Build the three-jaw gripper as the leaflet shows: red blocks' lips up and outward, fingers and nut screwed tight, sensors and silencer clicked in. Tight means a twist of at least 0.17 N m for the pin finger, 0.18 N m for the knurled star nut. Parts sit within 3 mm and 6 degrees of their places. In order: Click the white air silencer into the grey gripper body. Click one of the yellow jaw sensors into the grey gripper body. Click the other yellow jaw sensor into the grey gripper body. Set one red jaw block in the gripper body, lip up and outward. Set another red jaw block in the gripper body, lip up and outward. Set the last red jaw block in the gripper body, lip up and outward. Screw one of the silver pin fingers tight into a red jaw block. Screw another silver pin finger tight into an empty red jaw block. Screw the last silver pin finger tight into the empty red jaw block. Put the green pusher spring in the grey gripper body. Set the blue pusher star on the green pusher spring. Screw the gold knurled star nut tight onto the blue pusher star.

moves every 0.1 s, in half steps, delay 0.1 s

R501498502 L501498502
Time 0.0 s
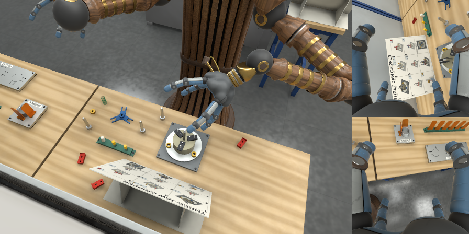C558 R365682491454578456466530589195t500390679i609500679m500609679r391500679e420618422 L513676366421556476495534594196t500610679i610500679m500390679r390500679e668668378

Re509486499
Re514464503
Re519450507
R502500503e521446508
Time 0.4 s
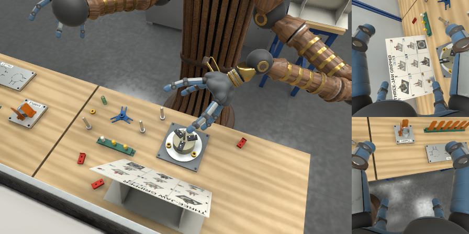C558 R365682491454577456465530589195t500390679i609500679m500609679r391500679e421611423 L513676366421556476495534594196t500610679i610500679m500390679r390500679e668668378

Re521446511
Re522446512
Re522448512
Re523450514
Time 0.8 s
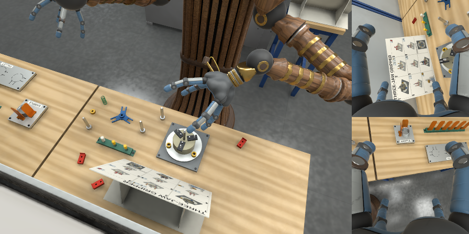C558 R365682491454577456465530589195t500390679i609500679m500609679r391500679e425598427 L513676366421556476495534594196t500610679i610500679m500390679r390500679e668668378

Re522450517
Re522452517
Re521456518
R502494499501498502500
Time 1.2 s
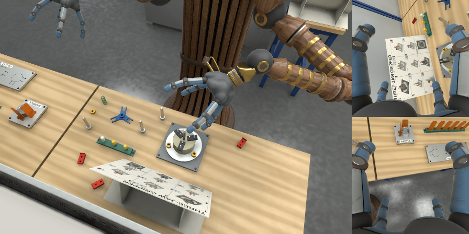C558 R365682491454577456465530589195t500390679i609500679m500609679r391500679e428587432 L513676366421556476495534594196t500610679i610500679m500390679r390500679e668668378

R505484492502496503500e515512479
R508478479505490504500e519542455
R510478463508482509500e537524458
R510480447511474517500e555502464
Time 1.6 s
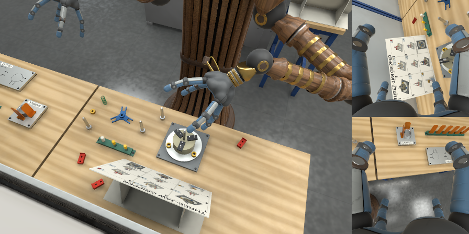C558 R366678486455577456457525587195t500390679i609500679m500609679r391500679e433591426 L513676366421556476495534594196t500610679i610500679m500390679r390500679e668668378

R507478435513466520500e563502461
R503480425515462524500e569512455
R502484416516460525500e575520454
R506486411516460525500e579524453
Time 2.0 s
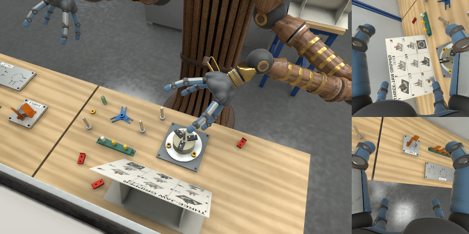C558 R367674467455575451429503571195t500390679i609500679m500609679r391500679e447592417 L513676366421556476495534594196t500610679i610500679m500390679r390500679e668668378

R509488412516460525500e580526455
R513490412515462528500e581530459
R516492412513462529500e582532461
R522492414515462528500e585536466
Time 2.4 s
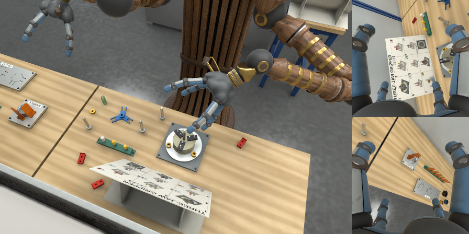C558 R370672446454572447414479546195t500390679i609500679m500609679r391500679e465598408 L513676366421556476495534594196t500610679i610500679m500390679r390500679e668668378

R524494414515462528500e586540468
R526494413515462528500e588544471
R530494416513464529500e588548476
R534496418515464531500e590548482
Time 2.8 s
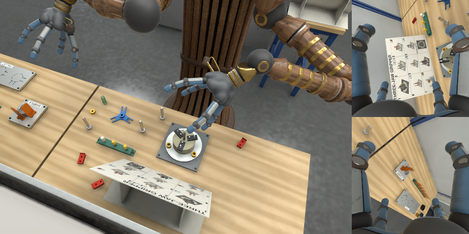C558 R376670427454569443412455516195t500390679i609500679m500609679r391500679e484608402 L513676366421556476495534594196t500610679i610500679m500390679r390500679e668668378

R538496420516462533500
R540496421516462533500
R542498424516462533500
R541498425517462534500e583564498
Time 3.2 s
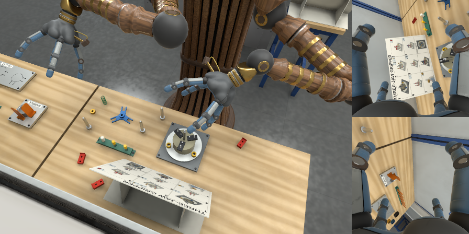C558 R385670409455565439426434485195t500390679i609500679m500609679r391500679e504620399 L514676366421556476495534594196t500610679i610500679m500390679r390500679e668668378

R538500425517464534500e580560504
R534500422517464534500e578530513
R529502418515464535500e568506519
R524502417515466535500e558508518
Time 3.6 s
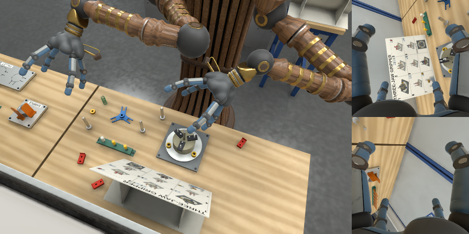C558 R392670390455561435454422458195t500390679i609500679m500609679r391500679e520627401 L514676366421556476495534594196t500610679i610500679m500390679r390500679e668668377

R520504422516470533500e549522514
R520504429513472529500e542508514
R517506440511476526500e536504513
R512508455508482521500e525500510
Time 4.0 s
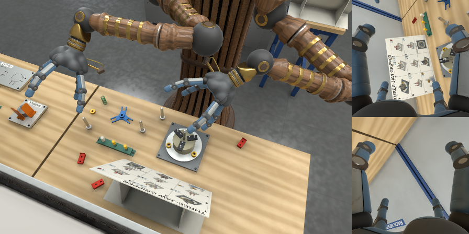C558 R396671376455559433479420444195t500390679i609500679m500609679r391500679e529629404 L513676365421556476495534594196t500610679i610500679m500390679r390500679e668668377

R509510469505488516500e515496509
R506510482504492510500e510496505
hold
hold
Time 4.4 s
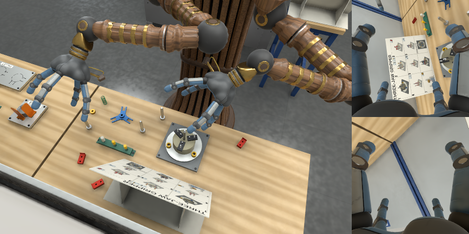C558 R398673371455558432489421440195t500390679i609500679m500609679r391500679e532628406 L513676366421556476495534594196t500610679i610500679m500390679r390500679e668668377

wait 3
R499498506
R497498507
hold
R498498504
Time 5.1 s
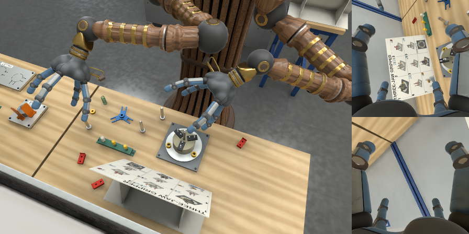C558 R397673371455558432489421440195t500390679i609500679m500609679r391500679e532628406 L513676366421556476495534594196t500610679i610500679m500390679r390500679e668668378

hold
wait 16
L504492495499498498500
L512484485500496496500
L523480472500492493500
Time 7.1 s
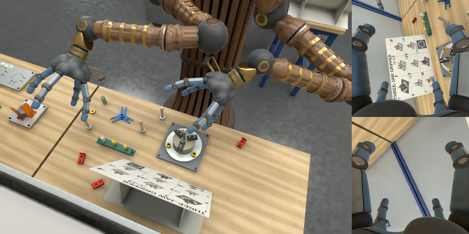C558 R397672371455558432489421440195t500390679i609500679m500609679r391500679e532628406 L515674364422557474494535594196t500610679i610500679m500390679r390500679e669665378

L535480462498490489500
L542484465498488489500
L529492482499492494500
hold
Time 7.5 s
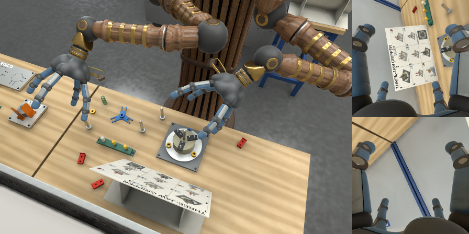C558 R398672371455558432489421440195t500390679i609500679m500609679r391500679e532628406 L523672356427561468490536593196t500610679i610500679m500390679r390500679e673658380

hold
hold
L497498502
L499498503499500498500
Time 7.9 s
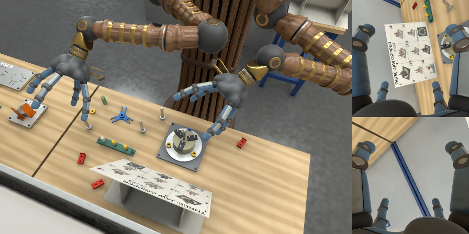C558 R397673371455558432489421440195t500390679i609500679m500609679r391500679e531628406 L523672356428561468490536593196t500610679i610500679m500390679r390500679e673658380

L510498496500498496500
L520498487500494496500
L534498479497490492500
L546498472498488489500
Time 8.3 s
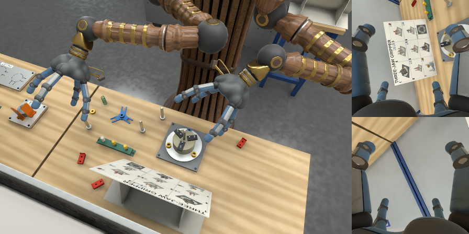C558 R397672371455558432489421440195t500390679i609500679m500609679r391500679e532628406 L526672354430563466488537592196t500610679i610500679m500390679r390500679e675655382

L558496464497484488500
L565498457495480484500
L574498452494478483500
L577498450494478483500
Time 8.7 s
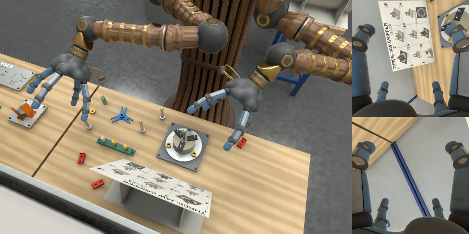C558 R397672371455558432489421440195t500390679i609500679m500609679r391500679e531628406 L542672342444569454479542589196t500610679i610500679m500390679r390500679e681648387

L578498447492476484500
L578498447491476485500
L579498449491476485500
L579498449489476486500
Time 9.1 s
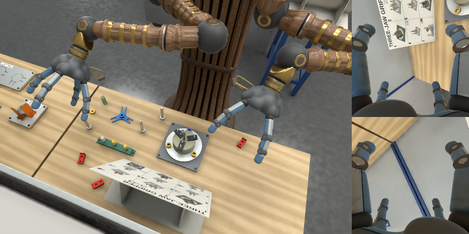C558 R397672371455558432489421440195t500390679i609500679m500609679r391500679e531628406 L558672331458571443471549582196t500610679i610500679m500390679r390500679e687642394

L579498446489476486500
L579498446487476487500e514494519
L579498449485476488500
L577498450485476488500
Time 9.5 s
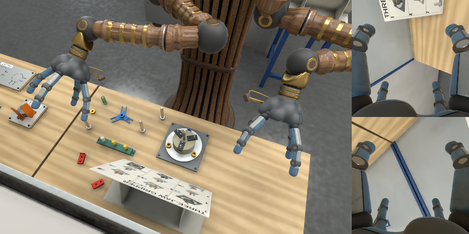C558 R397672371455558432489421440195t500390679i609500679m500609679r391500679e531628406 L579672317478568430461560570196t500610679i610500679m500390679r390500679e691639400

L575498451485478488500
L568498453486480490500
L560500460488482491500
L550500467487484494500
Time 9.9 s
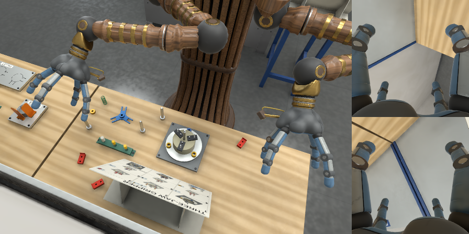C558 R397672371455558432489421440195t500390679i609500679m500609679r391500679e531628406 L595672306494562422457569558196t500610679i610500679m500390679r390500679e693638403

L537500477490488495500
L524498485492492495500
L510496494
hold
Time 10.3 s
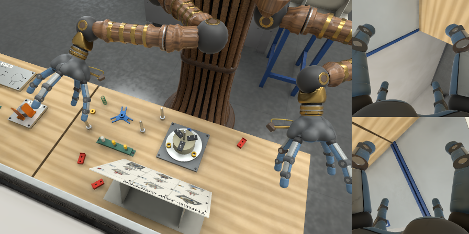C558 R397672371455558432489421440195t500390679i609500679m500609679r391500679e531628406 L601672301501558419455573552196t500610679i610500679m500390679r390500679e694639404

L499498503
hold
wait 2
L496496505
L497494507
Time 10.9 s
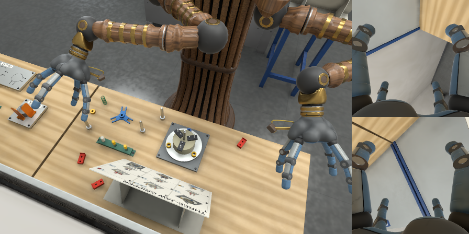C558 R397672371455558432489421440195t500390679i609500679m500609679r391500679e531628406 L601672301501558418455573551196t500610679i610500679m500390679r390500679e694639404

hold
hold
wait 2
R497496502498500501500
R492490503496502500500
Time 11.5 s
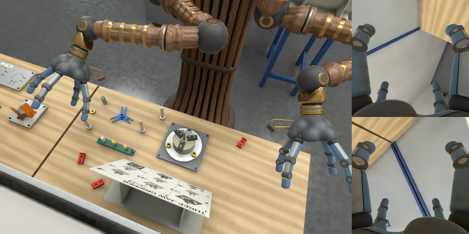C558 R397672371455557432489420440195t500390679i609500679m500609679r391500679e531628405 L601672302501558418455573551196t500610679i610500679m500390679r390500679e694639404

R489484505496504500500
R486476504494504501500
R483468503492506503500
R479460504490508504500e499508498
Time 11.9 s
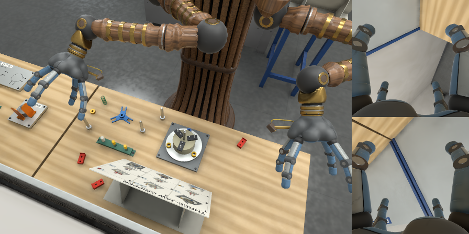C558 R395667371452554431488418444195t500390679i609500679m500609679r391500679e530627405 L601672302501558418455573551196t500610679i610500679m500390679r390500679e694639404

R476452503489508505500e498510497
R473446502486510504500e493506497
R471440506486510504500e492508495
R470434509484510505500e492508495 L498498504
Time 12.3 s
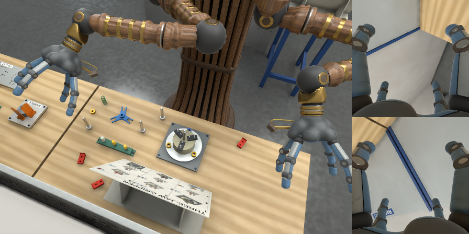C558 R389655371446546430487413453195t500390679i609500679m500609679r391500679e529628404 L601672302501558418455573551196t500610679i610500679m500390679r390500679e694639404

R469426510483512506500e492508495
R468420513481512507500e491512494
R467416516479512508500e489512493
R467414518479512508500e483514492
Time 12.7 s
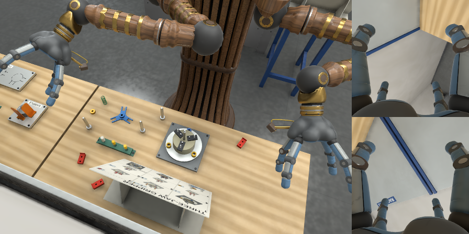C558 R382638373438534430487407466195t500390679i609500679m500609679r391500679e526629403 L601672302501558418455573551196t500610679i610500679m500390679r390500679e694639404

R467410523479512508500e479518489
R470408528480510510500e475524487
R472408531480510510500e470528486
R475410532483510511500e464536484
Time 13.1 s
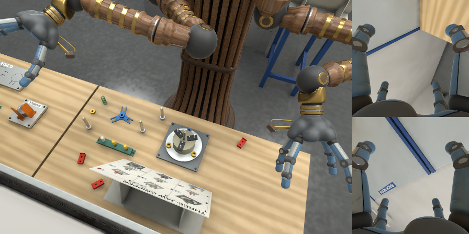C558 R375617379430520431491402481195t500390679i609500679m500609679r391500679e520632401 L601672302501558418455573551196t500610679i610500679m500390679r390500679e694639404

R478410533484508512500e459538483
R483412534487506513500e452540483
R488414533487506513500e450544484
R491420531489506512500e446550484
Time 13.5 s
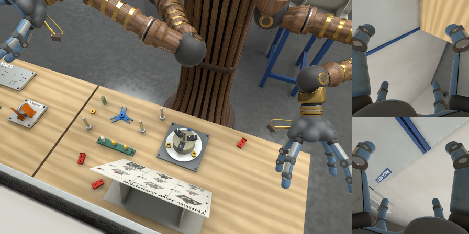C558 R372598385425507434498400491195t500390679i609500679m500609679r391500679e510638397 L601672302501558418455573551196t500610679i610500679m500390679r390500679e694639404

R498424527491504512500e442548486 Le497508495
R505428523494504513500e444548490
R510430520494504513500e441552492
R516436514496502512500e433554494
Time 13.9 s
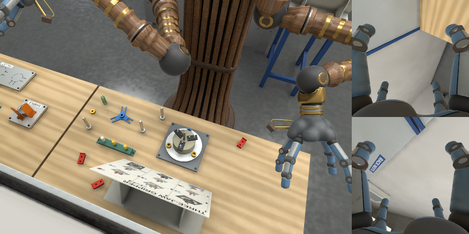C558 R373581390423498437506400495195t500390679i609500679m500609679r391500679e497647395 L601672302501558418455573551196t500610679i610500679m500390679r390500679e694640404

R519444507496500512500e431554498
R522450501498500513500e434556501
R526460493500500512500e430558505
R529468487504500510500e425560509
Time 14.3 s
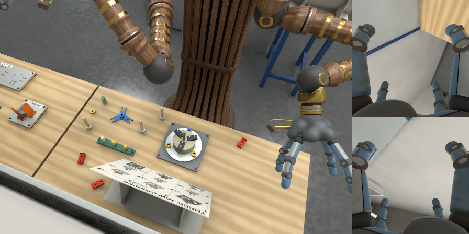C558 R378571390422492438513401496195t500390679i609500679m500609679r391500679e482658395 L601672302501558418455573551196t500610679i610500679m500390679r390500679e694640404

R532476480506498510500e427558512
R534482472507498512500e432554516
R537490465510498513500e430558520
R541494456511496514500e432552523
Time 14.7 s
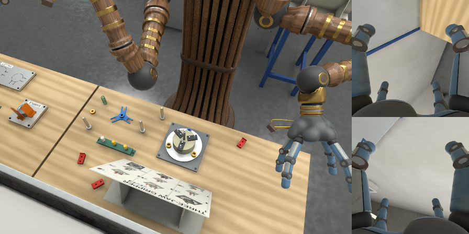C558 R385566384423490437520403491195t500390679i609500679m500609679r391500679e467669398 L601672302501558418455573551196t500610679i610500679m500390679r390500679e694640404

R542496450514496515500e435544524
R543496448516496518500e436538526
R541496449516494523500e431534529
R534494456515494524500e432528531
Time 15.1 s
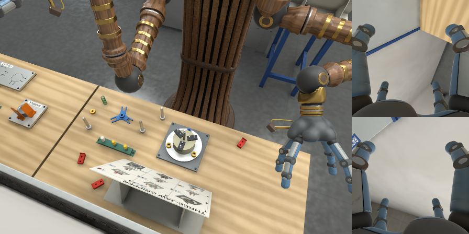C558 R395565372425488435532407480195t500390679i609500679m500609679r391500679e453676404 L601672302501558418455573551196t500610679i610500679m500390679r390500679e694640404

R522494467511494521500e427520534
R513492483508494516500e425514535
R501494494506496513500e424510537
R495494503503496512500e428508540
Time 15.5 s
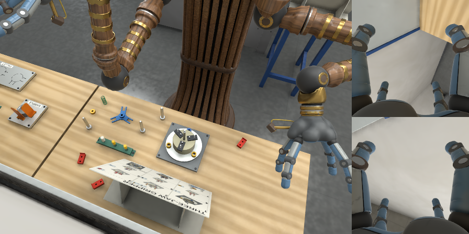C558 R400564364428483432546415473195t500390679i609500679m500609679r391500679e437679411 L601672302501558418455573551196t500610679i610500679m500390679r390500679e694640404

R491496508502494511500e429508544
R489498512502494511500e430504546
R486498516501496509500e429502549
R486500516503496508500e431500552
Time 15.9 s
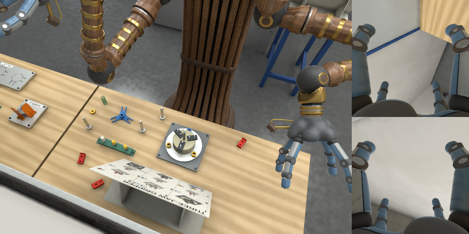C558 R399564365431479431552419473195t500390679i609500679m500609679r391500679e422679421 L601672302501558418455573551196t500610679i610500679m500390679r390500679e694640404

R490498514503496508500e436498552
R493500511502494511500e435498559
R499500506503494512500e436496561
R504498502505494516500e441490560
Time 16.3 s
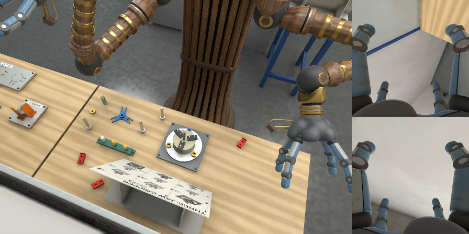C558 R397564366434475429558423473195t500390679i609500679m500609679r391500679e408678433 L601672302501558418455573551196t500610679i610500679m500390679r390500679e694640404

R511498495506494517500e444488558
R518500491505494520500e446484562
R522504486506492522500e447484566
R525508480508490524500e451480566
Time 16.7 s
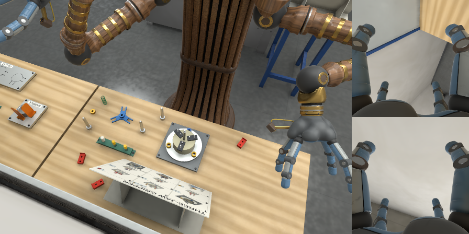C558 R401565363441469425570434472195t500390679i609500679m500609679r391500679e396674446 L601672302501558418455573551196t500610679i610500679m500390679r390500679e694640404

R527516476509490523500e456478562
R528524473511490521500e457476564
R526532474513488520500e459474567
R522540475513488518500e460472572
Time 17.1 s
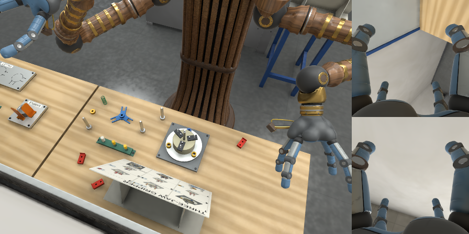C558 R407570357450467420580447472195t500390679i609500679m500609679r391500679e387669460 L601672302501558418455573551196t500610679i610500679m500390679r390500679e694640404

R516544481514488515500e460468576
R512548485514488510500e465458576
R506548491515488505500e470448573
R503542498516490499500e472444569
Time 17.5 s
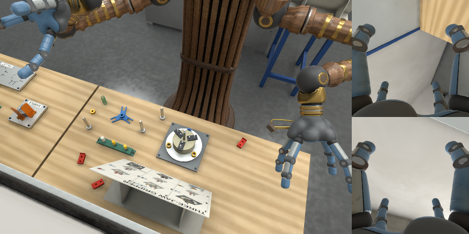C558 R410580352459470414586457474195t500390679i609500679m500609679r391500679e380661476 L601672302501558418455573551196t500610679i610500679m500390679r390500679e694640404

R499538506516492495500e477438566
R497532511514494492500e480432567
R494526513511496488500e488430557
R493522516510498486500e490434553
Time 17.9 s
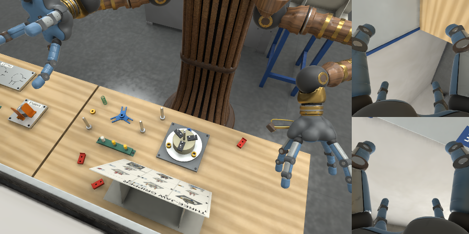C558 R409590353462482409585454474195t500390679i609500679m500609679r391500679e376647489 L601672302501558418455573551196t500610679i610500679m500390679r390500679e694640404

R493520516509498488500e496436547
R493518519509500488500e500438542
R491518520509502488500e503440538
R491520520509504488500e504446533
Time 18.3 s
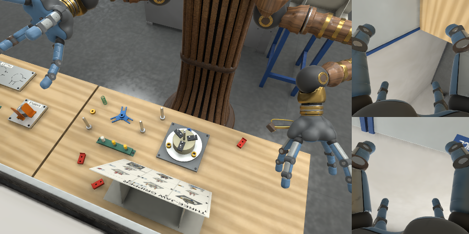C558 R408595356460491409580448471195t500390679i609500679m500609679r391500679e375634499 L601672302501558418455573551196t500610679i610500679m500390679r390500679e694640404

R488518519509504488500e507444531
R488518519509504488500e508446532
R489518521507506489500e510450527
R489518521507506489500e510454524
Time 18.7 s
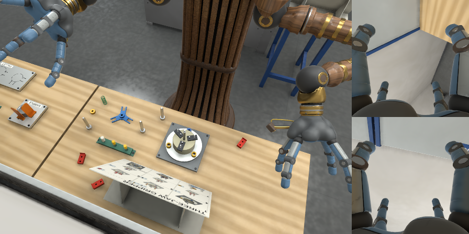C558 R405600360457500410574442465195t500390679i609500679m500609679r391500679e377624507 L601672302501558418455573551196t500610679i610500679m500390679r390500679e694640404

R488518519507506489500e510456524
R487518520505506490500e513460520
R488516519505506490500e512462519
R488514519505508490500e512462516
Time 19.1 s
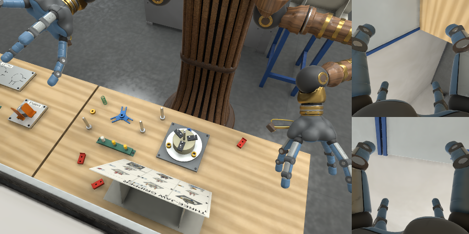C558 R403604363453506412568438460195t500390679i609500679m500609679r391500679e379615513 L601672302501558418455573551196t500610679i610500679m500390679r390500679e694640404

R488516519504508491500e511466514
R490516518505506492500e511470514
R489512516503506493500e510472513
R491510515503506493500e509476511
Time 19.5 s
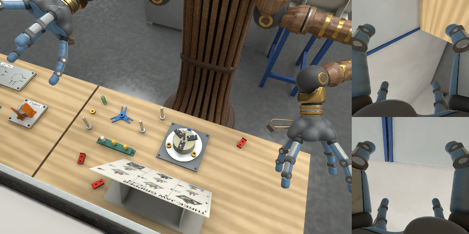C558 R400608367449512415562435455195t500390679i609500679m500609679r391500679e382608517 L601672302501558418455573551196t500610679i610500679m500390679r390500679e694640404

R491510515503506493500e510478508
R492508514504504495500e509482506
R494508513502504496500e508484505
R495506510501504497500e506486501
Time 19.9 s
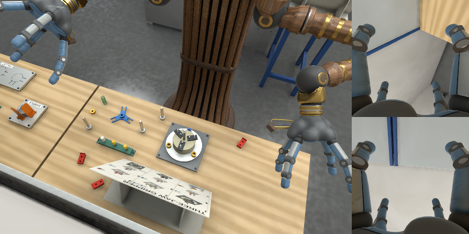C558 R398610370447516417557434451195t500390679i609500679m500609679r391500679e384604519 L601672302501558418455573551196t500610679i610500679m500390679r390500679e694640404

R496504509501502497500e504490500
R497502507501502497500e503492501
R497502507
hold
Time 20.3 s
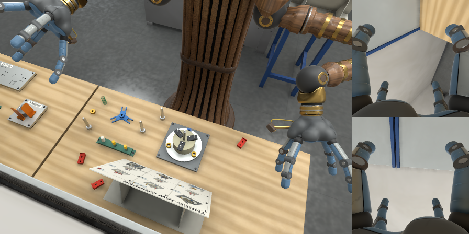C558 R397611371446517418555433450195t500390679i609500679m500609679r391500679e385603520 L601672302501558418455573551196t500610679i610500679m500390679r390500679e694640404

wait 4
R502500503
hold
R501498502
R501498502
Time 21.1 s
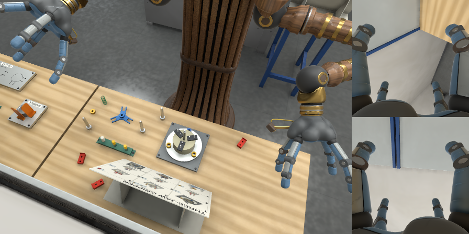C558 R397612371445517418555433450195t500390679i609500679m500609679r391500679e385603520 L601672302501558418455573551196t500610679i610500679m500390679r390500679e694640404

hold
R500498504502500499500
R499504503503500501500
R494520501507500503500e494512490
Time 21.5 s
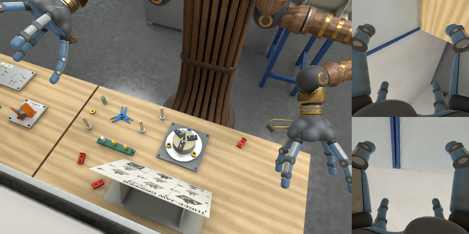C558 R397612371445518418555433449195t500390679i609500679m500609679r391500679e385602520 L601672302501558418455573551196t500610679i610500679m500390679r390500679e694640404

R488544500515500505500e486528485
R484570501523498507500e482540483
R483592499529494508500e479552482
R486608500534492509500e477560479
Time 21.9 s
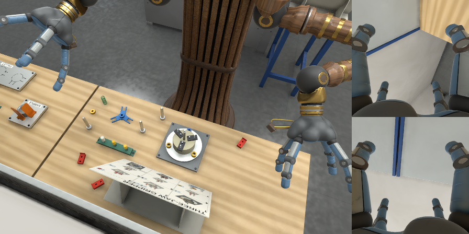C558 R394630370446530421560448439195t500390679i609500679m500609679r391500679e381611518 L601672302501558418455573551196t500610679i610500679m500390679r390500679e694640404

R492620503538490512500e479564473
R499624503540488511500e480564472
R507622503540486511500e483566468
R513612506536484508500e488560472
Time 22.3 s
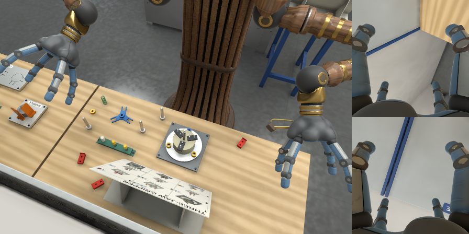C558 R394658371450548427570473434195t500390679i609500679m500609679r391500679e377625513 L601672302501558418455573551196t500610679i610500679m500390679r390500679e694640404

R516596507530484507500e491554475
R514572508524488504500e493542481
R511548507515492502500e496526486
R508522505508496502500e498510489
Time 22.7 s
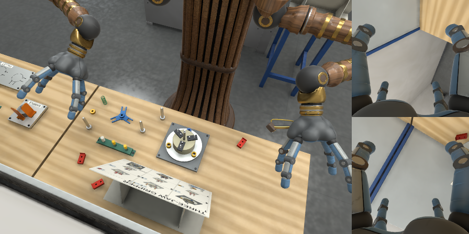C558 R397673372455557431576485437195t500390679i609500679m500609679r391500679e375634510 L601672302501558418455573551196t500610679i610500679m500390679r390500679e694640404

Re499504491
R501498502
hold
hold
Ri502500499r498500499
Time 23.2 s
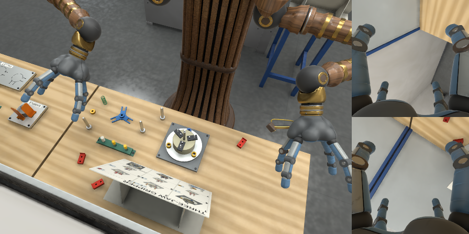C558 R397673372455557432576486437195t500390679i609500679m500609679r391500679e375635509 L601672302501558418455573551196t500610679i610500679m500390679r390500679e694640404

Ri512500495r488500495
Ri521500490r479500490
Ri529500483r471500483
Ri521500487r479500487
Ri514500490r486500490
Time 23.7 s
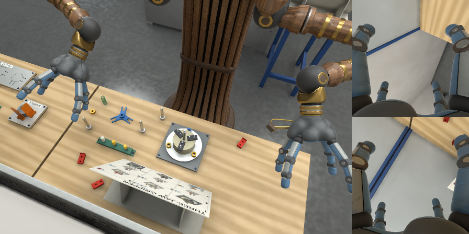C558 R397673372455557432576486437195t500390679i637500665m500609679r363500665e375635509 L601672302501558418455573551196t500610679i610500679m500390679r390500679e694640404

Ri508500494r492500494
Ri506500495r494500495
hold
R502498503502500499500t500505500m500495500
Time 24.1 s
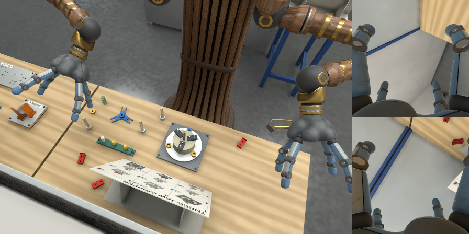C558 R397673372455557432576486437195t500390679i644500659m500609679r356500659e375635509 L601672302501558418455573551196t500610679i610500679m500390679r390500679e694640404

R507494503505500497500t500511500m500489500
R511498503510498496500t500512500m500489500
R518512503517496494500t500510500m500489500
R523526502523496491500t500506500m500489500
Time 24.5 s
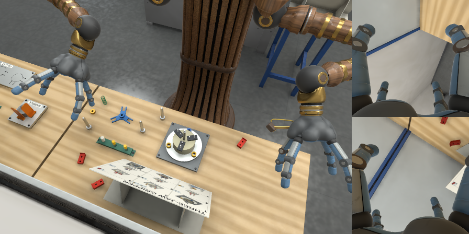C558 R399674372457564436577488437174t500403679i646500658m500597679r354500658e376631507 L601672302501558418455573551196t500610679i610500679m500390679r390500679e694640404

R525536503524496490500t500505500m500489500
R528544504524494490500t500505500m500489500e505486462
R528550504526494489500t500506500m500489500
R526554505526494489500t500507500m500489500
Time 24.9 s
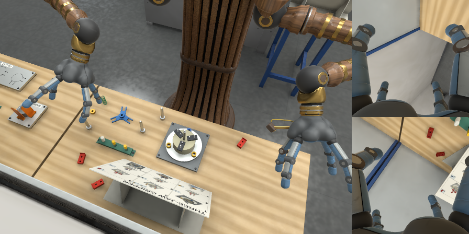C558 R405683372464576446578493438157t500409679i646500658m500585679r354500657e376629499 L601672302501558418455573551196t500610679i610500679m500390679r390500679e694640404

R524556504524494490500t500508500m500489500
R523558502521494489500t500508500m500489500
R523558502520494490500t500508500m500489500e501520464
R519560505518494491500t500508500m500488500e505518462
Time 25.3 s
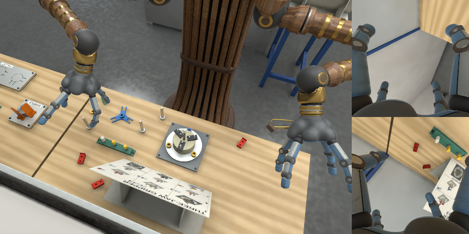C558 R410696373473587459581497441134t500419679i646500658m500572679r354500657e377632491 L601672302501558418455573551196t500610679i610500679m500390679r390500679e694640404

R518560503518496491500t500508500m500488500e502522466
R517560504515496491500t500508500m500488500e503528467
R515562502512496493500t500509500m500488500
R513562502510496494500t500511500m500487500
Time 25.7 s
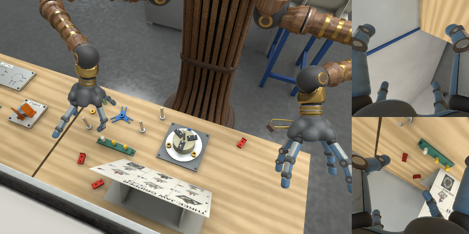C558 R415711373481593470583499444108t500430679i646500658m500557679r354500657e377638485 L601672302501558418455573551196t500610679i610500679m500390679r390500679e694640404

R511564503510496494500t500512500m500487500 L499498503
R509562504508498495500t500512500m500487500e504534476
R508560505505500497500t500513500m500487500e502530485
R504552502503498498500t500513500m500487500e502530487
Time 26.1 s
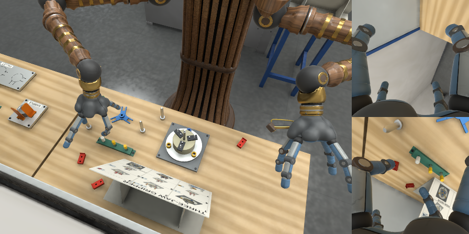C558 R417724374485596475584499445081t500443679i646500658m500544679r354500657e377645482 L601672302501558418455573551196t500610679i610500679m500390679r390500679e694640404

R504544502t500513499m500487499e503526489
R502536503t500513499m500488499
R501526502t500513500m500494500
R501514502t500511500m500495500
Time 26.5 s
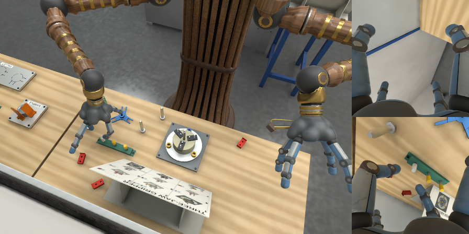C558 R417734374486596477584500446050t500459679i646500658m500529679r354500657e378650481 L601672302501558418455573551196t500610679i610500679m500390679r390500679e694640404

Rt500511500
R499500503t500502499m500494498
Rt500510495i495500504m500482491r505500504
Rt500503500i501500500m500501500r499500500
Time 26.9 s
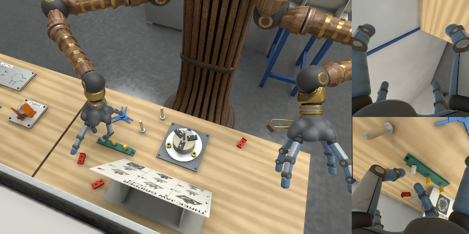C558 R417735374485596476584500446031t500470677i645500658m500521677r355500658e378650481 L601672302501558418455573551196t500610679i610500679m500390679r390500679e694640404

R499502503t500506498i499500501m500494497r501500501
R500510504t500510495i495500504m500488493r505500504
R500518504501500502500t500500502i501500499m500506503r499500499
R501524502t500500501i500500501m500500501r500500501
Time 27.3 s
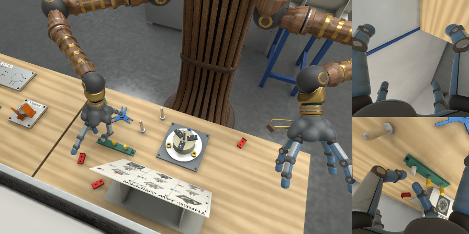C558 R418737374485596477584500446012t500480674i642500661m500512672r358500661e378652480 L601672302501558418455573551196t500610679i610500679m500390679r390500679e694640404

R500526500t500492505i504500497m500514507r496500497
R499524503t500497502
R499518503i501500499r499500499
R499512503
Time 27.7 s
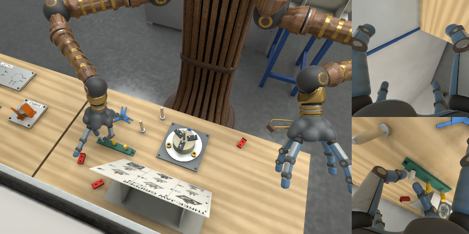C558 R417743374485596477584501446031t500474679i645500658m500525679r355500658e378655480 L601672302501558418455573551196t500610679i610500679m500390679r390500679e694640404

R499506503
hold
hold
Rt500503500m500497500
Rt500506500m500495500
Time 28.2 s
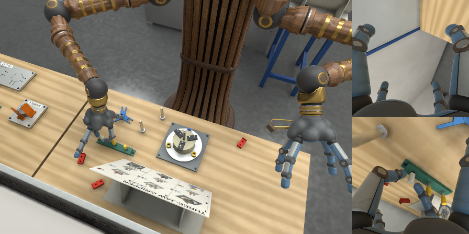C558 R417744374485596477584500446031t500474679i645500659m500525679r355500659e378656480 L601672302501558418455573551196t500610679i610500679m500390679r390500679e694640404

hold
Rt500506500m500495500
Rt500506500m500495500
Rt500505500m500495500
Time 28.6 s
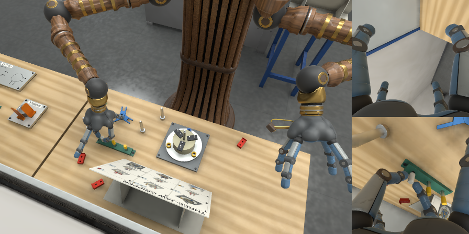C558 R417744374485596477584500446018t500482679i645500659m500520679r355500659e378656480 L601672302501558418455573551196t500610679i610500679m500390679r390500679e694640404

Rt500506500m500494500
Rt500506500m500494500
Rt500503498i501500499m500495497r499500499
R501500502t500507495i498500501m500487492r502500501
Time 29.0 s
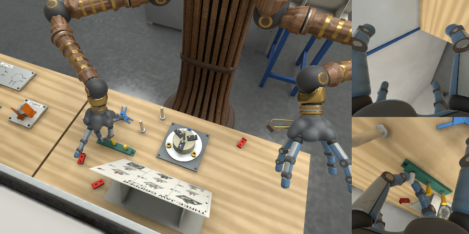C558 R417743374485596477584500446012t500486680i644500659m500517681r356500659e378656480 L601672302501558418455573551196t500610679i610500679m500390679r390500679e694640404

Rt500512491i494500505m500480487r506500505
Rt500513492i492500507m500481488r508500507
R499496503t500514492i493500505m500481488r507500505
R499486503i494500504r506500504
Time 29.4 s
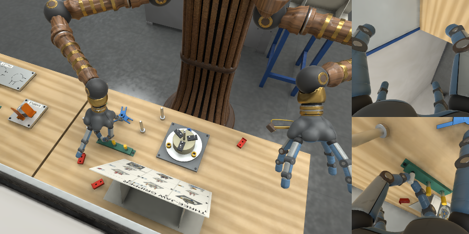C558 R417744374485596477584500446010t500486679i635500667m500515679r365500667e378656480 L601672302501558418455573551196t500610679i610500679m500390679r390500679e694640404

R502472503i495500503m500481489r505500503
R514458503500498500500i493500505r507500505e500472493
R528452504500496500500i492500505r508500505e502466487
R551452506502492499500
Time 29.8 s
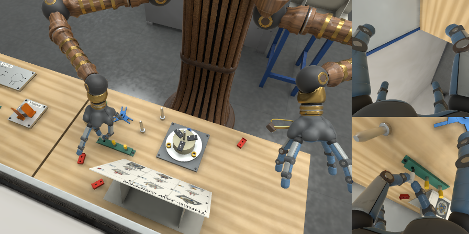C558 R420736374485596477585500447000t500493675i628500672m500507674r372500672e378650479 L601672302501558418455573551196t500610679i610500679m500390679r390500679e694640404

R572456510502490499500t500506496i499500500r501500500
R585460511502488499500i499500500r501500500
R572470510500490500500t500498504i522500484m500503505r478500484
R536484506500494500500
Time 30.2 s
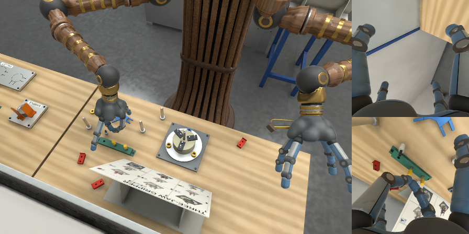C558 R437727376487596476589501454000t500492676i628500671m500508675r372500671e380647473 L601672302501558418455573551196t500610679i610500679m500390679r390500679e694640404

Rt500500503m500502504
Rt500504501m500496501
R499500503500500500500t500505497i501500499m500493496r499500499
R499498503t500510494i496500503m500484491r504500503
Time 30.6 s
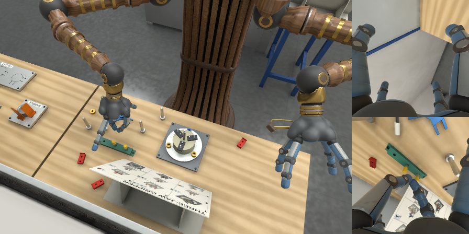C558 R438727376487596476589501455000t500493679i645500659m500508679r355500659e380646472 L601672302501558418455573551196t500610679i610500679m500390679r390500679e694640404

Rt500512493i491500507m500483489r509500507
Rt500507497m500490495
Rt500503499i492500506m500495498r508500506
Rt500498500i494500504m500499499r506500504
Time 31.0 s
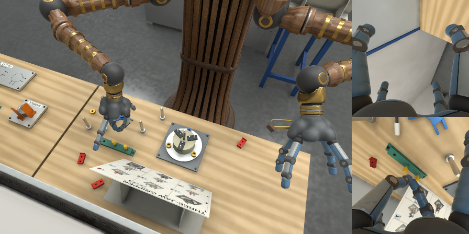C558 R438727376487596476589501455000t500493679i637500665m500508679r363500665e380646472 L601672302501558418455573551196t500610679i610500679m500390679r390500679e694640404

Rt500482506i490500506m500523507r510500506
Rt500442510i484500509m500562510r516500509
Rt500417505i480500510m500590503r520500510
Rt500425496i482500508m500582493r518500508
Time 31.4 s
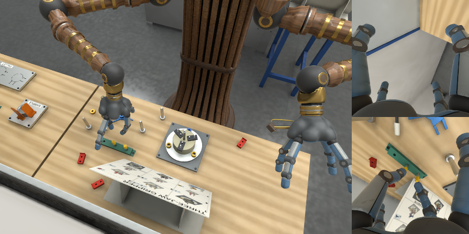C558 R438727376487596476589501455129t500426689i617500676m500574689r382500676e380646472 L601672302501558418455573551196t500610679i610500679m500390679r390500679e694640404

Rt500455492
Rt500477493i495500502r505500502
Rt500488496
Rt500492497m500502499
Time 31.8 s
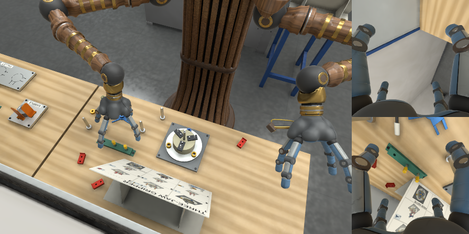C558 R438727376487596476589501455195t500393681i610500679m500609679r390500679e380646472 L601672302501558418455573551196t500610679i610500679m500390679r390500679e694640404

Rt500495498
R499496503t500510499i495500500m500495500r505500500
R498492504t500513500i489500500m500489500r511500500
R494490509502502499500t500512500i488500500m500489500r512500500
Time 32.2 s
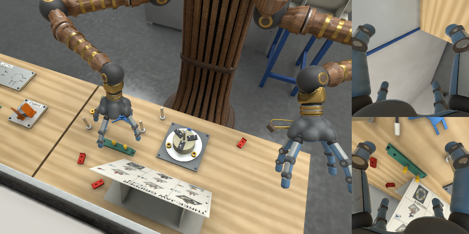C558 R438726376487596476589501455187t500398679i604500679m500604679r396500679e380646472 L601672302501558418455573551196t500610679i610500679m500390679r390500679e694640404

R488490515503502498500t500508500i489500500m500489500r511500500
R479492520504502495500i489500500m500489500r511500500
R473498524506504494500t500505500i489500500m500489500r511500500
R469502526508504495500t500505500i489500500m500489500r511500500
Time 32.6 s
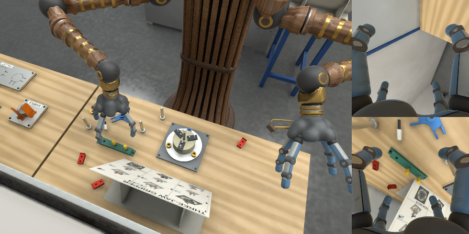C558 R433725381490598480588500453162t500408679i588500679m500589679r412500679e378646477 L601672302501558418455573551196t500610679i610500679m500390679r390500679e694640404

R470506528510504494500t500506500i489500500m500489500r511500500
R470510528508504495500t500507500i489500500m500489500r511500500
R469512529508506495500t500508500i489500500m500489500r511500500e494500525
R469512529508506495500t500509500i489500500m500489500r512500500
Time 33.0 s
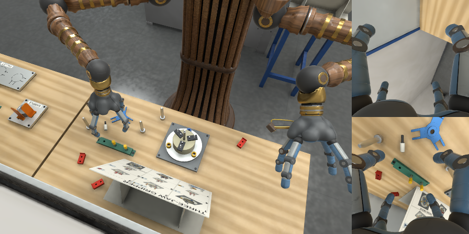C558 R426727387494599487586499449140t500416679i576500679m500576679r424500679e377646484 L601672302501558418455573551196t500610679i610500679m500390679r390500679e694640404

R469514526510504496500t500509500i488500500m500489500r512500500
R472518527510504496500t500509500i488500500m500488500r512500500
R473522524508504495500t500509500i488500500m500488500r512500500
R473524524508504495500t500508500i488500500m500488500r512500500
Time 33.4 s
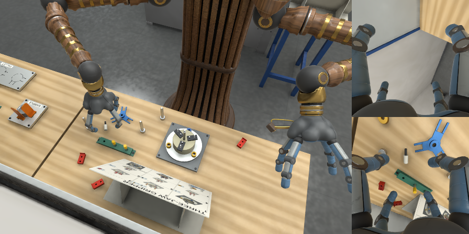C558 R420732392497600494585499447115t500428679i562500679m500562679r438500679e376648489 L601672302501558418455573551196t500610679i610500679m500390679r390500679e694640404

R474526523507504496500t500511500i488500500m500487500r512500500
R478528521505504497500t500512500i487500500m500487500r513500500
R483530518506504499500t500512500i487500500m500487500r513500500
R488528515504502500500t500513500i487500500m500487500r513500500e500508500
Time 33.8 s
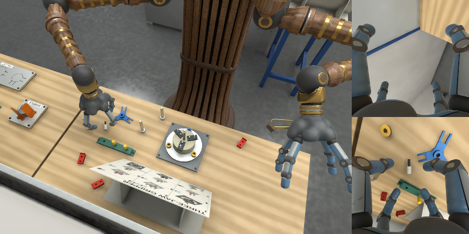C558 R416738396499600498583500445090t500440679i549500679m500549679r451500679e376652492 L601672302501558418455573551196t500610679i610500679m500390679r390500679e694640404

R492526510502500499500t500513500i487500500m500487500r513500500
R494522506502500499500t500514499i487500499m500487499r513500499
R498516504t500514499i488500499m500488499r512500499
R499510503t500513500i494500500m500494500r506500500
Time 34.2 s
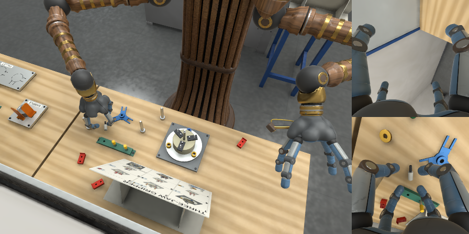C558 R415743397500600500583500445058t500457679i534500679m500534679r466500679e376654492 L601672302501558418455573551196t500610679i610500679m500390679r390500679e694640404

Rt500512500i495500500m500495500r504500500
Rt500502500i498500500m500498500
Rt500504498i491500497m500490497r509500497
Rt500504500i499500500m500499500r501500500
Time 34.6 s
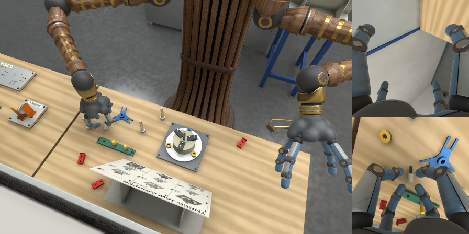C558 R415743397500600500583500445044t500465679i529500678m500529679r471500678e376655492 L601672302501558418455573551196t500610679i610500679m500390679r390500679e694640404

Rt500505499i496500498m500496498r504500498 Li502500500r498500499
Rt500508497i491500496m500492496r508500496 Li510500496r490500496
Rt500512495i484500492m500484492r516500492 Li517500492r483500492
Li522500488r476500487
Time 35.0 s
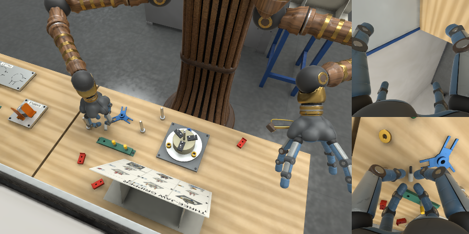C558 R415743397500600500583500445019t500478675i516500673m500517673r483500673e376655492 L601672302501558418455573551196t500610679i622500674m500390679r379500674e694640404

Rt500506498i492500496 Li523500486r476500486
Rt500503499i498500499m500498499r502500499 Li520500486r480500486
Lr488500490
Li507500494r494500495
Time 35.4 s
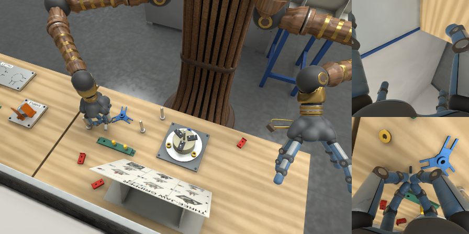C558 R415743397500600500583500445011t500482673i512500671m500513671r487500671e376655492 L601672302501558418455573551196t500610679i643500660m500390679r357500660e694640404

hold
R501504502t500489506i517500508m500517508r483500508 Lt500495500m500505500
R501514502 Lt500490500m500511500
R501524502 Lt500488500m500512500
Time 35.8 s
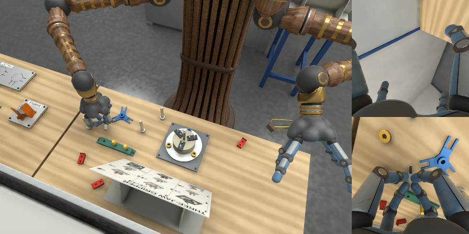C558 R415746397500600500583500445034t500473678i526500678m500526678r474500677e376656492 L601672302501558418455573551185t500602679i646500658m500398679r354500657e694640404

R501530502 Lt500490500m500511500
R501530502t500499500 Lt500493500m500511500
R501526502 Lt500495500m500511500
R501522502e504510491 Lt500495500m500511500
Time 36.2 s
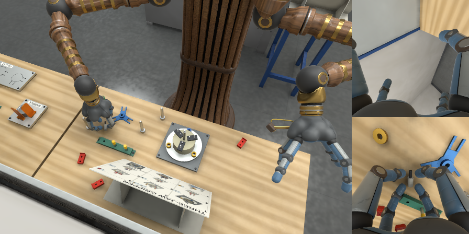C558 R415752397500600500583500445039t500471679i529500679m500529679r471500679e376660492 L601672302501558418455573551162t500593679i646500658m500412679r354500658e694640404

R499516503 Lt500494500m500511500
R499508503 Lt500493500m500511500
Lt500492500m500511500
R501502502 Lt500492500m500512500
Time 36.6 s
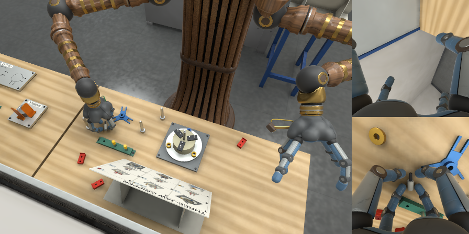C558 R415754397500600500583500445038t500471679i529500679m500529679r471500679e376660492 L601672302501558418455573551140t500584679i646500658m500424679r354500658e694640404

Rt500499500 Lt500492500m500512500
Lt500492500m500512500
Lt500492500m500512500
Lt500492500m500512500
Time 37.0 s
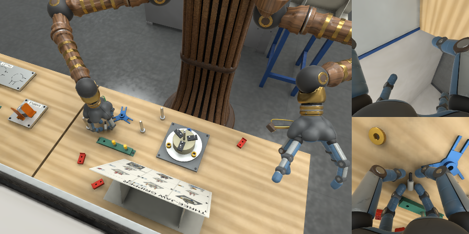C558 R415754397500600500583500445038t500471678i529500679m500529679r471500679e376660491 L601672302501558418455573551116t500574679i646500658m500438679r354500658e694640404

L501498502t500491500m500512500
Rt500499501i501501501 Lt500489500m500513500
Lt500488500m500513500
Rr500501501 Lt500488500m500513500
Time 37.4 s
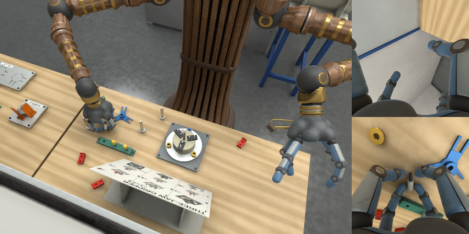C558 R415754397500600500583500445038t500471679i529500679m500529679r471500679e376660491 L601672302501558418455573551088t500561679i646500658m500453679r354500658e694640404

Lt500487500m500513500
Lt500487500m500513500
Lt500487500m500513500
Lt500487499m500512499
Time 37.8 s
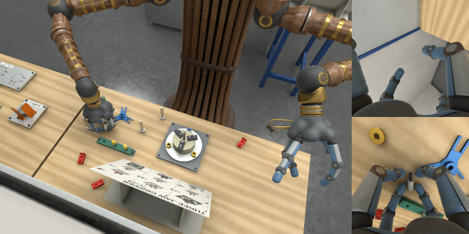C558 R415754397500600500583500445039t500471679i529500679m500529679r471500679e376660491 L601672302501558418455573551057t500545679i646500658m500468680r354500658e694640404

Lt500487499m500507499
Rr499500499 Lt500487500m500504500
Lt500489500m500502500
Ri501502500 Lt500499499m500505498
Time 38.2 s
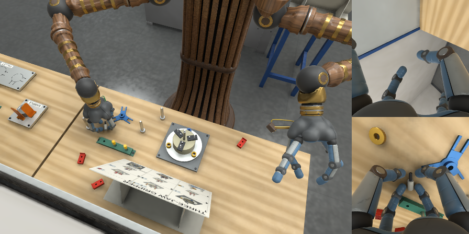C558 R415754397500600500583500445039t500471679i529500679m500529679r471500678e376660491 L601672302501558418455573551038t500531679i646500658m500473679r354500658e694640404

Lt500491495i495500504m500517492r503500503
Rt500502500i498501500m500498500r501500501 Lt500496500i501500500m500499500r500500499
Rt500505500i495500500m500495500r503500501 Lt500493498i498500502m500506497r501500501
Ri495499500r504500501 Lt500491497i494500505m500510495r505500504
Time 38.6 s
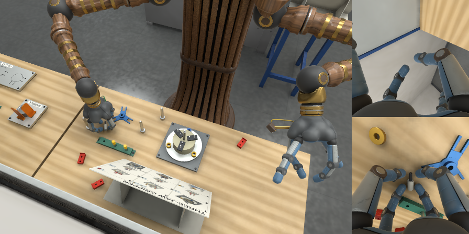C558 R415754397500600500583500445034t500474679i527501679m500527679r472500679e376660491 L601672302501558418455573551024t500524677i644500659m500481676r355500658e694640404

Rt500505500i495499500m500495500r505500500 Lt500502502i501500499m500494503r499500499
Rt500505500i495499500m500495500r506500500 Lt500502502i502500498m500496502r500500499
Rt500505500i495500500m500495500r506500500 Lt500506504i505500496m500488506r496500496
Rt500505500i495500500m500495500r506500500
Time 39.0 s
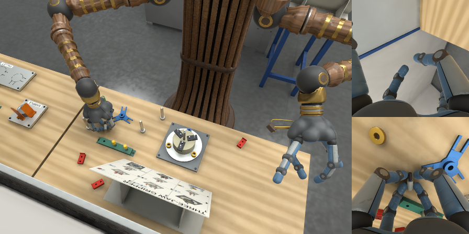C558 R415754397500600500583500445024t500479679i522500679m500522679r476500679e376660491 L601672302501558418455573551026t500525678i645500658m500479677r356500659e694640404

Rt500505500i495500500m500500499r501500500 Lt500501501i501500499r498500499
Rt500505500i494500500
Rt500506499i494500499m499501499r499501499 Lm500499500
Rt500501499i499500499m499498499r503501499
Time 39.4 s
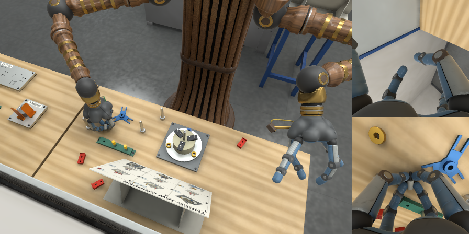C558 R415754397500600500583500445019t500484679i517500679m500523679r477500679e376660492 L601672302501558418455573551031t500526679i646500658m500475679r353500657e694640404

Rt500504497i494499496m500492497r509500496
Rt500507496i489499494m500486494r515500493
Rt500510495i485499492m500484492r517500492
R502498503t500509495r513502493
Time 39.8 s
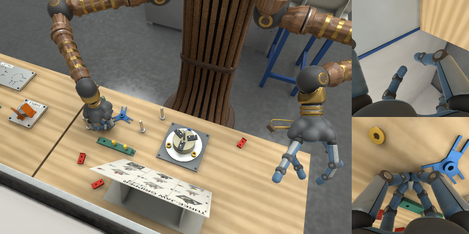C558 R415754397500600500583500445015t500486678i515501678m502520678r482498677e376660491 L601672301501558418455573551032t500526679i646500657m500474679r354500657e694640404

R501488502i488498493m498487493r511503494 L499490506501500502500
R499474503r511504494 L494480509505500504500
R501454502 L482476516510500508500
R506438501500498500500 L473474524514498515500
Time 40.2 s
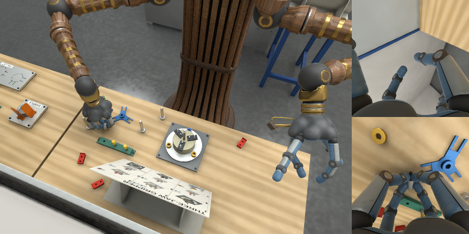C558 R415747397500600500583500445014t500486678i514501678m502520678r482498677e376658492 L598668304498562422452568555032t500526679i646500657m500474679r354500657e693637404

R514424496498496497500e499460494 L462476530520498521500
R526416493499492494500 L455480537526496524500
R538412488496488490500i488497493r511505494 L448482542530496526500
R552414484495484489500e499472484 L444484542534496528500
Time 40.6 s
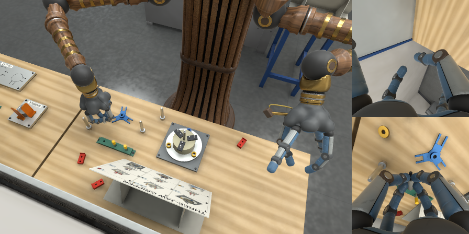C558 R422728395505600497587494451014t500486678i514501678m502520678r482498677e376650492 L588665312488575435439546565032t500526679i646500657m500474679r354500657e690635399

R562418483494482487500i488496493m497486492 L445486544536496527500
R569422478492480484500 L445488544536494527500
R573430478489478483500e505494474 L443492545536494527500e485504476
R577436476489476483500r511506495e506496468 L443492545536494527500e470520462
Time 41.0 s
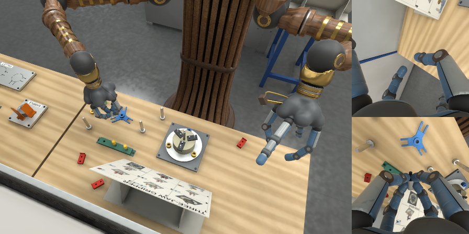C558 R435714390515599493592484463014t500486678i514501678m502520678r482498677e376645487 L576663321476585453431519570032t500526679i646500657m500474679r354500657e685635393

R581440475489476483500 L443492545536494525500
R585444473487476482500 L443496545536494525500
R586450472484476482500e508520460 L443498545538492523500
R587450474484476482500e510516459 L443496545538492523500
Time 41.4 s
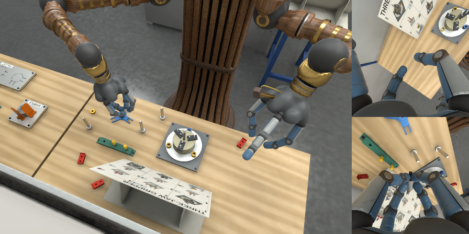C558 R454701384528595488594470483014t500486678i514501678m502520678r482498678e378647479 L564662331462589475426487566032t500526679i646500657m500474679r354500657e679639386

R587454474484476482500e511522458 L443496545540494522500
R589458473481474481500i489495494m496486493r511507494e515532453 L443498545540494522500
R590460470479476482500e517534452 L442500543539494521500
R591464472479476482500e521532450 L443502545540494520500
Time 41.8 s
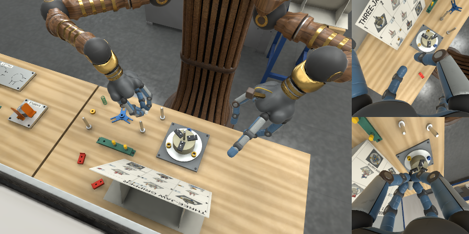C558 R474692377542589482591458505014t500486678i514501678m502520678r482499678e381651469 L551662342449586499427457554032t500526679i646500657m500474679r354500657e673646380

R594466473478476483500e522534449 L445500544538494519500
R594470473476478484500e523538450 L450502541537494517500
R590474475476478484500e526538451 L457500536533496515500
R585476473476480484500m495486492r511507494e526540455 L462500530526498512500
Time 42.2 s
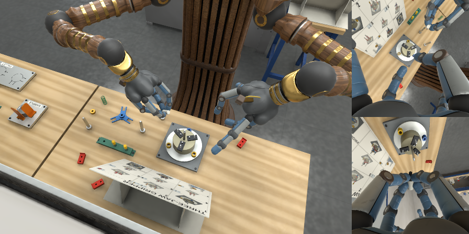C558 R495685370555580477583451528014t500486678i514501678m502520678r482499678e386657458 L539662351439577519432436535032t500526679i646500657m500474679r354500657e668653375

R573484478480484487500e525540461 L471502525520498509500
R562492483482486490500e522536467 L478500518516498507500
R546500488485490491500e519530477 L477510516
R532504492489494493500 L472524515
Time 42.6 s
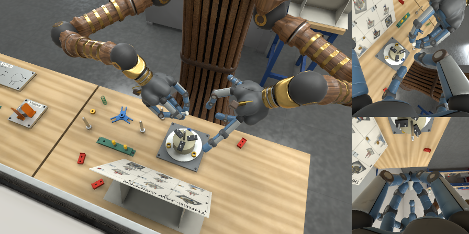C558 R509683365564572474575450544014t500486678i514501678m502520678r482499678e391663450 L534663355435571527434429527032t500526679i646500657m500474679r354500657e665658374

R515504498 L467532516
Ri489494494m494486492r511508494 L467532516
L472528515
L480522513
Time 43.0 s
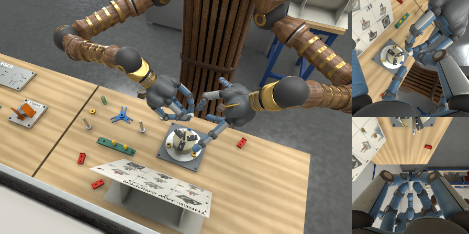C558 R511683364565571473574450546014t500486678i514501678m502520678r482499678e392665450 L526671358435571527434430527032t500526679i646500657m500474679r354500657e662661372

L489510509
L496502505
hold
hold
L494506506
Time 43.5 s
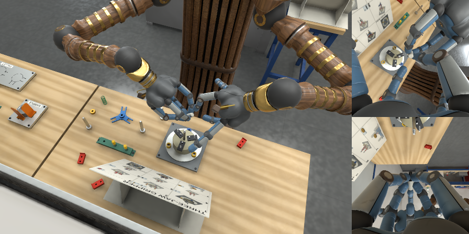C558 R511683364565571473574450546014t500486678i514501678m502520678r482499678e392665450 L525672358435571527434429527032t500526679i646500657m500474679r354500657e662662372

L486512508
L481518512497500499500
L478520514
L477522512
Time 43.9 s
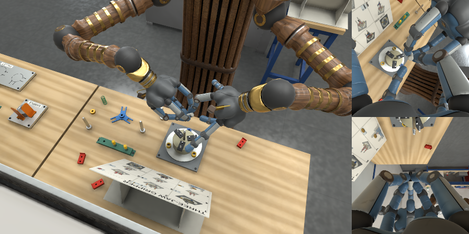C558 R511683364565571473574450545014t500486678i514501678m502520678r482499678e392665450 L521676360435571526434430528032t500526679i646500657m500474679r354500657e660664371

Rt501508496m493485492r511509494 L479522511
L483518511
L488510507
L494504506
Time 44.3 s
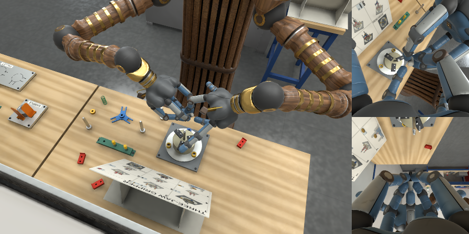C558 R511683364565571473574450545014t500486678i514501678m502520678r482499678e392665450 L518680362435571526434430528032t500526679i646500657m500474679r354500657e658665370

hold
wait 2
Lt500495500m500505500
hold
Lt500495500m500505500
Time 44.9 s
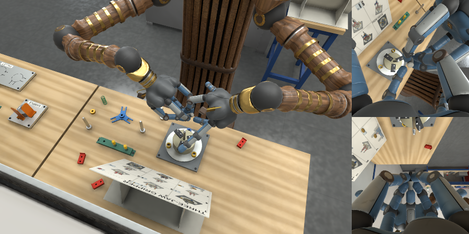C558 R511683364565571473574450546014t500486678i514501678m502520678r482499678e392665450 L518680362435571526434430528028t500523679i646500657m500476679r354500657e658666370

Lt500495500m500506500
Lt500495500m500506500
Rt501508495i489494494m492485491 Lt500495500m500506500
Lt500494500m500506500
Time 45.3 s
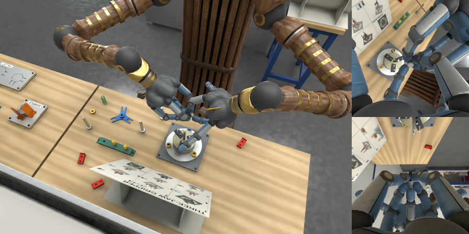C558 R511683364565571473574450546014t500486678i514501678m502520678r482499678e392665450 L518680362435571526434430528015t500517679i646500657m500483679r354500657e658666370

Lt500499499m500502499
Lt500494496i498500502m500509494r502500501
Lt500490493i493500506m500516489r505500505
Lt500486492i492500506m500520488r508500507
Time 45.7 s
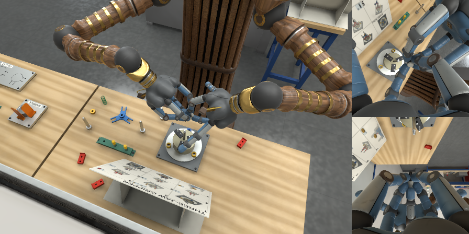C558 R511683364565571473574450546014t500486678i514501678m501520678r481499678e392665450 L518680362435571526434430528011t500516679i644500659m500485679r356500659e658666370

Li492500506r508500506
Li492500506r508500506
Lt500488493i492500505r508500506
Li492500505r508500505
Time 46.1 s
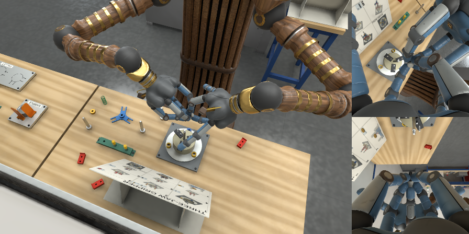C558 R511683364565571473574450546014t500486678i514501678m501520678r481499678e392665450 L518680362435571526434430528010t500515678i634500667m500485679r365500667e658666370

Li492500505r508500505
Li492500505r508500505
R499498503t501504498i495496497m496492496r506504497 Li492500504r508500505
Rt500499500i499500500m500499500r501500500 Li492500504r508500504
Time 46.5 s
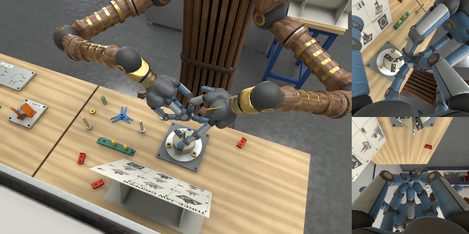C558 R511683364565571473574450546014t500486678i514501678m501520678r481499678e392665450 L518680362435571526434430528010t500515678i624500673m500485679r375500673e658666370

R498496504i501500500m500501500r499500500 Li493500504r504500502
Rt500499500i502500500m500502500r498500500 Lr502500501
Rt500498499i502499499m499502499r498501499 Li496500502r503500501
R498496504t500497500i503499500m499502500r497501500
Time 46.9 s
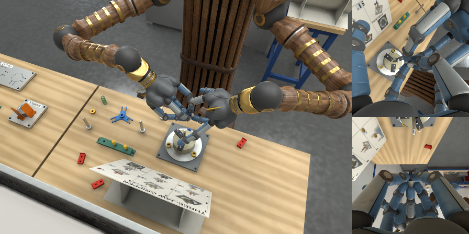C558 R511683364565571473574450546019t500484678i516501678m502522678r479498678e391665450 L518680362435571526434430528010t500515678i617500676m500485679r380500675e658666370

R493492504t500489500i510499500m499509500r491501500
R486484508t500486501i514499501m499512501r489501501 Lm500518489r502500501
R477474512m499509501r492501501
R467464516m499503501 L499498503
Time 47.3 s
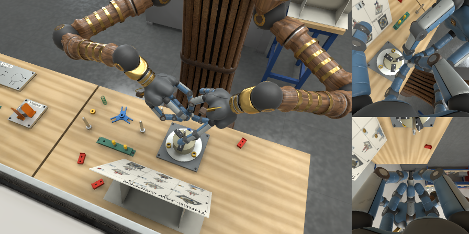C558 R509681365565571473574450546039t500472678i526500678m501531678r471499679e390664452 L518680362435571526434430528010t500515678i616500677m500485678r383500677e658666370

R461456520
R457450522e482480528
R458456516499500503500e483476525
R466470509499500506500e491478512
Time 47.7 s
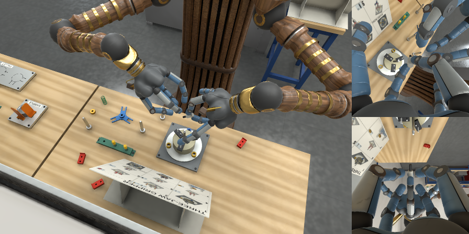C558 R499670369565571472574451545043t500469679i531500679m500532679r469500679e386660458 L518680362435571526434430528010t500515678i616500677m500485678r384500677e658666370

R467484504497502511500e494476509
R457490503493504516500e488470519
R441492504492506521500e485458528
R426492506491508527500e483456534
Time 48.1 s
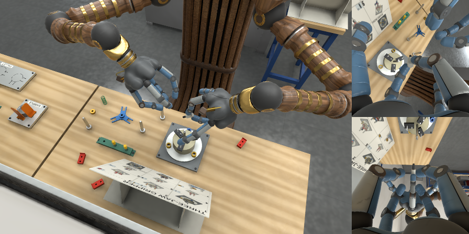C558 R489668369555577467581461545043t500469679i531500679m500532679r469500679e383653463 L518680362435571526434430528010t500515678i616500677m500485678r384500677e658666370

R419494506490508530500e484452538
R412498505488510531500e484454546
R408498503488510533500e485454547
R407500506488510533500e487458548
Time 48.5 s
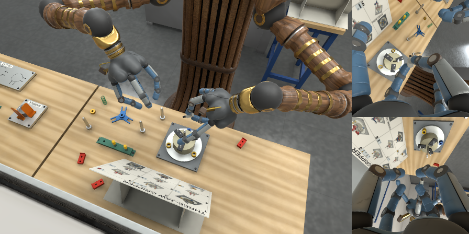C558 R469668370534584457590485542043t500469679i531500679m500532679r469500679e380643474 L518680362435571526434430528010t500515678i616500677m500485678r384500677e658665370

R409502505488510533500
R409502505486510535500
R409502505486512535500e492472545
R408502503486512535500e492474547
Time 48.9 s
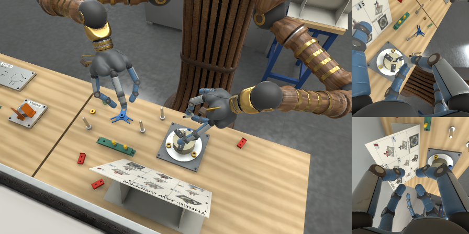C558 R447668370509584447593511535043t500469679i531500679m500532679r469500679e377636485 L518680362435571526434430528010t500515678i616500677m500485678r384500677e658666370

R409504505486510535500e496478543
R409504505485510533500e495486545
R411506504485510533500e496490543
R409508505485510533500e498494539
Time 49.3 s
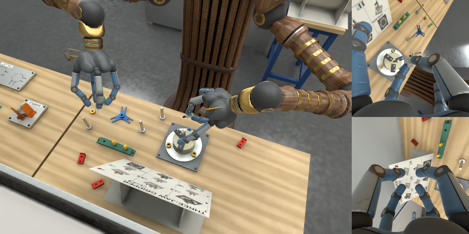C558 R426669370485578439589537525043t500469679i531500679m500532679r469500679e376633496 L518680362435571526434430528010t500515678i616500677m500485678r384500677e658666370

R412508505485510533500
R415506503486510530500
R426506501486510527500
R437506501489508523500
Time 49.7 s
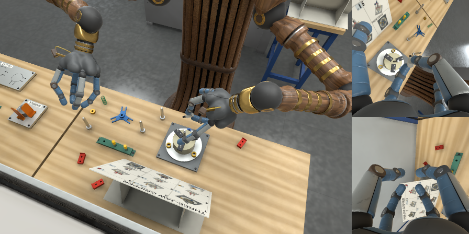C558 R408671371467567434581556516043t500469679i531500679m500532679r469500679e375634505 L517680362435571526434430528010t500515678i616500677m500485678r384500677e658665370

R450506503491506520500
R464506503492506514500
R480504503494504509500
R492502503
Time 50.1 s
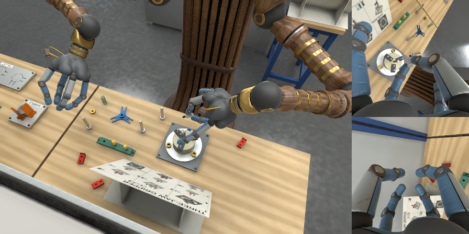C558 R398672371456558432574567509043t500469679i531500679m500532679r469500679e375637508 L517680362435571526434430528010t500515678i616500677m500485678r384500677e658665370

hold
hold
hold
hold
R503496501
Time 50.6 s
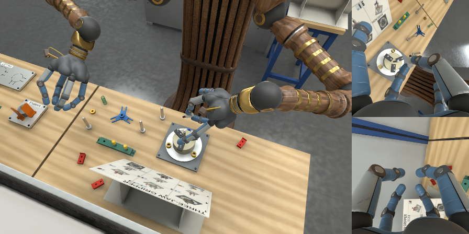C558 R397672371455557432573568508043t500469679i531500679m500532679r469500679e375637509 L517680362435571526434430528010t500515678i616500677m500485678r384500677e658665370

R504496500
hold
hold
hold
L502488503499498498500
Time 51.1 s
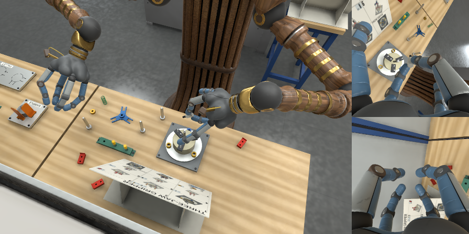C558 R397672371455557432573568508043t500469679i531500679m500532679r469500679e375637508 L517680362435571526434430527010t500515678i616500677m500485678r384500677e658665370

L501480506500498496500
L501488516500494486500
L500506526500488474500
L498526534499482465500
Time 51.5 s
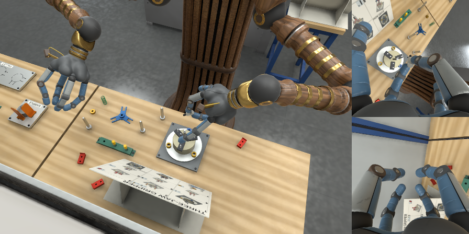C558 R397672371455557432573568508043t500469679i531500679m500532679r469500679e375637508 L518680365444580522423440522010t500515678i616500677m500485678r384500677e656656367

L498542542499478461500
L499556543497476457500
L500566545496476455500
L500572542494476459500
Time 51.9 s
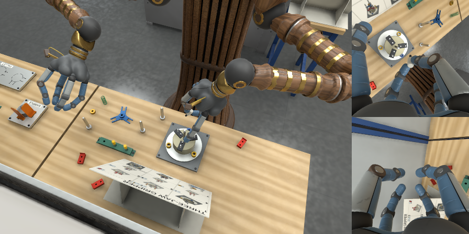C558 R397672371455557432573568508043t500469679i531500679m500532679r469500679e375637508 L518694374470595512405469507010t500515678i616500677m500485678r384500677e645637362

L498578539493476462500
L499584536493478466500
L500588531492480472500
L501588525491484477500
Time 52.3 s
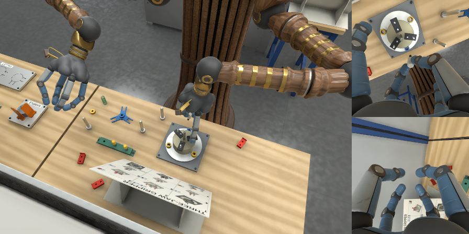C558 R397672371455557432573567508043t500469679i531500679m500532679r469500679e375637508 L518711380490599505401490494010t500515678i616500677m500485678r384500677e627628357

L503582520494488483500
L502572515495494489500
L504560510497496495500
L503546505
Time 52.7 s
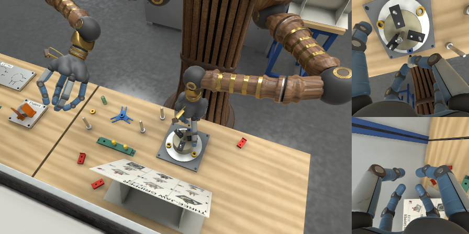C558 R397672371455557432573567508043t500469679i531500679m500532679r469500679e375637508 L518727383499600501401500487010t500515678i616500677m500485678r384500677e616632354

L502532503
L504516502499500498500
L503502501
hold
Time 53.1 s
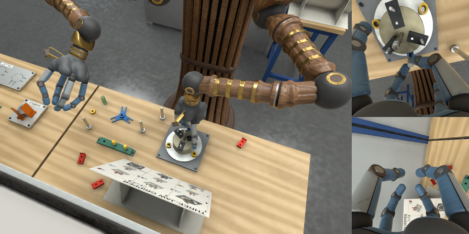C558 R397672371455557432573567508043t500469679i531500679m500532679r469500679e375637508 L518732383500600500401500487010t500515678i616500677m500485678r384500677e615635354

hold
hold
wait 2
L504500500
hold
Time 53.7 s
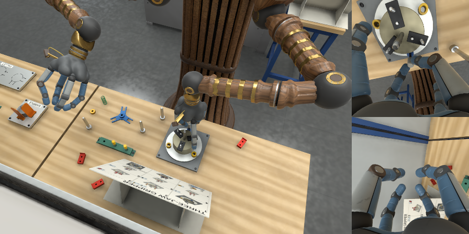C558 R397672371455557432573567508043t500469679i531500679m500532679r469500679e375637508 L519732383500600500401500487010t500515678i616500677m500485678r384500677e615635354

hold
hold
L504500502499500503500t500480487i502500499m500528481r498500499
L505506504t500474481m500537472
L505510504499500503500t500473481i501500500m500538471r499500499
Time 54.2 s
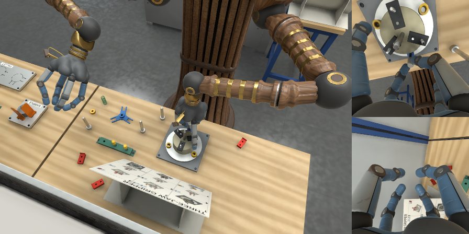C558 R397672371455557431573567508043t500469679i531500679m500532679r469500679e375637508 L519732383499600500401499487009t500514678i617500676m500485678r383500677e616635354

L502510503i499500501r501500500
L501510502
L501510502t500475482
L504510502
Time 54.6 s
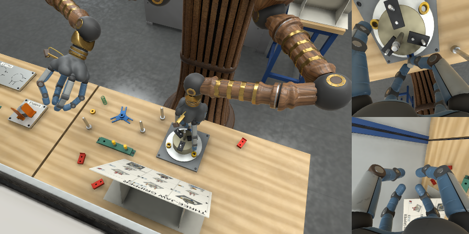C558 R397672371455557432573567508043t500469679i531500679m500532679r469500679e375637508 L519735383499600500401499487009t500514677i616500677m500485678r384500677e616637354

L504510502
L503510501
L503510501
L503510501
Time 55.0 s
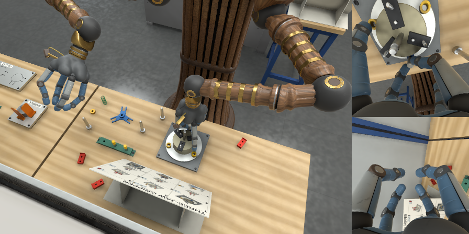C558 R397672371455557432573567508043t500469679i531500679m500532679r469500679e375637508 L519737383499600500401499487009t500514677i616500677m500485678r384500677e616638353

L501510502
L501510502
L503510501
L503510501
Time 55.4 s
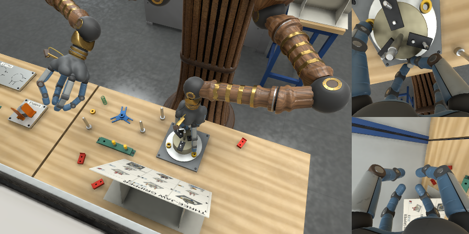C558 R397672371455557432573567508043t500469679i531500679m500532679r469500679e375637508 L519739383499600500401499487009t500514677i616500677m500485678r384500677e615640353

L503512501t500475483m501538470
L503516501
hold
L503514501
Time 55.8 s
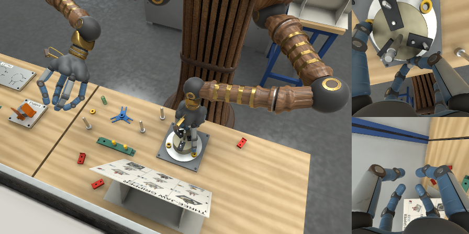C558 R397672371455557431573567508043t500469679i531500679m500532679r469500679e375637508 L519740383498600500401498487009t500514677i616500677m500486678r384500677e615640353

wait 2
L504506502
L504498502
L503494501
L503492501
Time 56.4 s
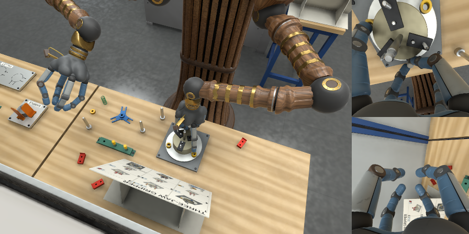C558 R397672370455557432573567508043t500469679i531500679m500532679r469500679e375637508 L519740383499600500401499487009t500514678i616500677m500486678r384500677e615640353

L504492502
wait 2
Rt500499501i501500501r499500500
Rt500488504i517500505m500511503r483500505
Rt500464508i551500507m500536507r445500506
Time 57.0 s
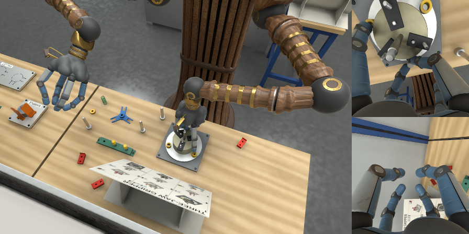C558 R397672371455557432573567508047t500466680i534500680m500533680r466500680e375637508 L519739383498600500401498487009t500514678i616500677m500486678r384500677e615640353

Rt500446505i593500491m500562504r418500497
Rt500438498i593500478m500566497r412500481 Lt500474481m500538471
Rt500456493i562500477m500547493
Rt500474493i526500486r469500484
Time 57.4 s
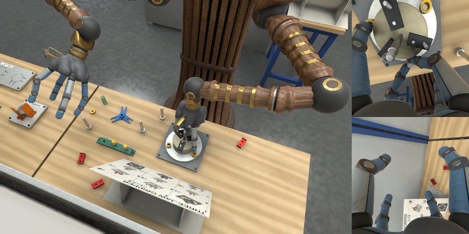C558 R397672371455557432573567508169t500406684i624500673m500595684r381500676e375637508 L519739383498600500401498487009t500514678i616500677m500486678r384500677e615640353

Rt500489496i514500489r484500489
Rr488500490
Rr492500493
Rt500501500
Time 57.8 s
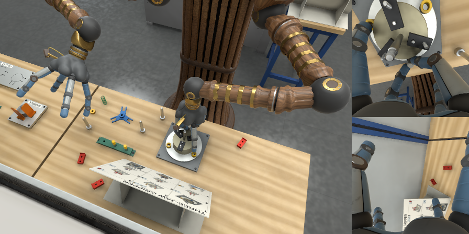C558 R397672371455557432573567508195t500389679i645500659m500609679r358500661e375637508 L519739383498600500401498487009t500514678i616500677m500486678r384500677e615640353

Rt500507500m500498499 Lt500480487m500530479
R510494501503498498500t500512500m500492499 L503492501t500493496m500511494
R521492499507498496500t500512500m500489500 L503490501t500501500m500499500
R533500496511496491500t500510500m500489500 Lt500501500m500499500
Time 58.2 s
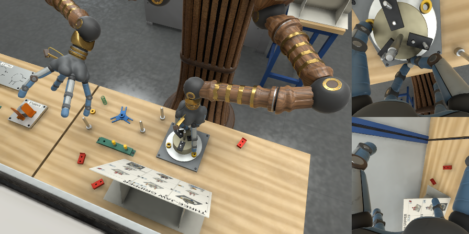C558 R399671370457560432574566511182t500400679i646500658m500601679r357500660e375635507 L519739383499600500401499487012t500516678i616500677m500484679r384500677e615639353

R541512494516494488500t500507500m500488500e505482462 L503490501t500501499m500499499
R549522491521494485500t500505500m500489500e504484453 L503484501t500502499m500499499
R555530490522492482500t500505500m500489500e504492450 L504474502t500503499m500497499
R559536489523490481500t500506500m500488500 L504458500498500501500t500503500i506500497m500496500r494500497
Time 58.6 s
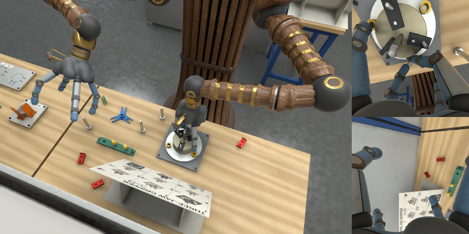C558 R408676369465571439580557521163t500407679i646500658m500590679r357500660e376632498 L519736383498600500401498487015t500518678i616500677m500483678r384500677e616637354

R560542491523490481500t500507500m500488500 L505442497t500503501i517500491r484500492
R560544491522490479500t500508500m500488500 L515426491496500500500i523500486m500497501r483500491e522460510
R557548490522490479500t500508500m500488500 L525418480493500500500r484500490
R556552491521490480500t500508500m500488500 L538416470490500499500i514500489r485500489
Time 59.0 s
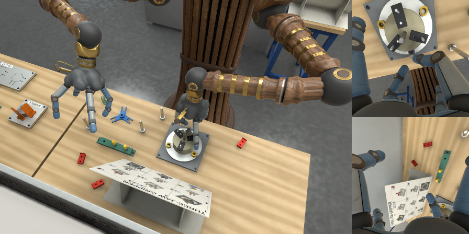C558 R422688366484586452585537537137t500417679i646500658m500574679r357500660e377635487 L522720380498600496401497487022t500521678i636500666m500479679r368500668e621628356

R555554490519492481500t500508500m500488500 L548420461486500500500i509500493r487500490
R551556492517492482500t500508500m500488500e511532449 L555426452483500499500t500501500i507500495
R547558492517492485500t500508500m500488500e509532457 L561432446482500497500r496500496
R545564493516492483500t500509500m500488500e510544459 L564438444480500498500
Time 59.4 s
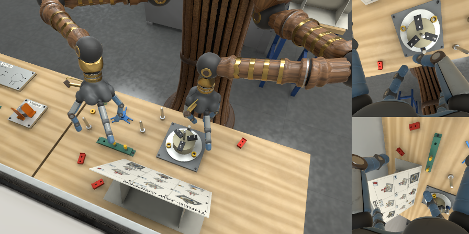C558 R433701364498593464586520546113t500427679i646500658m500560679r356500660e378642478 L533704370498599484401496488024t500522679i645500658m500479679r355500659e635614363

R542564493514492484500t500511500m500488500e509550461 L565442441478500499500i501500499r499500499e568486533
R536568494510492486500t500512500m500488500e510548468 L566446440477498498500e568512526
R532570494510494489500t500512500m500488500 L570452438477498498500e568506533
R524568497508496490500t500512500m500487500 L569456436477500498500
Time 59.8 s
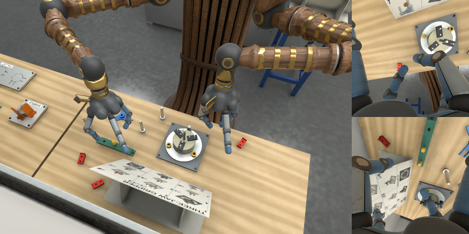C558 R441714363509596472585507552089t500439679i646500658m500548679r356500660e380652471 L545693358498595470401495488024t500522679i644500659m500479679r354500657e651613371

R521564499506498491500t500513500m500487500 L570458438477500498500
R514558500504498495500t500513500m500487500 L570460438476498499500
R508550502t500513500m500487500 L571462437476498499500
R504536502500500500500t500513500m500494500 L573464436476500499500
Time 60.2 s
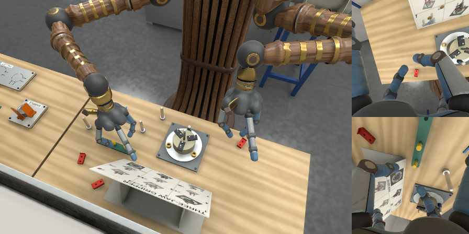C558 R445728362514596477584500554059t500455679i646500658m500533679r356500660e382661469 L560684342499589454401493489024t500522679i644500659m500479679r354500658e666609382

R501524502500500500500t500513499m500494499 L572468434474500500500
R501512502t500513499 L572470434474500500500
Rt500501499m500495498 L574472433475500497500
Rt500502498i497500503m500491496r500500499 L574474433473498498500
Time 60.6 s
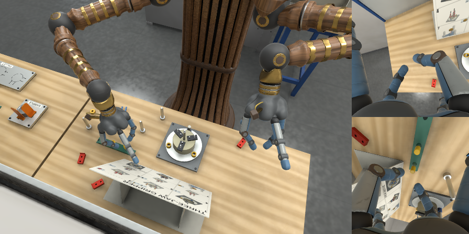C558 R445733362515596477584500554036t500471678i646500658m500526679r356500660e382664469 L576677327499579439401492490024t500522679i644500659m500479679r354500658e679610394

Rt500503500i501500500m500499500r498500498 L572478434474498500500
Rt500503501r497500497 L570480438476500499500
L565484441477500500500
Rm500501501 L557490448478500499500
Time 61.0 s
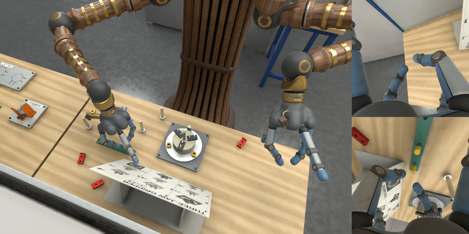C558 R445733362515596477584500554032t500472679i645500659m500524678r358500661e382664469 L593671310501566425401491491024t500522679i644500659m500479679r354500658e688616404

Rt500504498i499500500m500494497r497500497 L548496456481500500500
Rt500502500i501500498m500501500r496500496 L533500470486500500500
Rt500502499i502500498m500498499r496500497 L522504482491500501500
Rt500504498i501500499m500494497r498500499 L511502491
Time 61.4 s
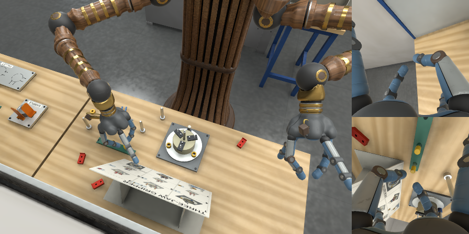C558 R445733362514596477584500554029t500474678i641500662m500522677r358500661e382664469 L601671302501558419401490492024t500522678i644500659m500479679r354500658e693621408

Rt500508496i498500502m500488494r503500503 L502500499
Ri494500505m500489494r509500507
Ri493500506m500493497r510500508
Rt500493504i507500493m500510506r494500494
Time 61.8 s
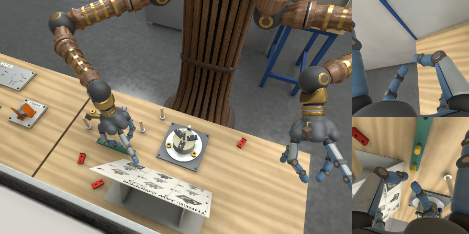C558 R445733362514596477584500554011t500482675i637500665m500512672r362500665e382664469 L602672301500557418401490492024t500522678i644500659m500479679r354500658e693622408

Rt500493504m500514507
Ri510500491r491500493 L498498504
R497500502t500499501i505500496m500506502r495500496e501496497 L496498505
Re501496497
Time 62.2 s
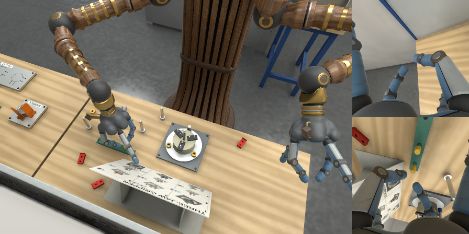C558 R445733362514596477584500554029t500475678i645500658m500524678r354500658e382663469 L601672301500557418401490492024t500522679i644500659m500479679r354500658e693622408

hold
hold
R499488503
R496480505
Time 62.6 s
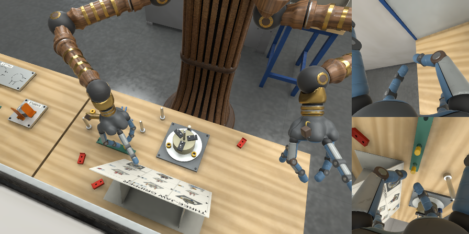C558 R445732362514596477584500554030t500475679i646500658m500524679r354500658e382662469 L601672301500557418401490492024t500522678i644500659m500479679r354500658e693622408

R487484510 L499496503
R481496512
R485508509
R493518504
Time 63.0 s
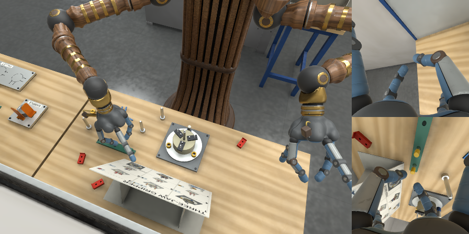C558 R442732364515596477584500554030t500475679i646500658m500524679r354500658e381662472 L601671301500557418401490492024t500522678i644500659m500479679r354500658e693622408

R498514504
R499504503
hold
hold
R497488502500496500500
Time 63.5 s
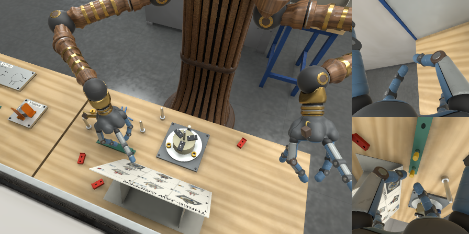C558 R442733364515596477584500554030t500475679i646500658m500524679r354500658e381663472 L601672301500557418401490492024t500522678i644500659m500479679r354500658e693622408

R492480505500492500500
R479478508500484500500
R468480513500476500500e494484513
R457488517502466499500
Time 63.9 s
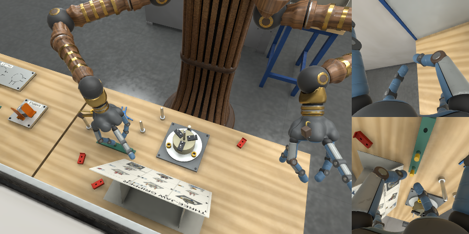C558 R436729366518596479575500566030t500475679i646500658m500524679r354500658e380661475 L601671301500557418401490492024t500522679i644500659m500479679r354500658e693622408

R451496519502460499500
R454506517500464500500
R463514513500470500500
R477518509500480500500
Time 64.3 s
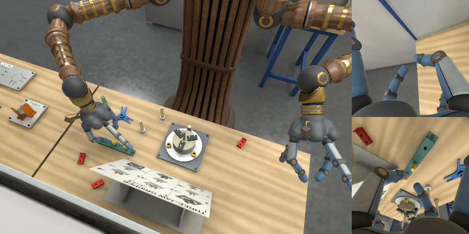C558 R428731369523596485556500583030t500475679i646500658m500524679r354500658e379662479 L601671301500557418401490492024t500522679i644500659m500479679r354500658e693622408

R487518506500490500500
R495512503
hold
R499498503
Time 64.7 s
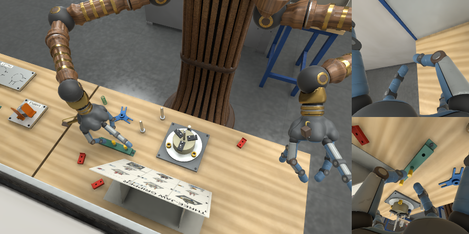C558 R427733369523596486553500585030t500475679i646500658m500524679r354500658e379664479 L601671301500557418401490492024t500522678i644500659m500479679r354500658e693622408

hold
R501496502
R506490501500504500500e500490493
R511482498500508500500e501486490
R525478494500516500500e502486485
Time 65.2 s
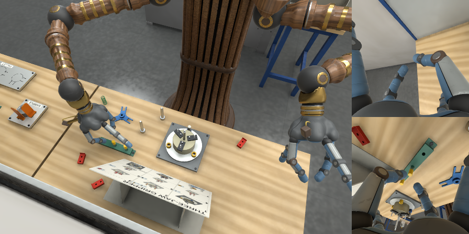C558 R428731369523596485556500583030t500475679i646500658m500524679r354500658e379662479 L601671301500557418401490492024t500522678i644500659m500479679r354500658e693622408

R539480490500524500500
R552488484500534500500
R558496480498540501500
R555506482498536501500
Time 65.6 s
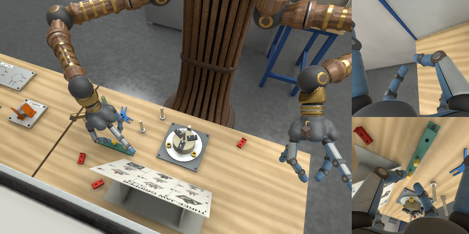C558 R439729364517596479577500564030t500475679i646500658m500524679r354500658e380660474 L601672301500558418401490492024t500522679i644500659m500479679r354500658e693622408

R544514487499528498500e512502467
R528518492499520498500e508504479
R515518498498510501500e506512487
R506512501500504500500
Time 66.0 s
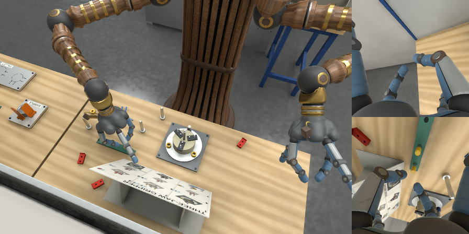C558 R445733362514596477584500554030t500475679i646500658m500524679r354500658e382661469 L601672301500558418401490492024t500522678i644500659m500479679r354500658e693622408

hold
R499498503
hold
R499496503
R496490505500496500500
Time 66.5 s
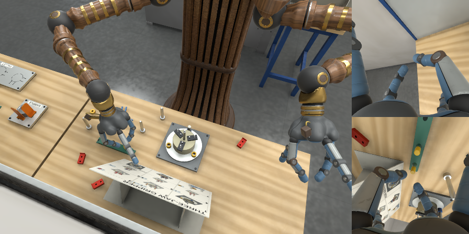C558 R445733362515596477584500554030t500475679i646500658m500524679r354500658e382662469 L601672301500557418401490492024t500522678i644500659m500479679r354500658e693622408

R488482507500492500500
R474478511498484501500
R462480514500474500500
R449488520500466500500
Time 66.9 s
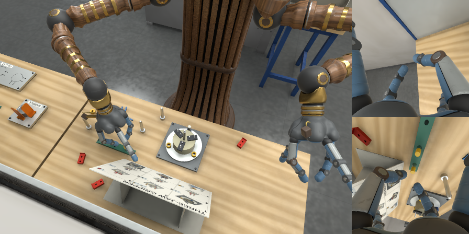C558 R441730364516596478579501561030t500475679i646500658m500524679r354500658e380660473 L601672301500558418401490492024t500522679i644500659m500479679r354500658e693622408

R441498522500462500500e490498532
R445506522499464498500e494506525
R455514519499470498500e498512515
R472520512500480500500
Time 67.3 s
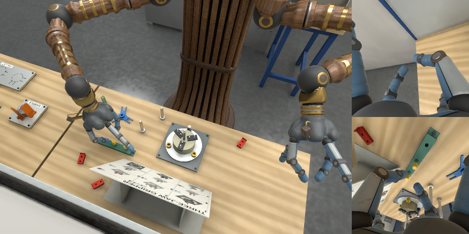C558 R429730369523596484557500582030t500475679i646500658m500524679r354500658e379661479 L601671301500557418401490492024t500522678i644500659m500479679r354500658e693622408

R485520507500490500500
R493510504
R498502504
hold
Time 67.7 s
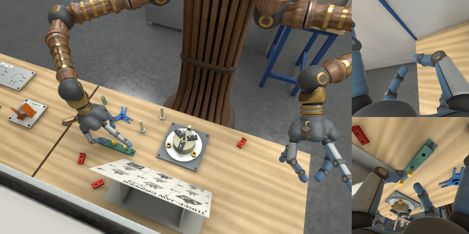C558 R427733370524596485554500584030t500475679i646500658m500524679r354500658e379663480 L601672301500557418401490492024t500522678i644500659m500479679r354500658e693622408

hold
R506490501500502500500
R512480497501506502500
R525478494501516502500
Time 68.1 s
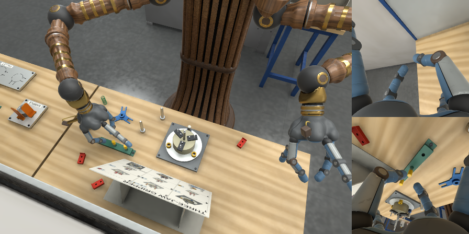C558 R427732369523596485555500584030t500475679i646500658m500524679r354500658e379662479 L601671301500557418401490492024t500522678i644500659m500479679r354500658e693622408

R538480488500526500500
R551488483500534500500e508488467
R558496480500538500500e511490460
R555506482500536500500e512498462
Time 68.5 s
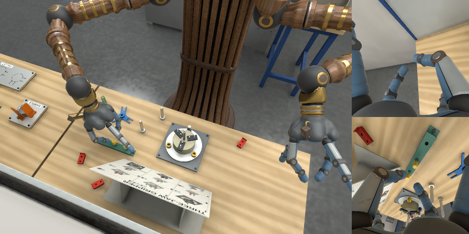C558 R438729365518596480574500567030t500475679i646500658m500524679r354500658e380659474 L601672301501558418401490492024t500522678i644500659m500479679r354500658e693622408

R545514486500530500500
R529518494498520501500
R515518498497510499500
hold
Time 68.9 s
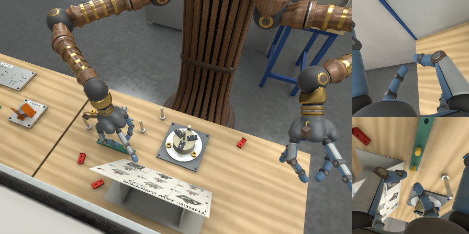C558 R445733363514596477584500554030t500475679i646500658m500524679r354500658e382661469 L601672301500558418401490492024t500522679i644500659m500479679r354500658e693622408

R499502503
R499500503500500500500
hold
hold
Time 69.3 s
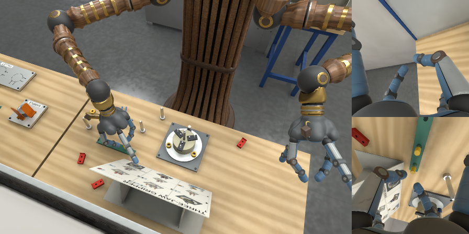C558 R445733363515596477584500554030t500475679i646500658m500524679r354500658e382662469 L601671301500557418401490492024t500522678i644500659m500479679r354500658e693622408

R499508503
R499516503
R499524503
R499528503
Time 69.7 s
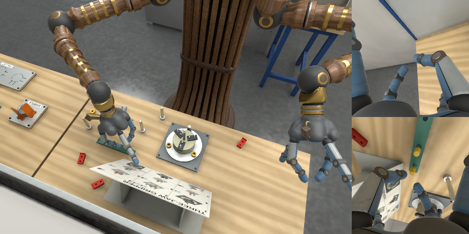C558 R445736363515596477584500554030t500475679i646500658m500524679r354500658e382664469 L601672301500558418401490492024t500522679i644500659m500479679r354500658e693622408

R499528503
R499522503
R499516503
R499512503
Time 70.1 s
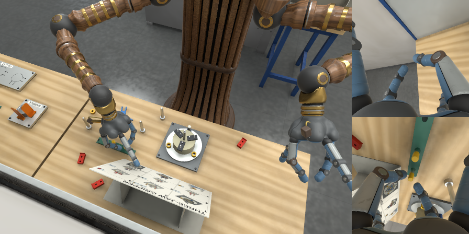C558 R445742363515596477584500554030t500475679i646500658m500524679r354500658e383667469 L601672301500558418401490492024t500522679i644500659m500479679r354500658e693622408

hold
hold
hold
Rt500504500m500496500
hold
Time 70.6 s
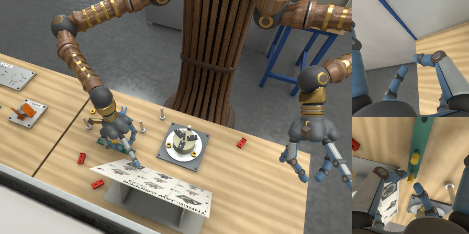C558 R445743363515596477584500554029t500476679i646500658m500524679r354500658e383668470 L601672301500557418401490492024t500522679i644500659m500479679r354500658e693622408

Rt500505500m500495500
Rt500505500m500495500
Rm500495500
Rt500505500m500495500
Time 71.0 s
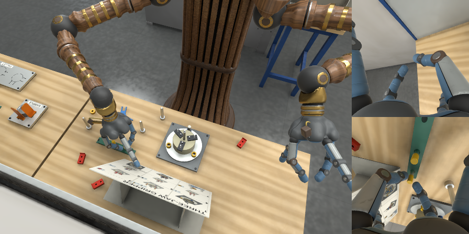C558 R445743363515596477584500554018t500482679i646500658m500519679r354500658e383668470 L601672301500557418401490492024t500522679i644500659m500479679r354500658e693622408

Rt500505500m500495500
Rt500505500m500495500
Rt500501500m500498499
Rt500505496i497500502m500491494r502500501
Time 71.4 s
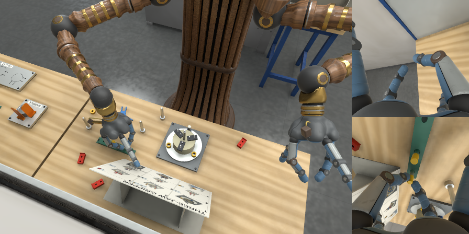C558 R445743363515596477584500554011t500486680i646500658m500516680r354500658e383667470 L601672301500557418401490492024t500522678i644500659m500479679r354500658e693622408

Rt500510493i492500506m500484489r506500505
Rt500513492i492500506m500481488r507500506
R500492500i492500506r508500506e502492492
R501480502i492500506m500483490r508500506e500484493
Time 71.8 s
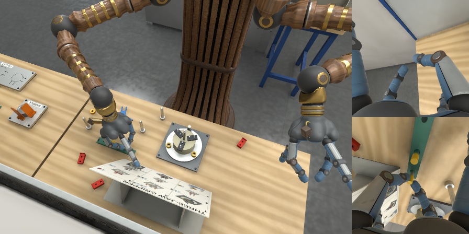C558 R445743363515596477584500554008t500486678i639500663m500514678r359500662e383667469 L601672301500558418401490492024t500522678i644500659m500479679r354500658e693622408

R504466502500498500500i492500505r508500506e499480494
R514454503500494500500i492500505r508500505e502478487
R534452505501484502500i492500505r508500505e506474475
R557458505501474502500i493500504r508500505e514476458
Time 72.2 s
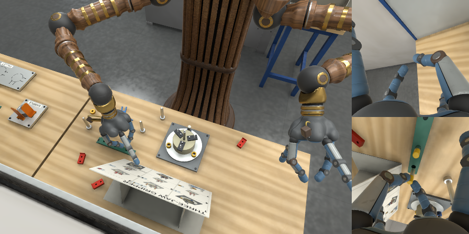C558 R448734363515596478581501559008t500486678i628500670m500514678r371500670e383661467 L601671301500557418401490492024t500522679i644500659m500479679r354500658e693622408

R576468505503464501500i493500504r508500505e519480448
R585476504503460501500i493500504r509500505
R592482504500458500500
R593486506500458500500i494500503
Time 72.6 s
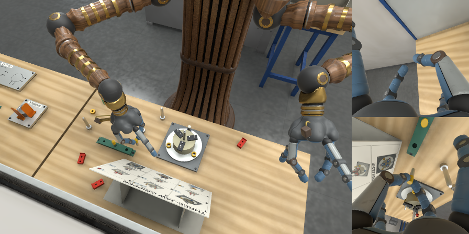C558 R464729363519597484564500577008t500486678i621500674m500514678r379500675e387658456 L601672301500558418401490492024t500522678i644500659m500479679r354500658e693622408

R590492508502458499500e532500442
R585498508501460497500i496500502r502500501e533504447
R576502505498464497500e533508451
R564506505498470497500e528512462
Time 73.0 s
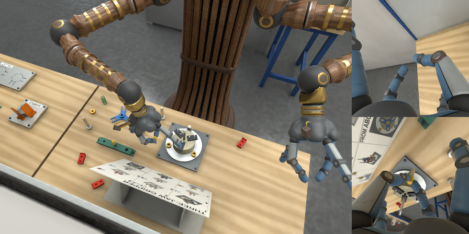C558 R486728364524597491534500594008t500486678i616500677m500514678r382500677e394658444 L601672301500558418401490492024t500522678i644500659m500479679r354500658e693622408

R548510505501478497500
R532514506501486497500
R517512504499492498500
hold
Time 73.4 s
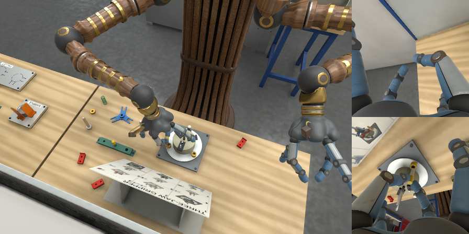C558 R494731365526596494522500598008t500486678i615500677m500514678r383500677e398661439 L601672301500558418401490492024t500522678i644500659m500479679r354500658e693622408

hold
R499498503499500498500
hold
hold
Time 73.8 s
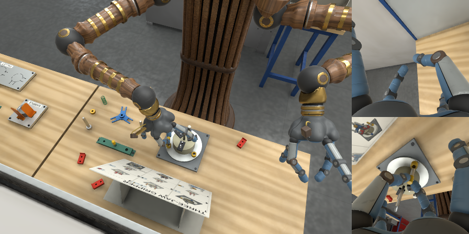C558 R494731365527596494522500598008t500486678i615500677m500514678r383500677e398661440 L601672301500557418401490492024t500522679i644500659m500479679r354500658e693622408

R499500503498500501500t500519487i503500499m500474482r499500499
R499504503497500502500t500526482i502500499m500464473r500500499
R499508503495500503500t500526481m500464472
R498510501i499500500r501500500
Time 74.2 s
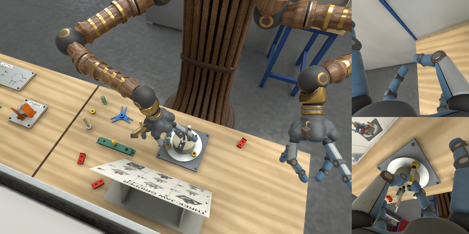C558 R494732365525596492521502598007t500487677i617500676m500514678r383500676e398662440 L601672301500558418401490492024t500522678i644500659m500479679r354500658e693622408

R498510501m500464472
R499510503t500525482r501500501
R498510504
R498510504
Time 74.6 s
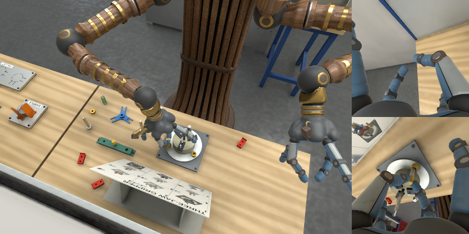C558 R494734365525596492521503598007t500487677i616500677m500514678r384500677e398663440 L601672301500558418401490492024t500522679i644500659m500479679r354500658e693622408

R499510503
R498510501
R498510501
R499510503
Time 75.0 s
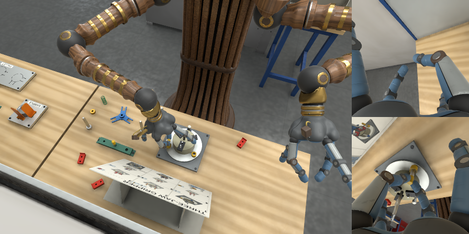C558 R494737365525596492521503598007t500487677i616500677m500514678r384500677e398665440 L601672301500558418401490492024t500522678i644500659m500479679r354500658e693622408

R499510503
R499510503e502500496
R499510503
R499514503
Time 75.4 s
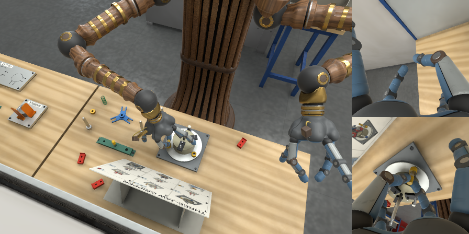C558 R494738365525596492522503598007t500488677i616500677m500514677r384500677e398665440 L601672301500558418401490492024t500522678i644500659m500479679r354500658e693622408

R499516503
R499516503
R499516503i499500501m500463472
hold
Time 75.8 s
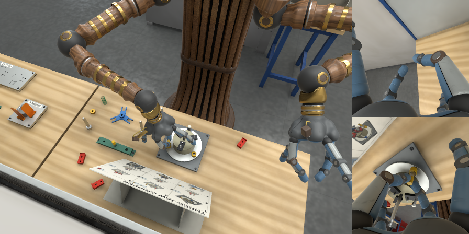C558 R494739365525596491522503598006t500488677i616500677m499514677r384500677e398665440 L601672301500557418401490492024t500522679i644500659m500479679r354500658e693622408

hold
R499508503
R499500503
R501496502
R502492503
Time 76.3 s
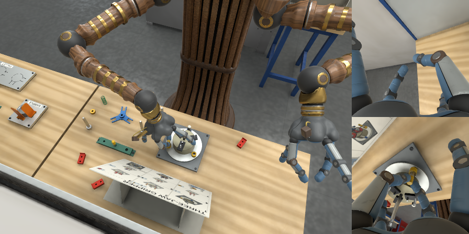C558 R494738365525596492522503598007t500487677i615500677m500514677r384500677e398665440 L601672301500558418401490492024t500522679i644500659m500479679r354500658e693622408

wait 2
R499492503t500519487m500471479
Rt500507496m500489494
R499490503t500499500m500501500
R499488503t500499500m500501500
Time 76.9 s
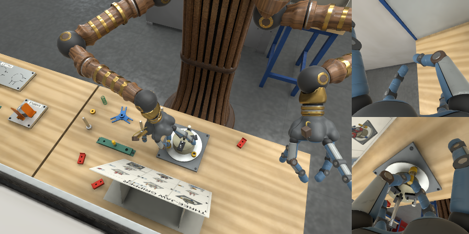C558 R494738365525596492522503598010t500486678i615500677m501515678r384500677e398664440 L601672301500558418401490492024t500522678i644500659m500479679r354500658e693622408

R499480503t500499499m500501499
R498474504500502500500t500499499m499502499
R488464503501508502500t500497500i502500499m499503500r498500499
R473458502503516501500t500496501i516500491m500504501r485500492e489472509
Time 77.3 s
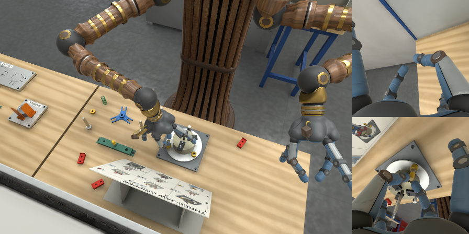C558 R494733365525597491523503597012t500484677i615500677m500516677r384500677e397662440 L602672301500557418401490492024t500522678i644500659m500479679r354500658e693622408

R451460504504532502500t500496501i520500489m500503501r483500491e480468522
R431470507505546504500i520500488m500503501r480500488e475474532
R418478508505554504500i516500489r484500489e470478542
R413482507503558505500i512500491r488500490e471480544
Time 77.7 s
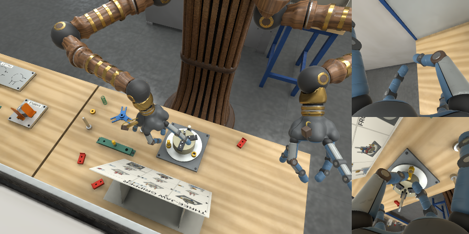C558 R479725365519597487553501585021t500480678i637500665m500520679r362500665e391655448 L601672301500557418401490493024t500522678i644500659m500479679r354500658e693622408

R411488508502560503500r492500493e470484550
R411492508501560502500i504500496
R410492506499560503500
R413494507498560501500i503500497
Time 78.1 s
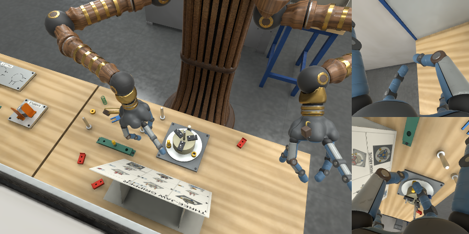C558 R462723366511598482582501557021t500480678i643500660m500521679r355500658e385653459 L601672301500558418401490492024t500522678i644500659m500479679r354500658e693622408

R413498507496560500500i503500497r499500499e478496549 L499498503
R413502507494560499500i503500497e482502547
R417506507494556499500i503500497e484510546
R424512507494552499500i503500497e487510539
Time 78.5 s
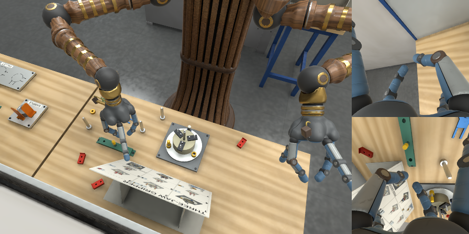C558 R443723367502597476599501514021t500480678i641500662m500521679r354500658e380653471 L601672301500557418401490492024t500522678i644500659m500479679r354500658e693622408

R443524507494538499500i503500497e492518529
R465536505496524500500
R485536502i503500497
R495530503i503500497
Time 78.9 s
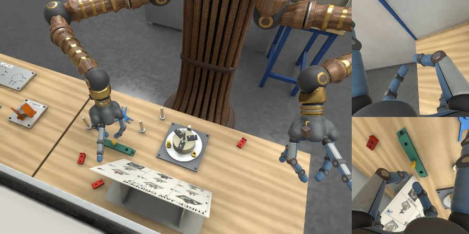C558 R432729368497596473599500488021t500480678i640500663m500521679r354500657e379658476 L601671301500557418401490492024t500522678i644500659m500479679r354500658e693622408

R499516503500500500500i503500497
Ri503500497
Ri504500496
hold
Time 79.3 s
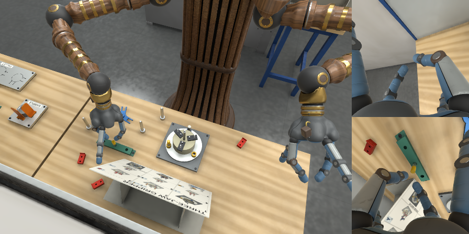C558 R431733368497596473599500488021t500480678i637500665m500521679r354500657e379659476 L601672301500557418401490492024t500522678i644500659m500479679r354500658e693622408

R499500503t500496500i506500495m500503500
R499508503m500504500
R499518503498502501500
R499526503i505500496
R499530503i505500496
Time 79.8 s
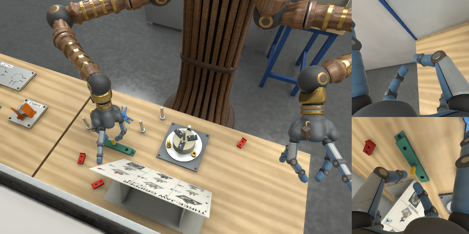C558 R431735368496596473599500487028t500476678i639500664m500524679r354500657e380662476 L601672301500558418401490492024t500522679i644500659m500479679r354500658e693622408

R499528503i505500496
R499524503i505500496
R499520503e502506496
R499512503
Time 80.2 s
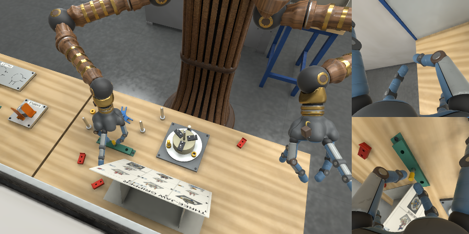C558 R431742368496596473599500487029t500476678i645500659m500525679r354500657e380665477 L601672301500557418401490492024t500522678i644500659m500479679r354500658e693622408

R501504502i502500498
hold
hold
R499498503
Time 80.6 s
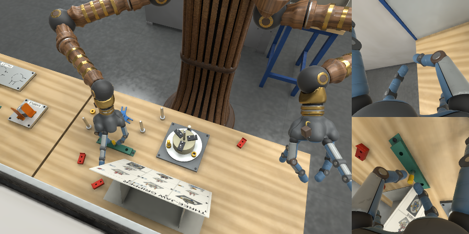C558 R431743368496596472599500487029t500476678i644500659m500524679r354500657e380665476 L601672301500557418401490492024t500522678i644500659m500479679r354500658e693622408

Rt500502500i502500498m500497500
Rt500504500m500495500
hold
Rt500504501m500495500
Rt500504501m500495500
Rt500504500m500495500
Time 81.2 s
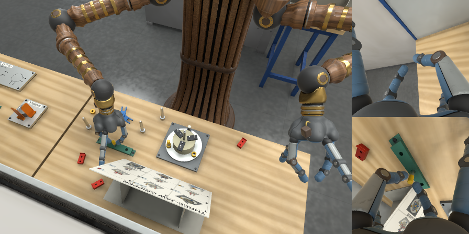C558 R431743368496596472599500487018t500481679i643500660m500519679r354500657e380665477 L601672301500557418401490492024t500522679i644500659m500479679r354500658e693622408

Rt500506500m500494500
Rt500506500m500494500
Rt500503500m500499500
Rt500504497i502500498m500492495r502500502
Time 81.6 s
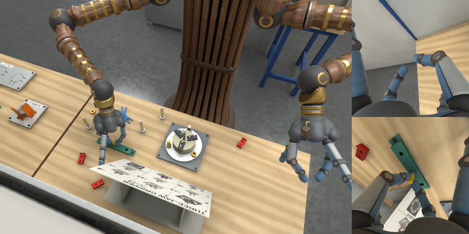C558 R431743368496596472599500487010t500485680i643500660m500515681r354500657e380665477 L601672301500557418401490492024t500522678i644500659m500479679r354500658e693622408

Rt500509493i498500502m500484489r507500506
Rt500513491i494500505m500479486
R499496503i491500507m500481488r508500506
R499484503i491500507m500482489r508500506
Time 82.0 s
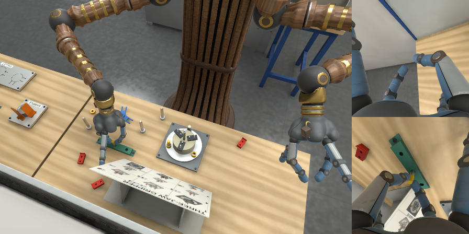C558 R431743368496596472599500487008t500486678i639500664m500513678r360500662e380665477 L601672301500558418401490492024t500522678i644500659m500479679r354500658e693622408

R501470502i494500504r508500506
R507454500500504500500i497500502r508500505
R516442499502508499500r508500505
R533436496505520497500i496500502r508500505
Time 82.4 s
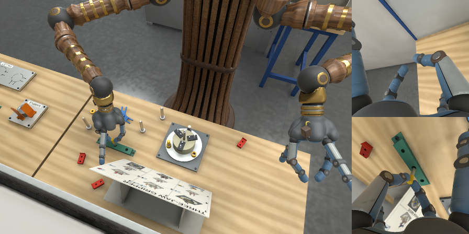C558 R433734368496596473599500484008t500486678i630500670m500513678r371500670e380661475 L601671301500557418401490492024t500522678i644500659m500479679r354500658e693622408

R551434492506532494500r508500505e517464440
R568436488506540494500i496500502r509500505
R580440488508546495500i495500503
R584448488508550495500i494500503r505500502
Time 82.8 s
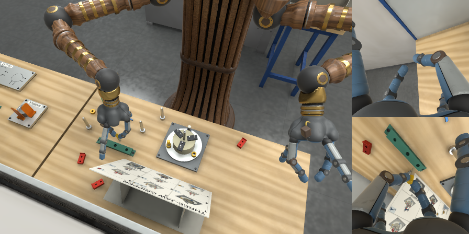C558 R446720366493598479590497456008t500486678i625500673m500513678r380500675e385654460 L601672301501557418401490492024t500522678i644500659m500479679r354500658e693622408

R586454487507552496500m499482490r504500502e550476406
R586458487507554496500e555474407
R588462486508554497500i497500501r502500501e561476405
R589468487506556499500i497500501m500482489e569484410
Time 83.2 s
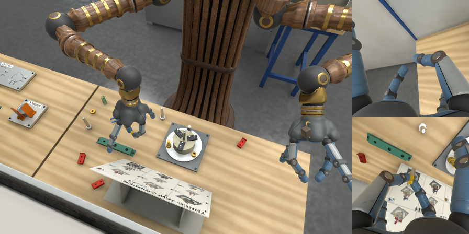C558 R465711362489599488565499424008t500486678i620500675m500513679r384500677e396648441 L601672301501558418401490492024t500522678i644500659m500479679r354500658e693622408

R590472486504556500500i496500501e572482415
R590478486504556502500e577462419
R589482487505556504500e581446426
R591486488502556503500e584460431
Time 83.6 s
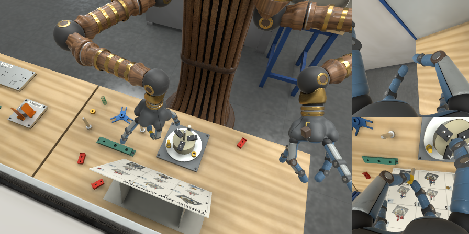C558 R485706359484599498526502404008t500486678i616500677m500513678r384500677e413639423 L601671301501557418401490492024t500522678i644500659m500479679r354500658e693622408

R591496488502558503500e591468434
R590502486501558506500e596466438
R589512487500556507500e596484443
R587528488500552507500e595508448
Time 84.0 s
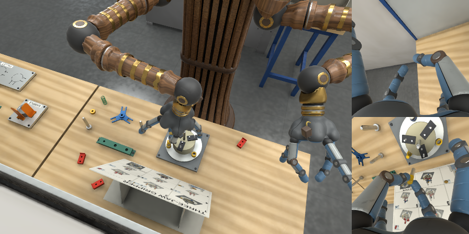C558 R503706356480598506488504401008t500486678i616500677m500513678r384500677e433633409 L602672301501557418401490492024t500522678i644500659m500479679r354500658e693622408

R580542488498550508500
R566556489498542508500
R551566494499532506500
R532568499498520504500e545538481
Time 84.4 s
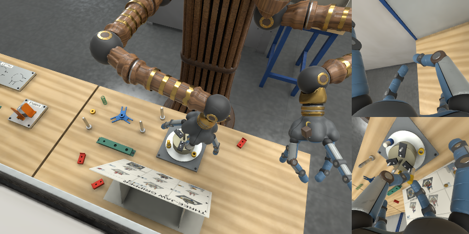C558 R520717353477596514454502411008t500486678i616500677m500513678r384500677e450640401 L602672301500558418401490492024t500522678i644500659m500479679r354500658e693622408

R517562501497510502500
R507546500497504499500
R502534503499502498500
R499516503
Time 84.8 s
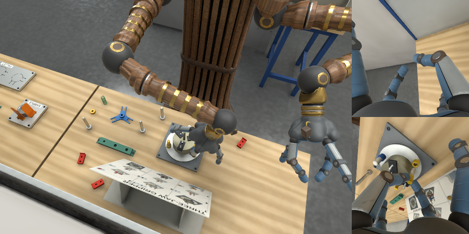C558 R523729353476596516447501415008t500486678i616500677m500513678r384500677e454646399 L601672301500558418401490492024t500522678i644500659m500479679r354500658e693622408

hold
hold
hold
hold
R498502501t500520487i502500499m499472481r498500499
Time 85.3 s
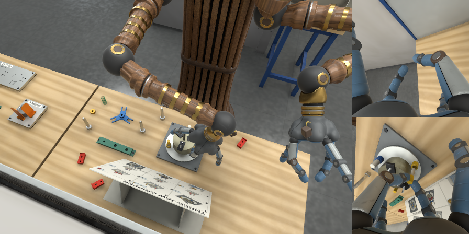C558 R523731353477596515447501415008t500486678i616500677m500513678r384500677e453647400 L602672301500557418401490492024t500522678i644500659m500479679r354500658e693622408

R498506501t500527481m499463471
R498508501i501500500r499500499
R499508503i500500501m499462470
R499510503i499500501r501500500
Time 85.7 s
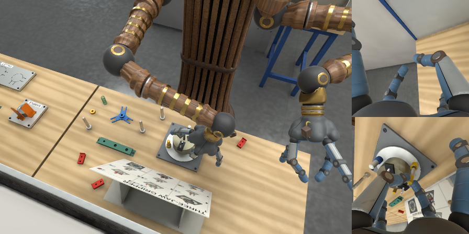C558 R523732352477596515447501415007t500487678i617500676m500513678r383500676e454648399 L601672301500558418401490492024t500522678i644500659m500479679r354500658e693622408

R498510504
R498510504
R499510503
R499510503
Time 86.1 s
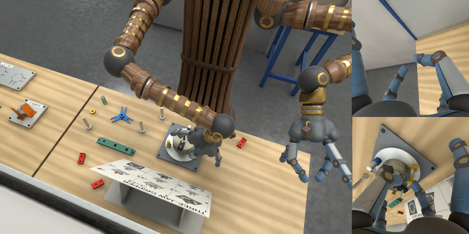C558 R523735353477596515447501415007t500487678i616500677m500513678r384500677e454650399 L601672301500558418401490492024t500522679i644500659m500479679r354500658e693622408

R499510503
R499508503
R499508503
R499510503e506504499
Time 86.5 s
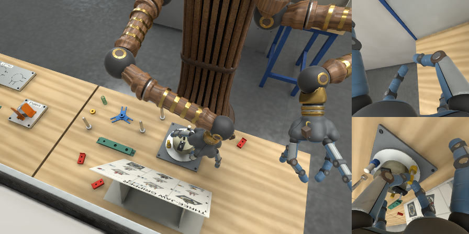C558 R523737353477596515447501415007t500487678i616500677m500513678r384500677e454651399 L601672301500558418401490492024t500522678i644500659m500479679r354500658e693622408

R499510503e506504499
R498510501e506506499
R497514502502500499500
R498516504
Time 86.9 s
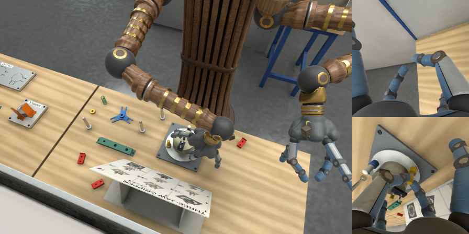C558 R524738352477596515447501415007t500487678i616500677m499513678r384500677e455651399 L601671301500557418401490492024t500522678i644500659m500479679r354500658e693622408

R498516504
hold
hold
R498506504
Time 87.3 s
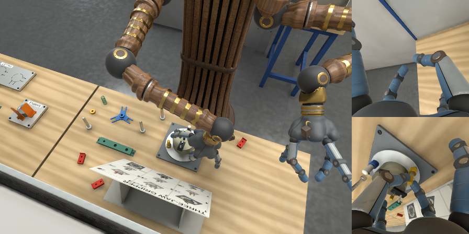C558 R523739353477596516447501415006t500487677i616500677m499513678r384500677e455651399 L601672301500557418401490492024t500522678i644500659m500479679r354500658e693622407

R498500504
R498494504
R499492503
R499492503
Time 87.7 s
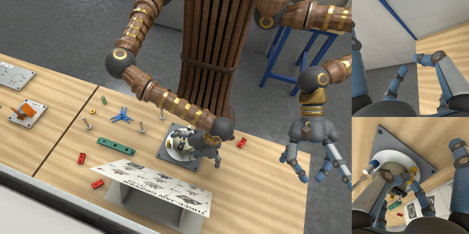C558 R523738353477596516447502415007t500487678i616500677m499513678r384500677e454651399 L601672301500558418401490492024t500522678i644500659m500479679r354500658e693622408

hold
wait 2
Lt500504502i500500499m500495502r501500501
Lt500525508i492500506m500474507r510500508
Lt500549509i479500514m500443508r523500516
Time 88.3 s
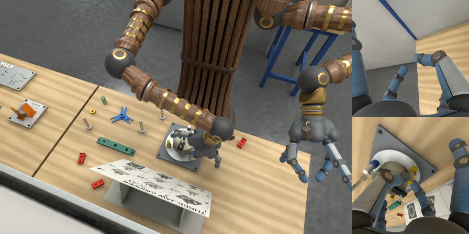C558 R523738353477596516447502415007t500487678i616500677m499513678r384500677e454651399 L601672301500558418401490492051t500536684i637500665m500466683r359500662e693622408

Lt500570501i478500513m500427501r531500518
Lt500562494i478500510m500435493r527500514
Lt500540491i486500504
Lt500519494i492500502
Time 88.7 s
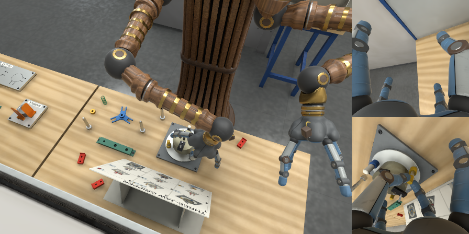C558 R523738353477596516447502415007t500487678i616500677m499513678r384500677e454651399 L601672301500558418401490492192t500606680i611500678m500394680r389500678e693622408

hold
hold
hold
Lt500499500
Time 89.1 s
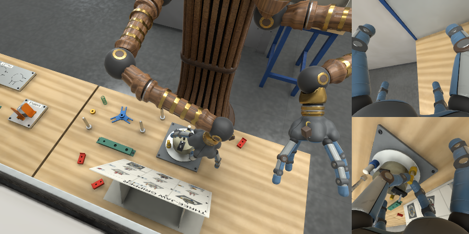C558 R523738353477596516447502415007t500487678i616500677m499513678r384500677e454651399 L601672301500558418401490492196t500611679i610500679m500391679r390500679e693622408

R499492503t500514492m500479487 L496496509502500499500t500491500i495500500m500506500r506500500
Rt500501500m500499500 L494494520506500499500t500487500i489500500m500511500r512500500
R499490503t500499500m500501500 L490498532512500500500t500488500i489500500m500512500r512500500
Rt500499499m500501499 L485506547518500498500t500492500i489500500m500511500r512500500
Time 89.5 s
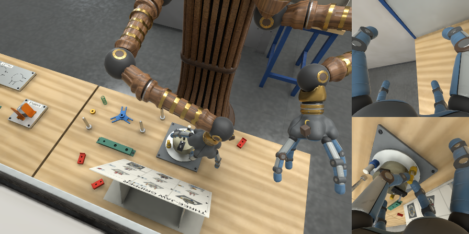C558 R523737353477596516447501415011t500484679i616500677m500515679r384500677e454651399 L600672306501563422401491492175t500597679i598500679m500403679r402500679e692619408

R499488503t500499499m500501499 L480518559523502500500t500495500i489500500m500511500r512500500
R498482501t500498499m500502499 L477528569528502499500t500496500i489500500m500511500r512500500
R497466502t500496499m500503499 L477536573532502499500t500495500i489500500m500511500r512500500e485476491
R495450503t500497500i511500494m500504500r489500494 L476544579535502499500t500493500i489500500m500512500r512500500
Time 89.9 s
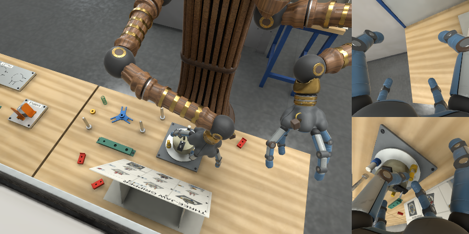C558 R523732352477596516447501415016t500482677i616500677m500517678r384500676e454649399 L596680321500577437401493492156t500591679i585500679m500416679r416500679e690614408

R485434507497500502500t500498501i517500491r480500489e490460504 L474548580535502499500t500492500i489500500m500512500r512500500
R475422509494498501500t500499501i517500490e479446508 L474550580535502499500t500491500i489500500m500512500r512500500
R457418510492498503500t500499501i516500489m500501501r485500491 L474554580535502499500t500491500i489500500m500512500r512500500
R439420512489496505500i514500489r488500491 L475560577534502498500t500491500i489500500m500512500r512500500
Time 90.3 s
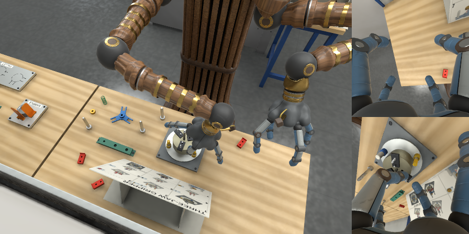C558 R516715354475596510448496415021t500480679i636500665m500520679r362500664e447638402 L590692339500591458400496492130t500580679i572500679m500430679r430500679e688613404

R429424514486494504500i511500491m500501500r491500492 L476562571532502499500t500491500i488500500m500512500r512500500
R422432515486494504500i507500494r494500495e434448538 L475566570531502500500t500491500i488500500m500512500r512500500
R418438516485496507500r496500497e435450543 L478570568529502501500t500490500i488500500m500512500r512500500
R413442516484494508500i502500499e433454548 L481572564529502501500t500488500i488500500m500512500r512500500
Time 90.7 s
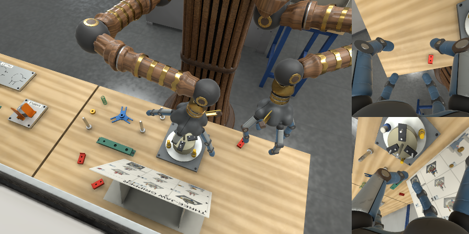C558 R499701356472596497453483414021t500480679i645500658m500521678r354500657e432626411 L586707354499598478400498493105t500568679i559500679m500444679r444500679e685619397

R412448517483494506500e430458555 L483576560526502500500t500488500i487500500m500512500r512500500
R410452518483494506500e432458561 L483580555523502500500t500488500i487500500m500512500r512500500
R407456517482494509500 L485582547519500500500t500488500i487500500m500513500r512500500
R406458519482494509500 L487580536516500499500t500488500i489500500m500506500r505500500
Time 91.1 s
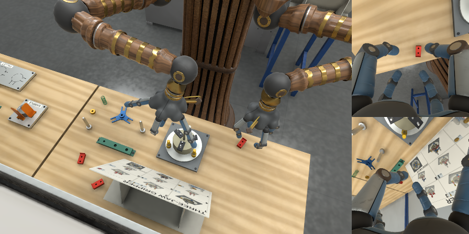C558 R481692359468593484458470414021t500480679i646500657m500521679r355500659e416617425 L583723364499600493400499493079t500555679i546500679m500456679r456500679e682630391

R403460518482494509500e435474573 L491574527512502500500t500488500i494500500m500506500r506500500
R403462518482494509500e436474579 L493566519507502500500t500488500i496500500
R404464520482492509500e440478585 L497552514t500497499i493500498m500507498r507500498
R404468520482494509500e440484589 L498538508t500489495i481500492m500519492r519500492
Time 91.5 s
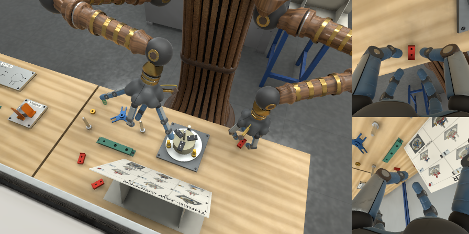C558 R458682362463587467466454418022t500480679i646500658m500521679r355500659e401611444 L581739369500600500400500494058t500542679i536500679m500464678r464500678e680640387

R401470519480494510500e444490591 L498522504500500500500t500497500i500500499m501500500r499500500
R401472519480494510500e446496595 L499508503t500492498i493500497m500507497r507500497
R401474519480494510500e450504597 Lt500504503i510500504m500490504r490500504
R401476519480494510500e454508601 Lt500501501
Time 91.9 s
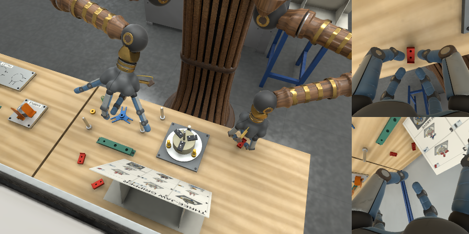C558 R436676365459578453473441424022t500480679i646500658m500521679r355500659e389610466 L581742369500600500400500494050t500537678i532500677m500468677r467500677e680642386

R398478518480494510500e458514604
R398478518480494510500e462518606
R403480518480494510500e467522603
R407484517480494510500e475528596
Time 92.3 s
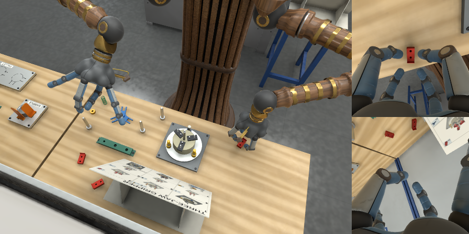C558 R417672368457569442480430431022t500480679i646500658m500521679r355500659e382613489 L581741369500600500400499494055t500538678i537500679m500463679r463500679e680642386

R416490517482496509500e480532585
R429494514484496508500e486532572
R445498510488496507500
R460504508492498505500
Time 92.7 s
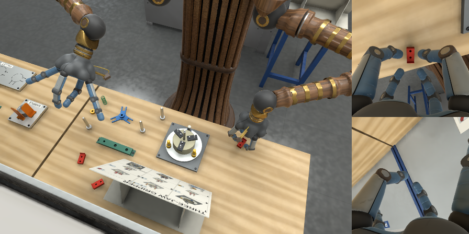C558 R401671370455560433487422439022t500480679i646500658m500521679r355500659e378619506 L581741369500600500400500494055t500538678i537500679m500463679r462500679e680642386

R478506506495500503500
R490502504497500502500
R499498503
hold
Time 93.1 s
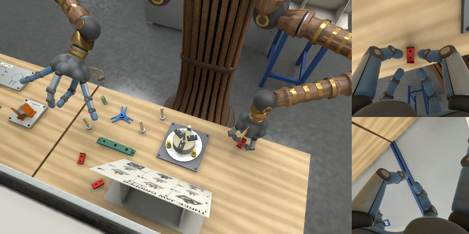C558 R397671371455557432489420441022t500480679i646500658m500521679r355500659e378622509 L581741369500600500400500494055t500538678i537500679m500463679r462500679e680642386

hold
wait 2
R503498501 L503500501
hold
hold
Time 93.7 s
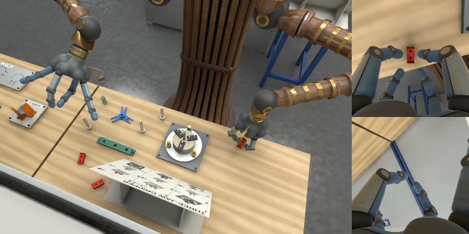C558 R398671370455557432489420441022t500480679i646500658m500521679r355500659e378622509 L581742369500600500400500494055t500538678i537500679m500463679r462500679e680642387

hold
L499510503500498500500
L500522504
L500532504
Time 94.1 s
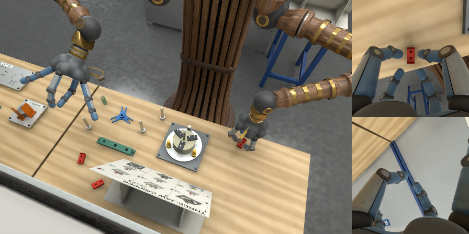C558 R398671371455557432489420441022t500480679i646500658m500521679r355500659e378622509 L581744369500600500400500493055t500538678i537500679m500463679r462500679e680644386

L501536502
L501534502
L501530502
L501522502
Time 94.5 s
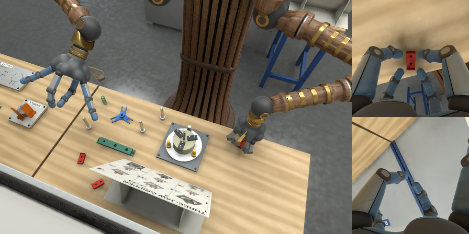C558 R398671370455557432489420441022t500480679i646500658m500521679r355500659e378622509 L581752369500600500400500493055t500538678i537500679m500463679r462500679e679649385

L501514502
L501506502
hold
hold
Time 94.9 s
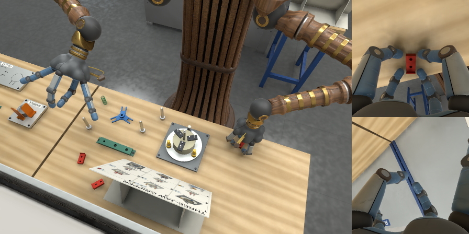C558 R398671371455557432489420441022t500480679i646500658m500521679r355500659e378622509 L581754369500600500400500493055t500537678i537500679m500463679r462500679e679650385

Lt500496500i495500500m500504500r504500500
hold
Lt500496500m500505500r505500500
Lt500496500i495500500m500505500r505500500
Lt500496500i495500500m500505500r505500500
Lt500496500i495500500m500505500r505500500
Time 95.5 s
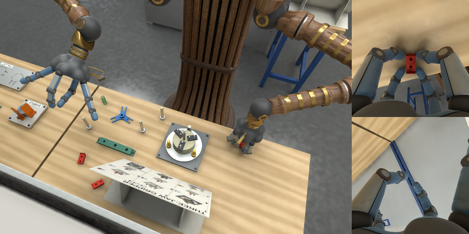C558 R398671370455557432489420441022t500480679i646500658m500521679r355500659e378622509 L581754369500600500400500493043t500531678i531500679m500469679r469500679e679650385

Lt500496500i495500500m500505500r505500500
Lt500499500i498500500m500505500r502500500
Lt500498499i496500498m500504498r504500498
Lt500495497i490500495m500509495r509500495
Lt500490496i485500493m500513493r514499493
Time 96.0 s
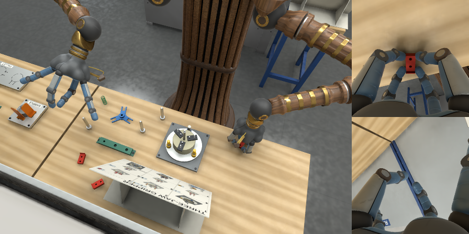C558 R398671370455557432489420441022t500480679i646500658m500521679r355500659e378622509 L582754369500600500400500493037t500529678i527499678m501473678r472501678e679650385

Lt500491496i487501494m499512494
L499492503i489503495m497510495r511497495
L499478503i490506495m495509496r509495496
L494464501500502500500i490508495
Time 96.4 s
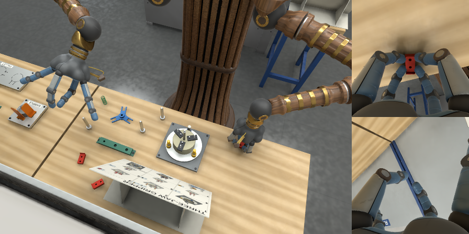C558 R398671370454557432489420441022t500480679i646500658m500521679r355500659e378622509 L581752369500600500400500493031t500526677i524496677m503476676r475503677e679649385

L487450501500504500500m494508496r509494496
L471442502500510500500
L453438501500518500500i491509495m494508496r509493495
L433440499502522499500
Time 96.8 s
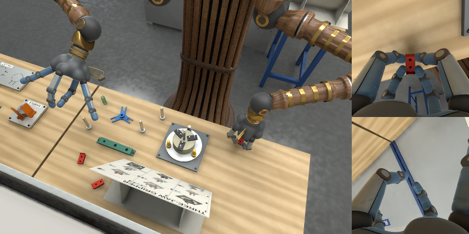C558 R398671371454557432489420441022t500480679i646500658m500521679r355500659e378622509 L577742369500600500400500499031t500526677i524497677m503476677r475503677e675641381

L419444498502528499500
L411450501500530500500t500493496i490510495m493508496r509492496e424488441
L408458500501532502500e419492445
L406464500501532502500e412492446
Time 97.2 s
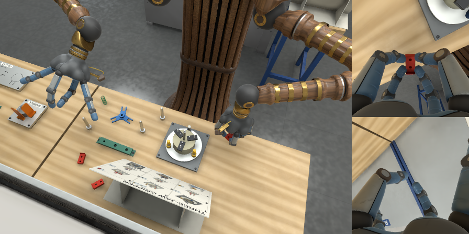C558 R397671370454557432488420441022t500480679i646500658m500521679r355500659e378622509 L559730369500600500402500520031t500527677i524497677m503476677r475503677e658637369

L404470501500534500500i490510495m492508496r509491495
L407476501500532500500
L410480499498530501500
L419488498499528503500m491508496r509490496
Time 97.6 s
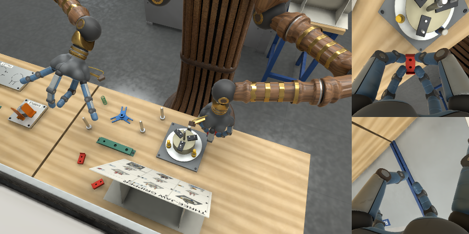C558 R397672370454557432488420441022t500480679i646500658m500521679r355500659e378621509 L538724368501600501410500544031t500527677i524498677m503476677r475502677e637635359

L430494501499526503500
L447500502499520503500
L465508501498512501500
L483510499500506500500
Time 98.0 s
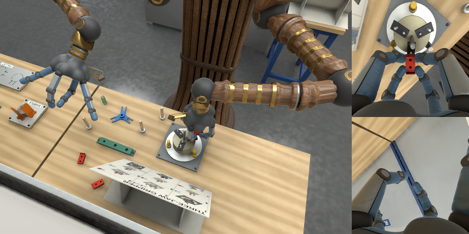C558 R397672371455557432488420441022t500480679i646500658m500521679r355500659e378621509 L522724368500600500420500559032t500527677i524497677m502476677r475502677e624636355

L496504500m490508496r510490495
hold
L504498502499500503500
hold
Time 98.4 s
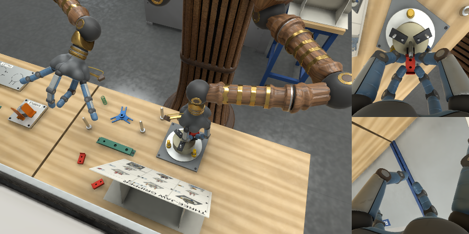C558 R397671371455557432488420441022t500480679i646500658m500521679r355500659e378621509 L521725368500600501420500560032t500527677i524497677m502476677r475502677e624637355

hold
hold
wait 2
L504498500
hold
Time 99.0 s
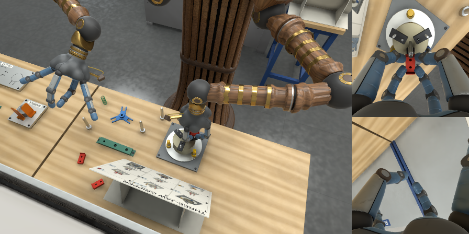C558 R397672371455557432488420441022t500480679i646500658m500521679r355500659e378622509 L522725368499600501420499560032t500527677i524497677m502476677r475502677e624637355

hold
hold
L501502502499502498500
L499506503
L499508503499502498500
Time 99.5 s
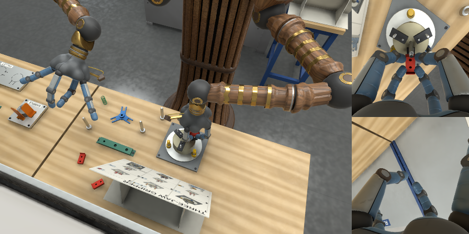C558 R397671371455557432488420441022t500480679i646500658m500521679r355500659e378622509 L521726368500600500421500561032t500527677i524497677m502476677r475502677e623637355

L501510502
L503510501500502500500
L504510502
L502510503
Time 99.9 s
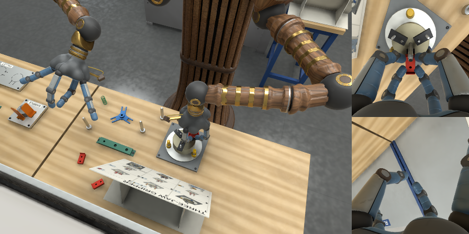C558 R397672371455557432488420441022t500480679i646500658m500521679r355500659e378622509 L521728368501600500421501562032t500527677i524497677m502476677r475502677e622638355

L501510502
L503510501
L503510501
L503510501
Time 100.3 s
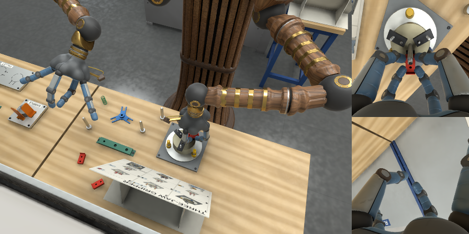C558 R397671371455557432488420441022t500480679i646500658m500521679r355500659e378622509 L521730368501600500422501562032t500527677i524497677m502476677r475502677e622640354

L503510501
L503510501
L503510501
L503508501
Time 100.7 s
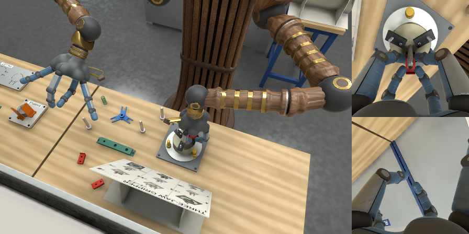C558 R397671371455557432488420441022t500480679i646500658m500521679r355500659e378622509 L521733368501600500422501562032t500527677i524497677m502475677r475502677e622641354

hold
Lt501492496
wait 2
Rt500497501i499500501m500503501r499500499
Rt500479506i492500506m500520506r506500504
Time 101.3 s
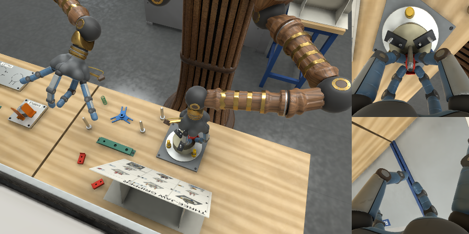C558 R397671371455557432488420441022t500479679i646500658m500521679r355500659e378622509 L521734368501600500422501562032t500527677i524497677m502475677r475502677e622641354

Rt500449509i480500514m500551509r519500513
Rt500432504i470500518m500571504r525500516
Rt500440497i472500515m500570495r526500513
Rt500457491m500546491r515500505
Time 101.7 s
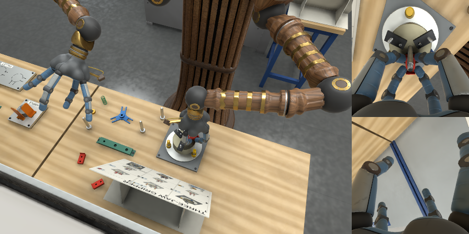C558 R397671371455557432488420441154t500413686i619500675m500587686r383500678e378622509 L521733368501600500422501562032t500527677i524497677m502475677r475502677e622641354

Rt500476493
hold
hold
Rt500499499
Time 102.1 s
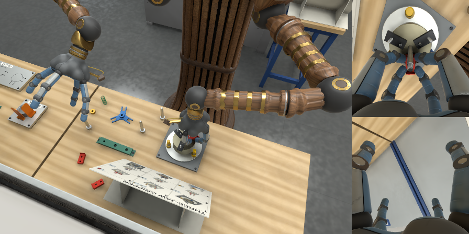C558 R397671371455557432488420441195t500389679i610500679m500609679r390500679e378622509 L521733368501600500422501562032t500527677i524497677m502475677r475502677e622641354

R503498501501500497500t500509500i495500500m500496500r504500500 Lt501495498i494504498m496505498r506496498
R501496497503502493500t500514500i489500500m500490500r510500500 L503498501t500499500i499501500m499501500r501499500
R499498491507506489500i489500500m500489500r512500500 Lt500501500i501500500m500499500r499500500
R499510484513508480500t500508500i489500500m500490500r511500500e504486465 L503496501t500502500i501501500m499498500r498499500
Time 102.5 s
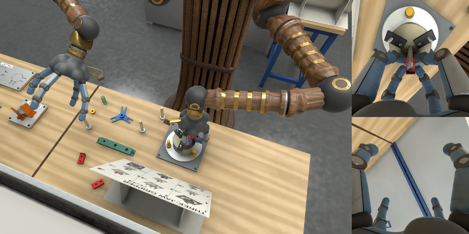C558 R397672369457563435481424438177t500402679i599500679m500599679r401500679e378621507 L521733368501600500422501562034t500528678i526496678m503475677r474503677e622641354

R498526478519510474500t500505500i489500500m500490500r511500500 L503492501i502501500m499498500r498499500
R498540473525514468500t500505500i489500500m500489500r511500500 L501482502
R495554470527518464500t500505500i489500500m500490500r512500500 L501470502t500500499i501501499
R494564468529520463500t500506500i489500500m500490500r512500500 L503452501
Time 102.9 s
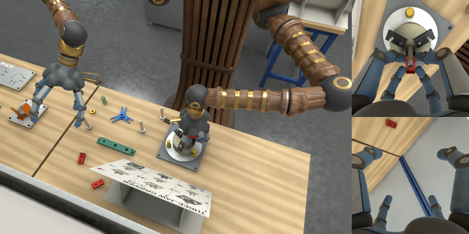C558 R396683363469583453457444429158t500409679i586500679m500587679r415500679e378622495 L521728368501600500422501562037t500529677i527497677m502473677r472502677e622639355

R495572470530522465500t500507500i489500500m500489500r512500500e508532410 L508436497498500501500
R498578471530522469500t500508500i489500500m500489500r512500500e511536408 L518422491496500500500t500501501i503501501m499497500r498499500
R498582471528520473500t500509500i489500500m500489500r512500500e514546409 L531416481492500498500t500502502i504502502m499496501r497498501
R498588473527520476500t500509500i489500500m500489500r512500500e517550414 L544418468487500498500t500503502i505502502m499496501r496498501
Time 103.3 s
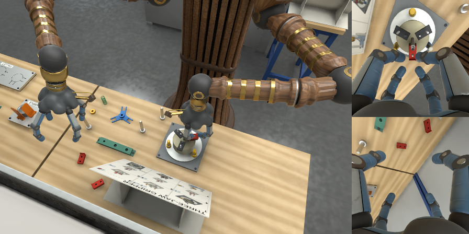C558 R395699358483595475437470428139t500417679i575500679m500576679r427500679e380630477 L525714365501600496422503562040t500530678i529498678m501471677r471501678e627628357

R496592474525518480500t500509500i488500500m500489500r512500500e521554416 L552424463484500501500m499497501
R498594478522516482500t500509500i488500500m500488500r512500500e522560425 L561428455481500500500m499498501
R498594482519514486500t500509500i488500500m500488500r512500500e523562434 L567436452478500499500
R499590487515510491500t500511500i488500500m500488500r512500500e522560444 L568442451476500499500
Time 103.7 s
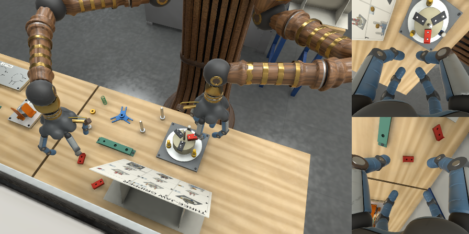C558 R394721353496600494425493434114t500429679i561500679m500562679r441500679e384642462 L537698355500598482422511561045t500532679i532499679m500468679r468500678e640617364

R499584491510508494500t500512500i487500500m500487500r512500500e519554455 L572446449476500499500
R501574497505506497500t500512500i487500500m500487500r512500500e514546470 L572452446476500499500
R502560499502502499500t500513500i487500500m500487500r512500500 L575456446476500499500
R500542500t500513500i488500500m500487500r511500500 L577458445474498500500
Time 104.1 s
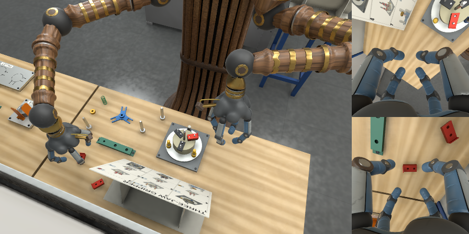C558 R394739352500600500423500437080t500446679i544500679m500545679r457500679e387652456 L555686341501593462422524557045t500532679i532499679m500468679r468500678e656610375

R501528502500500500500t500513500i494500500m500494500r506500500 L576462444474500500500e563498545
Rt500513499i495500499m500494499r504500499 L576464444473500498500e566536534
Rt500506498i491500497m500491497r509500497 L577468443473500498500e565548533
Rt500502500i498500500m500498500r501500500 L578472440471500499500e561532542
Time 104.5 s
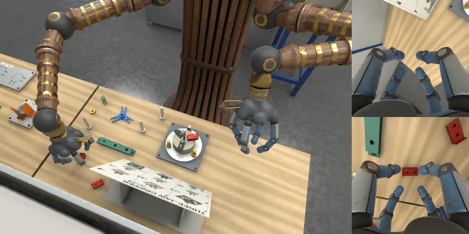C558 R394742352500600500422500437060t500459679i538500678m500538679r463500678e387654456 L569679329501585447422533553045t500532679i532499679m500468679r468500678e671614385

Rt500501500i499500500m500499500 L579472442471498499500
Rt500510497i489500495m500488495r511500495 L577476443471500499500
Rt500501500i502500500m500501500r498500500 L576478444471500499500
Rt500501500i499500500m500499500r501500500 L574482445474500500500
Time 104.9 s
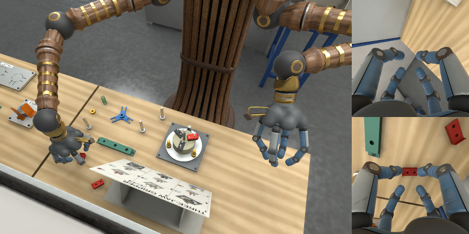C558 R394741352500600500423500437046t500464677i530500676m500530676r470500676e387654456 L586673314501572431422544544045t500532679i532499679m500468679r468500678e684618397

Rt500498502i508500503m500508503r493500503 L567488449477500500500
Ri504500502 L560492456478500499500
Rr497500501 L549496465481500500500
R499500503 L533504477486500500500
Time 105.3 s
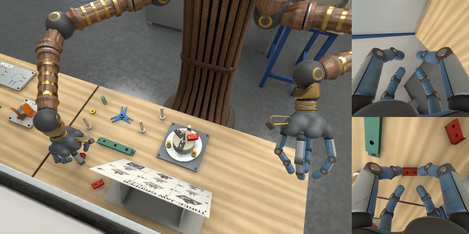C558 R394741352500600500423500437056t500462679i537500679m500538679r463500679e387654456 L600672303501560420422550537045t500532679i532499679m500468679r468500678e692624406

L519506486491500501500
L508504495496500500500
hold
hold
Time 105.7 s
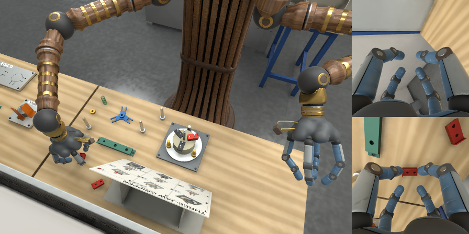C558 R394741352500600500423500437056t500462679i537500679m500538679r463500679e387654456 L602672301501558418422551536045t500532679i532499679m500468679r468500678e694626407

hold
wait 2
L498496504
hold
L498498504
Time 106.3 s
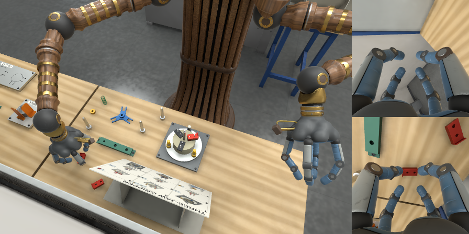C558 R394741352500600500423500437056t500462679i537500679m500538679r463500679e387654456 L601672302501558418422551535045t500532679i532499679m500468679r468500678e694626407

hold
L499498503
hold
R499508503
R499518503501500502500
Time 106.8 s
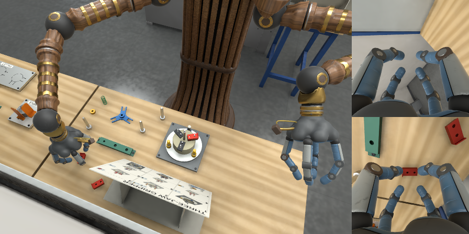C558 R394742352500600500422500437056t500462679i537500679m500538679r463500679e387655456 L601672302501558418422551536045t500532679i532499679m500468679r468500678e694626407

R499528503
R499534503
R500536504e506520491
R500532504e506516491
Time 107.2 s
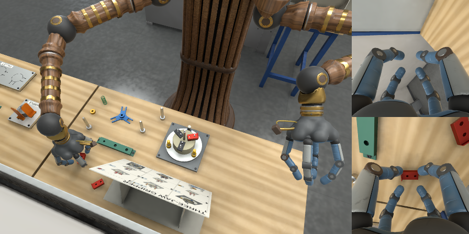C558 R394749352500600501423500437056t500462679i537500679m500538679r463500679e388658455 L601672302501558418422551536045t500532679i532499679m500468679r468500678e694626407

R499522503e506516494
R499516503e506514494
R499508503e505506492
hold
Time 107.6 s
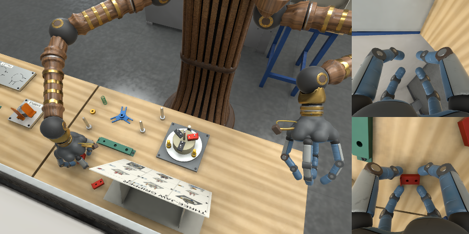C558 R394753352499600501423500437056t500462679i537500679m500538679r463500679e388660454 L601672302501558418422551536045t500532679i532499679m500468679r468500678e694626407

hold
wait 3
Rt500504500i495500500m500496500r504500500
Rt500505500m500495500r505500500
Rt500505500i494500500
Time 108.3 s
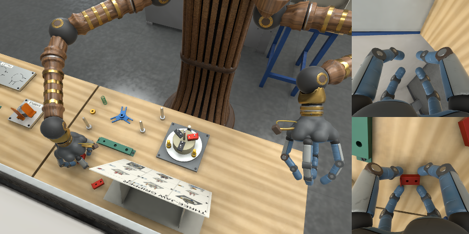C558 R394753352499600500423500437049t500466679i534500679m500534679r466500679e388660454 L601672302501558418422551536045t500532679i532499679m500468679r468500678e694626407

Rt500505500i494500500m500495500r505500500
Rt500505500i494500500m500495500r505500500
Rt500505500i494500500m500495500r505500500
Rt500505500i494500500m500495500r505500500
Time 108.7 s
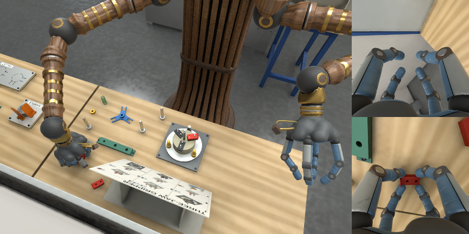C558 R394753352499600500423500437039t500471679i528500680m500530679r470500679e388660454 L601672302501558418422551536045t500532679i532499679m500468679r468500678e694626407

Rt500501500i498500499m500499500r502500500
Rt500504498i493501496m501493497r507500497
Rt500508495i487501493m501488493r513499493
R501496502t500510495i485501492m501485492r515499492
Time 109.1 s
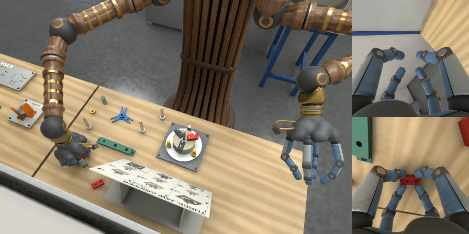C558 R394753352499600501423500437034t500474678i525498678m498527678r473502678e388660454 L601672302501558418422551536045t500532679i532499679m500468679r468500678e694626407

R501482502i487502494
R507466503i489504495m503489496r512495495
R519454507500498500500i491506495m505491496r510493495
R534448509500494500500i491507495
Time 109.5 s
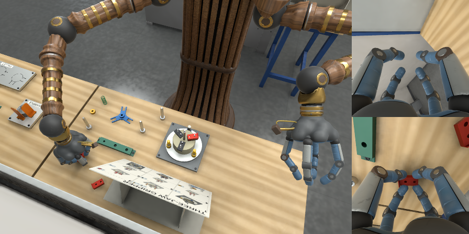C558 R397746353499600500423500436031t500475678i523497677m497525677r475503677e387657455 L601672302501558418422551535045t500532679i532499679m500468679r468500678e694626407

R552446512500488500500r511492495e498470501
R569448516500486500500e498468501
R579450517500484500500i491508496m506490496r510491495e501470494
R587456519502484499500e504476491
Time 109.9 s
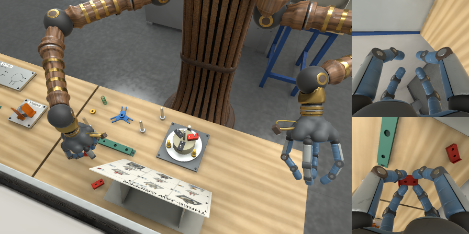C558 R412735356498600500431499428031t500475678i523497677m497525677r475503677e386650457 L601672302501558418422551535045t500532679i532499679m500468679r468500678e694626407

R590456520501482497500i491509496m507490496r511490495e506480487
R594462522501482497500e508484486
R594466522502482499500e513484475
R594470522502482499500e515486474
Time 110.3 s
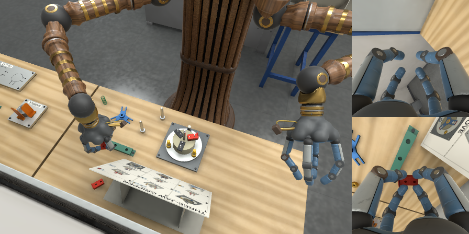C558 R430728360499600500440499420031t500474678i523498677m497525677r474503677e387645454 L601672302501558418422551536045t500532679i532499679m500468679r468500678e694626407

R595472521502482499500i490510495m508490495r511489494e517488471
R595476521502480499500e519494467
R595474521501480497500e521486466
R596480523501482497500
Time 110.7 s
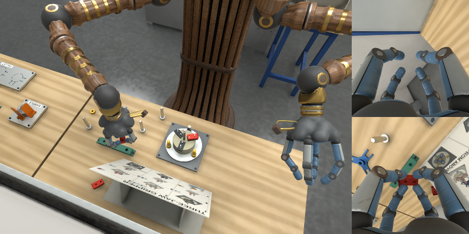C558 R451723364499600500452499412031t500474678i523498677m497525677r475502677e391642448 L601672301501558418422551536045t500532679i532499679m500468679r468500678e694626407

R596480523502482499500m509490495
R596482523502480499500
R596486523502480499500e536494452
R596488523499482498500t499508496m510490495e537492453
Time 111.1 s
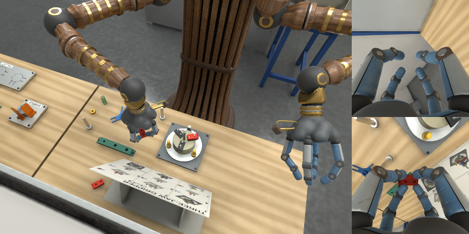C558 R476719368499600500467500406031t500474678i523498677m497525677r475503677e398640439 L601672301501558418422551535045t500532679i532499679m500468679r468500678e694626407

R596490523499482498500e542498450
R595496524502480499500e544504449
R591502521502482499500e545504451
R582508518499484498500
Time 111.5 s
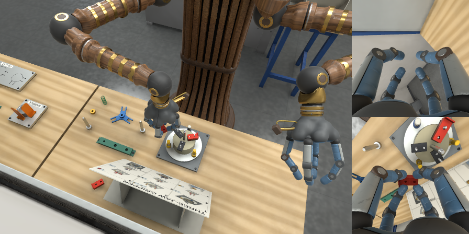C558 R494719372499600500479500402031t500474678i524498677m498525677r475503677e407639428 L601672302501558418422551535045t500532679i532499679m500468679r468500678e693626407

R567514517499486498500
R552520515500490500500
R530524510500494500500
R513520506499496498500
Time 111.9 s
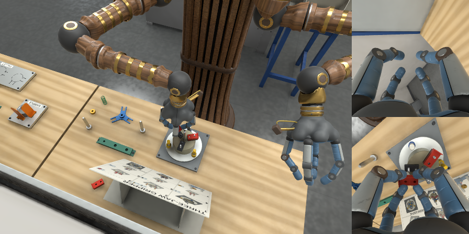C558 R506724374499600500487500401031t500474678i524498677m498525677r475503677e414642422 L602672301501558418422551536045t500532679i532499679m500468679r468500678e693626407

R505510504
hold
hold
hold
hold
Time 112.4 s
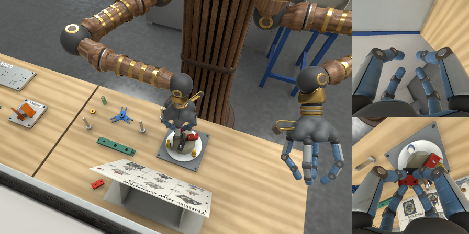C558 R507724374499600499488499401031t500474678i524498677m498525677r475503677e414644421 L602672302501558418422551536045t500532679i532499679m500468679r468500678e693626407

hold
R495498503
hold
hold
hold
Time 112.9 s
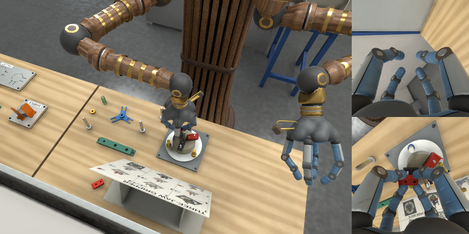C558 R506724374499600499488499401031t500474678i524498677m498525677r475503677e414644422 L601672302501558418422551536045t500532679i532499679m500468679r468500678e693626407

R501500502502500499500
R503504501503500501500
R504506500504498500500
R504508500503498501500
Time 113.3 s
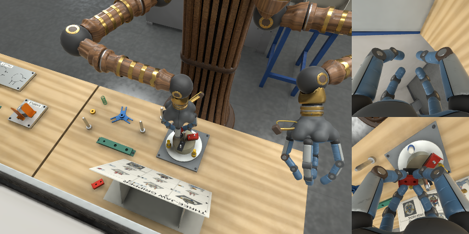C558 R507725374500600502488502401031t500474678i524498677m498525677r475503677e415645421 L601672302501558418422551536045t500532679i532499679m500468679r468500678e693626407

R500508500
R499510503t499508496e504500495
R498510504t499508496
R499510503t499508496
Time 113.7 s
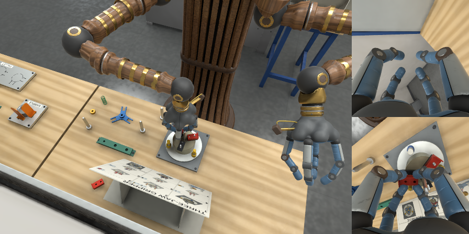C558 R507728374499600502488502401031t500474678i524498677m498525677r475503677e415645420 L601672301501558418422551536045t500532679i532499679m500468679r468500678e694625406

R499512503t499508496
R499508503t499508496
R498508504t499508496
R498508504t499508496
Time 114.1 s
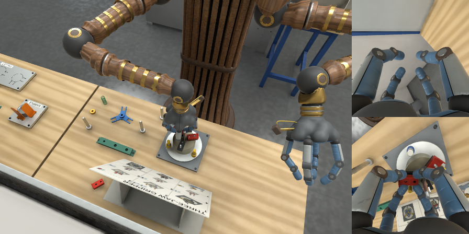C558 R507730374499600502488502401031t500474678i524498677m498525677r475503677e415646420 L601672301501558418422551536045t500532679i532499679m500468679r468500678e694626406

R499510503t499508496
R499510503t499508496r510490495
R499510503t499508495m510490494
R499506503t499508495
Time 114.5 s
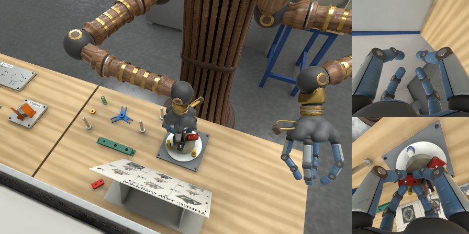C558 R507733374499600502488502401032t500474677i524498677m498526677r475503677e416648420 L601672301501558418422551536045t500532679i532499679m500468679r468500678e694626406

R499502503t499508496
Rt499508496
Rt499508496
Rt499508496
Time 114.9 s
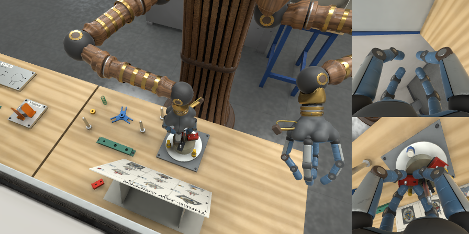C558 R507733374499600502488502401032t500474677i524498677m498526677r475503677e416648420 L601672302501558418422551536045t500532679i532499679m500468679r468500678e694626406

Rt499504498i495504498m504495498r505496498
R499498503t500500501i499500500m500499500r501500500
R499496503t500499500i501500500m500501500r499500500
Rt500498500i502501500m501502500r498499500
R499492503t500498499i503501499m501502499r498499499
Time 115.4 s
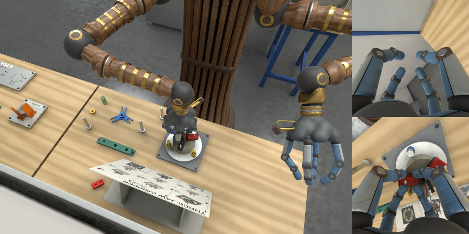C558 R507733374499600502488502401036t500472678i525497678m497528677r473504678e416648420 L601672302501558418422551536045t500532679i532499679m500468679r468500678e694626406

R499486503t500498500i503501500m501502500r498499500
R499474503t500498500m501502500r498499500
R498460504t500499500
R498452504t500498501i504501501m501502501r498498501
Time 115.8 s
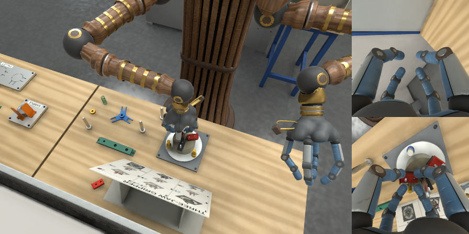C558 R507726374499600502488502401040t500470677i527497678m498529677r471503677e415646420 L601672302501558418422551536045t500532679i532499679m500468679r468500678e694626406

R499450503t500498501i505502501m502502501r497498501e500474500
R498456501t500498501m502502501r497498501e502474499
R498466501t500498501m501502501e502482499
R498480501e502492499
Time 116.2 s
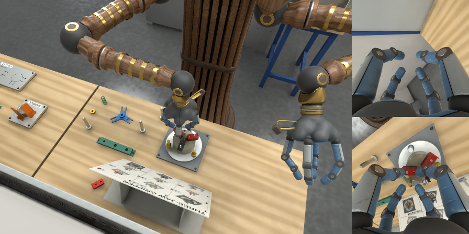C558 R507718374499600502488502401043t500468679i532499679m500531678r468501678e415640421 L602672302501558418422551535045t500532679i532499679m500468679r468500678e694625406

R499490503i501501500e502496499
hold
R499498503r499499500
hold
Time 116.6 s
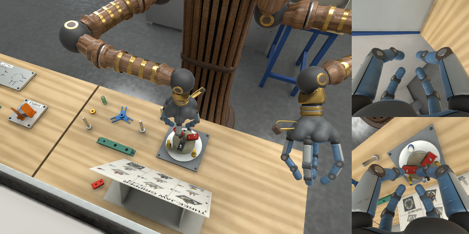C558 R507717374499600502488502401045t500468679i533500679m500532679r467500678e415639421 L601672302501558418422551536045t500532679i532499679m500468679r468500678e694625406

Rt500494499i506500500m500507500r494499500
Rt500488499i511500500m500512500r489500500
Rt500484500i516500500m500517500r484500500
Rt500483500i518500500m500518500r482500500
Rt500482500i519500500m500519500r481500500
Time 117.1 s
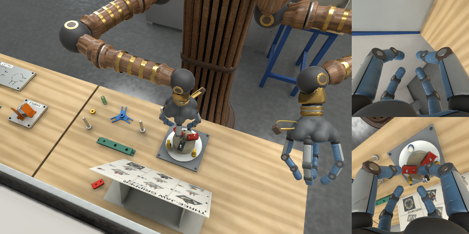C558 R507717374499600502488502401071t500454679i544500679m500545679r456500678e415639421 L601672302501558418422551536045t500532679i532499679m500468679r468500678e694625406

Rt500482500i519500500m500519500r481500500
Rt500482500i519500500m500519500r481500500
Rt500482500i519500500m500519500r481500500
Rt500482500i519500500m500519500r481500500
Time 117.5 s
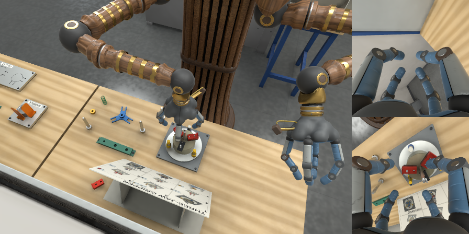C558 R507717374499600502488502401115t500432679i567500679m500567679r433500679e415640421 L601672302501558418422551536045t500532679i532499679m500468679r468500678e694626406

Rt500482500i519500500m500519500r481500500
Rt500482500i519500500m500519500r481500500
Rt500483500i519500500m500519500r481500500
Rt500483500i519500500m500519500r481500500
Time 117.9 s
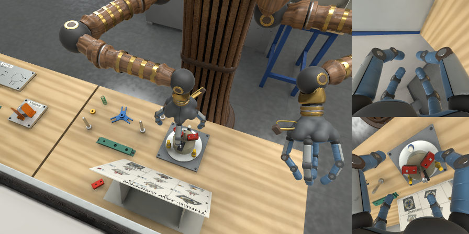C558 R507717374499600502488502401167t500406679i593500679m500593679r407500679e415640421 L601672302501558418422551536045t500532679i532499679m500468679r468500678e694626406

Rt500486501i517500500m500517500r483500500
hold
Rt500494500
Rt500496499
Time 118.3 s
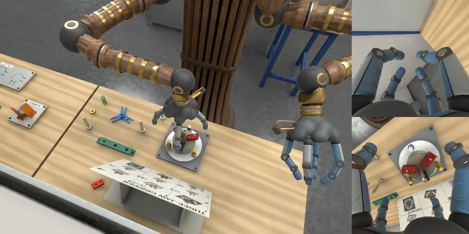C558 R507717374499600502488502401195t500392680i610500679m500610679r390500679e415640421 L601672302501558418422551536045t500532679i532499679m500468679r468500678e694625406

Rt500499499
R495492503500498500500
R488482503500494500500t500501500
R474476500502490499500
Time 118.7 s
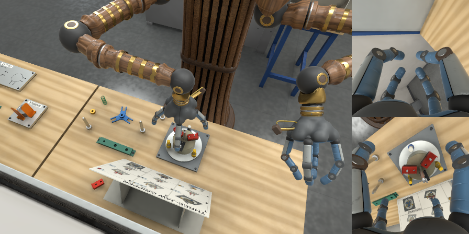C558 R507716374499600502490502401195t500391679i610500679m500610679r390500679e414639421 L601672301501558418422551536045t500532679i532499679m500468679r468500678e694625406

R457474499503482501500
R437476497501472502500
R423478494501466502500e464486537
R413484493504460502500e464492537
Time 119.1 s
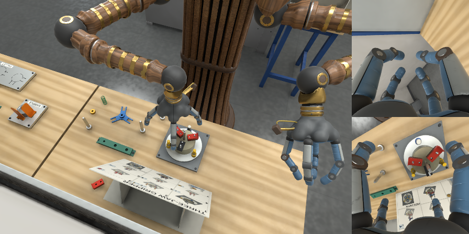C558 R493711373498600503510503401195t500390679i610500679m500610679r390500679e407636428 L601672302501558418422551536045t500532679i532499679m500468679r468500678e694626407

R406486492506456501500e461498540
R404490489506454501500e467498537
R403496487504452502500e470502535
R403498485504450502500e473502533
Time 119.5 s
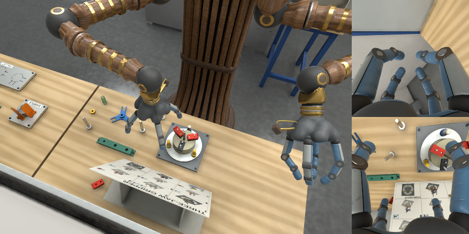C558 R473709370496600506544507411195t500390679i610500679m500610679r390500679e399636437 L601672302501558418422551536045t500532679i532499679m500468679r468500678e694625407

R403500485504450502500e477500531
R405500484507448503500
R407502483507448503500
R407506480506446501500
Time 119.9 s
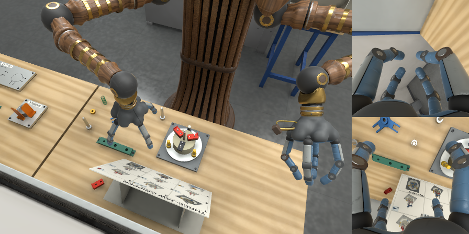C558 R454709367493599508572510432195t500390679i610500679m500610679r390500679e394637444 L601672302501558418422551536045t500532679i532499679m500468679r468500678e694626407

R408508477507446500500e494504509
R411510475507444500500e498498504
R415512473507442500500
R417516469507442500500
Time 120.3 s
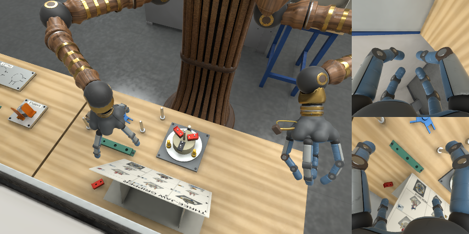C558 R432711360490599511596512474195t500390679i610500679m500610679r390500679e392638447 L601672302501558418422551536045t500532679i532499679m500468679r468500678e694626407

R419518468507442500500
R422522466509440499500e512510481
R426526464511440498500e518508472
R431530461511440498500e522514467
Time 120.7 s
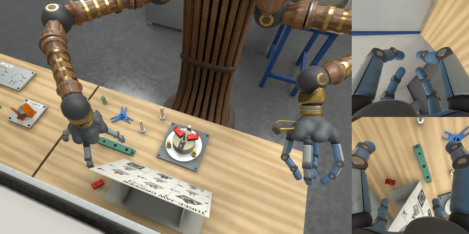C558 R416715354488598513598510514195t500390679i610500679m500610679r390500679e394640444 L601672302501558418422551535045t500532679i532499679m500468679r468500678e694626407

R435536460509438499500e525516464
R444542459509440499500
R450548461509446499500
R462552465508456497500
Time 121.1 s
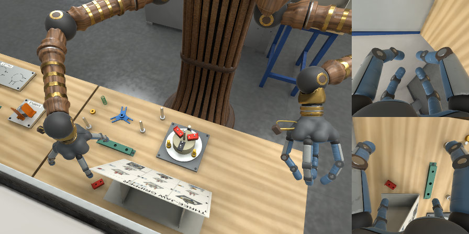C558 R401725344484597516580503560195t500390679i610500679m500610679r390500679e399645436 L601672302501558418422551536045t500532679i532499679m500468679r468500678e694626407

R473556475504466500500
R483550484501478502500
R493540493501488502500
R499524498
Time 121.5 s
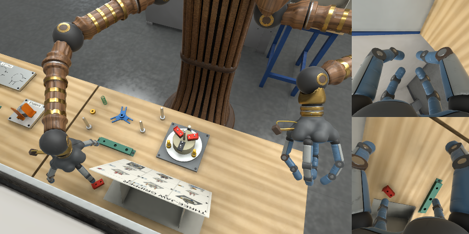C558 R397736340482597517567499574195t500390679i610500679m500610679r390500679e403651432 L601672302501558418422551536045t500532679i532499679m500468679r468500678e694626407

hold
R501502502
hold
hold
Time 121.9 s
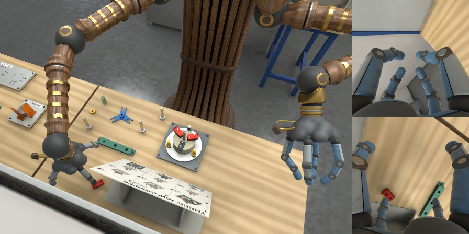C558 R397738339482597516567500574195t500390679i610500679m500610679r390500679e404652432 L601672302501558418422551536045t500532679i532499679m500468679r468500678e694626407

hold
R498508504e507500493
R499520506
R499524506
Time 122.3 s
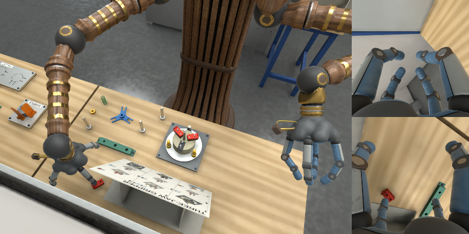C558 R397740340482597516567500574195t500390679i610500679m500610679r390500679e404652431 L601672302501558418422551535045t500532679i532499679m500468679r468500678e694625407

R499524503
R498516501
R499510503
R500506504
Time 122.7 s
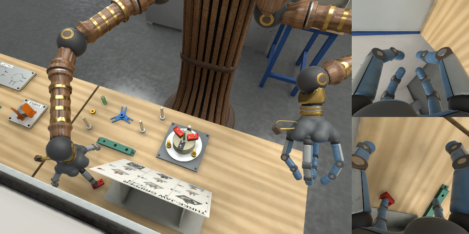C558 R397744340482597516567500574195t500390679i610500679m500610679r390500679e404655431 L601672301501558418422551536045t500532679i532499679m500468679r468500678e694625407

hold
R497504507
R493502507
R486502511
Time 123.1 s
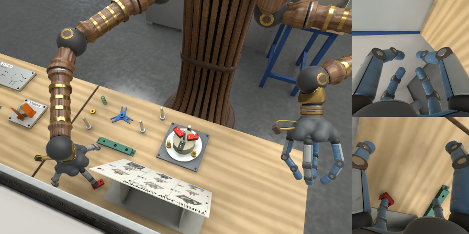C558 R396744340482597516567500574195t500390679i610500679m500610679r388500678e403655432 L601672302501558418422551536045t500532679i532499679m500468679r468500678e694625407

R483502515
R478500518r504500501
R475500520
R473500521
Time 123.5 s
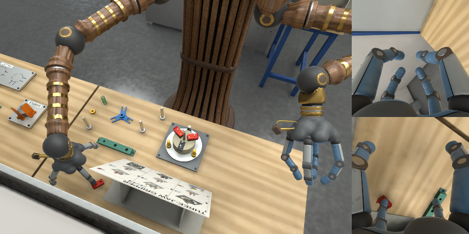C558 R392744343482597516567500574195t500390679i610500679m500610679r389500678e401655435 L601672302501558418422551536045t500532679i532499679m500468679r468500678e694625407

R473500521r504500502
R473500521e494496506
R475500520
R478502518
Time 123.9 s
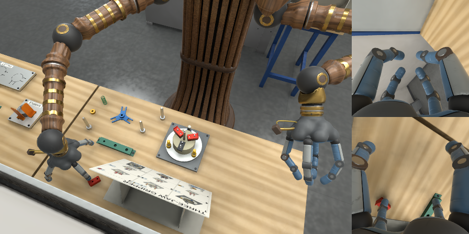C558 R386745348482597516567500574195t500390679i610500679m500610679r392500680e398654439 L601672302501558418422551536045t500532679i532499679m500468679r468500678e694626407

R482500513r499500500
R487498510r498500499
R491496508
hold
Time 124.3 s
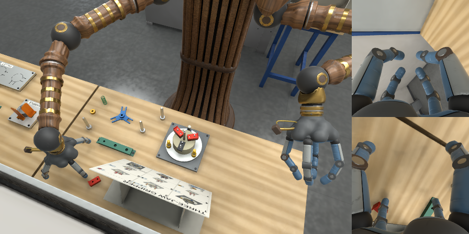C558 R383745349482597516567500574195t500391679i610500679m500610679r391500679e396654441 L601672302501558418422551536045t500532679i532499679m500468679r468500678e694626407

R499494503
R499492503
R499488503
R499480503
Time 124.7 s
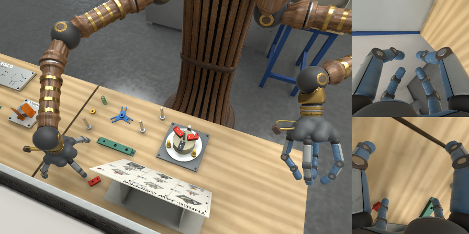C558 R383743349482597516567500574195t500391679i610500679m500610679r390500679e396654441 L601672302501558418422551536045t500532679i532499679m500468679r468500678e694626407

R499474503
R500480504
hold
hold
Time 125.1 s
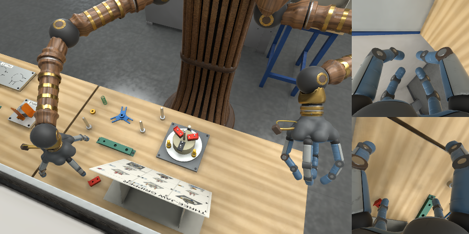C558 R383740349482597516567500574195t500391679i610500679m500610679r390500679e396652441 L601672302501558418422551536045t500532679i532499679m500468679r468500678e694626407

hold
R502494499497502499500t500506500i494500500m500494500r505500500
R505488497497506499500t500511500i489500500m500489500r511500500
R510484496496514500500t500512500i489500500m500489500r512500500
R515486493493522500500t500509499i490500499m500490499r511500499e506494491
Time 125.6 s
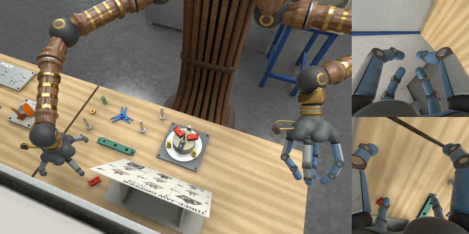C558 R385737348483597515572502569177t500402679i599500679m500599680r402500679e396651441 L601672302501558418422551536045t500532679i532499679m500468679r468500678e694626407

R517488489490528499500t500506499i490500499m500490499r511500499
R519490486490530499500t500505500i490500500m500490500r511500500
R523494484489534497500t500505500i488500500m500488500r512500500
R526496481489538497500t500507500i488500500m500488500r513500500
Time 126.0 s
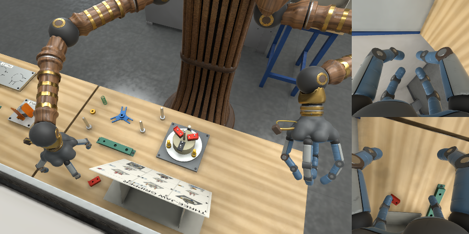C558 R389736345486598511585506552160t500408679i588500679m500588679r414500679e396651441 L601672302501558418422551536045t500532679i532499679m500468679r468500678e694626407

R527496483491538496500t500508500i489500500m500489500r512500500
R525498484491538496500t500508500i488500500m500488500r512500500e510508486
R524500482491538496500t500508500i488500500m500488500r513500500e512508485
R524500482491538496500t500509500i488500500m500488500r512500500e512512485
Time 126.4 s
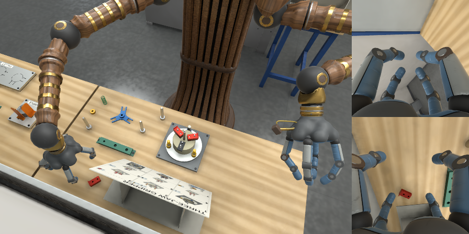C558 R396736339492599507598506520133t500419679i572500679m500572679r430500679e397653439 L601672302501558418422551535045t500532679i532499679m500468679r468500678e694626407

R524504482491538496500t500509500i488500500m500488500r512500500e511514488
R524508482491536496500t500509500i488500500m500488500r512500500e510512489
R524508482492534495500t500510500i488500500m500488500r512500500
R522510486494534494500t500512500i488500500m500488500r512500500
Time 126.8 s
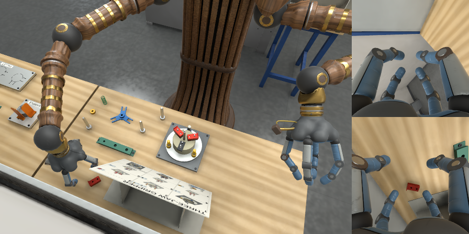C558 R400737335496600503600504495111t500430679i560500679m500560679r443500679e399655437 L601672302501558418422551536045t500532679i532499679m500468679r468500678e694626407

R519512488494530494500t500512500i488500500m500488500r512500500
R515514491495522496500t500512500i488500500m500488500r512500500
R511514495496514498500t500512500i488500500m500488500r512500500
R506514499496508498500t500511500i489500500m500489500r505500500
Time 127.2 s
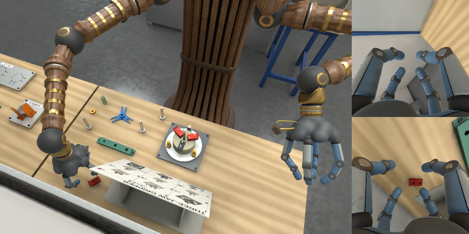C558 R404741333499600500597501477078t500447679i544500679m500544679r458500679e400658437 L601672302501558418422551536045t500532679i532499679m500468679r468500678e694626407

R501508502t500511500i494500500m500494500r505500500
Rt500511500i495500500m500495500r503500500
R499498503500500500500i499500500m500499500r501500500
Rt500502499i493500498m500493498r506500498
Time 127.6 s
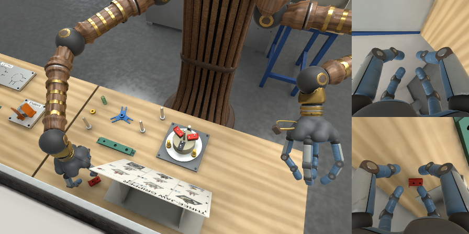C558 R404742332500600500597500476061t500458679i539500679m500539679r461500679e400659437 L601672302501558418422551536045t500532679i532499679m500468679r468500678e694626407

Rt500501500i499500500m500499500r501500500
Rt500501500i498500499m500498499r502500500
R501490509t500505499i494500498m500494498r505500498
R503478517t500501500i502500500m500502500r499500500
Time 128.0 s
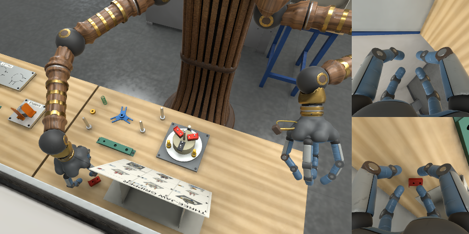C558 R405741333500600500597500476053t500461678i534500677m500534677r465500677e399659437 L601672301501558418422551536045t500532679i532499679m500468679r468500678e694626407

R509464525i501500500m501500500r501500500e487478513
R513454532t500503499i497500499m500497499r505500499
R516444537t500499501i501500501m500501501r499500501
R518438541t500503499i496500499m500496499r504500499
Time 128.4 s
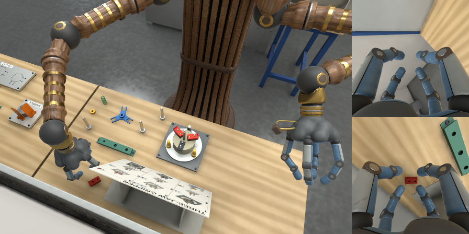C558 R408730340499600499597501476053t500461678i534500678m500534678r466500678e394653443 L601672302501558418422551536045t500532679i532499679m500468679r468500678e694626407

R517440539t500500501i504500501m500505501r495500501
R513450532i504500501m500504501r496500501
R510464524e493478511
R507474519
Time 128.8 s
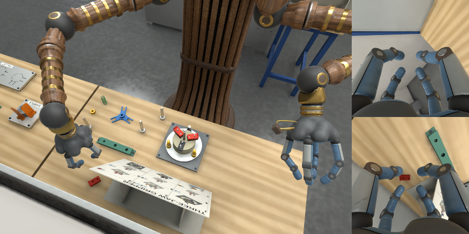C558 R411721346499600499597501476056t500462679i537500679m500537679r463500679e390648449 L601672302501558418422551536045t500532679i532499679m500468679r468500678e694626407

R505484511
R500494504
hold
hold
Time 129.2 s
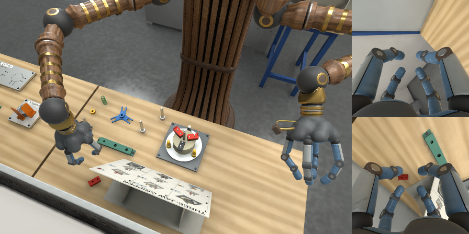C558 R411719347500600500597500476056t500462679i538500679m500537679r462500679e390647450 L601672302501558418422551536045t500532679i532499679m500468679r468500678e694626407

Rt500497500i503500500m500503500r497500500
Rt500492500i508500500m500509500r491500500
Rt500487500i514500500m500514500r486500500
Rt500483500i517500500m500517500r483500500
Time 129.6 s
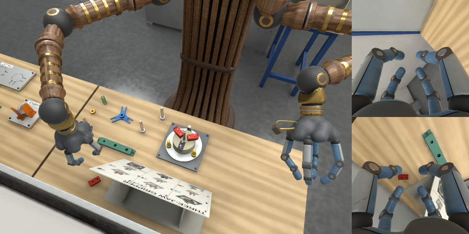C558 R411719347500600500597500476070t500455679i544500679m500544679r455500679e390647450 L601672302501558418422551536045t500532679i532499679m500468679r468500678e694626407

Rt500482500i519500500m500518500r482500500
Rt500482500i519500500m500519500r481500500
Rt500482500i519500500m500519500r481500500
Rt500482500i519500500m500519500r481500500
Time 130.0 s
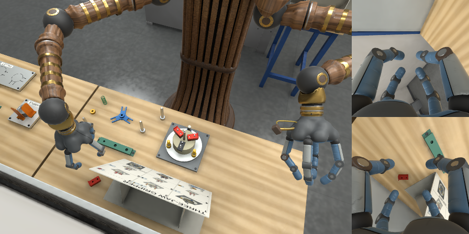C558 R411719347500600500597500476114t500432679i566500679m500566679r434500679e390647450 L601672302501558418422551536045t500532679i532499679m500468679r468500678e694626407

Rt500482500i519500500m500519500r481500500
Rt500486500i519500500m500519500r481500500
Rt500483500i519500500m500519500r481500500
Rt500483500i517500500m500519500r481500500
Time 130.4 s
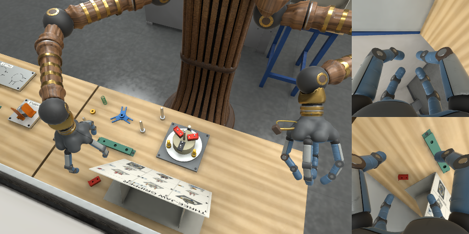C558 R411720347500600500597500476164t500409679i593500679m500592679r408500679e390647450 L601672302501558418422551536045t500532679i532499679m500468679r468500678e694626407

Rt500482500i518500500m500517500r483500500
Rt500485500i510500500m500514499r486500499
Rt500491500i509500500
Rm500504500
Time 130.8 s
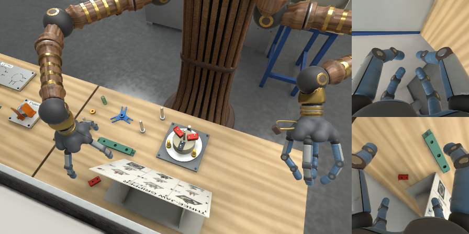C558 R411719347500600500597500476195t500391679i608500679m500609679r391500679e390647450 L601672302501558418422551536045t500532679i532499679m500468679r468500678e694626407

Rt500499500
Ri501500500r499500500
R497494502501496502500
R494488501501490502500
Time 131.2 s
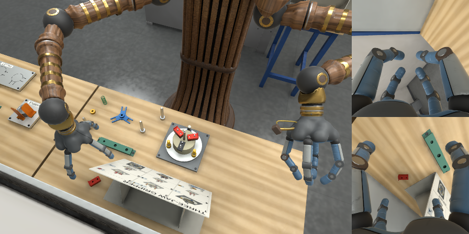C558 R411719347499600500597501477195t500390679i610500679m500610679r390500678e390646449 L601672302501558418422551536045t500532679i532499679m500468679r468500678e694626407

R489488497502480503500
R482492494503468505500
R477498493506458506500
R470504490507450507500e518490472
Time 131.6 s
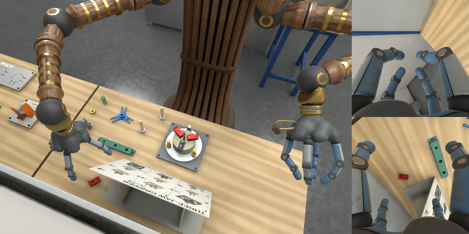C558 R407718345496600503600504500195t500390679i610500679m500610679r390500679e392645447 L601672302501558418422551535045t500532679i532499679m500468679r468500678e694626407

R468510490508444509500
R467514488510440508500
R465520489511438507500
R463528490513438506500e524506466
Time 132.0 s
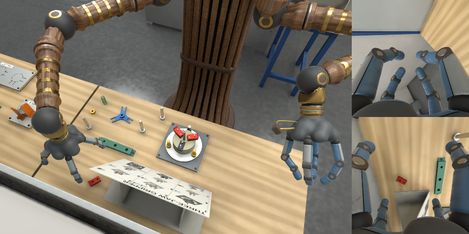C558 R398722342488599508587507550195t500390679i610500679m500610679r390500679e395645442 L601672302501558418422551535045t500532679i532499679m500468679r468500678e694626407

R465534489513440506500e526508465 Le497502492
R467538488513444506500e525516468
R473544491512452504500e524522474
R478546495509464504500
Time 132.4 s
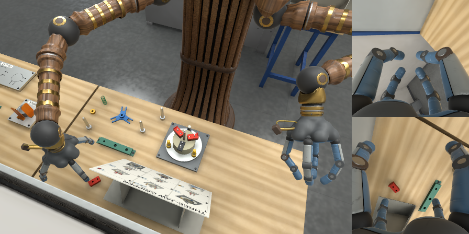C558 R391731339482598512560501580195t500390679i610500679m500610679r390500679e400647436 L601672302501558418422551536045t500532679i532499679m500468679r468500678e694626407

R485540498507476503500
R493534500504488502500
R498522501
R499508503498498501500
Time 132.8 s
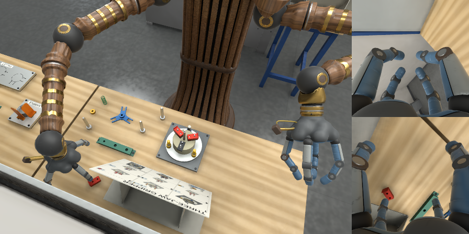C558 R390737339479597514553500585195t500390679i610500679m500610679r390500679e402652433 L601672302501558418422551536045t500532679i532499679m500468679r468500678e694626407

hold
hold
hold
R499510503
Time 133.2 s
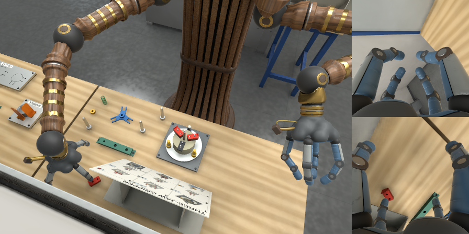C558 R390738339479597513553500585195t500390679i610500679m500610679r390500679e402652434 L601672302501558418422551536045t500532679i532499679m500468679r468500678e694626407

R499522506
R499526506
R499522503
R501516502
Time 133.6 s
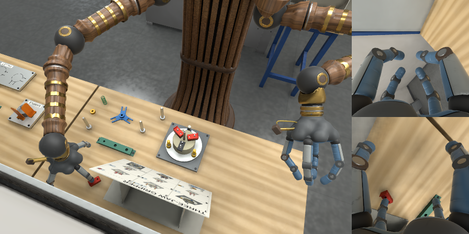C558 R390743339479597513553500585195t500390679i610500679m500610679r390500679e402655434 L601672302501558418422551536045t500532679i532499679m500468679r468500678e694626407

R499510503
R499506503
hold
R496502505
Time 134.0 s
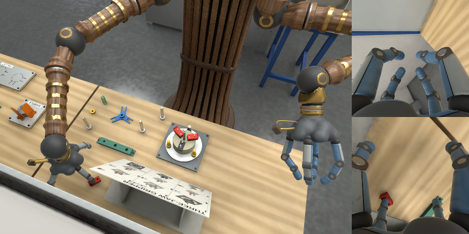C558 R390744339480597512553500585195t500390679i610500679m500610679r390500679e402656434 L601672302501558418422551536045t500532679i532499679m500468679r468500678e694626407

R491502508
R486502511e502498499
R483502515e500496500
R478500518r504499502
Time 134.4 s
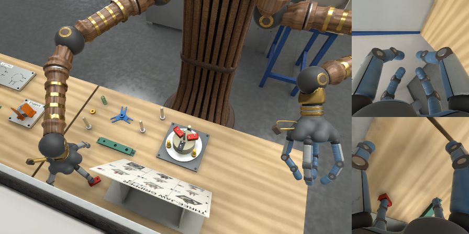C558 R387744341480597512553500585195t500390679i610500679m500610679r387500678e401655435 L602672302501558418422551536045t500532679i532499679m500468679r468500678e694626407

R476500518
R475500516r505499503
R479500515r505500502
R486500511r501500501
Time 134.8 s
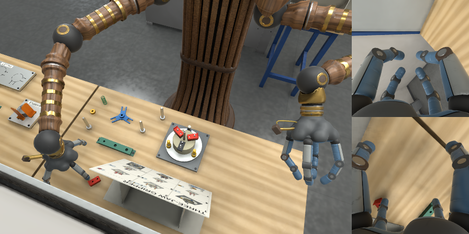C558 R382745344480597512553500585195t500390679i610500679m500610679r392499680e398655438 L601672302501558418422551536045t500532679i532499679m500468679r468500678e694626407

R491498508r499501499
R496496505
R499494503
R499492503
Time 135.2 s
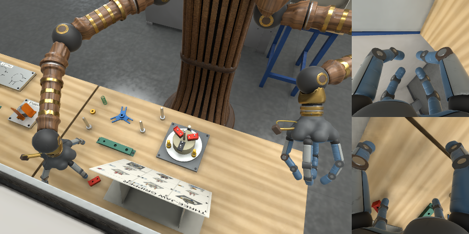C558 R381744345479597513553500585195t500390679i610500679m500610679r391500679e398655439 L601672302501558418422551536045t500532679i532499679m500468679r468500678e694626407

R499488503
R499480503
R499474503
R499480503
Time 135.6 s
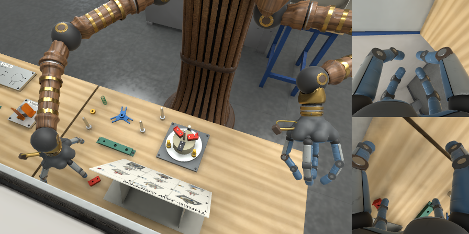C558 R381740345479597513553500585195t500390679i610500679m500610679r391500679e397653439 L601672302501558418422551536045t500532679i532499679m500468679r468500678e694626407

hold
hold
hold
hold
R504492502497504499500t500503500i497500500m500497500r503500500
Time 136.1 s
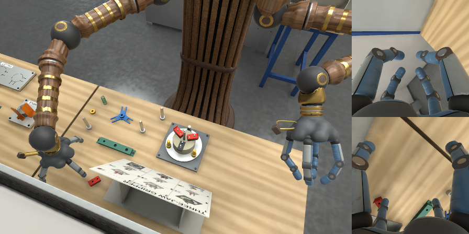C558 R381740344479597513553500585195t500390679i610500679m500610679r391500679e397653439 L601672302501558418422551536045t500532679i532499679m500468679r468500678e694626407

R507486500497510499500t500509500i491500500m500491500r508500500
R510484496494516499500t500512500i488500500m500489500r512500500
R515486493493524500500t500510499i490500499m500489499r511500499e508494490
R519490493492530498500t500507499i490500499m500490499r511500499
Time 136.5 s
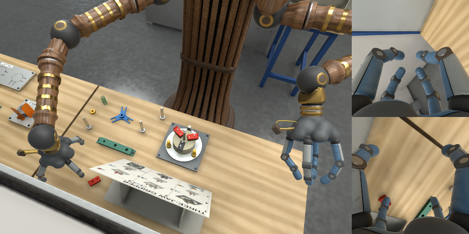C558 R383737343481598511563503578177t500402679i598500679m500598679r403500679e397651439 L601672302501558418422551536045t500532679i532499679m500468679r468500678e694626407

R524490490491536496500t500505500i490500500m500489500r511500500
R526492489489540497500t500505500i488500500m500488500r512500500
R528496488489542497500t500507500i488500500m500488500r513500500
R528498488490542495500t500508500i489500500m500488500r512500500e510508489
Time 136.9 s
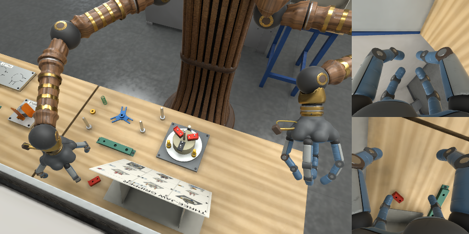C558 R390736340487599508585507552153t500411679i583500679m500583679r418500679e398652438 L601672302501558418422551536045t500532679i532499679m500468679r468500678e694626407

R528500488490542495500t500508500i488500500m500488500r512500500e510508489
R529500487490544495500t500508500i488500500m500488500r512500500e510512489
R530502488491544494500t500509500i488500500m500488500r512500500e510512489
R528504488492542495500t500509500i488500500m500488500r512500500
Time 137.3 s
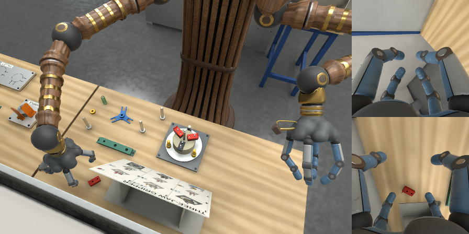C558 R397736336493600505598506520128t500421679i570500679m500569679r432500679e399654437 L601672302501558418422551536045t500532679i532499679m500468679r468500678e694626407

R528504488492542495500t500510500i488500500m500488500r512500500
R528506488493540493500t500509500i488500500m500488500r512500500
R524510490494538494500t500511500i488500500m500488500r512500500
R521514492495532496500t500512500i488500500m500488500r512500500
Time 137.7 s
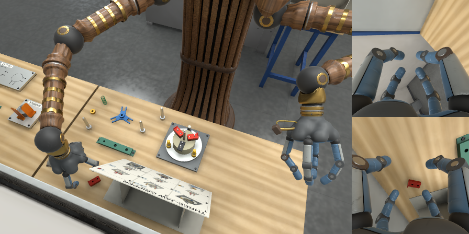C558 R403738333497600502599503490102t500433679i556500679m500555679r446500679e400657436 L601672302501558418422551536045t500532679i532499679m500468679r468500678e694626407

R516514492495526496500t500512500i488500500m500488500r512500500e510514489
R511516495497518495500t500512500i488500500m500488500r512500500e510512489
R506514499498510497500t500512500i488500500m500488500r511500500e507508493
R502508503t500512500i494500500m500495500r505500500e506510494
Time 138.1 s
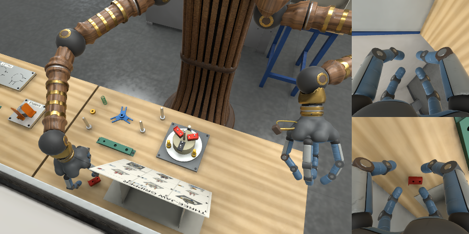C558 R405742331500600500598500478073t500449679i542500679m500541679r460500679e401659436 L601672302501558418422551536045t500532679i532499679m500468679r468500678e694626407

Rt500512500i494500500m500495500r504500500e506508494
R499498503500500500500t500512500
Rt500502499i493500498m500493498r506500498
R499498503t500501500i499500500m500499500r501500500
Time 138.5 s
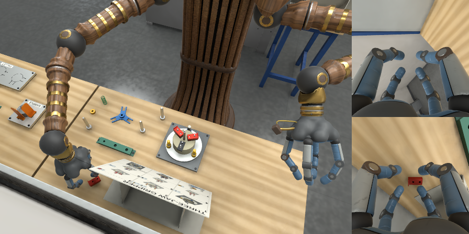C558 R405742331500600500598500478058t500459678i536500678m500536678r464500678e401660436 L601672302501558418422551536045t500532679i532499679m500468679r468500678e694626407

Rt500501499i498500499m500498499r502500499
R501488509t500507499i495500498m500495498r505500498
R505478516t500503500i502500500m500502500r498500500
R509464525i498500499m500497499r503500499
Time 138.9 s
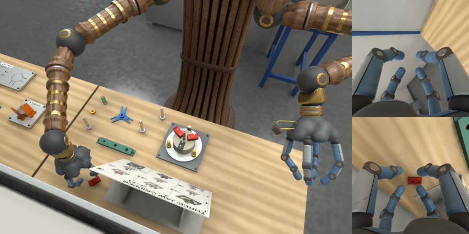C558 R406740333500600500598500478051t500463678i534500677m500534677r466500677e399659437 L601672301501558418422551536045t500532679i532499679m500468679r468500678e694626407

R513454532t500499501i504500502m500504502r496500502e483478518
R516444537e480472522
R518440541i503500501e480468524
R517442539
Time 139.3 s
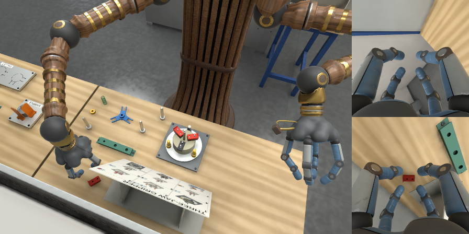C558 R410727341499600499598501478055t500462679i537500679m500537679r463500679e394652444 L601672302501558418422551536045t500532679i532499679m500468679r468500678e694626407

R514450534
R510462527
R506474517
R504486510
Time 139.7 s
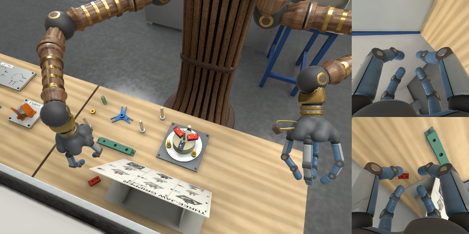C558 R411720345499600500598500478055t500462679i538500679m500537679r463500679e391648449 L601672302501558418422551536045t500532679i532499679m500468679r468500678e694626407

hold
R499498503
hold
Rt500497500i503500500m500503500r497500500
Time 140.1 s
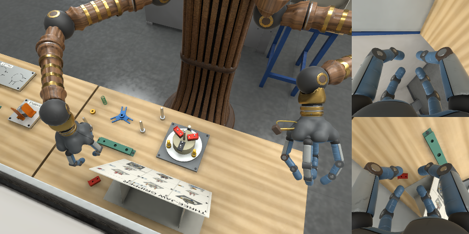C558 R412719346500600500598500478056t500462679i538500679m500538679r462500679e391648449 L601672302501558418422551536045t500532679i532499679m500468679r468500678e694626407

Rt500492500i508500500m500509500r491500500
Rt500486500i514500500m500514500r486500500
Rt500483500i517500500m500517500r483500500
Rt500482500i519500500m500519500r482500500
Rt500482500i519500500m500519500r481500500
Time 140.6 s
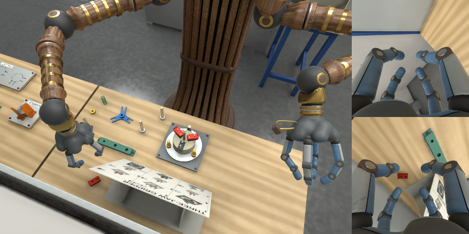C558 R412719346500600500598500478087t500446679i553500679m500552679r448500679e391648449 L601672302501558418422551536045t500532679i532499679m500468679r468500678e694626407

Rt500482500i519500500m500519500r481500500
Rt500482500i519500500m500519500r481500500
Rt500482500i519500500m500519500r481500500
Rt500483500i519500500m500519500r481500500
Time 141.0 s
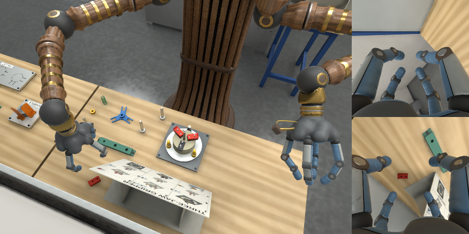C558 R412719346500600500598500478137t500421679i578500679m500578679r422500679e391648449 L601672302501558418422551536045t500532679i532499679m500468679r468500678e694626407

Rt500483500i519500500m500519500r481500500
Rt500483500i517500500m500518500r483500500
Rt500481500i518500500m500514500r482500500
Rt500489500i510500500m500514499r489500500
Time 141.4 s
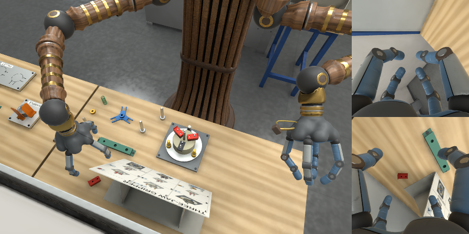C558 R412719346500600500598500478177t500401679i598500679m500598680r403500680e391648449 L601672302501558418422551536045t500532679i532499679m500468679r468500678e694626407

Rt500495500i509500499r491500499
Rt500497500
Rm500502500
hold
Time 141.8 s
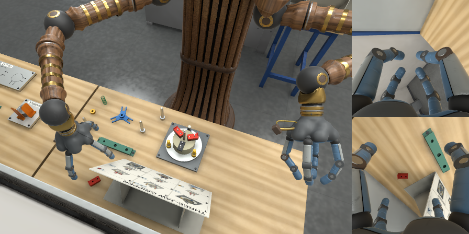C558 R412719346500600500598500478195t500391679i609500679m500610679r391500679e391648449 L601672302501558418422551536045t500532679i532499679m500468679r468500678e694626407

Rr499500500
R497496502500496500500
R494490501501490502500
R489486497502482503500
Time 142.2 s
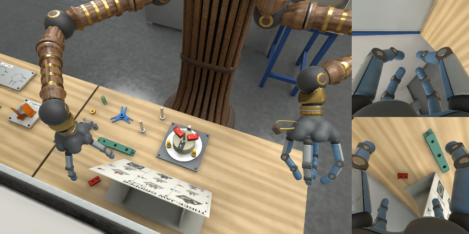C558 R411718346499600501599501483195t500390679i609500679m500610679r390500679e391648448 L601672302501558418422551536045t500532679i532499679m500468679r468500678e694626407

R482490494503470505500e511488484
R475498494506458506500e513490480
R468506494507450507500e515492479
R465512493508446509500e518496472
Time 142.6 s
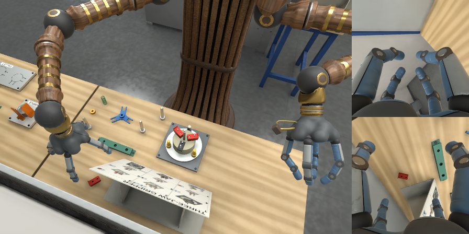C558 R406718344495600504599505512195t500390679i609500679m500610679r390500679e393645445 L601672302501558418422551536045t500532679i532499679m500468679r468500678e694626407

R463514490510442508500e519502474
R463520490511438507500e522502470
R463526490513438506500
R464536492513440506500
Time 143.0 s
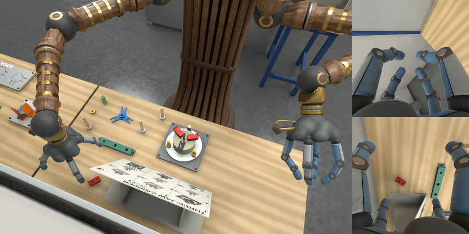C558 R397723342487599509583506555195t500390679i609500679m500610679r390500679e397645440 L601672302501558418422551536045t500532679i532499679m500468679r468500678e694626407

R466538491513444506500
R470544493512454504500
R478544495509464504500
R486542500505476504500e514520482
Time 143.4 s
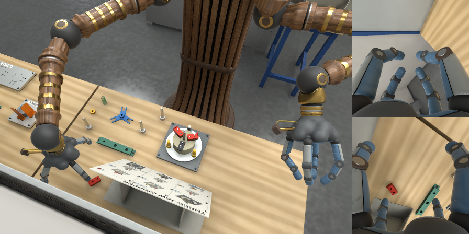C558 R390734339481597513556500583195t500390679i609500679m500610679r390500679e401650435 L601672301501558418422551536045t500532679i532499679m500468679r468500678e694626407

R491534501502488503500e513512487
R497520502e510510489
hold
hold
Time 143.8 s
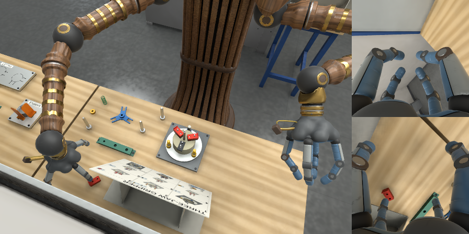C558 R390738339479597513553500585195t500390679i609500679m500610679r390500679e401652434 L601672302501558418422551536045t500532679i532499679m500468679r468500678e694626407

hold
hold
R501512502
R501522502
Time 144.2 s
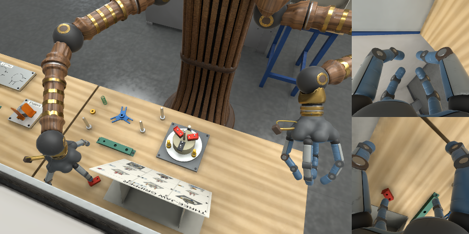C558 R390739339479597513553500584195t500390679i609500679m500610679r390500679e401652434 L601672302501558418422551536045t500532679i532499679m500468679r468500678e694626407

R501526502
R499522503
R500516504
R500510504
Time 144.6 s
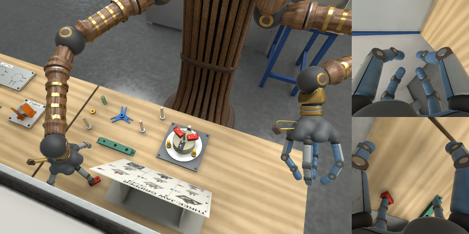C558 R390744339479597513554500584195t500390679i609500679m500610679r390500679e402655434 L601672302501558418422551536045t500532679i532499679m500468679r468500678e694626407

R499506503
R498504504
R496504505
R493504507r500499500
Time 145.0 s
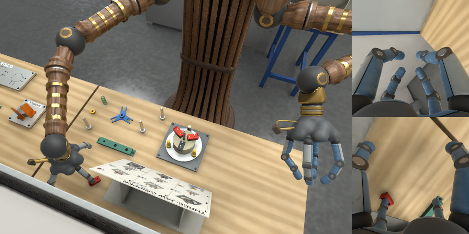C558 R390744339480597512553501585195t500390679i609500679m500610679r389501678e402656434 L601672302501558418422551536045t500532679i532499679m500468679r468500678e694626407

R486502511
R482502516r503499501
R478502518r504499502
R476502518
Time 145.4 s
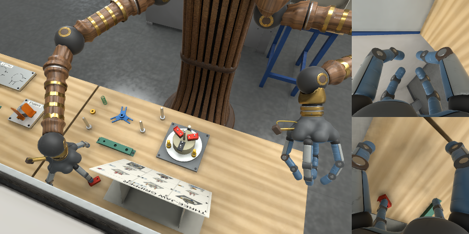C558 R386745342480597512553501585195t500390679i609500679m500610679r387500678e400656436 L601672302501558418422551536045t500532679i532499679m500468679r468500678e694626407

R476500518r505500502
R479500515r506500502
R484502512r506500502
R487502510
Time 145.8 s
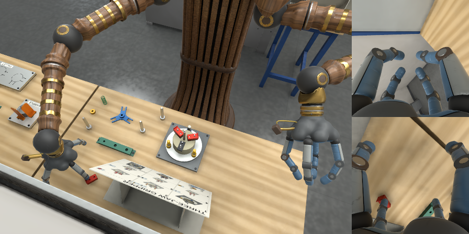C558 R382744344480597512553501585195t500390679i609500679m500610679r389500678e398656439 L601672302501558418422551536045t500532679i532499679m500468679r468500678e694626407

R493500507r505500502
R496496505r506500502e507496489
R498494504e508492490
R499488503r504501502
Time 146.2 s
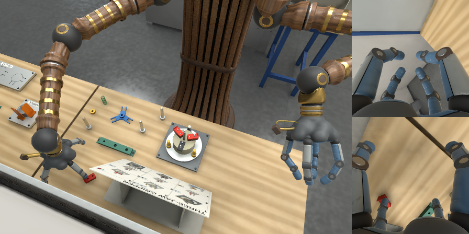C558 R381744345480597512553500585195t500390679i609500679m500610679r393500680e397655439 L601672301501558418422551536045t500532679i532499679m500468679r468500678e694626407

R499480503r501501501
R500476504r497500499
R499480503
Rr497500498
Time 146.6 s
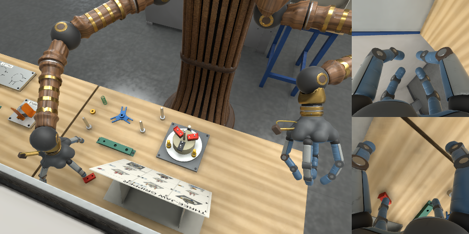C558 R381740345479597512553501584195t500390679i609500679m500610679r392500680e397653439 L601672302501558418422551536045t500532679i532499679m500468679r468500678e694626407

Rr498500499
hold
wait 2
R504492502499502498500t500506500i494500500m500494500r506500500
R507486500497508499500t500511500i488500500m500489500r512500500
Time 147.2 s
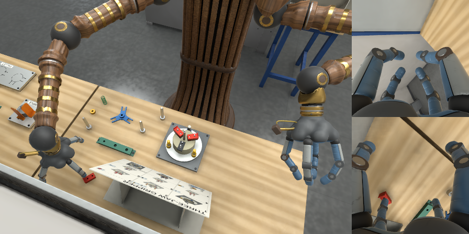C558 R381740345479597513554500584195t500390679i609500679m500610679r390500679e397653439 L601672302501558418422551536045t500532679i532499679m500468679r468500678e694626407

R510484496494516499500t500511500i488500500m500488500r512500500
R515486493492524498500t500509500i488500500m500489500r511500500
R519490493492532498500t500506500i488500500m500489500r512500500
R524492490492536498500t500505500i488500500m500489500r512500500e511500488
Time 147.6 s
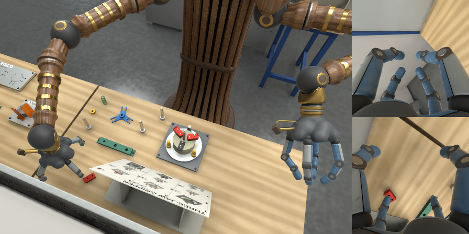C558 R384737343482598511565504576172t500404680i594500679m500595679r405500679e397653439 L601672302501558418422551536045t500532679i532499679m500468679r468500678e694626407

R526492489489538497500t500505499i488500500m500489500r512500500
R528494488488542496500t500507499i488500500m500489500r512500500
R528498488490544495500t500508500i488500500m500489500r512500500
R527498486491542496500t500509500i488500500m500489500r512500500
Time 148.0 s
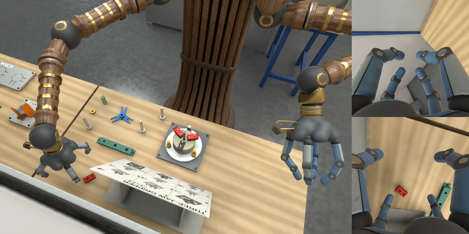C558 R391736339488599508588507548148t500413679i578500679m500580679r422500679e398653438 L601672302501558418422551535045t500532679i532499679m500468679r468500678e694626407

R527500486491542496500t500509500i488500500m500489500r512500500e510506486
R529502487490542495500t500509500i488500500m500488500r512500500
R530502488491544494500t500509500i488500500m500488500r512500500
R529504489493544493500t500510500i488500500m500488500r512500500
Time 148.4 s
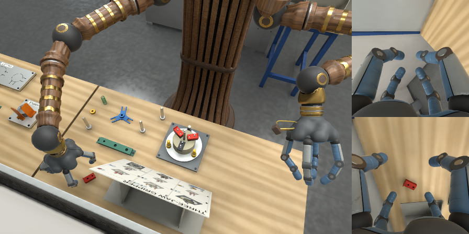C558 R398736336493600504599506516123t500424679i564500679m500567679r436500679e399655437 L601672301501558418422551535045t500532679i532499679m500468679r468500678e694626407

R528510488493540493500t500510500i488500500m500488500r512500500
R523512488494536494500t500512500i488500500m500488500r512500500
R520512490495532496500t500512500i488500500m500487500r512500500e511510488
R517514494497528495500t500512500i488500500m500487500r512500500
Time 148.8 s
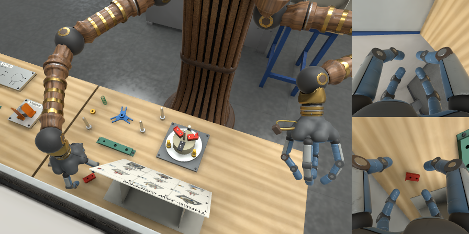C558 R403739333498600501599503490099t500436679i552500679m500555679r448500679e400658436 L601672302501558418422551536045t500532679i532499679m500468679r468500678e694626407

R512514497498518497500t500512500i488500500m500487500r512500500
R506514499499510498500t500512500i495500500m500489500r506500500
R501508502497504499500t500512500i495500500m500494500r506500500
Rt500512500m500496500
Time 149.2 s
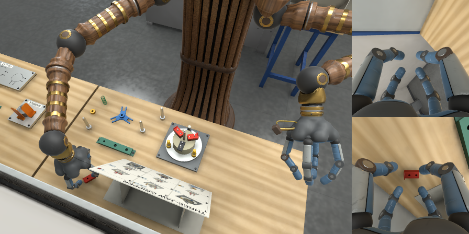C558 R405742331500600500597500477067t500453679i540500679m500540679r460500679e401660436 L601672301501558418422551536045t500532679i532499679m500468679r468500678e694626407

Rt500502500i495500499m500495499r505500499
Rt500504498i491500497m500491497r509500497
R501500502t500504500i499500500m500500499r500500499
R507508496500498500500t500506499i497500499m500497499r503500499
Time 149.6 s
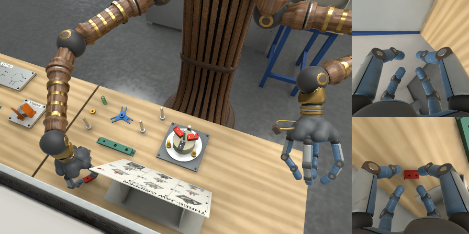C558 R405742331500600500597500477056t500458678i534500677m500534678r466500678e401660436 L601672302501558418422551536045t500532679i532499679m500468679r468500678e694626407

R512520493502496499500t500507498i494500497m500494497r507500497
R511530495t500499500i503500501m500502501r498500501
R507534500t500499501m500505502r495500502
R501532502
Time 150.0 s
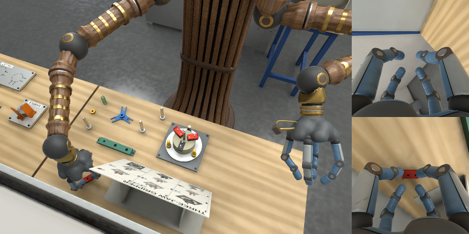C558 R407747330500600501598500479049t500464677i533500677m500532677r468500677e403664434 L601672301501558418422551536045t500532679i532499679m500468679r468500678e694626407

R499526503
R499520503
R499514503e509506492
Re507500493
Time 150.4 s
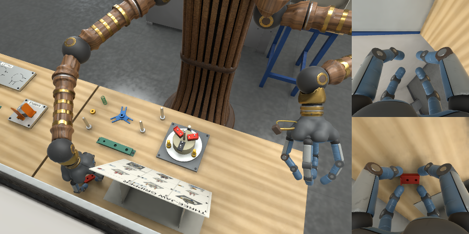C558 R407753330500600501598500479056t500462679i537500679m500537679r463500679e404666433 L601672302501558418422551536045t500532679i532499679m500468679r468500678e694626407

hold
hold
hold
Rt500505500i495500500m500495500r505500500
hold
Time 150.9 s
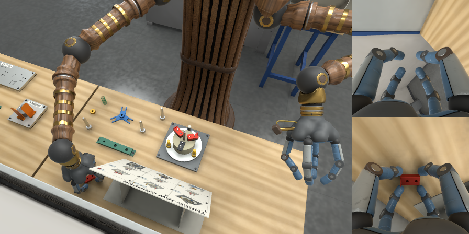C558 R407753330500600500598500479054t500463679i537500679m500537679r463500679e404666433 L601672302501558418422551536045t500532679i532499679m500468679r468500678e694626407

Rt500505500i495500500m500494500r505500500
Rt500505500i495500500m500494500r505500500
Rt500505500i495500500m500494500r505500500
Rt500505500i495500500m500494500r505500500
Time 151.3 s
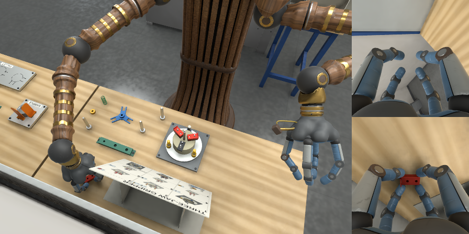C558 R407753330500600500598500479039t500471679i530500679m500529679r470500679e404666433 L601672302501558418422551536045t500532679i532499679m500468679r468500678e694626407

Rt500505500i495500500m500494500r506500500
Rt500502499i497500498m500496498r504500498
Rt500505497i491500496m501491495r509500496
Rt500509495i486501493m501486492r514499493
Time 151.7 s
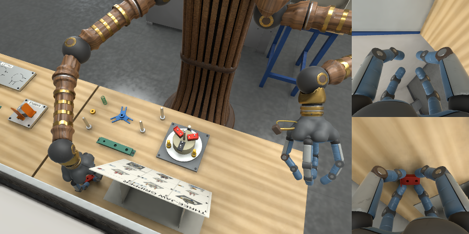C558 R407753330500600500598500479034t500472678i527499678m499526678r473502678e404666433 L601672302501558418422551536045t500532679i532499679m500468679r468500678e694626407

R499492503t500510495i486501493m501486493r513498493
R499478503i489503494m503488494r511496494
R499460503i491505496r510494495
R499444503i492507496m505490495r510493495
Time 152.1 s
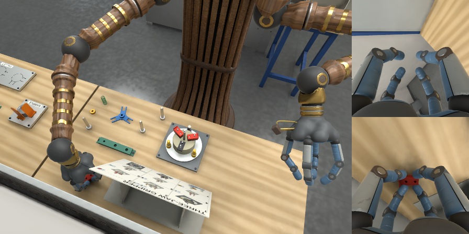C558 R407748330500600500598500479030t500474678i524497677m497524677r475503677e403664434 L601672302501558418422551536045t500532679i532499679m500468679r468500678e694626407

R499428503e497460495
R499412503
R502402503i492507496m506490495r510491495
R507396503500498500500
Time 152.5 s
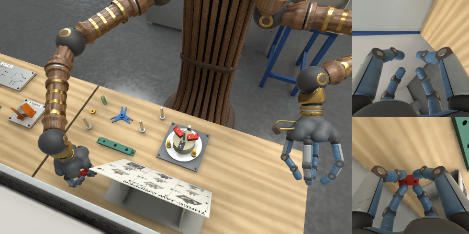C558 R408728330500600500598500479030t500474678i524497676m497524677r475503677e401655435 L601672302501558418422551535045t500532679i532499679m500468679r468500678e694626407

R512394504e503446493
R521394508502496499500i492508496r510490495e505444497
R535398514502494499500e505448497
R548408517502492499500e507454496
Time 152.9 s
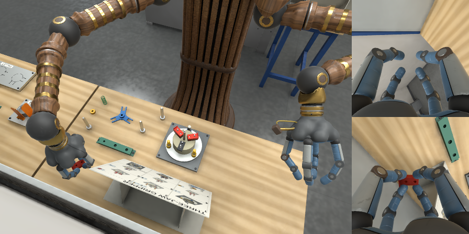C558 R412709331500600500598500482031t500474678i524497677m497524677r475502677e400642436 L601672302501558418422551536045t500532679i532499679m500468679r468500678e694626407

R562420520502488499500i492509496m508490495
R579434524502486499500
R591454529500484500500
R597472531499482498500e508488490
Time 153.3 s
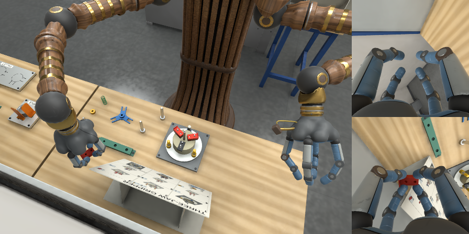C558 R429694336499600500600501492031t500474678i524497677m497524677r475502677e400636436 L601672302501558418422551536045t500532679i532499679m500468679r468500678e694626407

R601490534501482497500e510494489
R603504533502482499500e516500481
R602514531502482499500i491510496m509490495e519510477
R601520529501482497500e519514477
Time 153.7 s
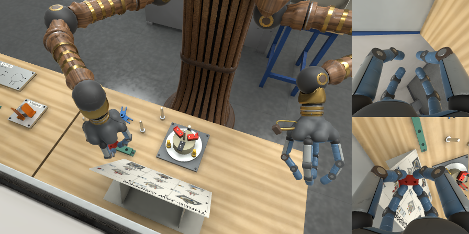C558 R454695343499600500600501507031t500474678i524498677m497525677r475502677e402635434 L602672302501558418422551536045t500532679i532499679m500468679r468500678e694626407

R599528530501482497500
R597532531502484499500t499508496m510489495
R596538533502484499500
R592540530501484497500e529526468
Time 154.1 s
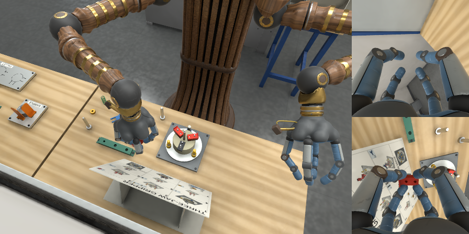C558 R473701348499600500598501518031t500474678i525498677m498525678r475502677e407639428 L601672302501558418422551536045t500532679i532499679m500468679r468500678e694626407

R592544530501484497500e530520469
R591546529499484498500
R586550529500484500500
R581548525502486499500
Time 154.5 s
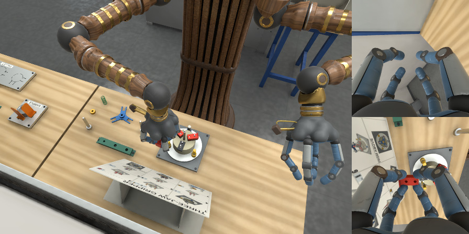C558 R495713354499600500595501532031t500474678i525498677m498525678r475502677e414644421 L601672302501558418422551535045t500532679i532499679m500468679r468500678e694626407

R571546524501488497500
R558542521499490498500e530522477
R541536517499492498500
R528528511499494498500
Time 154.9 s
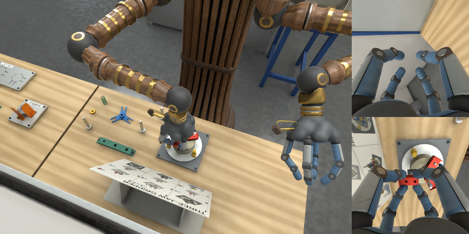C558 R506722357499600500593500538031t500474678i525498677m498525678r475502677e420649416 L601672302501558418422551536045t500532679i532499679m500468679r468500678e693626407

R514518508
Rt499509495
hold
R499498503
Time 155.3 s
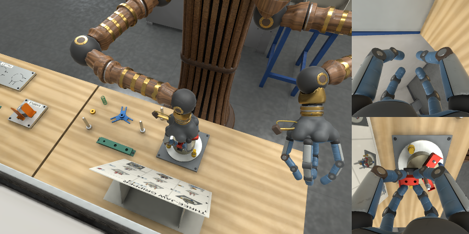C558 R508724358500600500592500539031t500474677i525498677m498525678r475502677e421651416 L601672302501558418422551536045t500532679i532499679m500468679r468500678e693626407

hold
R500500504
R501504506498500501500
R501508509497502502500
R500508507
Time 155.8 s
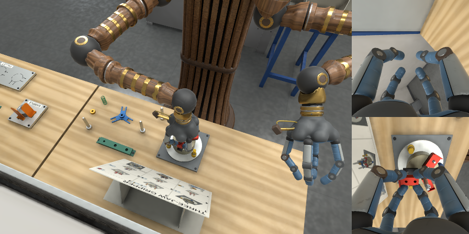C558 R509726359499600499592501538031t500474677i525498677m498525678r475502677e421651416 L601672302501558418422551536045t500532679i532499679m500468679r468500678e693626407

R498508504
R499510503
R499512503
R499510503
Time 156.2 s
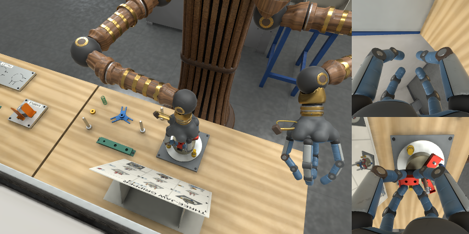C558 R509729359499600499593501538031t500474677i525498677m498525678r475502677e421653416 L601672302501558418422551536045t500532679i532499679m500468679r468500678e693626407

R499508503
R499508503
R499510503
R499510503
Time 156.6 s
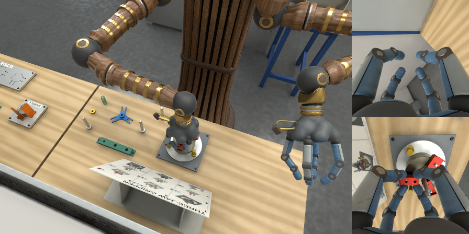C558 R509731359499600499593501538031t500474677i525498677m498525678r475502677e421654416 L601672302501558418422551536045t500532679i532499679m500468679r468500678e693626407

R499510503
R499510503
R499508503
R499504503
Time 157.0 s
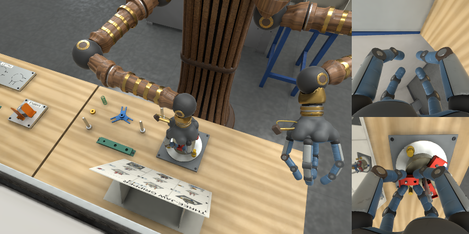C558 R509733359499600499593501538031t500474677i525498677m498525678r475502677e421656416 L601672302501558418422551536045t500532679i532499679m500468679r468500678e693626407

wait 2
Rt499508496i492507496m507490495r509493496
Rt500503498i497504498m504496498r504496498
R499496503t500499500i501500500m500501500r499500500
R499494503t500499500
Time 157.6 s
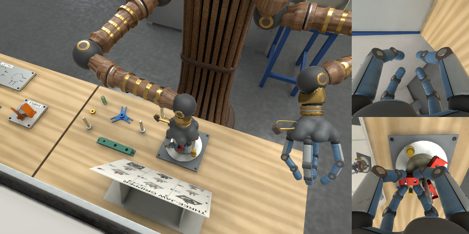C558 R509733359499600499593501538033t500473677i525497677m498525678r474503677e421656416 L601672302501558418422551536045t500532679i532499679m500468679r468500678e693626407

R499486503t500498500i502501500m500502500r498499500
R499476503t500498500i503501500m501503500r498499500e502486499
R499458503t500498500r497499500e501474497
R498444504i502501500m501502500e502466496
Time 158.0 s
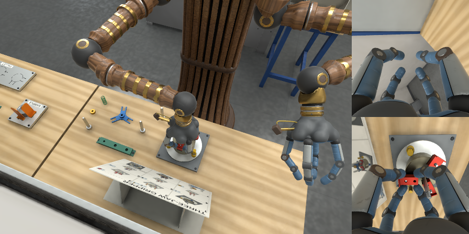C558 R509728359499600499593501538038t500470678i528497677m498528678r472503677e421652416 L601672301501558418422551536045t500532679i532499679m500468679r468500678e694626407

R495430508t500499500i502501500m501503500r498499500
R493416511500498500500t500498501i503502501m501503501r497498501
R484424531500492500500i503502501m501503501
R474434554500486500500t500498501e467464527
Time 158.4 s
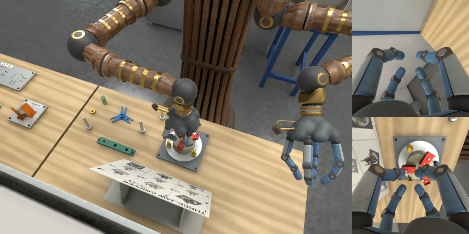C558 R507710363499600498591502542043t500468679i531499678m499531679r469501678e419644418 L602672301501558418422551536045t500532679i532499679m500468679r468500678e693626407

R464458572502480499500i502501501m501502500e455478537
R458482585503478501500e449496543
R458504587503478501500r499499501e449508546
R458522587503476501500e447516552
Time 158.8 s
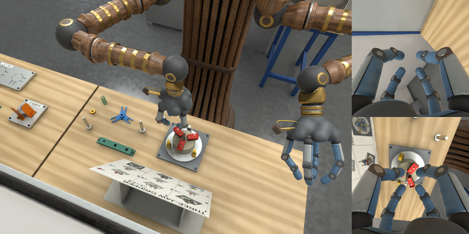C558 R499707379499600498584502554045t500468679i532500679m500533679r468501679e407642428 L601672302501558418422551536045t500532679i532499679m500468679r468500678e694626407

R460530584502476499500
R462536583503478498500
R463538577504480500500
R468544569503482501500
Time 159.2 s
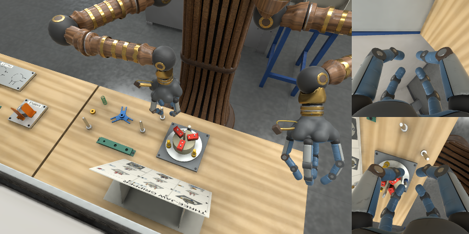C558 R490716398500600499573501569046t500468679i532500679m500533679r467500679e396647440 L601672302501558418422551536045t500532679i532499679m500468679r468500678e694627407

R474544556503486501500e472520538
R478540544503490501500e476520534
R486532530500492500500e488518522
R493524519e494518513
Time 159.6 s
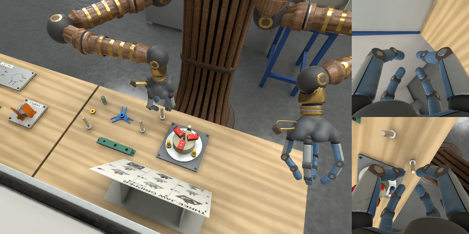C558 R487723406500600499567500574046t500468679i532500679m500533679r467500679e391652448 L601672302501558418422551536045t500532679i532499679m500468679r468500678e694627407

R495514510e499512506
hold
hold
hold
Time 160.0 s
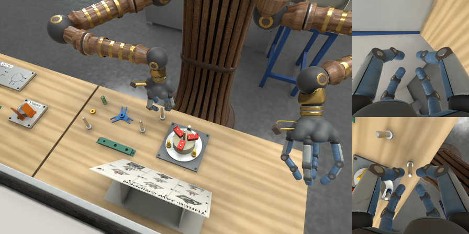C558 R486725407500600500567500574046t500468679i532500679m500533679r467500679e391653449 L601672301501558418422551536045t500532679i532499679m500468679r468500678e693626407

R499510503t500503500i498500500m500498500r504500499
R501522502500498500500t500505500i496500500m500496500r506500499
R500530500m500496500r506500500
R498532501t500505500i495500500m500495500r505500500
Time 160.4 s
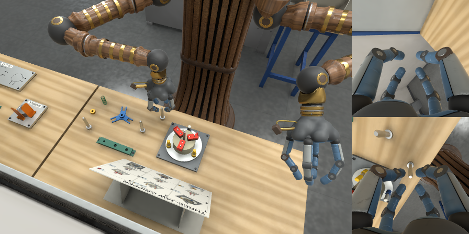C558 R486730406500600500566500575038t500472679i529500679m500530679r472500679e391656448 L601672302501558418422551536045t500532679i532499679m500468679r468500678e693626407

R499532503i495500500m500495500
R499528503t500501499i499500499m500498499r502500499
R499520503500500500500t500504498i494500497m500494497r507500497
R499514503t500501500i499500500m500499500r501500500
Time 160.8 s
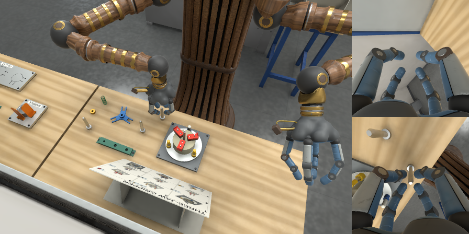C558 R486736406500600500567500575029t500476678i524500677m500524677r477500677e392660448 L601672302501558418422551536045t500532679i532499679m500468679r468500678e693626407

R499506503t500504499i494500498m500494498r505500498
Rt500506497i490500496m500491496r509500496
Rt500508496i488500494m500488494r512500494
Rt500497502i504500503m500504503r495500503
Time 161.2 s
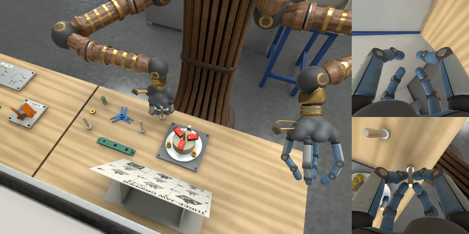C558 R487736406500600500567500575016t500482675i516500674m500517674r484500674e392660449 L601672302501558418422551536045t500532679i532499679m500468679r468500678e693626407

Rt500496504i509500505m500507505r492500505
Rt500498504m500509505
Rt500503501r497500501
Rt500506500
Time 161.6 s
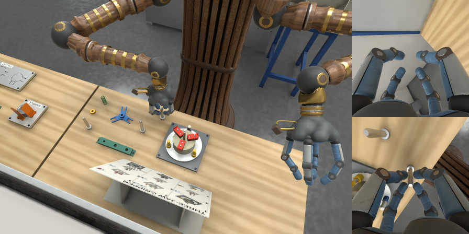C558 R487736406500600500567500575025t500480679i525500679m500525679r477500679e392660449 L601672302501558418422551536045t500532679i532499679m500468679r468500678e693626407

Rt500506500
Rt500505500
Rt500506500
Rt500506500
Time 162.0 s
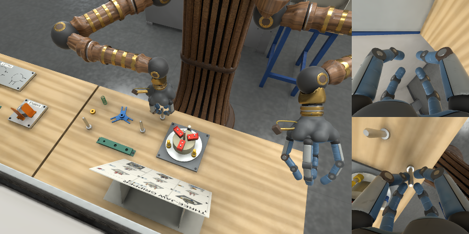C558 R486736406500600500567500575018t500487679i525500679m500525679r477500679e392660449 L601672302501558418422551536045t500532679i532499679m500468679r468500678e693626407

Rt500506500
Rt500506500
Rt500504498i494500498m500494498r505500498
Rt500508495i486500494m500486494r513500495
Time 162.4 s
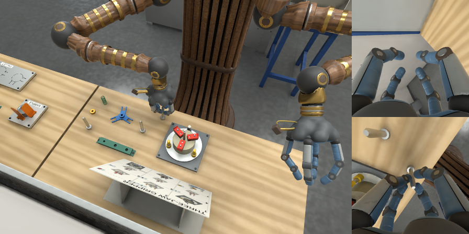C558 R486736406500600500567500575011t500493679i523500678m500524679r479500678e392660449 L601672302501558418422551536045t500532679i532499679m500468679r468500678e693626407

Rt500512491i479500489m500479489r520500490
Rt500514491i482500490m500480489r518500490
R499496503m500481490r513500492
R499486503t500512492
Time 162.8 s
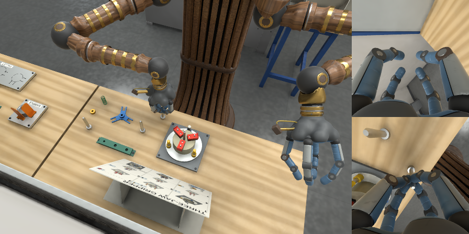C558 R487736406500600500567500575008t500494678i513500674m500521678r487500674e392660449 L601672302501558418422551536045t500532679i532499679m500468679r468500678e693626407

R498472501
R501456497500494500500
R506442491500484500500e507460484
R513436483500470500500e513454475
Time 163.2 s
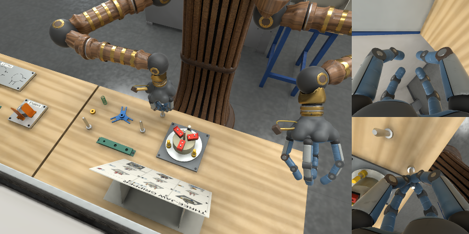C558 R487728405500600500562500578008t500493678i513500674m500521678r487500674e392655447 L601672302501558418422551535045t500532679i532499679m500468679r468500678e694627407

R518434472500456500500e520458468 Le497500495
R525440464500446500500e527466460
R526446458500438500500e530472458 Le497502495
R526454455500434500500e531480459
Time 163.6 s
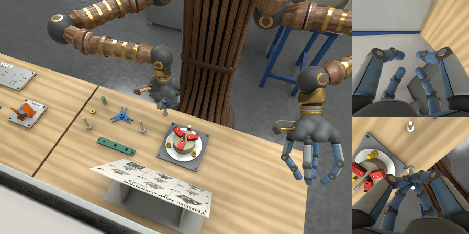C558 R492715397500600500527500596008t500493678i513500674m500521678r487500674e397646439 L602672301501558418422551535045t500532679i532499679m500468679r468500678e693626407

R526462455500434500500e534482460
R528468454500432500500e534488460
R529472456500432500500e537492461
R527478457499436498500e534494465
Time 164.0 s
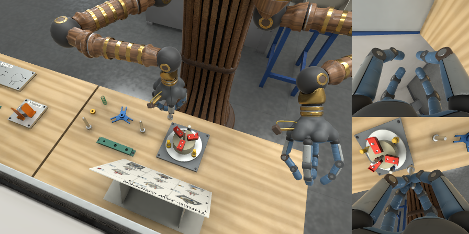C558 R499707386499600501476499597008t500493678i513500674m500521678r487500674e405643430 L601672301501558418422551535045t500532679i532499679m500468679r468500678e693626407

R525486461499440498500
R521490466497446499500
R518498472497456499500
R513504480499468498500
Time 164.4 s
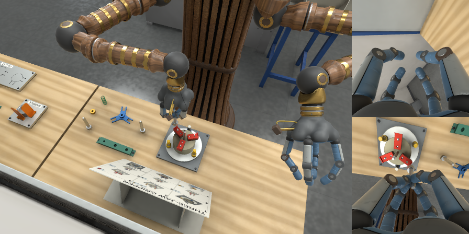C558 R504706377500600500437500578008t500493678i513500674m500521678r487500674e411644424 L601672301501558418422551536045t500532679i532499679m500468679r468500678e693626407

R507508489500478500500
R502506496
R501500502497498499500
hold
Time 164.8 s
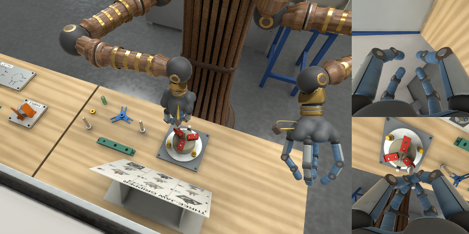C558 R505707376500600500431500573008t500493678i513500674m500521678r487500674e412645423 L601672301501558418422551536045t500532679i532499679m500468679r468500678e693626407

hold
R498498504498500501500
R501500506492500503500e502490499
R507500507485500507500e507480496
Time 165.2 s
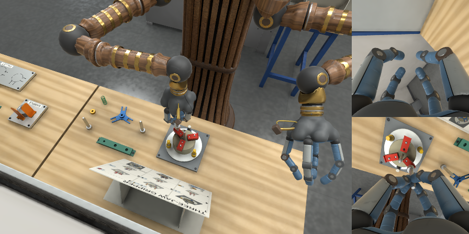C558 R505707376498600496432502573008t500493678i513500674m500521678r487500674e412644423 L601672301501558418422551536045t500532679i532499679m500468679r468500678e694626407

R508502509485500507500
R503508508
R498506504
R497508502t500512493m501481489
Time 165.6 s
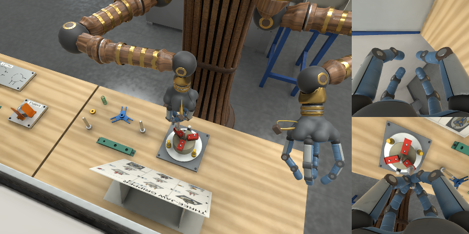C558 R506709377496600491432504573008t500493678i513500674m500521678r487500674e412643423 L602672302501558418422551536045t500532679i532499679m500468679r468500678e693626407

R499508503
R499508503
R500504504
hold
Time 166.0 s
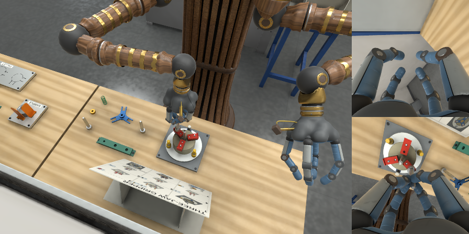C558 R506711377496600491432504573008t500493678i513500674m500521678r487500674e412644423 L602672302501558418422551536045t500532679i532499679m500468679r468500678e693626407

R499502503
hold
hold
R498502501500536500500
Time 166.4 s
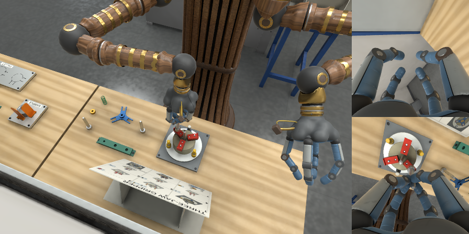C558 R506711377496600491434504575008t500493678i513500674m500521678r487500674e413644423 L601672302501558418422551536045t500532679i532499679m500468679r468500678e693627407

R500502500500572500500t500511493i489500494m501482490r511500494e517498485
R502500496500588500500
R502498496498592501500e521496485
R499498498498596501500
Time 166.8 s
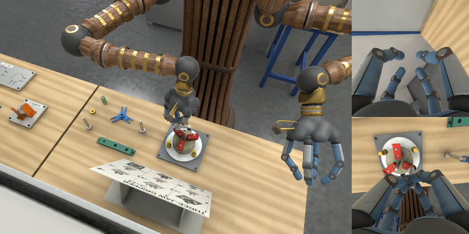C558 R506712376491600496495504600008t500493678i513499675m500521678r487500675e416644420 L601673302501558418422551536045t500532679i532499679m500468679r468500678e693626407

R498494497500598500500e514498489
R497496495500600500500
R495500496500600500500e507502493
R494498499500600500500
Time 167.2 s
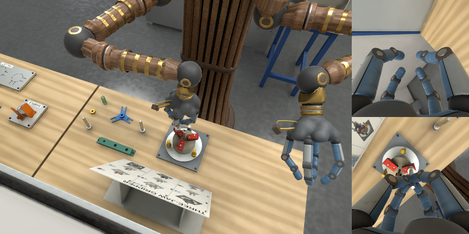C558 R506711375491600502558504581008t500493678i513499675m500521678r487500675e418644418 L601672302501558418422551536045t500532679i532499679m500468679r468500678e693626407

R494498499500600500500e500502500
R493500500500600500500
R493496500500600500500e496496505
R492496503500600500500
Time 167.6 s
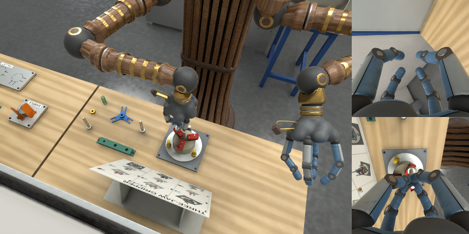C558 R505712374495600509600504509008t500493678i513499675m500521678r487500675e417644419 L601673302501558418422551536045t500532679i532499679m500468679r468500678e693626407

R492496505500600500500
R493494504500598500500e482496513
R492500505500596500500e482498513
R493500504500596500500e482498516
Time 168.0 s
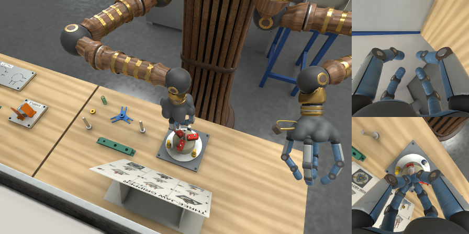C558 R504711375502600509579504439008t500493678i513499675m500521678r487500675e413643422 L601672301501558418422551535045t500532679i532499679m500468679r468500678e693626407

R495500508500596500500t500511494i490501494m500483491r510500494e483500515
R496498509500596500500e482500516
R495494508499594498500e479490520
R496498509499592498500e481490519
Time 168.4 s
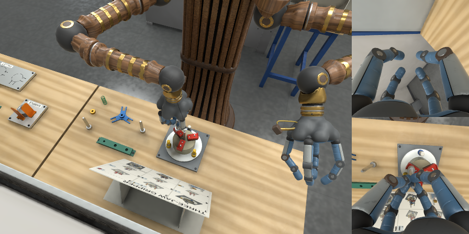C558 R503711376507600506527504404008t500493678i513500675m500521678r487500675e409642426 L601672302501558418422551536045t500532679i532499679m500468679r468500678e693626407

R499498510500590500500e485496514
R500496507500588500500e489488512
R501500509501586497500
R503496508499588498500
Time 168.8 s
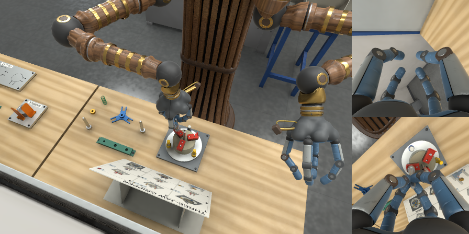C558 R504711377510600499454504412008t500493678i513500675m500521678r487500675e406639429 L601672301501558418422551536045t500532679i532499679m500468679r468500678e693627407

R503496508500588500500e498480504
R503498508500586500500e500482500
R504498507499586498500e503486498
R505498504499588498500e508484495
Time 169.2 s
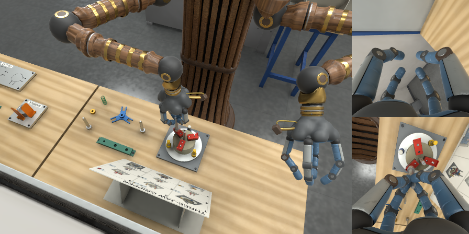C558 R504711377507600493409504459008t500493678i513500675m500521678r487500675e406635429 L601672302501558418422551536045t500532679i532499679m500468679r468500678e694626407

R503498505500588500500
R503498505500582500500e513484490
R502498503500550500500
hold
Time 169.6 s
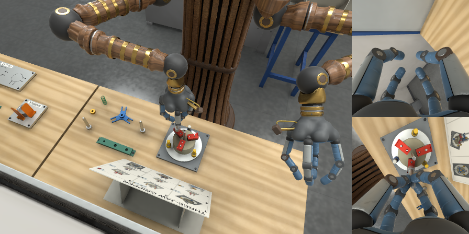C558 R505711378503600491400504505008t500493678i513500675m500521678r487500675e409632428 L602672302501558418422551536045t500532679i532499679m500468679r468500678e693626407

R499498503498502501500
hold
R499496503499500498500
hold
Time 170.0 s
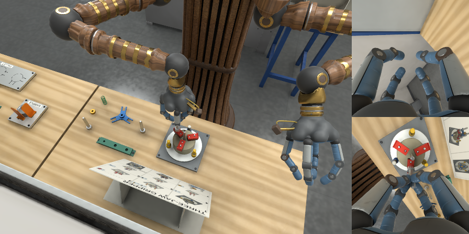C558 R505711378503599491400504506008t500493678i513500675m500521678r487500675e409632428 L601672302501558418422551536045t500532679i532499679m500468679r468500678e693626407

R498498504500500500500t500508495i492500496m500486494r508500496
Rt500503499i497500499m500495498r503500499
R499498503500492500500t500499500i501500500m500501500r499500500
R498498501499464503500t500499500
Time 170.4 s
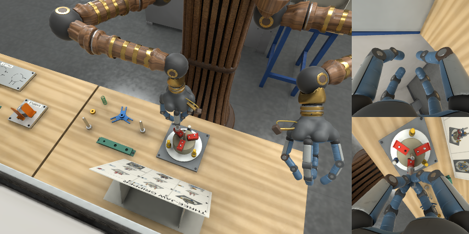C558 R505711378503600491400504504010t500492679i515499676m500522679r486500676e408632428 L601672302501558418422551536045t500532679i532499679m500468679r468500678e693626407

R498500501499436506500t500498499i502500499m500502499r498500499e505500497
R499500503498418508500t500498499i502500499m500502499r498500499
R499498503498410508500t500493500i506500501m500506500r494500501
R497498502498408508500t500487500i508502502r492500503e504508495
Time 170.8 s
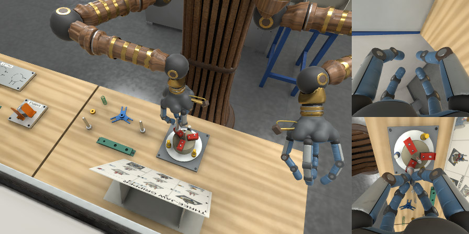C558 R505711377503600492419498441020t500486679i520499676m500526678r482500675e409633427 L602672301501558418422551535045t500532679i532499679m500468679r468500678e693626407

R497500502498406508500t500487500i510501503m500503501r493500503
R498500501498406508500t500493500i506501502m500499500e506504494
R498500501500406507500i501500502m500497501r499500502
R499498503500408507500i498500501m500496500
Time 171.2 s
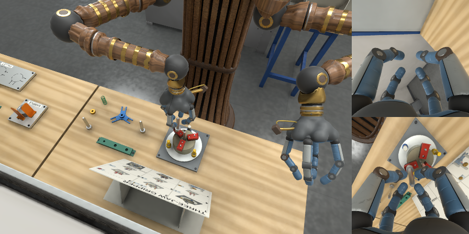C558 R505711377503600493469494405031t500477679i527500678m500527678r477500678e409634427 L601672302501558418422551536045t500532679i532499679m500468679r468500678e693626407

R499500503499408506500i496500500m500496500e502510496
R498500501499406506500i496500500
R498500501500406507500e507502493
R499500503500408507500
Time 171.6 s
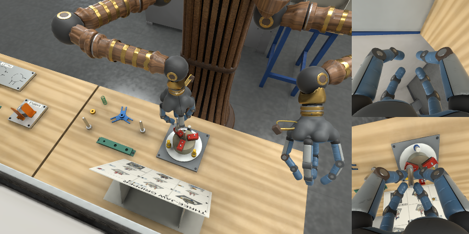C558 R505712377502600495547494412027t500477679i523500679m500523678r477500679e409635426 L601672302501558418422551536045t500532679i532499679m500468679r468500678e693626407

R498498501499408506500e502508496
R498498501499406506500
R498500501499406506500e504506495
R499500503499408506500
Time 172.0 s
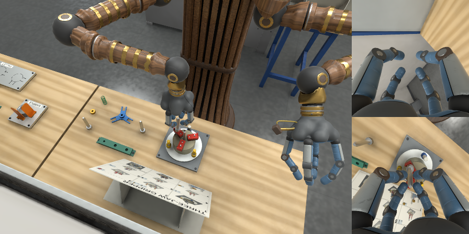C558 R505712377502600496593497464027t500477679i523500679m500523678r477500679e410637426 L601672302501558418422551536045t500532679i532499679m500468679r468500678e693626407

R499498503499408506500e504506495
R499498503500406504500
R498500501500406504500e506506494
R498500501499408503500
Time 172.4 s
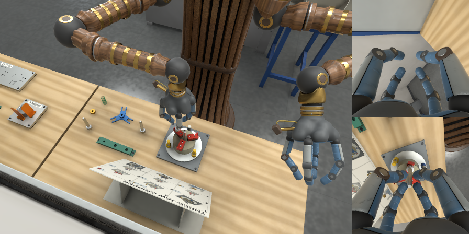C558 R505712377501600497597500526027t500477679i523500679m500523678r477500679e410638425 L601672302501558418422551536045t500532679i532499679m500468679r468500678e693626407

R498500501499408503500e502508496
R499500503499406503500
R501498502499406503500e504506495
R498500501499406503500
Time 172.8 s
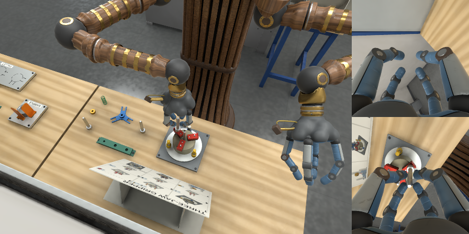C558 R505712377501600498556501583027t500477679i523500679m500523678r477500679e411640425 L601672302501558418422551536045t500532679i532499679m500468679r468500678e693626407

R498500501499408503500e507502496
R499500503499408503500
R499498503499406503500
R498498501501406502500e506504494
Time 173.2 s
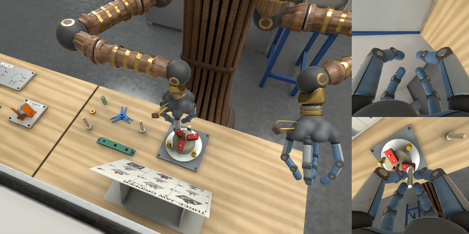C558 R505712376500600499479501598027t500477679i523500679m500523678r477500679e411641424 L602672302501558418422551536045t500532679i532499679m500468679r468500678e693627407

R498500501501406502500
R499500503501406502500
R499500503501408502500e502510496
R498498501500420500500
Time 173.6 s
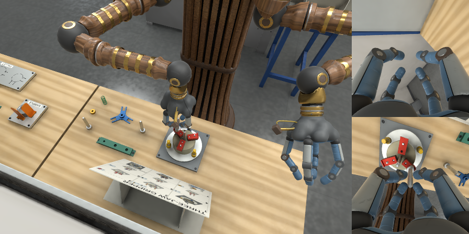C558 R505712376500600500426500567027t500477679i523500679m500523678r477500679e412642423 L601672301501558418422551536045t500532679i532499679m500468679r468500678e693626407

R497498502500454500500
hold
hold
Rt500501500i499500500r501500500
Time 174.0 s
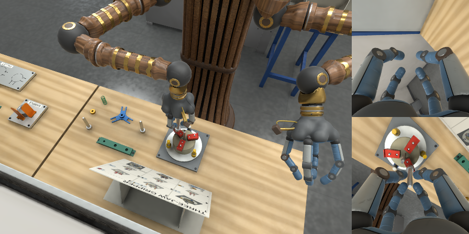C558 R505712376500600500414500551026t500477679i522500679m500523678r477500679e412643423 L601672302501558418422551536045t500532679i532499679m500468679r468500678e693626407

Rt500505500i495500500m500496500r505500500
R499500503500502500500
Rt500505500i494500500m500496500r506500500
R499498503500504500500t500505500i494500499m500495500r506500499
R499498503500512500500t500505500i494500499r506500499
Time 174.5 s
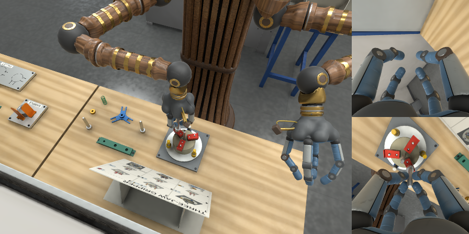C558 R505712376500600500415500553016t500483679i516500679m500519679r483500679e412643423 L601672302501558418422551536045t500532679i532499679m500468679r468500678e693626407

R499498503500538500500t500505500i494500500m500495500r506500500e503492498
R499498503500568500500t500499500i500499500m500495500r500500499
R498500504500584500500t500499499i500500499m500495500r500499499
R498500504500590500500t500506497i491500495m500493496r509499495e502494499
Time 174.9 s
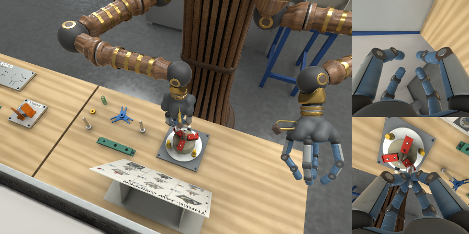C558 R505712376500600500446499584012t500484679i515499680m500515680r484501679e412642423 L602672302501558418422551536045t500532679i532499679m500468679r468500678e693626407

R498500501500592500500t500512494i484501491m499488492r516499492
R498498501498594501500t500516492i479501488m499483488r522499488e503490498
R499498503498594501500m499482488r521497488
R499498503500592500500e502492499
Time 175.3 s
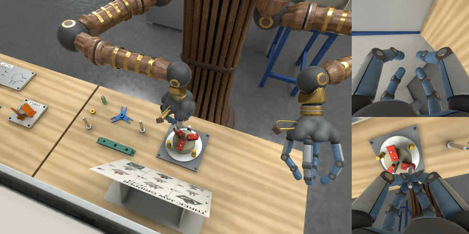C558 R505713376499600500514500599008t500487679i513500679m501514679r486502679e412640423 L602672301501558418422551536045t500532679i532499679m500468679r468500678e693626407

R499498503499592498500m498482488
R499498503500594500500r520496488e502494499
R499496503500594500500
R499498503500592500500e502492499
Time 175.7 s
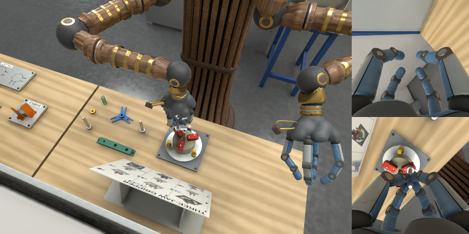C558 R505713376500600500569500572008t500487679i513500679m501514678r486502679e412638424 L601672302501558418422551536045t500532679i532499679m500468679r468500678e693626407

R498498501500592500500
R498496501500594500500e503492498
R498496501500594500500e502490499
R498498501500592500500m497481489r520495488e503486501
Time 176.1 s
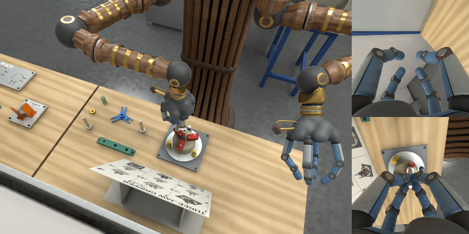C558 R505713376500600500599500510008t500487679i513500679m501515678r486502679e412636424 L602672302501558418422551536045t500532679i532499679m500468679r468500678e693626407

R498496501500592500500
R498496501500594500500
R498498501499594498500e502490499
R498496501499592498500
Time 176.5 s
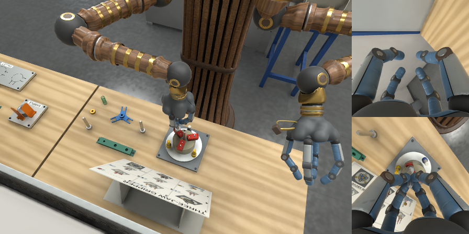C558 R505713376500600501582500443008t500487679i513500679m501514678r486502679e412633424 L602672302501558418422551536045t500532679i532499679m500468679r468500678e693626407

R498496501500592500500e504484500
R498496501500594500500
R498496501500594500500m496482488r520495488e503486501
R497496502500594500500
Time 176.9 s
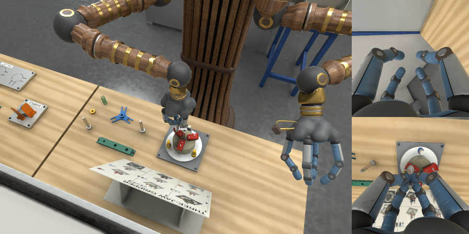C558 R505713376500600500525500403008t500486679i513500679m501514678r486501679e413630424 L602672302501558418422551536045t500532679i532499679m500468679r468500678e693626407

R497496502498592501500e503482501
R497496502498592501500
R497496502500594500500e503486501
R497496502499594498500
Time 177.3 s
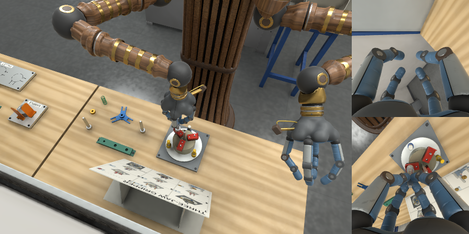C558 R505713376500600500456500410008t500486679i513500679m500514678r486501679e414627424 L602672301501558418422551535045t500532679i532499679m500468679r468500678e693626407

R497496502500592500500e504484500
R497496502500592500500
R498496504498594501500e507480500
R498496504498594501500
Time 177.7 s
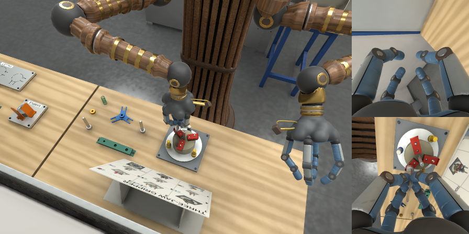C558 R505713376500600500408500460008t500486679i513500679m500514678r486501679e414623425 L602672301501558418422551536045t500532679i532499679m500468679r468500678e693626407

R498496504500580500500e507480500
R498496504500546500500i481501489m496482489r520494488
hold
hold
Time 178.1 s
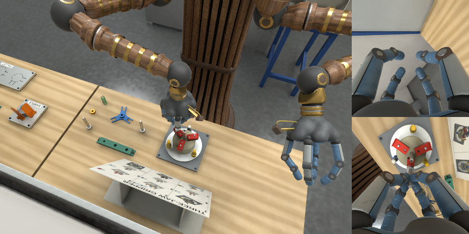C558 R505713376500600500400500507008t500486679i513500679m500514678r486500679e415620425 L601672301501558418422551536045t500532679i532499679m500468679r468500678e693626407

R498496504500498500500t500512493i483501490m497484490r518496489
R498496504500490500500t500506497i492500496m499493496r509498496
R498496504500464500500t500499500i501500500m501500500r500501500
R498496504500436500500m500501500r499500500
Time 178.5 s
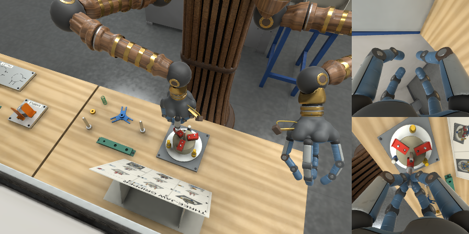C558 R505712376500600500400500495010t500485679i514500679m499514678r485500680e415621425 L602672301501558418422551536045t500532679i532499679m500468679r468500678e693626407

R498498504500416500500t500499500i502500500m500502500r499500500e498516497
R499500503500408500500t500499499i501499499m500502499r498500499
R499500503500406500500t500497499i503499499m500504499r496500499
R499500503500406500500t500493499i508499499m501507500r494500499e496520498
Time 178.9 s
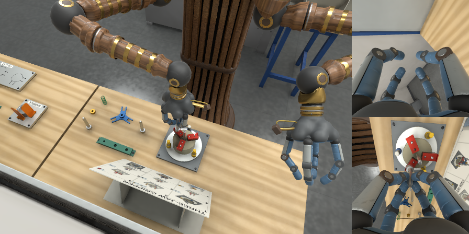C558 R505712376500600500419500441014t500483679i516500679m499516678r483500679e414626424 L601672302501558418422551536045t500532679i532499679m500468679r468500678e693626407

R499498503500406500500
R499498503500408500500t500496500i505500500e498518497
R499498503500408500500m500502501
R498500504500406500500e498518497
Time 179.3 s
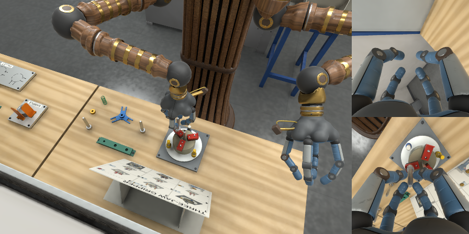C558 R505712376500600500478500403026t500477679i523500678m500522678r478500679e413629424 L601672302501558418422551536045t500532679i532499679m500468679r468500678e693626407

R498500504500406500500t500501500
R498498501500408500500e501512497
R501498502500408500500
R499498503500406500500e500518496
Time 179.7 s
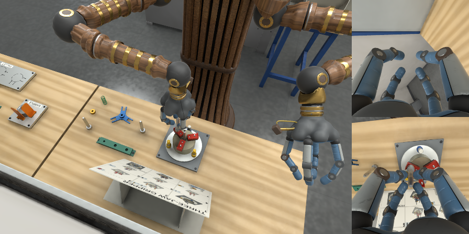C558 R505712376500600500555500416026t500477679i523500678m500523679r478500679e413632424 L601672302501558418422551536045t500532679i532499679m500468679r468500678e693626407

R499500503500406500500e500516496
R499500503500406500500
R499500503500406500500e501514497
R499498503500408500500
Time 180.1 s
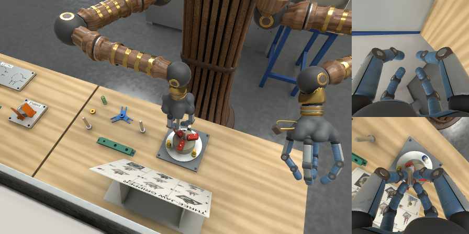C558 R505713376500600501594500465026t500478679i523500678m500523679r478500679e412635424 L601672302501558418422551536045t500532679i532499679m500468679r468500678e693626407

R498498504498408501500e499512498
R499498503499406498500e502506499
R499498503500406500500
R499498503500408500500
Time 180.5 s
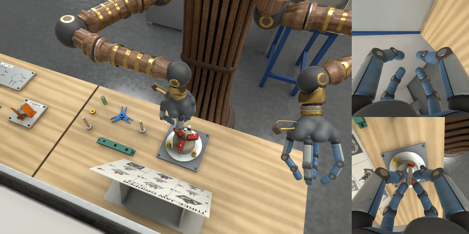C558 R505713376500600501594499534026t500478679i523500678m500523679r478500679e412637424 L601673302501558418422551536045t500532679i532499679m500468679r468500678e693627407

R499498503500408500500e502508496
R498500504500406500500
R498500504497406499500e502508499
R499500503499406498500
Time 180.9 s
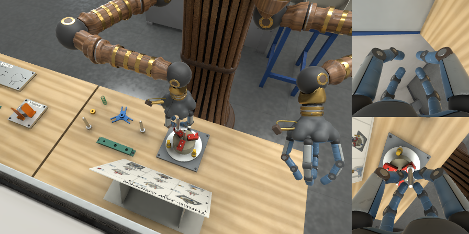C558 R505713376500600501548499587026t500478679i523500678m500523679r478500679e412639423 L601672302501558418422551536045t500532679i532499679m500468679r468500678e693626407

R498498501500408500500e502510496
R499498503500408500500
R499500503498406501500e502510496
R498500504500406500500
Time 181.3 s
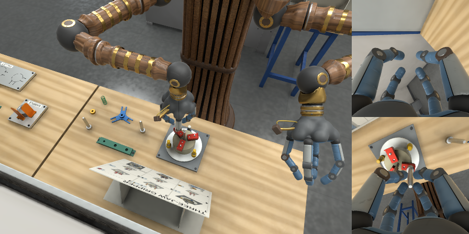C558 R505713376500600500471500596026t500478679i523500678m500523679r478500679e412641423 L601672302501558418422551536045t500532679i532499679m500468679r468500678e693626407

R498498504500406500500e502502499
R499498503499408498500
R499498503499420498500
R499498503500454500500
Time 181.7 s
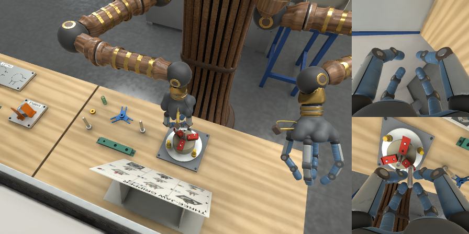C558 R505713376500600500421500562026t500478679i523500678m500523679r478500679e412643423 L601672302501558418422551536045t500532679i532499679m500468679r468500678e693626407

hold
hold
Rt500501500m500499500r501500500
Rt500505500i496500500m500495500r505500500
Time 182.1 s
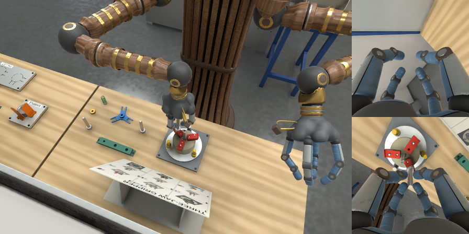C558 R505713376500600500414500551026t500478679i523500678m500523679r478500679e412643423 L602672301501558418422551536045t500532679i532499679m500468679r468500678e693626407

R497500502500502500500
Rt500505500m500495500r505500500
R499498503500504500500t500505500i496500500m500494500r505500500e502492499
R499498503499510498500t500505500i496500501m500494500r505500500e500496500
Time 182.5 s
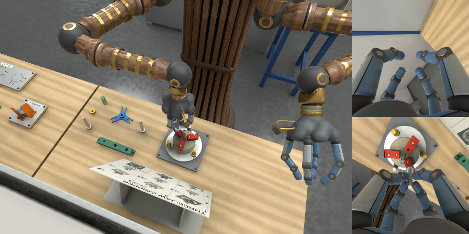C558 R505713376500600500416499554013t500484679i518500679m500517679r483500679e412642423 L601672302501558418422551536045t500532679i532499679m500468679r468500678e693626407

R499498503500538500500t500505500i496500501m500494500r503500500
R498500504500568500500t500500499i495500500m500498499r500500499e502496499
R498500504498584501500t500499499i494500500
R497498502498592501500i496500499
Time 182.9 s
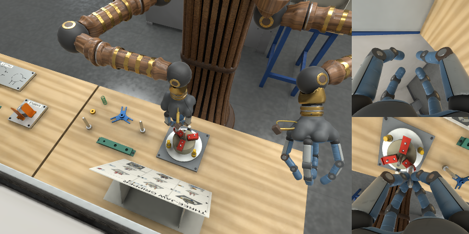C558 R505713376499600500453500588012t500484679i514499680m501515680r483501679e412642423 L601672302501558418422551536045t500532679i532499679m500468679r468500678e693626407

R499498503500594500500t500508497i494501496m499491496r509499496e503494498
R499500503500592500500t500513495i487501491m499483492r517499492
R502498503500592500500t500516492i481501487m499477487r522499488e503492498
R499498503500594500500
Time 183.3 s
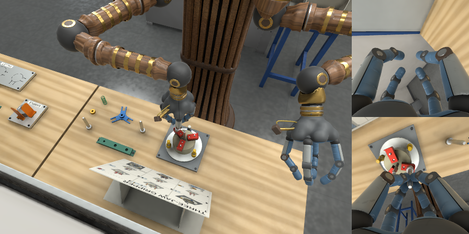C558 R505713376499600500522500597007t500487679i513499679m502514679r485502679e412640423 L601672302501558418422551536045t500532679i532499679m500468679r468500678e693627407

R499498503500594500500m497478487r520498488e503492498
R499498503499592498500i482502488
R499498503499592498500e500496500
R498498501500594500500
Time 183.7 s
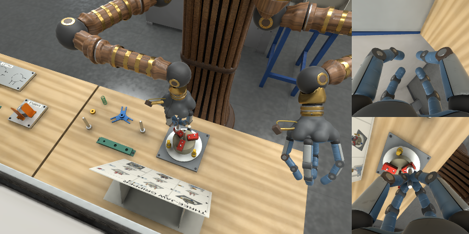C558 R505713376500600500575500566007t500487679i513499678m502514679r485502679e412639424 L601672302501558418422551536045t500532679i532499679m500468679r468500678e693626407

R500498500500594500500e505490497
R500498500500592500500
R498498501500592500500e502492499
R498498501500594500500
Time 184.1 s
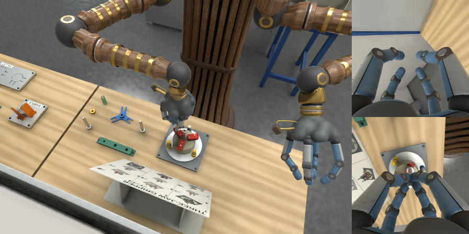C558 R505713376500600500600500502007t500487679i513499678m503514679r485502679e412636424 L602672302501558418422551535045t500532679i532499679m500468679r468500678e693626407

R498498501500594500500i482503489m495478487r519496489e504486500
R498496501500592500500
R498496501500592500500
R497498499500594500500e503488498
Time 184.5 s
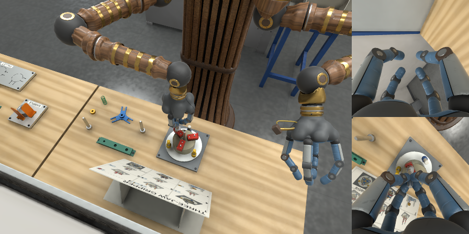C558 R505713376500600500577500436007t500487679i513499678m503513679r485502679e412634424 L602672302501558418422551536045t500532679i532499679m500468679r468500678e693626407

R497498499500594500500
R497498499498592501500e504484500
R496496500498592501500t501514491i483504489m495478486
R497496502500594500500e503486501
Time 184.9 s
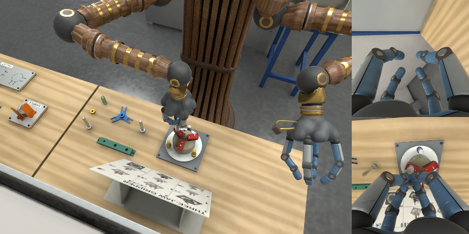C558 R505713376500600500508500400007t500487679i513499678m503513679r485501679e413631424 L602672302501558418422551536045t500532679i532499679m500468679r468500678e693627407

R496498500499594498500
R497496502500592500500t501515492i483504490e503484501
R497496502500592500500t501515491m494479487
R497496502500594500500t501515491i483505490
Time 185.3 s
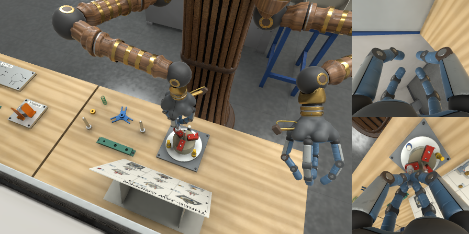C558 R505713376500600500449500414007t500486679i513499678m502513679r485501679e414627424 L601672301501558418422551536045t500532679i532499679m500468679r468500678e693626407

R495496503500594500500t501515491r520497488e503484501
R495496503500594500500t501515491
R498496504498592501500t501515491e504482500
R498496504498592501500t502515491i484505490e507480500
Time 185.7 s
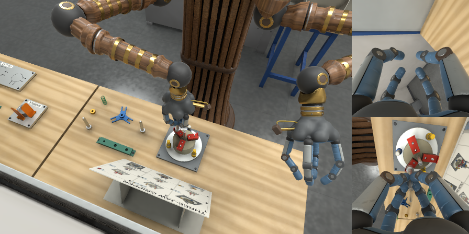C558 R505713376500600500403500477007t500486679i513499678m502513679r485501679e414624424 L602672301501558418422551536045t500532679i532499679m500468679r468500678e693626407

R498496504500582500500t502515491
R498496504500546500500t502515491
R498496504500514500500t502515491m494478486
Rt502515491
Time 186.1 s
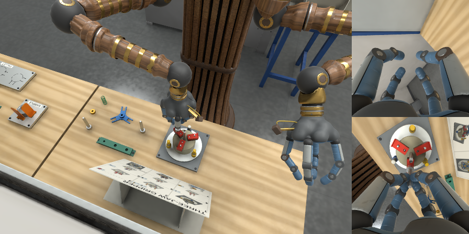C558 R505713376500600500400500507007t500486679i513499678m502513679r485501679e415622425 L601672301501558418422551536045t500532679i532499679m500468679r468500678e693626407

Rt502515491i484505491
Rt501510495i490503495m496485492r513498493
R498496504500496500500t500502499i498501499m499496499r503499499
R498496504500484500500t500499500i501500500m500501500r499500500e502498499
R498498504499456498500t500499500i501500500m500501500r499500500
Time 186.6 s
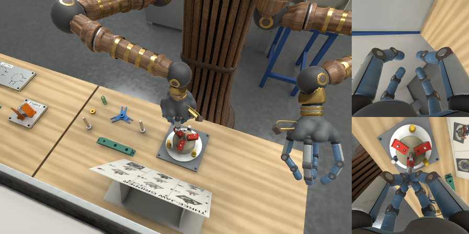C558 R505713376500600500400500498011t500484680i515499679m502515680r483501680e415621425 L601672302501558418422551536045t500532679i532499679m500468679r468500678e693626407

R498498504499430498500t500499499i502500499m500502499r498500499
R498498504500416500500t500498499i502500499m500502499r498500499e497522495
R498500504500410500500t500494499i507500499m500508499r494500499
R499500503500406500500t500493499i508501500m499508500e500518496
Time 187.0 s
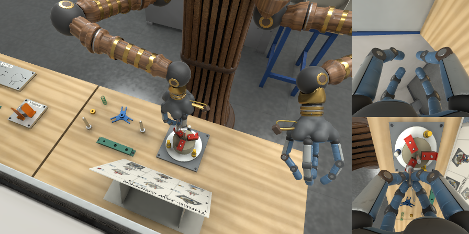C558 R505713376501600500421501438019t500480679i518499678m502519679r480501678e413625425 L601672302501558418422551536045t500532679i532499679m500468679r468500678e693626407

R499500503500406500500t500495500i506501500
R499496503498406501500t500498500i503501501m498503500e501518494
R499498503498406501500r499499501e500516496
R499500503500408500500t500501500m499500500
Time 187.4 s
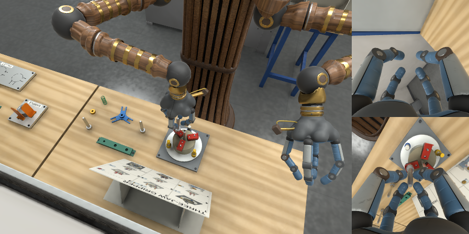C558 R505713376500600500482500402027t500476679i523500679m500523679r477500679e413629424 L601672302501558418422551536045t500532679i532499679m500468679r468500678e693626407

R499500503500408500500e501516497
R499498503500406500500
R499498503500406500500e502512496
R499498503500406500500
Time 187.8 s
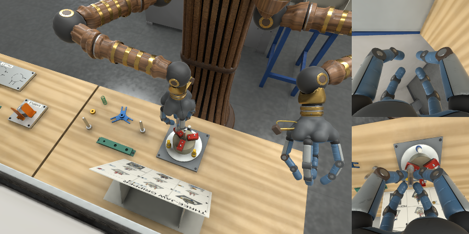C558 R505713376500600500550500414026t500477679i523500679m500523679r477500679e412632424 L601672302501558418422551536045t500532679i532499679m500468679r468500678e693626407

R499500503500408500500
R498500504500408500500e502512496
R498500501500406500500
R499498503498406501500e504510495
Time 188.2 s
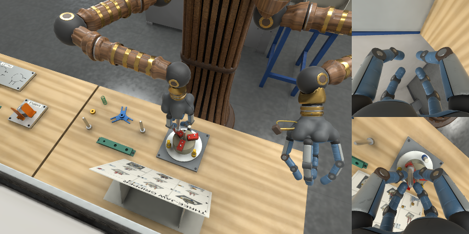C558 R505713376501600501591500459026t500477679i523500679m500523679r477500679e412635424 L601672302501558418422551536045t500532679i532499679m500468679r468500678e693626407

R499498503498406501500
R499498503500408500500e502512496
R499500503500408500500
R499498503500406500500e501510497
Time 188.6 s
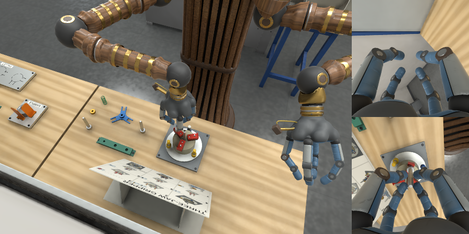C558 R505713376500600500596500529026t500477679i523500679m500523679r477500679e412638424 L601672302501558418422551536045t500532679i532499679m500468679r468500678e693626407

R498498504500406500500
R498500504500408500500e499510498
R499500503500408500500
R499498503498406501500e505504497
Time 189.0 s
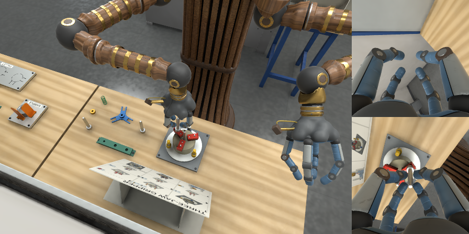C558 R505713376500600501546499589026t500477679i523500679m500523679r477500679e412639423 L601672302501558418422551536045t500532679i532499679m500468679r468500678e694626407

R499500503497406499500
R499498503499406498500e502508499
R497496502500408500500
R498500504500408500500
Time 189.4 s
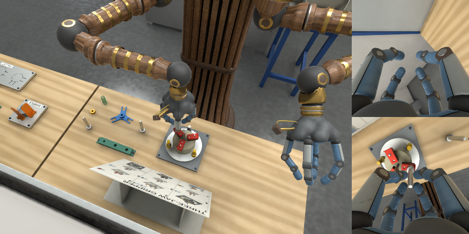C558 R505713376500600500485500599026t500477679i523500679m500523679r477500679e412641423 L601672302501558418422551535045t500532679i532499679m500468679r468500678e693626407

R499500503500406500500e499512498
R499500503500406500500
R499498503500406500500e503502498
R499500503500424500500
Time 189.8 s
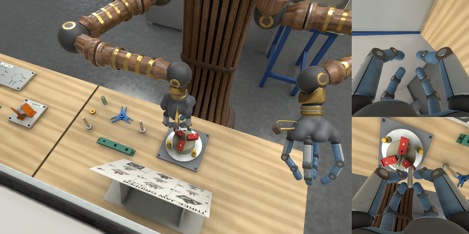C558 R505713376499600500419499559026t500477679i523500679m500523679r477500679e412642423 L601673302501558418422551536045t500532679i532499679m500468679r468500678e693627407

R499496503500462500500
hold
R498500504
hold
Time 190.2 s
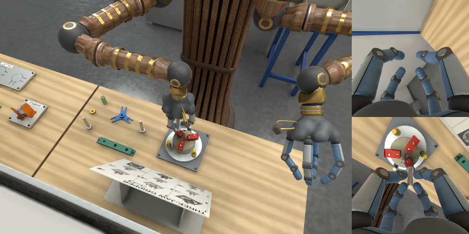C558 R505713376499600500414499551026t500477679i523500679m500523679r477500679e412643423 L601672302501558418422551536045t500532679i532499679m500468679r468500678e693627407

hold
Rt500502500i497500500m500497500r503500500
R499498503499502498500t500505500i495500500m500495500r506500500
Ri494500500m500494500
R499498503500502500500t500505500i494500499m500494499r506500499
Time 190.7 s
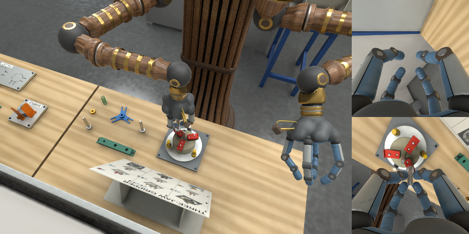C558 R505713376500600500414500552018t500481679i519500679m500519679r481500680e412643423 L601672302501558418422551536045t500532679i532499679m500468679r468500678e693627407

R499498503500504500500t500505500i494500499m500494499r507500499
R499500503500510500500t500505500i494500500m500494500
R499500503500538500500t500503500r501500500
R497500502500568500500t500503498i496500497m500496497r505500497e500496500
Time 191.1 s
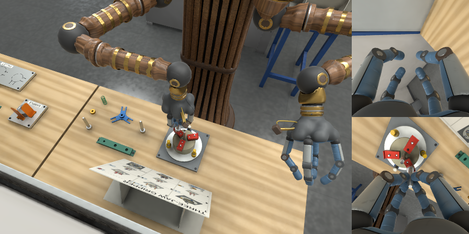C558 R505713376500600500427500568011t500485680i515500680m501515680r484500680e412643423 L602672302501558418422551536045t500532679i532499679m500468679r468500678e693627407

R497500502498586501500t500507495i489501492m499489492r512499493
R499500503498592501500t500512492i483501488m499482488r519499488e503492498
R499498503500592500500t500513492i482501489m499481488r520499488
R499498503500592500500e502490499
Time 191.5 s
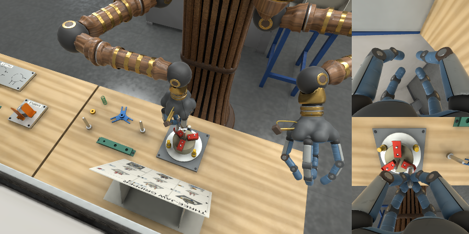C558 R505713376500600500478500598008t500486678i514500678m501514678r486501678e412642423 L601672301501558418422551536045t500532679i532499679m500468679r468500678e693627407

R498496501500594500500m499482489
R499496503500594500500r519498489e502490499
R499496503500594500500
R498496501500592500500e502492499
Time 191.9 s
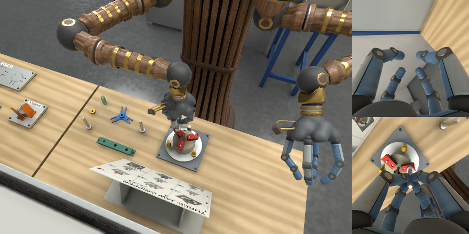C558 R505713376500600501555500583008t500486678i514500678m501514678r486501678e412639423 L601672302501558418422551536045t500532679i532499679m500468679r468500678e693627407

R498496501500592500500
R499496503500594500500e503484501
R498496501500594500500
R498496501500592500500
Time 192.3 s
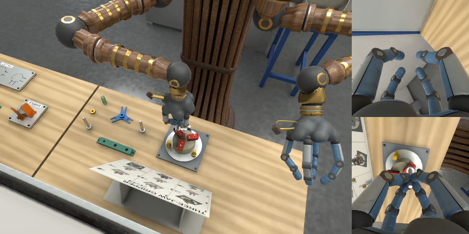C558 R505713376500600500593500536008t500486678i514500678m501514678r486501678e412637424 L601672302501558418422551536045t500532679i532499679m500468679r468500678e693627407

R498496501500592500500e502490499
R498496501500594500500i482502489m497482489r518497489
R498496501500594500500e504482500
R498496501500592500500
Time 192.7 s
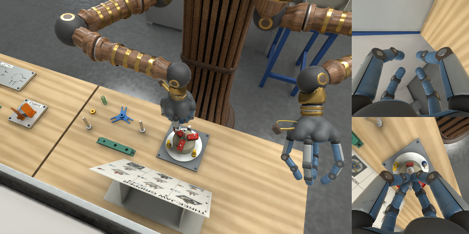C558 R505713376500600500591500458008t500486678i514500678m501514678r486500678e412634424 L601672302501558418422551536045t500532679i532499679m500468679r468500678e693627407

R498496501500592500500
R497496502500592500500e504486500
R497496502500594500500
R498496501500594500500e504484500
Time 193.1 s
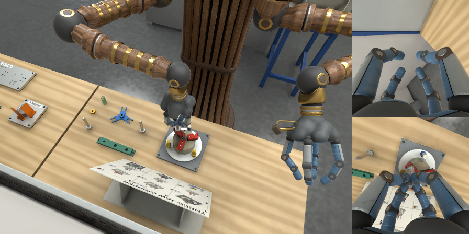C558 R505713376500600500542500409008t500486678i514500678m500514678r486500678e413631424 L602672301501558418422551535045t500532679i532499679m500468679r468500678e693627407

R498496501500592500500
R497496502498592501500e504484500
R497496502498594501500e506478501
R497496502500594500500
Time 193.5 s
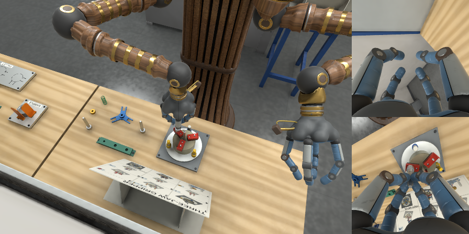C558 R505713376500600500472500404008t500486678i514500678m500514678r486500678e414626425 L602672302501558418422551536045t500532679i532499679m500468679r468500678e693627407

R497496502500592500500e504486500
R497496502499592498500e506480501
R497496502499594498500
R497496502500594500500e507480500
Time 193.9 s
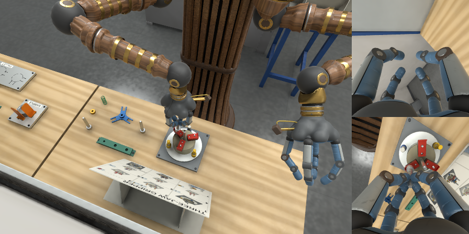C558 R505713376500600500416500445008t500486678i514500678m500514678r486500678e414623425 L601672302501558418422551536045t500532679i532499679m500468679r468500678e693627407

R497496502500594500500
R498496504498596501500e510476501
R498496504498582501500
R498496504500544500500
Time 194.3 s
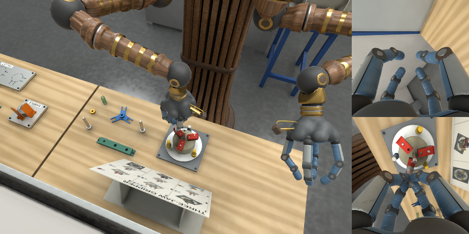C558 R505713376500600500400500501008t500486678i514500678m500514678r486500678e416618426 L601672302501558418422551536045t500532679i532499679m500468679r468500678e693627407

hold
hold
R499496503500496500500t500510495i485502491m498485491r516497491
R499496503500490500500t500504498i494501497m499494497r507499497
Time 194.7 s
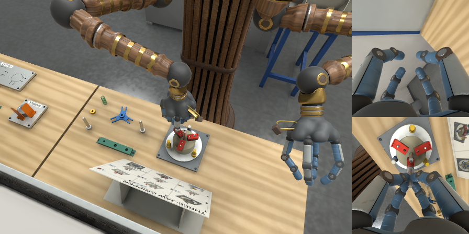C558 R505713376500600500400500506008t500486678i514500678m500514678r486500679e416618426 L601672301501558418422551536045t500532679i532499679m500468679r468500678e693627407

R498496504500464500500t500499500i501500500m500501500r499500500e501506497
R498496504500436500500
R498498504500418500500t500499499i502500499m501502499r499501499e495520496
R498498501500410500500t500498499i502499499m501502499r498501499
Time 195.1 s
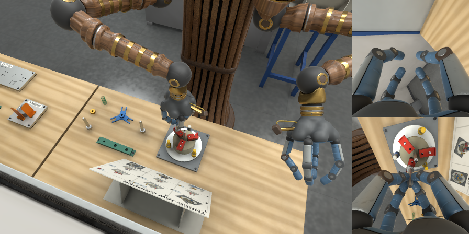C558 R505713376500600500407500464012t500484679i516500679m500516678r484499679e415620425 L601672302501558418422551536045t500532679i532499679m500468679r468500678e693627407

R499498503500406500500t500496500i504499500m500504500r495501500e497522495
R499500503500406500500t500494500i506500501m500506501r493500500
R499500503500406500500
R499500503500406500500r497500500e495522496
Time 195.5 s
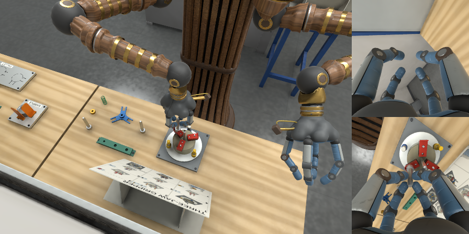C558 R505713376500600500461500408024t500477678i521500679m500521678r478500678e414626425 L601672302501558418422551536045t500532679i532499679m500468679r468500678e693627407

R498498501499408498500m500502500
R498498504500408500500i501500500e498518497
R498500504500406500500m500501500
R499498503500406500500e500520496
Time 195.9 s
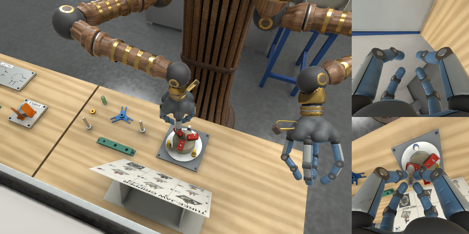C558 R505713376501600500531500405026t500477678i523500679m500522678r477500678e413629425 L601672302501558418422551536045t500532679i532499679m500468679r468500678e693627407

R499500503500406500500
R499498503498406501500e502512496
R499498503498408501500
R499498503500408500500e501516494
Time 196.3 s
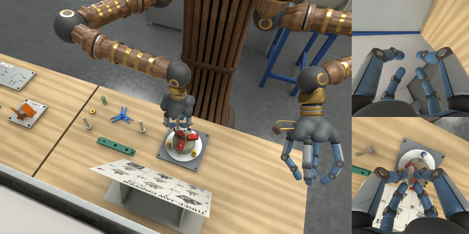C558 R505713376500600500581500441026t500477678i523500679m500522678r477500678e413633424 L601672302501558418422551536045t500532679i532499679m500468679r468500678e693627407

R499500503500406500500
R499500503500406500500e502512496
R499500503500408500500
R499498503500408500500e502512496
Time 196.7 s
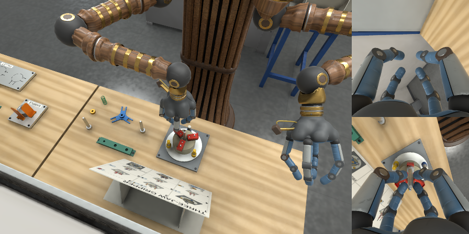C558 R505713376500600501600500508026t500477678i523500679m500522678r477500678e412636424 L601673302501558418422551536045t500532679i532499679m500468679r468500678e693627407

R499498503500406500500
R499498503500406500500e501512497
R498500504500406500500
R498498504498408501500e501512497
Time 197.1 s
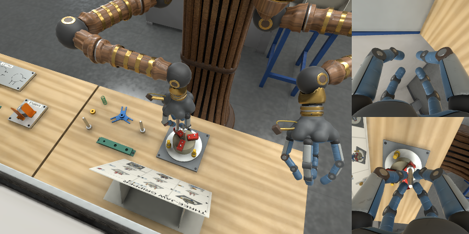C558 R505713376500600501563500577026t500477678i523500679m500522678r477500678e412639424 L601672302501558418422551536045t500532679i532499679m500468679r468500678e693627407

R499498503499408498500e499510498
R499498503499406498500
R499500503500406500500e499514498
R499500503498406501500
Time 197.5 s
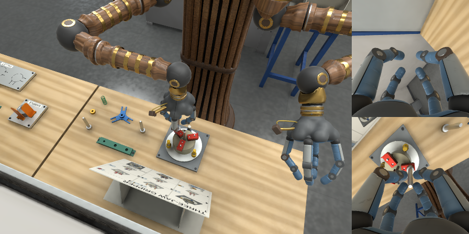C558 R505713376500600501497499600026t500477678i523500679m500522678r477500678e412641423 L601672302501558418422551536045t500532679i532499679m500468679r468500678e693627407

R498498501498408501500e503504498
R498498504500408500500
R498498504500406500500e499510498
R499498503500406500500
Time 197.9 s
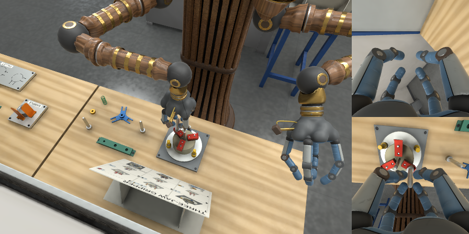C558 R505713376499600500439500579026t500477678i523500679m500522678r477500678e412642423 L602672301501558418422551535045t500532679i532499679m500468679r468500678e693627407

R499500503500418500500
R499502503500454500500e500506500
hold
hold
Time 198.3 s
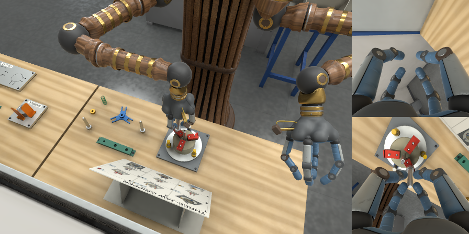C558 R505713376499600500414500551026t500477678i523500679m500522678r477500678e412643423 L601672301501558418422551536045t500532679i532499679m500468679r468500678e693627407

hold
Rt500503500i496500500m500497500r503500500
Rt500504500i495500500m500496500r504500500
R499500503500502500500i495500500m500496500r504500500
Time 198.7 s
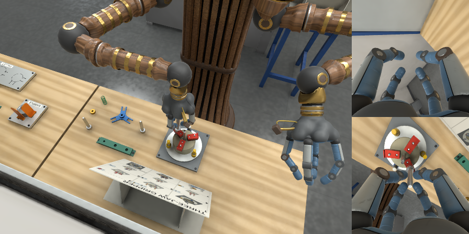C558 R505713376499600500414500551022t500479678i520500679m500521679r479500679e412643423 L601672302501558418422551536045t500532679i532499679m500468679r468500678e693627407

R499500503500504500500t500504500i495500500m500495500r505500500
R498498504500504500500t500504500i495500500m500495500r504500500
R498498504500510500500t500504500i495500500m500495500r505500500
R499498503499538498500t500504500i494500499m500495500r505500500
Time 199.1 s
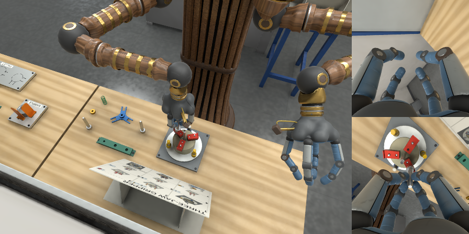C558 R505713376499600500417499555013t500484679i515500679m500516679r483500679e412643423 L601672302501558418422551536045t500532679i532499679m500468679r468500678e693627407

R499498503499568498500t500499500i499500499m500495500r501500500e500498500
R498500501500586500500t500509495i484500491m500485491r515500491
R499500503500592500500t500519487i470501479m499471479r529499479e503490498
R499500503500596500500t500527481i461501469m498462468r540498468
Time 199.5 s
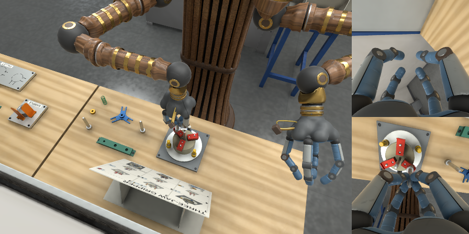C558 R505713376500600500471500596007t500486678i512499678m502513678r485502678e412642423 L601672302501558418422551536045t500532679i532499679m500468679r468500678e693627407

R499498503500596500500i462502470e502494499
R501496502500596500500t500525483r538497470
R500496500500596500500m497464470r538496470e502490499
R500496500500596500500
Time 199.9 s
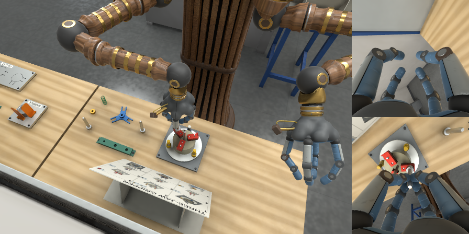C558 R505713376500600501534499594006t500486677i512499678m502512678r486502678e412640424 L601672302501558418422551536045t500532679i532499679m500468679r468500678e693627407

R500496500498596501500e502488499
R498496501498596501500
R498496501500596500500e503484501
R497496499500596500500i463503471m496463470r538495470
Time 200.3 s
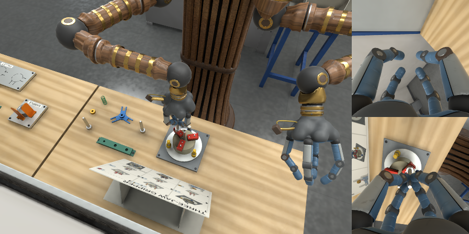C558 R505713376500600501588500547006t500486677i512499678m502512678r486502678e412638424 L601672302501558418422551536045t500532679i532499679m500468679r468500678e693627407

R497496499500596500500
R497496499500596500500e502490499
R497496499500596500500
R497496499498596501500t500524483m495463470r538494470e503482501
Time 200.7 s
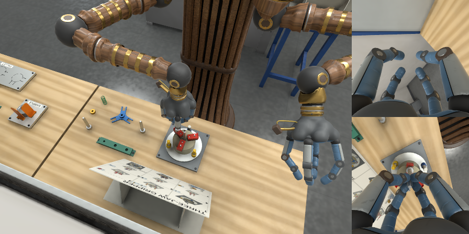C558 R505713376500600501597500476007t500486677i512499678m502512678r486502678e412635424 L602672302501558418422551535045t500532679i532499679m500468679r468500678e693627407

R497496499498588501500
R496496500500574500500
R496496500500564500500e500492500
R496496500500562500500i464504471m494463470r538493469
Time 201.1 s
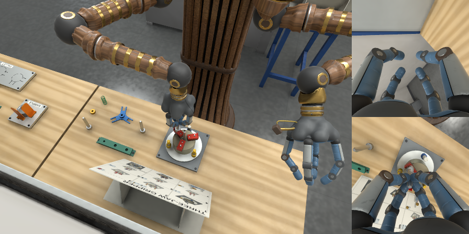C558 R505713376500600500563500423007t500486677i512499678m501512678r486502678e413633424 L602672301501558418422551535045t500532679i532499679m500468679r468500678e693627407

R496496500500564500500e503486501
R496496500498564501500
R494494501498562501500
R495494503500562500500e501488502
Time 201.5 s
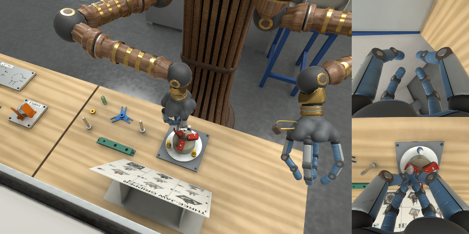C558 R505714376500600500520500402007t500486677i512499678m501512678r486501678e413630424 L602672301501558418422551536045t500532679i532499679m500468679r468500678e693627407

R495496503500564500500
R495496503500564500500
R495494503500562500500e503486501
R495494503500562500500i464505472m494463470r538492469
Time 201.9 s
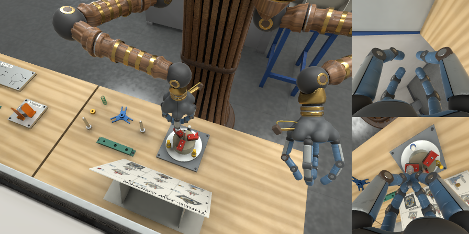C558 R505714376500600500472500404007t500486677i512499678m501512678r486501678e414628425 L601672301501558418422551536045t500532679i532499679m500468679r468500678e693627407

R495496503498562501500
R495494503498562501500e504488500
R496494505500564500500
R496494505500564500500e506482501
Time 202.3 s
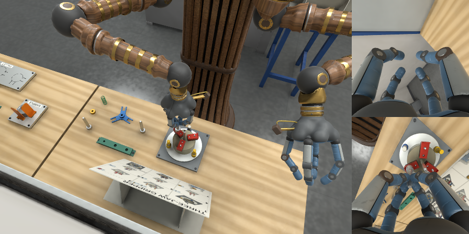C558 R505714376500600500431500428007t500486677i512500678m501512678r486501678e414625425 L601672301501558418422551536045t500532679i532499679m500468679r468500678e693627407

R496494505500562500500
R496494505500562500500
R496494505500562500500m493463470r538491469e506488499
R498494504500562500500
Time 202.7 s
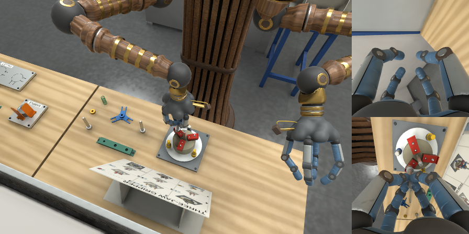C558 R505714376500600500407500462007t500486677i512500678m501512678r486501678e415622425 L601672301501558418422551536045t500532679i532499679m500468679r468500678e693627407

R499494506500564500500e509482499
R499494506500564500500
R499494506500546500500i465505473
R499494506500520500500
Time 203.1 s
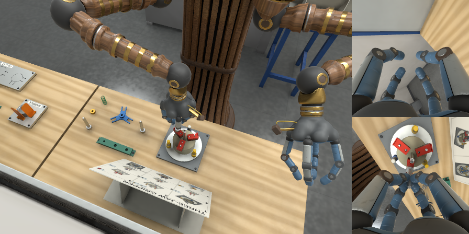C558 R505714375500600500400500507007t500486677i510502677m496512678r484497678e416619425 L601672301501558418422551536045t500532679i532499679m500468679r468500678e693627407

Ri467502474m498463469r540496468
hold
R499498503500500500500i468500475m500463470r540498468
hold
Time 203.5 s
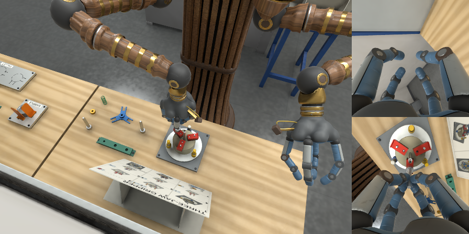C558 R505714375500600500400500508006t500486677i510502677m495512678r484497678e416619425 L601672302501558418422551536045t500532679i532499679m500468679r468500678e693627407

hold
Rt499524483i468499475m501463470r540499468
hold
R499498503500500500500
Rt499524484i468498476m502463470r541500468
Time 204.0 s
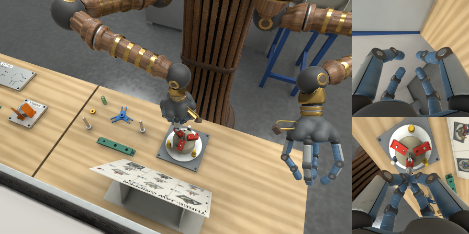C558 R505714375500600501400500508006t500486677i510502677m496512678r484497679e416619425 L601672302501558418422551536045t500532679i532499679m500468679r468500678e693627407

hold
Rt499524483m503463470r541501467
Rt499516490i478498486m502474482r529500481
R499496506498496501500t500504498i495500497m500493496r507500496
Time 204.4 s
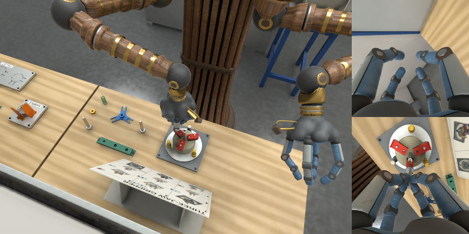C558 R505714375500600501400500507007t500486677i510502678m496512678r484497679e416619425 L601672302501558418422551536045t500532679i532499679m500468679r468500678e693627407

R500494507498484501500t500499500i501500500m500501500r499500500
R500496507498456501500t500499500r499500500
R500496507499430498500t500498499i501500499m500501499r499500500e494518499
R499496506500414500500t500498499i501499499m500501499r498500500
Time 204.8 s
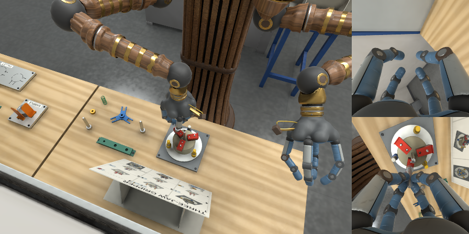C558 R505713376500600500403500477012t500484678i514503679m496515679r482497679e415621425 L602672301501558418422551536045t500532679i532499679m500468679r468500678e693627407

R498498504500408500500t500494500i507498499m501507500r495501500e497524495
R499500503500406500500t500493501i509497500m502508501r495502500
R499500503500406500500t500496501i510497500m503506501e497524495
R498500501500406500500t500499501i505499501r498502500
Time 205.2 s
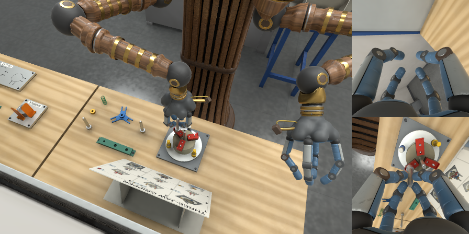C558 R505713376500600500441500419025t500477678i522500678m498522679r478499679e414625425 L601672302501558418422551536045t500532679i532499679m500468679r468500678e693627407

R498498501500406500500i501500501m502501500e498520497
R498498504500406500500
R498498504500406500500e500520496
R499500503500404500500
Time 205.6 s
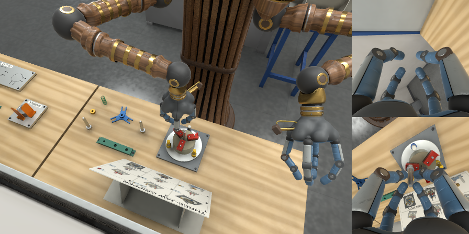C558 R505713376500600500509500400025t500477679i523500679m500522679r477500679e413630425 L601672302501558418422551536045t500532679i532499679m500468679r468500678e693627407

R499500503500404500500e501518494
R499498503500406500500
R499498503500406500500e502510496
R499500503500406500500
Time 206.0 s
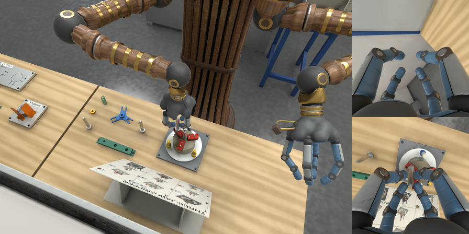C558 R505713376500600501579500439025t500478679i523500679m500522679r477500679e412633424 L601672302501558418422551536045t500532679i532499679m500468679r468500678e693627407

R499498503498406501500
R499498503498428501500e502510496
R499498503500466500500
R499498503500492500500
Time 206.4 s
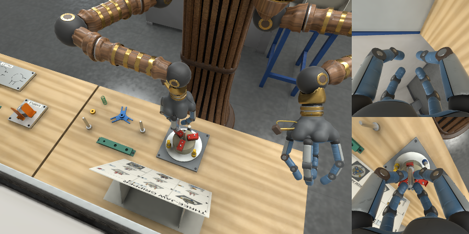C558 R505713376500600500597500476025t500478679i523500679m500522679r477500679e412635424 L601672302501558418422551536045t500532679i532499679m500468679r468500678e693627407

hold
hold
Rt500505500i495500500m500495500r505500500
R497498502500502500500
Rt500505500i495500500m500495500r505500500
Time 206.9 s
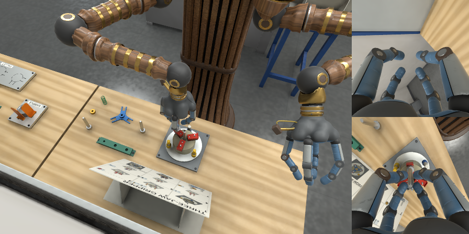C558 R505713376500600500597500476019t500481679i520500679m500520679r480500679e412635424 L601672302501558418422551536045t500532679i532499679m500468679r468500678e693627407

R499500503500502500500t500505500i494500500m500495500r506500500
R499500503500504500500t500505500i494500500m500495500r505500500
R499498503500510500500t500505500i494500500m500495500r506500500
R499498503500538500500t500500499i499500499m500499499r506500499
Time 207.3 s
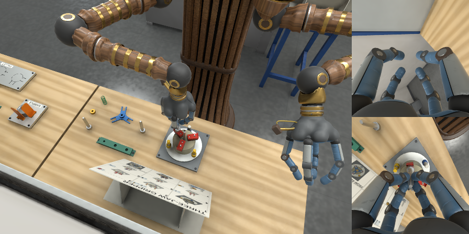C558 R505713376500600501595500468011t500485680i516500681m500516680r485500680e413635424 L601672302501558418422551536045t500532679i532499679m500468679r468500678e693627407

R499500503500566500500t500506496i490500494m500491495r508500495e502492499
R499500503500572500500t500517490i475500484m500476485r523500485
R499498503498566501500t500526483i462501472m499464473r535500473
R499496503497562499500t500528480i459501468m499461469r538500469e501490502
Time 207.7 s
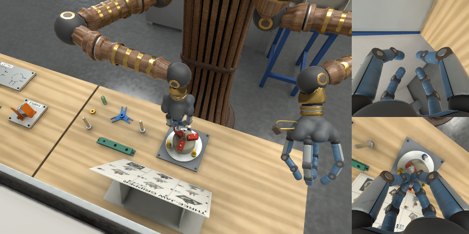C558 R505713376500600500571501429008t500487678i514499679m501514679r487500679e413633424 L601672301501558418422551536045t500532679i532499679m500468679r468500678e693627407

R499496503499562498500
R499496503500562500500t500527481m499462470r538499470
R499496503500562500500e503490498
R499496503500562500500i460502469
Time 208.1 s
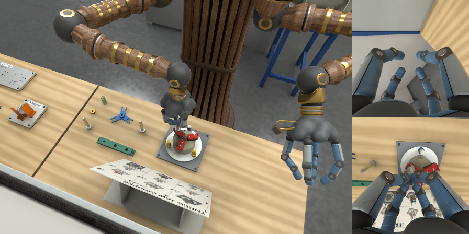C558 R505713376500600500531500405007t500487678i514499679m500514678r488500678e413631424 L601672301501558418422551536045t500532679i532499679m500468679r468500678e693627407

R498496501499562498500e503490501
R498496501499562498500
R498496501500562500500
R498496501500562500500e506486499
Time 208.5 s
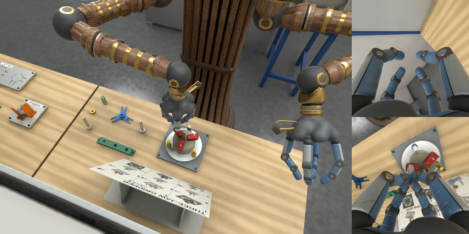C558 R505713376500600500484500401007t500487678i514500679m500514678r487500678e413629425 L601672302501558418422551535045t500532679i532499679m500468679r468500678e693627407

R498496501498562501500
R498496501498562501500
R498496501500562500500e504488500
R498496501500562500500
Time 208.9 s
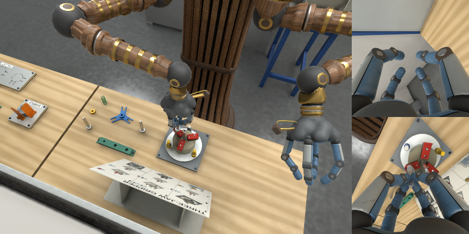C558 R505713376500600500436500423007t500487678i514500679m500514678r487500678e414626425 L601672302501558418422551536045t500532679i532499679m500468679r468500678e693627407

R498496501500562500500
R498496501499562498500e506484501
R498496501498564501500
R498496501498564501500
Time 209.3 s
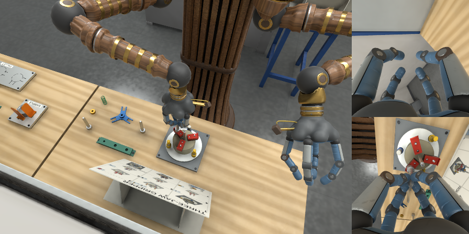C558 R505713376500600500410500456007t500487678i514500679m500514678r487500678e415622425 L601672302501558418422551536045t500532679i532499679m500468679r468500678e693627407

R497496499500562500500
R497496499500562500500e504488500
R497496499500558500500i461502469r538498469
R497496502498534501500
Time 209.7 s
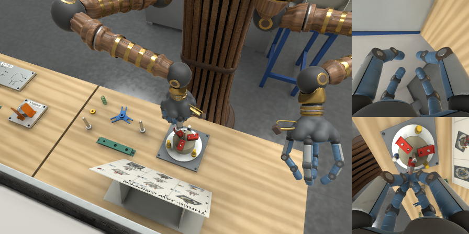C558 R505714376500600501400500501007t500487678i514500679m500514678r487500678e416620425 L601672302501558418422551536045t500532679i532499679m500468679r468500678e693627407

R497496502498512501500
hold
hold
R496496500500496500500t500521487i469502478m500470479r530499478
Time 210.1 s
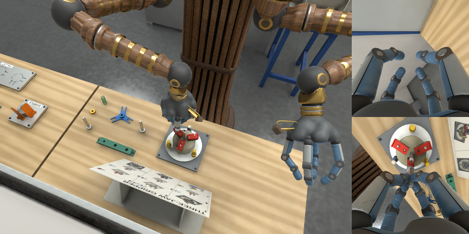C558 R505714376500600500400500507007t500487678i514500679m500514678r487500678e416619425 L602672302501558418422551536045t500532679i532499679m500468679r468500678e693627407

R496496500500490500500t500507496i489501494m500489494r511499494
R497496502500464500500t500499500i501500500m500501500r499500500e499506498
R497496502500434500500i501500500
R498496501500416500500t500499499i502500499m501502499r499501499e495522496
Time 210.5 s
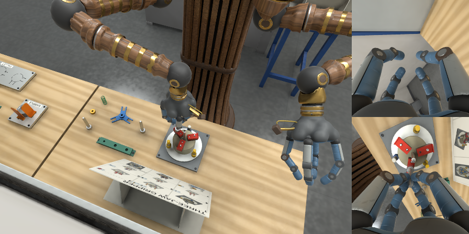C558 R505713376500600500404500473012t500484679i516500679m499515679r484499679e415621425 L601672302501558418422551536045t500532679i532499679m500468679r468500678e693627407

R497498502500408500500t500499499i502500499m501502499r499501499
R498498504500404500500t500495499i506500500m501506500r495501499e495522496
R498500504500404500500t500493499i507500500m500507500r492501499
R499500503500406500500t500493500m500505501r493501500e498518497
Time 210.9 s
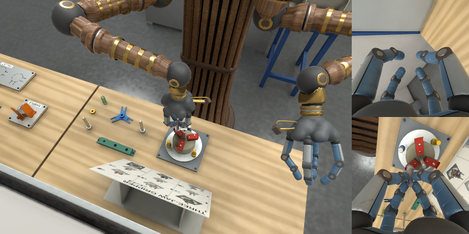C558 R505713376500600500439500421020t500480678i520500679m500520678r481500678e414626425 L601672302501558418422551536045t500532679i532499679m500468679r468500678e693627407

R499500503500406500500t500497501r496500501
R499498503500406500500r499500501e498518497
R499498503500406500500
R499498503500406500500e500518496
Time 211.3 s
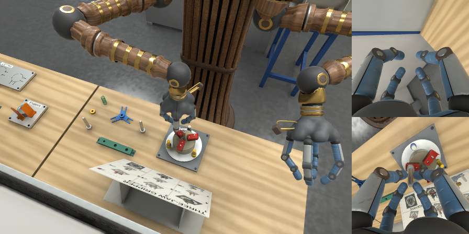C558 R505713376500600500515500401026t500477679i523500678m500522679r477500679e413629425 L601672302501558418422551536045t500532679i532499679m500468679r468500678e693627407

R499500503500406500500
R499498503500406500500e500518496
R499498503500406500500
R499498503500406500500e500518496
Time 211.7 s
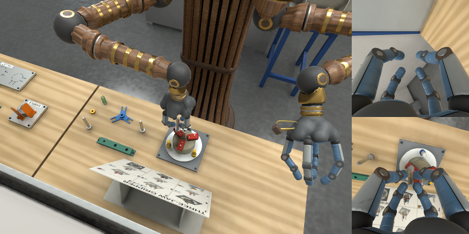C558 R505713376500600501576500436026t500477679i523500678m500522679r477500679e413633424 L601672302501558418422551536045t500532679i532499679m500468679r468500678e693627407

R499500503500406500500e502512496
R498498501500420500500
R499498503500456500500
hold
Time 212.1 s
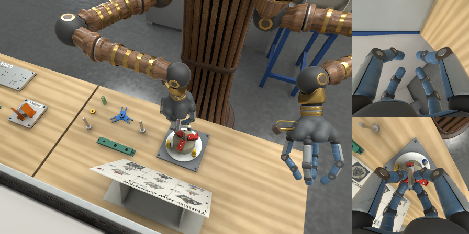C558 R505713376500600501597500476026t500477679i523500678m500522679r477500679e412636424 L601672302501558418422551536045t500532679i532499679m500468679r468500678e693627407

hold
Rt500502500i499500500m500498500r502500500
R498500504498502501500t500505500i496500500m500495500r505500500
Rt500505500r505500500
R498498501499504498500t500505500i496500500m500495500r505500500
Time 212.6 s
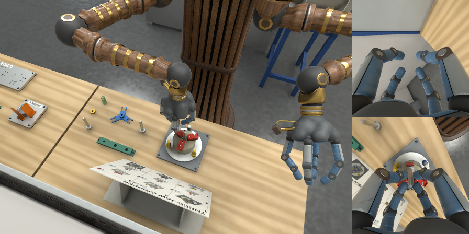C558 R505713376500600500597500476019t500481679i520500679m500519679r480500679e412635424 L601672302501558418422551536045t500532679i532499679m500468679r468500678e693627407

Rt500505500i495500500m500494500r506500500
R499498503500510500500t500505500r506500500
R499498503500538500500t500505500i495500500m500494500r506500500e505492497
R499500503500566500500t500501499i495500500m500499499r506500499
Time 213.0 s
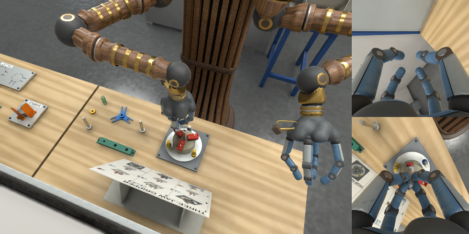C558 R505713376500600500595500468011t500485680i517500679m500515680r485500680e412635424 L601672302501558418422551536045t500532679i532499679m500468679r468500678e693627407

R498500504500572500500t500507496i492500495m500490494r509500495
R498500504500566500500t500517489i477501484m499475483r523500484e503490501
R499500503500564500500t500527482i464501472m499462471r536499471
R500498504500562500500t500528480i461501469m499459468r538499468
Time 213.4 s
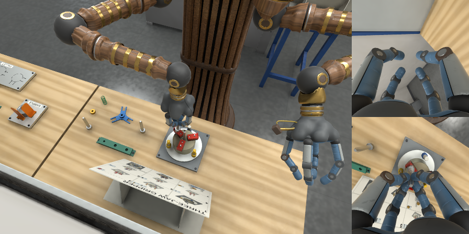C558 R505713376500600500562500421007t500487678i515500678m500514679r488501678e413632424 L601672302501558418422551536045t500532679i532499679m500468679r468500678e693627407

R499496503500562500500i462501470m499460469r537499470e502492499
R499496503499562498500
R501496502499562498500m499461469e502492499
R501496502500562500500
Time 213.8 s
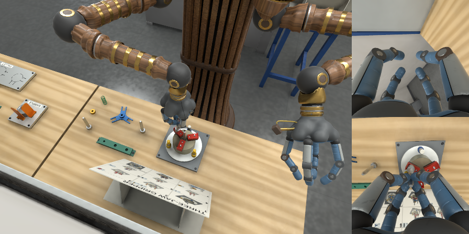C558 R505713376500600500525500403007t500487678i515500678m500513678r488501678e413631425 L601672302501558418422551536045t500532679i532499679m500468679r468500678e693627407

R501496502500562500500e506486499
R501496502500562500500
R501496502500562500500
R501496502499562498500e503488501
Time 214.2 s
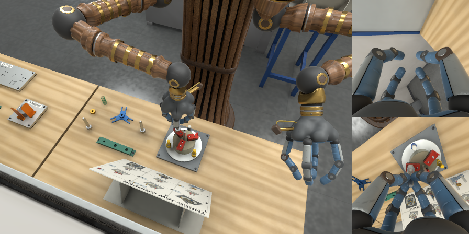C558 R505713376500600501472501404007t500487678i515500678m500513678r488501678e414628424 L601672302501558418422551536045t500532679i532499679m500468679r468500678e693627407

R500496500497562499500
R500496500498562501500i462502471r537497471
R500496500500562500500
R500496500499562498500i462505470m495461470r536495471e504488500
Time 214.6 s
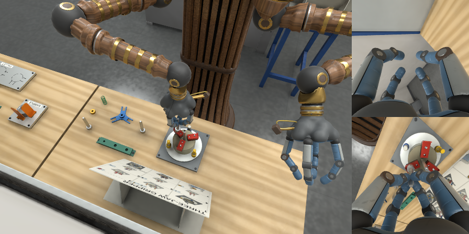C558 R505713376499600500436500423006t500487678i515498678m503513678r489502678e414625425 L601672302501558418422551535045t500532679i532499679m500468679r468500678e693627407

R502496499499564498500
R501496497497564499500
R501496497498562501500t501527481i462507470m493461470r535493472e506488499
R501496497500562500500
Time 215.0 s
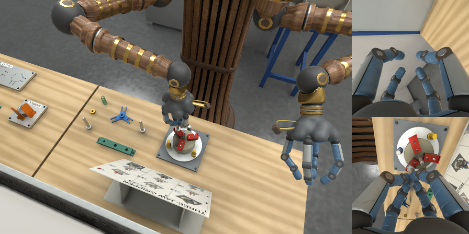C558 R505714377500600500406500467006t500487678i515496678m505513678r490504677e415622425 L601672302501558418422551536045t500532679i532499679m500468679r468500678e693627407

R500496496499564498500t501527481i461510470m490461470r534491473e507482500
R498496497497560499500t501527481i462511470r534489473
R498494497498538501500t501527481i462513470m488461469r534487472
R498494497t502527481i462515470m486462470r533485472
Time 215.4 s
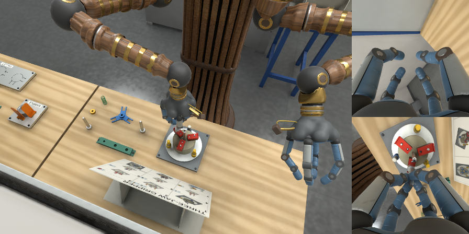C558 R505714377500600500400500504006t500487678i514494677m507512678r491506677e416619425 L602672302501558418422551535045t500532679i532499679m500468679r468500678e693627407

Rt502527481i462516470m485462470
Rt502527481i463517470m484462470r533483472
Rt502521487i468510477m491468477r528490479
Rt500507496i489504494m496489494r510496494
R498492497t500499500i501500500m500501500r499500500
Rt500499500
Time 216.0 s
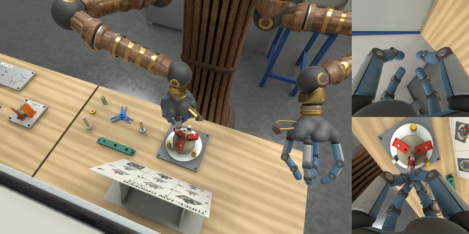C558 R505713377500600500400500506008t500486679i515493678m507513678r489506678e416619425 L601672302501558418422551536045t500532679i532499679m500468679r468500678e693627407

R497490499t500499499i502501499m500502499r499499499
R498484501t500499499i503501500m500502500r500499499
R497474502t500495499i506501501m499506500r495498499
R493460504500496500500t500493499i507503501m496508500r491495499
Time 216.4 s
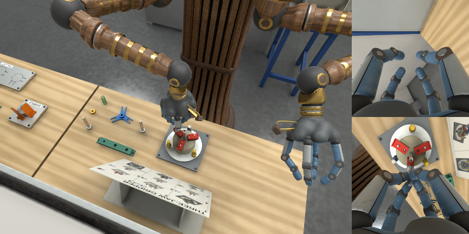C558 R505711376500600500400500506012t500484679i517494677m507515678r485506679e416618426 L601672301501558418422551536045t500532679i532499679m500468679r468500678e693627407

R487452506500490500500t500494500i504504501m495506500r490494499
R465468512500472500500i502504501m495504501r494496501e476492526
R443488519500454500500i501503501e459508537
R429504523500444500500t500500501m498501501e447522544
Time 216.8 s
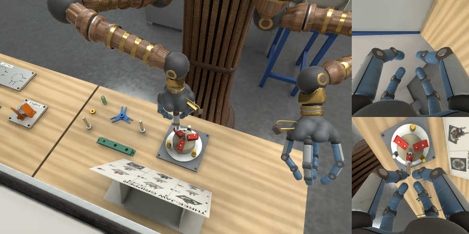C558 R498704378500600499401500486026t500477678i522499679m501522679r476501678e410616432 L602672302501558418422551536045t500532679i532499679m500468679r468500678e693627407

R425512523500438500500e447530544
R425520523500438500500e450534545
R427524522500438500500e452532548
R427530522501440502500e453532550
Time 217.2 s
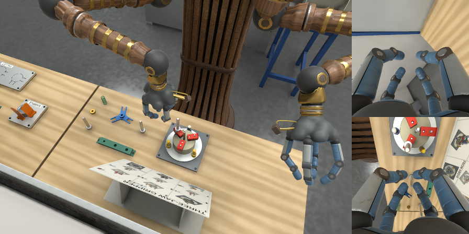C558 R482708382501600499418500442026t500477679i522499679m500523679r477501679e398622444 L601672302501558418422551536045t500532679i532499679m500468679r468500678e693627407

R427534522501442502500e459536547
R433538521501444502500e462536545
R441542518500450500500e469534541
R453546515500460500500
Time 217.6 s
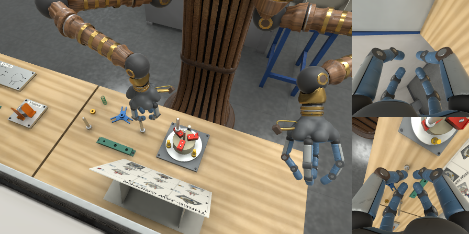C558 R467716386501600500449500414026t500477679i522499679m500523679r477501679e389629455 L601672302501558418422551536045t500532679i532499679m500468679r468500678e693627407

R465546512501472502500
R479538508501484502500
R489530505498492501500
R497516502
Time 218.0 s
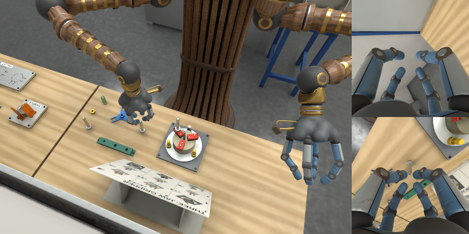C558 R462724388500600500462500408026t500477679i522499679m500523679r477501679e387635458 L601672302501558418422551536045t500532679i532499679m500468679r468500678e693627407

hold
hold
R500508504t500498500i502501500m500502500r499499500
R502520503
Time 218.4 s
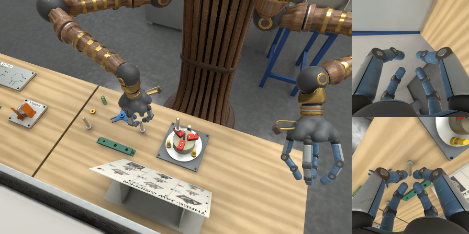C558 R462726388500600500463500407026t500477679i523500679m500523679r477500679e387636458 L601672302501558418422551536045t500532679i532499679m500468679r468500678e693627407

R502528503503500501500
R499532503
R499532503i501500500e502518492
R500526504e501512494
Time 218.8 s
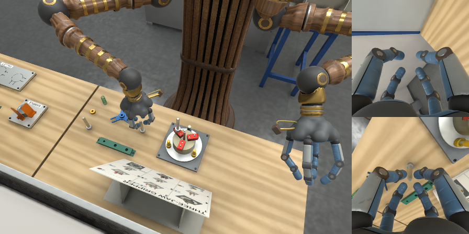C558 R462733388500600501462501407030t500475679i524500679m500524679r476500679e387640456 L601672301501558418422551536045t500532679i532499679m500468679r468500678e693627407

R499518503e499508498
R499514503
hold
hold
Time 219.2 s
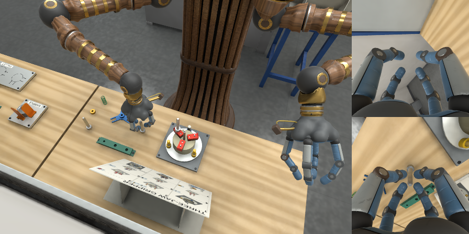C558 R462737388500600501463501407030t500475679i525500679m500525679r476500679e387642456 L601672302501558418422551536045t500532679i532499679m500468679r468500678e693627407

hold
Rt500506500i495500500m500495500r504500500
hold
Rt500506500i495500500m500494500r504500500
Rt500506500i494500500m500494500r505500500
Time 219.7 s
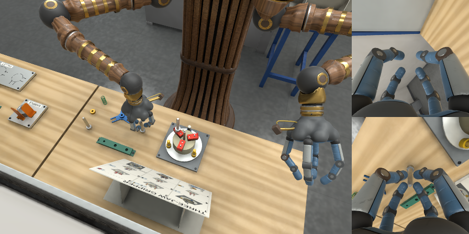C558 R462737388500600501463501407020t500481679i521500679m500520679r479500679e387642456 L601672302501558418422551536045t500532679i532499679m500468679r468500678e693627407

Rt500506500i494500500m500494500r505500500
Rt500506499i494500499m500494499r505500500
Rt500506499i494500499m500494499r505500500
Rt500501499i494500500m500499499r505500500
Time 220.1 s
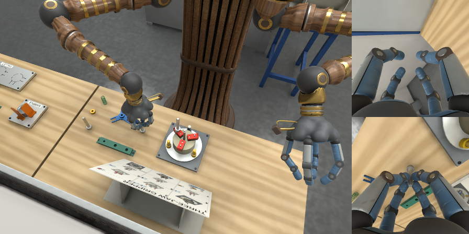C558 R462736388500600501463501407011t500486680i515500679m500516680r483500679e387642456 L601672302501558418422551536045t500532679i532499679m500468679r468500678e693627407

Rt500504498i496500498m500494497r504500498
Rt500509495i489500493m500486492r512500493
Rt500515491i482500487m500479487r519500487
Rt500515491i480500487m500478486r520500487
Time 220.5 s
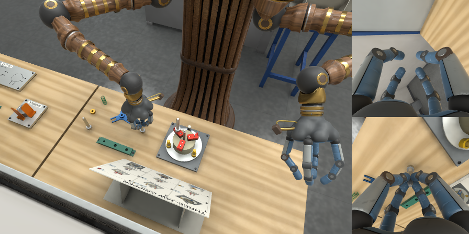C558 R462737388500600501463501407008t500487679i513500679m500515679r485500679e387642456 L601672302501558418422551536045t500532679i532499679m500468679r468500678e693627407

R499490503
R499478503
R504464500500490500500
R510452496500474500500
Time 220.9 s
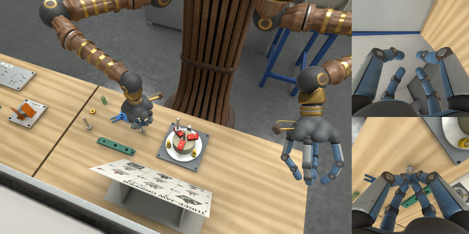C558 R462734388500600501463501407008t500487679i513500678m500515679r486500678e387640456 L601672302501558418422551536045t500532679i532499679m500468679r468500678e693627407

R515448491500458500500e509472488
R520454487500444500500e513476480
R525460484500434500500e516486473
R527464483500428500500e519492470
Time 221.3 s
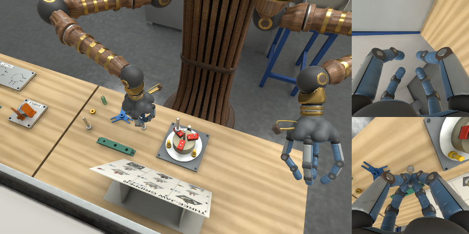C558 R467723385499600500505500400008t500487679i513500678m500515679r486500678e390634452 L601672302501558418422551535045t500532679i532499679m500468679r468500678e693627407

R527468483500424500500e520494468
R527472483500422500500e520498468
R529474482499422498500e520504468
R527478483499424498500e520502471
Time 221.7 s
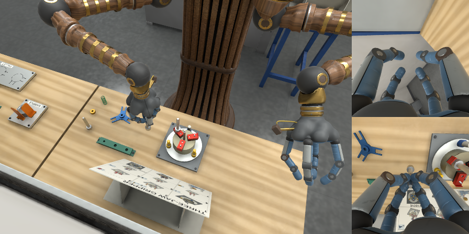C558 R474716380500600500560501420008t500487679i513500678m500515679r486500678e394633446 L601672301501558418422551535045t500532679i532499679m500468679r468500678e693627407

R527480483500424500500e520500471
R529480482498424501500e524506466
R529482482498424501500e522508467
R527484483500424500500e522506470
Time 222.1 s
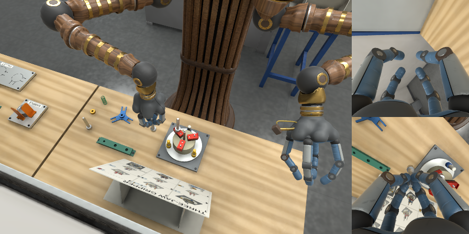C558 R479713376499600500591501459008t500487679i513500678m500515679r486500678e398634440 L602672301501558418422551535045t500532679i532499679m500468679r468500678e693627407

R527484483500422500500e521502473
R527484483500422500500e521506473
R529484482500424500500e521506473
R529486482499424498500e524510471
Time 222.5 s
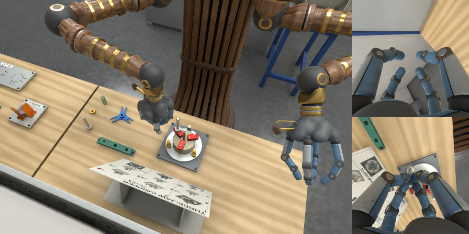C558 R485710372500600500599500517008t500487679i513500678m500515679r486500678e403635434 L601672302501558418422551535045t500532679i532499679m500468679r468500678e693627407

R528488485497422499500e524508474
R528488485498422501500e524508474
R527488483500424500500e525508473
R529490482500424500500e527510471
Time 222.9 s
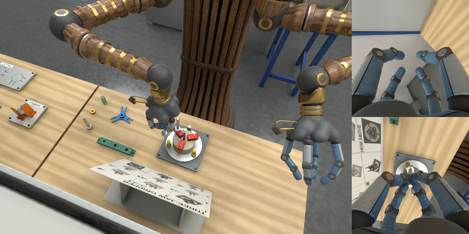C558 R492707367500600500572500569008t500487679i513500678m500515679r486500678e408636428 L601672302501558418422551535045t500532679i532499679m500468679r468500678e693627407

R527492483498424501500e527514471
R528492485499422498500e526512474
R527492483499422498500e526506477
R529494482497422499500e529506475
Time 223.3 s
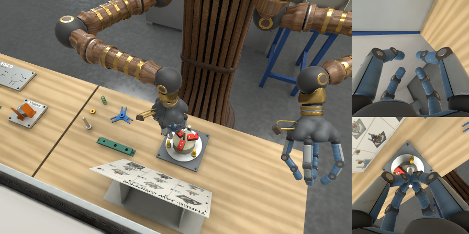C558 R498706363500600500522500598008t500487679i513500678m500515679r486500678e413638423 L601672302501558418422551536045t500532679i532499679m500468679r468500678e693627407

R527494483498426501500e527508476
R525496484500430500500e529514475
R522498486500436500500e523510481
R520502490499444498500e523512481
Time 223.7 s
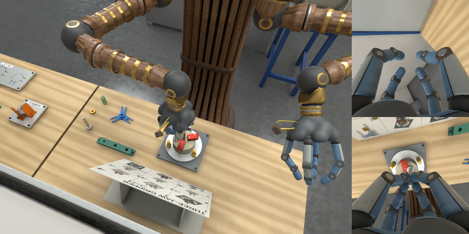C558 R505706358500600500462500592008t500487679i513500678m500515679r486500678e419639418 L602672301501558418422551535045t500532679i532499679m500468679r468500678e693627407

R516504492497456499500e516508488
R511506495497470499500
R504504500500482500500
R501500502500492500500
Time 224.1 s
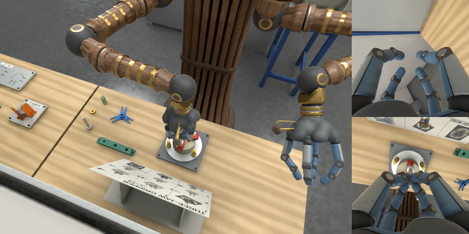C558 R508707357500600500440500580008t500487679i513500678m500515679r486500678e422641416 L601672302501558418422551536045t500532679i532499679m500468679r468500678e693627407

hold
hold
hold
R498500501
R497504499
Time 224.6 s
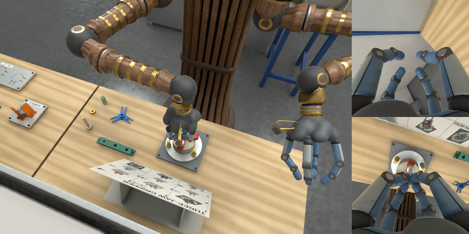C558 R508707356500600500439500579008t500487679i513500678m500515679r486500678e422641416 L601672302501558418422551536045t500532679i532499679m500468679r468500678e693627407

R497508499502498499500
R497508502
R498508504
R499508503
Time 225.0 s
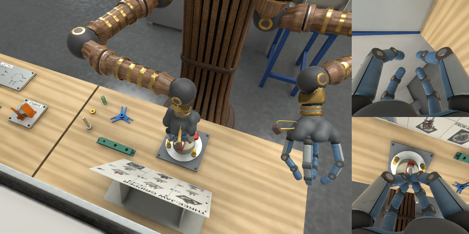C558 R508710356501600501438500579008t500487679i513500678m500515679r486500678e421643416 L601672301501558418422551536045t500532679i532499679m500468679r468500678e693627407

R499508503
R499506503
R499506503
hold
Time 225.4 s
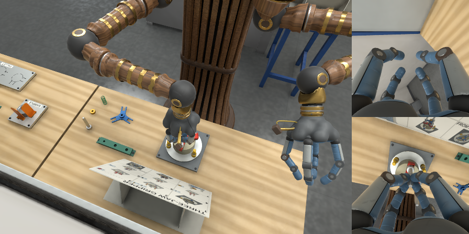C558 R508712356501600501438500579008t500487679i513500678m500515679r486500678e422644416 L601672302501558418422551536045t500532679i532499679m500468679r468500678e693627407

hold
hold
R498500504500536500500m500480488e500496500
R498500504500572500500
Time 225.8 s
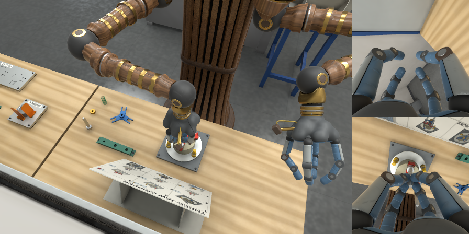C558 R508712356501600501454500589008t500487679i513500678m501515679r486500678e421644416 L601672301501558418422551536045t500532679i532499679m500468679r468500678e693627407

R498500504500586500500e500498500
R498500504500592500500t500513492i482500488r518500488
R498500504500594500500e502498499
R498500504500594500500e502494499
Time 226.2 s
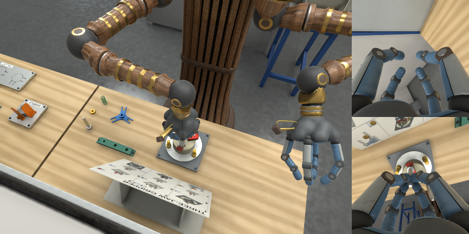C558 R507712356501600500521500598008t500487679i513500678m501515679r486500678e421643416 L601672302501558418422551536045t500532679i532499679m500468679r468500678e693627407

R498500504500594500500
R497500502500594500500e503496498
R497500502500594500500e505492497
R498500504500594500500
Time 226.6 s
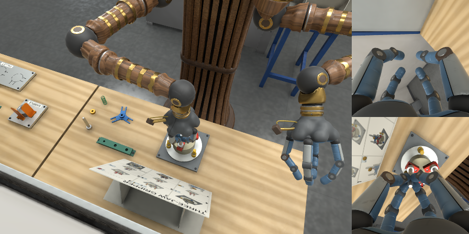C558 R507712356501600500580500560008t500487678i513500678m501515679r486500678e421641416 L602672302501558418422551535045t500532679i532499679m500468679r468500678e693627407

R498500504498594501500e505494497
R499500503500594500500i482500490m499481489r518499490e506486499
R498500501500592500500
R497500502500592500500
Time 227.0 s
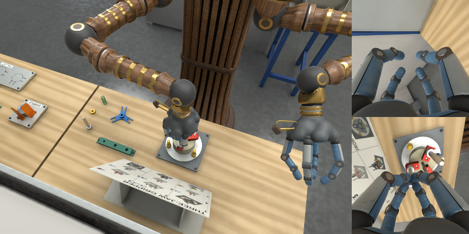C558 R507712356500600499600500502008t500487678i513500678m501515679r486500678e421639416 L601673302501558418422551536045t500532679i532499679m500468679r468500678e693627407

R497500502500594500500e505492497
R497500502500594500500
R499500503500594500500e507492496
R499500503500594500500
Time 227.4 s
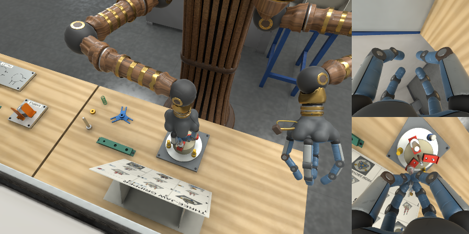C558 R508712357499600500571500429008t500487679i513500678m501515679r486500678e422637416 L602672302501558418422551536045t500532679i532499679m500468679r468500678e693627407

R498500501500594500500e508492495
R497500502500594500500
R497500502498594501500e506486499
R497500502498594501500
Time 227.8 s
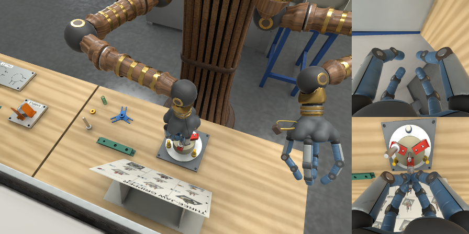C558 R508712357499600500516500401008t500487679i514500678m501515679r486500678e422634416 L602672302501558418422551536045t500532679i532499679m500468679r468500678e693627407

R499500503500594500500e506488499
R498500501500594500500
R497500502500594500500e505492497
R497500502500594500500
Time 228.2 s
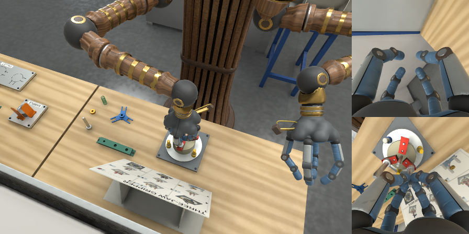C558 R508712356499600501439500420008t500487679i513500678m501514679r486500678e423631416 L601672301501558418422551535045t500532679i532499679m500468679r468500678e693627407

R497500502500594500500e506488499
R497500502500592500500
R497500502500592500500i482501488m498481488e506488499
R497500502500594500500
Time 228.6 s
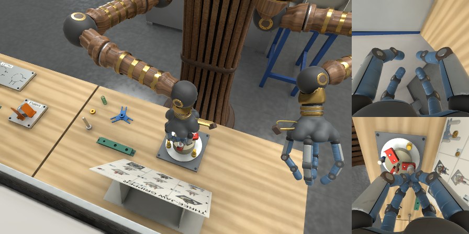C558 R508712356500600501402500479008t500487679i513500678m501514679r486500678e424628416 L602672301501558418422551535045t500532679i532499679m500468679r468500678e693627407

R498500504500594500500e506482501
R498498504500586500500
R498498504498550501500
R498498504498516501500
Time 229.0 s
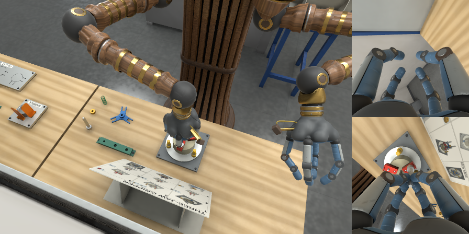C558 R508712356500600501404500528008t500487679i513500678m501514679r486500678e424625417 L601672301501558418422551536045t500532679i532499679m500468679r468500678e693627407

hold
hold
R498500504500498500500t500509495i487501493m499486493r513499493
R498500504500490500500t500503499i496500498m500496498r504500498
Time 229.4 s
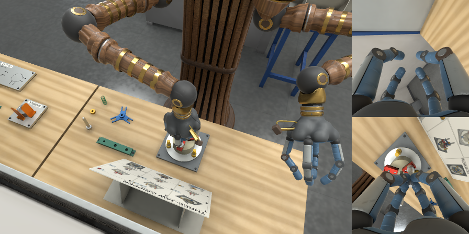C558 R508712356500600501404500527008t500487679i514500678m501515679r486500678e424625417 L602672302501558418422551536045t500532679i532499679m500468679r468500678e693627407

R498500504499464498500t500499500i501500500m500501500r499500500
R498500504499436498500t500499500i501500500m500501500r499500500e500516496
R498500504500416500500t500498499i502500499m500502499r498500499
R499500503500408500500t500498499i502500499m500502499r498501499e501520494
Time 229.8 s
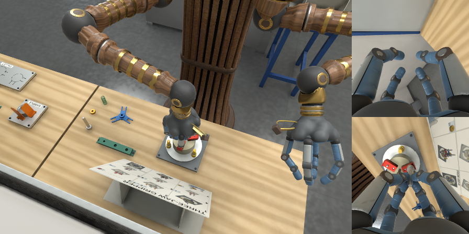C558 R508712356500600501401500485012t500484679i516501679m500516679r484499679e423627417 L601672302501558418422551536045t500532679i532499679m500468679r468500678e693627407

R499500503500406500500t500494499i506499500m500506500r494501500
R499498503500406500500t500492500i507499501r493501501e501520494
R499498503499406498500t500495500i505500501m500505501r495500501
R499500503499408498500e501520494
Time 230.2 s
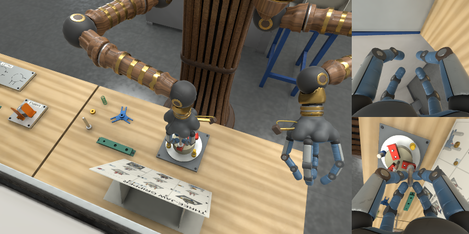C558 R508712356500600500435501424025t500477679i522500679m500521679r478500679e422632417 L601672302501558418422551536045t500532679i532499679m500468679r468500678e693627407

R499500503500408500500i501500500
R499498503500406500500e504514495
R499500503500406500500
R498498501500406500500e502512496
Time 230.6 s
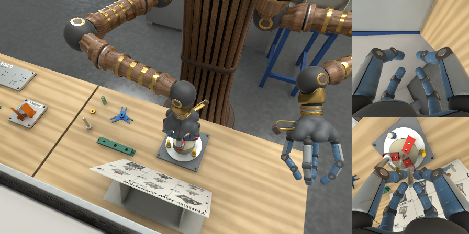C558 R508712356500600501509501400026t500477679i523500679m500523679r477500679e422635416 L601672302501558418422551536045t500532679i532499679m500468679r468500678e693627407

R499498503500406500500
R498498504500408500500e502514496
R499500503499408498500
R499498503499406498500e504514495
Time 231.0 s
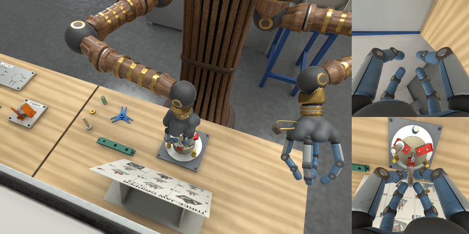C558 R508712356501600501572500431026t500477679i523500679m500523679r477500679e422638416 L601672302501558418422551536045t500532679i532499679m500468679r468500678e693627407

R499498503500406500500
R499498503498408501500e505506497
R499500503500408500500
R498498504500406500500e502512496
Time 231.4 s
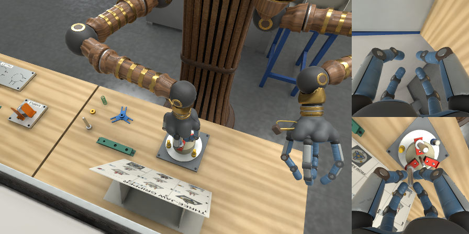C558 R508712356500600501599500486026t500477679i523500679m500523679r477500679e422640416 L601673302501558418422551536045t500532679i532499679m500468679r468500678e693627407

R498498504499406498500
R498500504499406498500e500506500
R499500503498408501500
R499496503498408501500e504510495
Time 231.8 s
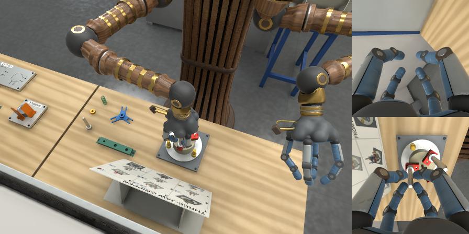C558 R507713356500600500584500554026t500477679i523500679m500523679r477500679e422641416 L601673302501558418422551536045t500532679i532499679m500468679r468500678e693627407

R499498503500406500500e504510495
R498500504500406500500
R498502504500406500500e503508498
R499498503499408498500
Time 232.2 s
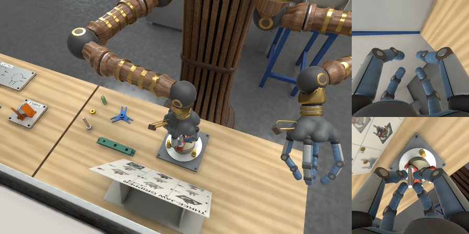C558 R507713356500600501519499598026t500477679i523500679m500523679r477500679e422643416 L601672302501558418422551536045t500532679i532499679m500468679r468500678e693627407

R499498503499408498500e500506500
R499498503500406500500
R498498504498406501500e502504499
R499500503500406500500
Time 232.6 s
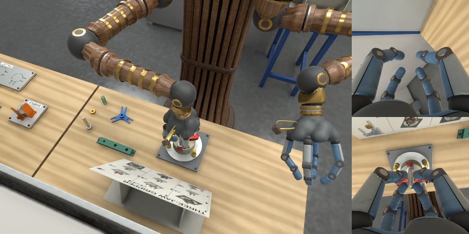C558 R508713356500600500458500591026t500477679i523500679m500523679r477500679e422644416 L601672302501558418422551536045t500532679i532499679m500468679r468500678e693627407

R498498504500418500500
R499498503499454498500e501504497
hold
hold
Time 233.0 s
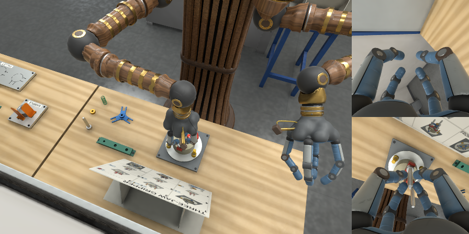C558 R508712356500600500427500568026t500477679i523500679m500523679r477500679e421644416 L601672301501558418422551535045t500532679i532499679m500468679r468500678e693626407

hold
Rt500503500i496500500m500495500r504500500
R498498504500502500500t500504500i495500500m500494500r505500500
Rt500504500
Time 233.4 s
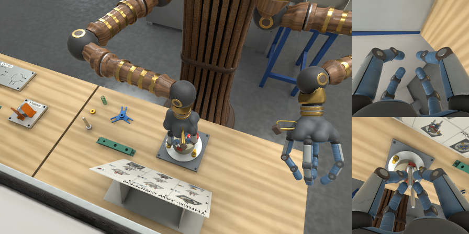C558 R507713356500600500428500569019t500480679i520500679m500519680r481500679e421645416 L601672302501558418422551536045t500532679i532499679m500468679r468500678e693626407

R499498503500502500500t500504500i495500500m500494499r505500500
R499498503500504500500t500504500i495500500m500494499r505500500
R499498503500510500500t500504500i495500500m500494500r505500500
R499498503500538500500t500505501i494500500m500499500
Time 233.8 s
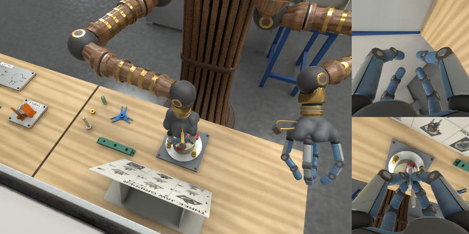C558 R508712356500600500430500572012t500484679i515500679m500515680r484500680e421645416 L601672302501558418422551536045t500532679i532499679m500468679r468500678e693626407

R499500503500568500500t500501500i498500499m500497499r503500499e502496499
R499500503500584500500t500505496i491501494m499490494r510500494
R498500504500592500500t500510492i484501489m498482489r517499489
R498498501498594501500t500513491i480502487m498479486r520499487e502496499
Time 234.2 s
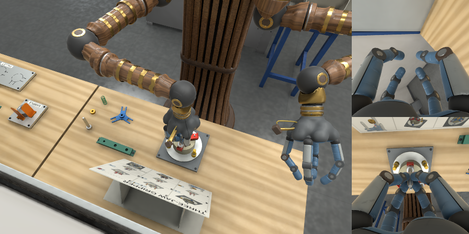C558 R508713356500600500483500598009t500485678i514499679m501514679r486501679e421644416 L601672302501558418422551536045t500532679i532499679m500468679r468500678e693626407

R498496501498592501500t500512493i481502489m498480488
R498496501500592500500i482502489e503494498
R498496501500594500500r519498489
R498496501500594500500m497481488e503494498
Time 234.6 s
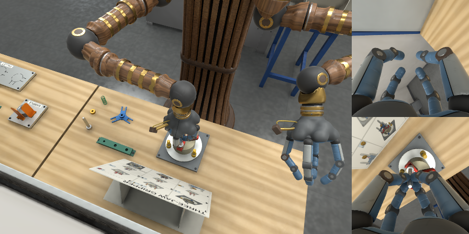C558 R508713356500600500558500581008t500486678i514499678m501513679r486500679e421643416 L602672302501558418422551536045t500532679i532499679m500468679r468500678e693626407

R498496501500592500500i482503489
R497496502498592501500e503496498
R497496502498594501500
R498496501500594500500e505494497
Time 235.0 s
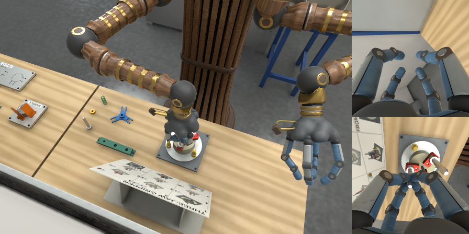C558 R508713356500600500595500532008t500486678i514499678m501513679r486500679e421642416 L602672302501558418422551536045t500532679i532499679m500468679r468500678e693626407

R497496502500594500500
R497496502500592500500e505494497
R497496502500592500500
R497496502500594500500e505492497
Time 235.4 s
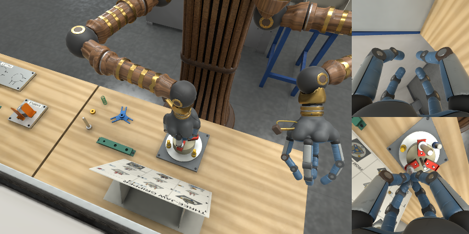C558 R508713356500600500589500455008t500486678i514499678m501513679r486500679e421641416 L602672301501558418422551536045t500532679i532499679m500468679r468500678e693626407

R497496502500594500500
R497496502500592500500e505492497
R497496502500592500500
R497496502500594500500i482504489m496480488r519497489e503486501
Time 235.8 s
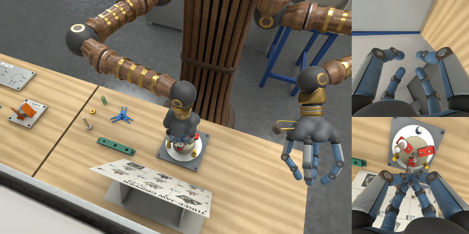C558 R508713356500600500546500411008t500486678i514499678m501513679r486500679e421639416 L602672301501558418422551536045t500532679i532499679m500468679r468500678e693626407

R497496502500594500500
R498496504500592500500
R498496504500592500500e503492498
R498496504500594500500
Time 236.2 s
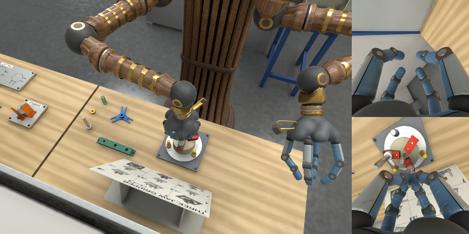C558 R508713356500600500469500405008t500485678i514499678m501513679r486500679e422637416 L601672301501558418422551536045t500532679i532499679m500468679r468500678e693626407

R498496504500594500500e505490497
R498496504500592500500
R498496504500592500500e503486501
R498496504500592500500
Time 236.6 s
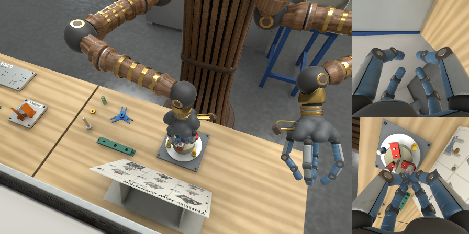C558 R508713356500600500414500448008t500485678i514499678m501513679r486500679e422634416 L601672302501558418422551536045t500532679i532499679m500468679r468500678e693626407

R498496504500594500500
R498496504500594500500e503486501
R498496504500592500500
R499496503498580501500
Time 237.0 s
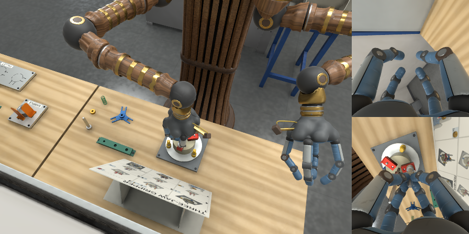C558 R507713356500600501401500516008t500485678i513499678m500513679r486499679e423631416 L601672302501558418422551536045t500532679i532499679m500468679r468500678e693626407

R499494503497546499500
R499494503499514498500
hold
hold
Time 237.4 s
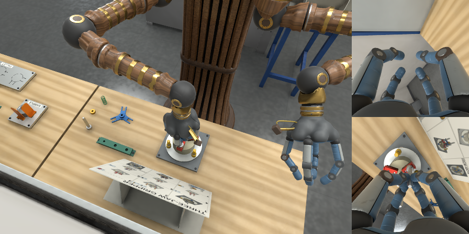C558 R507713356500600500404500528008t500485678i513500678m500513679r486499679e422631416 L601672301501558418422551536045t500532679i532499679m500468679r468500678e693626407

hold
hold
R499492503
hold
R500492504
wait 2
R499492503500498500500t500508496i488503494m498487493r513498493
R499492503500492500500t500502499i497501498m500497498r503500498
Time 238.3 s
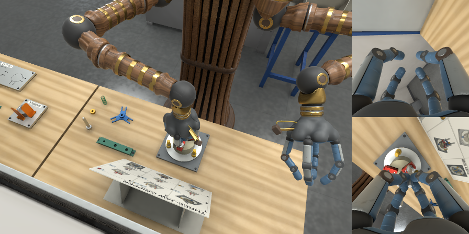C558 R507713356500600500404500526009t500485678i514500679m500513679r485499679e422631416 L601672301501558418422551536045t500532679i532499679m500468679r468500678e693626407

R500492504498466501500t500499500i501500500m500501500r499500500e502498499
R499494503498436501500t500499500i501500500m500501500r499500500e504506495
R499494503500418500500t500498499i502499499m500501499r498500499
R498498504502410499500t500497499i502499499m500502499r498500499e501516497
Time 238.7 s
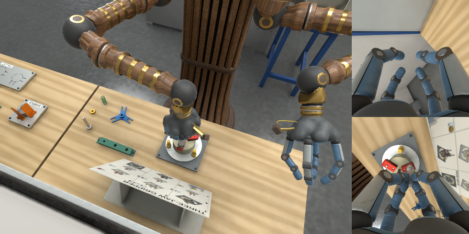C558 R508712356500600500401500486013t500484678i516500679m500516680r483499680e422632416 L602672302501558418422551535045t500532679i532499679m500468679r468500678e693626407

R498502504500406500500t500494500i507500499m500507499r493500499
R499500503500406500500i508500500m500508499r494501500e502514496
R499498503500406500500i506500501m500506500
R498498504500406500500i502500501e502514496
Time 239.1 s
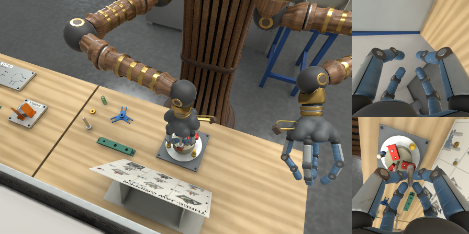C558 R508712356500600500442500419026t500478678i523500678m500523678r477500679e422635416 L602672302501558418422551536045t500532679i532499679m500468679r468500678e693626407

R498500504500406500500m500500501
R499500503500408500500e504512495
R499500503500408500500
R499498503500406500500e502506499
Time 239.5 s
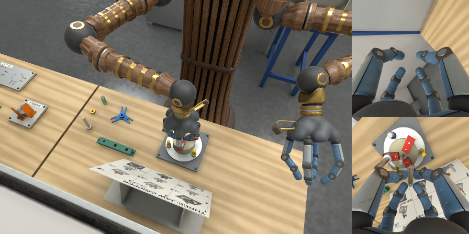C558 R508712356500600500509500400026t500478678i523500679m500523679r477500679e422638416 L601672302501558418422551536045t500532679i532499679m500468679r468500678e693626407

R499498503500406500500
R499496503500408500500e506512494
R499498503500408500500
R498502504500406500500e502506499
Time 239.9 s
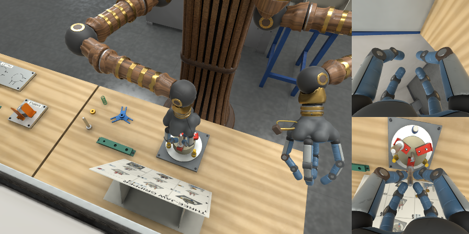C558 R508712356500600500572500431026t500478678i522500679m500523679r477500679e421640416 L601672302501558418422551536045t500532679i532499679m500468679r468500678e693626407

R498500504500406500500
R498496501498406501500e502506499
R499498503498406501500
R499498503500408500500e504510495
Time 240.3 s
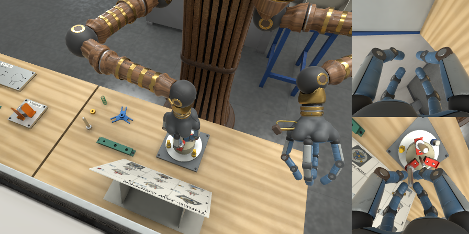C558 R508712356500600500599500487026t500478678i522500679m500523679r477500679e421641416 L601672302501558418422551536045t500532679i532499679m500468679r468500678e693627407

R499498503500408500500
R499498503500406500500e502504499
R499502503500406500500
R499498503500408500500e502506496
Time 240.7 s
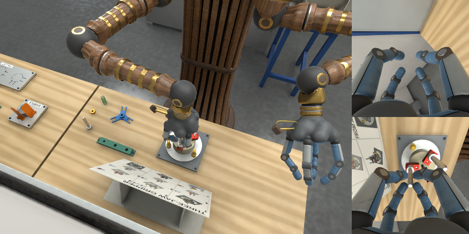C558 R508712356500600500579500562026t500478678i522500679m500523679r477500679e422642416 L601672302501558418422551536045t500532679i532499679m500468679r468500678e693627407

R499496503500408500500
R498500504500406500500e500504500
R498502504499406498500
R499496503497406499500e500504500
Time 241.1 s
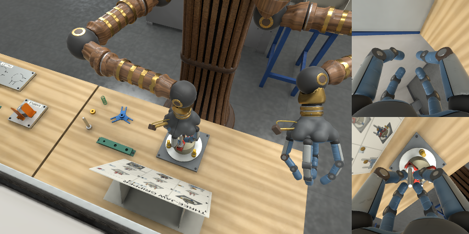C558 R508713356500600501528499596026t500478678i522500679m500523679r477500679e421644416 L601673302501558418422551536045t500532679i532499679m500468679r468500678e693627407

R499496503498406501500
R498498504500408500500
R499500503500408500500e502506499
R498500501500406500500
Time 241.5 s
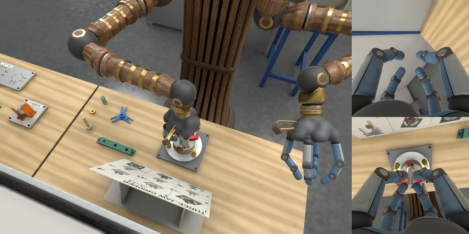C558 R508712356500600500458500591026t500478678i522500679m500523679r477500679e421644416 L601672302501558418422551536045t500532679i532499679m500468679r468500678e693627407

R499498503500418500500
R499496503500454500500e501502497
hold
hold
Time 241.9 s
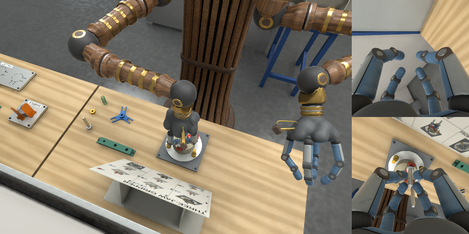C558 R508712356500600500427500568026t500478678i522500679m500523679r477500679e422644415 L601672302501558418422551536045t500532679i532499679m500468679r468500678e693625407

hold
hold
hold
R498500504
hold
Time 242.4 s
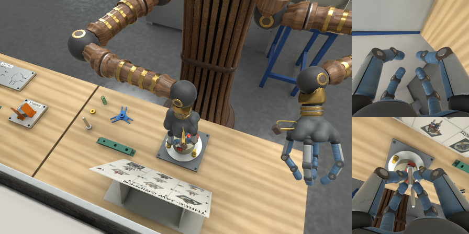C558 R508712356500600500427499569026t500478678i522500679m500523679r477500679e422645415 L601672302501558418422551536045t500532679i532499679m500468679r468500678e693626407

hold
Ri499500500m500498500r501500500
Rt500504501i495500500m500494500r505500500
R499500503499502498500
Rt500504500i495500500m500494499r505500500
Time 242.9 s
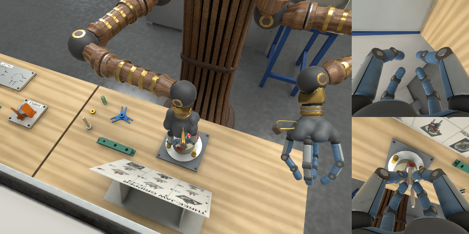C558 R508713356500600500428500569018t500481679i519500679m500518679r481500679e421645416 L601672302501558418422551536045t500532679i532499679m500468679r468500678e693626407

R497498502500504500500t500506500i495500500m500494500r505500500
R497498502500510500500t500506500i495500500m500494500r505500500
R499498503500538500500t500505500i495500500m500495500r506500500
R499498503500568500500t500500499i494500500m500499499r501500499e503496498
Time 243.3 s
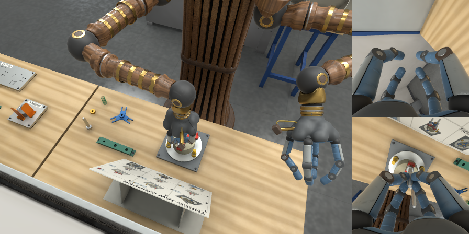C558 R508712356500600500444500583011t500485680i515500680m501515681r484501680e421645416 L601672302501558418422551536045t500532679i532499679m500468679r468500678e693626407

R499500503500584500500t500505497i495500497m499493496r506499497
R499500503500592500500t500510494i488501492m498485491r513498492
R499500503500594500500t500515492i483502488m498479487r520498488e503498498
R499498503500592500500i481502488m498478487r521498487
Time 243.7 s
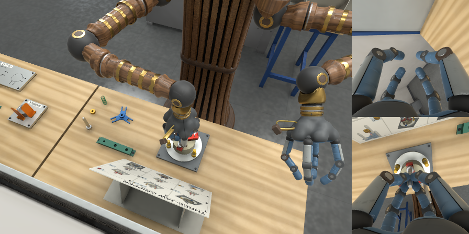C558 R507713356500600500501500600008t500486679i513499679m501514679r485502679e421644416 L601672301501558418422551536045t500532679i532499679m500468679r468500678e693626407

R499498503500592500500r520497488
R499498503500594500500m497478487e503496498
R499496503500594500500m497479487
R499498503500592500500
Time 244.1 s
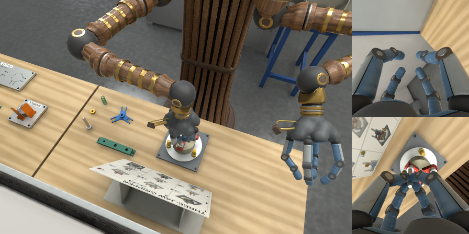C558 R508713356500600500572500569008t500486679i513499678m501514679r485502679e421644416 L601672302501558418422551536045t500532679i532499679m500468679r468500678e693626407

R498498501500592500500e503496498
R498496501500594500500
R498496501500594500500i482503488m496479487r519496488
R498496501500592500500e503496498
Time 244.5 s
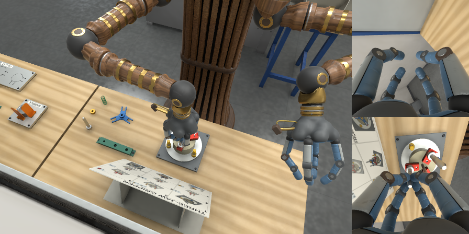C558 R508713357500600500600500506008t500486679i513499678m501514679r485502679e421644416 L602672302501558418422551536045t500532679i532499679m500468679r468500678e693626407

R498496501500592500500
R498496501500594500500
R498496501500594500500e503494498
R498496501500592500500
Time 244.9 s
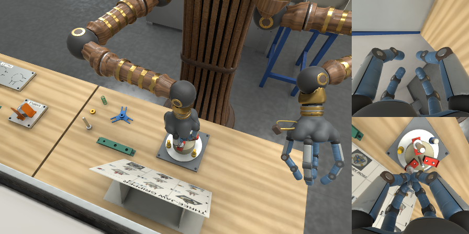C558 R508713357500600500580500439008t500486679i513499678m501514679r486501679e421642416 L601672301501558418422551535045t500532679i532499679m500468679r468500678e693626407

R497496502500592500500i482504488m495479487r519495488
R497496502500594500500e502494499
R497496502500594500500
R497496502500592500500
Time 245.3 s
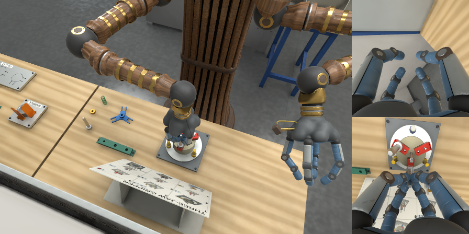C558 R508713356500600500521500402008t500486679i513500678m501514679r485501679e421641416 L602672301501558418422551536045t500532679i532499679m500468679r468500678e693626407

R497496502500592500500e502494499
R497496502500594500500
R497496502500594500500
R497496502500592500500e505496497
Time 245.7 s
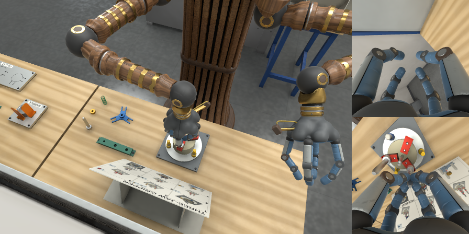C558 R508713356500600500452500412008t500486679i513500678m501513679r485501679e421641416 L602672302501558418422551536045t500532679i532499679m500468679r468500678e693626407

R495496503500592500500
R496496505500594500500i482505489m494479487e505494497
R498496504500594500500
R498496504500592500500e505492497
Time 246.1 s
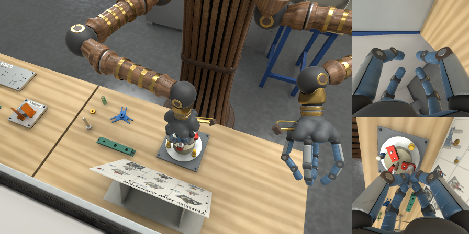C558 R508713356500600500410500456008t500486679i513500678m500514679r485500679e422639416 L602672301501558418422551536045t500532679i532499679m500468679r468500678e693626407

R496496505500592500500
R498496504498594501500e505492497
R499496506498582501500
R499496506500546500500
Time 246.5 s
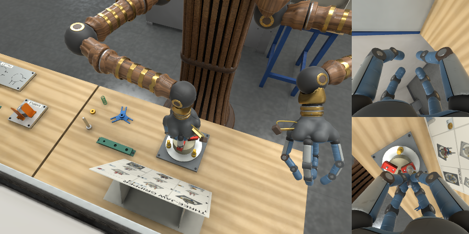C558 R508713356500600500404500526008t500486679i513501678m499514679r485500679e422638416 L601672301501558418422551536045t500532679i532499679m500468679r468500678e694625407

hold
Ri483503490m496479487r520497488
hold
Rt500509495i489502493m497486492r514498492
R499496506500496500500t500502499i497500498m499496498r503500498
R499496506500486500500t500499500i501500500m500501500r499500500e505496497
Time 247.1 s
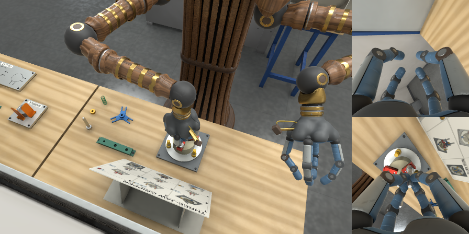C558 R508713356500600500404500528008t500486679i513501678m499514679r485500679e421638416 L601672301501558418422551536045t500532679i532499679m500468679r468500678e694625407

R499496506500458500500t500499500i501500500m500501500r499500500
R499498506500430500500t500498500i502500500m500502500r498500500e503504498
R498498504500414500500t500498499i502500499m500502499r498500499
R499498503500408500500t500494499i506499499m500507499r493500500e502508499
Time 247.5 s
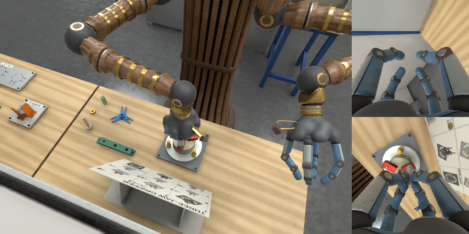C558 R507713356500600500402500482014t500483679i516501679m499516679r482500679e421638416 L601672302501558418422551536045t500532679i532499679m500468679r468500678e694626407

R499498503500406500500t500494499i508499499r495500500
R499498503500406500500i507499500e504512495
R499498503500406500500i503500501m501503500
R499500503500406500500e502504499
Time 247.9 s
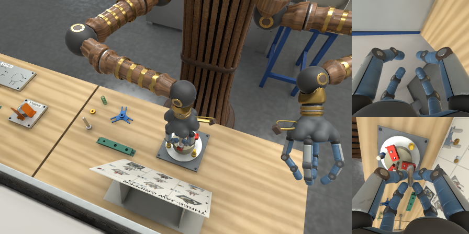C558 R508712356500600500431500428025t500477678i523500678m499522679r478500679e421640416 L602672301501558418422551535045t500532679i532499679m500468679r468500678e694625407

R499502503500406500500
R498496501500408500500
R499496503500408500500e502504499
R498500504500406500500
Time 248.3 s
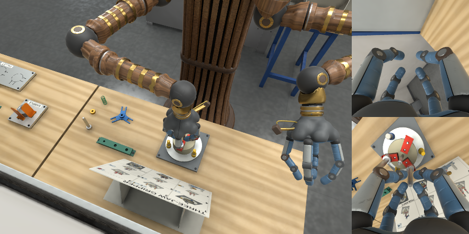C558 R508712356500600500495500400026t500477678i523500679m500523679r477500679e421641416 L601672301501558418422551535045t500532679i532499679m500468679r468500678e693626407

R498498504500406500500e502506496
R499498503500406500500
R499500503500406500500e505502497
R499502503500408500500
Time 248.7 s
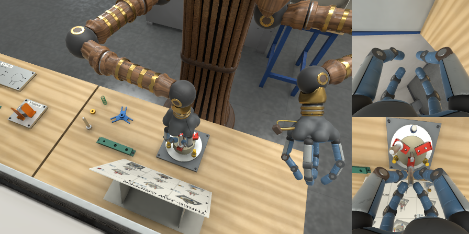C558 R507713356500600500562500422027t500477678i523500679m500523679r477500679e421642416 L601672302501558418422551536045t500532679i532499679m500468679r468500678e693626407

R498496501498408501500
R499496503500406500500e502504496
R499500503500406500500
R499500503500408500500e502500499
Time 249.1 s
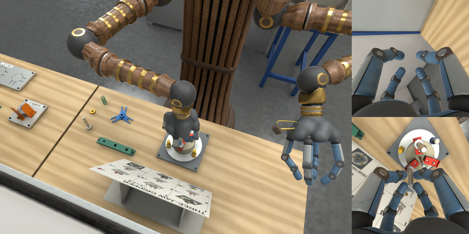C558 R508712356500600500599500490027t500477678i523500679m500523679r477500679e421643416 L601672301501558418422551535045t500532679i532499679m500468679r468500678e694625406

R499502506500408500500
R499496503498406501500
R499496503500406500500e502502499
R498500504500406500500
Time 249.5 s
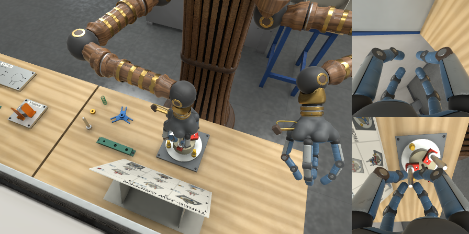C558 R508713356500600500582500557027t500477678i523500679m500523679r477500679e421644415 L601672302501558418422551536045t500532679i532499679m500468679r468500678e693626407

R499498503500408500500e500502500
R499498503500408500500
R499498503500406500500e502504496
R499500503499406498500
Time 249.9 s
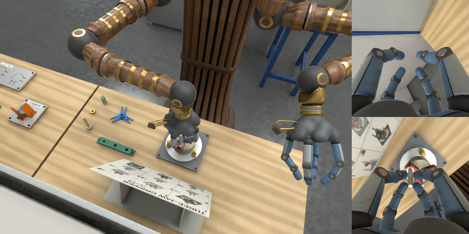C558 R508713356500600501524499597027t500477678i523500679m500523679r477500679e422645415 L602672301501558418422551536045t500532679i532499679m500468679r468500678e693626407

R499500503499406498500e503504498
R498500504500408500500
R497496502498408501500e503502498
R499498503497406499500
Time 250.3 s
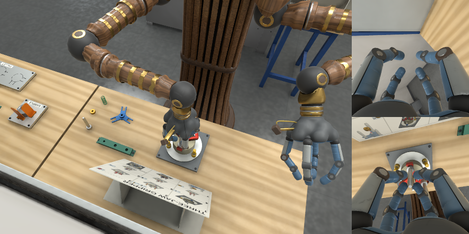C558 R507713356500600500455500589027t500477678i523500679m500523679r477500679e421645415 L601672301501558418422551536045t500532679i532499679m500468679r468500678e693626407

R499498503499424498500e500502500
R499496503500462500500
hold
R499500503
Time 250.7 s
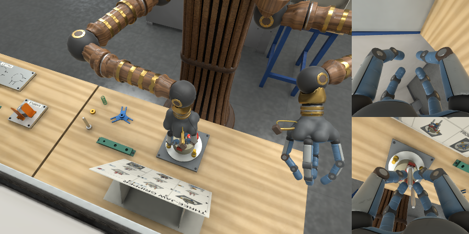C558 R508713356500600500427500568027t500477678i523500679m500523679r477500679e421645415 L601672302501558418422551536045t500532679i532499679m500468679r468500678e693626407

hold
hold
Rt500501500i498500500m500498500r503500500
Rt500504500i495500500m500496500r505500500
R498498504500502500500m500496500r505500500
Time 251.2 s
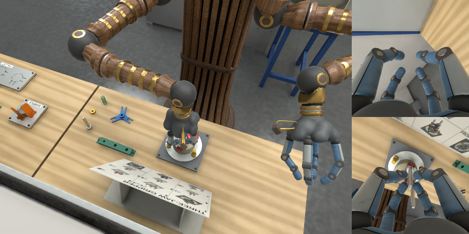C558 R508713356500600500427500569022t500479678i520500679m500521679r480500679e421645415 L601672302501558418422551536045t500532679i532499679m500468679r468500678e693626407

Rt500504500i495500500m500495500r506500499
R499498503500504500500t500504500i495500500m500495500r506500499
R499498503500510500500t500504500i495500500m500495500r505500500
R499498503500538500500t500504500i495500500m500495500r500501500
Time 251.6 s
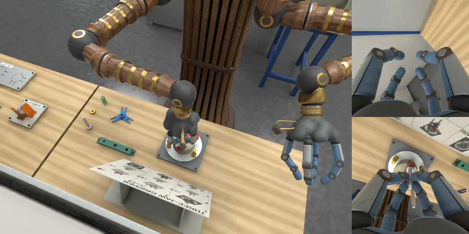C558 R508713356500600500430500572013t500483679i516500679m500516679r484500679e421645415 L601672302501558418422551536045t500532679i532499679m500468679r468500678e693626407

R498498501500568500500t500504500i499500499m500495500e500500500
R498500501500584500500t500501499i497500498m500498499r503499498
R499500503500592500500t500505497i490500495m499491495r512498495e500498500
R499500503500594500500t500509494i484500491m498484490r519498490
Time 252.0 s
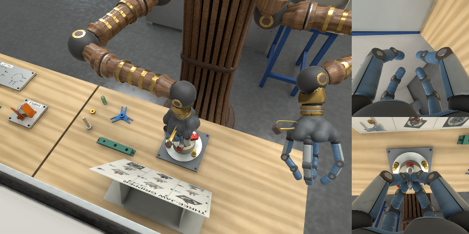C558 R507713356500600500483500598010t500485679i514500679m502515679r485501679e421645415 L601672302501558418422551536045t500532679i532499679m500468679r468500678e693626407

R499498503498592501500t500512493i481501489m497481488r522498488
R499498503498592501500m497481488r521498487e502498499
R498498501500594500500
R498498501500594500500r520498488e502496499
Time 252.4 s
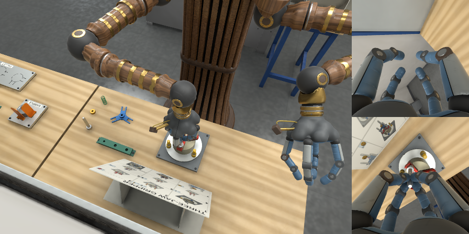C558 R508713356500600500559500581008t500486678i513499679m502514679r486501679e421645416 L601672302501558418422551536045t500532679i532499679m500468679r468500678e693626407

R498498501500592500500i482502489
R498498501500592500500m496481488r520497488
R498496501500594500500e502496499
R498496501500594500500
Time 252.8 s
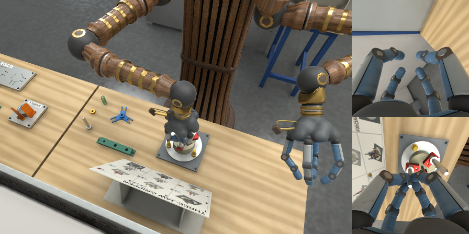C558 R508713356500600500595500532008t500486678i513500679m502514679r486501679e421644416 L601672302501558418422551536045t500532679i532499679m500468679r468500678e693626407

R498498501500592500500e502494499
R497496502500592500500
R497496502500594500500
R497496502500594500500e502496499
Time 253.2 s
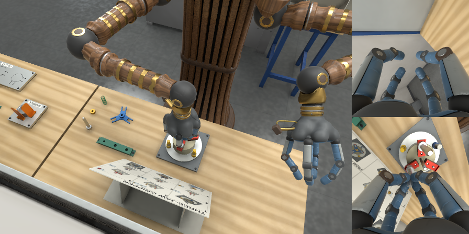C558 R508713356500600500589500455008t500486678i513500679m502513678r486501679e421643416 L602672301501558418422551536045t500532679i532499679m500468679r468500678e693626407

R497496502500594500500i482503489m495482488
R497496502500592500500
R497496502500592500500e503496498
R497496502500594500500
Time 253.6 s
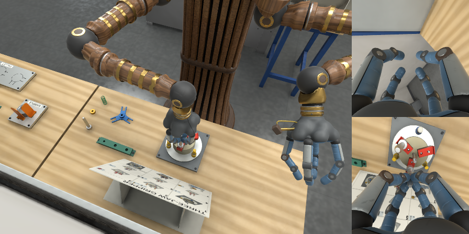C558 R508713356500600500546500411008t500486678i513500679m501514678r486501679e421642416 L602672301501558418422551536045t500532679i532499679m500468679r468500678e693626407

R497496502498594501500e503494498
R497496502498592501500
R497496502500592500500e503494498
R497496502500594500500m494481488r520497488
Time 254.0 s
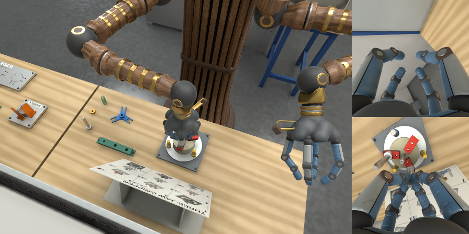C558 R508713356500600500469500405008t500486678i513500678m501513678r486500679e421641416 L602672301501558418422551536045t500532679i532499679m500468679r468500678e693626407

R497496502500594500500e503496498
R498496504500592500500
R496496505500592500500e503494498
R496496505500594500500
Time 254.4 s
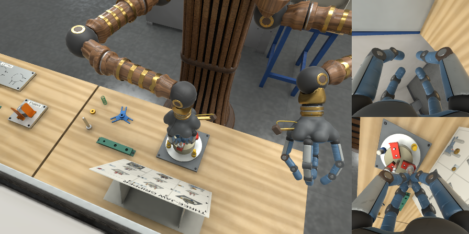C558 R508713356500600500414500448008t500486678i513500678m500513678r486499679e422640416 L601672301501558418422551536045t500532679i532499679m500468679r468500678e693626407

R498496504500594500500e503494498
R498496504500592500500
R498496504498592501500e503488501
R498496504498582501500
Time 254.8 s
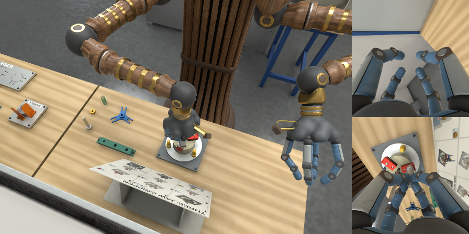C558 R508713356500600500400500508008t500486678i513500678m500513678r485499679e422638416 L601672302501558418422551536045t500532679i532499679m500468679r468500678e693626407

R499496506500546500500
R498496504499514498500
hold
Rt500509495i487502493m496485491r518499490
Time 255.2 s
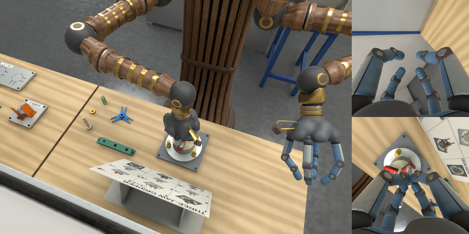C558 R507713356500600500404500528008t500486678i513500678m499513678r485499679e421638416 L601672301501558418422551536045t500532679i532499679m500468679r468500678e693626407

Rt500505497i493501496m498492495r510500494
R500496504500496500500t500501499i498500499m499498499r503500499
R500496504500486500500t500499500i501500500m500501500r499500500
R499496503500458500500t500499500m500501500r499500500
R498498504500430500500t500498499i501500499m500501499r498500499e503506498
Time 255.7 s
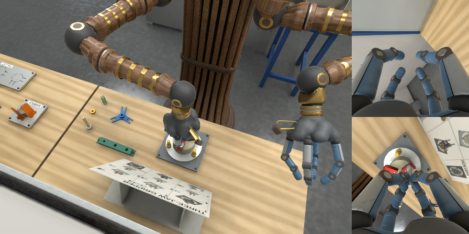C558 R508713356500600500401500514012t500484678i515501679m499515679r484499680e421638416 L601672302501558418422551536045t500532679i532499679m500468679r468500678e693626407

R498498504500414500500t500498499i502500499m500502499r498500499
R499498503500408500500t500494500i507499500m500507500r493501500
R499498503500406500500t500494501i508499500r494501500e506510494
R499500503500406500500t500496501i506499500m501505501
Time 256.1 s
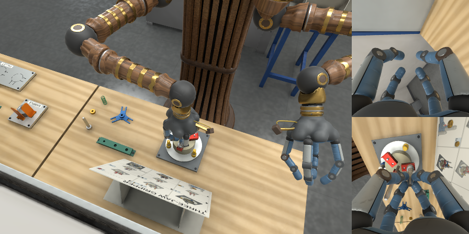C558 R508713356500600500415500448022t500478678i520500678m499520678r479499679e421640416 L601672302501558418422551536045t500532679i532499679m500468679r468500678e693626407

R499500503500406500500e502504499
R499500503500404500500
R499496503500404500500m500501500e502508496
R499498503500406500500
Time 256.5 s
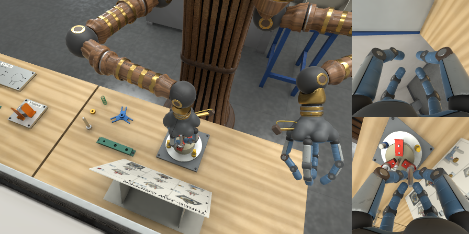C558 R508713356500600500471500404026t500477679i523500678m500522679r477500679e421641416 L602672301501558418422551535045t500532679i532499679m500468679r468500678e693626407

R498500504500406500500e502504499
R498502504500406500500
R498496501500404500500e502504499
R499496503500404500500
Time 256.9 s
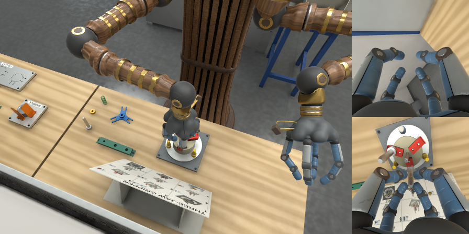C558 R507713356500600500542500409026t500477679i523500678m500523679r477500679e421642416 L601672301501558418422551536045t500532679i532499679m500468679r468500678e693626407

R499498503500406500500
R499500503500406500500e502506499
R499500503500406500500
R499498503500406500500e502506496
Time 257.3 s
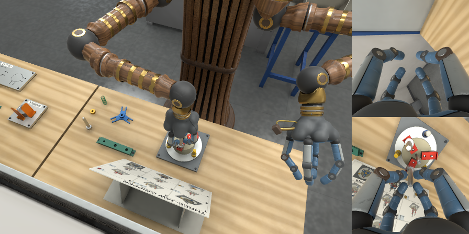C558 R507713356500600501591500459026t500477679i523500678m500523679r477500679e421644416 L601673302501558418422551536045t500532679i532499679m500468679r468500678e693627407

R499498503499404498500
R498500504497404499500e500502500
R498502504498406501500
R499496503500406500500
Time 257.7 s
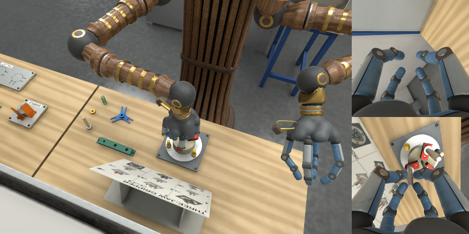C558 R507713356500600500595500530026t500477679i523500678m500523679r477500679e421645416 L601673302501558418422551536045t500532679i532499679m500468679r468500678e693626407

R499496503500406500500e503502498
R499498503500406500500
R499498503500404500500e502502496
R499498503500404500500
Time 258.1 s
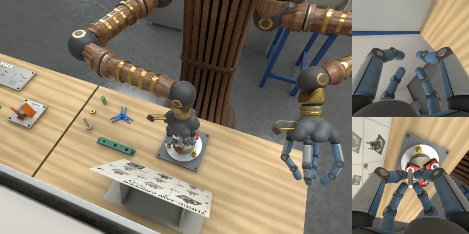C558 R508713356500600501551499586026t500477679i523500678m500523679r477500679e421645415 L602672301501558418422551535045t500532679i532499679m500468679r468500678e693626407

R499500503497406499500
R499502503499406498500e502506499 Le495506496
R497498502500406500500
R498496504498404501500e502500499
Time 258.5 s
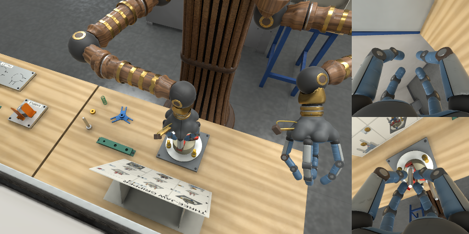C558 R507713356500600501482499598026t500477679i523500678m500523679r477500679e421646415 L601672302501558418422551536045t500532679i532499679m500468679r468500678e693626407

R499496503500404500500
R499498503500420500500
R499500503499458498500
hold
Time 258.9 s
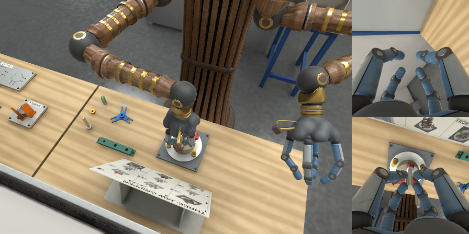C558 R508713356500600500433500574026t500477679i523500678m500523679r477500679e421647416 L602672302501558418422551536045t500532679i532499679m500468679r468500678e693626407

R498498504500500500500
hold
Rt500504500i497500500m500496500r504500500
Rt500505500i496500500m500495500r505500500
R499500503500502500500t500505500r505500500
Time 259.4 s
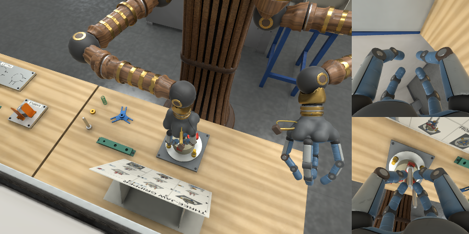C558 R508713356500600500433500574023t500479679i522500678m500521679r478500679e421647416 L601672302501558418422551536045t500532679i532499679m500468679r468500678e693626407

Rt500505500i496500500m500495500r505500500e502492499
R499498503500502500500t500505500i496500500m500495500r505500500
R499496503500504500500t500505500i496500500m500495500r506500500
R499498503500518500500t500500499i496500501m500494500r506500500
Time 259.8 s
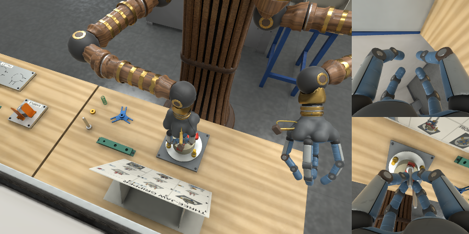C558 R508713356500600500434500575012t500485680i517500679m500516679r484500680e422646415 L601672302501558418422551536045t500532679i532499679m500468679r468500678e693626407

R498498504500548500500t500499499i495500500m500499499r501500499
R497500502500574500500i495500500
R498500501498588501500t500510496i488500493m499487493r515500492e500498500
R499498503498594501500t500520489i475501483m499472483r531499481
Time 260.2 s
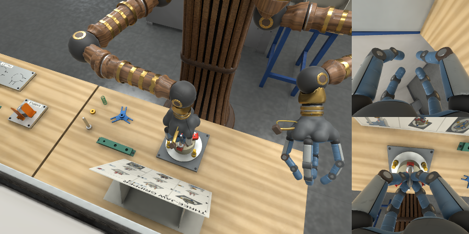C558 R507713356500600501470499595012t500483679i514499680m501515679r484501680e421646415 L601672302501558418422551536045t500532679i532499679m500468679r468500678e693626407

R499498503500596500500t500528482i463501470m499460470r543498468e503498498
R499498503500596500500t500527481i463501469m499459468r543498466
R498498501500596500500m498460468r542497467e502496499
R498496501500596500500m497460468
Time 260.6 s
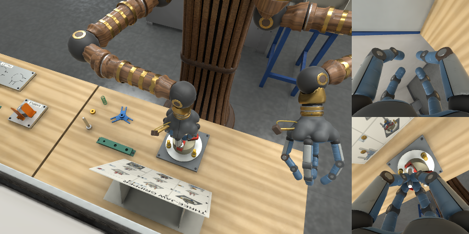C558 R508713356500600500549500587006t500487678i513498678m503512679r487503679e421645416 L602672302501558418422551536045t500532679i532499679m500468679r468500678e693626407

R498496501500596500500i463502470
R498496501498596501500m495460468r541495467e502494499
R498496501498596501500
R498496501500596500500e503494498
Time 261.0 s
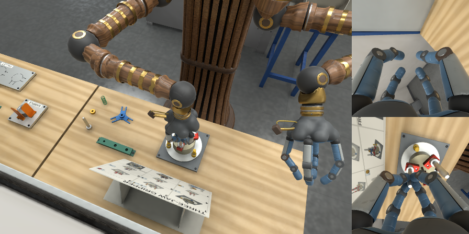C558 R508713356500600500591500541006t500487678i513498678m503512679r487503679e421645416 L601672302501558418422551536045t500532679i532499679m500468679r468500678e693626407

R497496502500596500500
R497496502500596500500
R497496502500596500500i463503470m494460468r541494467e503494498
R497496502500596500500
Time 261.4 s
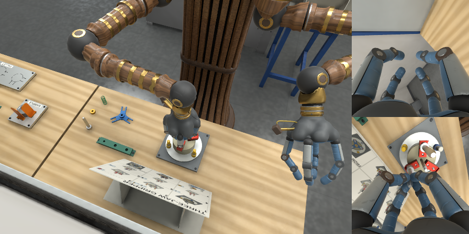C558 R508713356500600500595500469006t500487678i513498678m503512679r487503679e421644416 L602672301501558418422551536045t500532679i532499679m500468679r468500678e693626407

R497496502500586500500
R497496502500570500500e503496498
R497496502500562500500t501527481i464504470r541494467
R497496502500560500500
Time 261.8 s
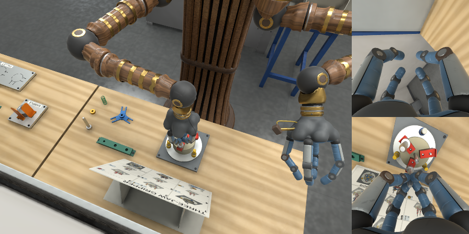C558 R508713356500600500561500421006t500487678i513499678m503512679r487503679e421643416 L602672301501558418422551536045t500532679i532499679m500468679r468500678e693626407

R497496502500558500500e502496499
R497496502500558500500
R497496502500558500500
R497496502500558500500t501527481i464504471m493460468r541493467e503498498
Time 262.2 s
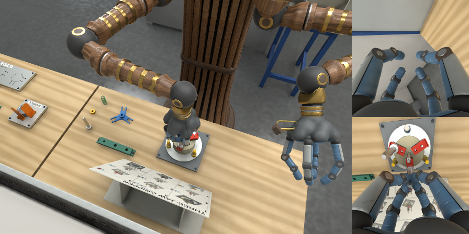C558 R508713356500600500520500402006t500487678i513499678m503512679r487503679e421643416 L602672302501558418422551536045t500532679i532499679m500468679r468500678e693626407

R497496502500558500500
R497496502500560500500t501527481i464505471r541492467
R498496504500560500500t501527481e502496499
R498496504500558500500t501527481m492460468
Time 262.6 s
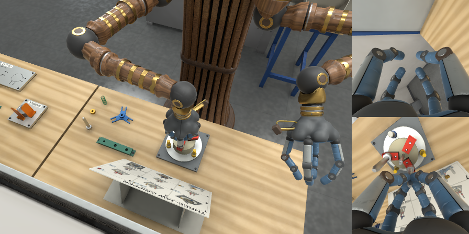C558 R508713356500600500475500403006t500487678i513499678m503512678r487503679e422642416 L601672302501558418422551536045t500532679i532499679m500468679r468500678e693626407

R498496504500558500500t502527481
R498496504500560500500t502527481i464505472e502498499
R498496504500560500500t502527481
R498496504499558498500t502525483i468507475m491463471r538491471
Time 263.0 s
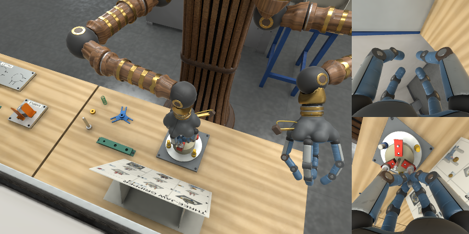C558 R508713356500600500436500424006t500486678i513498678m504512678r487503679e422641416 L601672301501558418422551536045t500532679i532499679m500468679r468500678e693626407

R498496504499560498500t502527480i464508471m490460467r540491467e503496498
R498496504500560500500t502527481r540489468
R498496501500560500500t502527480i464510471m487461467
R498494501500560500500t502527481i465512473m486461468r538487469e505496497
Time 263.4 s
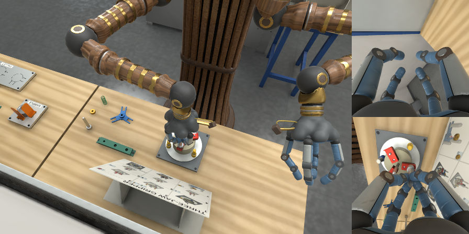C558 R508714357500600500407500464005t500487678i513495678m507511678r489506678e421641416 L601672302501558418422551536045t500532679i532499679m500468679r468500678e693626407

R498494501498560501500t502527481i464513472m485461468r538485469
R498494501498560501500t503527481i465514473m484461468e505494497
R498494501500560500500t503527481i465515473m483461468r538483469
R497494502500560500500t503527481i465516472m482462468r538481468e503494498
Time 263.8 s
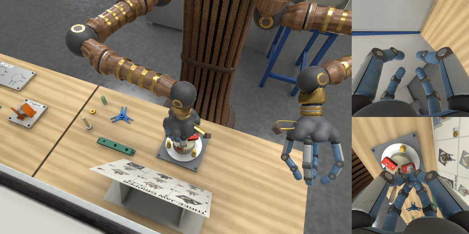C558 R508714356500600500400500503004t500487678i512494678m508510677r490508678e422640416 L602672301501558418422551536045t500532679i532499679m500468679r468500678e693625407

R497494502498544501500t503527481i466517473m480463469r538479468
R497494502498520501500t503527481i467519473r537478468
Rt504527481i467520474m478463469r538476468
Rt504527480i467521473r538475467
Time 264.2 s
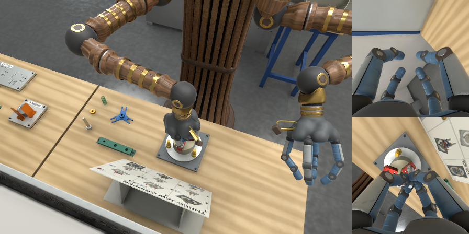C558 R508714356500600500404500528003t500487678i511493677m509510677r490509678e422639416 L602672301501558418422551536045t500532679i532499679m500468679r468500678e693625407

Rt503526482i468520474m479464470r538477468
Rt502513492i483510489m488481488r522491485
R498492504t500500499i499500500m500500501r500501500
R497490502t500499500i501500500m500501500r499500500
Rt500499500m499502500r498499500
R499486503t500499499i501500499m499502499r498499499
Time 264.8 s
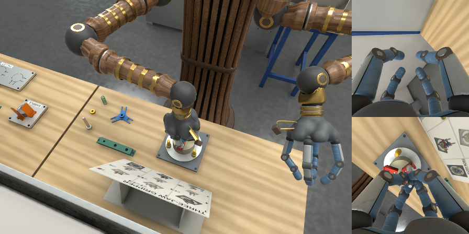C558 R507713356500600500404500528008t500484679i514493679m510511678r488510679e422638416 L601672301501558418422551536045t500532679i532499679m500468679r468500678e693625407

R500478504t500498499i502500499m499504499r497499499
R496466505500498500500t500493499i506503500m496509501r489495500
R488456507500494500500t500495501i507504501m494509502r490493501e495474508
R466458514500482500500i506505501m494508502r492493501
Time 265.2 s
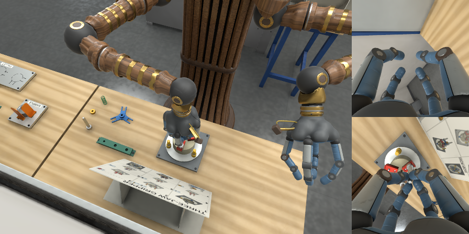C558 R506706357500600500403500526021t500478678i519495678m506518678r480505678e421634417 L601672301501558418422551536045t500532679i532499679m500468679r468500678e693626407

R438470522500468500500i504504501m495504501
R418484527502458499500r499498501
R409492531502452499500m498501500e436504556
R407496532500450500500r500499500
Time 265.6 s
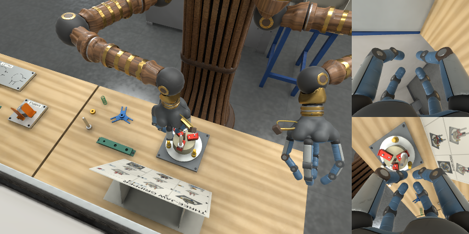C558 R491702362500600500400500496025t500477679i523499679m501522679r477501679e409634427 L601672302501558418422551536045t500532679i532499679m500468679r468500678e693626407

R410496533500450500500i500501500
R410498533501450502500
R407500532501450502500e451508561
R407502532501450502500e451508566
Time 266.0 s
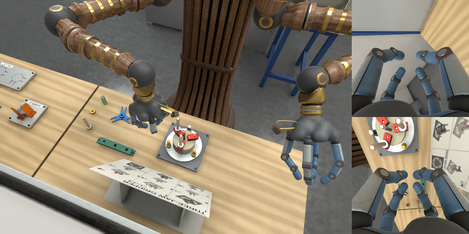C558 R471702369500600499409500459025t500477679i523500679m500522679r477500678e396636442 L602672302501558418422551536045t500532679i532499679m500468679r468500678e693626407

R407502532500450500500e456514565
R410504533502450499500e458518566
R407506532501450502500e463516565
R407508532501450502500e468518562
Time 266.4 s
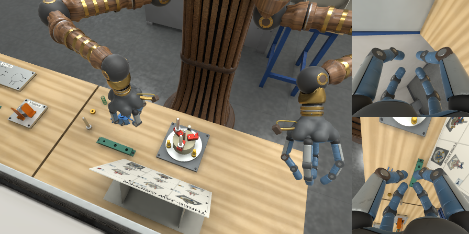C558 R450703375501600500431500427025t500477679i523500679m500522679r477500678e386639458 L601672302501558418422551536045t500532679i532499679m500468679r468500678e694626407

R409508531501450502500e471516563
R409510531500450500500e473518564
R410514533500450500500e476516564
R410516533501450502500e480512559
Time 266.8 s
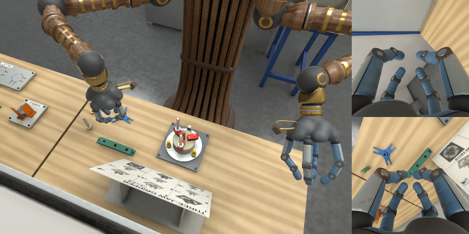C558 R433705381501600500459500409025t500477679i523500679m500522679r477500678e380643474 L601672302501558418422551536045t500532679i532499679m500468679r468500678e693626407

R410520530499450503500
R410522530499450503500
R413528530501452502500
R417534530501454502500e491516546
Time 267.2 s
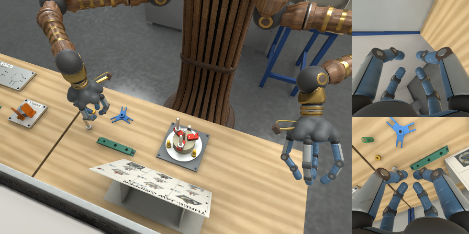C558 R411710388500600500501500400025t500477679i523500679m500522679r477500678e376648487 L601672302501558418422551536045t500532679i532499679m500468679r468500678e693626407

R425540528500458500500e493518542
R438542522498466501500e496522531 Le499504494
R454546517499474503500
R472542512501484502500
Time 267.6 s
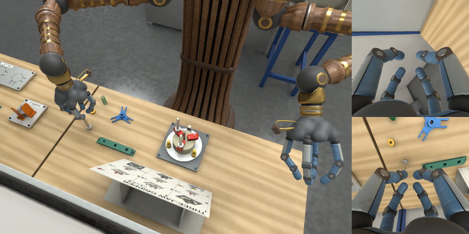C558 R397720393500600500527500404025t500477679i523500679m500522679r477500678e375653495 L601672302501558418422551535045t500532679i532499679m500468679r468500678e693626407

R488536507500492500500
R495520503
hold
hold
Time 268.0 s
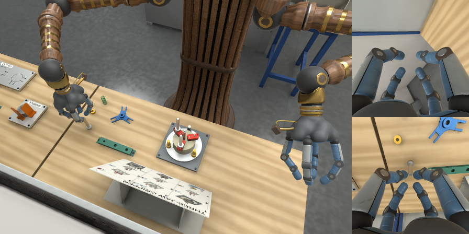C558 R395726394501600500531500405025t500477679i523500679m500522679r477500678e375656497 L601672302501558418422551536045t500532679i532499679m500468679r468500678e693626407

hold
hold
R501500502
R503500501
hold
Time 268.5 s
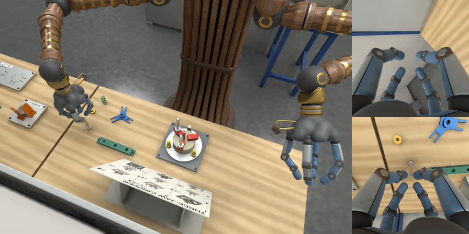C558 R395726394500600500531500405025t500477679i523500679m500522679r477500678e375656496 L601672302501558418422551536045t500532679i532499679m500468679r468500678e693626407

hold
R501500502
R502508503501500502500t500498499i502500500m500502500r498500500
R505520504
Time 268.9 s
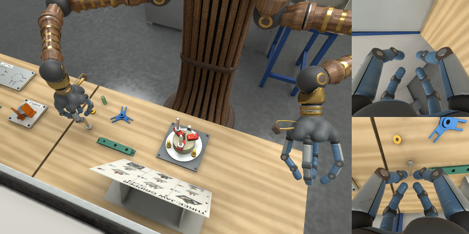C558 R395726394500600500531500405026t500477679i523500679m500523679r477500678e375656496 L601672302501558418422551535045t500532679i532499679m500468679r468500678e693626407

R505528504t500498500
R502532503
R501530502498500501500e501510497
R501528502
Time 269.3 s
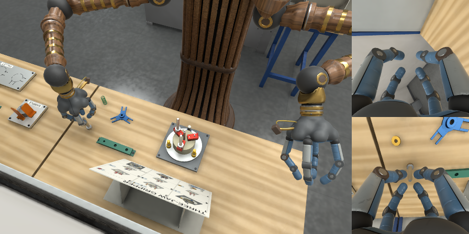C558 R396734394499600500531501405030t500475679i524500679m500524679r475500679e376660496 L601672302501558418422551536045t500532679i532499679m500468679r468500678e693626407

R499520503
R499512503
hold
R501500502
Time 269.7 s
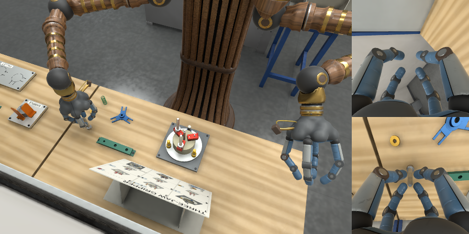C558 R396737394499600500531500405030t500475679i524500679m500524679r475500679e376661496 L601672302501558418422551536045t500532679i532499679m500468679r468500678e693627407

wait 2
Rt500505500i495500500m500495500r504500500
hold
Rt500506500i495500500m500495500r504500500
Rt500506500i494500500m500495500r505500500
Rt500505500i494500500m500495500r505500500
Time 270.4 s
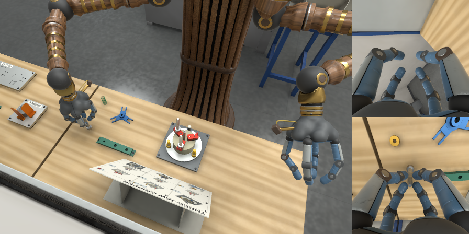C558 R396737394499600500531500405018t500482679i519500679m500519679r479500679e376661496 L601672302501558418422551536045t500532679i532499679m500468679r468500678e693627407

Rt500506500i494500500m500495500r505500500
Rt500506500i494500500m500494500r505500500
Rt500501499i494500499m500499499r505500500
Rt500503498i497500498m500497498r502500499
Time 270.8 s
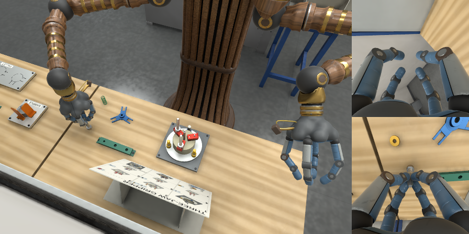C558 R396737394499600500531500405011t500486680i515500680m500516680r483500679e376661496 L601672302501558418422551536045t500532679i532499679m500468679r468500678e693627407

Rt500508495i490500493m500489493r509500494
Rt500514493i483500489m500482490r516500490
Rt500516491i478500486m500477486r521500487
R501490502m500478487
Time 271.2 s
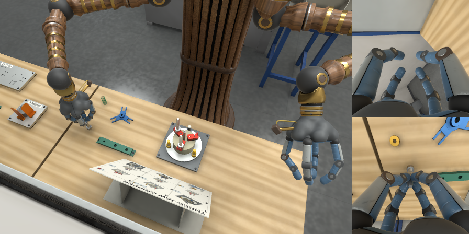C558 R396737394499600500531500405008t500487679i513501679m500515679r485501678e376661496 L601672302501558418422551536045t500532679i532499679m500468679r468500678e693627407

R504478502500498500500r520499488
R510462501500494500500i480499488
R518446498500486500500
R530438495500474500500
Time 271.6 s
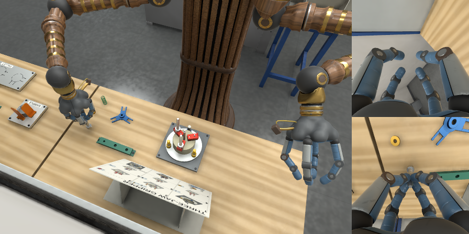C558 R397731394499600500534500406008t500487679i513500679m500515679r485500678e375658496 L601672302501558418422551535045t500532679i532499679m500468679r468500678e693627407

R547434492500462500500e502464473
R562436490500452500500e503460463
R571438489500444500500e506462456
R574442490502440499500e507474454
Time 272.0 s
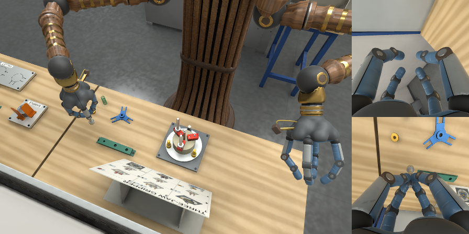C558 R410716391499600500566500425008t500487679i513500679m500515679r485500678e376650490 L601673302501558418422551536045t500532679i532500679m500468679r468500678e693627407

R574440487500438500500e510468451 Le497494495
R577450488502438499500e511478449
R577450488502438499500e512478448
R577454488499436498500e516480446
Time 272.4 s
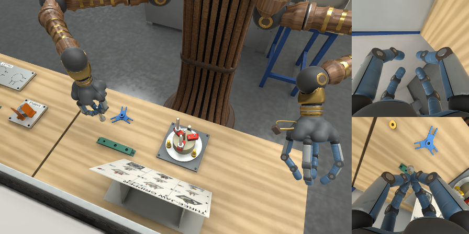C558 R426704388499600500593501463008t500487679i513500679m500515679r485500678e378644480 L601672302501558418422551535045t500532679i532499679m500468679r468500678e693626407

R579458486499436498500e517482445
R579458486500436500500e520482441
R577460488502436499500e521488440
R579464486502434499500e527488434
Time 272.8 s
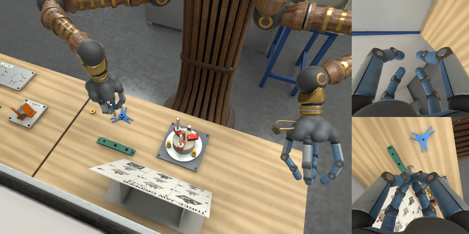C558 R444696384499600499599501512008t500487679i513500679m500515679r485500678e382639467 L601672302501558418422551535045t500532679i532499679m500468679r468500678e693626407

R580466488500434500500e530486434
R580466488499434498500e533488435
R580468488499434498500e535486436
R580472488500434500500e539460441
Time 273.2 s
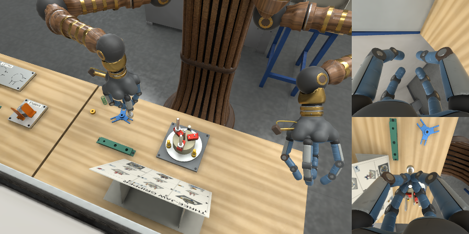C558 R461689381500600499581501559008t500487679i513500679m500515679r485500678e389636454 L601672302501558418422551535045t500532679i532499679m500468679r468500678e693626407

R579474486500434500500e539458445
R580474488501434497500e543480440
R581478487501434497500e545498437
R579482486499434498500e548502437
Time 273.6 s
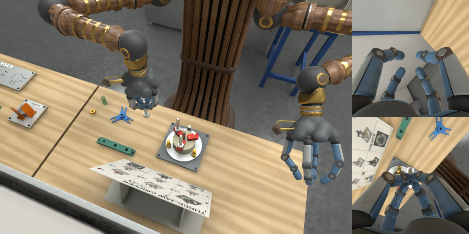C558 R480684377500600500541500591008t500487679i513500679m500515679r485500678e398630441 L602672302501558418422551535045t500532679i532499679m500468679r468500678e693626407

R579486486499434498500e549506439
R580488488499434498500
R583492489499432498500
R581500487499432498500e559490447
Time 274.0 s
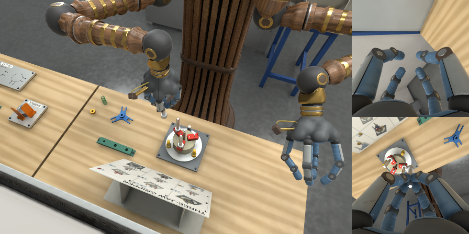C558 R497682374501600500491500600008t500487679i513500679m500515679r485500678e410631427 L601672302501558418422551535045t500532679i532499679m500468679r468500678e693626407

R580506488500434500500m499479487r520500487e559474454
R578516489497434499500e559492454
R575530489499436498500e558520452
R566548489499444498500e551540457
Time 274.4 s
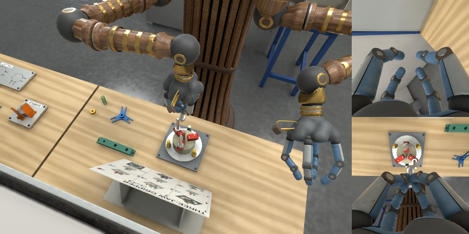C558 R513685371500600500449500586008t500487679i513500679m500515679r485500678e423629416 L602672302501558418422551535045t500532679i532499679m500468679r468500678e693626407

R551566492499456498500e538546467
R533572496499472498500e522546479
R514570500497486499500e510542489
R503558505e498538497
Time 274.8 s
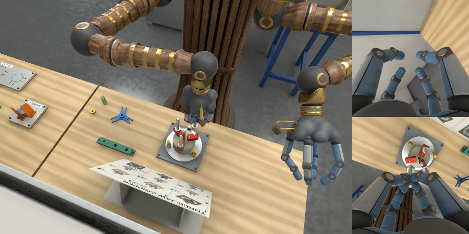C558 R524701368500600501426499567008t500487679i513500679m500515679r485500678e429639411 L601672301501558418422551536045t500532679i532499679m500468679r468500678e693626407

R499542506e499526498
R498524504
hold
R498498501
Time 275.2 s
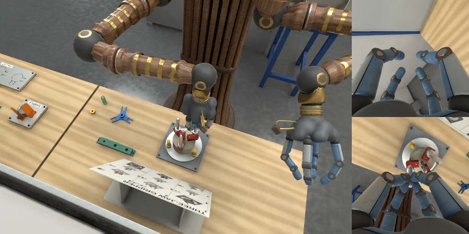C558 R524708369500600500426500567008t500487679i513500679m500515679r485500678e428642411 L601672302501558418422551536045t500532679i532499679m500468679r468500678e693626407

hold
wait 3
R498496504
R496496505
hold
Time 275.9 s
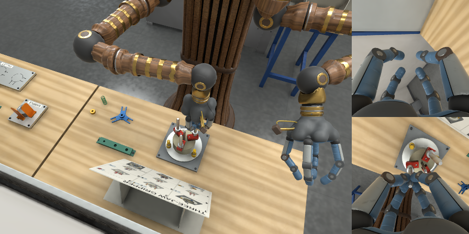C558 R523707369500600500426500567008t500487679i513500679m500515679r485500678e428642411 L601672301501558418422551536045t500532679i532499679m500468679r468500678e693626407

hold
hold
R499500503
R501506502502500499500
R500508500
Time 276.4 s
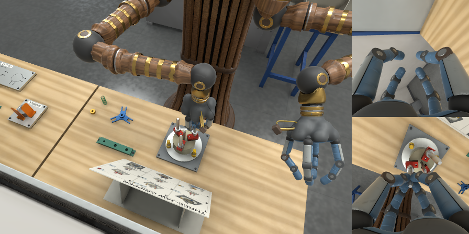C558 R523708369500600501426500567008t500487679i513500679m500515679r485500678e428643411 L601672302501558418422551536045t500532679i532499679m500468679r468500678e693626407

R498508501
R499508503
R499510503
R499508503
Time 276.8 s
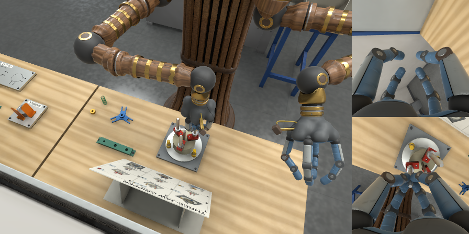C558 R523710368501600501426500567008t500487679i513500679m500515679r485500678e428645411 L601672301501558418422551536045t500532679i532499679m500468679r468500678e693626407

R498508504
R498506504i481500488r520501487
R499504503
hold
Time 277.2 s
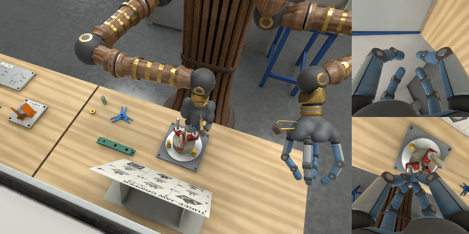C558 R523712368501600501426500567008t500487679i513500679m500515679r485501678e428645411 L602672301501558418422551536045t500532679i532499679m500468679r468500678e693626407

hold
R498502504500534500500e500496500
R498502504500570500500t500514492m499480488r520500488
R498502504500586500500
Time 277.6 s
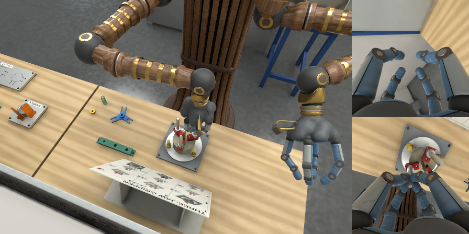C558 R523712368501600500452500588008t500487679i513500679m500515679r485501678e428645411 L601672302501558418422551536045t500532679i532499679m500468679r468500678e693626407

R498502504500592500500e500498500
R498502504500594500500i482501489r519500488
R498502504500596500500e500498500
R498502504500596500500
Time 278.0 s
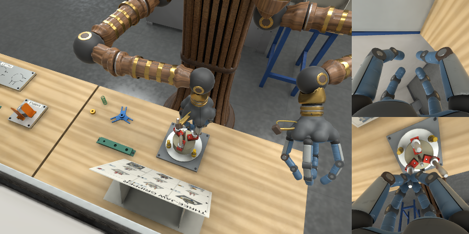C558 R523712368501600500521500598008t500487679i513500679m500515679r485501678e427644412 L601672302501558418422551536045t500532679i532499679m500468679r468500678e693626407

R498502504500594500500e502498499
R498502504500594500500
R498502504500596500500e502498499
R498502504500596500500e500494500
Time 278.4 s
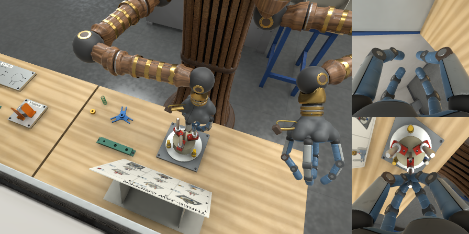C558 R523712369501600499580500560008t500488679i513500679m500515679r485501678e427643412 L601672302501558418422551536045t500532679i532499679m500468679r468500678e693626407

R498502504500594500500
R498502504500594500500e502496499
R498502504500596500500
R498502504500596500500e503496498
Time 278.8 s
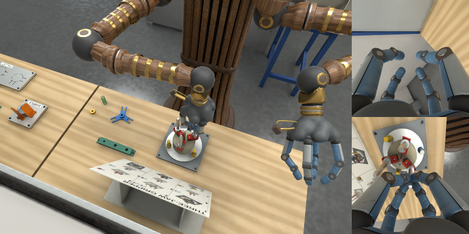C558 R523712369500600499600500502008t500488679i513501679m500515679r485501678e427641412 L602672302501558418422551535045t500532679i532499679m500468679r468500678e693626407

R497500502500594500500
R497500502500594500500e503494498
R498502504500594500500
R498502504500596500500e508490497
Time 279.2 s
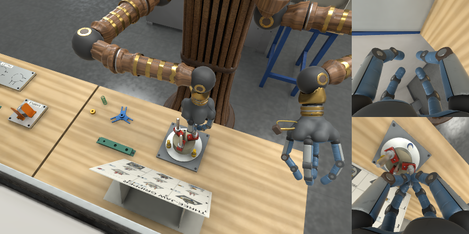C558 R523712369499600499571500430008t500488679i513501679m500515679r485501678e428640412 L602672302501558418422551536045t500532679i532499679m500468679r468500678e693625407

R497500502500596500500
R497500502500594500500
R497500502500594500500e505494497
R497500502500596500500
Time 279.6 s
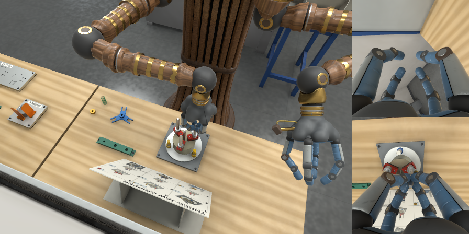C558 R524712369499600500508500400008t500488679i513501679m501515679r485501678e428638411 L602672301501558418422551535045t500532679i532499679m500468679r468500678e693626407

R497500502500596500500e503494498
R497500502500594500500e508488497
R497500502500594500500
R497500502500596500500e502496499
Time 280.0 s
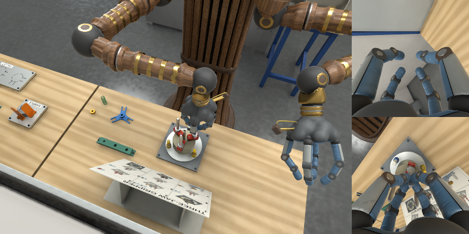C558 R524712369499600500441500419008t500488679i513501679m501515679r485501678e429636411 L602672302501558418422551536045t500532679i532499679m500468679r468500678e693626407

R497500502500596500500
R495500503500596500500e504490500
R495500503500594500500
R495500503500594500500e503490501
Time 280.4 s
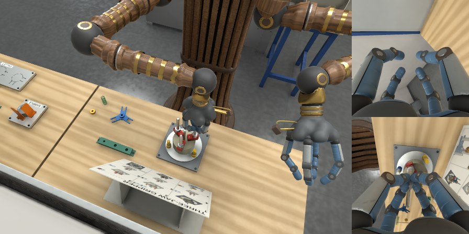C558 R524712368500600501403500477008t500488679i513500679m501515679r485501678e429634412 L602672302501558418422551536045t500532679i532499679m500468679r468500678e693626407

R496500505500586500500
R496500505500552500500
R496500505500518500500
hold
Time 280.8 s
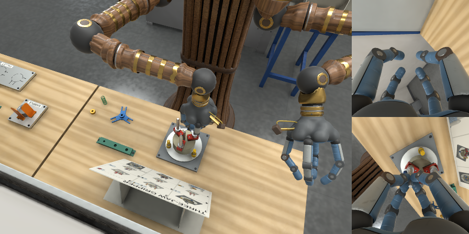C558 R524712368500600500400500509008t500488679i513500679m501515679r485501678e429632412 L601672301501558418422551536045t500532679i532499679m500468679r468500678e693626407

hold
R499498503
hold
R498498504
hold
R499498503
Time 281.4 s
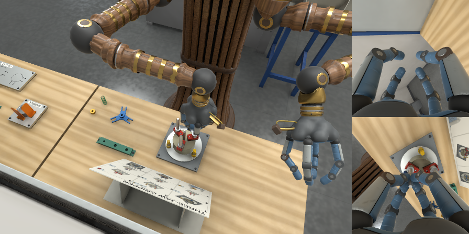C558 R524712368500600501400500509008t500488679i513501679m500515679r485501678e429632412 L601672302501558418422551536045t500532679i532499679m500468679r468500678e693626407

hold
Rm497480488
hold
Rt500512493i484501491m498482490r517500490
R498500504500498500500t500505497i493500496m499492496r508500496
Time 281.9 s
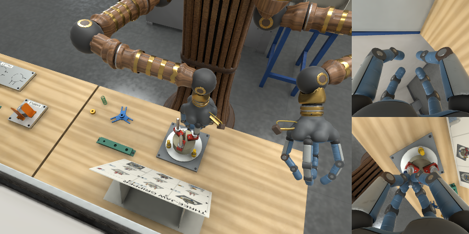C558 R524712368500600501400500509008t500488679i513501679m500515679r485501678e429632412 L601672302501558418422551536045t500532679i532499679m500468679r468500678e693626407

R496500505500496500500t500499500i501500500m501500500r499500500
R497502507500474500500t500499500m500501500
R499502506500444500500t500499500i501500500m500502500r498500500
R498502504502422499500t500499500i502500500m500502500r498501500e501514497
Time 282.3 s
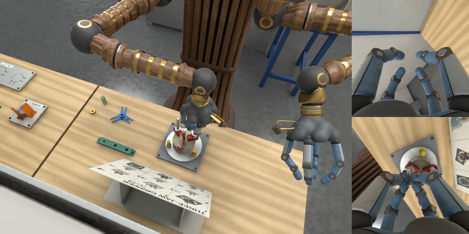C558 R524712369500600501402500480012t500485679i516501679m500517679r483501678e429634412 L602672302501558418422551536045t500532679i532499679m500468679r468500678e693626407

R498500504502410499500t500497499i503500499m500504499r496500499
R498498504499406498500t500491499i508499499m500507499r493500500e499516498
R499498503499406498500m500505500r495499501
R498498501499408498500t500495500i505499500e501514497
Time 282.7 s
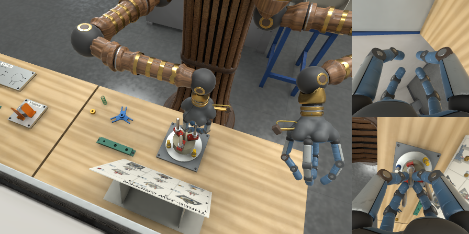C558 R523712369500600501432501427025t500478679i521500678m500522678r478501678e428637412 L601672302501558418422551536045t500532679i532499679m500468679r468500678e693626407

R499500503500408500500
R499500503500406500500e505506497
R499500503499406498500
R498496504499406498500
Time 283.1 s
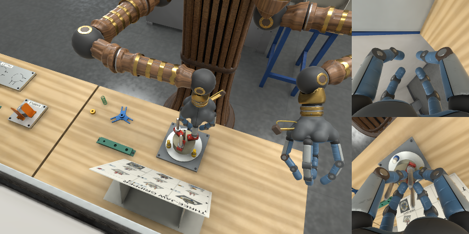C558 R524713369500600501496501400027t500477679i523500678m500523679r477500679e428639412 L601673302501558418422551536045t500532679i532499679m500468679r468500678e693626407

R498498504500408500500e505508497
R499500503500408500500
R501498502500406500500e501510497
R499498503499406498500
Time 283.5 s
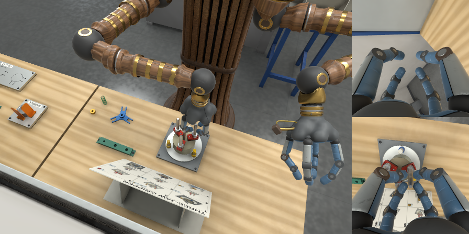C558 R524712369500600501569500428027t500477679i523500678m500523679r477500679e428641411 L602672301501558418422551535045t500532679i532499679m500468679r468500678e693626407

R497498502497406499500e503504498
R498500504498408501500
R499498503500408500500
R499498503500406500500e505506497
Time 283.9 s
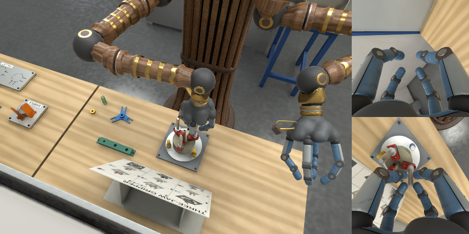C558 R523713369500600501600500491027t500477679i523500678m500523679r477500679e428643411 L601672302501558418422551536045t500532679i532499679m500468679r468500678e693626407

R499498503500406500500
R499498503500406500500e505504497
R498500504499408498500
R498498504499408498500e502506499
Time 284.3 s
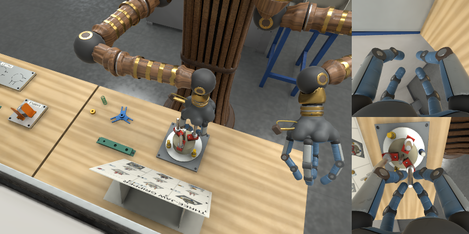C558 R523712369500600501586499551027t500477679i523500678m500523679r477500679e428644411 L602672301501558418422551536045t500532679i532499679m500468679r468500678e693626407

R498498504500406500500
R499498503498406501500e507504496
R499500503497408499500
R499498503499408498500e503508498
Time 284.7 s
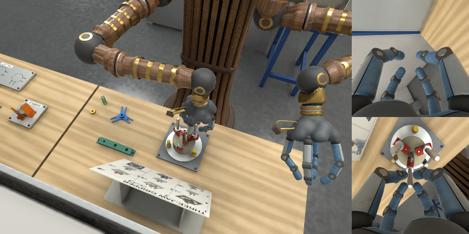C558 R523713369500600500524500597027t500477679i523500678m500523679r477500679e428645411 L602672302501558418422551536045t500532679i532499679m500468679r468500678e693626407

R498498504500406500500
R499498503500406500500e505504497
R499500503500406500500
R498498501499406498500e500506500
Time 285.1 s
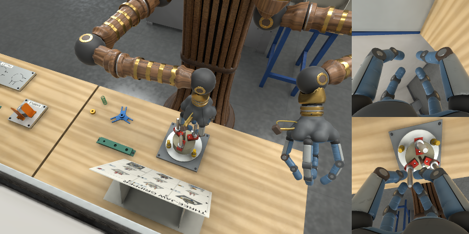C558 R523713369500600501454499589027t500477679i523500678m500523679r477500679e428646411 L601672302501558418422551536045t500532679i532499679m500468679r468500678e693626407

R498498504499408498500
R498498504500412500500e502500499
R498500504500442500500
hold
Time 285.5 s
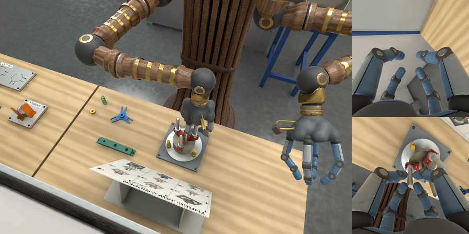C558 R523713369500600501416500555027t500477679i523500678m500523679r477500679e428646411 L601672302501558418422551536045t500532679i532499679m500468679r468500678e693626407

R499498503
hold
Rt500502500i499500500m500498500r503500500
Rt500505500i496500500m500495500r505500500
Rr506500500
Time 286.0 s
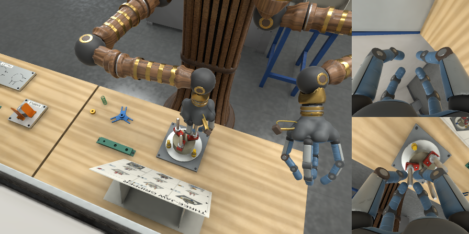C558 R523713369500600500416500554023t500479679i522500678m500522679r479500679e428646411 L601672302501558418422551536045t500532679i532499679m500468679r468500678e693626407

Rt500505500i496500500m500495500r506500500
R499498503498502501500t500505500i496500500m500494499r506500499
R499498503498504501500t500505500i496500500r506500499
R498498504500508500500t500501500i495500500m500495500r506500500
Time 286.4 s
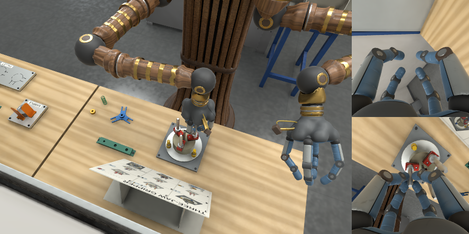C558 R523712369500600500417500556011t500484680i517500679m500515679r485500679e428646411 L602672302501558418422551536045t500532679i532499679m500468679r468500678e693626407

R497498502500534500500t500499499i495500500m499500500r501500499
R497500502500566500500t500503499i498500499m499498499r504500498e502500499
R498500501500584500500t500509496i492501495m499491495r511500493
R499498503500590500500t500514493i486501490m500484490r519498489e503498498
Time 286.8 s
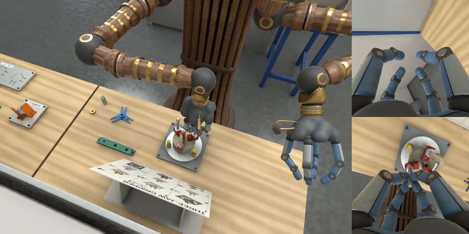C558 R523713369500600500455499589010t500485679i515499678m500514679r486502679e428646411 L601672302501558418422551536045t500532679i532499679m500468679r468500678e693626407

R499498503500594500500t500515492i483501489m500481489r522497487
R498498504500594500500m499482489e500496500
R497498502500592500500r520495487
R497498502498592501500r520495488e500492500
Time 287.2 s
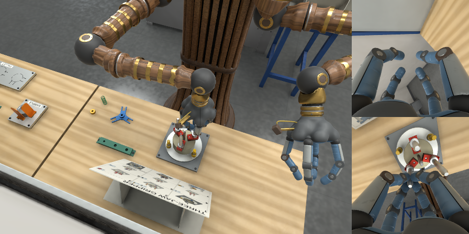C558 R523713369500600501523499597008t500486679i514499678m501513678r487502679e428645411 L602672302501558418422551536045t500532679i532499679m500468679r468500678e693626407

R497496502498594501500
R497496502500594500500
R497498502500592500500e502496499
R498498504500592500500i484502490m498482489r520494487
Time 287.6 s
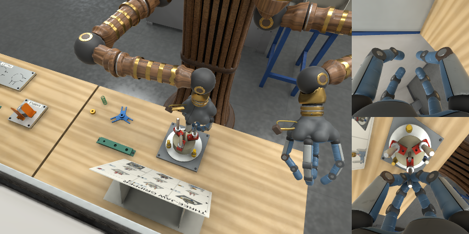C558 R523713369500600500576500565008t500486679i514500678m501514678r487503679e428644411 L602672301501558418422551536045t500532679i532499679m500468679r468500678e693626407

R498496504500594500500e502496499
R497496502500594500500
R498498504500592500500r520493487e502494499
R498496504500592500500
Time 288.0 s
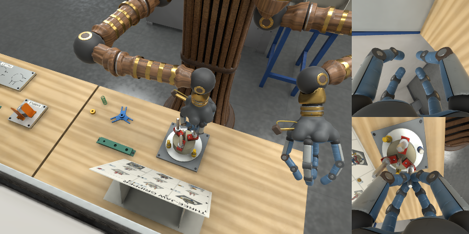C558 R523713369500600500600500500008t500486679i514500678m501514678r487502679e428643411 L601672301501558418422551536045t500532679i532499679m500468679r468500678e693626407

R498496504500594500500e502494499
R498496504502594499500r520492488e502494499
R496496505502592499500
R496496505500592500500e506492499
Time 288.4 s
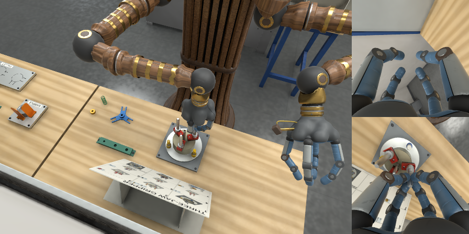C558 R523713368501600500576500435008t500486679i514500678m501514678r487502679e428642411 L602672301501558418422551536045t500532679i532499679m500468679r468500678e693625407

R498496504500592500500
R498496504500592500500m497482489r520491487e502494499
R498496504500594500500
R498496504500594500500e502492499
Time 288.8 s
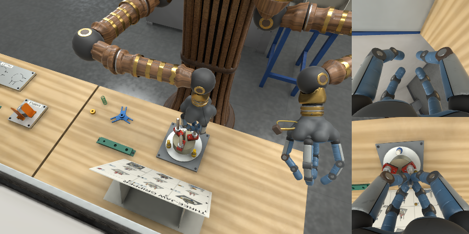C558 R523713368500600500506500400008t500486679i514500678m501513678r487502679e428640411 L601672301501558418422551536045t500532679i532499679m500468679r468500678e693625407

R498496504500592500500
R498496504500592500500i484503491e504488500
R498496504500594500500
R498496504500594500500e500494500
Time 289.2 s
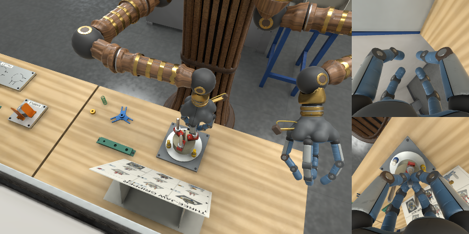C558 R523713368500600500439500420008t500486679i514500678m501513678r487502679e428638412 L601672302501558418422551536045t500532679i532499679m500468679r468500678e693626407

R498496504500592500500m497483489r520490487
R498496504500592500500e500490500
R498496504500592500500
R499496506498592501500e504486500
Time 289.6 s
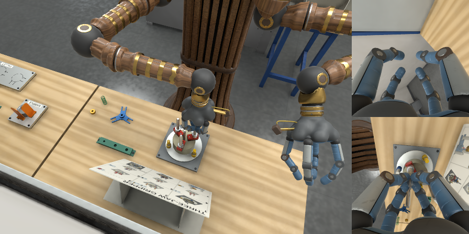C558 R523713369500600501402500478008t500485679i514500678m501513678r487501679e428636412 L601672301501558418422551536045t500532679i532499679m500468679r468500678e693625407

R498496504498584501500
R499496503500550500500
R499496503500516500500
Rt500512492i488503492m497487492r517491489
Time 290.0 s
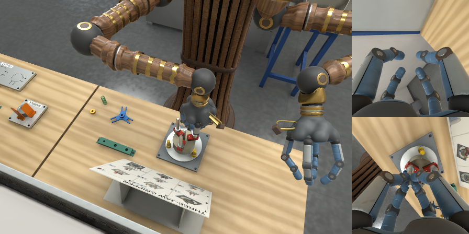C558 R523713369500600500400500510008t500485679i514500678m500513678r487501679e429635412 L601672302501558418422551536045t500532679i532499679m500468679r468500678e693626407

Rt500511494i490503495m497489494r514492492
hold
Rr515492491
hold
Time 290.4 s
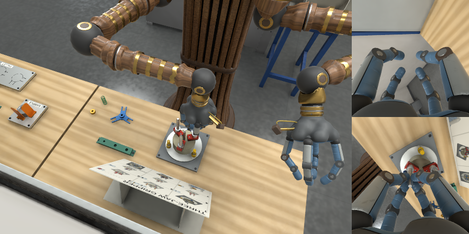C558 R523713369500600500400500509009t500485679i514500678m500514678r486501679e429635412 L601672301501558418422551536045t500532679i532499679m500468679r468500678e693626407

R499494503
hold
Rt500512493i489502494m498488493r517493490
Rt499513492i488501492m498486491r519493488
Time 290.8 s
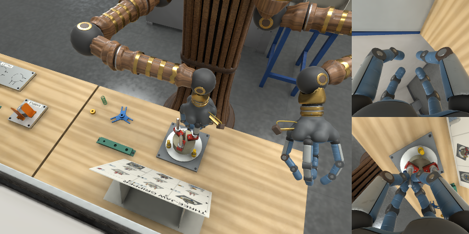C558 R523713369500600500400500509009t500485679i514501678m499514678r486500679e429635412 L601672301501558418422551536045t500532679i532499679m500468679r468500678e693626407

Rt499514492i486501492m499485491r520496488
Rt500507497i493500497m499493496r510497495
R498494504499498498500t500499500i500500501m500501500r500499500
R498494504499476498500i501500500m500501500r499500500e502502499
R500496504500446500500t500498500i502500500m500502500r498500500
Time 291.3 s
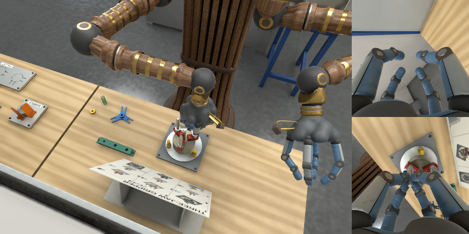C558 R523712369500600500400500502012t500483680i516501679m499515679r484500680e428635412 L601672302501558418422551536045t500532679i532499679m500468679r468500678e693626407

R500498504500424500500t500498499i502500499m500502500r498500499e507506496
R499500503500412500500t500497499i503500499m500503499r497500499
R497498502500408500500t500494500i507499500m501507500r493500500
R498498504500406500500t500495500r494500500e501514497
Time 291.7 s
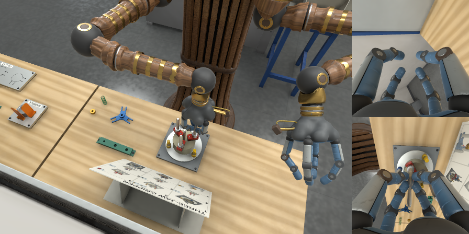C558 R523712369500600500424500435021t500479679i520501678m499520678r480500679e428637412 L602672302501558418422551536045t500532679i532499679m500468679r468500678e693626407

R499500503500406500500i504499501m501505501
R499500503500406500500i501500500e505508497
R499500503500408500500
R499498503500408500500e499512498
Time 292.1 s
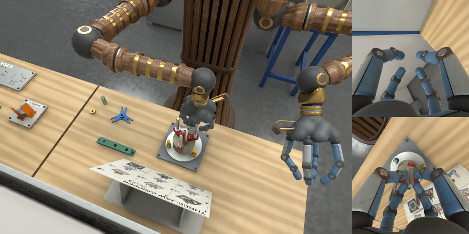C558 R523712369500600500485500401026t500477679i523500679m500523679r477500679e428639412 L602672302501558418422551536045t500532679i532499679m500468679r468500678e693626407

R499498503500406500500
R499498503500406500500e503506498
R499500503500406500500
R498498501500406500500e503506498
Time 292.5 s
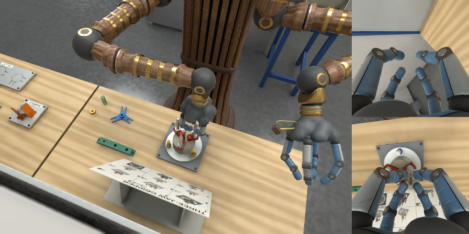C558 R523712369500600500546500411026t500477679i523500679m500523679r477500679e428641411 L601673302501558418422551536045t500532679i532499679m500468679r468500678e693626407

R498496501500408500500
R498498504500408500500e499510498
R498500504499406498500
R499500503499406498500e503506498
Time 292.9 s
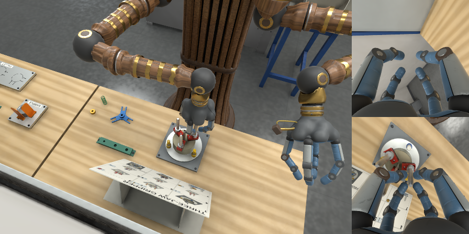C558 R523712369501600500593500463026t500477679i523500679m500523679r477500679e428643411 L602672301501558418422551535045t500532679i532499679m500468679r468500678e693625407

R499500503498408501500
R499496503498408501500
R500498504500406500500e505504497
R498500504500406500500
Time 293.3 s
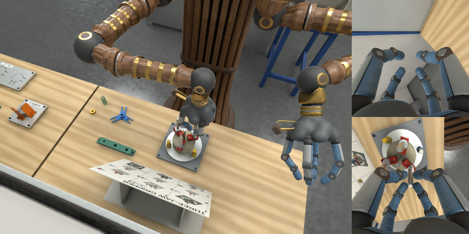C558 R523712369500600500591500541026t500477679i523500679m500523679r477500679e428644411 L601672302501558418422551536045t500532679i532499679m500468679r468500678e693626407

R498498504500406500500e505506497
R499498503500408500500
R499498503497408499500e502502499
R499500503499406498500
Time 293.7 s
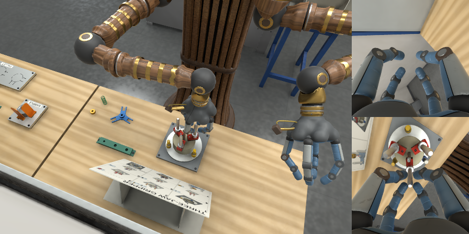C558 R523712369500600500542500591026t500477679i523500679m500523679r477500679e428645411 L601672301501558418422551536045t500532679i532499679m500468679r468500678e693626407

R499498503500406500500
R499498503500406500500e505504497
R499498503500408500500
R498498504500408500500e503504498
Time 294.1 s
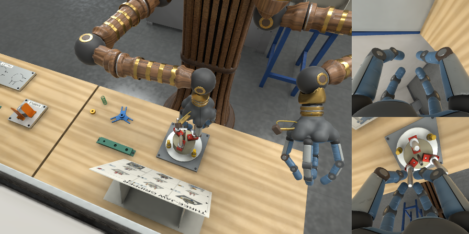C558 R523712369500600501472499596026t500477679i523500679m500523679r477500679e428646411 L601672302501558418422551536045t500532679i532499679m500468679r468500678e693626407

R498500504499406498500
R497500502499406498500e500506500
R497500502500410500500
R499498503498440501500
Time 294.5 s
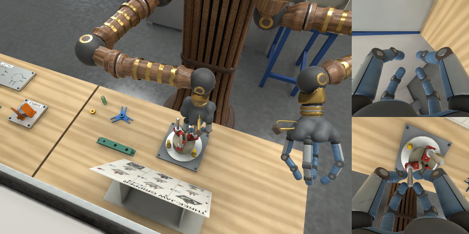C558 R523713369500600501418499558026t500477679i523500679m500523679r477500679e428647411 L601672302501558418422551536045t500532679i532499679m500468679r468500678e693626407

R500498504498476501500
R499498503
hold
hold
hold
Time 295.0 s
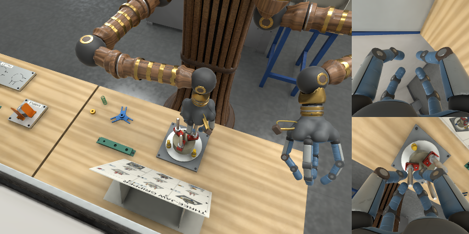C558 R523713369499600500416499554026t500477679i523500679m500523679r477500679e428647411 L601672302501558418422551536045t500532679i532499679m500468679r468500678e693626407

hold
R498500504
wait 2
Rt500502500i499500500m500499500r502500500
Rt500505500i495500500m500495500r505500500
R499500503499502498500t500505500
Rt500505500i495500500m500495500r506500500
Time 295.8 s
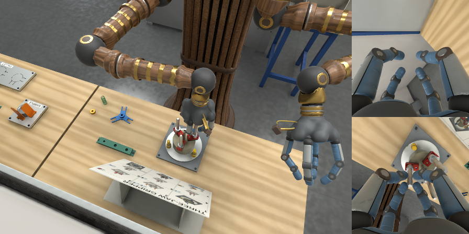C558 R523713369500600500416500554019t500481679i519500679m500520679r481500679e428647411 L601672302501558418422551536045t500532679i532499679m500468679r468500678e693626407

R498498501500504500500t500505500i495500500m500495500r506500500
R499498503500510500500t500505500i495500500m500495500r506500500e502492499
R499498503500538500500t500501500i495500500m500495500r504500500
R498498504500568500500i499500500m500494500r501499499
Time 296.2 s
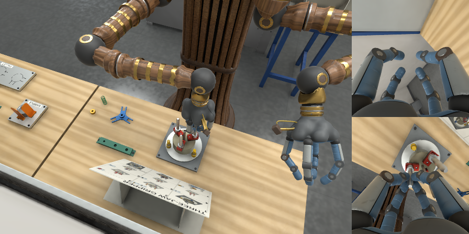C558 R523713369500600500429500571012t500484680i515500680m501515680r485501680e428646411 L602672302501558418422551535045t500532679i532499679m500468679r468500678e693626407

R498500504500586500500t500505497i495500497m500495497r507499496e502500499
R497500502500592500500t500511495i488501493m499489493r514498492
R498498501500592500500t500515492i482501489m498484489r520498488e503498498
R499498503500592500500t500516492i481501489m498482489r522497487
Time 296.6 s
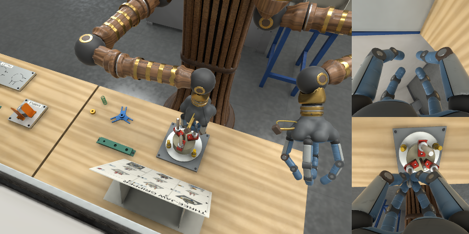C558 R523713369500600500490500600008t500486679i513500678m501513679r486502679e428646411 L602672301501558418422551535045t500532679i532499679m500468679r468500678e693626407

R499498503500594500500i482500489m498482489e502496499
R499496503500594500500t500514492
R499496503500592500500m498482488r521495487e503496498
R497496502500592500500
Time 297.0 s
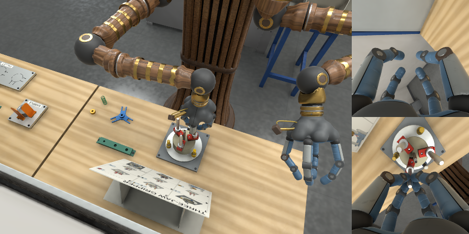C558 R523713369500600500550500587008t500486679i513500678m501513679r486502679e428645411 L601672301501558418422551536045t500532679i532499679m500468679r468500678e693626407

R497496502500594500500e500496500
R497496502500594500500
R497496502500592500500e502496499
R497496502500592500500m497481488r521494487
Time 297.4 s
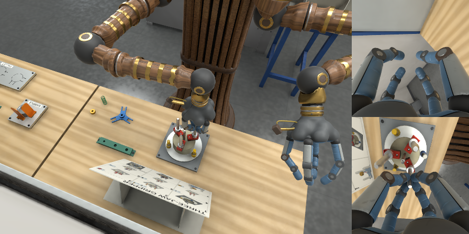C558 R523713369500600500594500533008t500486679i513501678m501514679r486503679e428644411 L602672302501558418422551535045t500532679i532499679m500468679r468500678e693626407

R497496502500594500500e502494499
R497496502500594500500
R497496502500592500500e502494499
R497496502500592500500
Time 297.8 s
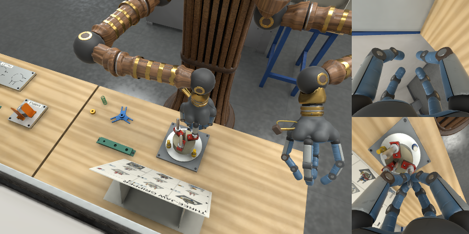C558 R523713369500600500593500464008t500486679i513501678m501514679r486503679e428643411 L602672302501558418422551536045t500532679i532499679m500468679r468500678e693625407

R497496502500594500500e504490500
R497496502500594500500m496481488r521493488
R497496502500592500500
R497496502500592500500e505492497
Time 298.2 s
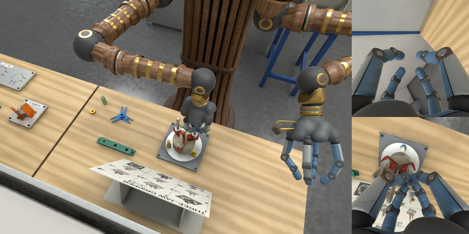C558 R524713369500600500547500412008t500486679i513501678m501514678r486502679e428642411 L602672301501558418422551535045t500532679i532499679m500468679r468500678e693626407

R495496503500594500500
R495496503500594500500e500492500
R496496505500592500500
R496496505500592500500e500492500
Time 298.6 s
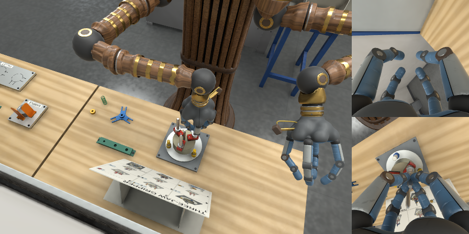C558 R523713368500600500478500402008t500486679i513500678m501514678r486502679e428640411 L602672301501558418422551536045t500532679i532499679m500468679r468500678e693626407

R496496505500594500500m495482488r521492487
R496496505500594500500e504488500
R496496505500592500500
R498496504500592500500
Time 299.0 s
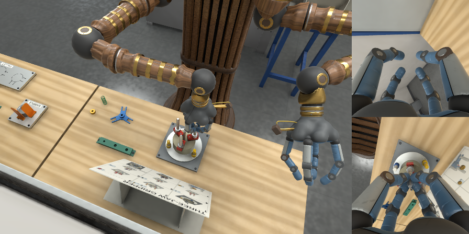C558 R523713368500600500420500440008t500486679i513500678m501513678r486502679e428638412 L601673302501558418422551536045t500532679i532499679m500468679r468500678e693626407

R498496504500594500500e502492499
R499496506500594500500
R499496506498580501500t500515491i483501490m495483490r521492487e506486499
R499496506498544501500
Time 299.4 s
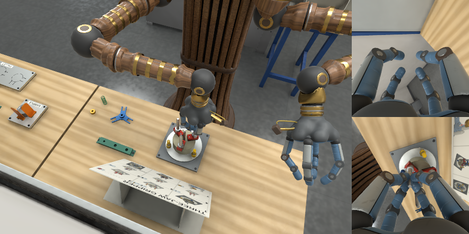C558 R523713368500600500400500507008t500485679i513500678m500513678r486501680e428636412 L601672301501558418422551536045t500532679i532499679m500468679r468500678e693626407

R499496506500514500500
hold
hold
R498496504500496500500t500510495i489500494m497489494r514496492
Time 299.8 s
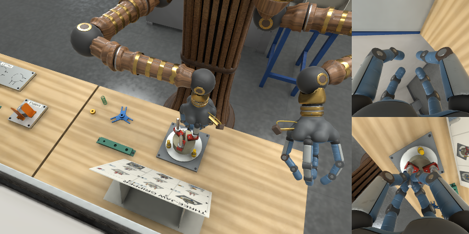C558 R523713368500600500400500510008t500485679i513500679m500513678r486501680e428636412 L601672301501558418422551536045t500532679i532499679m500468679r468500678e693626407

R498496504500490500500t500502499i497500499m499497499r503499499
R499496506500464500500t500499500i501500500m500501500r499500500
R500496504500434500500t500499500i501500500m500501500r499500500e501510497
R499498503500416500500t500499499i502500499m500502499r498500499
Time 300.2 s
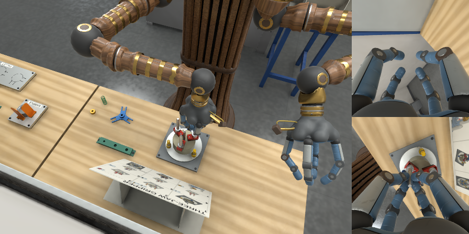C558 R523713369500600500401500484012t500483680i516501680m500515679r485501680e428637412 L602672302501558418422551536045t500532679i532499679m500468679r468500678e693626407

R499498503500408500500t500498499i502499499m500502499r498500499e501512497
R499500503500406500500t500494499i506499499m500507499r493500499
R499500503500406500500i508499500m500508501e503506498
R499500503500406500500i505500500m500506501r494499500
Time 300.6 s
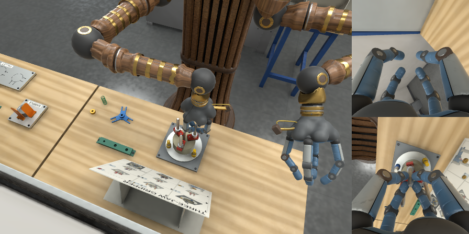C558 R523713369500600500436500424022t500478679i520500678m500520678r480501679e428639412 L601672302501558418422551536045t500532679i532499679m500468679r468500678e693626407

R498496504500406500500r497499500
R498498504500406500500e499512498
R498500501500408500500
R499498503500408500500e505504497
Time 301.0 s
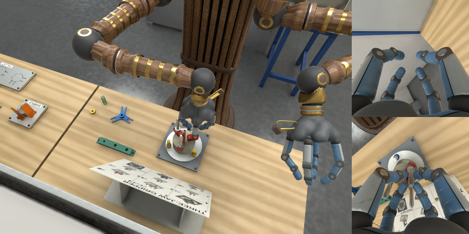C558 R523713369500600500510500401026t500477679i523500679m500522679r477500679e428641411 L601672302501558418422551536045t500532679i532499679m500468679r468500678e693625407

R500500504500406500500
R499498503500406500500e503506498
R499498503500408500500
R499498503500408500500e503506498
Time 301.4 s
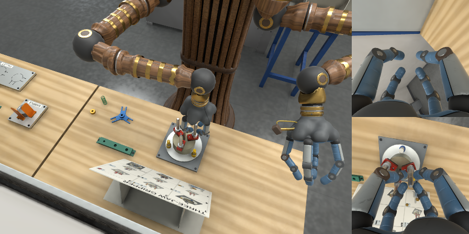C558 R523713369500600500566500425026t500477679i523500679m500522679r477500679e428642411 L601672302501558418422551536045t500532679i532499679m500468679r468500678e693626407

R499498503500406500500
R498498504500406500500e503506498
R499500503499406498500
R499500503499406498500e503506498
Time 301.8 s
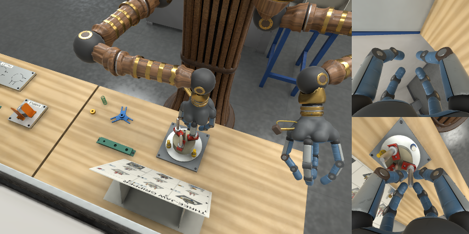C558 R523713369501600500600499496026t500477679i523500679m500522679r477500679e428644411 L602672302501558418422551536045t500532679i532499679m500468679r468500678e693626407

R498498504500408500500
R498498501498408501500
R499500503498406501500e505504497
R499498503500406500500
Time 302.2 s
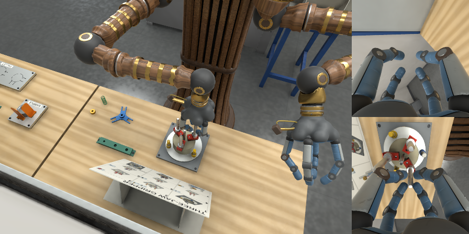C558 R523713369500600500578500563026t500477679i523500679m500522679r477500679e428645411 L601672302501558418422551536045t500532679i532499679m500468679r468500678e693626407

R498498504500408500500e505502497
R498498504500408500500
R499498503499406498500
R499500503499406498500e502506499
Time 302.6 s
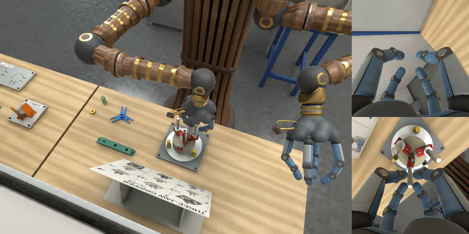C558 R523713369500600501527499596026t500477679i523500679m500522679r477500679e428646411 L601672302501558418422551536045t500532679i532499679m500468679r468500678e693626407

R499498503498406501500
R499498503498406501500
R499498503500408500500e503508498
R497498502500408500500e500498500
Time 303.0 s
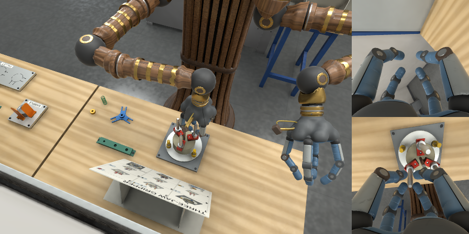C558 R523713369500600500457500590026t500477679i523500679m500522679r477500679e428647411 L602672302501558418422551536045t500532679i532499679m500468679r468500678e693626407

R498500504500406500500
R498500504500418500500
R499498503500454500500
hold
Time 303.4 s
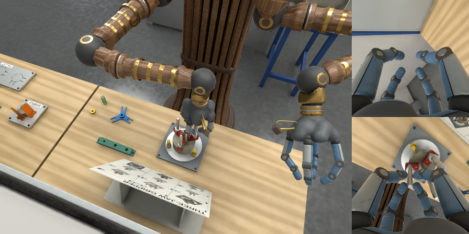C558 R523713369499600500415499553026t500477679i523500679m500522679r477500679e428647411 L601672302501558418422551536045t500532679i532499679m500468679r468500678e693626407

hold
Rt500502500m500499500r501500500
R499498503499502498500t500505500i496500500m500496500r505500500
Rt500505500
R497498502500502500500t500505500i496500500m500495500r505500500e500492500
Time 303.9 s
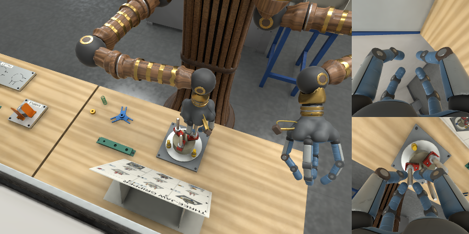C558 R523713369500600500416500554019t500481679i521500679m500520679r480500679e428648411 L601672302501558418422551536045t500532679i532499679m500468679r468500678e693626407

R498498504500504500500t500505500i495500500m500495500r505500500e502494499
R499498503500512500500t500505500i495500500m500495500r505500500
R499498503500538500500t500500499i495500500m500495500r505500500
R499500503500568500500i495500500m500495500r506500500e503500498
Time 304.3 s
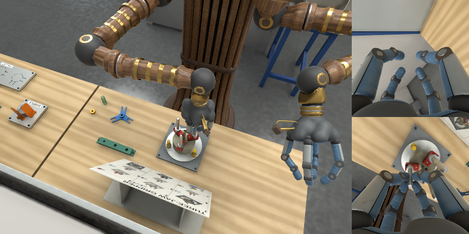C558 R523713369500600500424500565012t500484680i516500679m500515679r484500680e428647411 L602672302501558418422551536045t500532679i532499679m500468679r468500678e693626407

R498500504500584500500t500502499i499500499m500499499r502500499
R498498504500590500500t500508497i493500496m499492495r508499495e502500499
R498500501500592500500t500513495i486501491m499486491r516499490
R498500501500594500500t500516491i481501488m500481488r521498487e502496499
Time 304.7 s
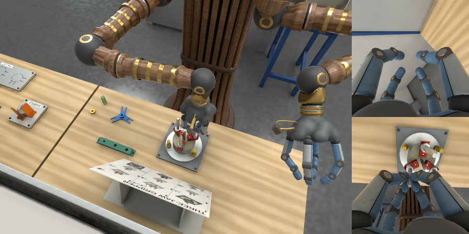C558 R523713369500600500473500596010t500484679i515500679m500514679r485502679e428647411 L601672302501558418422551536045t500532679i532499679m500468679r468500678e693626407

R498498501500594500500i482500489
R498498504500594500500t500514492e502496499
R498498504500592500500m499482489r519497488
R498498504500592500500e502496499
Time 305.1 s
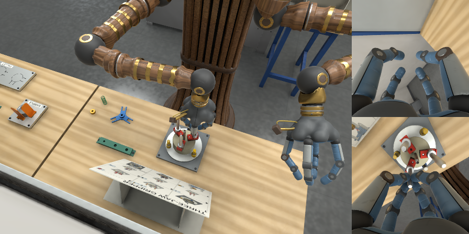C558 R523713369500600500550500587008t500486679i514500678m501513678r486502679e428646411 L602672301501558418422551536045t500532679i532499679m500468679r468500678e693625407

R497496502500594500500
R497496502501594502500e503496498
R497496502501592502500
R498496504500592500500e502494499
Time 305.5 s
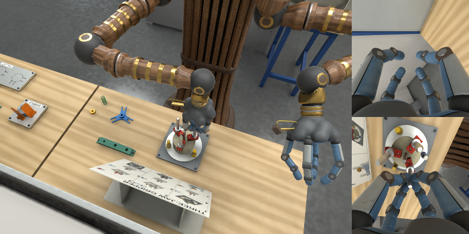C558 R523713369500600500594500533008t500486679i514501678m501514679r486503679e428645411 L602672302501558418422551536045t500532679i532499679m500468679r468500678e693626407

R498498504500594500500
R497498502500594500500e502494499
R497496502500592500500t500514492i483500490r519496489
R498496504500592500500e502496499
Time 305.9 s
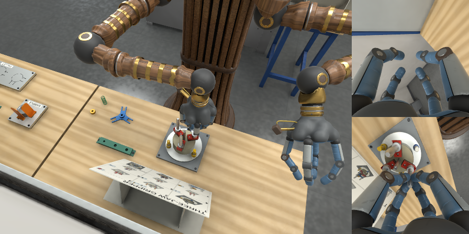C558 R523713369500600500593500464008t500486679i514501678m501514679r486503679e428643411 L602672302501558418422551536045t500532679i532499679m500468679r468500678e693625407

R498496504500594500500e504492500
R498496504500594500500
R498496504500592500500e502496499
R497496502500592500500
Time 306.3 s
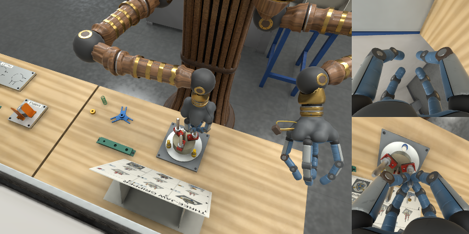C558 R523713369500600500547500412008t500486679i514501678m501514679r486503679e428642411 L602672301501558418422551535045t500532679i532499679m500468679r468500678e693626407

R498496504500592500500e502492499
R498496504500594500500t500515491m498481489r518495489
R498496504500594500500e500496500
R498496504500592500500e500494500
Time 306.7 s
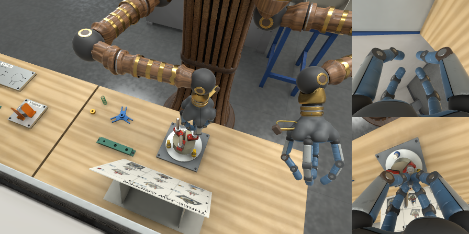C558 R523713369500600500487500401008t500486679i514501678m501514679r486502679e428641411 L601672302501558418422551536045t500532679i532499679m500468679r468500678e693626407

R498496504500592500500e500492500
R498496504500592500500
R498496504500594500500e504488500
R498496504500594500500
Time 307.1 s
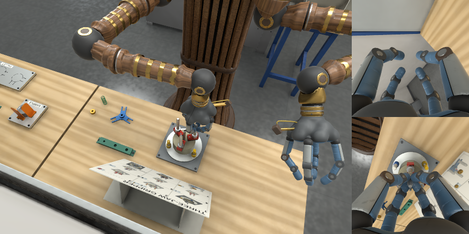C558 R523713369500600500420500440008t500486679i514500678m501513679r486502679e428638411 L601672302501558418422551536045t500532679i532499679m500468679r468500678e693626407

R498496504500592500500
R498496504500592500500e502492499
R498496504498582501500
R498496504498546501500
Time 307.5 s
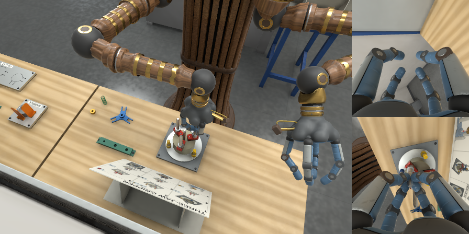C558 R523713369500600500400500497008t500486679i514500678m501513678r486502679e428636412 L601672301501558418422551536045t500532679i532499679m500468679r468500678e693626407

Rt500517490i483502490m498483489r517496489
hold
hold
Rt500511494i489501494m499488494r512497494
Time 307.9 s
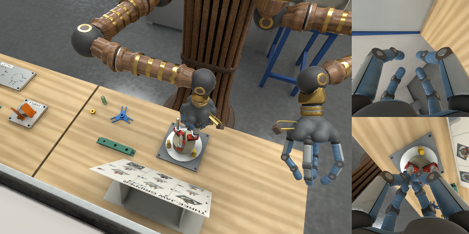C558 R523713369500600500400500510008t500486679i514501678m501513678r486502679e428637412 L602672301501558418422551536045t500532679i532499679m500468679r468500678e693626407

R498496504500490500500t500503499i497500499m500497499r503499499
R498496504500464500500t500499500i501500500m500501500r499500500
R498498504500434500500t500499500i501500500m500501500r499500500e503504498
R498498504500414500500t500498499i502500499m500502499r498500499
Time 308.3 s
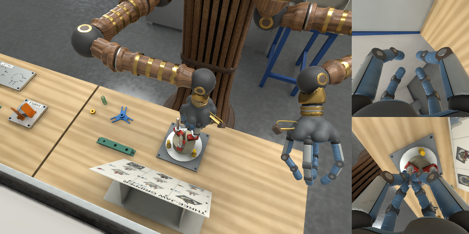C558 R523713369500600500400500491011t500484680i516501679m500515679r485501680e428637412 L601672302501558418422551536045t500532679i532499679m500468679r468500678e693626407

R499498503500408500500t500498499i502499499m501503499r498500499e499512498
R499498503500406500500t500494499i507499500m500507500r493500500
R499500503500404500500i507499500r493499500e505508497
R499500503500404500500t500496500i505500500m499505501
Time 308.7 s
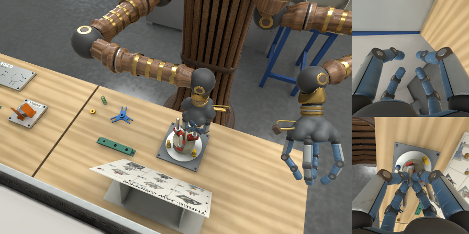C558 R523713369500600500430500429020t500480679i520500678m501519678r481501679e428639412 L601672302501558418422551536045t500532679i532499679m500468679r468500678e693626407

R499498503500404500500i502500500
R499498503500404500500e501512497
R499498503500406500500m500501500
R499498503500406500500e503504498
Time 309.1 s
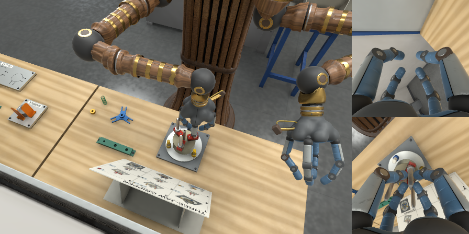C558 R523713369500600500504500400026t500477679i523500678m500522679r477500679e428641411 L601672301501558418422551535045t500532679i532499679m500468679r468500678e693625407

R499500503500404500500
R499498503500404500500e503506498
R498498504500406500500
R498500504500406500500e505506497
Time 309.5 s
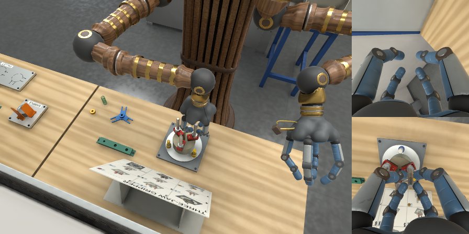C558 R523713369500600500563500422026t500477679i523500678m500523679r477500679e428643411 L601672301501558418422551536045t500532679i532499679m500468679r468500678e693626407

R499500503500406500500
R499498503500404500500e505504497
R499498503500404500500
R499498503498406501500
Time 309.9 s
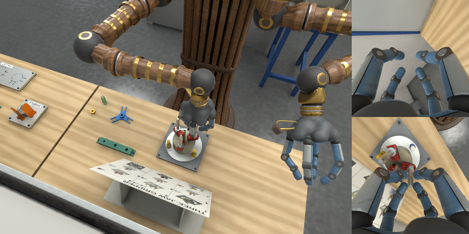C558 R523713369500600501600500493026t500477679i523500678m500523679r477500679e428644411 L601672302501558418422551536045t500532679i532499679m500468679r468500678e693626407

R499498503497406499500e503506498
R498498504500404500500
R497498502500404500500e503504498
R499500503500406500500
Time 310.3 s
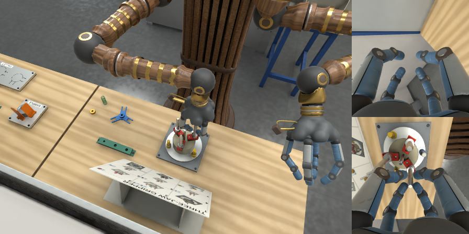C558 R523713369500600501585500553026t500477679i523500678m500523679r477500679e428645411 L601672302501558418422551536045t500532679i532499679m500468679r468500678e693626407

R499500503500406500500e505504497
R499500503500404500500
R499498503499404498500e502506499
R499498503499406498500
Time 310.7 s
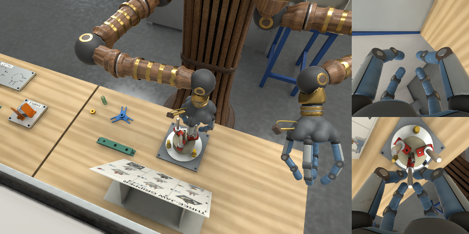C558 R523713369500600501528499596026t500477679i523500678m500523679r477500679e428646411 L602672302501558418422551536045t500532679i532499679m500468679r468500678e693626407

R498498504500406500500e503504498
R498498504500404500500
R499498503499404498500e500504500
R499498503499406498500
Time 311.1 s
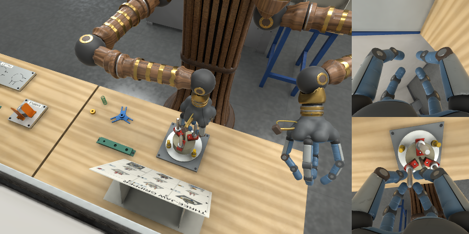C558 R523713369500600501457499590026t500477679i523500678m500523679r477500679e428647411 L601672302501558418422551536045t500532679i532499679m500468679r468500678e693626407

R498498504498414501500e502498499
R499498503498450501500
R499498503500484500500
hold
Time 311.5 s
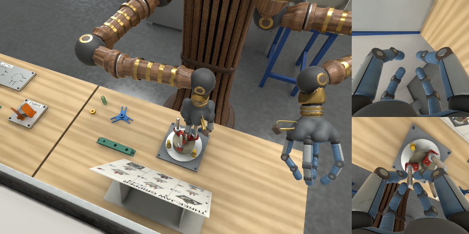C558 R523713369500600500419500558026t500477679i523500678m500523679r477500679e428646411 L601672302501558418422551536045t500532679i532499679m500468679r468500678e693626407

hold
Rt500503500i498500500m500497500r503500500
R499500503500502500500t500505500i496500500m500495500r505500500
Rt500505500m500495500
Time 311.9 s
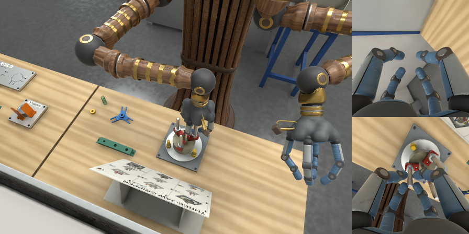C558 R523713369500600500419500559020t500480679i521500679m500520679r480500679e428647411 L601672302501558418422551536045t500532679i532499679m500468679r468500678e693626407

R499498503500502500500t500505500i496500500m500495500r505500500
R497498502500504500500t500505500i496500500m500494500r505500500
R497498502500512500500t500505500i496500501m500494500r505500500
R498498504500538500500t500500499i496500501m500494500r506500500
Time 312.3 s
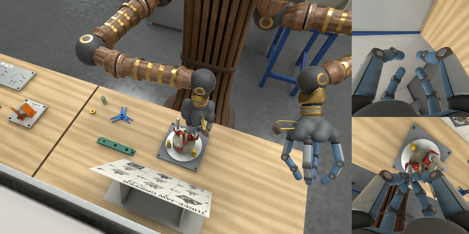C558 R523713369500600501424499565011t500484680i517500679m500515680r484501680e428647411 L602672302501558418422551536045t500532679i532499679m500468679r468500678e693626407

R499498503500568500500t500500499i495500500m500498499r501499499
R499500503498586501500i494500499r500499499e503498498
R498500501498594501500t500507497i491500495m499490495r510499495
R499498503500596500500t500517490i478500485m499474484r527498484e502496499
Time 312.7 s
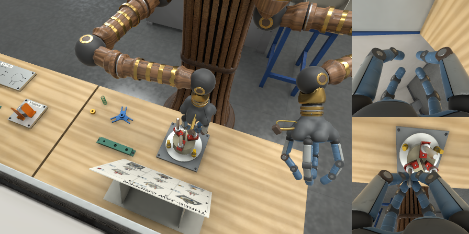C558 R523713369499600500471500596011t500484679i514499680m501514679r484502680e428647411 L601672302501558418422551536045t500532679i532499679m500468679r468500678e693626407

R499498503499596498500t500526483i466501473m498462472r540498471
R499498503500596500500t500528480i462502469m498459467r542498466e500494500
R498496501500596500500t500527481i463502470m496460468r541496467
R498496501500596500500i463503471
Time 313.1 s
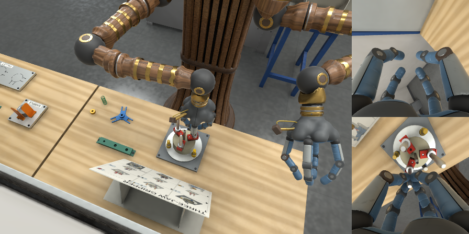C558 R523714369500600501543499590006t500486678i513498678m504512679r487504679e428646411 L602672302501558418422551536045t500532679i532499679m500468679r468500678e693626407

R498496501498596501500m494460468r540494468e503498498
R497496502498596501500e502492499
R497496502500596500500e500494500
R497496502500596500500i463504470m493460468
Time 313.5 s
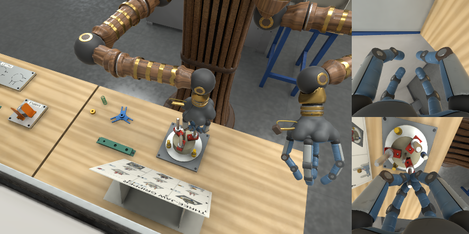C558 R524714369500600500592500539006t500486678i513498678m504512679r487503679e428645411 L602672302501558418422551535045t500532679i532499679m500468679r468500678e693626407

R497496502500596500500e502496499
R497496502500596500500t500526482i463505470m492460468r540493468
R497496502500598500500e502494499
R497496502500592500500
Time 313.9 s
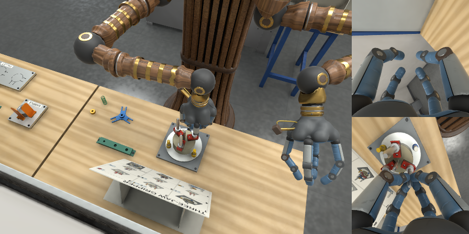C558 R524714369501600500591499459006t500486678i513499678m503512679r487503679e428644411 L602672301501558418422551536045t500532679i532499679m500468679r468500678e693625407

R495496503501576502500e502494499
R495496503501564502500m491460468r541492468
R495496503500558500500e500496500
R495496503500558500500i463506471m490460468r541491467
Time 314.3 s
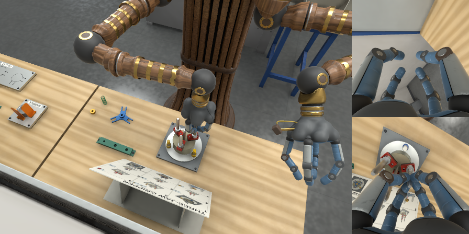C558 R524714368500600500561500420006t500486678i513499678m503512679r487503679e428643411 L602672301501558418422551536045t500532679i532499679m500468679r468500678e693625407

R495496503500558500500e502496499
R495496503500558500500
R495496503500560500500e500496500
R496496505500560500500
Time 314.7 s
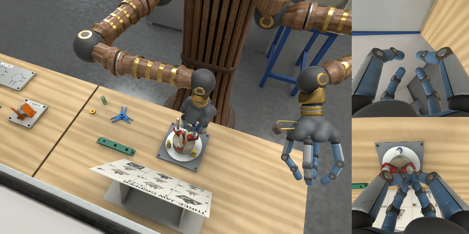C558 R524714368500600500519500402006t500486678i513499678m503512679r487503679e428642411 L602672301501558418422551536045t500532679i532499679m500468679r468500678e693625407

R496496505501558502500e502496499
R496496505501558502500i464507471m489460468r540490467
R496496505500558500500e500496500
R496496505500558500500
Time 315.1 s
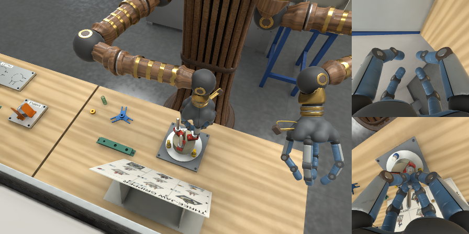C558 R524714368500600500475500403006t500486678i513499678m503512679r487503679e428641411 L602672301501558418422551536045t500532679i532499679m500468679r468500678e693625407

R496496505500560500500e500496500
R496496505500560500500
R496496505500558500500t501527482i464508472m488461468r541489467e500496500
R497496507500558500500
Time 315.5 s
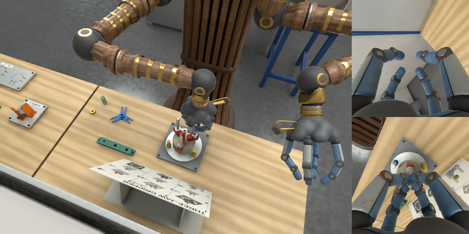C558 R523714368500600500435500424006t500486678i513499678m503511679r487502679e428640411 L601672301501558418422551536045t500532679i532499679m500468679r468500678e693625407

R497496507500558500500e500496500
R497496507500558500500
R497496507500560500500e504492500
R497496507500560500500i465509472m487461468r541488467
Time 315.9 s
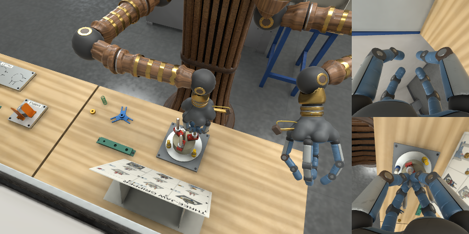C558 R523714368500600500409499459006t500486678i513499678m503511679r487503679e428638412 L601673302501558418422551536045t500532679i532499679m500468679r468500678e693626407

R499496506500560500500
R499496506500560500500e503494498
R499496506500560500500
R498496504500550500500t501527481i465512472m484461468r540486466
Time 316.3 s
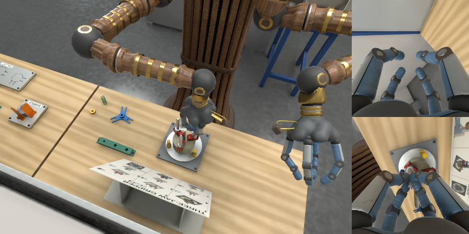C558 R523714369499600500400499502006t500486678i513497678m505511678r488504678e428637412 L601672302501558418422551536045t500532679i532499679m500468679r468500678e693626407

R498494504499528498500t501527482
Rt501527481i465514472m482461468r540484466
R498494504500502500500t501527481i465515472r540483466
Rt501527481i466516472
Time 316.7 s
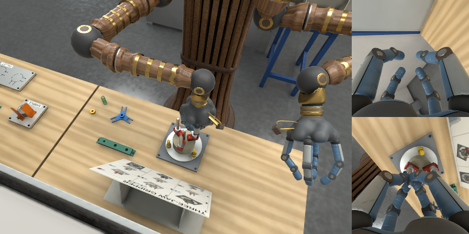C558 R523714368500600500400500509006t500486678i513496678m505511678r488504678e428637412 L601672301501558418422551536045t500532679i532499679m500468679r468500678e693626407

Rt501517489i476506484m490473481r528491480
R500494504500498500500t500503499i496502498m498495498r505498498
R500494504500484500500t500499500i501500500m500501500r499500500
R499496503500456500500t500499500i501501500m499502500r498499500e505498497
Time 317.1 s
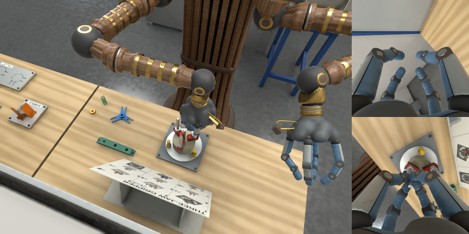C558 R523713369500600500400500499010t500484679i515496679m506513679r486505679e428638412 L601672302501558418422551536045t500532679i532499679m500468679r468500678e693626407

R499498503500430500500t500498499i501501499m499502499r498499499
R498498504500414500500t500498499i502501499m499502499r498499499
R498498504500408500500t500493499i507501499m498509499r492498499e497514499
R499498503500406500500t500494500i508502499m496510499r492497500
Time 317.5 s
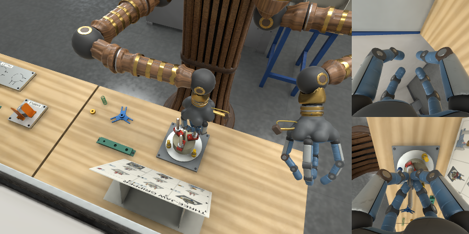C558 R523713369500600500421500439019t500479678i519497678m504517678r482503678e428639412 L601672301501558418422551536045t500532679i532499679m500468679r468500678e693626407

R499498503500404500500t500497501i506503501m496508501r494497501e505506497
R499500503500404500500i503502501m497503501
R499498503500404500500i500501501r499499501e503508498
R499498503500404500500r500499500
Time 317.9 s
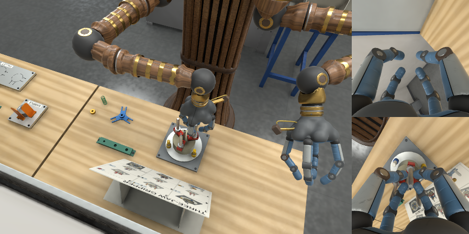C558 R523713369500600500483500401026t500478679i523499679m501523679r477501679e428640411 L601672302501558418422551536045t500532679i532499679m500468679r468500678e693626407

R498498504500406500500m499500500e503506498
R498498504500406500500
R499498503500404500500e503508498
R499500503500408500500
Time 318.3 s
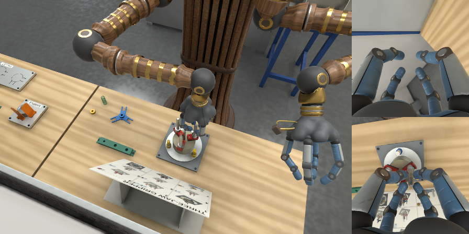C558 R523713369500600500545500411026t500478679i523499679m500523679r477500679e428642411 L601672302501558418422551536045t500532679i532499679m500468679r468500678e693626407

R499500503500438500500
R499498503500476500500
R499498503500496500500
hold
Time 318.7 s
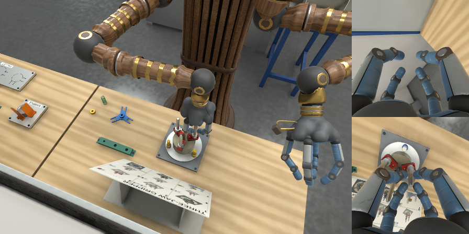C558 R523713369500600500568500426026t500478679i523499679m500523679r477500679e428643411 L601672302501558418422551536045t500532679i532499679m500468679r468500678e693626407

Rt500502500i498501500m500499500r502500500
Rt500506500i495501500m500495500r505500500
hold
R498498504500502500500t500506500i495500500m500495500r505500500
Rt500506500i494500500m500495500r506500500
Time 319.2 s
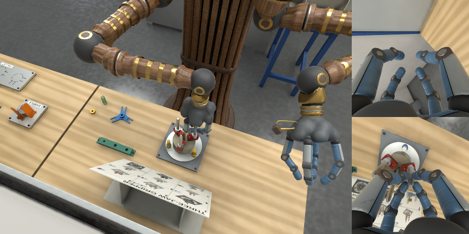C558 R523713369500600500567500426015t500484679i518500679m500518679r482500679e428643411 L601672302501558418422551536045t500532679i532499679m500468679r468500678e693626407

R499498503500504500500t500506500m500495500r506500500
R499500503500508500500t500506500i494500500m500494500r506500500
R498500501500532500500t500505497i494500497m500495497r505500497
R498500501500562500500t500515490i479500486m500479486r521500486e502498499
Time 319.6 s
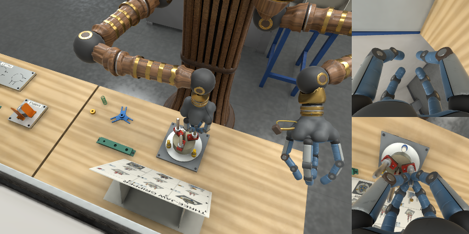C558 R523713369500600501553501415010t500487680i515499680m501516680r486501680e428643411 L601672302501558418422551536045t500532679i532499679m500468679r468500678e693626407

R499502503500574500500t500525482i465500473m499466474r534499474
R499498503497570499500t500529479i460502468m498461469r538498469
R499496503497566499500m496462470r537497471e500496500
R501496502500566500500i461505469m494462471r536495472
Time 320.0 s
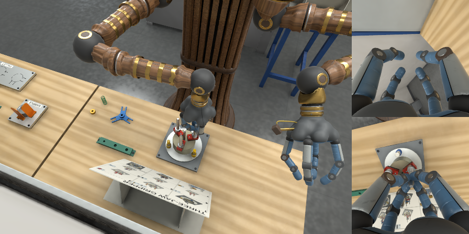C558 R523714369500600500503500400006t500489678i514495678m506514678r490504677e428642412 L601672302501558418422551536045t500532679i532499679m500468679r468500678e693626407

R501496502500566500500i461507469m492462471r534493473e502494499
R503496501499564498500i461510469m489463471
R503496501497564499500i461512469m487463471r532489474e502494499
R502494499498566501500t501527480i461513469m485463471r532487474
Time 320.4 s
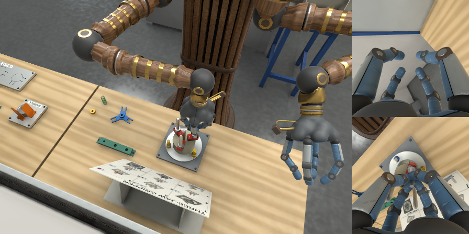C558 R523714369500600500455500411004t500489678i513493678m510513677r491507676e428641412 L601672302501558418422551535045t500532679i532499679m500468679r468500678e693626407

R501494497500566500500t501527480i462514469m483464471r532485473e506490499
R501494497499566498500t502527480i463516470m481464471r532484473
R499494498497568499500t502527480i464518471m480464471r532481473
R498494497497568499500t502527480i465519471r532479473
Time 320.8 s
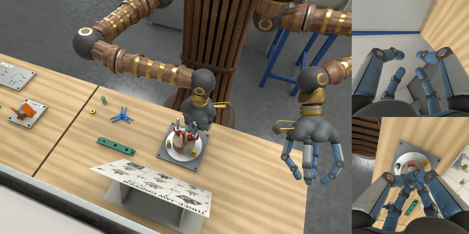C558 R523714369500600501422500438003t500489678i511492677m512512676r492510675e428640412 L602672302501558418422551535045t500532679i532499679m500468679r468500678e693627407

R498492497498566501500t503527481i465521472m477465472r531476474e502488499
R496492498498566501500t503527481i466522472m475466473r531474474e502486499
R496492498498568501500t503527480i466524472m473467473r530472474e500490500
R495492496498566501500t500526481i469526475m473468474r531471473e504488500
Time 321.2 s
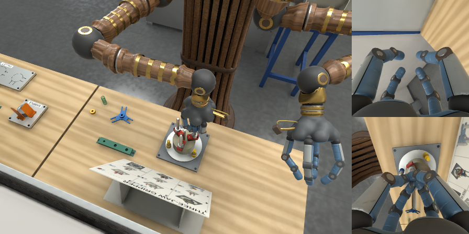C558 R524714370500600501401501488000t500490678i511491677m515509675r496512674e428639412 L602672302501558418422551536045t500532679i532499679m500468679r468500678e693626407

R494492494498546501500i465509472m473477483r530476474
Rt503527480m469475480r527472476
R493490497497506502500t500526481m472479484r527474475
Rm471479484r528475475
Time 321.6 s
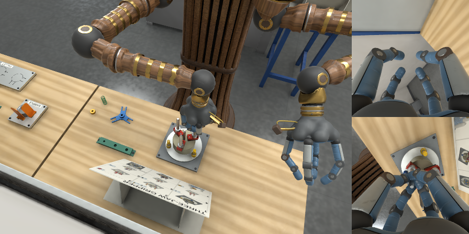C558 R524714369501600501400501502000t500489678i512491677m515508674r496513673e428638412 L602672302501558418422551536045t500532679i532499679m500468679r468500678e693626407

Rr529475474
Rt500523484i468508476m479480485r527482476
Rt500510494i485504492m490492495r512493492
Rt500499500i500500501m500501500r499500500
R493488497t500499500i501500500
R494488499t500499499i501501499m500502500r498499500
R497488499t500500498i500501498m500503500r498499499
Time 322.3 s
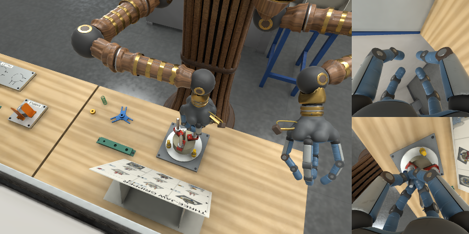C558 R523713369500600500400500503005t500484680i516490679m515509674r494513674e428637412 L601672302501558418422551536045t500532679i532499679m500468679r468500678e693626407

R498484501t500498498i502502499m499506501r495499500
R498476501t500491499i509504500m493513503r483496503
R498468504t500489499m489513503r479491504
R498468504t500491500i507507501m489510503r485489504
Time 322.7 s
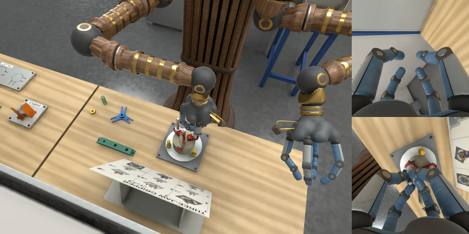C558 R523709368500600500400500503018t500479678i520492678m511517676r485511675e428635412 L601672301501558418422551536045t500532679i532499679m500468679r468500678e693626407

R499474503t500497501i504506501m492506502r493492503
R499486503t500501501
Ri501502501r500498501
Rt500501500m499501501
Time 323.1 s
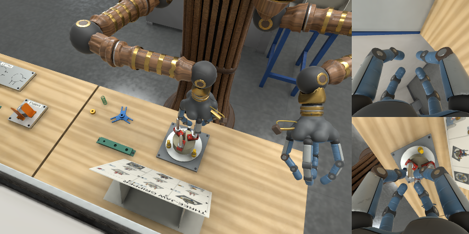C558 R523705369500600500400500503031t500474679i525499679m501525678r474501679e428633412 L601672302501558418422551536045t500532679i532499679m500468679r468500678e693626407

R499498503i500501500
hold
Rt500491503i512501504m499509503r488500504
Rt500467508i544500508m499533507r460500509
Rt500438506i587500498m499562505r416500500
Rt500433499i602500479m500572498r399500480
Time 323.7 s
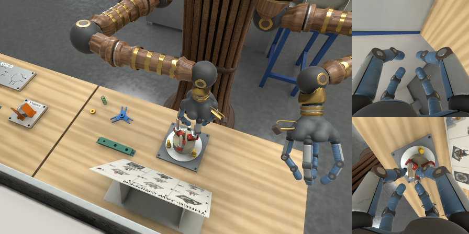C558 R523705369500600500400500503069t500454685i549500686m500543684r452500686e428633412 L601672302501558418422551536045t500532679i532499679m500468679r468500678e693626407

Rt500451494i574500476m500556493r420500472
Rt500471492r456500476
Ri516500489r481500486
Ri510500492
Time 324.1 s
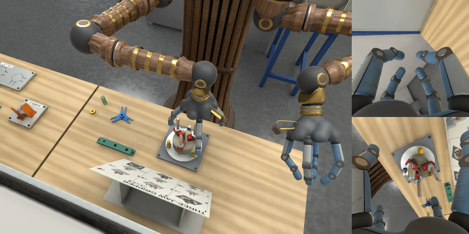C558 R523705369500600500400500503195t500391679i639500664m500609680r358500661e428633412 L601672302501558418422551536045t500532679i532499679m500468679r468500678e693626407

hold
Rt500505500m500499500
R490494506500494500500t500512501m500493500r499500499
R480490513500488500500t500513500i501500499m500488499
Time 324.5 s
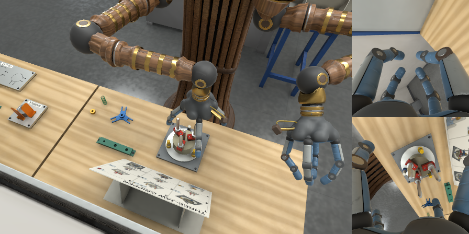C558 R523705369500600500400500501193t500394679i645500658m500607679r355500658e428633413 L602672301501558418422551536045t500532679i532499679m500468679r468500678e693626407

R464488522498480501500t500510500m500489500e472492520
R450490529498472501500t500507499m500490499e457496529
R436492537498464501500t500505500m500488500e444502539
R426496544499458503500t500505500m500488500e441502546
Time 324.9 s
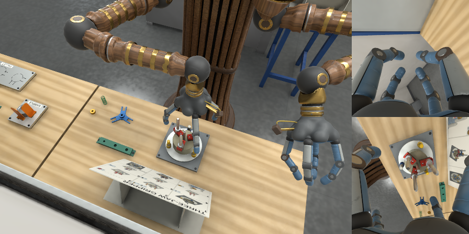C558 R512703374499600498402499480167t500406679i646500657m500592679r354500657e418632420 L601672302501558418422551536045t500532679i532499679m500468679r468500678e693626407

R416500547499452506500t500506500m500488500e435506554
R411502550499450506500t500507500m500488500e433508563
R410504551500450504500t500508500m500488500e430514569
R410504551500448504500t500508500m500488500e435514573
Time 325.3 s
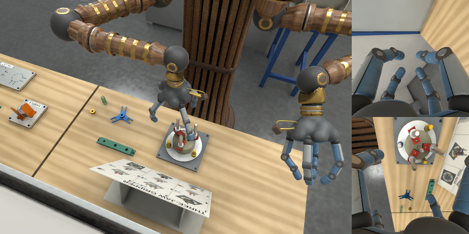C558 R494704385497600496416495445144t500414679i646500657m500578679r354500657e402634434 L601672302501558418422551536045t500532679i532499679m500468679r468500678e693626407

R411506550501448506500t500508500m500488500e437512577
R411510550501448506500t500508500m500488500e444514580
R411510550501450506500t500508500m500488500e445516586
R410512551501450506500t500508500m500488500e448514594
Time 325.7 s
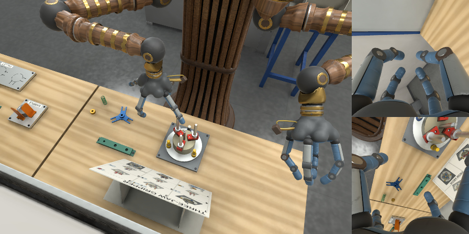C558 R477705394495600495441493419123t500423679i646500657m500566679r354500657e389637454 L601672302501558418422551536045t500532679i532499679m500468679r468500678e693626407

R410512551503450508500t500509500m500488500e453512595
R411514550503450508500t500511500m500488500e456516600
R411518550501450506500t500512500m500488499e466516604
R411520550503450508500t500512500m500488494e467514610
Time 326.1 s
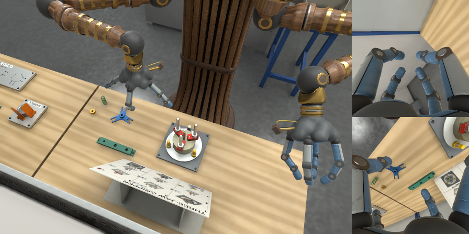C558 R455709406493600493481492402094t500437679i646500657m500550679r354500657e379640477 L601672302501558418422551536045t500532679i532499679m500468679r468500678e693626407

R411520550501450509500t500512500m500488490e476518609
R413524549503450508500t500512500m500489487e484516607
R415528548503450508500t500512497m500488489e489516608
R415532548504450510500t500512492m500490493e494514607
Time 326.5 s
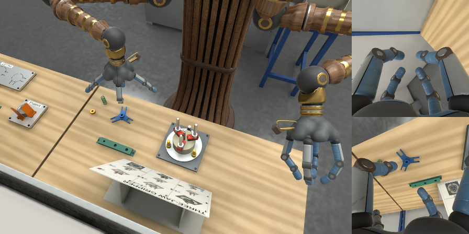C558 R436715417491599491521493402064t500452678i646500657m500535666r354500657e375644503 L601672302501558418422551536045t500532679i532499679m500468679r468500678e693626407

R416536547502452511500t500511489m500496497e500514606
R418542546503454508500t500510488m500496499e508516596
R426546544503456508500t500512491e510518588 Le497500495
R434554538503462508500t500508498i499500501m500495498r501500501e510520574
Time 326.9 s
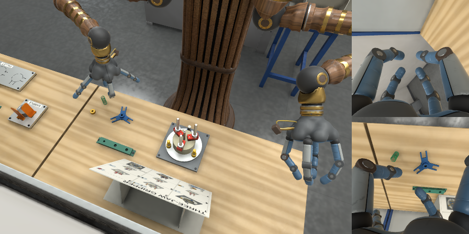C558 R418724426489599489554497416043t500466665i646500657m500529663r354500657e376648526 L601672302501558418422551536045t500532679i532499679m500468679r468500678e693626407

R450556529501472506500t500496504i500500501m500499500r500499500e508520551
R464554522501480506500t500497500r500499500
R480546513500488504500t500500497r499500500
R492534505t500505496
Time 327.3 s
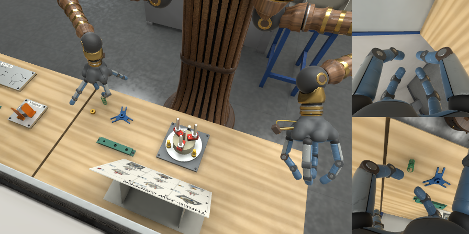C558 R409735431488599488568500426042t500466666i646500658m500527662r354499658e378653535 L601672302501558418422551536045t500532679i532499679m500468679r468500678e693627407

R498520504i501500499
Rt500503499i501500499m500499500
R501500502t500502500m500500501
Rt500502500i502500498
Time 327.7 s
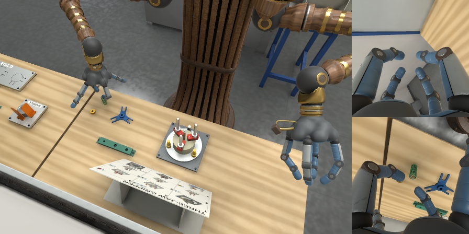C558 R409739431488599488568500427036t500471663i644500659m500527663r354500658e378655535 L601672302501558418422551536045t500532679i532499679m500468679r468500678e693627407

R501498502500498500500m500501500
hold
R501500502
R504508502
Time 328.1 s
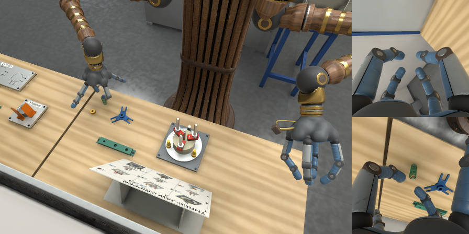C558 R409739431488599488569500427036t500472663i644500659m500528663r354500658e378655535 L601672302501558418422551536045t500532679i532499679m500468679r468500678e693627407

R507516503
R506520501499500503500
R504520502
R501520502500500500500
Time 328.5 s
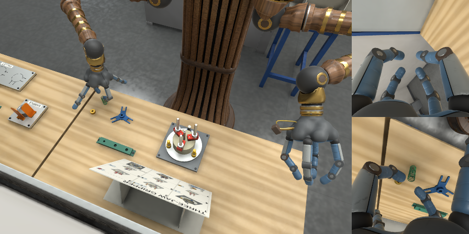C558 R409742431487598488569500427036t500472663i644500659m500528663r354500658e378657535 L601672302501558418422551536045t500532679i532499679m500468679r468500678e693627407

R501516502
R501512502
R501506502
R501502502
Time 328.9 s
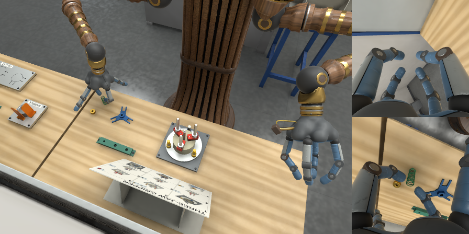C558 R409746431487598488569500427036t500472663i644500659m500528663r354500658e378660535 L601672302501558418422551536045t500532679i532499679m500468679r468500678e693627407

hold
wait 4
R503498501
hold
hold
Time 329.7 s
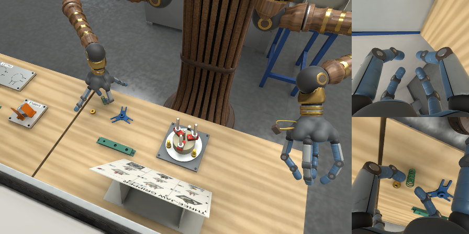C558 R410746431487598488569500427036t500472663i644500659m500528663r354500658e378660534 L601672302501558418422551536045t500532679i532499679m500468679r468500678e693627407

hold
Rt500504500i502500498m500496500
Rt500505500m500495500
Rt500505500
Rt500505500m500495500
Rt500505500m500495500
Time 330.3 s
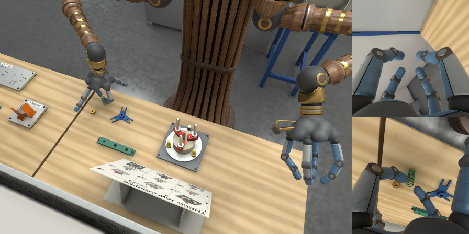C558 R410746431487598488569500427025t500478663i643500660m500523663r354500658e378660534 L601672302501558418422551535045t500532679i532499679m500468679r468500678e693627407

Rt500505500m500495500
Rt500505500m500495500
Rt500505500m500495500
Rt500502498i502500498m500496497r501500500
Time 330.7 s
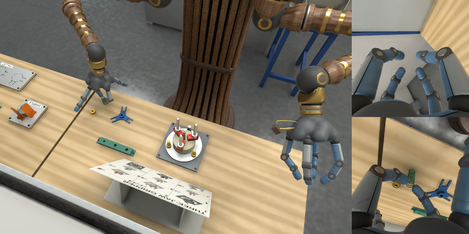C558 R410746431487598488569500427017t500483663i643500660m500519664r354500658e378660534 L601672302501558418422551535045t500532679i532499679m500468679r468500678e693627407

Rt500505495i498500501m500491492r504500503
Rt500508492i494500505m500486488r507500506
Ri492500506m500487490r507500506
R501494502t500508495i494500505m500487492r506500504
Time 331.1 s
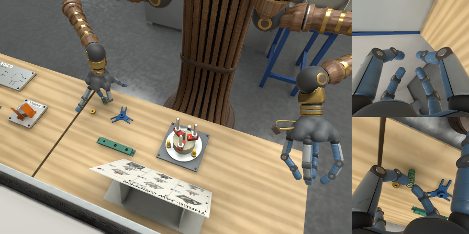C558 R410746431487598488569500427014t500484662i635500666m500517662r364500666e378660534 L601672302501558418422551536045t500532679i532499679m500468679r468500678e693627407

R503482501i495500503r506500504
R506466499i498500501
R511450495t500508494i498500501r507500505
R521438489500498500500i494500503r507500504e494462471
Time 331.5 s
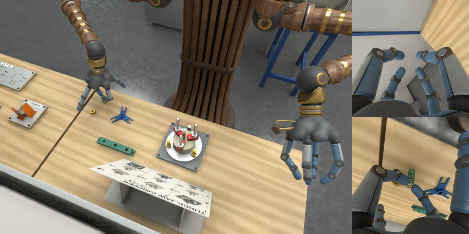C558 R411739431487598488569500427014t500484662i630500670m500517662r370500670e378656533 L601672302501558418422551535045t500532679i532499679m500468679r468500678e693627407

R538432479500494500500e489456455
R552430470500494500500i493500504r501500500
R561432462500492500500i493500503r503500501
R568434458502490499500i494500503r504500502
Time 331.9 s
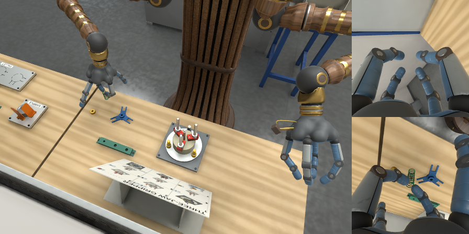C558 R420726425487598487571500430014t500484662i623500674m500517662r375500673e375647521 L601672302501558418422551535045t500532679i532499679m500468679r468500678e693626407

R576440455502490499500e493464401
R578444454500492500500i496500502r505500502e500460394
R579448453499490498500
R581450452499490498500
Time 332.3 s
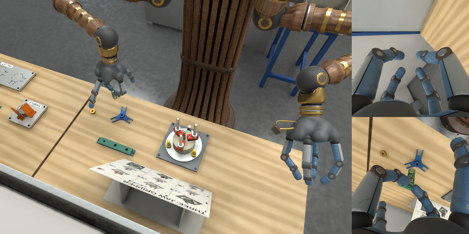C558 R438712414488598487577501436014t500484662i617500677m500517662r382500676e375639499 L601672302501558418422551535045t500532679i532499679m500468679r468500678e693626407

R581454452500490500500r503500501
R583458451502490499500e525468388
R584460450501490497500e533472390
R584462450499488498500e540476393
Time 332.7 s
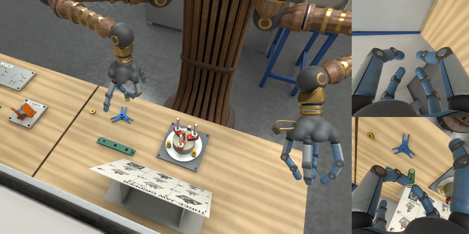C558 R454703404489599487581501441014t500484662i616500677m500517662r384500677e381632475 L601672302501558418422551535045t500532679i532499679m500468679r468500678e693626407

R584464450499488498500e543478398
R584468450499490498500e549478401
R585472447497490499500e555482402
R586476449497488499500e560486406
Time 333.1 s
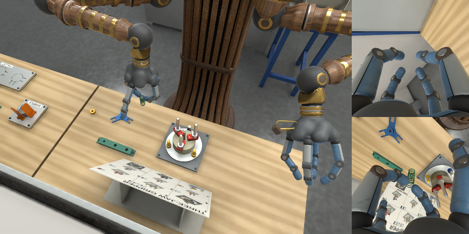C558 R473696392490599486585501447014t500484662i616500677m500517662r384500677e391626452 L601672302501558418422551535045t500532679i532499679m500468679r468500678e693626407

R586478449499488498500e563488412
R586484449499488498500e568492416
R588492448499488498500e570498419
R586500449497490499500
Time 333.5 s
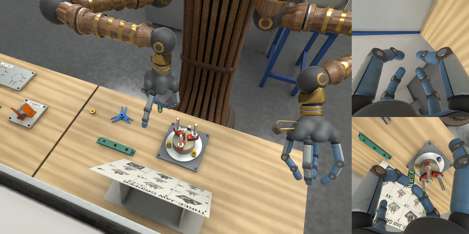C558 R495692378492599486590501456014t500484662i616500677m499517662r384500677e406624433 L602672302501558418422551535045t500532679i532499679m500468679r468500678e693626407

R581510452497490499500
R569524460497492499500
R550538471497494499500e542524458
R532542483497494499500e530520472
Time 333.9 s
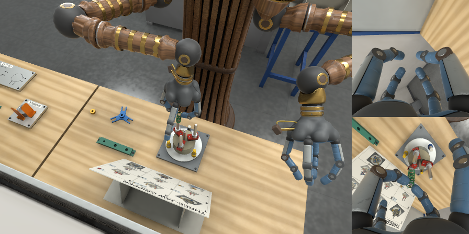C558 R510697368492599485592501462014t500484662i616500677m499517662r384500677e419627420 L602672301501558418422551535045t500532679i532499679m500468679r468500678e693626407

R515538493
R504528500
hold
R498502504499500498500
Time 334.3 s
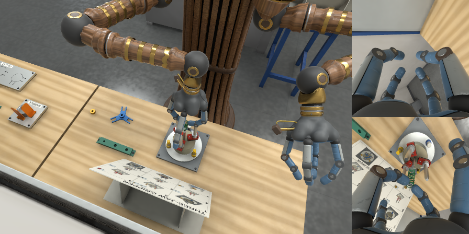C558 R513704367493598484593501463014t500484662i616500677m499517662r384500677e421630418 L601672302501558418422551536045t500532679i532499679m500468679r468500678e693626407

hold
hold
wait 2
R497498502
Rm502487491
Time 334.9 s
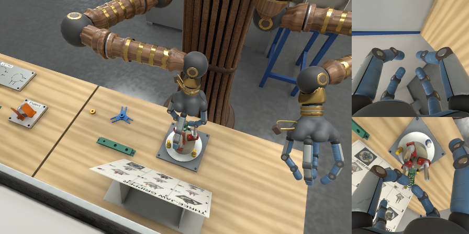C558 R512704367493598484593500463014t500484662i616500677m499517662r384500677e421630418 L602672302501558418422551536045t500532679i532499679m500468679r468500678e693626407

hold
R498498504
hold
hold
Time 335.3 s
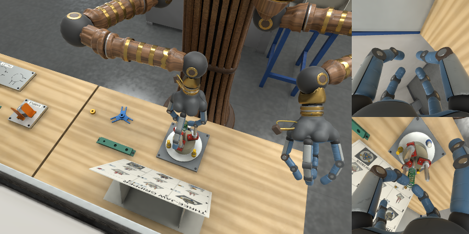C558 R512704367493598484593500463014t500484662i616500677m501517662r384500677e420630418 L601672302501558418422551536045t500532679i532499679m500468679r468500678e693626407

R499504503501500497500
R499508506501500494500m499487491
R498512504
R498516504
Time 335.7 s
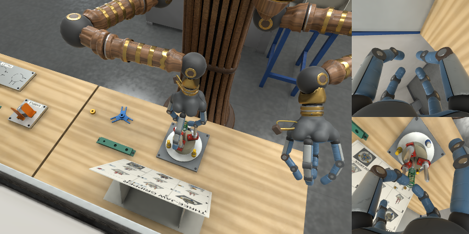C558 R512705367495599484593499463014t500484662i616500677m501517662r384500677e419633419 L601672302501558418422551536045t500532679i532499679m500468679r468500678e693626407

R499520503
R499520503
R499526503
R498534504e502516496
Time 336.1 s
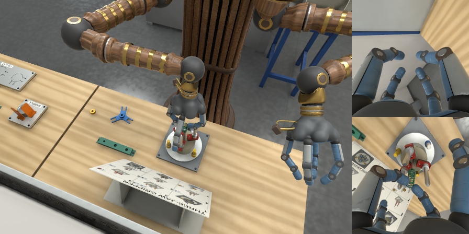C558 R512711367495599485593499463014t500484662i616500677m501517662r384500677e419636418 L602672302501558418422551536045t500532679i532499679m500468679r468500678e693626407

R498542504
R500546504
R499546503
R499540503
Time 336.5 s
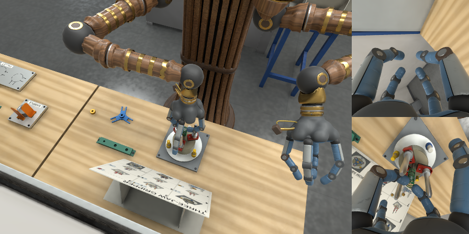C558 R512719367495599485593499463014t500484662i616500677m500517662r384500677e419641417 L601672302501558418422551536045t500532679i532499679m500468679r468500678e693626407

R499532503
R498524504e503510498
R498516504
R499508503
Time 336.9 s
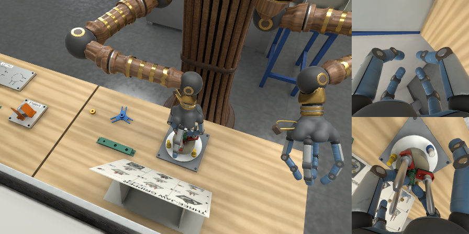C558 R512727367495599485593499463014t500484662i616500677m500517662r384500677e419644417 L601673302501558418422551536045t500532679i532499679m500468679r468500678e693627407

R499502503
hold
hold
Rt500507495m499489492
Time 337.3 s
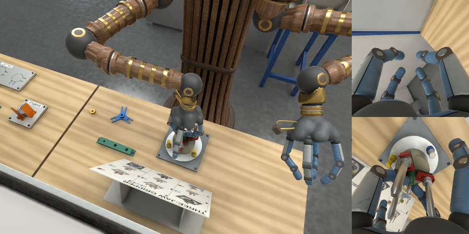C558 R512727367495599484593498463014t500484662i616500677m500517662r384500677e419644417 L601672302501558418422551536045t500532679i532499679m500468679r468500678e693627407

Rt500503498m500495497
R499496503t500499500m501500500
R498494501m500501500
R498486501t500498500m500502500
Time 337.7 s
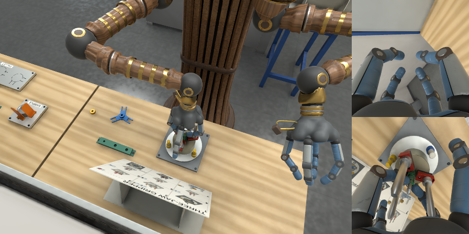C558 R512727367495599484593498463016t500483663i616500677m501518663r384500677e419644417 L601672302501558418422551536045t500532679i532499679m500468679r468500678e693627407

R499474503t500498499m500502499
R499456503t500495499i502500499m500504499r498500499
R496440505500502500500t500494500i516500492m500505500r485500492
R484430512502504499500i517500491r479500489e488460515
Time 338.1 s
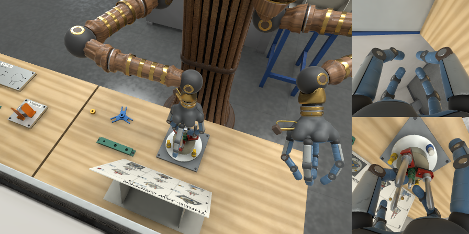C558 R512718367495599484593498463025t500478662i620500676m500522662r381500675e419640418 L601672301501558418422551536045t500532679i532499679m500468679r468500678e693627407

R469426519501508497500i517500490r482500490
R444440530502516496500i510500492r484500489
R421464544505520497500i509500493r493500494e439488557
R410488549505524497500r490500492e432494568
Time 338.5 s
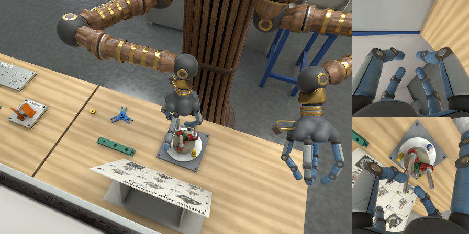C558 R501706373496599486588497453029t500476662i636500666m500524663r360500663e409633428 L602672302501558418422551536045t500532679i532499679m500468679r468500678e693627407

R408504550504524495500i507500495r494500495e432508573
R410516551507524496500i506500495e433514577
R411522550507524496500
R413528549505524497500i506500495
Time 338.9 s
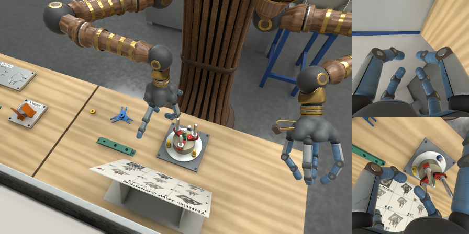C558 R481709384498599490578496438029t500475662i642500661m500524663r354500658e394635446 L601672302501558418422551536045t500532679i532499679m500468679r468500678e693627408

R415532548505524497500e447524582
R416538547506522499500e456522577
R415542546506522499500e460524579
R418544546506522499500e462530583
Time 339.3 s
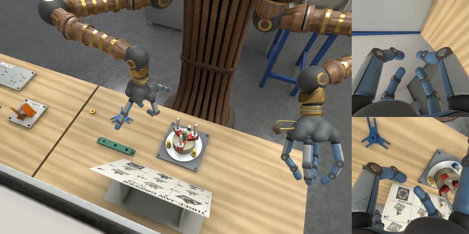C558 R465715393499600493568496426029t500475662i646500658m500524663r354500658e383641464 L601672302501558418422551536045t500532679i532499679m500468679r468500678e693627408

R420548545504522500500e468528581
R421552544504522500500e475526577
R425554542504520500500e478532575
R433556539504518500500e485534566 Le499502494
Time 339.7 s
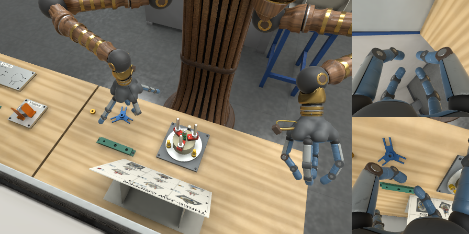C558 R446728404500600498553498415029t500475662i646500658m500524663r354500658e377648483 L601672302501558418422551536045t500532679i532499679m500468679r468500678e693627408

R441558534504516500500e487530555
R455558526503512501500e493530542 Le496498493
R467552518500510500500e498532527
R480540513500506500500e500522514
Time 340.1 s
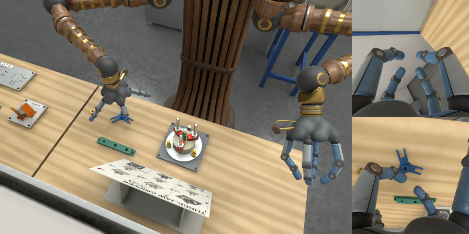C558 R436740409500600500545500411029t500475662i646500658m500524663r354500658e375655494 L601672302501558418422551535045t500532679i532499679m500468679r468500678e693627407

R491530508
R498516504
R499504503
hold
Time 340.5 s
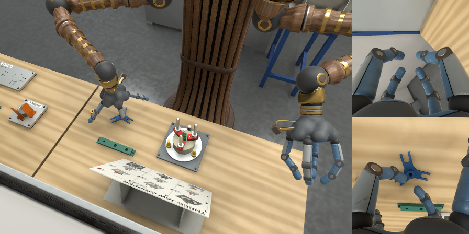C558 R434745410500600500543500410029t500475662i646500658m500524663r354500658e375657495 L601672302501558418422551536045t500532679i532499679m500468679r468500678e693627407

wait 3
R501498502
hold
hold
R503510501501502502500t500497500m500503500
R504520502t500496500m500504500
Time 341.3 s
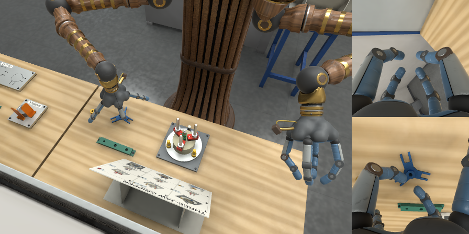C558 R434746410500600500543500410030t500475663i646500658m500525663r354500658e375657494 L601672302501558418422551535045t500532679i532499679m500468679r468500678e693627407

R501528502
R501530502
R501528502
R499524503
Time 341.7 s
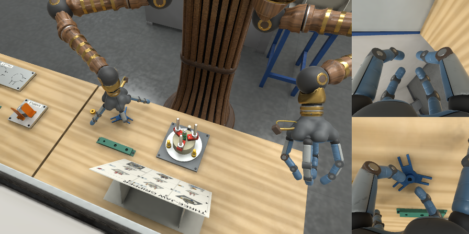C558 R435753410499600500542501409037t500472663i646500658m500528663r354500658e376661493 L601672302501558418422551536045t500532679i532499679m500468679r468500678e693627407

R499518503
R501514502
hold
hold
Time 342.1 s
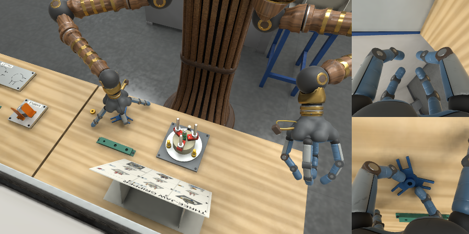C558 R435756410499600500543501410037t500472663i646500658m500528663r354500658e376664493 L601672302501558418422551536045t500532679i532499679m500468679r468500678e693627407

hold
Rt500505500m500495500
hold
Rt500505500
Rt500505500m500495500
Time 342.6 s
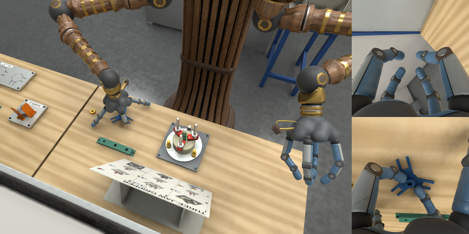C558 R435756410499600500543500410027t500477663i646500658m500524663r354500658e376663493 L601672302501558418422551536045t500532679i532499679m500468679r468500678e693627407

Rt500504500m500495500
Rt500504500m500495500
Rt500499500m500498500
Rt500503498i499500501m500495496r501500501
R499500503t500506495i495500504m500490492r505500504
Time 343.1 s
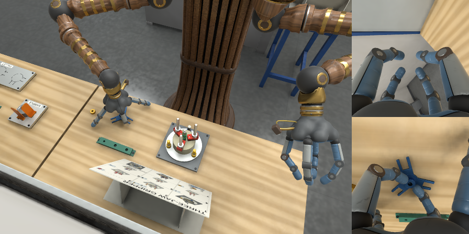C558 R435756410499600500543500410022t500479663i646500658m500520663r354500658e376663493 L601672302501558418422551536045t500532679i532499679m500468679r468500678e693627407

Rt500509494i492500507m500487490r508500507
R499492503t500506496i492500507m499491494r508500506
R501480502t500506496i492500506r508500506
R503464501t500507496i493500505m500490494r508500506e499474494
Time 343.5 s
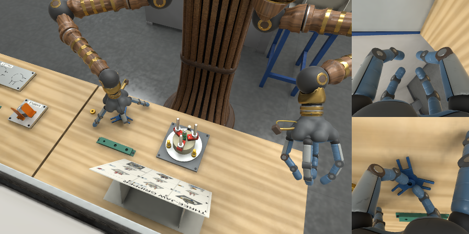C558 R435753410499600500542500409019t500480662i635500666m500519662r364500666e376662493 L601672302501558418422551535045t500532679i532499679m500468679r468500678e693627407

R506450499500498500500i494500504r508500505
R516436492500494500500t500504497i492500505m500494496r508500505
R528428488500492500500t500503498i492500505m500495497r508500505
R541424479502490499500t500504497i492500505m500494496r508500505
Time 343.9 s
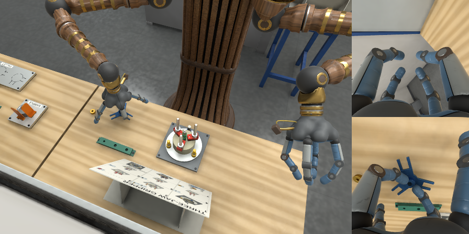C558 R439739408499600500547500411019t500481663i627500672m500519662r374500672e376655490 L601672302501558418422551535045t500532679i532499679m500468679r468500678e693627407

R550424474502486499500t500505496i493500504m500492495r508500504e511456442
R558426469500484500500t500506495m500491494r505500502e516454431
R564432467500482500500t500507495m500489493r503500501e518466427
R571438466502480499500t500508494i497500501m500488492r504500502e527472418
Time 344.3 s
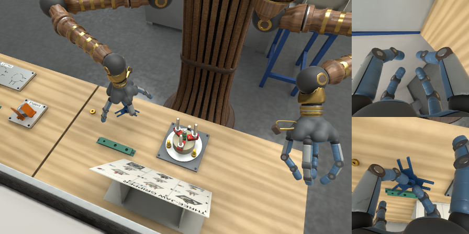C558 R452723400499600500557501418019t500481662i621500675m500519662r380500675e379646476 L601672301501558418422551535045t500532679i532499679m500468679r468500678e693627407

R571440463500480500500r504500502e529468418
R573448462499480498500t500509494i497500501m501487491e533476421
R575448461499480498500i496500501e538476420
R576452460500480500500e544476416
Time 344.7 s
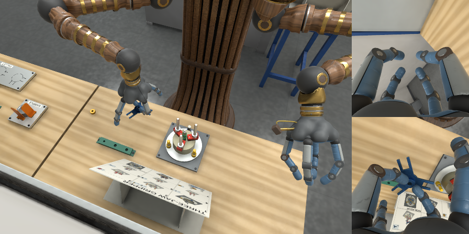C558 R467713392500600500568500427019t500481663i618500676m501520663r384500677e386639458 L601672302501558418422551535045t500532679i532499679m500468679r468500678e693627407

R578456459500478500500e551480415
R581460459499478498500e554488417
R581464459499478498500e558484422
R581468457499478498500
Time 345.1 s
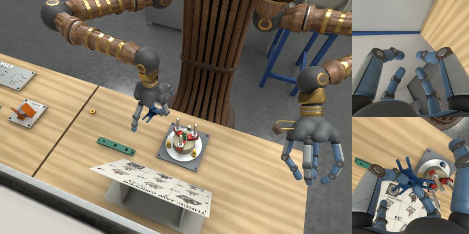C558 R484704383499600501579501439019t500481663i615500677m501520663r384500677e398634440 L601672301501558418422551535045t500532679i532499679m500468679r468500678e693627407

R581472457499478498500
R581478459500478500500e566492431
R577486461498478501500e568496435
R571496466497480499500e562502445
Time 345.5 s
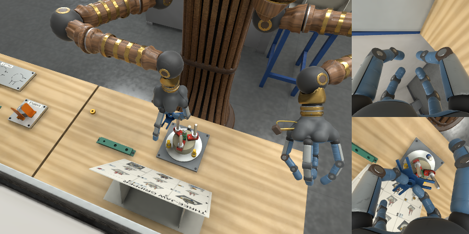C558 R504699372499600501589501455019t500481663i615500677m501520662r384500677e413632425 L602672301501558418422551535045t500532679i532499679m500468679r468500678e693627407

R559508470499484498500t500509493m498487491
R541518479499488498500
R521522489
R508518497497498499500
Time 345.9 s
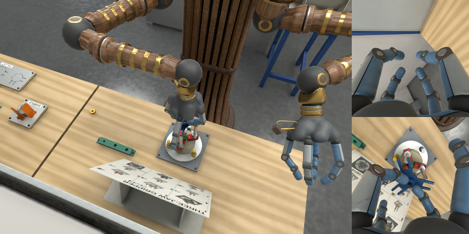C558 R512703367499600501592501461019t500481663i615500677m499520663r384500677e421635417 L602672301501558418422551535045t500532679i532499679m500468679r468500678e693627407

hold
Rm502487492
hold
hold
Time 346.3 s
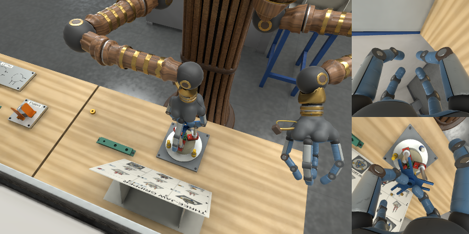C558 R512704367499600500592501462019t500481662i615500677m501520663r384500677e421636417 L601672302501558418422551536045t500532679i532499679m500468679r468500678e693627408

hold
R498500504
hold
R497498502m499486490
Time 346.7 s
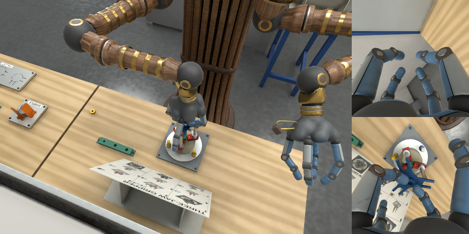C558 R512704367499600500592501462019t500481662i615500677m501520663r384500677e421636417 L601672302501558418422551536045t500532679i532499679m500468679r468500678e693627408

hold
hold
hold
R499502506494502499500
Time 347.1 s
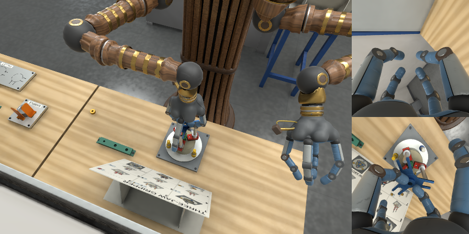C558 R512704367500600500592500462019t500481662i615500677m500520663r384500677e421636417 L601672301501558418422551536045t500532679i532499679m500468679r468500678e693627408

R498504508492504498500
R498508508
R499510506
R499514503498500501500
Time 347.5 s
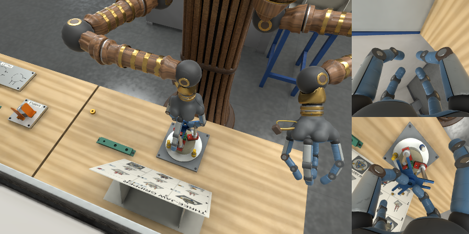C558 R512707368500600496592499460019t500481662i615500677m500520663r384500677e419637418 L601672302501558418422551536045t500532679i532499679m500468679r468500678e693627408

R501514502
R499516503e501508497
R499518503e499508498
R498522504e499514498
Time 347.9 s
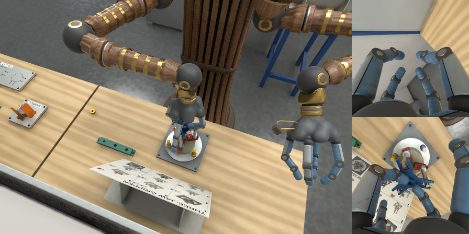C558 R512710367500600496592499460019t500481662i615500677m501520663r384500677e419638418 L602672301501558418422551535045t500532679i532499679m500468679r468500678e693626407

R498524504e501518497
R499522503e502516496
R499520503e501514497
R499520503t500506496i499500501m499490493r501500500e499514498
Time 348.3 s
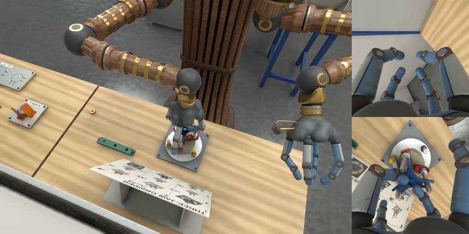C558 R512716367500600496592499460019t500481662i615500677m501520663r384500677e419641418 L601672301501558418422551536045t500532679i532499679m500468679r468500678e693626407

R499520503t500503498m499494496e499514498
R499518503e505510497
R499516503
R498512504
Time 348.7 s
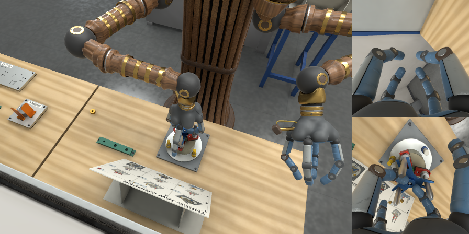C558 R512720367500600496592499460019t500481663i615500677m500520663r385500677e419643417 L601673302501558418422551536045t500532679i532499679m500468679r468500678e693627408

R498510504t500504497i501500500m500493495
R498510504
R499506503
R499502503m500493496
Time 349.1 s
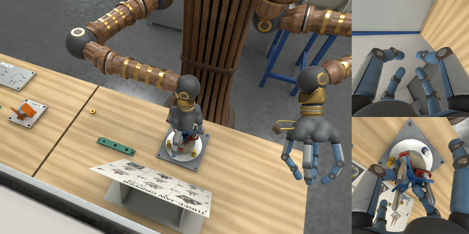C558 R512723368500600496592499460019t500481663i616500677m500520663r385500677e419645417 L601672302501558418422551536045t500532679i532499679m500468679r468500678e693627408

hold
hold
Rt500502499m500496498
Rt500499500m500500499
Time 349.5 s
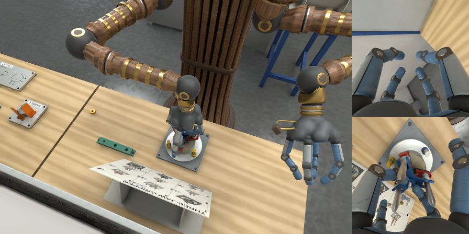C558 R512723368500600496592499460019t500481663i616500677m500520663r385500677e419645417 L601672302501558418422551536045t500532679i532499679m500468679r468500678e693627408

R499496503m500501500
R499494503t500498500m500502500
R499486503t500497500m500503500
R498474504t500494500i514500493m500507500r486500493
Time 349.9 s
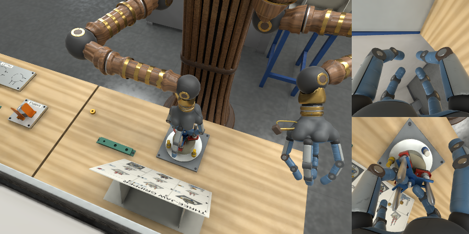C558 R512721368500600496592499460023t500479663i616500677m500521663r385500677e419644417 L601672302501558418422551536045t500532679i532499679m500468679r468500678e693627408

R495458503i520500488r479500489
R490444506t500496500i521500487r478500487
R470438516i517500487r484500489e479468520
R446442524502500499500i512500491r490500492e461470536
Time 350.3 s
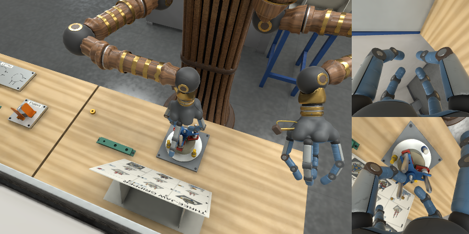C558 R508709369500600496592499460034t500473663i640500663m500527663r361500663e417639420 L602672301501558418422551536045t500532679i532499679m500468679r468500678e693627408

R424460533i508500494r492500493e446478553
R411478539
R405490540i501500499
R406498542503500501500e438506571
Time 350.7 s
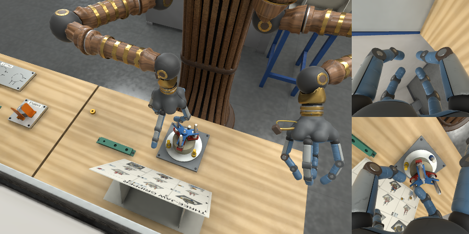C558 R489704377501600496592498460034t500473663i644500660m500527663r355500658e402636435 L601672302501558418422551536045t500532679i532499679m500468679r468500678e693627408

R408506541i502500498e442506574
R408510541i503500497e446510576
R408516541503498501500e447516578
R406520542e454518578
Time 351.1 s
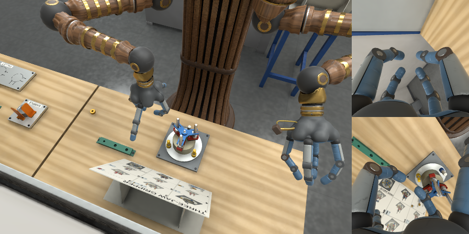C558 R471707385501600497592498461034t500473663i644500660m500527663r355500658e389638453 L602672302501558418422551536045t500532679i532499679m500468679r468500678e693627408

R408522541e456518584
R408524541e462520583
R409524540501500502500e466522582
R409528540e474518580
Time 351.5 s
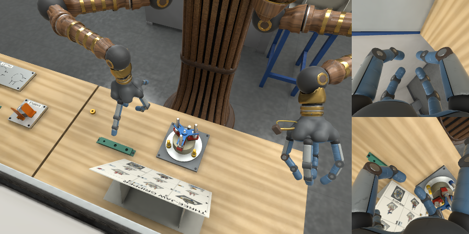C558 R449713395501600498592499461034t500473663i644500660m500527663r355500658e380643472 L601672302501558418422551536045t500532679i532499679m500468679r468500678e693627408

R411532539
R411530539501500502500
R414534539
R413536538501500502500e489520573
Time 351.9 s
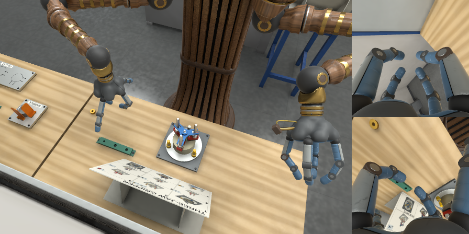C558 R429720403500600498592499462034t500473663i644500660m500527663r355500658e376649491 L601672302501558418422551536045t500532679i532499679m500468679r468500678e693627408

R415540538503500501500e493516565
R417542537e495520564
R417544537
R419546536
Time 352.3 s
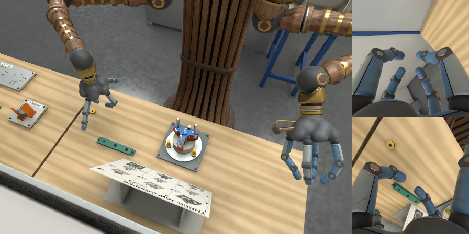C558 R411730411501600500592499462034t500473663i644500660m500527663r355500658e374653507 L601672302501558418422551536045t500532679i532499679m500468679r468500678e693627408

R426550532501500502500
R435550528
R448550523e504516528
R462548519e502514522
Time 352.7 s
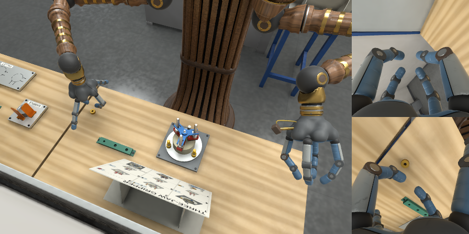C558 R398740416501600500593499462034t500473663i644500660m500527663r355500658e375659517 L601672302501558418422551536045t500532679i532499679m500468679r468500678e693627407

R479538511
R490528506
R497512502
hold
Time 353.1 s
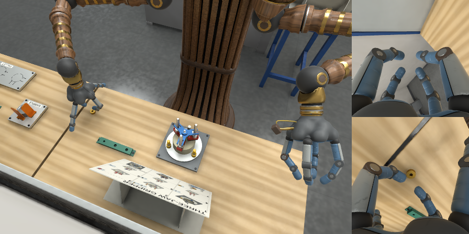C558 R395747417500600500592500462034t500473663i644500660m500527663r355500658e376662519 L601672302501558418422551536045t500532679i532499679m500468679r468500678e693627408

R501498502
R501496502500498500500
R501498502
hold
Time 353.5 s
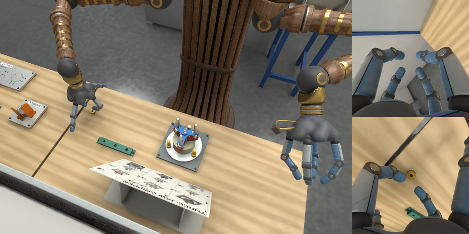C558 R395747418500600500593500463034t500473663i644500660m500527663r355500658e376662519 L601672302501558418422551536045t500532679i532499679m500468679r468500678e693627407

hold
hold
hold
R503498501
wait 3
R502508503t500498500m500502500
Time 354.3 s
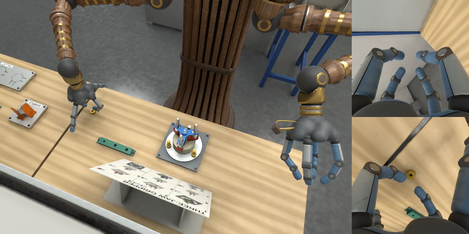C558 R395747417500600500593500463034t500473663i644500660m500527663r355500658e376662519 L601672302501558418422551536045t500532679i532499679m500468679r468500678e693627407

R505518504
R505526504498502501500
R502528503
R501528502
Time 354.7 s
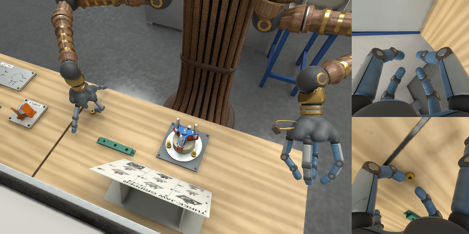C558 R396753418500600500592500462038t500471663i644500660m500529663r355500658e376666519 L601672302501558418422551536045t500532679i532499679m500468679r468500678e693627407

R501524502
R501518502
R501510502
R501504502
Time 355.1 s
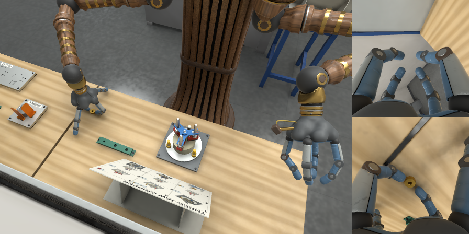C558 R396757418500600500593500462038t500471663i644500660m500529663r355500658e376668519 L601672302501558418422551536045t500532679i532499679m500468679r468500678e693627407

hold
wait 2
Rt500505500i502500498m500495500
hold
Rt500505500m500495500
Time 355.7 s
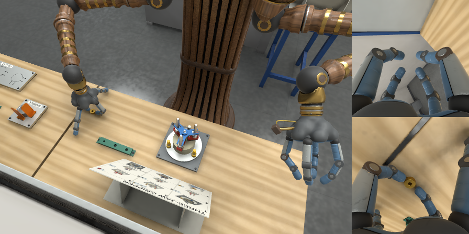C558 R396757418500600500592500462030t500476663i643500661m500525663r355500658e376668519 L601672302501558418422551536045t500532679i532499679m500468679r468500678e693627407

Rt500505500i503500497m500494499
Rt500505500m500494500
Rt500505500m500495500
Rt500500499m500499500
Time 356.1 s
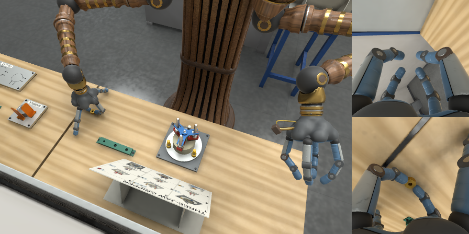C558 R396757418500600500592500462022t500480663i642500661m500521664r355500658e376668519 L601672302501558418422551535045t500532679i532499679m500468679r468500678e693627407

Rt500503497i502500498m500495495r502500502
Rt500506495i499500501m500489492r507500506
Rt500509494i495500504m500487490r508500506
R501492502t500507495i493500505m500489493r508500506e497488492
R501480502t500508495i493500506r508500506e496482493
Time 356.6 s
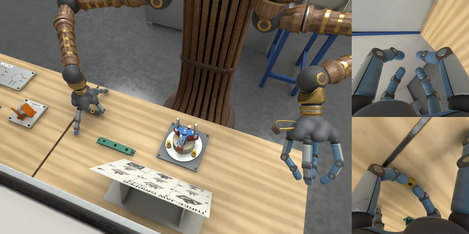C558 R396756418500600500592500462020t500480662i637500665m500520662r362500664e376667519 L601672302501558418422551536045t500532679i532499679m500468679r468500678e693627408

R506464499i492500505m500488492r508500505
R514448496i492500505m500487492r508500505
R527438490i492500505r508500505
R543434485t500508494i492500505m501487491r508500505
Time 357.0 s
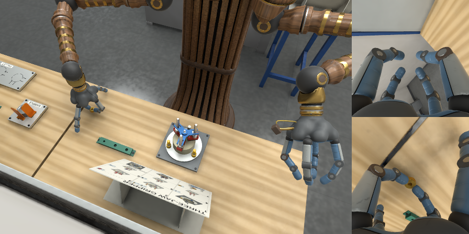C558 R399746416500600500592500462020t500480662i628500671m500520662r371500670e375662518 L601672302501558418422551535045t500532679i532499679m500468679r468500678e693628408

R556432477i493500504r508500505
R568434472r509500504e496464444
R574438471r508500504 Le499498494
R578442470i497500501
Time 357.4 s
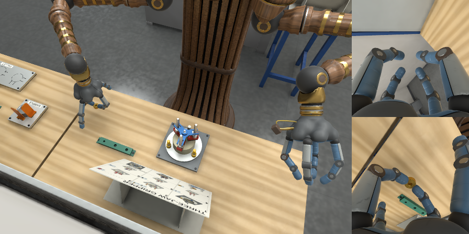C558 R413732410499600500592500462020t500480662i621500675m500520662r382500675e374654507 L601672302501558418422551535045t500532679i532499679m500468679r468500678e693628408

R580446467
R583454467
R582452466i497500501
R585456466
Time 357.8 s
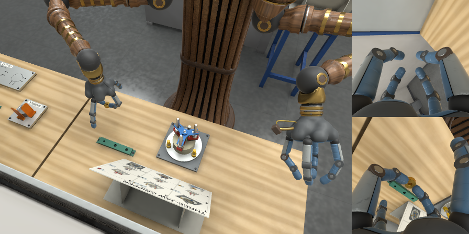C558 R431721403499600500592500462020t500480662i618500676m500520662r384500677e376649491 L601672302501558418422551535045t500532679i532499679m500468679r468500678e693627408

R587458465e520478410
R588460464e523474408
R588464464e529474409
R588468464
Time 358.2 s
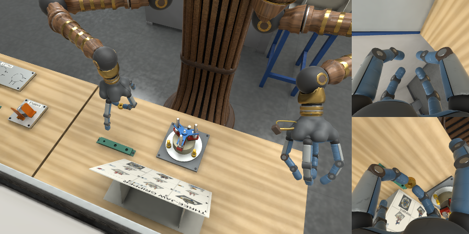C558 R447713395499600500592501462020t500480662i616500677m500520662r384500677e380643472 L601672302501558418422551535045t500532679i532499679m500468679r468500678e693627407

R588470464
R588468464
R589474466e548482411
R591476465e554480412
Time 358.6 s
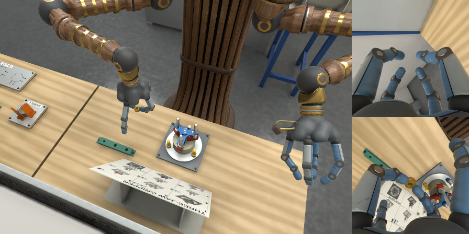C558 R470707386499600500592501462020t500480662i616500677m500520662r384500677e390639452 L601672302501558418422551535045t500532679i532499679m500468679r468500678e693627408

R591480465e558484415
R591484465e563492416
R590488463e565492422
R590496463e569498425
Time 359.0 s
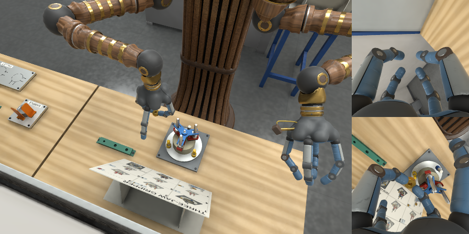C558 R490703377499600500592501462020t500480662i616500677m500520662r384500677e403636434 L602672302501558418422551535045t500532679i532499679m500468679r468500678e693627408

R588504464e571506428
R582516468e567510437
R567528475
R549536481
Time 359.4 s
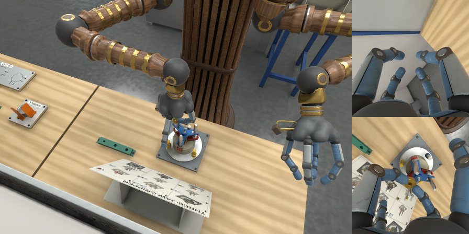C558 R506706370499600501592501462020t500480662i616500677m500520662r384500677e417637420 L602672301501558418422551535045t500532679i532499679m500468679r468500678e693627408

R530540488
R513536499
R504522502
R499508503
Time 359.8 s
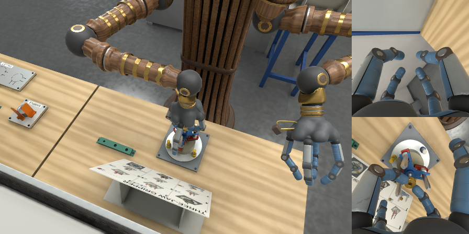C558 R512714367499600500592501462020t500480662i616500677m500520662r384500677e421642417 L601672301501558418422551536045t500532679i532499679m500468679r468500678e693627408

hold
hold
hold
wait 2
R496498505
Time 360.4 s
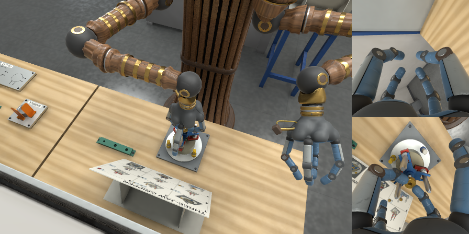C558 R512715367500600500592500462020t500480662i616500677m500520662r384500677e420642417 L602672302501558418422551536045t500532679i532499679m500468679r468500678e693627408

hold
hold
hold
R499500503
R499506503
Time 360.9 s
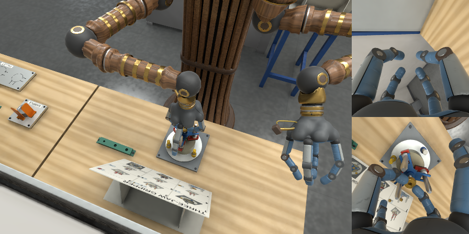C558 R512715367500600500592500462020t500480662i616500677m500520662r384500677e420642417 L601672302501558418422551536045t500532679i532499679m500468679r468500678e693627408

R498508501500498500500
R498510501e507500496
R499510503
R499508503
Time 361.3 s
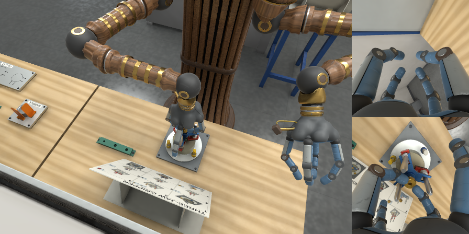C558 R512717367500600500593500463020t500480662i616500677m500520662r384500677e420643417 L601672302501558418422551536045t500532679i532499679m500468679r468500678e693627408

R498508504
R498510504
R499508503
hold
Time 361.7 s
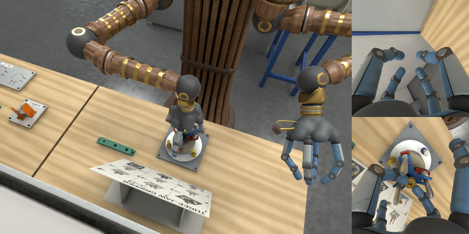C558 R512719367500600500593500463020t500480662i616500677m500520662r384500677e420644417 L601672302501558418422551536045t500532679i532499679m500468679r468500678e693627408

R499500503
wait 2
Rt500504498m501493496
R499498503t500501500m500499500
Rt500499500m500501500
R499496503t500498500m500502500
R499488503t500497499m500503499
R499478503t500497500m500503500
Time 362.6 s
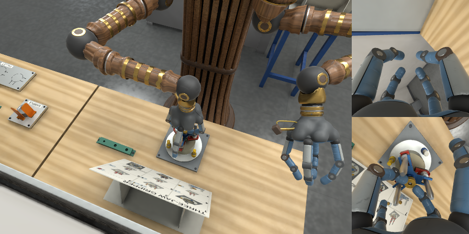C558 R512719367500600500593500463023t500479663i616500677m500521663r384500677e420644417 L601672301501558418422551536045t500532679i532499679m500468679r468500678e693627408

R498464504t500496500i511500494m500504500r489500494
R498454504i519500489r483500491
R499448503i520500488r480500488e506470499
R498448501i518500488m500502500r484500489
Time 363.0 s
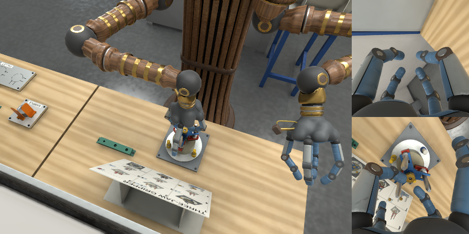C558 R512709367500600500593500463031t500474662i632500668m500525662r369500669e420639417 L601672302501558418422551535045t500532679i532499679m500468679r468500678e693627408

R498458501i513500491r486500490
R499472503i509500493r490500492
R499484503
hold
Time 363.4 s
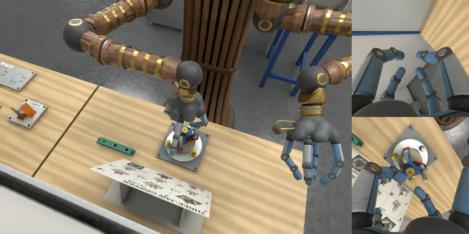C558 R512703367500600500593500463033t500474662i645500659m500526663r356500659e421635417 L601672302501558418422551536045t500532679i532499679m500468679r468500678e693627407

Ri501500499
Rr499500499
Rt500497500m500503500
Rt500491502m500508502
Rt500489507m500513509
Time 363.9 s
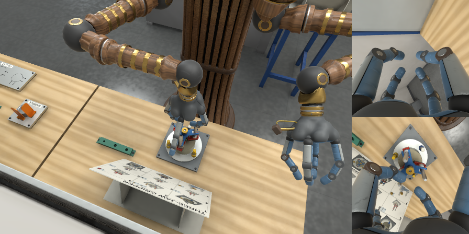C558 R512703367500600500593500463042t500469663i646500658m500531663r354500657e421635417 L601672302501558418422551536045t500532679i532499679m500468679r468500678e693627408

Rt500483516m500517516
Rt500482514m500518514
Rt500481509m500518508
Rt500480503m500518502
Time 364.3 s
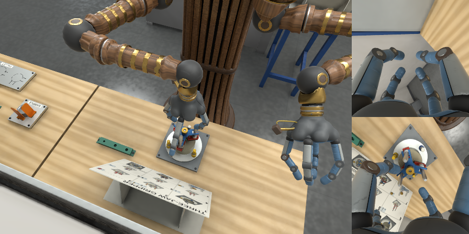C558 R512703367500600500593500463080t500450679i646500658m500550679r354500657e421635417 L601672302501558418422551536045t500532679i532499679m500468679r468500678e693627408

Rt500482500m500519500
Rt500482499m500519500
Rt500483499m500519500
Rt500482500m500519500
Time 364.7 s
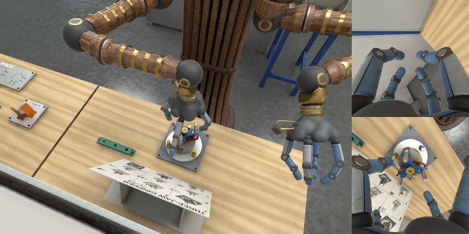C558 R512703367500600500593500463125t500427679i646500658m500572679r354500657e421635417 L601672302501558418422551536045t500532679i532499679m500468679r468500678e693627408

Rt500482500m500519500
Rt500482500m500519500
Rt500484500m500518500
Rt500482500m500518500
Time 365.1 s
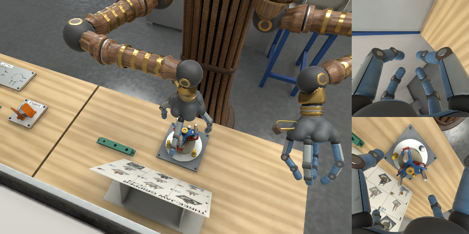C558 R512703367500600500593500463176t500402679i646500658m500598680r354500657e421635417 L601672302501558418422551536045t500532679i532499679m500468679r468500678e693627408

Rt500489500m500515499
Rt500493500
Rt500494499
Rt500497500
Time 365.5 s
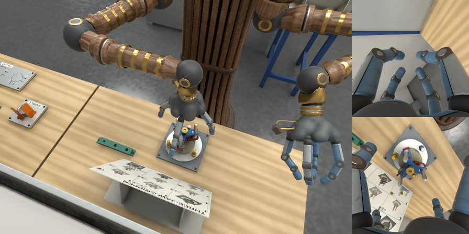C558 R512703367500600500593500463195t500390679i646500658m500610679r354500657e421635417 L601672302501558418422551536045t500532679i532499679m500468679r468500678e693627408

R501494502t500499500
R506488499
R518482491499500498500
R534484483497500495500
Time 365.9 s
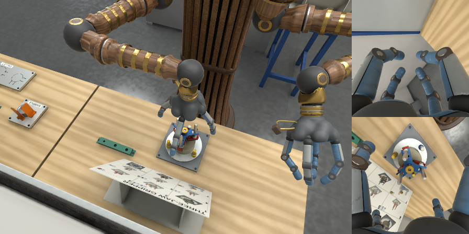C558 R515700365501600499593499463195t500390679i646500658m500610679r354500657e422635416 L601672302501558418422551535045t500532679i532499679m500468679r468500678e693627408

R549490477496500493500e537500477
R562496471496500490500e544506473
R571502466495500489500e547516469
R571510463495500489500e547526469
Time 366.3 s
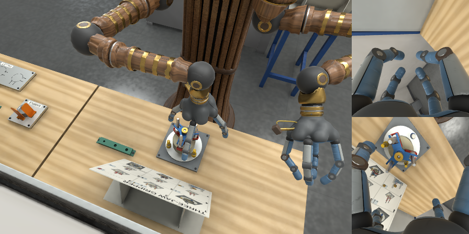C558 R528700359507600497593493463195t500390679i646500658m500610679r354500657e431636411 L602672301501558418422551535045t500532679i532499679m500468679r468500678e693627408

R564518467495500489500e544526473
R554524473495500492500
R541526482496502493500
R525526491497502495500
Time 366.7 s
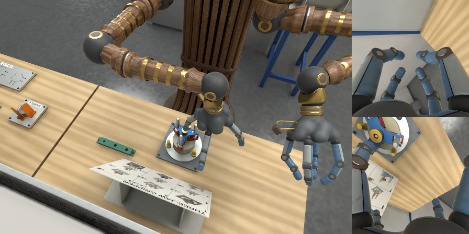C558 R540705352512599496592487462195t500390679i646500658m500610679r354500657e440641405 L602672301501558418422551536045t500532679i532499679m500468679r468500678e693627407

R510520496
R503510501
hold
hold
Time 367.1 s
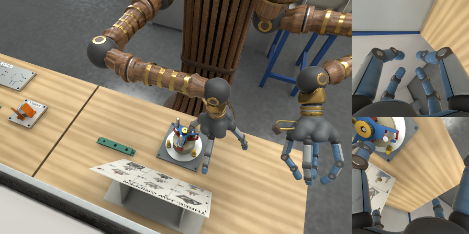C558 R542708351513599495591486462195t500390679i646500658m500610679r354500657e441643405 L601672302501558418422551536045t500532679i532499679m500468679r468500678e693627408

R498512504499498498500
R499526503498498497500
R499530503e497518499
R497524502e502508499
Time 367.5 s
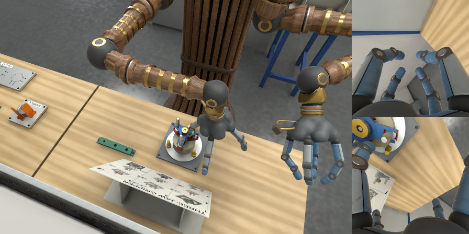C558 R542713351515599494592484463195t500390679i646500658m500610679r354500657e439646405 L601672301501558418422551535045t500532679i532499679m500468679r468500678e693626407

R484512501e493506504
R469504500
R463496504
R463498513
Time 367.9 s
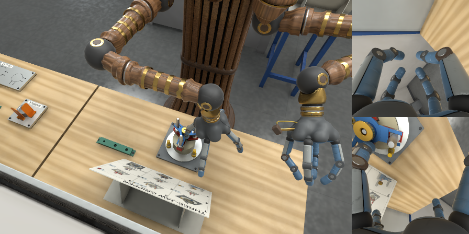C558 R537714351515599494592484463195t500390679i646500658m500610679r354500657e435647407 L602672301501558418422551536045t500532679i532499679m500468679r468500678e693628408

R473500524
R484498531
R496498535
R507498538
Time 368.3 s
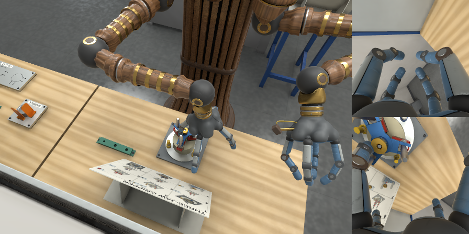C558 R533714357515599493592484464195t500387678i646500658m500610679r354500657e430647410 L601672301501558418422551536045t500532679i532499679m500468679r468500678e693628408

R517498534e507494496
R523498526
R527498514t500506502
R528500504t500508502
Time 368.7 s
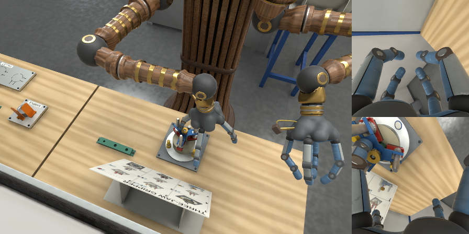C558 R536714361515599494592484463195t500384677i646500658m500610679r354500657e431646409 L601672302501558418422551536045t500532679i532499679m500468679r468500678e693627408

R528498492t500509503
R524498485t500511504
R516496476t500512504
R505498471t500509503
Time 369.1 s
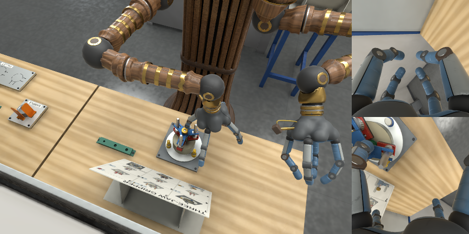C558 R541714359515599495591484461195t500392679i646500658m500610679r354500657e436647407 L602672302501558418422551535045t500532679i532499679m500468679r468500678e693627408

R494500471t500505502
R489498479t500498500
R482496486t500495498e497496502
R477496493t500494498
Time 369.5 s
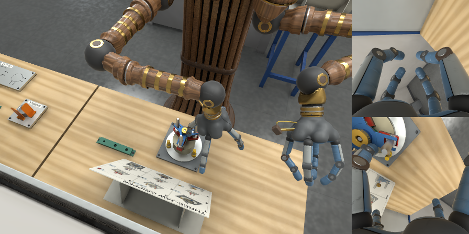C558 R539714353515599494591484463194t500397681i646500658m500610679r354500657e436647407 L601672301501558418422551536045t500532679i532499679m500468679r468500678e693627408

R473498502t500493498
R471498511t500490497
R475500520t500488496
R480500529t500486495
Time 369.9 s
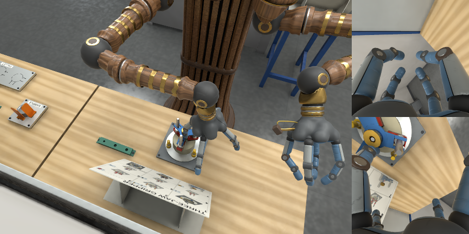C558 R535714353515599493592483465193t500398681i646500658m500610679r354500657e432647409 L602673301501558418422551536045t500532679i532499679m500468679r468500678e693627408

R490500537t500485495
R503498538t500489496
R513496529
R519498519t500504501
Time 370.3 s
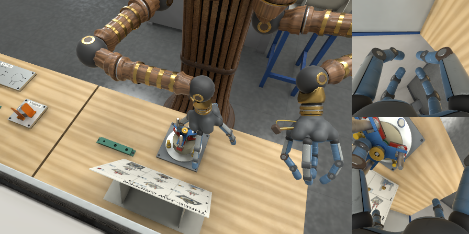C558 R534714360515599493592484464195t500382676i646500658m500610679r354500657e430647410 L601672302501558418422551535045t500532679i532499679m500468679r468500678e693627408

R522500510t500507502e519494488
R524500504t500508503
R524498497t500510504
R522500486t500512505
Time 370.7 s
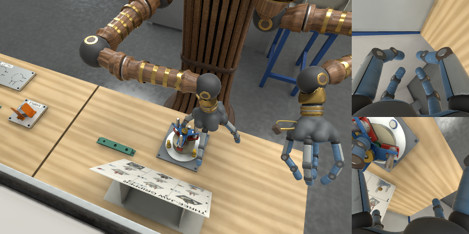C558 R540714361515599494591484462195t500383676i646500658m500610679r354500657e434646408 L601672302501558418422551536045t500532679i532499679m500468679r468500678e693626407

R517498478t500514505
R505498471t500512505
R494500471
R486500478t500499500
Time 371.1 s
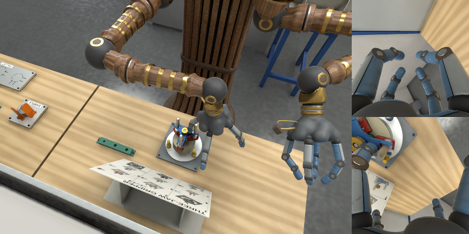C558 R541714355514599494591484462194t500396681i646500658m500610679r354500657e437647406 L602673301501558418422551536045t500532679i532499679m500468679r468500678e693626407

R480498487t500495498
R475496494t500494498
R473498502
R471498511t500490496e483494511
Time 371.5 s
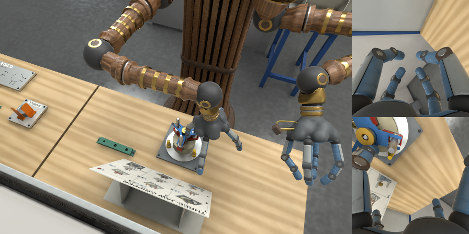C558 R537714352515599494592483464192t500399682i646500658m500610679r354500657e434648407 L602672302501558418422551535045t500532679i532499679m500468679r468500678e693626407

R475500520t500488495
R480498529501502502500t500486495
R490496537t500486495
R501498539t500489496
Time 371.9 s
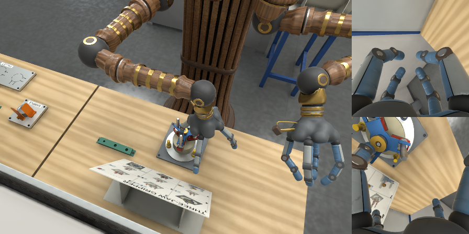C558 R533714358515599493592484465195t500384676i646500658m500610679r354500657e430647410 L601672301501558418422551536045t500532679i532499679m500468679r468500678e693627408

R513498529t500497499
R519498519t500503501
R522500510t500507503
R524500504t500508503
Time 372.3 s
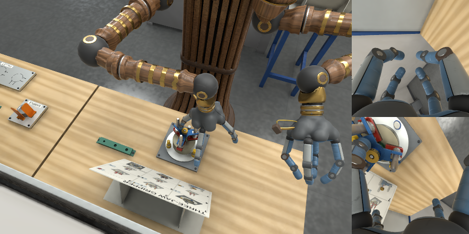C558 R537714361514599494592484463195t500382675i646500658m500610679r354500657e432647409 L602672302501558418422551536045t500532679i532499679m500468679r468500678e693627408

R523498495t500510504
R522498486t500512505
R517498478t500514505e521498489
R507498470t500513505
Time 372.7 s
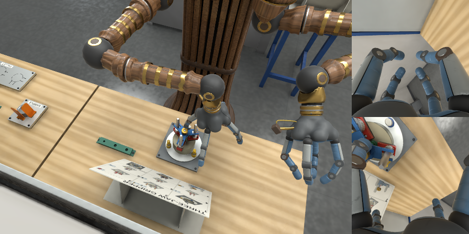C558 R542714358514599494591485461195t500393680i646500658m500610679r354500657e437646407 L602672302501558418422551535045t500532679i532499679m500468679r468500678e693627408

R493500469t500508502
R486500478t500500501
R489496490t500495498
Rt500494498
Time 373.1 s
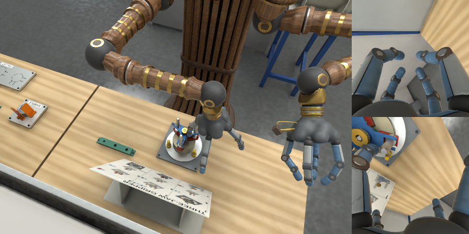C558 R540714353515599494592484463195t500395681i646500658m500610679r354500657e437647406 L601672301501558418422551536045t500532679i532499679m500468679r468500678e693627407

Rt500495498
Rt500494498
R495498503t500494498
R486498500t500494498
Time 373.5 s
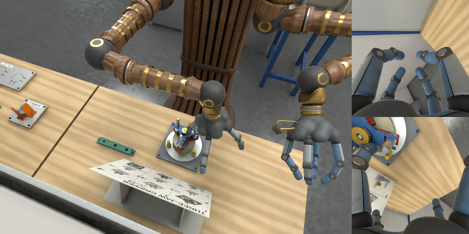C558 R540714353515599494592484464195t500395680i646500658m500610679r354500657e437647406 L602672301501558418422551536045t500532679i532499679m500468679r468500678e693627408

R476498496t500493497
R471500502t500491496
R469500510t500489496
R473500521t500487495
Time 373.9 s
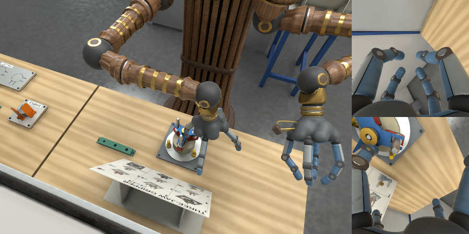C558 R535714353515599493592484465195t500394680i646500658m500610679r354500657e433647408 L602673301501558418422551536045t500532679i532499679m500468679r468500678e693627408

R481498530t500486495e482494509
R492498536t500489496
R502496534
R511502526t500504502
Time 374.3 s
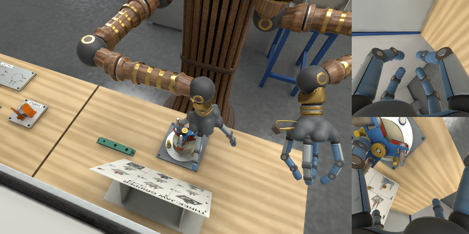C558 R533714359515599493592484464195t500382675i646500658m500610679r354500657e430646410 L601672302501558418422551536045t500532679i532499679m500468679r468500678e693626407

R518498517t500508503
R521500511t500508503
R524498504t500508503
R526498496t500510504
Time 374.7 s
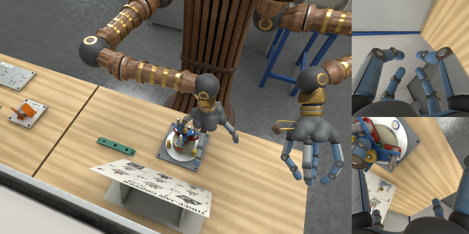C558 R538714361514599494592485463195t500383676i646500658m500610679r354500657e433647408 L601672302501558418422551536045t500532679i532499679m500468679r468500678e693626407

R524496485t500511504
R516496476t500513505
R505498471t500510504e513500494
R494500471e508498497
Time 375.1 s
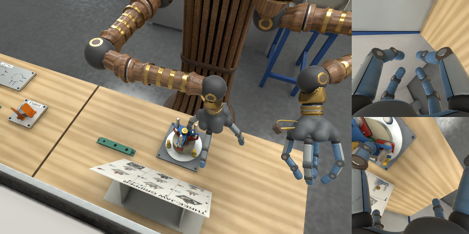C558 R542714356514599494591485462195t500396681i646500658m500610679r354500657e437647406 L602673302501558419422551536045t500532679i532499679m500468679r468500678e693627407

R486500478t500499500e500502500
R479494485t500495498
R475498494t500494498
R473500502t500493497
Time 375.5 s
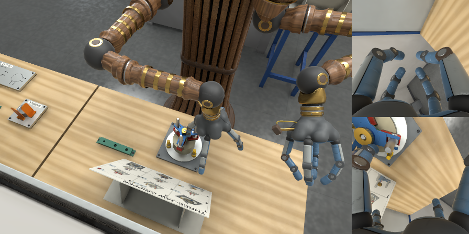C558 R538714353515599494592484463193t500398681i646500658m500610679r354500657e436647407 L601672302501558418422551536045t500532679i532499679m500468679r468500678e693626407

R473498510t500490496
R473500517t500487495
R476500526t500483494
R483500534t500478493
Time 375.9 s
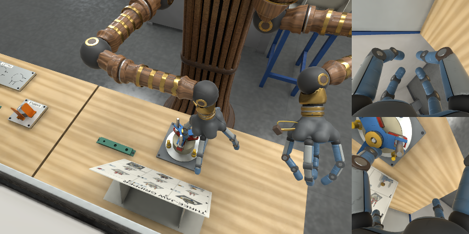C558 R535714354515599493593483466183t500408683i646500658m500610679r354500657e432647409 L602673301501558418422551536045t500532679i532499679m500468679r468500678e693626408

R490502541t500473491e492498505
R500502545t500468489e497498502
R506502548t500464487e505500497
R512502546t500461485
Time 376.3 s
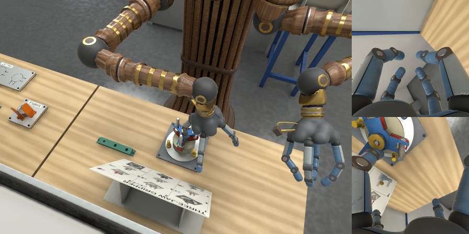C558 R536714356515598491595483472183t500408683i646500658m500610679r354500657e431646409 L602673301501558419422551536045t500532679i532499679m500468679r468500678e693626408

R517504543t500461485
R518504536t500461484
R511504521t500461484
R503502498t500465484
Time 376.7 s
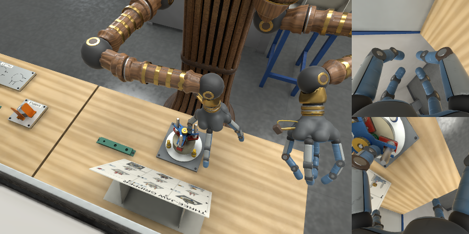C558 R542714362516599493593483466195t500383676i646500658m500610679r354500657e434647408 L602672303501558418422551535045t500532679i532499679m500468679r468500678e693626408

R501500483t500474487
R508500479t500492495
R513500483t500503501
R508496490t500511507
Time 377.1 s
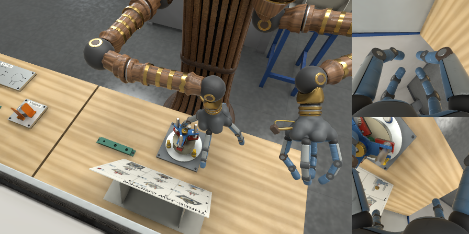C558 R543715358515599494590484461195t500362663i646500658m500610679r354500657e437647406 L601672301501558418422551536045t500532679i532499679m500468679r468500678e692627407

R500494493t500519511
R492498495t500525514e497496502
R486502497t500528514
R482504494t500529514
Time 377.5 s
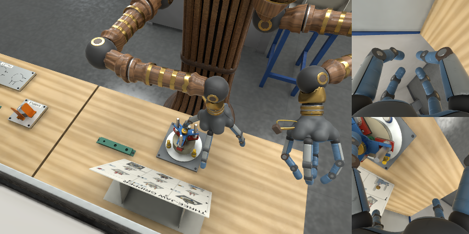C558 R541713358512599495591487459195t500376672i646500658m500610679r354500657e438645406 L602672302501558418422551535045t500532679i532499679m500468679r468500678e693627407

R481506493t500528512
R480508491t500526510
R481512488t500524508
R482512486t500521507
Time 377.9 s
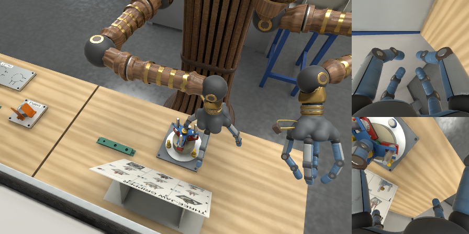C558 R538713359510599497590489457195t500389678i646500658m500610679r354500657e437644406 L602672302501558418422551535045t500532679i532499679m500468679r468500678e693627407

R481514481t500519506
R482514478
R484516477
R491516485
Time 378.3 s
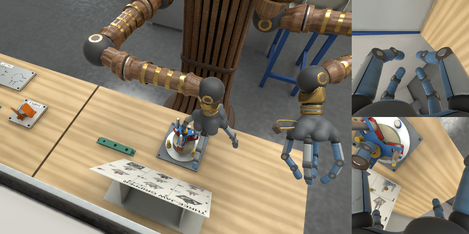C558 R535712356509600497590491458195t500392680i646500658m500610679r354500657e436644407 L601672302501558418422551536045t500532679i532499679m500468679r468500678e693627407

R495516492t500514504
R496516493
R493518493t500512503
R493518493t500511503
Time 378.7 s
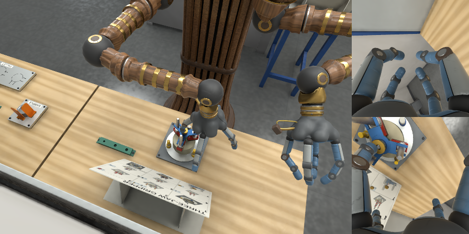C558 R534712355508600497592491461195t500395681i646500658m500610679r354500657e436644407 L602672302501558418422551535045t500532679i532499679m500468679r468500678e693627407

R493518493t500509502
R495518492t500507502
R496518493t500505502
Rt500503501
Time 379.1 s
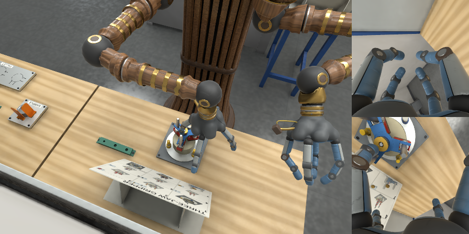C558 R533714353510599496592489463192t500399682i646500658m500610679r354500657e435646407 L601673301501558418422551536045t500532679i532499679m500468679r468500678e693627407

R500504507t500499500
Rt500496499
Rt500494498
Rt500493498
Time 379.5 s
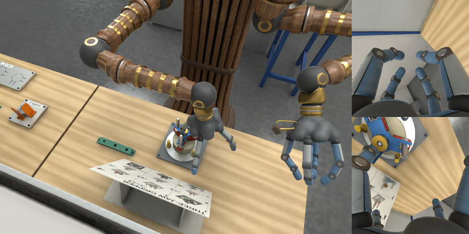C558 R533715353514599494592485464193t500398682i646500658m500610679r354500657e432647409 L602672302501558418422551535045t500532679i532499679m500468679r468500678e693627408

Rt500492497
R499498506t500494498
R500496514t500496498e498496501
R502494522e497494502
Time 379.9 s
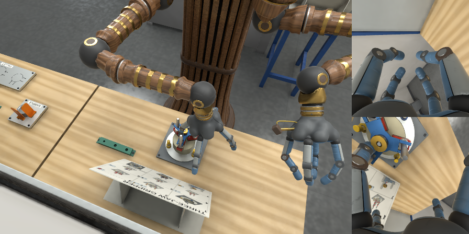C558 R533715354515599494592484464195t500390679i646500658m500610679r354500657e431647409 L601672301501558418422551536045t500532679i532499679m500468679r468500678e693627408

R504494528e497496502
R505496530e498500501
R511496526t500504502e505498497
R518498522
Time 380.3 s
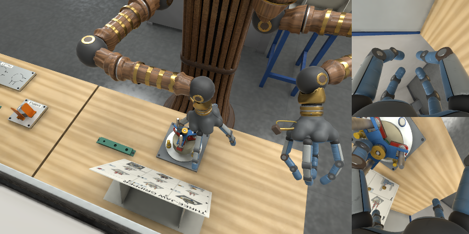C558 R534714359515599494592484464195t500385677i646500658m500610679r354500657e430646410 L601672302501558418422551536045t500532679i532499679m500468679r468500678e693627408

R523498514t500507503
R524498509
R526498500t500510504
R525498494t500512504
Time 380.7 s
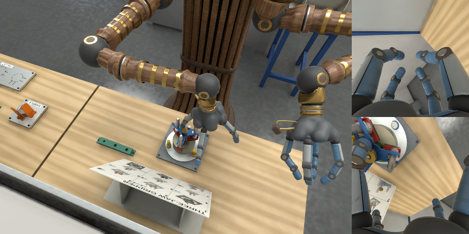C558 R539714361514599494591485462195t500384677i646500658m500610679r354500657e433646408 L601672302501558418422551536045t500532679i532499679m500468679r468500678e693627408

R523498488t500513505
R518498484t500511504
R515498486t500503501
R511498491t500496499
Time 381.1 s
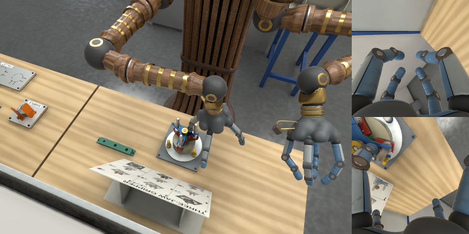C558 R543714358514599494592485463194t500396681i646500658m500610679r354500657e438647406 L602673301501558418422551536045t500532679i532499679m500468679r468500678e693627407

R505498497t500494498
R496498500t500495498
R488498503
R483498503e492494505
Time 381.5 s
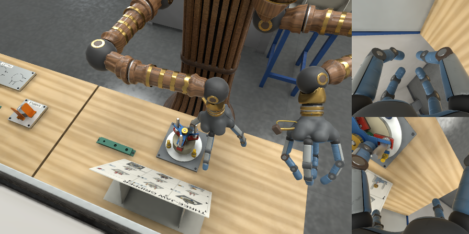C558 R542714357515599494592484463195t500393680i646500658m500610679r354500657e438647406 L602672302501558418422551536045t500532679i532499679m500468679r468500678e693626407

R480500503
R479500501
R477502500t500492497
R476504499t500489496
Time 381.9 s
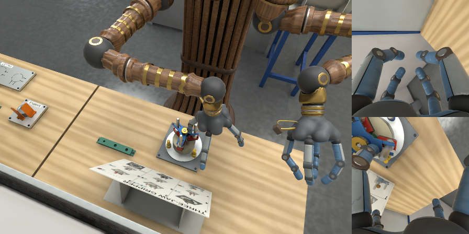C558 R540714357515599494591484462189t500402682i646500658m500610679r354500657e435646407 L602672302501558418422551535045t500532679i532499679m500468679r468500678e693627408

R475504497t500485495
R474506495t500481494
R472506494t500477492
R472506494t500472491
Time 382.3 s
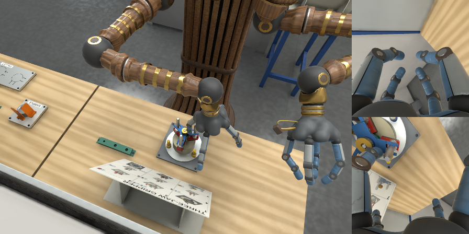C558 R538714355514599494591484462184t500407683i646500658m500610679r354500657e434646408 L602672301501558418422551535045t500532679i532499679m500468679r468500678e693627408

R473506498t500468489
R475506501t500465487
R477508505t500463486
R482506509t500466485
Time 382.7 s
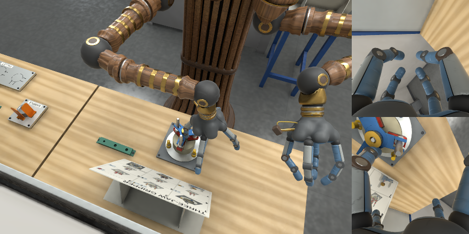C558 R534715353514599494592484465195t500387678i646500658m500610679r354500657e432647409 L601673301501558418422551536045t500532679i532499679m500468679r468500678e693627407

R491500508
R497496499t500511505
R501500497t500518509
R498500497t500518509
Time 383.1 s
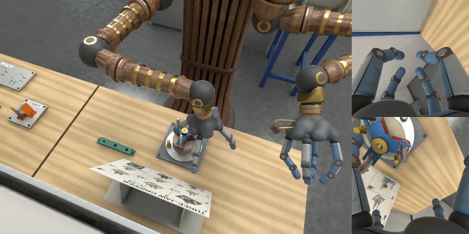C558 R533715354515599494592484463195t500384676i646500658m500610679r354500657e432647409 L601672302501558418422551536045t500532679i532499679m500468679r468500678e693627408

hold
Rt500504502
hold
Rt500502501
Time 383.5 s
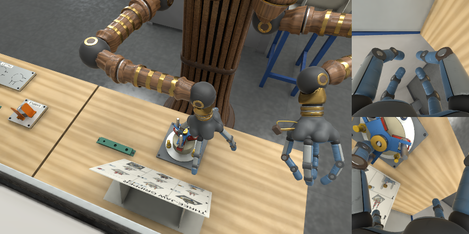C558 R533715353515599494592484463195t500390679i646500658m500610679r354500657e432647409 L601672302501558418422551536045t500532679i532499679m500468679r468500678e693627408

hold
hold
hold
R498496513
R500494523
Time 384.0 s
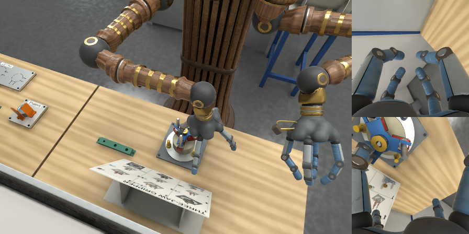C558 R533715353514599494592484463195t500390679i646500658m500610679r354500657e431647409 L602672301501558418422551536045t500532679i532499679m500468679r468500678e693627408

R502496529
R506496532e497494502
R512498530t500503501
R518498524
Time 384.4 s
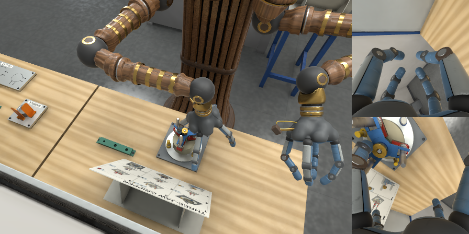C558 R533714359514599494592484465195t500386677i646500658m500610679r354500657e430646410 L601672302501558418422551536045t500532679i532499679m500468679r468500678e693627408

R525500517t500507502
R527498509
R529498501t500510503
R526498493t500511504
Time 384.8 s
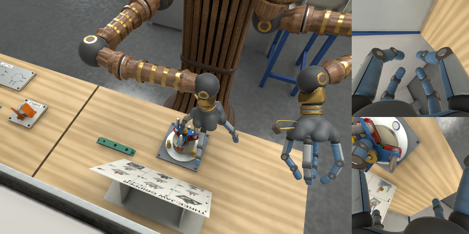C558 R538714361514599494592485463195t500385677i646500658m500610679r354500657e433646408 L601672302501558418422551536045t500532679i532499679m500468679r468500678e693627408

R523498488t500512504
R518498484t500511504
R513500487t500502501
R511498491t500495499
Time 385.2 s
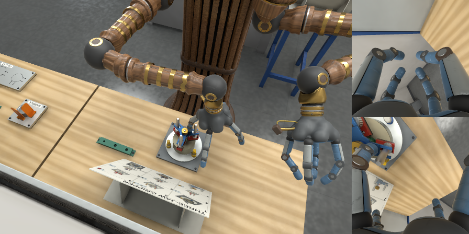C558 R543714358514599494592485463194t500397681i646500658m500610679r354500657e438647406 L602673301501558418422551535045t500532679i532499679m500468679r468500678e693627408

R504498495t500494498e510496496
R494498499t500494498
R487498501t500497499
R483498503t500499500
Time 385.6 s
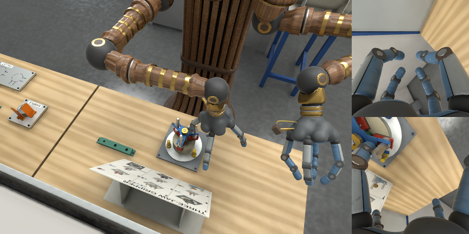C558 R543714357514599494592484463195t500391679i646500658m500610679r354500657e438646406 L602672302501558418422551536045t500532679i532499679m500468679r468500678e693627408

R482500504
R479502504
R477502500t500492497
R475504497t500489496
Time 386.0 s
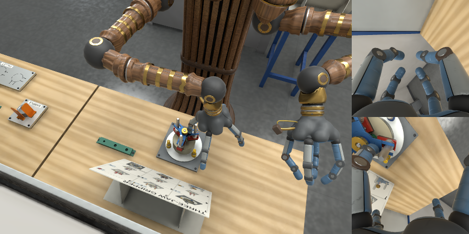C558 R540714357514599494591484463191t500400682i646500658m500610679r354500657e436646407 L602672302501558418422551535045t500532679i532499679m500468679r468500678e693627408

R474504495t500485494
R474504492t500481493
R473506491t500476492
R472506489t500472491
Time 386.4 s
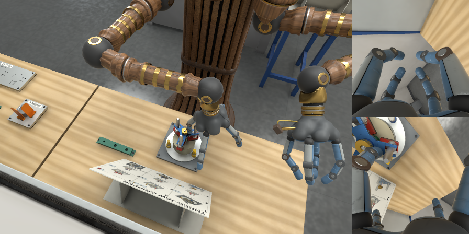C558 R539714357515599495590484460185t500406682i646500658m500610679r354500657e434647408 L602672302501558418422551535045t500532679i532499679m500468679r468500678e693627408

R469506488t500469489
R468506487t500466487
R465506486t500463485
R464508487t500462485
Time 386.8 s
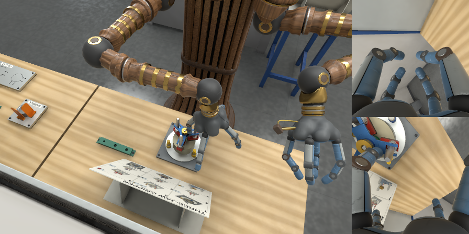C558 R538714356515599495589484458184t500406683i646500658m500610679r354500657e434647408 L602672302501558418422551535045t500532679i532499679m500468679r468500678e693627407

R465508489t500461484
R463508490t500460483
Rt500459482
R465508493t500458482
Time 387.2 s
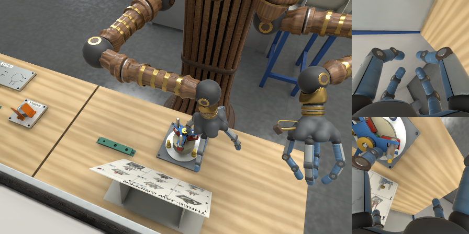C558 R537714354516599495589484458183t500407683i646500658m500610679r354500657e433648408 L602672302501558418422551535045t500532679i532499679m500468679r468500678e692627407

Rt500456481
Rt500456481
Rt500463482
Rt500509505
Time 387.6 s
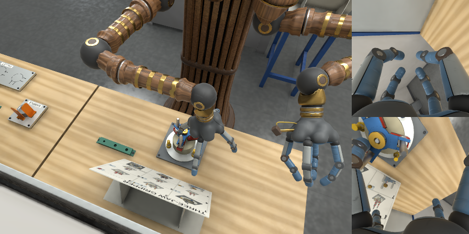C558 R531715353515599494591484462195t500364664i646500658m500610679r354500657e430648410 L599672301501558418422552536045t500532679i532499679m500468679r468500678e692627407

Rt500523513
Rt500524513
R500500500t500514507
hold
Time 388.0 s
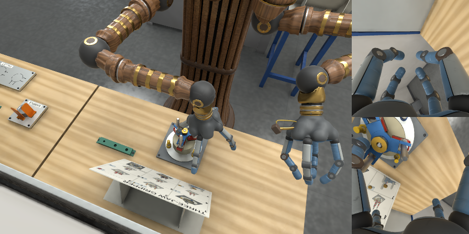C558 R533715353514599494592484463195t500387677i646500658m500610679r354500657e432648409 L602672302501558418422551535045t500532679i532499679m500468679r468500678e693628408

hold
R497498502t500502501
Re503496498
R499500503
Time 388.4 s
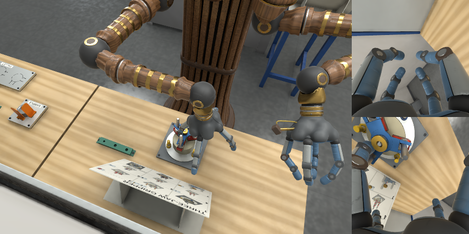C558 R533715353515599494592484463195t500390679i646500658m500610679r354500657e432647409 L601672302501558418422551536045t500532679i532499679m500468679r468500678e693627408

hold
hold
R498496513
R498494523
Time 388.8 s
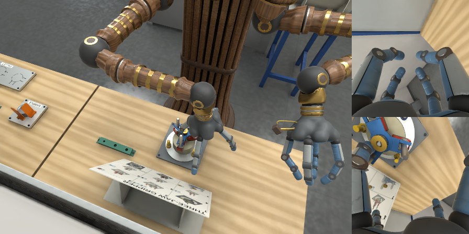C558 R533715354514599494592484463195t500390679i646500658m500610679r354500657e431647409 L601672301501558418422551536045t500532679i532499679m500468679r468500678e693627408

R499494529
R503496531
R512496530t500501500
R520498525
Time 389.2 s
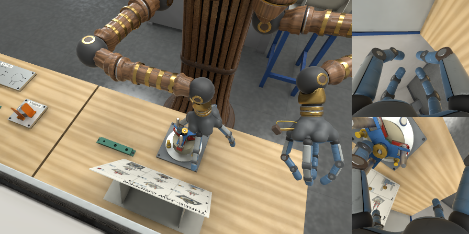C558 R533714358514599494592484464195t500388678i646500658m500610679r354500657e430647410 L601672302501558418422551536045t500532679i532499679m500468679r468500678e693627408

R524498516t500504501
R527498509t500506502e520496487
R527498502t500508503
R526498493t500510504
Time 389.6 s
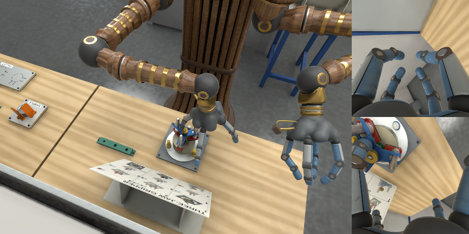C558 R538714361514599494592485463195t500385676i646500658m500610679r354500657e433646408 L601672302501558418422551535045t500532679i532499679m500468679r468500678e693626407

R522502486t500511504
R519498481t500511504
R514498484t500505502
R511498488t500498500
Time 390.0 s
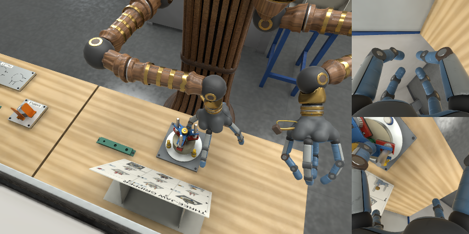C558 R542714358514599494591485462195t500395680i646500658m500610679r354500657e438646406 L602672301501558418422551535045t500532679i532499679m500468679r468500678e693626407

R504498495t500496499
R494498499t500496498
R488498503
R484500505
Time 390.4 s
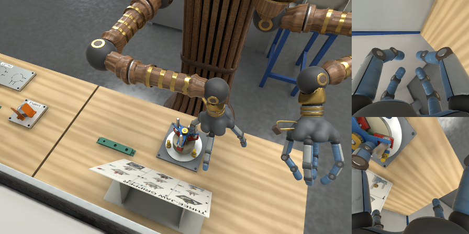C558 R543714357514599494592484463195t500391679i646500658m500610679r354500657e438647406 L601672302501558418422551536045t500532679i532499679m500468679r468500678e693626407

R482500504
R479500504t500495499
R477502500t500491498e490496506
R476502499t500488496e488498507
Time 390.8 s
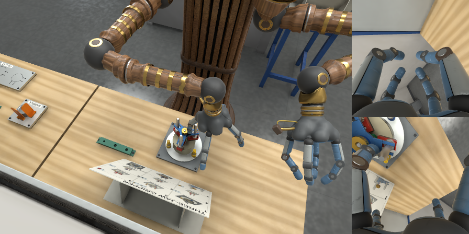C558 R540714357514599494591484462190t500401682i646500658m500610679r354500657e436646407 L602672302501558418422551535045t500532679i532499679m500468679r468500678e693627407

R474504495t500484495
R471504492t500480493
R470506490t500476492
R469506488t500472490
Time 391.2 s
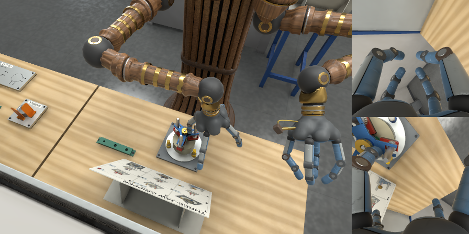C558 R539714357515599495590484460185t500406683i646500658m500610679r354500657e434646408 L602672302501558418422551535045t500532679i532499679m500468679r468500678e693627407

R468508487t500469489
R467508485t500466487
R464508484t500464485
R462508484t500463485
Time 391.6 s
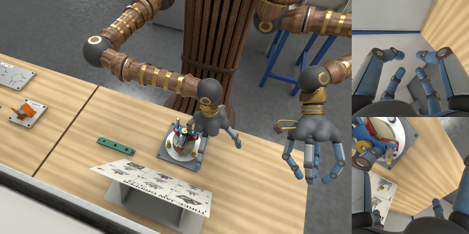C558 R538714356515599495589484457184t500406683i646500658m500610679r354500657e434647408 L602672302501558418422551535045t500532679i532499679m500468679r468500678e693627407

R462508484t500461484
R462508484t500460483
R462508484t500459482
R460508485t500458481
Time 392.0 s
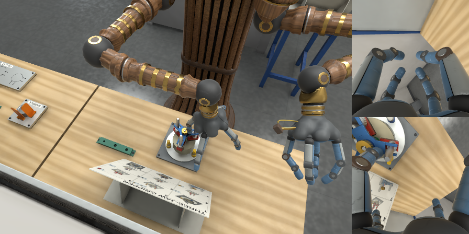C558 R538714355516599496588484455184t500407683i646500658m500610679r354500657e434647408 L602672302501558418422551535045t500532679i532499679m500468679r468500678e692627407

R460508485t500457481
Rt500456481
Rt500455481
hold
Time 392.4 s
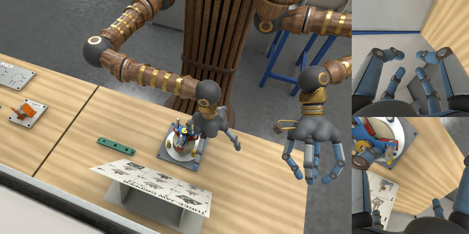C558 R538714355516599495587483453185t500406682i646500658m500610679r354500657e433647408 L602672302501558418422551535045t500532679i532499679m500468679r468500678e692627407

Rt500455480
Rt500455479
R463508490t500454479 Lt500503500i503501500m500497500r497500500
R481506500 Lt500509500i509501500m500491500r491500500
R502504511t500453479 Lt500514500i514500500m500486500r486500500
R510502513 Lt500517500i517500500m500483500r483500500
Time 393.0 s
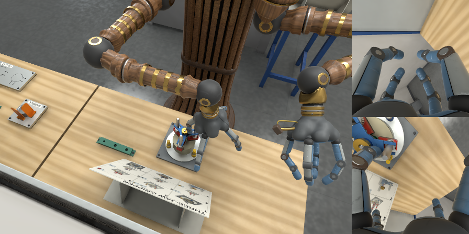C558 R541714355516599494589483458195t500396679i646500658m500610679r354500657e435648407 L601673301501558418422551536065t500543679i542500679m500458679r458500678e692627406

R508500505 Lt500517500i519500500m500481500r481500500
R500498486t500466482 Lt500518500i519500500m500481500r481500500
R493496466t500471485e528494488 Lt500513500i515500500m500485500r485500500
R488484470t500477488 Lt500508500
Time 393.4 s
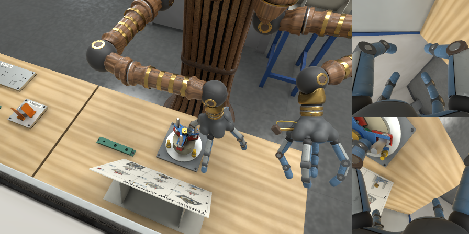C558 R543714352516598494590482460195t500381674i646500658m500610679r354500657e439648405 L601672302501558418422551536103t500562679i561500679m500440679r440500678e692627407

R488470489t500483491
R491452501t500489494
R495438508t500503502
R488426507498500504500t500519511e502454503
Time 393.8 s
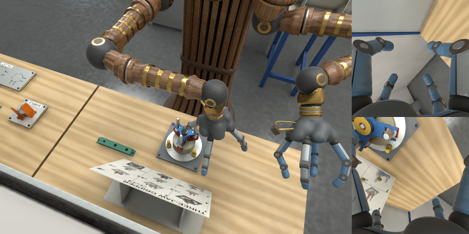C558 R541703350515599493591484463195t500370668i646500658m500610679r354500657e440643406 L601672302501558418422551536109t500564679i564500679m500436679r436500678e692627407

R470424509494500506500t500521511e489448512
R443432510492500510500t500516508e468452524
R418444516490500511500e453458534
R407454517489502512500e443460540
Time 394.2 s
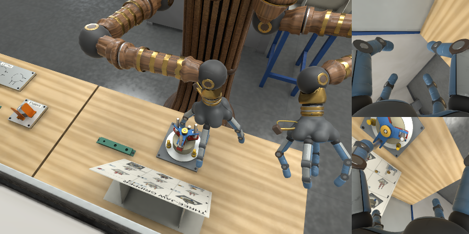C558 R530691352509599488592487464195t500389678i646500658m500610679r354500657e432632411 L602672301501558418422551536109t500564679i564500679m500436679r436500678e693627408

R404462520487502513500e442464543
R404468520485502514500t500501500e442468548
R403472518485502514500e443472552
R403474518486502516500e445474555
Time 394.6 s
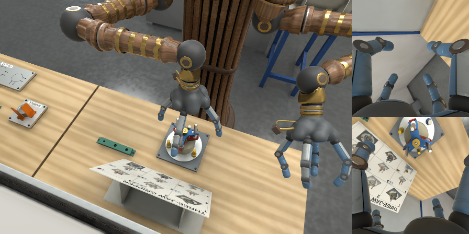C558 R509683355499597476593492464195t500390679i646500658m500610679r354500657e418624423 L601672302501558418422551536109t500564679i564500679m500436679r436500678e693627408

R401476519488502515500e446476557
R399478520488502515500e445478560
R399480520485502514500e446482564
R399482520485502514500e448486568
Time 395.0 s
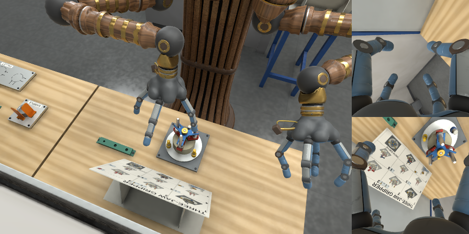C558 R487679359489593466593497463195t500391679i646500658m500610679r354500657e406619437 L601672302501558418422551536109t500564679i564500679m500436679r436500678e693627408

R399482520485502514500e451488568
R401484519485502514500e454490571
R400486517486502516500e455494572
R398488518486502516500e458500576
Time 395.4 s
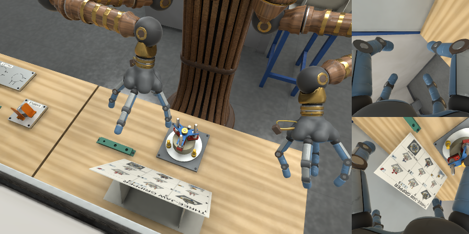C558 R462675362478586455593504462195t500391679i646500658m500610679r354500657e395617454 L601672302501558418422551536109t500564679i564500679m500436679r436500678e693628408

R399488520485502514500e458502580
R399490520485502514500e461506581
R399490520485502514500e463508581
R398492521485502514500e467512584
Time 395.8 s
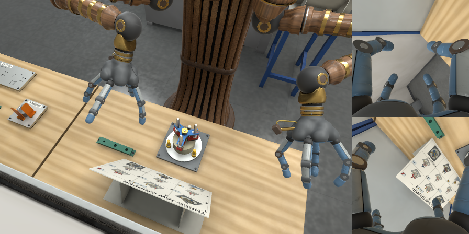C558 R442673365470579447592508461195t500391679i646500658m500610679r354500657e386618473 L601672302501558418422551536109t500564679i564500679m500436679r436500678e693627408

R398492518485502514500e470516584
R398494518482504513500e473522582
R399494520482504513500e476524583
R404496520485502514500e480528578
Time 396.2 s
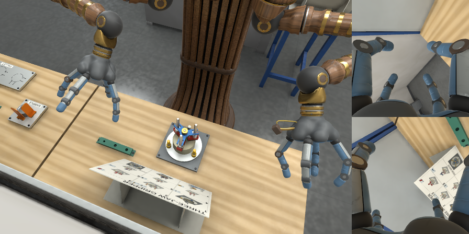C558 R420671369462569439590513458195t500391679i646500658m500610679r354500657e380622492 L601672302501558418422551536109t500564679i564500679m500436679r436500678e693627408

R410500518487502513500e485530571
R422502515487502510500e489530561
R435504512489502509500e493528549
R454506510493502507500e495524534
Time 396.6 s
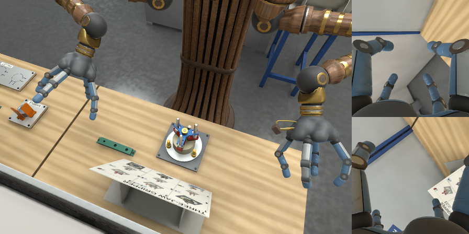C558 R402671372456560433588516456195t500391679i646500658m500610679r354500657e377628507 L601672302501558418422551536109t500564679i564500679m500436679r436500678e693628408

R469508507493500504500e495520519
R486504504e495510508
Re499504498
R502500503
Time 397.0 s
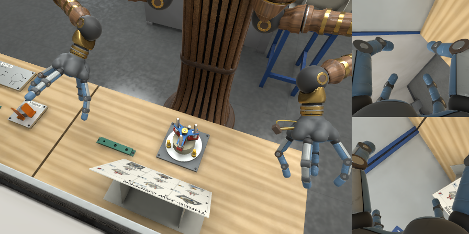C558 R398672372455557432588517456195t500391679i646500658m500610679r354500657e377631510 L601672302501558418422551536109t500564679i564500679m500436679r436500678e693627408

hold
hold
hold
hold
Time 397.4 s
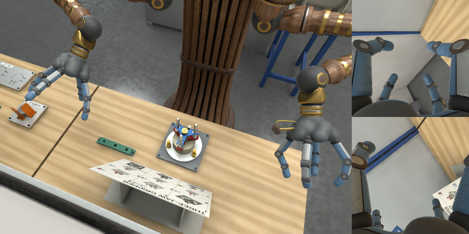C558 R398672372455557432588517456195t500391679i646500658m500610679r354500657e377631511 L601672302501558418422551535109t500564679i564500679m500436679r436500678e693627408

R502498503
hold
R502498503
hold
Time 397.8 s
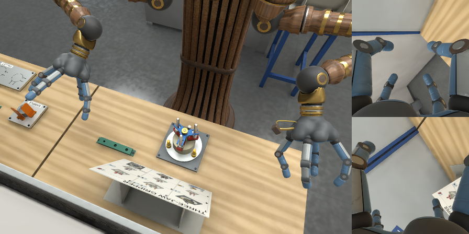C558 R398672372455557432588517456195t500391679i646500658m500610679r354500657e377631511 L601672302501558418422551536109t500564679i564500679m500436679r436500678e693627408

hold
hold
hold
hold
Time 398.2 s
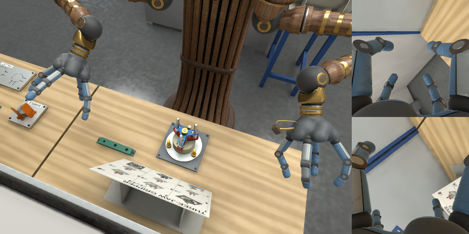C558 R398672372455557432588517456195t500391679i646500658m500610679r354500657e377631511 L601672302501558418422551536109t500564679i564500679m500436679r436500678e693627408

done
